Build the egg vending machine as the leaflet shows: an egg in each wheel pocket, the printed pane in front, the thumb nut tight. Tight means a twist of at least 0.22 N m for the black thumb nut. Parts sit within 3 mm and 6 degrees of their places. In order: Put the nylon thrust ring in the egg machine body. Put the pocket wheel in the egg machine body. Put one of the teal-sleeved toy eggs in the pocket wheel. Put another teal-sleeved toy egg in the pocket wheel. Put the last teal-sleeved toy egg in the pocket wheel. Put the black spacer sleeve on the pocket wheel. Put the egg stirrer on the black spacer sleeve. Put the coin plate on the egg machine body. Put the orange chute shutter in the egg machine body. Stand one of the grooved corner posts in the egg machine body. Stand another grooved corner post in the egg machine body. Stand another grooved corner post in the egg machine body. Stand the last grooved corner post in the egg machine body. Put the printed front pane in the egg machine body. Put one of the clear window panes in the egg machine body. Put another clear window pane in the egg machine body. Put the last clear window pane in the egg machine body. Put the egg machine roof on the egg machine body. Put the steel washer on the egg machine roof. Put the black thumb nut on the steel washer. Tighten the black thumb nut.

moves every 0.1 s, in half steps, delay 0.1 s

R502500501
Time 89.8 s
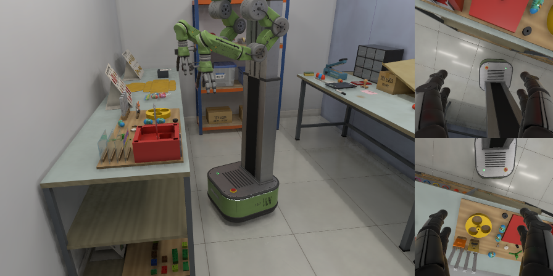C524 R461585706500600500538500408126t518426647i518574647m482574647r482426647e520550747 L495596637500600500461500592126t518574647i518426647m482426647r482574647e566553659

L502500501 B501503499
B505509495
R501498498 B511519489
B517528484
B522537479
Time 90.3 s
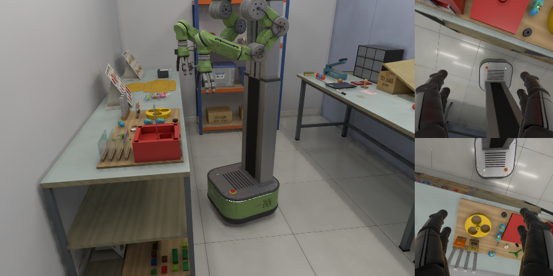C524 R461584703500600499536499407126t518426647i518574647m482574647r482426647e520550744 L493596634500600499463500593126t518574647i518426647m482426647r482574647e564553655

B527544475
B531550472
L497500497 B533554470
B535557467
B535558466
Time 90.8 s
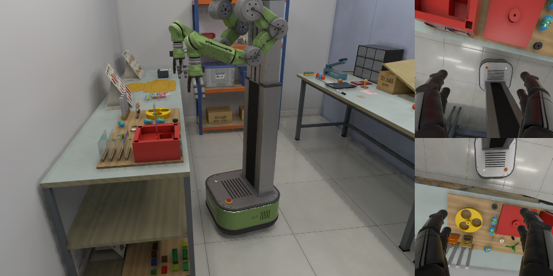C524 R455584682500600500527500404126t518426647i518574647m482574647r482426647e518550720 L480596610500600500472500596126t518574647i518426647m482426647r482574647e554553627

B535558467
B534555469
B532552470
B529547473
B524541477
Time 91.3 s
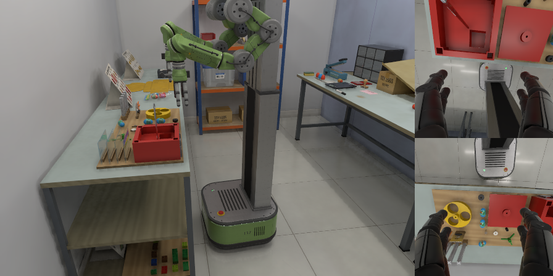C524 R446585660500600500516500401126t518426647i518574647m482574647r482426647e514550690 L463596585500600501483500599126t518574647i518426647m482426647r482574647e538553593

B520533481
B514525486
B509515492
hold
hold
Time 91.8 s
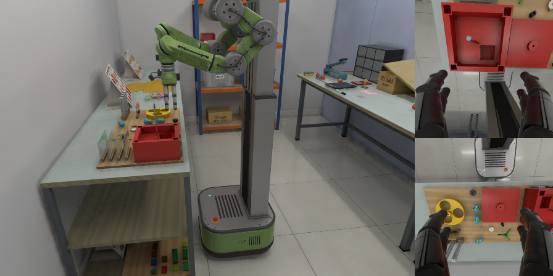C524 R441585650500600500510500401126t518426647i518574647m482574647r482426647e510550674 L454596574500600501489499599126t518574647i518426647m482426647r482574647e528553576

R501502506 L500498506 B500500500
R492510500t500506500i500494500m500494500r500506500 L484498502
R479524491t500512500i500489500m500489500r500511500 L462500497
R462544481i500489500m500489500r500511500 L433500494
R449560478500498500500t500509499i500489499m500489499r500511499e460530487 L410498495
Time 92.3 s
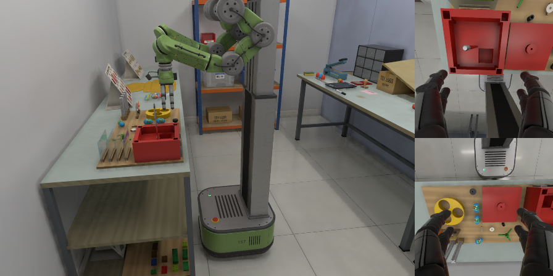C524 R439588650500600500510500401115t518435647i518566647m482566647r482434647e508552673 L449596576500600500489500599126t518574647i518426647m482426647r482574647e524553576

R438572476t500506500i500489500m500489500r500511500e455530484 L404496495500496500500e446496499
R435578477t500505500i500489500m500489500r500511500 L412494493500492502500
R435576479t500506500i500488500m500488500r500512500 L438490484500482500500
R435572479499498504500t500507500i500489500m500489500r500511500 L467486475500474500500
R435574477t500508500i500489500m500489500r500511500 L490486469500466500500
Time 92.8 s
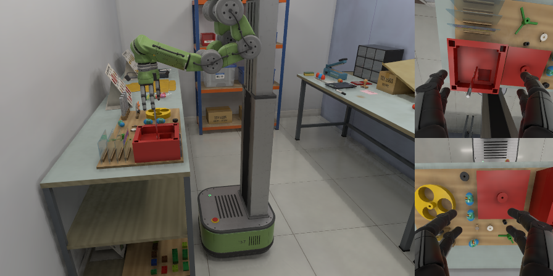C524 R422608644502600500511500401088t518445647i518549647m482549647r482451647e494561668 L427595572502600500479500598126t518574647i518426647m482426647r482574647e502550575

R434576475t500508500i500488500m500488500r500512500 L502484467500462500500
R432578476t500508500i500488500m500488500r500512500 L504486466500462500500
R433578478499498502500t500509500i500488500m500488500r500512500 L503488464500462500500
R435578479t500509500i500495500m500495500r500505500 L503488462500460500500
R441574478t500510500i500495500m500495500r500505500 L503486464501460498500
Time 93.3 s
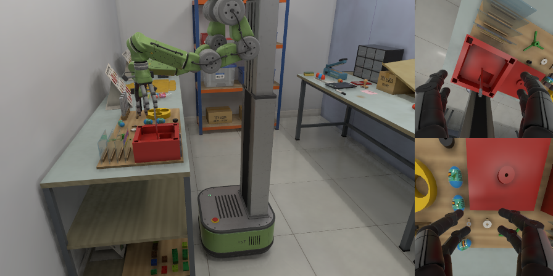C524 R403629638502600501513500401059t518458647i518533647m482533647r482467647e477566663 L427592563502600501447500585126t518574647i518426647m482426647r482574647e500549573

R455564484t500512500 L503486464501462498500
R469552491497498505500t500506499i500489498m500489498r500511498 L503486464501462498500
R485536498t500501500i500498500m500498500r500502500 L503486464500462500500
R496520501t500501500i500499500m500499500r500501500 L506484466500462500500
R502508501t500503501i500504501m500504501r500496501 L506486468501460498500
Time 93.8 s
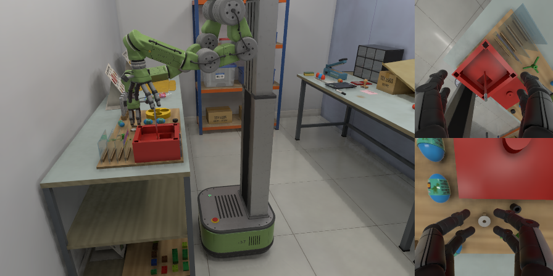C524 R394643634501600500514500401042t518468646i518526646m482526646r482474646e465564659 L427588553502600503421499561126t518574647i518426647m482426647r482574647e498548570

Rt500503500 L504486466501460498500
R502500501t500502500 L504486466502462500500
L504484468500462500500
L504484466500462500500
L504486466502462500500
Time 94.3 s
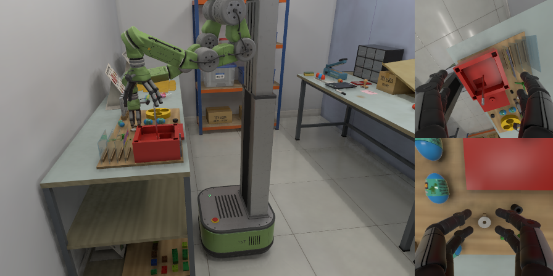C524 R394644634500600500514500401042t518471647i518529647m482529647r482471647e466565659 L428585544501600506404500528126t518574647i518426647m482426647r482574647e496546567

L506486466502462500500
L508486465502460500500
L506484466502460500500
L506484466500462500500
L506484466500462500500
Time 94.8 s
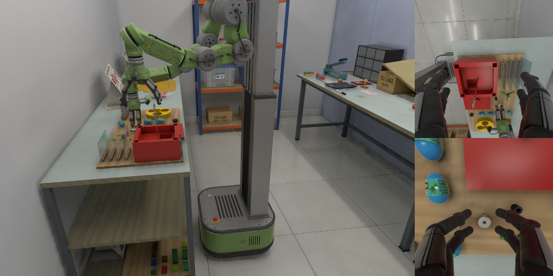C524 R394644634500600500514500401042t518471647i518529647m482529647r482471647e466565659 L429581535499600508400500492126t518574647i518426647m482426647r482574647e494545563

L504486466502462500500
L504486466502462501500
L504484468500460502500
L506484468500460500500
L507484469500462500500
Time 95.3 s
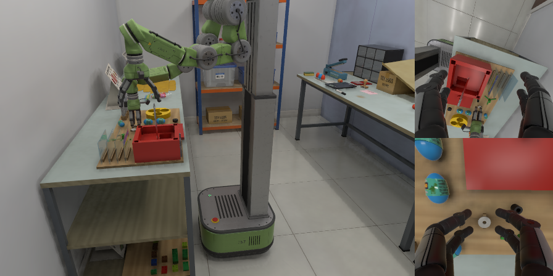C524 R394644634500600500514500401042t518471647i518529647m482529647r482471647e466565659 L429578525496600509410500457126t518574647i518426647m482426647r482574647e493543559

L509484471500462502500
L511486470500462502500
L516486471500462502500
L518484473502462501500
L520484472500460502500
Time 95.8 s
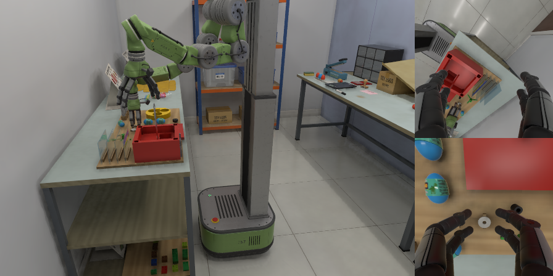C524 R394644634500600500514500401042t518471647i518529647m482529647r482471647e466565659 L432574517492599508430500428126t518574647i518426647m482426647r482574647e493541555

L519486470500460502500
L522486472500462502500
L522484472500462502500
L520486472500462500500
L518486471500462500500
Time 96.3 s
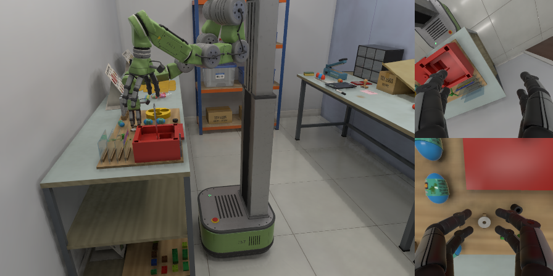C524 R394644634500600500514500401042t518471647i518529647m482529647r482471647e466565659 L436570509487599505461500408126t518574647i518426647m482426647r482574647e496540553

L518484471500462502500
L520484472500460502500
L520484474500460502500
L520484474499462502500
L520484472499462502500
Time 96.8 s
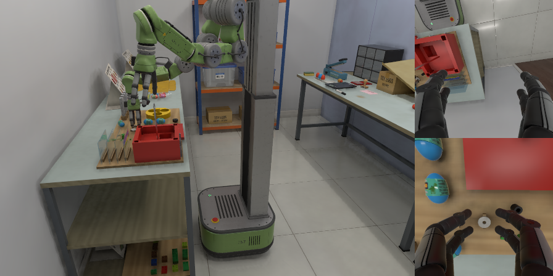C524 R394644634500600500514500401042t518471647i518529647m482529647r482471647e466565659 L441567500485599501496500400126t518574647i518426647m482426647r482574647e497539550

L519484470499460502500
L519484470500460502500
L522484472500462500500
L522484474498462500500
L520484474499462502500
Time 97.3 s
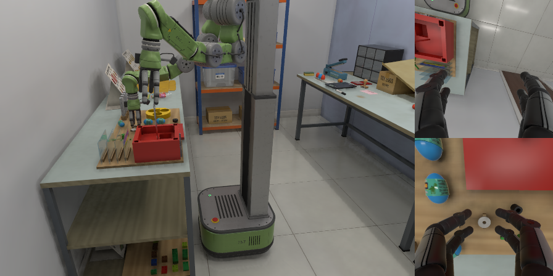C524 R394644634500600500514500401042t518471647i518529647m482529647r482471647e466565659 L446563492485599495531500405126t518574647i518426647m482426647r482574647e498539547

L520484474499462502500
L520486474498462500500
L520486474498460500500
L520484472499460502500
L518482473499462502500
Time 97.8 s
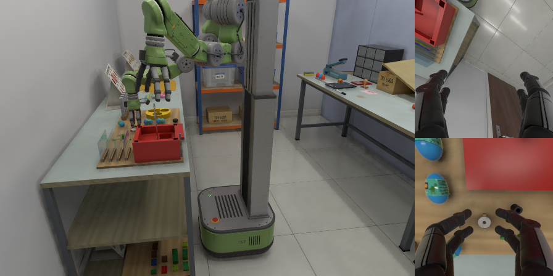C524 R394644634500600500514500401042t518471647i518529647m482529647r482471647e466565659 L450560484486598489563500423126t518574647i518426647m482426647r482574647e498538545

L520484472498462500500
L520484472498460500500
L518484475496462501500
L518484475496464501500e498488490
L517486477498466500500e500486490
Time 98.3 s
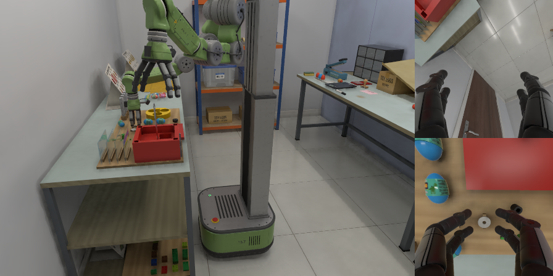C524 R394644634500600500514500401042t518471647i518529647m482529647r482471647e466565659 L455556476490598483586500449126t518574647i518426647m482426647r482574647e498536541

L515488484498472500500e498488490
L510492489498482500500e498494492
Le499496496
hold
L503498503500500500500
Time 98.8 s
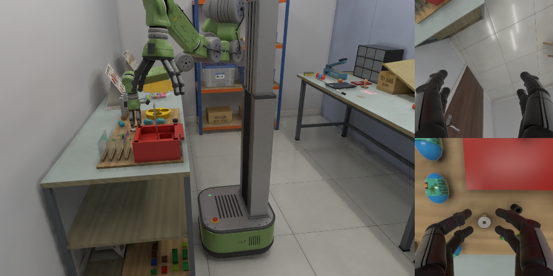C524 R394644634500600500514500401042t518471647i518529647m482529647r482471647e465563659 L457554472493598480594500466126t518574647i518426647m482426647r482574647e498533539

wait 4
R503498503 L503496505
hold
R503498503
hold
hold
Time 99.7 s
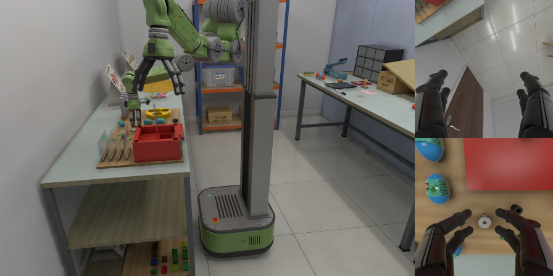C524 R394644635500600500514500401042t518471647i518529647m482529647r482471647e466563659 L458554472493598480594500466126t518574647i518426647m482426647r482574647e498533539

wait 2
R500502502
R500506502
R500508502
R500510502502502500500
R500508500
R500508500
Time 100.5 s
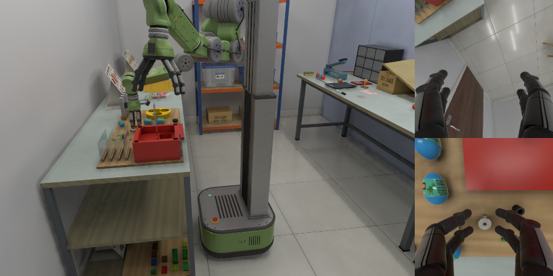C524 R394646635500600500513500401042t518471647i518529647m482529647r482471647e465563659 L458554472493598480594500466126t518574647i518426647m482426647r482574647e498533539

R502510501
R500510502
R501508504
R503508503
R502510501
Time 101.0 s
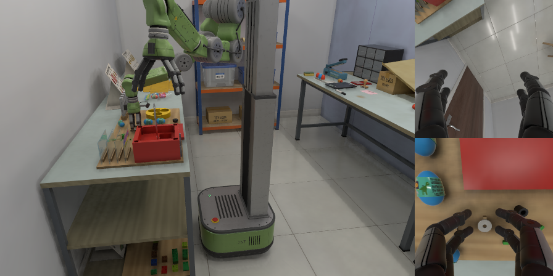C524 R393649634500600501513501401042t518471647i518529647m482529647r482471647e463563658 L458554472493598480594500466126t518574647i518426647m482426647r482574647e498533539

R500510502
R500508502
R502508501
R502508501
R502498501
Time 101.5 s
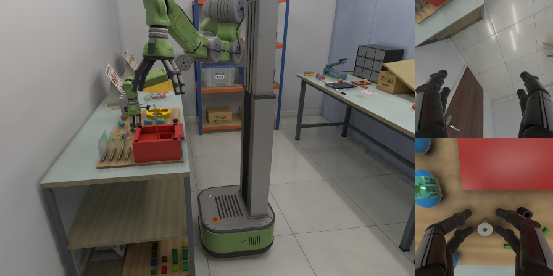C524 R393651634500600500513500401042t518471647i518529647m482529647r482471647e462562658 L458554472493598480594500466126t518574647i518426647m482426647r482574647e498533539

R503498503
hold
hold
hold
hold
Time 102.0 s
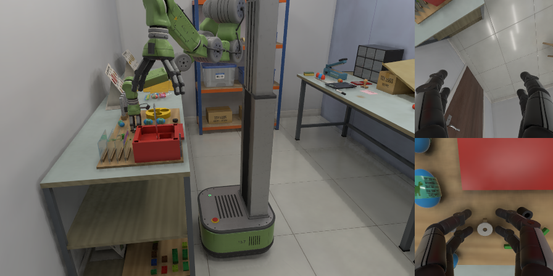C524 R393651634500600500513500401042t518471647i518529647m482529647r482471647e462562658 L457554472493598480594500466126t518574647i518426647m482426647r482574647e498533539

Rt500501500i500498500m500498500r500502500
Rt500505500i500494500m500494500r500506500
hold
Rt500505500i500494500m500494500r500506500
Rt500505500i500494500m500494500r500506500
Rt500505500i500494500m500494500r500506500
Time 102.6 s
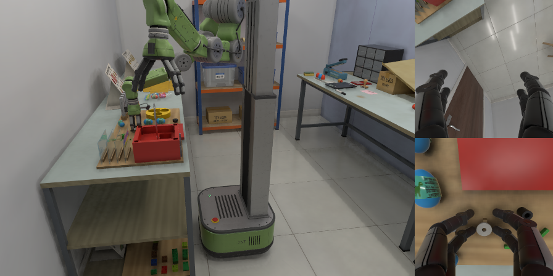C524 R393651634500600500513500401031t518476647i518523647m482523647r482477647e463562658 L458554472493598480594500466126t518574647i518426647m482426647r482574647e498533539

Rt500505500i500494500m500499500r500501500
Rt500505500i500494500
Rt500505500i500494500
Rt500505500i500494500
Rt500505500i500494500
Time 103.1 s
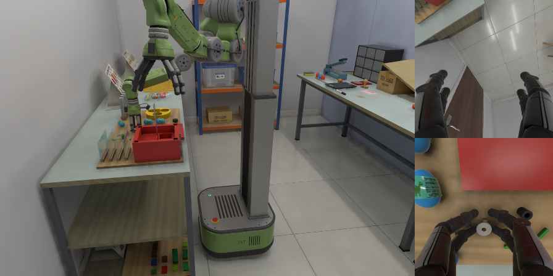C524 R393651634500600500513500401014t518484647i518514647m482522647r482478647e463562658 L458554472493598480594500466126t518574647i518426647m482426647r482574647e498533539

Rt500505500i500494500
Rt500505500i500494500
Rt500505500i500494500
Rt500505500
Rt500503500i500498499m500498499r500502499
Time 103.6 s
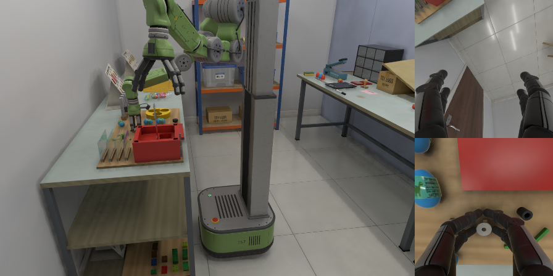C524 R393651634500600500513500401000t518492647i518506647m482522647r482478647e463562658 L458554472493598480594500466126t518574647i518426647m482426647r482574647e498533539

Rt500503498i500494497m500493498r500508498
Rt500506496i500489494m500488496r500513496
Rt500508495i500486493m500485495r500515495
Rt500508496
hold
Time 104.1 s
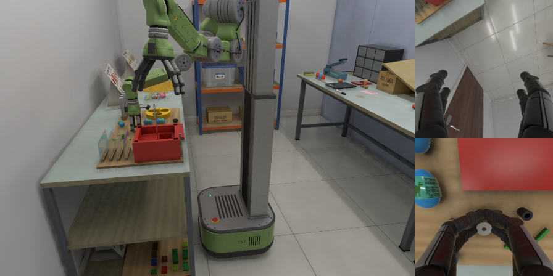C524 R393651634500600501513500401000t518493646i518505646m482521646r482480646e463562658 L458554472493598480594500466126t518574647i518426647m482426647r482574647e498533539

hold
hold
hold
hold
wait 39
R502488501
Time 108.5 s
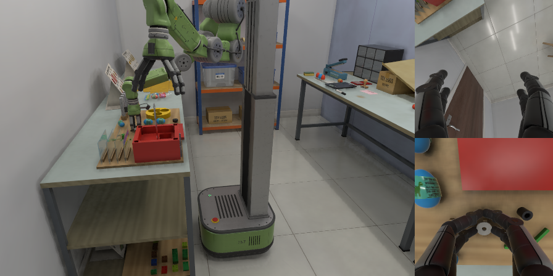C524 R393651634500600501513500401000t518493646i518505646m482520646r482480646e463562658 L458554472493598480594500466126t518574647i518426647m482426647r482574647e498533539

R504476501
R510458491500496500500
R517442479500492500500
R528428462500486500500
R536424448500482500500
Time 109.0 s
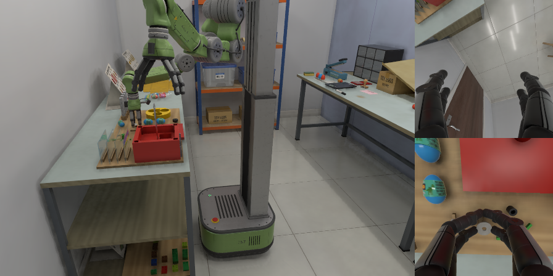C524 R396641631500600500517500401000t518493646i518505646m482520646r482480646e467563658 L458554472493598480594500466126t518574647i518426647m482426647r482574647e498533539

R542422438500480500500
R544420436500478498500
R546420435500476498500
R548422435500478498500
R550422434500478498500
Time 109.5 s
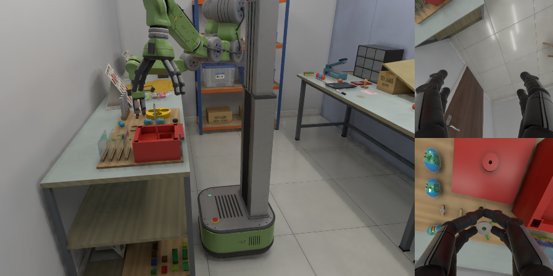C524 R407621614499600500536500407000t518493646i518505646m482520646r482480646e474562654 L458554472493598481594500466126t518574647i518426647m482426647r482574647e498533539

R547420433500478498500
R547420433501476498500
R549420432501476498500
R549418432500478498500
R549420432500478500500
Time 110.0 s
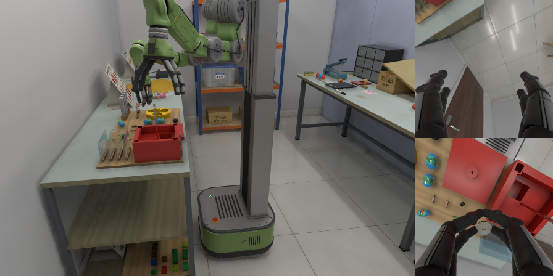C524 R419600596500600500554501416000t518493646i518505646m482520646r482480646e477555647 L458554472493598480594500466126t518574647i518426647m482426647r482574647e498533539

R549434430500476500500
R552450427500474498500
R555472424500472498500
R554490427500474500500
R544504446500480500500
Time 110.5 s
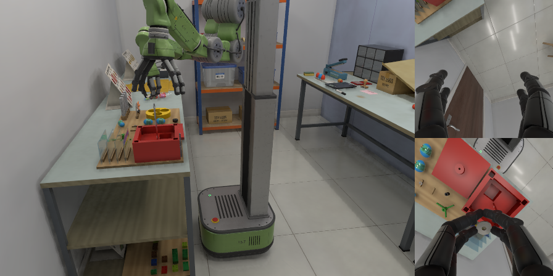C524 R433587576500600501572501431000t518493646i518505646m482519646r482481646e479545636 L458554472493598480594500466126t518574647i518426647m482426647r482574647e498533540

R531512466498488499500
R515514486498494499500
R504512499
R501506504
hold
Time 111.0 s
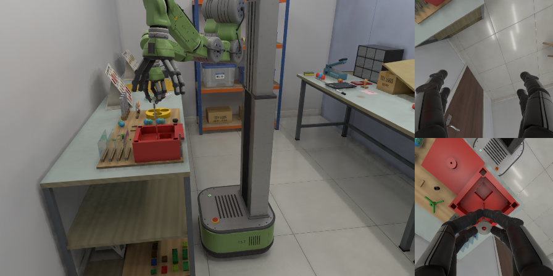C524 R438590569500600501577500437000t518493646i518505646m482519646r482481646e481546631 L458554472493598480594500466126t518574647i518426647m482426647r482574647e498533540

hold
hold
hold
hold
hold
hold
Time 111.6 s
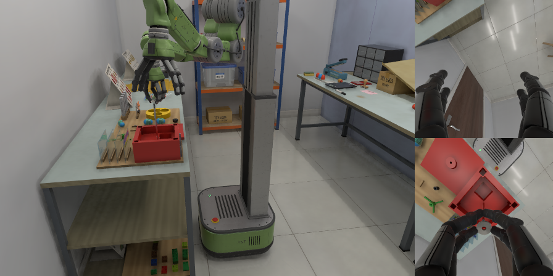C524 R438590570500600500577500437000t518493646i518505646m482519646r482481646e481546632 L458554472493598480594500466126t518574647i518426647m482426647r482574647e498533540

hold
R500500502
R498502500
R498506500
R500508502
R501508504
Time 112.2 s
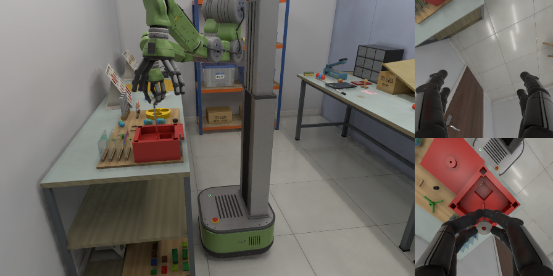C524 R437591569500600501577500436000t518493646i518505646m482519646r482481646e480546631 L458554472493598480594500466126t518574647i518426647m482426647r482574647e498533540

R501506504
R503506503
R503508505
R503508505
R502498501
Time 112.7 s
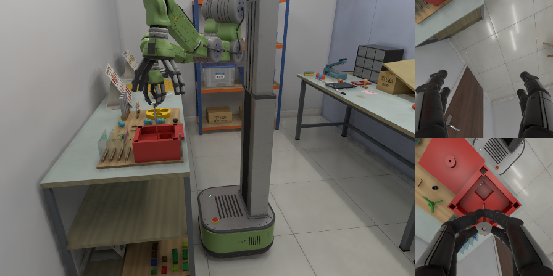C524 R437593570500600500577500437000t518493646i518505646m482516645r482484645e481548632 L458554472493598480594500466126t518574647i518426647m482426647r482574647e498533540

Rt500508497i500487494
R500494502i500486494m500496499r500503499
Ri500487494m500499500r500501500
Rt500506498i500491497m500502502r500497502
Ri500491496r500497502
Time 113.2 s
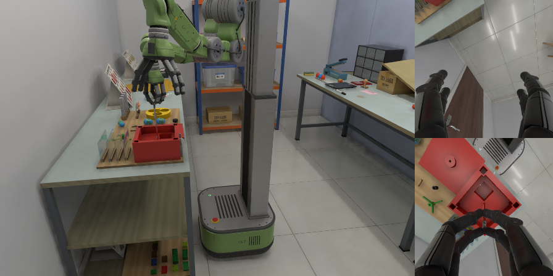C524 R437593569500600500577500437000t518493646i518504646m482509643r482492642e481547632 L458554472493598480594500466126t518574647i518426647m482426647r482574647e498533540

Ri500490496r500498501
Rt500507497
Rt500508497i500488495m500498500r500502500
Rt500509496i500487494m500497498r500503499
Rt500510496i500486493m500495498r500504499
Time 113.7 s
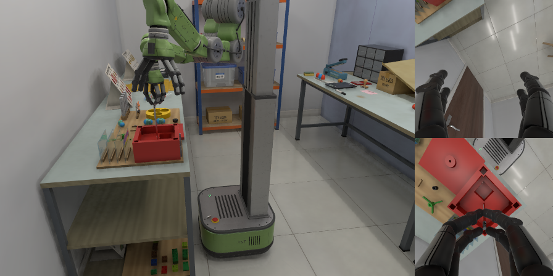C524 R437593569500600500577500437000t518493647i518504647m482510644r482491644e481548632 L458554472493598480594500466126t518574647i518426647m482426647r482574647e498533540

Rt500511495i500484492m500494497r500505498
Rm500495498
Rm500495498
hold
Rt500503499i500492497m500502502r500497502
Rt500481506i500516505m500522507r500479507
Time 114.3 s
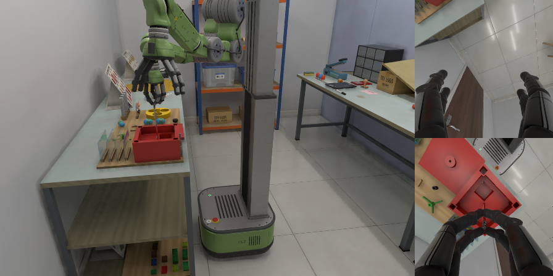C524 R437593569500600500577500437000t518494647i518504647m482509643r482492643e481548632 L458554472493598480594500466126t518574647i518426647m482426647r482574647e498533540

Rt500453505i500541506m500536508r500452507
Rt500442501i500564501m500551503r500444503
Rt500458497i500550498m500545498r500455498
Rt500475495i500535494m500533495r500472495
Rt500487496i500517495r500487496
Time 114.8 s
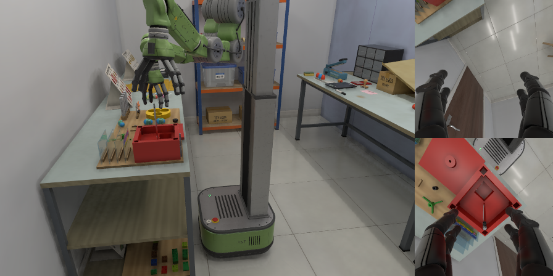C524 R437593570500600500577500437102t518439651i518557652m482557651r482439651e481548632 L458554472493598480594500466126t518574647i518426647m482426647r482574647e498533540

hold
Rt500495498i500504498
Rt500497499 B496500500
Rt500499500 B486500500
Rt500501500 B472500500
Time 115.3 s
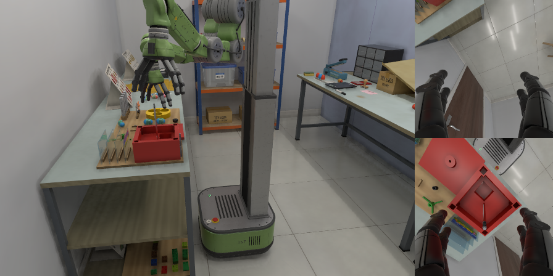C524 R437593569500600500577500437126t518425646i518573647m482573647r482426647e481548632 L458554472493598480594500466126t518574647i518426647m482426647r482574647e498533540

B459500500
B449500500
B442500500
B437500500
B435500500
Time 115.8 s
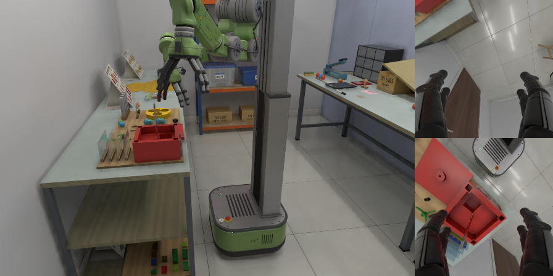C524 R460593572500600500577500437126t518426646i518574647m482574647r482426647e504548634 L481554474493598480594500466126t518574647i518426647m482426647r482574647e521533542

R495500503500500500500 B437500500
B442500500
B449500501
B458500501
B470500500
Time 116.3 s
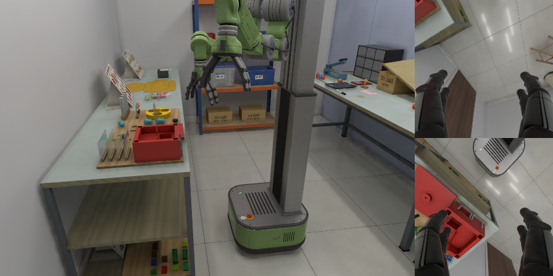C524 R492593576500600500577501437126t518426646i518574647m482574647r482426647e535548638 L512554478493598480594500466126t518574647i518426647m482426647r482574647e552533545

B483500500
hold
hold
hold
hold
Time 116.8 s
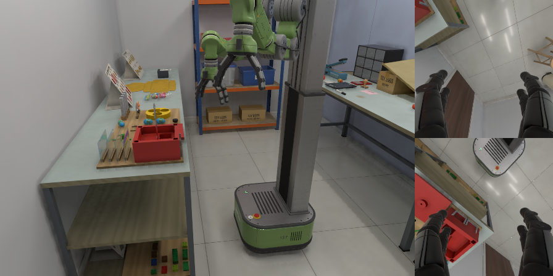C524 R500593577500600500577501437126t518426646i518574647m482574647r482426647e543548639 L521554479493598480594500466126t518574647i518426647m482426647r482574647e561533546

hold
hold
hold
R500500502
hold
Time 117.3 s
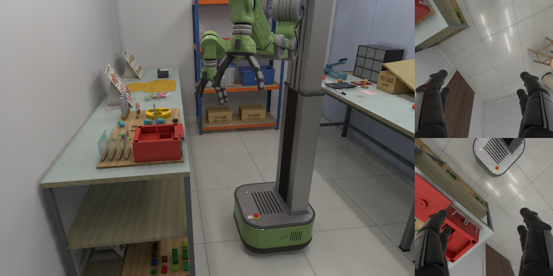C524 R500593576500600500577501437126t518426646i518574647m482574647r482426647e543548639 L521554479493598480594500466126t518574647i518426647m482426647r482574647e561533547

hold
R505502505498494500500t500503500i500498500m500498500r500502500
R514506507497486503500t500508500i500492500m500493500r500508500
R525512510495478503500t500512500i500489500m500489500r500512500
R530516513493470504500t500511500i500489500m500490500r500511500
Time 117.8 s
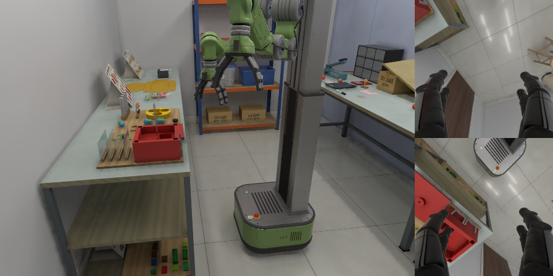C524 R500594577500600500579500439126t518428647i518573647m482572647r482427647e544549640 L520554479493598481594500466126t518574647i518426647m482426647r482574647e561533547

R531522515493464504500t500508500i500490499m500490499r500511499
R530524513493462504500t500506500i500489500m500490500r500511500
R532524511491460504500t500504500i500489500m500490500r500511500
R532524513490462502500t500505500i500488500m500489500r500512500
R534524514490462502500t500507500i500489498m500490500r500512496
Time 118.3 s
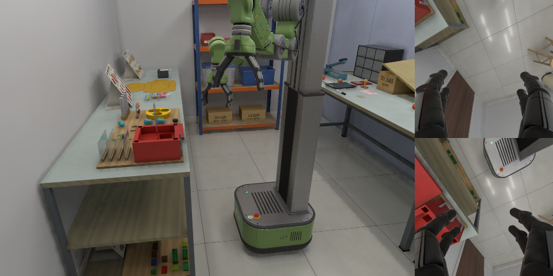C524 R508599579497600493594500466097t518443647i518555647m482556647r482445647e551556648 L520554479493598481594500466126t518574647i518426647m482426647r482574647e561533546

R535522516490462500500t500508500i500489493m500490496r500512492
R533522517490462500500t500509500i500488487m500489490r500513486
R531522517490462500500t500508498i500488486m500488486r500512488
R531522515489460499500t500509494i500490490m500489487r500509491
R529522516491460498500t500509490i500496495m500496493r500503496
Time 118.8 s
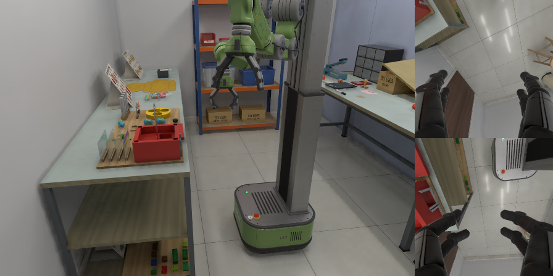C524 R517606583500598482600500504064t518455646i518534635m482537639r482467634e557562657 L521554479493598481594500466126t518574647i518426647m482426647r482574647e561533546

R529524516491462498500t500510488i500497499m500497497r500502499
R531524515491462496500t500511489m500497499r500501500
R531524515491462496500t500507497i500497499m500498499r500503499
R530522513491462496500t500500504i500493498m500494498r500507498
R530522511490462494500t500496502i500499500m500499500r500501500
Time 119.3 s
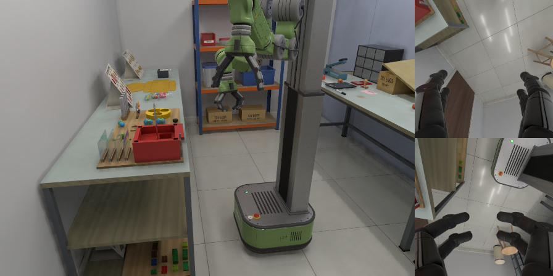C524 R525612586511596476592500540042t518470632i518528631m482529631r482472631e561565664 L520554479493598480594500466126t518574647i518426647m482426647r482574647e560533546

R532524511490462494500t500500496i500501500m500499500r500498500
R532524513492462494500t500503495i500503501r500496501
R532524513492462494500t500504496
R532522513492460494500t500499500i500498499m500497499r500502499
R532522513494460493500t500501499i500501500m500501500r500500501
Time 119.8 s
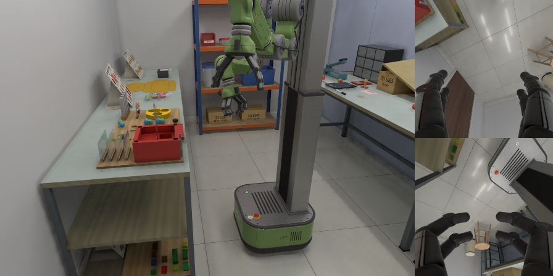C524 R533619589524594475572500569041t518471631i518527630m482528630r482472630e563567667 L520554479493598480594500466126t518574647i518426647m482426647r482574647e560533546

R530522511494462491500t500501500m500501500
R530522513496462491500r500499501
R532522513496462491500
R532522511496462491500
R532522511496462491500
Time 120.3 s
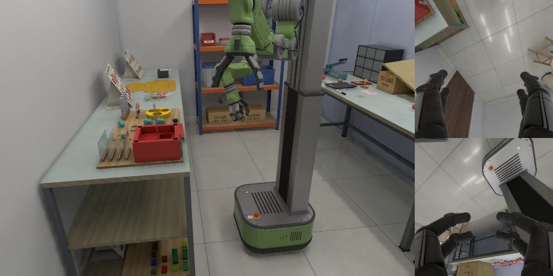C524 R542625592539590482543499590041t518472631i518528630m482528630r482472631e562567666 L520554479493598480594500466126t518574647i518426647m482426647r482574647e560533546

R532522511498462492500
R532522511498462492500
R532522511498462490500
R532522511500462490500
R532522513500462490500
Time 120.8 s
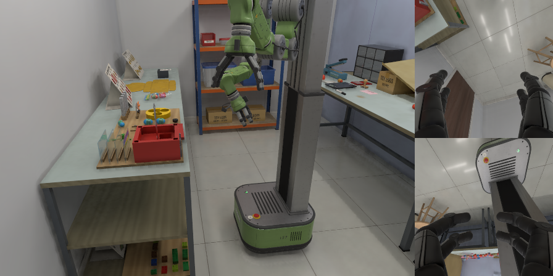C524 R549630594550586494512500599041t518472631i518528630m482528630r482472631e560566661 L520554479493598480594500466126t518574647i518426647m482426647r482574647e560533546

R530522511500462492500
R530524511502462491500
R529522509502462491500
R529520509502466491500
R522514507500474494500
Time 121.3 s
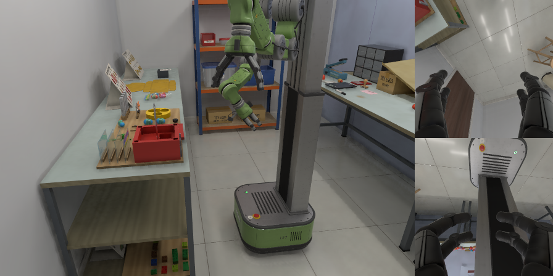C524 R557637597556581514476499597041t518472631i518528630m482528630r482472631e557564652 L520554479493598480594500466126t518574647i518426647m482426647r482574647e561533546

R514510505501482498500
R507506504
R503500503500498500500
hold
hold
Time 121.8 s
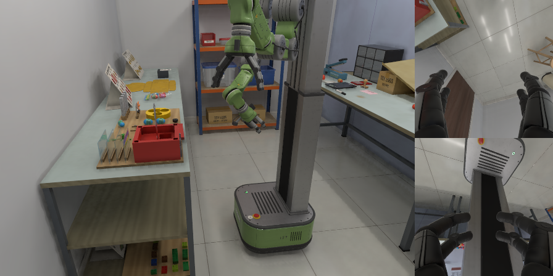C524 R561640599556579526459499591041t518472631i518528630m482528630r482472631e557563648 L520554479493598480594500466126t518574647i518426647m482426647r482574647e561533546

R502500501
R502504501 L502502501
R502508501e499504496 L502508501e498510499
R500514502e500512498 L503514503e498518499
R500522502e500520498 L503520503e500524498
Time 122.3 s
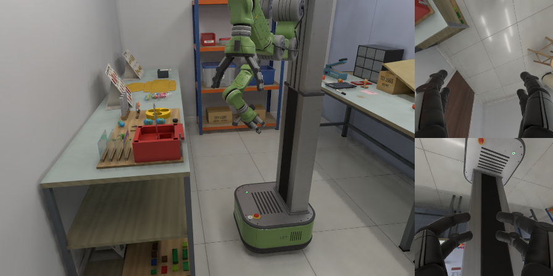C524 R561641599556579526459499591041t518472631i518528630m482528630r482472631e557564647 L520555479493598480594500466126t518574647i518426647m482426647r482574647e560534546

R500528502e499526496 L503526503e500528498
R500534502e499530496 L501532504e500534500
R500540502e499534496 L501540504e500540500
R502542501e499538496 L502540501e500542498
R502542501e500540498 L502540501e500542498
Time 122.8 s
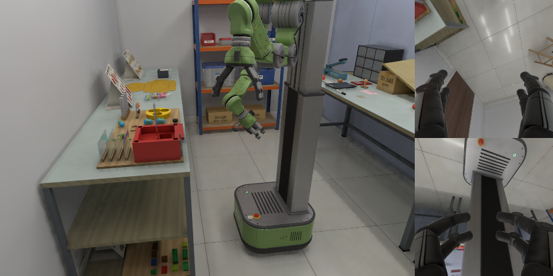C524 R561649599556579526459499591041t518472631i518528630m482528630r482472631e557571647 L520563479493598480594500466126t518574647i518426647m482426647r482574647e561542547

R502540501e500540498 L503540503e500542498
R500538502e500540500 L501538504e500540498
R500536502e500540500 L501536504e500538498
R502536501e500538500 L503534503e500538498
R502540501e500538498 L502538501e500540498
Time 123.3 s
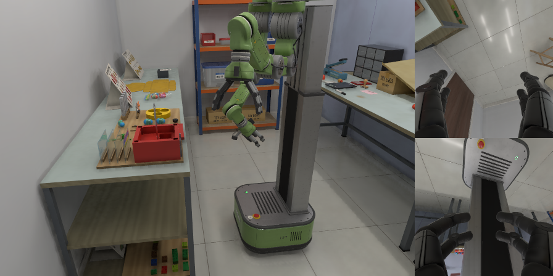C524 R561660599556579525459499591041t518472631i518528630m482528630r482472631e557582647 L520574479493598480594500466126t518574647i518426647m482426647r482574647e561553547

R502538501e500538498 L502536501e500538498
R500538502e500538498 L502538501e500540498
R500538502e500538500 L503536503e500540498
R500538502e500540500 L501536504e500540498
R500540502e500540498 L501538504e500542498
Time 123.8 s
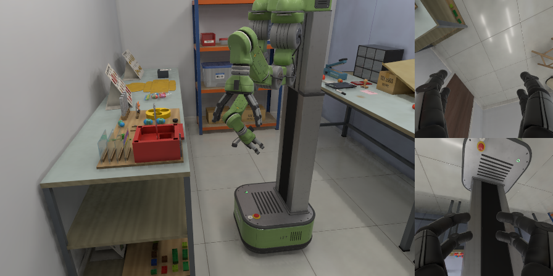C524 R561671599556579526459499591041t518472631i518528630m482528630r482472631e557592647 L521585479493598481594500466126t518574647i518426647m482426647r482574647e561564547

R503540503e500540498 L500540502e500542498
R502538501e500538498 L502538501e500540498
R502534501e500538500 L502534501e500536498
R500536502e500538498 L503534503e500538498
R500538502e500538498 L503536503e500540498
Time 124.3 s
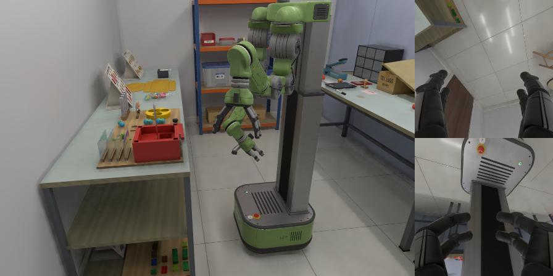C524 R561681599556579526459499591041t518472631i518528630m482528630r482472631e557603647 L520594479493598480594500466126t518574647i518426647m482426647r482574647e561574547

R500540502e500538498 L501538504e500540498
R500536502e500538500 L500534502e500536498
R502536501e500538498 L500534502e500536498
R502538501e500538498 L502536501e500540498
R502538501e500538498 L503538503e500542498
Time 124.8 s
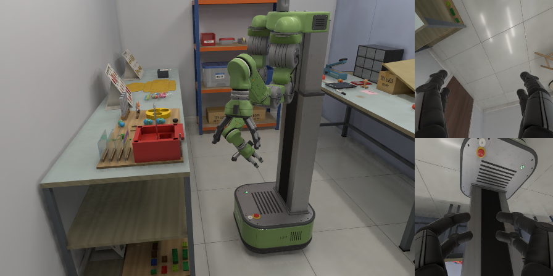C524 R561692599556579526459499591041t518472631i518528630m482528630r482472631e557613647 L520605479493598480594500466126t518574647i518426647m482426647r482574647e561584547

R500534502e500538500 L502534501e500538498
R500536502e500538498 L502536501e500536498
R500538502e500538498 L502536501e500538500
R500538500e500538498 L501538504e500540500
R500538502e500538498 L501536504e500540498
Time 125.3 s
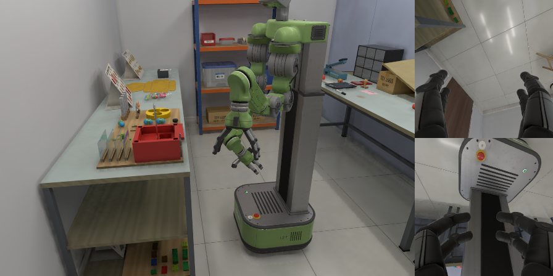C524 R561702599556579526459499591041t518472631i518528630m482528630r482472631e557623647 L521616479493598480594500466126t518574647i518426647m482426647r482574647e561594546

R500538502e500538498 L500536502e500538498
R502538501e500538498 L502534501e500538498
R502536500e500538498 L502534501e500538498
R502534501e500538500 L502534501e500536498
R500534502e500536500 L500534502e500536498
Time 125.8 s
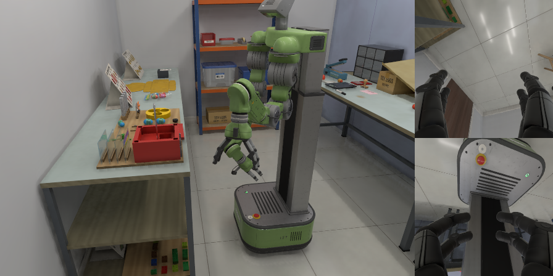C524 R561712599556579526459499591041t518472631i518528630m482528630r482472631e557633647 L521626479493598480594500466126t518574647i518426647m482426647r482574647e561605546

R500536502e500536498 L501534504e500538500
R500538500e500536498 L501536504e500538500
R500536502e500536498 L502534501e500536498
R500534502e500534500 L502534501e500536498
R500532502e500534500 L502532501e500536498
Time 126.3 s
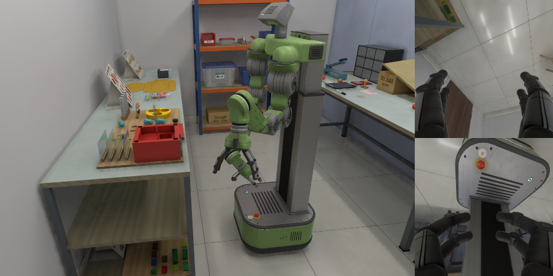C524 R561722599556579526459499591041t518472631i518528630m482528630r482472631e557643647 L520636479493598480594500466126t518574647i518426647m482426647r482574647e561614547

R502532501e500534500 L500532502e500534498
R502532500e500534498 L500532502e500534498
R500534500e500534498 L501532504e500534498
R500536502e500536498 L503534503e500536500
R500534502e500534500 L502532501e500536498
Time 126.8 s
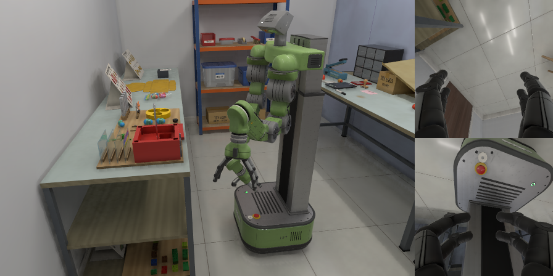C524 R561731599556579526459499591041t518472631i518528630m482528630r482472631e557652647 L520645479493598480594500466126t518574647i518426647m482426647r482574647e561624547

R502532501e500534500 L502530501e500534498
R500526502e500532500 L500526502e497530497
R500522502e502530501 L500520502e497524497
R500514500e500522502 L502512501e498516499
Re500512500 L502506501e500508498
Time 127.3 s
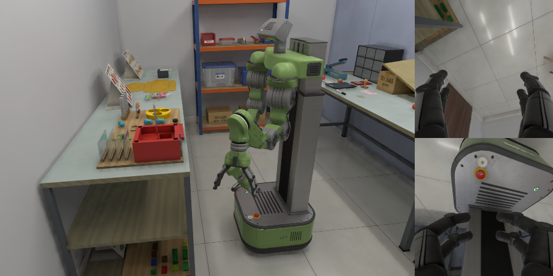C524 R561739599556579525460499591041t518472631i518528630m482528630r482472631e557661647 L520653479493598481594500466126t518574647i518426647m482426647r482574647e560632546

hold
hold
R500502502
hold
hold
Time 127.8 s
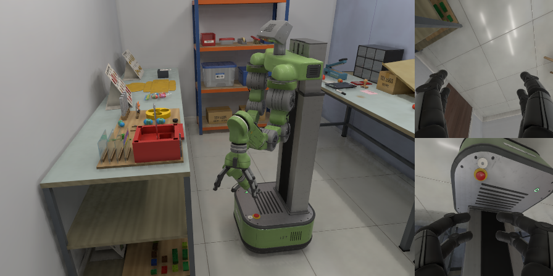C524 R561740599556579525459499591041t518472631i518528630m482528630r482472631e557663647 L521654479493598480594500466126t518574647i518426647m482426647r482574647e560633546

R502502500e500502498 L502502501e500504498
R502512500e500510498 L502510501e500514498
R500524502e500520498 L500522502e500526498
R500536502e497528497 L500536502e500534500
R500538500e497530497 L500536502e500536502
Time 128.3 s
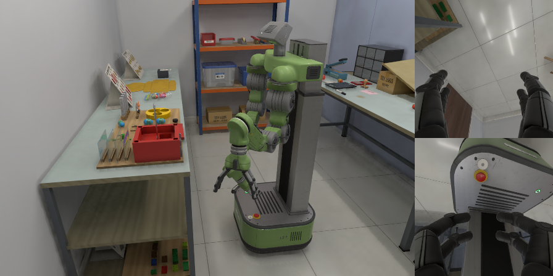C524 R561743599556579526459499591041t518472631i518528630m482528630r482472631e557665647 L521656479493598480594500466126t518574647i518426647m482426647r482574647e560636546

R500536500e500532498 L502534501e500536500
R500532502e500534500 L500530502e500534498
R500532502e500534500 L501530504e500534500
R502532501e500534500 L501530504e500534500
R502532500e500534500 L502532501e500534498
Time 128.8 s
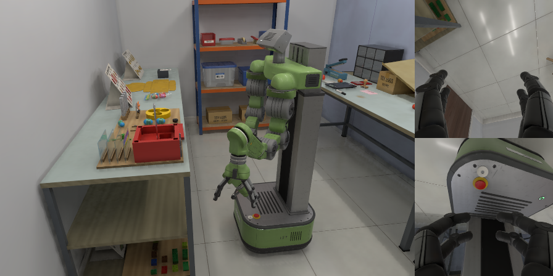C524 R561752599556579526459499591041t518472631i518528630m482528630r482472631e556674647 L521666479493598480594500466126t518574647i518426647m482426647r482574647e561645546

R500532502e500534500 L502534501e500534498
R500530500e500532500 L500530502e500532498
R500532502e500532498 L500530502e500532498
R500534502e500532498 L500530502e500534498
R500534502e500532498 L502532501e500534498
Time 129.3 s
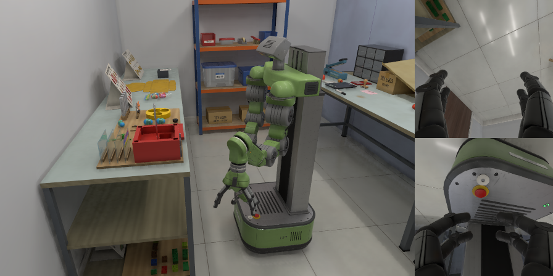C524 R561761599556579526459499591041t518472631i518528630m482528630r482472631e557683647 L521675479493598480594500466126t518574647i518426647m482426647r482574647e561654547

R500528500e500532500 L502528501e500530498
R502528500e500532500 L502528501e500530498
R502530500e500532498 L500530502e500532498
R500532502e500532498 L500530502e500532498
R500532502e500532500 L500530502e500532498
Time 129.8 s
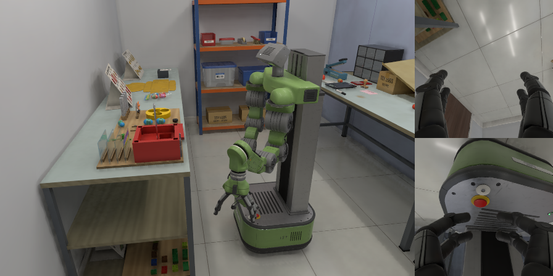C524 R561770599556579526459499591041t518472631i518528630m482528630r482472631e557691647 L521684479493598480594500466126t518574647i518426647m482426647r482574647e561662546

R500530502e500532500 L500528502e500532498
R500526500e500530500 L500526502e498530499
R500518500e502528501 L502518501e498522499
L502506501
hold
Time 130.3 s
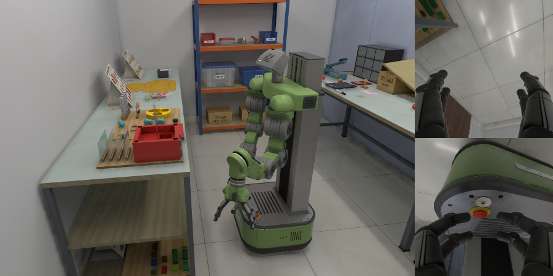C524 R561777599556579525460499591041t518472631i518528630m482528630r482472631e557700647 L520691479493598481594500466126t518574647i518426647m482426647r482574647e560670546

Re500500498 Le498500499
hold
hold
R504510501
R507518502
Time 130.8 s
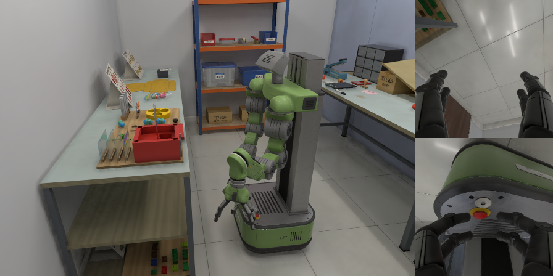C524 R561777599556579526460499591041t518472631i518528630m482528630r482472631e557700647 L521691479493598481594500466126t518574647i518426647m482426647r482574647e560670546

R505520503
R502516501
hold
R500502500
hold
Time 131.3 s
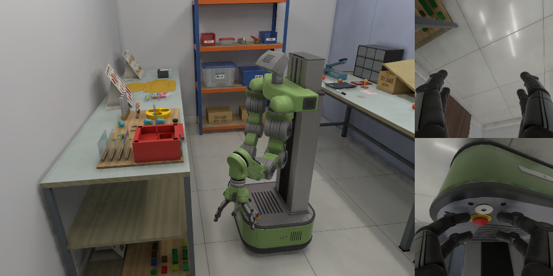C524 R562781599556579526459499591041t518472631i518528630m482528630r482472631e557701647 L521691479493598480594500466126t518574647i518426647m482426647r482574647e560670546

hold
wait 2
R502500501
hold
hold
R500500500
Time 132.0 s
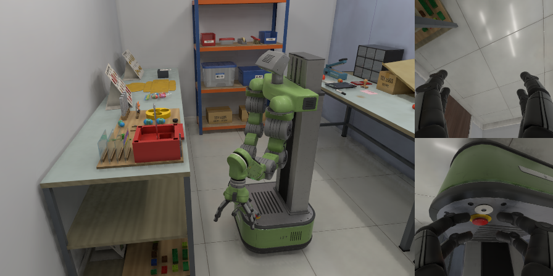C524 R562781599556579526459499591041t518472631i518528630m482528630r482472631e557701647 L521691479493598480594500466126t518574647i518426647m482426647r482574647e560670546

hold
hold
R498498500
R498496500
hold
hold
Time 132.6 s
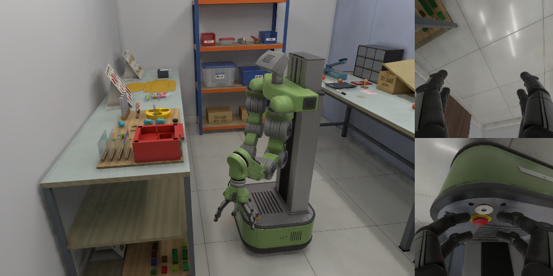C524 R562781599556579525460499591041t518472631i518528630m482528630r482472631e557701647 L521691479493598480594500466126t518574647i518426647m482426647r482574647e560670546

hold
R500500502
R500502502 L500500502
L500502502
R500502500
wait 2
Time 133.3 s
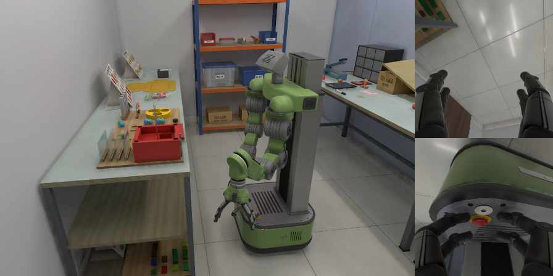C524 R562782599556579525459499591041t518472631i518528630m482528630r482472631e557701646 L521692479493598480594500466126t518574647i518426647m482426647r482574647e560671546

hold
R500490500
R500480500
R500476502
R500478502
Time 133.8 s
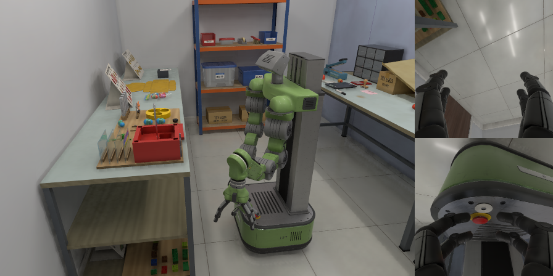C524 R562780599556579525460499591041t518472631i518528630m482528630r482472631e557701647 L521692479493598480594500466126t518574647i518426647m482426647r482574647e560671546

R500486502
R500494500
hold
hold
hold
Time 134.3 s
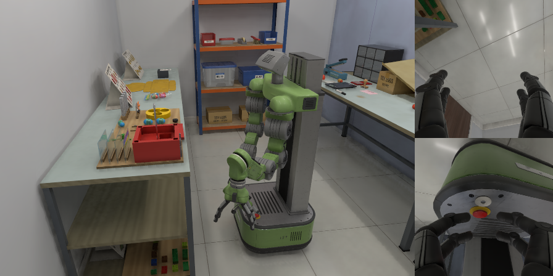C524 R562777599556579525460499591041t518472631i518528630m482528630r482472631e557700648 L521692479493598480594500466126t518574647i518426647m482426647r482574647e560671546

Rt500504500i500498501
Rt500503501
Rt500503501i500498500
Rt500505499i500497499
Rt500505499i500497499
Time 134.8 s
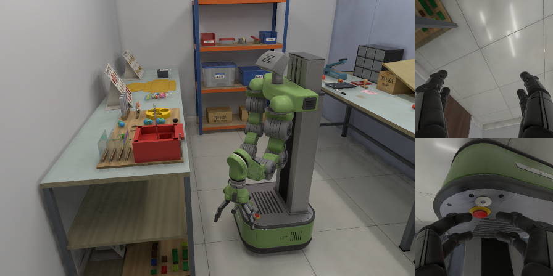C524 R562777599556579526459499591036t518475631i518527631m482528630r482472631e557700648 L521692479493598480594500466126t518574647i518426647m482426647r482574647e560671546

Rt500505499i500497499
Rt500505499i500497499
Rt500505499i500497499
Rt500505499i500497499
Rt500505498i500497498
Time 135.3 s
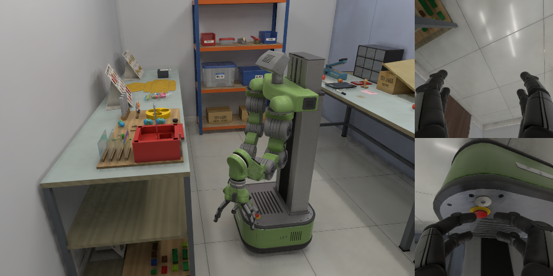C524 R562777599556579525459499591024t518482630i518523630m482528630r482472631e557700648 L521692479493598480594500466126t518574647i518426647m482426647r482574647e560671546

Rt500505498i500497498
Rt500505498i500497498
Rt500502502i500498501
Rt500502502i500498501
Rt500505498i500497498
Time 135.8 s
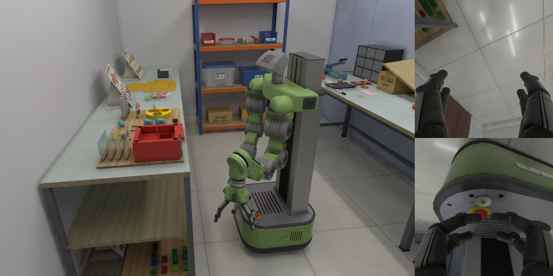C524 R562777599556579525459499591013t518489629i518519628m482528630r482472631e557700648 L521692479493598480594500466126t518574647i518426647m482426647r482574647e560671546

Rt500505498i500497498
Rt500505498i500497499
Rt500505497i500497498
Rt500505497i500497498
Rt500505497i500497498
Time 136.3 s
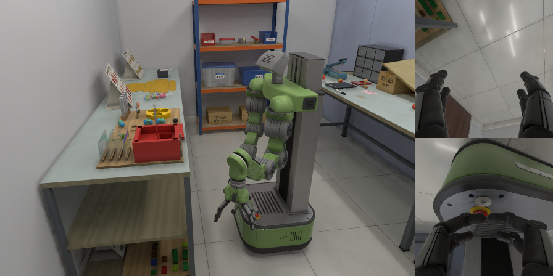C524 R562777599556579525459499591002t518496626i518514626m482528630r482472631e557700648 L521692479493598480594500466126t518574647i518426647m482426647r482574647e560671546

Rt500505497i500497498
Rt500504497i500497498
Rt500504497
Rt500504497
Rt500504497
Rt500504497
R500508502t500504497
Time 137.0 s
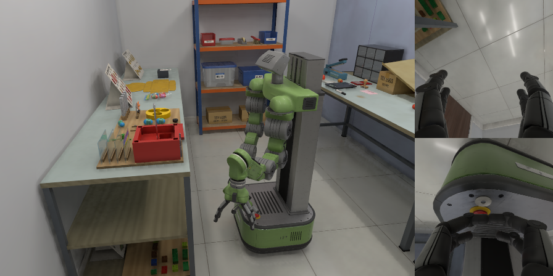C524 R562777599556579525459499591000t518501624i518514624m482528630r482472631e557700648 L521692479493598480594500466126t518574647i518426647m482426647r482574647e560671546

R500516502
R500518500t500504497i500497498
R500516500
R502514500t500504497
R500512500t500504497i500497498
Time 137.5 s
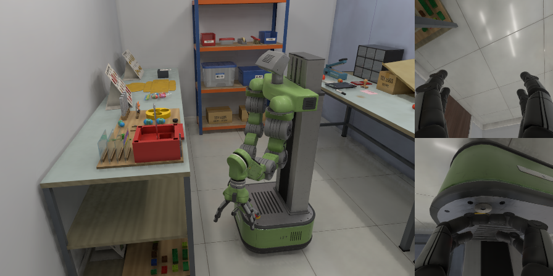C524 R562781599556579526459499591000t518502623i518514624m482528630r482472631e557701647 L521692479493598480594500466126t518574647i518426647m482426647r482574647e560671546

R500508502t500504497
R500504502t500504497
R500502500t500504497i500497498
Rt500504497
Rt500504497
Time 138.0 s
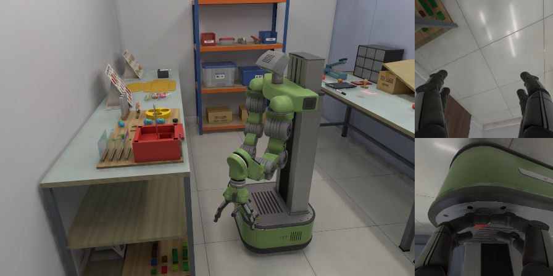C524 R562783599556579526459499591000t518502623i518515624m482528630r482472631e556702646 L521692479493598480594500466126t518574647i518426647m482426647r482574647e560671546

Rt500504497i500497498
Rt500504497
Rt500504497
Rt500504497i500497498
Rt500504497
Rt500493503i500502507m500491500r500509500
Rt500474508i500508507m500497500r500503499
Rt500471507i500513506m500503500r500497499
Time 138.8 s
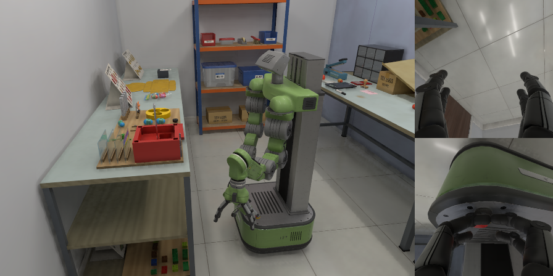C524 R562783599556579525459499591000t518504623i518517623m482528630r482472631e556702646 L521692479493598480594500466126t518574647i518426647m482426647r482574647e560671546

Rt500474506i500513504r500493500
Rt500482503i500511502
Rt500488503i500504501
Rt500494501r500499500
hold
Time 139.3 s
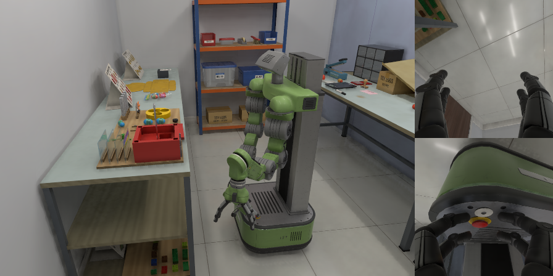C524 R561783599556579525460499591044t518470631i518530630m482530630r482470631e556702646 L521692479493598480594500466126t518574647i518426647m482426647r482574647e560671546

Rt500499500
hold
hold
Rt500503500i500496500m500496500r500505500
Rt500504500i500495500m500495500
Rt500504500r500505500
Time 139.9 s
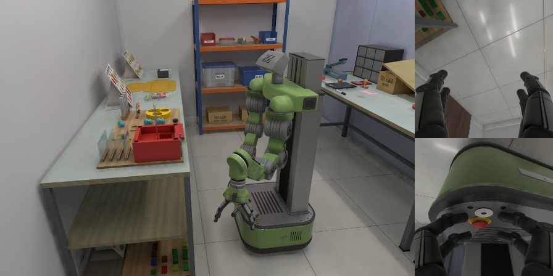C524 R561783599556579525460499591044t518469631i518529630m482529630r482472631e556702646 L521692479493598480594500466126t518574647i518426647m482426647r482574647e560671546

Rt500506500i500495500m500495500r500505500
Ri500495500m500495500r500505500
Ri500495500m500495500r500505500
Rt500503500i500495500m500495500r500505500
Rt500503500i500496500m500495500r500505500
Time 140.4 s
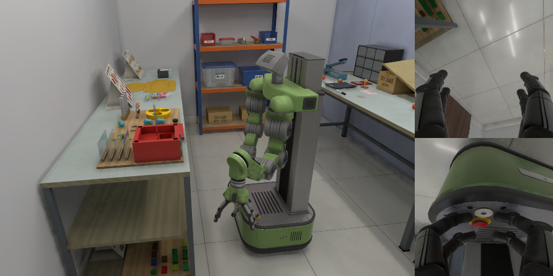C524 R562783599556579525459499591031t518476631i518522630m482521630r482479631e556702646 L521692479493598480594500466126t518574647i518426647m482426647r482574647e560671546

Rt500503500i500496500m500495500r500505500
Rt500504500i500496500m500495500r500505500
Rt500504500i500496500m500495500r500505500
Rt500504500i500496500m500495500r500505500
Rt500499500i500501500m500495500r500505500
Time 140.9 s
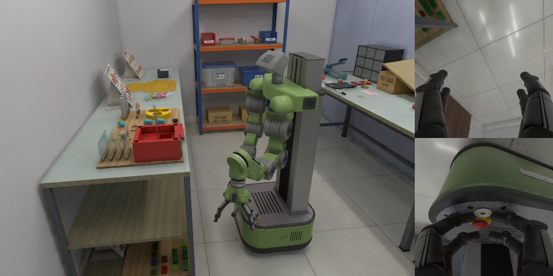C524 R562783599556579525459499591023t518479631i518518631m482514630r482486631e556702646 L521692479493598480594500466126t518574647i518426647m482426647r482574647e560671546

Rm500495500r500505500
Rm500495500r500505500
Rm500495500r500505500
Rm500495500r500505500
Rt500504500i500498500m500498499r500502499
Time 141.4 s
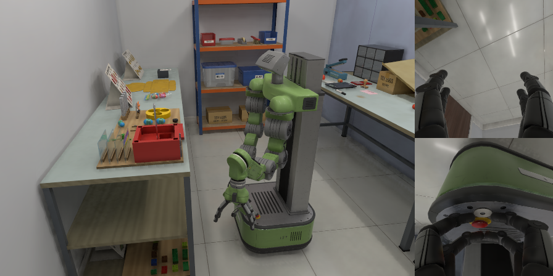C524 R562783599556579525459499591024t518479630i518519630m482507631r482493631e556702646 L521692479493598480594500466126t518574647i518426647m482426647r482574647e560671546

Ri500499500m500499499r500502499
Rt500508500i500495500m500497499r500502499
Rt500504499i500497499m500497499r500504498
Rt500505498i500493497m500494497r500506497
R500500500500500500500
R500498500i500493497
hold
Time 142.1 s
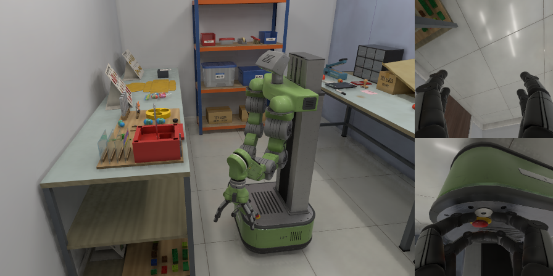C524 R561782599556579525459499591022t518481631i518519631m482506631r482494631e556701646 L521692479493598480594500466126t518574647i518426647m482426647r482574647e560671546

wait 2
Ri500494497
R500492502t500503498i500496498m500497498r500504498
R500484502
R500482500i500495497
R500482500
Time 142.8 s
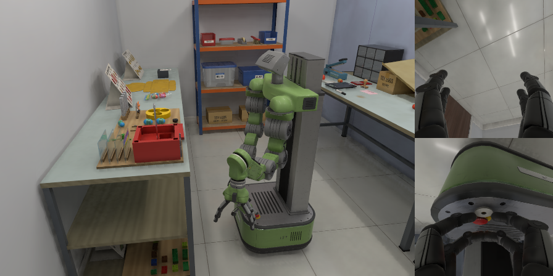C524 R561780599556579525460499591022t518481631i518520631m482507631r482494631e557701647 L521692479493598480594500466126t518574647i518426647m482426647r482574647e560671546

R500482500
R502482501
R500488502
hold
hold
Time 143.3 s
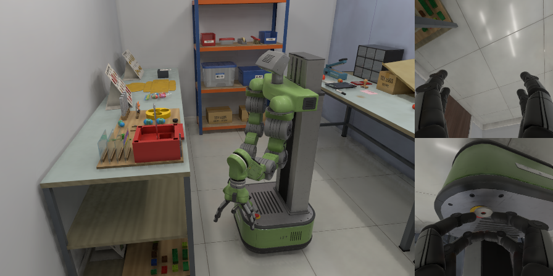C524 R561776599556579525460500591023t518481631i518519631m482507631r482494631e557700648 L521692479493598480594500466126t518574647i518426647m482426647r482574647e560671546

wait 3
R500500500
hold
R500500500
hold
hold
R500498500 L500496502
R500492500e500494500 L500492502e500494498
R500486500e500486500 L502484501e500488498
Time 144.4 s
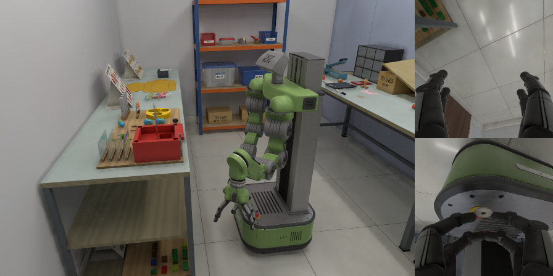C524 R561777599556579525459499591023t518481631i518519631m482507631r482494631e557700648 L520692479493598480594500466126t518574647i518426647m482426647r482574647e560671546

R500480502e500478500 L502478501e500480500
R500474502e500474500 L500472502e500474500
R500468502e500468500 L500466502e500468498
R502460500e500462500 L500460502e500462498
R502454500e500458500 L502454501e500458498
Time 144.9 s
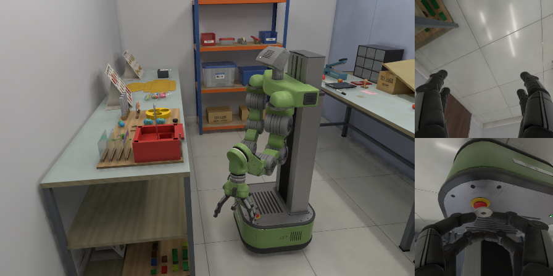C524 R561770599556579525460499591023t518481631i518519631m482507631r482494631e557695648 L520685479493598481594500466126t518574647i518426647m482426647r482574647e560665546

R500450502e500456500 L502448501e500452498
R500448502e500452502 L502444501e500448498
R500448502e500452500 L500446502e500450498
R500452502e500452498 L500450502e500454498
R500452500e500452498 L500452502e500454498
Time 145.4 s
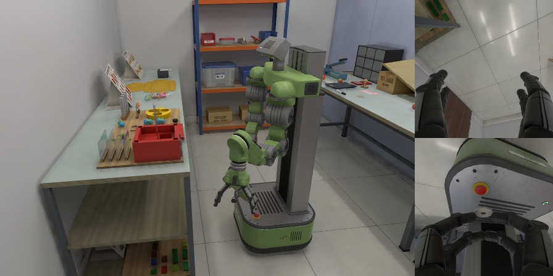C524 R561756599556579525459499591023t518481631i518519631m482507631r482494631e557683648 L521671479493598480594500466126t518574647i518426647m482426647r482574647e560652546

R500454500t500504498i500496499e500454498 L500454502e500456500
R500454500e500456498 L500456502e500456500
R500456502e500456498 L500454502e500456500
R500456502e500454500 L502454501e500456498
R502454501e500454500 L502452501e500456498
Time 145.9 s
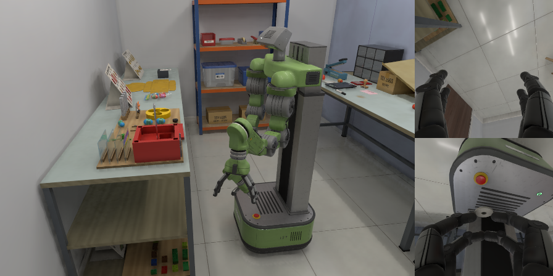C524 R561744599556579525459499591022t518482631i518520631m482507631r482494631e557671648 L520659479493598480594500466126t518574647i518426647m482426647r482574647e560640546

R502456500e500454498 L502454501e500458498
R500454500e500456498 L500454502e500458498
R500456502e500456498 L500456502e500458500
R500454502e500456500 L501454504e500456500
R500456502e500456498 L503454503e500458500
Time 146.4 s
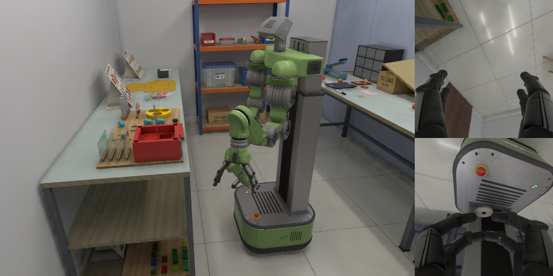C524 R561733599556579525459499591022t518482631i518520631m482507631r482494631e557659648 L520648479493598480594500466126t518574647i518426647m482426647r482574647e560628546

R500458500e500456498 L502456501e500458498
R500456500e500456498 L502454501e500456498
R502456501e500456500 L500454502e500456498
R502454501e500456500 L500452502e500456498
R500456502e500456500 L500454502e500458498
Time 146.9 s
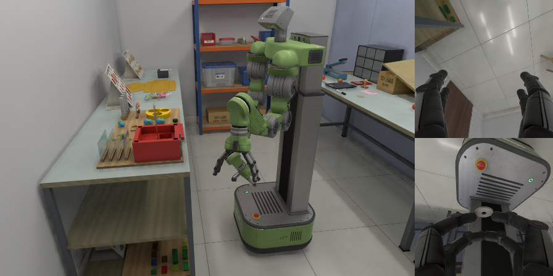C524 R561721599556579525460499591022t518482631i518520631m482507631r482494631e557647648 L520636479493598481594500466126t518574647i518426647m482426647r482574647e560616546

R500458502e500456498 L502456501e500460498
R500456502e500458498 L502456501e500458500
R502456500e500458498 L502456501e500458500
R500456502e500458498 L501456504e500458498
R500460502e500458498 L501458504e500460498
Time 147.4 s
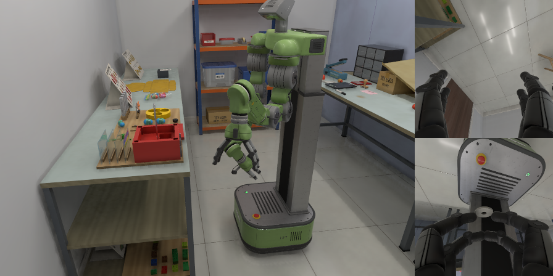C524 R561710599556579525459499591022t518482631i518520631m482507631r482494631e557636648 L521625479493598480594500466126t518574647i518426647m482426647r482574647e560605546

R500458502e500458498 L500456502e500460498
R502458501e500458498 L502456501e500458498
R502456501e500458498 L502456501e500458498
R500458502e500458498 L503458503e500460498
R500458500e500458498 L503456503e500460498
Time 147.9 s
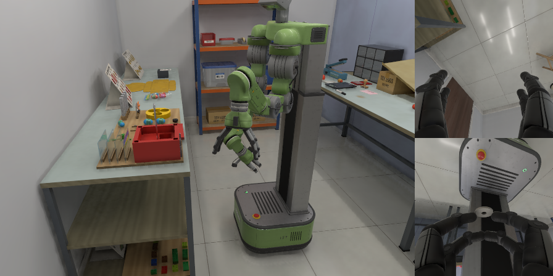C524 R561698599556579525459499591022t518482631i518520631m482507631r482494631e557625648 L520614479493598481594500466126t518574647i518426647m482426647r482574647e560594546

R500460500e500458498 L500458502e500460498
R502460501e500460498 L500458502e500460498
R502460501e500460500 L500458502e500462498
R500460502t500503499i500495497e500460500 L503458503e500462498
R500460502e500460498 L503458503e500462498
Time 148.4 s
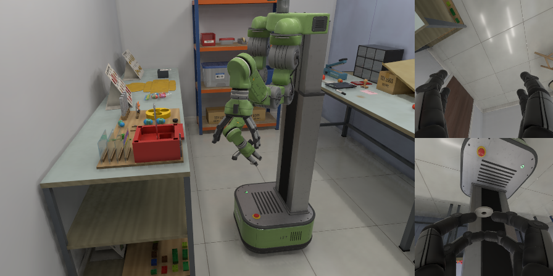C524 R561688598556579525459499591022t518482631i518520631m482507631r482494631e557614648 L520603479493598480594500466126t518574647i518426647m482426647r482574647e560583546

R500460502e500460498 L502458501e500460498
R502462501e500462498 L502462501e500462498
R502468501e500464498 L502468501e500468500
R500474502e499466496 L501474504e500474500
R500482502e497474497 L500480502e500482500
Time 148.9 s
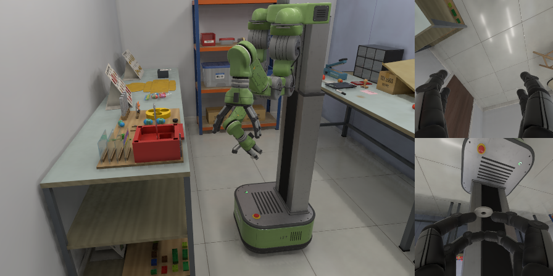C524 R561679599556579525459499591022t518481631i518520631m482507631r482494631e557604648 L520594479493598481594500466126t518574647i518426647m482426647r482574647e560573546

R500488502e498486499 L502488501e500490498
hold
hold
hold
R496488499500506500500
R486476495500512500500
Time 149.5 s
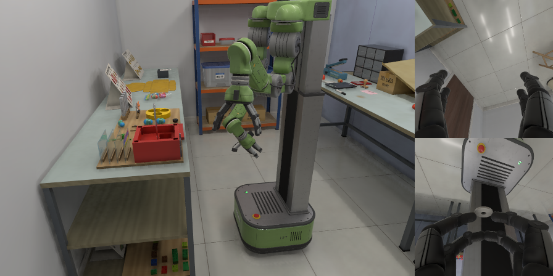C524 R561677599556579525459499591022t518481631i518520631m482507631r482494631e557600648 L520592479493598481594500466126t518574647i518426647m482426647r482574647e561571546

R470456489500522500500 L501496504
R459440485500530500500
R453432485500536500500
R451430483500538500500
R448428482500540500500t500504498i500495498m500496498
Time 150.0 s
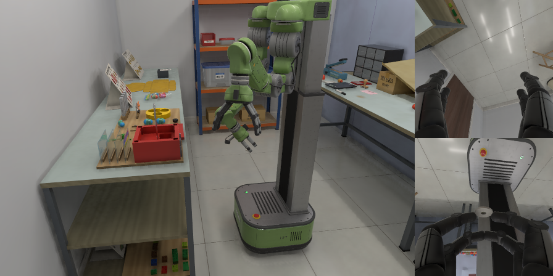C524 R553665595560579512481500598022t518481631i518519631m482507631r482494631e555598651 L520592479493598481594500466126t518574647i518426647m482426647r482574647e560571547

R451426483500538500500i500494498m500495498
R452426483500538500500t500505497m500495497r500505497
R452426481500538500500m500494497r500506497
R452428479501538498500i500493497
R453428479500538498500t500503498i500495498m500496498r500504498
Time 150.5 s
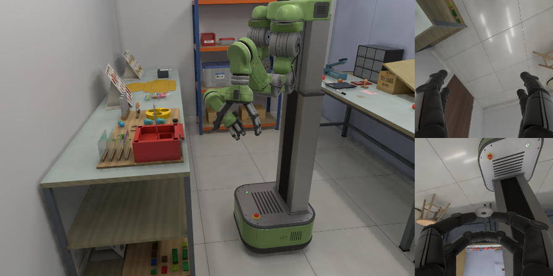C524 R539646589560579490517500599022t518482631i518520631m482506630r482494631e551595655 L520592479493598481594500466126t518574647i518426647m482426647r482574647e561571547

R452426479500538500500i500496498r500503498
R451428483500538500500i500495498
R452428481500540500500
R456430480500538500500
R454430481500538500500
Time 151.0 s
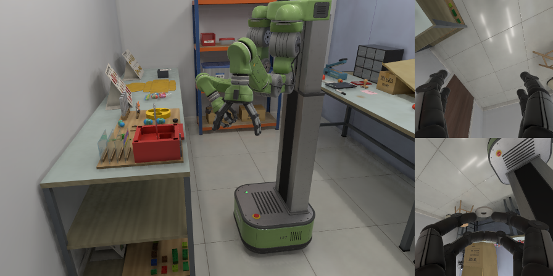C524 R526627583553579469551500586022t518482631i518520631m482506631r482494631e546592655 L520592479493598480594500466126t518574647i518426647m482426647r482574647e561571547

R452430479500538500500
R454432481498540500500
R461436483498540500500
R468448489500538500500
R474458494500538500500
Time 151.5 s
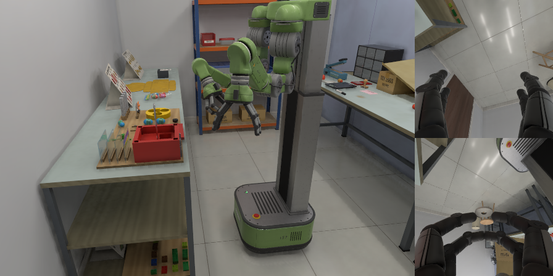C524 R513609577539579452578500563022t518482631i518520631m482506631r482494631e542590654 L520592479493598480594500466126t518574647i518426647m482426647r482574647e561571547

R481468497498540500500
R485472498498540500500
R489474497500538500500
R489476497500538500500
R489478497500538500500
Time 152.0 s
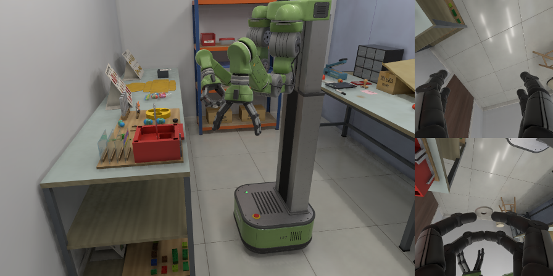C524 R507600574519579442595500531022t518482631i518520631m482506630r482494631e543592655 L520592479493598480594500466126t518574647i518426647m482426647r482574647e561571547

R489478497500540500500
R488476495500540500500
R488476495498538500500
R488476495498538500500
R486476495500540500500
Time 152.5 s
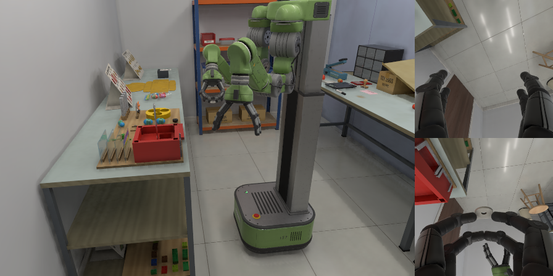C524 R502594572498579438600500496022t518482631i518520631m482506630r482494631e546593654 L520592479493598480594500466126t518574647i518426647m482426647r482574647e561571547

R486474493500540500500
R486474493500538500500
R486474493500538500500i500494497r500504498
R488474493500538502500t500503499i500495497
R488474495500538502500
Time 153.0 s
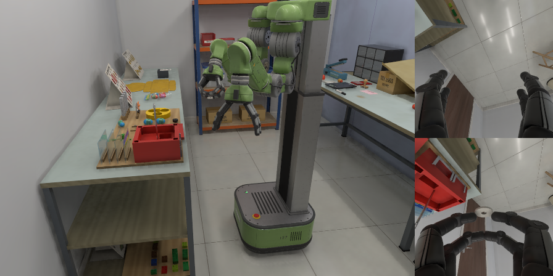C524 R497588570477579443592499461022t518482631i518520631m482506631r482494631e548591650 L520592479493598480594500466126t518574647i518426647m482426647r482574647e561571547

R489478497500534500500
R491482498498526500500i500495498
R494488500500518502500
R498494500
R500496502500502500500
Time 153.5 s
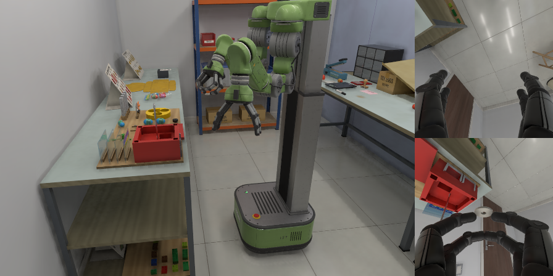C524 R494583569462579452578500438022t518481631i518519631m482506631r482494631e549588645 L520592479493598480594500466126t518574647i518426647m482426647r482574647e561571547

hold
hold
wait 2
R503500503
hold
hold
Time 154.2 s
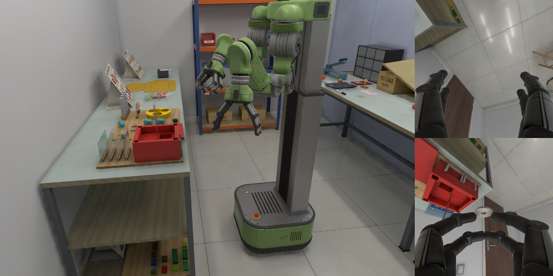C524 R494583569461579452578500437022t518481631i518519631m482506631r482494631e549588645 L520592479493598480594500466126t518574647i518426647m482426647r482574647e561571547

hold
B502500500
B509500500
B519500500
B529500500
B538500500
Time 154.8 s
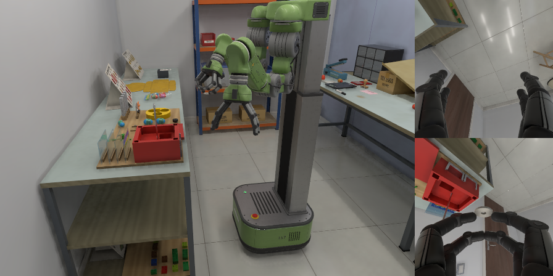C524 R492582569461579452578500437022t518481631i518519631m482506631r482494631e545588645 L518591479493598480594500466126t518574647i518426647m482426647r482574647e557571546

B546500500
B551500500
B555500500
B556499500
B556499500
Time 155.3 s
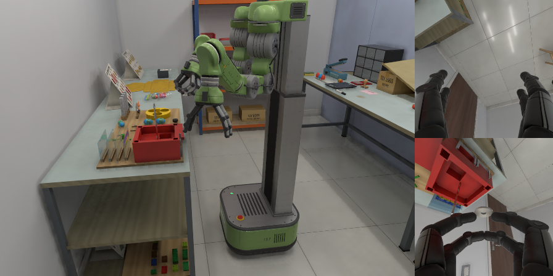C524 R466583566462579452578499437022t518481631i518519631m482506631r482494631e521588642 L492592476493598480594500466126t518574647i518426647m482426647r482574647e533571543

B553500500
B550500500
B544500501
B536500501
Rt500504497i500496499 B527500500
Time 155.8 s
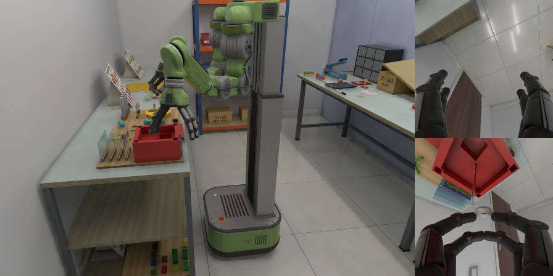C524 R438583563462579452578499437022t518481631i518519631m482506631r482494631e493588639 L465592473493598480594500466126t518574647i518426647m482426647r482574647e506571541

B517500500
hold
hold
R507496502
hold
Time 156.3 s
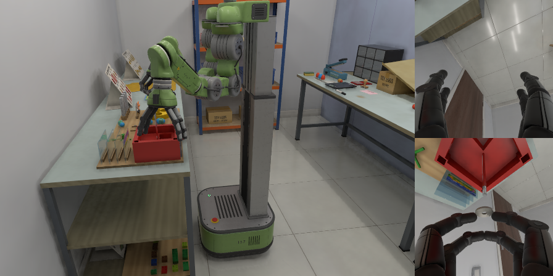C524 R431583562462579452578499437022t518482630i518520632m482506631r482494631e486588638 L458592472493598480594500466126t518574647i518426647m482426647r482574647e498571540

hold
hold
hold
hold
Rt500502499
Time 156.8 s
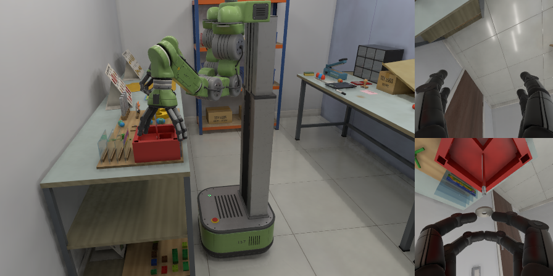C524 R431583562462579452578499437022t518482630i518520632m482506631r482494631e485588638 L457592472493598480594500466126t518574647i518426647m482426647r482574647e498571539

hold
hold
R500506502
R501512504500500498500
R503520505499500496500i499494497
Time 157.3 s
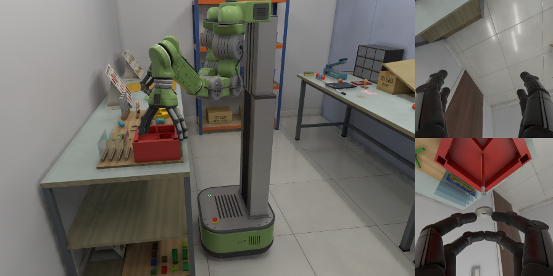C524 R431583562462579452578500437022t518482630i518520632m482506631r482494631e486588638 L458592472493598480594500466126t518574647i518426647m482426647r482574647e498571540

R505524505499500494500
R505522505
R503516505501500498500
R503508503
hold
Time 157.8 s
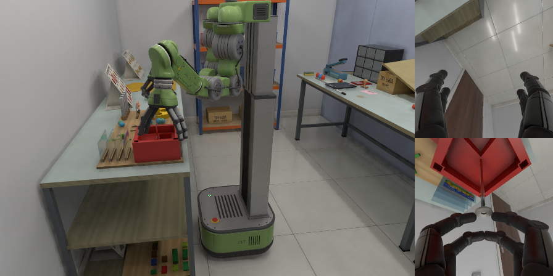C524 R432589562464580452578497437023t518481631i518520631m482506631r482494631e486591640 L458592472493598480594500466126t518574647i518426647m482426647r482574647e498571540

hold
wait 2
R501500504
R501502504
R501504504
R501506504
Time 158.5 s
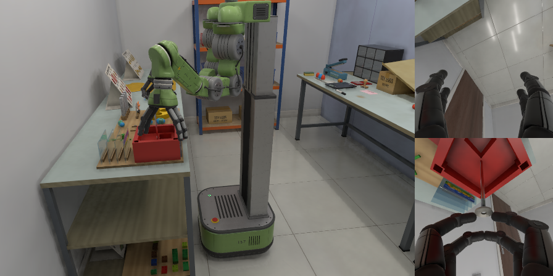C524 R432590563465580452578497437023t518481631i518520631m482506631r482494631e486591640 L458592472493598480594500466126t518574647i518426647m482426647r482574647e498571540

R500506502
R502506501
R502504501
R502506501
R502506501
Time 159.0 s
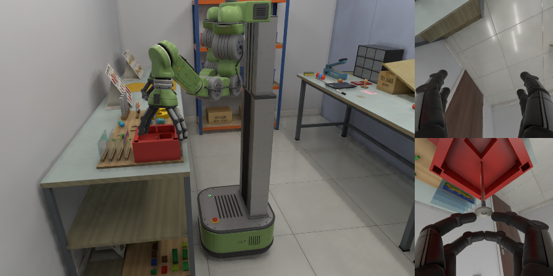C524 R432592562465580452578497437023t518481631i518520631m482506631r482494631e487592641 L458592472493598480594500466126t518574647i518426647m482426647r482574647e498571540

R503506503
hold
hold
hold
R500506502
R500518502
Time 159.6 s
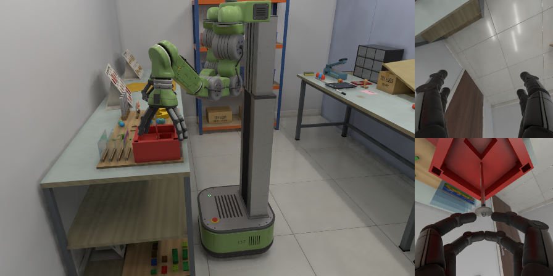C524 R432593563465580452578497437023t518481631i518520631m482506631r482494631e487593641 L458592472493598480594500466126t518574647i518426647m482426647r482574647e498571540

R503540503
R503558503
R503572503
R502578501498500500500
R502584501
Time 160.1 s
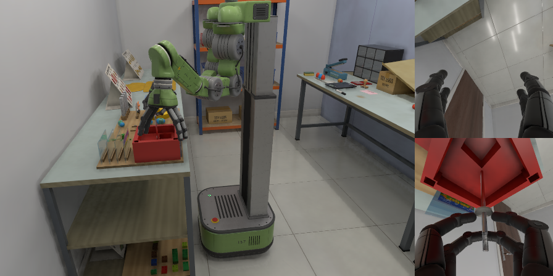C524 R432607563465580452578497437022t518481631i518520631m482506631r482494631e490599645 L458592472493598480594500466126t518574647i518426647m482426647r482574647e498571540

R502584501
R502582501
R502580501i499494497
R500568502t500503499i499495497
R499550504
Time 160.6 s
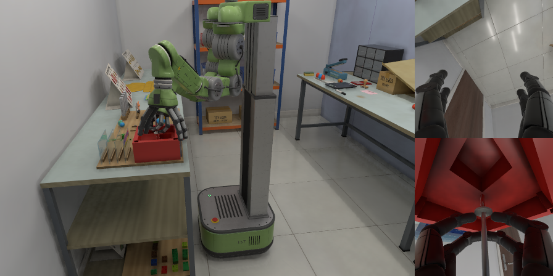C524 R432627562465580452578496437022t518481631i518519631m482506631r482494631e494607652 L458592472493598480594500466126t518574647i518426647m482426647r482574647e498571539

R499532504t500503499i499495498
R500516502i499495498
R500506502i499495498
Ri499495498
hold
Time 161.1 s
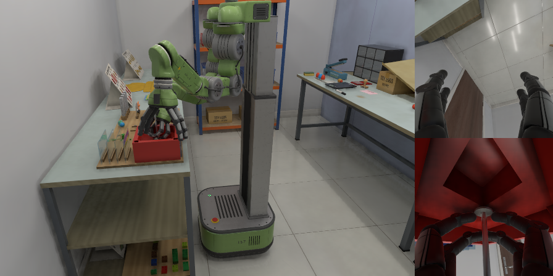C524 R432636562465580452578496437023t518481631i518519631m482506631r482494631e496609654 L458592472493598480594500466126t518574647i518426647m482426647r482574647e498571539

hold
Rt500501499i500497499m500498499r500502499
R502498501t500499500i500499500m500499500r500501500
Ri500501500m500501500r500499500
Rt500498500i500502500m500502500r500498500
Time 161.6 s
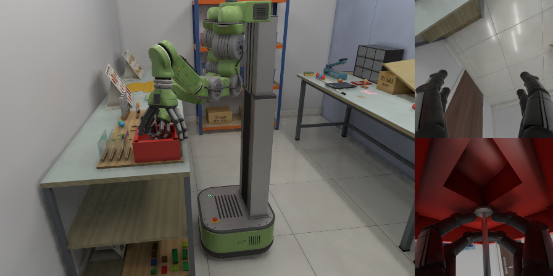C524 R432636562465580452578496437023t518481631i518519631m482507631r482494631e496609654 L458592472493598480594500466126t518574647i518426647m482426647r482574647e498571539

Rt500497500i500503500m500503500r500497500
Rt500494500i500508500m500512500r500488500
Rt500491500i500512501m500518500r500481500
Rt500494500i500509500
Rt500499500i500504500
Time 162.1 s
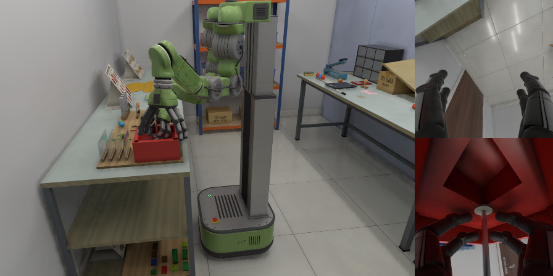C524 R432636562465580452578496437036t518475631i518526631m482516631r482484631e496609654 L458592472493598480594500466126t518574647i518426647m482426647r482574647e498571539

Rt500501500i500499499r500496499
Ri500496500
Rt500501500i500496500
hold
hold
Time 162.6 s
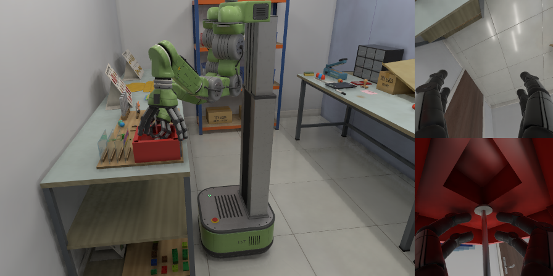C524 R432636562465580452578496437038t518473631i518527631m482526631r482474630e496609654 L458592472493598480594500466126t518574647i518426647m482426647r482574647e498571539

R503492505
R509484510
R512478516
R512476516
R509480512
hold
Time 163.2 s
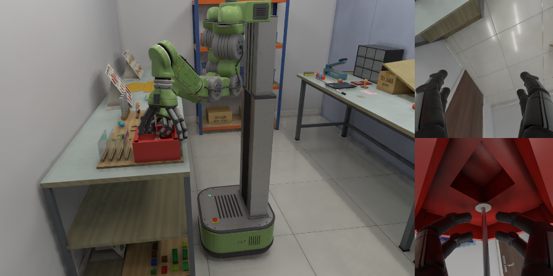C524 R433632565465580452578496437037t518474631i518527631m482526631r482474630e497609655 L458592472493598480594500466126t518574647i518426647m482426647r482574647e498571539

hold
hold
hold
R503494503 L503492503
R503480503e500480500 L503480503e500482498
R500466502e500462500 L502464501e500466498
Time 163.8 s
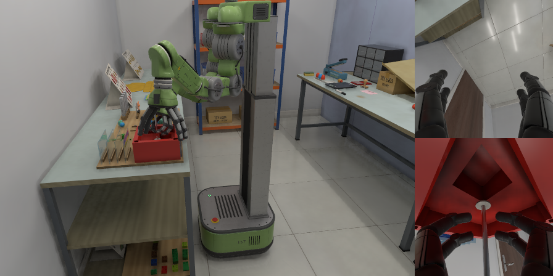C524 R434630565465580452578496437037t518474631i518527631m482526631r482474630e497609655 L458591472493598480594500466126t518574647i518426647m482426647r482574647e498570540

R500458502e500454498 L502456501e500460498
R502466501e500464498 L503464503e500468498
R502478501e500480498 L501480504e500482500
hold
R500498502
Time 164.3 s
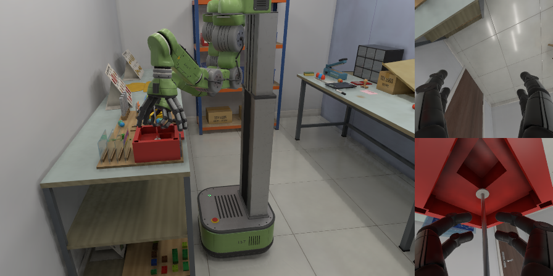C524 R434622565465580452578496437037t518474631i518527631m482526631r482474630e497600655 L458583472493598480594500466126t518574647i518426647m482426647r482574647e498562540

hold
hold
R501482504
R500462502
R500432502
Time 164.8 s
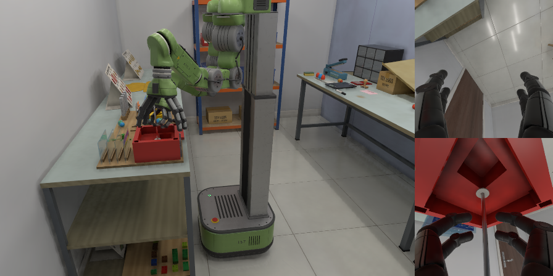C524 R434622565465580452578496437037t518474631i518527631m482526631r482474630e497600655 L458583472493598480594500466126t518574647i518426647m482426647r482574647e498562540

R502410501 L502498501
R500394506500498500500
R494390516500492500500
R482398537502484500500
R471410557502476500500
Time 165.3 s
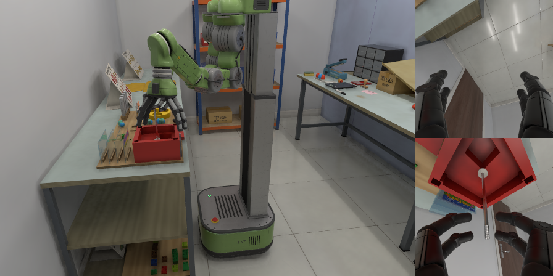C524 R433598567466580450579496439037t518474631i518527631m482526631r482474630e492593649 L458583472493598480594500466126t518574647i518426647m482426647r482574647e498562539

R462418571502470500500
R458420579502466500500
R458422579502464500500
R460424578502464501500
R464440581502468501500
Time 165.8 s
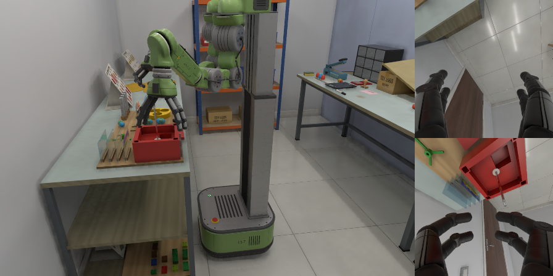C524 R424576584480580444593497463037t518474631i518526631m482526631r482474630e480581652 L458583472493598480594500466126t518574647i518426647m482426647r482574647e498562539

R472464585502472500500
R482500593502478500500
R491534597500482502500
R497554596500484502500
R496562594502486500500
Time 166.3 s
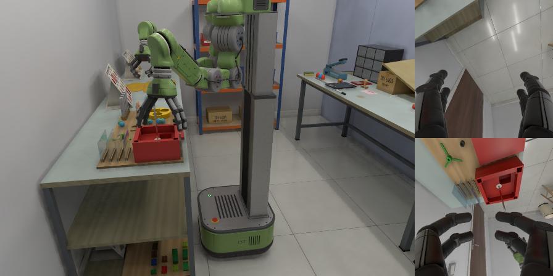C524 R417571607493581442599498486037t518474631i518526631m482526631r482474630e475573662 L458583472493598481594500466126t518574647i518426647m482426647r482574647e498562539

R497564596502486500500
R499566597502486500500
R500564599502486501500
R498564599502486501500
R498566601502486500500
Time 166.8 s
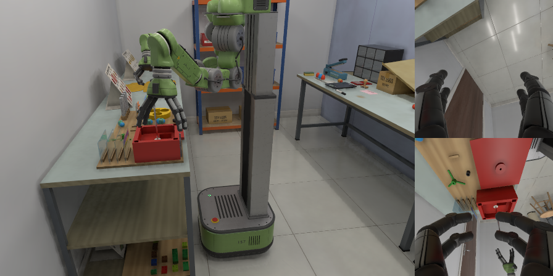C524 R417586629500581441600498497037t518474631i518526631m482526631r482474630e483575673 L458583472493598481594500466126t518574647i518426647m482426647r482574647e498562539

R500566601502486500500
R502566598502486501500
R501564597502486501500
R501562597502486501500
R502560598502486501500
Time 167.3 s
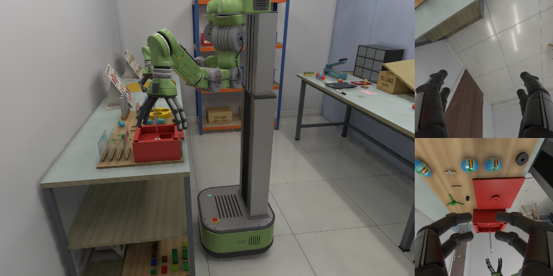C524 R417605658508581442599499512037t518474631i518526631m482526631r482474630e485572679 L458583472493598480594500466126t518574647i518426647m482426647r482574647e498562539

R502560598502488501500
R500560599504488501500
R499560595504486501500
R497556587502488501500
R498542568502492501500
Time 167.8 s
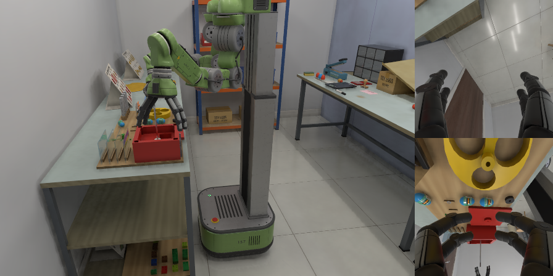C524 R417620681514581443597499522037t518474631i518526631m482526631r482474630e478569688 L458583472493598480594500466126t518574647i518426647m482426647r482574647e498562539

R501526545502494501500
R503512522
hold
R502500500
hold
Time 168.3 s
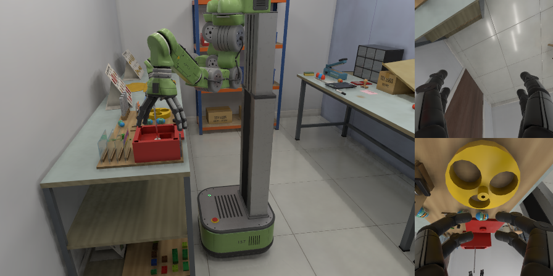C524 R417628694517581444596499529037t518474631i518526631m482526631r482474630e474569693 L458583472493598480594500466126t518574647i518426647m482426647r482574647e498562539

Rr500500501
Rt500494505i500506505m500506505r500494506
Rt500482513i500520514m500520514r500480514
Rt500465516i500537516m500537516r500463516
Rt500464511i500540510m500541510r500460510
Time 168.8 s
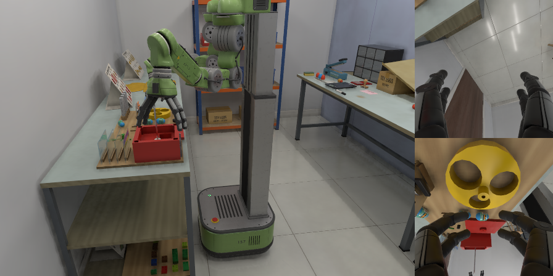C524 R417628694517582445596499528049t518468637i518533637m482533637r482467637e474570693 L458583472493598480594500466126t518574647i518426647m482426647r482574647e498562539

Rt500471503i500528503m500528503
Rt500484499i500514499m500514499r500486499
hold
hold
R502510500t500505500i500497500m500497500r500503500
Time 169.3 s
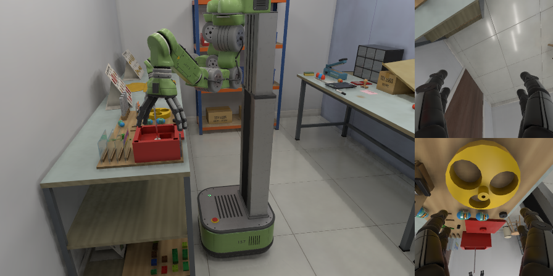C524 R417628694517582445596499528126t518426647i518574646m482574647r482426646e474570693 L458583472493598480594500466126t518574647i518426647m482426647r482574647e498562539

R501522498502500501500t500511500i500491500m500491500r500509500
R501526498t500512500i500488500m500488500r500512500
R501522498t500510500i500488500m500489500r500511500
R500512500t500507500i500489500m500489500r500511500
R500504500t500505500i500488500m500489500r500511500
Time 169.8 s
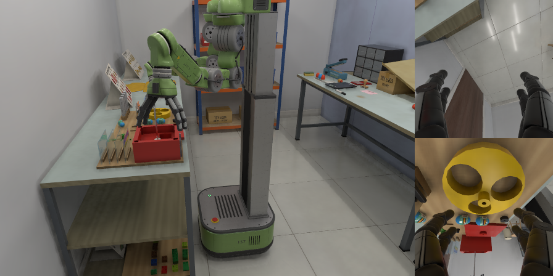C524 R417633693517582446596499528105t518440647i518561647m482561647r482439647e474573692 L458583472493598480594500466126t518574647i518426647m482426647r482574647e498562539

Rt500504500i500488500m500489500r500511500
Rt500505500i500489500m500489500r500511500
Rt500507500i500488500m500489500r500511500
Rt500508500i500488500m500489500r500512500
Rt500508500i500488500m500488500r500512500
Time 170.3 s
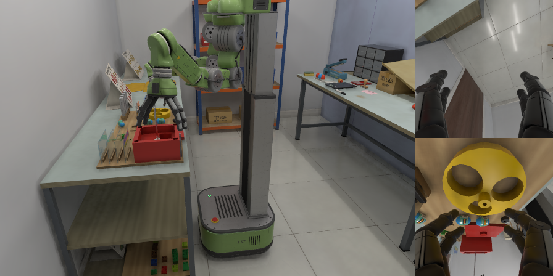C524 R416634693516582446596500528079t518449647i518544647m482545647r482455647e474573692 L458583472493598480594500466126t518574647i518426647m482426647r482574647e498562539

Rt500508500i500488500m500488500r500512500
Rt500509500i500489500m500488500r500512500
Rt500509500i500495500m500495500r500505500
Rt500511500i500495500m500495500r500505500
Rt500512500m500496500r500504500
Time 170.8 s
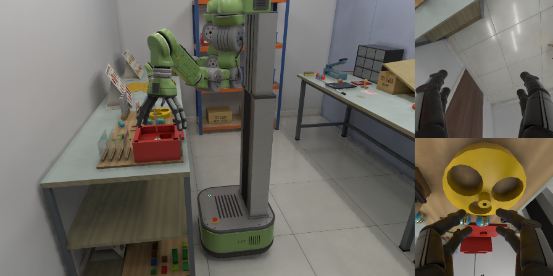C524 R416634693516582446596500528052t518462647i518530647m482531647r482469647e474574692 L458583472493598480594500466126t518574647i518426647m482426647r482574647e498562539

Rt500502499i500494499m500494499r500506499
Rt500501500i500499500m500499500r500501500
R502510501t500502500i500499500m500499500r500501500
R504524501t500507499i500495499m500494499r500505499
R504530501498500499500t500503500i500501500m500501500r500499500
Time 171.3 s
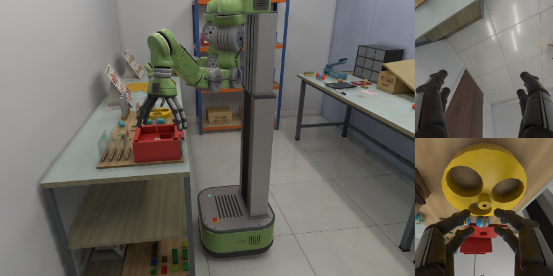C524 R417635693517582446596500529040t518470647i518526647m482527647r482473647e474574692 L458583472493598480594500466126t518574647i518426647m482426647r482574647e498562539

R502530501t500502500m500501500r500499500
R500520502
hold
hold
hold
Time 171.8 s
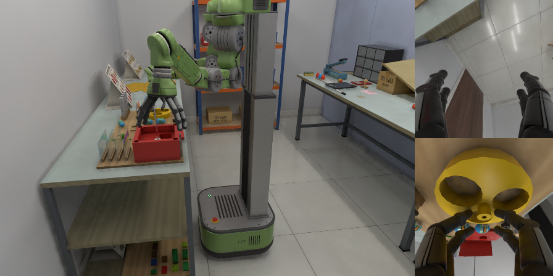C524 R417641693517582445596499529038t518473647i518526646m482527647r482473646e473577693 L458583472493598480594500466126t518574647i518426647m482426647r482574647e498562539

R502500500
Rt500501500i500499500m500499500r500501500
Rt500505500i500495500m500495500r500505500
R502498501
Rt500505500i500495500m500495500r500505500
Rt500505500i500495500m500495500r500505500
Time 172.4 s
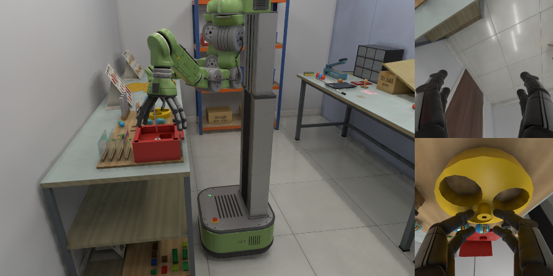C524 R417641693517582445596499529031t518477647i518523647m482523647r482476647e473577693 L458583472493598480594500466126t518574647i518426647m482426647r482574647e498562539

Rt500505500i500495500m500495500r500505500
Rt500505500i500495500m500495500r500505500
Rt500501500i500501500m500495500r500505500
Ri500501500m500495500r500505500
Rt500500499m500495500r500505500
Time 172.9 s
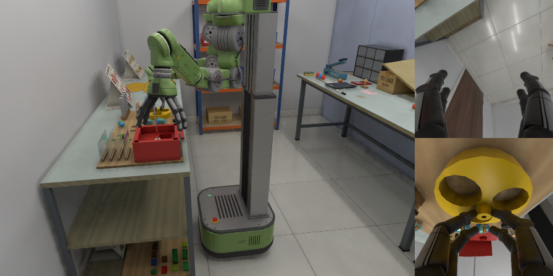C524 R417641693517582445596499528023t518481647i518520647m482517647r482482647e473577693 L458583472493598480594500466126t518574647i518426647m482426647r482574647e498562539

Rm500495500r500505500
Rm500495500r500505500
Rm500495500r500505500
Rm500495500r500505500
Rm500495500r500505500
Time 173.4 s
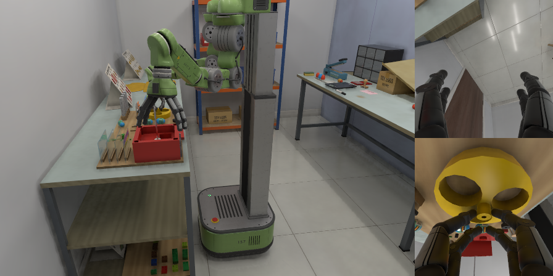C524 R417641693517582445596499529025t518481646i518521647m482510647r482490647e473577693 L458583472493598480594500466126t518574647i518426647m482426647r482574647e498562539

Rt500502500i500496499m500497499r500502499
Rt500510497i500484495m500487494r500512494
Rt500512496i500481493m500484491r500516491
Rt500510496i500485494m500487493r500513493
Rt500511496i500485494m500487493r500514493
Ri500485495r500514494
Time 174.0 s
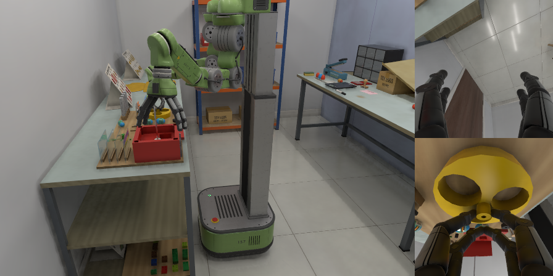C524 R417641693517582445596499529020t518483646i518518646m482505646r482494646e473577693 L458583472493598480594500466126t518574647i518426647m482426647r482574647e498562539

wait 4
R502498500
hold
hold
R502488500
R501476498
R503462487500502502500
R505450470500504500500
R505440445500508500500t500512495i500481492m500483491r500517491
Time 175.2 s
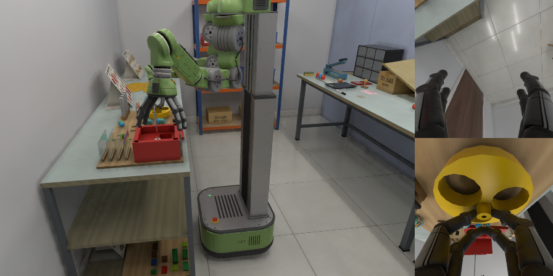C524 R417638693517582445596499528020t518483646i518518647m482505646r482494646e475576692 L458583472493598480594500466126t518574647i518426647m482426647r482574647e498562539

R504438423500512500500t500515494i500478491m500480489r500520489
R505440410500514500500t500517493i500475489m500478487r500523487
R505440406498514499500t500519491i500473487m500475485r500525485
R505442404498514499500t500521490i500470485m500472483r500528483
R503442403498516499500t500522489i500469484m500471481r500529481
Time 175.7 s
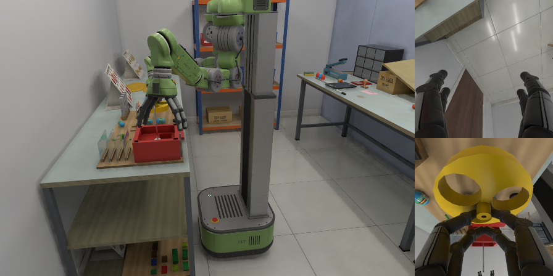C524 R417621672510583444598500517018t518483646i518517646m482505645r482495645e484575683 L458583472493598480594500466126t518574647i518426647m482426647r482574647e498562539

R503444403498516500500t500521490
R505442404498514500500
R505442404498514499500
R505442404498516499500
R505440404498516500500
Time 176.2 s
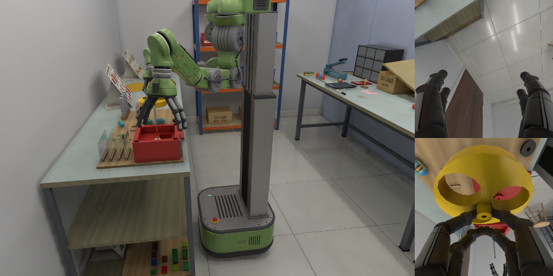C524 R418607648503583444600500505018t518484646i518517646m482505645r482495645e489579676 L458583472493598480594500466126t518574647i518426647m482426647r482574647e498562539

R504438406498514500500
R502438409498514500500
R500438409498514500500
R500440407498516500500
R497440406498516500500
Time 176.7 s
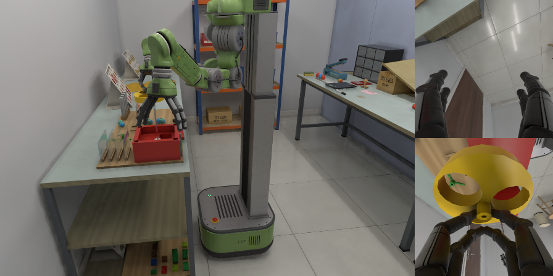C524 R418592623495583444600500491017t518484646i518517646m482505645r482495645e485580669 L458583472493598480594500466126t518574647i518426647m482426647r482574647e498562539

R501442405498516500500
R509446403498514500500
R521458404498516500500e488486453
R532470404498516500500e502490452
R542482405499516502500
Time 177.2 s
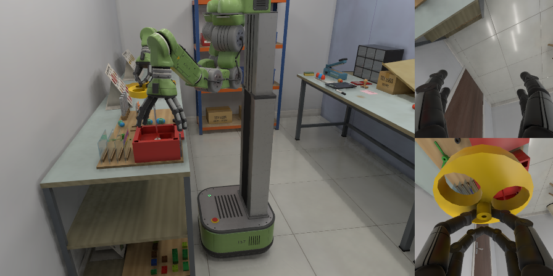C524 R419577594487582445597499476017t518484646i518517646m482505645r482495645e478576657 L458583472493598480594500466126t518574647i518426647m482426647r482574647e498562539

R549492407499516502500
R554498410498516500500
R553502417498514500500
R540506437498512500500
R523512461
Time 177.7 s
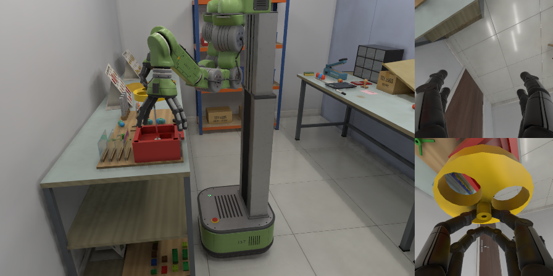C524 R432575569479582447593499462017t518484646i518517646m482505645r482495645e483576644 L458583472493598480594500466126t518574647i518426647m482426647r482574647e498562540

R511512485500504500500
R504510499
hold
hold
hold
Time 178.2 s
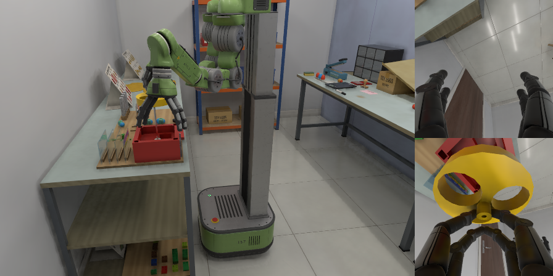C524 R434578564477582448591499458017t518484646i518517646m482505645r482495645e485578642 L458583472493598480594500466126t518574647i518426647m482426647r482574647e498562540

hold
R500500502500498500500
R494502501
R494504501501498498500
R496506501
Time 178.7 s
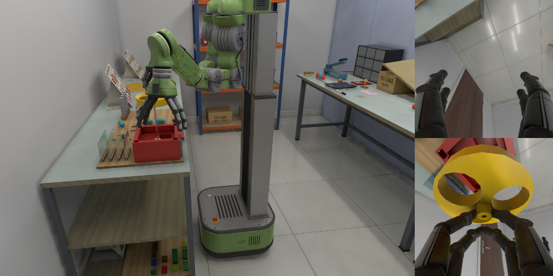C524 R434578563477582448591499459017t518484646i518517646m482505645r482495645e484578642 L458583472493598480594500466126t518574647i518426647m482426647r482574647e498562540

R500506502
R503506503
R503506503
R502508501
R502506501
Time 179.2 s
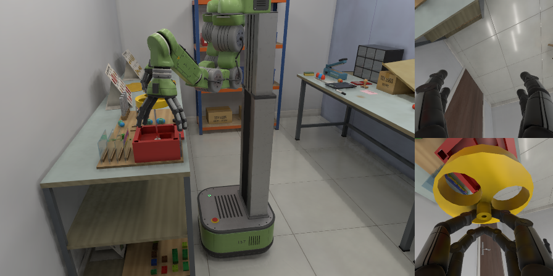C524 R433580563478583448592499460017t518484646i518517646m482505645r482495645e484579642 L458583472493598480594500466126t518574647i518426647m482426647r482574647e498562540

hold
hold
hold
hold
hold
R501498504
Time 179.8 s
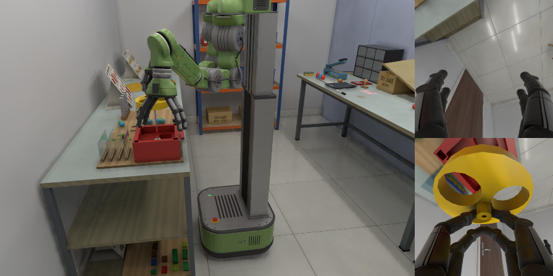C524 R433581563478583448592499460017t518484646i518517646m482505645r482495645e484579642 L458583472493598480594500466126t518574647i518426647m482426647r482574647e498562540

hold
hold
R503506503500502500500
R503518503
R502540501
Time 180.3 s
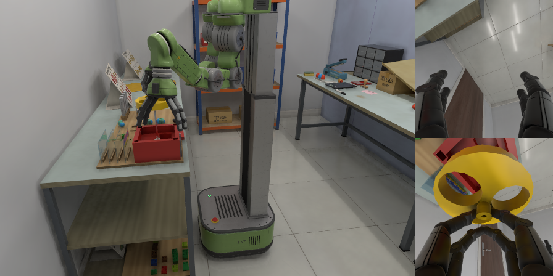C524 R433582563478583448591499459017t518484646i518517646m482505645r482495645e484580642 L458583472493598480594500466126t518574647i518426647m482426647r482574647e498562540

R500560502
R501572504
R501578506
R501580506
R501582504
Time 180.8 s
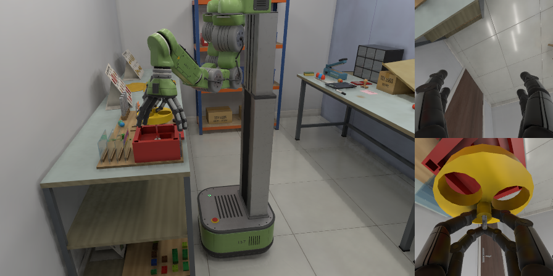C524 R433600563478583448591498459017t518485645i518517646m482505645r482495645e488588647 L458583472493598480594500466126t518574647i518426647m482426647r482574647e498562540

R501582504
R503580505
R503568505
R503552503
R503534503
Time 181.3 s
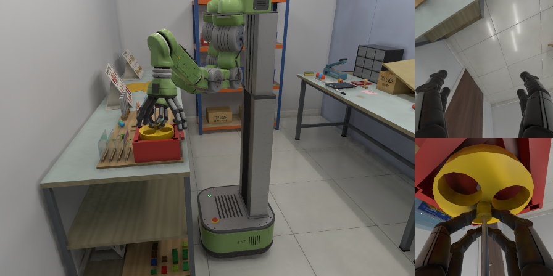C524 R433619563478583448591498459017t518485645i518517646m482505645r482495645e492595652 L458583472493598480594500466126t518574647i518426647m482426647r482574647e498562540

R501516504
R501506506
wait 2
R500498502
hold
R503496503
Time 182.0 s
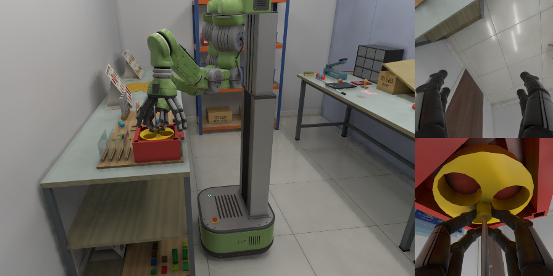C524 R433624563478583448591498459017t518485645i518517646m482505645r482495645e493597653 L458583472493598480594500466126t518574647i518426647m482426647r482574647e498562540

hold
R500498502
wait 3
Rt500514494i500477490m500479488r500521488
Rt500504498i500493498m500493497r500506497
R501496506t500499500i500501500m500501500r500499500
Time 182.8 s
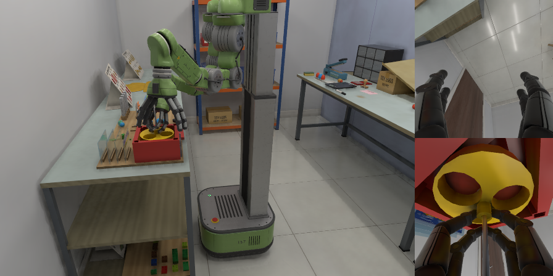C524 R433624563478583448591498459017t518484645i518517646m482505645r482495645e493597653 L458583472493598480594500466126t518574647i518426647m482426647r482574647e498562540

Rt500499500i500501500m500501500r500499500
Rt500498500i500501500m500502500r500499500
Rt500498500i500501500m500502500r500498500
Rt500493500i500505499m500508500r500492500
Rt500488500i500512499m500519500r500481500
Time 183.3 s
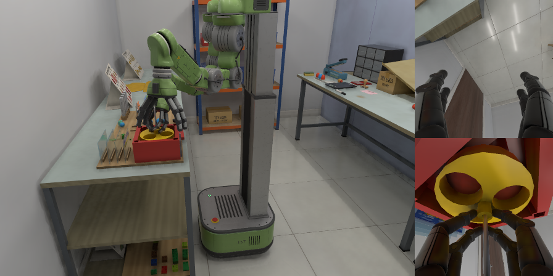C524 R433624563478583448591499459024t518481646i518521647m482508646r482492646e493597653 L458583472493598480594500466126t518574647i518426647m482426647r482574647e498562540

Rt500486501i500515500m500521501r500479501
R502500501t500492501i500509501r500483501
Rt500498500i500502500m500509500
Rt500501500i500498500r500496500
hold
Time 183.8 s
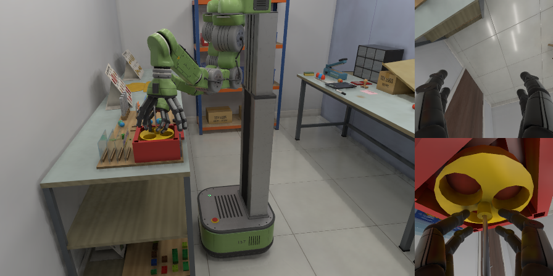C524 R433624563478583448591499459049t518469646i518533647m482530647r482470647e493597653 L458583472493598480594500466126t518574647i518426647m482426647r482574647e498562539

Rm500501500
R503496503i500499500
R504488507
R505480513502498500500
R509478527505494497500
R510480539509488496500
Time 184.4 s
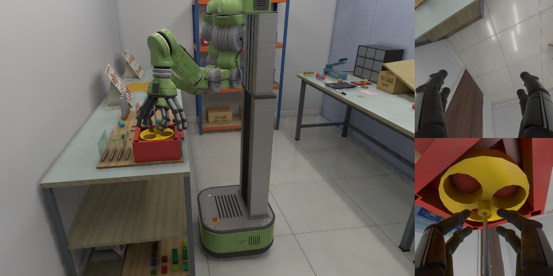C524 R434622565478583449591499459046t518469646i518531647m482531646r482469647e493596654 L458583472493598480594500466126t518574647i518426647m482426647r482574647e498562539

R509488551515482494500
R505496561522476490500
R487500571524472490500
R468502580525472492500
R451506584523474492500
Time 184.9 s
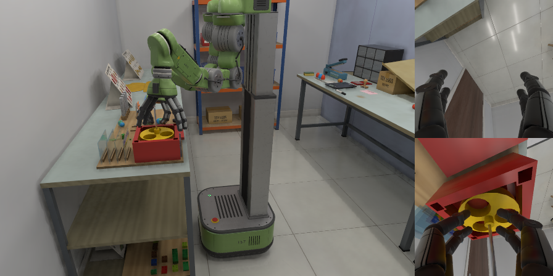C524 R435620579492591459597498476046t518469646i518531647m482531646r482469647e490593655 L458583472493598480594500466126t518574647i518426647m482426647r482574647e498562539

R437508588523474494500
R429508588521474495500
R426506584520476497500
R424510585518476500500
R424512585519476501500
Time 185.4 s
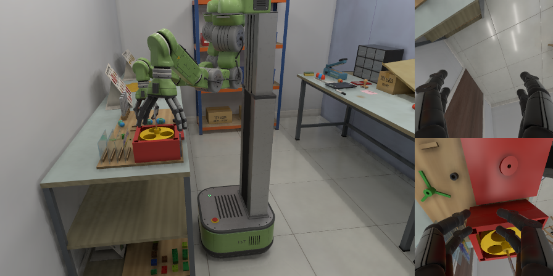C524 R416623603505597478600495500046t518469646i518531647m482531646r482469647e478584655 L458583472493598480594500466126t518574647i518426647m482426647r482574647e498562539

R424514585517478502500
R426514582517478504500
R425516580516478506500
R423518579516478506500
R421518579516480508500
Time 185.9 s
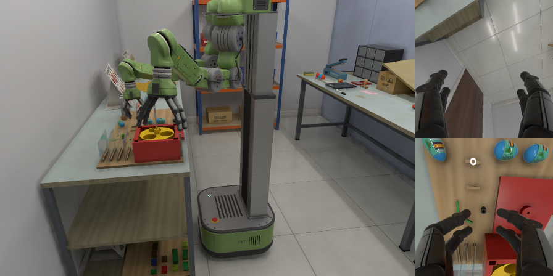C524 R396627625507600493598495521046t518469646i518531647m482531646r482469647e465576656 L458583472493598480594500466126t518574647i518426647m482426647r482574647e498562539

R421516579515480511500
R423516581515480511500
R427516578515478511500
R428518576514478513500
R433520570512482514500
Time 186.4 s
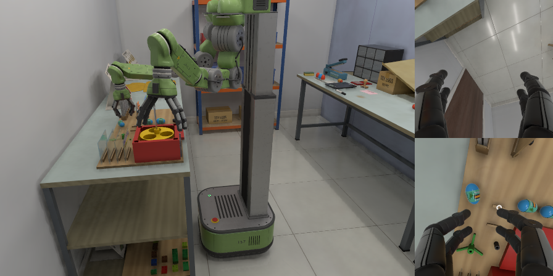C524 R377632644501600506593497537046t518469646i518531647m482531646r482469647e451571659 L458583472493598480594500466126t518574647i518426647m482426647r482574647e498562539

R446522557509486512500
R464522538508490508500
R483518521506494507500
R494514508
hold
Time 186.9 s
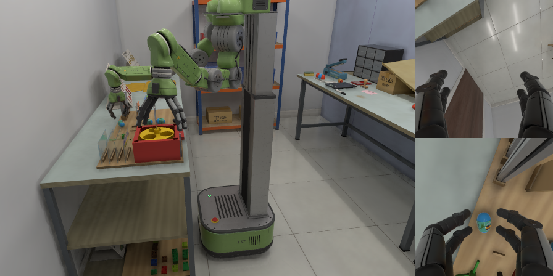C524 R364638657493599514588499548046t518469646i518531647m482531646r482469647e445569662 L458583472493598480594500466126t518574647i518426647m482426647r482574647e498562539

hold
hold
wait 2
R502500500
hold
hold
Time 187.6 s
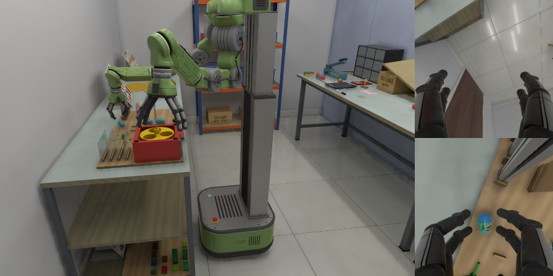C524 R364639657492599514588500548046t518469646i518531647m482531646r482469647e445570662 L458583472493598480594500466126t518574647i518426647m482426647r482574647e498562539

hold
R504506501
R504516499498502500500
R504524499
R502526501
R504524501
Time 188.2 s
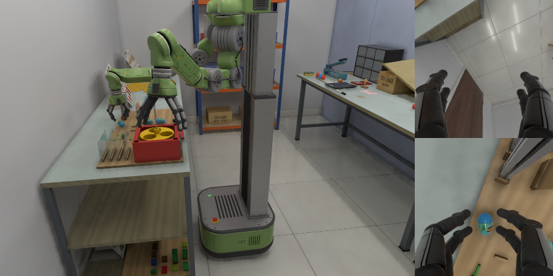C524 R364642656492599514588501547046t518469646i518531647m482531646r482469647e445571662 L458583472493598480594500466126t518574647i518426647m482426647r482574647e498562539

R504516501
R502506501
R503502503
hold
hold
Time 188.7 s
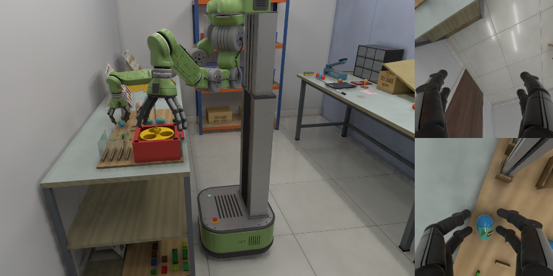C524 R365646656492599514588501547046t518469646i518531647m482531646r482469647e445572662 L458583472493598480594500466126t518574647i518426647m482426647r482574647e498562539

Rt500503500i500497500m500497500r500503500
Rt500505500i500495500m500495500r500505500
Rr500505500
Rt500505500i500495500m500495500r500505500
Rt500505500i500495500m500495500r500505500
Rt500505500i500495500m500495500r500505500
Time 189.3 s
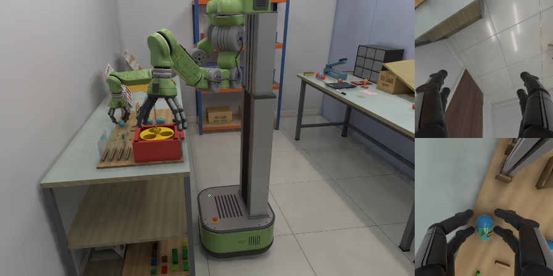C524 R365646656492599514588501547035t518475646i518526647m482525646r482475647e445572662 L458583472493598480594500466126t518574647i518426647m482426647r482574647e498562539

Rt500505500i500495500m500495500r500505500
Rt500505500i500495500m500499500r500502500
Rt500505500i500495500m500501500r500500499
Rt500505500i500495500r500500499
Rt500505500i500495500
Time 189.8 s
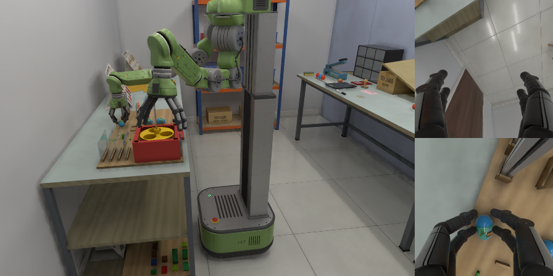C524 R365646656492599514588501547020t518483646i518519647m482524647r482477647e445572662 L458583472493598480594500466126t518574647i518426647m482426647r482574647e498562539

Rt500505500i500495500m500499500
Rt500504500i500495500
Rt500504500i500495500
Rt500504500i500495500
Rt500504500i500495500r500499500
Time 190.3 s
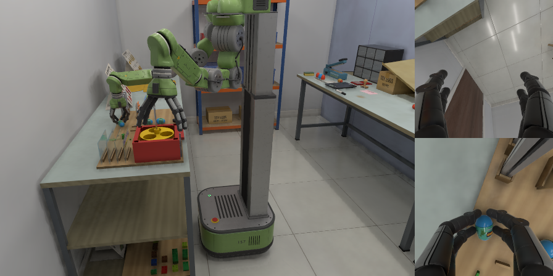C524 R365646656492599514588501547006t518490646i518512647m482524647r482477646e445572662 L458583472493598480594500466126t518574647i518426647m482426647r482574647e498562539

Rt500504500i500495500
Rt500504500i500495500
Rt500501499i500497498m500496498r500504499
Rt500505497i500491496m500489497r500510498
Rt500509495i500487493m500484495r500515495
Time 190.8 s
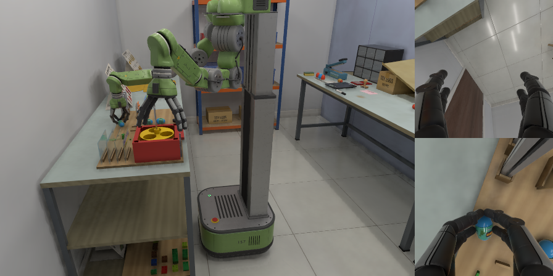C524 R365646656492599514588501547000t518493646i518507647m482522646r482477646e445572662 L458583472493598480594500466126t518574647i518426647m482426647r482574647e498562539

Ri500487494r500515496
hold
hold
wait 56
R502488501
R502476500500502500500
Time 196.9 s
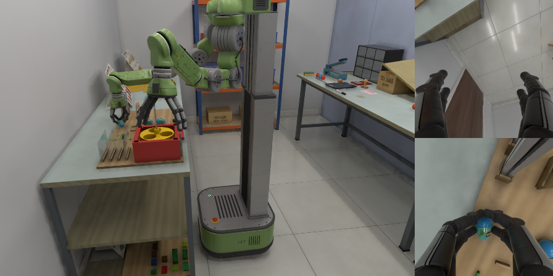C524 R365646656492599514588501547000t518495646i518506646m482521646r482478646e445572662 L458583472493598480594500466126t518574647i518426647m482426647r482574647e498562539

R509464494500506500500
R517456485500514498500
R529456474500524498500
R538462464500532500500
R545466456500536500500
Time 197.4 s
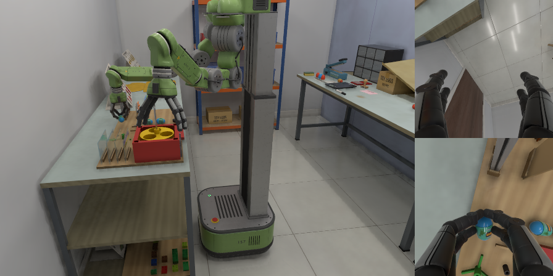C524 R369636652494599514594501535000t518495646i518506646m482521646r482478646e447571661 L458583472493598480594500466126t518574647i518426647m482426647r482574647e498562539

R546466452500540498500
R546466452500540498500
R546470454500540498500
R544468454500540498500
R544466454501540498500
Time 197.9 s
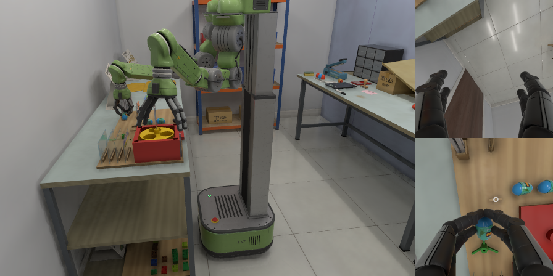C524 R380628639499599515600501500000t518495646i518506646m482521646r482479646e453572655 L458583472493598480594500466126t518574647i518426647m482426647r482574647e498562539

R546464454501540498500
R547466455500540498500
R545466456500540498500
R544466454500540498500
R544466454500540498500
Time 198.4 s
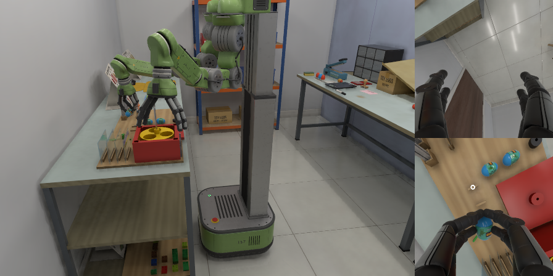C524 R392619626505599515594501465000t518495646i518506646m482521646r482479646e458570651 L458583472493598480594500466126t518574647i518426647m482426647r482574647e498562539

R546468454500540498500
R546466452500538498500
R544464452500538498500
R544466452500540498500
R546470454500540498500
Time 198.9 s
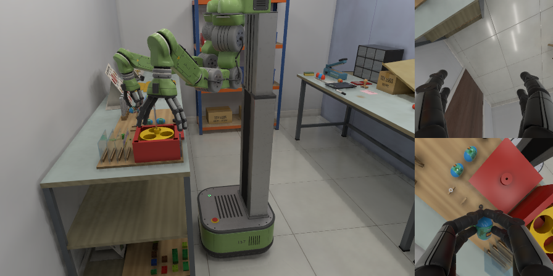C524 R403610613510599512575500434000t518495646i518506646m482521646r482479646e461565646 L458583472493598480594500466126t518574647i518426647m482426647r482574647e498562539

R546468454500540498500
R545466456500538498500
R545464456500538500500
R545468456500538500500
R547468455500540498500
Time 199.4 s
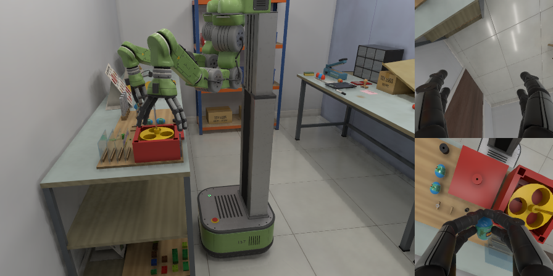C524 R415601600513599507547500411000t518495646i518506646m482521646r482479646e466557642 L458583472493598480594500466126t518574647i518426647m482426647r482574647e498562540

R547468455500540498500
R545468456500540498500
R545470456500538498500
R547468455500538500500
R548466453500540500500
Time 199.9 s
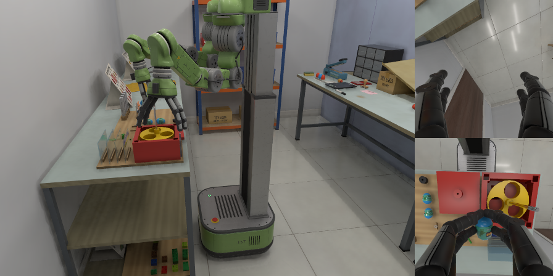C524 R427594588516599502512500401000t518495646i518506646m482521646r482479646e471551639 L458583472493598480594500466126t518574647i518426647m482426647r482574647e498562540

R547464455500540500500
R545464456498538499500
R545466456498538499500
R545466456500538500500
R547468455500540500500
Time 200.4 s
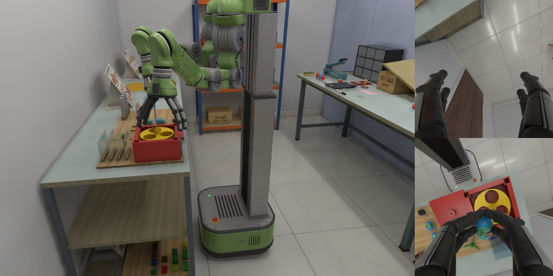C524 R437586576516599497480500402000t518495646i518506646m482521646r482479646e476547634 L458583472493598480594500466126t518574647i518426647m482426647r482574647e498562540

R547470457500540500500
R544480460498536500500
R536496464498530499500
R527532475500522498500e508530490
R514564488500512500500
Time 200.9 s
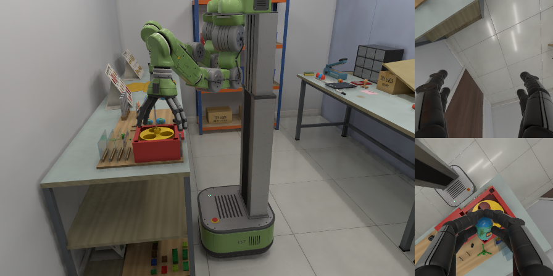C524 R449581563514599492447500415000t518495646i518506646m482521646r482479646e480546629 L458583472493598480594500466126t518574647i518426647m482426647r482574647e498562540

R508592498e511556510
R505604503498502500500
R503610503e507566513 Le500498498
R501606506
R499586504
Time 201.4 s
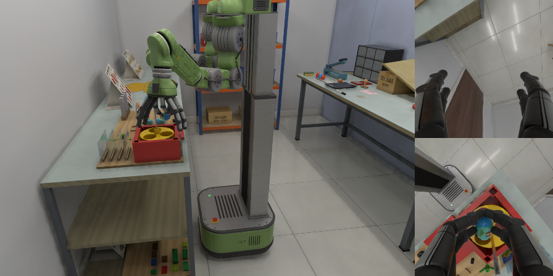C524 R450607562514599491443501418000t518495646i518506646m482521646r482479646e482561631 L458583472493598480594500466126t518574647i518426647m482426647r482574647e498562540

R499566504
R501540504
R503520503
R502506501
hold
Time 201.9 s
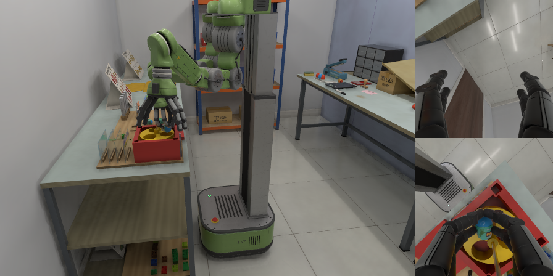C524 R450620562514599491443500418000t518495646i518506646m482521646r482479646e483570633 L458583472493598480594500466126t518574647i518426647m482426647r482574647e498562540

hold
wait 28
R501508504
R501516504
R501524504
R502528501
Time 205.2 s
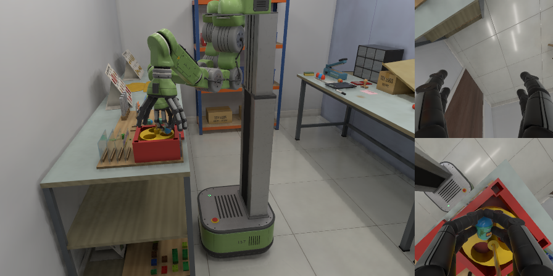C524 R450622563514599491443500418000t518495646i518506646m482521646r482479646e483571633 L458583472493598480594500466126t518574647i518426647m482426647r482574647e498562540

R502526501
R502516501
hold
R503502503
hold
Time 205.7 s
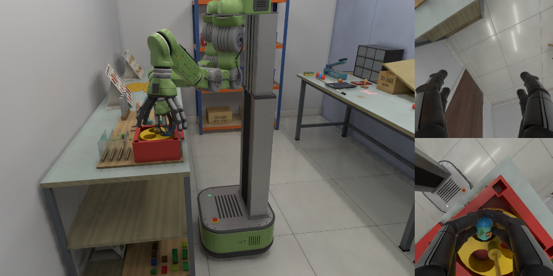C524 R450627563514599491443500418000t518495646i518506646m482521646r482479646e483574633 L458583472493598480594500466126t518574647i518426647m482426647r482574647e498562540

hold
R500498502t500508497
Rt500502498i500494497m500490497r500510497
Rt500490500i500508500m500498499r500502499
Rt500482501i500519501m500505501r500496500
Rt500481501i500520501m500506500r500495500
Rm500506500r500495500
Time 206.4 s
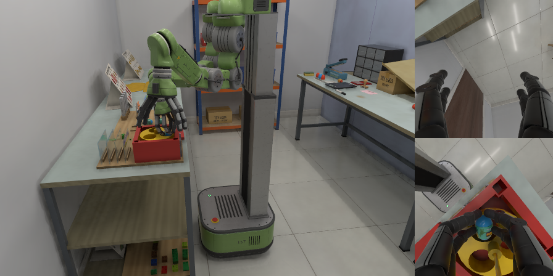C524 R450627563514599491443500418009t518486646i518511646m482522646r482477646e483574633 L458583472493598480594500466126t518574647i518426647m482426647r482574647e498562540

Rt500493500m500503500r500497500
Rt500496500r500499500
hold
Rm500499500
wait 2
R506492500t501500501
R510482498
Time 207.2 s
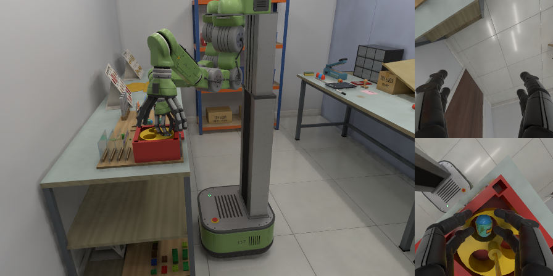C524 R450627563514599491443500418038t518472646i518526647m482526646r482473646e483574633 L458583472493598480594500466126t518574647i518426647m482426647r482574647e498562540

R515470494t500501500
R517462492t500502500
R517466492
R511474495t500501500
R506486499
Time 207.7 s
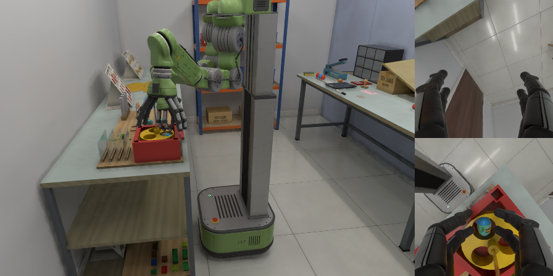C524 R453620561513599491443500418037t519474647i518526647m482526646r482473646e484571632 L458583472493598480594500466126t518574647i518426647m482426647r482574647e498562540

hold
hold
hold
R504498517500496500500t500495500i500505500m500505500r500496500
R509498535500494500500
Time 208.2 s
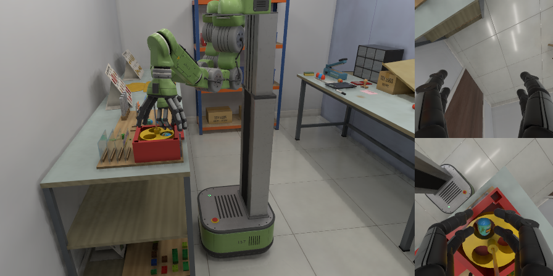C524 R454619560514599491444500417036t519474647i518526647m482526646r482473646e484570631 L458583472493598480594500466126t518574647i518426647m482426647r482574647e498562540

R515500560500488500500
R522500581500484500500
R522500598500480500500
R516500605502478500500
R503506604502476500500
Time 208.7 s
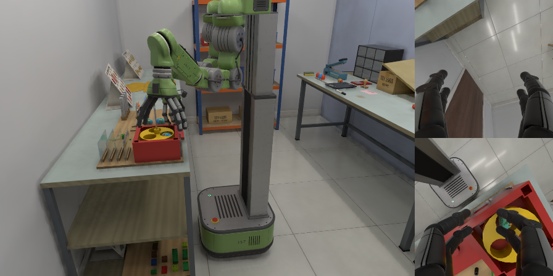C524 R458619579514599492455499411046t519469647i518531647m482531646r482469647e491574645 L458583472493598481594500466126t518574647i518426647m482426647r482574647e498562540

R489512604502476500500
R474516601504476499500
R463520600504476499500
R459522599502476500500
R459522599502476500500
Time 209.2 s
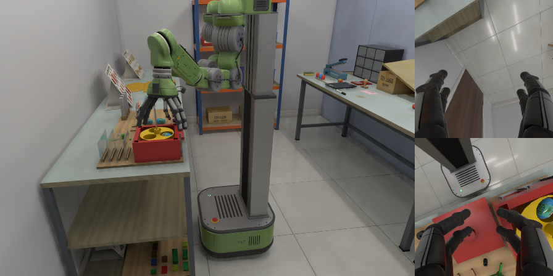C524 R453622603516599495473499404046t519469647i518531647m482531646r482469647e497573661 L458583472493598481594500466126t518574647i518426647m482426647r482574647e498562539

R459520599502476501500
R461522600502476501500
R461522600502476501500
R459522601502476501500
R457520601502476501500
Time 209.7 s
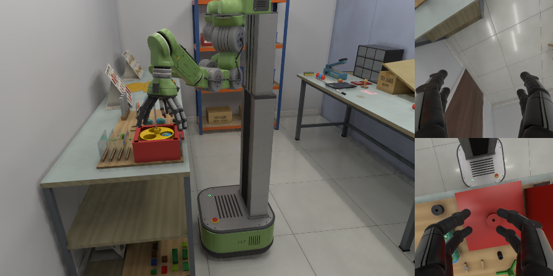C524 R441628632516599499497499400046t519469647i518531647m482531646r482469647e499575668 L458583472493598481594500466126t518574647i518426647m482426647r482574647e498562539

R460522603502476500500
R461522598502476501500
R463524592502478501500
R472526571502482501500
R481526550502488501500
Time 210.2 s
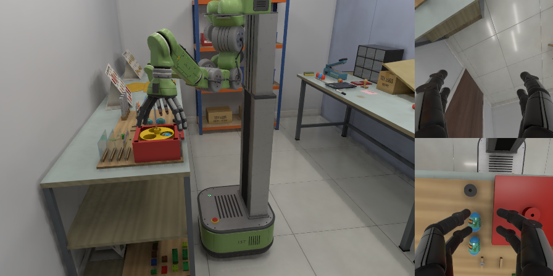C524 R431634656516599502517499402046t519469647i518531647m482531646r482469647e497575671 L458583472493598480594500466126t518574647i518426647m482426647r482574647e498562539

R490522527500494502500
R497516511
R501510504
R500502502
hold
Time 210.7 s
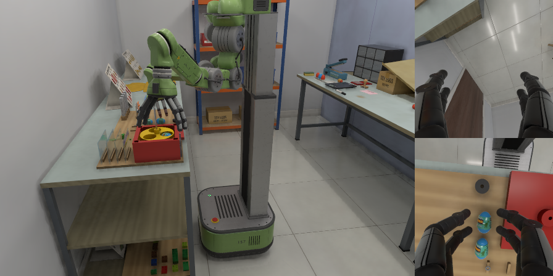C524 R429638661515599503521500402046t519469647i518531647m482531646r482469647e496577672 L458583472493598480594500466126t518574647i518426647m482426647r482574647e498562539

hold
R500508500500504500500
R498516499502508500500
R498526499502510500500
R498532499500510500500
R500526500
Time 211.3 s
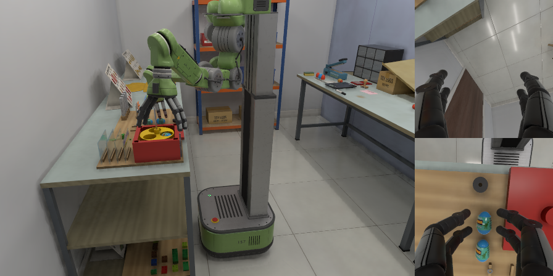C524 R428642660516599503517501401046t519469647i518531647m482531646r482469647e494579671 L458583472493598480594500466126t518574647i518426647m482426647r482574647e498562539

R500516500
R502508501500502502500
Re502516500 Le500498500
R502500501
hold
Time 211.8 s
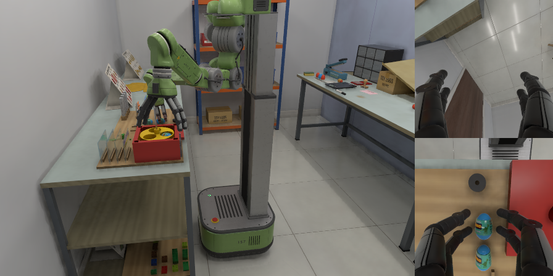C524 R428646660516599503513501401046t519469647i518531647m482531646r482469647e494582671 L458583472493598480594500466126t518574647i518426647m482426647r482574647e498562540

Rt500503500i500497500m500498500r500503500
Rt500505500i500495500m500495500r500505500
Rt500506500
Rt500506500i500495500m500495500r500505500
Rt500506500i500495500m500495500r500505500
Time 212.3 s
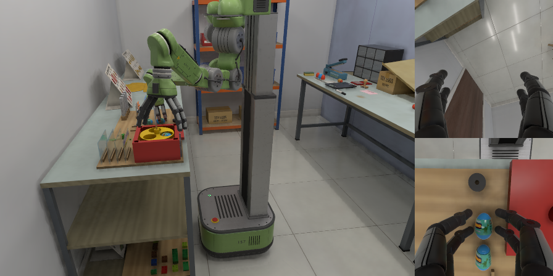C524 R428646660516599503513501401038t519473647i518527647m482528646r482473646e494583671 L458583472493598480594500466126t518574647i518426647m482426647r482574647e498562540

Rt500506500i500495500m500495500r500505500
Rt500506500i500495500m500495500r500505500
Rt500506500i500495500m500495500r500505500
Rt500506500i500495500m500501500r500499500
Rt500506500i500495500m500501500r500499500
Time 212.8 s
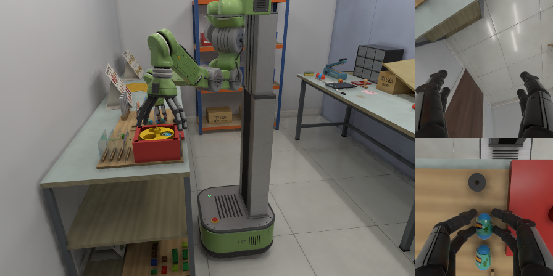C524 R428646660516599503513501401022t519482647i518521647m482523647r482478647e494583671 L458583472493598480594500466126t518574647i518426647m482426647r482574647e498562540

Rt500505500i500495500
Rt500505500i500495500
Rt500506500i500495500
Rt500505500i500495500
Rt500505500i500495500
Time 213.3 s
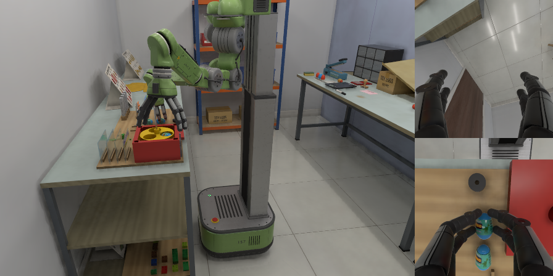C524 R428646660516599503513501401007t519491647i518514647m482524647r482477647e494583671 L458583472493598480594500466126t518574647i518426647m482426647r482574647e498562540

Ri500495500
Ri500495500
Ri500495500
Rt500504498i500496498m500495499r500505499
Rt500507496i500491495m500490497r500510497
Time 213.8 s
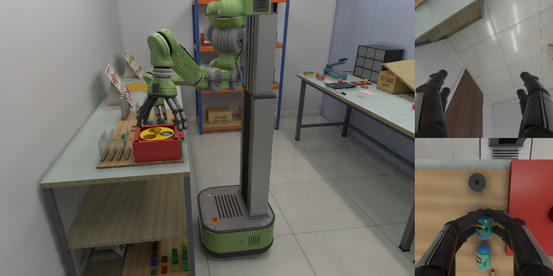C524 R428646660516599503513501401000t519495647i518508647m482523647r482477647e494583671 L458583472493598480594500466126t518574647i518426647m482426647r482574647e498562540

Rt500510495i500487493m500485495r500515495
hold
hold
Rm500487496
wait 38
R502490501
R502478500498498500500
R503464487498492500500
R505456470500486500500
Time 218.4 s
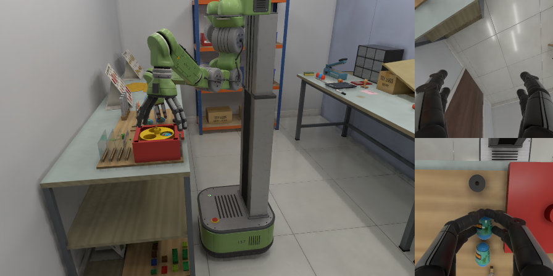C524 R428643660515599503515500401000t519496646i518508646m482522646r482479646e495582672 L458583472493598480594500466126t518574647i518426647m482426647r482574647e498562540

R505458447500476500500
R503464431500466500500
R503466421500462500500
R502466417500460500500
R504466419498460499500
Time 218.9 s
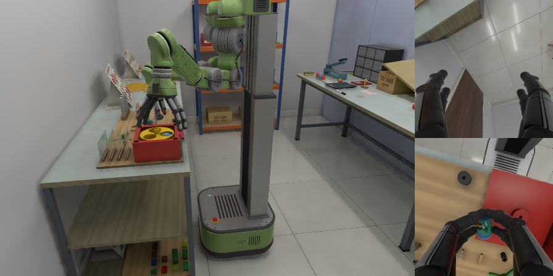C524 R429633643514599507541501409000t519496646i518508646m482522646r482479646e492577668 L458583472493598480594500466126t518574647i518426647m482426647r482574647e498562540

R506466418498460499500
R508466416498460500500
R507466414498460500500
R508468416498460500500
R508470416498460500500
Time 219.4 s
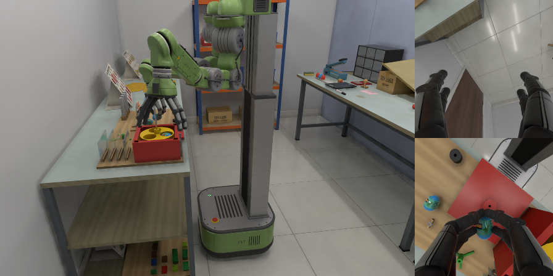C524 R430624620511599512571501430000t519496646i518508646m482522646r482479646e487571659 L458583472493598480594500466126t518574647i518426647m482426647r482574647e498562540

R508470416498460500500
R506468416498462500500
R506476418498462500500
R504486419498460500500
R505494420498460500500
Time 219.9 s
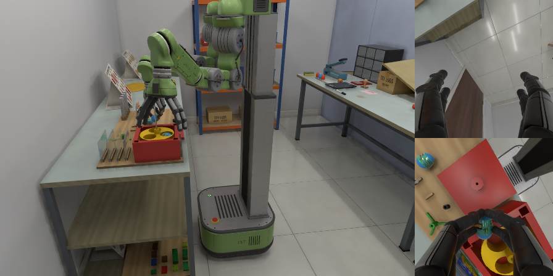C524 R431617597506599515592501460000t519496646i518508646m482522646r482479646e481564645 L458583472493598480594500466126t518574647i518426647m482426647r482574647e498562540

R504500425498464500500
R504508443498474500500
R503512462498482500500
R502514483
R500512498
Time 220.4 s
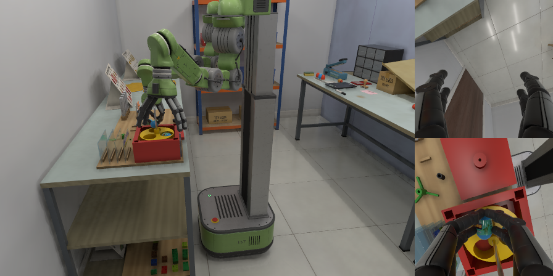C524 R432619581503599517599500485000t519496646i518508646m482522646r482479646e478562633 L458583472493598480594500466126t518574647i518426647m482426647r482574647e498562540

R501506504498500500500
hold
R500498502498500500500
hold
hold
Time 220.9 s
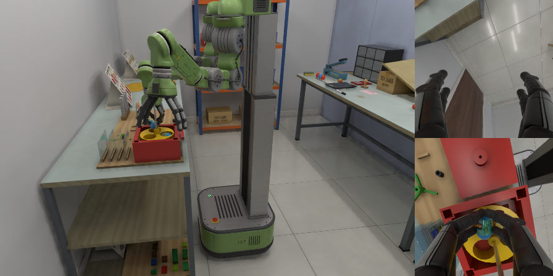C524 R432620581502599515599500485000t519496646i518508646m482522646r482479646e478563633 L458583472493598480594500466126t518574647i518426647m482426647r482574647e498562540

hold
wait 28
R502506501
R500514502
R500522502
R500524502
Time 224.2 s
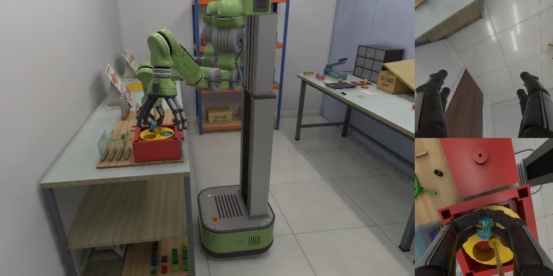C524 R432622581502599515599500485000t519496646i518508646m482522646r482479646e478564633 L458583472493598480594500466126t518574647i518426647m482426647r482574647e498562540

R502520501
R502514501
hold
hold
hold
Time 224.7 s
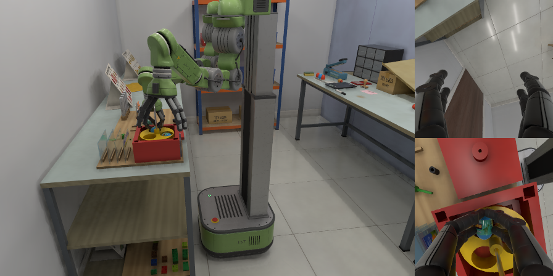C524 R432627581502599515599500485000t519496646i518508646m482522646r482479646e477567633 L458583472493598480594500466126t518574647i518426647m482426647r482574647e498562540

Rt500507496i500490495m500488496r500512496
Rt500496499i500500498m500494498r500506498
Rt500483501i500513500m500501500r500498500
Rt500483501i500518501m500504501r500495501
Rt500482501m500505500r500495500
Ri500510501m500504500r500496500
Rm500502500r500498500
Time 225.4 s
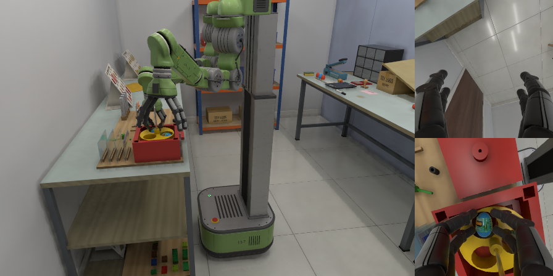C524 R432627581502599515599500485027t519479647i518522647m482525647r482475647e478567633 L458583472493598480594500466126t518574647i518426647m482426647r482574647e498562540

hold
hold
Rr500501500
hold
hold
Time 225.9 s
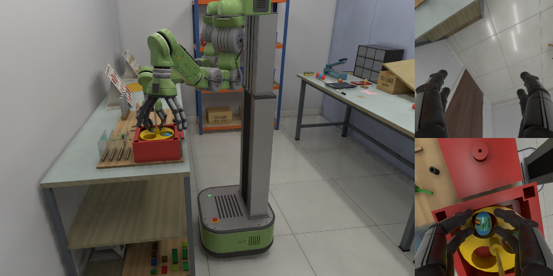C524 R432627581502599515599500485036t519474647i518526647m482527647r482473647e478567633 L458583472493598480594500466126t518574647i518426647m482426647r482574647e498562540

hold
hold
R503488505t500496500i500505500m500504500r500496500
R503478514t500495500r500495500
R502466526500502500500
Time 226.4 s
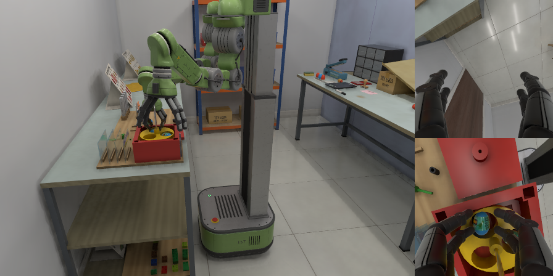C524 R432626581502599515599500485037t519473647i518526647m482527647r482473647e478567633 L458583472493598480594500466126t518574647i518426647m482426647r482574647e498562540

R499462537498508500500
R488474552496518501500
R478492567496526501500
R472508579494534501500
R471518583494538501500
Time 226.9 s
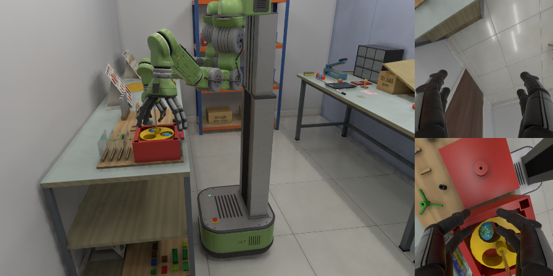C524 R429619592503599512596500473046t519469647i518531647m482531647r482469647e479566641 L458583472493598481594500466126t518574647i518426647m482426647r482574647e498562540

R471522583494538501500
R469520582495538503500
R468518580495538505500
R468518580495538505500
R468518580495538505500
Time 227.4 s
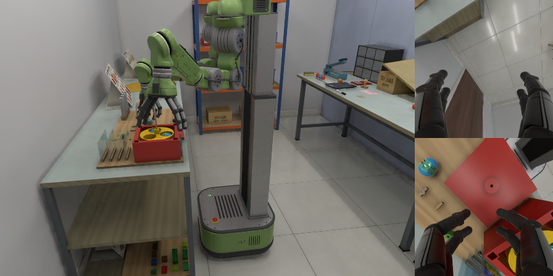C524 R421624611504600505583500445046t519469647i518531647m482531647r482469647e481574654 L458583472493598481594500466126t518574647i518426647m482426647r482574647e498562540

R468516580495538505500e504512534
R469516582495538505500
R471518581496538507500
R471520583498538507500
R469518582498538507500
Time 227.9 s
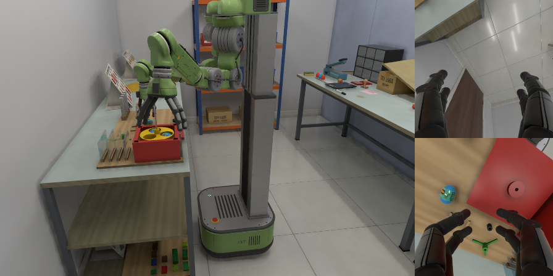C524 R412630634499600499556499417046t519469647i518531647m482531647r482469647e483579664 L458583472493598480594500466126t518574647i518426647m482426647r482574647e498562540

R469520582498538507500
R471520575498536509500
R476522562500530506500
R482524544499522504500
R490520525501512504500
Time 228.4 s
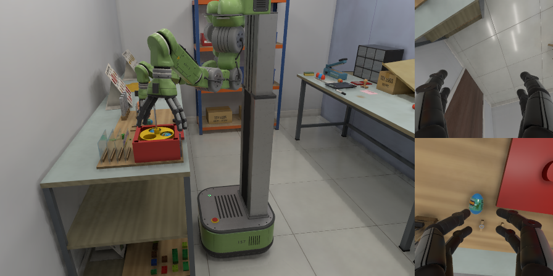C524 R403635654493600497526499403046t519469647i518531647m482531647r482469647e483584669 L458583472493598480594500466126t518574647i518426647m482426647r482574647e498562540

R499516511
hold
hold
hold
R499506502500502500500
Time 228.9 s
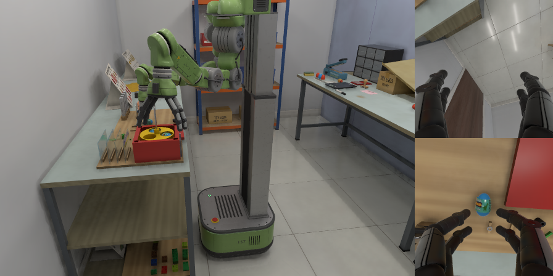C524 R402639657492600498521500402046t519469647i518531647m482531647r482469647e483586670 L458583472493598480594500466126t518574647i518426647m482426647r482574647e498562540

R497516503500504500500
R499524502500506500500
R500528502
R500526502
R501518504
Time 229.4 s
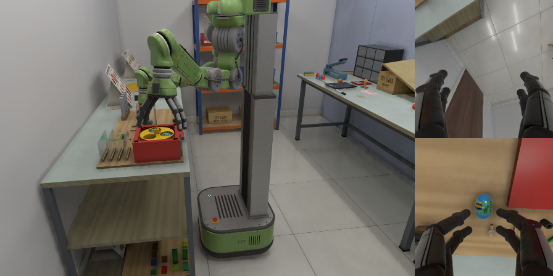C524 R401644657492600499518500402046t519469647i518531647m482531647r482469647e483588670 L458583472493598480594500466126t518574647i518426647m482426647r482574647e498562540

R503508503498502500500
R502502501
hold
hold
Rt500503500i500497500m500497500r500503500
Rt500505500i500494500m500495500r500505500
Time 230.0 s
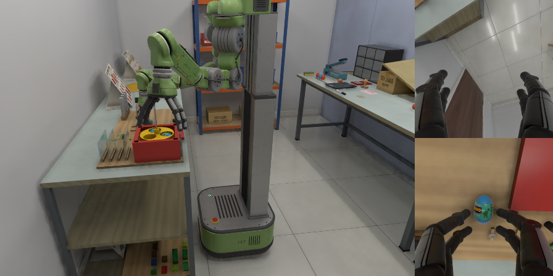C524 R401646657492600498517500401046t519469647i518531647m482531647r482469647e483589670 L458583472493598480594500466126t518574647i518426647m482426647r482574647e498562540

Rt500505500r500505500
Rt500505500i500494500m500495500r500505500
Rt500505500i500494500m500495500r500505500
Rt500505500i500494500m500495500r500505500
Rt500505500i500494500m500495500r500505500
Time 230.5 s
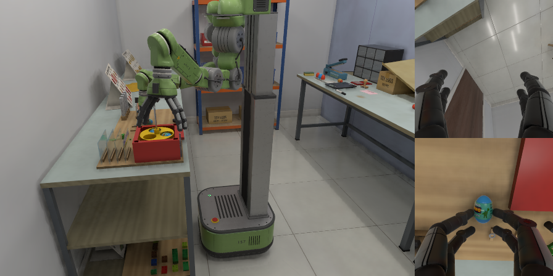C524 R401646657492600498517500401031t519476647i518523647m482524647r482476647e483589670 L458583472493598480594500466126t518574647i518426647m482426647r482574647e498562540

Rt499500500i500499500m500495500r500505500
Rm500495500r500505500
Rt500500499m500495500r500505500
Ri500499499m500495500r500505500
Rm500495500r500505500
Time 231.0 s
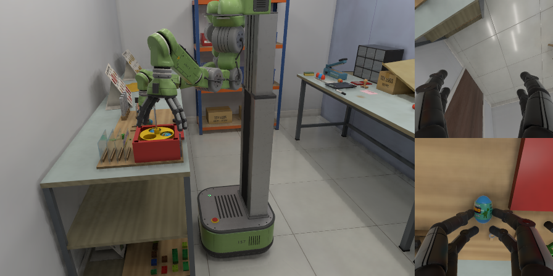C524 R401646657492600498517500401030t518476647i518522647m482517647r482483647e483589670 L458583472493598480594500466126t518574647i518426647m482426647r482574647e498562540

Rm500495500r500505500
Rm500495500r500505500
Rm500495500r500505500
Rm500495500r500505500
Rm500495500r500506500
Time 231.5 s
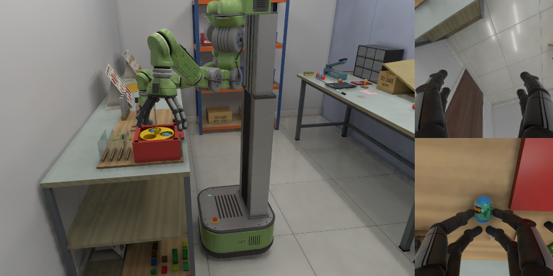C524 R401646657492600498517500401030t519476647i518523647m482510647r482490647e483589670 L458583472493598480594500466126t518574647i518426647m482426647r482574647e498562540

Rm500497500r500503500
Rt500504499i500493498m500495497r500505497
Rt500507498i500488496m500491495r500509495
Rt500510497i500485495m500488493r500512493
R500498502i500487496
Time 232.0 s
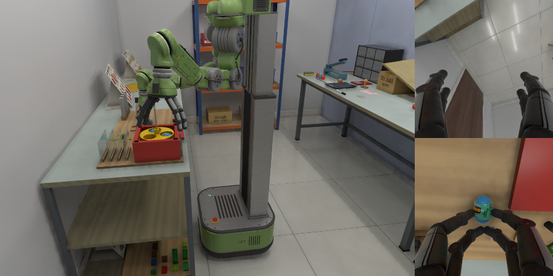C524 R401646657492600498517500401028t519477646i518521646m482506646r482494646e483589670 L458583472493598480594500466126t518574647i518426647m482426647r482574647e498562540

R500488502t500510497m500489495r500511495
R502476500
R503460489i500487496
R504446474500498500500
R504436451500496500500
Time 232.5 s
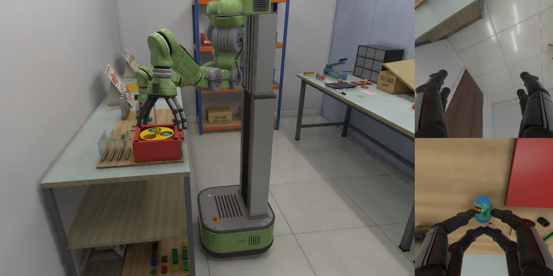C524 R401640655491600498517500401027t519478646i518520646m482506645r482494645e483587670 L458583472493598480594500466126t518574647i518426647m482426647r482574647e498562540

R505432431500496500500
R504428419500496500500
R504426417500496498500
R504426417500494498500e470454464
R505428414
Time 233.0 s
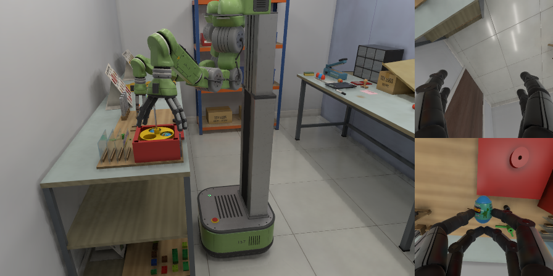C524 R402621635491600498521500402027t519478646i518520646m482506645r482494645e479580663 L458583472493598480594500466126t518574647i518426647m482426647r482574647e498562540

R505430414500496500500
R508432416500494500500
R508430418498494500500
R508430416498496500500
R507430414498496500500
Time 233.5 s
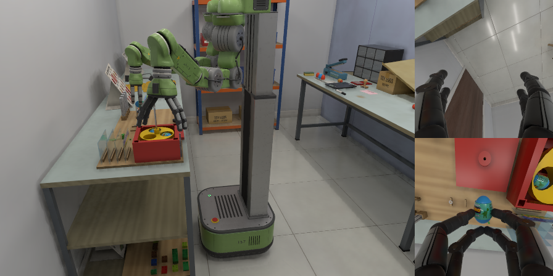C524 R403603612491600498525501403027t519478646i518520646m482506645r482494645e472568652 L458583472493598480594500466126t518574647i518426647m482426647r482574647e498562540

R507430414500494500500
R507432414500494500500
R508434416498494500500
R511442419
R514454424498496500500
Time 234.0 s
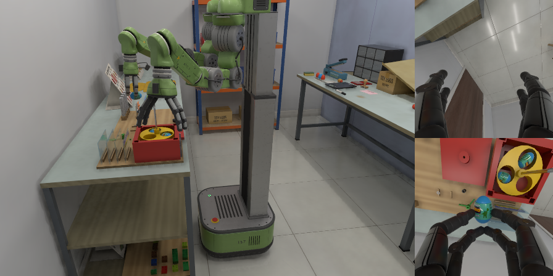C524 R405586589492600498530501405027t519478646i518520646m482506645r482494645e466553638 L458583472493598480594500466126t518574647i518426647m482426647r482574647e498562540

R522488433498496500500e498482457
R530526439498496500500e506512468
R536562446498496500500
R539584449498496500500
R541592451498496500500
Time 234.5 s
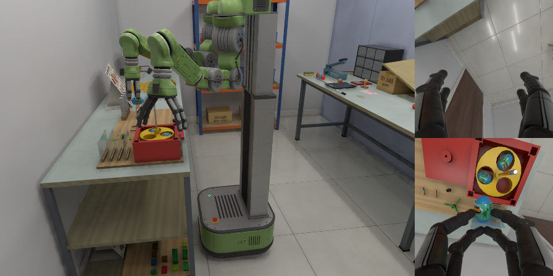C524 R412590571492600498533501406027t519478646i518520646m482506645r482494645e466551627 L458583472493598480594500466126t518574647i518426647m482426647r482574647e498562540

R543592450498496500500
R542590453
R539586457498498500500
R530572470
R520556483496498501500
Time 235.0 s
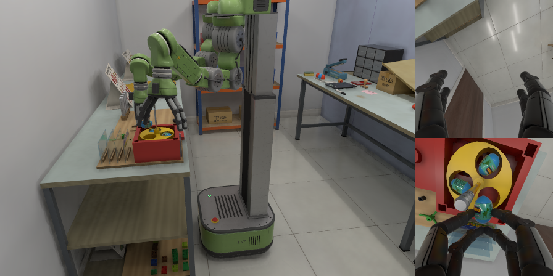C524 R422614558493600498536501407027t519478646i518520646m482506645r482494645e471565621 L458583472493598480594500466126t518574647i518426647m482426647r482574647e498562540

R511536493
R504518501
hold
hold
hold
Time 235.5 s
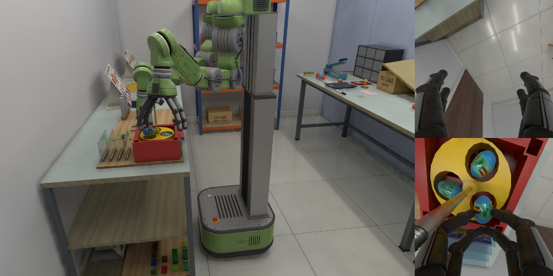C524 R423620556492600497536500407027t519478646i518520646m482506645r482494645e472569621 L458583472493598480594500466126t518574647i518426647m482426647r482574647e498562540

R503508503
R503516503
R503524503
R502526501
R502524501
R502514501
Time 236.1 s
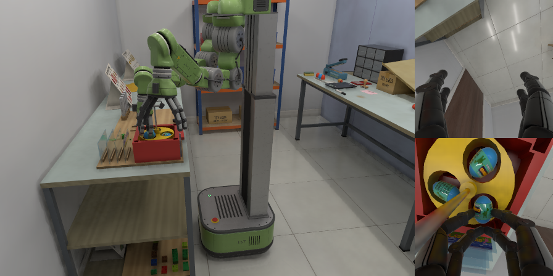C524 R424626556492600497536500407027t519478646i518520646m482506645r482494645e473572621 L458583472493598480594500466126t518574647i518426647m482426647r482574647e498562540

R503506503
hold
hold
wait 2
Rt500507497i500491497m500492496r500508496
Rt500502499i500497499m500497499r500503499
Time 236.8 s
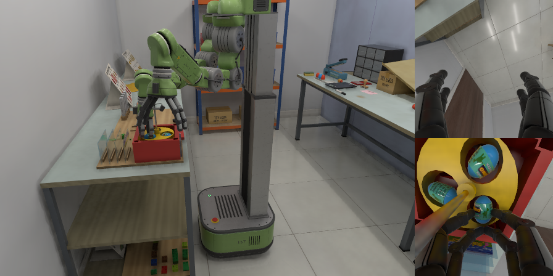C524 R424628556492600497536500407027t519478646i518520646m482506645r482494645e473573622 L458583472493598480594500466126t518574647i518426647m482426647r482574647e498562540

Rt500499500i500501500m500501500r500499500
Rt500499500i500501500m500501500r500499500
Rt500498500i500502500m500502500r500498500
Rt500498500i500502500m500502500r500498500
Rt500494500i500505500m500507500r500493500
Ri500505500m500515500r500485500
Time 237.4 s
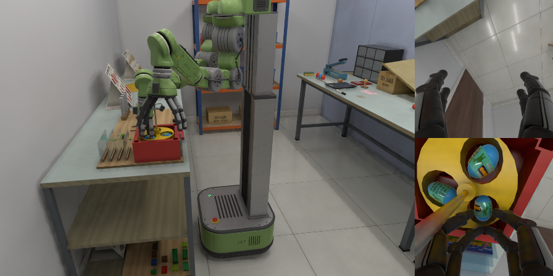C524 R424628556492600497536500407032t519475646i518523646m482508646r482492646e473573622 L458583472493598480594500466126t518574647i518426647m482426647r482574647e498562540

Rt500497500i500503500m500516501r500484501
Rm500513501r500487501
hold
Rt500500501
Rt500501501
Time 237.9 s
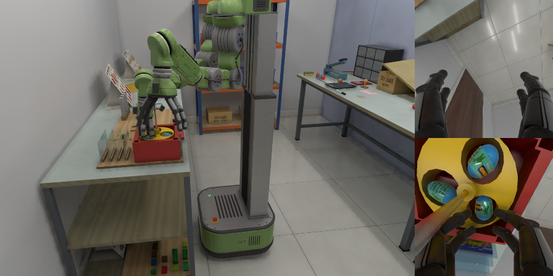C524 R424628556492600497536500407039t519471646i518526646m482525647r482475647e473573622 L458583472493598480594500466126t518574647i518426647m482426647r482574647e498562540

Rt500502500i500497499m500497499r500503499
Rt500506499i500491498m500492498r500509498
Rt500503499i500494499m500495499r500505499
Rt500500501i500503501m500503501r500497501
R500496502t500498500r500494501
R500484502
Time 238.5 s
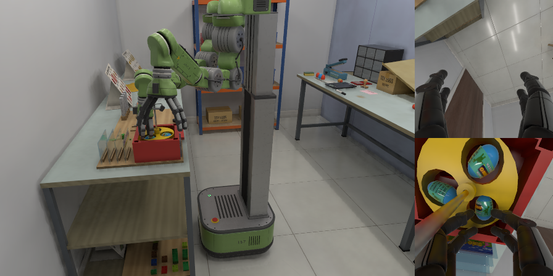C524 R424628556492600497536500407028t519476646i518520645m482520645r482480645e473573622 L458583472493598480594500466126t518574647i518426647m482426647r482574647e498562540

R500470502
R503450503
R501436504
R501442504
R502458501
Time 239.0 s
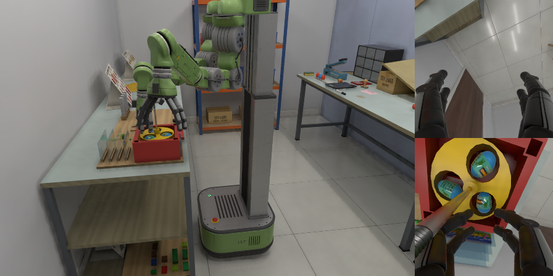C524 R424620556492600496536499407037t519474646i518526647m482526647r482474646e473569621 L458583472493598480594500466126t518574647i518426647m482426647r482574647e498562540

R502480501e499478494 Le498502499
R502492501
hold
hold
hold
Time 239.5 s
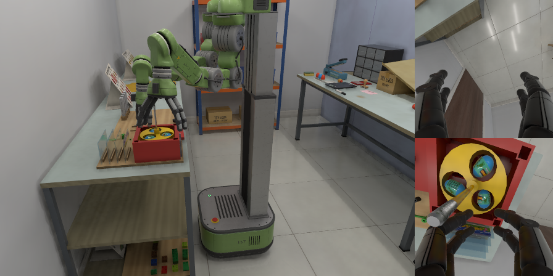C524 R424613556492600497536500407037t519474646i518526647m482526647r482474646e472565621 L458583472493598480594500466126t518574647i518426647m482426647r482574647e498562540

hold
hold
R501498504
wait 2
R503498503
hold
R499498511t500504501i500496500m500496500r500504500
R492496525
R481496548t500499500i500499500m500498500r500501500
R469496574t500504498i500493498m500492498r500507498
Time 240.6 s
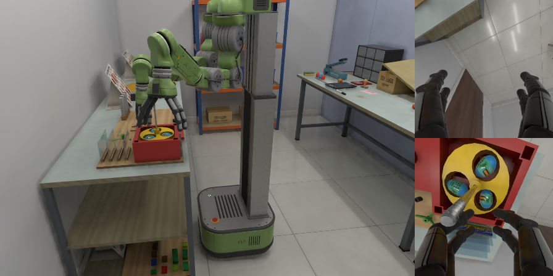C524 R423613558492600497536500407032t519477647i518524647m482524647r482476646e472566622 L458583472493598481594500466126t518574647i518426647m482426647r482574647e498562540

R460498595t500501500i500499500m500499500r500501500
R454498604
R456506604501502504500
R460520596499506511500
R468534588497510519500
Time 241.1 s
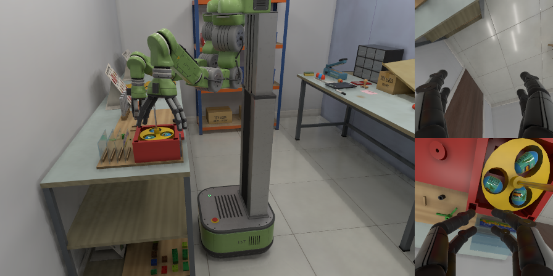C524 R412613581491600496536499407028t519478647i518522646m482521647r482479646e471572636 L458583472493598481594500466126t518574647i518426647m482426647r482574647e498562540

R476546584494516526500
R477554580491518531500
R475558574492518533500
R472558571494518532500
R470558569494518532500
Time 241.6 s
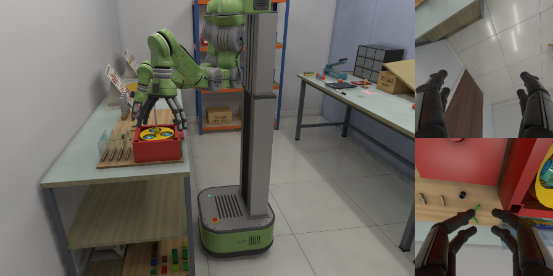C524 R403625603468594492523500403028t519478647i518522646m482521647r482478646e482589653 L458583472493598481594500466126t518574647i518426647m482426647r482574647e498562540

R474556560495516530500
R482550546498512523500
R491540529498508515500
R497528513498504509500
R499514504
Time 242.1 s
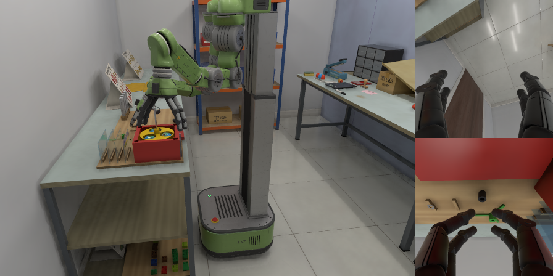C524 R397639616447585494511500401028t519478647i518522646m482521647r482478646e493599663 L458583472493598480594500466126t518574647i518426647m482426647r482574647e498562540

hold
hold
R502500501
hold
R502504501
R502510501
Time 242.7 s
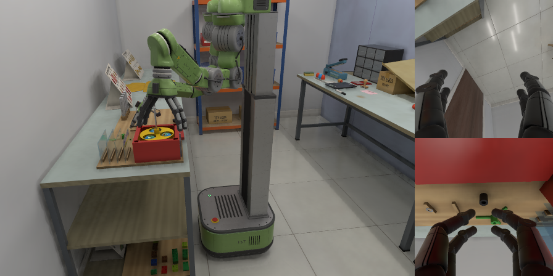C524 R397641617445584494510500401028t519478647i518522646m482521647r482478646e494600664 L458583472493598480594500466126t518574647i518426647m482426647r482574647e498562540

R502520501500502498500
R504528501
R504528501
R502524501
R500514502
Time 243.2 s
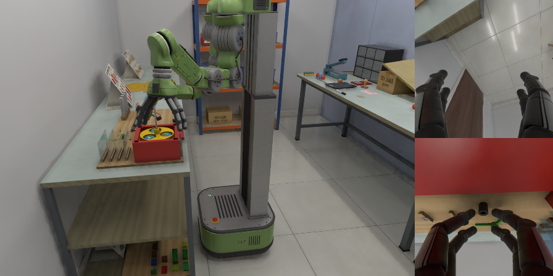C524 R397647617446584495509500400028t519478647i518522646m482521647r482478646e494601664 L458583472493598480594500466126t518574647i518426647m482426647r482574647e498562540

hold
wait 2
Rt500506500i500495500m500495500r500504500
hold
Rt500506500m500495500r500505500
Rt500506500i500495500m500495500r500505500
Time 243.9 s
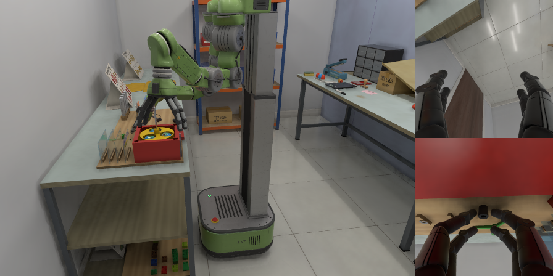C524 R397648617446584494510500400024t519481647i518520647m482520647r482480646e495601664 L458583472493598480594500466126t518574647i518426647m482426647r482574647e498562540

Rt500506500i500495500m500495500r500505500
Rt500501500i500499500m500495500r500505500
Rm500495500r500505500
Ri500500499m500495500r500505500
Rm500495500r500505500
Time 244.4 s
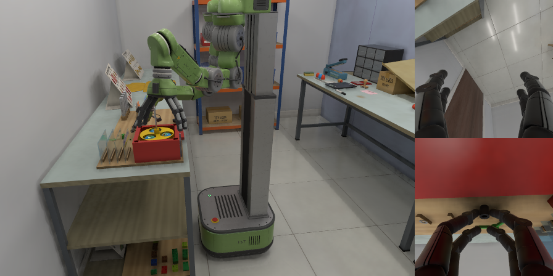C524 R397648617446584494510500400017t519485648i518518647m482513647r482487646e495601664 L458583472493598480594500466126t518574647i518426647m482426647r482574647e498562540

Rm500494500r500505500
Rm500495500r500505500
Rt500503499i500498499m500498499r500501499
Rt500507497i500492497m500493496r500507496
Rt500511496i500486495m500487493r500512494
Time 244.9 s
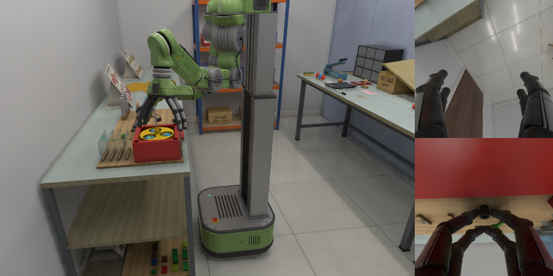C524 R397648617446584494510500400017t519485647i518518647m482506647r482492647e495601664 L458583472493598480594500466126t518574647i518426647m482426647r482574647e498562540

Rt500512495i500483494m500484492r500515493
Ri500483494r500515493
hold
Rt500508497i500488496m500490495r500510496
Rt500505499i500493498m500495498r500505498
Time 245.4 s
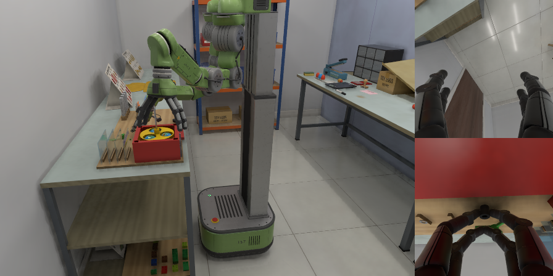C524 R397648617446584494510500400014t519487646i518517646m482505646r482494646e495601664 L458583472493598480594500466126t518574647i518426647m482426647r482574647e498562540

R502494501
R502484501t500505498
R503466497500498500500m500494497
R509446487500496500500
R518430475500492500500
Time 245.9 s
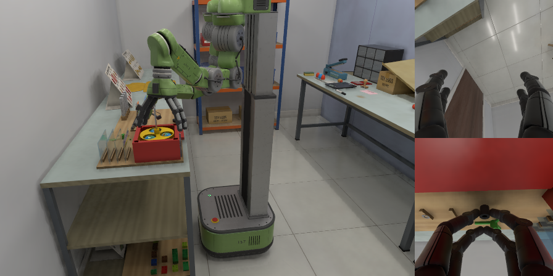C524 R397645616446584494510500401015t519487647i518517646m482505646r482493646e494601664 L458583472493598480594500466126t518574647i518426647m482426647r482574647e498562540

R530418462500488500500t500506498i500491497m500493497r500507497
R537414452500486500500t500507497i500490496m500491496r500508496
R543412448500484500500t500508496i500488495m500490495r500510495
R544412446500482500500t500510496i500486495m500488494r500512495
R543410442500482500500t500511496i500485495m500487493r500513494
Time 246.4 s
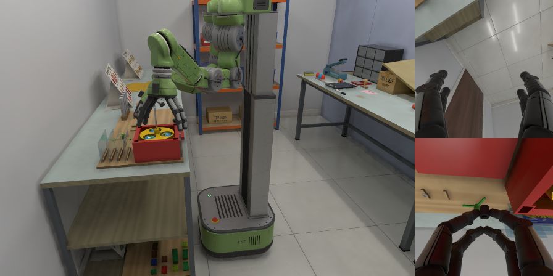C524 R406622604447584487522500403014t519487646i518516646m482505646r482494645e494597661 L458583472493598480594500466126t518574647i518426647m482426647r482574647e498562540

R543410442500482498500t500512495i500484494m500485492r500514493
R541408442500482498500
R539408443500482500500t500511495i500483493
R541410442500484500500
R543414442500482498500t500509496i500486494m500488494r500512494
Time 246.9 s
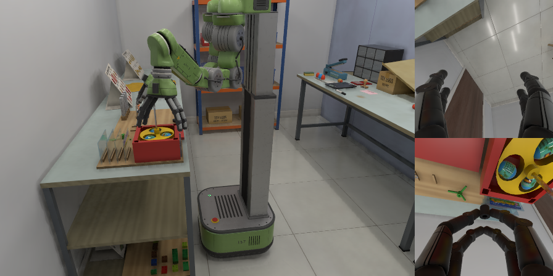C524 R417598588449584479538500407013t519488646i518517646m482505646r482494645e491589652 L458583472493598480594500466126t518574647i518426647m482426647r482574647e498562540

R545422441500482498500t500508497i500487495m500490495r500510495
R548438437500480500500t500507497i500489496m500491496r500508496
R551464432500478500500t500504499i500493498m500494498r500505498
R547488439500480500500t500505498
R536504454500484500500
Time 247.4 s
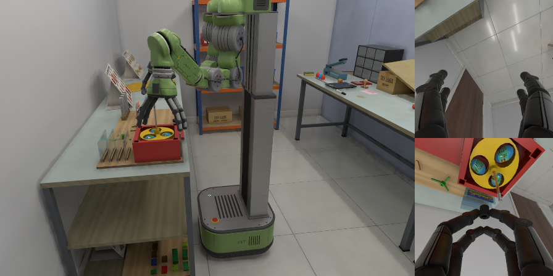C524 R428583572454584472552500415014t519487647i518517646m482505646r482493645e489579642 L458583472493598480594500466126t518574647i518426647m482426647r482574647e498562540

R522510474
R510510491498496499500
R502506501
hold
hold
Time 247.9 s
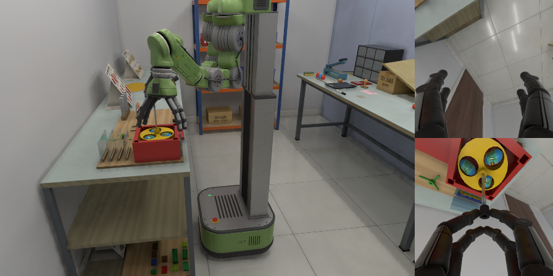C524 R433585565456584468558500419014t519487647i518517646m482505646r482493646e490579639 L458583472493598480594500466126t518574647i518426647m482426647r482574647e498562540

hold
R502500501
R500502502
R497504503
R497506503
R499508502
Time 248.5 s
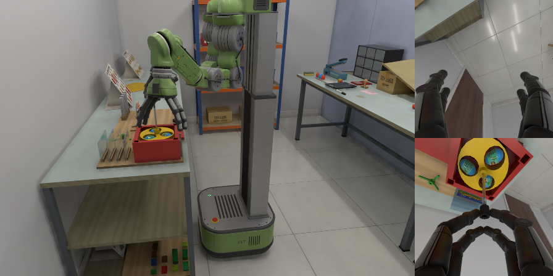C524 R432586565456584468558499419014t519487647i518517646m482505646r482493646e490580639 L458583472493598480594500466126t518574647i518426647m482426647r482574647e498562540

R502508501
R502508501
R503508503
R503508503
hold
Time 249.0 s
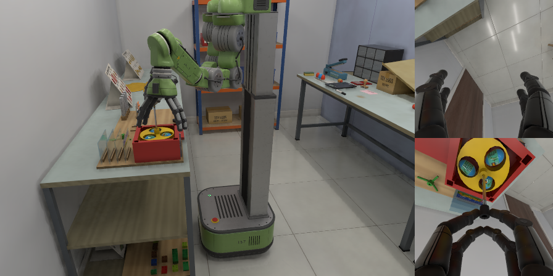C524 R432589565456584468558499419014t519487647i518517646m482505646r482493646e490581640 L458583472493598480594500466126t518574647i518426647m482426647r482574647e498562540

R500500502
hold
hold
R503506503
R503516503
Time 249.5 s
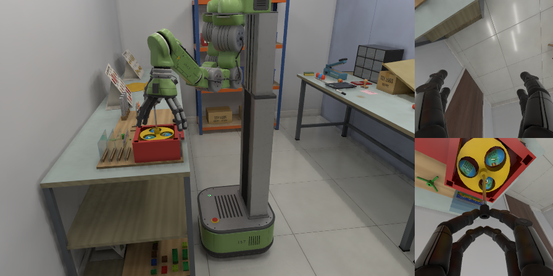C524 R432589565456584468558499419014t519487647i518517646m482505646r482493646e491582640 L458583472493598480594500466126t518574647i518426647m482426647r482574647e498562540

R503536503
R500552502
R500566502
R502574501i500491497m500493497r500507497
R502576501
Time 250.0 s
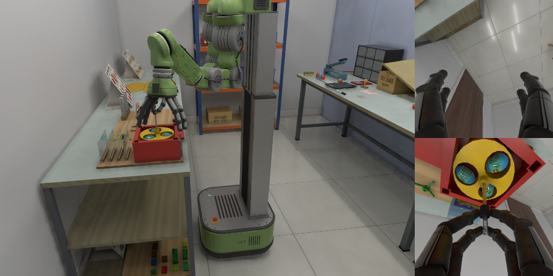C524 R432602565457584468558500419014t519487646i518517646m482505646r482493646e492587643 L458583472493598480594500466126t518574647i518426647m482426647r482574647e498562540

R503570503t500506498i500489496m500491496r500508496
R503558505t500508497i500487495m500490495r500510495
R503544503t500506498i500489496m500491496r500508497
R503526503t500507497i500488495m500490495r500510496
R503514503t500509497i500486495m500488494r500511495
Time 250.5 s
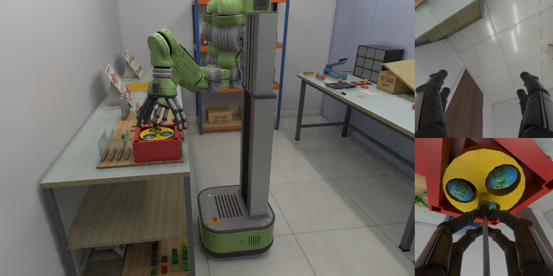C524 R432618565456584468558499419014t519487647i518517646m482505646r482493646e495594648 L458583472493598480594500466126t518574647i518426647m482426647r482574647e498562540

Rt500505498i500491497m500493497r500507497
Ri500492498m500494498r500506498
hold
Rm500494497
Rt500503499i500494498m500495498r500505498
Rt500501499i500498499m500498499r500502499
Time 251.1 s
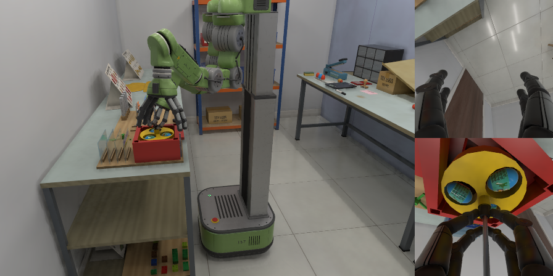C524 R432619565456584468558499419016t518486647i518518647m482506646r482493646e495594648 L458583472493598480594500466126t518574647i518426647m482426647r482574647e498562540

Rt500499500i500501500m500501500r500499500
Rt500499500i500501500m500501500
Rt500498500i500502500m500502500r500498500
Rt500497500i500502500m500503500r500497500
Rt500494500i500506500m500507500r500492500
Rm500512500r500489500
Rt500497500i500503500m500511500
Ri500499500
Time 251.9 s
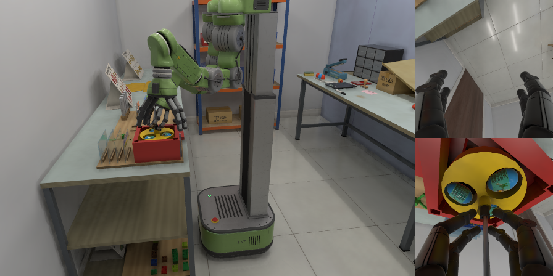C524 R432619565456584468558499419028t518480647i518524647m482515646r482484646e495594649 L458583472493598480594500466126t518574647i518426647m482426647r482574647e498562540

Ri500497500
Ri500497500
R500496502
R498490500
R496480499i500499500
R491464496
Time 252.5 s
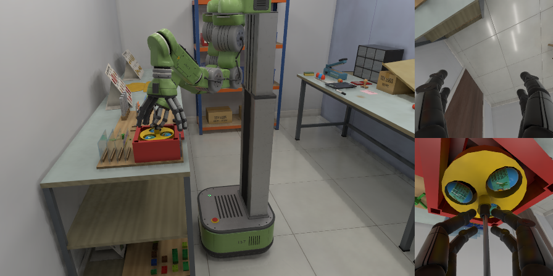C524 R432619565456584468558499419026t518480647i518521647m482520647r482480646e495594648 L458583472493598480594500466126t518574647i518426647m482426647r482574647e498562540

R485450491
R477438491501498498500
R469432493503496495500
R463432499503492489500
R458436506506488482500
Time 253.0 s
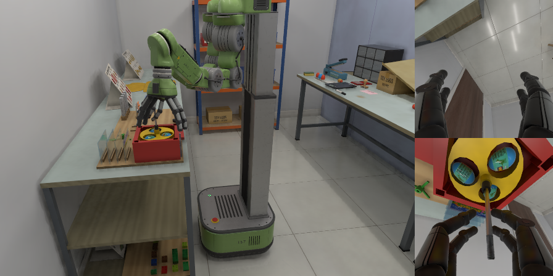C524 R427606563458585468560499420025t518480647i518520647m482520647r482480646e489588642 L458583472493598480594500466126t518574647i518426647m482426647r482574647e498562540

R461448518509484477500
R469462526510480473500
R480480534512480472500
R489492538512480472500
R498504542512478472500
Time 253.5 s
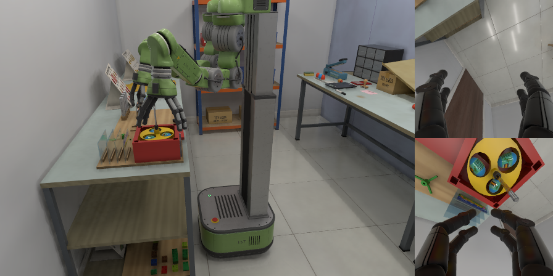C524 R418595567482594471570492429025t518480647i518520647m482520647r482480646e475573636 L458583472493598480594500466126t518574647i518426647m482426647r482574647e498562540

R504514542514478472500
R508526541514478474500
R513534536514480474500
R524550531516480473500
R533562525517480475500
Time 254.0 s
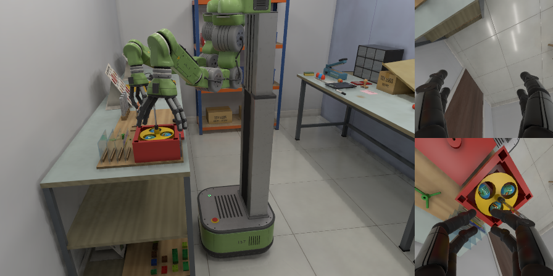C524 R420600578511598482579480442025t518480647i518520647m482520647r482480646e468565638 L458583472493598480594500466126t518574647i518426647m482426647r482574647e498562540

R543570514517480479500
R546570503514482482500
R536562497511488487500
R526548498506494492500
R514528499503498495500
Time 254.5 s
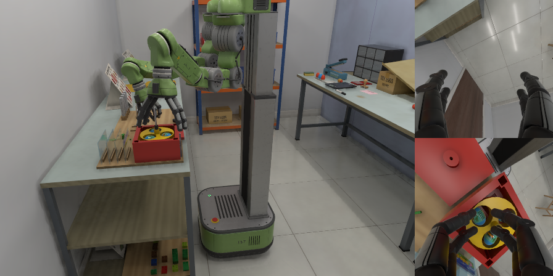C524 R429616581530595498583473452025t518480647i518520647m482520647r482480646e467565634 L458583472493598480594500466126t518574647i518426647m482426647r482574647e498562540

R505516503
R500506502
R500500502499500502500
hold
hold
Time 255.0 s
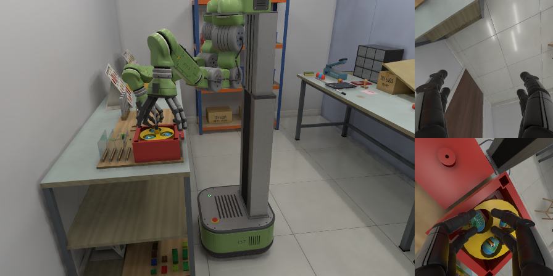C524 R431622580533594500583471453025t518480647i518520647m482520647r482480646e467567634 L458583472493598480594500466126t518574647i518426647m482426647r482574647e498562540

Rt500503500i500497500m500497500r500502500
Rt500505500i500495500m500495500r500504500
Rt500505500i500495500
Rt500505500i500495500m500495500r500504500
Rt500505500i500495500m500495500r500504500
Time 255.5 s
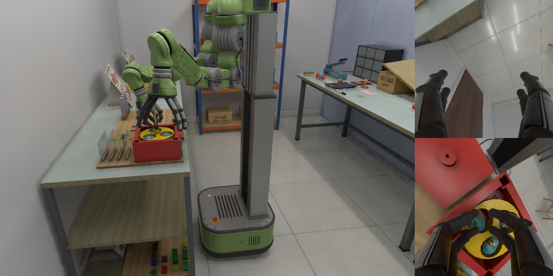C524 R431622580532595500583472453016t518484647i518516647m482516647r482483646e467568634 L458583472493598480594500466126t518574647i518426647m482426647r482574647e498562540

Rt500505500i500495500m500495500r500504500
Ri500496500m500496500r500504500
Rm500498500r500501500
Rt500505498i500493497m500493497r500506498
Rt500501500i500499500m500499500r500502500
hold
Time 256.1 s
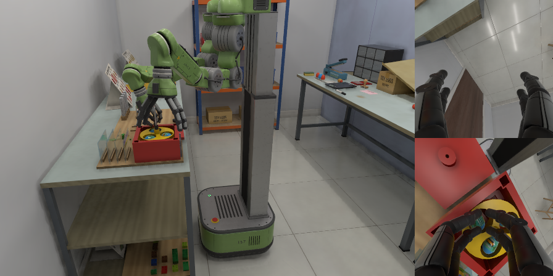C524 R431622580532595500583472453003t518490646i518510646m482510646r482488646e467568634 L458583472493598480594500466126t518574647i518426647m482426647r482574647e498562540

Rt500498501
hold
R502502501
R502506501
R502508501
R500508502
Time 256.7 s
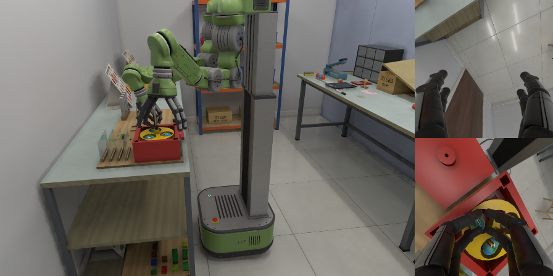C524 R432623580533595500583471453003t518490647i518509647m482509646r482490646e467568634 L458583472493598480594500466126t518574647i518426647m482426647r482574647e498562540

R502508501
R502508501
R502508501
R500508502
R500508502
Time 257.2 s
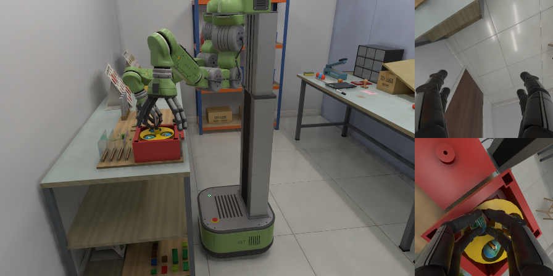C524 R431626580533595500583471453003t518490647i518509647m482509646r482490646e467570634 L458583472493598480594500466126t518574647i518426647m482426647r482574647e498562540

R503498503
Rr500498502
hold
R500498502
hold
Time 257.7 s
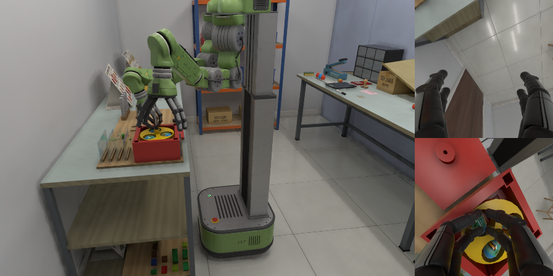C524 R431626580532595500583472453003t518490647i518509647m482509646r482491647e467570634 L458583472493598480594500466126t518574647i518426647m482426647r482574647e498562540

Rr500499500
hold
hold
R503500503r500498500
R505502503
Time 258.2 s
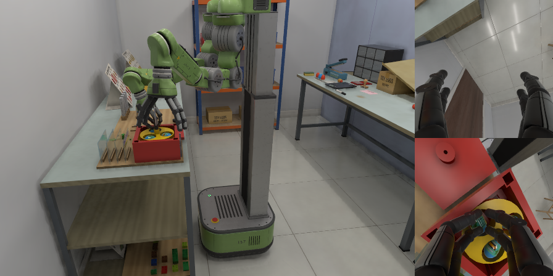C524 R431626580532595500583472453003t518490647i518509647m482509646r482491646e467570634 L458583472493598480594500466126t518574647i518426647m482426647r482574647e498562540

R507502502
R509500502r500498501
R511500501500500498500
R511500501r500497502
R509502502
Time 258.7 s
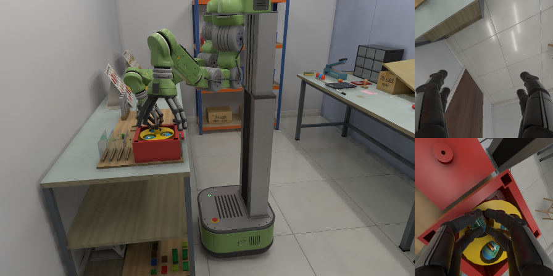C524 R433626580533594500583471453003t518490647i518509647m482509646r482491646e468570634 L458583472493598480594500466126t518574647i518426647m482426647r482574647e498562540

R509502502
R511500501500500500500r500496502
R511500501r500495503
R511502501r500495502
R511502501r500495502
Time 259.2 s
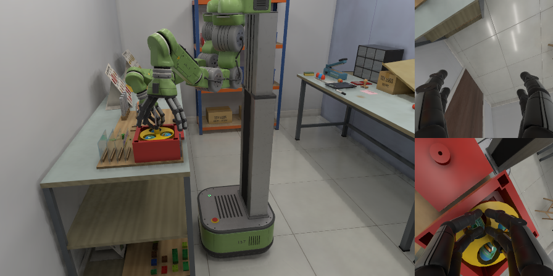C524 R435626580533595500583471453003t518490647i518509647m482509646r482492646e469571634 L458583472493598480594500466126t518574647i518426647m482426647r482574647e498562540

R511500501r500494502
R509500502
R507500502r500494502
R507500502r500494502
hold
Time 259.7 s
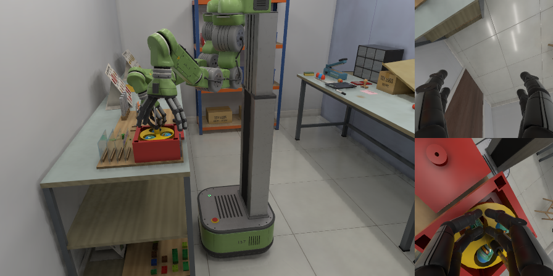C524 R436626579533594500583471453003t518490647i518509647m482509646r482490646e470572635 L458583472493598480594500466126t518574647i518426647m482426647r482574647e498562540

hold
Rr500495502
hold
R500498502
R500494502
R500486502
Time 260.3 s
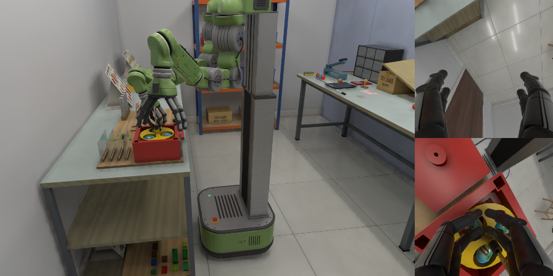C524 R437626579533594500583471453003t518490647i518509647m482509646r482490647e471572635 L458583472493598480594500466126t518574647i518426647m482426647r482574647e498562540

R500478502r500497501
R500482502r500502499
Rr500504498
hold
Rr500503499
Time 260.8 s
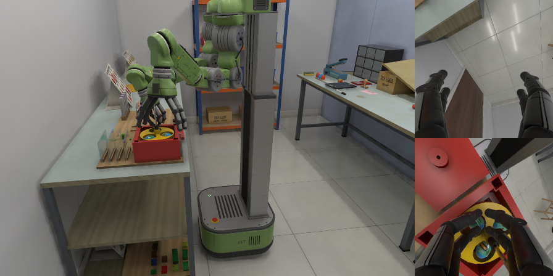C524 R436622579533594500583471453003t518490647i518509647m482509646r482487648e470570634 L458583472493598480594500466126t518574647i518426647m482426647r482574647e498562540

hold
hold
hold
hold
R504492509t500497500i500504500m500504500r500497500
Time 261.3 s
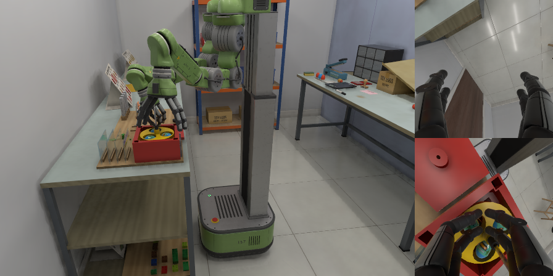C524 R436622579533594500583471453003t518490647i518509647m482509646r482490647e470570634 L458583472493598480594500466126t518574647i518426647m482426647r482574647e498562540

R502484516499502502500t500491500i500509500m500509500r500491500
R488480528497504505500t500486500i500514500m500514500r500486500
R468480537496508509500
R440484540494516516500e490498527
R415492540493520520500e482500525
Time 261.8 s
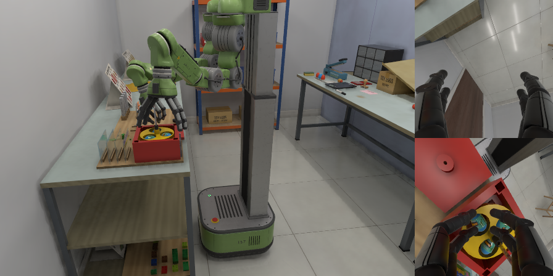C524 R433619584529596497583473451027t518478647i518521647m482521647r482479647e471569639 L458583472493598481594500466126t518574647i518426647m482426647r482574647e498562540

R401498539493522522500
R397504540493522522500
R401514539492522525500
R406528538494522524500
R410542537496522524500
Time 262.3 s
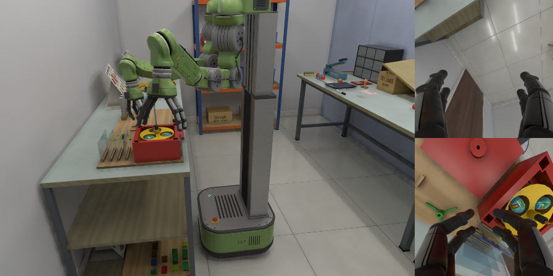C524 R407620594509599487576484436032t518476647i518524647m482524647r482476647e465572645 L458583472493598480594500466126t518574647i518426647m482426647r482574647e498562540

R412550534496520524500
R415554531496520524500
R418554528496520524500
R436550524497516519500
R458544521499510515500
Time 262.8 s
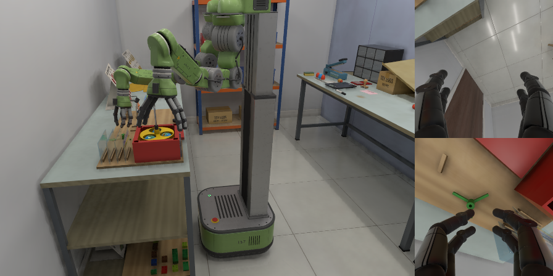C524 R385631601490598484566495425032t518476647i518524647m482524647r482476647e459578648 L458583472493598480594500466126t518574647i518426647m482426647r482574647e498562540

R479534514500506510500
R493520506
R500508502
hold
hold
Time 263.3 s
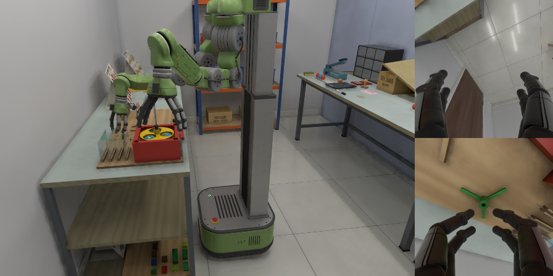C524 R376640605480597484561500420032t518476647i518524647m482524647r482476647e458581649 L458583472493598480594500466126t518574647i518426647m482426647r482574647e498562540

hold
R501508504500502500500
R501518504
R500528502498504500500
R500532502
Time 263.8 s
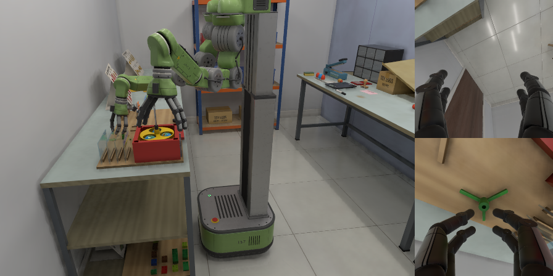C524 R376643605480597485560500420032t518476647i518524647m482524647r482476647e459581649 L458583472493598480594500466126t518574647i518426647m482426647r482574647e498562540

R502528501
R502516501
R502506501
hold
hold
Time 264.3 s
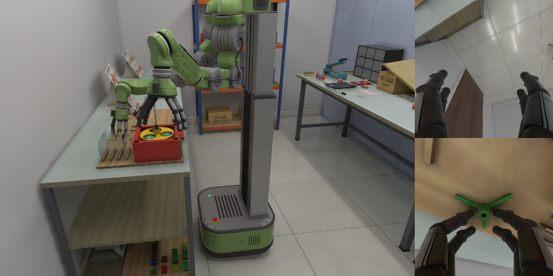C524 R376649605480597484559499419032t518476647i518524647m482524647r482476647e459583649 L458583472493598480594500466126t518574647i518426647m482426647r482574647e498562540

Rt500503500i500497500m500497500r500503500
Rt500505500i500495500m500495500r500505500
Rt500505500i500495500
Rt500505500i500495500m500495500r500505500
Rt500505500i500495500m500495500r500505500
Rt500505500i500495500m500495500r500505500
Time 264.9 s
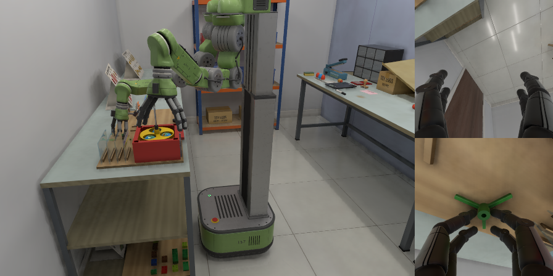C524 R376649605479597484559499419023t518481647i518520647m482520647r482480647e459583649 L458583472493598480594500466126t518574647i518426647m482426647r482574647e498562540

Rt500501500i500499500m500495500r500505500
Rm500495500r500505500
Rt500500499m500495500r500505500
Rm500495500r500505500
Rm500495500r500505500
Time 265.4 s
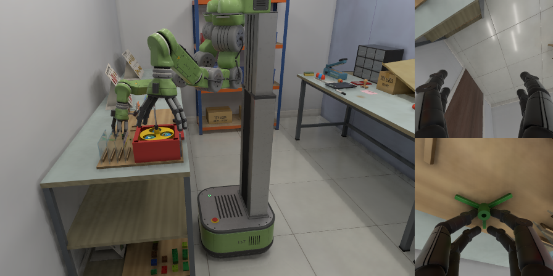C524 R376649605479597484559499419020t518483647i518518647m482512647r482488647e459583649 L458583472493598480594500466126t518574647i518426647m482426647r482574647e498562540

Rm500495500r500505500
Rm500495500r500505500
Rt500504499i500493498m500495498r500505498
Rt500511496i500483494m500487493r500513493
Rt500517493i500475489m500479487r500521487
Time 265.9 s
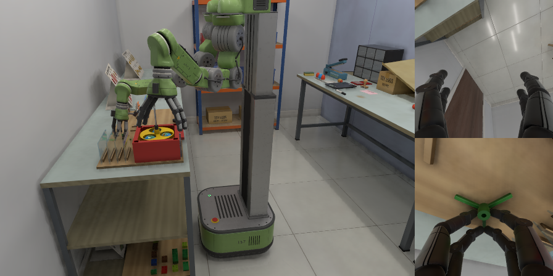C524 R376649605479597484559499419019t518483647i518518647m482507647r482493647e459583649 L458583472493598480594500466126t518574647i518426647m482426647r482574647e498562540

Rt500517492i500475488m500478487r500522487
Rt500518492i500475488
hold
hold
R502488501
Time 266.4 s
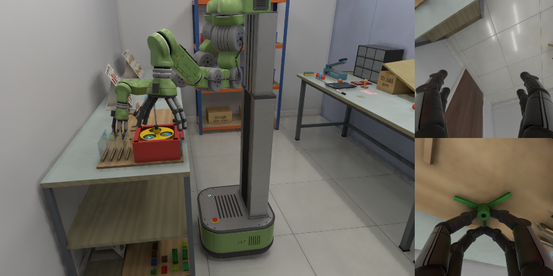C524 R376649605479597484559499419016t518484646i518515646m482505645r482495645e459583649 L458583472493598480594500466126t518574647i518426647m482426647r482574647e498562540

R504476501
R514458497
R525442492
R541428484
R556420478
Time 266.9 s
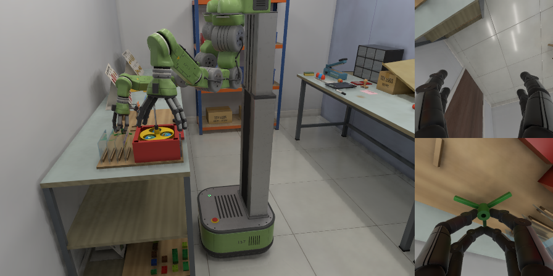C524 R379639603479596484559499419016t518484646i518515646m482505645r482495645e461583649 L458583472493598480594500466126t518574647i518426647m482426647r482574647e498562540

R568418475
R572416474502502500500
R572416474
R571414472
R572414474
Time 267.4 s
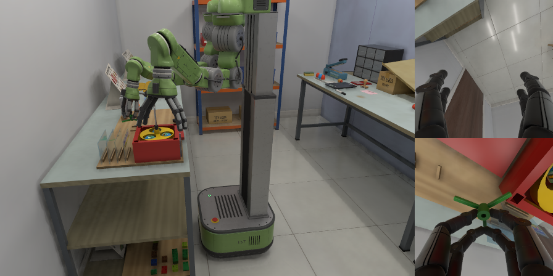C524 R397617596478596485558500419015t518484646i518515646m482505645r482495645e471582648 L458583472493598481594500466126t518574647i518426647m482426647r482574647e498562540

R570414474
R570416474
R569418472
R567420471
R564424466
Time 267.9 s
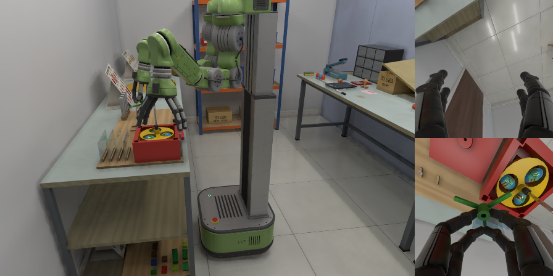C524 R415595589478596485558500419015t518484646i518515646m482505645r482495645e477575645 L458583472493598480594500466126t518574647i518426647m482426647r482574647e498562540

R558436451
R552452436
R543476425
R536494421
R525508436
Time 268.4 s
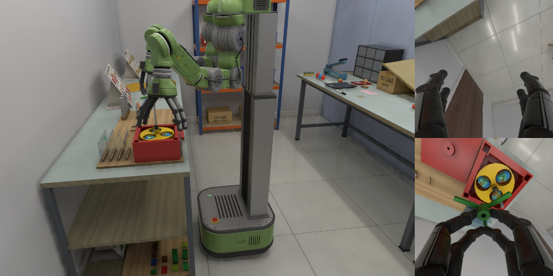C524 R428583572479597486558501419015t518484646i518515646m482505645r482495645e480564636 L458583472493598480594500466126t518574647i518426647m482426647r482574647e498562540

R518514458
R510514483
R505508497
R503504503
hold
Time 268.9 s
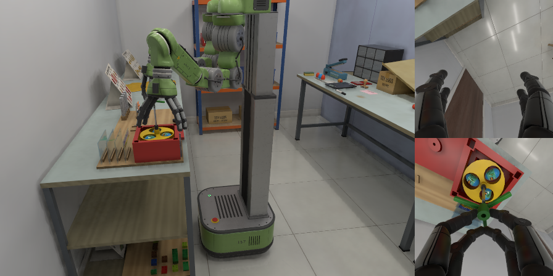C524 R431586564479597485558500419015t518484646i518515646m482505645r482495645e481565629 L458583472493598480594500466126t518574647i518426647m482426647r482574647e498562540

hold
hold
R500500502498502499500
R501502504497508497500
R503504505497510497500
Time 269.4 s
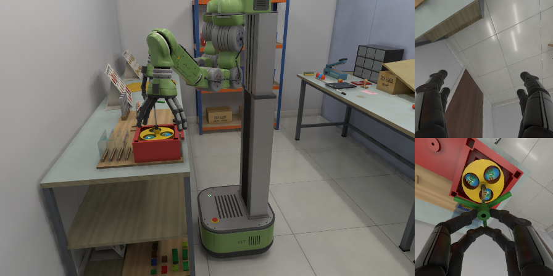C524 R431586564479597485557499418015t518484646i518515646m482505645r482495645e481566629 L458583472493598480594500466126t518574647i518426647m482426647r482574647e498562540

R503506505
R503508503500502500500
R502508501
R502508501
R503508503
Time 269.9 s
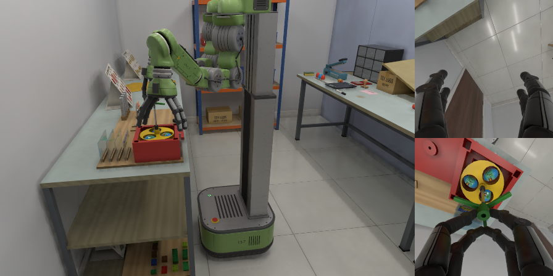C524 R432588564480597485554498416015t518484646i518515646m482505645r482495645e481567630 L458583472493598480594500466126t518574647i518426647m482426647r482574647e498562540

R503506503
hold
hold
hold
R502506501
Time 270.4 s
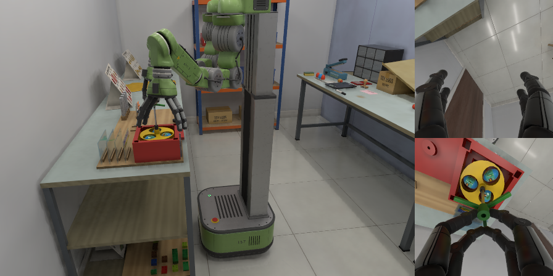C524 R432590564480597485554498416015t518484646i518515646m482505645r482495645e481569630 L458583472493598480594500466126t518574647i518426647m482426647r482574647e498562540

R504514501499500502500
R505526503494500510500
R505536505489500515500
R507544504485500522500
R508548506483500525500
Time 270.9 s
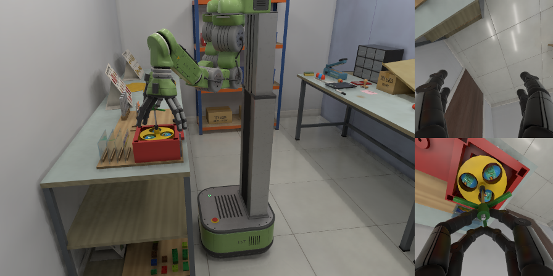C524 R432595564474595481554498416015t518484646i518515646m482505645r482495645e484576633 L458583472493598481594500466126t518574647i518426647m482426647r482574647e498562540

R510554506486500520500
R507556504489500515500
R505554505
R503546503
R503530503
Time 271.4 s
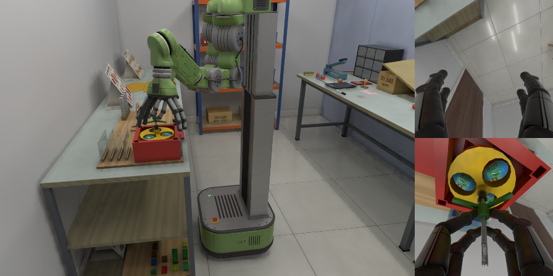C524 R432610565460587471554498416015t518484646i518515646m482505645r482495645e492591642 L458583472493598480594500466126t518574647i518426647m482426647r482574647e498562540

R503516503
R503506503
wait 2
Rt500509497i500487496m500489495r500511495
Rt500499500i500499500m500499500r500501500
Ri500501500m500501500r500499500
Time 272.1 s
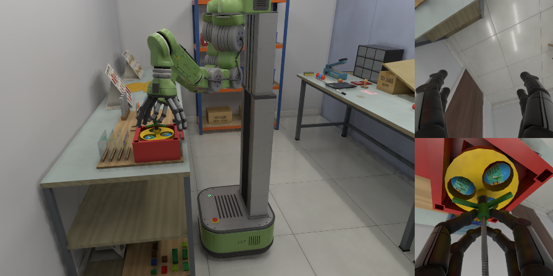C524 R432613565460587471554498416016t518484646i518515646m482505645r482495645e492593644 L458583472493598480594500466126t518574647i518426647m482426647r482574647e498562540

Rt500499500i500501500m500501500r500499500
R500498502t500499499i500502499m500502499r500498499
Rt500498499i500502499m500502499r500498499
Rt500492500i500507500m500512500r500488500
Rt500493501i500506500m500514501r500486501
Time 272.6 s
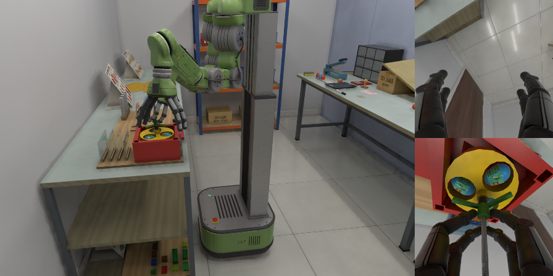C524 R432613565460587472554498416022t518481646i518519646m482508645r482491645e492593643 L458583472493598480594500466126t518574647i518426647m482426647r482574647e498562540

Rt500496500i500503500
Rt500501500
Rt500503500m500503500
hold
R503494503m500501500
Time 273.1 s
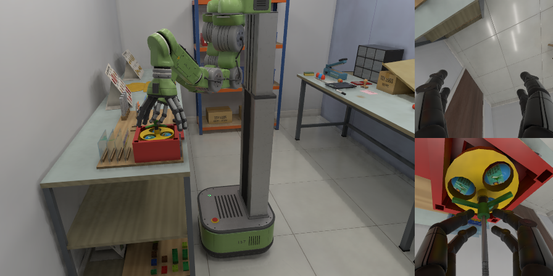C524 R432613565460587472554498416030t518477646i518523646m482522646r482478647e492593643 L458583472493598480594500466126t518574647i518426647m482426647r482574647e498562540

R507486504
R513476509
R517464512
R517462512
R515470509
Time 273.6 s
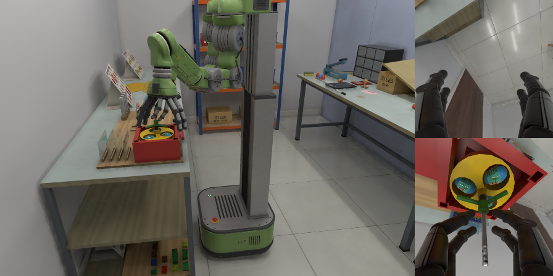C524 R435608566460587471554498416029t518478647i518523646m482522646r482478647e493592644 L458583472493598480594500466126t518574647i518426647m482426647r482574647e498562540

R510482508
hold
hold
hold
R502484501t500503500i500498500m500498500r500503500
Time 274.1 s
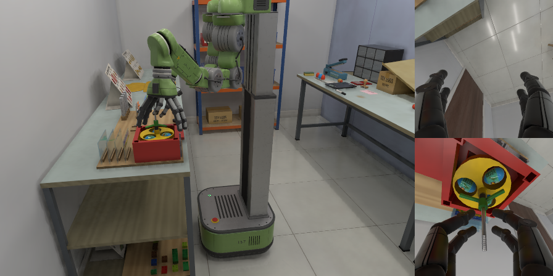C524 R436605567460587472554498416029t518478647i518523646m482522646r482478647e493590644 L458583472493598480594500466126t518574647i518426647m482426647r482574647e498562540

R502464501t500505500i500496500m500496500r500505500
R501438504i500496500
R496422509t500504500i500496500m500496500r500504500
R490430525501494498500t500501500i500499500m500499500r500501500
R482452546503488495500t500505499i500493498m500492498r500508498
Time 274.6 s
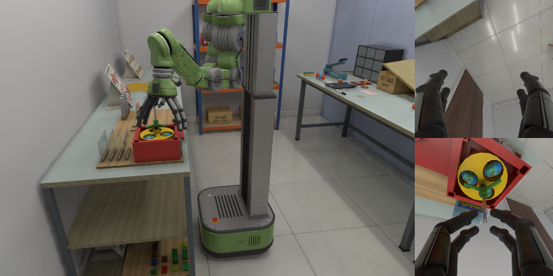C524 R436591568460587471555498416019t518483646i518519646m482518646r482483647e491585640 L458583472493598480594500466126t518574647i518426647m482426647r482574647e498562540

R472484571505484495500t500501500i500498500m500498500r500501500
R464510589508480492500t500503499i500496499m500496499r500504499
R461522598508476492500t500498501i500501501m500502501r500497501
R459524601508474492500
R459528599510476491500i500501501
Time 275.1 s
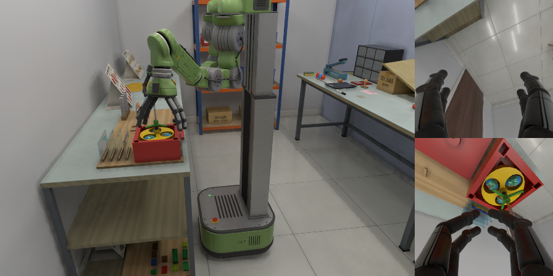C524 R427591589471591469569498428014t518485646i518515646m482515646r482486646e487583650 L458583472493598481594500466126t518574647i518426647m482426647r482574647e498562540

R458530595511476493500
R458530595511476493500
R458528597511476493500
R458526597511476495500
R456528597511476495500
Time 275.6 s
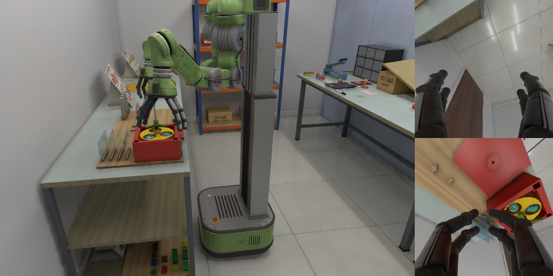C524 R417598612483594472582498443016t518484647i518516647m482516646r482484647e484581660 L458583472493598481594500466126t518574647i518426647m482426647r482574647e498562540

R459528599513476495500
R459526599514476497500
R458526597512474499500
R459526599512474499500
R461528598512476497500
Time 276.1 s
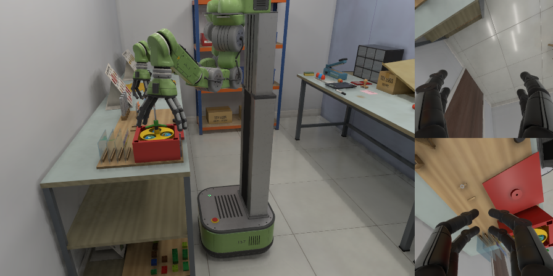C524 R405606640494598480594499466016t518484647i518516647m482516646r482484647e479576667 L458583472493598480594500466126t518574647i518426647m482426647r482574647e498562540

R461528598514476499500e468476522 Le498502500
R459528599515476501500
R457524599513476501500
R457526601513476501500
R459528601513476501500
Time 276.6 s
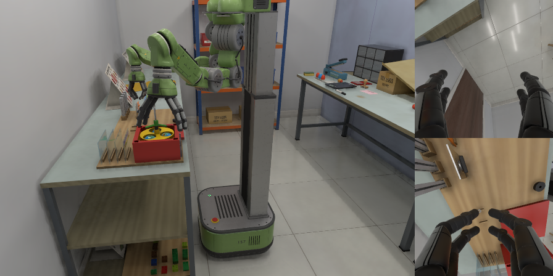C524 R393614667500599489599499488016t518484647i518516647m482516646r482484647e470571673 L458583472493598480594500466126t518574647i518426647m482426647r482574647e498562540

R460528596513476501500
R463528592513476503500
R470528571511482503500
R479528548509488504500
R488524528
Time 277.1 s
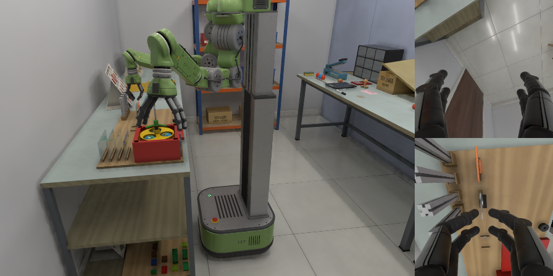C524 R384622690501600498600499507016t518484647i518516647m482516646r482484647e460569680 L458583472493598480594500466126t518574647i518426647m482426647r482574647e498562540

R496518509503498503500
R500508502
hold
hold
hold
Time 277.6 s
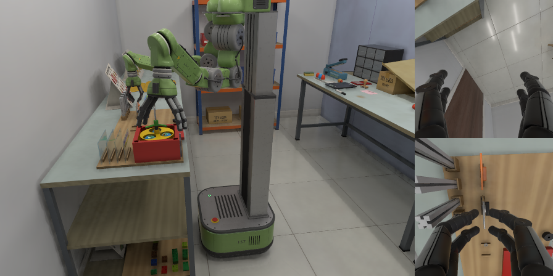C524 R383625692500600500600500509016t518484647i518516647m482516646r482484647e459570681 L458583472493598480594500466126t518574647i518426647m482426647r482574647e498562540

hold
hold
R502500500
hold
R502498500
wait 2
R502508501500498500500
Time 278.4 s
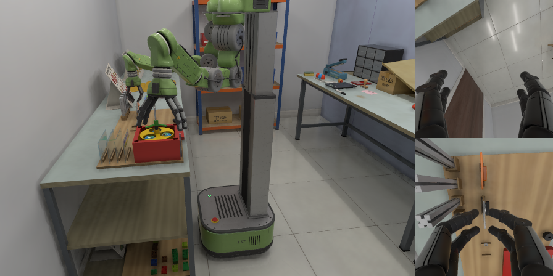C524 R383625692500600501600500509016t518484647i518516647m482516646r482484647e459570681 L458583472493598480594500466126t518574647i518426647m482426647r482574647e498562540

R502516501
R502526500
R502530500498498499500
R502526501
R501516504500500500500
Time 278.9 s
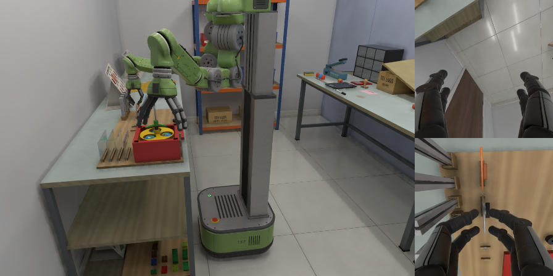C524 R383630691500600500599500510016t518484647i518516647m482516646r482484647e459572681 L458583472493598480594500466126t518574647i518426647m482426647r482574647e498562540

R500508502
hold
hold
hold
R502500501t500506500i500495500m500495500r500505500
hold
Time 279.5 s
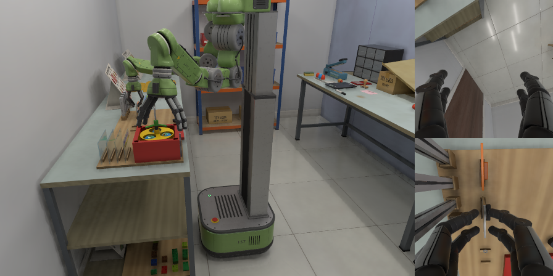C524 R383633692501600500599499510016t518484647i518516647m482516646r482484647e459573681 L458583472493598480594500466126t518574647i518426647m482426647r482574647e498562540

Rt500506500i500495500r500505500
Rt500506500i500495500m500495500r500505500
Rt500506500i500495500m500495500r500505500
Ri500495500m500495500r500505500
Rt500501499i500499500m500499500r500505500
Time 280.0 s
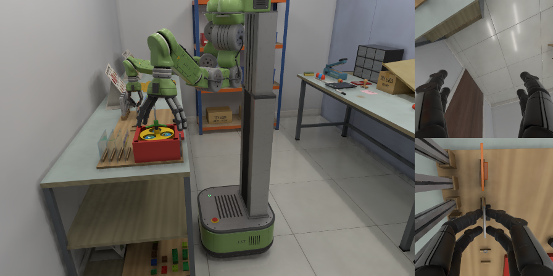C524 R383633692501600500599499510002t518492647i518510647m482510647r482491647e459573681 L458583472493598480594500466126t518574647i518426647m482426647r482574647e498562540

Rt500508496i500490495m500491496r500508496
Rt500514493i500481490m500482491r500517491
Rt500519490i500474486m500475486r500523486
R502498501i500475486
R502492501
R503482503t500517491r500521488
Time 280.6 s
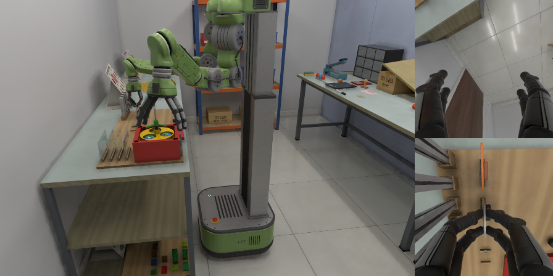C524 R383633692501600500599499510000t518494647i518508646m482508646r482494646e459573681 L458583472493598480594500466126t518574647i518426647m482426647r482574647e498562540

R502464501
R502446500
R500434494
R496432483
R490436461
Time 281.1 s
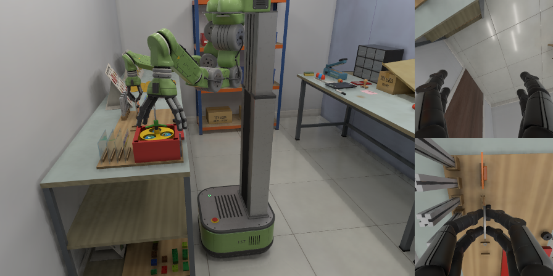C524 R383623691500600500599500510000t518494647i518508646m482508646r482494646e459569681 L458583472493598480594500466126t518574647i518426647m482426647r482574647e498562540

R484440436
R479444417
R479446406
R484448403
R496452402
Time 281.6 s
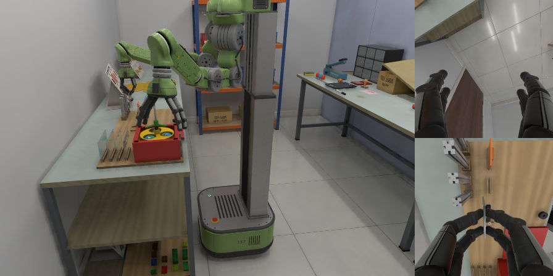C524 R378608674500600500599499510000t518494647i518508646m482508646r482494646e453560674 L458583472493598480594500466126t518574647i518426647m482426647r482574647e498562540

R518464405
R544478411
R563490414
R574496418
R581498418
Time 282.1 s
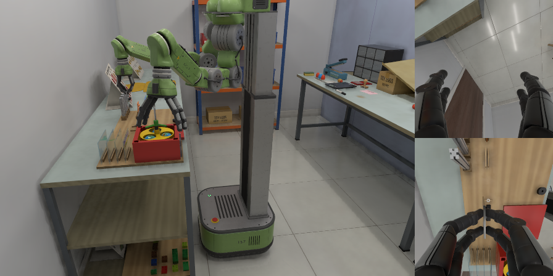C524 R383600651500600500599500510000t518494647i518508646m482508646r482494646e457558663 L458583472493598480594500466126t518574647i518426647m482426647r482574647e498562540

R582498416
R580496416
R580498416
R579498419
R579500419
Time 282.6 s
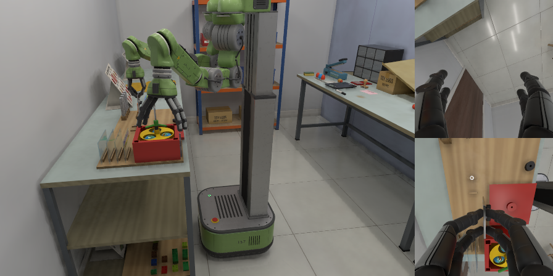C524 R405600625500600500599500510000t518494647i518508646m482508646r482494646e472562656 L458583472493598480594500466126t518574647i518426647m482426647r482574647e498562540

R581500418
R583500418
R581498420
R579496419
R579498419
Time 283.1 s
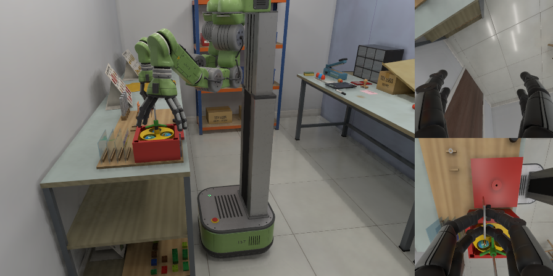C524 R424600605500600500599500510000t518494647i518508646m482508646r482494646e481564650 L458583472493598480594500466126t518574647i518426647m482426647r482574647e498562540

R581500418
R581502420
R581500420
R581498418
R581496418
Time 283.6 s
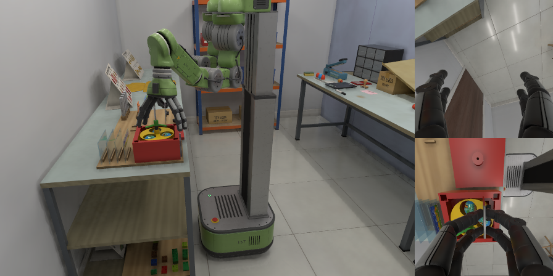C524 R445600583500600501599500510000t518494647i518508646m482508646r482494646e487565641 L458583472493598480594500466126t518574647i518426647m482426647r482574647e498562540

R578502423
R571514429
R552532446
R529552468
R507560488
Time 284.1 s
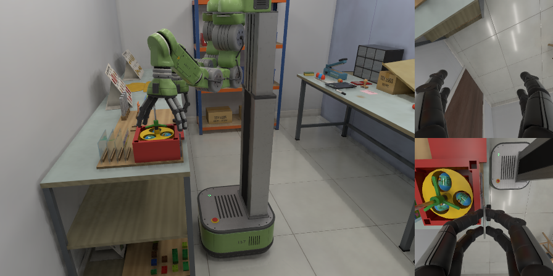C524 R466604561500600501599500510000t518494647i518508646m482508646r482494646e492568628 L458583472493598480594500466126t518574647i518426647m482426647r482574647e498562540

R491552498
R484536502
R488518501
R494508501
hold
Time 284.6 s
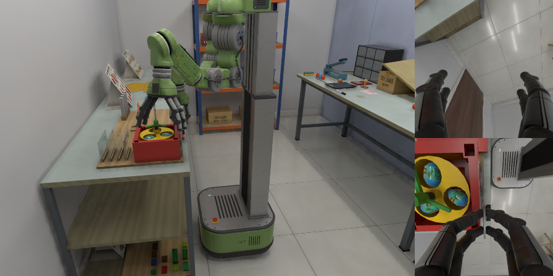C524 R465616558501600500599499510000t518494647i518508646m482508646r482494646e491577627 L458583472493598480594500466126t518574647i518426647m482426647r482574647e498562540

hold
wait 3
R501498504
hold
R501496504
hold
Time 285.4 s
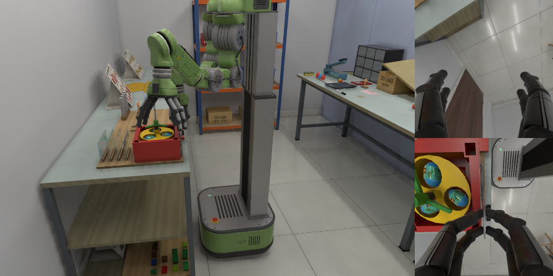C524 R464616559501600500599499510000t518494647i518508646m482508646r482494646e491578627 L458583472493598480594500466126t518574647i518426647m482426647r482574647e498562540

Rr500520489
hold
R499498504498500500500
R496500507493498498500
R492500510489498497500
R492500508491498496500
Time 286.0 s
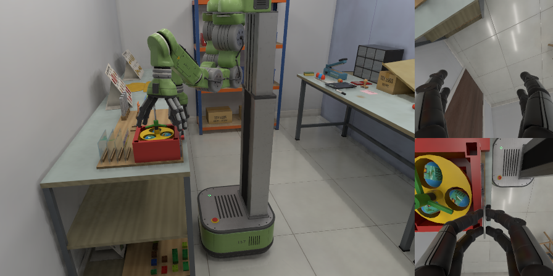C524 R464616559501600498599499511000t518494647i518508646m482508646r482494646e491579628 L458583472493598480594500466126t518574647i518426647m482426647r482574647e498562540

R493498506493498498500e496502509
R499502504e497498505
R500504502498500499500e498502500
R502506501e500504498
R500502500e499502496
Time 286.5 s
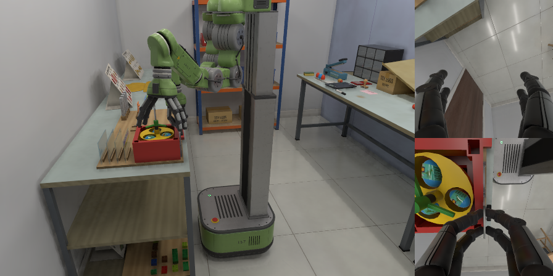C524 R462618560504600493599497512000t518494647i518508646m482508646r482494646e490581631 L458583472493598480594500466126t518574647i518426647m482426647r482574647e498562540

R500502502e500500498
R501500504e500500498
R502500508e500500500
R502500508e500502502
R501500506e500500500
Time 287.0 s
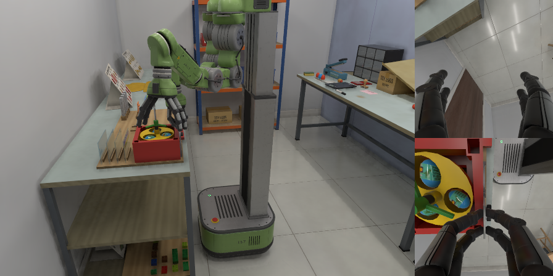C524 R462618560504600493599497512000t518494647i518508646m482508646r482494646e490582631 L458583472493598480594500466126t518574647i518426647m482426647r482574647e498562540

Re500500498
R502502501502500501500
R502504500504500501500
R501506496506500500500
R502506493509500502500
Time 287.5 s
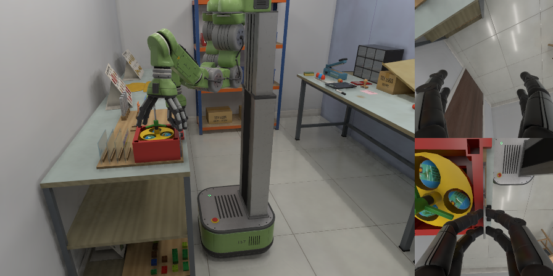C524 R462619560504600494599497512000t518494647i518508646m482508646r482494646e490581631 L458583472493598480594500466126t518574647i518426647m482426647r482574647e498562540

R502506493509500502500
R502506493509500502500
R501506498
R502508500
R500510502500500500500
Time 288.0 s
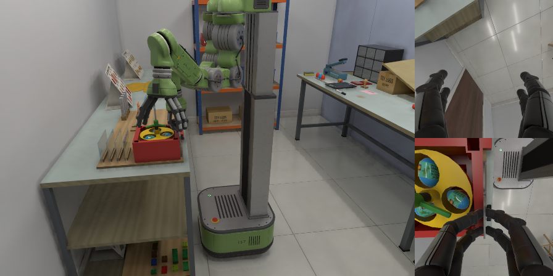C524 R462622558502600501599497511000t518494647i518508646m482508646r482494646e490579627 L458583472493598480594500466126t518574647i518426647m482426647r482574647e498562540

R500510502
R500510502
R500510502
R500510502
R500508502
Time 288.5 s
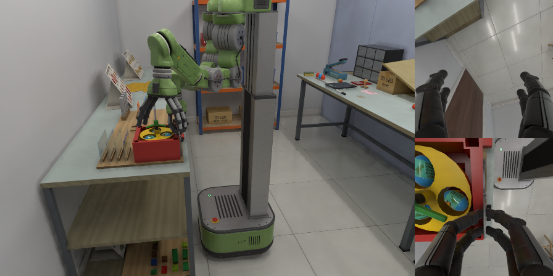C524 R463625558503600501599497511000t518494647i518508646m482508646r482494646e490581627 L458583472493598480594500466126t518574647i518426647m482426647r482574647e498562540

R500506502
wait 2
Rt500515492i500477487m500479488r500518490
Rt500507497i500489495m500490496r500508496
R500498502t500499500i500500501m500500501r500500501
Rt500499500i500501500m500501500r500499500
Rt500498500i500501500m500501500r500499500
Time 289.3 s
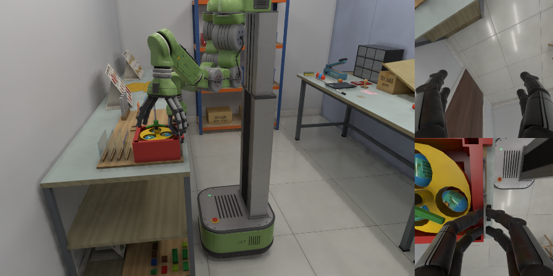C524 R463626558503600501599497512000t518494647i518509647m482509647r482493646e490581627 L458583472493598480594500466126t518574647i518426647m482426647r482574647e498562540

Rt500498500i500501499m500501499r500498499
Rt500496500i500503499m500503499r500496500
Rt500492499i500506499m500506499r500493500
R503500503t500493500i500505500m500505500
hold
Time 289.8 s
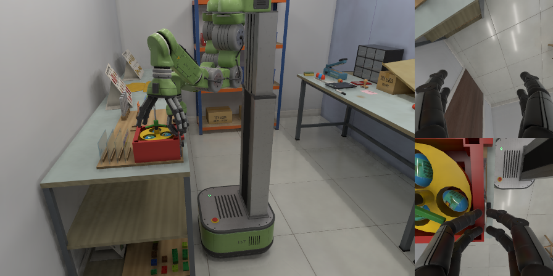C524 R462626558503600501599497511009t518489647i518513646m482512646r482489646e490581627 L458583472493598480594500466126t518574647i518426647m482426647r482574647e498562540

Rr500498500
R500490502
R500478502r500499500
R498462509
R494450518
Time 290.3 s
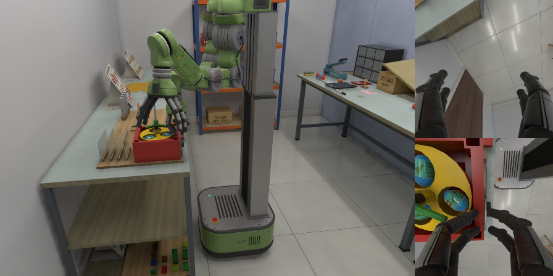C524 R462625558502600501599497511016t518484647i518516647m482515646r482485646e490580627 L458583472493598480594500466126t518574647i518426647m482426647r482574647e498562540

R483454541
R469470565
R458486587
R451498601
R446506608
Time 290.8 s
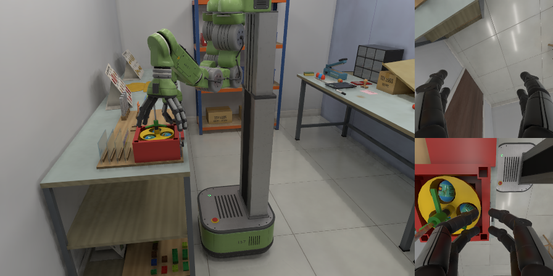C524 R456615570502600500599498511016t518484647i518516647m482515646r482484646e489577635 L458583472493598481594500466126t518574647i518426647m482426647r482574647e498562540

R446506604
R447508602502500501500
R449508601
R450510605
R450508607
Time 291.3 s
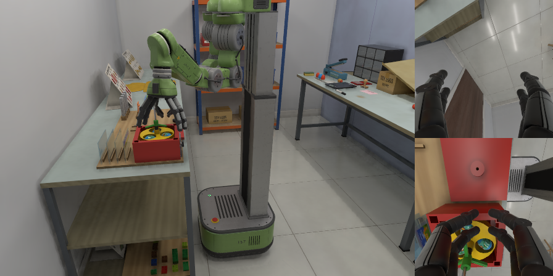C524 R443616595502600500599498511016t518484647i518516647m482515646r482484646e489579652 L458583472493598481594500466126t518574647i518426647m482426647r482574647e498562540

R450508607
R450508605500502502500
R449508603
R449508603
R449506601
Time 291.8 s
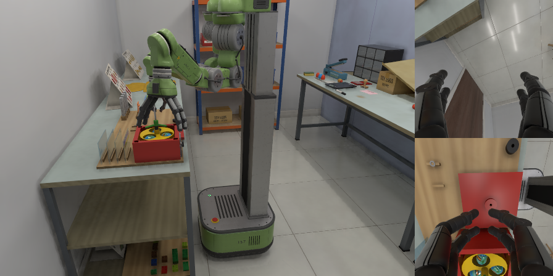C524 R428619625502600500599498510016t518484647i518516647m482515646r482484646e490580662 L458583472493598481594500466126t518574647i518426647m482426647r482574647e498562540

R447506602
R445506602
R446508604
R446508606
R448510606
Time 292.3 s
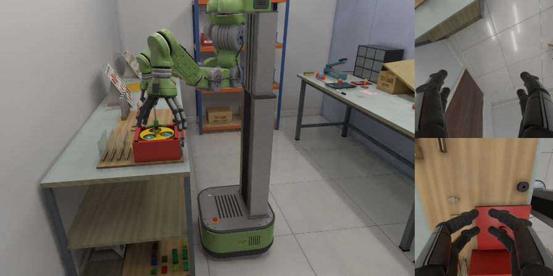C524 R413620651502600500599498511016t518484647i518516647m482515646r482484646e485579668 L458583472493598480594500466126t518574647i518426647m482426647r482574647e498562540

R446508604501502504500
R446506604
R447506602
R449506601
R449506603
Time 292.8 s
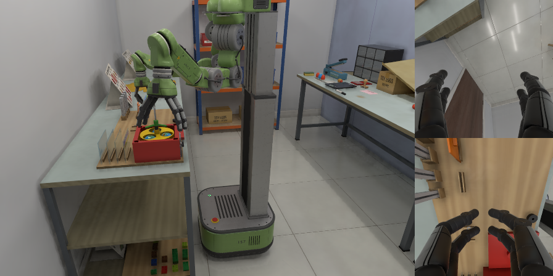C524 R399623678501600500600499510016t518484647i518516647m482515646r482484646e473577676 L458583472493598480594500466126t518574647i518426647m482426647r482574647e498562540

R447506604
R447506604
R451506601
R457512585501500504500
R467518566
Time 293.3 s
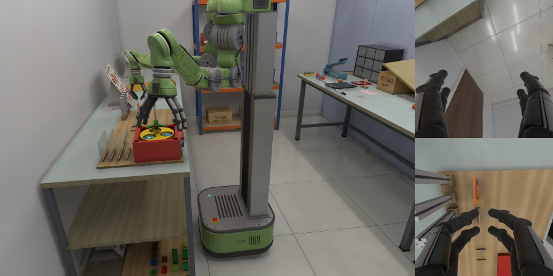C524 R385625705502600500600499510016t518484647i518516647m482515646r482484646e458572687 L458583472493598480594500466126t518574647i518426647m482426647r482574647e498562540

R481518540
R492516518
R499510504
R502504500
hold
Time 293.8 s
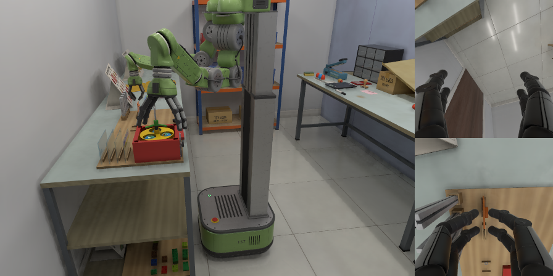C524 R380629714500600500600500510016t518484647i518516647m482515646r482484646e453571692 L458583472493598480594500466126t518574647i518426647m482426647r482574647e498562540

hold
hold
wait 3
R504498499
hold
R502500500
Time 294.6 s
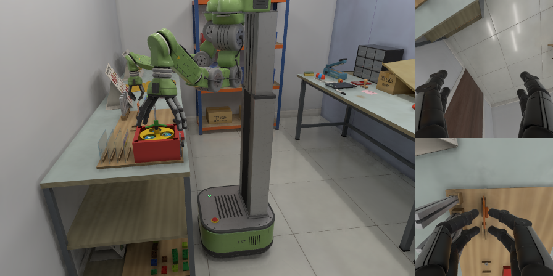C524 R380629714500600500600500510016t518484647i518516647m482515646r482484646e454571692 L458583472493598480594500466126t518574647i518426647m482426647r482574647e498562540

hold
hold
R502508501
R504516501
R504526499
R504528499
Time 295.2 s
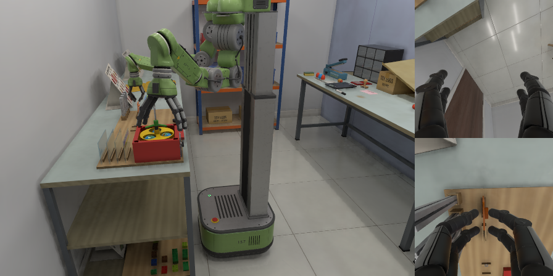C524 R380631714500600500600500510016t518484647i518516647m482515646r482484646e454572692 L458583472493598480594500466126t518574647i518426647m482426647r482574647e498562540

R504524499
R502514500
R502506500
hold
R502500501
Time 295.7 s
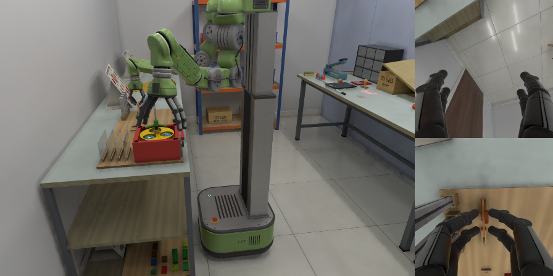C524 R380637714500600500600500510016t518484647i518516647m482515646r482484646e454574691 L458583472493598480594500466126t518574647i518426647m482426647r482574647e498562540

hold
Rt500505500i500496500m500497500r500503500
Rt500506500i500495500m500496500r500504500
Rt500506500i500495500r500504500
Rt500506500i500495500m500496500r500504500
Rt500506500i500495500m500496500r500504500
Rt500505500i500495500m500496500r500504500
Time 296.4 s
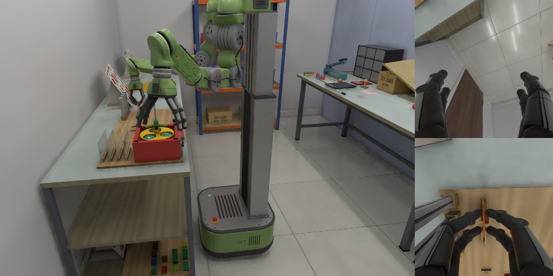C524 R380637714500600500600500510005t518491647i518511647m482512646r482488646e454574691 L458583472493598480594500466126t518574647i518426647m482426647r482574647e498562540

Rt500501499i500499499m500495500r500504500
Ri500500499m500501500r500505500
Rm500501500r500505500
Rt500509497i500490497m500492497r500507497
Rt500515494i500480491m500481491r500514492
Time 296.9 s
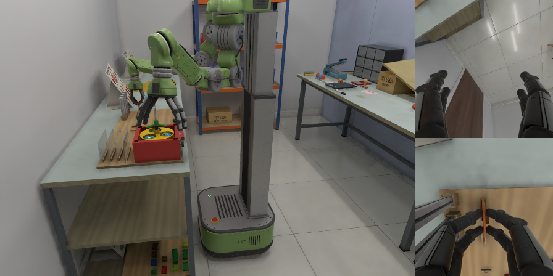C524 R380637714500600500600500510003t518492647i518510647m482510647r482493647e454574691 L458583472493598480594500466126t518574647i518426647m482426647r482574647e498562540

Rt500519491i500473486m500473486r500522487
Rm500475486r500522487
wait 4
R502488501
R504474501
R504456499
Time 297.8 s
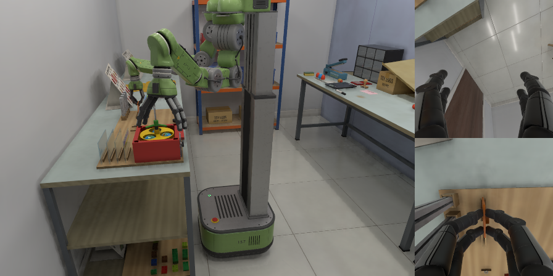C524 R380636714500600500600500510000t518494647i518508647m482508646r482494646e454574691 L458583472493598480594500466126t518574647i518426647m482426647r482574647e498562540

R503442497
R502428500
R502420500
R503412497
R507410488
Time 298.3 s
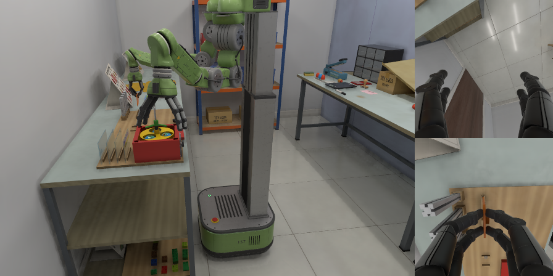C524 R381620714499600500600501510000t518494647i518508647m482508646r482494646e454568691 L458583472493598480594500466126t518574647i518426647m482426647r482574647e498562540

R512426466
R518448440
R523474412
R525492395
R528502388
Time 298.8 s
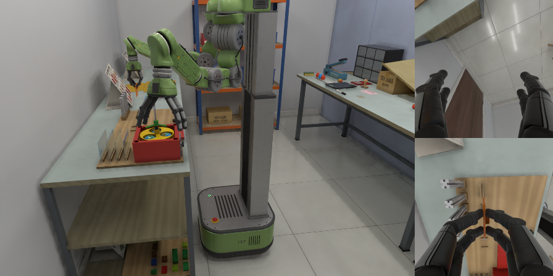C524 R383604704499600500600501510000t518494647i518508647m482508646r482494646e457562686 L458583472493598480594500466126t518574647i518426647m482426647r482574647e498562540

R530504388
R532502389
R532498389
R532496389
R532498389e521492460 Le498502499
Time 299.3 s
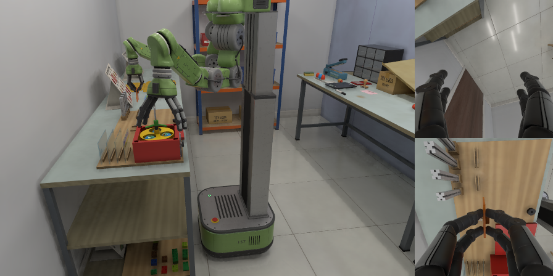C524 R391604672499600501600501510000t518494647i518508647m482508646r482494646e465565673 L458583472493598480594500466126t518574647i518426647m482426647r482574647e498562540

R532500389e519492460
R535502390
R536502394
R538498398
R553496406
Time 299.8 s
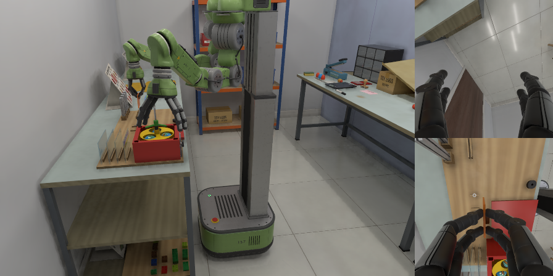C524 R399604645500600501600500510000t518494647i518508647m482508646r482494646e470565663 L458583472493598480594500466126t518574647i518426647m482426647r482574647e498562539

R570498417
R582498424
R587498427
R587498429
R585498427
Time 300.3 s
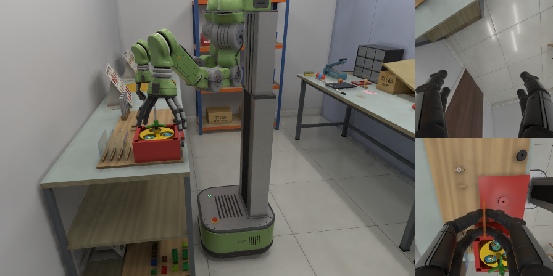C524 R418604619499600501600501510000t518494647i518508647m482508646r482494646e480568656 L458583472493598480594500466126t518574647i518426647m482426647r482574647e498562540

R585498427
R586498425
R587498427
R587498429
R585500429
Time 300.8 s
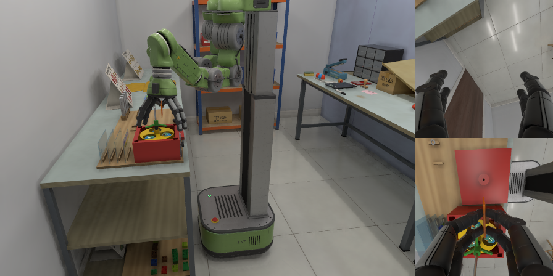C524 R440603599499600501600501510000t518494647i518508647m482508646r482494646e489569652 L458583472493598480594500466126t518574647i518426647m482426647r482574647e498562540

R585506429
R577514438e518510471
R568526448e515512478
R545544464e512518491
R522560480e508524500
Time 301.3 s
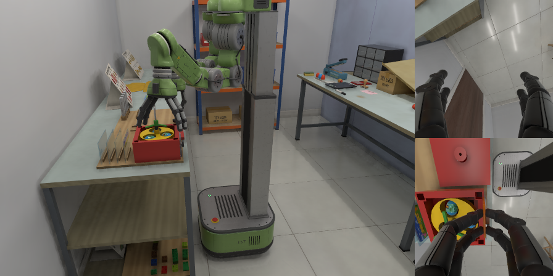C524 R461607581499600501600500510000t518494647i518508647m482508646r482494646e495571645 L458583472493598480594500466126t518574647i518426647m482426647r482574647e498562540

R502556493e501522504
R490542500
R486524503
R490514502
hold
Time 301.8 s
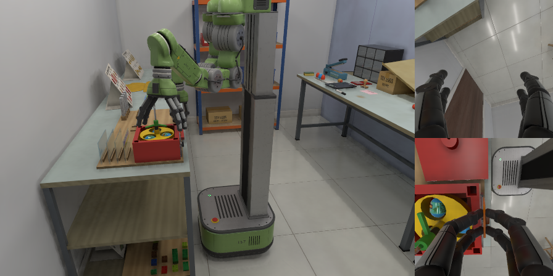C524 R462619578500600501600500510000t518494647i518508647m482508646r482494646e495575645 L458583472493598480594500466126t518574647i518426647m482426647r482574647e498562539

hold
hold
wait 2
R501500504
hold
R501498504
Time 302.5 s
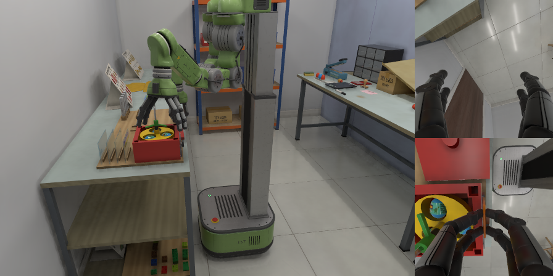C524 R462620578500600500600500510000t518494647i518508647m482508646r482494646e495576645 L458583472493598480594500466126t518574647i518426647m482426647r482574647e498562539

hold
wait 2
R501500504498500499500
R497500505493500498500
R496502507491498496500
R498502507491498496500
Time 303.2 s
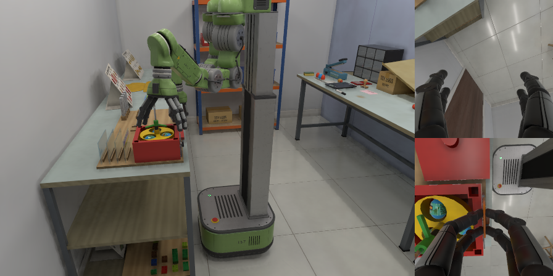C524 R461620579501600498600499510000t518494647i518508647m482508646r482494646e495577646 L458583472493598480594500466126t518574647i518426647m482426647r482574647e498562539

R500502506r500522487
R501502504
R502506501
R502506501
R500504502
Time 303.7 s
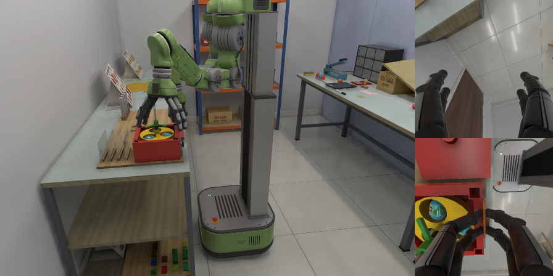C524 R461621579503600494599498510000t518494647i518508647m482508646r482494646e495579648 L458583472493598480594500466126t518574647i518426647m482426647r482574647e498562539

R501502504
R501500506
R502500508
hold
R503502503
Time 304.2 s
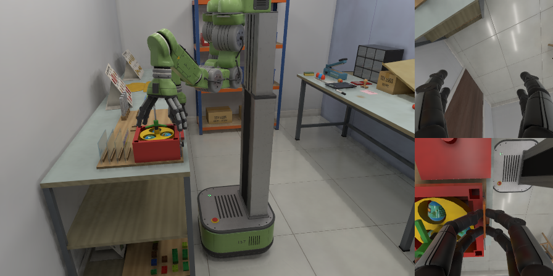C524 R460622580503600494599498511000t518494647i518508647m482508646r482494646e495579649 L458583472493598480594500466126t518574647i518426647m482426647r482574647e498562539

R503504503
R502506501502500500500
R501506498506500500500
R501508496509500502500
R503506495509500502500
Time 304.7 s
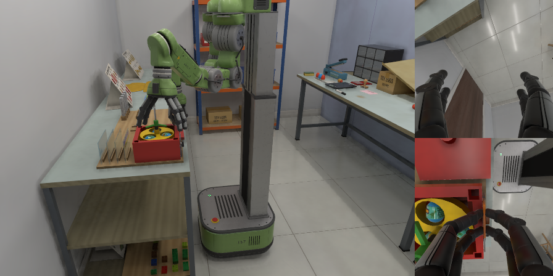C524 R461623580503600496599498511000t518494647i518508647m482508646r482494646e495579648 L458583472493598480594500466126t518574647i518426647m482426647r482574647e498562539

R503506495509500502500
R501506496506500500500
R502508500
R502506501
hold
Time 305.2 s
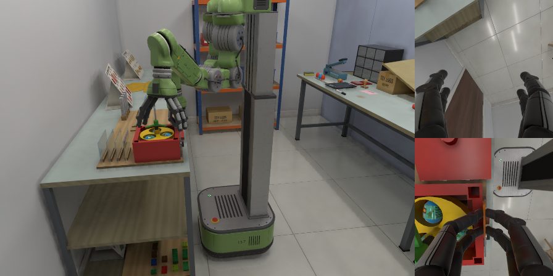C524 R461625578502600502599498510000t518494647i518508647m482508646r482494646e494578644 L458583472493598480594500466126t518574647i518426647m482426647r482574647e498562539

hold
Rt500513494i500479490m500481490r500518490
Rt500505498i500492497m500492497r500507497
Rt500499500i500501500m500501500r500499500
Rt500499500i500501500
Rt500499500i500502500m500502500r500499500
Rt500498499i500502499m500502499r500498499
Rt500494499i500504499m500505499r500495499
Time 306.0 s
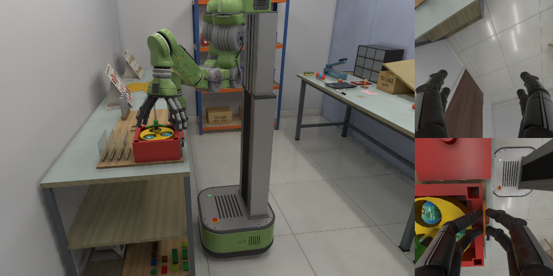C524 R461626578502600502599498510003t518492647i518511647m482510647r482492646e494579644 L458583472493598480594500466126t518574647i518426647m482426647r482574647e498562539

Rt500489499i500510499m500510500r500489500
Rt500487500i500511500m500512501r500487501
Rm500508501r500490501
hold
R503500503
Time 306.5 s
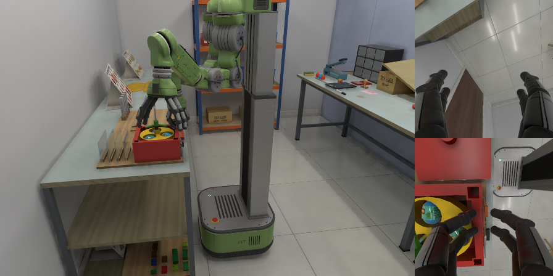C524 R461626578502600502599498510026t518479647i518521646m482521647r482480646e494578644 L458583472493598480594500466126t518574647i518426647m482426647r482574647e498562539

R503498503m500501500
R500490502
R497480503
R485472516
R473470533498500500500
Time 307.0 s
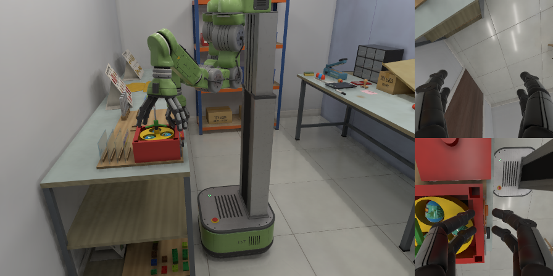C524 R460623579502600502599498510029t518477647i518523646m482522647r482478646e494578644 L458583472493598480594500466126t518574647i518426647m482426647r482574647e498562539

R454472555496500501500
R435480572496500499500
R427486580496500499500
R425490578494500501500
R425490578494500501500
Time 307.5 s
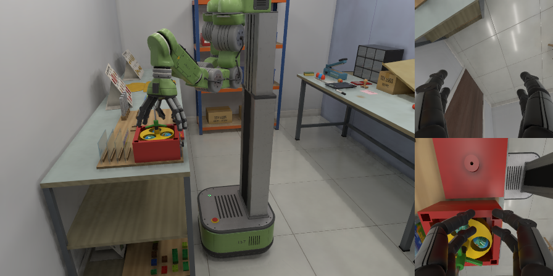C524 R445618595502600498599498510030t518477647i518523646m482522647r482478646e492575652 L458583472493598480594500466126t518574647i518426647m482426647r482574647e498562539

R425488580496500501500
R425486580496500501500
R425486580494500500500
R425488580494500501500
R425488580494502501500
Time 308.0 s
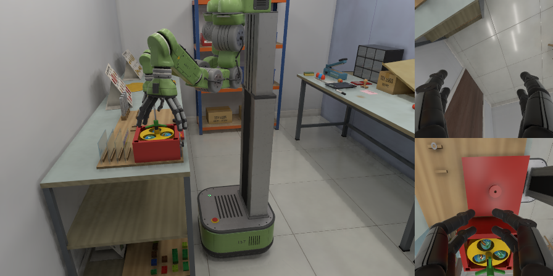C524 R424615615503600491599498511030t518477647i518523646m482522647r482478646e487573659 L458583472493598480594500466126t518574647i518426647m482426647r482574647e498562539

R424490583496502501500
R422488583494500501500
R424490583494500501500
R424490583494500501500
R424492583494500501500
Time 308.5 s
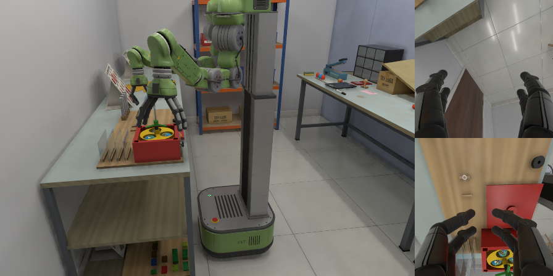C524 R403612637503599486599499510030t518477647i518523646m482522647r482478646e475570664 L458583472493598480594500466126t518574647i518426647m482426647r482574647e498562539

R425490580494500501500
R425490580494502501500
R427488580495502503500
R428486582495500503500
R430486581494500501500
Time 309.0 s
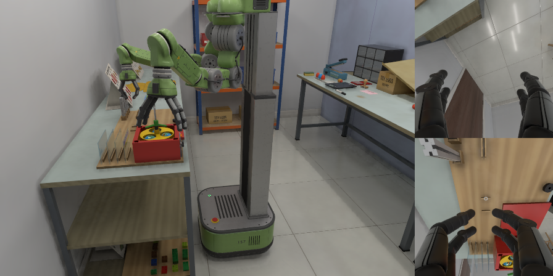C524 R383610658503598480600499510030t518477647i518523646m482522647r482478646e459564672 L458583472493598480594500466126t518574647i518426647m482426647r482574647e498562539

R429488579494502501500e433452539
R432492575495502503500e433454539 Le498498500
R445498561
R461508543499500502500
R479512522499500502500
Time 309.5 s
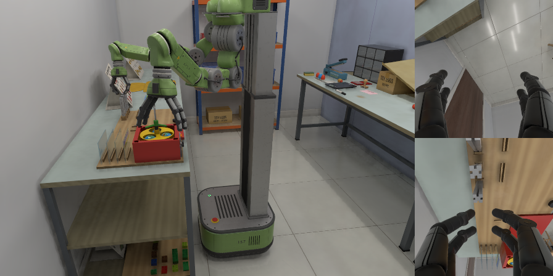C524 R367608675503597475600499510030t518477647i518523646m482522647r482478646e441552682 L458583472493598480594500466126t518574647i518426647m482426647r482574647e498562539

R494512508
R502508500
hold
hold
hold
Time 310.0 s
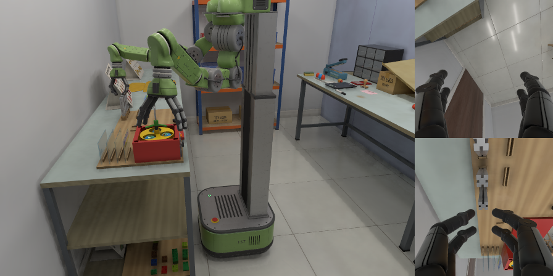C524 R364611678502597475600500510030t518477647i518523646m482522647r482478646e439552684 L458583472493598480594500466126t518574647i518426647m482426647r482574647e498562540

hold
hold
hold
R504498499
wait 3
R502506501
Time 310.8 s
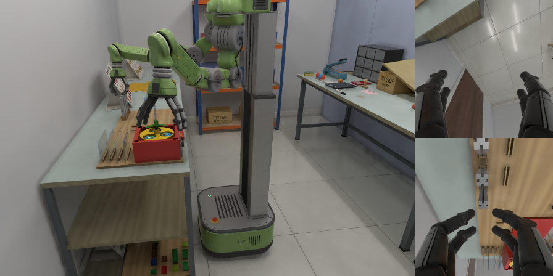C524 R364611678502597475600500510030t518477647i518523646m482522647r482478646e439552684 L458583472493598480594500466126t518574647i518426647m482426647r482574647e498562540

R504516501
R504526501
R504532499
R502526500
R502518500
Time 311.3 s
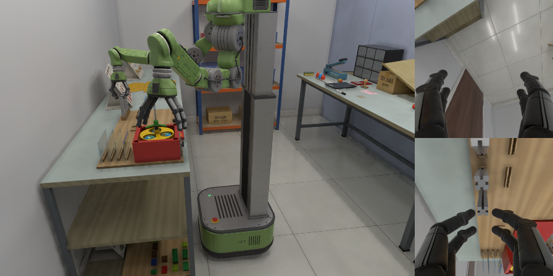C524 R364616678502597475600500510030t518477647i518523646m482522647r482478646e439554684 L458583472493598480594500466126t518574647i518426647m482426647r482574647e498562539

hold
hold
hold
Rt500505500i500495500m500495500r500505500
hold
Rt500505500m500495500
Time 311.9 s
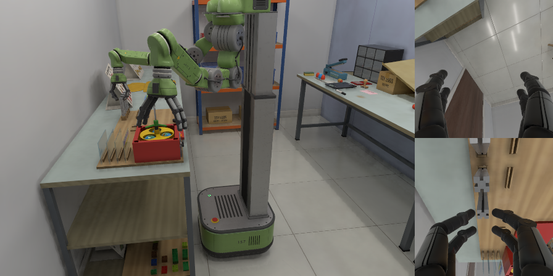C524 R364618678502597475600500510028t518478647i518522646m482522647r482478646e439556684 L458583472493598480594500466126t518574647i518426647m482426647r482574647e498562540

Rt500505500i500495500m500495500r500505500
Rt500505500i500495500m500495500r500505500
Rt500505500i500495500m500495500
Rt500500499i500500499m500495500r500505500
Rt500499499i500500499m500495500r500505500
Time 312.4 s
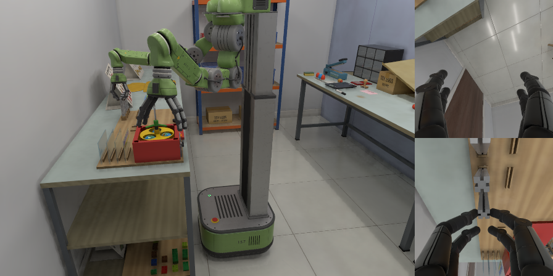C524 R364618678502597475600500510017t518484647i518517647m482514647r482486646e439556684 L458583472493598480594500466126t518574647i518426647m482426647r482574647e498562539

Rm500495500r500505500
Rm500495500r500505500
Rm500494500r500505500
Rr500505500
Rt500505498i500493498m500493497r500506497
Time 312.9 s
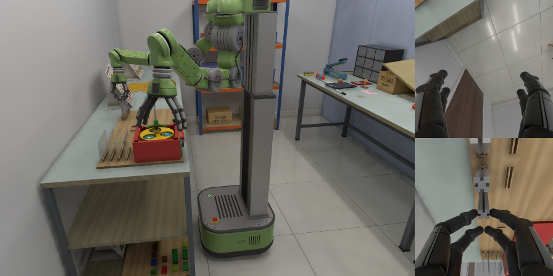C524 R364618678502597475600500510019t518483647i518518647m482507647r482492647e439556684 L458583472493598480594500466126t518574647i518426647m482426647r482574647e498562539

Rt500513494i500481492m500482489r500517490
Rt500521490i500470485m500472481r500527482
Rt500522490i500470484m500471481r500529481
Rr500528482
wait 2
R504488501t500520490
R504476501
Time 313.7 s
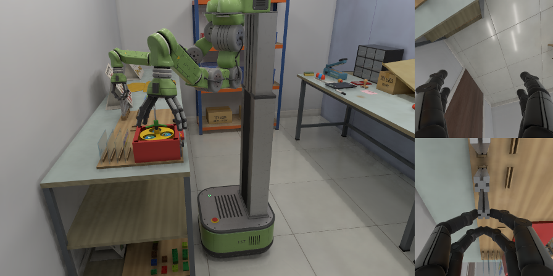C524 R364618678502597475600500510014t518486646i518515646m482504645r482495645e439556684 L458583472493598480594500466126t518574647i518426647m482426647r482574647e498562540

R502458501
R504442501
R505432497
R511436485
R519450460
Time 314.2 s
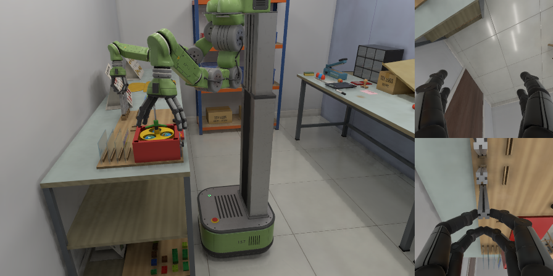C524 R364607677502597475600501509014t518486645i518515646m482504645r482495645e440551683 L458583472493598480594500466126t518574647i518426647m482426647r482574647e498562540

R529466433
R537478410
R542484397500500498500
R543484392
R543482392
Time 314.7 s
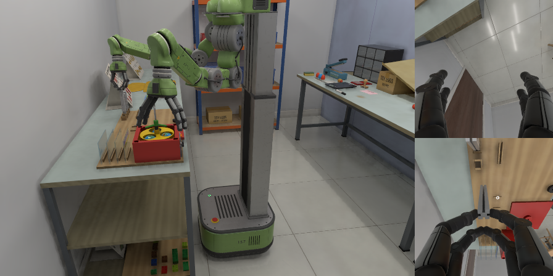C524 R370598662502597475600501509014t518486645i518515646m482504645r482495645e446552674 L458583472493598480594500466126t518574647i518426647m482426647r482574647e498562539

R543484392
R542488395
R542488397
R543488399
R540486397
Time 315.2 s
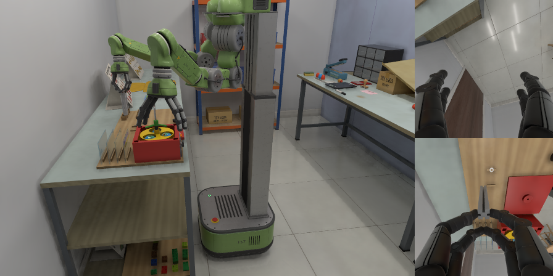C524 R382595630502597475600500509014t518486645i518515646m482504645r482495645e453556662 L458583472493598480594500466126t518574647i518426647m482426647r482574647e498562539

R540486395
R539484393
R540484395
R540484395
R540482397
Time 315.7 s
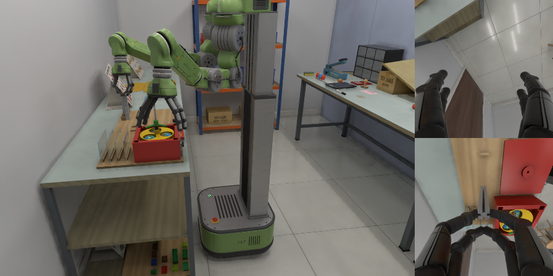C524 R393591601503597475600500509014t518486645i518515646m482504645r482495645e457556649 L458583472493598480594500466126t518574647i518426647m482426647r482574647e498562540

R542484397
R544486396
R545490398
R546492396
R546494394
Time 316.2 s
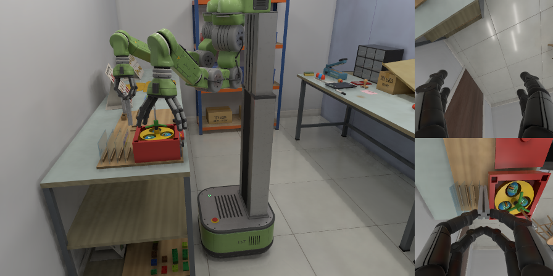C524 R403588573503597475600500509014t518486645i518515646m482504645r482495645e458554634 L458583472493598480594500466126t518574647i518426647m482426647r482574647e498562540

R544494394
R541498399
R537500406
R528506429
R519510454
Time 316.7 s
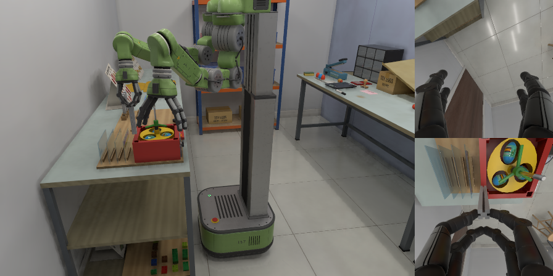C524 R414588544503597476600499510014t518486645i518515646m482504645r482495645e461548617 L458583472493598480594500466126t518574647i518426647m482426647r482574647e498562540

R510514481
R503512497
hold
hold
R501498504
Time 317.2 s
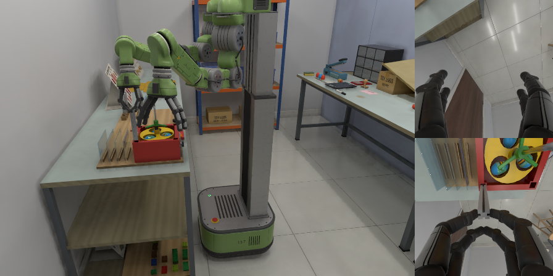C524 R417591538503597475600500510014t518486645i518515646m482504645r482495645e462547613 L458583472493598480594500466126t518574647i518426647m482426647r482574647e498562540

hold
hold
hold
hold
hold
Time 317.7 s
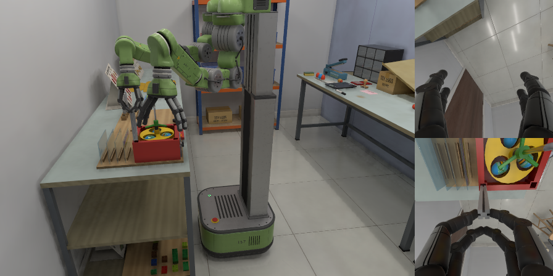C524 R416591538503597475600500509014t518486645i518515646m482504645r482495645e462547614 L458583472493598480594500466126t518574647i518426647m482426647r482574647e498562540

R503496505
hold
R501498506
hold
hold
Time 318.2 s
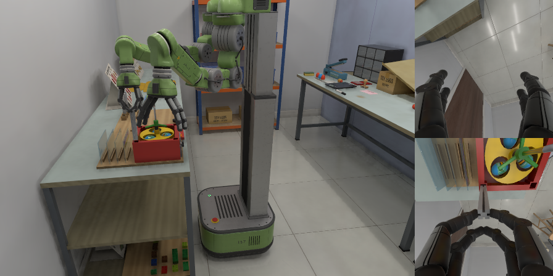C524 R416591538503597475600500509014t518486645i518515646m482504645r482495645e462547614 L458583472493598480594500466126t518574647i518426647m482426647r482574647e498562540

hold
R502498501
R502502500504500499500
R502504500
R502506501
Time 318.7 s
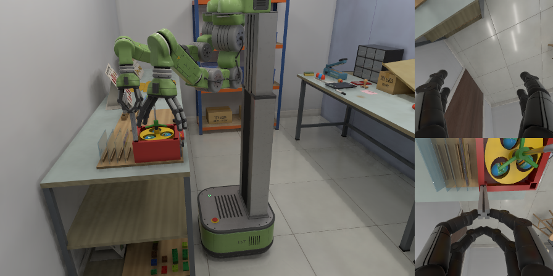C524 R416592538503597476600499510014t518486645i518515646m482504645r482495645e461546613 L458583472493598480594500466126t518574647i518426647m482426647r482574647e498562540

R503508503
R503510503
R502508501
R503508503
R501508504
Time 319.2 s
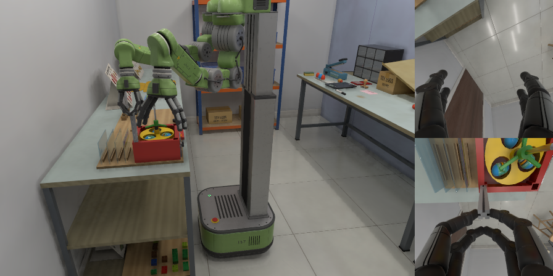C524 R416594538503597476600499509014t518486645i518515646m482504645r482495645e461547613 L458583472493598480594500466126t518574647i518426647m482426647r482574647e498562540

R501510504
R501510504
R503510503
R503510503
R503510503
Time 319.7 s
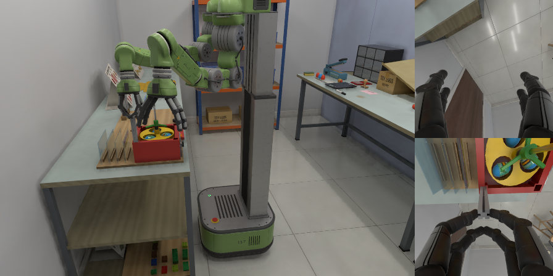C524 R416597538503597476600499509014t518486645i518515646m482504645r482495645e461549613 L458583472493598480594500466126t518574647i518426647m482426647r482574647e498562540

R503510503
R503510505
R505510505
R503510505
R503508503
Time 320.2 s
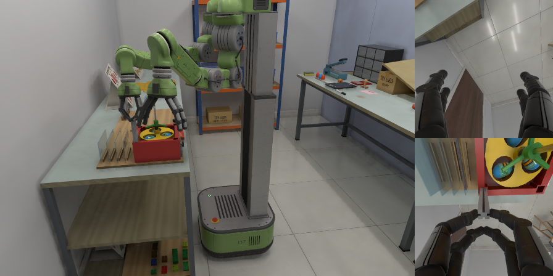C524 R416601538503597476600499509014t518486645i518515646m482504645r482495645e462551613 L458583472493598480594500466126t518574647i518426647m482426647r482574647e498562540

R500508502
R502506501
hold
R503498503
hold
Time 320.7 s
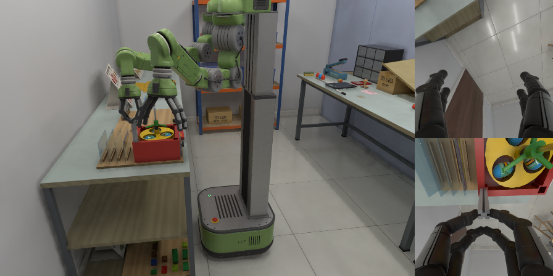C524 R416602538503597476600499509014t518486645i518515646m482504645r482495645e462551613 L458583472493598480594500466126t518574647i518426647m482426647r482574647e498562540

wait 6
Rt500510496i500484493m500485492r500515492
Rt500500501i500499500m500499500r500501500
R503498505t500499500i500501500m500501500r500499500
Rt500499500i500501500m500501500r500499500
Rt500498499i500502499m500501499r500498499
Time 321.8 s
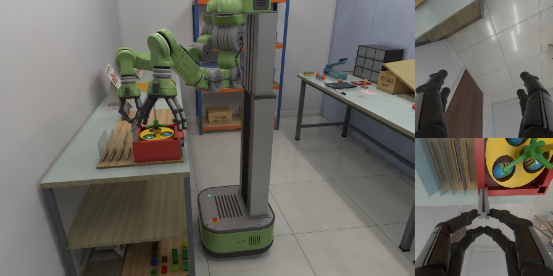C524 R416602538503597476600499509017t518484646i518517646m482506646r482493646e462551613 L458583472493598480594500466126t518574647i518426647m482426647r482574647e498562540

Rt500498499m500502499
Rt500492500i500508500m500511500r500489500
Ri500507501m500515501r500487501
Rt500496501i500504501r500488501
Rt500500501i500500501r500493501
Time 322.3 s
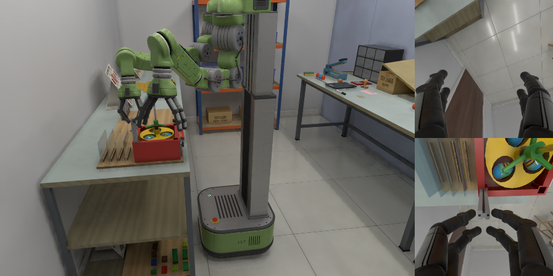C524 R416603538503597476600499509030t518477646i518523646m482514646r482485646e462551613 L458583472493598480594500466126t518574647i518426647m482426647r482574647e498562540

hold
Rt500501500
R500490502m500501500
R500478502
R502456501
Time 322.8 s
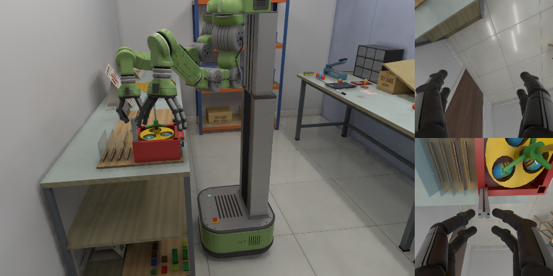C524 R416601538503597476600499509030t518477646i518523647m482522647r482478646e462551613 L458583472493598480594500466126t518574647i518426647m482426647r482574647e498562540

R503434503
R502426501
R505438503
R505460503
R503482503
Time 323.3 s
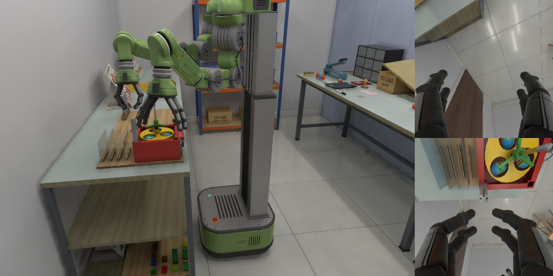C524 R416586537503597476600499509030t518477646i518523647m482523647r482478646e461543612 L458583472493598480594500466126t518574647i518426647m482426647r482574647e498562540

hold
hold
hold
B499498503
B496492513
B492483526
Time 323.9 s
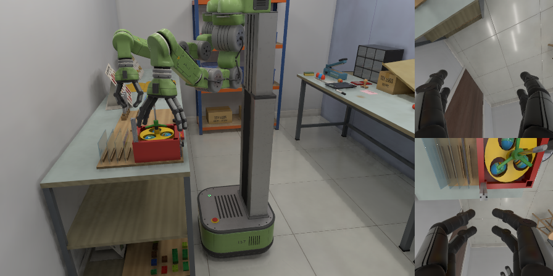C524 R416585537503597476600499510030t518477646i518523647m482523647r482478646e461542612 L458583472493598480594500466126t518574647i518426647m482426647r482574647e498562540

B487474540
B484466551
B481459562
B479453569
B478451574
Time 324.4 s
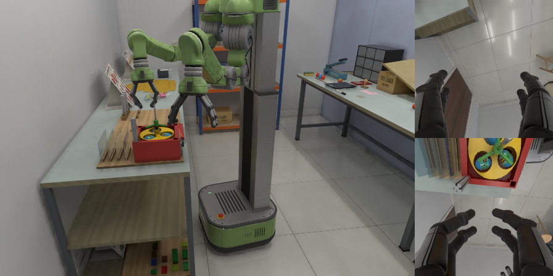C524 R437585535507597477597499525030t518477646i518523647m482523647r482478646e469542617 L488583477496598480598500481126t518574647i518426647m482426647r482574647e517562551

B478449576
R499500502 B478450576
B479453571
B481457566
B483462557
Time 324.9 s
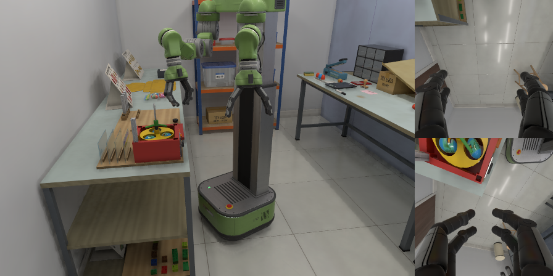C524 R472585540513597480586499550030t518477646i518523647m482523647r482478646e481542626 L537583498502598479600500508126t518574647i518426647m482426647r482574647e545562576

B486470546
B489478533
B494487520
hold
hold
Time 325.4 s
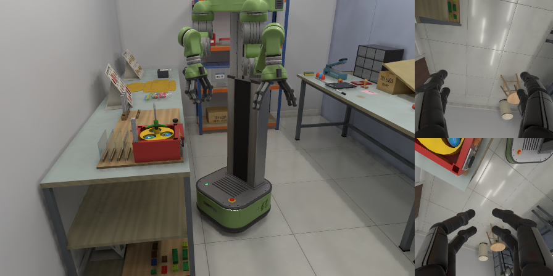C524 R490585547516597482578499563030t518477646i518523647m482523647r482478646e486541633 L561583516505598480597500524126t518574647i518426647m482426647r482574647e557562593

hold
hold
hold
hold
hold
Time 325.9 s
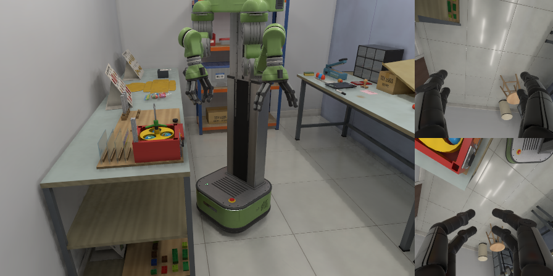C524 R490585546516597482578499563030t518477646i518523647m482523647r482478646e486542633 L561584514505598480597500524126t518574647i518426647m482426647r482574647e557562594

hold
hold
hold
R490500517500502500500
R476502535498504499500
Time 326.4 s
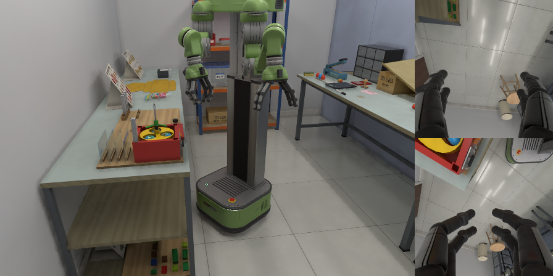C524 R490585546516597482578499563030t518477646i518523647m482523647r482478646e486542633 L561583515505598480597500524126t518574647i518426647m482426647r482574647e557562594

R456506556498506499500
R438508573498508499500
R426510584497508497500
R423512589497508497500
R425512589500510498500
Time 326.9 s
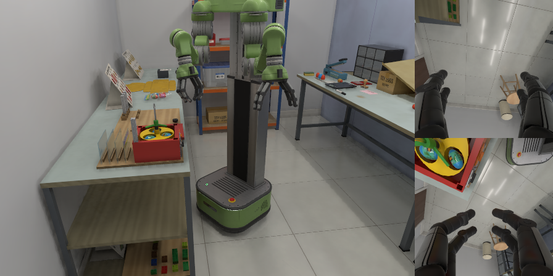C524 R477587561516596478581500558030t518477646i518523647m482523647r482478646e480556646 L561583515505598480597500524126t518574647i518426647m482426647r482574647e557562594

R425514587500510498500
R425514587500510498500
R426514591500510498500
R424514593500510498500
R424514591500508498500
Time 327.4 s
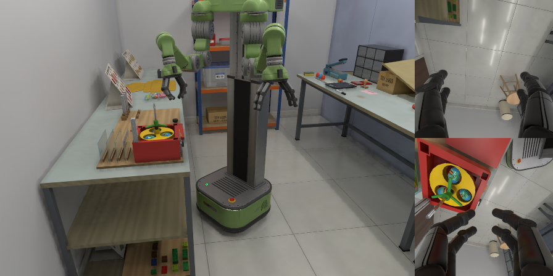C524 R458591583515595473586500550030t518477646i518523647m482523647r482478646e473567664 L561583515505598480597500524126t518574647i518426647m482426647r482574647e557562594

R422514592498508499500
R421512590498510499500
R421512590497510497500
R419512590498510499500
R420512592498510499500
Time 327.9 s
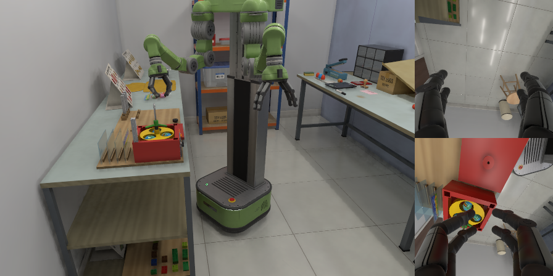C524 R439593604515594469590500543030t518477646i518523647m482523647r482478646e468572681 L561583515505598480597500524126t518574647i518426647m482426647r482574647e557562594

R420512592498510499500
R421514590498510499500
R425512587498510499500
R425512589498510499500e482490533 Le500502498
R426512591498510500500
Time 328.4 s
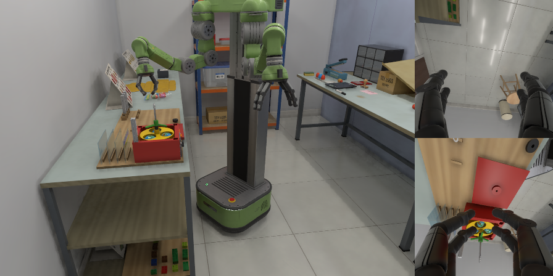C524 R418597628514593465594500535030t518477646i518523647m482523647r482478646e464574692 L561583515505598480597500524126t518574647i518426647m482426647r482574647e557562593

R425514589498510500500
R425518587498510499500
R423514587498510499500
R421512590496510501500
R421510590496510501500
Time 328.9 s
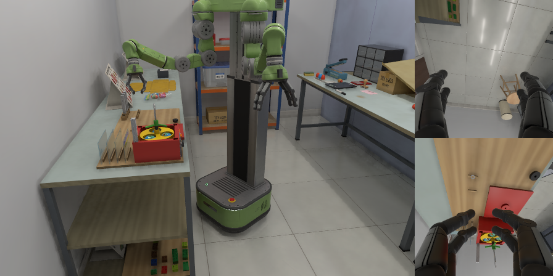C524 R396601653512591460597499525030t518477646i518523647m482523647r482478646e457572700 L561583515505598480597500524126t518574647i518426647m482426647r482574647e557562593

R421510590496512501500
R425508587498512500500
R426510584498510500500
R426512584496510501500
R428514582497510503500
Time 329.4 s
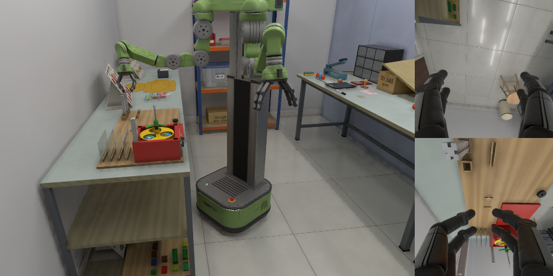C524 R377604673509590456599499517030t518477646i518523647m482523647r482478646e444568709 L561583515505598480597500524126t518574647i518426647m482426647r482574647e557562593

R443518568499508502500
R461522549499506502500
R480520526
R494516508500504502500
hold
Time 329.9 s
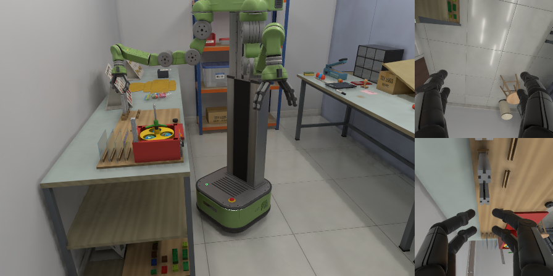C524 R361609691506588453599499511030t518477646i518523647m482523647r482478646e434566716 L561583515505598480597500524126t518574647i518426647m482426647r482574647e557562593

hold
R502498501
hold
hold
hold
R504500499
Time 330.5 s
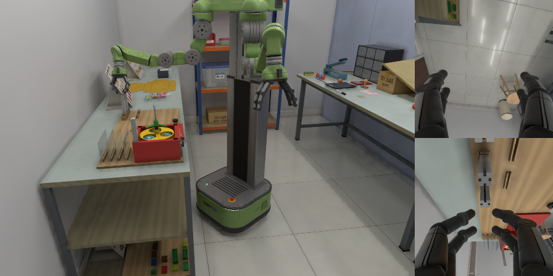C524 R361610691505588453600500509030t518477646i518523647m482523647r482478646e434567716 L561583515505598480597500524126t518574647i518426647m482426647r482574647e557562593

R503500497
hold
hold
hold
R503512503
R505526505500498500500
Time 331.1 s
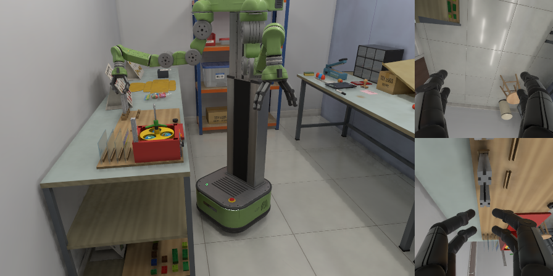C524 R362611690505588454600500509030t518477646i518523647m482523647r482478646e434568716 L561583515505598480597500524126t518574647i518426647m482426647r482574647e557562593

R505532505
R503530503
R502518501
hold
hold
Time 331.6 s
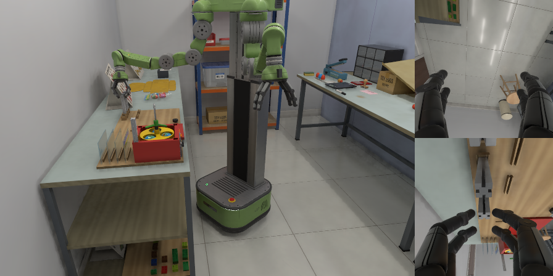C524 R362618691505588454599499510030t518477646i518523647m482523647r482478646e435570716 L561583515505598480597500524126t518574647i518426647m482426647r482574647e557562593

hold
Rt500504500i500495500m500495500r500505500
hold
Rt500504500i500495500m500495500
Rt500504500i500495500m500495500r500505500
Rt500504500i500495500m500495500r500505500
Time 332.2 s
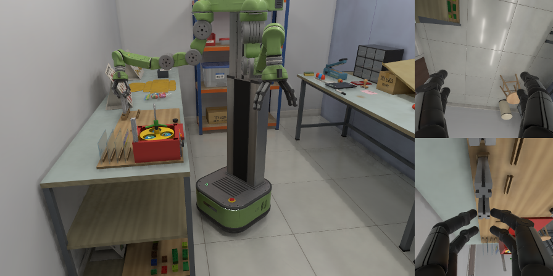C524 R362618691505588454599499510022t518481646i518519647m482518647r482482646e435571716 L561583515505598480597500524126t518574647i518426647m482426647r482574647e557562593

Rt500504500i500495500m500495500r500505500
Rt500499500i500499500m500495500r500505500
Ri500500499m500495500r500505500
Rm500495500r500505500
Rm500495500r500505500
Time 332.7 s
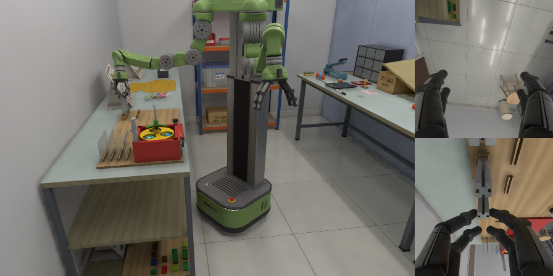C524 R362618691505588454599499510019t518482647i518517647m482512647r482489647e435571716 L561583515505598480597500524126t518574647i518426647m482426647r482574647e557562593

Rm500495500r500505500
Rt500501499i500498499m500498499r500501499
Rt500510497i500486495m500488494r500512494
Rt500518492i500474488m500477486r500523486
Rt500523489i500468483m500470481r500530481
hold
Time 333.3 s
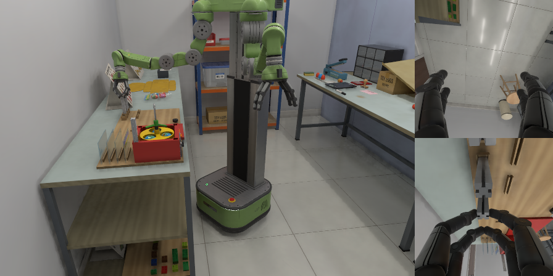C524 R362618691505588454599499510015t518484646i518515646m482506645r482495645e435571716 L561583515505598480597500524126t518574647i518426647m482426647r482574647e557562593

Ri500470484m500472482
Rt500521490
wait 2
R502488500
R500478500
R500460502
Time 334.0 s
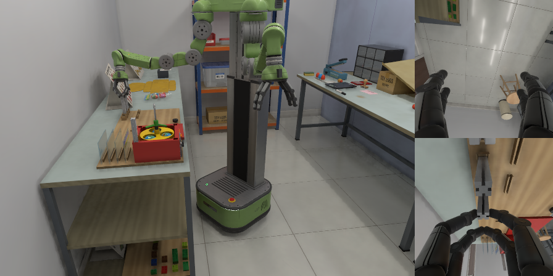C524 R362617691505588454599499510014t518484646i518514646m482505645r482495645e435570716 L561583515505598480597500524126t518574647i518426647m482426647r482574647e557562593

R502444501
R505436497
R509438487
R518448465
R527462442
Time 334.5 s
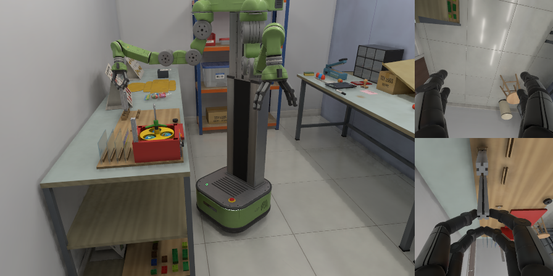C524 R363602689505588454599500510014t518484646i518514646m482505645r482495645e435565715 L561583515505598480597500524126t518574647i518426647m482426647r482574647e557562593

R537474419
R544482405
R549484399
R549484399
R550486403
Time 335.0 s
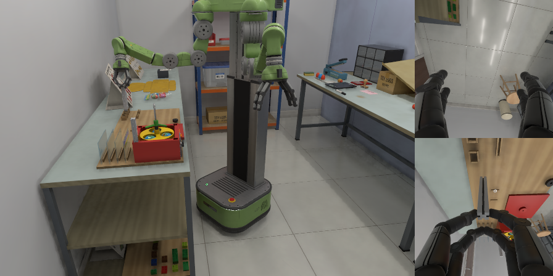C524 R373596665505589454599500510014t518484646i518514646m482505645r482495645e441567706 L561583515505598480597500524126t518574647i518426647m482426647r482574647e557562593

R549488405
R546488404
R545488400
R547486398
R549486399
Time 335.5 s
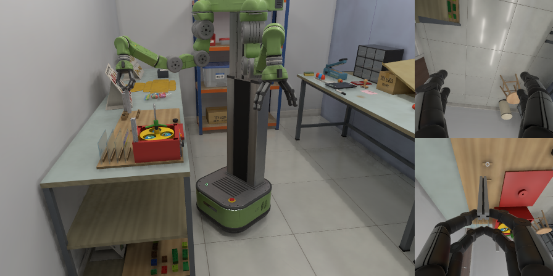C524 R386593638505589454599500510014t518485646i518514646m482505645r482495645e446571695 L561583515505598480597500524126t518574647i518426647m482426647r482574647e557562593

R550486401
R550486401
R549486399
R547484400
R548484402
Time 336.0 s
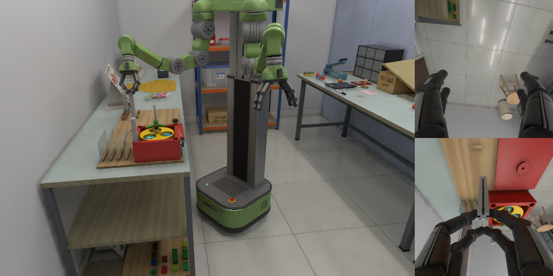C524 R399590611505589454599499510014t518485646i518514646m482505645r482495645e450571682 L561583515505598480597500524126t518574647i518426647m482426647r482574647e557562593

R546484402
R545488406
R539490416
R530500439
R520508464
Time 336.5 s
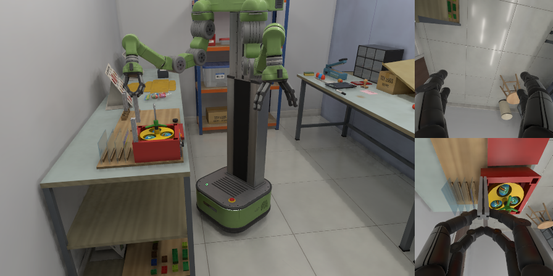C524 R410588585505589454599499511014t518485646i518514646m482505645r482495645e452567668 L561583515505598480597500524126t518574647i518426647m482426647r482574647e557562593

R509514487
R500512500
hold
R499500504498500500500
hold
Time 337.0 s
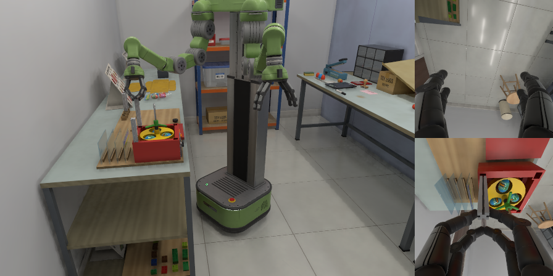C524 R412590582505588454599499510014t518485646i518514646m482505645r482495645e453568665 L561583515505598480597500524126t518574647i518426647m482426647r482574647e557562594

hold
hold
hold
R499498504
R498498507
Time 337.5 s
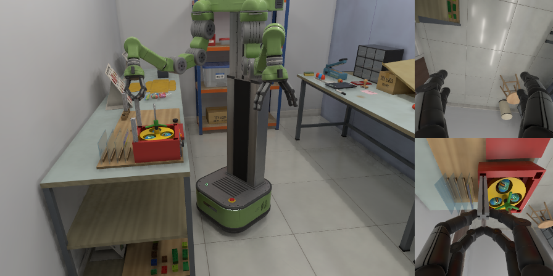C524 R412591582505588453599500510014t518485646i518514646m482505645r482495645e453568665 L561583515505598480597500524126t518574647i518426647m482426647r482574647e557562593

hold
hold
hold
hold
hold
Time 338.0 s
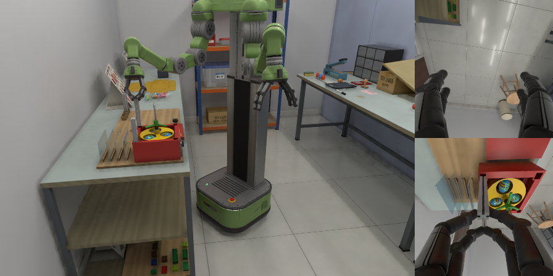C524 R411591582505588453599500510014t518485646i518514646m482505645r482495645e453568666 L561583515505598480597500524126t518574647i518426647m482426647r482574647e557562593

hold
hold
hold
hold
R502502501502496500500
R504506501504494501500
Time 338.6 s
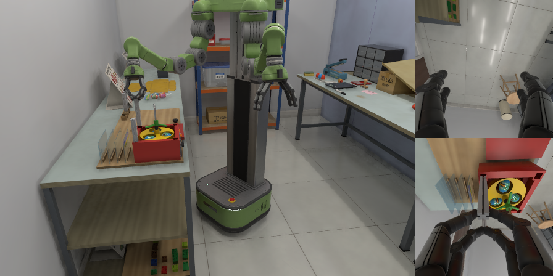C524 R411591582505588453599500511014t518485646i518514646m482505645r482495645e453568666 L561583515505598480597500524126t518574647i518426647m482426647r482574647e557562593

R502508501
R501510504
R501510506
R501510506
R501498504
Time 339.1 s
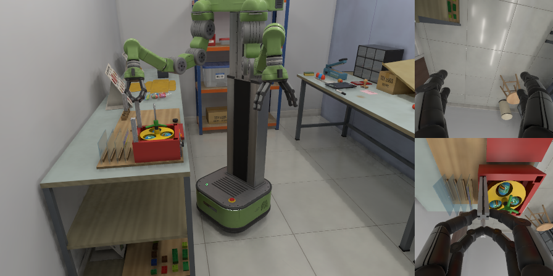C524 R412593582506589455599500513014t518485646i518514646m482505645r482495645e453568665 L561583515505598480597500524126t518574647i518426647m482426647r482574647e557562594

hold
hold
hold
hold
hold
hold
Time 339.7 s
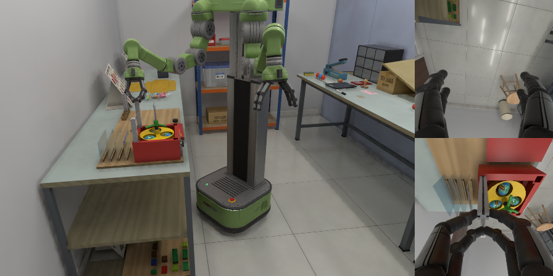C524 R412593582506589455599500513014t518485646i518514646m482505645r482495645e453568665 L561583515505598480597500524126t518574647i518426647m482426647r482574647e557562593

R501494504
R501490504
R501490504
R499492504
R499498504
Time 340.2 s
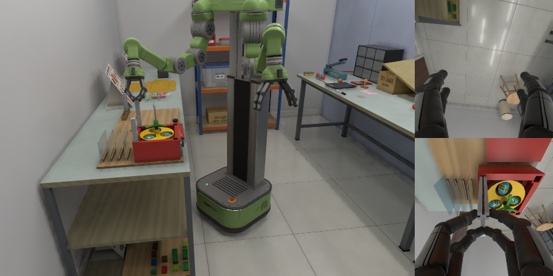C524 R412592582506589455599500513014t518485646i518514646m482505645r482495645e453568665 L561583515505598480597500524126t518574647i518426647m482426647r482574647e557562593

R499504504
R501510504
R500510502
R501510504
R501508504
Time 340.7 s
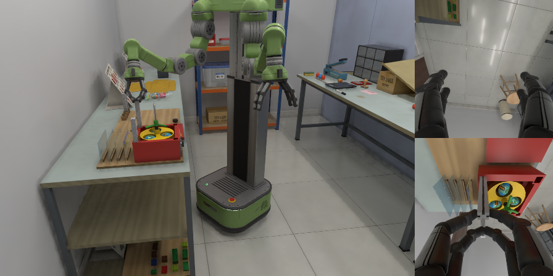C524 R412593583506589455599500513014t518485646i518514646m482505645r482495645e453569665 L561583515505598480597500524126t518574647i518426647m482426647r482574647e557562594

R501508504
R501508504
R501510504
R501510504
R499508504
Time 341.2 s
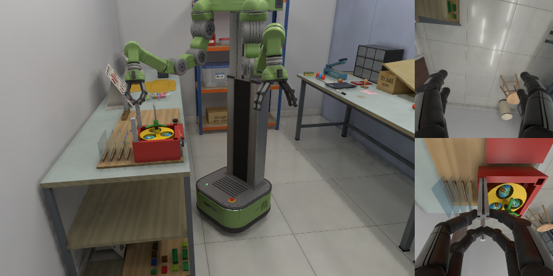C524 R412596583506589455599500513014t518485646i518514646m482505645r482495645e454570666 L561583515505598480597500524126t518574647i518426647m482426647r482574647e557562594

R499508504
R499508504
R500510502
R500508502
R500508502
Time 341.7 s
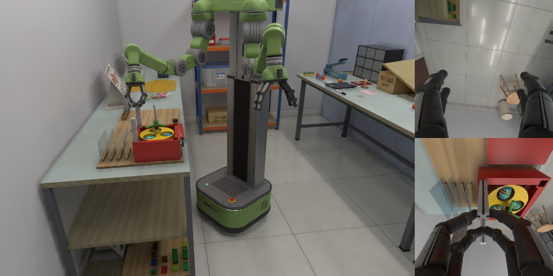C524 R412599583506589455599500513014t518485646i518514646m482505645r482495645e454572666 L561583515505598480597500524126t518574647i518426647m482426647r482574647e557562593

R499508502
R500510502
hold
R501502504
hold
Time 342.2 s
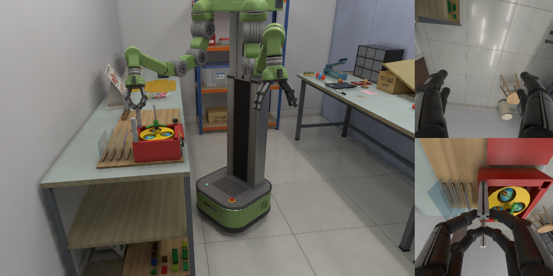C524 R412602582506589455599500513014t518485646i518514646m482505645r482495645e454573667 L561583515505598480597500524126t518574647i518426647m482426647r482574647e557562593

hold
Rt500519492i499472486m500475485r500525485
Rt500509497i500487495m500488494r500512494
Rt500499500i500500501m500500501r500500501
Ri500501500m500501500r500499500
Rt500498500i500501500m500501500r500499500
Rt500498500i500502499m500502499r500498499
Rt500496499i500503499m500503499r500497499
Rt500493500i500508500m500512500r500488500
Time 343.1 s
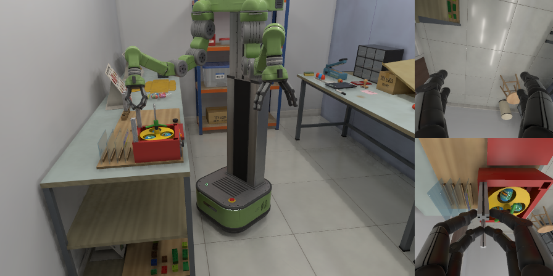C524 R412602583506589455599500513019t518482646i518517646m482508646r482493646e454573667 L561583515505598480597500524126t518574647i518426647m482426647r482574647e557562593

R501496504t500495501i500506501m500513501r500486501
Rt500498501i500503501m500512501
Rt500501501
hold
hold
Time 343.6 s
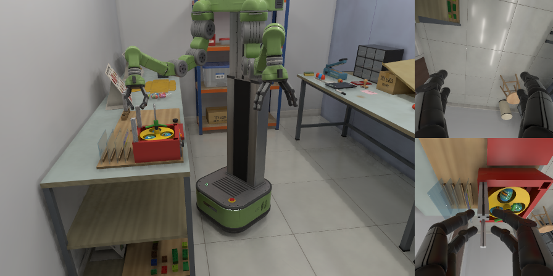C524 R412602583506589455599500513030t518476647i518523647m482521646r482479646e454573667 L561583515505598480597500524126t518574647i518426647m482426647r482574647e557562593

R500492502r500499500
R500480502
R498466507
R496458517
R489464538
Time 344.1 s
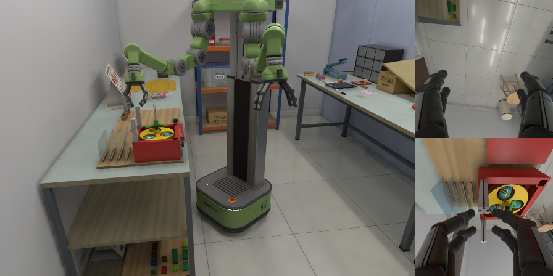C524 R411597583506589455599500513029t518477647i518522647m482522646r482478646e454571666 L561583515505598480597500524126t518574647i518426647m482426647r482574647e557562593

R478478559
R468494580500500498500
R462504594
R457512601
R458514603500502500500
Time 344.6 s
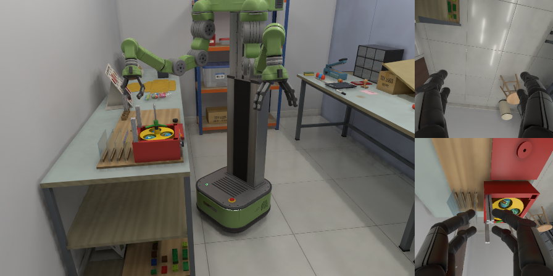C524 R404594602506589454599500513029t518477647i518522647m482522646r482478646e452573675 L561583515505598480597500524126t518574647i518426647m482426647r482574647e557562594

R458514605
R458514603
R456514604
R456514604
R456512606
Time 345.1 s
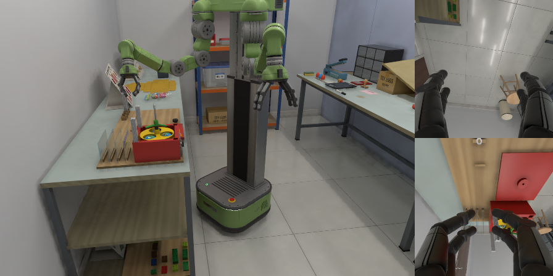C524 R392597629505589454599500512029t518477647i518522647m482522646r482478646e450576689 L561583515505598480597500524126t518574647i518426647m482426647r482574647e557562593

R456510606
R458510605500502500500
R460510605
R460510603
R457510599
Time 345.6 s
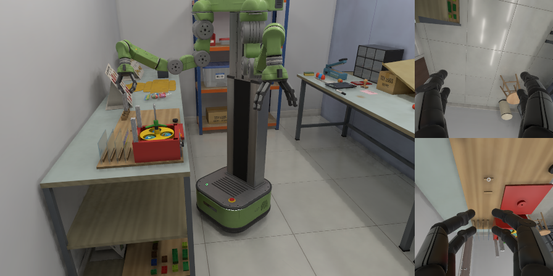C524 R381601656505588454599500511029t518477647i518522647m482522646r482478646e447575701 L561583515505598480597500524126t518574647i518426647m482426647r482574647e557562593

R457508599
R457508601500502500500
R458510603
R458510603
R461510600
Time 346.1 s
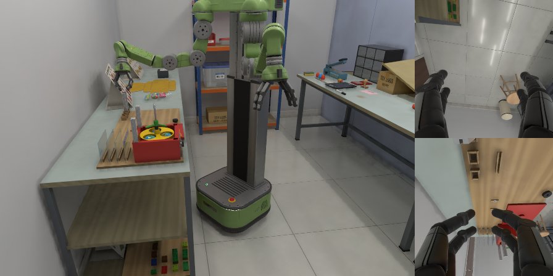C524 R369603683506588453599499510029t518477647i518522647m482522646r482478646e440571711 L561583515505598480597500524126t518574647i518426647m482426647r482574647e557562593

R462512596
R468516580
R478520559
R488520534
R495516514
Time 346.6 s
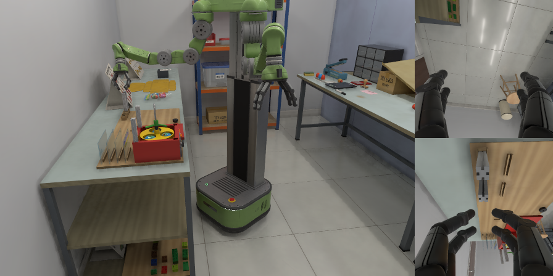C524 R361608703506588453599499510029t518477647i518522647m482522646r482478646e432566721 L561583515505598480597500524126t518574647i518426647m482426647r482574647e557562593

R500508502
R502502500500502500500
hold
R502498501
hold
R502504501
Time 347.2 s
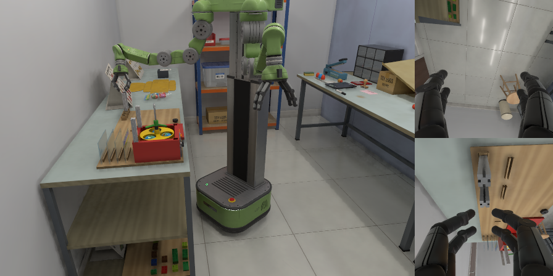C524 R360610704505588453600499509029t518477647i518522647m482522646r482478646e432566722 L561583515505598480597500524126t518574647i518426647m482426647r482574647e557562593

R504512499500500502500
R506522499
R505528497
R505528497
R504522499
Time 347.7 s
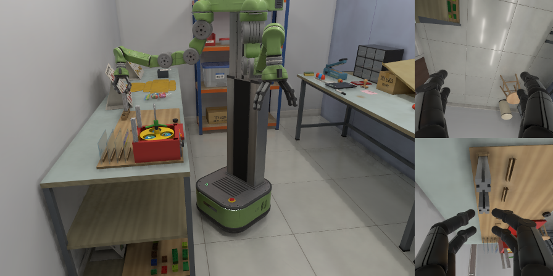C524 R361615703505588453600500509029t518477647i518522647m482522646r482478646e433569722 L561583515505598480597500524126t518574647i518426647m482426647r482574647e557562593

R502510501500500502500
R502502501
hold
hold
hold
hold
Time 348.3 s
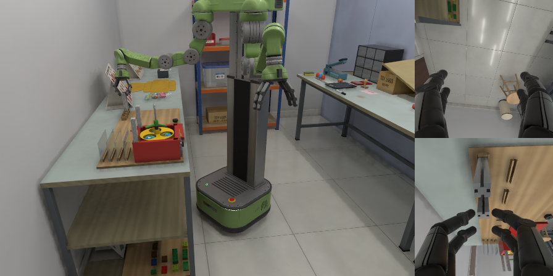C524 R361617703504588454600500509029t518477647i518522647m482522646r482478646e434571721 L561583515505598480597500524126t518574647i518426647m482426647r482574647e557562593

hold
R504498499
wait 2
Rt501502499i500499500r500501500
Rt501506499i500495500m500496500r500504500
Rt500505500
Rt500504500i500495500m500496500r500504500
Rt500504500i500495500m500496500r500505500
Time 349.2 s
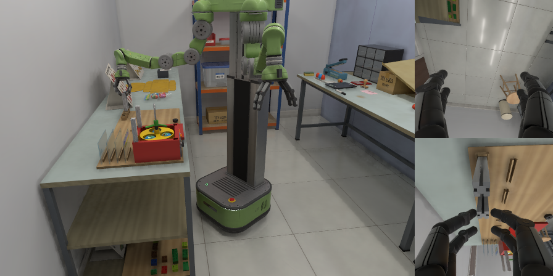C524 R361617703504588454600500509022t519482646i518519647m482520646r482480646e434571721 L561583515505598480597500524126t518574647i518426647m482426647r482574647e557562593

Rt500505500i500495500m500496500
Rt500499500i500499500m500496500r500504500
Rt500499500i500500499m500496500r500505500
R502500500i500500499m500496500
Rm500496500r500505500
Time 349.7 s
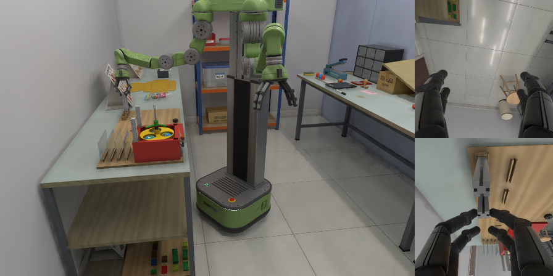C524 R361617703504589454600500509019t519482647i518517647m482515646r482486646e434571721 L561583515505598480597500524126t518574647i518426647m482426647r482574647e557562593

Rm500496500r500505500
Rm500496500r500505500
Rm500496500r500505500
Rm500496500r500505500
Rm500496500
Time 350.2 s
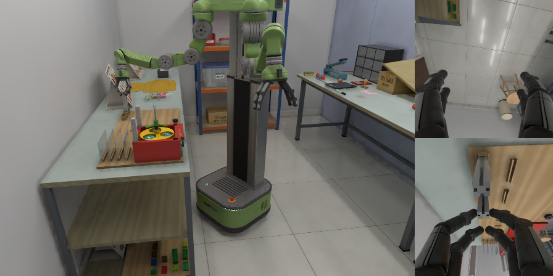C524 R361617703504588454600500509019t519482647i518517646m482509646r482493647e434571721 L561583515505598480597500524126t518574647i518426647m482426647r482574647e557562593

Rt500503499i500497499m500498499r500503499
Rt500511496i500485494m500486493r500514492
Rt500519491i500474487m500475485r500525484
Rt500522489i500469484m500470481r500530480
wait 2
R502488501
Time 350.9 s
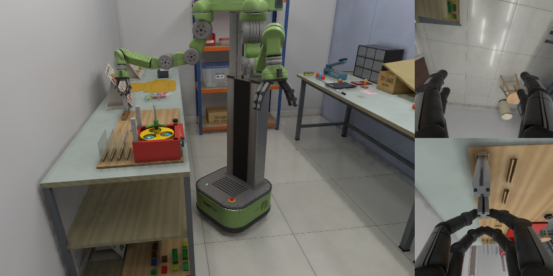C524 R361618703504588454600500509014t519485646i518515645m482506645r482496645e434571721 L561583515505598480597500524126t518574647i518426647m482426647r482574647e557562593

R502476500
R502458500
R502444500
R506436499
R511438493
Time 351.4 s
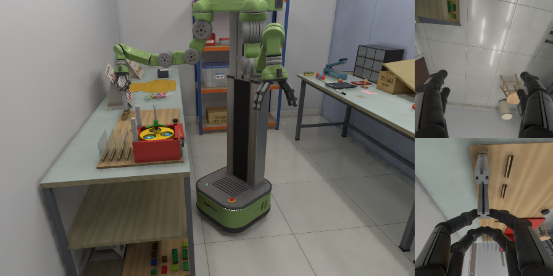C524 R361608703504589454600501509014t519485646i518515645m482506645r482496645e434568721 L561583515505598480597500524126t518574647i518426647m482426647r482574647e557562593

R526450471
R539464449
R555476431e543506467 Le500502498
R566484418
R571490412
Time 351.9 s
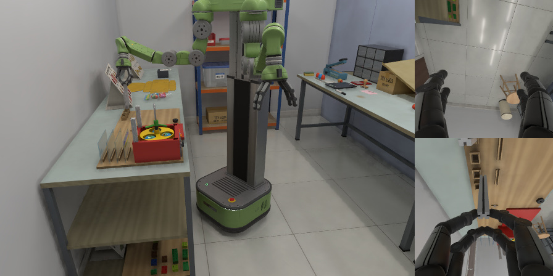C524 R371598691503589454600501509014t519485646i518515645m482506645r482496645e440566716 L561583515505598480597500524126t518574647i518426647m482426647r482574647e557562593

R571492412
R569490411
R565492412
R567492411
R569490411
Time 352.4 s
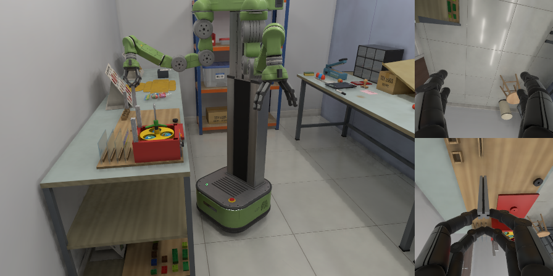C524 R388596667503589454600501509014t519485646i518515645m482506645r482496645e454573707 L561583515505598480597500524126t518574647i518426647m482426647r482574647e557563593

R569490411
R569490411
R569490413
R569488413
R569486413
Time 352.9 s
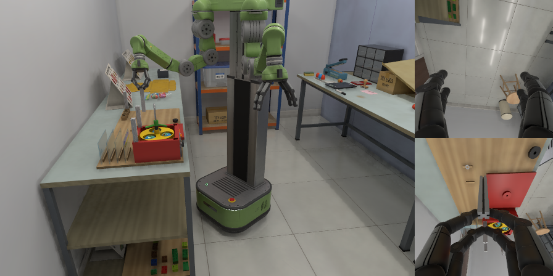C524 R405593645504589454600501509014t519485646i518515645m482506645r482496645e463578700 L561583515505598480597500524126t518574647i518426647m482426647r482574647e557563593

R569486415
R567488413
R565490414
R563490414
R563490414
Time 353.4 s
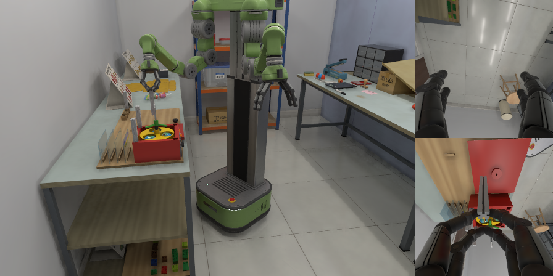C524 R424590619504589454600501509014t519485646i518515645m482506645r482496645e467581690 L561583515505598480597500524126t518574647i518426647m482426647r482574647e557563593

R563488414
R566488416
R566488416
R563490412
R557492405
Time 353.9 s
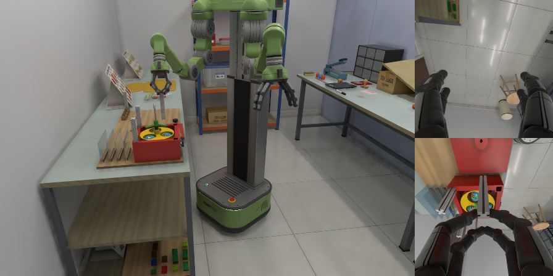C524 R442588595504589454600500509014t519485646i518515645m482506645r482496645e470581677 L561583515505598480597500524126t518574647i518426647m482426647r482574647e557563593

R548494404
R538496398
R532496395
R528494396
R529494400
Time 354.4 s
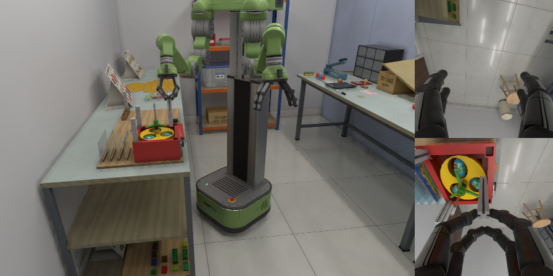C524 R453588567504589455600500510014t519485646i518515645m482506645r482496645e472574659 L561583515505598480597500524126t518574647i518426647m482426647r482574647e557563593

R529496402
R529498408
R522504433
R513510460
R502512485
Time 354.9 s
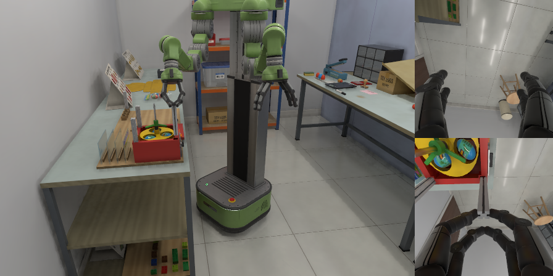C524 R461588544504589455600500510014t519485646i518515645m482506645r482496645e475562643 L561583515505598480597500524126t518574647i518426647m482426647r482574647e557563594

R498508500
hold
R499500504
hold
hold
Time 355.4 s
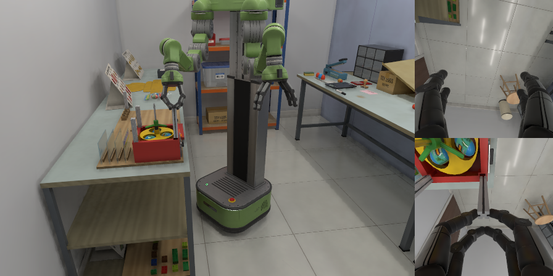C524 R461590543504589454600500509014t519485646i518515645m482506645r482496645e475562643 L561583515505598480597500524126t518574647i518426647m482426647r482574647e557562594

hold
hold
R499496504
hold
hold
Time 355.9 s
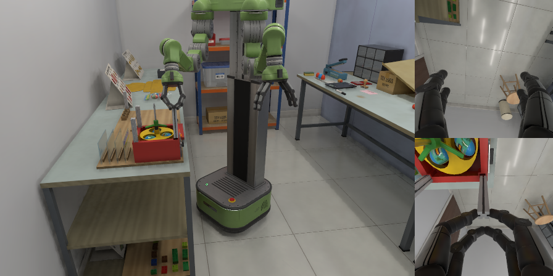C524 R461590543504589454600500509014t519485646i518515645m482506645r482496645e475562643 L561583515505598480597500524126t518574647i518426647m482426647r482574647e557562594

hold
hold
hold
R500498506
hold
hold
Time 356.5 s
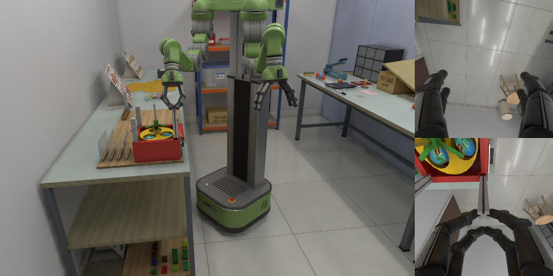C524 R461590543504589454600500509014t519485646i518515645m482506645r482496645e475562643 L561583515505598480597500524126t518574647i518426647m482426647r482574647e557562594

hold
R499498504502500500500
R497502505
R495506503502500500500
R497508505
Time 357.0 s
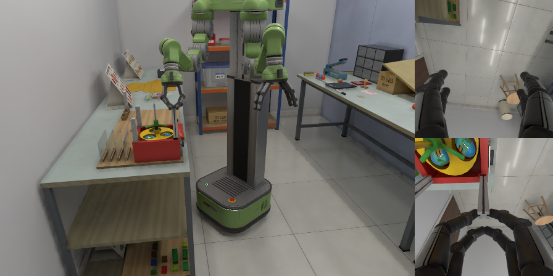C524 R460591543504589454600500509014t519485646i518515645m482506645r482496645e475562643 L561583515505598480597500524126t518574647i518426647m482426647r482574647e557562594

R499506504
R501508504
R500508502
R503510503
R501498504
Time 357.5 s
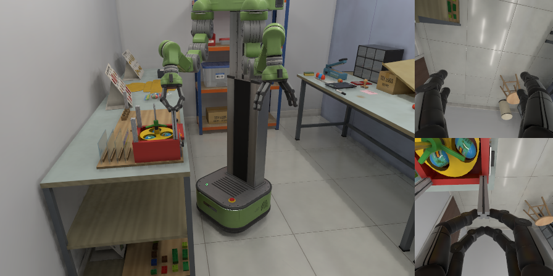C524 R460593543504589455600500509014t518485645i518515645m482506645r482496645e475563643 L561583515505598480597500524126t518574647i518426647m482426647r482574647e557562594

hold
R499498502
hold
hold
hold
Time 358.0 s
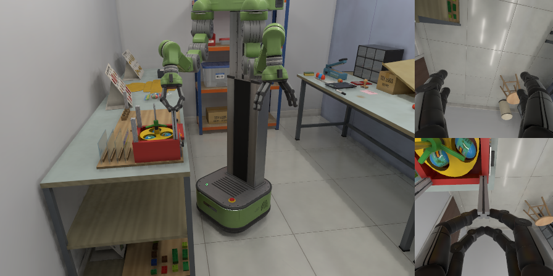C524 R460593543504589455600500509014t519485645i518515645m482506645r482496645e475562643 L561583515505598480597500524126t518574647i518426647m482426647r482574647e557562593

hold
R501494504
R500492502
R500492502
R500494502
R500500502
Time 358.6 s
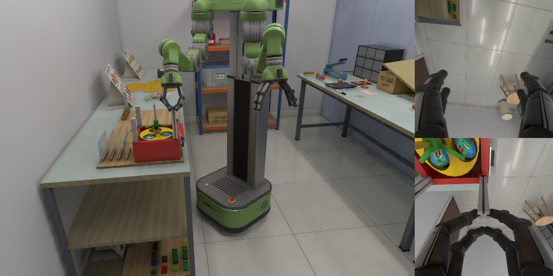C524 R460592543504589455600500509014t519485645i518515645m482506645r482496645e475562643 L561583515505598480597500524126t518574647i518426647m482426647r482574647e557562593

R500506502
R501510504
R501510504
R501498504
hold
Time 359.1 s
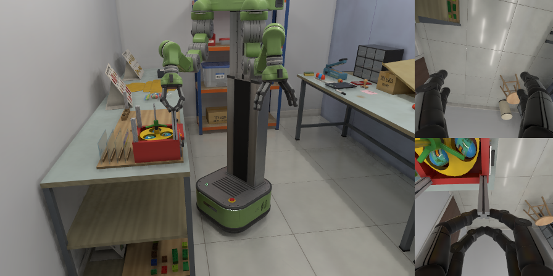C524 R460593543504589455600500510014t518485645i518515645m482506645r482496645e475562643 L561583515505598480597500524126t518574647i518426647m482426647r482574647e557562594

hold
hold
hold
hold
hold
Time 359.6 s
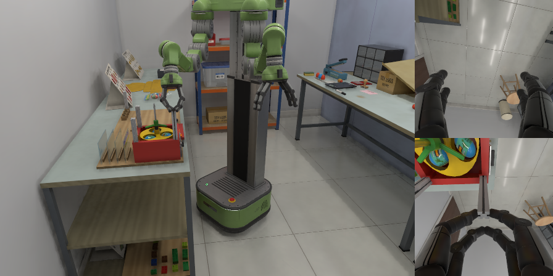C524 R460593543504589455600500509014t519485645i518515645m482506645r482496645e475562643 L561583515505598480597500524126t518574647i518426647m482426647r482574647e557562594

R501494504
R501490504
R500490502
R500492500
R500498502
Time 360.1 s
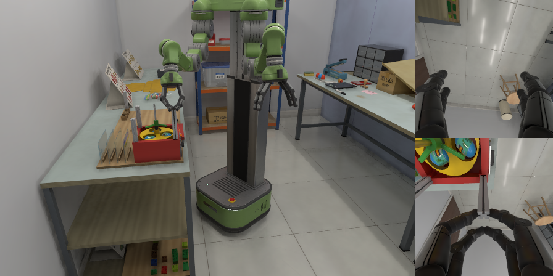C524 R460592543504589455600500509014t519485645i518515645m482506645r482496645e475562642 L561583515505598480597500524126t518574647i518426647m482426647r482574647e557562594

R500502502
R500506502
R499508504
R500508506
R500512506
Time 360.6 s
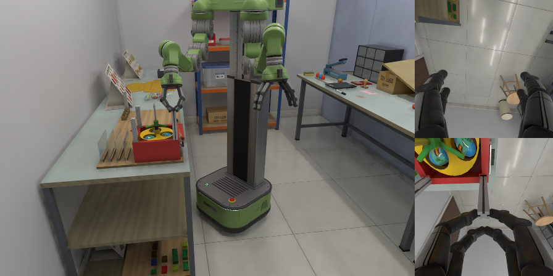C524 R460593543504589455600500510014t519485645i518515645m482506645r482496645e475562642 L561583515505598480597500524126t518574647i518426647m482426647r482574647e557562594

R501498504
hold
hold
hold
hold
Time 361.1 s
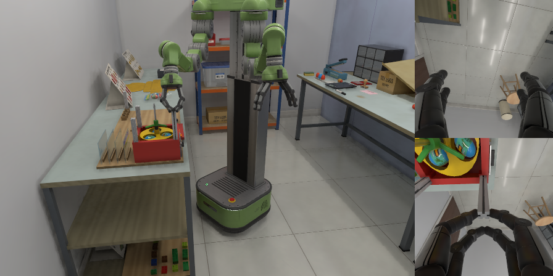C524 R460593542504589455600500510014t519485645i518515645m482506645r482496645e475562642 L561583515505598480597500524126t518574647i518426647m482426647r482574647e557563593

hold
R500494506
R499490504
R501488504
hold
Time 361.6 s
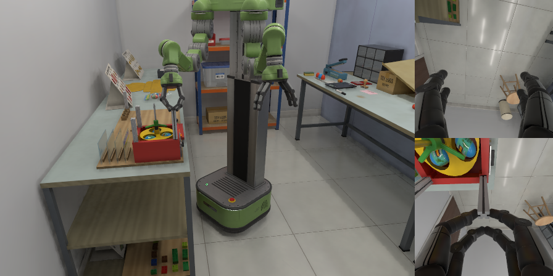C524 R460592543504589455600500509014t519485645i518515645m482506645r482496645e475562642 L561583515505598480597500524126t518574647i518426647m482426647r482574647e557562594

R501496506
R502502508
R501506506t500520491i500469483
R503508503
R502506501
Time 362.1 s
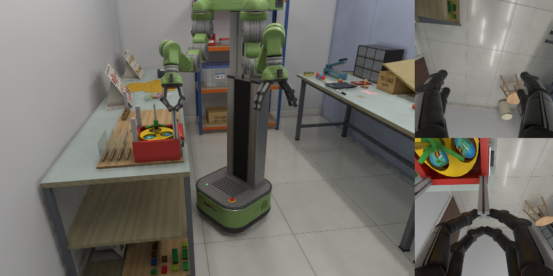C524 R460593543504589455600500509014t519485646i518515645m482506645r482496645e475562643 L561583515505598480597500524126t518574647i518426647m482426647r482574647e557562594

R500510502
R501498504
hold
hold
R499498502i500470484
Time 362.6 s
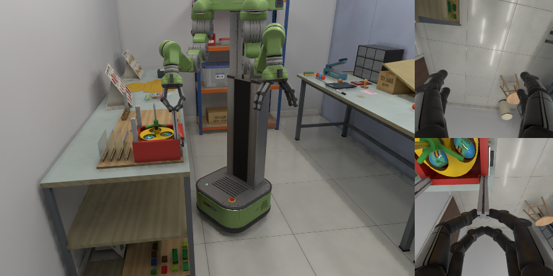C524 R460593543504589455600500509014t519485646i518514645m482506645r482496645e475562643 L561583515505598480597500524126t518574647i518426647m482426647r482574647e557563593

hold
hold
R501496504
R501492504
R501490504
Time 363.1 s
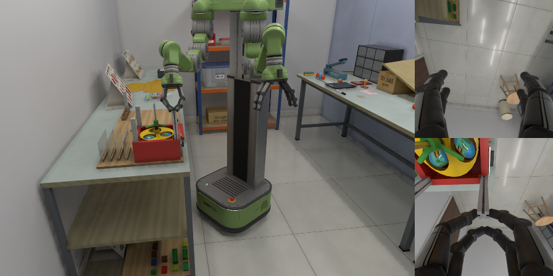C524 R460593543504589455600500509014t519485646i518514645m482506645r482496645e475562643 L561583515505598480597500524126t518574647i518426647m482426647r482574647e557562594

R500490502500500502500
R500494502501502504500
R501500504
R501506504
R501508504
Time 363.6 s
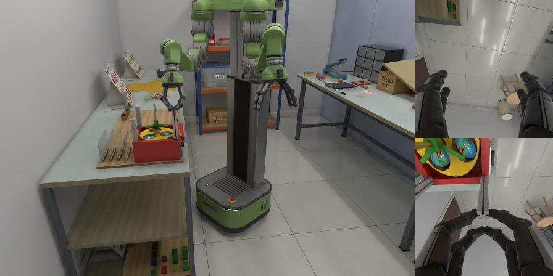C524 R460592543502590455600502509014t519485646i518514645m482506645r482496645e476562642 L561583515505598480597500524126t518574647i518426647m482426647r482574647e557562594

R499508504
R499510504
R501498504
hold
R500498502
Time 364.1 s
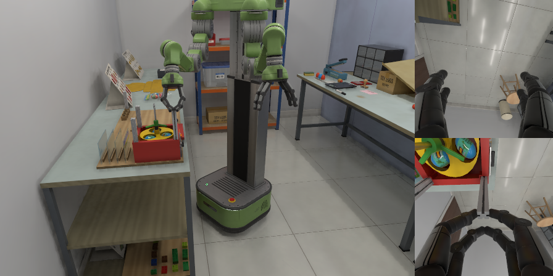C524 R460593543503590455600501509014t519485646i518514645m482506645r482496645e476562643 L561583515505598480597500524126t518574647i518426647m482426647r482574647e557562593

hold
hold
hold
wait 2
R499496502
R499492502
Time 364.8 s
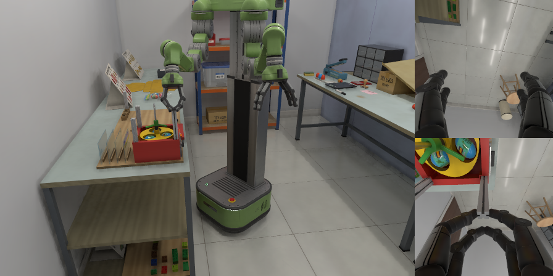C524 R460593543503590455600501509014t519485646i518514645m482506645r482496645e476562642 L561583515505598480597500524126t518574647i518426647m482426647r482574647e557562594

R499490502499500502500
R497492503
R497498503499502502500
R497504503
R501510504t500521490i500471485
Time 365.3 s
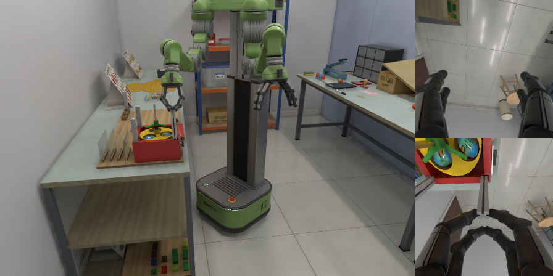C524 R459592543501589455600503508014t519485646i518514645m482506645r482496645e476562642 L561583515505598480597500524126t518574647i518426647m482426647r482574647e557562594

R501508504
R501510504
R501498504
hold
hold
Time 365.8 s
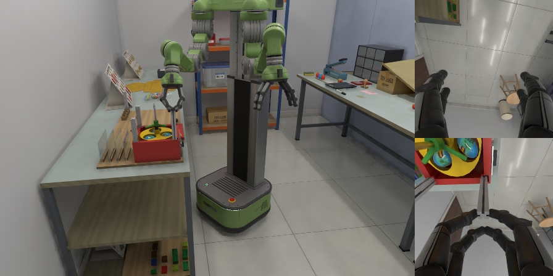C524 R459593543501589455600503508014t519485646i518514645m482506645r482496645e476563643 L561583515505598480597500524126t518574647i518426647m482426647r482574647e557562593

hold
hold
R501498504
hold
hold
R501496504
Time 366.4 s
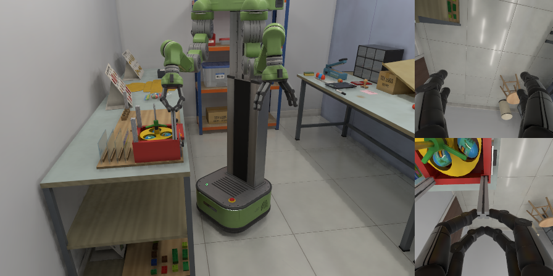C524 R460593543501589455600503508014t519485646i518514645m482506645r482496645e476562643 L561583515505598480597500524126t518574647i518426647m482426647r482574647e557562594

R501492504
R502490501502498500500
R504492499
R504500501502500500500
R502504501
R499506502
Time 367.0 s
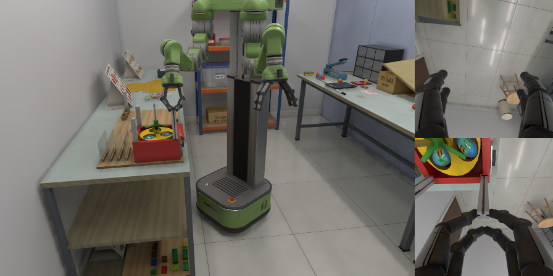C524 R460592542501590456600503508014t519485646i518514645m482506645r482496645e476561642 L561583515505598480597500524126t518574647i518426647m482426647r482574647e557562594

R499508504
R500510506
R501498504
hold
R500498500
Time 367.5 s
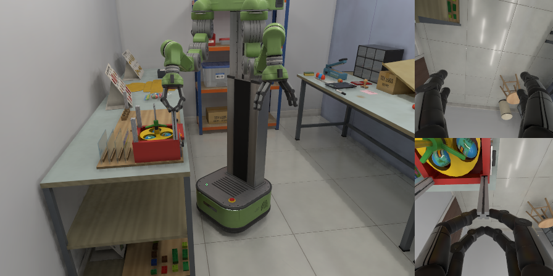C524 R460593543501590456600503508014t519485646i518514645m482506645r482496645e476561642 L561583515505598480597500524126t518574647i518426647m482426647r482574647e557562593

hold
hold
hold
hold
hold
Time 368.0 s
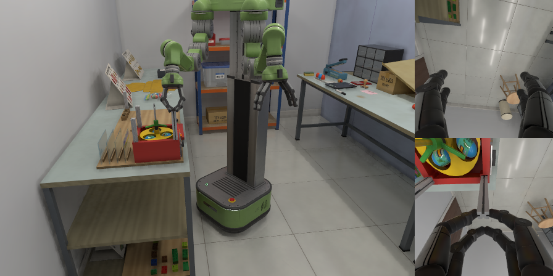C524 R460593542501590456600503508014t519485646i518514645m482506645r482496645e476561642 L561583515505598480597500524126t518574647i518426647m482426647r482574647e557562594

R499496504
R499494504
R501492506
R502492508
R503494512
R500500510
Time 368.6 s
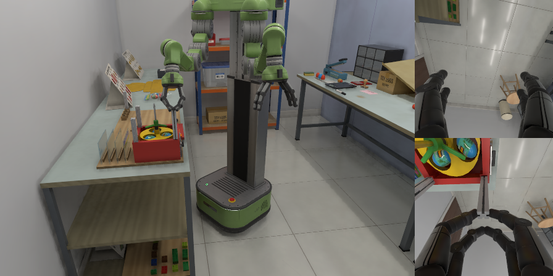C524 R460592543501590456600503508014t519485646i518514645m482506645r482496645e476561642 L561583515505598480597500524126t518574647i518426647m482426647r482574647e557562594

R500508506
R499510504
R501510504
R501498504
hold
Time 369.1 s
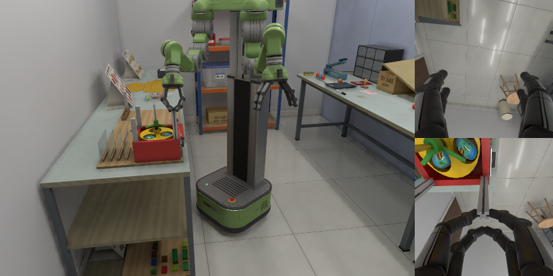C524 R460593544501590456600503508014t519485646i518514645m482506645r482496645e476562643 L561583515505598480597500524126t518574647i518426647m482426647r482574647e557562593

hold
hold
hold
hold
R501496504
R500494502
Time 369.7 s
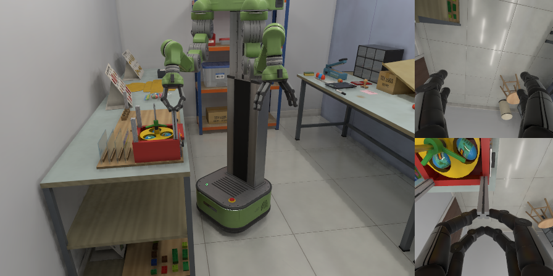C524 R460593544501590456600503508014t519485646i518514645m482506645r482496645e476562643 L561583515505598480597500524126t518574647i518426647m482426647r482574647e557562594

R500494500
R500496498
hold
hold
hold
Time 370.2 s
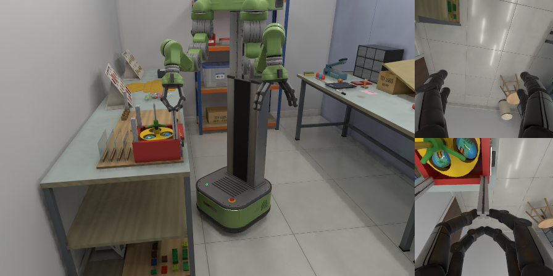C524 R460592543501590456600503508014t519485646i518514645m482506645r482496645e476561642 L561583515505598480597500524126t518574647i518426647m482426647r482574647e557562594

hold
hold
R499500504t500522489i501472486
R499502504
R500504502
R500504502
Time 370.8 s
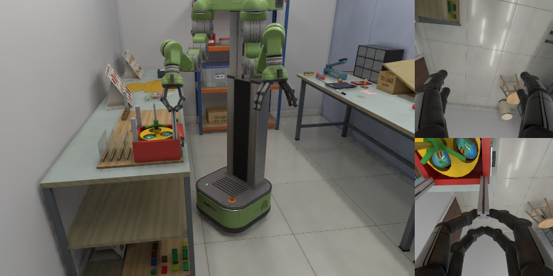C524 R460593543501590456600503508014t519485646i518515645m482506645r482496645e476562642 L561583515505598480597500524126t518574647i518426647m482426647r482574647e557562594

R501504504
R501506504
R501504504
R501502504
hold
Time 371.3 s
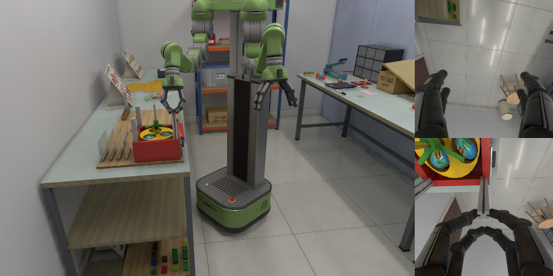C524 R460595543501590456600503508014t519485646i518515645m482506645r482496645e476562642 L561583515505598480597500524126t518574647i518426647m482426647r482574647e557562594

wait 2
R501504504
R501514504
R501524504
R499526504
R499520504
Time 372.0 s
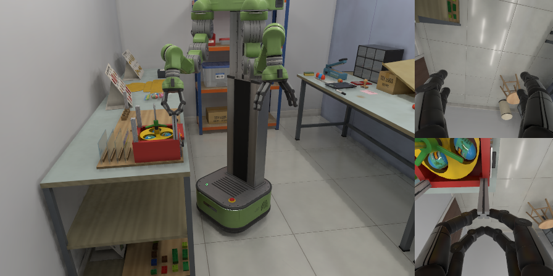C524 R460598543501590456600503508014t519485646i518515645m482506645r482496645e476564643 L561583515505598480597500524126t518574647i518426647m482426647r482574647e557562594

R499512502
R500504502
hold
hold
hold
hold
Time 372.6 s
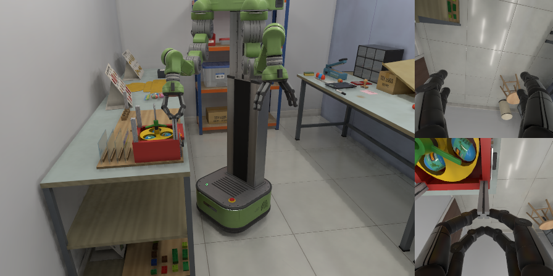C524 R460601543501590456600503508016t519484646i518515646m482507646r482495646e476565643 L561583515505598480597500524126t518574647i518426647m482426647r482574647e557562594

hold
Rt500514494i501480492m500480490r500520489
Rt500503499i500495499m500495498r500505498
Rt500499500i500501500m500501500r500499500
Rt500499500i500501500m500501500r500499500
Rt500499499i500502499m500501499r500499499
Rt500498500i500502500m500502500r500498500
Rt500493500i500507500m500509500r500491500
Rt500492501i500508501m500513501r500485501
Rt500495501i500505501
Rt500500501i500501500r500490500
Rt500502500i500499500
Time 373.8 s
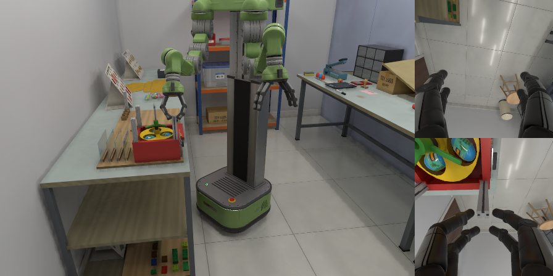C524 R460601543501590456600503508033t519475647i518524646m482519646r482482646e476565643 L561583515505598480597500524126t518574647i518426647m482426647r482574647e557562594

Rm500502500r500498500
R499494504
R499484504
R500472506
R495458514
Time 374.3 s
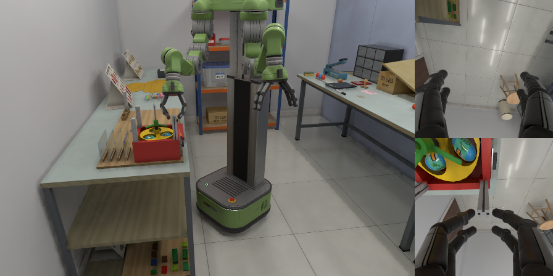C524 R460600543501590456600503508030t519477647i518523646m482522647r482478646e476565643 L561583515505598480597500524126t518574647i518426647m482426647r482574647e557562594

R486452528
R472456552
R459468576
R449478593500500498500
R443482601
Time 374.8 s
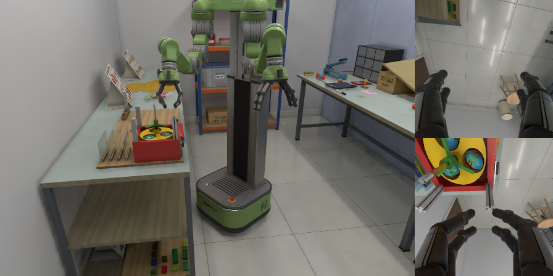C524 R454590552501590456600503508030t519477647i518523646m482523647r482478646e473567648 L561583515505598480597500524126t518574647i518426647m482426647r482574647e557562594

R443486603
R445486600502498500500
R444488598
R441492601
R441502603
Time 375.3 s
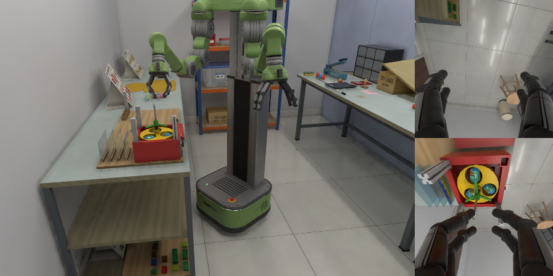C524 R440586578502589455600502509030t519477647i518523646m482523647r482478646e467575663 L561583515505598480597500524126t518574647i518426647m482426647r482574647e557562593

R441510603501500498500
R441514603
R441518603
R443516603
R443514603
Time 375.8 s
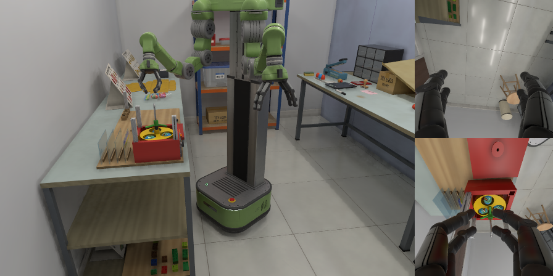C524 R424588605503589454600502509030t519477647i518523646m482523647r482478646e463579679 L561583515505598480597500524126t518574647i518426647m482426647r482574647e557562593

R444514605
R444516605500498500500
R443518603
R441518603
R439516604
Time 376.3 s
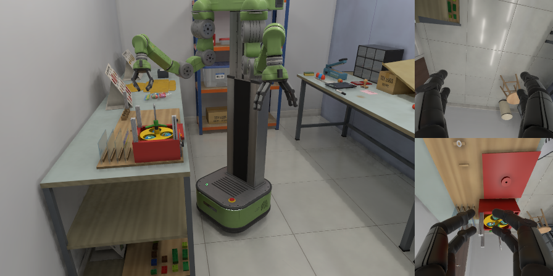C524 R409592631503589454600502509030t519477647i518523646m482523647r482478646e461581693 L561583515505598480597500524126t518574647i518426647m482426647r482574647e557563593

R439514604
R440516599501500498500
R444518596
R442518599
R443518601
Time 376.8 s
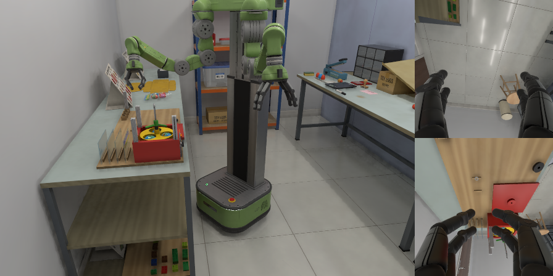C524 R393596658505589454600500510030t519477647i518523646m482523647r482478646e456577703 L561583515505598480597500524126t518574647i518426647m482426647r482574647e557563593

R445518602
R447516602
R444514598500500500500
R440514599
R440514599
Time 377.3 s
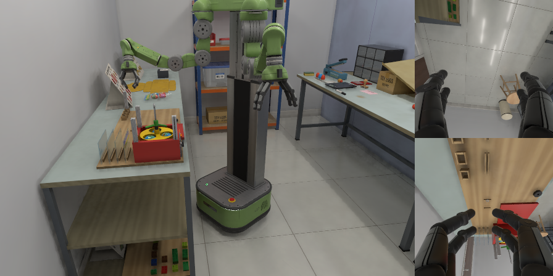C524 R378601684505588454599499510030t519477647i518523646m482523647r482478646e447572713 L561583515505598480597500524126t518574647i518426647m482426647r482574647e557563593

R443512601
R444510598
R448512589
R460518570500502502500
R473522550
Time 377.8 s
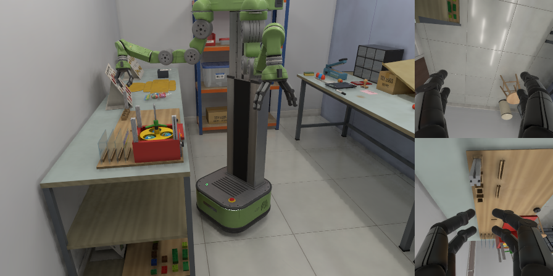C524 R363605709506588453599499510030t519477647i518523646m482523647r482478646e433564724 L561583515505598480597500524126t518574647i518426647m482426647r482574647e557563593

R488522526
R498516507
R502508500500500502500
hold
hold
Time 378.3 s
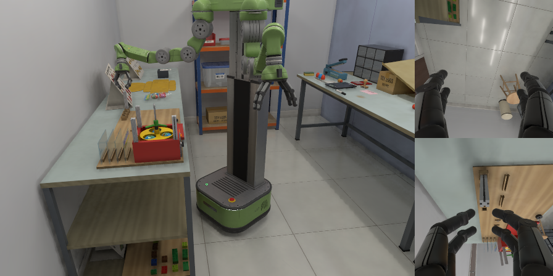C524 R359610716505588453600499510030t519477647i518523646m482523647r482478646e430564728 L561583515505598480597500524126t518574647i518426647m482426647r482574647e557563593

R502498500
hold
R504498499
R503498497
R503498497
hold
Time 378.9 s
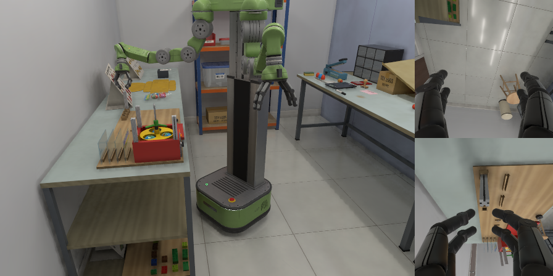C524 R359609716505588453600500510030t519477647i518523646m482523647r482478646e430564727 L561583515505598480597500524126t518574647i518426647m482426647r482574647e557563593

hold
R502508501
R502518501
R504526501
R504530501
R504528501
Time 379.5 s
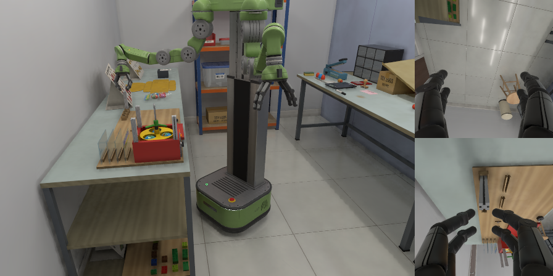C524 R359613716505588453600499510030t519477647i518523646m482523647r482478646e431566727 L561583515505598480597500524126t518574647i518426647m482426647r482574647e557563593

R504518499
R502508500
hold
hold
hold
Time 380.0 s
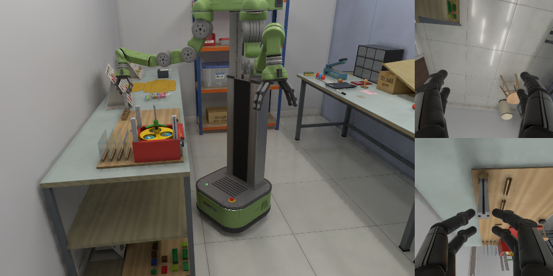C524 R360618716505588453600500510030t519477647i518523646m482523647r482478646e431568727 L561583515505598480597500524126t518574647i518426647m482426647r482574647e557563593

Rt500505500i500496500m500495500r500505500
hold
Rt500505500m500495500
Rt500505500i500496500m500495500r500505500
Rt500505500i500496500m500495500r500505500
Rt500505500m500495500
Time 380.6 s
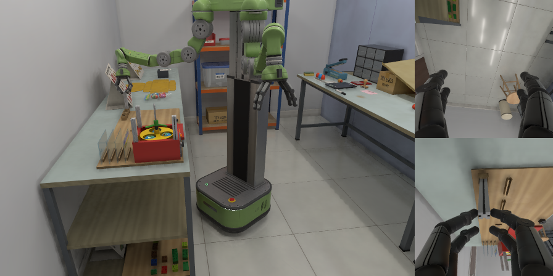C524 R360618716505588453600500510019t519484647i518519646m482517647r482483647e431568727 L561583515505598480597500524126t518574647i518426647m482426647r482574647e557563593

Rt499500500i500501500m500495500r500505500
Rt500499500m500495500r500505500
Rm500495500r500505500
Rm500495500r500505500
Rm500494500r500505500
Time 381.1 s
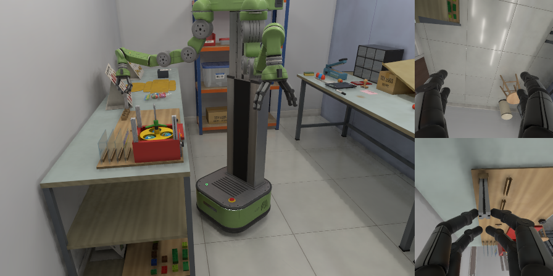C524 R360618716505588453600500510020t519484647i518519646m482510647r482490647e431568727 L561583515505598480597500524126t518574647i518426647m482426647r482574647e557563593

Rr500505500
Rt500510496i500488496m500489494r500511495
Rt500519492i500475490m500477487r500522487
Rt500524488i500467484m500469479r500530480
hold
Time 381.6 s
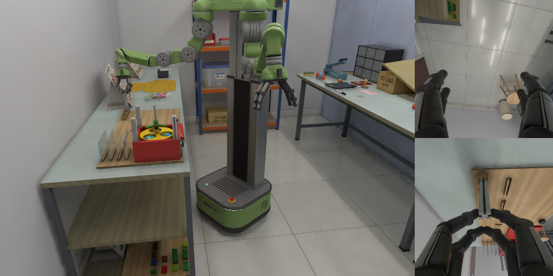C524 R360618716505588453600500510014t519487646i518517646m482505646r482495646e431568727 L561583515505598480597500524126t518574647i518426647m482426647r482574647e557563593

Rm500471481
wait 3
R502488501
R502476501
R502458501
R504442499
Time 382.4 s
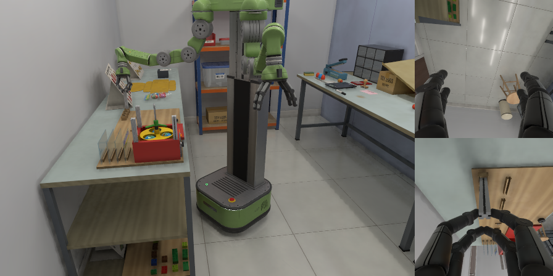C524 R360615716505588453600500510014t519487646i518517646m482505646r482495646e431567727 L561583515505598480597500524126t518574647i518426647m482426647r482574647e557563593

R507436496
R516438488
R531452468
R546468443
R559482422
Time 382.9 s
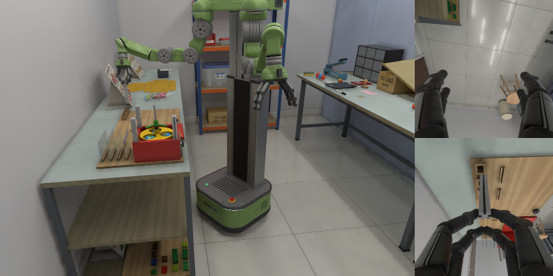C524 R364600711504588453600500509014t519487646i518517646m482505646r482495646e433562725 L561583516505598480597500524126t518574647i518426647m482426647r482574647e557563593

R568490409
R571492404
R570490406
R568488407
R568490407e553508466 Le500502498
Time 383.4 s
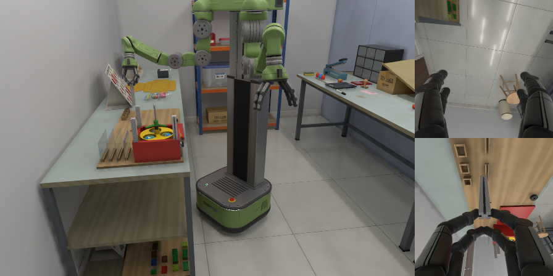C524 R381597687504589454600501509014t519487646i518517646m482505646r482495646e449569715 L561583515505598480597500524126t518574647i518426647m482426647r482574647e557563593

R568492407
R568492409
R567492413
R567490413
R569490413
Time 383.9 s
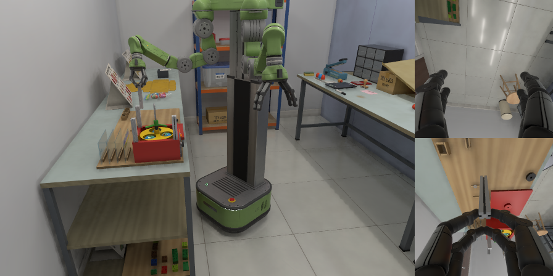C524 R398595663504589454600500509014t519487646i518517646m482505646r482495646e462574707 L561583515505598480597500524126t518574647i518426647m482426647r482574647e557563593

R571490412
R571490412
R571492412
R570490410
R572488408
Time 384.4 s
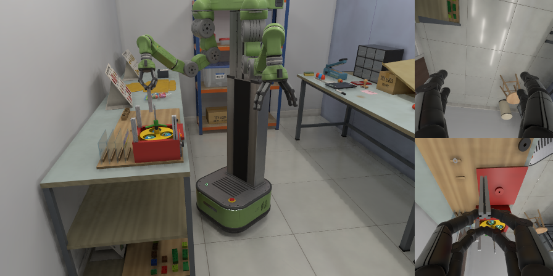C524 R417593639504589454600500509014t519487646i518517646m482505646r482495646e469580700 L561583515505598480597500524126t518574647i518426647m482426647r482574647e557563593

R570486408
R570486410
R570486408
R570488408
R569488411
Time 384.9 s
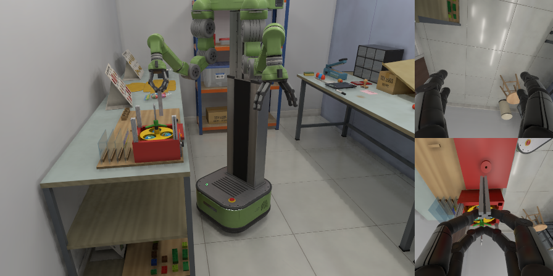C524 R436590613505589454600500510014t519487646i518517646m482505646r482495646e472583690 L561583515505598480597500524126t518574647i518426647m482426647r482574647e557563593

R569490413
R567490413
R561494421
R545502441
R528508462
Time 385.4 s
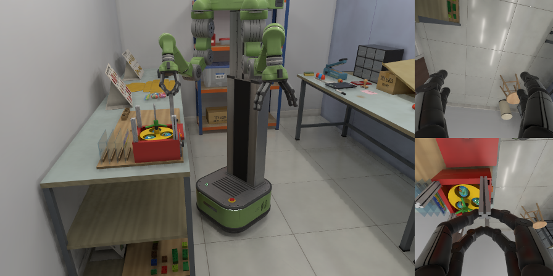C524 R453588591505589454600500510014t519487646i518517646m482505646r482495646e475581675 L561583515505598480597500524126t518574647i518426647m482426647r482574647e557563593

R513512484
R503510497
R501506504
hold
hold
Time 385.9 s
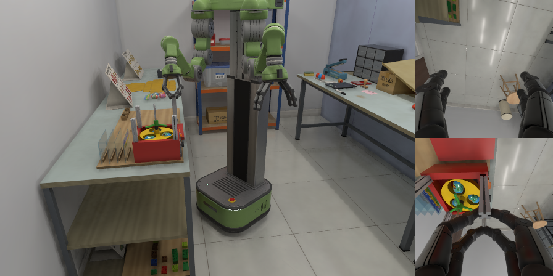C524 R456591587505588453600500510014t519487646i518517646m482505646r482495646e476582673 L561583515505598480597500524126t518574647i518426647m482426647r482574647e557563593

hold
R499498502
hold
hold
hold
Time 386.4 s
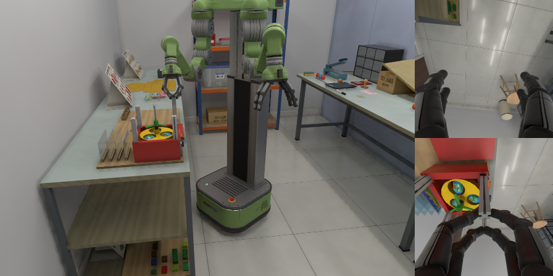C524 R455591587505588453600500510014t519487646i518517646m482505646r482495646e476583673 L561583515505598480597500524126t518574647i518426647m482426647r482574647e557563593

hold
hold
R500498506
hold
hold
hold
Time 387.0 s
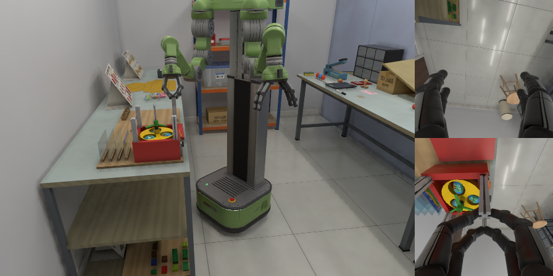C524 R455591587505588453600500510014t519487646i518517646m482505646r482495646e476583673 L561583515505598480597500524126t518574647i518426647m482426647r482574647e557563593

R500500506
R498500509
R498500509
R499500504
hold
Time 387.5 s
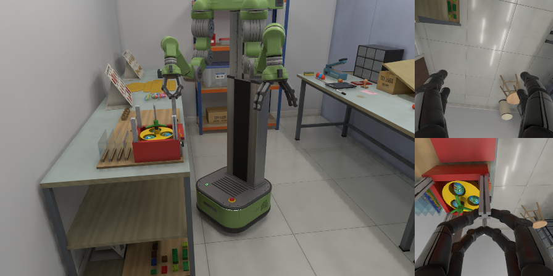C524 R455591588505588453600500510014t519487646i518517646m482505646r482495646e476583674 L561583515505598480597500524126t518574647i518426647m482426647r482574647e557563593

R500500502
hold
hold
R501498504
hold
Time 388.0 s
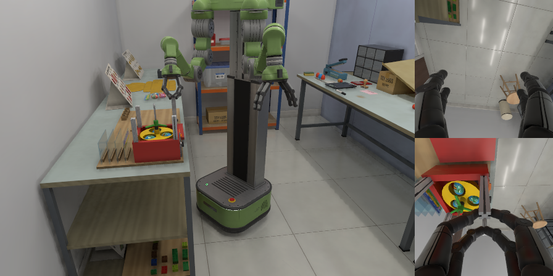C524 R455592588505588453600500510014t519487646i518517646m482505646r482495646e476583674 L561583515505598480597500524126t518574647i518426647m482426647r482574647e557563593

hold
R500502502
R500504500
hold
hold
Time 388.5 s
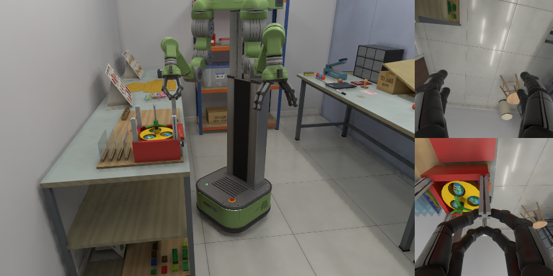C524 R455592588505588453600500510014t519487646i518517646m482505646r482495646e476583674 L561583515505598480597500524126t518574647i518426647m482426647r482574647e557563593

hold
hold
Rt500521489i500468483
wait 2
R499500504
R499502504
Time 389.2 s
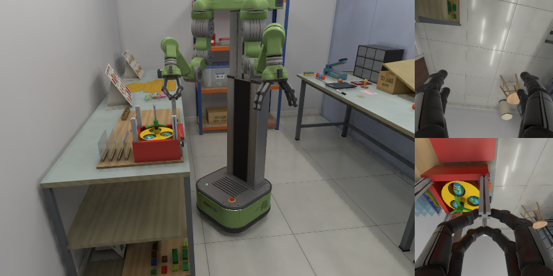C524 R455592588505588453600500510014t519487646i518517646m482505646r482495646e476583674 L561583515505598480597500524126t518574647i518426647m482426647r482574647e557563593

R501504504
R501506504
R501506504
R501506504
R500504502
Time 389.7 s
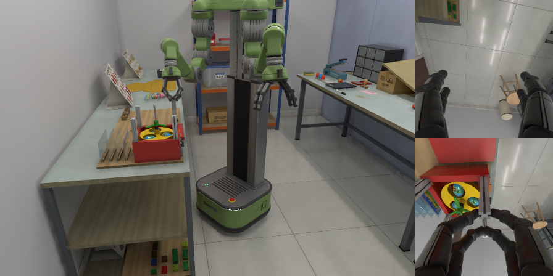C524 R455594588505588453600500510014t519487646i518517646m482505646r482495646e476584675 L561583515505598480597500524126t518574647i518426647m482426647r482574647e557563593

hold
hold
hold
R500504502502500500500
R500512500504500499500
R500522498504500499500
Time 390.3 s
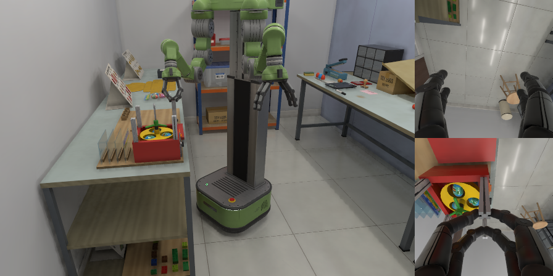C524 R455595588505589454600500510014t519487646i518517646m482505646r482495646e476585675 L561583515505598480597500524126t518574647i518426647m482426647r482574647e557563593

R500528498
R500522500502500501500
R500514502
hold
hold
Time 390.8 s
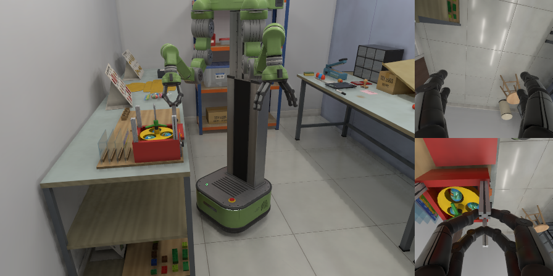C524 R455601587505590457600499510014t519487646i518517646m482505646r482495646e477586675 L561583515505598480597500524126t518574647i518426647m482426647r482574647e557563593

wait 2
Rt500511496i500483493m500484492r500515492
Rt500501500i500499500m500499500r500501500
R499498504t500499500i500501500m500501500r500499500
Rt500499500i500502500m500502500r500499500
Rt500498499m500502499r500499499
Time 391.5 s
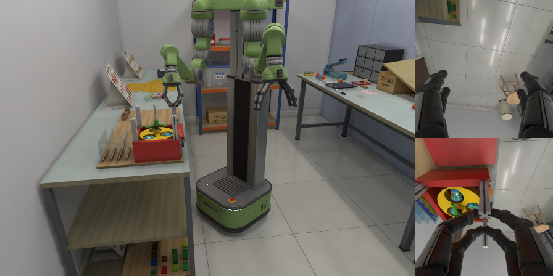C524 R455601587505590456600499510017t519486647i518519646m482506647r482493646e477586675 L561583515505598480597500524126t518574647i518426647m482426647r482574647e557563593

Rt500498499i500502499m500502499r500498499
Rt500492500i500508500m500511500r500488500
Rm500513501r500487501
Rt500496501i500504501
Ri500500501r500494500
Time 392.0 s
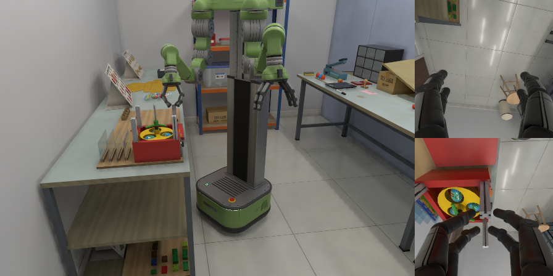C524 R455601587505590456600499510032t519478647i518526646m482517646r482483646e477586675 L561583515505598480597500524126t518574647i518426647m482426647r482574647e557563593

Ri500497500r500497500
Ri500496500
R500494502m500501500
R500484502
R500472502
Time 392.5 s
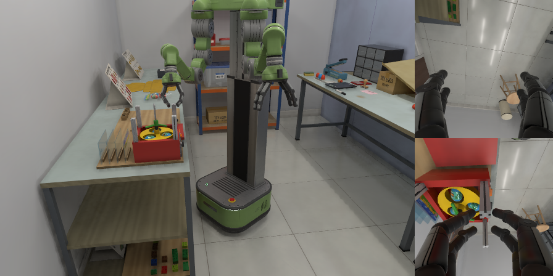C524 R455601587505590456600499510028t519478647i518522647m482521647r482479646e477586675 L561583515505598480597500524126t518574647i518426647m482426647r482574647e557563593

R501462504
R501460504
R501468504
R499480504
R501490504
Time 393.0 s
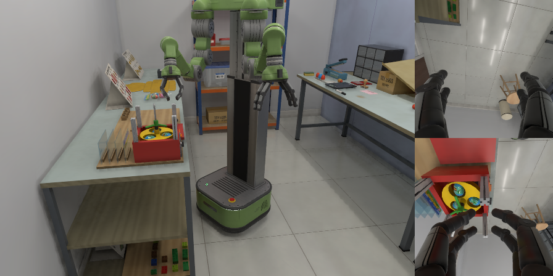C524 R455592587505590456600500510028t519478647i518522647m482522647r482479646e476582672 L561583515505598480597500524126t518574647i518426647m482426647r482574647e557563593

hold
R500498502
hold
B500501503
B501503513
B502506528
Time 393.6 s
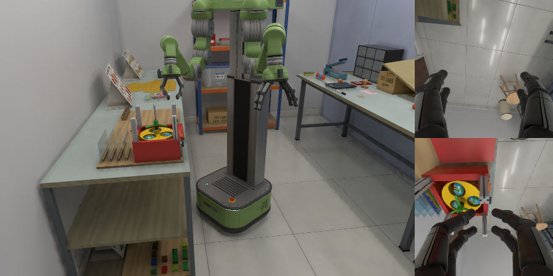C524 R455592586505590456599499510028t519478647i518522647m482522647r482479646e476581671 L562583515505598480597500524126t518574647i518426647m482426647r482574647e557563593

B503509542
B503512554
B503515563
B504517571
B504517574
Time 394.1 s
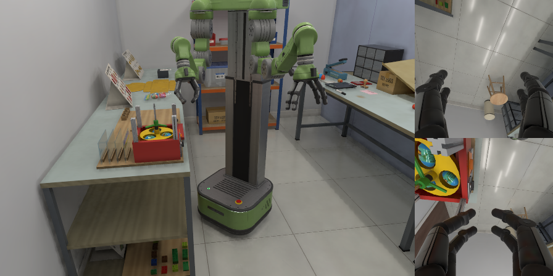C524 R475592569512590458597499526028t519478647i518522647m482522647r482479646e482581656 L592583516509598481592500539126t518574647i518426647m482426647r482574647e575563592

B504517574
B504516572
B504515567
B503513558
B502511546
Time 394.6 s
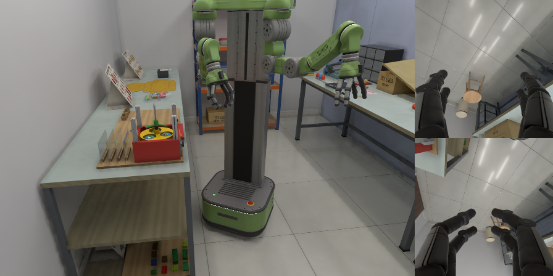C524 R517592547523590463585499552028t519478647i518522647m482522647r482479646e496581634 L644583530513598484577500564126t518574647i518426647m482426647r482574647e603563598

B502508533
B501504519
R495498503500500498500
hold
hold
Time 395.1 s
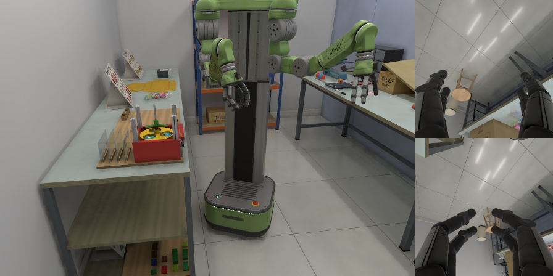C524 R530592544527590465580499559028t519478647i518522647m482522647r482479646e504581627 L658583537515598485571500570126t518574647i518426647m482426647r482574647e614563602

hold
hold
R486498503500502502500t500503500i500498500m500497500r500502500
R463496507502504501500t500506500i500495500m500494500r500504500
R431492511505508503500
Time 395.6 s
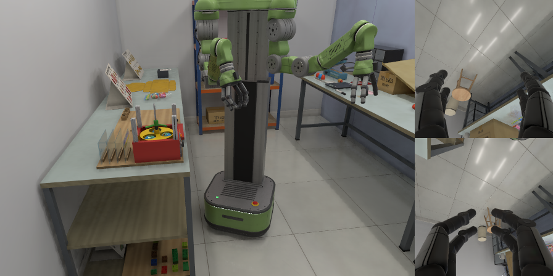C524 R528591544526590465581499559026t519480647i518521647m482521647r482479646e503581627 L658583537515598486571500570126t518574647i518426647m482426647r482574647e614563602

R406492513507512504500t500506500i500495500m500494500r500504500
R394490514510512506500i500495500r500504500
R392492512510512508500t500503499i500497499m500497499r500502499
R387490511510514508500t500507497i500490497m500490496r500509497
R384490514512514507500t499500500i500499500m500499500r500502500
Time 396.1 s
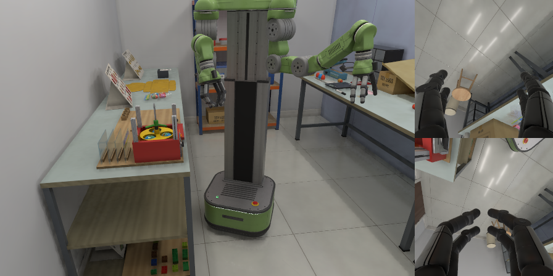C524 R502590547519593469587499550012t519487647i518514646m482514646r482485646e495577628 L658583537515598485571500570126t518574647i518426647m482426647r482574647e614563602

R385492518512514507500t500498501i500500501m500501501
R387494518510514506500r500498502
R386496516510514506500
R388496515510514506500
R388494515510514506500
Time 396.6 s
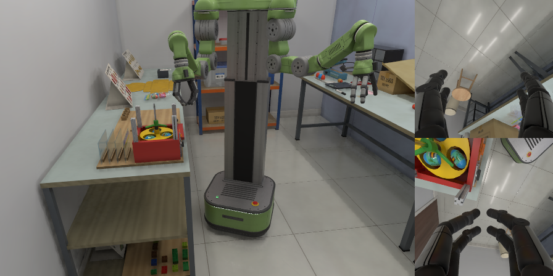C524 R471588550511597477592499538011t519486647i518513647m482513647r482487647e485569628 L658583537515598485571500570126t518574647i518426647m482426647r482574647e614563602

R388492515510514508500 L499498502
R386492514512514505500
R388496513512514505500
R390506513510514506500
R396520513510512506500
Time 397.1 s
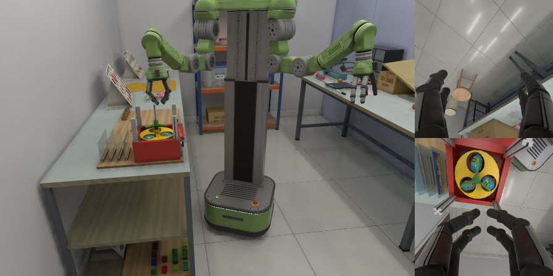C524 R442587554505599487596499527011t519486647i518513647m482513647r482487647e473560624 L658583537515598485571500570126t518574647i518426647m482426647r482574647e614563602

R404540511509512504500
R410558510507512504500
R414570511507510504500
R418574512507510502500
R422576511505510503500
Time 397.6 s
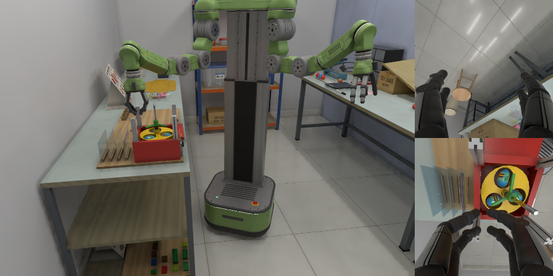C524 R417601557502600496599499517011t519486647i518513647m482513647r482487647e460561620 L657583537515598485571500570126t518574647i518426647m482426647r482574647e614563602

R427574512505510505500
R441568511505508503500
R458558506503506503500
R478540503
R494524501
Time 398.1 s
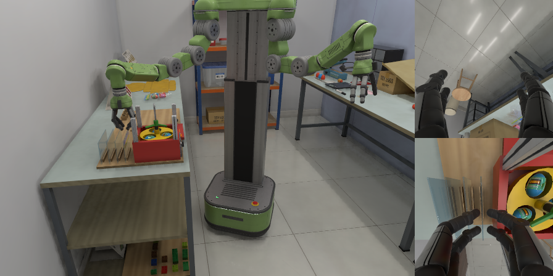C524 R401619559501600501600499510011t519486647i518513647m482513647r482487647e451562617 L657583537515598485571500570126t518574647i518426647m482426647r482574647e614563602

R502510500
hold
hold
R500500502
hold
R501506504
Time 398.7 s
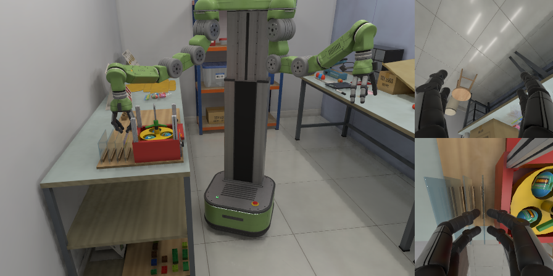C524 R400621559500600500600500510011t519486647i518513647m482513647r482487647e451563617 L657583537515598485571500570126t518574647i518426647m482426647r482574647e614563602

R501514504
R500524502
R500528502
R500524502
R500516502
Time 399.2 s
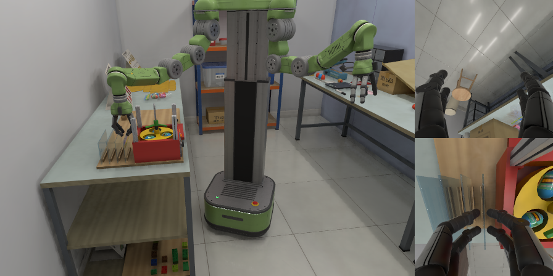C524 R400626559500600501600500510011t519486647i518513647m482513647r482487647e451564617 L657583537515598485571500570126t518574647i518426647m482426647r482574647e614563602

R500508502
R501502504
hold
hold
hold
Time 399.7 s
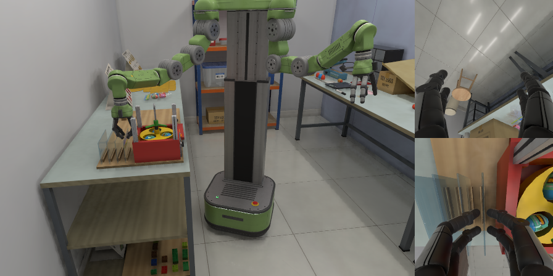C524 R400628559500600500600500510011t519486647i518513647m482513647r482487647e451565617 L657583537515598485571500570126t518574647i518426647m482426647r482574647e614563602

hold
R502498501
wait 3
Rt500506500i500495500m500495500r500505500
hold
Rt500506500i500495500m500494500r500505500
Rt500506500i500495500m500494500r500505500
Rt500502500i500497500m500497500r500503500
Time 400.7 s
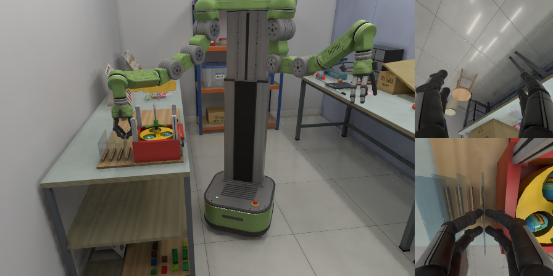C524 R400628559500600500600500510002t519491647i518509647m482509647r482491647e451565617 L657583537515598485571500570126t518574647i518426647m482426647r482574647e614563602

Rt500509495i500488494m500487494r500512494
Rt500517490i500476486m500476485r500523486
Rt500523486i500469480m500468479r500530480
Rt500522487m500470480
R500494502r500528482 L500494502
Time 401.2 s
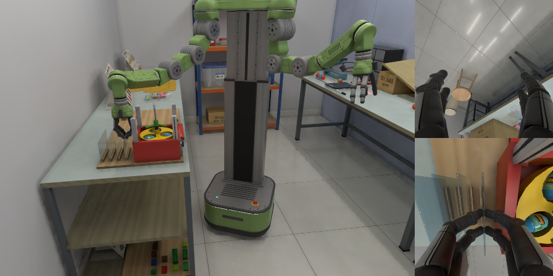C524 R400628559500600500600500510000t519494646i518507646m482507646r482494646e451565617 L657583537515598485571500570126t518574647i518426647m482426647r482574647e614563602

R500482502t500521488e498482499 L500484502e500486498
R500468502r500528483e498466499 L500470502e500470498
R501454504e498456499 L501454504e500458498
R503444503500500498500e498454499 L501444504e501448498
R501448504e498454499 L501448504e500452498
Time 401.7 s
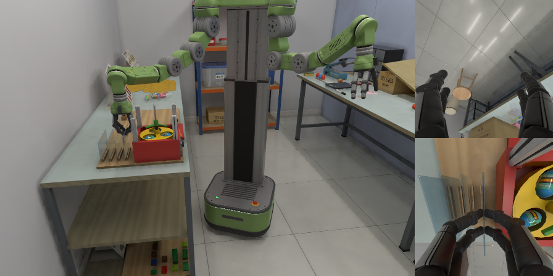C524 R400622559500600500600500510000t519494646i518507646m482506646r482494646e451560617 L657577537515598485571500570126t518574647i518426647m482426647r482574647e614557602

R501456504e500454498 L500458502e500460498
R500458502e500454498 L499458502e500460498
R502456501e500454498 L500456502e500458498
R502454501e500454498 L500456502e500456498
R501456504e500454498 L500458502e500458498
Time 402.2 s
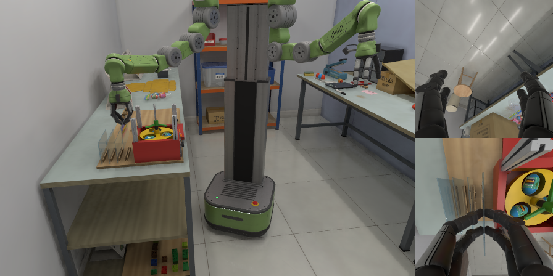C524 R400610559500600500600500510000t519494646i518507646m482506646r482494646e451548617 L657565537515598485571500570126t518574647i518426647m482426647r482574647e614545602

R501460504e500454498 L501460504e500462498
R501468504e500458498 L501468504e500470498
Re500472500
hold
R500498502
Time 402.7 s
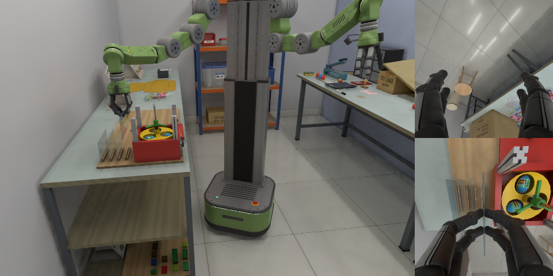C524 R401601559500600500600500510000t519494646i518507646m482506646r482494646e451538617 L658556537515598485571500570126t518574647i518426647m482426647r482574647e614536602

hold
L499496502
hold
R503486505
R507470504
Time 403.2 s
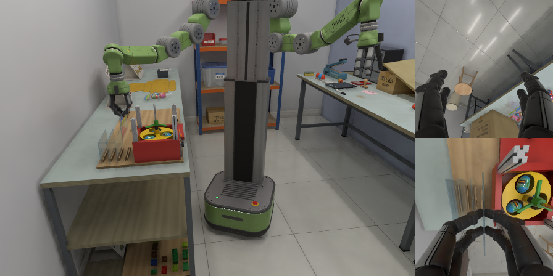C524 R400602559500600500600500510000t519494646i518507646m482506646r482494646e451538617 L657556537515598485571500570126t518574647i518426647m482426647r482574647e614536602

R514440507
R520412507
R525396508
R526388506
R532396504
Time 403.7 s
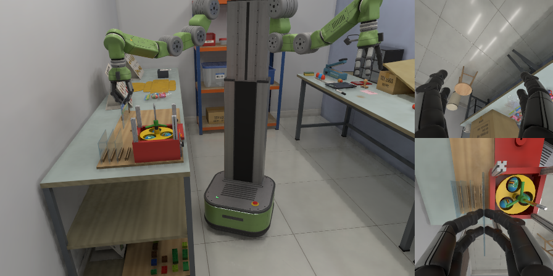C524 R404585560500600500600500510000t519494646i518507646m482506646r482494646e453536619 L657556537515598485571500570126t518574647i518426647m482426647r482574647e614536602

R539406507
R559434512
R582460517
R602482522
R612492526
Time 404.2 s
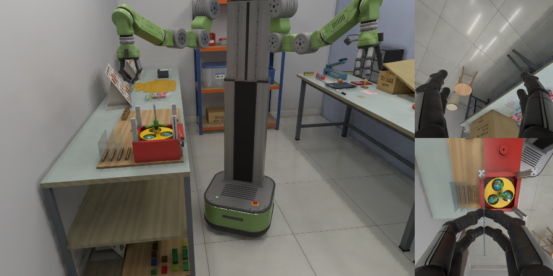C524 R418565562500600499600500509000t519494646i518507646m482506646r482494646e461528621 L657556537515598485571500570126t518574647i518426647m482426647r482574647e614536602

R613500525502500500500
R611504522
R604516520
R593530516
R569538512e536510528 Le500502498
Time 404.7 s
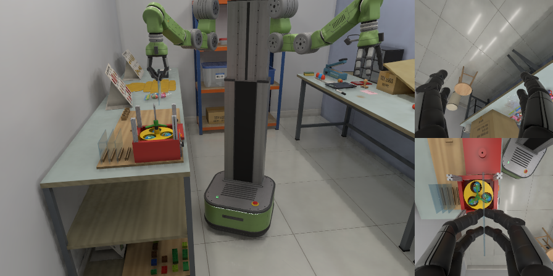C524 R446565567498600499600502509000t519494646i518507646m482506646r482494646e479531632 L658556537515598485571500570126t518574647i518426647m482426647r482574647e614536602

R544536510
R522528507
R507518504
R499508502
hold
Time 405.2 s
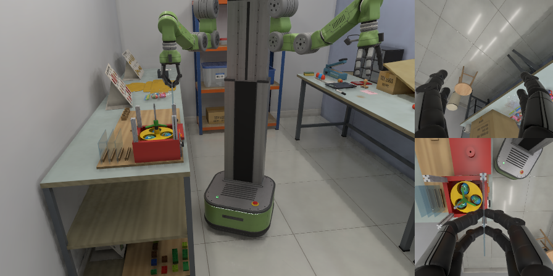C524 R457573569499600500600501509000t519494646i518507646m482506646r482494646e484535637 L657556537515598485571500570126t518574647i518426647m482426647r482574647e614536602

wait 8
Ri500470480r500527484
hold
hold
R497500503500500498500
R497504505499498496500
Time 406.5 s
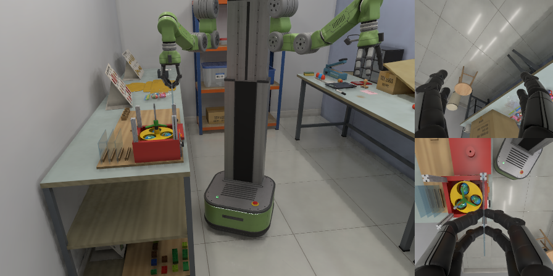C524 R457573569500600500600500510000t519494646i518507646m482506646r482494646e484536637 L658556537515598485571500570126t518574647i518426647m482426647r482574647e614536602

R498506507499498494500
R500506506
R499506504
R499506502
R499504502
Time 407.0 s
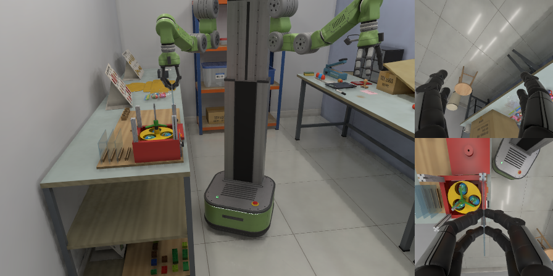C524 R457575569503600500599497510000t519494646i518507646m482506646r482494646e484537637 L657556537515598485571500570126t518574647i518426647m482426647r482574647e614536602

R499502502
R499502504
R500500506
hold
R499500504
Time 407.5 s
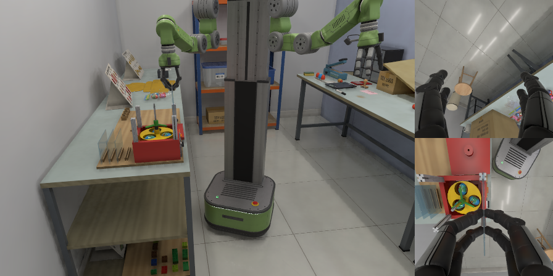C524 R457576570503600500599498510000t519494646i518507646m482506646r482494646e484537638 L657556537515598485571500570126t518574647i518426647m482426647r482574647e614536602

R499504504
R499506502
R499508502502500500500
R499498504500500500500
hold
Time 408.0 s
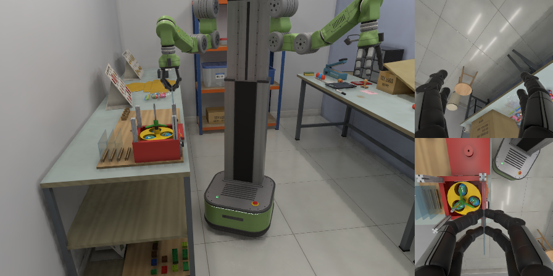C524 R457577570502600501599497510000t519494646i518507646m482506646r482494646e484538637 L658556537515598485571500570126t518574647i518426647m482426647r482574647e614536602

hold
hold
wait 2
R497496505
R497492505
R498492500496500499500
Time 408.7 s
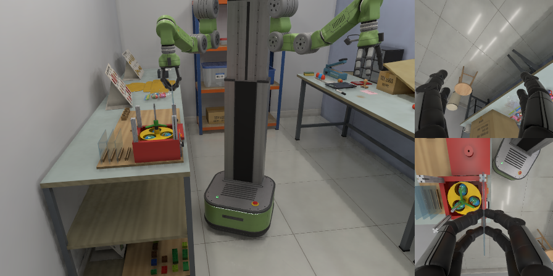C524 R457576570502600500599498510000t519494646i518507646m482506646r482494646e484537638 L658556537515598485571500570126t518574647i518426647m482426647r482574647e614536602

R499492496491500498500
R500496498
R500500502
hold
hold
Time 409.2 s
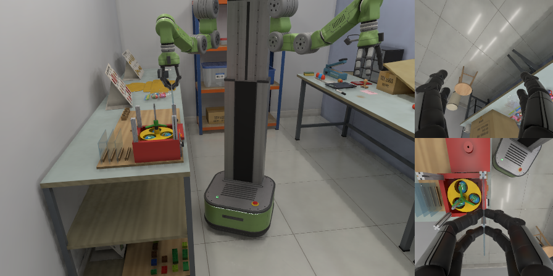C524 R457575569503600496599497511000t519494646i518507646m482506646r482494646e484538639 L657556537515598485571500570126t518574647i518426647m482426647r482574647e614536602

hold
R499500504
R501502504500500502500
R501502504501500504500
R501502504
R500502506
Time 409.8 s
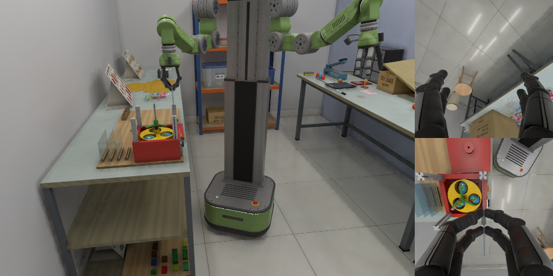C524 R457576569502600497599499511000t519494646i518507646m482506646r482494646e484539639 L657556537515598485571500570126t518574647i518426647m482426647r482574647e614536602

R498500507
R498500507
hold
R499504504
R499506502
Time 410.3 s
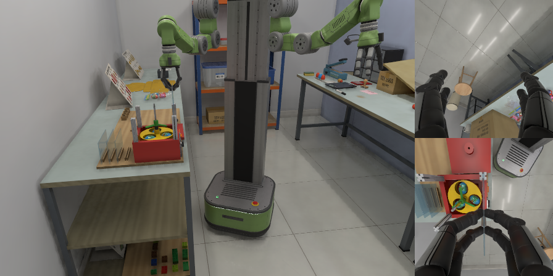C524 R457576570501600497599499511000t519494646i518507646m482506646r482494646e484539640 L657556537515598485571500570126t518574647i518426647m482426647r482574647e614536602

R500506500502500500500
R500504498504498501500
R500506498
R500508498502500500500
R500506498502500500500
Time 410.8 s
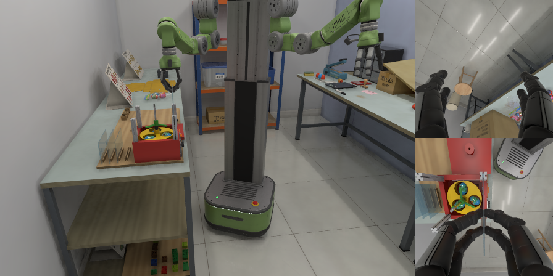C524 R457578569501600499599499511000t519494646i518507646m482506646r482494646e484540638 L657556537515598485571500570126t518574647i518426647m482426647r482574647e614536602

hold
hold
hold
R499508502500502500500
R500520502502502500500
R500538500e502512500
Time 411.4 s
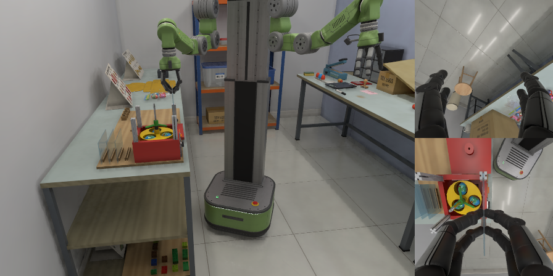C524 R457580569501600500599499511000t519494646i518507646m482506646r482494646e484540637 L658556537515598485571500570126t518574647i518426647m482426647r482574647e614536602

R498556499e502520501
R498572500
R498578500
R500566502
R501552506
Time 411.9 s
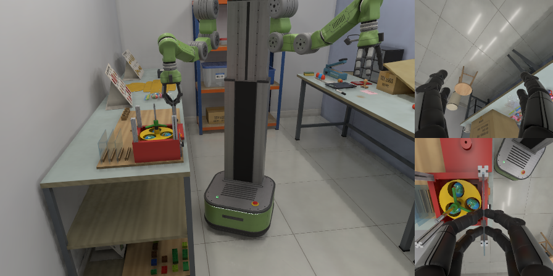C524 R457595568502600502599498511000t519494646i518507646m482506646r482494646e484547638 L658556537515598485571500570126t518574647i518426647m482426647r482574647e614536602

R501534506
R499518504
hold
hold
hold
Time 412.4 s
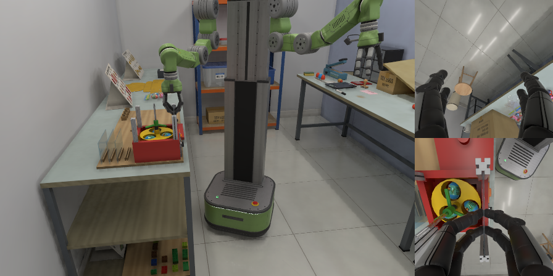C524 R457604568501600501599498511000t519494646i518507646m482506646r482494646e485552639 L658556537515598485571500570126t518574647i518426647m482426647r482574647e614536602

Rt500511495i500484492m500484492r500515493
Rt500499500i500499500m500499500r500501500
R501500504i500501500m500501500r500499500
Rt500499500i500501500m500501500r500499500
Rt500499499i500501499m500502499r500499499
Rt500498499i500502499m500502499r500498499
Rt500496500i500504500m500504500r500496500
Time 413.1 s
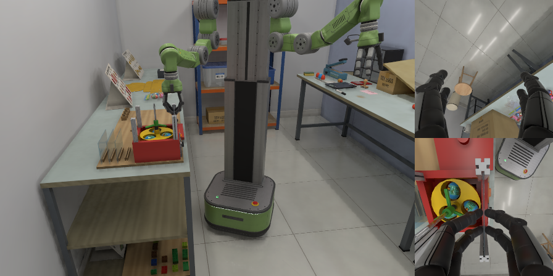C524 R458604568501600501599498511002t519491646i518509646m482509646r482491646e485552639 L658556537515598485571500570126t518574647i518426647m482426647r482574647e614536602

R499500502m500503500
Ri500502500
Ri500501500m500501500
R499492502t500499500m500501500
R499482504
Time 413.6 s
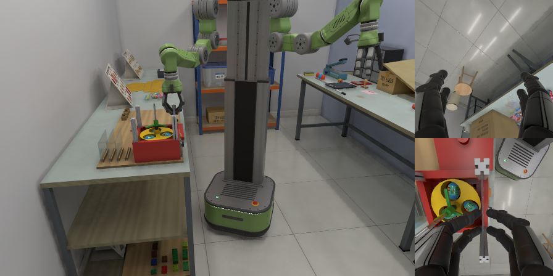C524 R458604568501600501599498510009t519488646i518512646m482512646r482488646e485552639 L658556537515598485571500570126t518574647i518426647m482426647r482574647e614536602

R497466505i500501501m500501501
R497448505
R499444502
R500452502
R500468502502500500500r500499501
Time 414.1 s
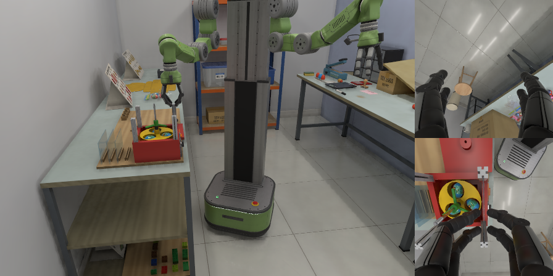C524 R457593569501600501599499510011t519487646i518514647m482513647r482487646e485548639 L658556537515598485571500570126t518574647i518426647m482426647r482574647e614536602

hold
hold
hold
B504499500
R499498504 B513498501
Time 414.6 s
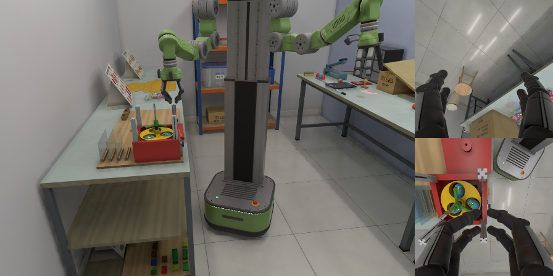C524 R457590569501600502599498510011t519487646i518514647m482513647r482486647e484545638 L657556537515598485571500570126t518574647i518426647m482426647r482574647e614536602

B525495501
B534494501
B536493502
B531494502
B519496501
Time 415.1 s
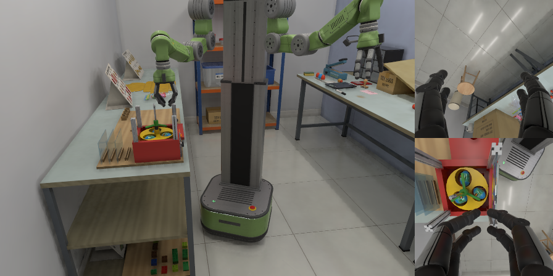C524 R450590555502600502599498511011t519487646i518514647m482513647r482486647e478545626 L650557524515598486571500571126t518574647i518426647m482426647r482574647e608536590

hold
hold
hold
hold
hold
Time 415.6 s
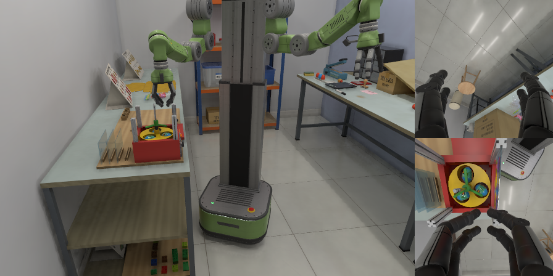C524 R450589555501600501599499511011t519487646i518514647m482513647r482486647e476545623 L651556524515598485571500571126t518574647i518426647m482426647r482574647e606536587

hold
hold
hold
hold
hold
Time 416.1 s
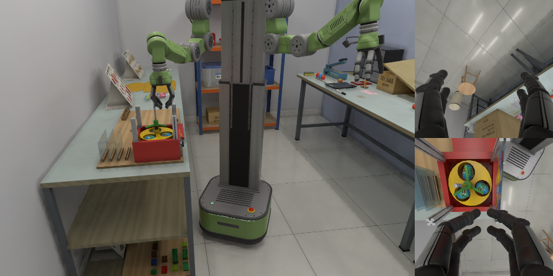C524 R449591552502600502599498511011t519487646i518514647m482513647r482486647e476545622 L649557520515598486571499571126t518574647i518426647m482426647r482574647e606536586

R485496506
R466500502
R439506503
R417514506
R404526511498500500500
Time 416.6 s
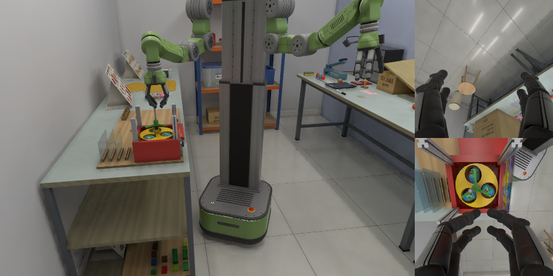C524 R440591553502600502599498511011t519487646i518514647m482513647r482486647e473544621 L650557522515598486571500571126t518574647i518426647m482426647r482574647e606536586

R402536518
R402544518497502503500
R404550513
R405556509
R407558507
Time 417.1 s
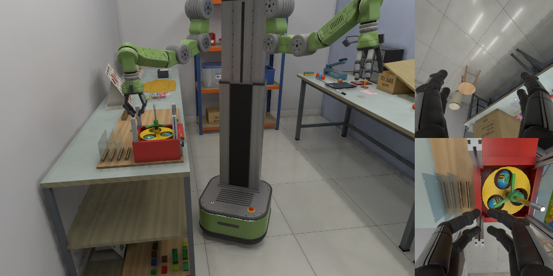C524 R415602556502600501599498510011t519487646i518513647m482513647r482486647e461547617 L649556522515598485571500571126t518574647i518426647m482426647r482574647e606536586

R407556507
R413552507497502505500
R432546509
R453542510
R477530506
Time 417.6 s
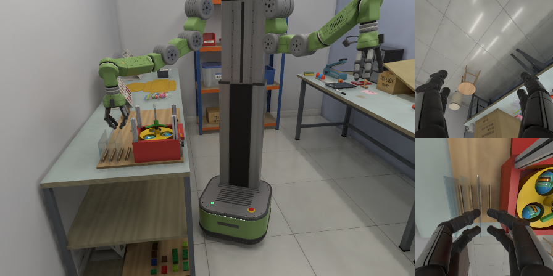C524 R393616557501600501600499510011t519487646i518513647m482513647r482486647e447546612 L649556522515598485571500571126t518574647i518426647m482426647r482574647e606536586

R493520504
hold
R502502501
hold
hold
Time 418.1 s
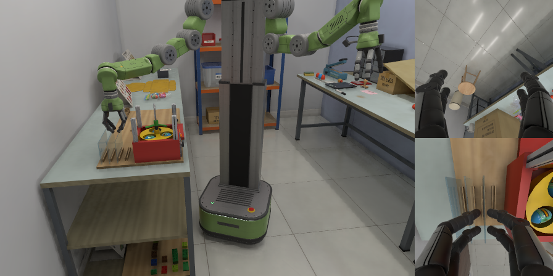C524 R391620558500600500600500509011t519487646i518513647m482513647r482486647e445546612 L649556522515598485571500571126t518574647i518426647m482426647r482574647e606536586

hold
hold
hold
R502498500
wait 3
R501506504
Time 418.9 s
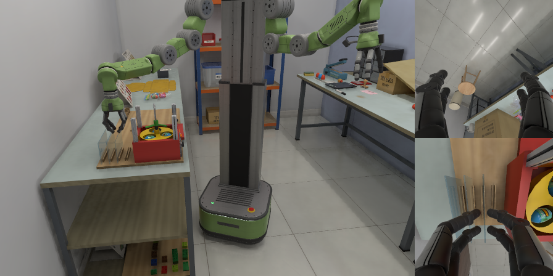C524 R391620558500600500600500509011t519487646i518513647m482513647r482486647e445546612 L649556522515598485571500571126t518574647i518426647m482426647r482574647e606536586

R501514504
R503526505
R503532505
R503526503500498498500
R500516502
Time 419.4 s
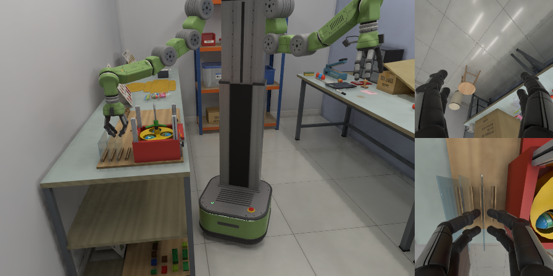C524 R392626558500600500600500510011t519487646i518513647m482513647r482486647e445547612 L649556522515598485571500571126t518574647i518426647m482426647r482574647e606536586

R501508504500500500500
hold
hold
R500498502t500502500i500497500m500497500r500504500
Rt500504500i500495500m500494500r500506500
Ri500495500r500506500
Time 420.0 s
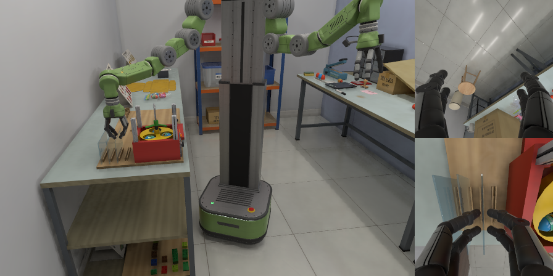C524 R392628558500600500599500510010t519487646i518513647m482513647r482487647e445547611 L649556522515598485571500571126t518574647i518426647m482426647r482574647e606536586

Rt500504501i500494500m500494500r500506500
Rt500504500i500494499m500495499r500505499
Rt500505500i500498500m500499499r500502499
Rt500508496i500488494m500487494r500514493
Rt500515491i500477487m500476486r500525486
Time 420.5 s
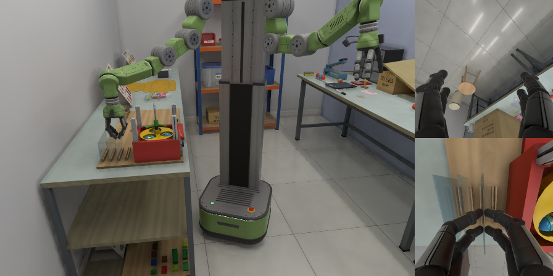C524 R392628558500600500600500510000t519492647i518508647m482508647r482492648e445547611 L649556522515598485571500571126t518574647i518426647m482426647r482574647e606536586

Rt500521487i500467479m500466479r500533479
Ri500469480m500468480
R500496502r500531480
R501488504
R501478506
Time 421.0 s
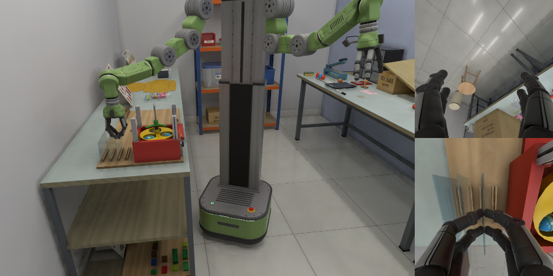C524 R392628558500600500599500510000t519494646i518507646m482506646r482494646e445547611 L649556522515598485571500571126t518574647i518426647m482426647r482574647e606536586

R499460504
R501444504
R505430505
R514422507
R524410506
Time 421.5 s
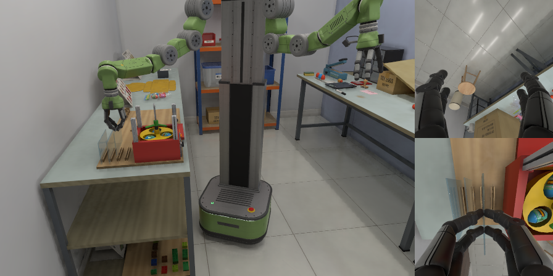C524 R392616559500600500600500510000t519494646i518507646m482506646r482494646e447546613 L649556522515598486571500571126t518574647i518426647m482426647r482574647e606536586

R533400508
R536396512
R536396514
R538396513
R540398513
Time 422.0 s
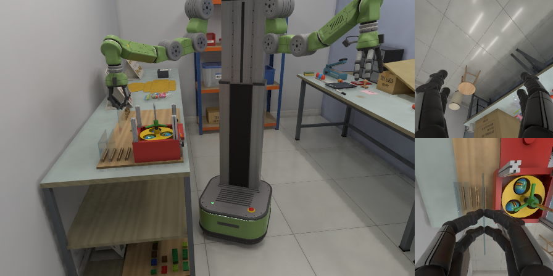C524 R400591561499600499600501510000t519494646i518507646m482506646r482494646e453541617 L649556522515598486571500571126t518574647i518426647m482426647r482574647e606536586

R547412515
R551434516
R545464516
R534490512e522482513 Le500502498
R516508508
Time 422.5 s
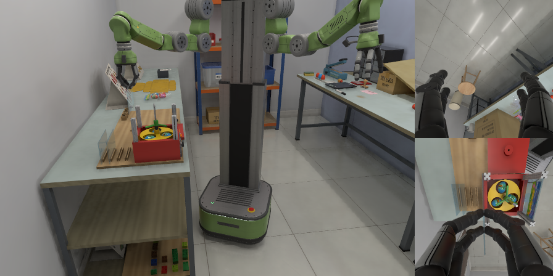C524 R411571564499600499600501510000t519494646i518507646m482506646r482494646e460532621 L649556522515598486571500571126t518574647i518426647m482426647r482574647e606536586

R505510503
R499508502
hold
L499498502
hold
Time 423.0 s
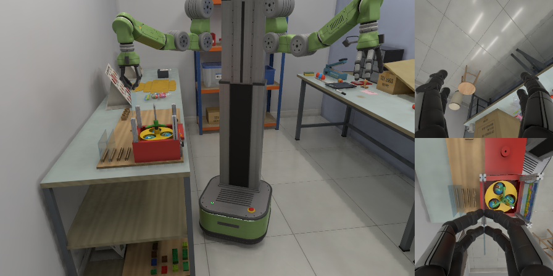C524 R414573565500600500600500510000t519494646i518507646m482506646r482494646e461532622 L649556522515598486571500571126t518574647i518426647m482426647r482574647e606536586

hold
hold
hold
R497504503495500497500
R495508503490500494500
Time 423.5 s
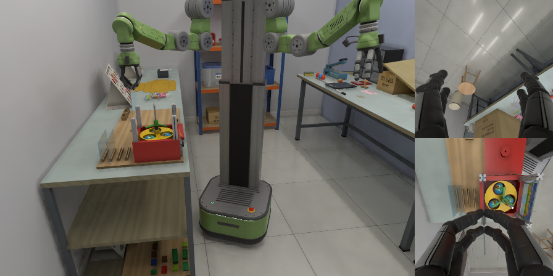C524 R414573565501600500599500510000t519494646i518507646m482506646r482494646e461532622 L649556522515598485571500571126t518574647i518426647m482426647r482574647e606536586

R497508505
R499504504498500499500
hold
hold
hold
R499500502
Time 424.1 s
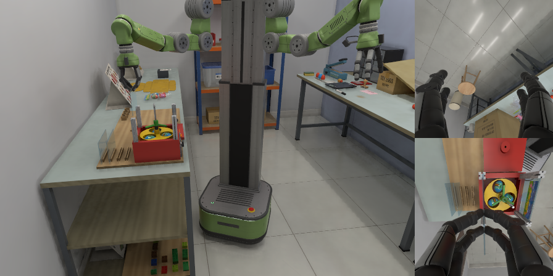C524 R413574565503600496599497510000t519494646i518507646m482506646r482494646e460534623 L649556522515598486571500571126t518574647i518426647m482426647r482574647e606536586

R498504500502500500500
R500504500
R500504502
R501502506
R500500508
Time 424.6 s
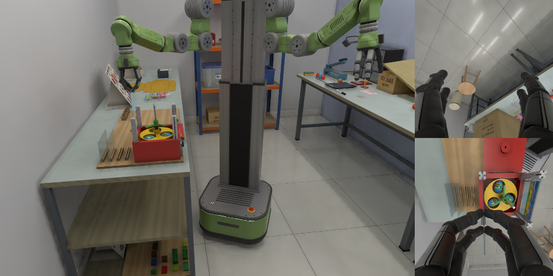C524 R413576565503600497599497510000t519494646i518507646m482506646r482494646e460534623 L649556522515598486571500571126t518574647i518426647m482426647r482574647e606536586

hold
R499500504
R499504502
R499506502
R500506500502500501500
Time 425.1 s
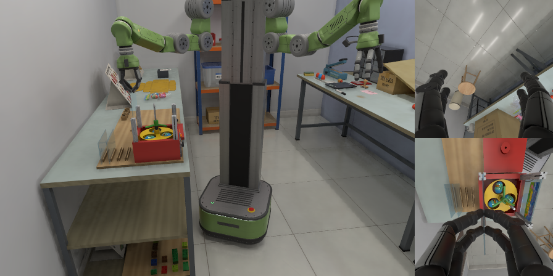C524 R413576565503600497599497510000t519494646i518507646m482506646r482494646e460534623 L649556522515598485571500571126t518574647i518426647m482426647r482574647e606536586

R501506498504500501500
R501506496504500501500
R501508496
R500504498502500500500
hold
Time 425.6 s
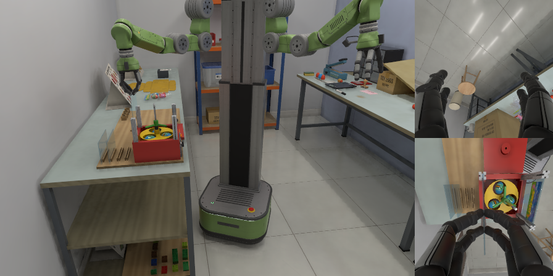C524 R413579564503600500599497510000t519494646i518507646m482506646r482494646e460535621 L649556522515598486571500571126t518574647i518426647m482426647r482574647e606536586

hold
R501500504
hold
R500504502
R500512502
R500528500
R500548500
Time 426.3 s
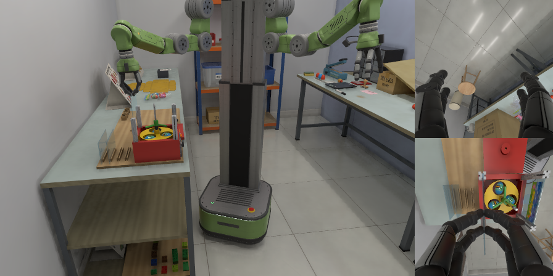C524 R413580564503600501599497510000t519494646i518507646m482506646r482494646e460535621 L649556522515598486571500571126t518574647i518426647m482426647r482574647e606536586

R500566502
R500574502
R502570501
R502558501
R501542504
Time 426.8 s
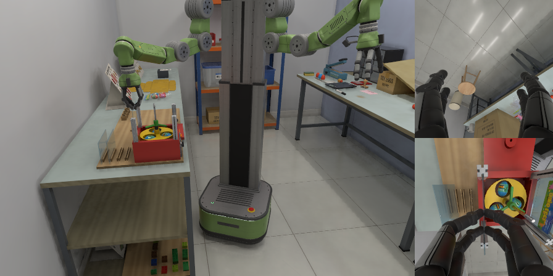C524 R413597564503600501599496510000t519494646i518507646m482506646r482494646e461545622 L649556522515598485571500571126t518574647i518426647m482426647r482574647e606536586

R501524504i500469480r500530481
R501510504
hold
hold
hold
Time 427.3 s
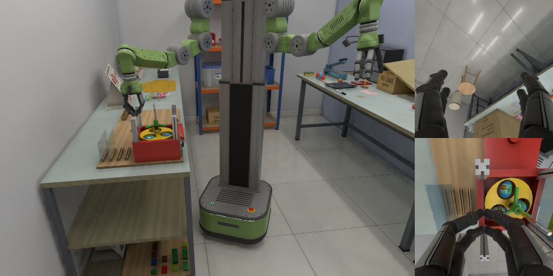C524 R414603564503600501599497510000t519494646i518507646m482506646r482494646e461548622 L649556522515598485571500571126t518574647i518426647m482426647r482574647e606536586

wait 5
Rt499518490i500472483m500471483r500528484
Rt500508496i500486494m500486494r500513494
Rt500499500i500500501m500500501r500500501
Ri500501500m500501500r500499500
Rt500499500i500502500m500501500r500499500
Rt500499500i500502499m500502499r500498499
Rt500497499i500503499m500503499r500497499
Rt500495499i500504499m500505499r500494499
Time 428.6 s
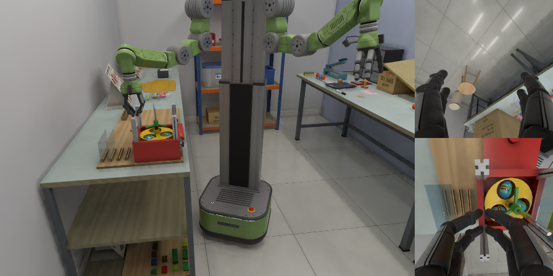C524 R414603564503600500599497510003t519491646i518509647m482509647r482491647e461548622 L649556522515598486571500571126t518574647i518426647m482426647r482574647e606536586

Rt500496500i500504500r500496500
hold
hold
R499490502
R496480501
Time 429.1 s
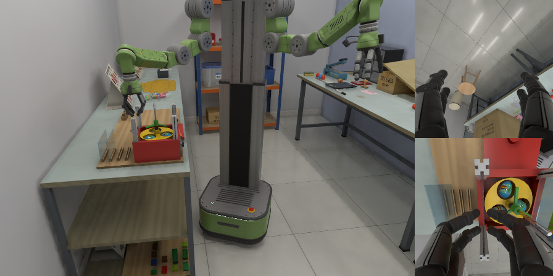C524 R414603564503600501599497510011t519487646i518513646m482514646r482487647e461548622 L649556522515598485571500571126t518574647i518426647m482426647r482574647e606536586

R481464499
R459452494500500502500
R433466488
R411496483499500502500
R402526479
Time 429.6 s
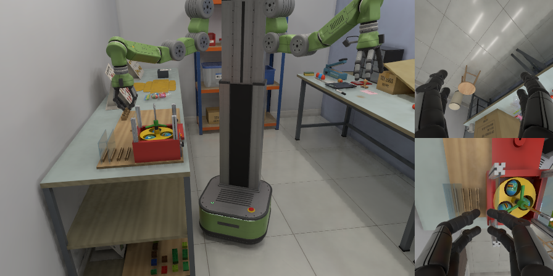C524 R403595562502600501599498510011t519487646i518513646m482514646r482487647e455543618 L649556522515598485571500571126t518574647i518426647m482426647r482574647e606536586

R400544479499500504500
R418544485
R444530491497500505500
R472516497
R492504500
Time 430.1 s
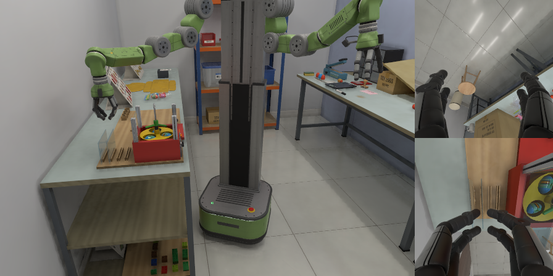C524 R382604557501600501599499510011t519487646i518513646m482514646r482487647e439536609 L649556521515598486571500571126t518574647i518426647m482426647r482574647e606536586

hold
hold
R500500502
hold
R499500502
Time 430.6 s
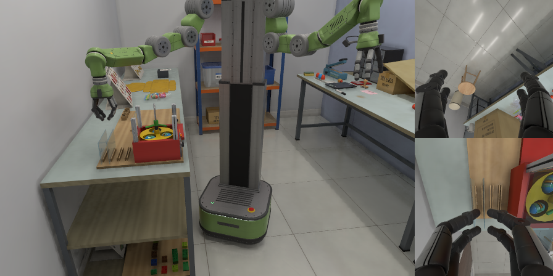C524 R382605557500600500599500510011t519487646i518513646m482514646r482487647e439536609 L649556522515598485571500571126t518574647i518426647m482426647r482574647e606536586

R499500502
hold
hold
hold
R500506502e497504497 L500506502e501506496
R500520502e499516496 L500520502e501520496
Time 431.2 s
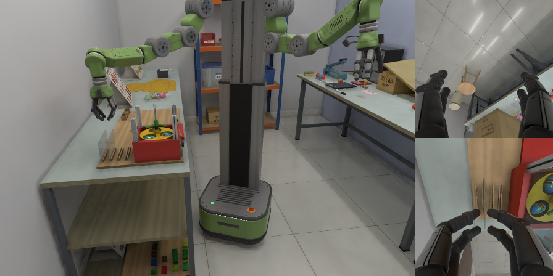C524 R382605557500600500600500510011t519487646i518513646m482514646r482487647e439536609 L649556522515598485571500571126t518574647i518426647m482426647r482574647e606536586

R500536502e499528496 L500536502e500534498
R502540501e500534498 L500540502e500540500
R502536501e500534498 L500536502e500536498
R500532502e500532498 L500530502e500532498
R500530502e500532498 L501530504e500532498
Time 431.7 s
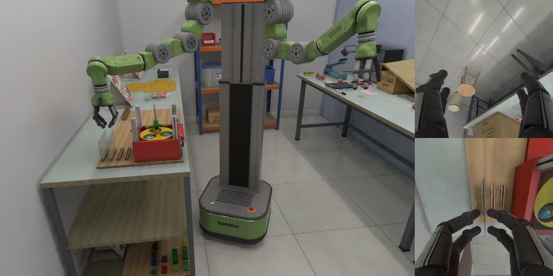C524 R382615557500600500600500510011t519487646i518513646m482514646r482487647e439543609 L649566521515598486571500571126t518574647i518426647m482426647r482574647e606545586

R501532504e500532498 L501532504e500534498
R501526504e500530498 L500528502e501530496
R500512502e500522498 Le501518496
Re499510496 L500502502e501506496
Le500498498
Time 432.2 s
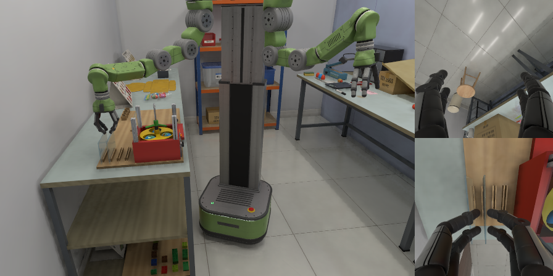C524 R382621557500600500600500510011t519487646i518513646m482514646r482487647e439552609 L649572521515598485571500571126t518574647i518426647m482426647r482574647e606552586

Re497496497 Le500500498
hold
R503502503
R503506503
R505514503
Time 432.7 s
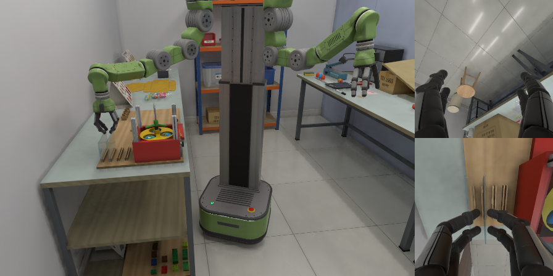C524 R382621557500600500600500510011t519487646i518513646m482514646r482487647e439552609 L649572522515598485571500571126t518574647i518426647m482426647r482574647e606552586

R505524503
R504530501
R504526501
R502516501
R501508504
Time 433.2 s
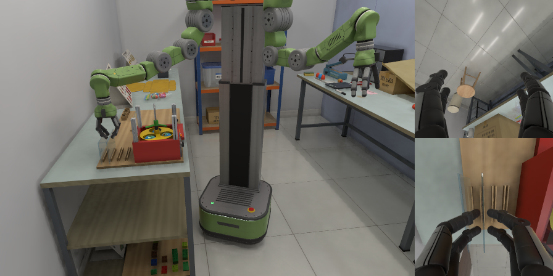C524 R383627557500600500599500510011t519487646i518513646m482514646r482487647e439554609 L649572522515598485571500571126t518574647i518426647m482426647r482574647e606552586

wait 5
R502498501
hold
hold
hold
Rt500504500i500496500m500496500r500505500
hold
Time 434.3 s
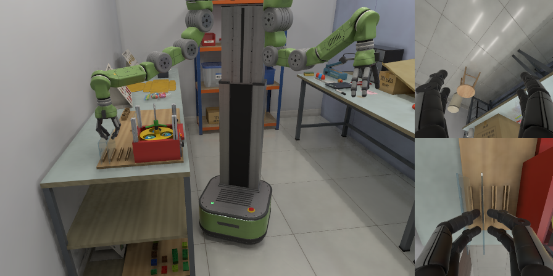C524 R383628557500600500600500510011t519487646i518513646m482514646r482487647e439554609 L649572522515598485571500571126t518574647i518426647m482426647r482574647e606552586

Rt500504500i500496500r500505500
Rt500504500i500496500m500496500r500505500
Rt500504500i500496500m500496500r500505500
Rt500504500i500495500m500496500
Rt500503499i500495498m500495498r500506497
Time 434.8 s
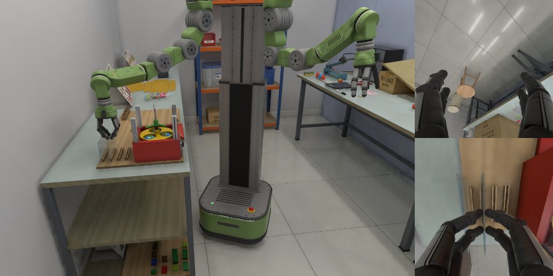C524 R383628557500600500600500510001t519492646i518509647m482509646r482492647e439554609 L649572522515598485571500571126t518574647i518426647m482426647r482574647e606552586

Rt500511494i500483491m500483491r500518490
Rt500518489i500472483m500473484r500528482
Rt500520487i500469480m500470481r500531479
Rt500519489i500470481m500471482r500530481
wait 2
R502486501
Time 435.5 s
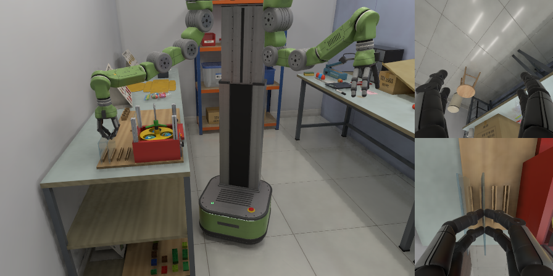C524 R383628557500600500600500510000t519495645i518507646m482507645r482495646e439554609 L649572522515598485571500571126t518574647i518426647m482426647r482574647e606552586

R502474501
R502454501
R503440503
R508428498500494500500
R517424492500486500500
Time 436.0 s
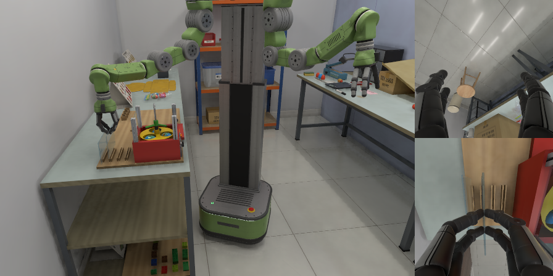C524 R383620557500600500600500510000t519495645i518507646m482507645r482495646e440553610 L649572522515598486571500571126t518574647i518426647m482426647r482574647e606552586

R527422483502476500500
R535422477502468500500
R540422471501462498500
R544422469501460498500
R546422468500460500500
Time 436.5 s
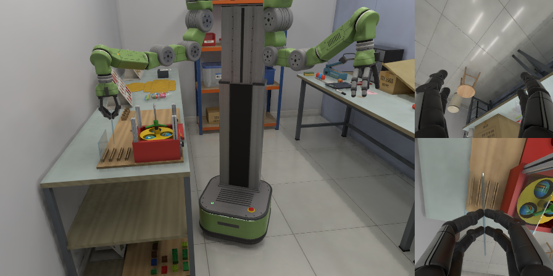C524 R390600552500600500595500532000t519495645i518507646m482507645r482495646e444545608 L649572522515598486571500571126t518574647i518426647m482426647r482574647e606552586

R547422472500460500500
R545422472500460498500
R543420473501460498500
R545428474502460500500e515460476
R546436478500460500500e518472483 Le500502498
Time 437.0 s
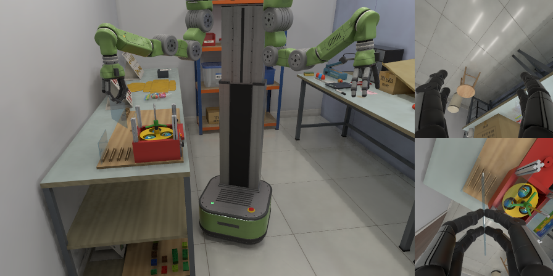C524 R402579543500600500576500564000t519495645i518507646m482507645r482495646e448533603 L649572522515598485571500571126t518574647i518426647m482426647r482574647e606552586

R549458490500460498500
R552474502500460500500
R554490509502460500500e529510509
R552494512501460498500
R552500512501460498500
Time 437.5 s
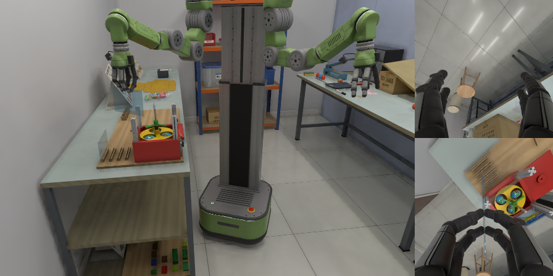C524 R415569541499600500548501588000t519495645i518507646m482507645r482495646e456529603 L649572522515598485571500571126t518574647i518426647m482426647r482574647e606552586

R551500514500460500500
R553500514500460500500e531508517
R551498514501462498500e526508514
R551500514501462498500e526508512
R547504513502464500500i500470481r500529483e524508515
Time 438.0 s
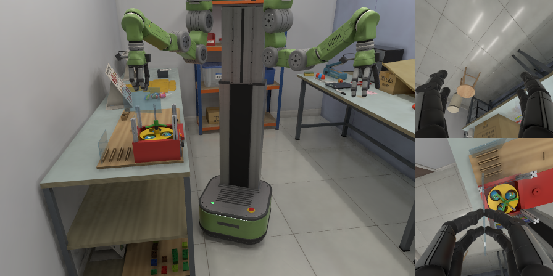C524 R430569544499600500513500599000t519495645i518507646m482507645r482495646e464532608 L649572522515598486571500571126t518574647i518426647m482426647r482574647e606552586

R537510509500472500500e519512512
R524514506500482498500e512516505 Le500498498
R511514503
R503512503502498500500
R499506502
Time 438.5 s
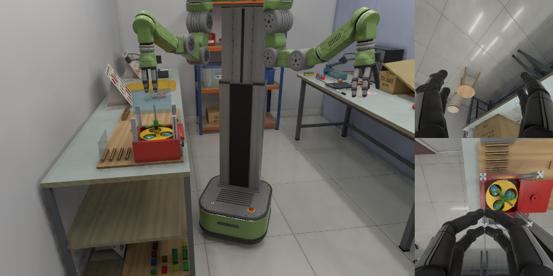C524 R438572545500600500491500600000t519495645i518507646m482507646r482495646e469535611 L650572522515598486571500571126t518574647i518426647m482426647r482574647e606552586

hold
hold
hold
hold
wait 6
R494504501503498495500
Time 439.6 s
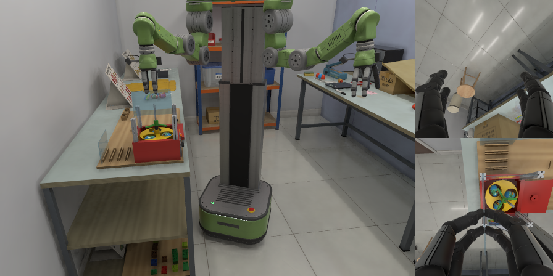C524 R438573545500600500491500600000t519495645i518507646m482507646r482495646e469535611 L649572522515598486571500571126t518574647i518426647m482426647r482574647e606552586

R492508500506498492500
R494508500
R498506500
R501502504
hold
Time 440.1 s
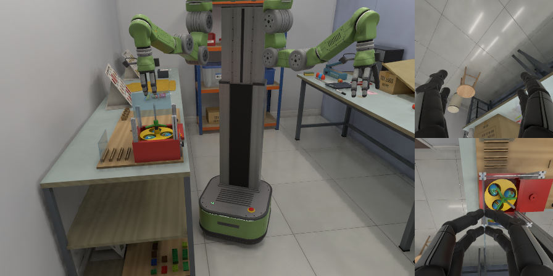C524 R437575545503600503490497599000t519495645i518507646m482507646r482495646e467534609 L649572521515598486571500571126t518574647i518426647m482426647r482574647e606552586

hold
hold
hold
hold
hold
R501500504500500498500
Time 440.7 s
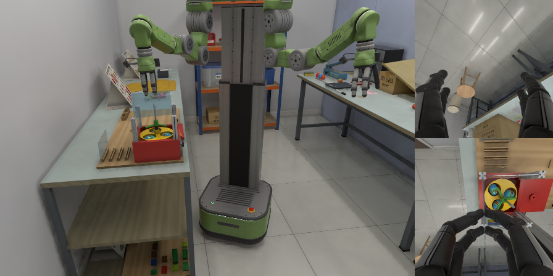C524 R437575545503600503490497599000t519495645i518507646m482507646r482495646e467535609 L649572521515598486571500571126t518574647i518426647m482426647r482574647e606552586

hold
hold
R499500504
hold
R497502503
hold
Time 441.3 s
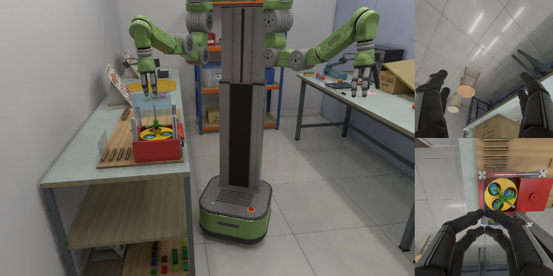C524 R437575545504600503490497599000t519495645i518507646m482507646r482495646e467535610 L649572522515598486571500571126t518574647i518426647m482426647r482574647e606552586

R496500501
R494498501
R497500503
R499502504
R499506504
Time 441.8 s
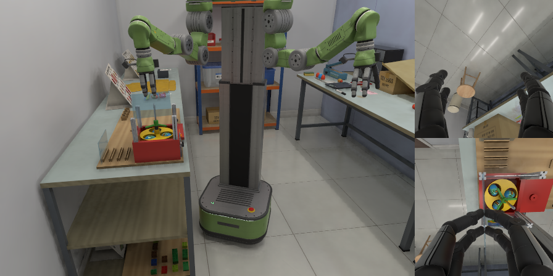C524 R437575545504600503490497599000t519495645i518507646m482507646r482495646e466535609 L649572522515598486571500571126t518574647i518426647m482426647r482574647e606552586

R501506504500502502500
R503506503501502504500
R505506503499500504500
R505508505
R505506505500500502500i500469480m500471482
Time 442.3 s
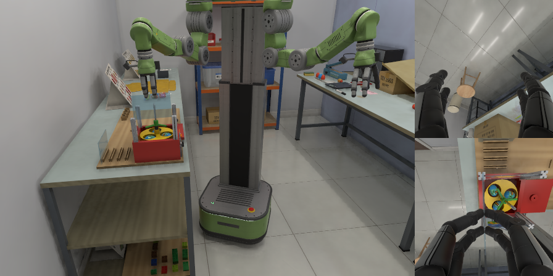C524 R437577545502600503491497600000t519495645i518507646m482507646r482495646e467537610 L649572522515598486571500571126t518574647i518426647m482426647r482574647e606552586

R503504503500500502500
hold
hold
hold
R499506502
R499518502
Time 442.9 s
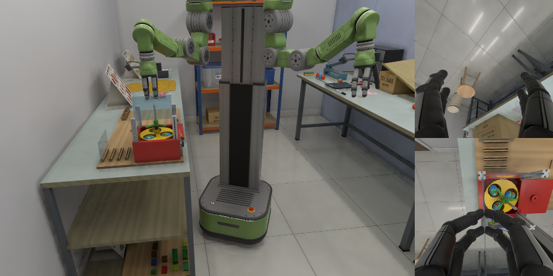C524 R438579545501600503490497599000t519495645i518507646m482507646r482495646e468538610 L649572522515598486571500571126t518574647i518426647m482426647r482574647e606552586

R499538502
R496556501e501528504
R498570500
R500572500
R500568502
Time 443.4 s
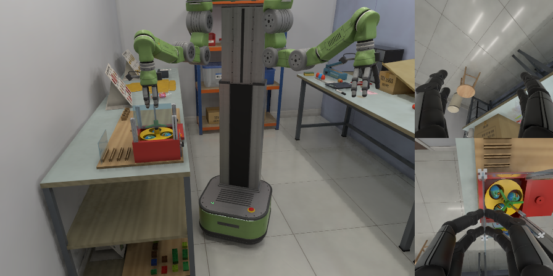C524 R438590545501600504491496599000t519495645i518507646m482507646r482495646e468545611 L649572522515598485571500571126t518574647i518426647m482426647r482574647e606552586

R501552504
R501534504
R500516502
R500506502
hold
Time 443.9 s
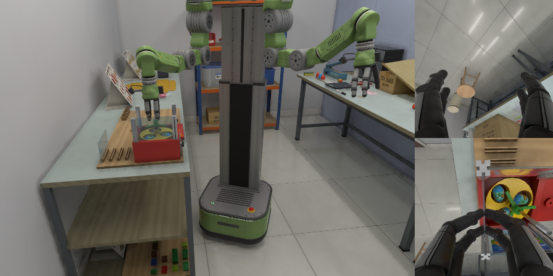C524 R438603545501600504491496599000t519495645i518507646m482507646r482495646e469553612 L649572522515598486571500571126t518574647i518426647m482426647r482574647e606552586

hold
hold
Rt500509495i500483491m500484492r500515492
Rt500500499i500499500m500499500r500501500
R499500504t500499500i500501500m500501500r500499500
Rt500499500i500502500m500502500r500499500
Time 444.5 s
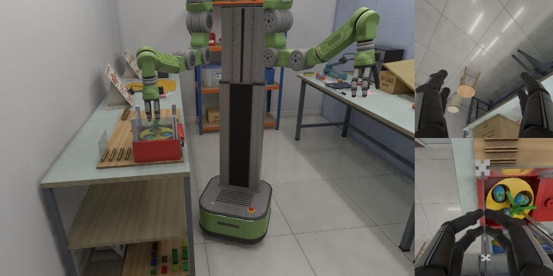C524 R438603545501600503490497599000t519493646i518508646m482508646r482493647e469553612 L649572522515598486571500571126t518574647i518426647m482426647r482574647e606552586

Rt500499500i500502500r500499500
Rt500498500i500502500m500502500r500498500
Rt500497500i500503500m500503500r500497500
Rt500498500i500502500
Rt500498500m500501500r500496500
Rt500498501i500501500m500501500
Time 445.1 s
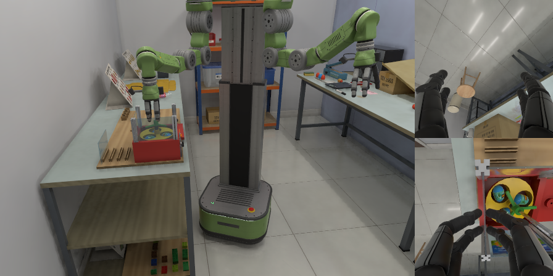C524 R438603545501600503490497599006t519489646i518512646m482512646r482490647e469553612 L649572522515598486571500571126t518574647i518426647m482426647r482574647e606552586

R499492502i500501500
R499484502t500498501
R491472504500506500500i500501500r500499500
R479462507500514498500
R466460511499522496500
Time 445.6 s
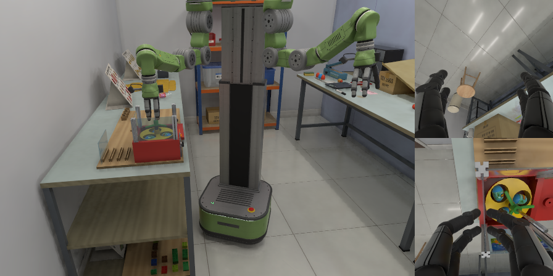C524 R438601545501600503491497600010t519487647i518513646m482513646r482487647e469552612 L649572522515598486571500571126t518574647i518426647m482426647r482574647e606552586

R456470513499530494500
R448476515499536494500
R444480514499540494500
R441488513499540494500
R441498511497540495500
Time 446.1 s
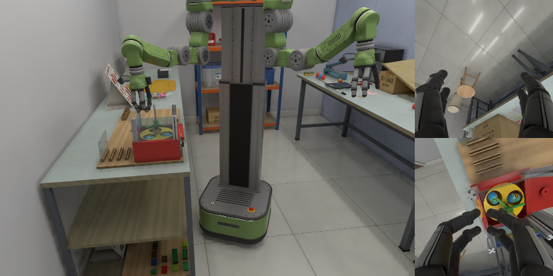C524 R426592548506600501520497598011t519487647i518513646m482513646r482487647e461547611 L649572522515598485571500571126t518574647i518426647m482426647r482574647e606552586

R443508510497540495500
R443514512497538495500
R444518514495538495500
R444518514495538495500
R444518514495540497500
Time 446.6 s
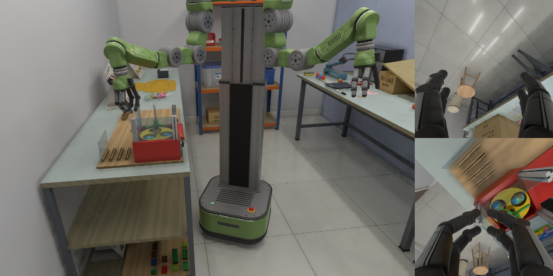C524 R411595550511599496554498584011t519487647i518513646m482513646r482487647e452549610 L649572522515598485571500571126t518574647i518426647m482426647r482574647e606552586

R444516516493540498500
R444518516493538498500
R444518514493538498500
R444518514493540498500
R444518514494540500500
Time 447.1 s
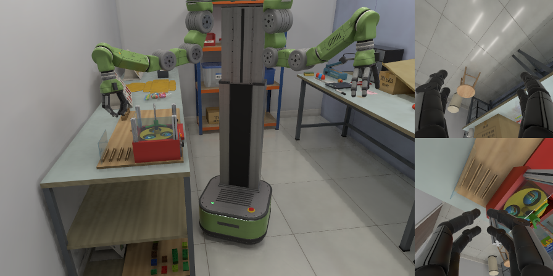C524 R396600553512598487580498560011t519487647i518513646m482513646r482487647e443553613 L649572522515598485571500571126t518574647i518426647m482426647r482574647e606552586

R446516514494538500500
R446518514494538500500
R446518514494538500500
R448516513492538500500
R457514511494532501500
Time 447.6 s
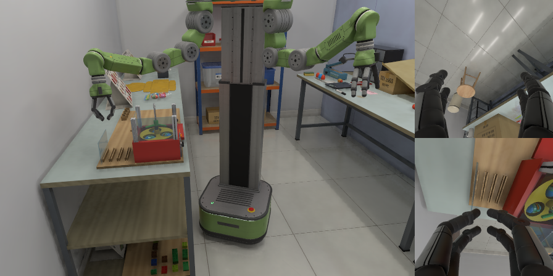C524 R382605555508597479595499531011t519487647i518513646m482513646r482487647e436555615 L649572522515598485571500571126t518574647i518426647m482426647r482574647e606552586

R469510510496522501500
R485506506497512503500
R495502503499506502500
hold
hold
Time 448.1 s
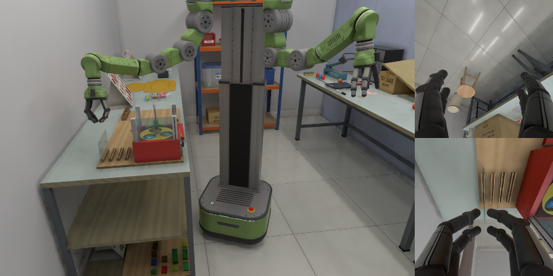C524 R373608557503597474600500510011t519487647i518513646m482513646r482487647e434557617 L649572522515598485571500571126t518574647i518426647m482426647r482574647e606552586

hold
hold
hold
R502498501
R504498501
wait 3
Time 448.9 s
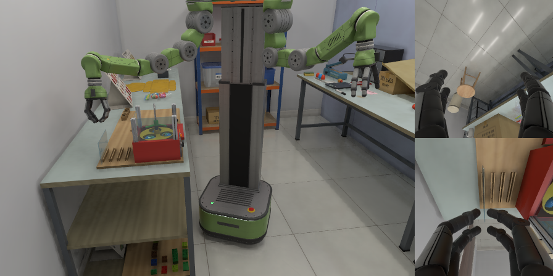C524 R373608556502597474600500510011t519487647i518513646m482513646r482487647e434557617 L649572522515598485571500571126t518574647i518426647m482426647r482574647e606552586

R500504502 L500504502
R501516504e500510500 L500516502e500516498
R501532504e500524500 L500534502e500532500
R500546502e500536500 L500546502e500546500
R500546500e500540498 L500546502e500546498
R500538502e500540498 L500540502e500542498
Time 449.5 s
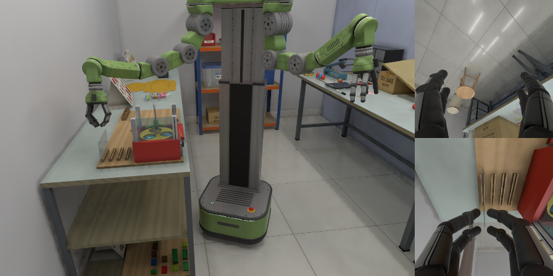C524 R373615557502597474600500510011t519487647i518513646m482513646r482487647e434561617 L649579522515598485571500571126t518574647i518426647m482426647r482574647e606558586

R500530502e500538498 L500532502e500534498
R500518502e498530499 L503520503e501522498
hold
hold
R503500503
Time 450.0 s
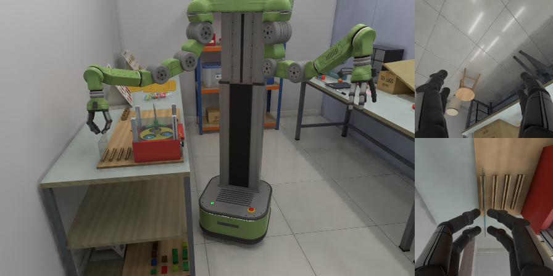C524 R373622556502597474600500510011t519487647i518513646m482513646r482487647e434570617 L649586522515598486571500571126t518574647i518426647m482426647r482574647e606566586

hold
hold
R500504502
R502510501
R502520501
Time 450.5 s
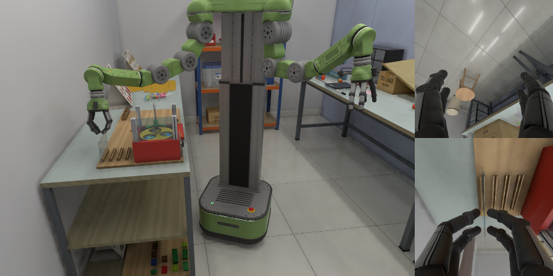C524 R373622557502597474600500510011t519487647i518513646m482513646r482487647e434570617 L649586522515598485571500571126t518574647i518426647m482426647r482574647e606566586

R504532501
R502530501500500498500
R500522502
R499510502
hold
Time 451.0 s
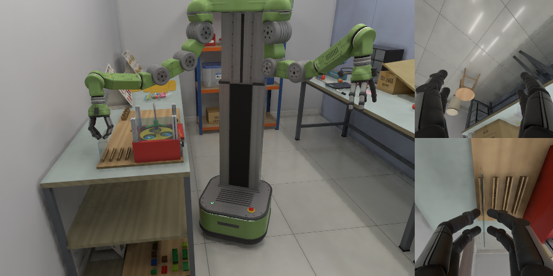C524 R374629556503597474599499510011t519487647i518513646m482513646r482487647e434572617 L649586522515598485571500571126t518574647i518426647m482426647r482574647e606566586

hold
Rt500501500r500501500
Rt500505500i500495500m500496500r500505500
hold
Rt500505500r500505500
Rt500505500i500495500m500496500r500506500
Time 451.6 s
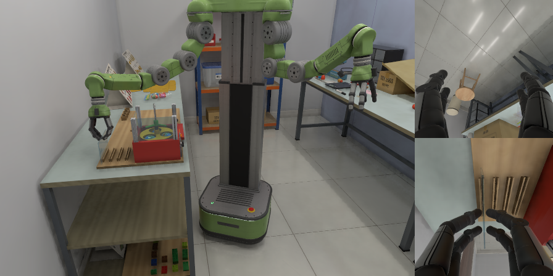C524 R373629556503597474600499510004t519490647i518511647m482511646r482490647e435572617 L649586522515598485571500571126t518574647i518426647m482426647r482574647e606566586

Rt500502500i500495500m500496500
Ri500498499m500499499r500502499
Rt499510495i500486493m500487494r500513493
Rt499519490i500475485m500476486r500525485
Rt500523486i500469480m500470481r500531480
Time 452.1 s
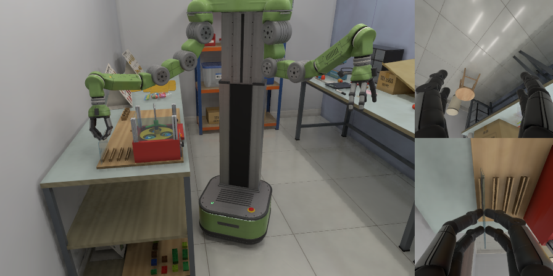C524 R374630557503597474600499510000t519493647i518508646m482508646r482494646e435572617 L649586522515598485571500571126t518574647i518426647m482426647r482574647e606566586

R502492501i500470481m500471482r500529481
R503478503t500521487
R503458503t500520488r500528482
R500438502
R500436500
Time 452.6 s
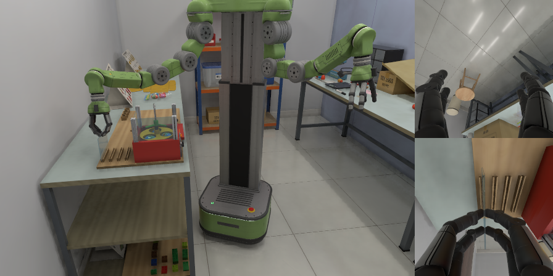C524 R374625557503597474600500510000t519495646i518507646m482508645r482495646e435571617 L649586522515598485571500571126t518574647i518426647m482426647r482574647e606566586

R500448500
R502470501
hold
R500496502
hold
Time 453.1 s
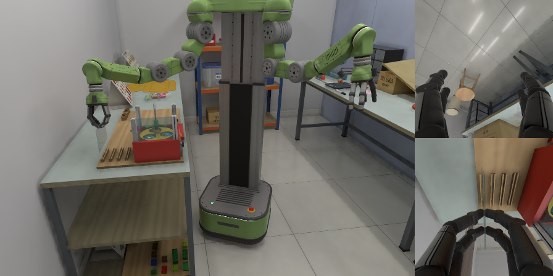C524 R374615556503597474600499510000t519495646i518507646m482508645r482495646e434567617 L649586522515598485571500571126t518574647i518426647m482426647r482574647e606566586

hold
B501500498
B501501492
B501501483
B501502474
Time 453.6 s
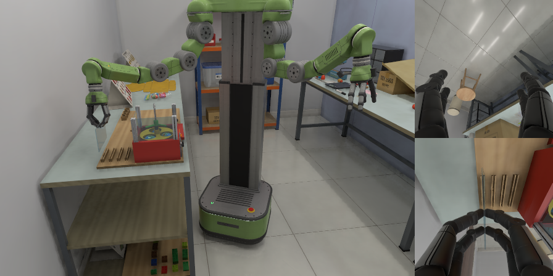C524 R372615559503597474600499508000t519495646i518507646m482508645r482495646e433567617 L647586520515598485572500570126t518574647i518426647m482426647r482574647e605566585

B501503465
B502504457
B502504450
B503505443
B503505436
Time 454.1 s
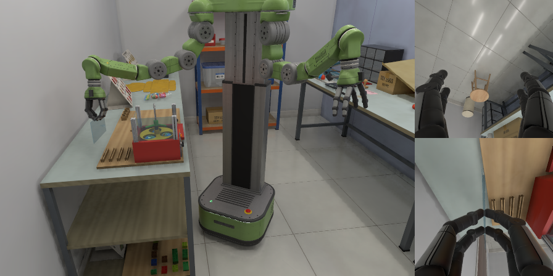C524 R361615584499597474600499493000t519495646i518507646m482508645r482495646e430567631 L627586504512598483581500558126t518574647i518426647m482426647r482574647e596566576

B504506430
B504506426
B504507422
B504507419
B504507417
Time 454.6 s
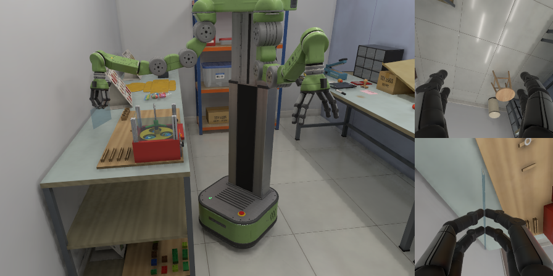C524 R349615632492597475594499467000t519495646i518507646m482508645r482495646e429567658 L585586484507598481594500534126t518574647i518426647m482426647r482574647e575566562

B504506416
B504506415
B504507417
B504507419
B504506423
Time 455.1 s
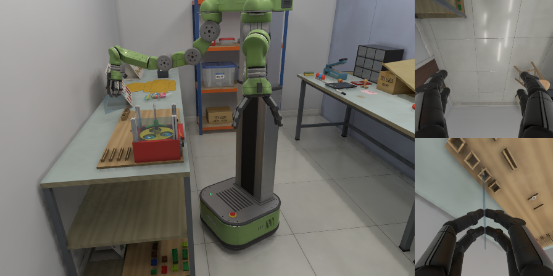C524 R353615689485597479580499440000t519495646i518507646m482508645r482495646e437567689 L532586476501598479600500504126t518574647i518426647m482426647r482574647e547566553

B504506426
B503506431
Ri499469480r499527483 B503505437
B503505443
L502498501 B502504450
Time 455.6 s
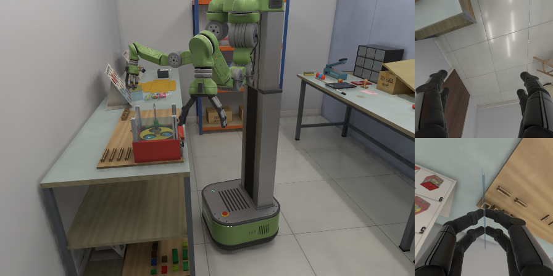C524 R370615733480597483562499421000t519495646i518507646m482508645r482495646e451567713 L488586481496598480598500478126t518574647i518426647m482426647r482574647e521566552

R502498500502500500500 B502504458
B501503467
B501502475
B501501484
B501501493
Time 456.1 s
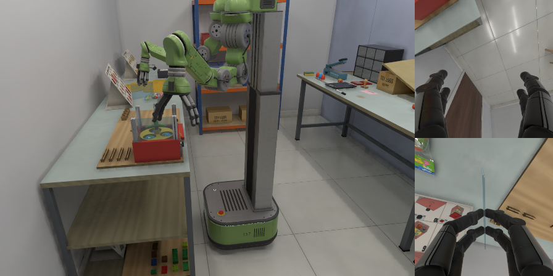C524 R382615753478597487551500414000t519495646i518507646m482508645r482495646e461567723 L467586489493598480594500466126t518574647i518426647m482426647r482574647e508566555

hold
hold
hold
R504498499
hold
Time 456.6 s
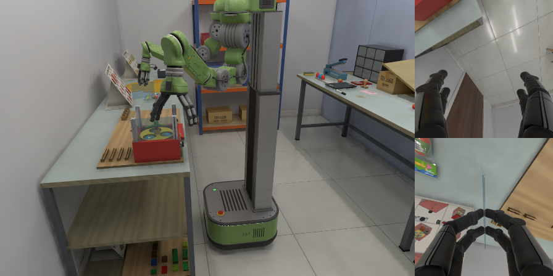C524 R383615754478597487550500414000t519495646i518507646m482508645r482495646e462567724 L466586489493598480594500465126t518574647i518426647m482426647r482574647e506566555

hold
R507494486
R514488466500502500500
R521480437500506500500
R528474415500506500500
R533472401500506500500
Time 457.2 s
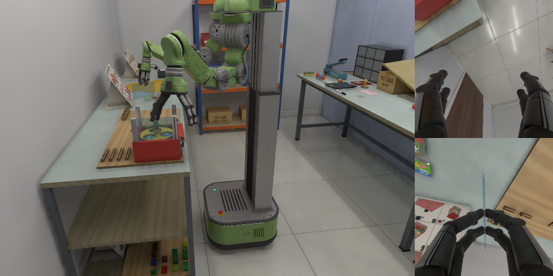C524 R385613747478597488549500413000t519495646i518507646m482508645r482495646e465571720 L466586489493598480594500465126t518574647i518426647m482426647r482574647e506566555

R536474394498508499500
R537474392498508499500
R537472392500508498500
R533470391498508499500
R530468389498508499500
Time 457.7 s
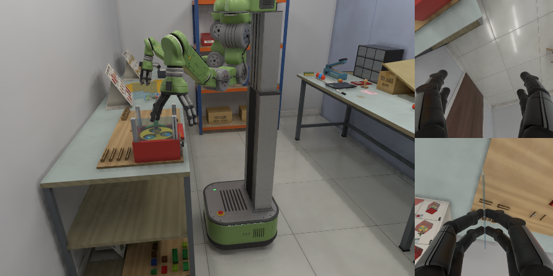C524 R394606720476597490542501409000t519495646i518507646m482508645r482495646e475578705 L466586489493598480594500465126t518574647i518426647m482426647r482574647e506566555

R533470391498506499500
R535470390498506499500
R535470390498508499500
R533468393500508498500
R533468393500506498500
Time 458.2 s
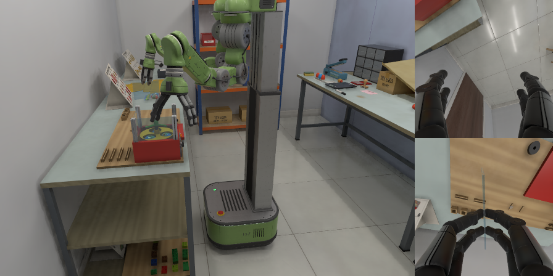C524 R402598690476597491535500406000t519495646i518507646m482508645r482495646e482579692 L466586489493598480594500465126t518574647i518426647m482426647r482574647e506566555

R533468393498506499500
R535468392498508499500i499469480m499471482r499527484
R536468394498508500500
R534468395498508500500
R534470395498506499500
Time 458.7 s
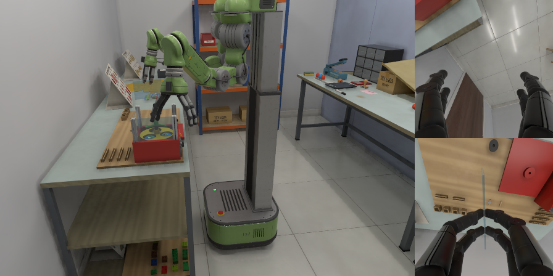C524 R411590662475597493528500404000t519495646i518507646m482508645r482495646e487575682 L466586489493598480594500465126t518574647i518426647m482426647r482574647e506566555

R534470397498506499500
R537470400500508500500
R537472398498508500500
R534472397498508500500
R534472395498508500500
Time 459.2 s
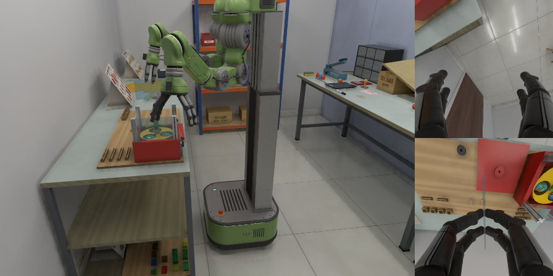C524 R419583637475597495522500402000t519495646i518507646m482508645r482495646e489567671 L466586489493598480594500465126t518574647i518426647m482426647r482574647e506566555

R534472397498506500500
R536472396498506500500
R536472396498508500500
R535472399498508500500
R532476405498506500500
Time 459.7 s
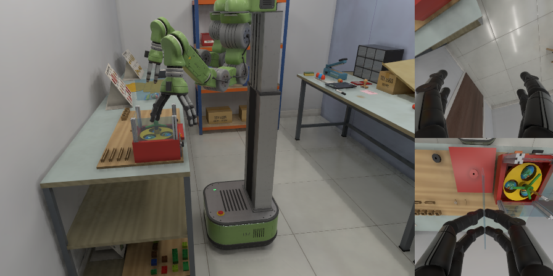C524 R428575605474597497514500401000t519495646i518507646m482507645r482495646e488557655 L466586489493598480594500465126t518574647i518426647m482426647r482574647e506566555

R524488430496504501500
R516498455496502501500
R508506482
R503506497t501520488i499469479m499471482r499527484
R501506504
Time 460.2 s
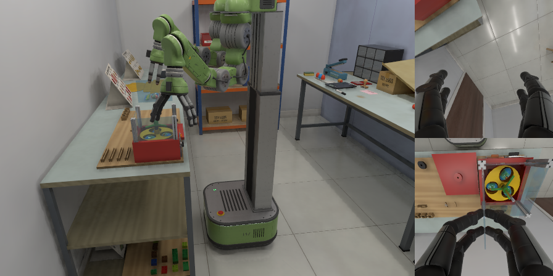C524 R433573588474597497510500400000t519495646i518507646m482507645r482495646e488554644 L466586488493598480594500465126t518574647i518426647m482426647r482574647e506566555

Ri499469479m499471482r499527483
Ri499469480m499471482r499527484
Ri499469480m499471482r499527484
Ri499469480m499471482r499527484
hold
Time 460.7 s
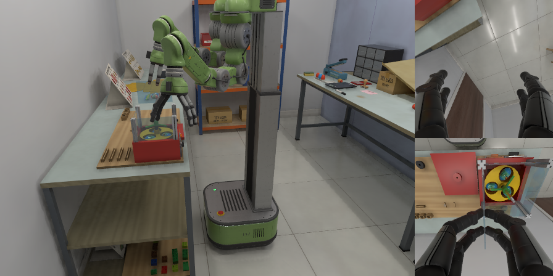C524 R433574588474597497510499401000t519495646i518507646m482507645r482495646e488555644 L466586489493598481594500465126t518574647i518426647m482426647r482574647e506566555

hold
hold
R503498503
R503498505
Re510460516
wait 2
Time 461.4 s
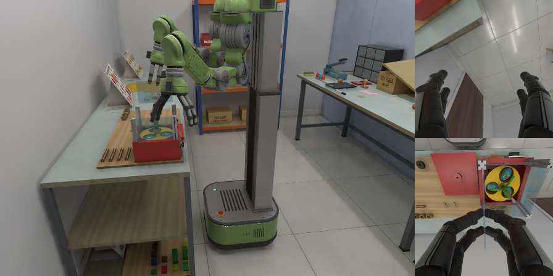C524 R433574588474597497510499401000t519495646i518507646m482507645r482495646e488555644 L466586489493598481594500465126t518574647i518426647m482426647r482574647e506566555

R501502506499500504500
R502508510498502507500
R504508507e507514504
R503504503e504502501
Re502498500
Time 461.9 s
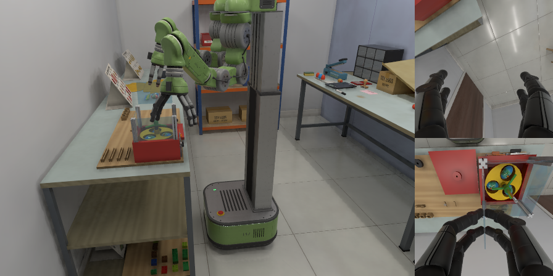C524 R433576589471596496509499400000t519495646i518507646m482507645r482495646e489558645 L466586489493598481594500465126t518574647i518426647m482426647r482574647e506566555

hold
hold
hold
R503500503500500502500
R503502503
R502502501
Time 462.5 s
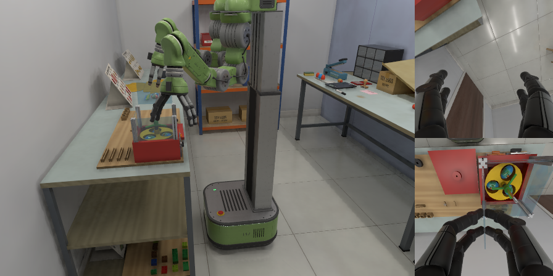C524 R433576589470595496509499400000t519495646i518507646m482507645r482495646e489558646 L466586489493598481594500465126t518574647i518426647m482426647r482574647e506566555

R502502501
R503502503
R503502503
R505500503
R507500502
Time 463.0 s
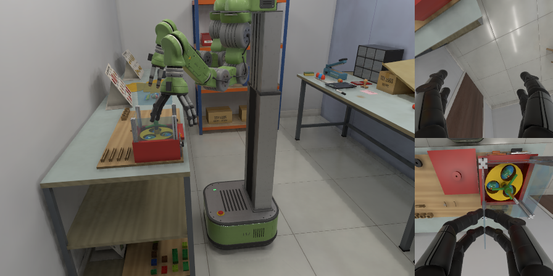C524 R433577589470595496509499400000t519495646i518507646m482507645r482495646e489559646 L466586489493598481594500465126t518574647i518426647m482426647r482574647e506566555

R505500503
R503502503
R501504504
R500504502
R499506502501500498500
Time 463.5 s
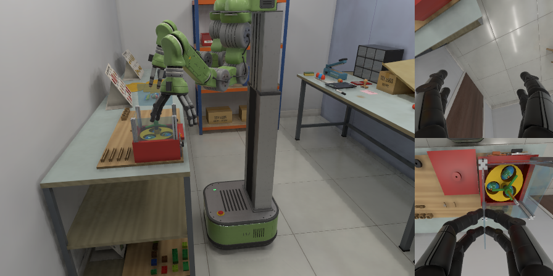C524 R434578589470595496509499400000t519495646i518507646m482507645r482495646e490560646 L466586489493598481594500465126t518574647i518426647m482426647r482574647e506566555

R498506500501500496500
R496506501499500496500
R497504503499500496500
R499502504
hold
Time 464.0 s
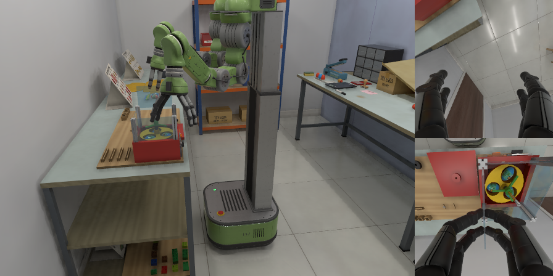C524 R433580589474596497509499400000t519495646i518507646m482507645r482495646e488560645 L466586489493598481594500465126t518574647i518426647m482426647r482574647e506566555

hold
R503506503
R503518503
R503540503e506522507
R503558503e509528512
R503570503e509540512 Le500498498
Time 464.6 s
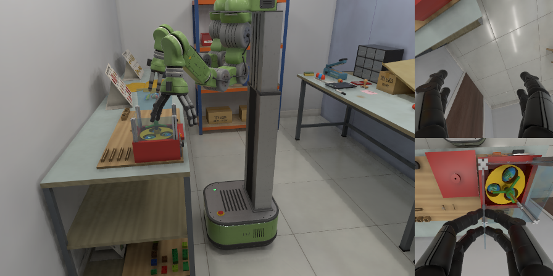C524 R433585589474596497509499400000t519495646i518507646m482507645r482495646e489563646 L466586489493598481594500465126t518574647i518426647m482426647r482574647e506565555

R503572503
R502564501
R502548501
R503532503
R503516503
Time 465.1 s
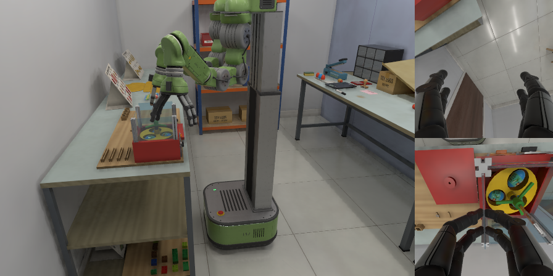C524 R433602589474596497509499400000t519495646i518507646m482507645r482495646e491573649 L466586489493598480594500465126t518574647i518426647m482426647r482574647e506565556

R503506503
hold
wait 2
Rt500510495i500483491m500485492r500514493
Rt500499500i500499500m500499500r500501500
Ri500501500m500501500r500499500
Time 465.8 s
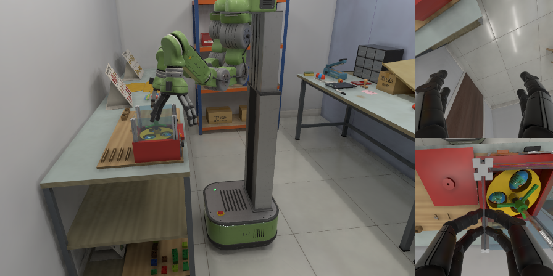C524 R433604589474596496509499400000t519494646i518507646m482507645r482494646e491575650 L466586489493598481594500465126t518574647i518426647m482426647r482574647e506565556

Rt500499500i500502500m500501500r500499500
Rt500499499i500502499m500502499r500499499
Rt500498499i500502499m500502499r500498499
Rt500491500i500509500m500509500r500490500
Rt499486501i500514501m500514501r500485501
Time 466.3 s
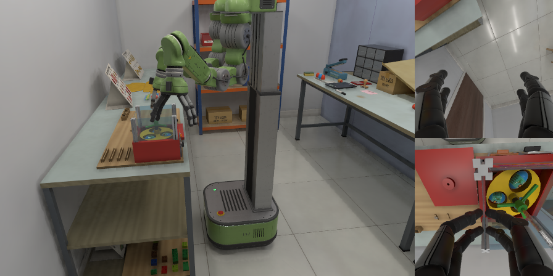C524 R433604589474596496509499400004t519491646i518511646m482511645r482491646e491575650 L466586489493598481594500465126t518574647i518426647m482426647r482574647e506565556

R503500503t499482501i500518501m500519501r500481501
Rt499481500i500519501m500520501r500481500
Ri500513500m500514500r500486500
Rm500507500
hold
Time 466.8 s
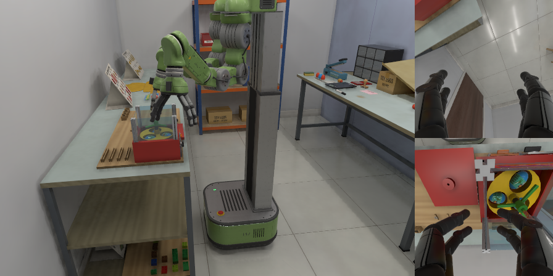C524 R433605589474596496509499400051t518467646i518533647m482534647r482468647e491575650 L466586489493598481594500465126t518574647i518426647m482426647r482574647e506565556

hold
R500492502
R501482504500498500500
R500464510500494500500
R499444523500488502500
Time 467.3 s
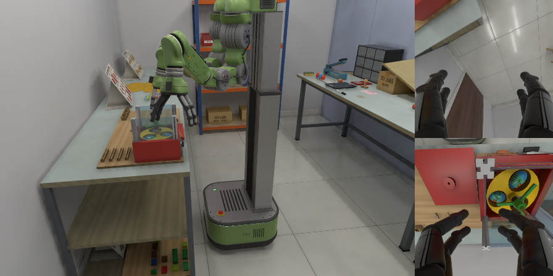C524 R433602590474596496511499401053t518465646i518535647m482535646r482466647e491574650 L466586489493598481594500465126t518574647i518426647m482426647r482574647e506565556

R497436536500480502500
R494448549500470502500
R491484554500466502500
R491532554500464502500
R491570554500464502500
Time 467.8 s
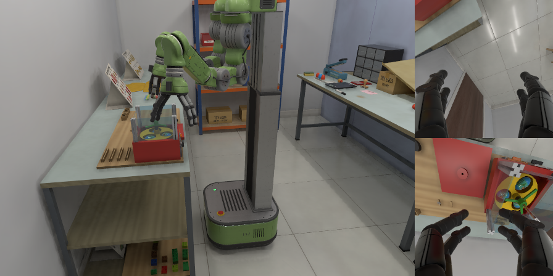C524 R431591598473596490531499405054t518465646i518535647m482535646r482466647e491570656 L466586489493598481594500465126t518574647i518426647m482426647r482574647e506565556

R491588554500466502500
R491596554500466502500
R492602558500466502500e529548557
R494602557499466502500
R495598555499466502500
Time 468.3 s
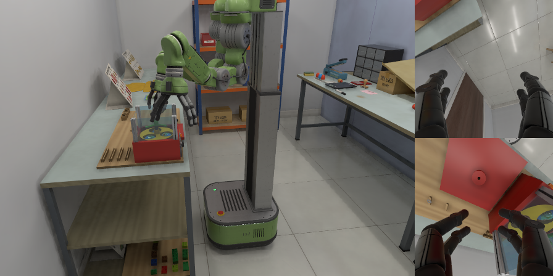C524 R428617614477596482562500422054t518465646i518535647m482535646r482466647e497585670 L466586489493598481594500465126t518574647i518426647m482426647r482574647e506565555

R495588547499470502500
R495574536498478500500
R496558524500486500500
R499538513
R501518506
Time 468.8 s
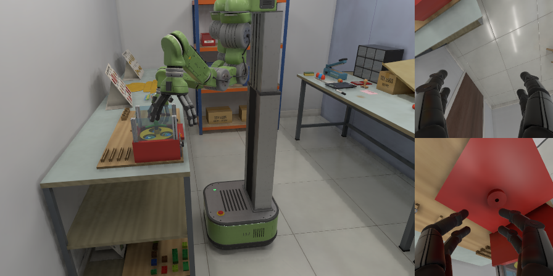C524 R427637623481595476577500437054t518465646i518535647m482535646r482466647e502593679 L466586489493598481594500465126t518574647i518426647m482426647r482574647e506565555

hold
hold
R502498501
hold
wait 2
R500498500
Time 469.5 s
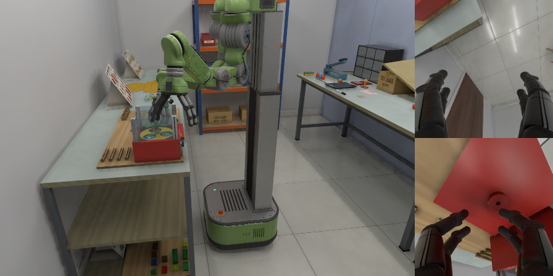C524 R427639623481595476577500437054t518465646i518535647m482535646r482466647e503594679 L466586489493598481594500465126t518574647i518426647m482426647r482574647e506565555

hold
hold
hold
R502490501
R504480501498498500500
R508474498498490500500
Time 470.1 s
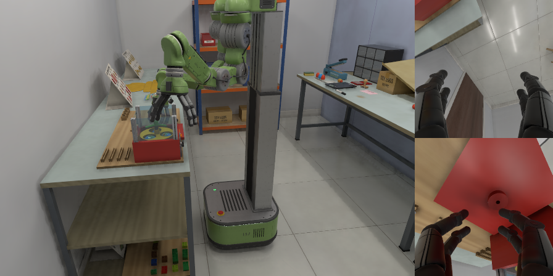C524 R427638623481595476577500437054t518465646i518535647m482535646r482466647e503593679 L466586489493598481594500465126t518574647i518426647m482426647r482574647e506565555

R515476494500484500500
R524486488500476500500
R529502483498470500500
R527514485498472500500
R522518490500480500500
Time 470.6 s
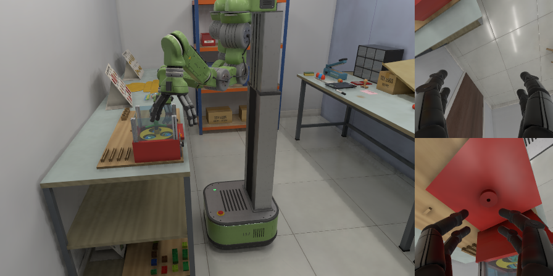C524 R432635619486595472588500453054t518465646i518535647m482535646r482466647e504592679 L466586489493598481594500465126t518574647i518426647m482426647r482574647e506565555

R513518495500488500500
R506516499
R502508501
hold
hold
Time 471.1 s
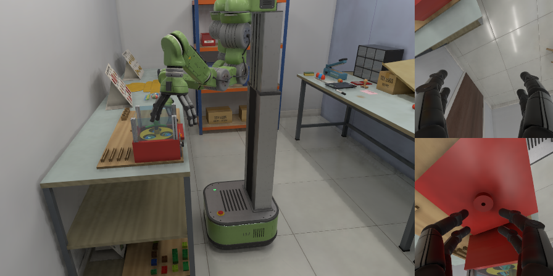C524 R434639618488595471592500460054t518465646i518535647m482535646r482466647e505593680 L466586489493598481594500465126t518574647i518426647m482426647r482574647e506565555

R502506501
R501516504
R503526503
R503532503502500500500
R503528503
R501520504
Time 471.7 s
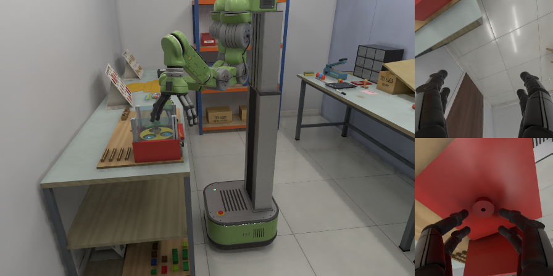C524 R435644618488595472592500460054t518465646i518535647m482535646r482466647e505595680 L466586489493598481594500465126t518574647i518426647m482426647r482574647e506565555

hold
R500502502
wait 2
Rt500505500i500495500m500495500r500505500
hold
Rr500505500
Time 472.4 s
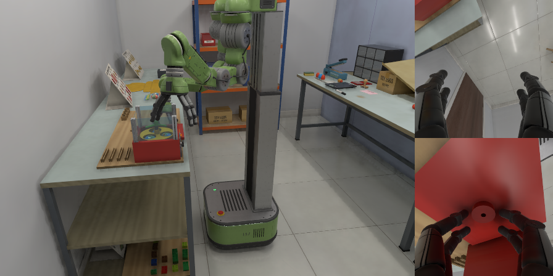C524 R435646619489595472592499460053t518466646i518535646m482534646r482466647e505595680 L466586489493598481594500465126t518574647i518426647m482426647r482574647e506565555

Rt500505500i500496500m500495500r500506500
Rt500505500i500496500m500495500
Ri500496500m500495500r500506499
Rt501500500i500496500m500495500r500506500
Rt500499500i500496500m500495500r500505500
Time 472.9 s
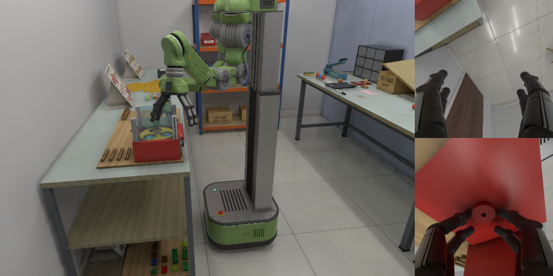C524 R435646619488595472592500460042t518473647i518530646m482527646r482474647e505595680 L466586489493598481594500465126t518574647i518426647m482426647r482574647e506565555

Ri500496500m500495500r500505500
Ri500496500m500495500r500505500
Ri500496500m500495500r500505500
Ri500496500m500495500r500505500
Ri500496500m500495500r500505500
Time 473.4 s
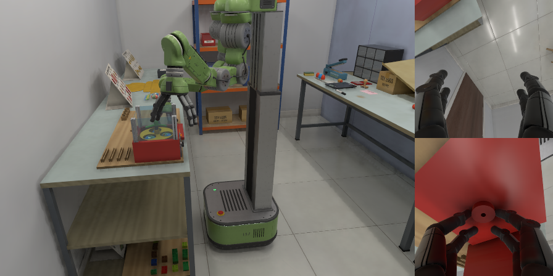C524 R435646618488595472592500460040t518472647i518527646m482520646r482482647e505595680 L466586489493598481594500465126t518574647i518426647m482426647r482574647e506565555

Ri500501500m500495500r500505500
Rm500495500r500505500
Rm500495500r500505500
Rm500495500r500505500
Rm500495500r500505500
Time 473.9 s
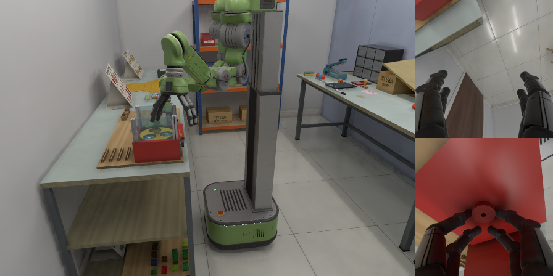C524 R435646619488595472592500460040t518472646i518527646m482513647r482488647e505595680 L466586489493598481594500465126t518574647i518426647m482426647r482574647e506565555

Rm500495500r500505500
Rm500495500r500505500
Rm500499499r500501499
Rt500511497i500485496m500486493r500514492
Rt500521493i500471490m500473484r500527483
Rt500528489i500462483m500466476r500535475
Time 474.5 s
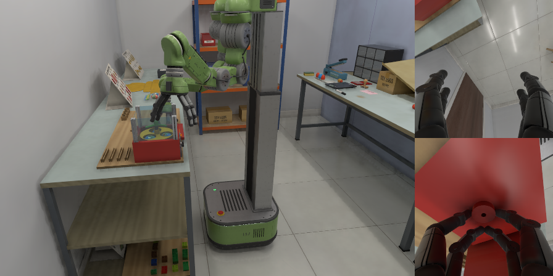C524 R435646619488595472592500460038t518473646i518527646m482507646r482494646e505595680 L466586489493598481594500465126t518574647i518426647m482426647r482574647e506565555

Rr500533476
R502496501i500463483m500466477r500534476
R502486501
R502466501
R500442502
R502418501
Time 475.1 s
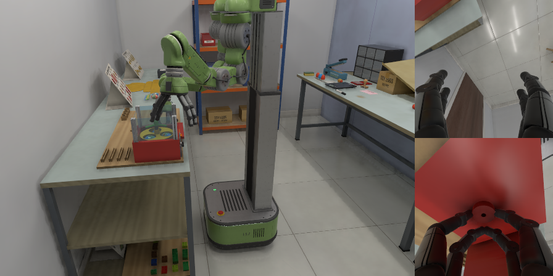C524 R435644619488595472592500460034t518475646i518525646m482505645r482496645e505595680 L466586489493598481594500465126t518574647i518426647m482426647r482574647e506565555

R504400501
R504390501
R502388501500500500500
R500386500
R500382498
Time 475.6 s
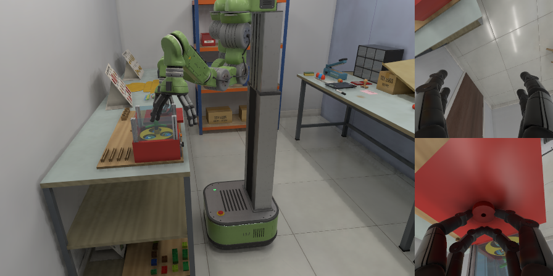C524 R435619619487595472591500460034t518475646i518525645m482505645r482496645e502588678 L466586489493598481594500465126t518574647i518426647m482426647r482574647e506565555

R500382498
R500384500
R501394489
R501418469
R502446442
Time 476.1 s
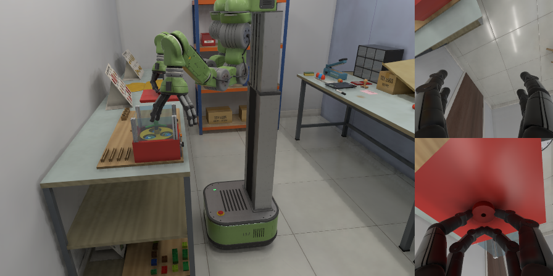C524 R435590617487595472591500459034t518475646i518525645m482505645r482496645e496573673 L466586489493598480594500465126t518574647i518426647m482426647r482574647e506565555

R504470415
R504486398e474478438
R502492390
R502494390498502500500
R502496390
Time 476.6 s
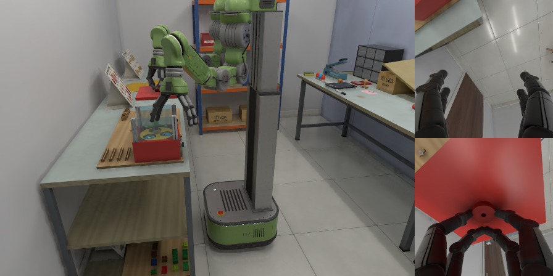C524 R435583594488596473591500460034t518475646i518525645m482505645r482496645e488564658 L466586488493598480594500465126t518574647i518426647m482426647r482574647e506565556

R499496395
R498498402
R499502420
R501508444
R501510471
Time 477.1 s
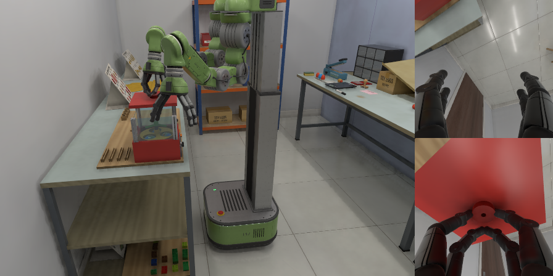C524 R434584567488596473591500459034t518475646i518525645m482505645r482496645e482559640 L466586488493598480594500465126t518574647i518426647m482426647r482574647e507565556

R500510492
R500506502
hold
hold
R502498501
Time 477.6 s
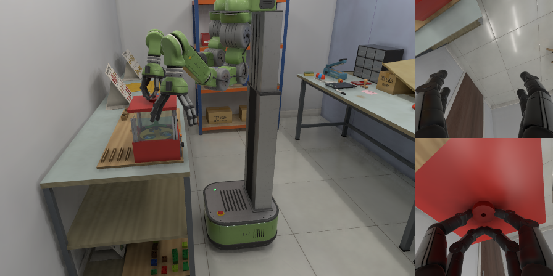C524 R434586563488595472591500459034t518475646i518525645m482505645r482496645e482559638 L466586489493598480594500465126t518574647i518426647m482426647r482574647e507565556

hold
hold
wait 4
R503496503
R503496505
hold
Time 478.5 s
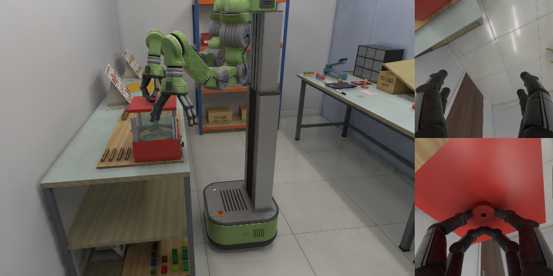C524 R434586563488595472591500459034t518475646i518525645m482505645r482496645e482560638 L466586489493598481594500465126t518574647i518426647m482426647r482574647e507565556

hold
hold
hold
R502498501499498502500
R503500503499496502500
R503504503
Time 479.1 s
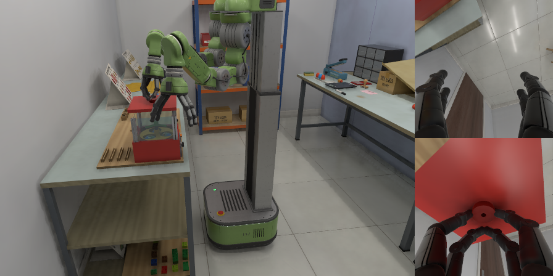C524 R434587563487595471592500460034t518475646i518525645m482505645r482496645e483560638 L466586488493598481594500465126t518574647i518426647m482426647r482574647e507565556

R503506503
R503508503
R501508504
R501508504
R503508503
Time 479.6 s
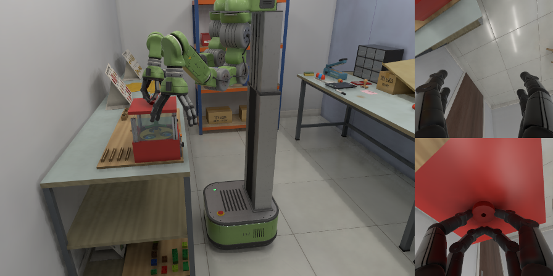C524 R434589563487595471592500460034t518475646i518525645m482505645r482496645e483562639 L466586489493598481594500465126t518574647i518426647m482426647r482574647e507565556

R503508505
R503506505
R503506503
R503508503
R505508503
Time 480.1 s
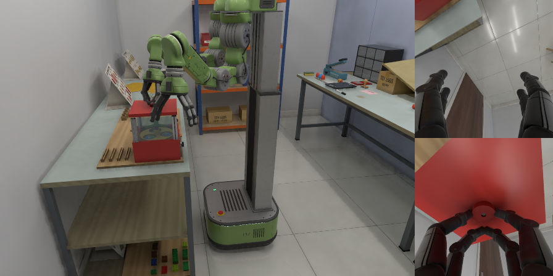C524 R434592564487595471592500460034t518475646i518525645m482505645r482496645e483564640 L466586488493598481594500465126t518574647i518426647m482426647r482574647e507565556

R505506503
R503506503
R503508503
R504508501
R504508501
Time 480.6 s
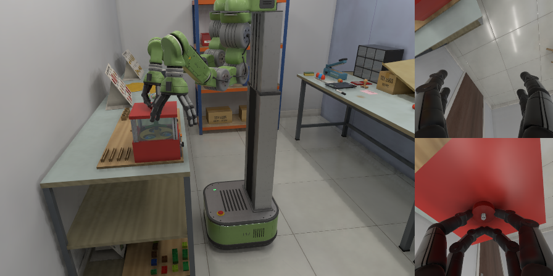C524 R434595563487595471592500460034t518475646i518525645m482505645r482496645e484565640 L466586489493598481594500465126t518574647i518426647m482426647r482574647e507565556

R503506503
R501504504
R503500503
R503496503
hold
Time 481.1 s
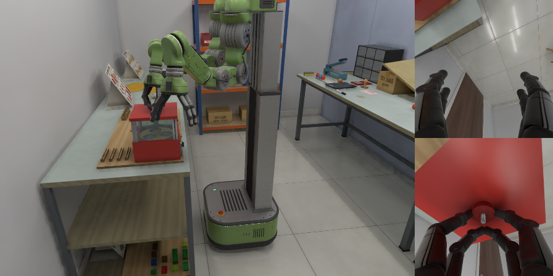C524 R434596563487595471592500460034t518475646i518525645m482505645r482496645e484566640 L466586489493598481594500465126t518574647i518426647m482426647r482574647e507565556

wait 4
R502498501t500517495i500477492m500478488r500522488
Rt500503499i500496499m500496498r500504498
R503498503t500499500i500501500m500501500r500499500
Rt500499500i500501500m500501500r500499500
Rt500499500i500501500m500501500r500499500
Rt500498500i500502500m500502500r500498500
Rt500492500i500508500m500510500r500490500
Rt500488500i500512500m500520500r500480500
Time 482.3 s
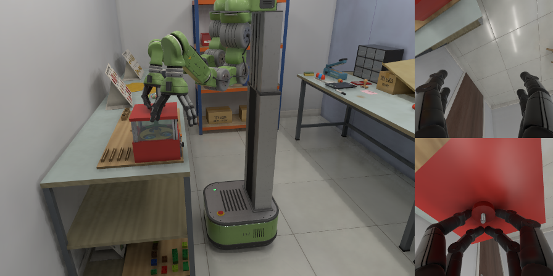C524 R434596563487595471592500460040t518472646i518527646m482508646r482493646e484566640 L466586489493598481594500465126t518574647i518426647m482426647r482574647e506565556

Rt500492500m500522501r500477501
Rt500498500i500508501r500482501
R500498502t500503500
Rt500504500m500504500
Rt500504500
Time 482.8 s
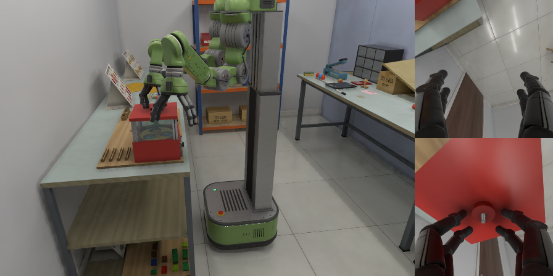C524 R434596563487595471592500460060t518463646i518539646m482531647r482470647e484566640 L466586489493598481594500465126t518574647i518426647m482426647r482574647e506565556

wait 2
Ri500500501
Ri500499500
hold
R503496503
R503488503
R503474503i500499500
R503458503i500497500
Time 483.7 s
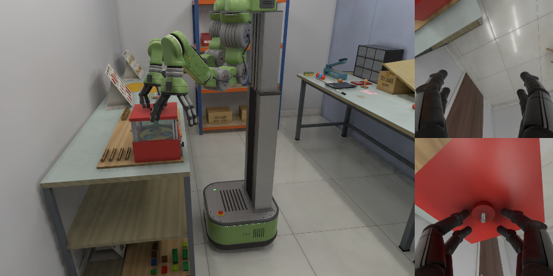C524 R434595564487595471592500460056t518467646i518539647m482533647r482468647e484566640 L466586489493598481594500465126t518574647i518426647m482426647r482574647e506565556

R503452503i500496500
R500458502i500495500
R500470502i500495500
hold
Ri500498500
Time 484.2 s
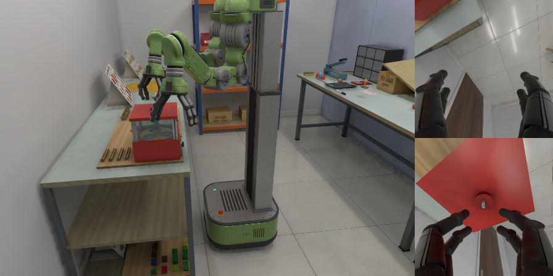C524 R434586564487595471592500460052t518467646i518534647m482533647r482468647e483560639 L466586489493598481594500465126t518574647i518426647m482426647r482574647e506565556

R503498503
hold
Ri500501500m500501500r500498500
Rt501491503i500509502m500509502r500490502
Rt501479504i500524503m500524503r500476503
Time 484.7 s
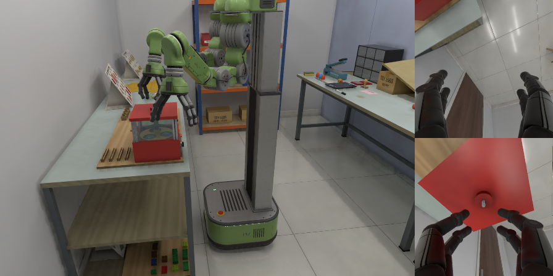C524 R434585564487595471592500460050t518467646i518533647m482533647r482467647e483560638 L466586489493598480594500465126t518574647i518426647m482426647r482574647e506565556

Rt500466501i500534501m500534501r500466501
Rt500471498i500533498m500533498r500468498
Rr500479496
Rt500489497
Rr500496499
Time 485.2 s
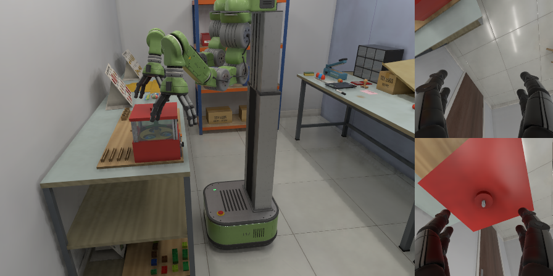C524 R434585564487595471592500460126t518430648i518572647m482572647r482429647e483560638 L466586489493598481594500465126t518574647i518426647m482426647r482574647e506565556

hold
Rt500499500
R502498508500498500500t500510500i500496499m500496499r500505500
R501498522503494497500t500514501i500490500m500490500r500511500
R499498546507490496500t500512500i500489500m500489500r500511500
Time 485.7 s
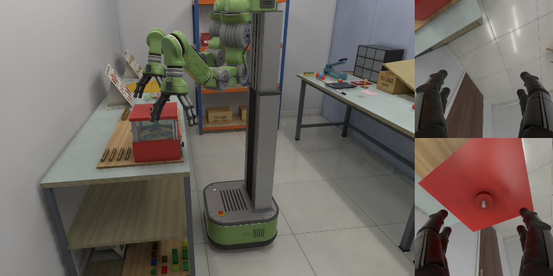C524 R434585564488595471592500462125t518430647i518571647m482571647r482429647e483560639 L466586488493598481594500465126t518574647i518426647m482426647r482574647e506565556

R497500573511482495500t500509500i500489500m500489500r500511500
R496502594516476496500t500506500i500490500m500489500r500511500
R491504605519474495500t500505500i500490500m500490500r500511500
R485512605519476495500t500504500i500490500m500489500r500511500
R474528595517480496500t500505500i500490500m500489500r500511500
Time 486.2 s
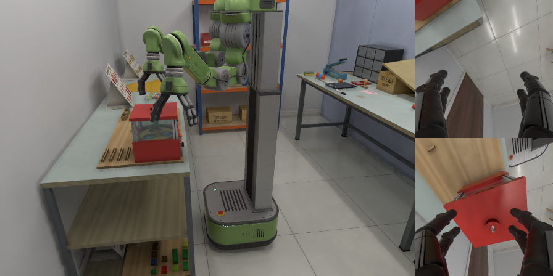C524 R433586583495598480597500477097t518443647i518556647m482555647r482445647e482559648 L466586489493598481594500465126t518574647i518426647m482426647r482574647e506565556

R465544585514486497500t500507500i500490498m500489497r500511496
R458558579510490498500t500508499i500489493m500489492r500511491
R452568574508490500500t500508499i500488488m500488486r500512485
R452570572508492500500t500508496i500488485m500489486r500511487
R450568572506492500500t500509493i500489490m500489491r500511492
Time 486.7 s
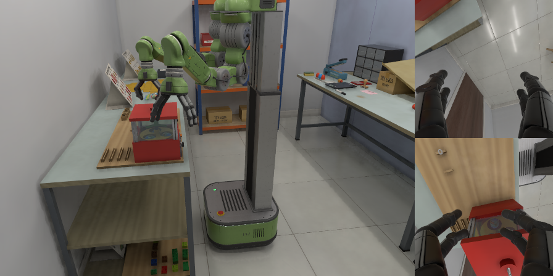C524 R422600607500600491600500491067t518454646i518537639m482535637r482465636e480562658 L466586489493598481594500465126t518574647i518426647m482426647r482574647e506565556

R450568572506492500500t500509490i500489495m500490496r500511497
R450566572506492500500t500512487i500490498m500490499r500507499e481520523
R450566572506492500500t500510491i500494500m500494500r500505500e479514524
R450564572507492502500t500508495i500494500m500495500r500505500
R450564572507492502500t500506499i500496500m500497500
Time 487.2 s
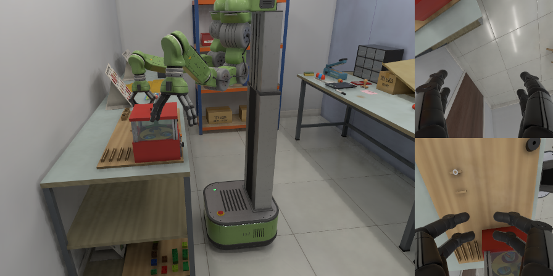C524 R408619626501600497600499499037t518471631i518523631m482522631r482477631e475568665 L466586489493598481594500465126t518574647i518426647m482426647r482574647e506565556

R449564570507492502500t500505500
R448566571505492503500t500505500
R448566571505492503500t500503499i500498499m500498499r500502499
R451566570505492503500t500505498i500494497m500494497r500506497
R456560563505494503500t500503500i500500499m500499500r500500499
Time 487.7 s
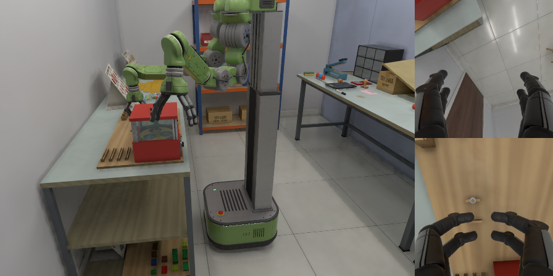C524 R394637645501600502600499507026t518478631i518519630m482519630r482481630e467571670 L466586489493598480594500465126t518574647i518426647m482426647r482574647e507565556

R467554549505496503500t500502499i500497499m500497499r500503499
R477542532503496503500t500501501i500503502m500503502r500497502
R490528517
R498514507
R502506501
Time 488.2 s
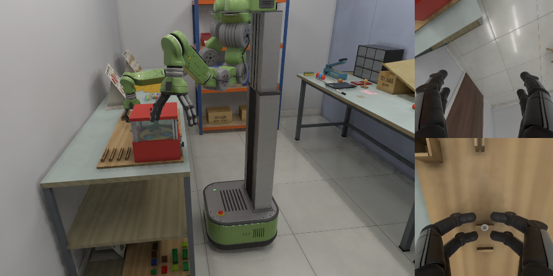C524 R387649654501600505599499510022t518481630i518518630m482518630r482482630e460572673 L466586489493598480594500465126t518574647i518426647m482426647r482574647e507565556

Ri500501500
R502498501
hold
R502500501
R502504501
R504506501
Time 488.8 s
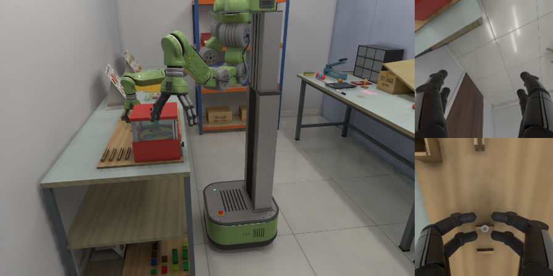C524 R387650654500600505600500510023t518481631i518520631m482519631r482481631e460573673 L466586489493598481594500465126t518574647i518426647m482426647r482574647e507565555

R504506501500500502500
R504508501
R504508501
R504508501
R502510501
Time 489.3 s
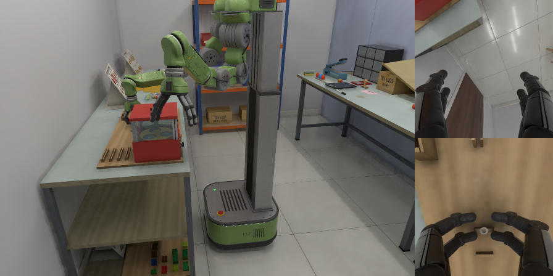C524 R388652654499600505599500510023t518481631i518520631m482519631r482481631e461574673 L466586489493598481594500465126t518574647i518426647m482426647r482574647e507565555

R501508504
R503506503
R502498501
hold
hold
hold
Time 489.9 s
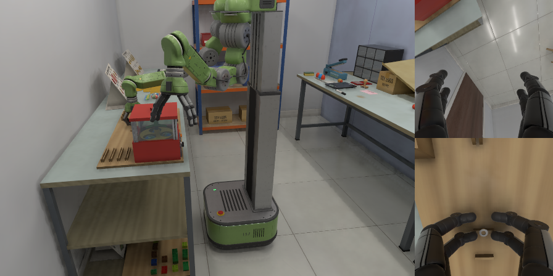C524 R388653654499600505600500510023t518481631i518520631m482519631r482481631e461574673 L466586489493598481594500465126t518574647i518426647m482426647r482574647e507565555

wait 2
Rt500503500i500497500m500497500r500503500
Rt500505500i500495500m500495500r500505500
Rt500505500i500495500m500495500r500505500
R503498503t500504500i500495500m500495500r500505500
Rt500503500i500495500m500495500r500505500
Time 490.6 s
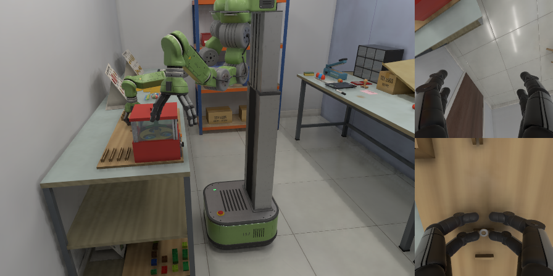C524 R388653654499600505600500510014t518486631i518515631m482515631r482485631e461574673 L466586489493598481594500465126t518574647i518426647m482426647r482574647e507565555

Rt500503500i500495500m500495500r500505500
Rt500503500i500495500m500499500r500501500
Rt500504500i500495500
Rt500504500i500495500
Rt500504500i500495500
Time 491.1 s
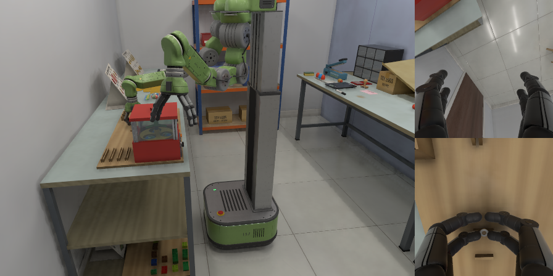C524 R388653654499600505599500510002t518490631i518508631m482513631r482487632e461574673 L466586489493598481594500465126t518574647i518426647m482426647r482574647e507565555

R502500501t500504500
Rt500500499i500498499m500498499r500502499
Rt500501498i500496497m500494497r500506497
Rt500502497i500495495m500493496r500507496
Ri500495497
R500502502
Rt500502499i500496498m500493497
R503500503m500493497
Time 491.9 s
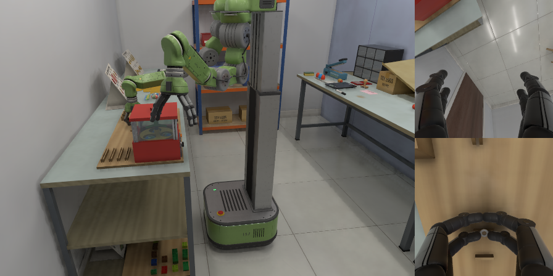C524 R388653654499600505599500510000t518493630i518505630m482513631r482487631e461574673 L466586489493598481594500465126t518574647i518426647m482426647r482574647e507565555

hold
hold
hold
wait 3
R502492501
R502480500
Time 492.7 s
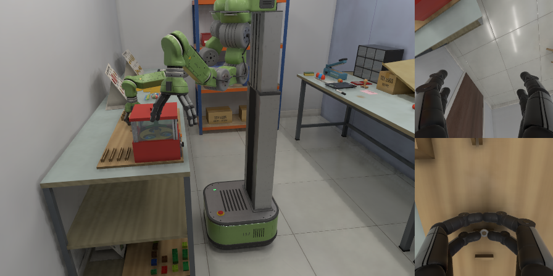C524 R388653654499600505600500510000t518493630i518505630m482513631r482487631e461574673 L466586489493598481594500465126t518574647i518426647m482426647r482574647e506565555

R497458497
R493442496
R484424494
R474412494
R468406494
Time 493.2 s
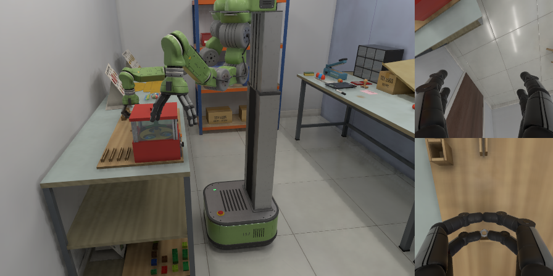C524 R385639653499600505599501510000t518493630i518505630m482513631r482487631e460571672 L466586489493598481594500465126t518574647i518426647m482426647r482574647e507565555

R467404492
R467402492
R466402494
R466408496e462430489
R470414497e465436490
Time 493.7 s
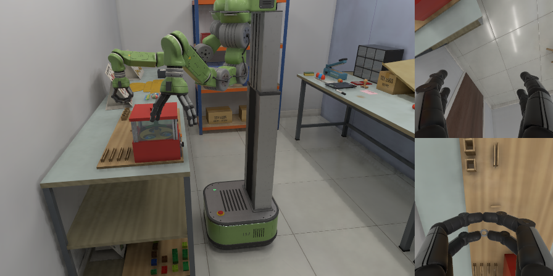C524 R375614650499600505599500510000t518493630i518505630m482513631r482487631e451554670 L466586489493598480594500465126t518574647i518426647m482426647r482574647e507565556

R481434499e475448492
R490456500e484464496
R497480503e491482496
Re495494497
hold
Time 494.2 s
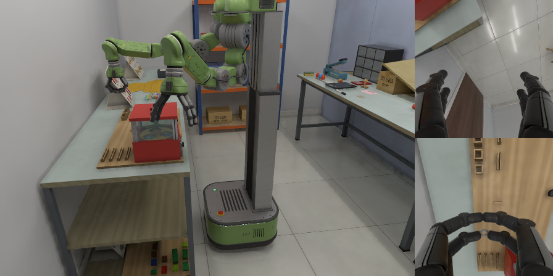C524 R371602650499600505600500510000t518493630i518505630m482513631r482487631e446543669 L466586489493598480594500465126t518574647i518426647m482426647r482574647e507565556

hold
hold
hold
R504500501
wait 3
R505498503 B500502500
B498510500
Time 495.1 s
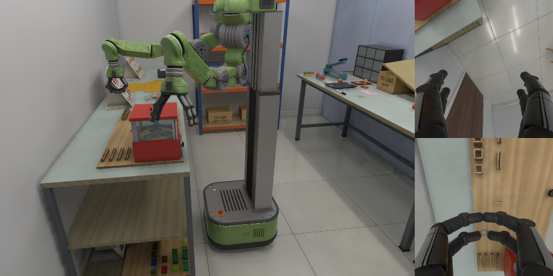C524 R371602650499600505600500510000t518493630i518505630m482513631r482487631e446543668 L466586489493598481594500465126t518574647i518426647m482426647r482574647e507565555

B496521500
B494531501
B492540501
B490548501
B489553501
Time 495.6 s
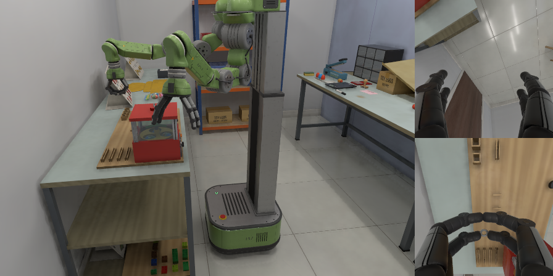C524 R375602638499600505599500510000t518493630i518505630m482513631r482487631e450543656 L469585477493598480594499465126t518574647i518426647m482426647r482574647e510565543

B489556502
B489556501
B490553501
B490549501
B491544501
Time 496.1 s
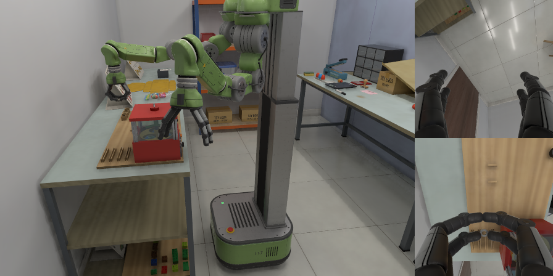C524 R384602608499600505599500511000t518493630i518505630m482513631r482487631e458543628 L479586448493598481594500466126t518574647i518426647m482426647r482574647e520565515

B493536501
B495526501
B497515500
hold
hold
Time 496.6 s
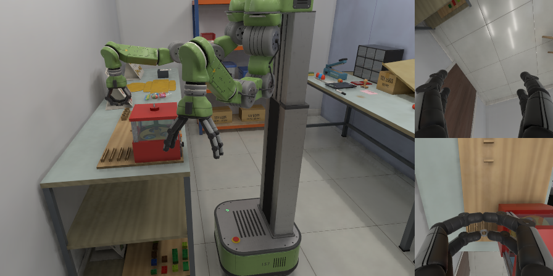C524 R389602591499600506599500511000t518493630i518505630m482513631r482487631e463543611 L485586430493598481594500466126t518574647i518426647m482426647r482574647e525565499

hold
hold
hold
hold
hold
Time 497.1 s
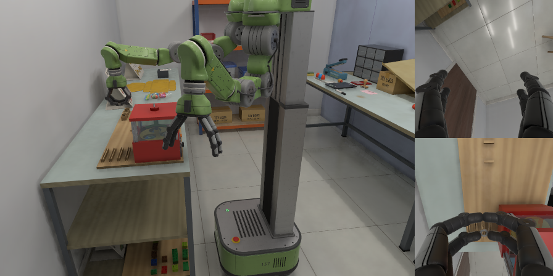C524 R389602592499600505599500511000t518493630i518505630m482513631r482487631e463543611 L485586432493598480594500466126t518574647i518426647m482426647r482574647e525565499

hold
R501500506500500500500
R501498506
R503498503
R504498501
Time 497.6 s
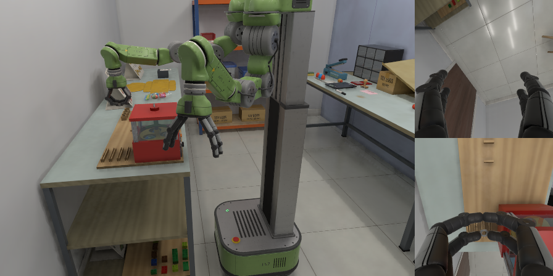C524 R389602592499600506599500511000t518493630i518505630m482513631r482487631e463543611 L485586432493598480594500466126t518574647i518426647m482426647r482574647e525565499

R514496497500496500500
R523492492500490500500e516520496
R539488484500482500500e529530493
R558484475500472500500e539530492
R568478469500466500500
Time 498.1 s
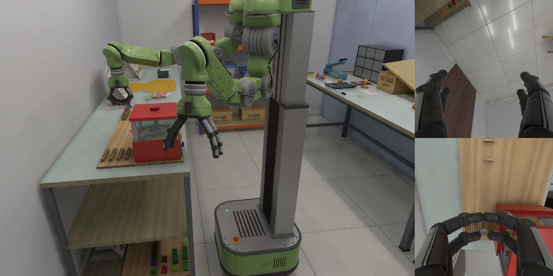C524 R393601589498600505598501518000t518493630i518505630m482513631r482487631e467547610 L485586431493598481594500466126t518574647i518426647m482426647r482574647e525565499

R576476467500464498500
R576474467500462498500
R576476465500460498500
R576476465501462498500
R576476465501462498500
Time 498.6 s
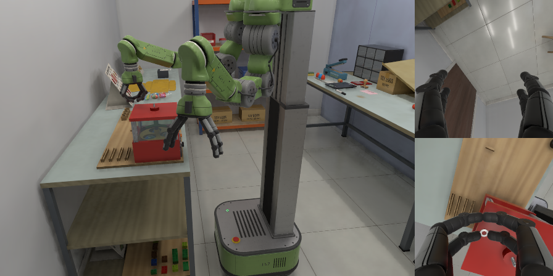C524 R412595580496600504587502549000t518493630i518505630m482513631r482487631e482551609 L485586431493598481594500466126t518574647i518426647m482426647r482574647e525565499

R574478465500462498500
R570480466500464498500
R557488473501472498500
R539500484501480498500
R521510493
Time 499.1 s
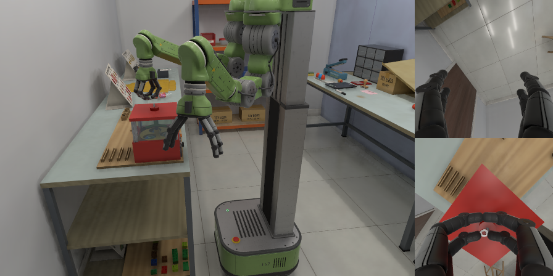C524 R429589571494600503567502574000t518493630i518505630m482513631r482487631e495550608 L485586431493598481594500466126t518574647i518426647m482426647r482574647e525565499

R508512500500496498500
hold
R501502504
hold
hold
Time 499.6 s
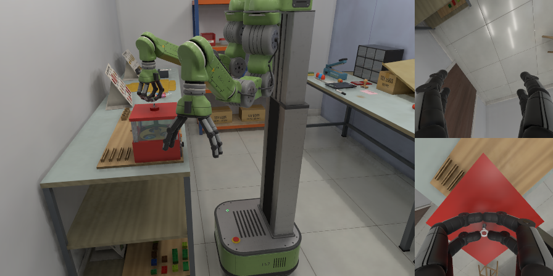C524 R432592570495600503563501577000t518493630i518505630m482513631r482487631e497551608 L485586431493598480594500466126t518574647i518426647m482426647r482574647e525565499

hold
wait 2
R502504501
R502510501
R502510501
R502508501
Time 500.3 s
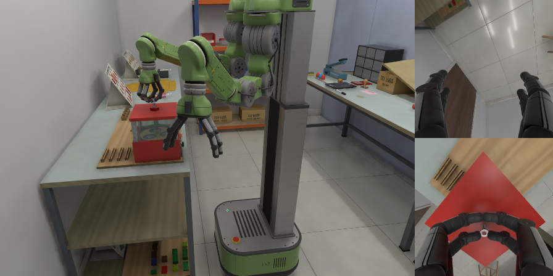C524 R432593570496600503564501577000t518493630i518505630m482513631r482487631e497552608 L485586431493598480594500466126t518574647i518426647m482426647r482574647e525565499

hold
hold
hold
R501498504
hold
hold
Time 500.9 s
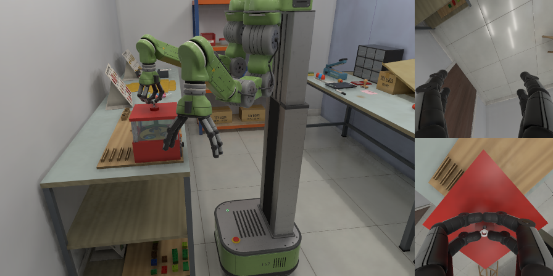C524 R432594570495600503563501577000t518493630i518505630m482513631r482487631e497553608 L485586431493598480594500466126t518574647i518426647m482426647r482574647e525565499

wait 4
R501502504
R501504504
R503506503
R503506503
R502506501
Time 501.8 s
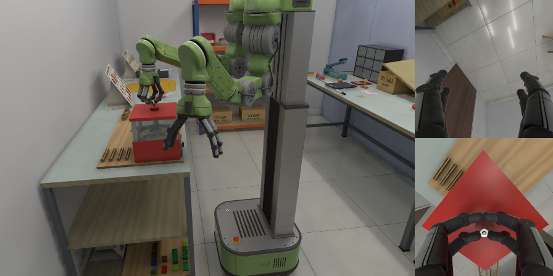C524 R432595570495600503563501577000t518493630i518505630m482513631r482487631e497553608 L485586431493598480594500466126t518574647i518426647m482426647r482574647e525565499

R500506502
R503498503
hold
hold
hold
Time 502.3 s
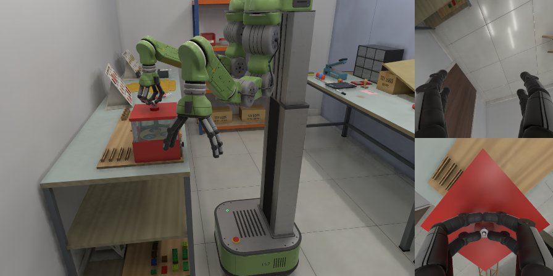C524 R432595570496600503564501577000t518493630i518505630m482513631r482487631e497554608 L485586431493598480594500466126t518574647i518426647m482426647r482574647e525565499

hold
hold
hold
R502498501
hold
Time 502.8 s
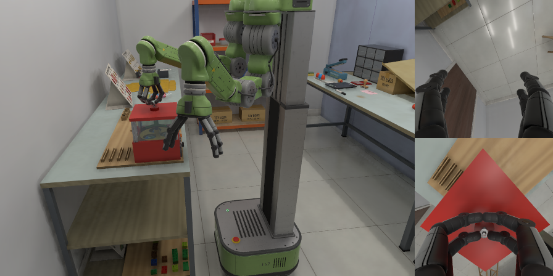C524 R432595570495600503564501577000t518493630i518505630m482513631r482487631e497554608 L485586431493598480594500466126t518574647i518426647m482426647r482574647e525565499

R502498501
hold
hold
R502498501
hold
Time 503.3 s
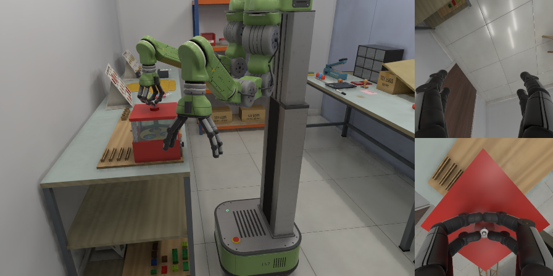C524 R432595570495600503564501577000t518493630i518505630m482513631r482487631e497554608 L485586431493598480594500466126t518574647i518426647m482426647r482574647e525565499

hold
Rr500506497
hold
hold
hold
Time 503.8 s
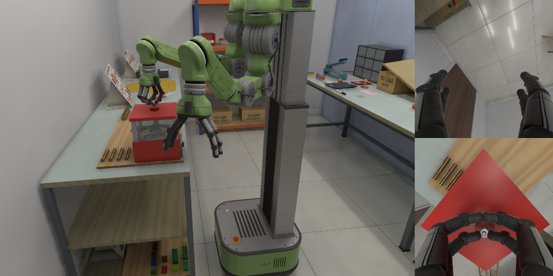C524 R432595570495600503563501577000t518493630i518505630m482513631r482487631e497554608 L485586431493598480594500466126t518574647i518426647m482426647r482574647e525565499

hold
R502500501
R504500499
hold
hold
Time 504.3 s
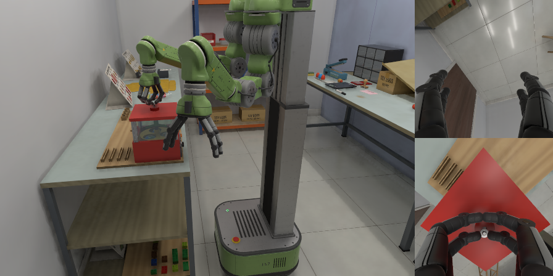C524 R432595570495600503563501577000t518493630i518505630m482513631r482487631e497554608 L485586431493598480594500466126t518574647i518426647m482426647r482574647e525565499

hold
hold
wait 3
R502500501
R504500501
hold
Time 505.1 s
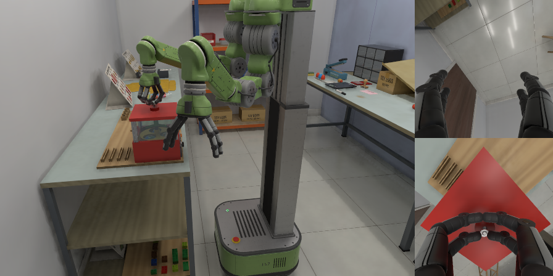C524 R432596569495600503563501577000t518493630i518505630m482513631r482488630e497554608 L485586431493598480594500466126t518574647i518426647m482426647r482574647e525565499

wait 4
R503500503
R501502504
hold
R501500504
R501500504
hold
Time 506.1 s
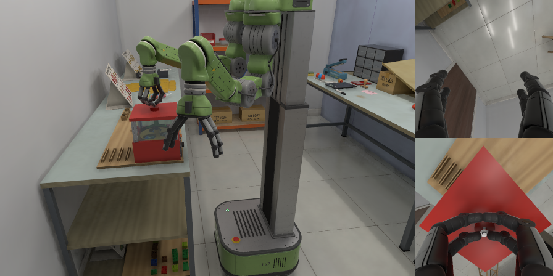C524 R432596570496600503563501577000t518493630i518505630m482513631r482488630e497554608 L485586431493598480594500466126t518574647i518426647m482426647r482574647e525565499

hold
hold
Rt500501499i500498498m500495497r500505498
Rt500494500i500506500m500501498r500498499
Rt500486501i500516501m500509499r500490500
R502500501t500483502i500519501m500512500r500487500
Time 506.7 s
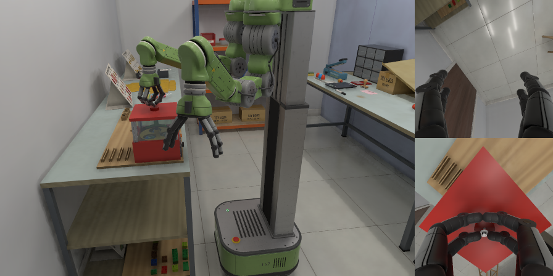C524 R432596570495600503564501577001t518490630i518507630m482513630r482487630e497554608 L485586431493598480594500466126t518574647i518426647m482426647r482574647e525565499

Rm500513501
Rm500507500
hold
Rt500500499
hold
Rm500499500
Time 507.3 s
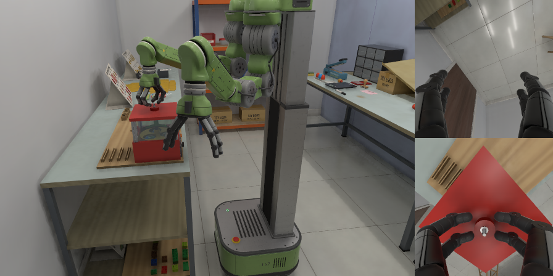C524 R432596570495600503563501577034t518475631i518525631m482525630r482475631e497555608 L485586431493598480594500466126t518574647i518426647m482426647r482574647e525565499

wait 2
R501494504
R501484504
R498476515500498500500
R490472533500496498500
R481476558500492498500e489490521
R475486582500488500500e489502532
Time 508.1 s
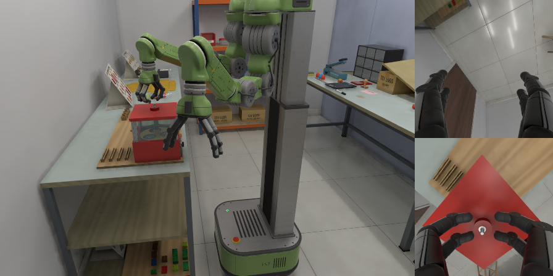C524 R431593571496600503563501578034t518475631i518525631m482525630r482475631e497552609 L485586431493598480594500466126t518574647i518426647m482426647r482574647e525565499

R475498597500486500500e493512539 Le498498499
R480510602500486498500e496512542
R490524601500486498500
R504540598500486498500
R517552593500486500500
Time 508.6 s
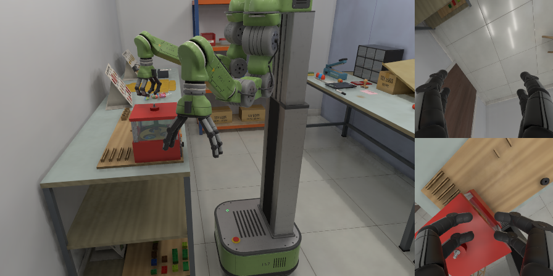C524 R425593597497600501552501585034t518475631i518525631m482525630r482475631e497554619 L485586431493598481594500466126t518574647i518426647m482426647r482574647e525565499

R528562590500486500500
R534566588501486498500
R534566588501486498500
R530566587500486498500
R530568589500486498500
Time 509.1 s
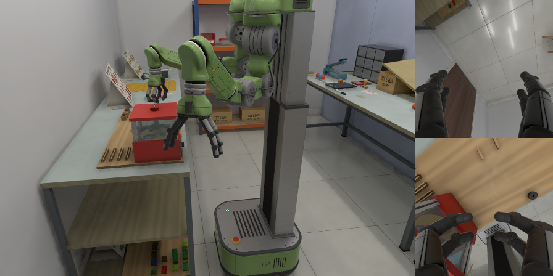C524 R431609620497600500541501591034t518475631i518525631m482525630r482475631e507564629 L485586431493598481594500466126t518574647i518426647m482426647r482574647e525565499

R530566589502486500500
R530566589502486500500
R530566587501486498500
R530566587500486498500
R532566587500486500500
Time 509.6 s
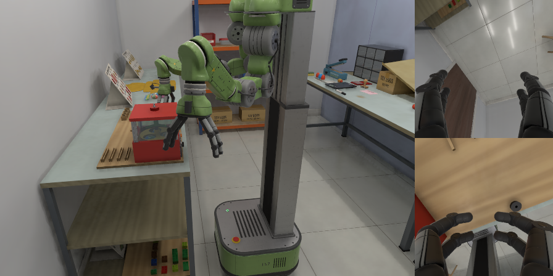C524 R439627644499600500528500596034t518475631i518525631m482525630r482475631e516572636 L485586431493598481594500466126t518574647i518426647m482426647r482574647e525565499

R531566585502488500500
R525560576502488500500
R519552559502492500500
R512540538502494500500
R507528519
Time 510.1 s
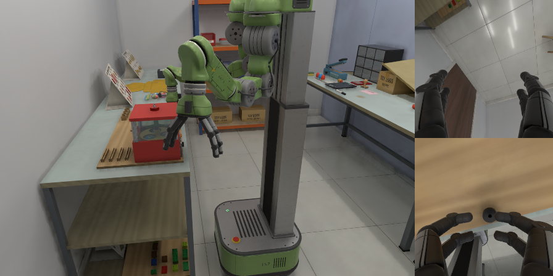C524 R445642663500600499518501598034t518475631i518525631m482525630r482475631e518578640 L485586431493598480594500466126t518574647i518426647m482426647r482574647e525565499

R503514505
R502506501
hold
hold
hold
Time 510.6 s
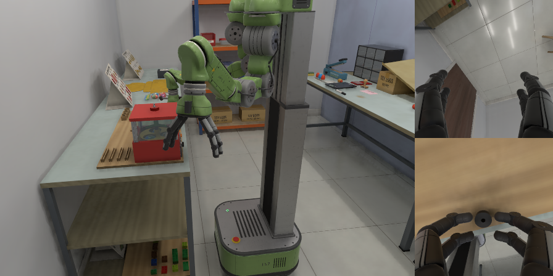C524 R447648666500600500516500599034t518475631i518525631m482525630r482475631e518579640 L485586431493598480594500466126t518574647i518426647m482426647r482574647e525565499

hold
R500498500
hold
R500500500
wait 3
R502506500
R504514499499500502500
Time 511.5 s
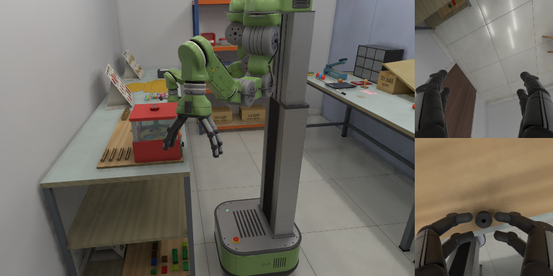C524 R446648666500600500516500599034t518475631i518525631m482525630r482475631e518579640 L485586431493598480594500466126t518574647i518426647m482426647r482574647e525565499

R504524499
R504530499
R502526500
R502516501
R500506502
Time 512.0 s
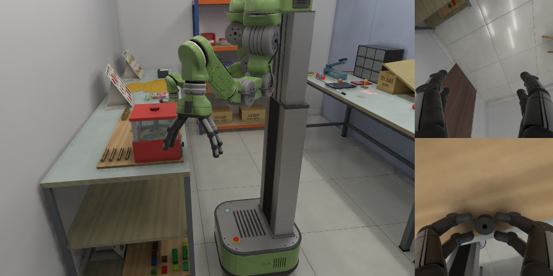C524 R447654666500600500516500599034t518475631i518525631m482525630r482475631e519582640 L485586431493598480594500466126t518574647i518426647m482426647r482574647e525565499

R502502501
hold
hold
Rt500503500i500497500m500498500r500503500
Rt500505500i500495500m500495500r500505500
Ri500495500
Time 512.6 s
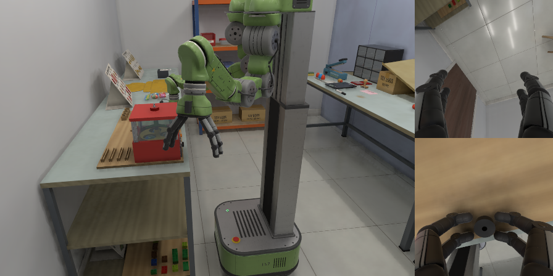C524 R447655666499600500516500599033t518476631i518524631m482524630r482475631e519582640 L485586431493598480594500466126t518574647i518426647m482426647r482574647e525565499

Rt500503500i500495500m500495500r500505500
Rt500502500i500495500m500495500r500505500
Rt500502500i500495500m500495500r500505500
Rt500503500i500495500m500495500r500505500
Rt500503500i500495500m500495500r500505500
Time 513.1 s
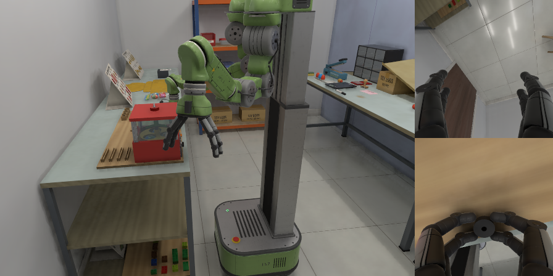C524 R447655666499600500516500599020t518481631i518517631m482517630r482483631e519582640 L485586431493598480594500466126t518574647i518426647m482426647r482574647e525565499

Rt500504500i500495500m500495500r500505500
Rt500504500i500499500m500495500r500501500
Rt500501498i500496497m500497498r500503498
Rt500503497i500492495m500494496r500507496
Rt500505496i500489494m500491494r500511494
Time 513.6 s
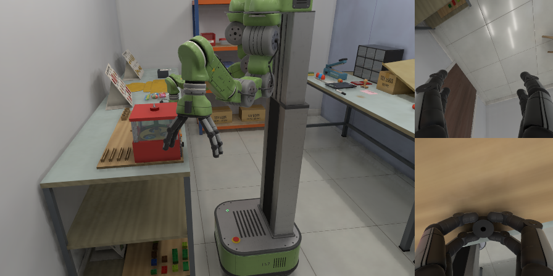C524 R447655666499600500516500599013t518484631i518514631m482513631r482486631e519582640 L485586431493598480594500466126t518574647i518426647m482426647r482574647e525565499

Ri500491495
Ri500492496r500509495
Rm500493496
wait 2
R500490500
R500478498
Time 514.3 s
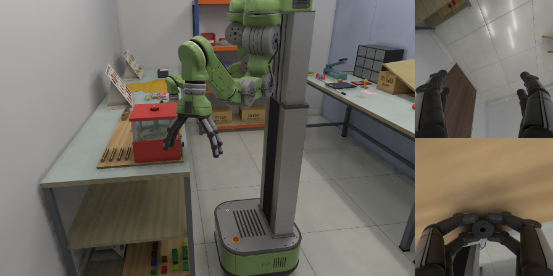C524 R447655666499600500516500599011t518485630i518511629m482512629r482487630e519582640 L485586431493598480594500466126t518574647i518426647m482426647r482574647e525565499

R497462488500496500500
R494448475500492500500
R486436452500486500500
R479430433500482500500e491486488
R477428423500480498500e484496487 Le500498500
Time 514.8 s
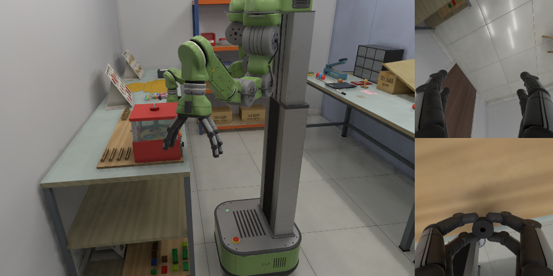C524 R445644660499600500511500599011t518485630i518511629m482512629r482487630e519578638 L485586432493598480594500466126t518574647i518426647m482426647r482574647e525565499

R476430419500478498500e480492486
R477432417498478499500e478490485 Le500496500
R481434414498478499500e475480483
R481432414498476500500e473478482
R481430416498476500500e466476480
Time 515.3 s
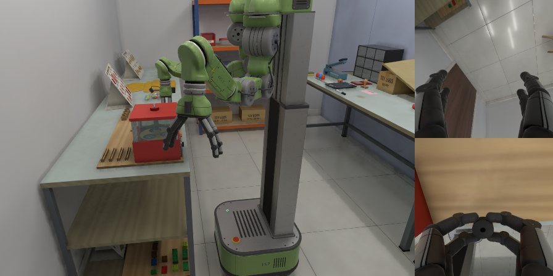C524 R439626638499600500491500600011t518485630i518511629m482512629r482488629e515576634 L485586431493598480594500466126t518574647i518426647m482426647r482574647e525565499

R479430417498478499500
R475428418500478498500
R478430419500478500500
R480430420498478500500
R480432420498478500500
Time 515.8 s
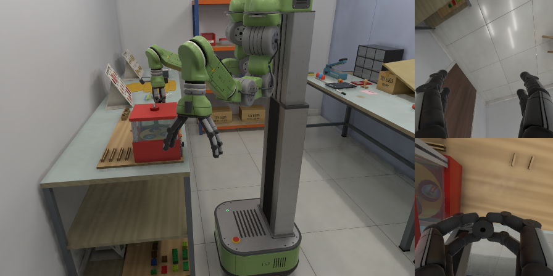C524 R432608616500600500470500596011t518485630i518511629m482512629r482488629e506566628 L485586431493598480594500466126t518574647i518426647m482426647r482574647e525564499

R480434420498478500500
R484438418498476500500
R491446414498476500500
R508464407498476500500
R523480404498476500500
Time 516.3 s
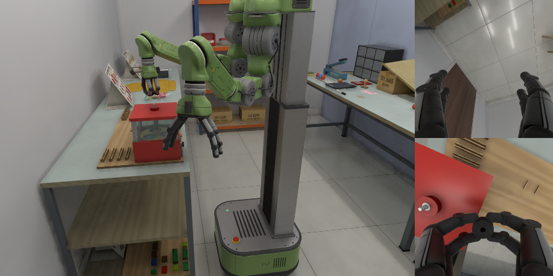C524 R427591593500600500451500587011t518485630i518511629m482511629r482488629e496553618 L485586431493598480594500466126t518574647i518426647m482426647r482574647e525564499

R531492408498476500500
R533498416498478500500
R526506438498484500500
R517512461498490500500
R510514481498494500500
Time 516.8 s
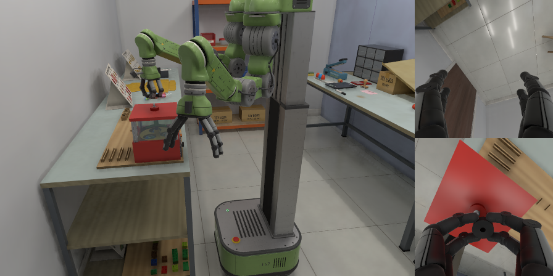C524 R434589570500600500434500576011t518485630i518511629m482511629r482488629e496550608 L485586431493598480594500466126t518574647i518426647m482426647r482574647e525564499

R503512497
hold
R503500503
R502498501
hold
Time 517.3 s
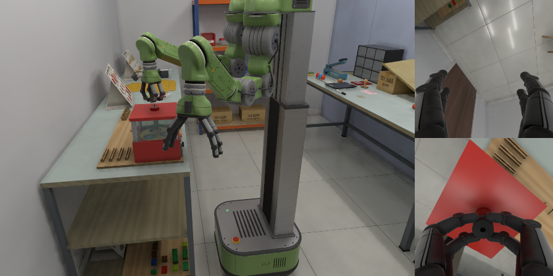C524 R435592567500600499433501574011t518485630i518511629m482511629r482488629e497553607 L485586431493598480594500466126t518574647i518426647m482426647r482574647e525564499

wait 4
R503498503
hold
R503498503
hold
hold
R503500505
R506502507496500499500
R506504507494500500500
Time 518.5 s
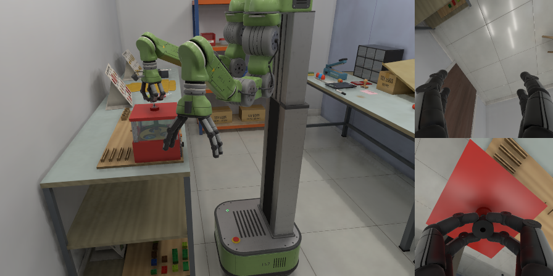C524 R435592567500600499433501574011t518485630i518511629m482511629r482488629e497553607 L485586431493598480594500466126t518574647i518426647m482426647r482574647e525564499

R503508505496500499500
R500510502
R500512502
R502510501
R503510503
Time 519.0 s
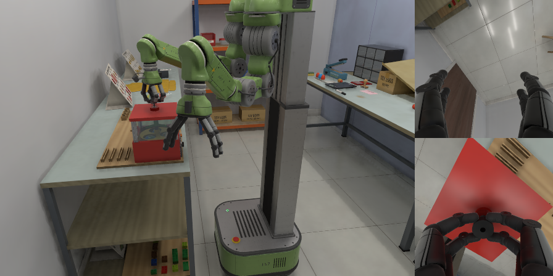C524 R435594568501600496432503574011t518485630i518511629m482511629r482488629e497555609 L485586431493598480594500466126t518574647i518426647m482426647r482574647e525564499

R503510503
R502510501
R502508501e502500500
Re502496500
hold
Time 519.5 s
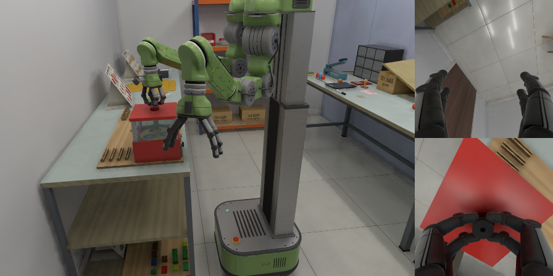C524 R435597567501600496432503574011t518485630i518511629m482511628r482488629e498557609 L485586431493598480594500466126t518574647i518426647m482426647r482574647e525564499

hold
hold
R503500503500544498500i500493497m500494498
R503500503499590496500e498510499
R503500503501608496500
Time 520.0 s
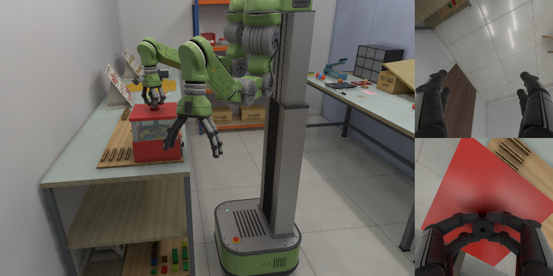C524 R435597567501600496442504581011t518485630i518511629m482511628r482488629e498557609 L485586431493598480594500466126t518574647i518426647m482426647r482574647e525564499

R505500503501608496500e497508497
R502500501501608496500e500504498
R502500501501608496500e498502499
R503500503501610496500e498504499
R503500503501610496500e500502500
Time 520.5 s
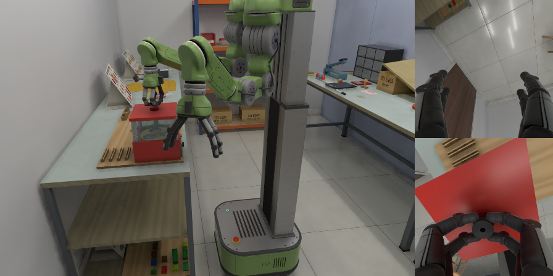C524 R436597567501600496536503593010t518485629i518511629m482511629r482488629e497558608 L485586431493598480594500466126t518574647i518426647m482426647r482574647e525564499

R503498503501608496500e500500500
R501498506499608496500e500498502
R501498506499608496500e500500500
R501498506501610496500e498502499
R501500506501610496500e498500499
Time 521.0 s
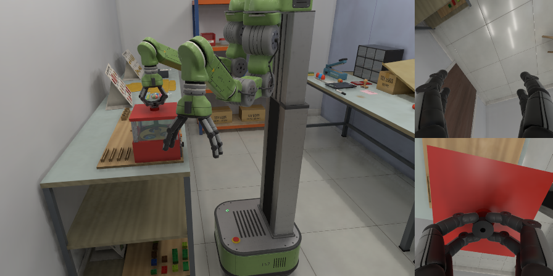C524 R436597567501600496598500520010t518485629i518511629m482512630r482488630e498558609 L485586431493598480594500466126t518574647i518426647m482426647r482574647e525564499

R501500506499608496500e498500500
R502498508499608496500e498502500
R502498508499610496500e498502500
R504498507499610496500m500492496e500500500
R504498507499608496500e500498500
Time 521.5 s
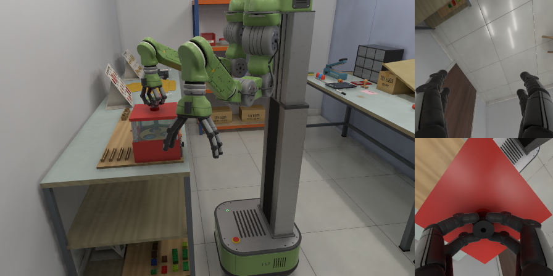C524 R435597566501600497569497428010t518485629i518511630m482512630r482488629e497558608 L485586431493598481594500466126t518574647i518426647m482426647r482574647e525564499

R504498507501608496500e498500500
R504496507501608496500e498502500
R504498507499610496500m500491495e500502500
R506498507500610498500t500503498i500492496e500502502
R505496505499608496500e500500500
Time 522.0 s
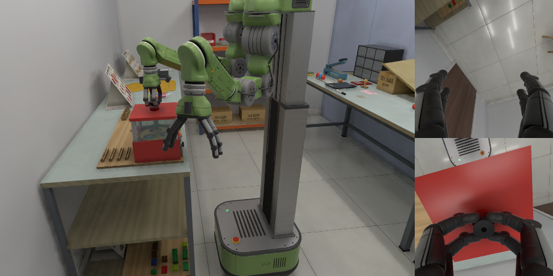C524 R435597567501600497487497401010t518486629i518512630m482512630r482489629e497558608 L485586431493598481594500466126t518574647i518426647m482426647r482574647e525564499

R505496505499608496500e498500499
R505496505499608496500e498502499
R505496505501610496500e498502499
R503496505501610496500
R503496505500602498500i500491495r500506497
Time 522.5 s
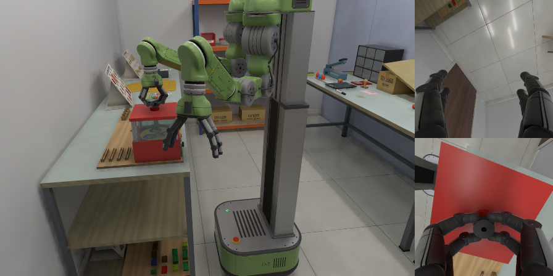C524 R435597567501600496406500467011t519486629i518512630m482512629r482489629e497559608 L485586431493598481594500466126t518574647i518426647m482426647r482574647e525564499

R505496505500564500500
R503496503500524500500
hold
R505496505498500500500
hold
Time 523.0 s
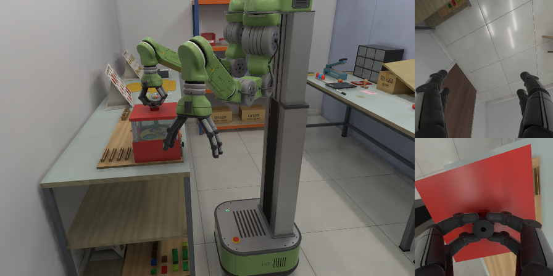C524 R435597567501600497401501515011t519485630i518512630m482512629r482489629e496561608 L485586431493598480594500466126t518574647i518426647m482426647r482574647e525564499

hold
R503498503500500500500
hold
hold
hold
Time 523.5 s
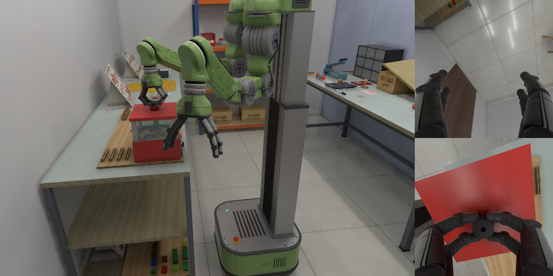C524 R435597567501600497401502516011t519485629i518512630m482512629r482489629e496561608 L485586431493598480594500466126t518574647i518426647m482426647r482574647e525564499

R503498503500500500500
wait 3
Ri500492496m500493496
Rt500502499i500496498m500496498r500503498
Rt500499500i500499500m500499500r500501500
Ri500501500m500501500r500499500
Rt500498500i500502500m500502500r500499500
Rt500498500i500502500m500502500r500498500
Rt500496500i500503500m500503500r500496500
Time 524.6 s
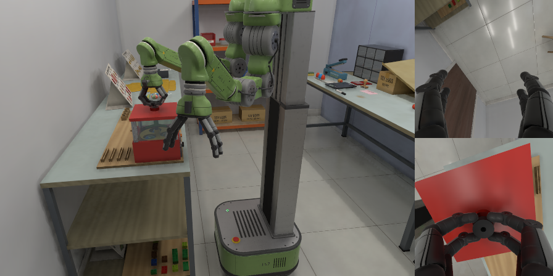C524 R435597567501600497401502516014t519484630i518513630m482513629r482487630e496561608 L485586431493598480594500466126t518574647i518426647m482426647r482574647e525564499

Rt500495500i500507500m500507500r500492500
Rt500497501i500508500m500507501r500492501
Rt500499501i500508500m500505501r500495501
Ri500502500m500502501r500499501
R502498501499470502500
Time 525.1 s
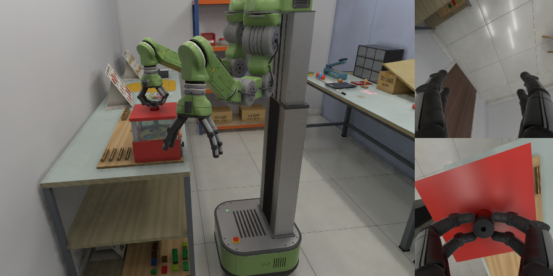C524 R435597568501600497401502516027t519479630i518521630m482520630r482479630e496561608 L485586431493598480594500466126t518574647i518426647m482426647r482574647e525564499

R505496503497426503500
R505496503497400505500
R503498503499392504500
R502498501499392504500
R502498501499392504500
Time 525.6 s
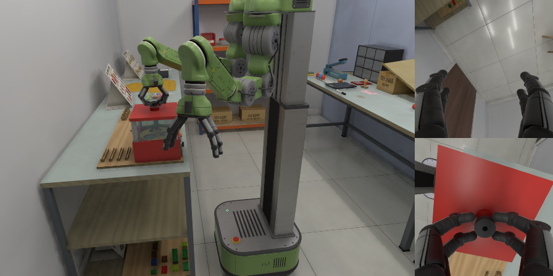C524 R435597567501600496412499453026t519479631i518521630m482521630r482480631e498559609 L485586431493598480594500466126t518574647i518426647m482426647r482574647e525564499

R502498501499392504500
R502500501499392504500
R502498501499392504500e500492500
R503498503499392504500e498500499
R501498504499392504500e498502499
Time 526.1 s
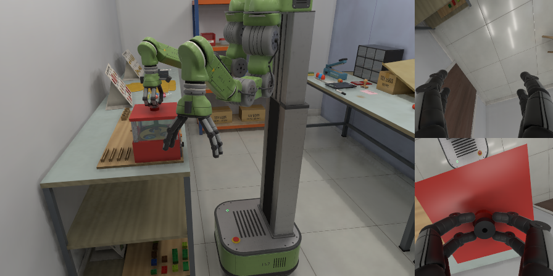C524 R435597567501600496491496400026t519479631i518521630m482521630r482480631e499555609 L485586431493598480594500466126t518574647i518426647m482426647r482574647e525564499

R501500504499392504500e498500499
R502498501499392504500e497498497
R502498501499392504500e497500497
R502498501499392504500e497500497
R502498501500392506500e498500499
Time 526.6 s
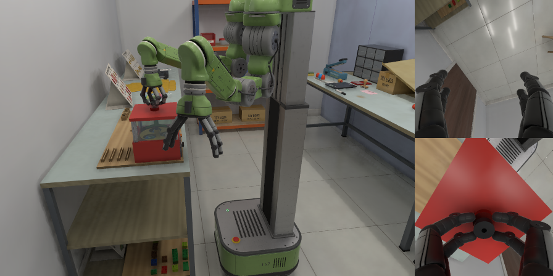C524 R436597567501600496579497439026t519479631i518521630m482521630r482480631e498555609 L485586431493598480594500466126t518574647i518426647m482426647r482574647e525564499

R502498501500392506500e500500498
R503500503499392504500e498502499
R501500504499392504500
R500498502499392504500e498496499
R500496502499392504500e497502497
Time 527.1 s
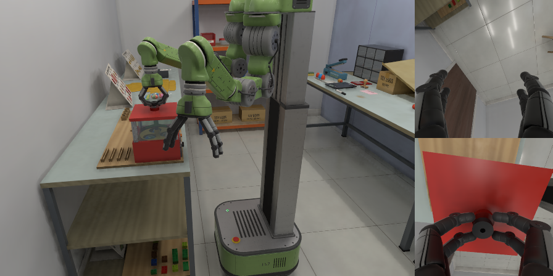C524 R436597567501600496595501533026t519479631i518521630m482521630r482480631e498554609 L485586431493598480594500466126t518574647i518426647m482426647r482574647e525564499

R503498503499392504500e498502499
R503498503499392504500e500500500
R503498503499392504500e500500498
R502498501499392504500e498504499 Le498498499
R502498501499392504500e498502499
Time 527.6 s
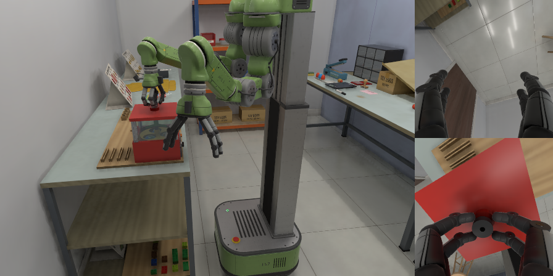C524 R436597567501600496524503597026t519479631i518521630m482521630r482480631e498554609 L485586431493598480594500466126t518574647i518426647m482426647r482574647e525565499

R500500502499392504500
R500500502499392504500
R502498501499418504500
R503498503499462502500
R503500503
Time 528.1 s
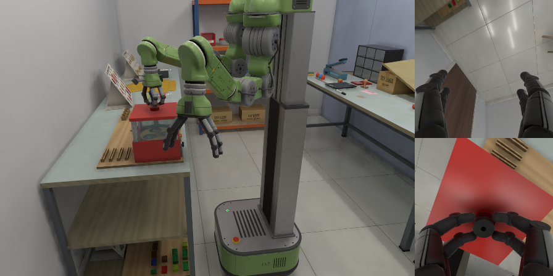C524 R435597567501600496440503580026t519479631i518521630m482521630r482480631e499552609 L485586431493598480594500466126t518574647i518426647m482426647r482574647e525564499

hold
Rt500501500
Rt500506500i500496500m500495500r500505500
hold
Ri500496500r500505500
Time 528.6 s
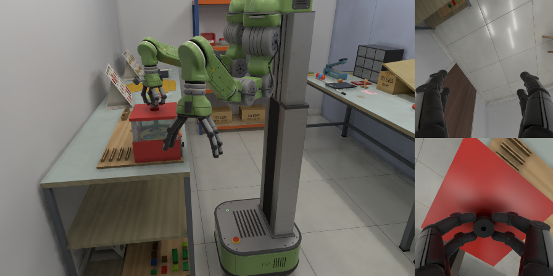C524 R435597567500600496434503575022t519482631i518520630m482519630r482482631e499552609 L485586431493598480594500466126t518574647i518426647m482426647r482574647e525564499

Rt500503500i500496500m500495500r500505500
Rt500497500i500496500m500495500r500505500
Ri500495500m500495500r500505500
R501498504500528498500i500501500m500495500r500501500
R503498503500570498500t500503499i500498499m500498499r500503498
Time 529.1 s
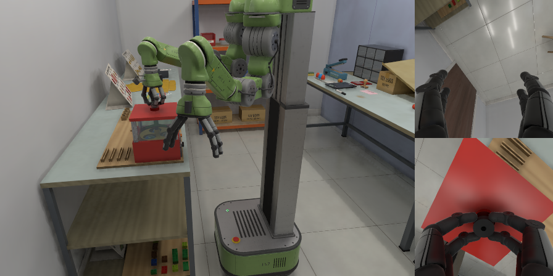C524 R435597567500600496435503576017t519482631i518515631m482513631r482487631e499552609 L485586431493598480594500466126t518574647i518426647m482426647r482574647e525564499

R503500503501598496500t500506497i500494496m500494496r500507495
R502500501501608496500t500509496i500490495m500491494r500511494
R500498502501610496500
R500498502501608496500r500508495
R499498504501608496500e495506497
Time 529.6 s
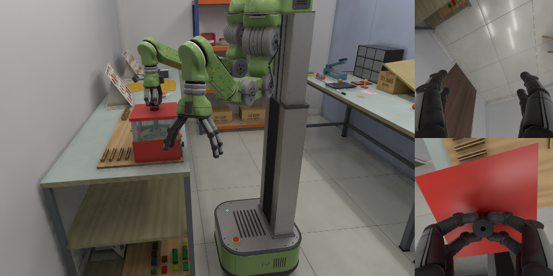C524 R436597567501600496521504598013t519485630i518514629m482511630r482490630e498557609 L485586431493598480594500466126t518574647i518426647m482426647r482574647e525564499

R500498506501608496500e498496500
R500498506501608496500
R500498506501608496500e498504499
R500498506499610496500e500498500
R502498508499608496500e500496502
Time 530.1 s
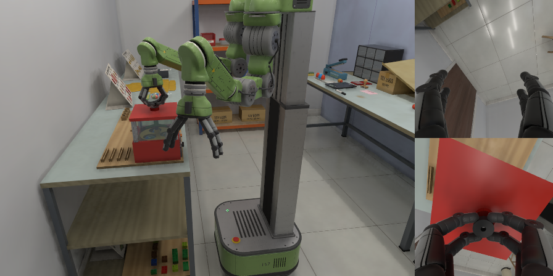C524 R436597566501600497593501536013t519485629i518513629m482511630r482490630e497559608 L485586431493598481594500466126t518574647i518426647m482426647r482574647e525564499

R502498508501608496500e500498500
R502498508501608496500e498498500
R504498507499610496500e498500500
R504498509499610496500e498502500
R504498509499608496500e498502500
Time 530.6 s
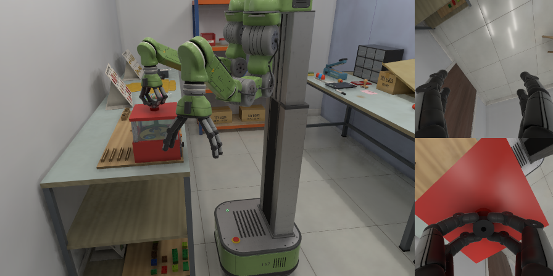C524 R435597566500600497586498449012t519485629i518513629m482511630r482490629e498558608 L485586431493598481594500466126t518574647i518426647m482426647r482574647e525564499

R506498509499608496500e498500500
R506498507499608496500e500500502
R506498507499610496500e498500500
R506498507499608496500e498502500
R506498507499608496500t500504498i500491495r500506497e498502500
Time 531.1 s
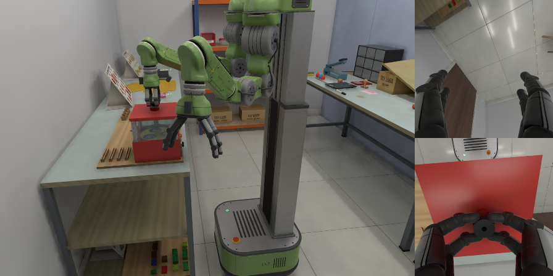C524 R435597567501600497494497400012t519486629i518514630m482512630r482491629e497558608 L484586431493598480594500466126t518574647i518426647m482426647r482574647e525564499

R506498507499608496500e500502500
R505498505499610496500e500500500
R505498505499608496500e500500500
R505498505501608496500e500500500
R505498503501608496500
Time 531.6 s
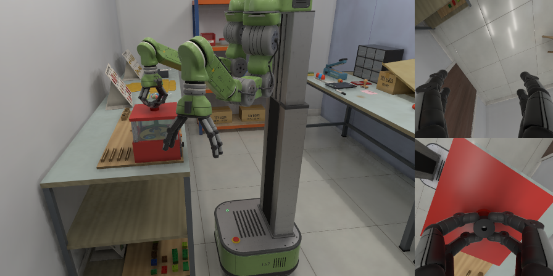C524 R435597567501600496413499451013t519486630i518514630m482512630r482491629e497558609 L485586431493598480594500466126t518574647i518426647m482426647r482574647e525564499

R505498503499608496500
R505498503500580498500
R505498503500538500500
hold
Rt500505497r500505498
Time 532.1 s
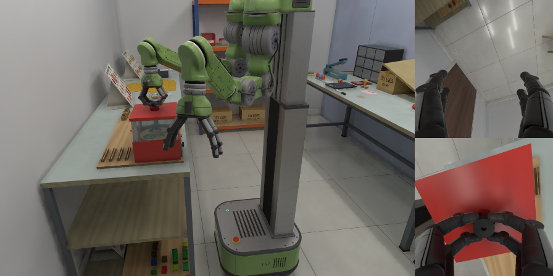C524 R435597568500600496401501516013t519485630i518514630m482511629r482491629e497562608 L485586431493598480594500466126t518574647i518426647m482426647r482574647e525564499

hold
Rt500502499i500495498m500496498r500502499
Rt500499500i500499500m500499500r500501500
Ri500501500m500501500r500499500
Rt500498500i500502500m500502500r500499500
Rt500498499i500502499m500502499r500498499
Rt500496500i500503500m500503500r500496500
Rt500496500i500505500m500507500r500490500
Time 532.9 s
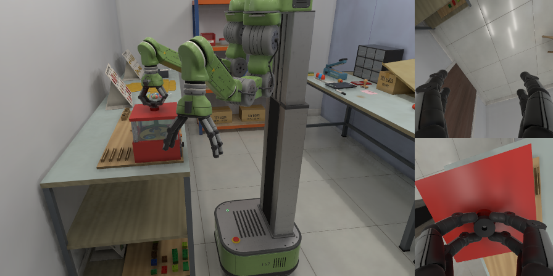C524 R435597568500600496401501515018t519483630i518517630m482514630r482489629e497562608 L485586431493598480594500466126t518574647i518426647m482426647r482574647e525564499

Ri500506500m500508501r500491501
Rt500499501i500506500r500494501
Ri500501500m500502501
R500498502500472500500i500498501
R500498502499430502500i500497500m500499500
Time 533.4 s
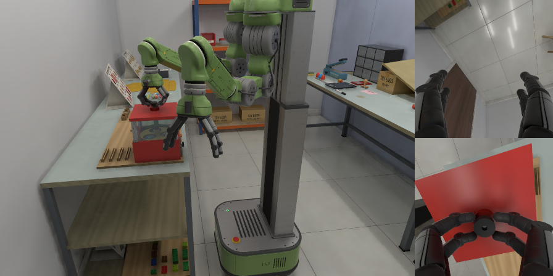C524 R435597568501600496401501513028t519479631i518523630m482522631r482480630e497562608 L485586431493598480594500466126t518574647i518426647m482426647r482574647e525564499

R502498501499402504500i500498500
R502500501499392504500
R502498501499392504500
R500498502499392504500
R501498504499392504500
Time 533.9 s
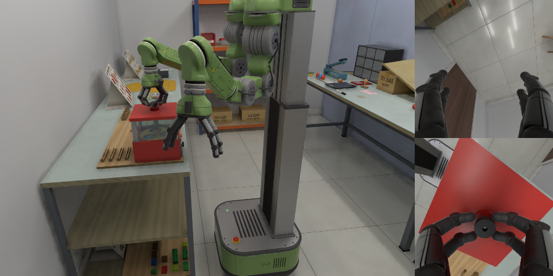C524 R435597567501600496422498437025t519480631i518521630m482521630r482480630e498558609 L485586431493598480594500466126t518574647i518426647m482426647r482574647e525564499

R501498504499392504500
R503498503499392504500e500494500
R504498501499392504500e498502499
R502500501499392504500e497502497
R502498501499392504500e497498497
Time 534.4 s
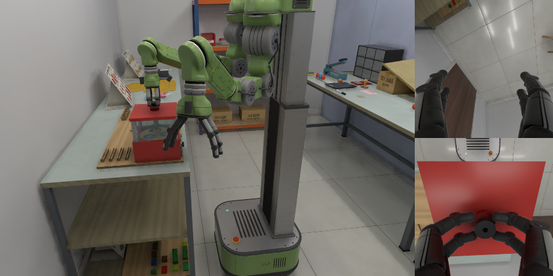C524 R435597567501600496521496402025t519480631i518521630m482521630r482480630e498555609 L485586431493598480594500466126t518574647i518426647m482426647r482574647e525564499

R502498501499392504500e498498499
R502498501499392504500e498498499
R502500501499392504500e498500499
R503500503500392506500e500502498
R503498503500392506500e500502498
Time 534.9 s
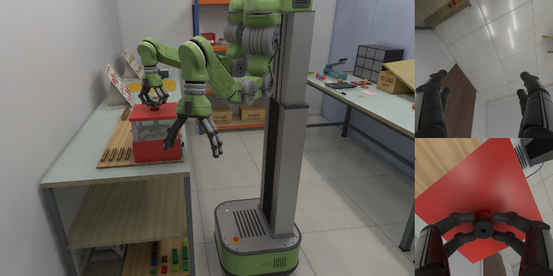C524 R436597567501600496593498464025t519480631i518521630m482521630r482480630e498555609 L485586431493598480594500466126t518574647i518426647m482426647r482574647e525564499

R501498504499392504500e498500499
R500498502499392504500e495498497
R502498501499392504500e498500499
R502498501499392504500e498500499
R502498501499392504500e498500499
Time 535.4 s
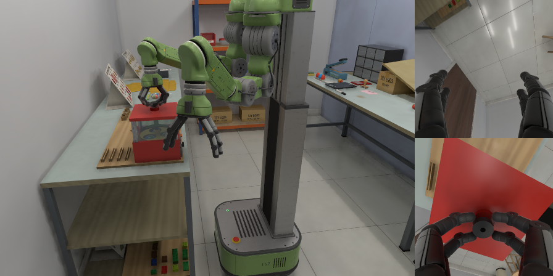C524 R436597567501600496581502559025t519480631i518521630m482521630r482480630e498555609 L485586431493598480594500466126t518574647i518426647m482426647r482574647e525564499

R502498501499392504500e498500499
R503500503499392504500
R501498504499392504500e500498500
R501498504499392504500e498502499
R500498502499392504500e498504499
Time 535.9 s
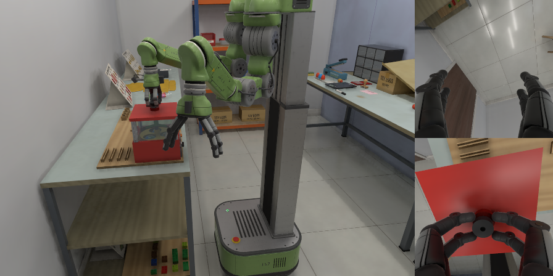C524 R436597567501600496494504600025t519480631i518521630m482521630r482480630e498554609 L485586431493598480594500466126t518574647i518426647m482426647r482574647e525564499

R500498502499392504500
R502498501499420504500
R503498503499462502500
R503500503
hold
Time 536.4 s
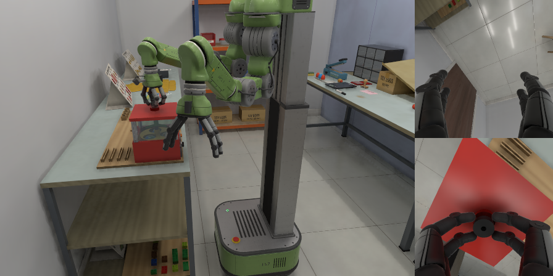C524 R435597567500600496433503574025t519480631i518521630m482521630r482480630e499553609 L485586431493598480594500466126t518574647i518426647m482426647r482574647e525564499

hold
Rt500505500i500495500m500495500r500505500
hold
Ri500495500m500495500
Rt500503500i500495500m500495500r500505500
Rt500498499i500495500m500495500r500505500
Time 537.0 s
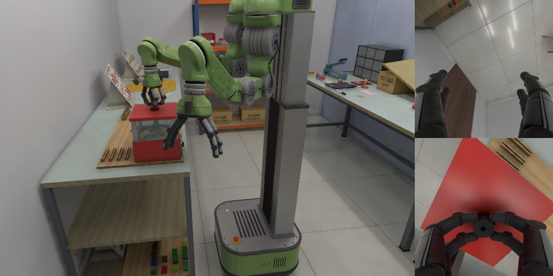C524 R435597567501600496434503575017t519484631i518516630m482517630r482484630e499553609 L485586431493598480594500466126t518574647i518426647m482426647r482574647e525564499

Ri500499500m500495500
R503500503500528498500t500497500i500501500m500495500r500499500
R503500503500570498500t500502500i500497499m500498499r500502499
R502500501501598496500t500505498i500493496m500495496r500506496
R502498501501608496500t500508497i500489495m500492495r500510495
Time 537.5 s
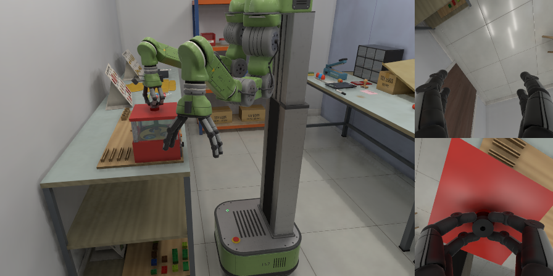C524 R435597568501600496445504584017t519482630i518515631m482512631r482486631e499555609 L485586431493598480594500466126t518574647i518426647m482426647r482574647e525564499

R500498502501608496500t500507496i500490494m500491494r500511494
R500498502501608498500i500491495m500491495r500509495e495508497
R500496502501608498500
R501496504501610496500t499505498i500491496e498498499
R499496504499608496500e498494500
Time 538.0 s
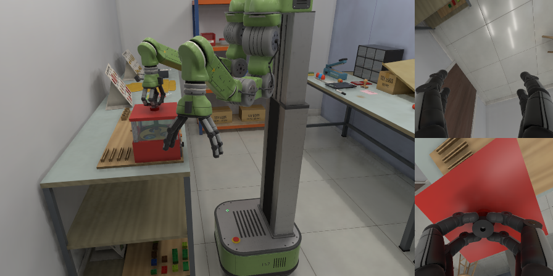C524 R436597567500600497548503588012t519485630i518512630m482511630r482489630e498559608 L485586431493598480594500466126t518574647i518426647m482426647r482574647e525564499

R499496504499608496500e498494500
R501496506501608496500e498498500
R501498506501608496500e498498499
R501498506501608496500e498498499
R501498506499610496500e498498500
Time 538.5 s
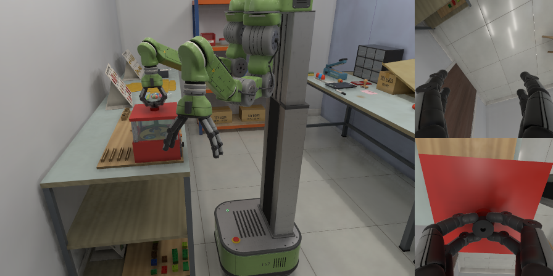C524 R436597566500600497600500507012t518484630i518512630m482511630r482489630e498558608 L485586431493598481594500466126t518574647i518426647m482426647r482574647e525564499

R501498506499610496500e498498500
R502496508499608496500
R502496508499608496500e496502499
R504496507499608496500e498494500 Le498502499
R504496507499610496500e498494500
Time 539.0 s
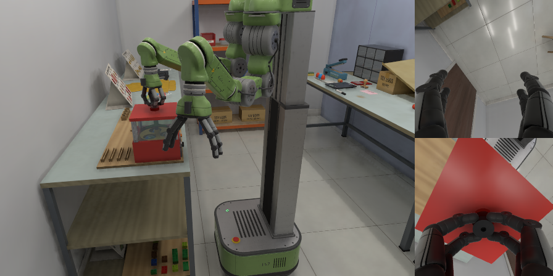C524 R435597566501600497560497420012t518485630i518512630m482512630r482489629e497559608 L485586431493598481594500466126t518574647i518426647m482426647r482574647e525564499

R504498507499610496500e498500500
R506498507499608496500e498502500
R505498505499608496500e498502500
R505498505499608496500e498500500
R505498505499608496500i500490494r500507497e498500500
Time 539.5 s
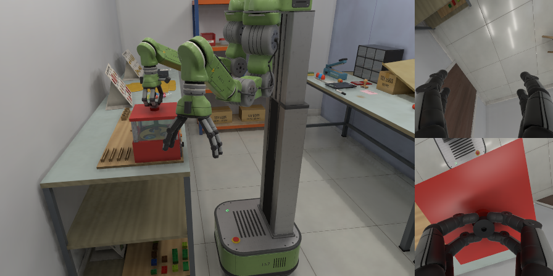C524 R435597567501600496465497406012t518485630i518513631m482512630r482490629e497559608 L484586431493598481594500466126t518574647i518426647m482426647r482574647e525564499

R505498505501608496500e500500500
R505498505501610496500e498502499
R505498503499608496500
R505498503499608496500
R505498503500580498500
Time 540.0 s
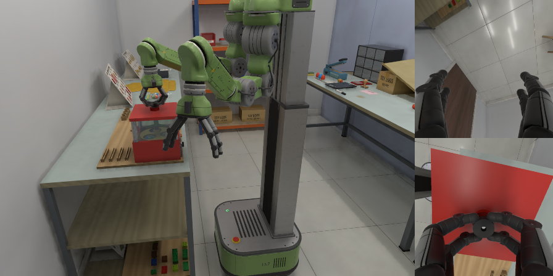C524 R435597567501600496402500479012t518485630i518513630m482512630r482490629e497560608 L485586431493598481594500466126t518574647i518426647m482426647r482574647e525564499

R505498503500538500500
hold
hold
Rt500504498i500493496m500493497r500504498
Rt500501499i500498499m500498499r500501499
Rt500499500i500501500m500501500r500499500
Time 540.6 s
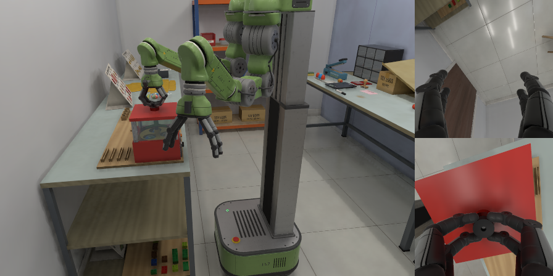C524 R435597567500600496401501516012t518485630i518513630m482512630r482490629e497562608 L485586431493598480594500466126t518574647i518426647m482426647r482574647e525564499

Rt500498500i500501500m500501500r500499500
Rt500498500i500501500m500501500r500498500
R503498503t500497500i500502500m500502500r500497500
Rt500495500i500506499m500506500r500492500
Rt500497500i500506499m500508500r500491501
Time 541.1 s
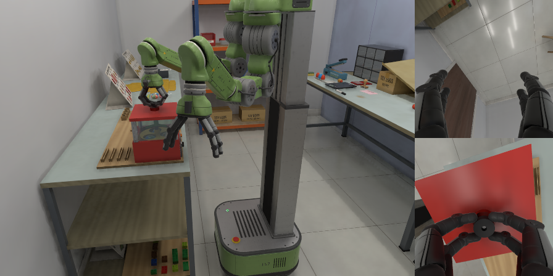C524 R435597567500600496401501515018t518482630i518516631m482514630r482487629e497562608 L485586431493598480594500466126t518574647i518426647m482426647r482574647e525564499

Ri500506499m500507500r500494501
Ri500502500m500503500
R503498503500490500500
R502498501500452500500i500499500m500499500
R502500501499414502500
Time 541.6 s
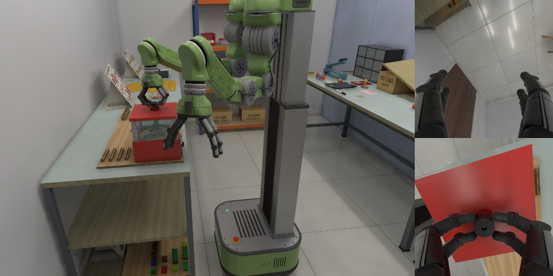C524 R435597568500600496401501512027t518479630i518521630m482522630r482480630e497562608 L485586431493598480594500466126t518574647i518426647m482426647r482574647e525564499

R502498501499394504500
R503498503499392504500
R502498501499392504500
R500500502499392504500
R500498502499392504500
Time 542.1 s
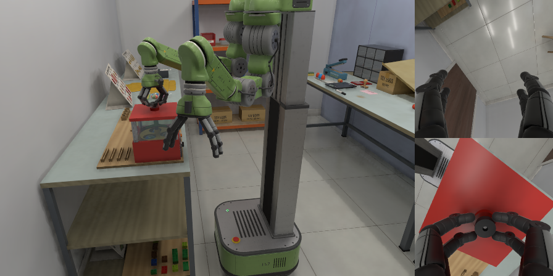C524 R435597567501600496422498437026t518479630i518521630m482521630r482480630e498557609 L485586431493598480594500466126t518574647i518426647m482426647r482574647e525564499

R503498503499392504500
R503500503499392504500e500496500
R502500501499392504500e495504497
R500498502499392504500e495502497
R500498502499392504500e498498499
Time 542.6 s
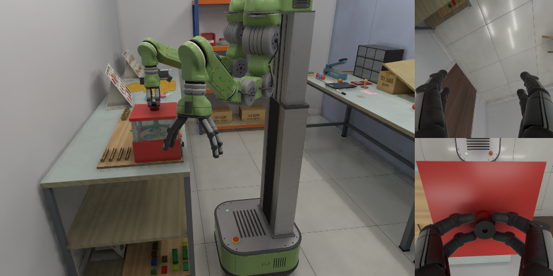C524 R435597567501600496521496402026t518479630i518521630m482521630r482480630e499555609 L485586431493598481594500466126t518574647i518426647m482426647r482574647e525565499

R503498503499392504500e498500499
R503498503499392504500
R502498501499392504500e498498499
R500498502499392504500e495504497 Le498498499
R500498502499392504500e497504497
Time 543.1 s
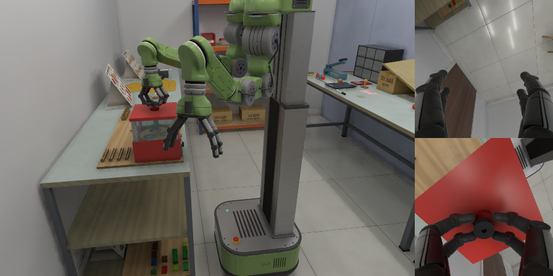C524 R436597567501600496593498464026t518479630i518521630m482521630r482480630e498554609 L485586431493598480594500466126t518574647i518426647m482426647r482574647e525564499

R500498502500392506500e498498499
R502500501499392504500e500500498
R504498501499392504500e498502499
R503498503499392504500
R503498503499392504500
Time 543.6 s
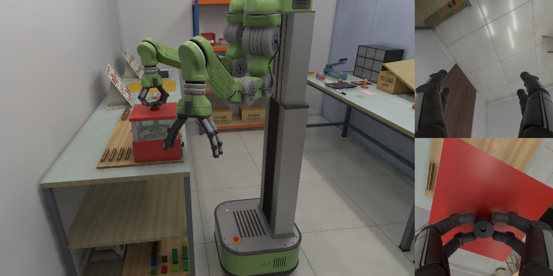C524 R436597567501600496586501551026t518479630i518521630m482521630r482480630e498555609 L485586431493598480594500466126t518574647i518426647m482426647r482574647e525564499

R501498504499392504500
R500498502499392504500
R502498501499392504500
R502498501497392505500
R502498501497392505500
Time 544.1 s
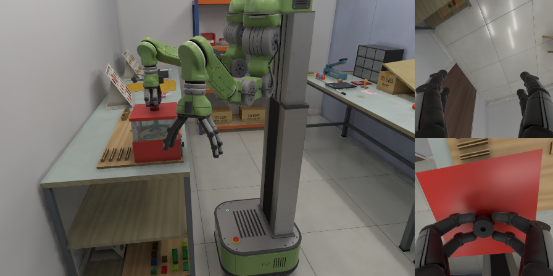C524 R435597567501600497494503600026t518479630i518521630m482521630r482480630e499550609 L485586431493598480594500466126t518574647i518426647m482426647r482574647e525564499

R503500503499402504500
R503498503500442502500
R501500504500480500500
hold
hold
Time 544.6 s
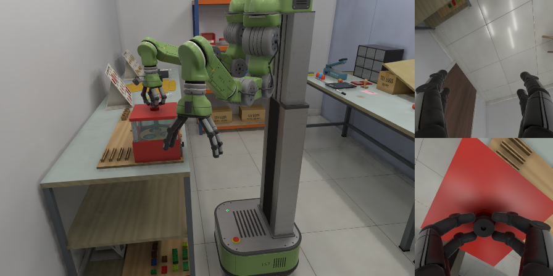C524 R435597567501600496434503575026t518479630i518521630m482521630r482480630e500548610 L485586431493598480594500466126t518574647i518426647m482426647r482574647e525564499

R502498501t500503500i500497500m500497500r500503500e498512499 Le498498499
Rt500505500i500495500m500495500r500505500e498514499 Le500496498
R503498503
Rt501503500i500495500m500495500r500505500
Rt501498500i500495500m500495500r500505500
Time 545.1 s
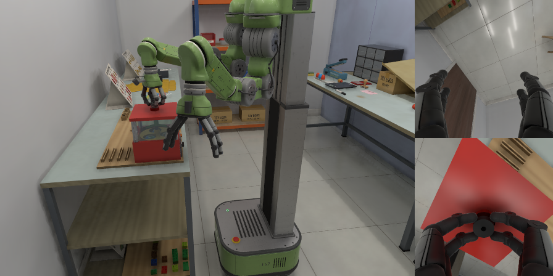C524 R435597567501600496434504575018t518483630i518517630m482517630r482484630e499549610 L485586431493598480594500466126t518574647i518426647m482426647r482574647e525564499

Rr500505500
R503498503500510500500t500498500i500501500m500495500r500502500
R502500501500548500500m500495500r500499500
R502500501500586498500t500501500i500499499m500499500r500501499
R502500501501604496500t500504499i500494498m500496498r500505498
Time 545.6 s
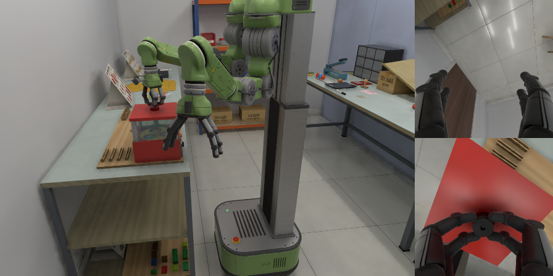C524 R435597568500600496446503584018t519481631i518515631m482512631r482487631e499550610 L485586431493598480594500466126t518574647i518426647m482426647r482574647e525564499

R502500500501608496500t500507497i500490496m500493495r500510495
R500500500501608496500t500508496i500489495m500490494r500512494
R500500502501608496500r500510495
R501498504501610496500
R499498504501608496500
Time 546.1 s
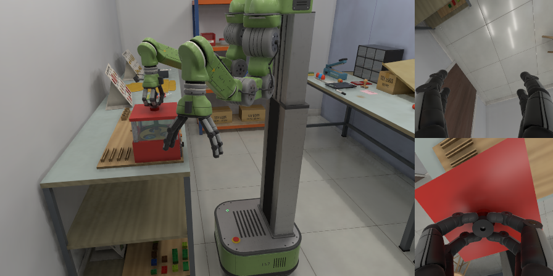C524 R436597567501600496539503592013t519484630i518513630m482511630r482489630e498556609 L485586431493598480594500466126t518574647i518426647m482426647r482574647e525564499

R499498504501608496500e496506499
R500498506501608498500
R500498506500608498500e498502500
R500498506499608496500e498498500
R500498506499610496500e496498501
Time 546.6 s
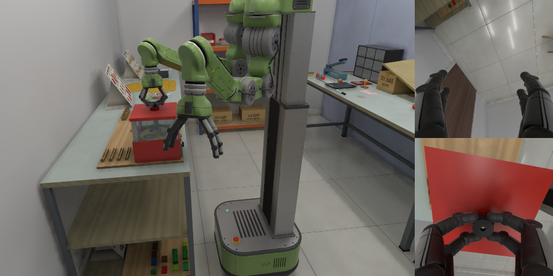C524 R436597566500600497599500517012t519484629i518512630m482511630r482489630e498559608 L485586431493598481594500466126t518574647i518426647m482426647r482574647e525564499

R500498508501610496500e496500499
R502498508501608496500e498500500
R504498507499608496500e498498500
R504498507499610496500e500498502
R504498507499608496500e498500500
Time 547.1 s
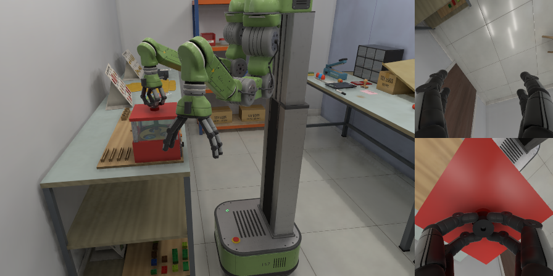C524 R435597566500600497568497426012t519484629i518513630m482511630r482490630e497559608 L485586431493598481594500466126t518574647i518426647m482426647r482574647e525564499

R504498507499608496500e498502500
R506498507499608496500e498500500
R505498505499608496500t500504499r500507496e498498500
R505498505499608496500e498498500
R505498505499608496500e498500500
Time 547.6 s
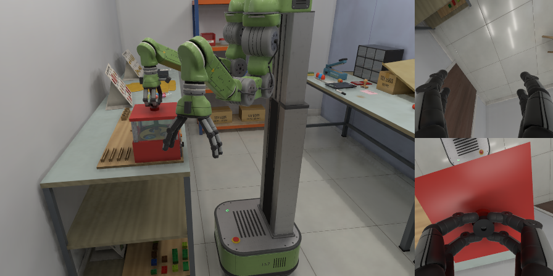C524 R435597567501600497475497403012t519485629i518513630m482511630r482490629e497559608 L484586431493598481594500466126t518574647i518426647m482426647r482574647e526564500

R505498503499608496500e498502499
R505498503499610496500e498502499
R505498503499608496500e498502499
R505498503501608496500
R505498503501598496500t499505497i500490493e495510497
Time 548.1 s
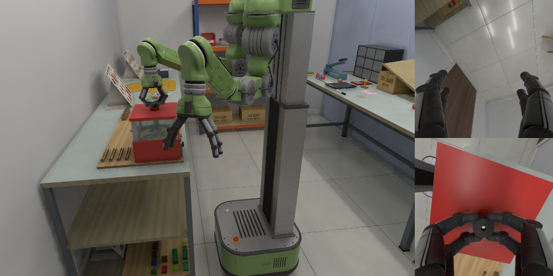C524 R435597567501600496408499460013t519484630i518513630m482511630r482490629e497559608 L485586431493598480594500466126t518574647i518426647m482426647r482574647e525564499

R504498501500560498500
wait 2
Ri500490494m500493496r500506497
Rt500502499i500495498m500496499r500503499
Rt500499500i500499500m500499500r500501500
Ri500501500m500501500r500499500
Rt500498500i500501500m500501500r500498500
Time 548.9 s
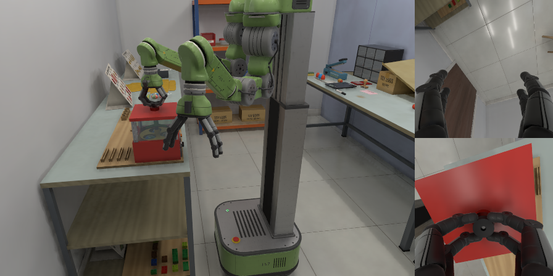C524 R435597568501600496401502515014t518483630i518513630m482511630r482490630e497560608 L485586431493598480594500466126t518574647i518426647m482426647r482574647e525564499

Ri500502499m500502499
R502498501t500497500i500503500m500503500r500496500
Rt500495500i500506499m500509500r500490500
Rt500497500i500507500m500510501r500489501
Rt500499500i500506500m500509501r500492501
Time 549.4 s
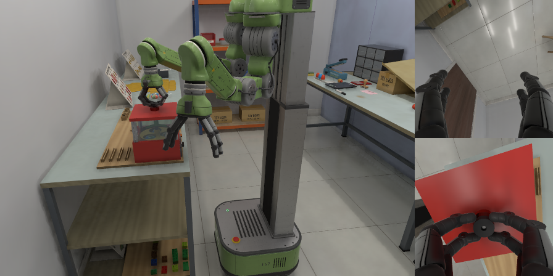C524 R435597567501600496401502515022t518480630i518517630m482515630r482486630e497560608 L485586431493598480594500466126t518574647i518426647m482426647r482574647e525564499

Rt500501500i500502501m500503501r500498501
R503498503500474502500i500499500m500499500
R501498504499430504500i500498500
R503500503499400504500
R502500501499394504500
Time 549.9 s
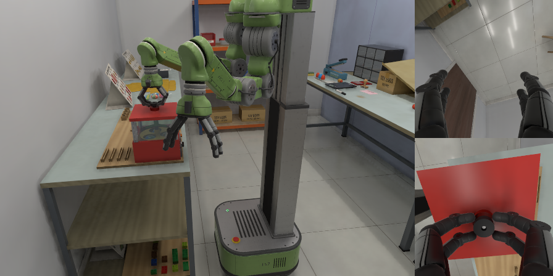C524 R435597567500600496400500491026t518479630i518521630m482521631r482479631e497559608 L485586431493598480594500466126t518574647i518426647m482426647r482574647e525564499

R502498501499392504500
R502498501499392504500
R503498503499392504500e500490500
R502500501499392504500e498496499
R500500502501392504500e495498497
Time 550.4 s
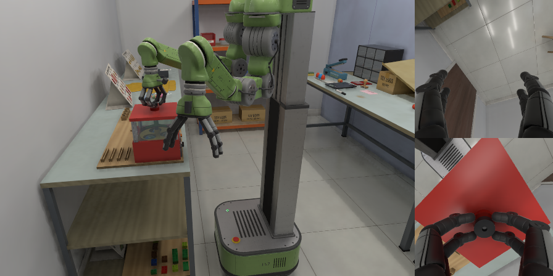C524 R435597567500600496453497412025t518479630i518520630m482521630r482479631e499556609 L485586431493598480594500466126t518574647i518426647m482426647r482574647e525564499

R501498504501392504500e495498497
R501498504499392504500e496502499
R502498501499392504500e498502499
R502500501499392504500
R503498503499392504500e498496499
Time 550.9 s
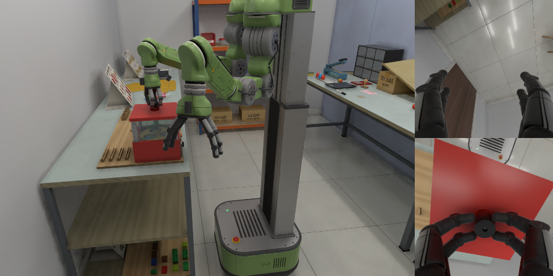C524 R435597567501600496548496413025t518479630i518520630m482521630r482479631e498556609 L485586431493598480594500466126t518574647i518426647m482426647r482574647e525564499

R501498504499392504500e496502499
R502498501499392504500e495504497
R502498501499392504500
R502498501499392504500
R502498501499392504500
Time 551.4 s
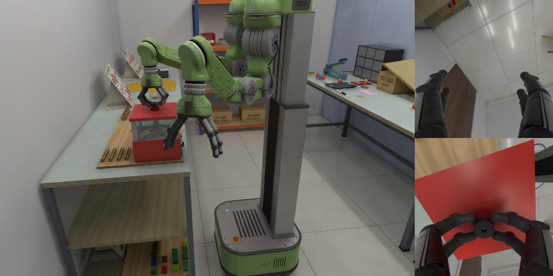C524 R435597567501600496599498483025t518479630i518520630m482521630r482479631e498555609 L485586431493598480594500466126t518574647i518426647m482426647r482574647e525564499

R502500501499392504500
R503498503499392504500
R503498503499392504500
R503498503499392504500
R500498502497392505500
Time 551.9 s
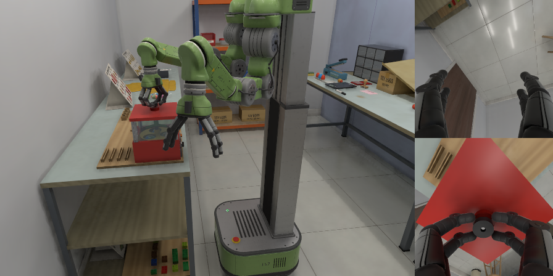C524 R436597567501600496560502580025t518479630i518520630m482521630r482479631e499549610 L485586431493598480594500466126t518574647i518426647m482426647r482574647e525564499

R500498502497392505500
R501500504499392504500
R503498503500392506500
R502498501499392504500
R502500501499420502500
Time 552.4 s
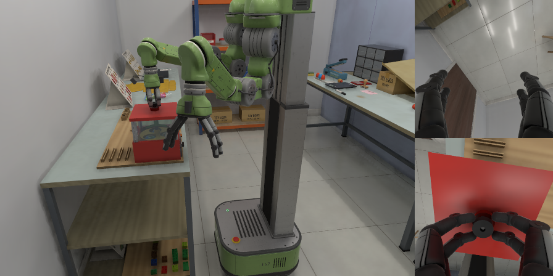C524 R435597567500600496465504594025t518479630i518520630m482521630r482479631e500548610 L485586431493598480594500466126t518574647i518426647m482426647r482574647e525564499

R503498503499464502500
hold
R502498501500500500500
hold
hold
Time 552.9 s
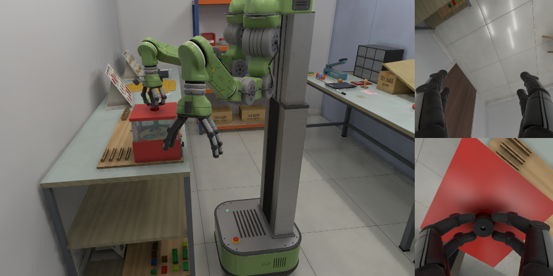C524 R435597567500600496434503575025t518479630i518520630m482521630r482479631e500549610 L485586431493598480594500466126t518574647i518426647m482426647r482574647e525564499

Rr500501500
Rt501504500i500495500m500495500r500505500e498506499
hold
Rt500504500m500495500r500505500
Rt500503500i500495500m500495500r500505500
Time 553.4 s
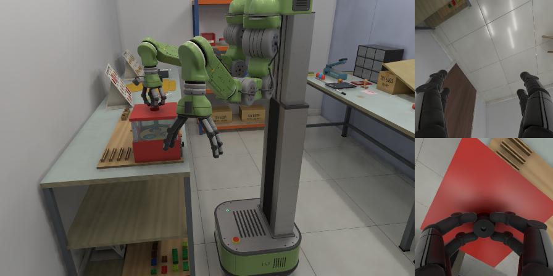C524 R435597567501600496434503575018t519482630i518517630m482517630r482483631e499550610 L485586431493598480594500466126t518574647i518426647m482426647r482574647e525564499

Rt500503500i500495500m500495500r500505500
Rt500501500i500495500m500495500r500505500
R501498504500526500500t500500499i500498499m500498499r500502499
R501500504501570498500t500502498i500495497m500495497r500506497
R503500503501600496500t500504497i500494495m500493495r500507495
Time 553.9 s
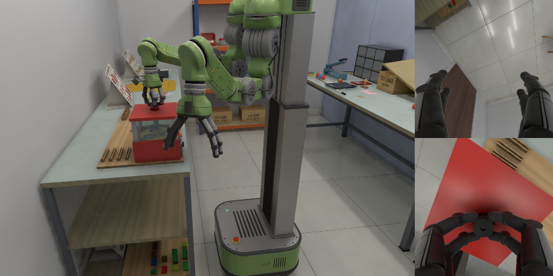C524 R435597568500600496445503584014t519483631i518513631m482514631r482487631e499550610 L485586431493598480594500466126t518574647i518426647m482426647r482574647e525564499

R502500501499608496500t500505497i500494496
R500498502499608496500i500493497m500493496r500508496
R500496502501608496500t500505498i500493497m500492496r500508496
R500496502501608496500r500509495
R500498502501608496500
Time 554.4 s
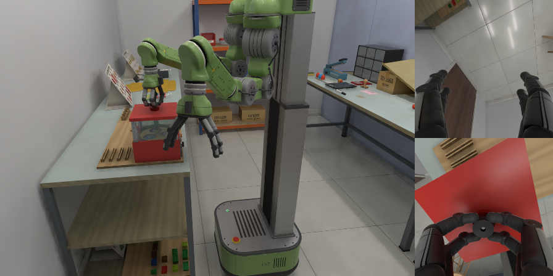C524 R436597567501600496540503592011t519485629i518512630m482513630r482488630e498556609 L485586431493598480594500466126t518574647i518426647m482426647r482574647e525564499

R500498502501608496500i500493496m500491495
R501496504501608496500e495504497
R501496504501608496500e498496499
R501496504501608496500e498494500
R501496504499608496500e498496500
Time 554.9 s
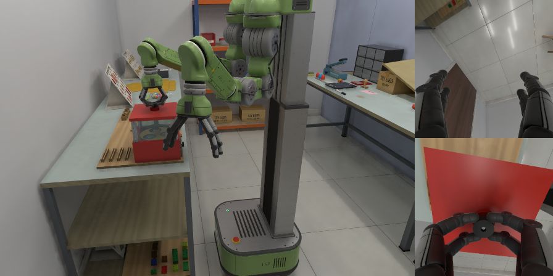C524 R436598567501600497599500517011t519485629i518512629m482513630r482488630e497559608 L485586431493598481594500466126t518574647i518426647m482426647r482574647e525564499

R501496504499608496500e498498500
R501496504499608496500e498498499
R501496506501608496500e498500499
R501496506501608496500e498498500
R501496506499608496500e498498500
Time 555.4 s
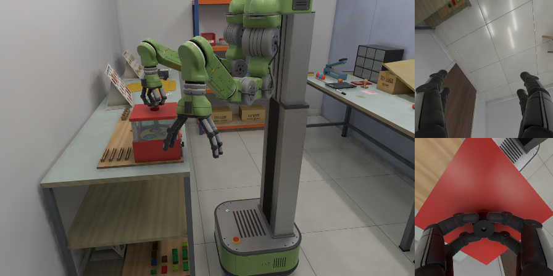C524 R435598566501600497568497427011t519486629i518512630m482513630r482489630e497559608 L485586431493598480594500466126t518574647i518426647m482426647r482574647e525564499

R503496505499608496500e498500500
R503498505499608496500e498500500
R503498505499608496500e498500500
R503496505499608496500e498498500
R503498503501610496500e498500499
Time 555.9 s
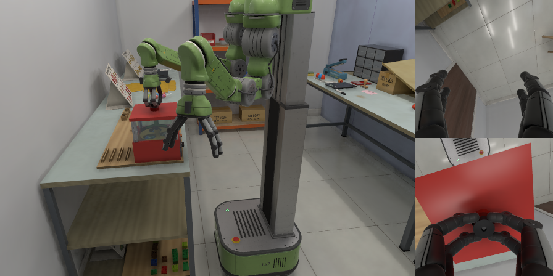C524 R435598567501600496475497403011t519486629i518513630m482513630r482489629e497559608 L485586431493598480594500466126t518574647i518426647m482426647r482574647e525564499

R503498503501610496500e498500499
R503498503499608496500e498500500
R503498503499608496500i500492496m500490494r500505497e500502500
R503498503500592498500t500507497i500490495m500489495r500508496
R502498501500478502500
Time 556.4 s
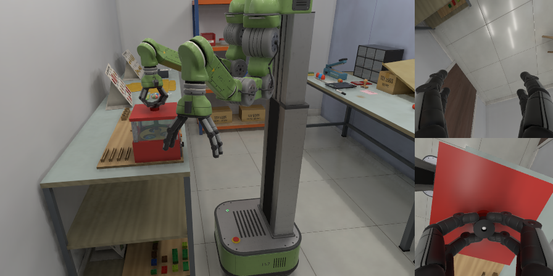C524 R435598567501600496406500466010t519485630i518511629m482512629r482491628e497559608 L485586431493598480594500466126t518574647i518426647m482426647r482574647e525564499

R503498503
Ri500490495r500509496
Rm500491496
hold
R502498501500502500500
R502498501500510498500
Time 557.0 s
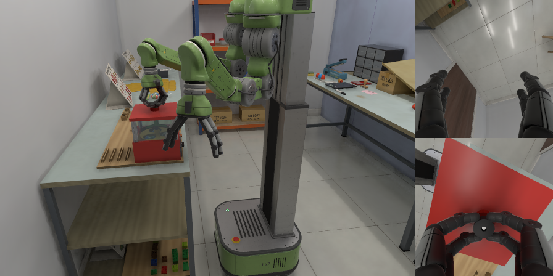C524 R435598567501600496413499450010t519487630i518512630m482510629r482490629e497559608 L485586431493598480594500466126t518574647i518426647m482426647r482574647e525564499

R502498501500520498500
R503498503500524500500e500500500
R503498503500526500500
R503498503500528500500i500490495r500509496
R503498503498526499500t500507497i500490495m500490495r500510496
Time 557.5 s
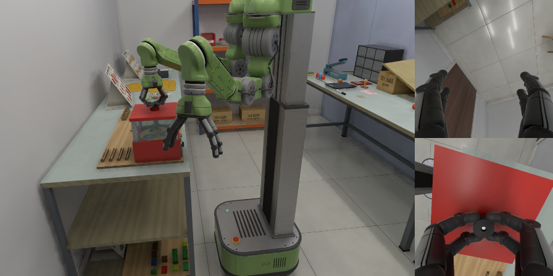C524 R435598567501600497406500466008t519487630i518511630m482511630r482491629e497559608 L485586431493598481594500466126t518574647i518426647m482426647r482574647e525564499

R503498503498516500500
R503498503500506500500m500489495
Ri500489494
hold
Ri500490495
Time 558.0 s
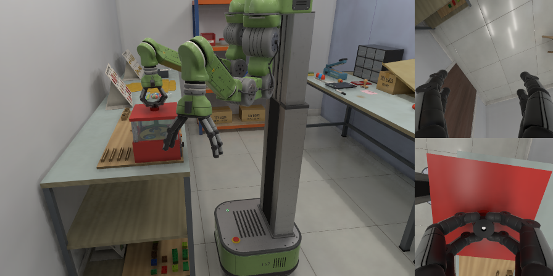C524 R435598567501600496403500476007t519487630i518510630m482511630r482491630e497560608 L485586431493598480594500466126t518574647i518426647m482426647r482574647e525564499

Rt500500499i500498497m500497497r500501498
Rt500489500i500511500m500511500r500487501
Rt500484500i500519500m500519500r500479501
R502498501t500484500i500521501m500520501r500477501
Rt499490501i500519501m500516501r500481501
Ri500507500m500506500r500493500
Rt500499501i500501500m500501500r500499500
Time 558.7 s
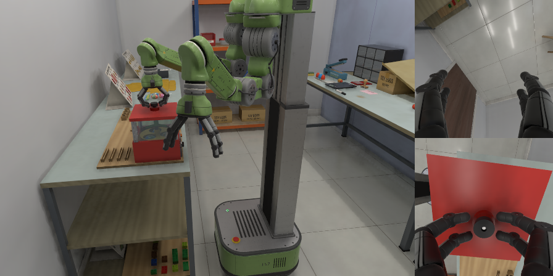C524 R435598567501600496403500477044t519470630i518530631m482530631r482470630e497560608 L485586431493598480594500466126t518574647i518426647m482426647r482574647e525564499

Ri500498500r500502500
Rt500501499
R503496503m500499500
R503488505
R500478510
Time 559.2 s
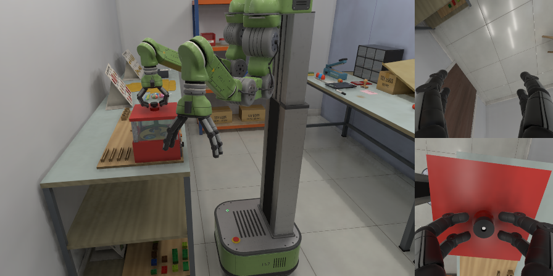C524 R435597567501600496403500477046t518470631i518531631m482531631r482469631e497560608 L485586431493598480594500466126t518574647i518426647m482426647r482574647e525564499

R490466525499500504500
R480458544498500509500
R470460569497500513500
R462464586496500516500
R455468594496500517500
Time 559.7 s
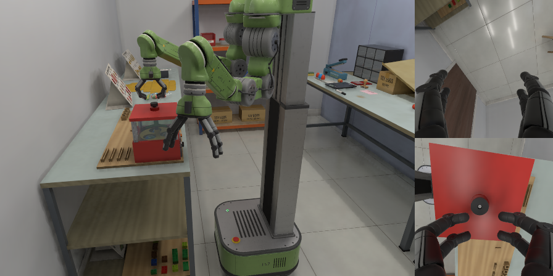C524 R431589576495600495403494477046t518470630i518531631m482531631r482469631e497556612 L485586431493598481594500466126t518574647i518426647m482426647r482574647e525564499

R454472596497500519500
R452476590499500519500e487522532 Le498498499
R456478581498502517500
R466480562499502513500
R480486542500500508500
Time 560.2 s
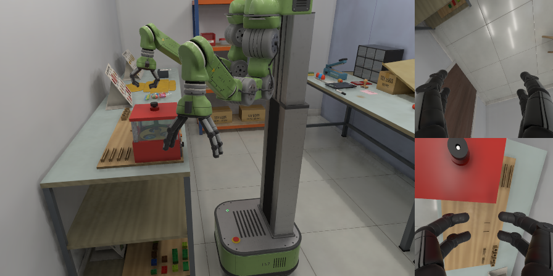C524 R418582599479597491405478478046t518470630i518531631m482531631r482469631e495560622 L485586431493598481594500466126t518574647i518426647m482426647r482574647e525564499

R493494520
hold
hold
hold
hold
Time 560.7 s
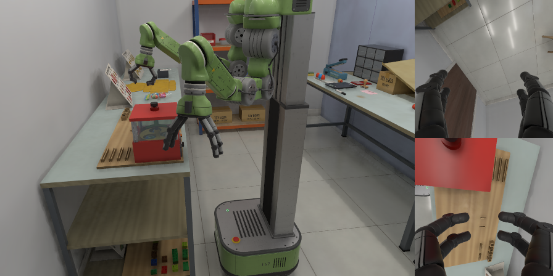C524 R415580604476597491406474478046t518470630i518531631m482531631r482469631e494560624 L485586431493598480594500466126t518574647i518426647m482426647r482574647e525564499

hold
hold
hold
hold
hold
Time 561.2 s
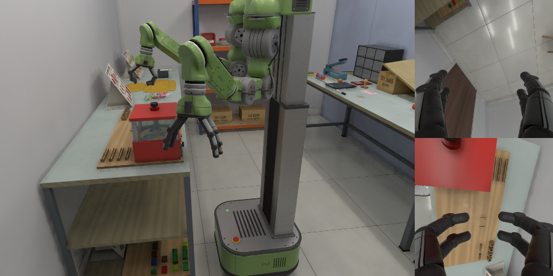C524 R415580604476597491406474478046t518470630i518531631m482531631r482469631e494560624 L485586431493598480594500466126t518574647i518426647m482426647r482574647e525564499

hold
hold
hold
hold
hold
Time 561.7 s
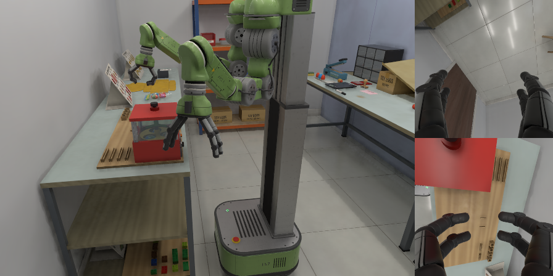C524 R415580604476597491406474478046t518470630i518531631m482531631r482469631e494560624 L485586431493598480594500466126t518574647i518426647m482426647r482574647e525564499

done
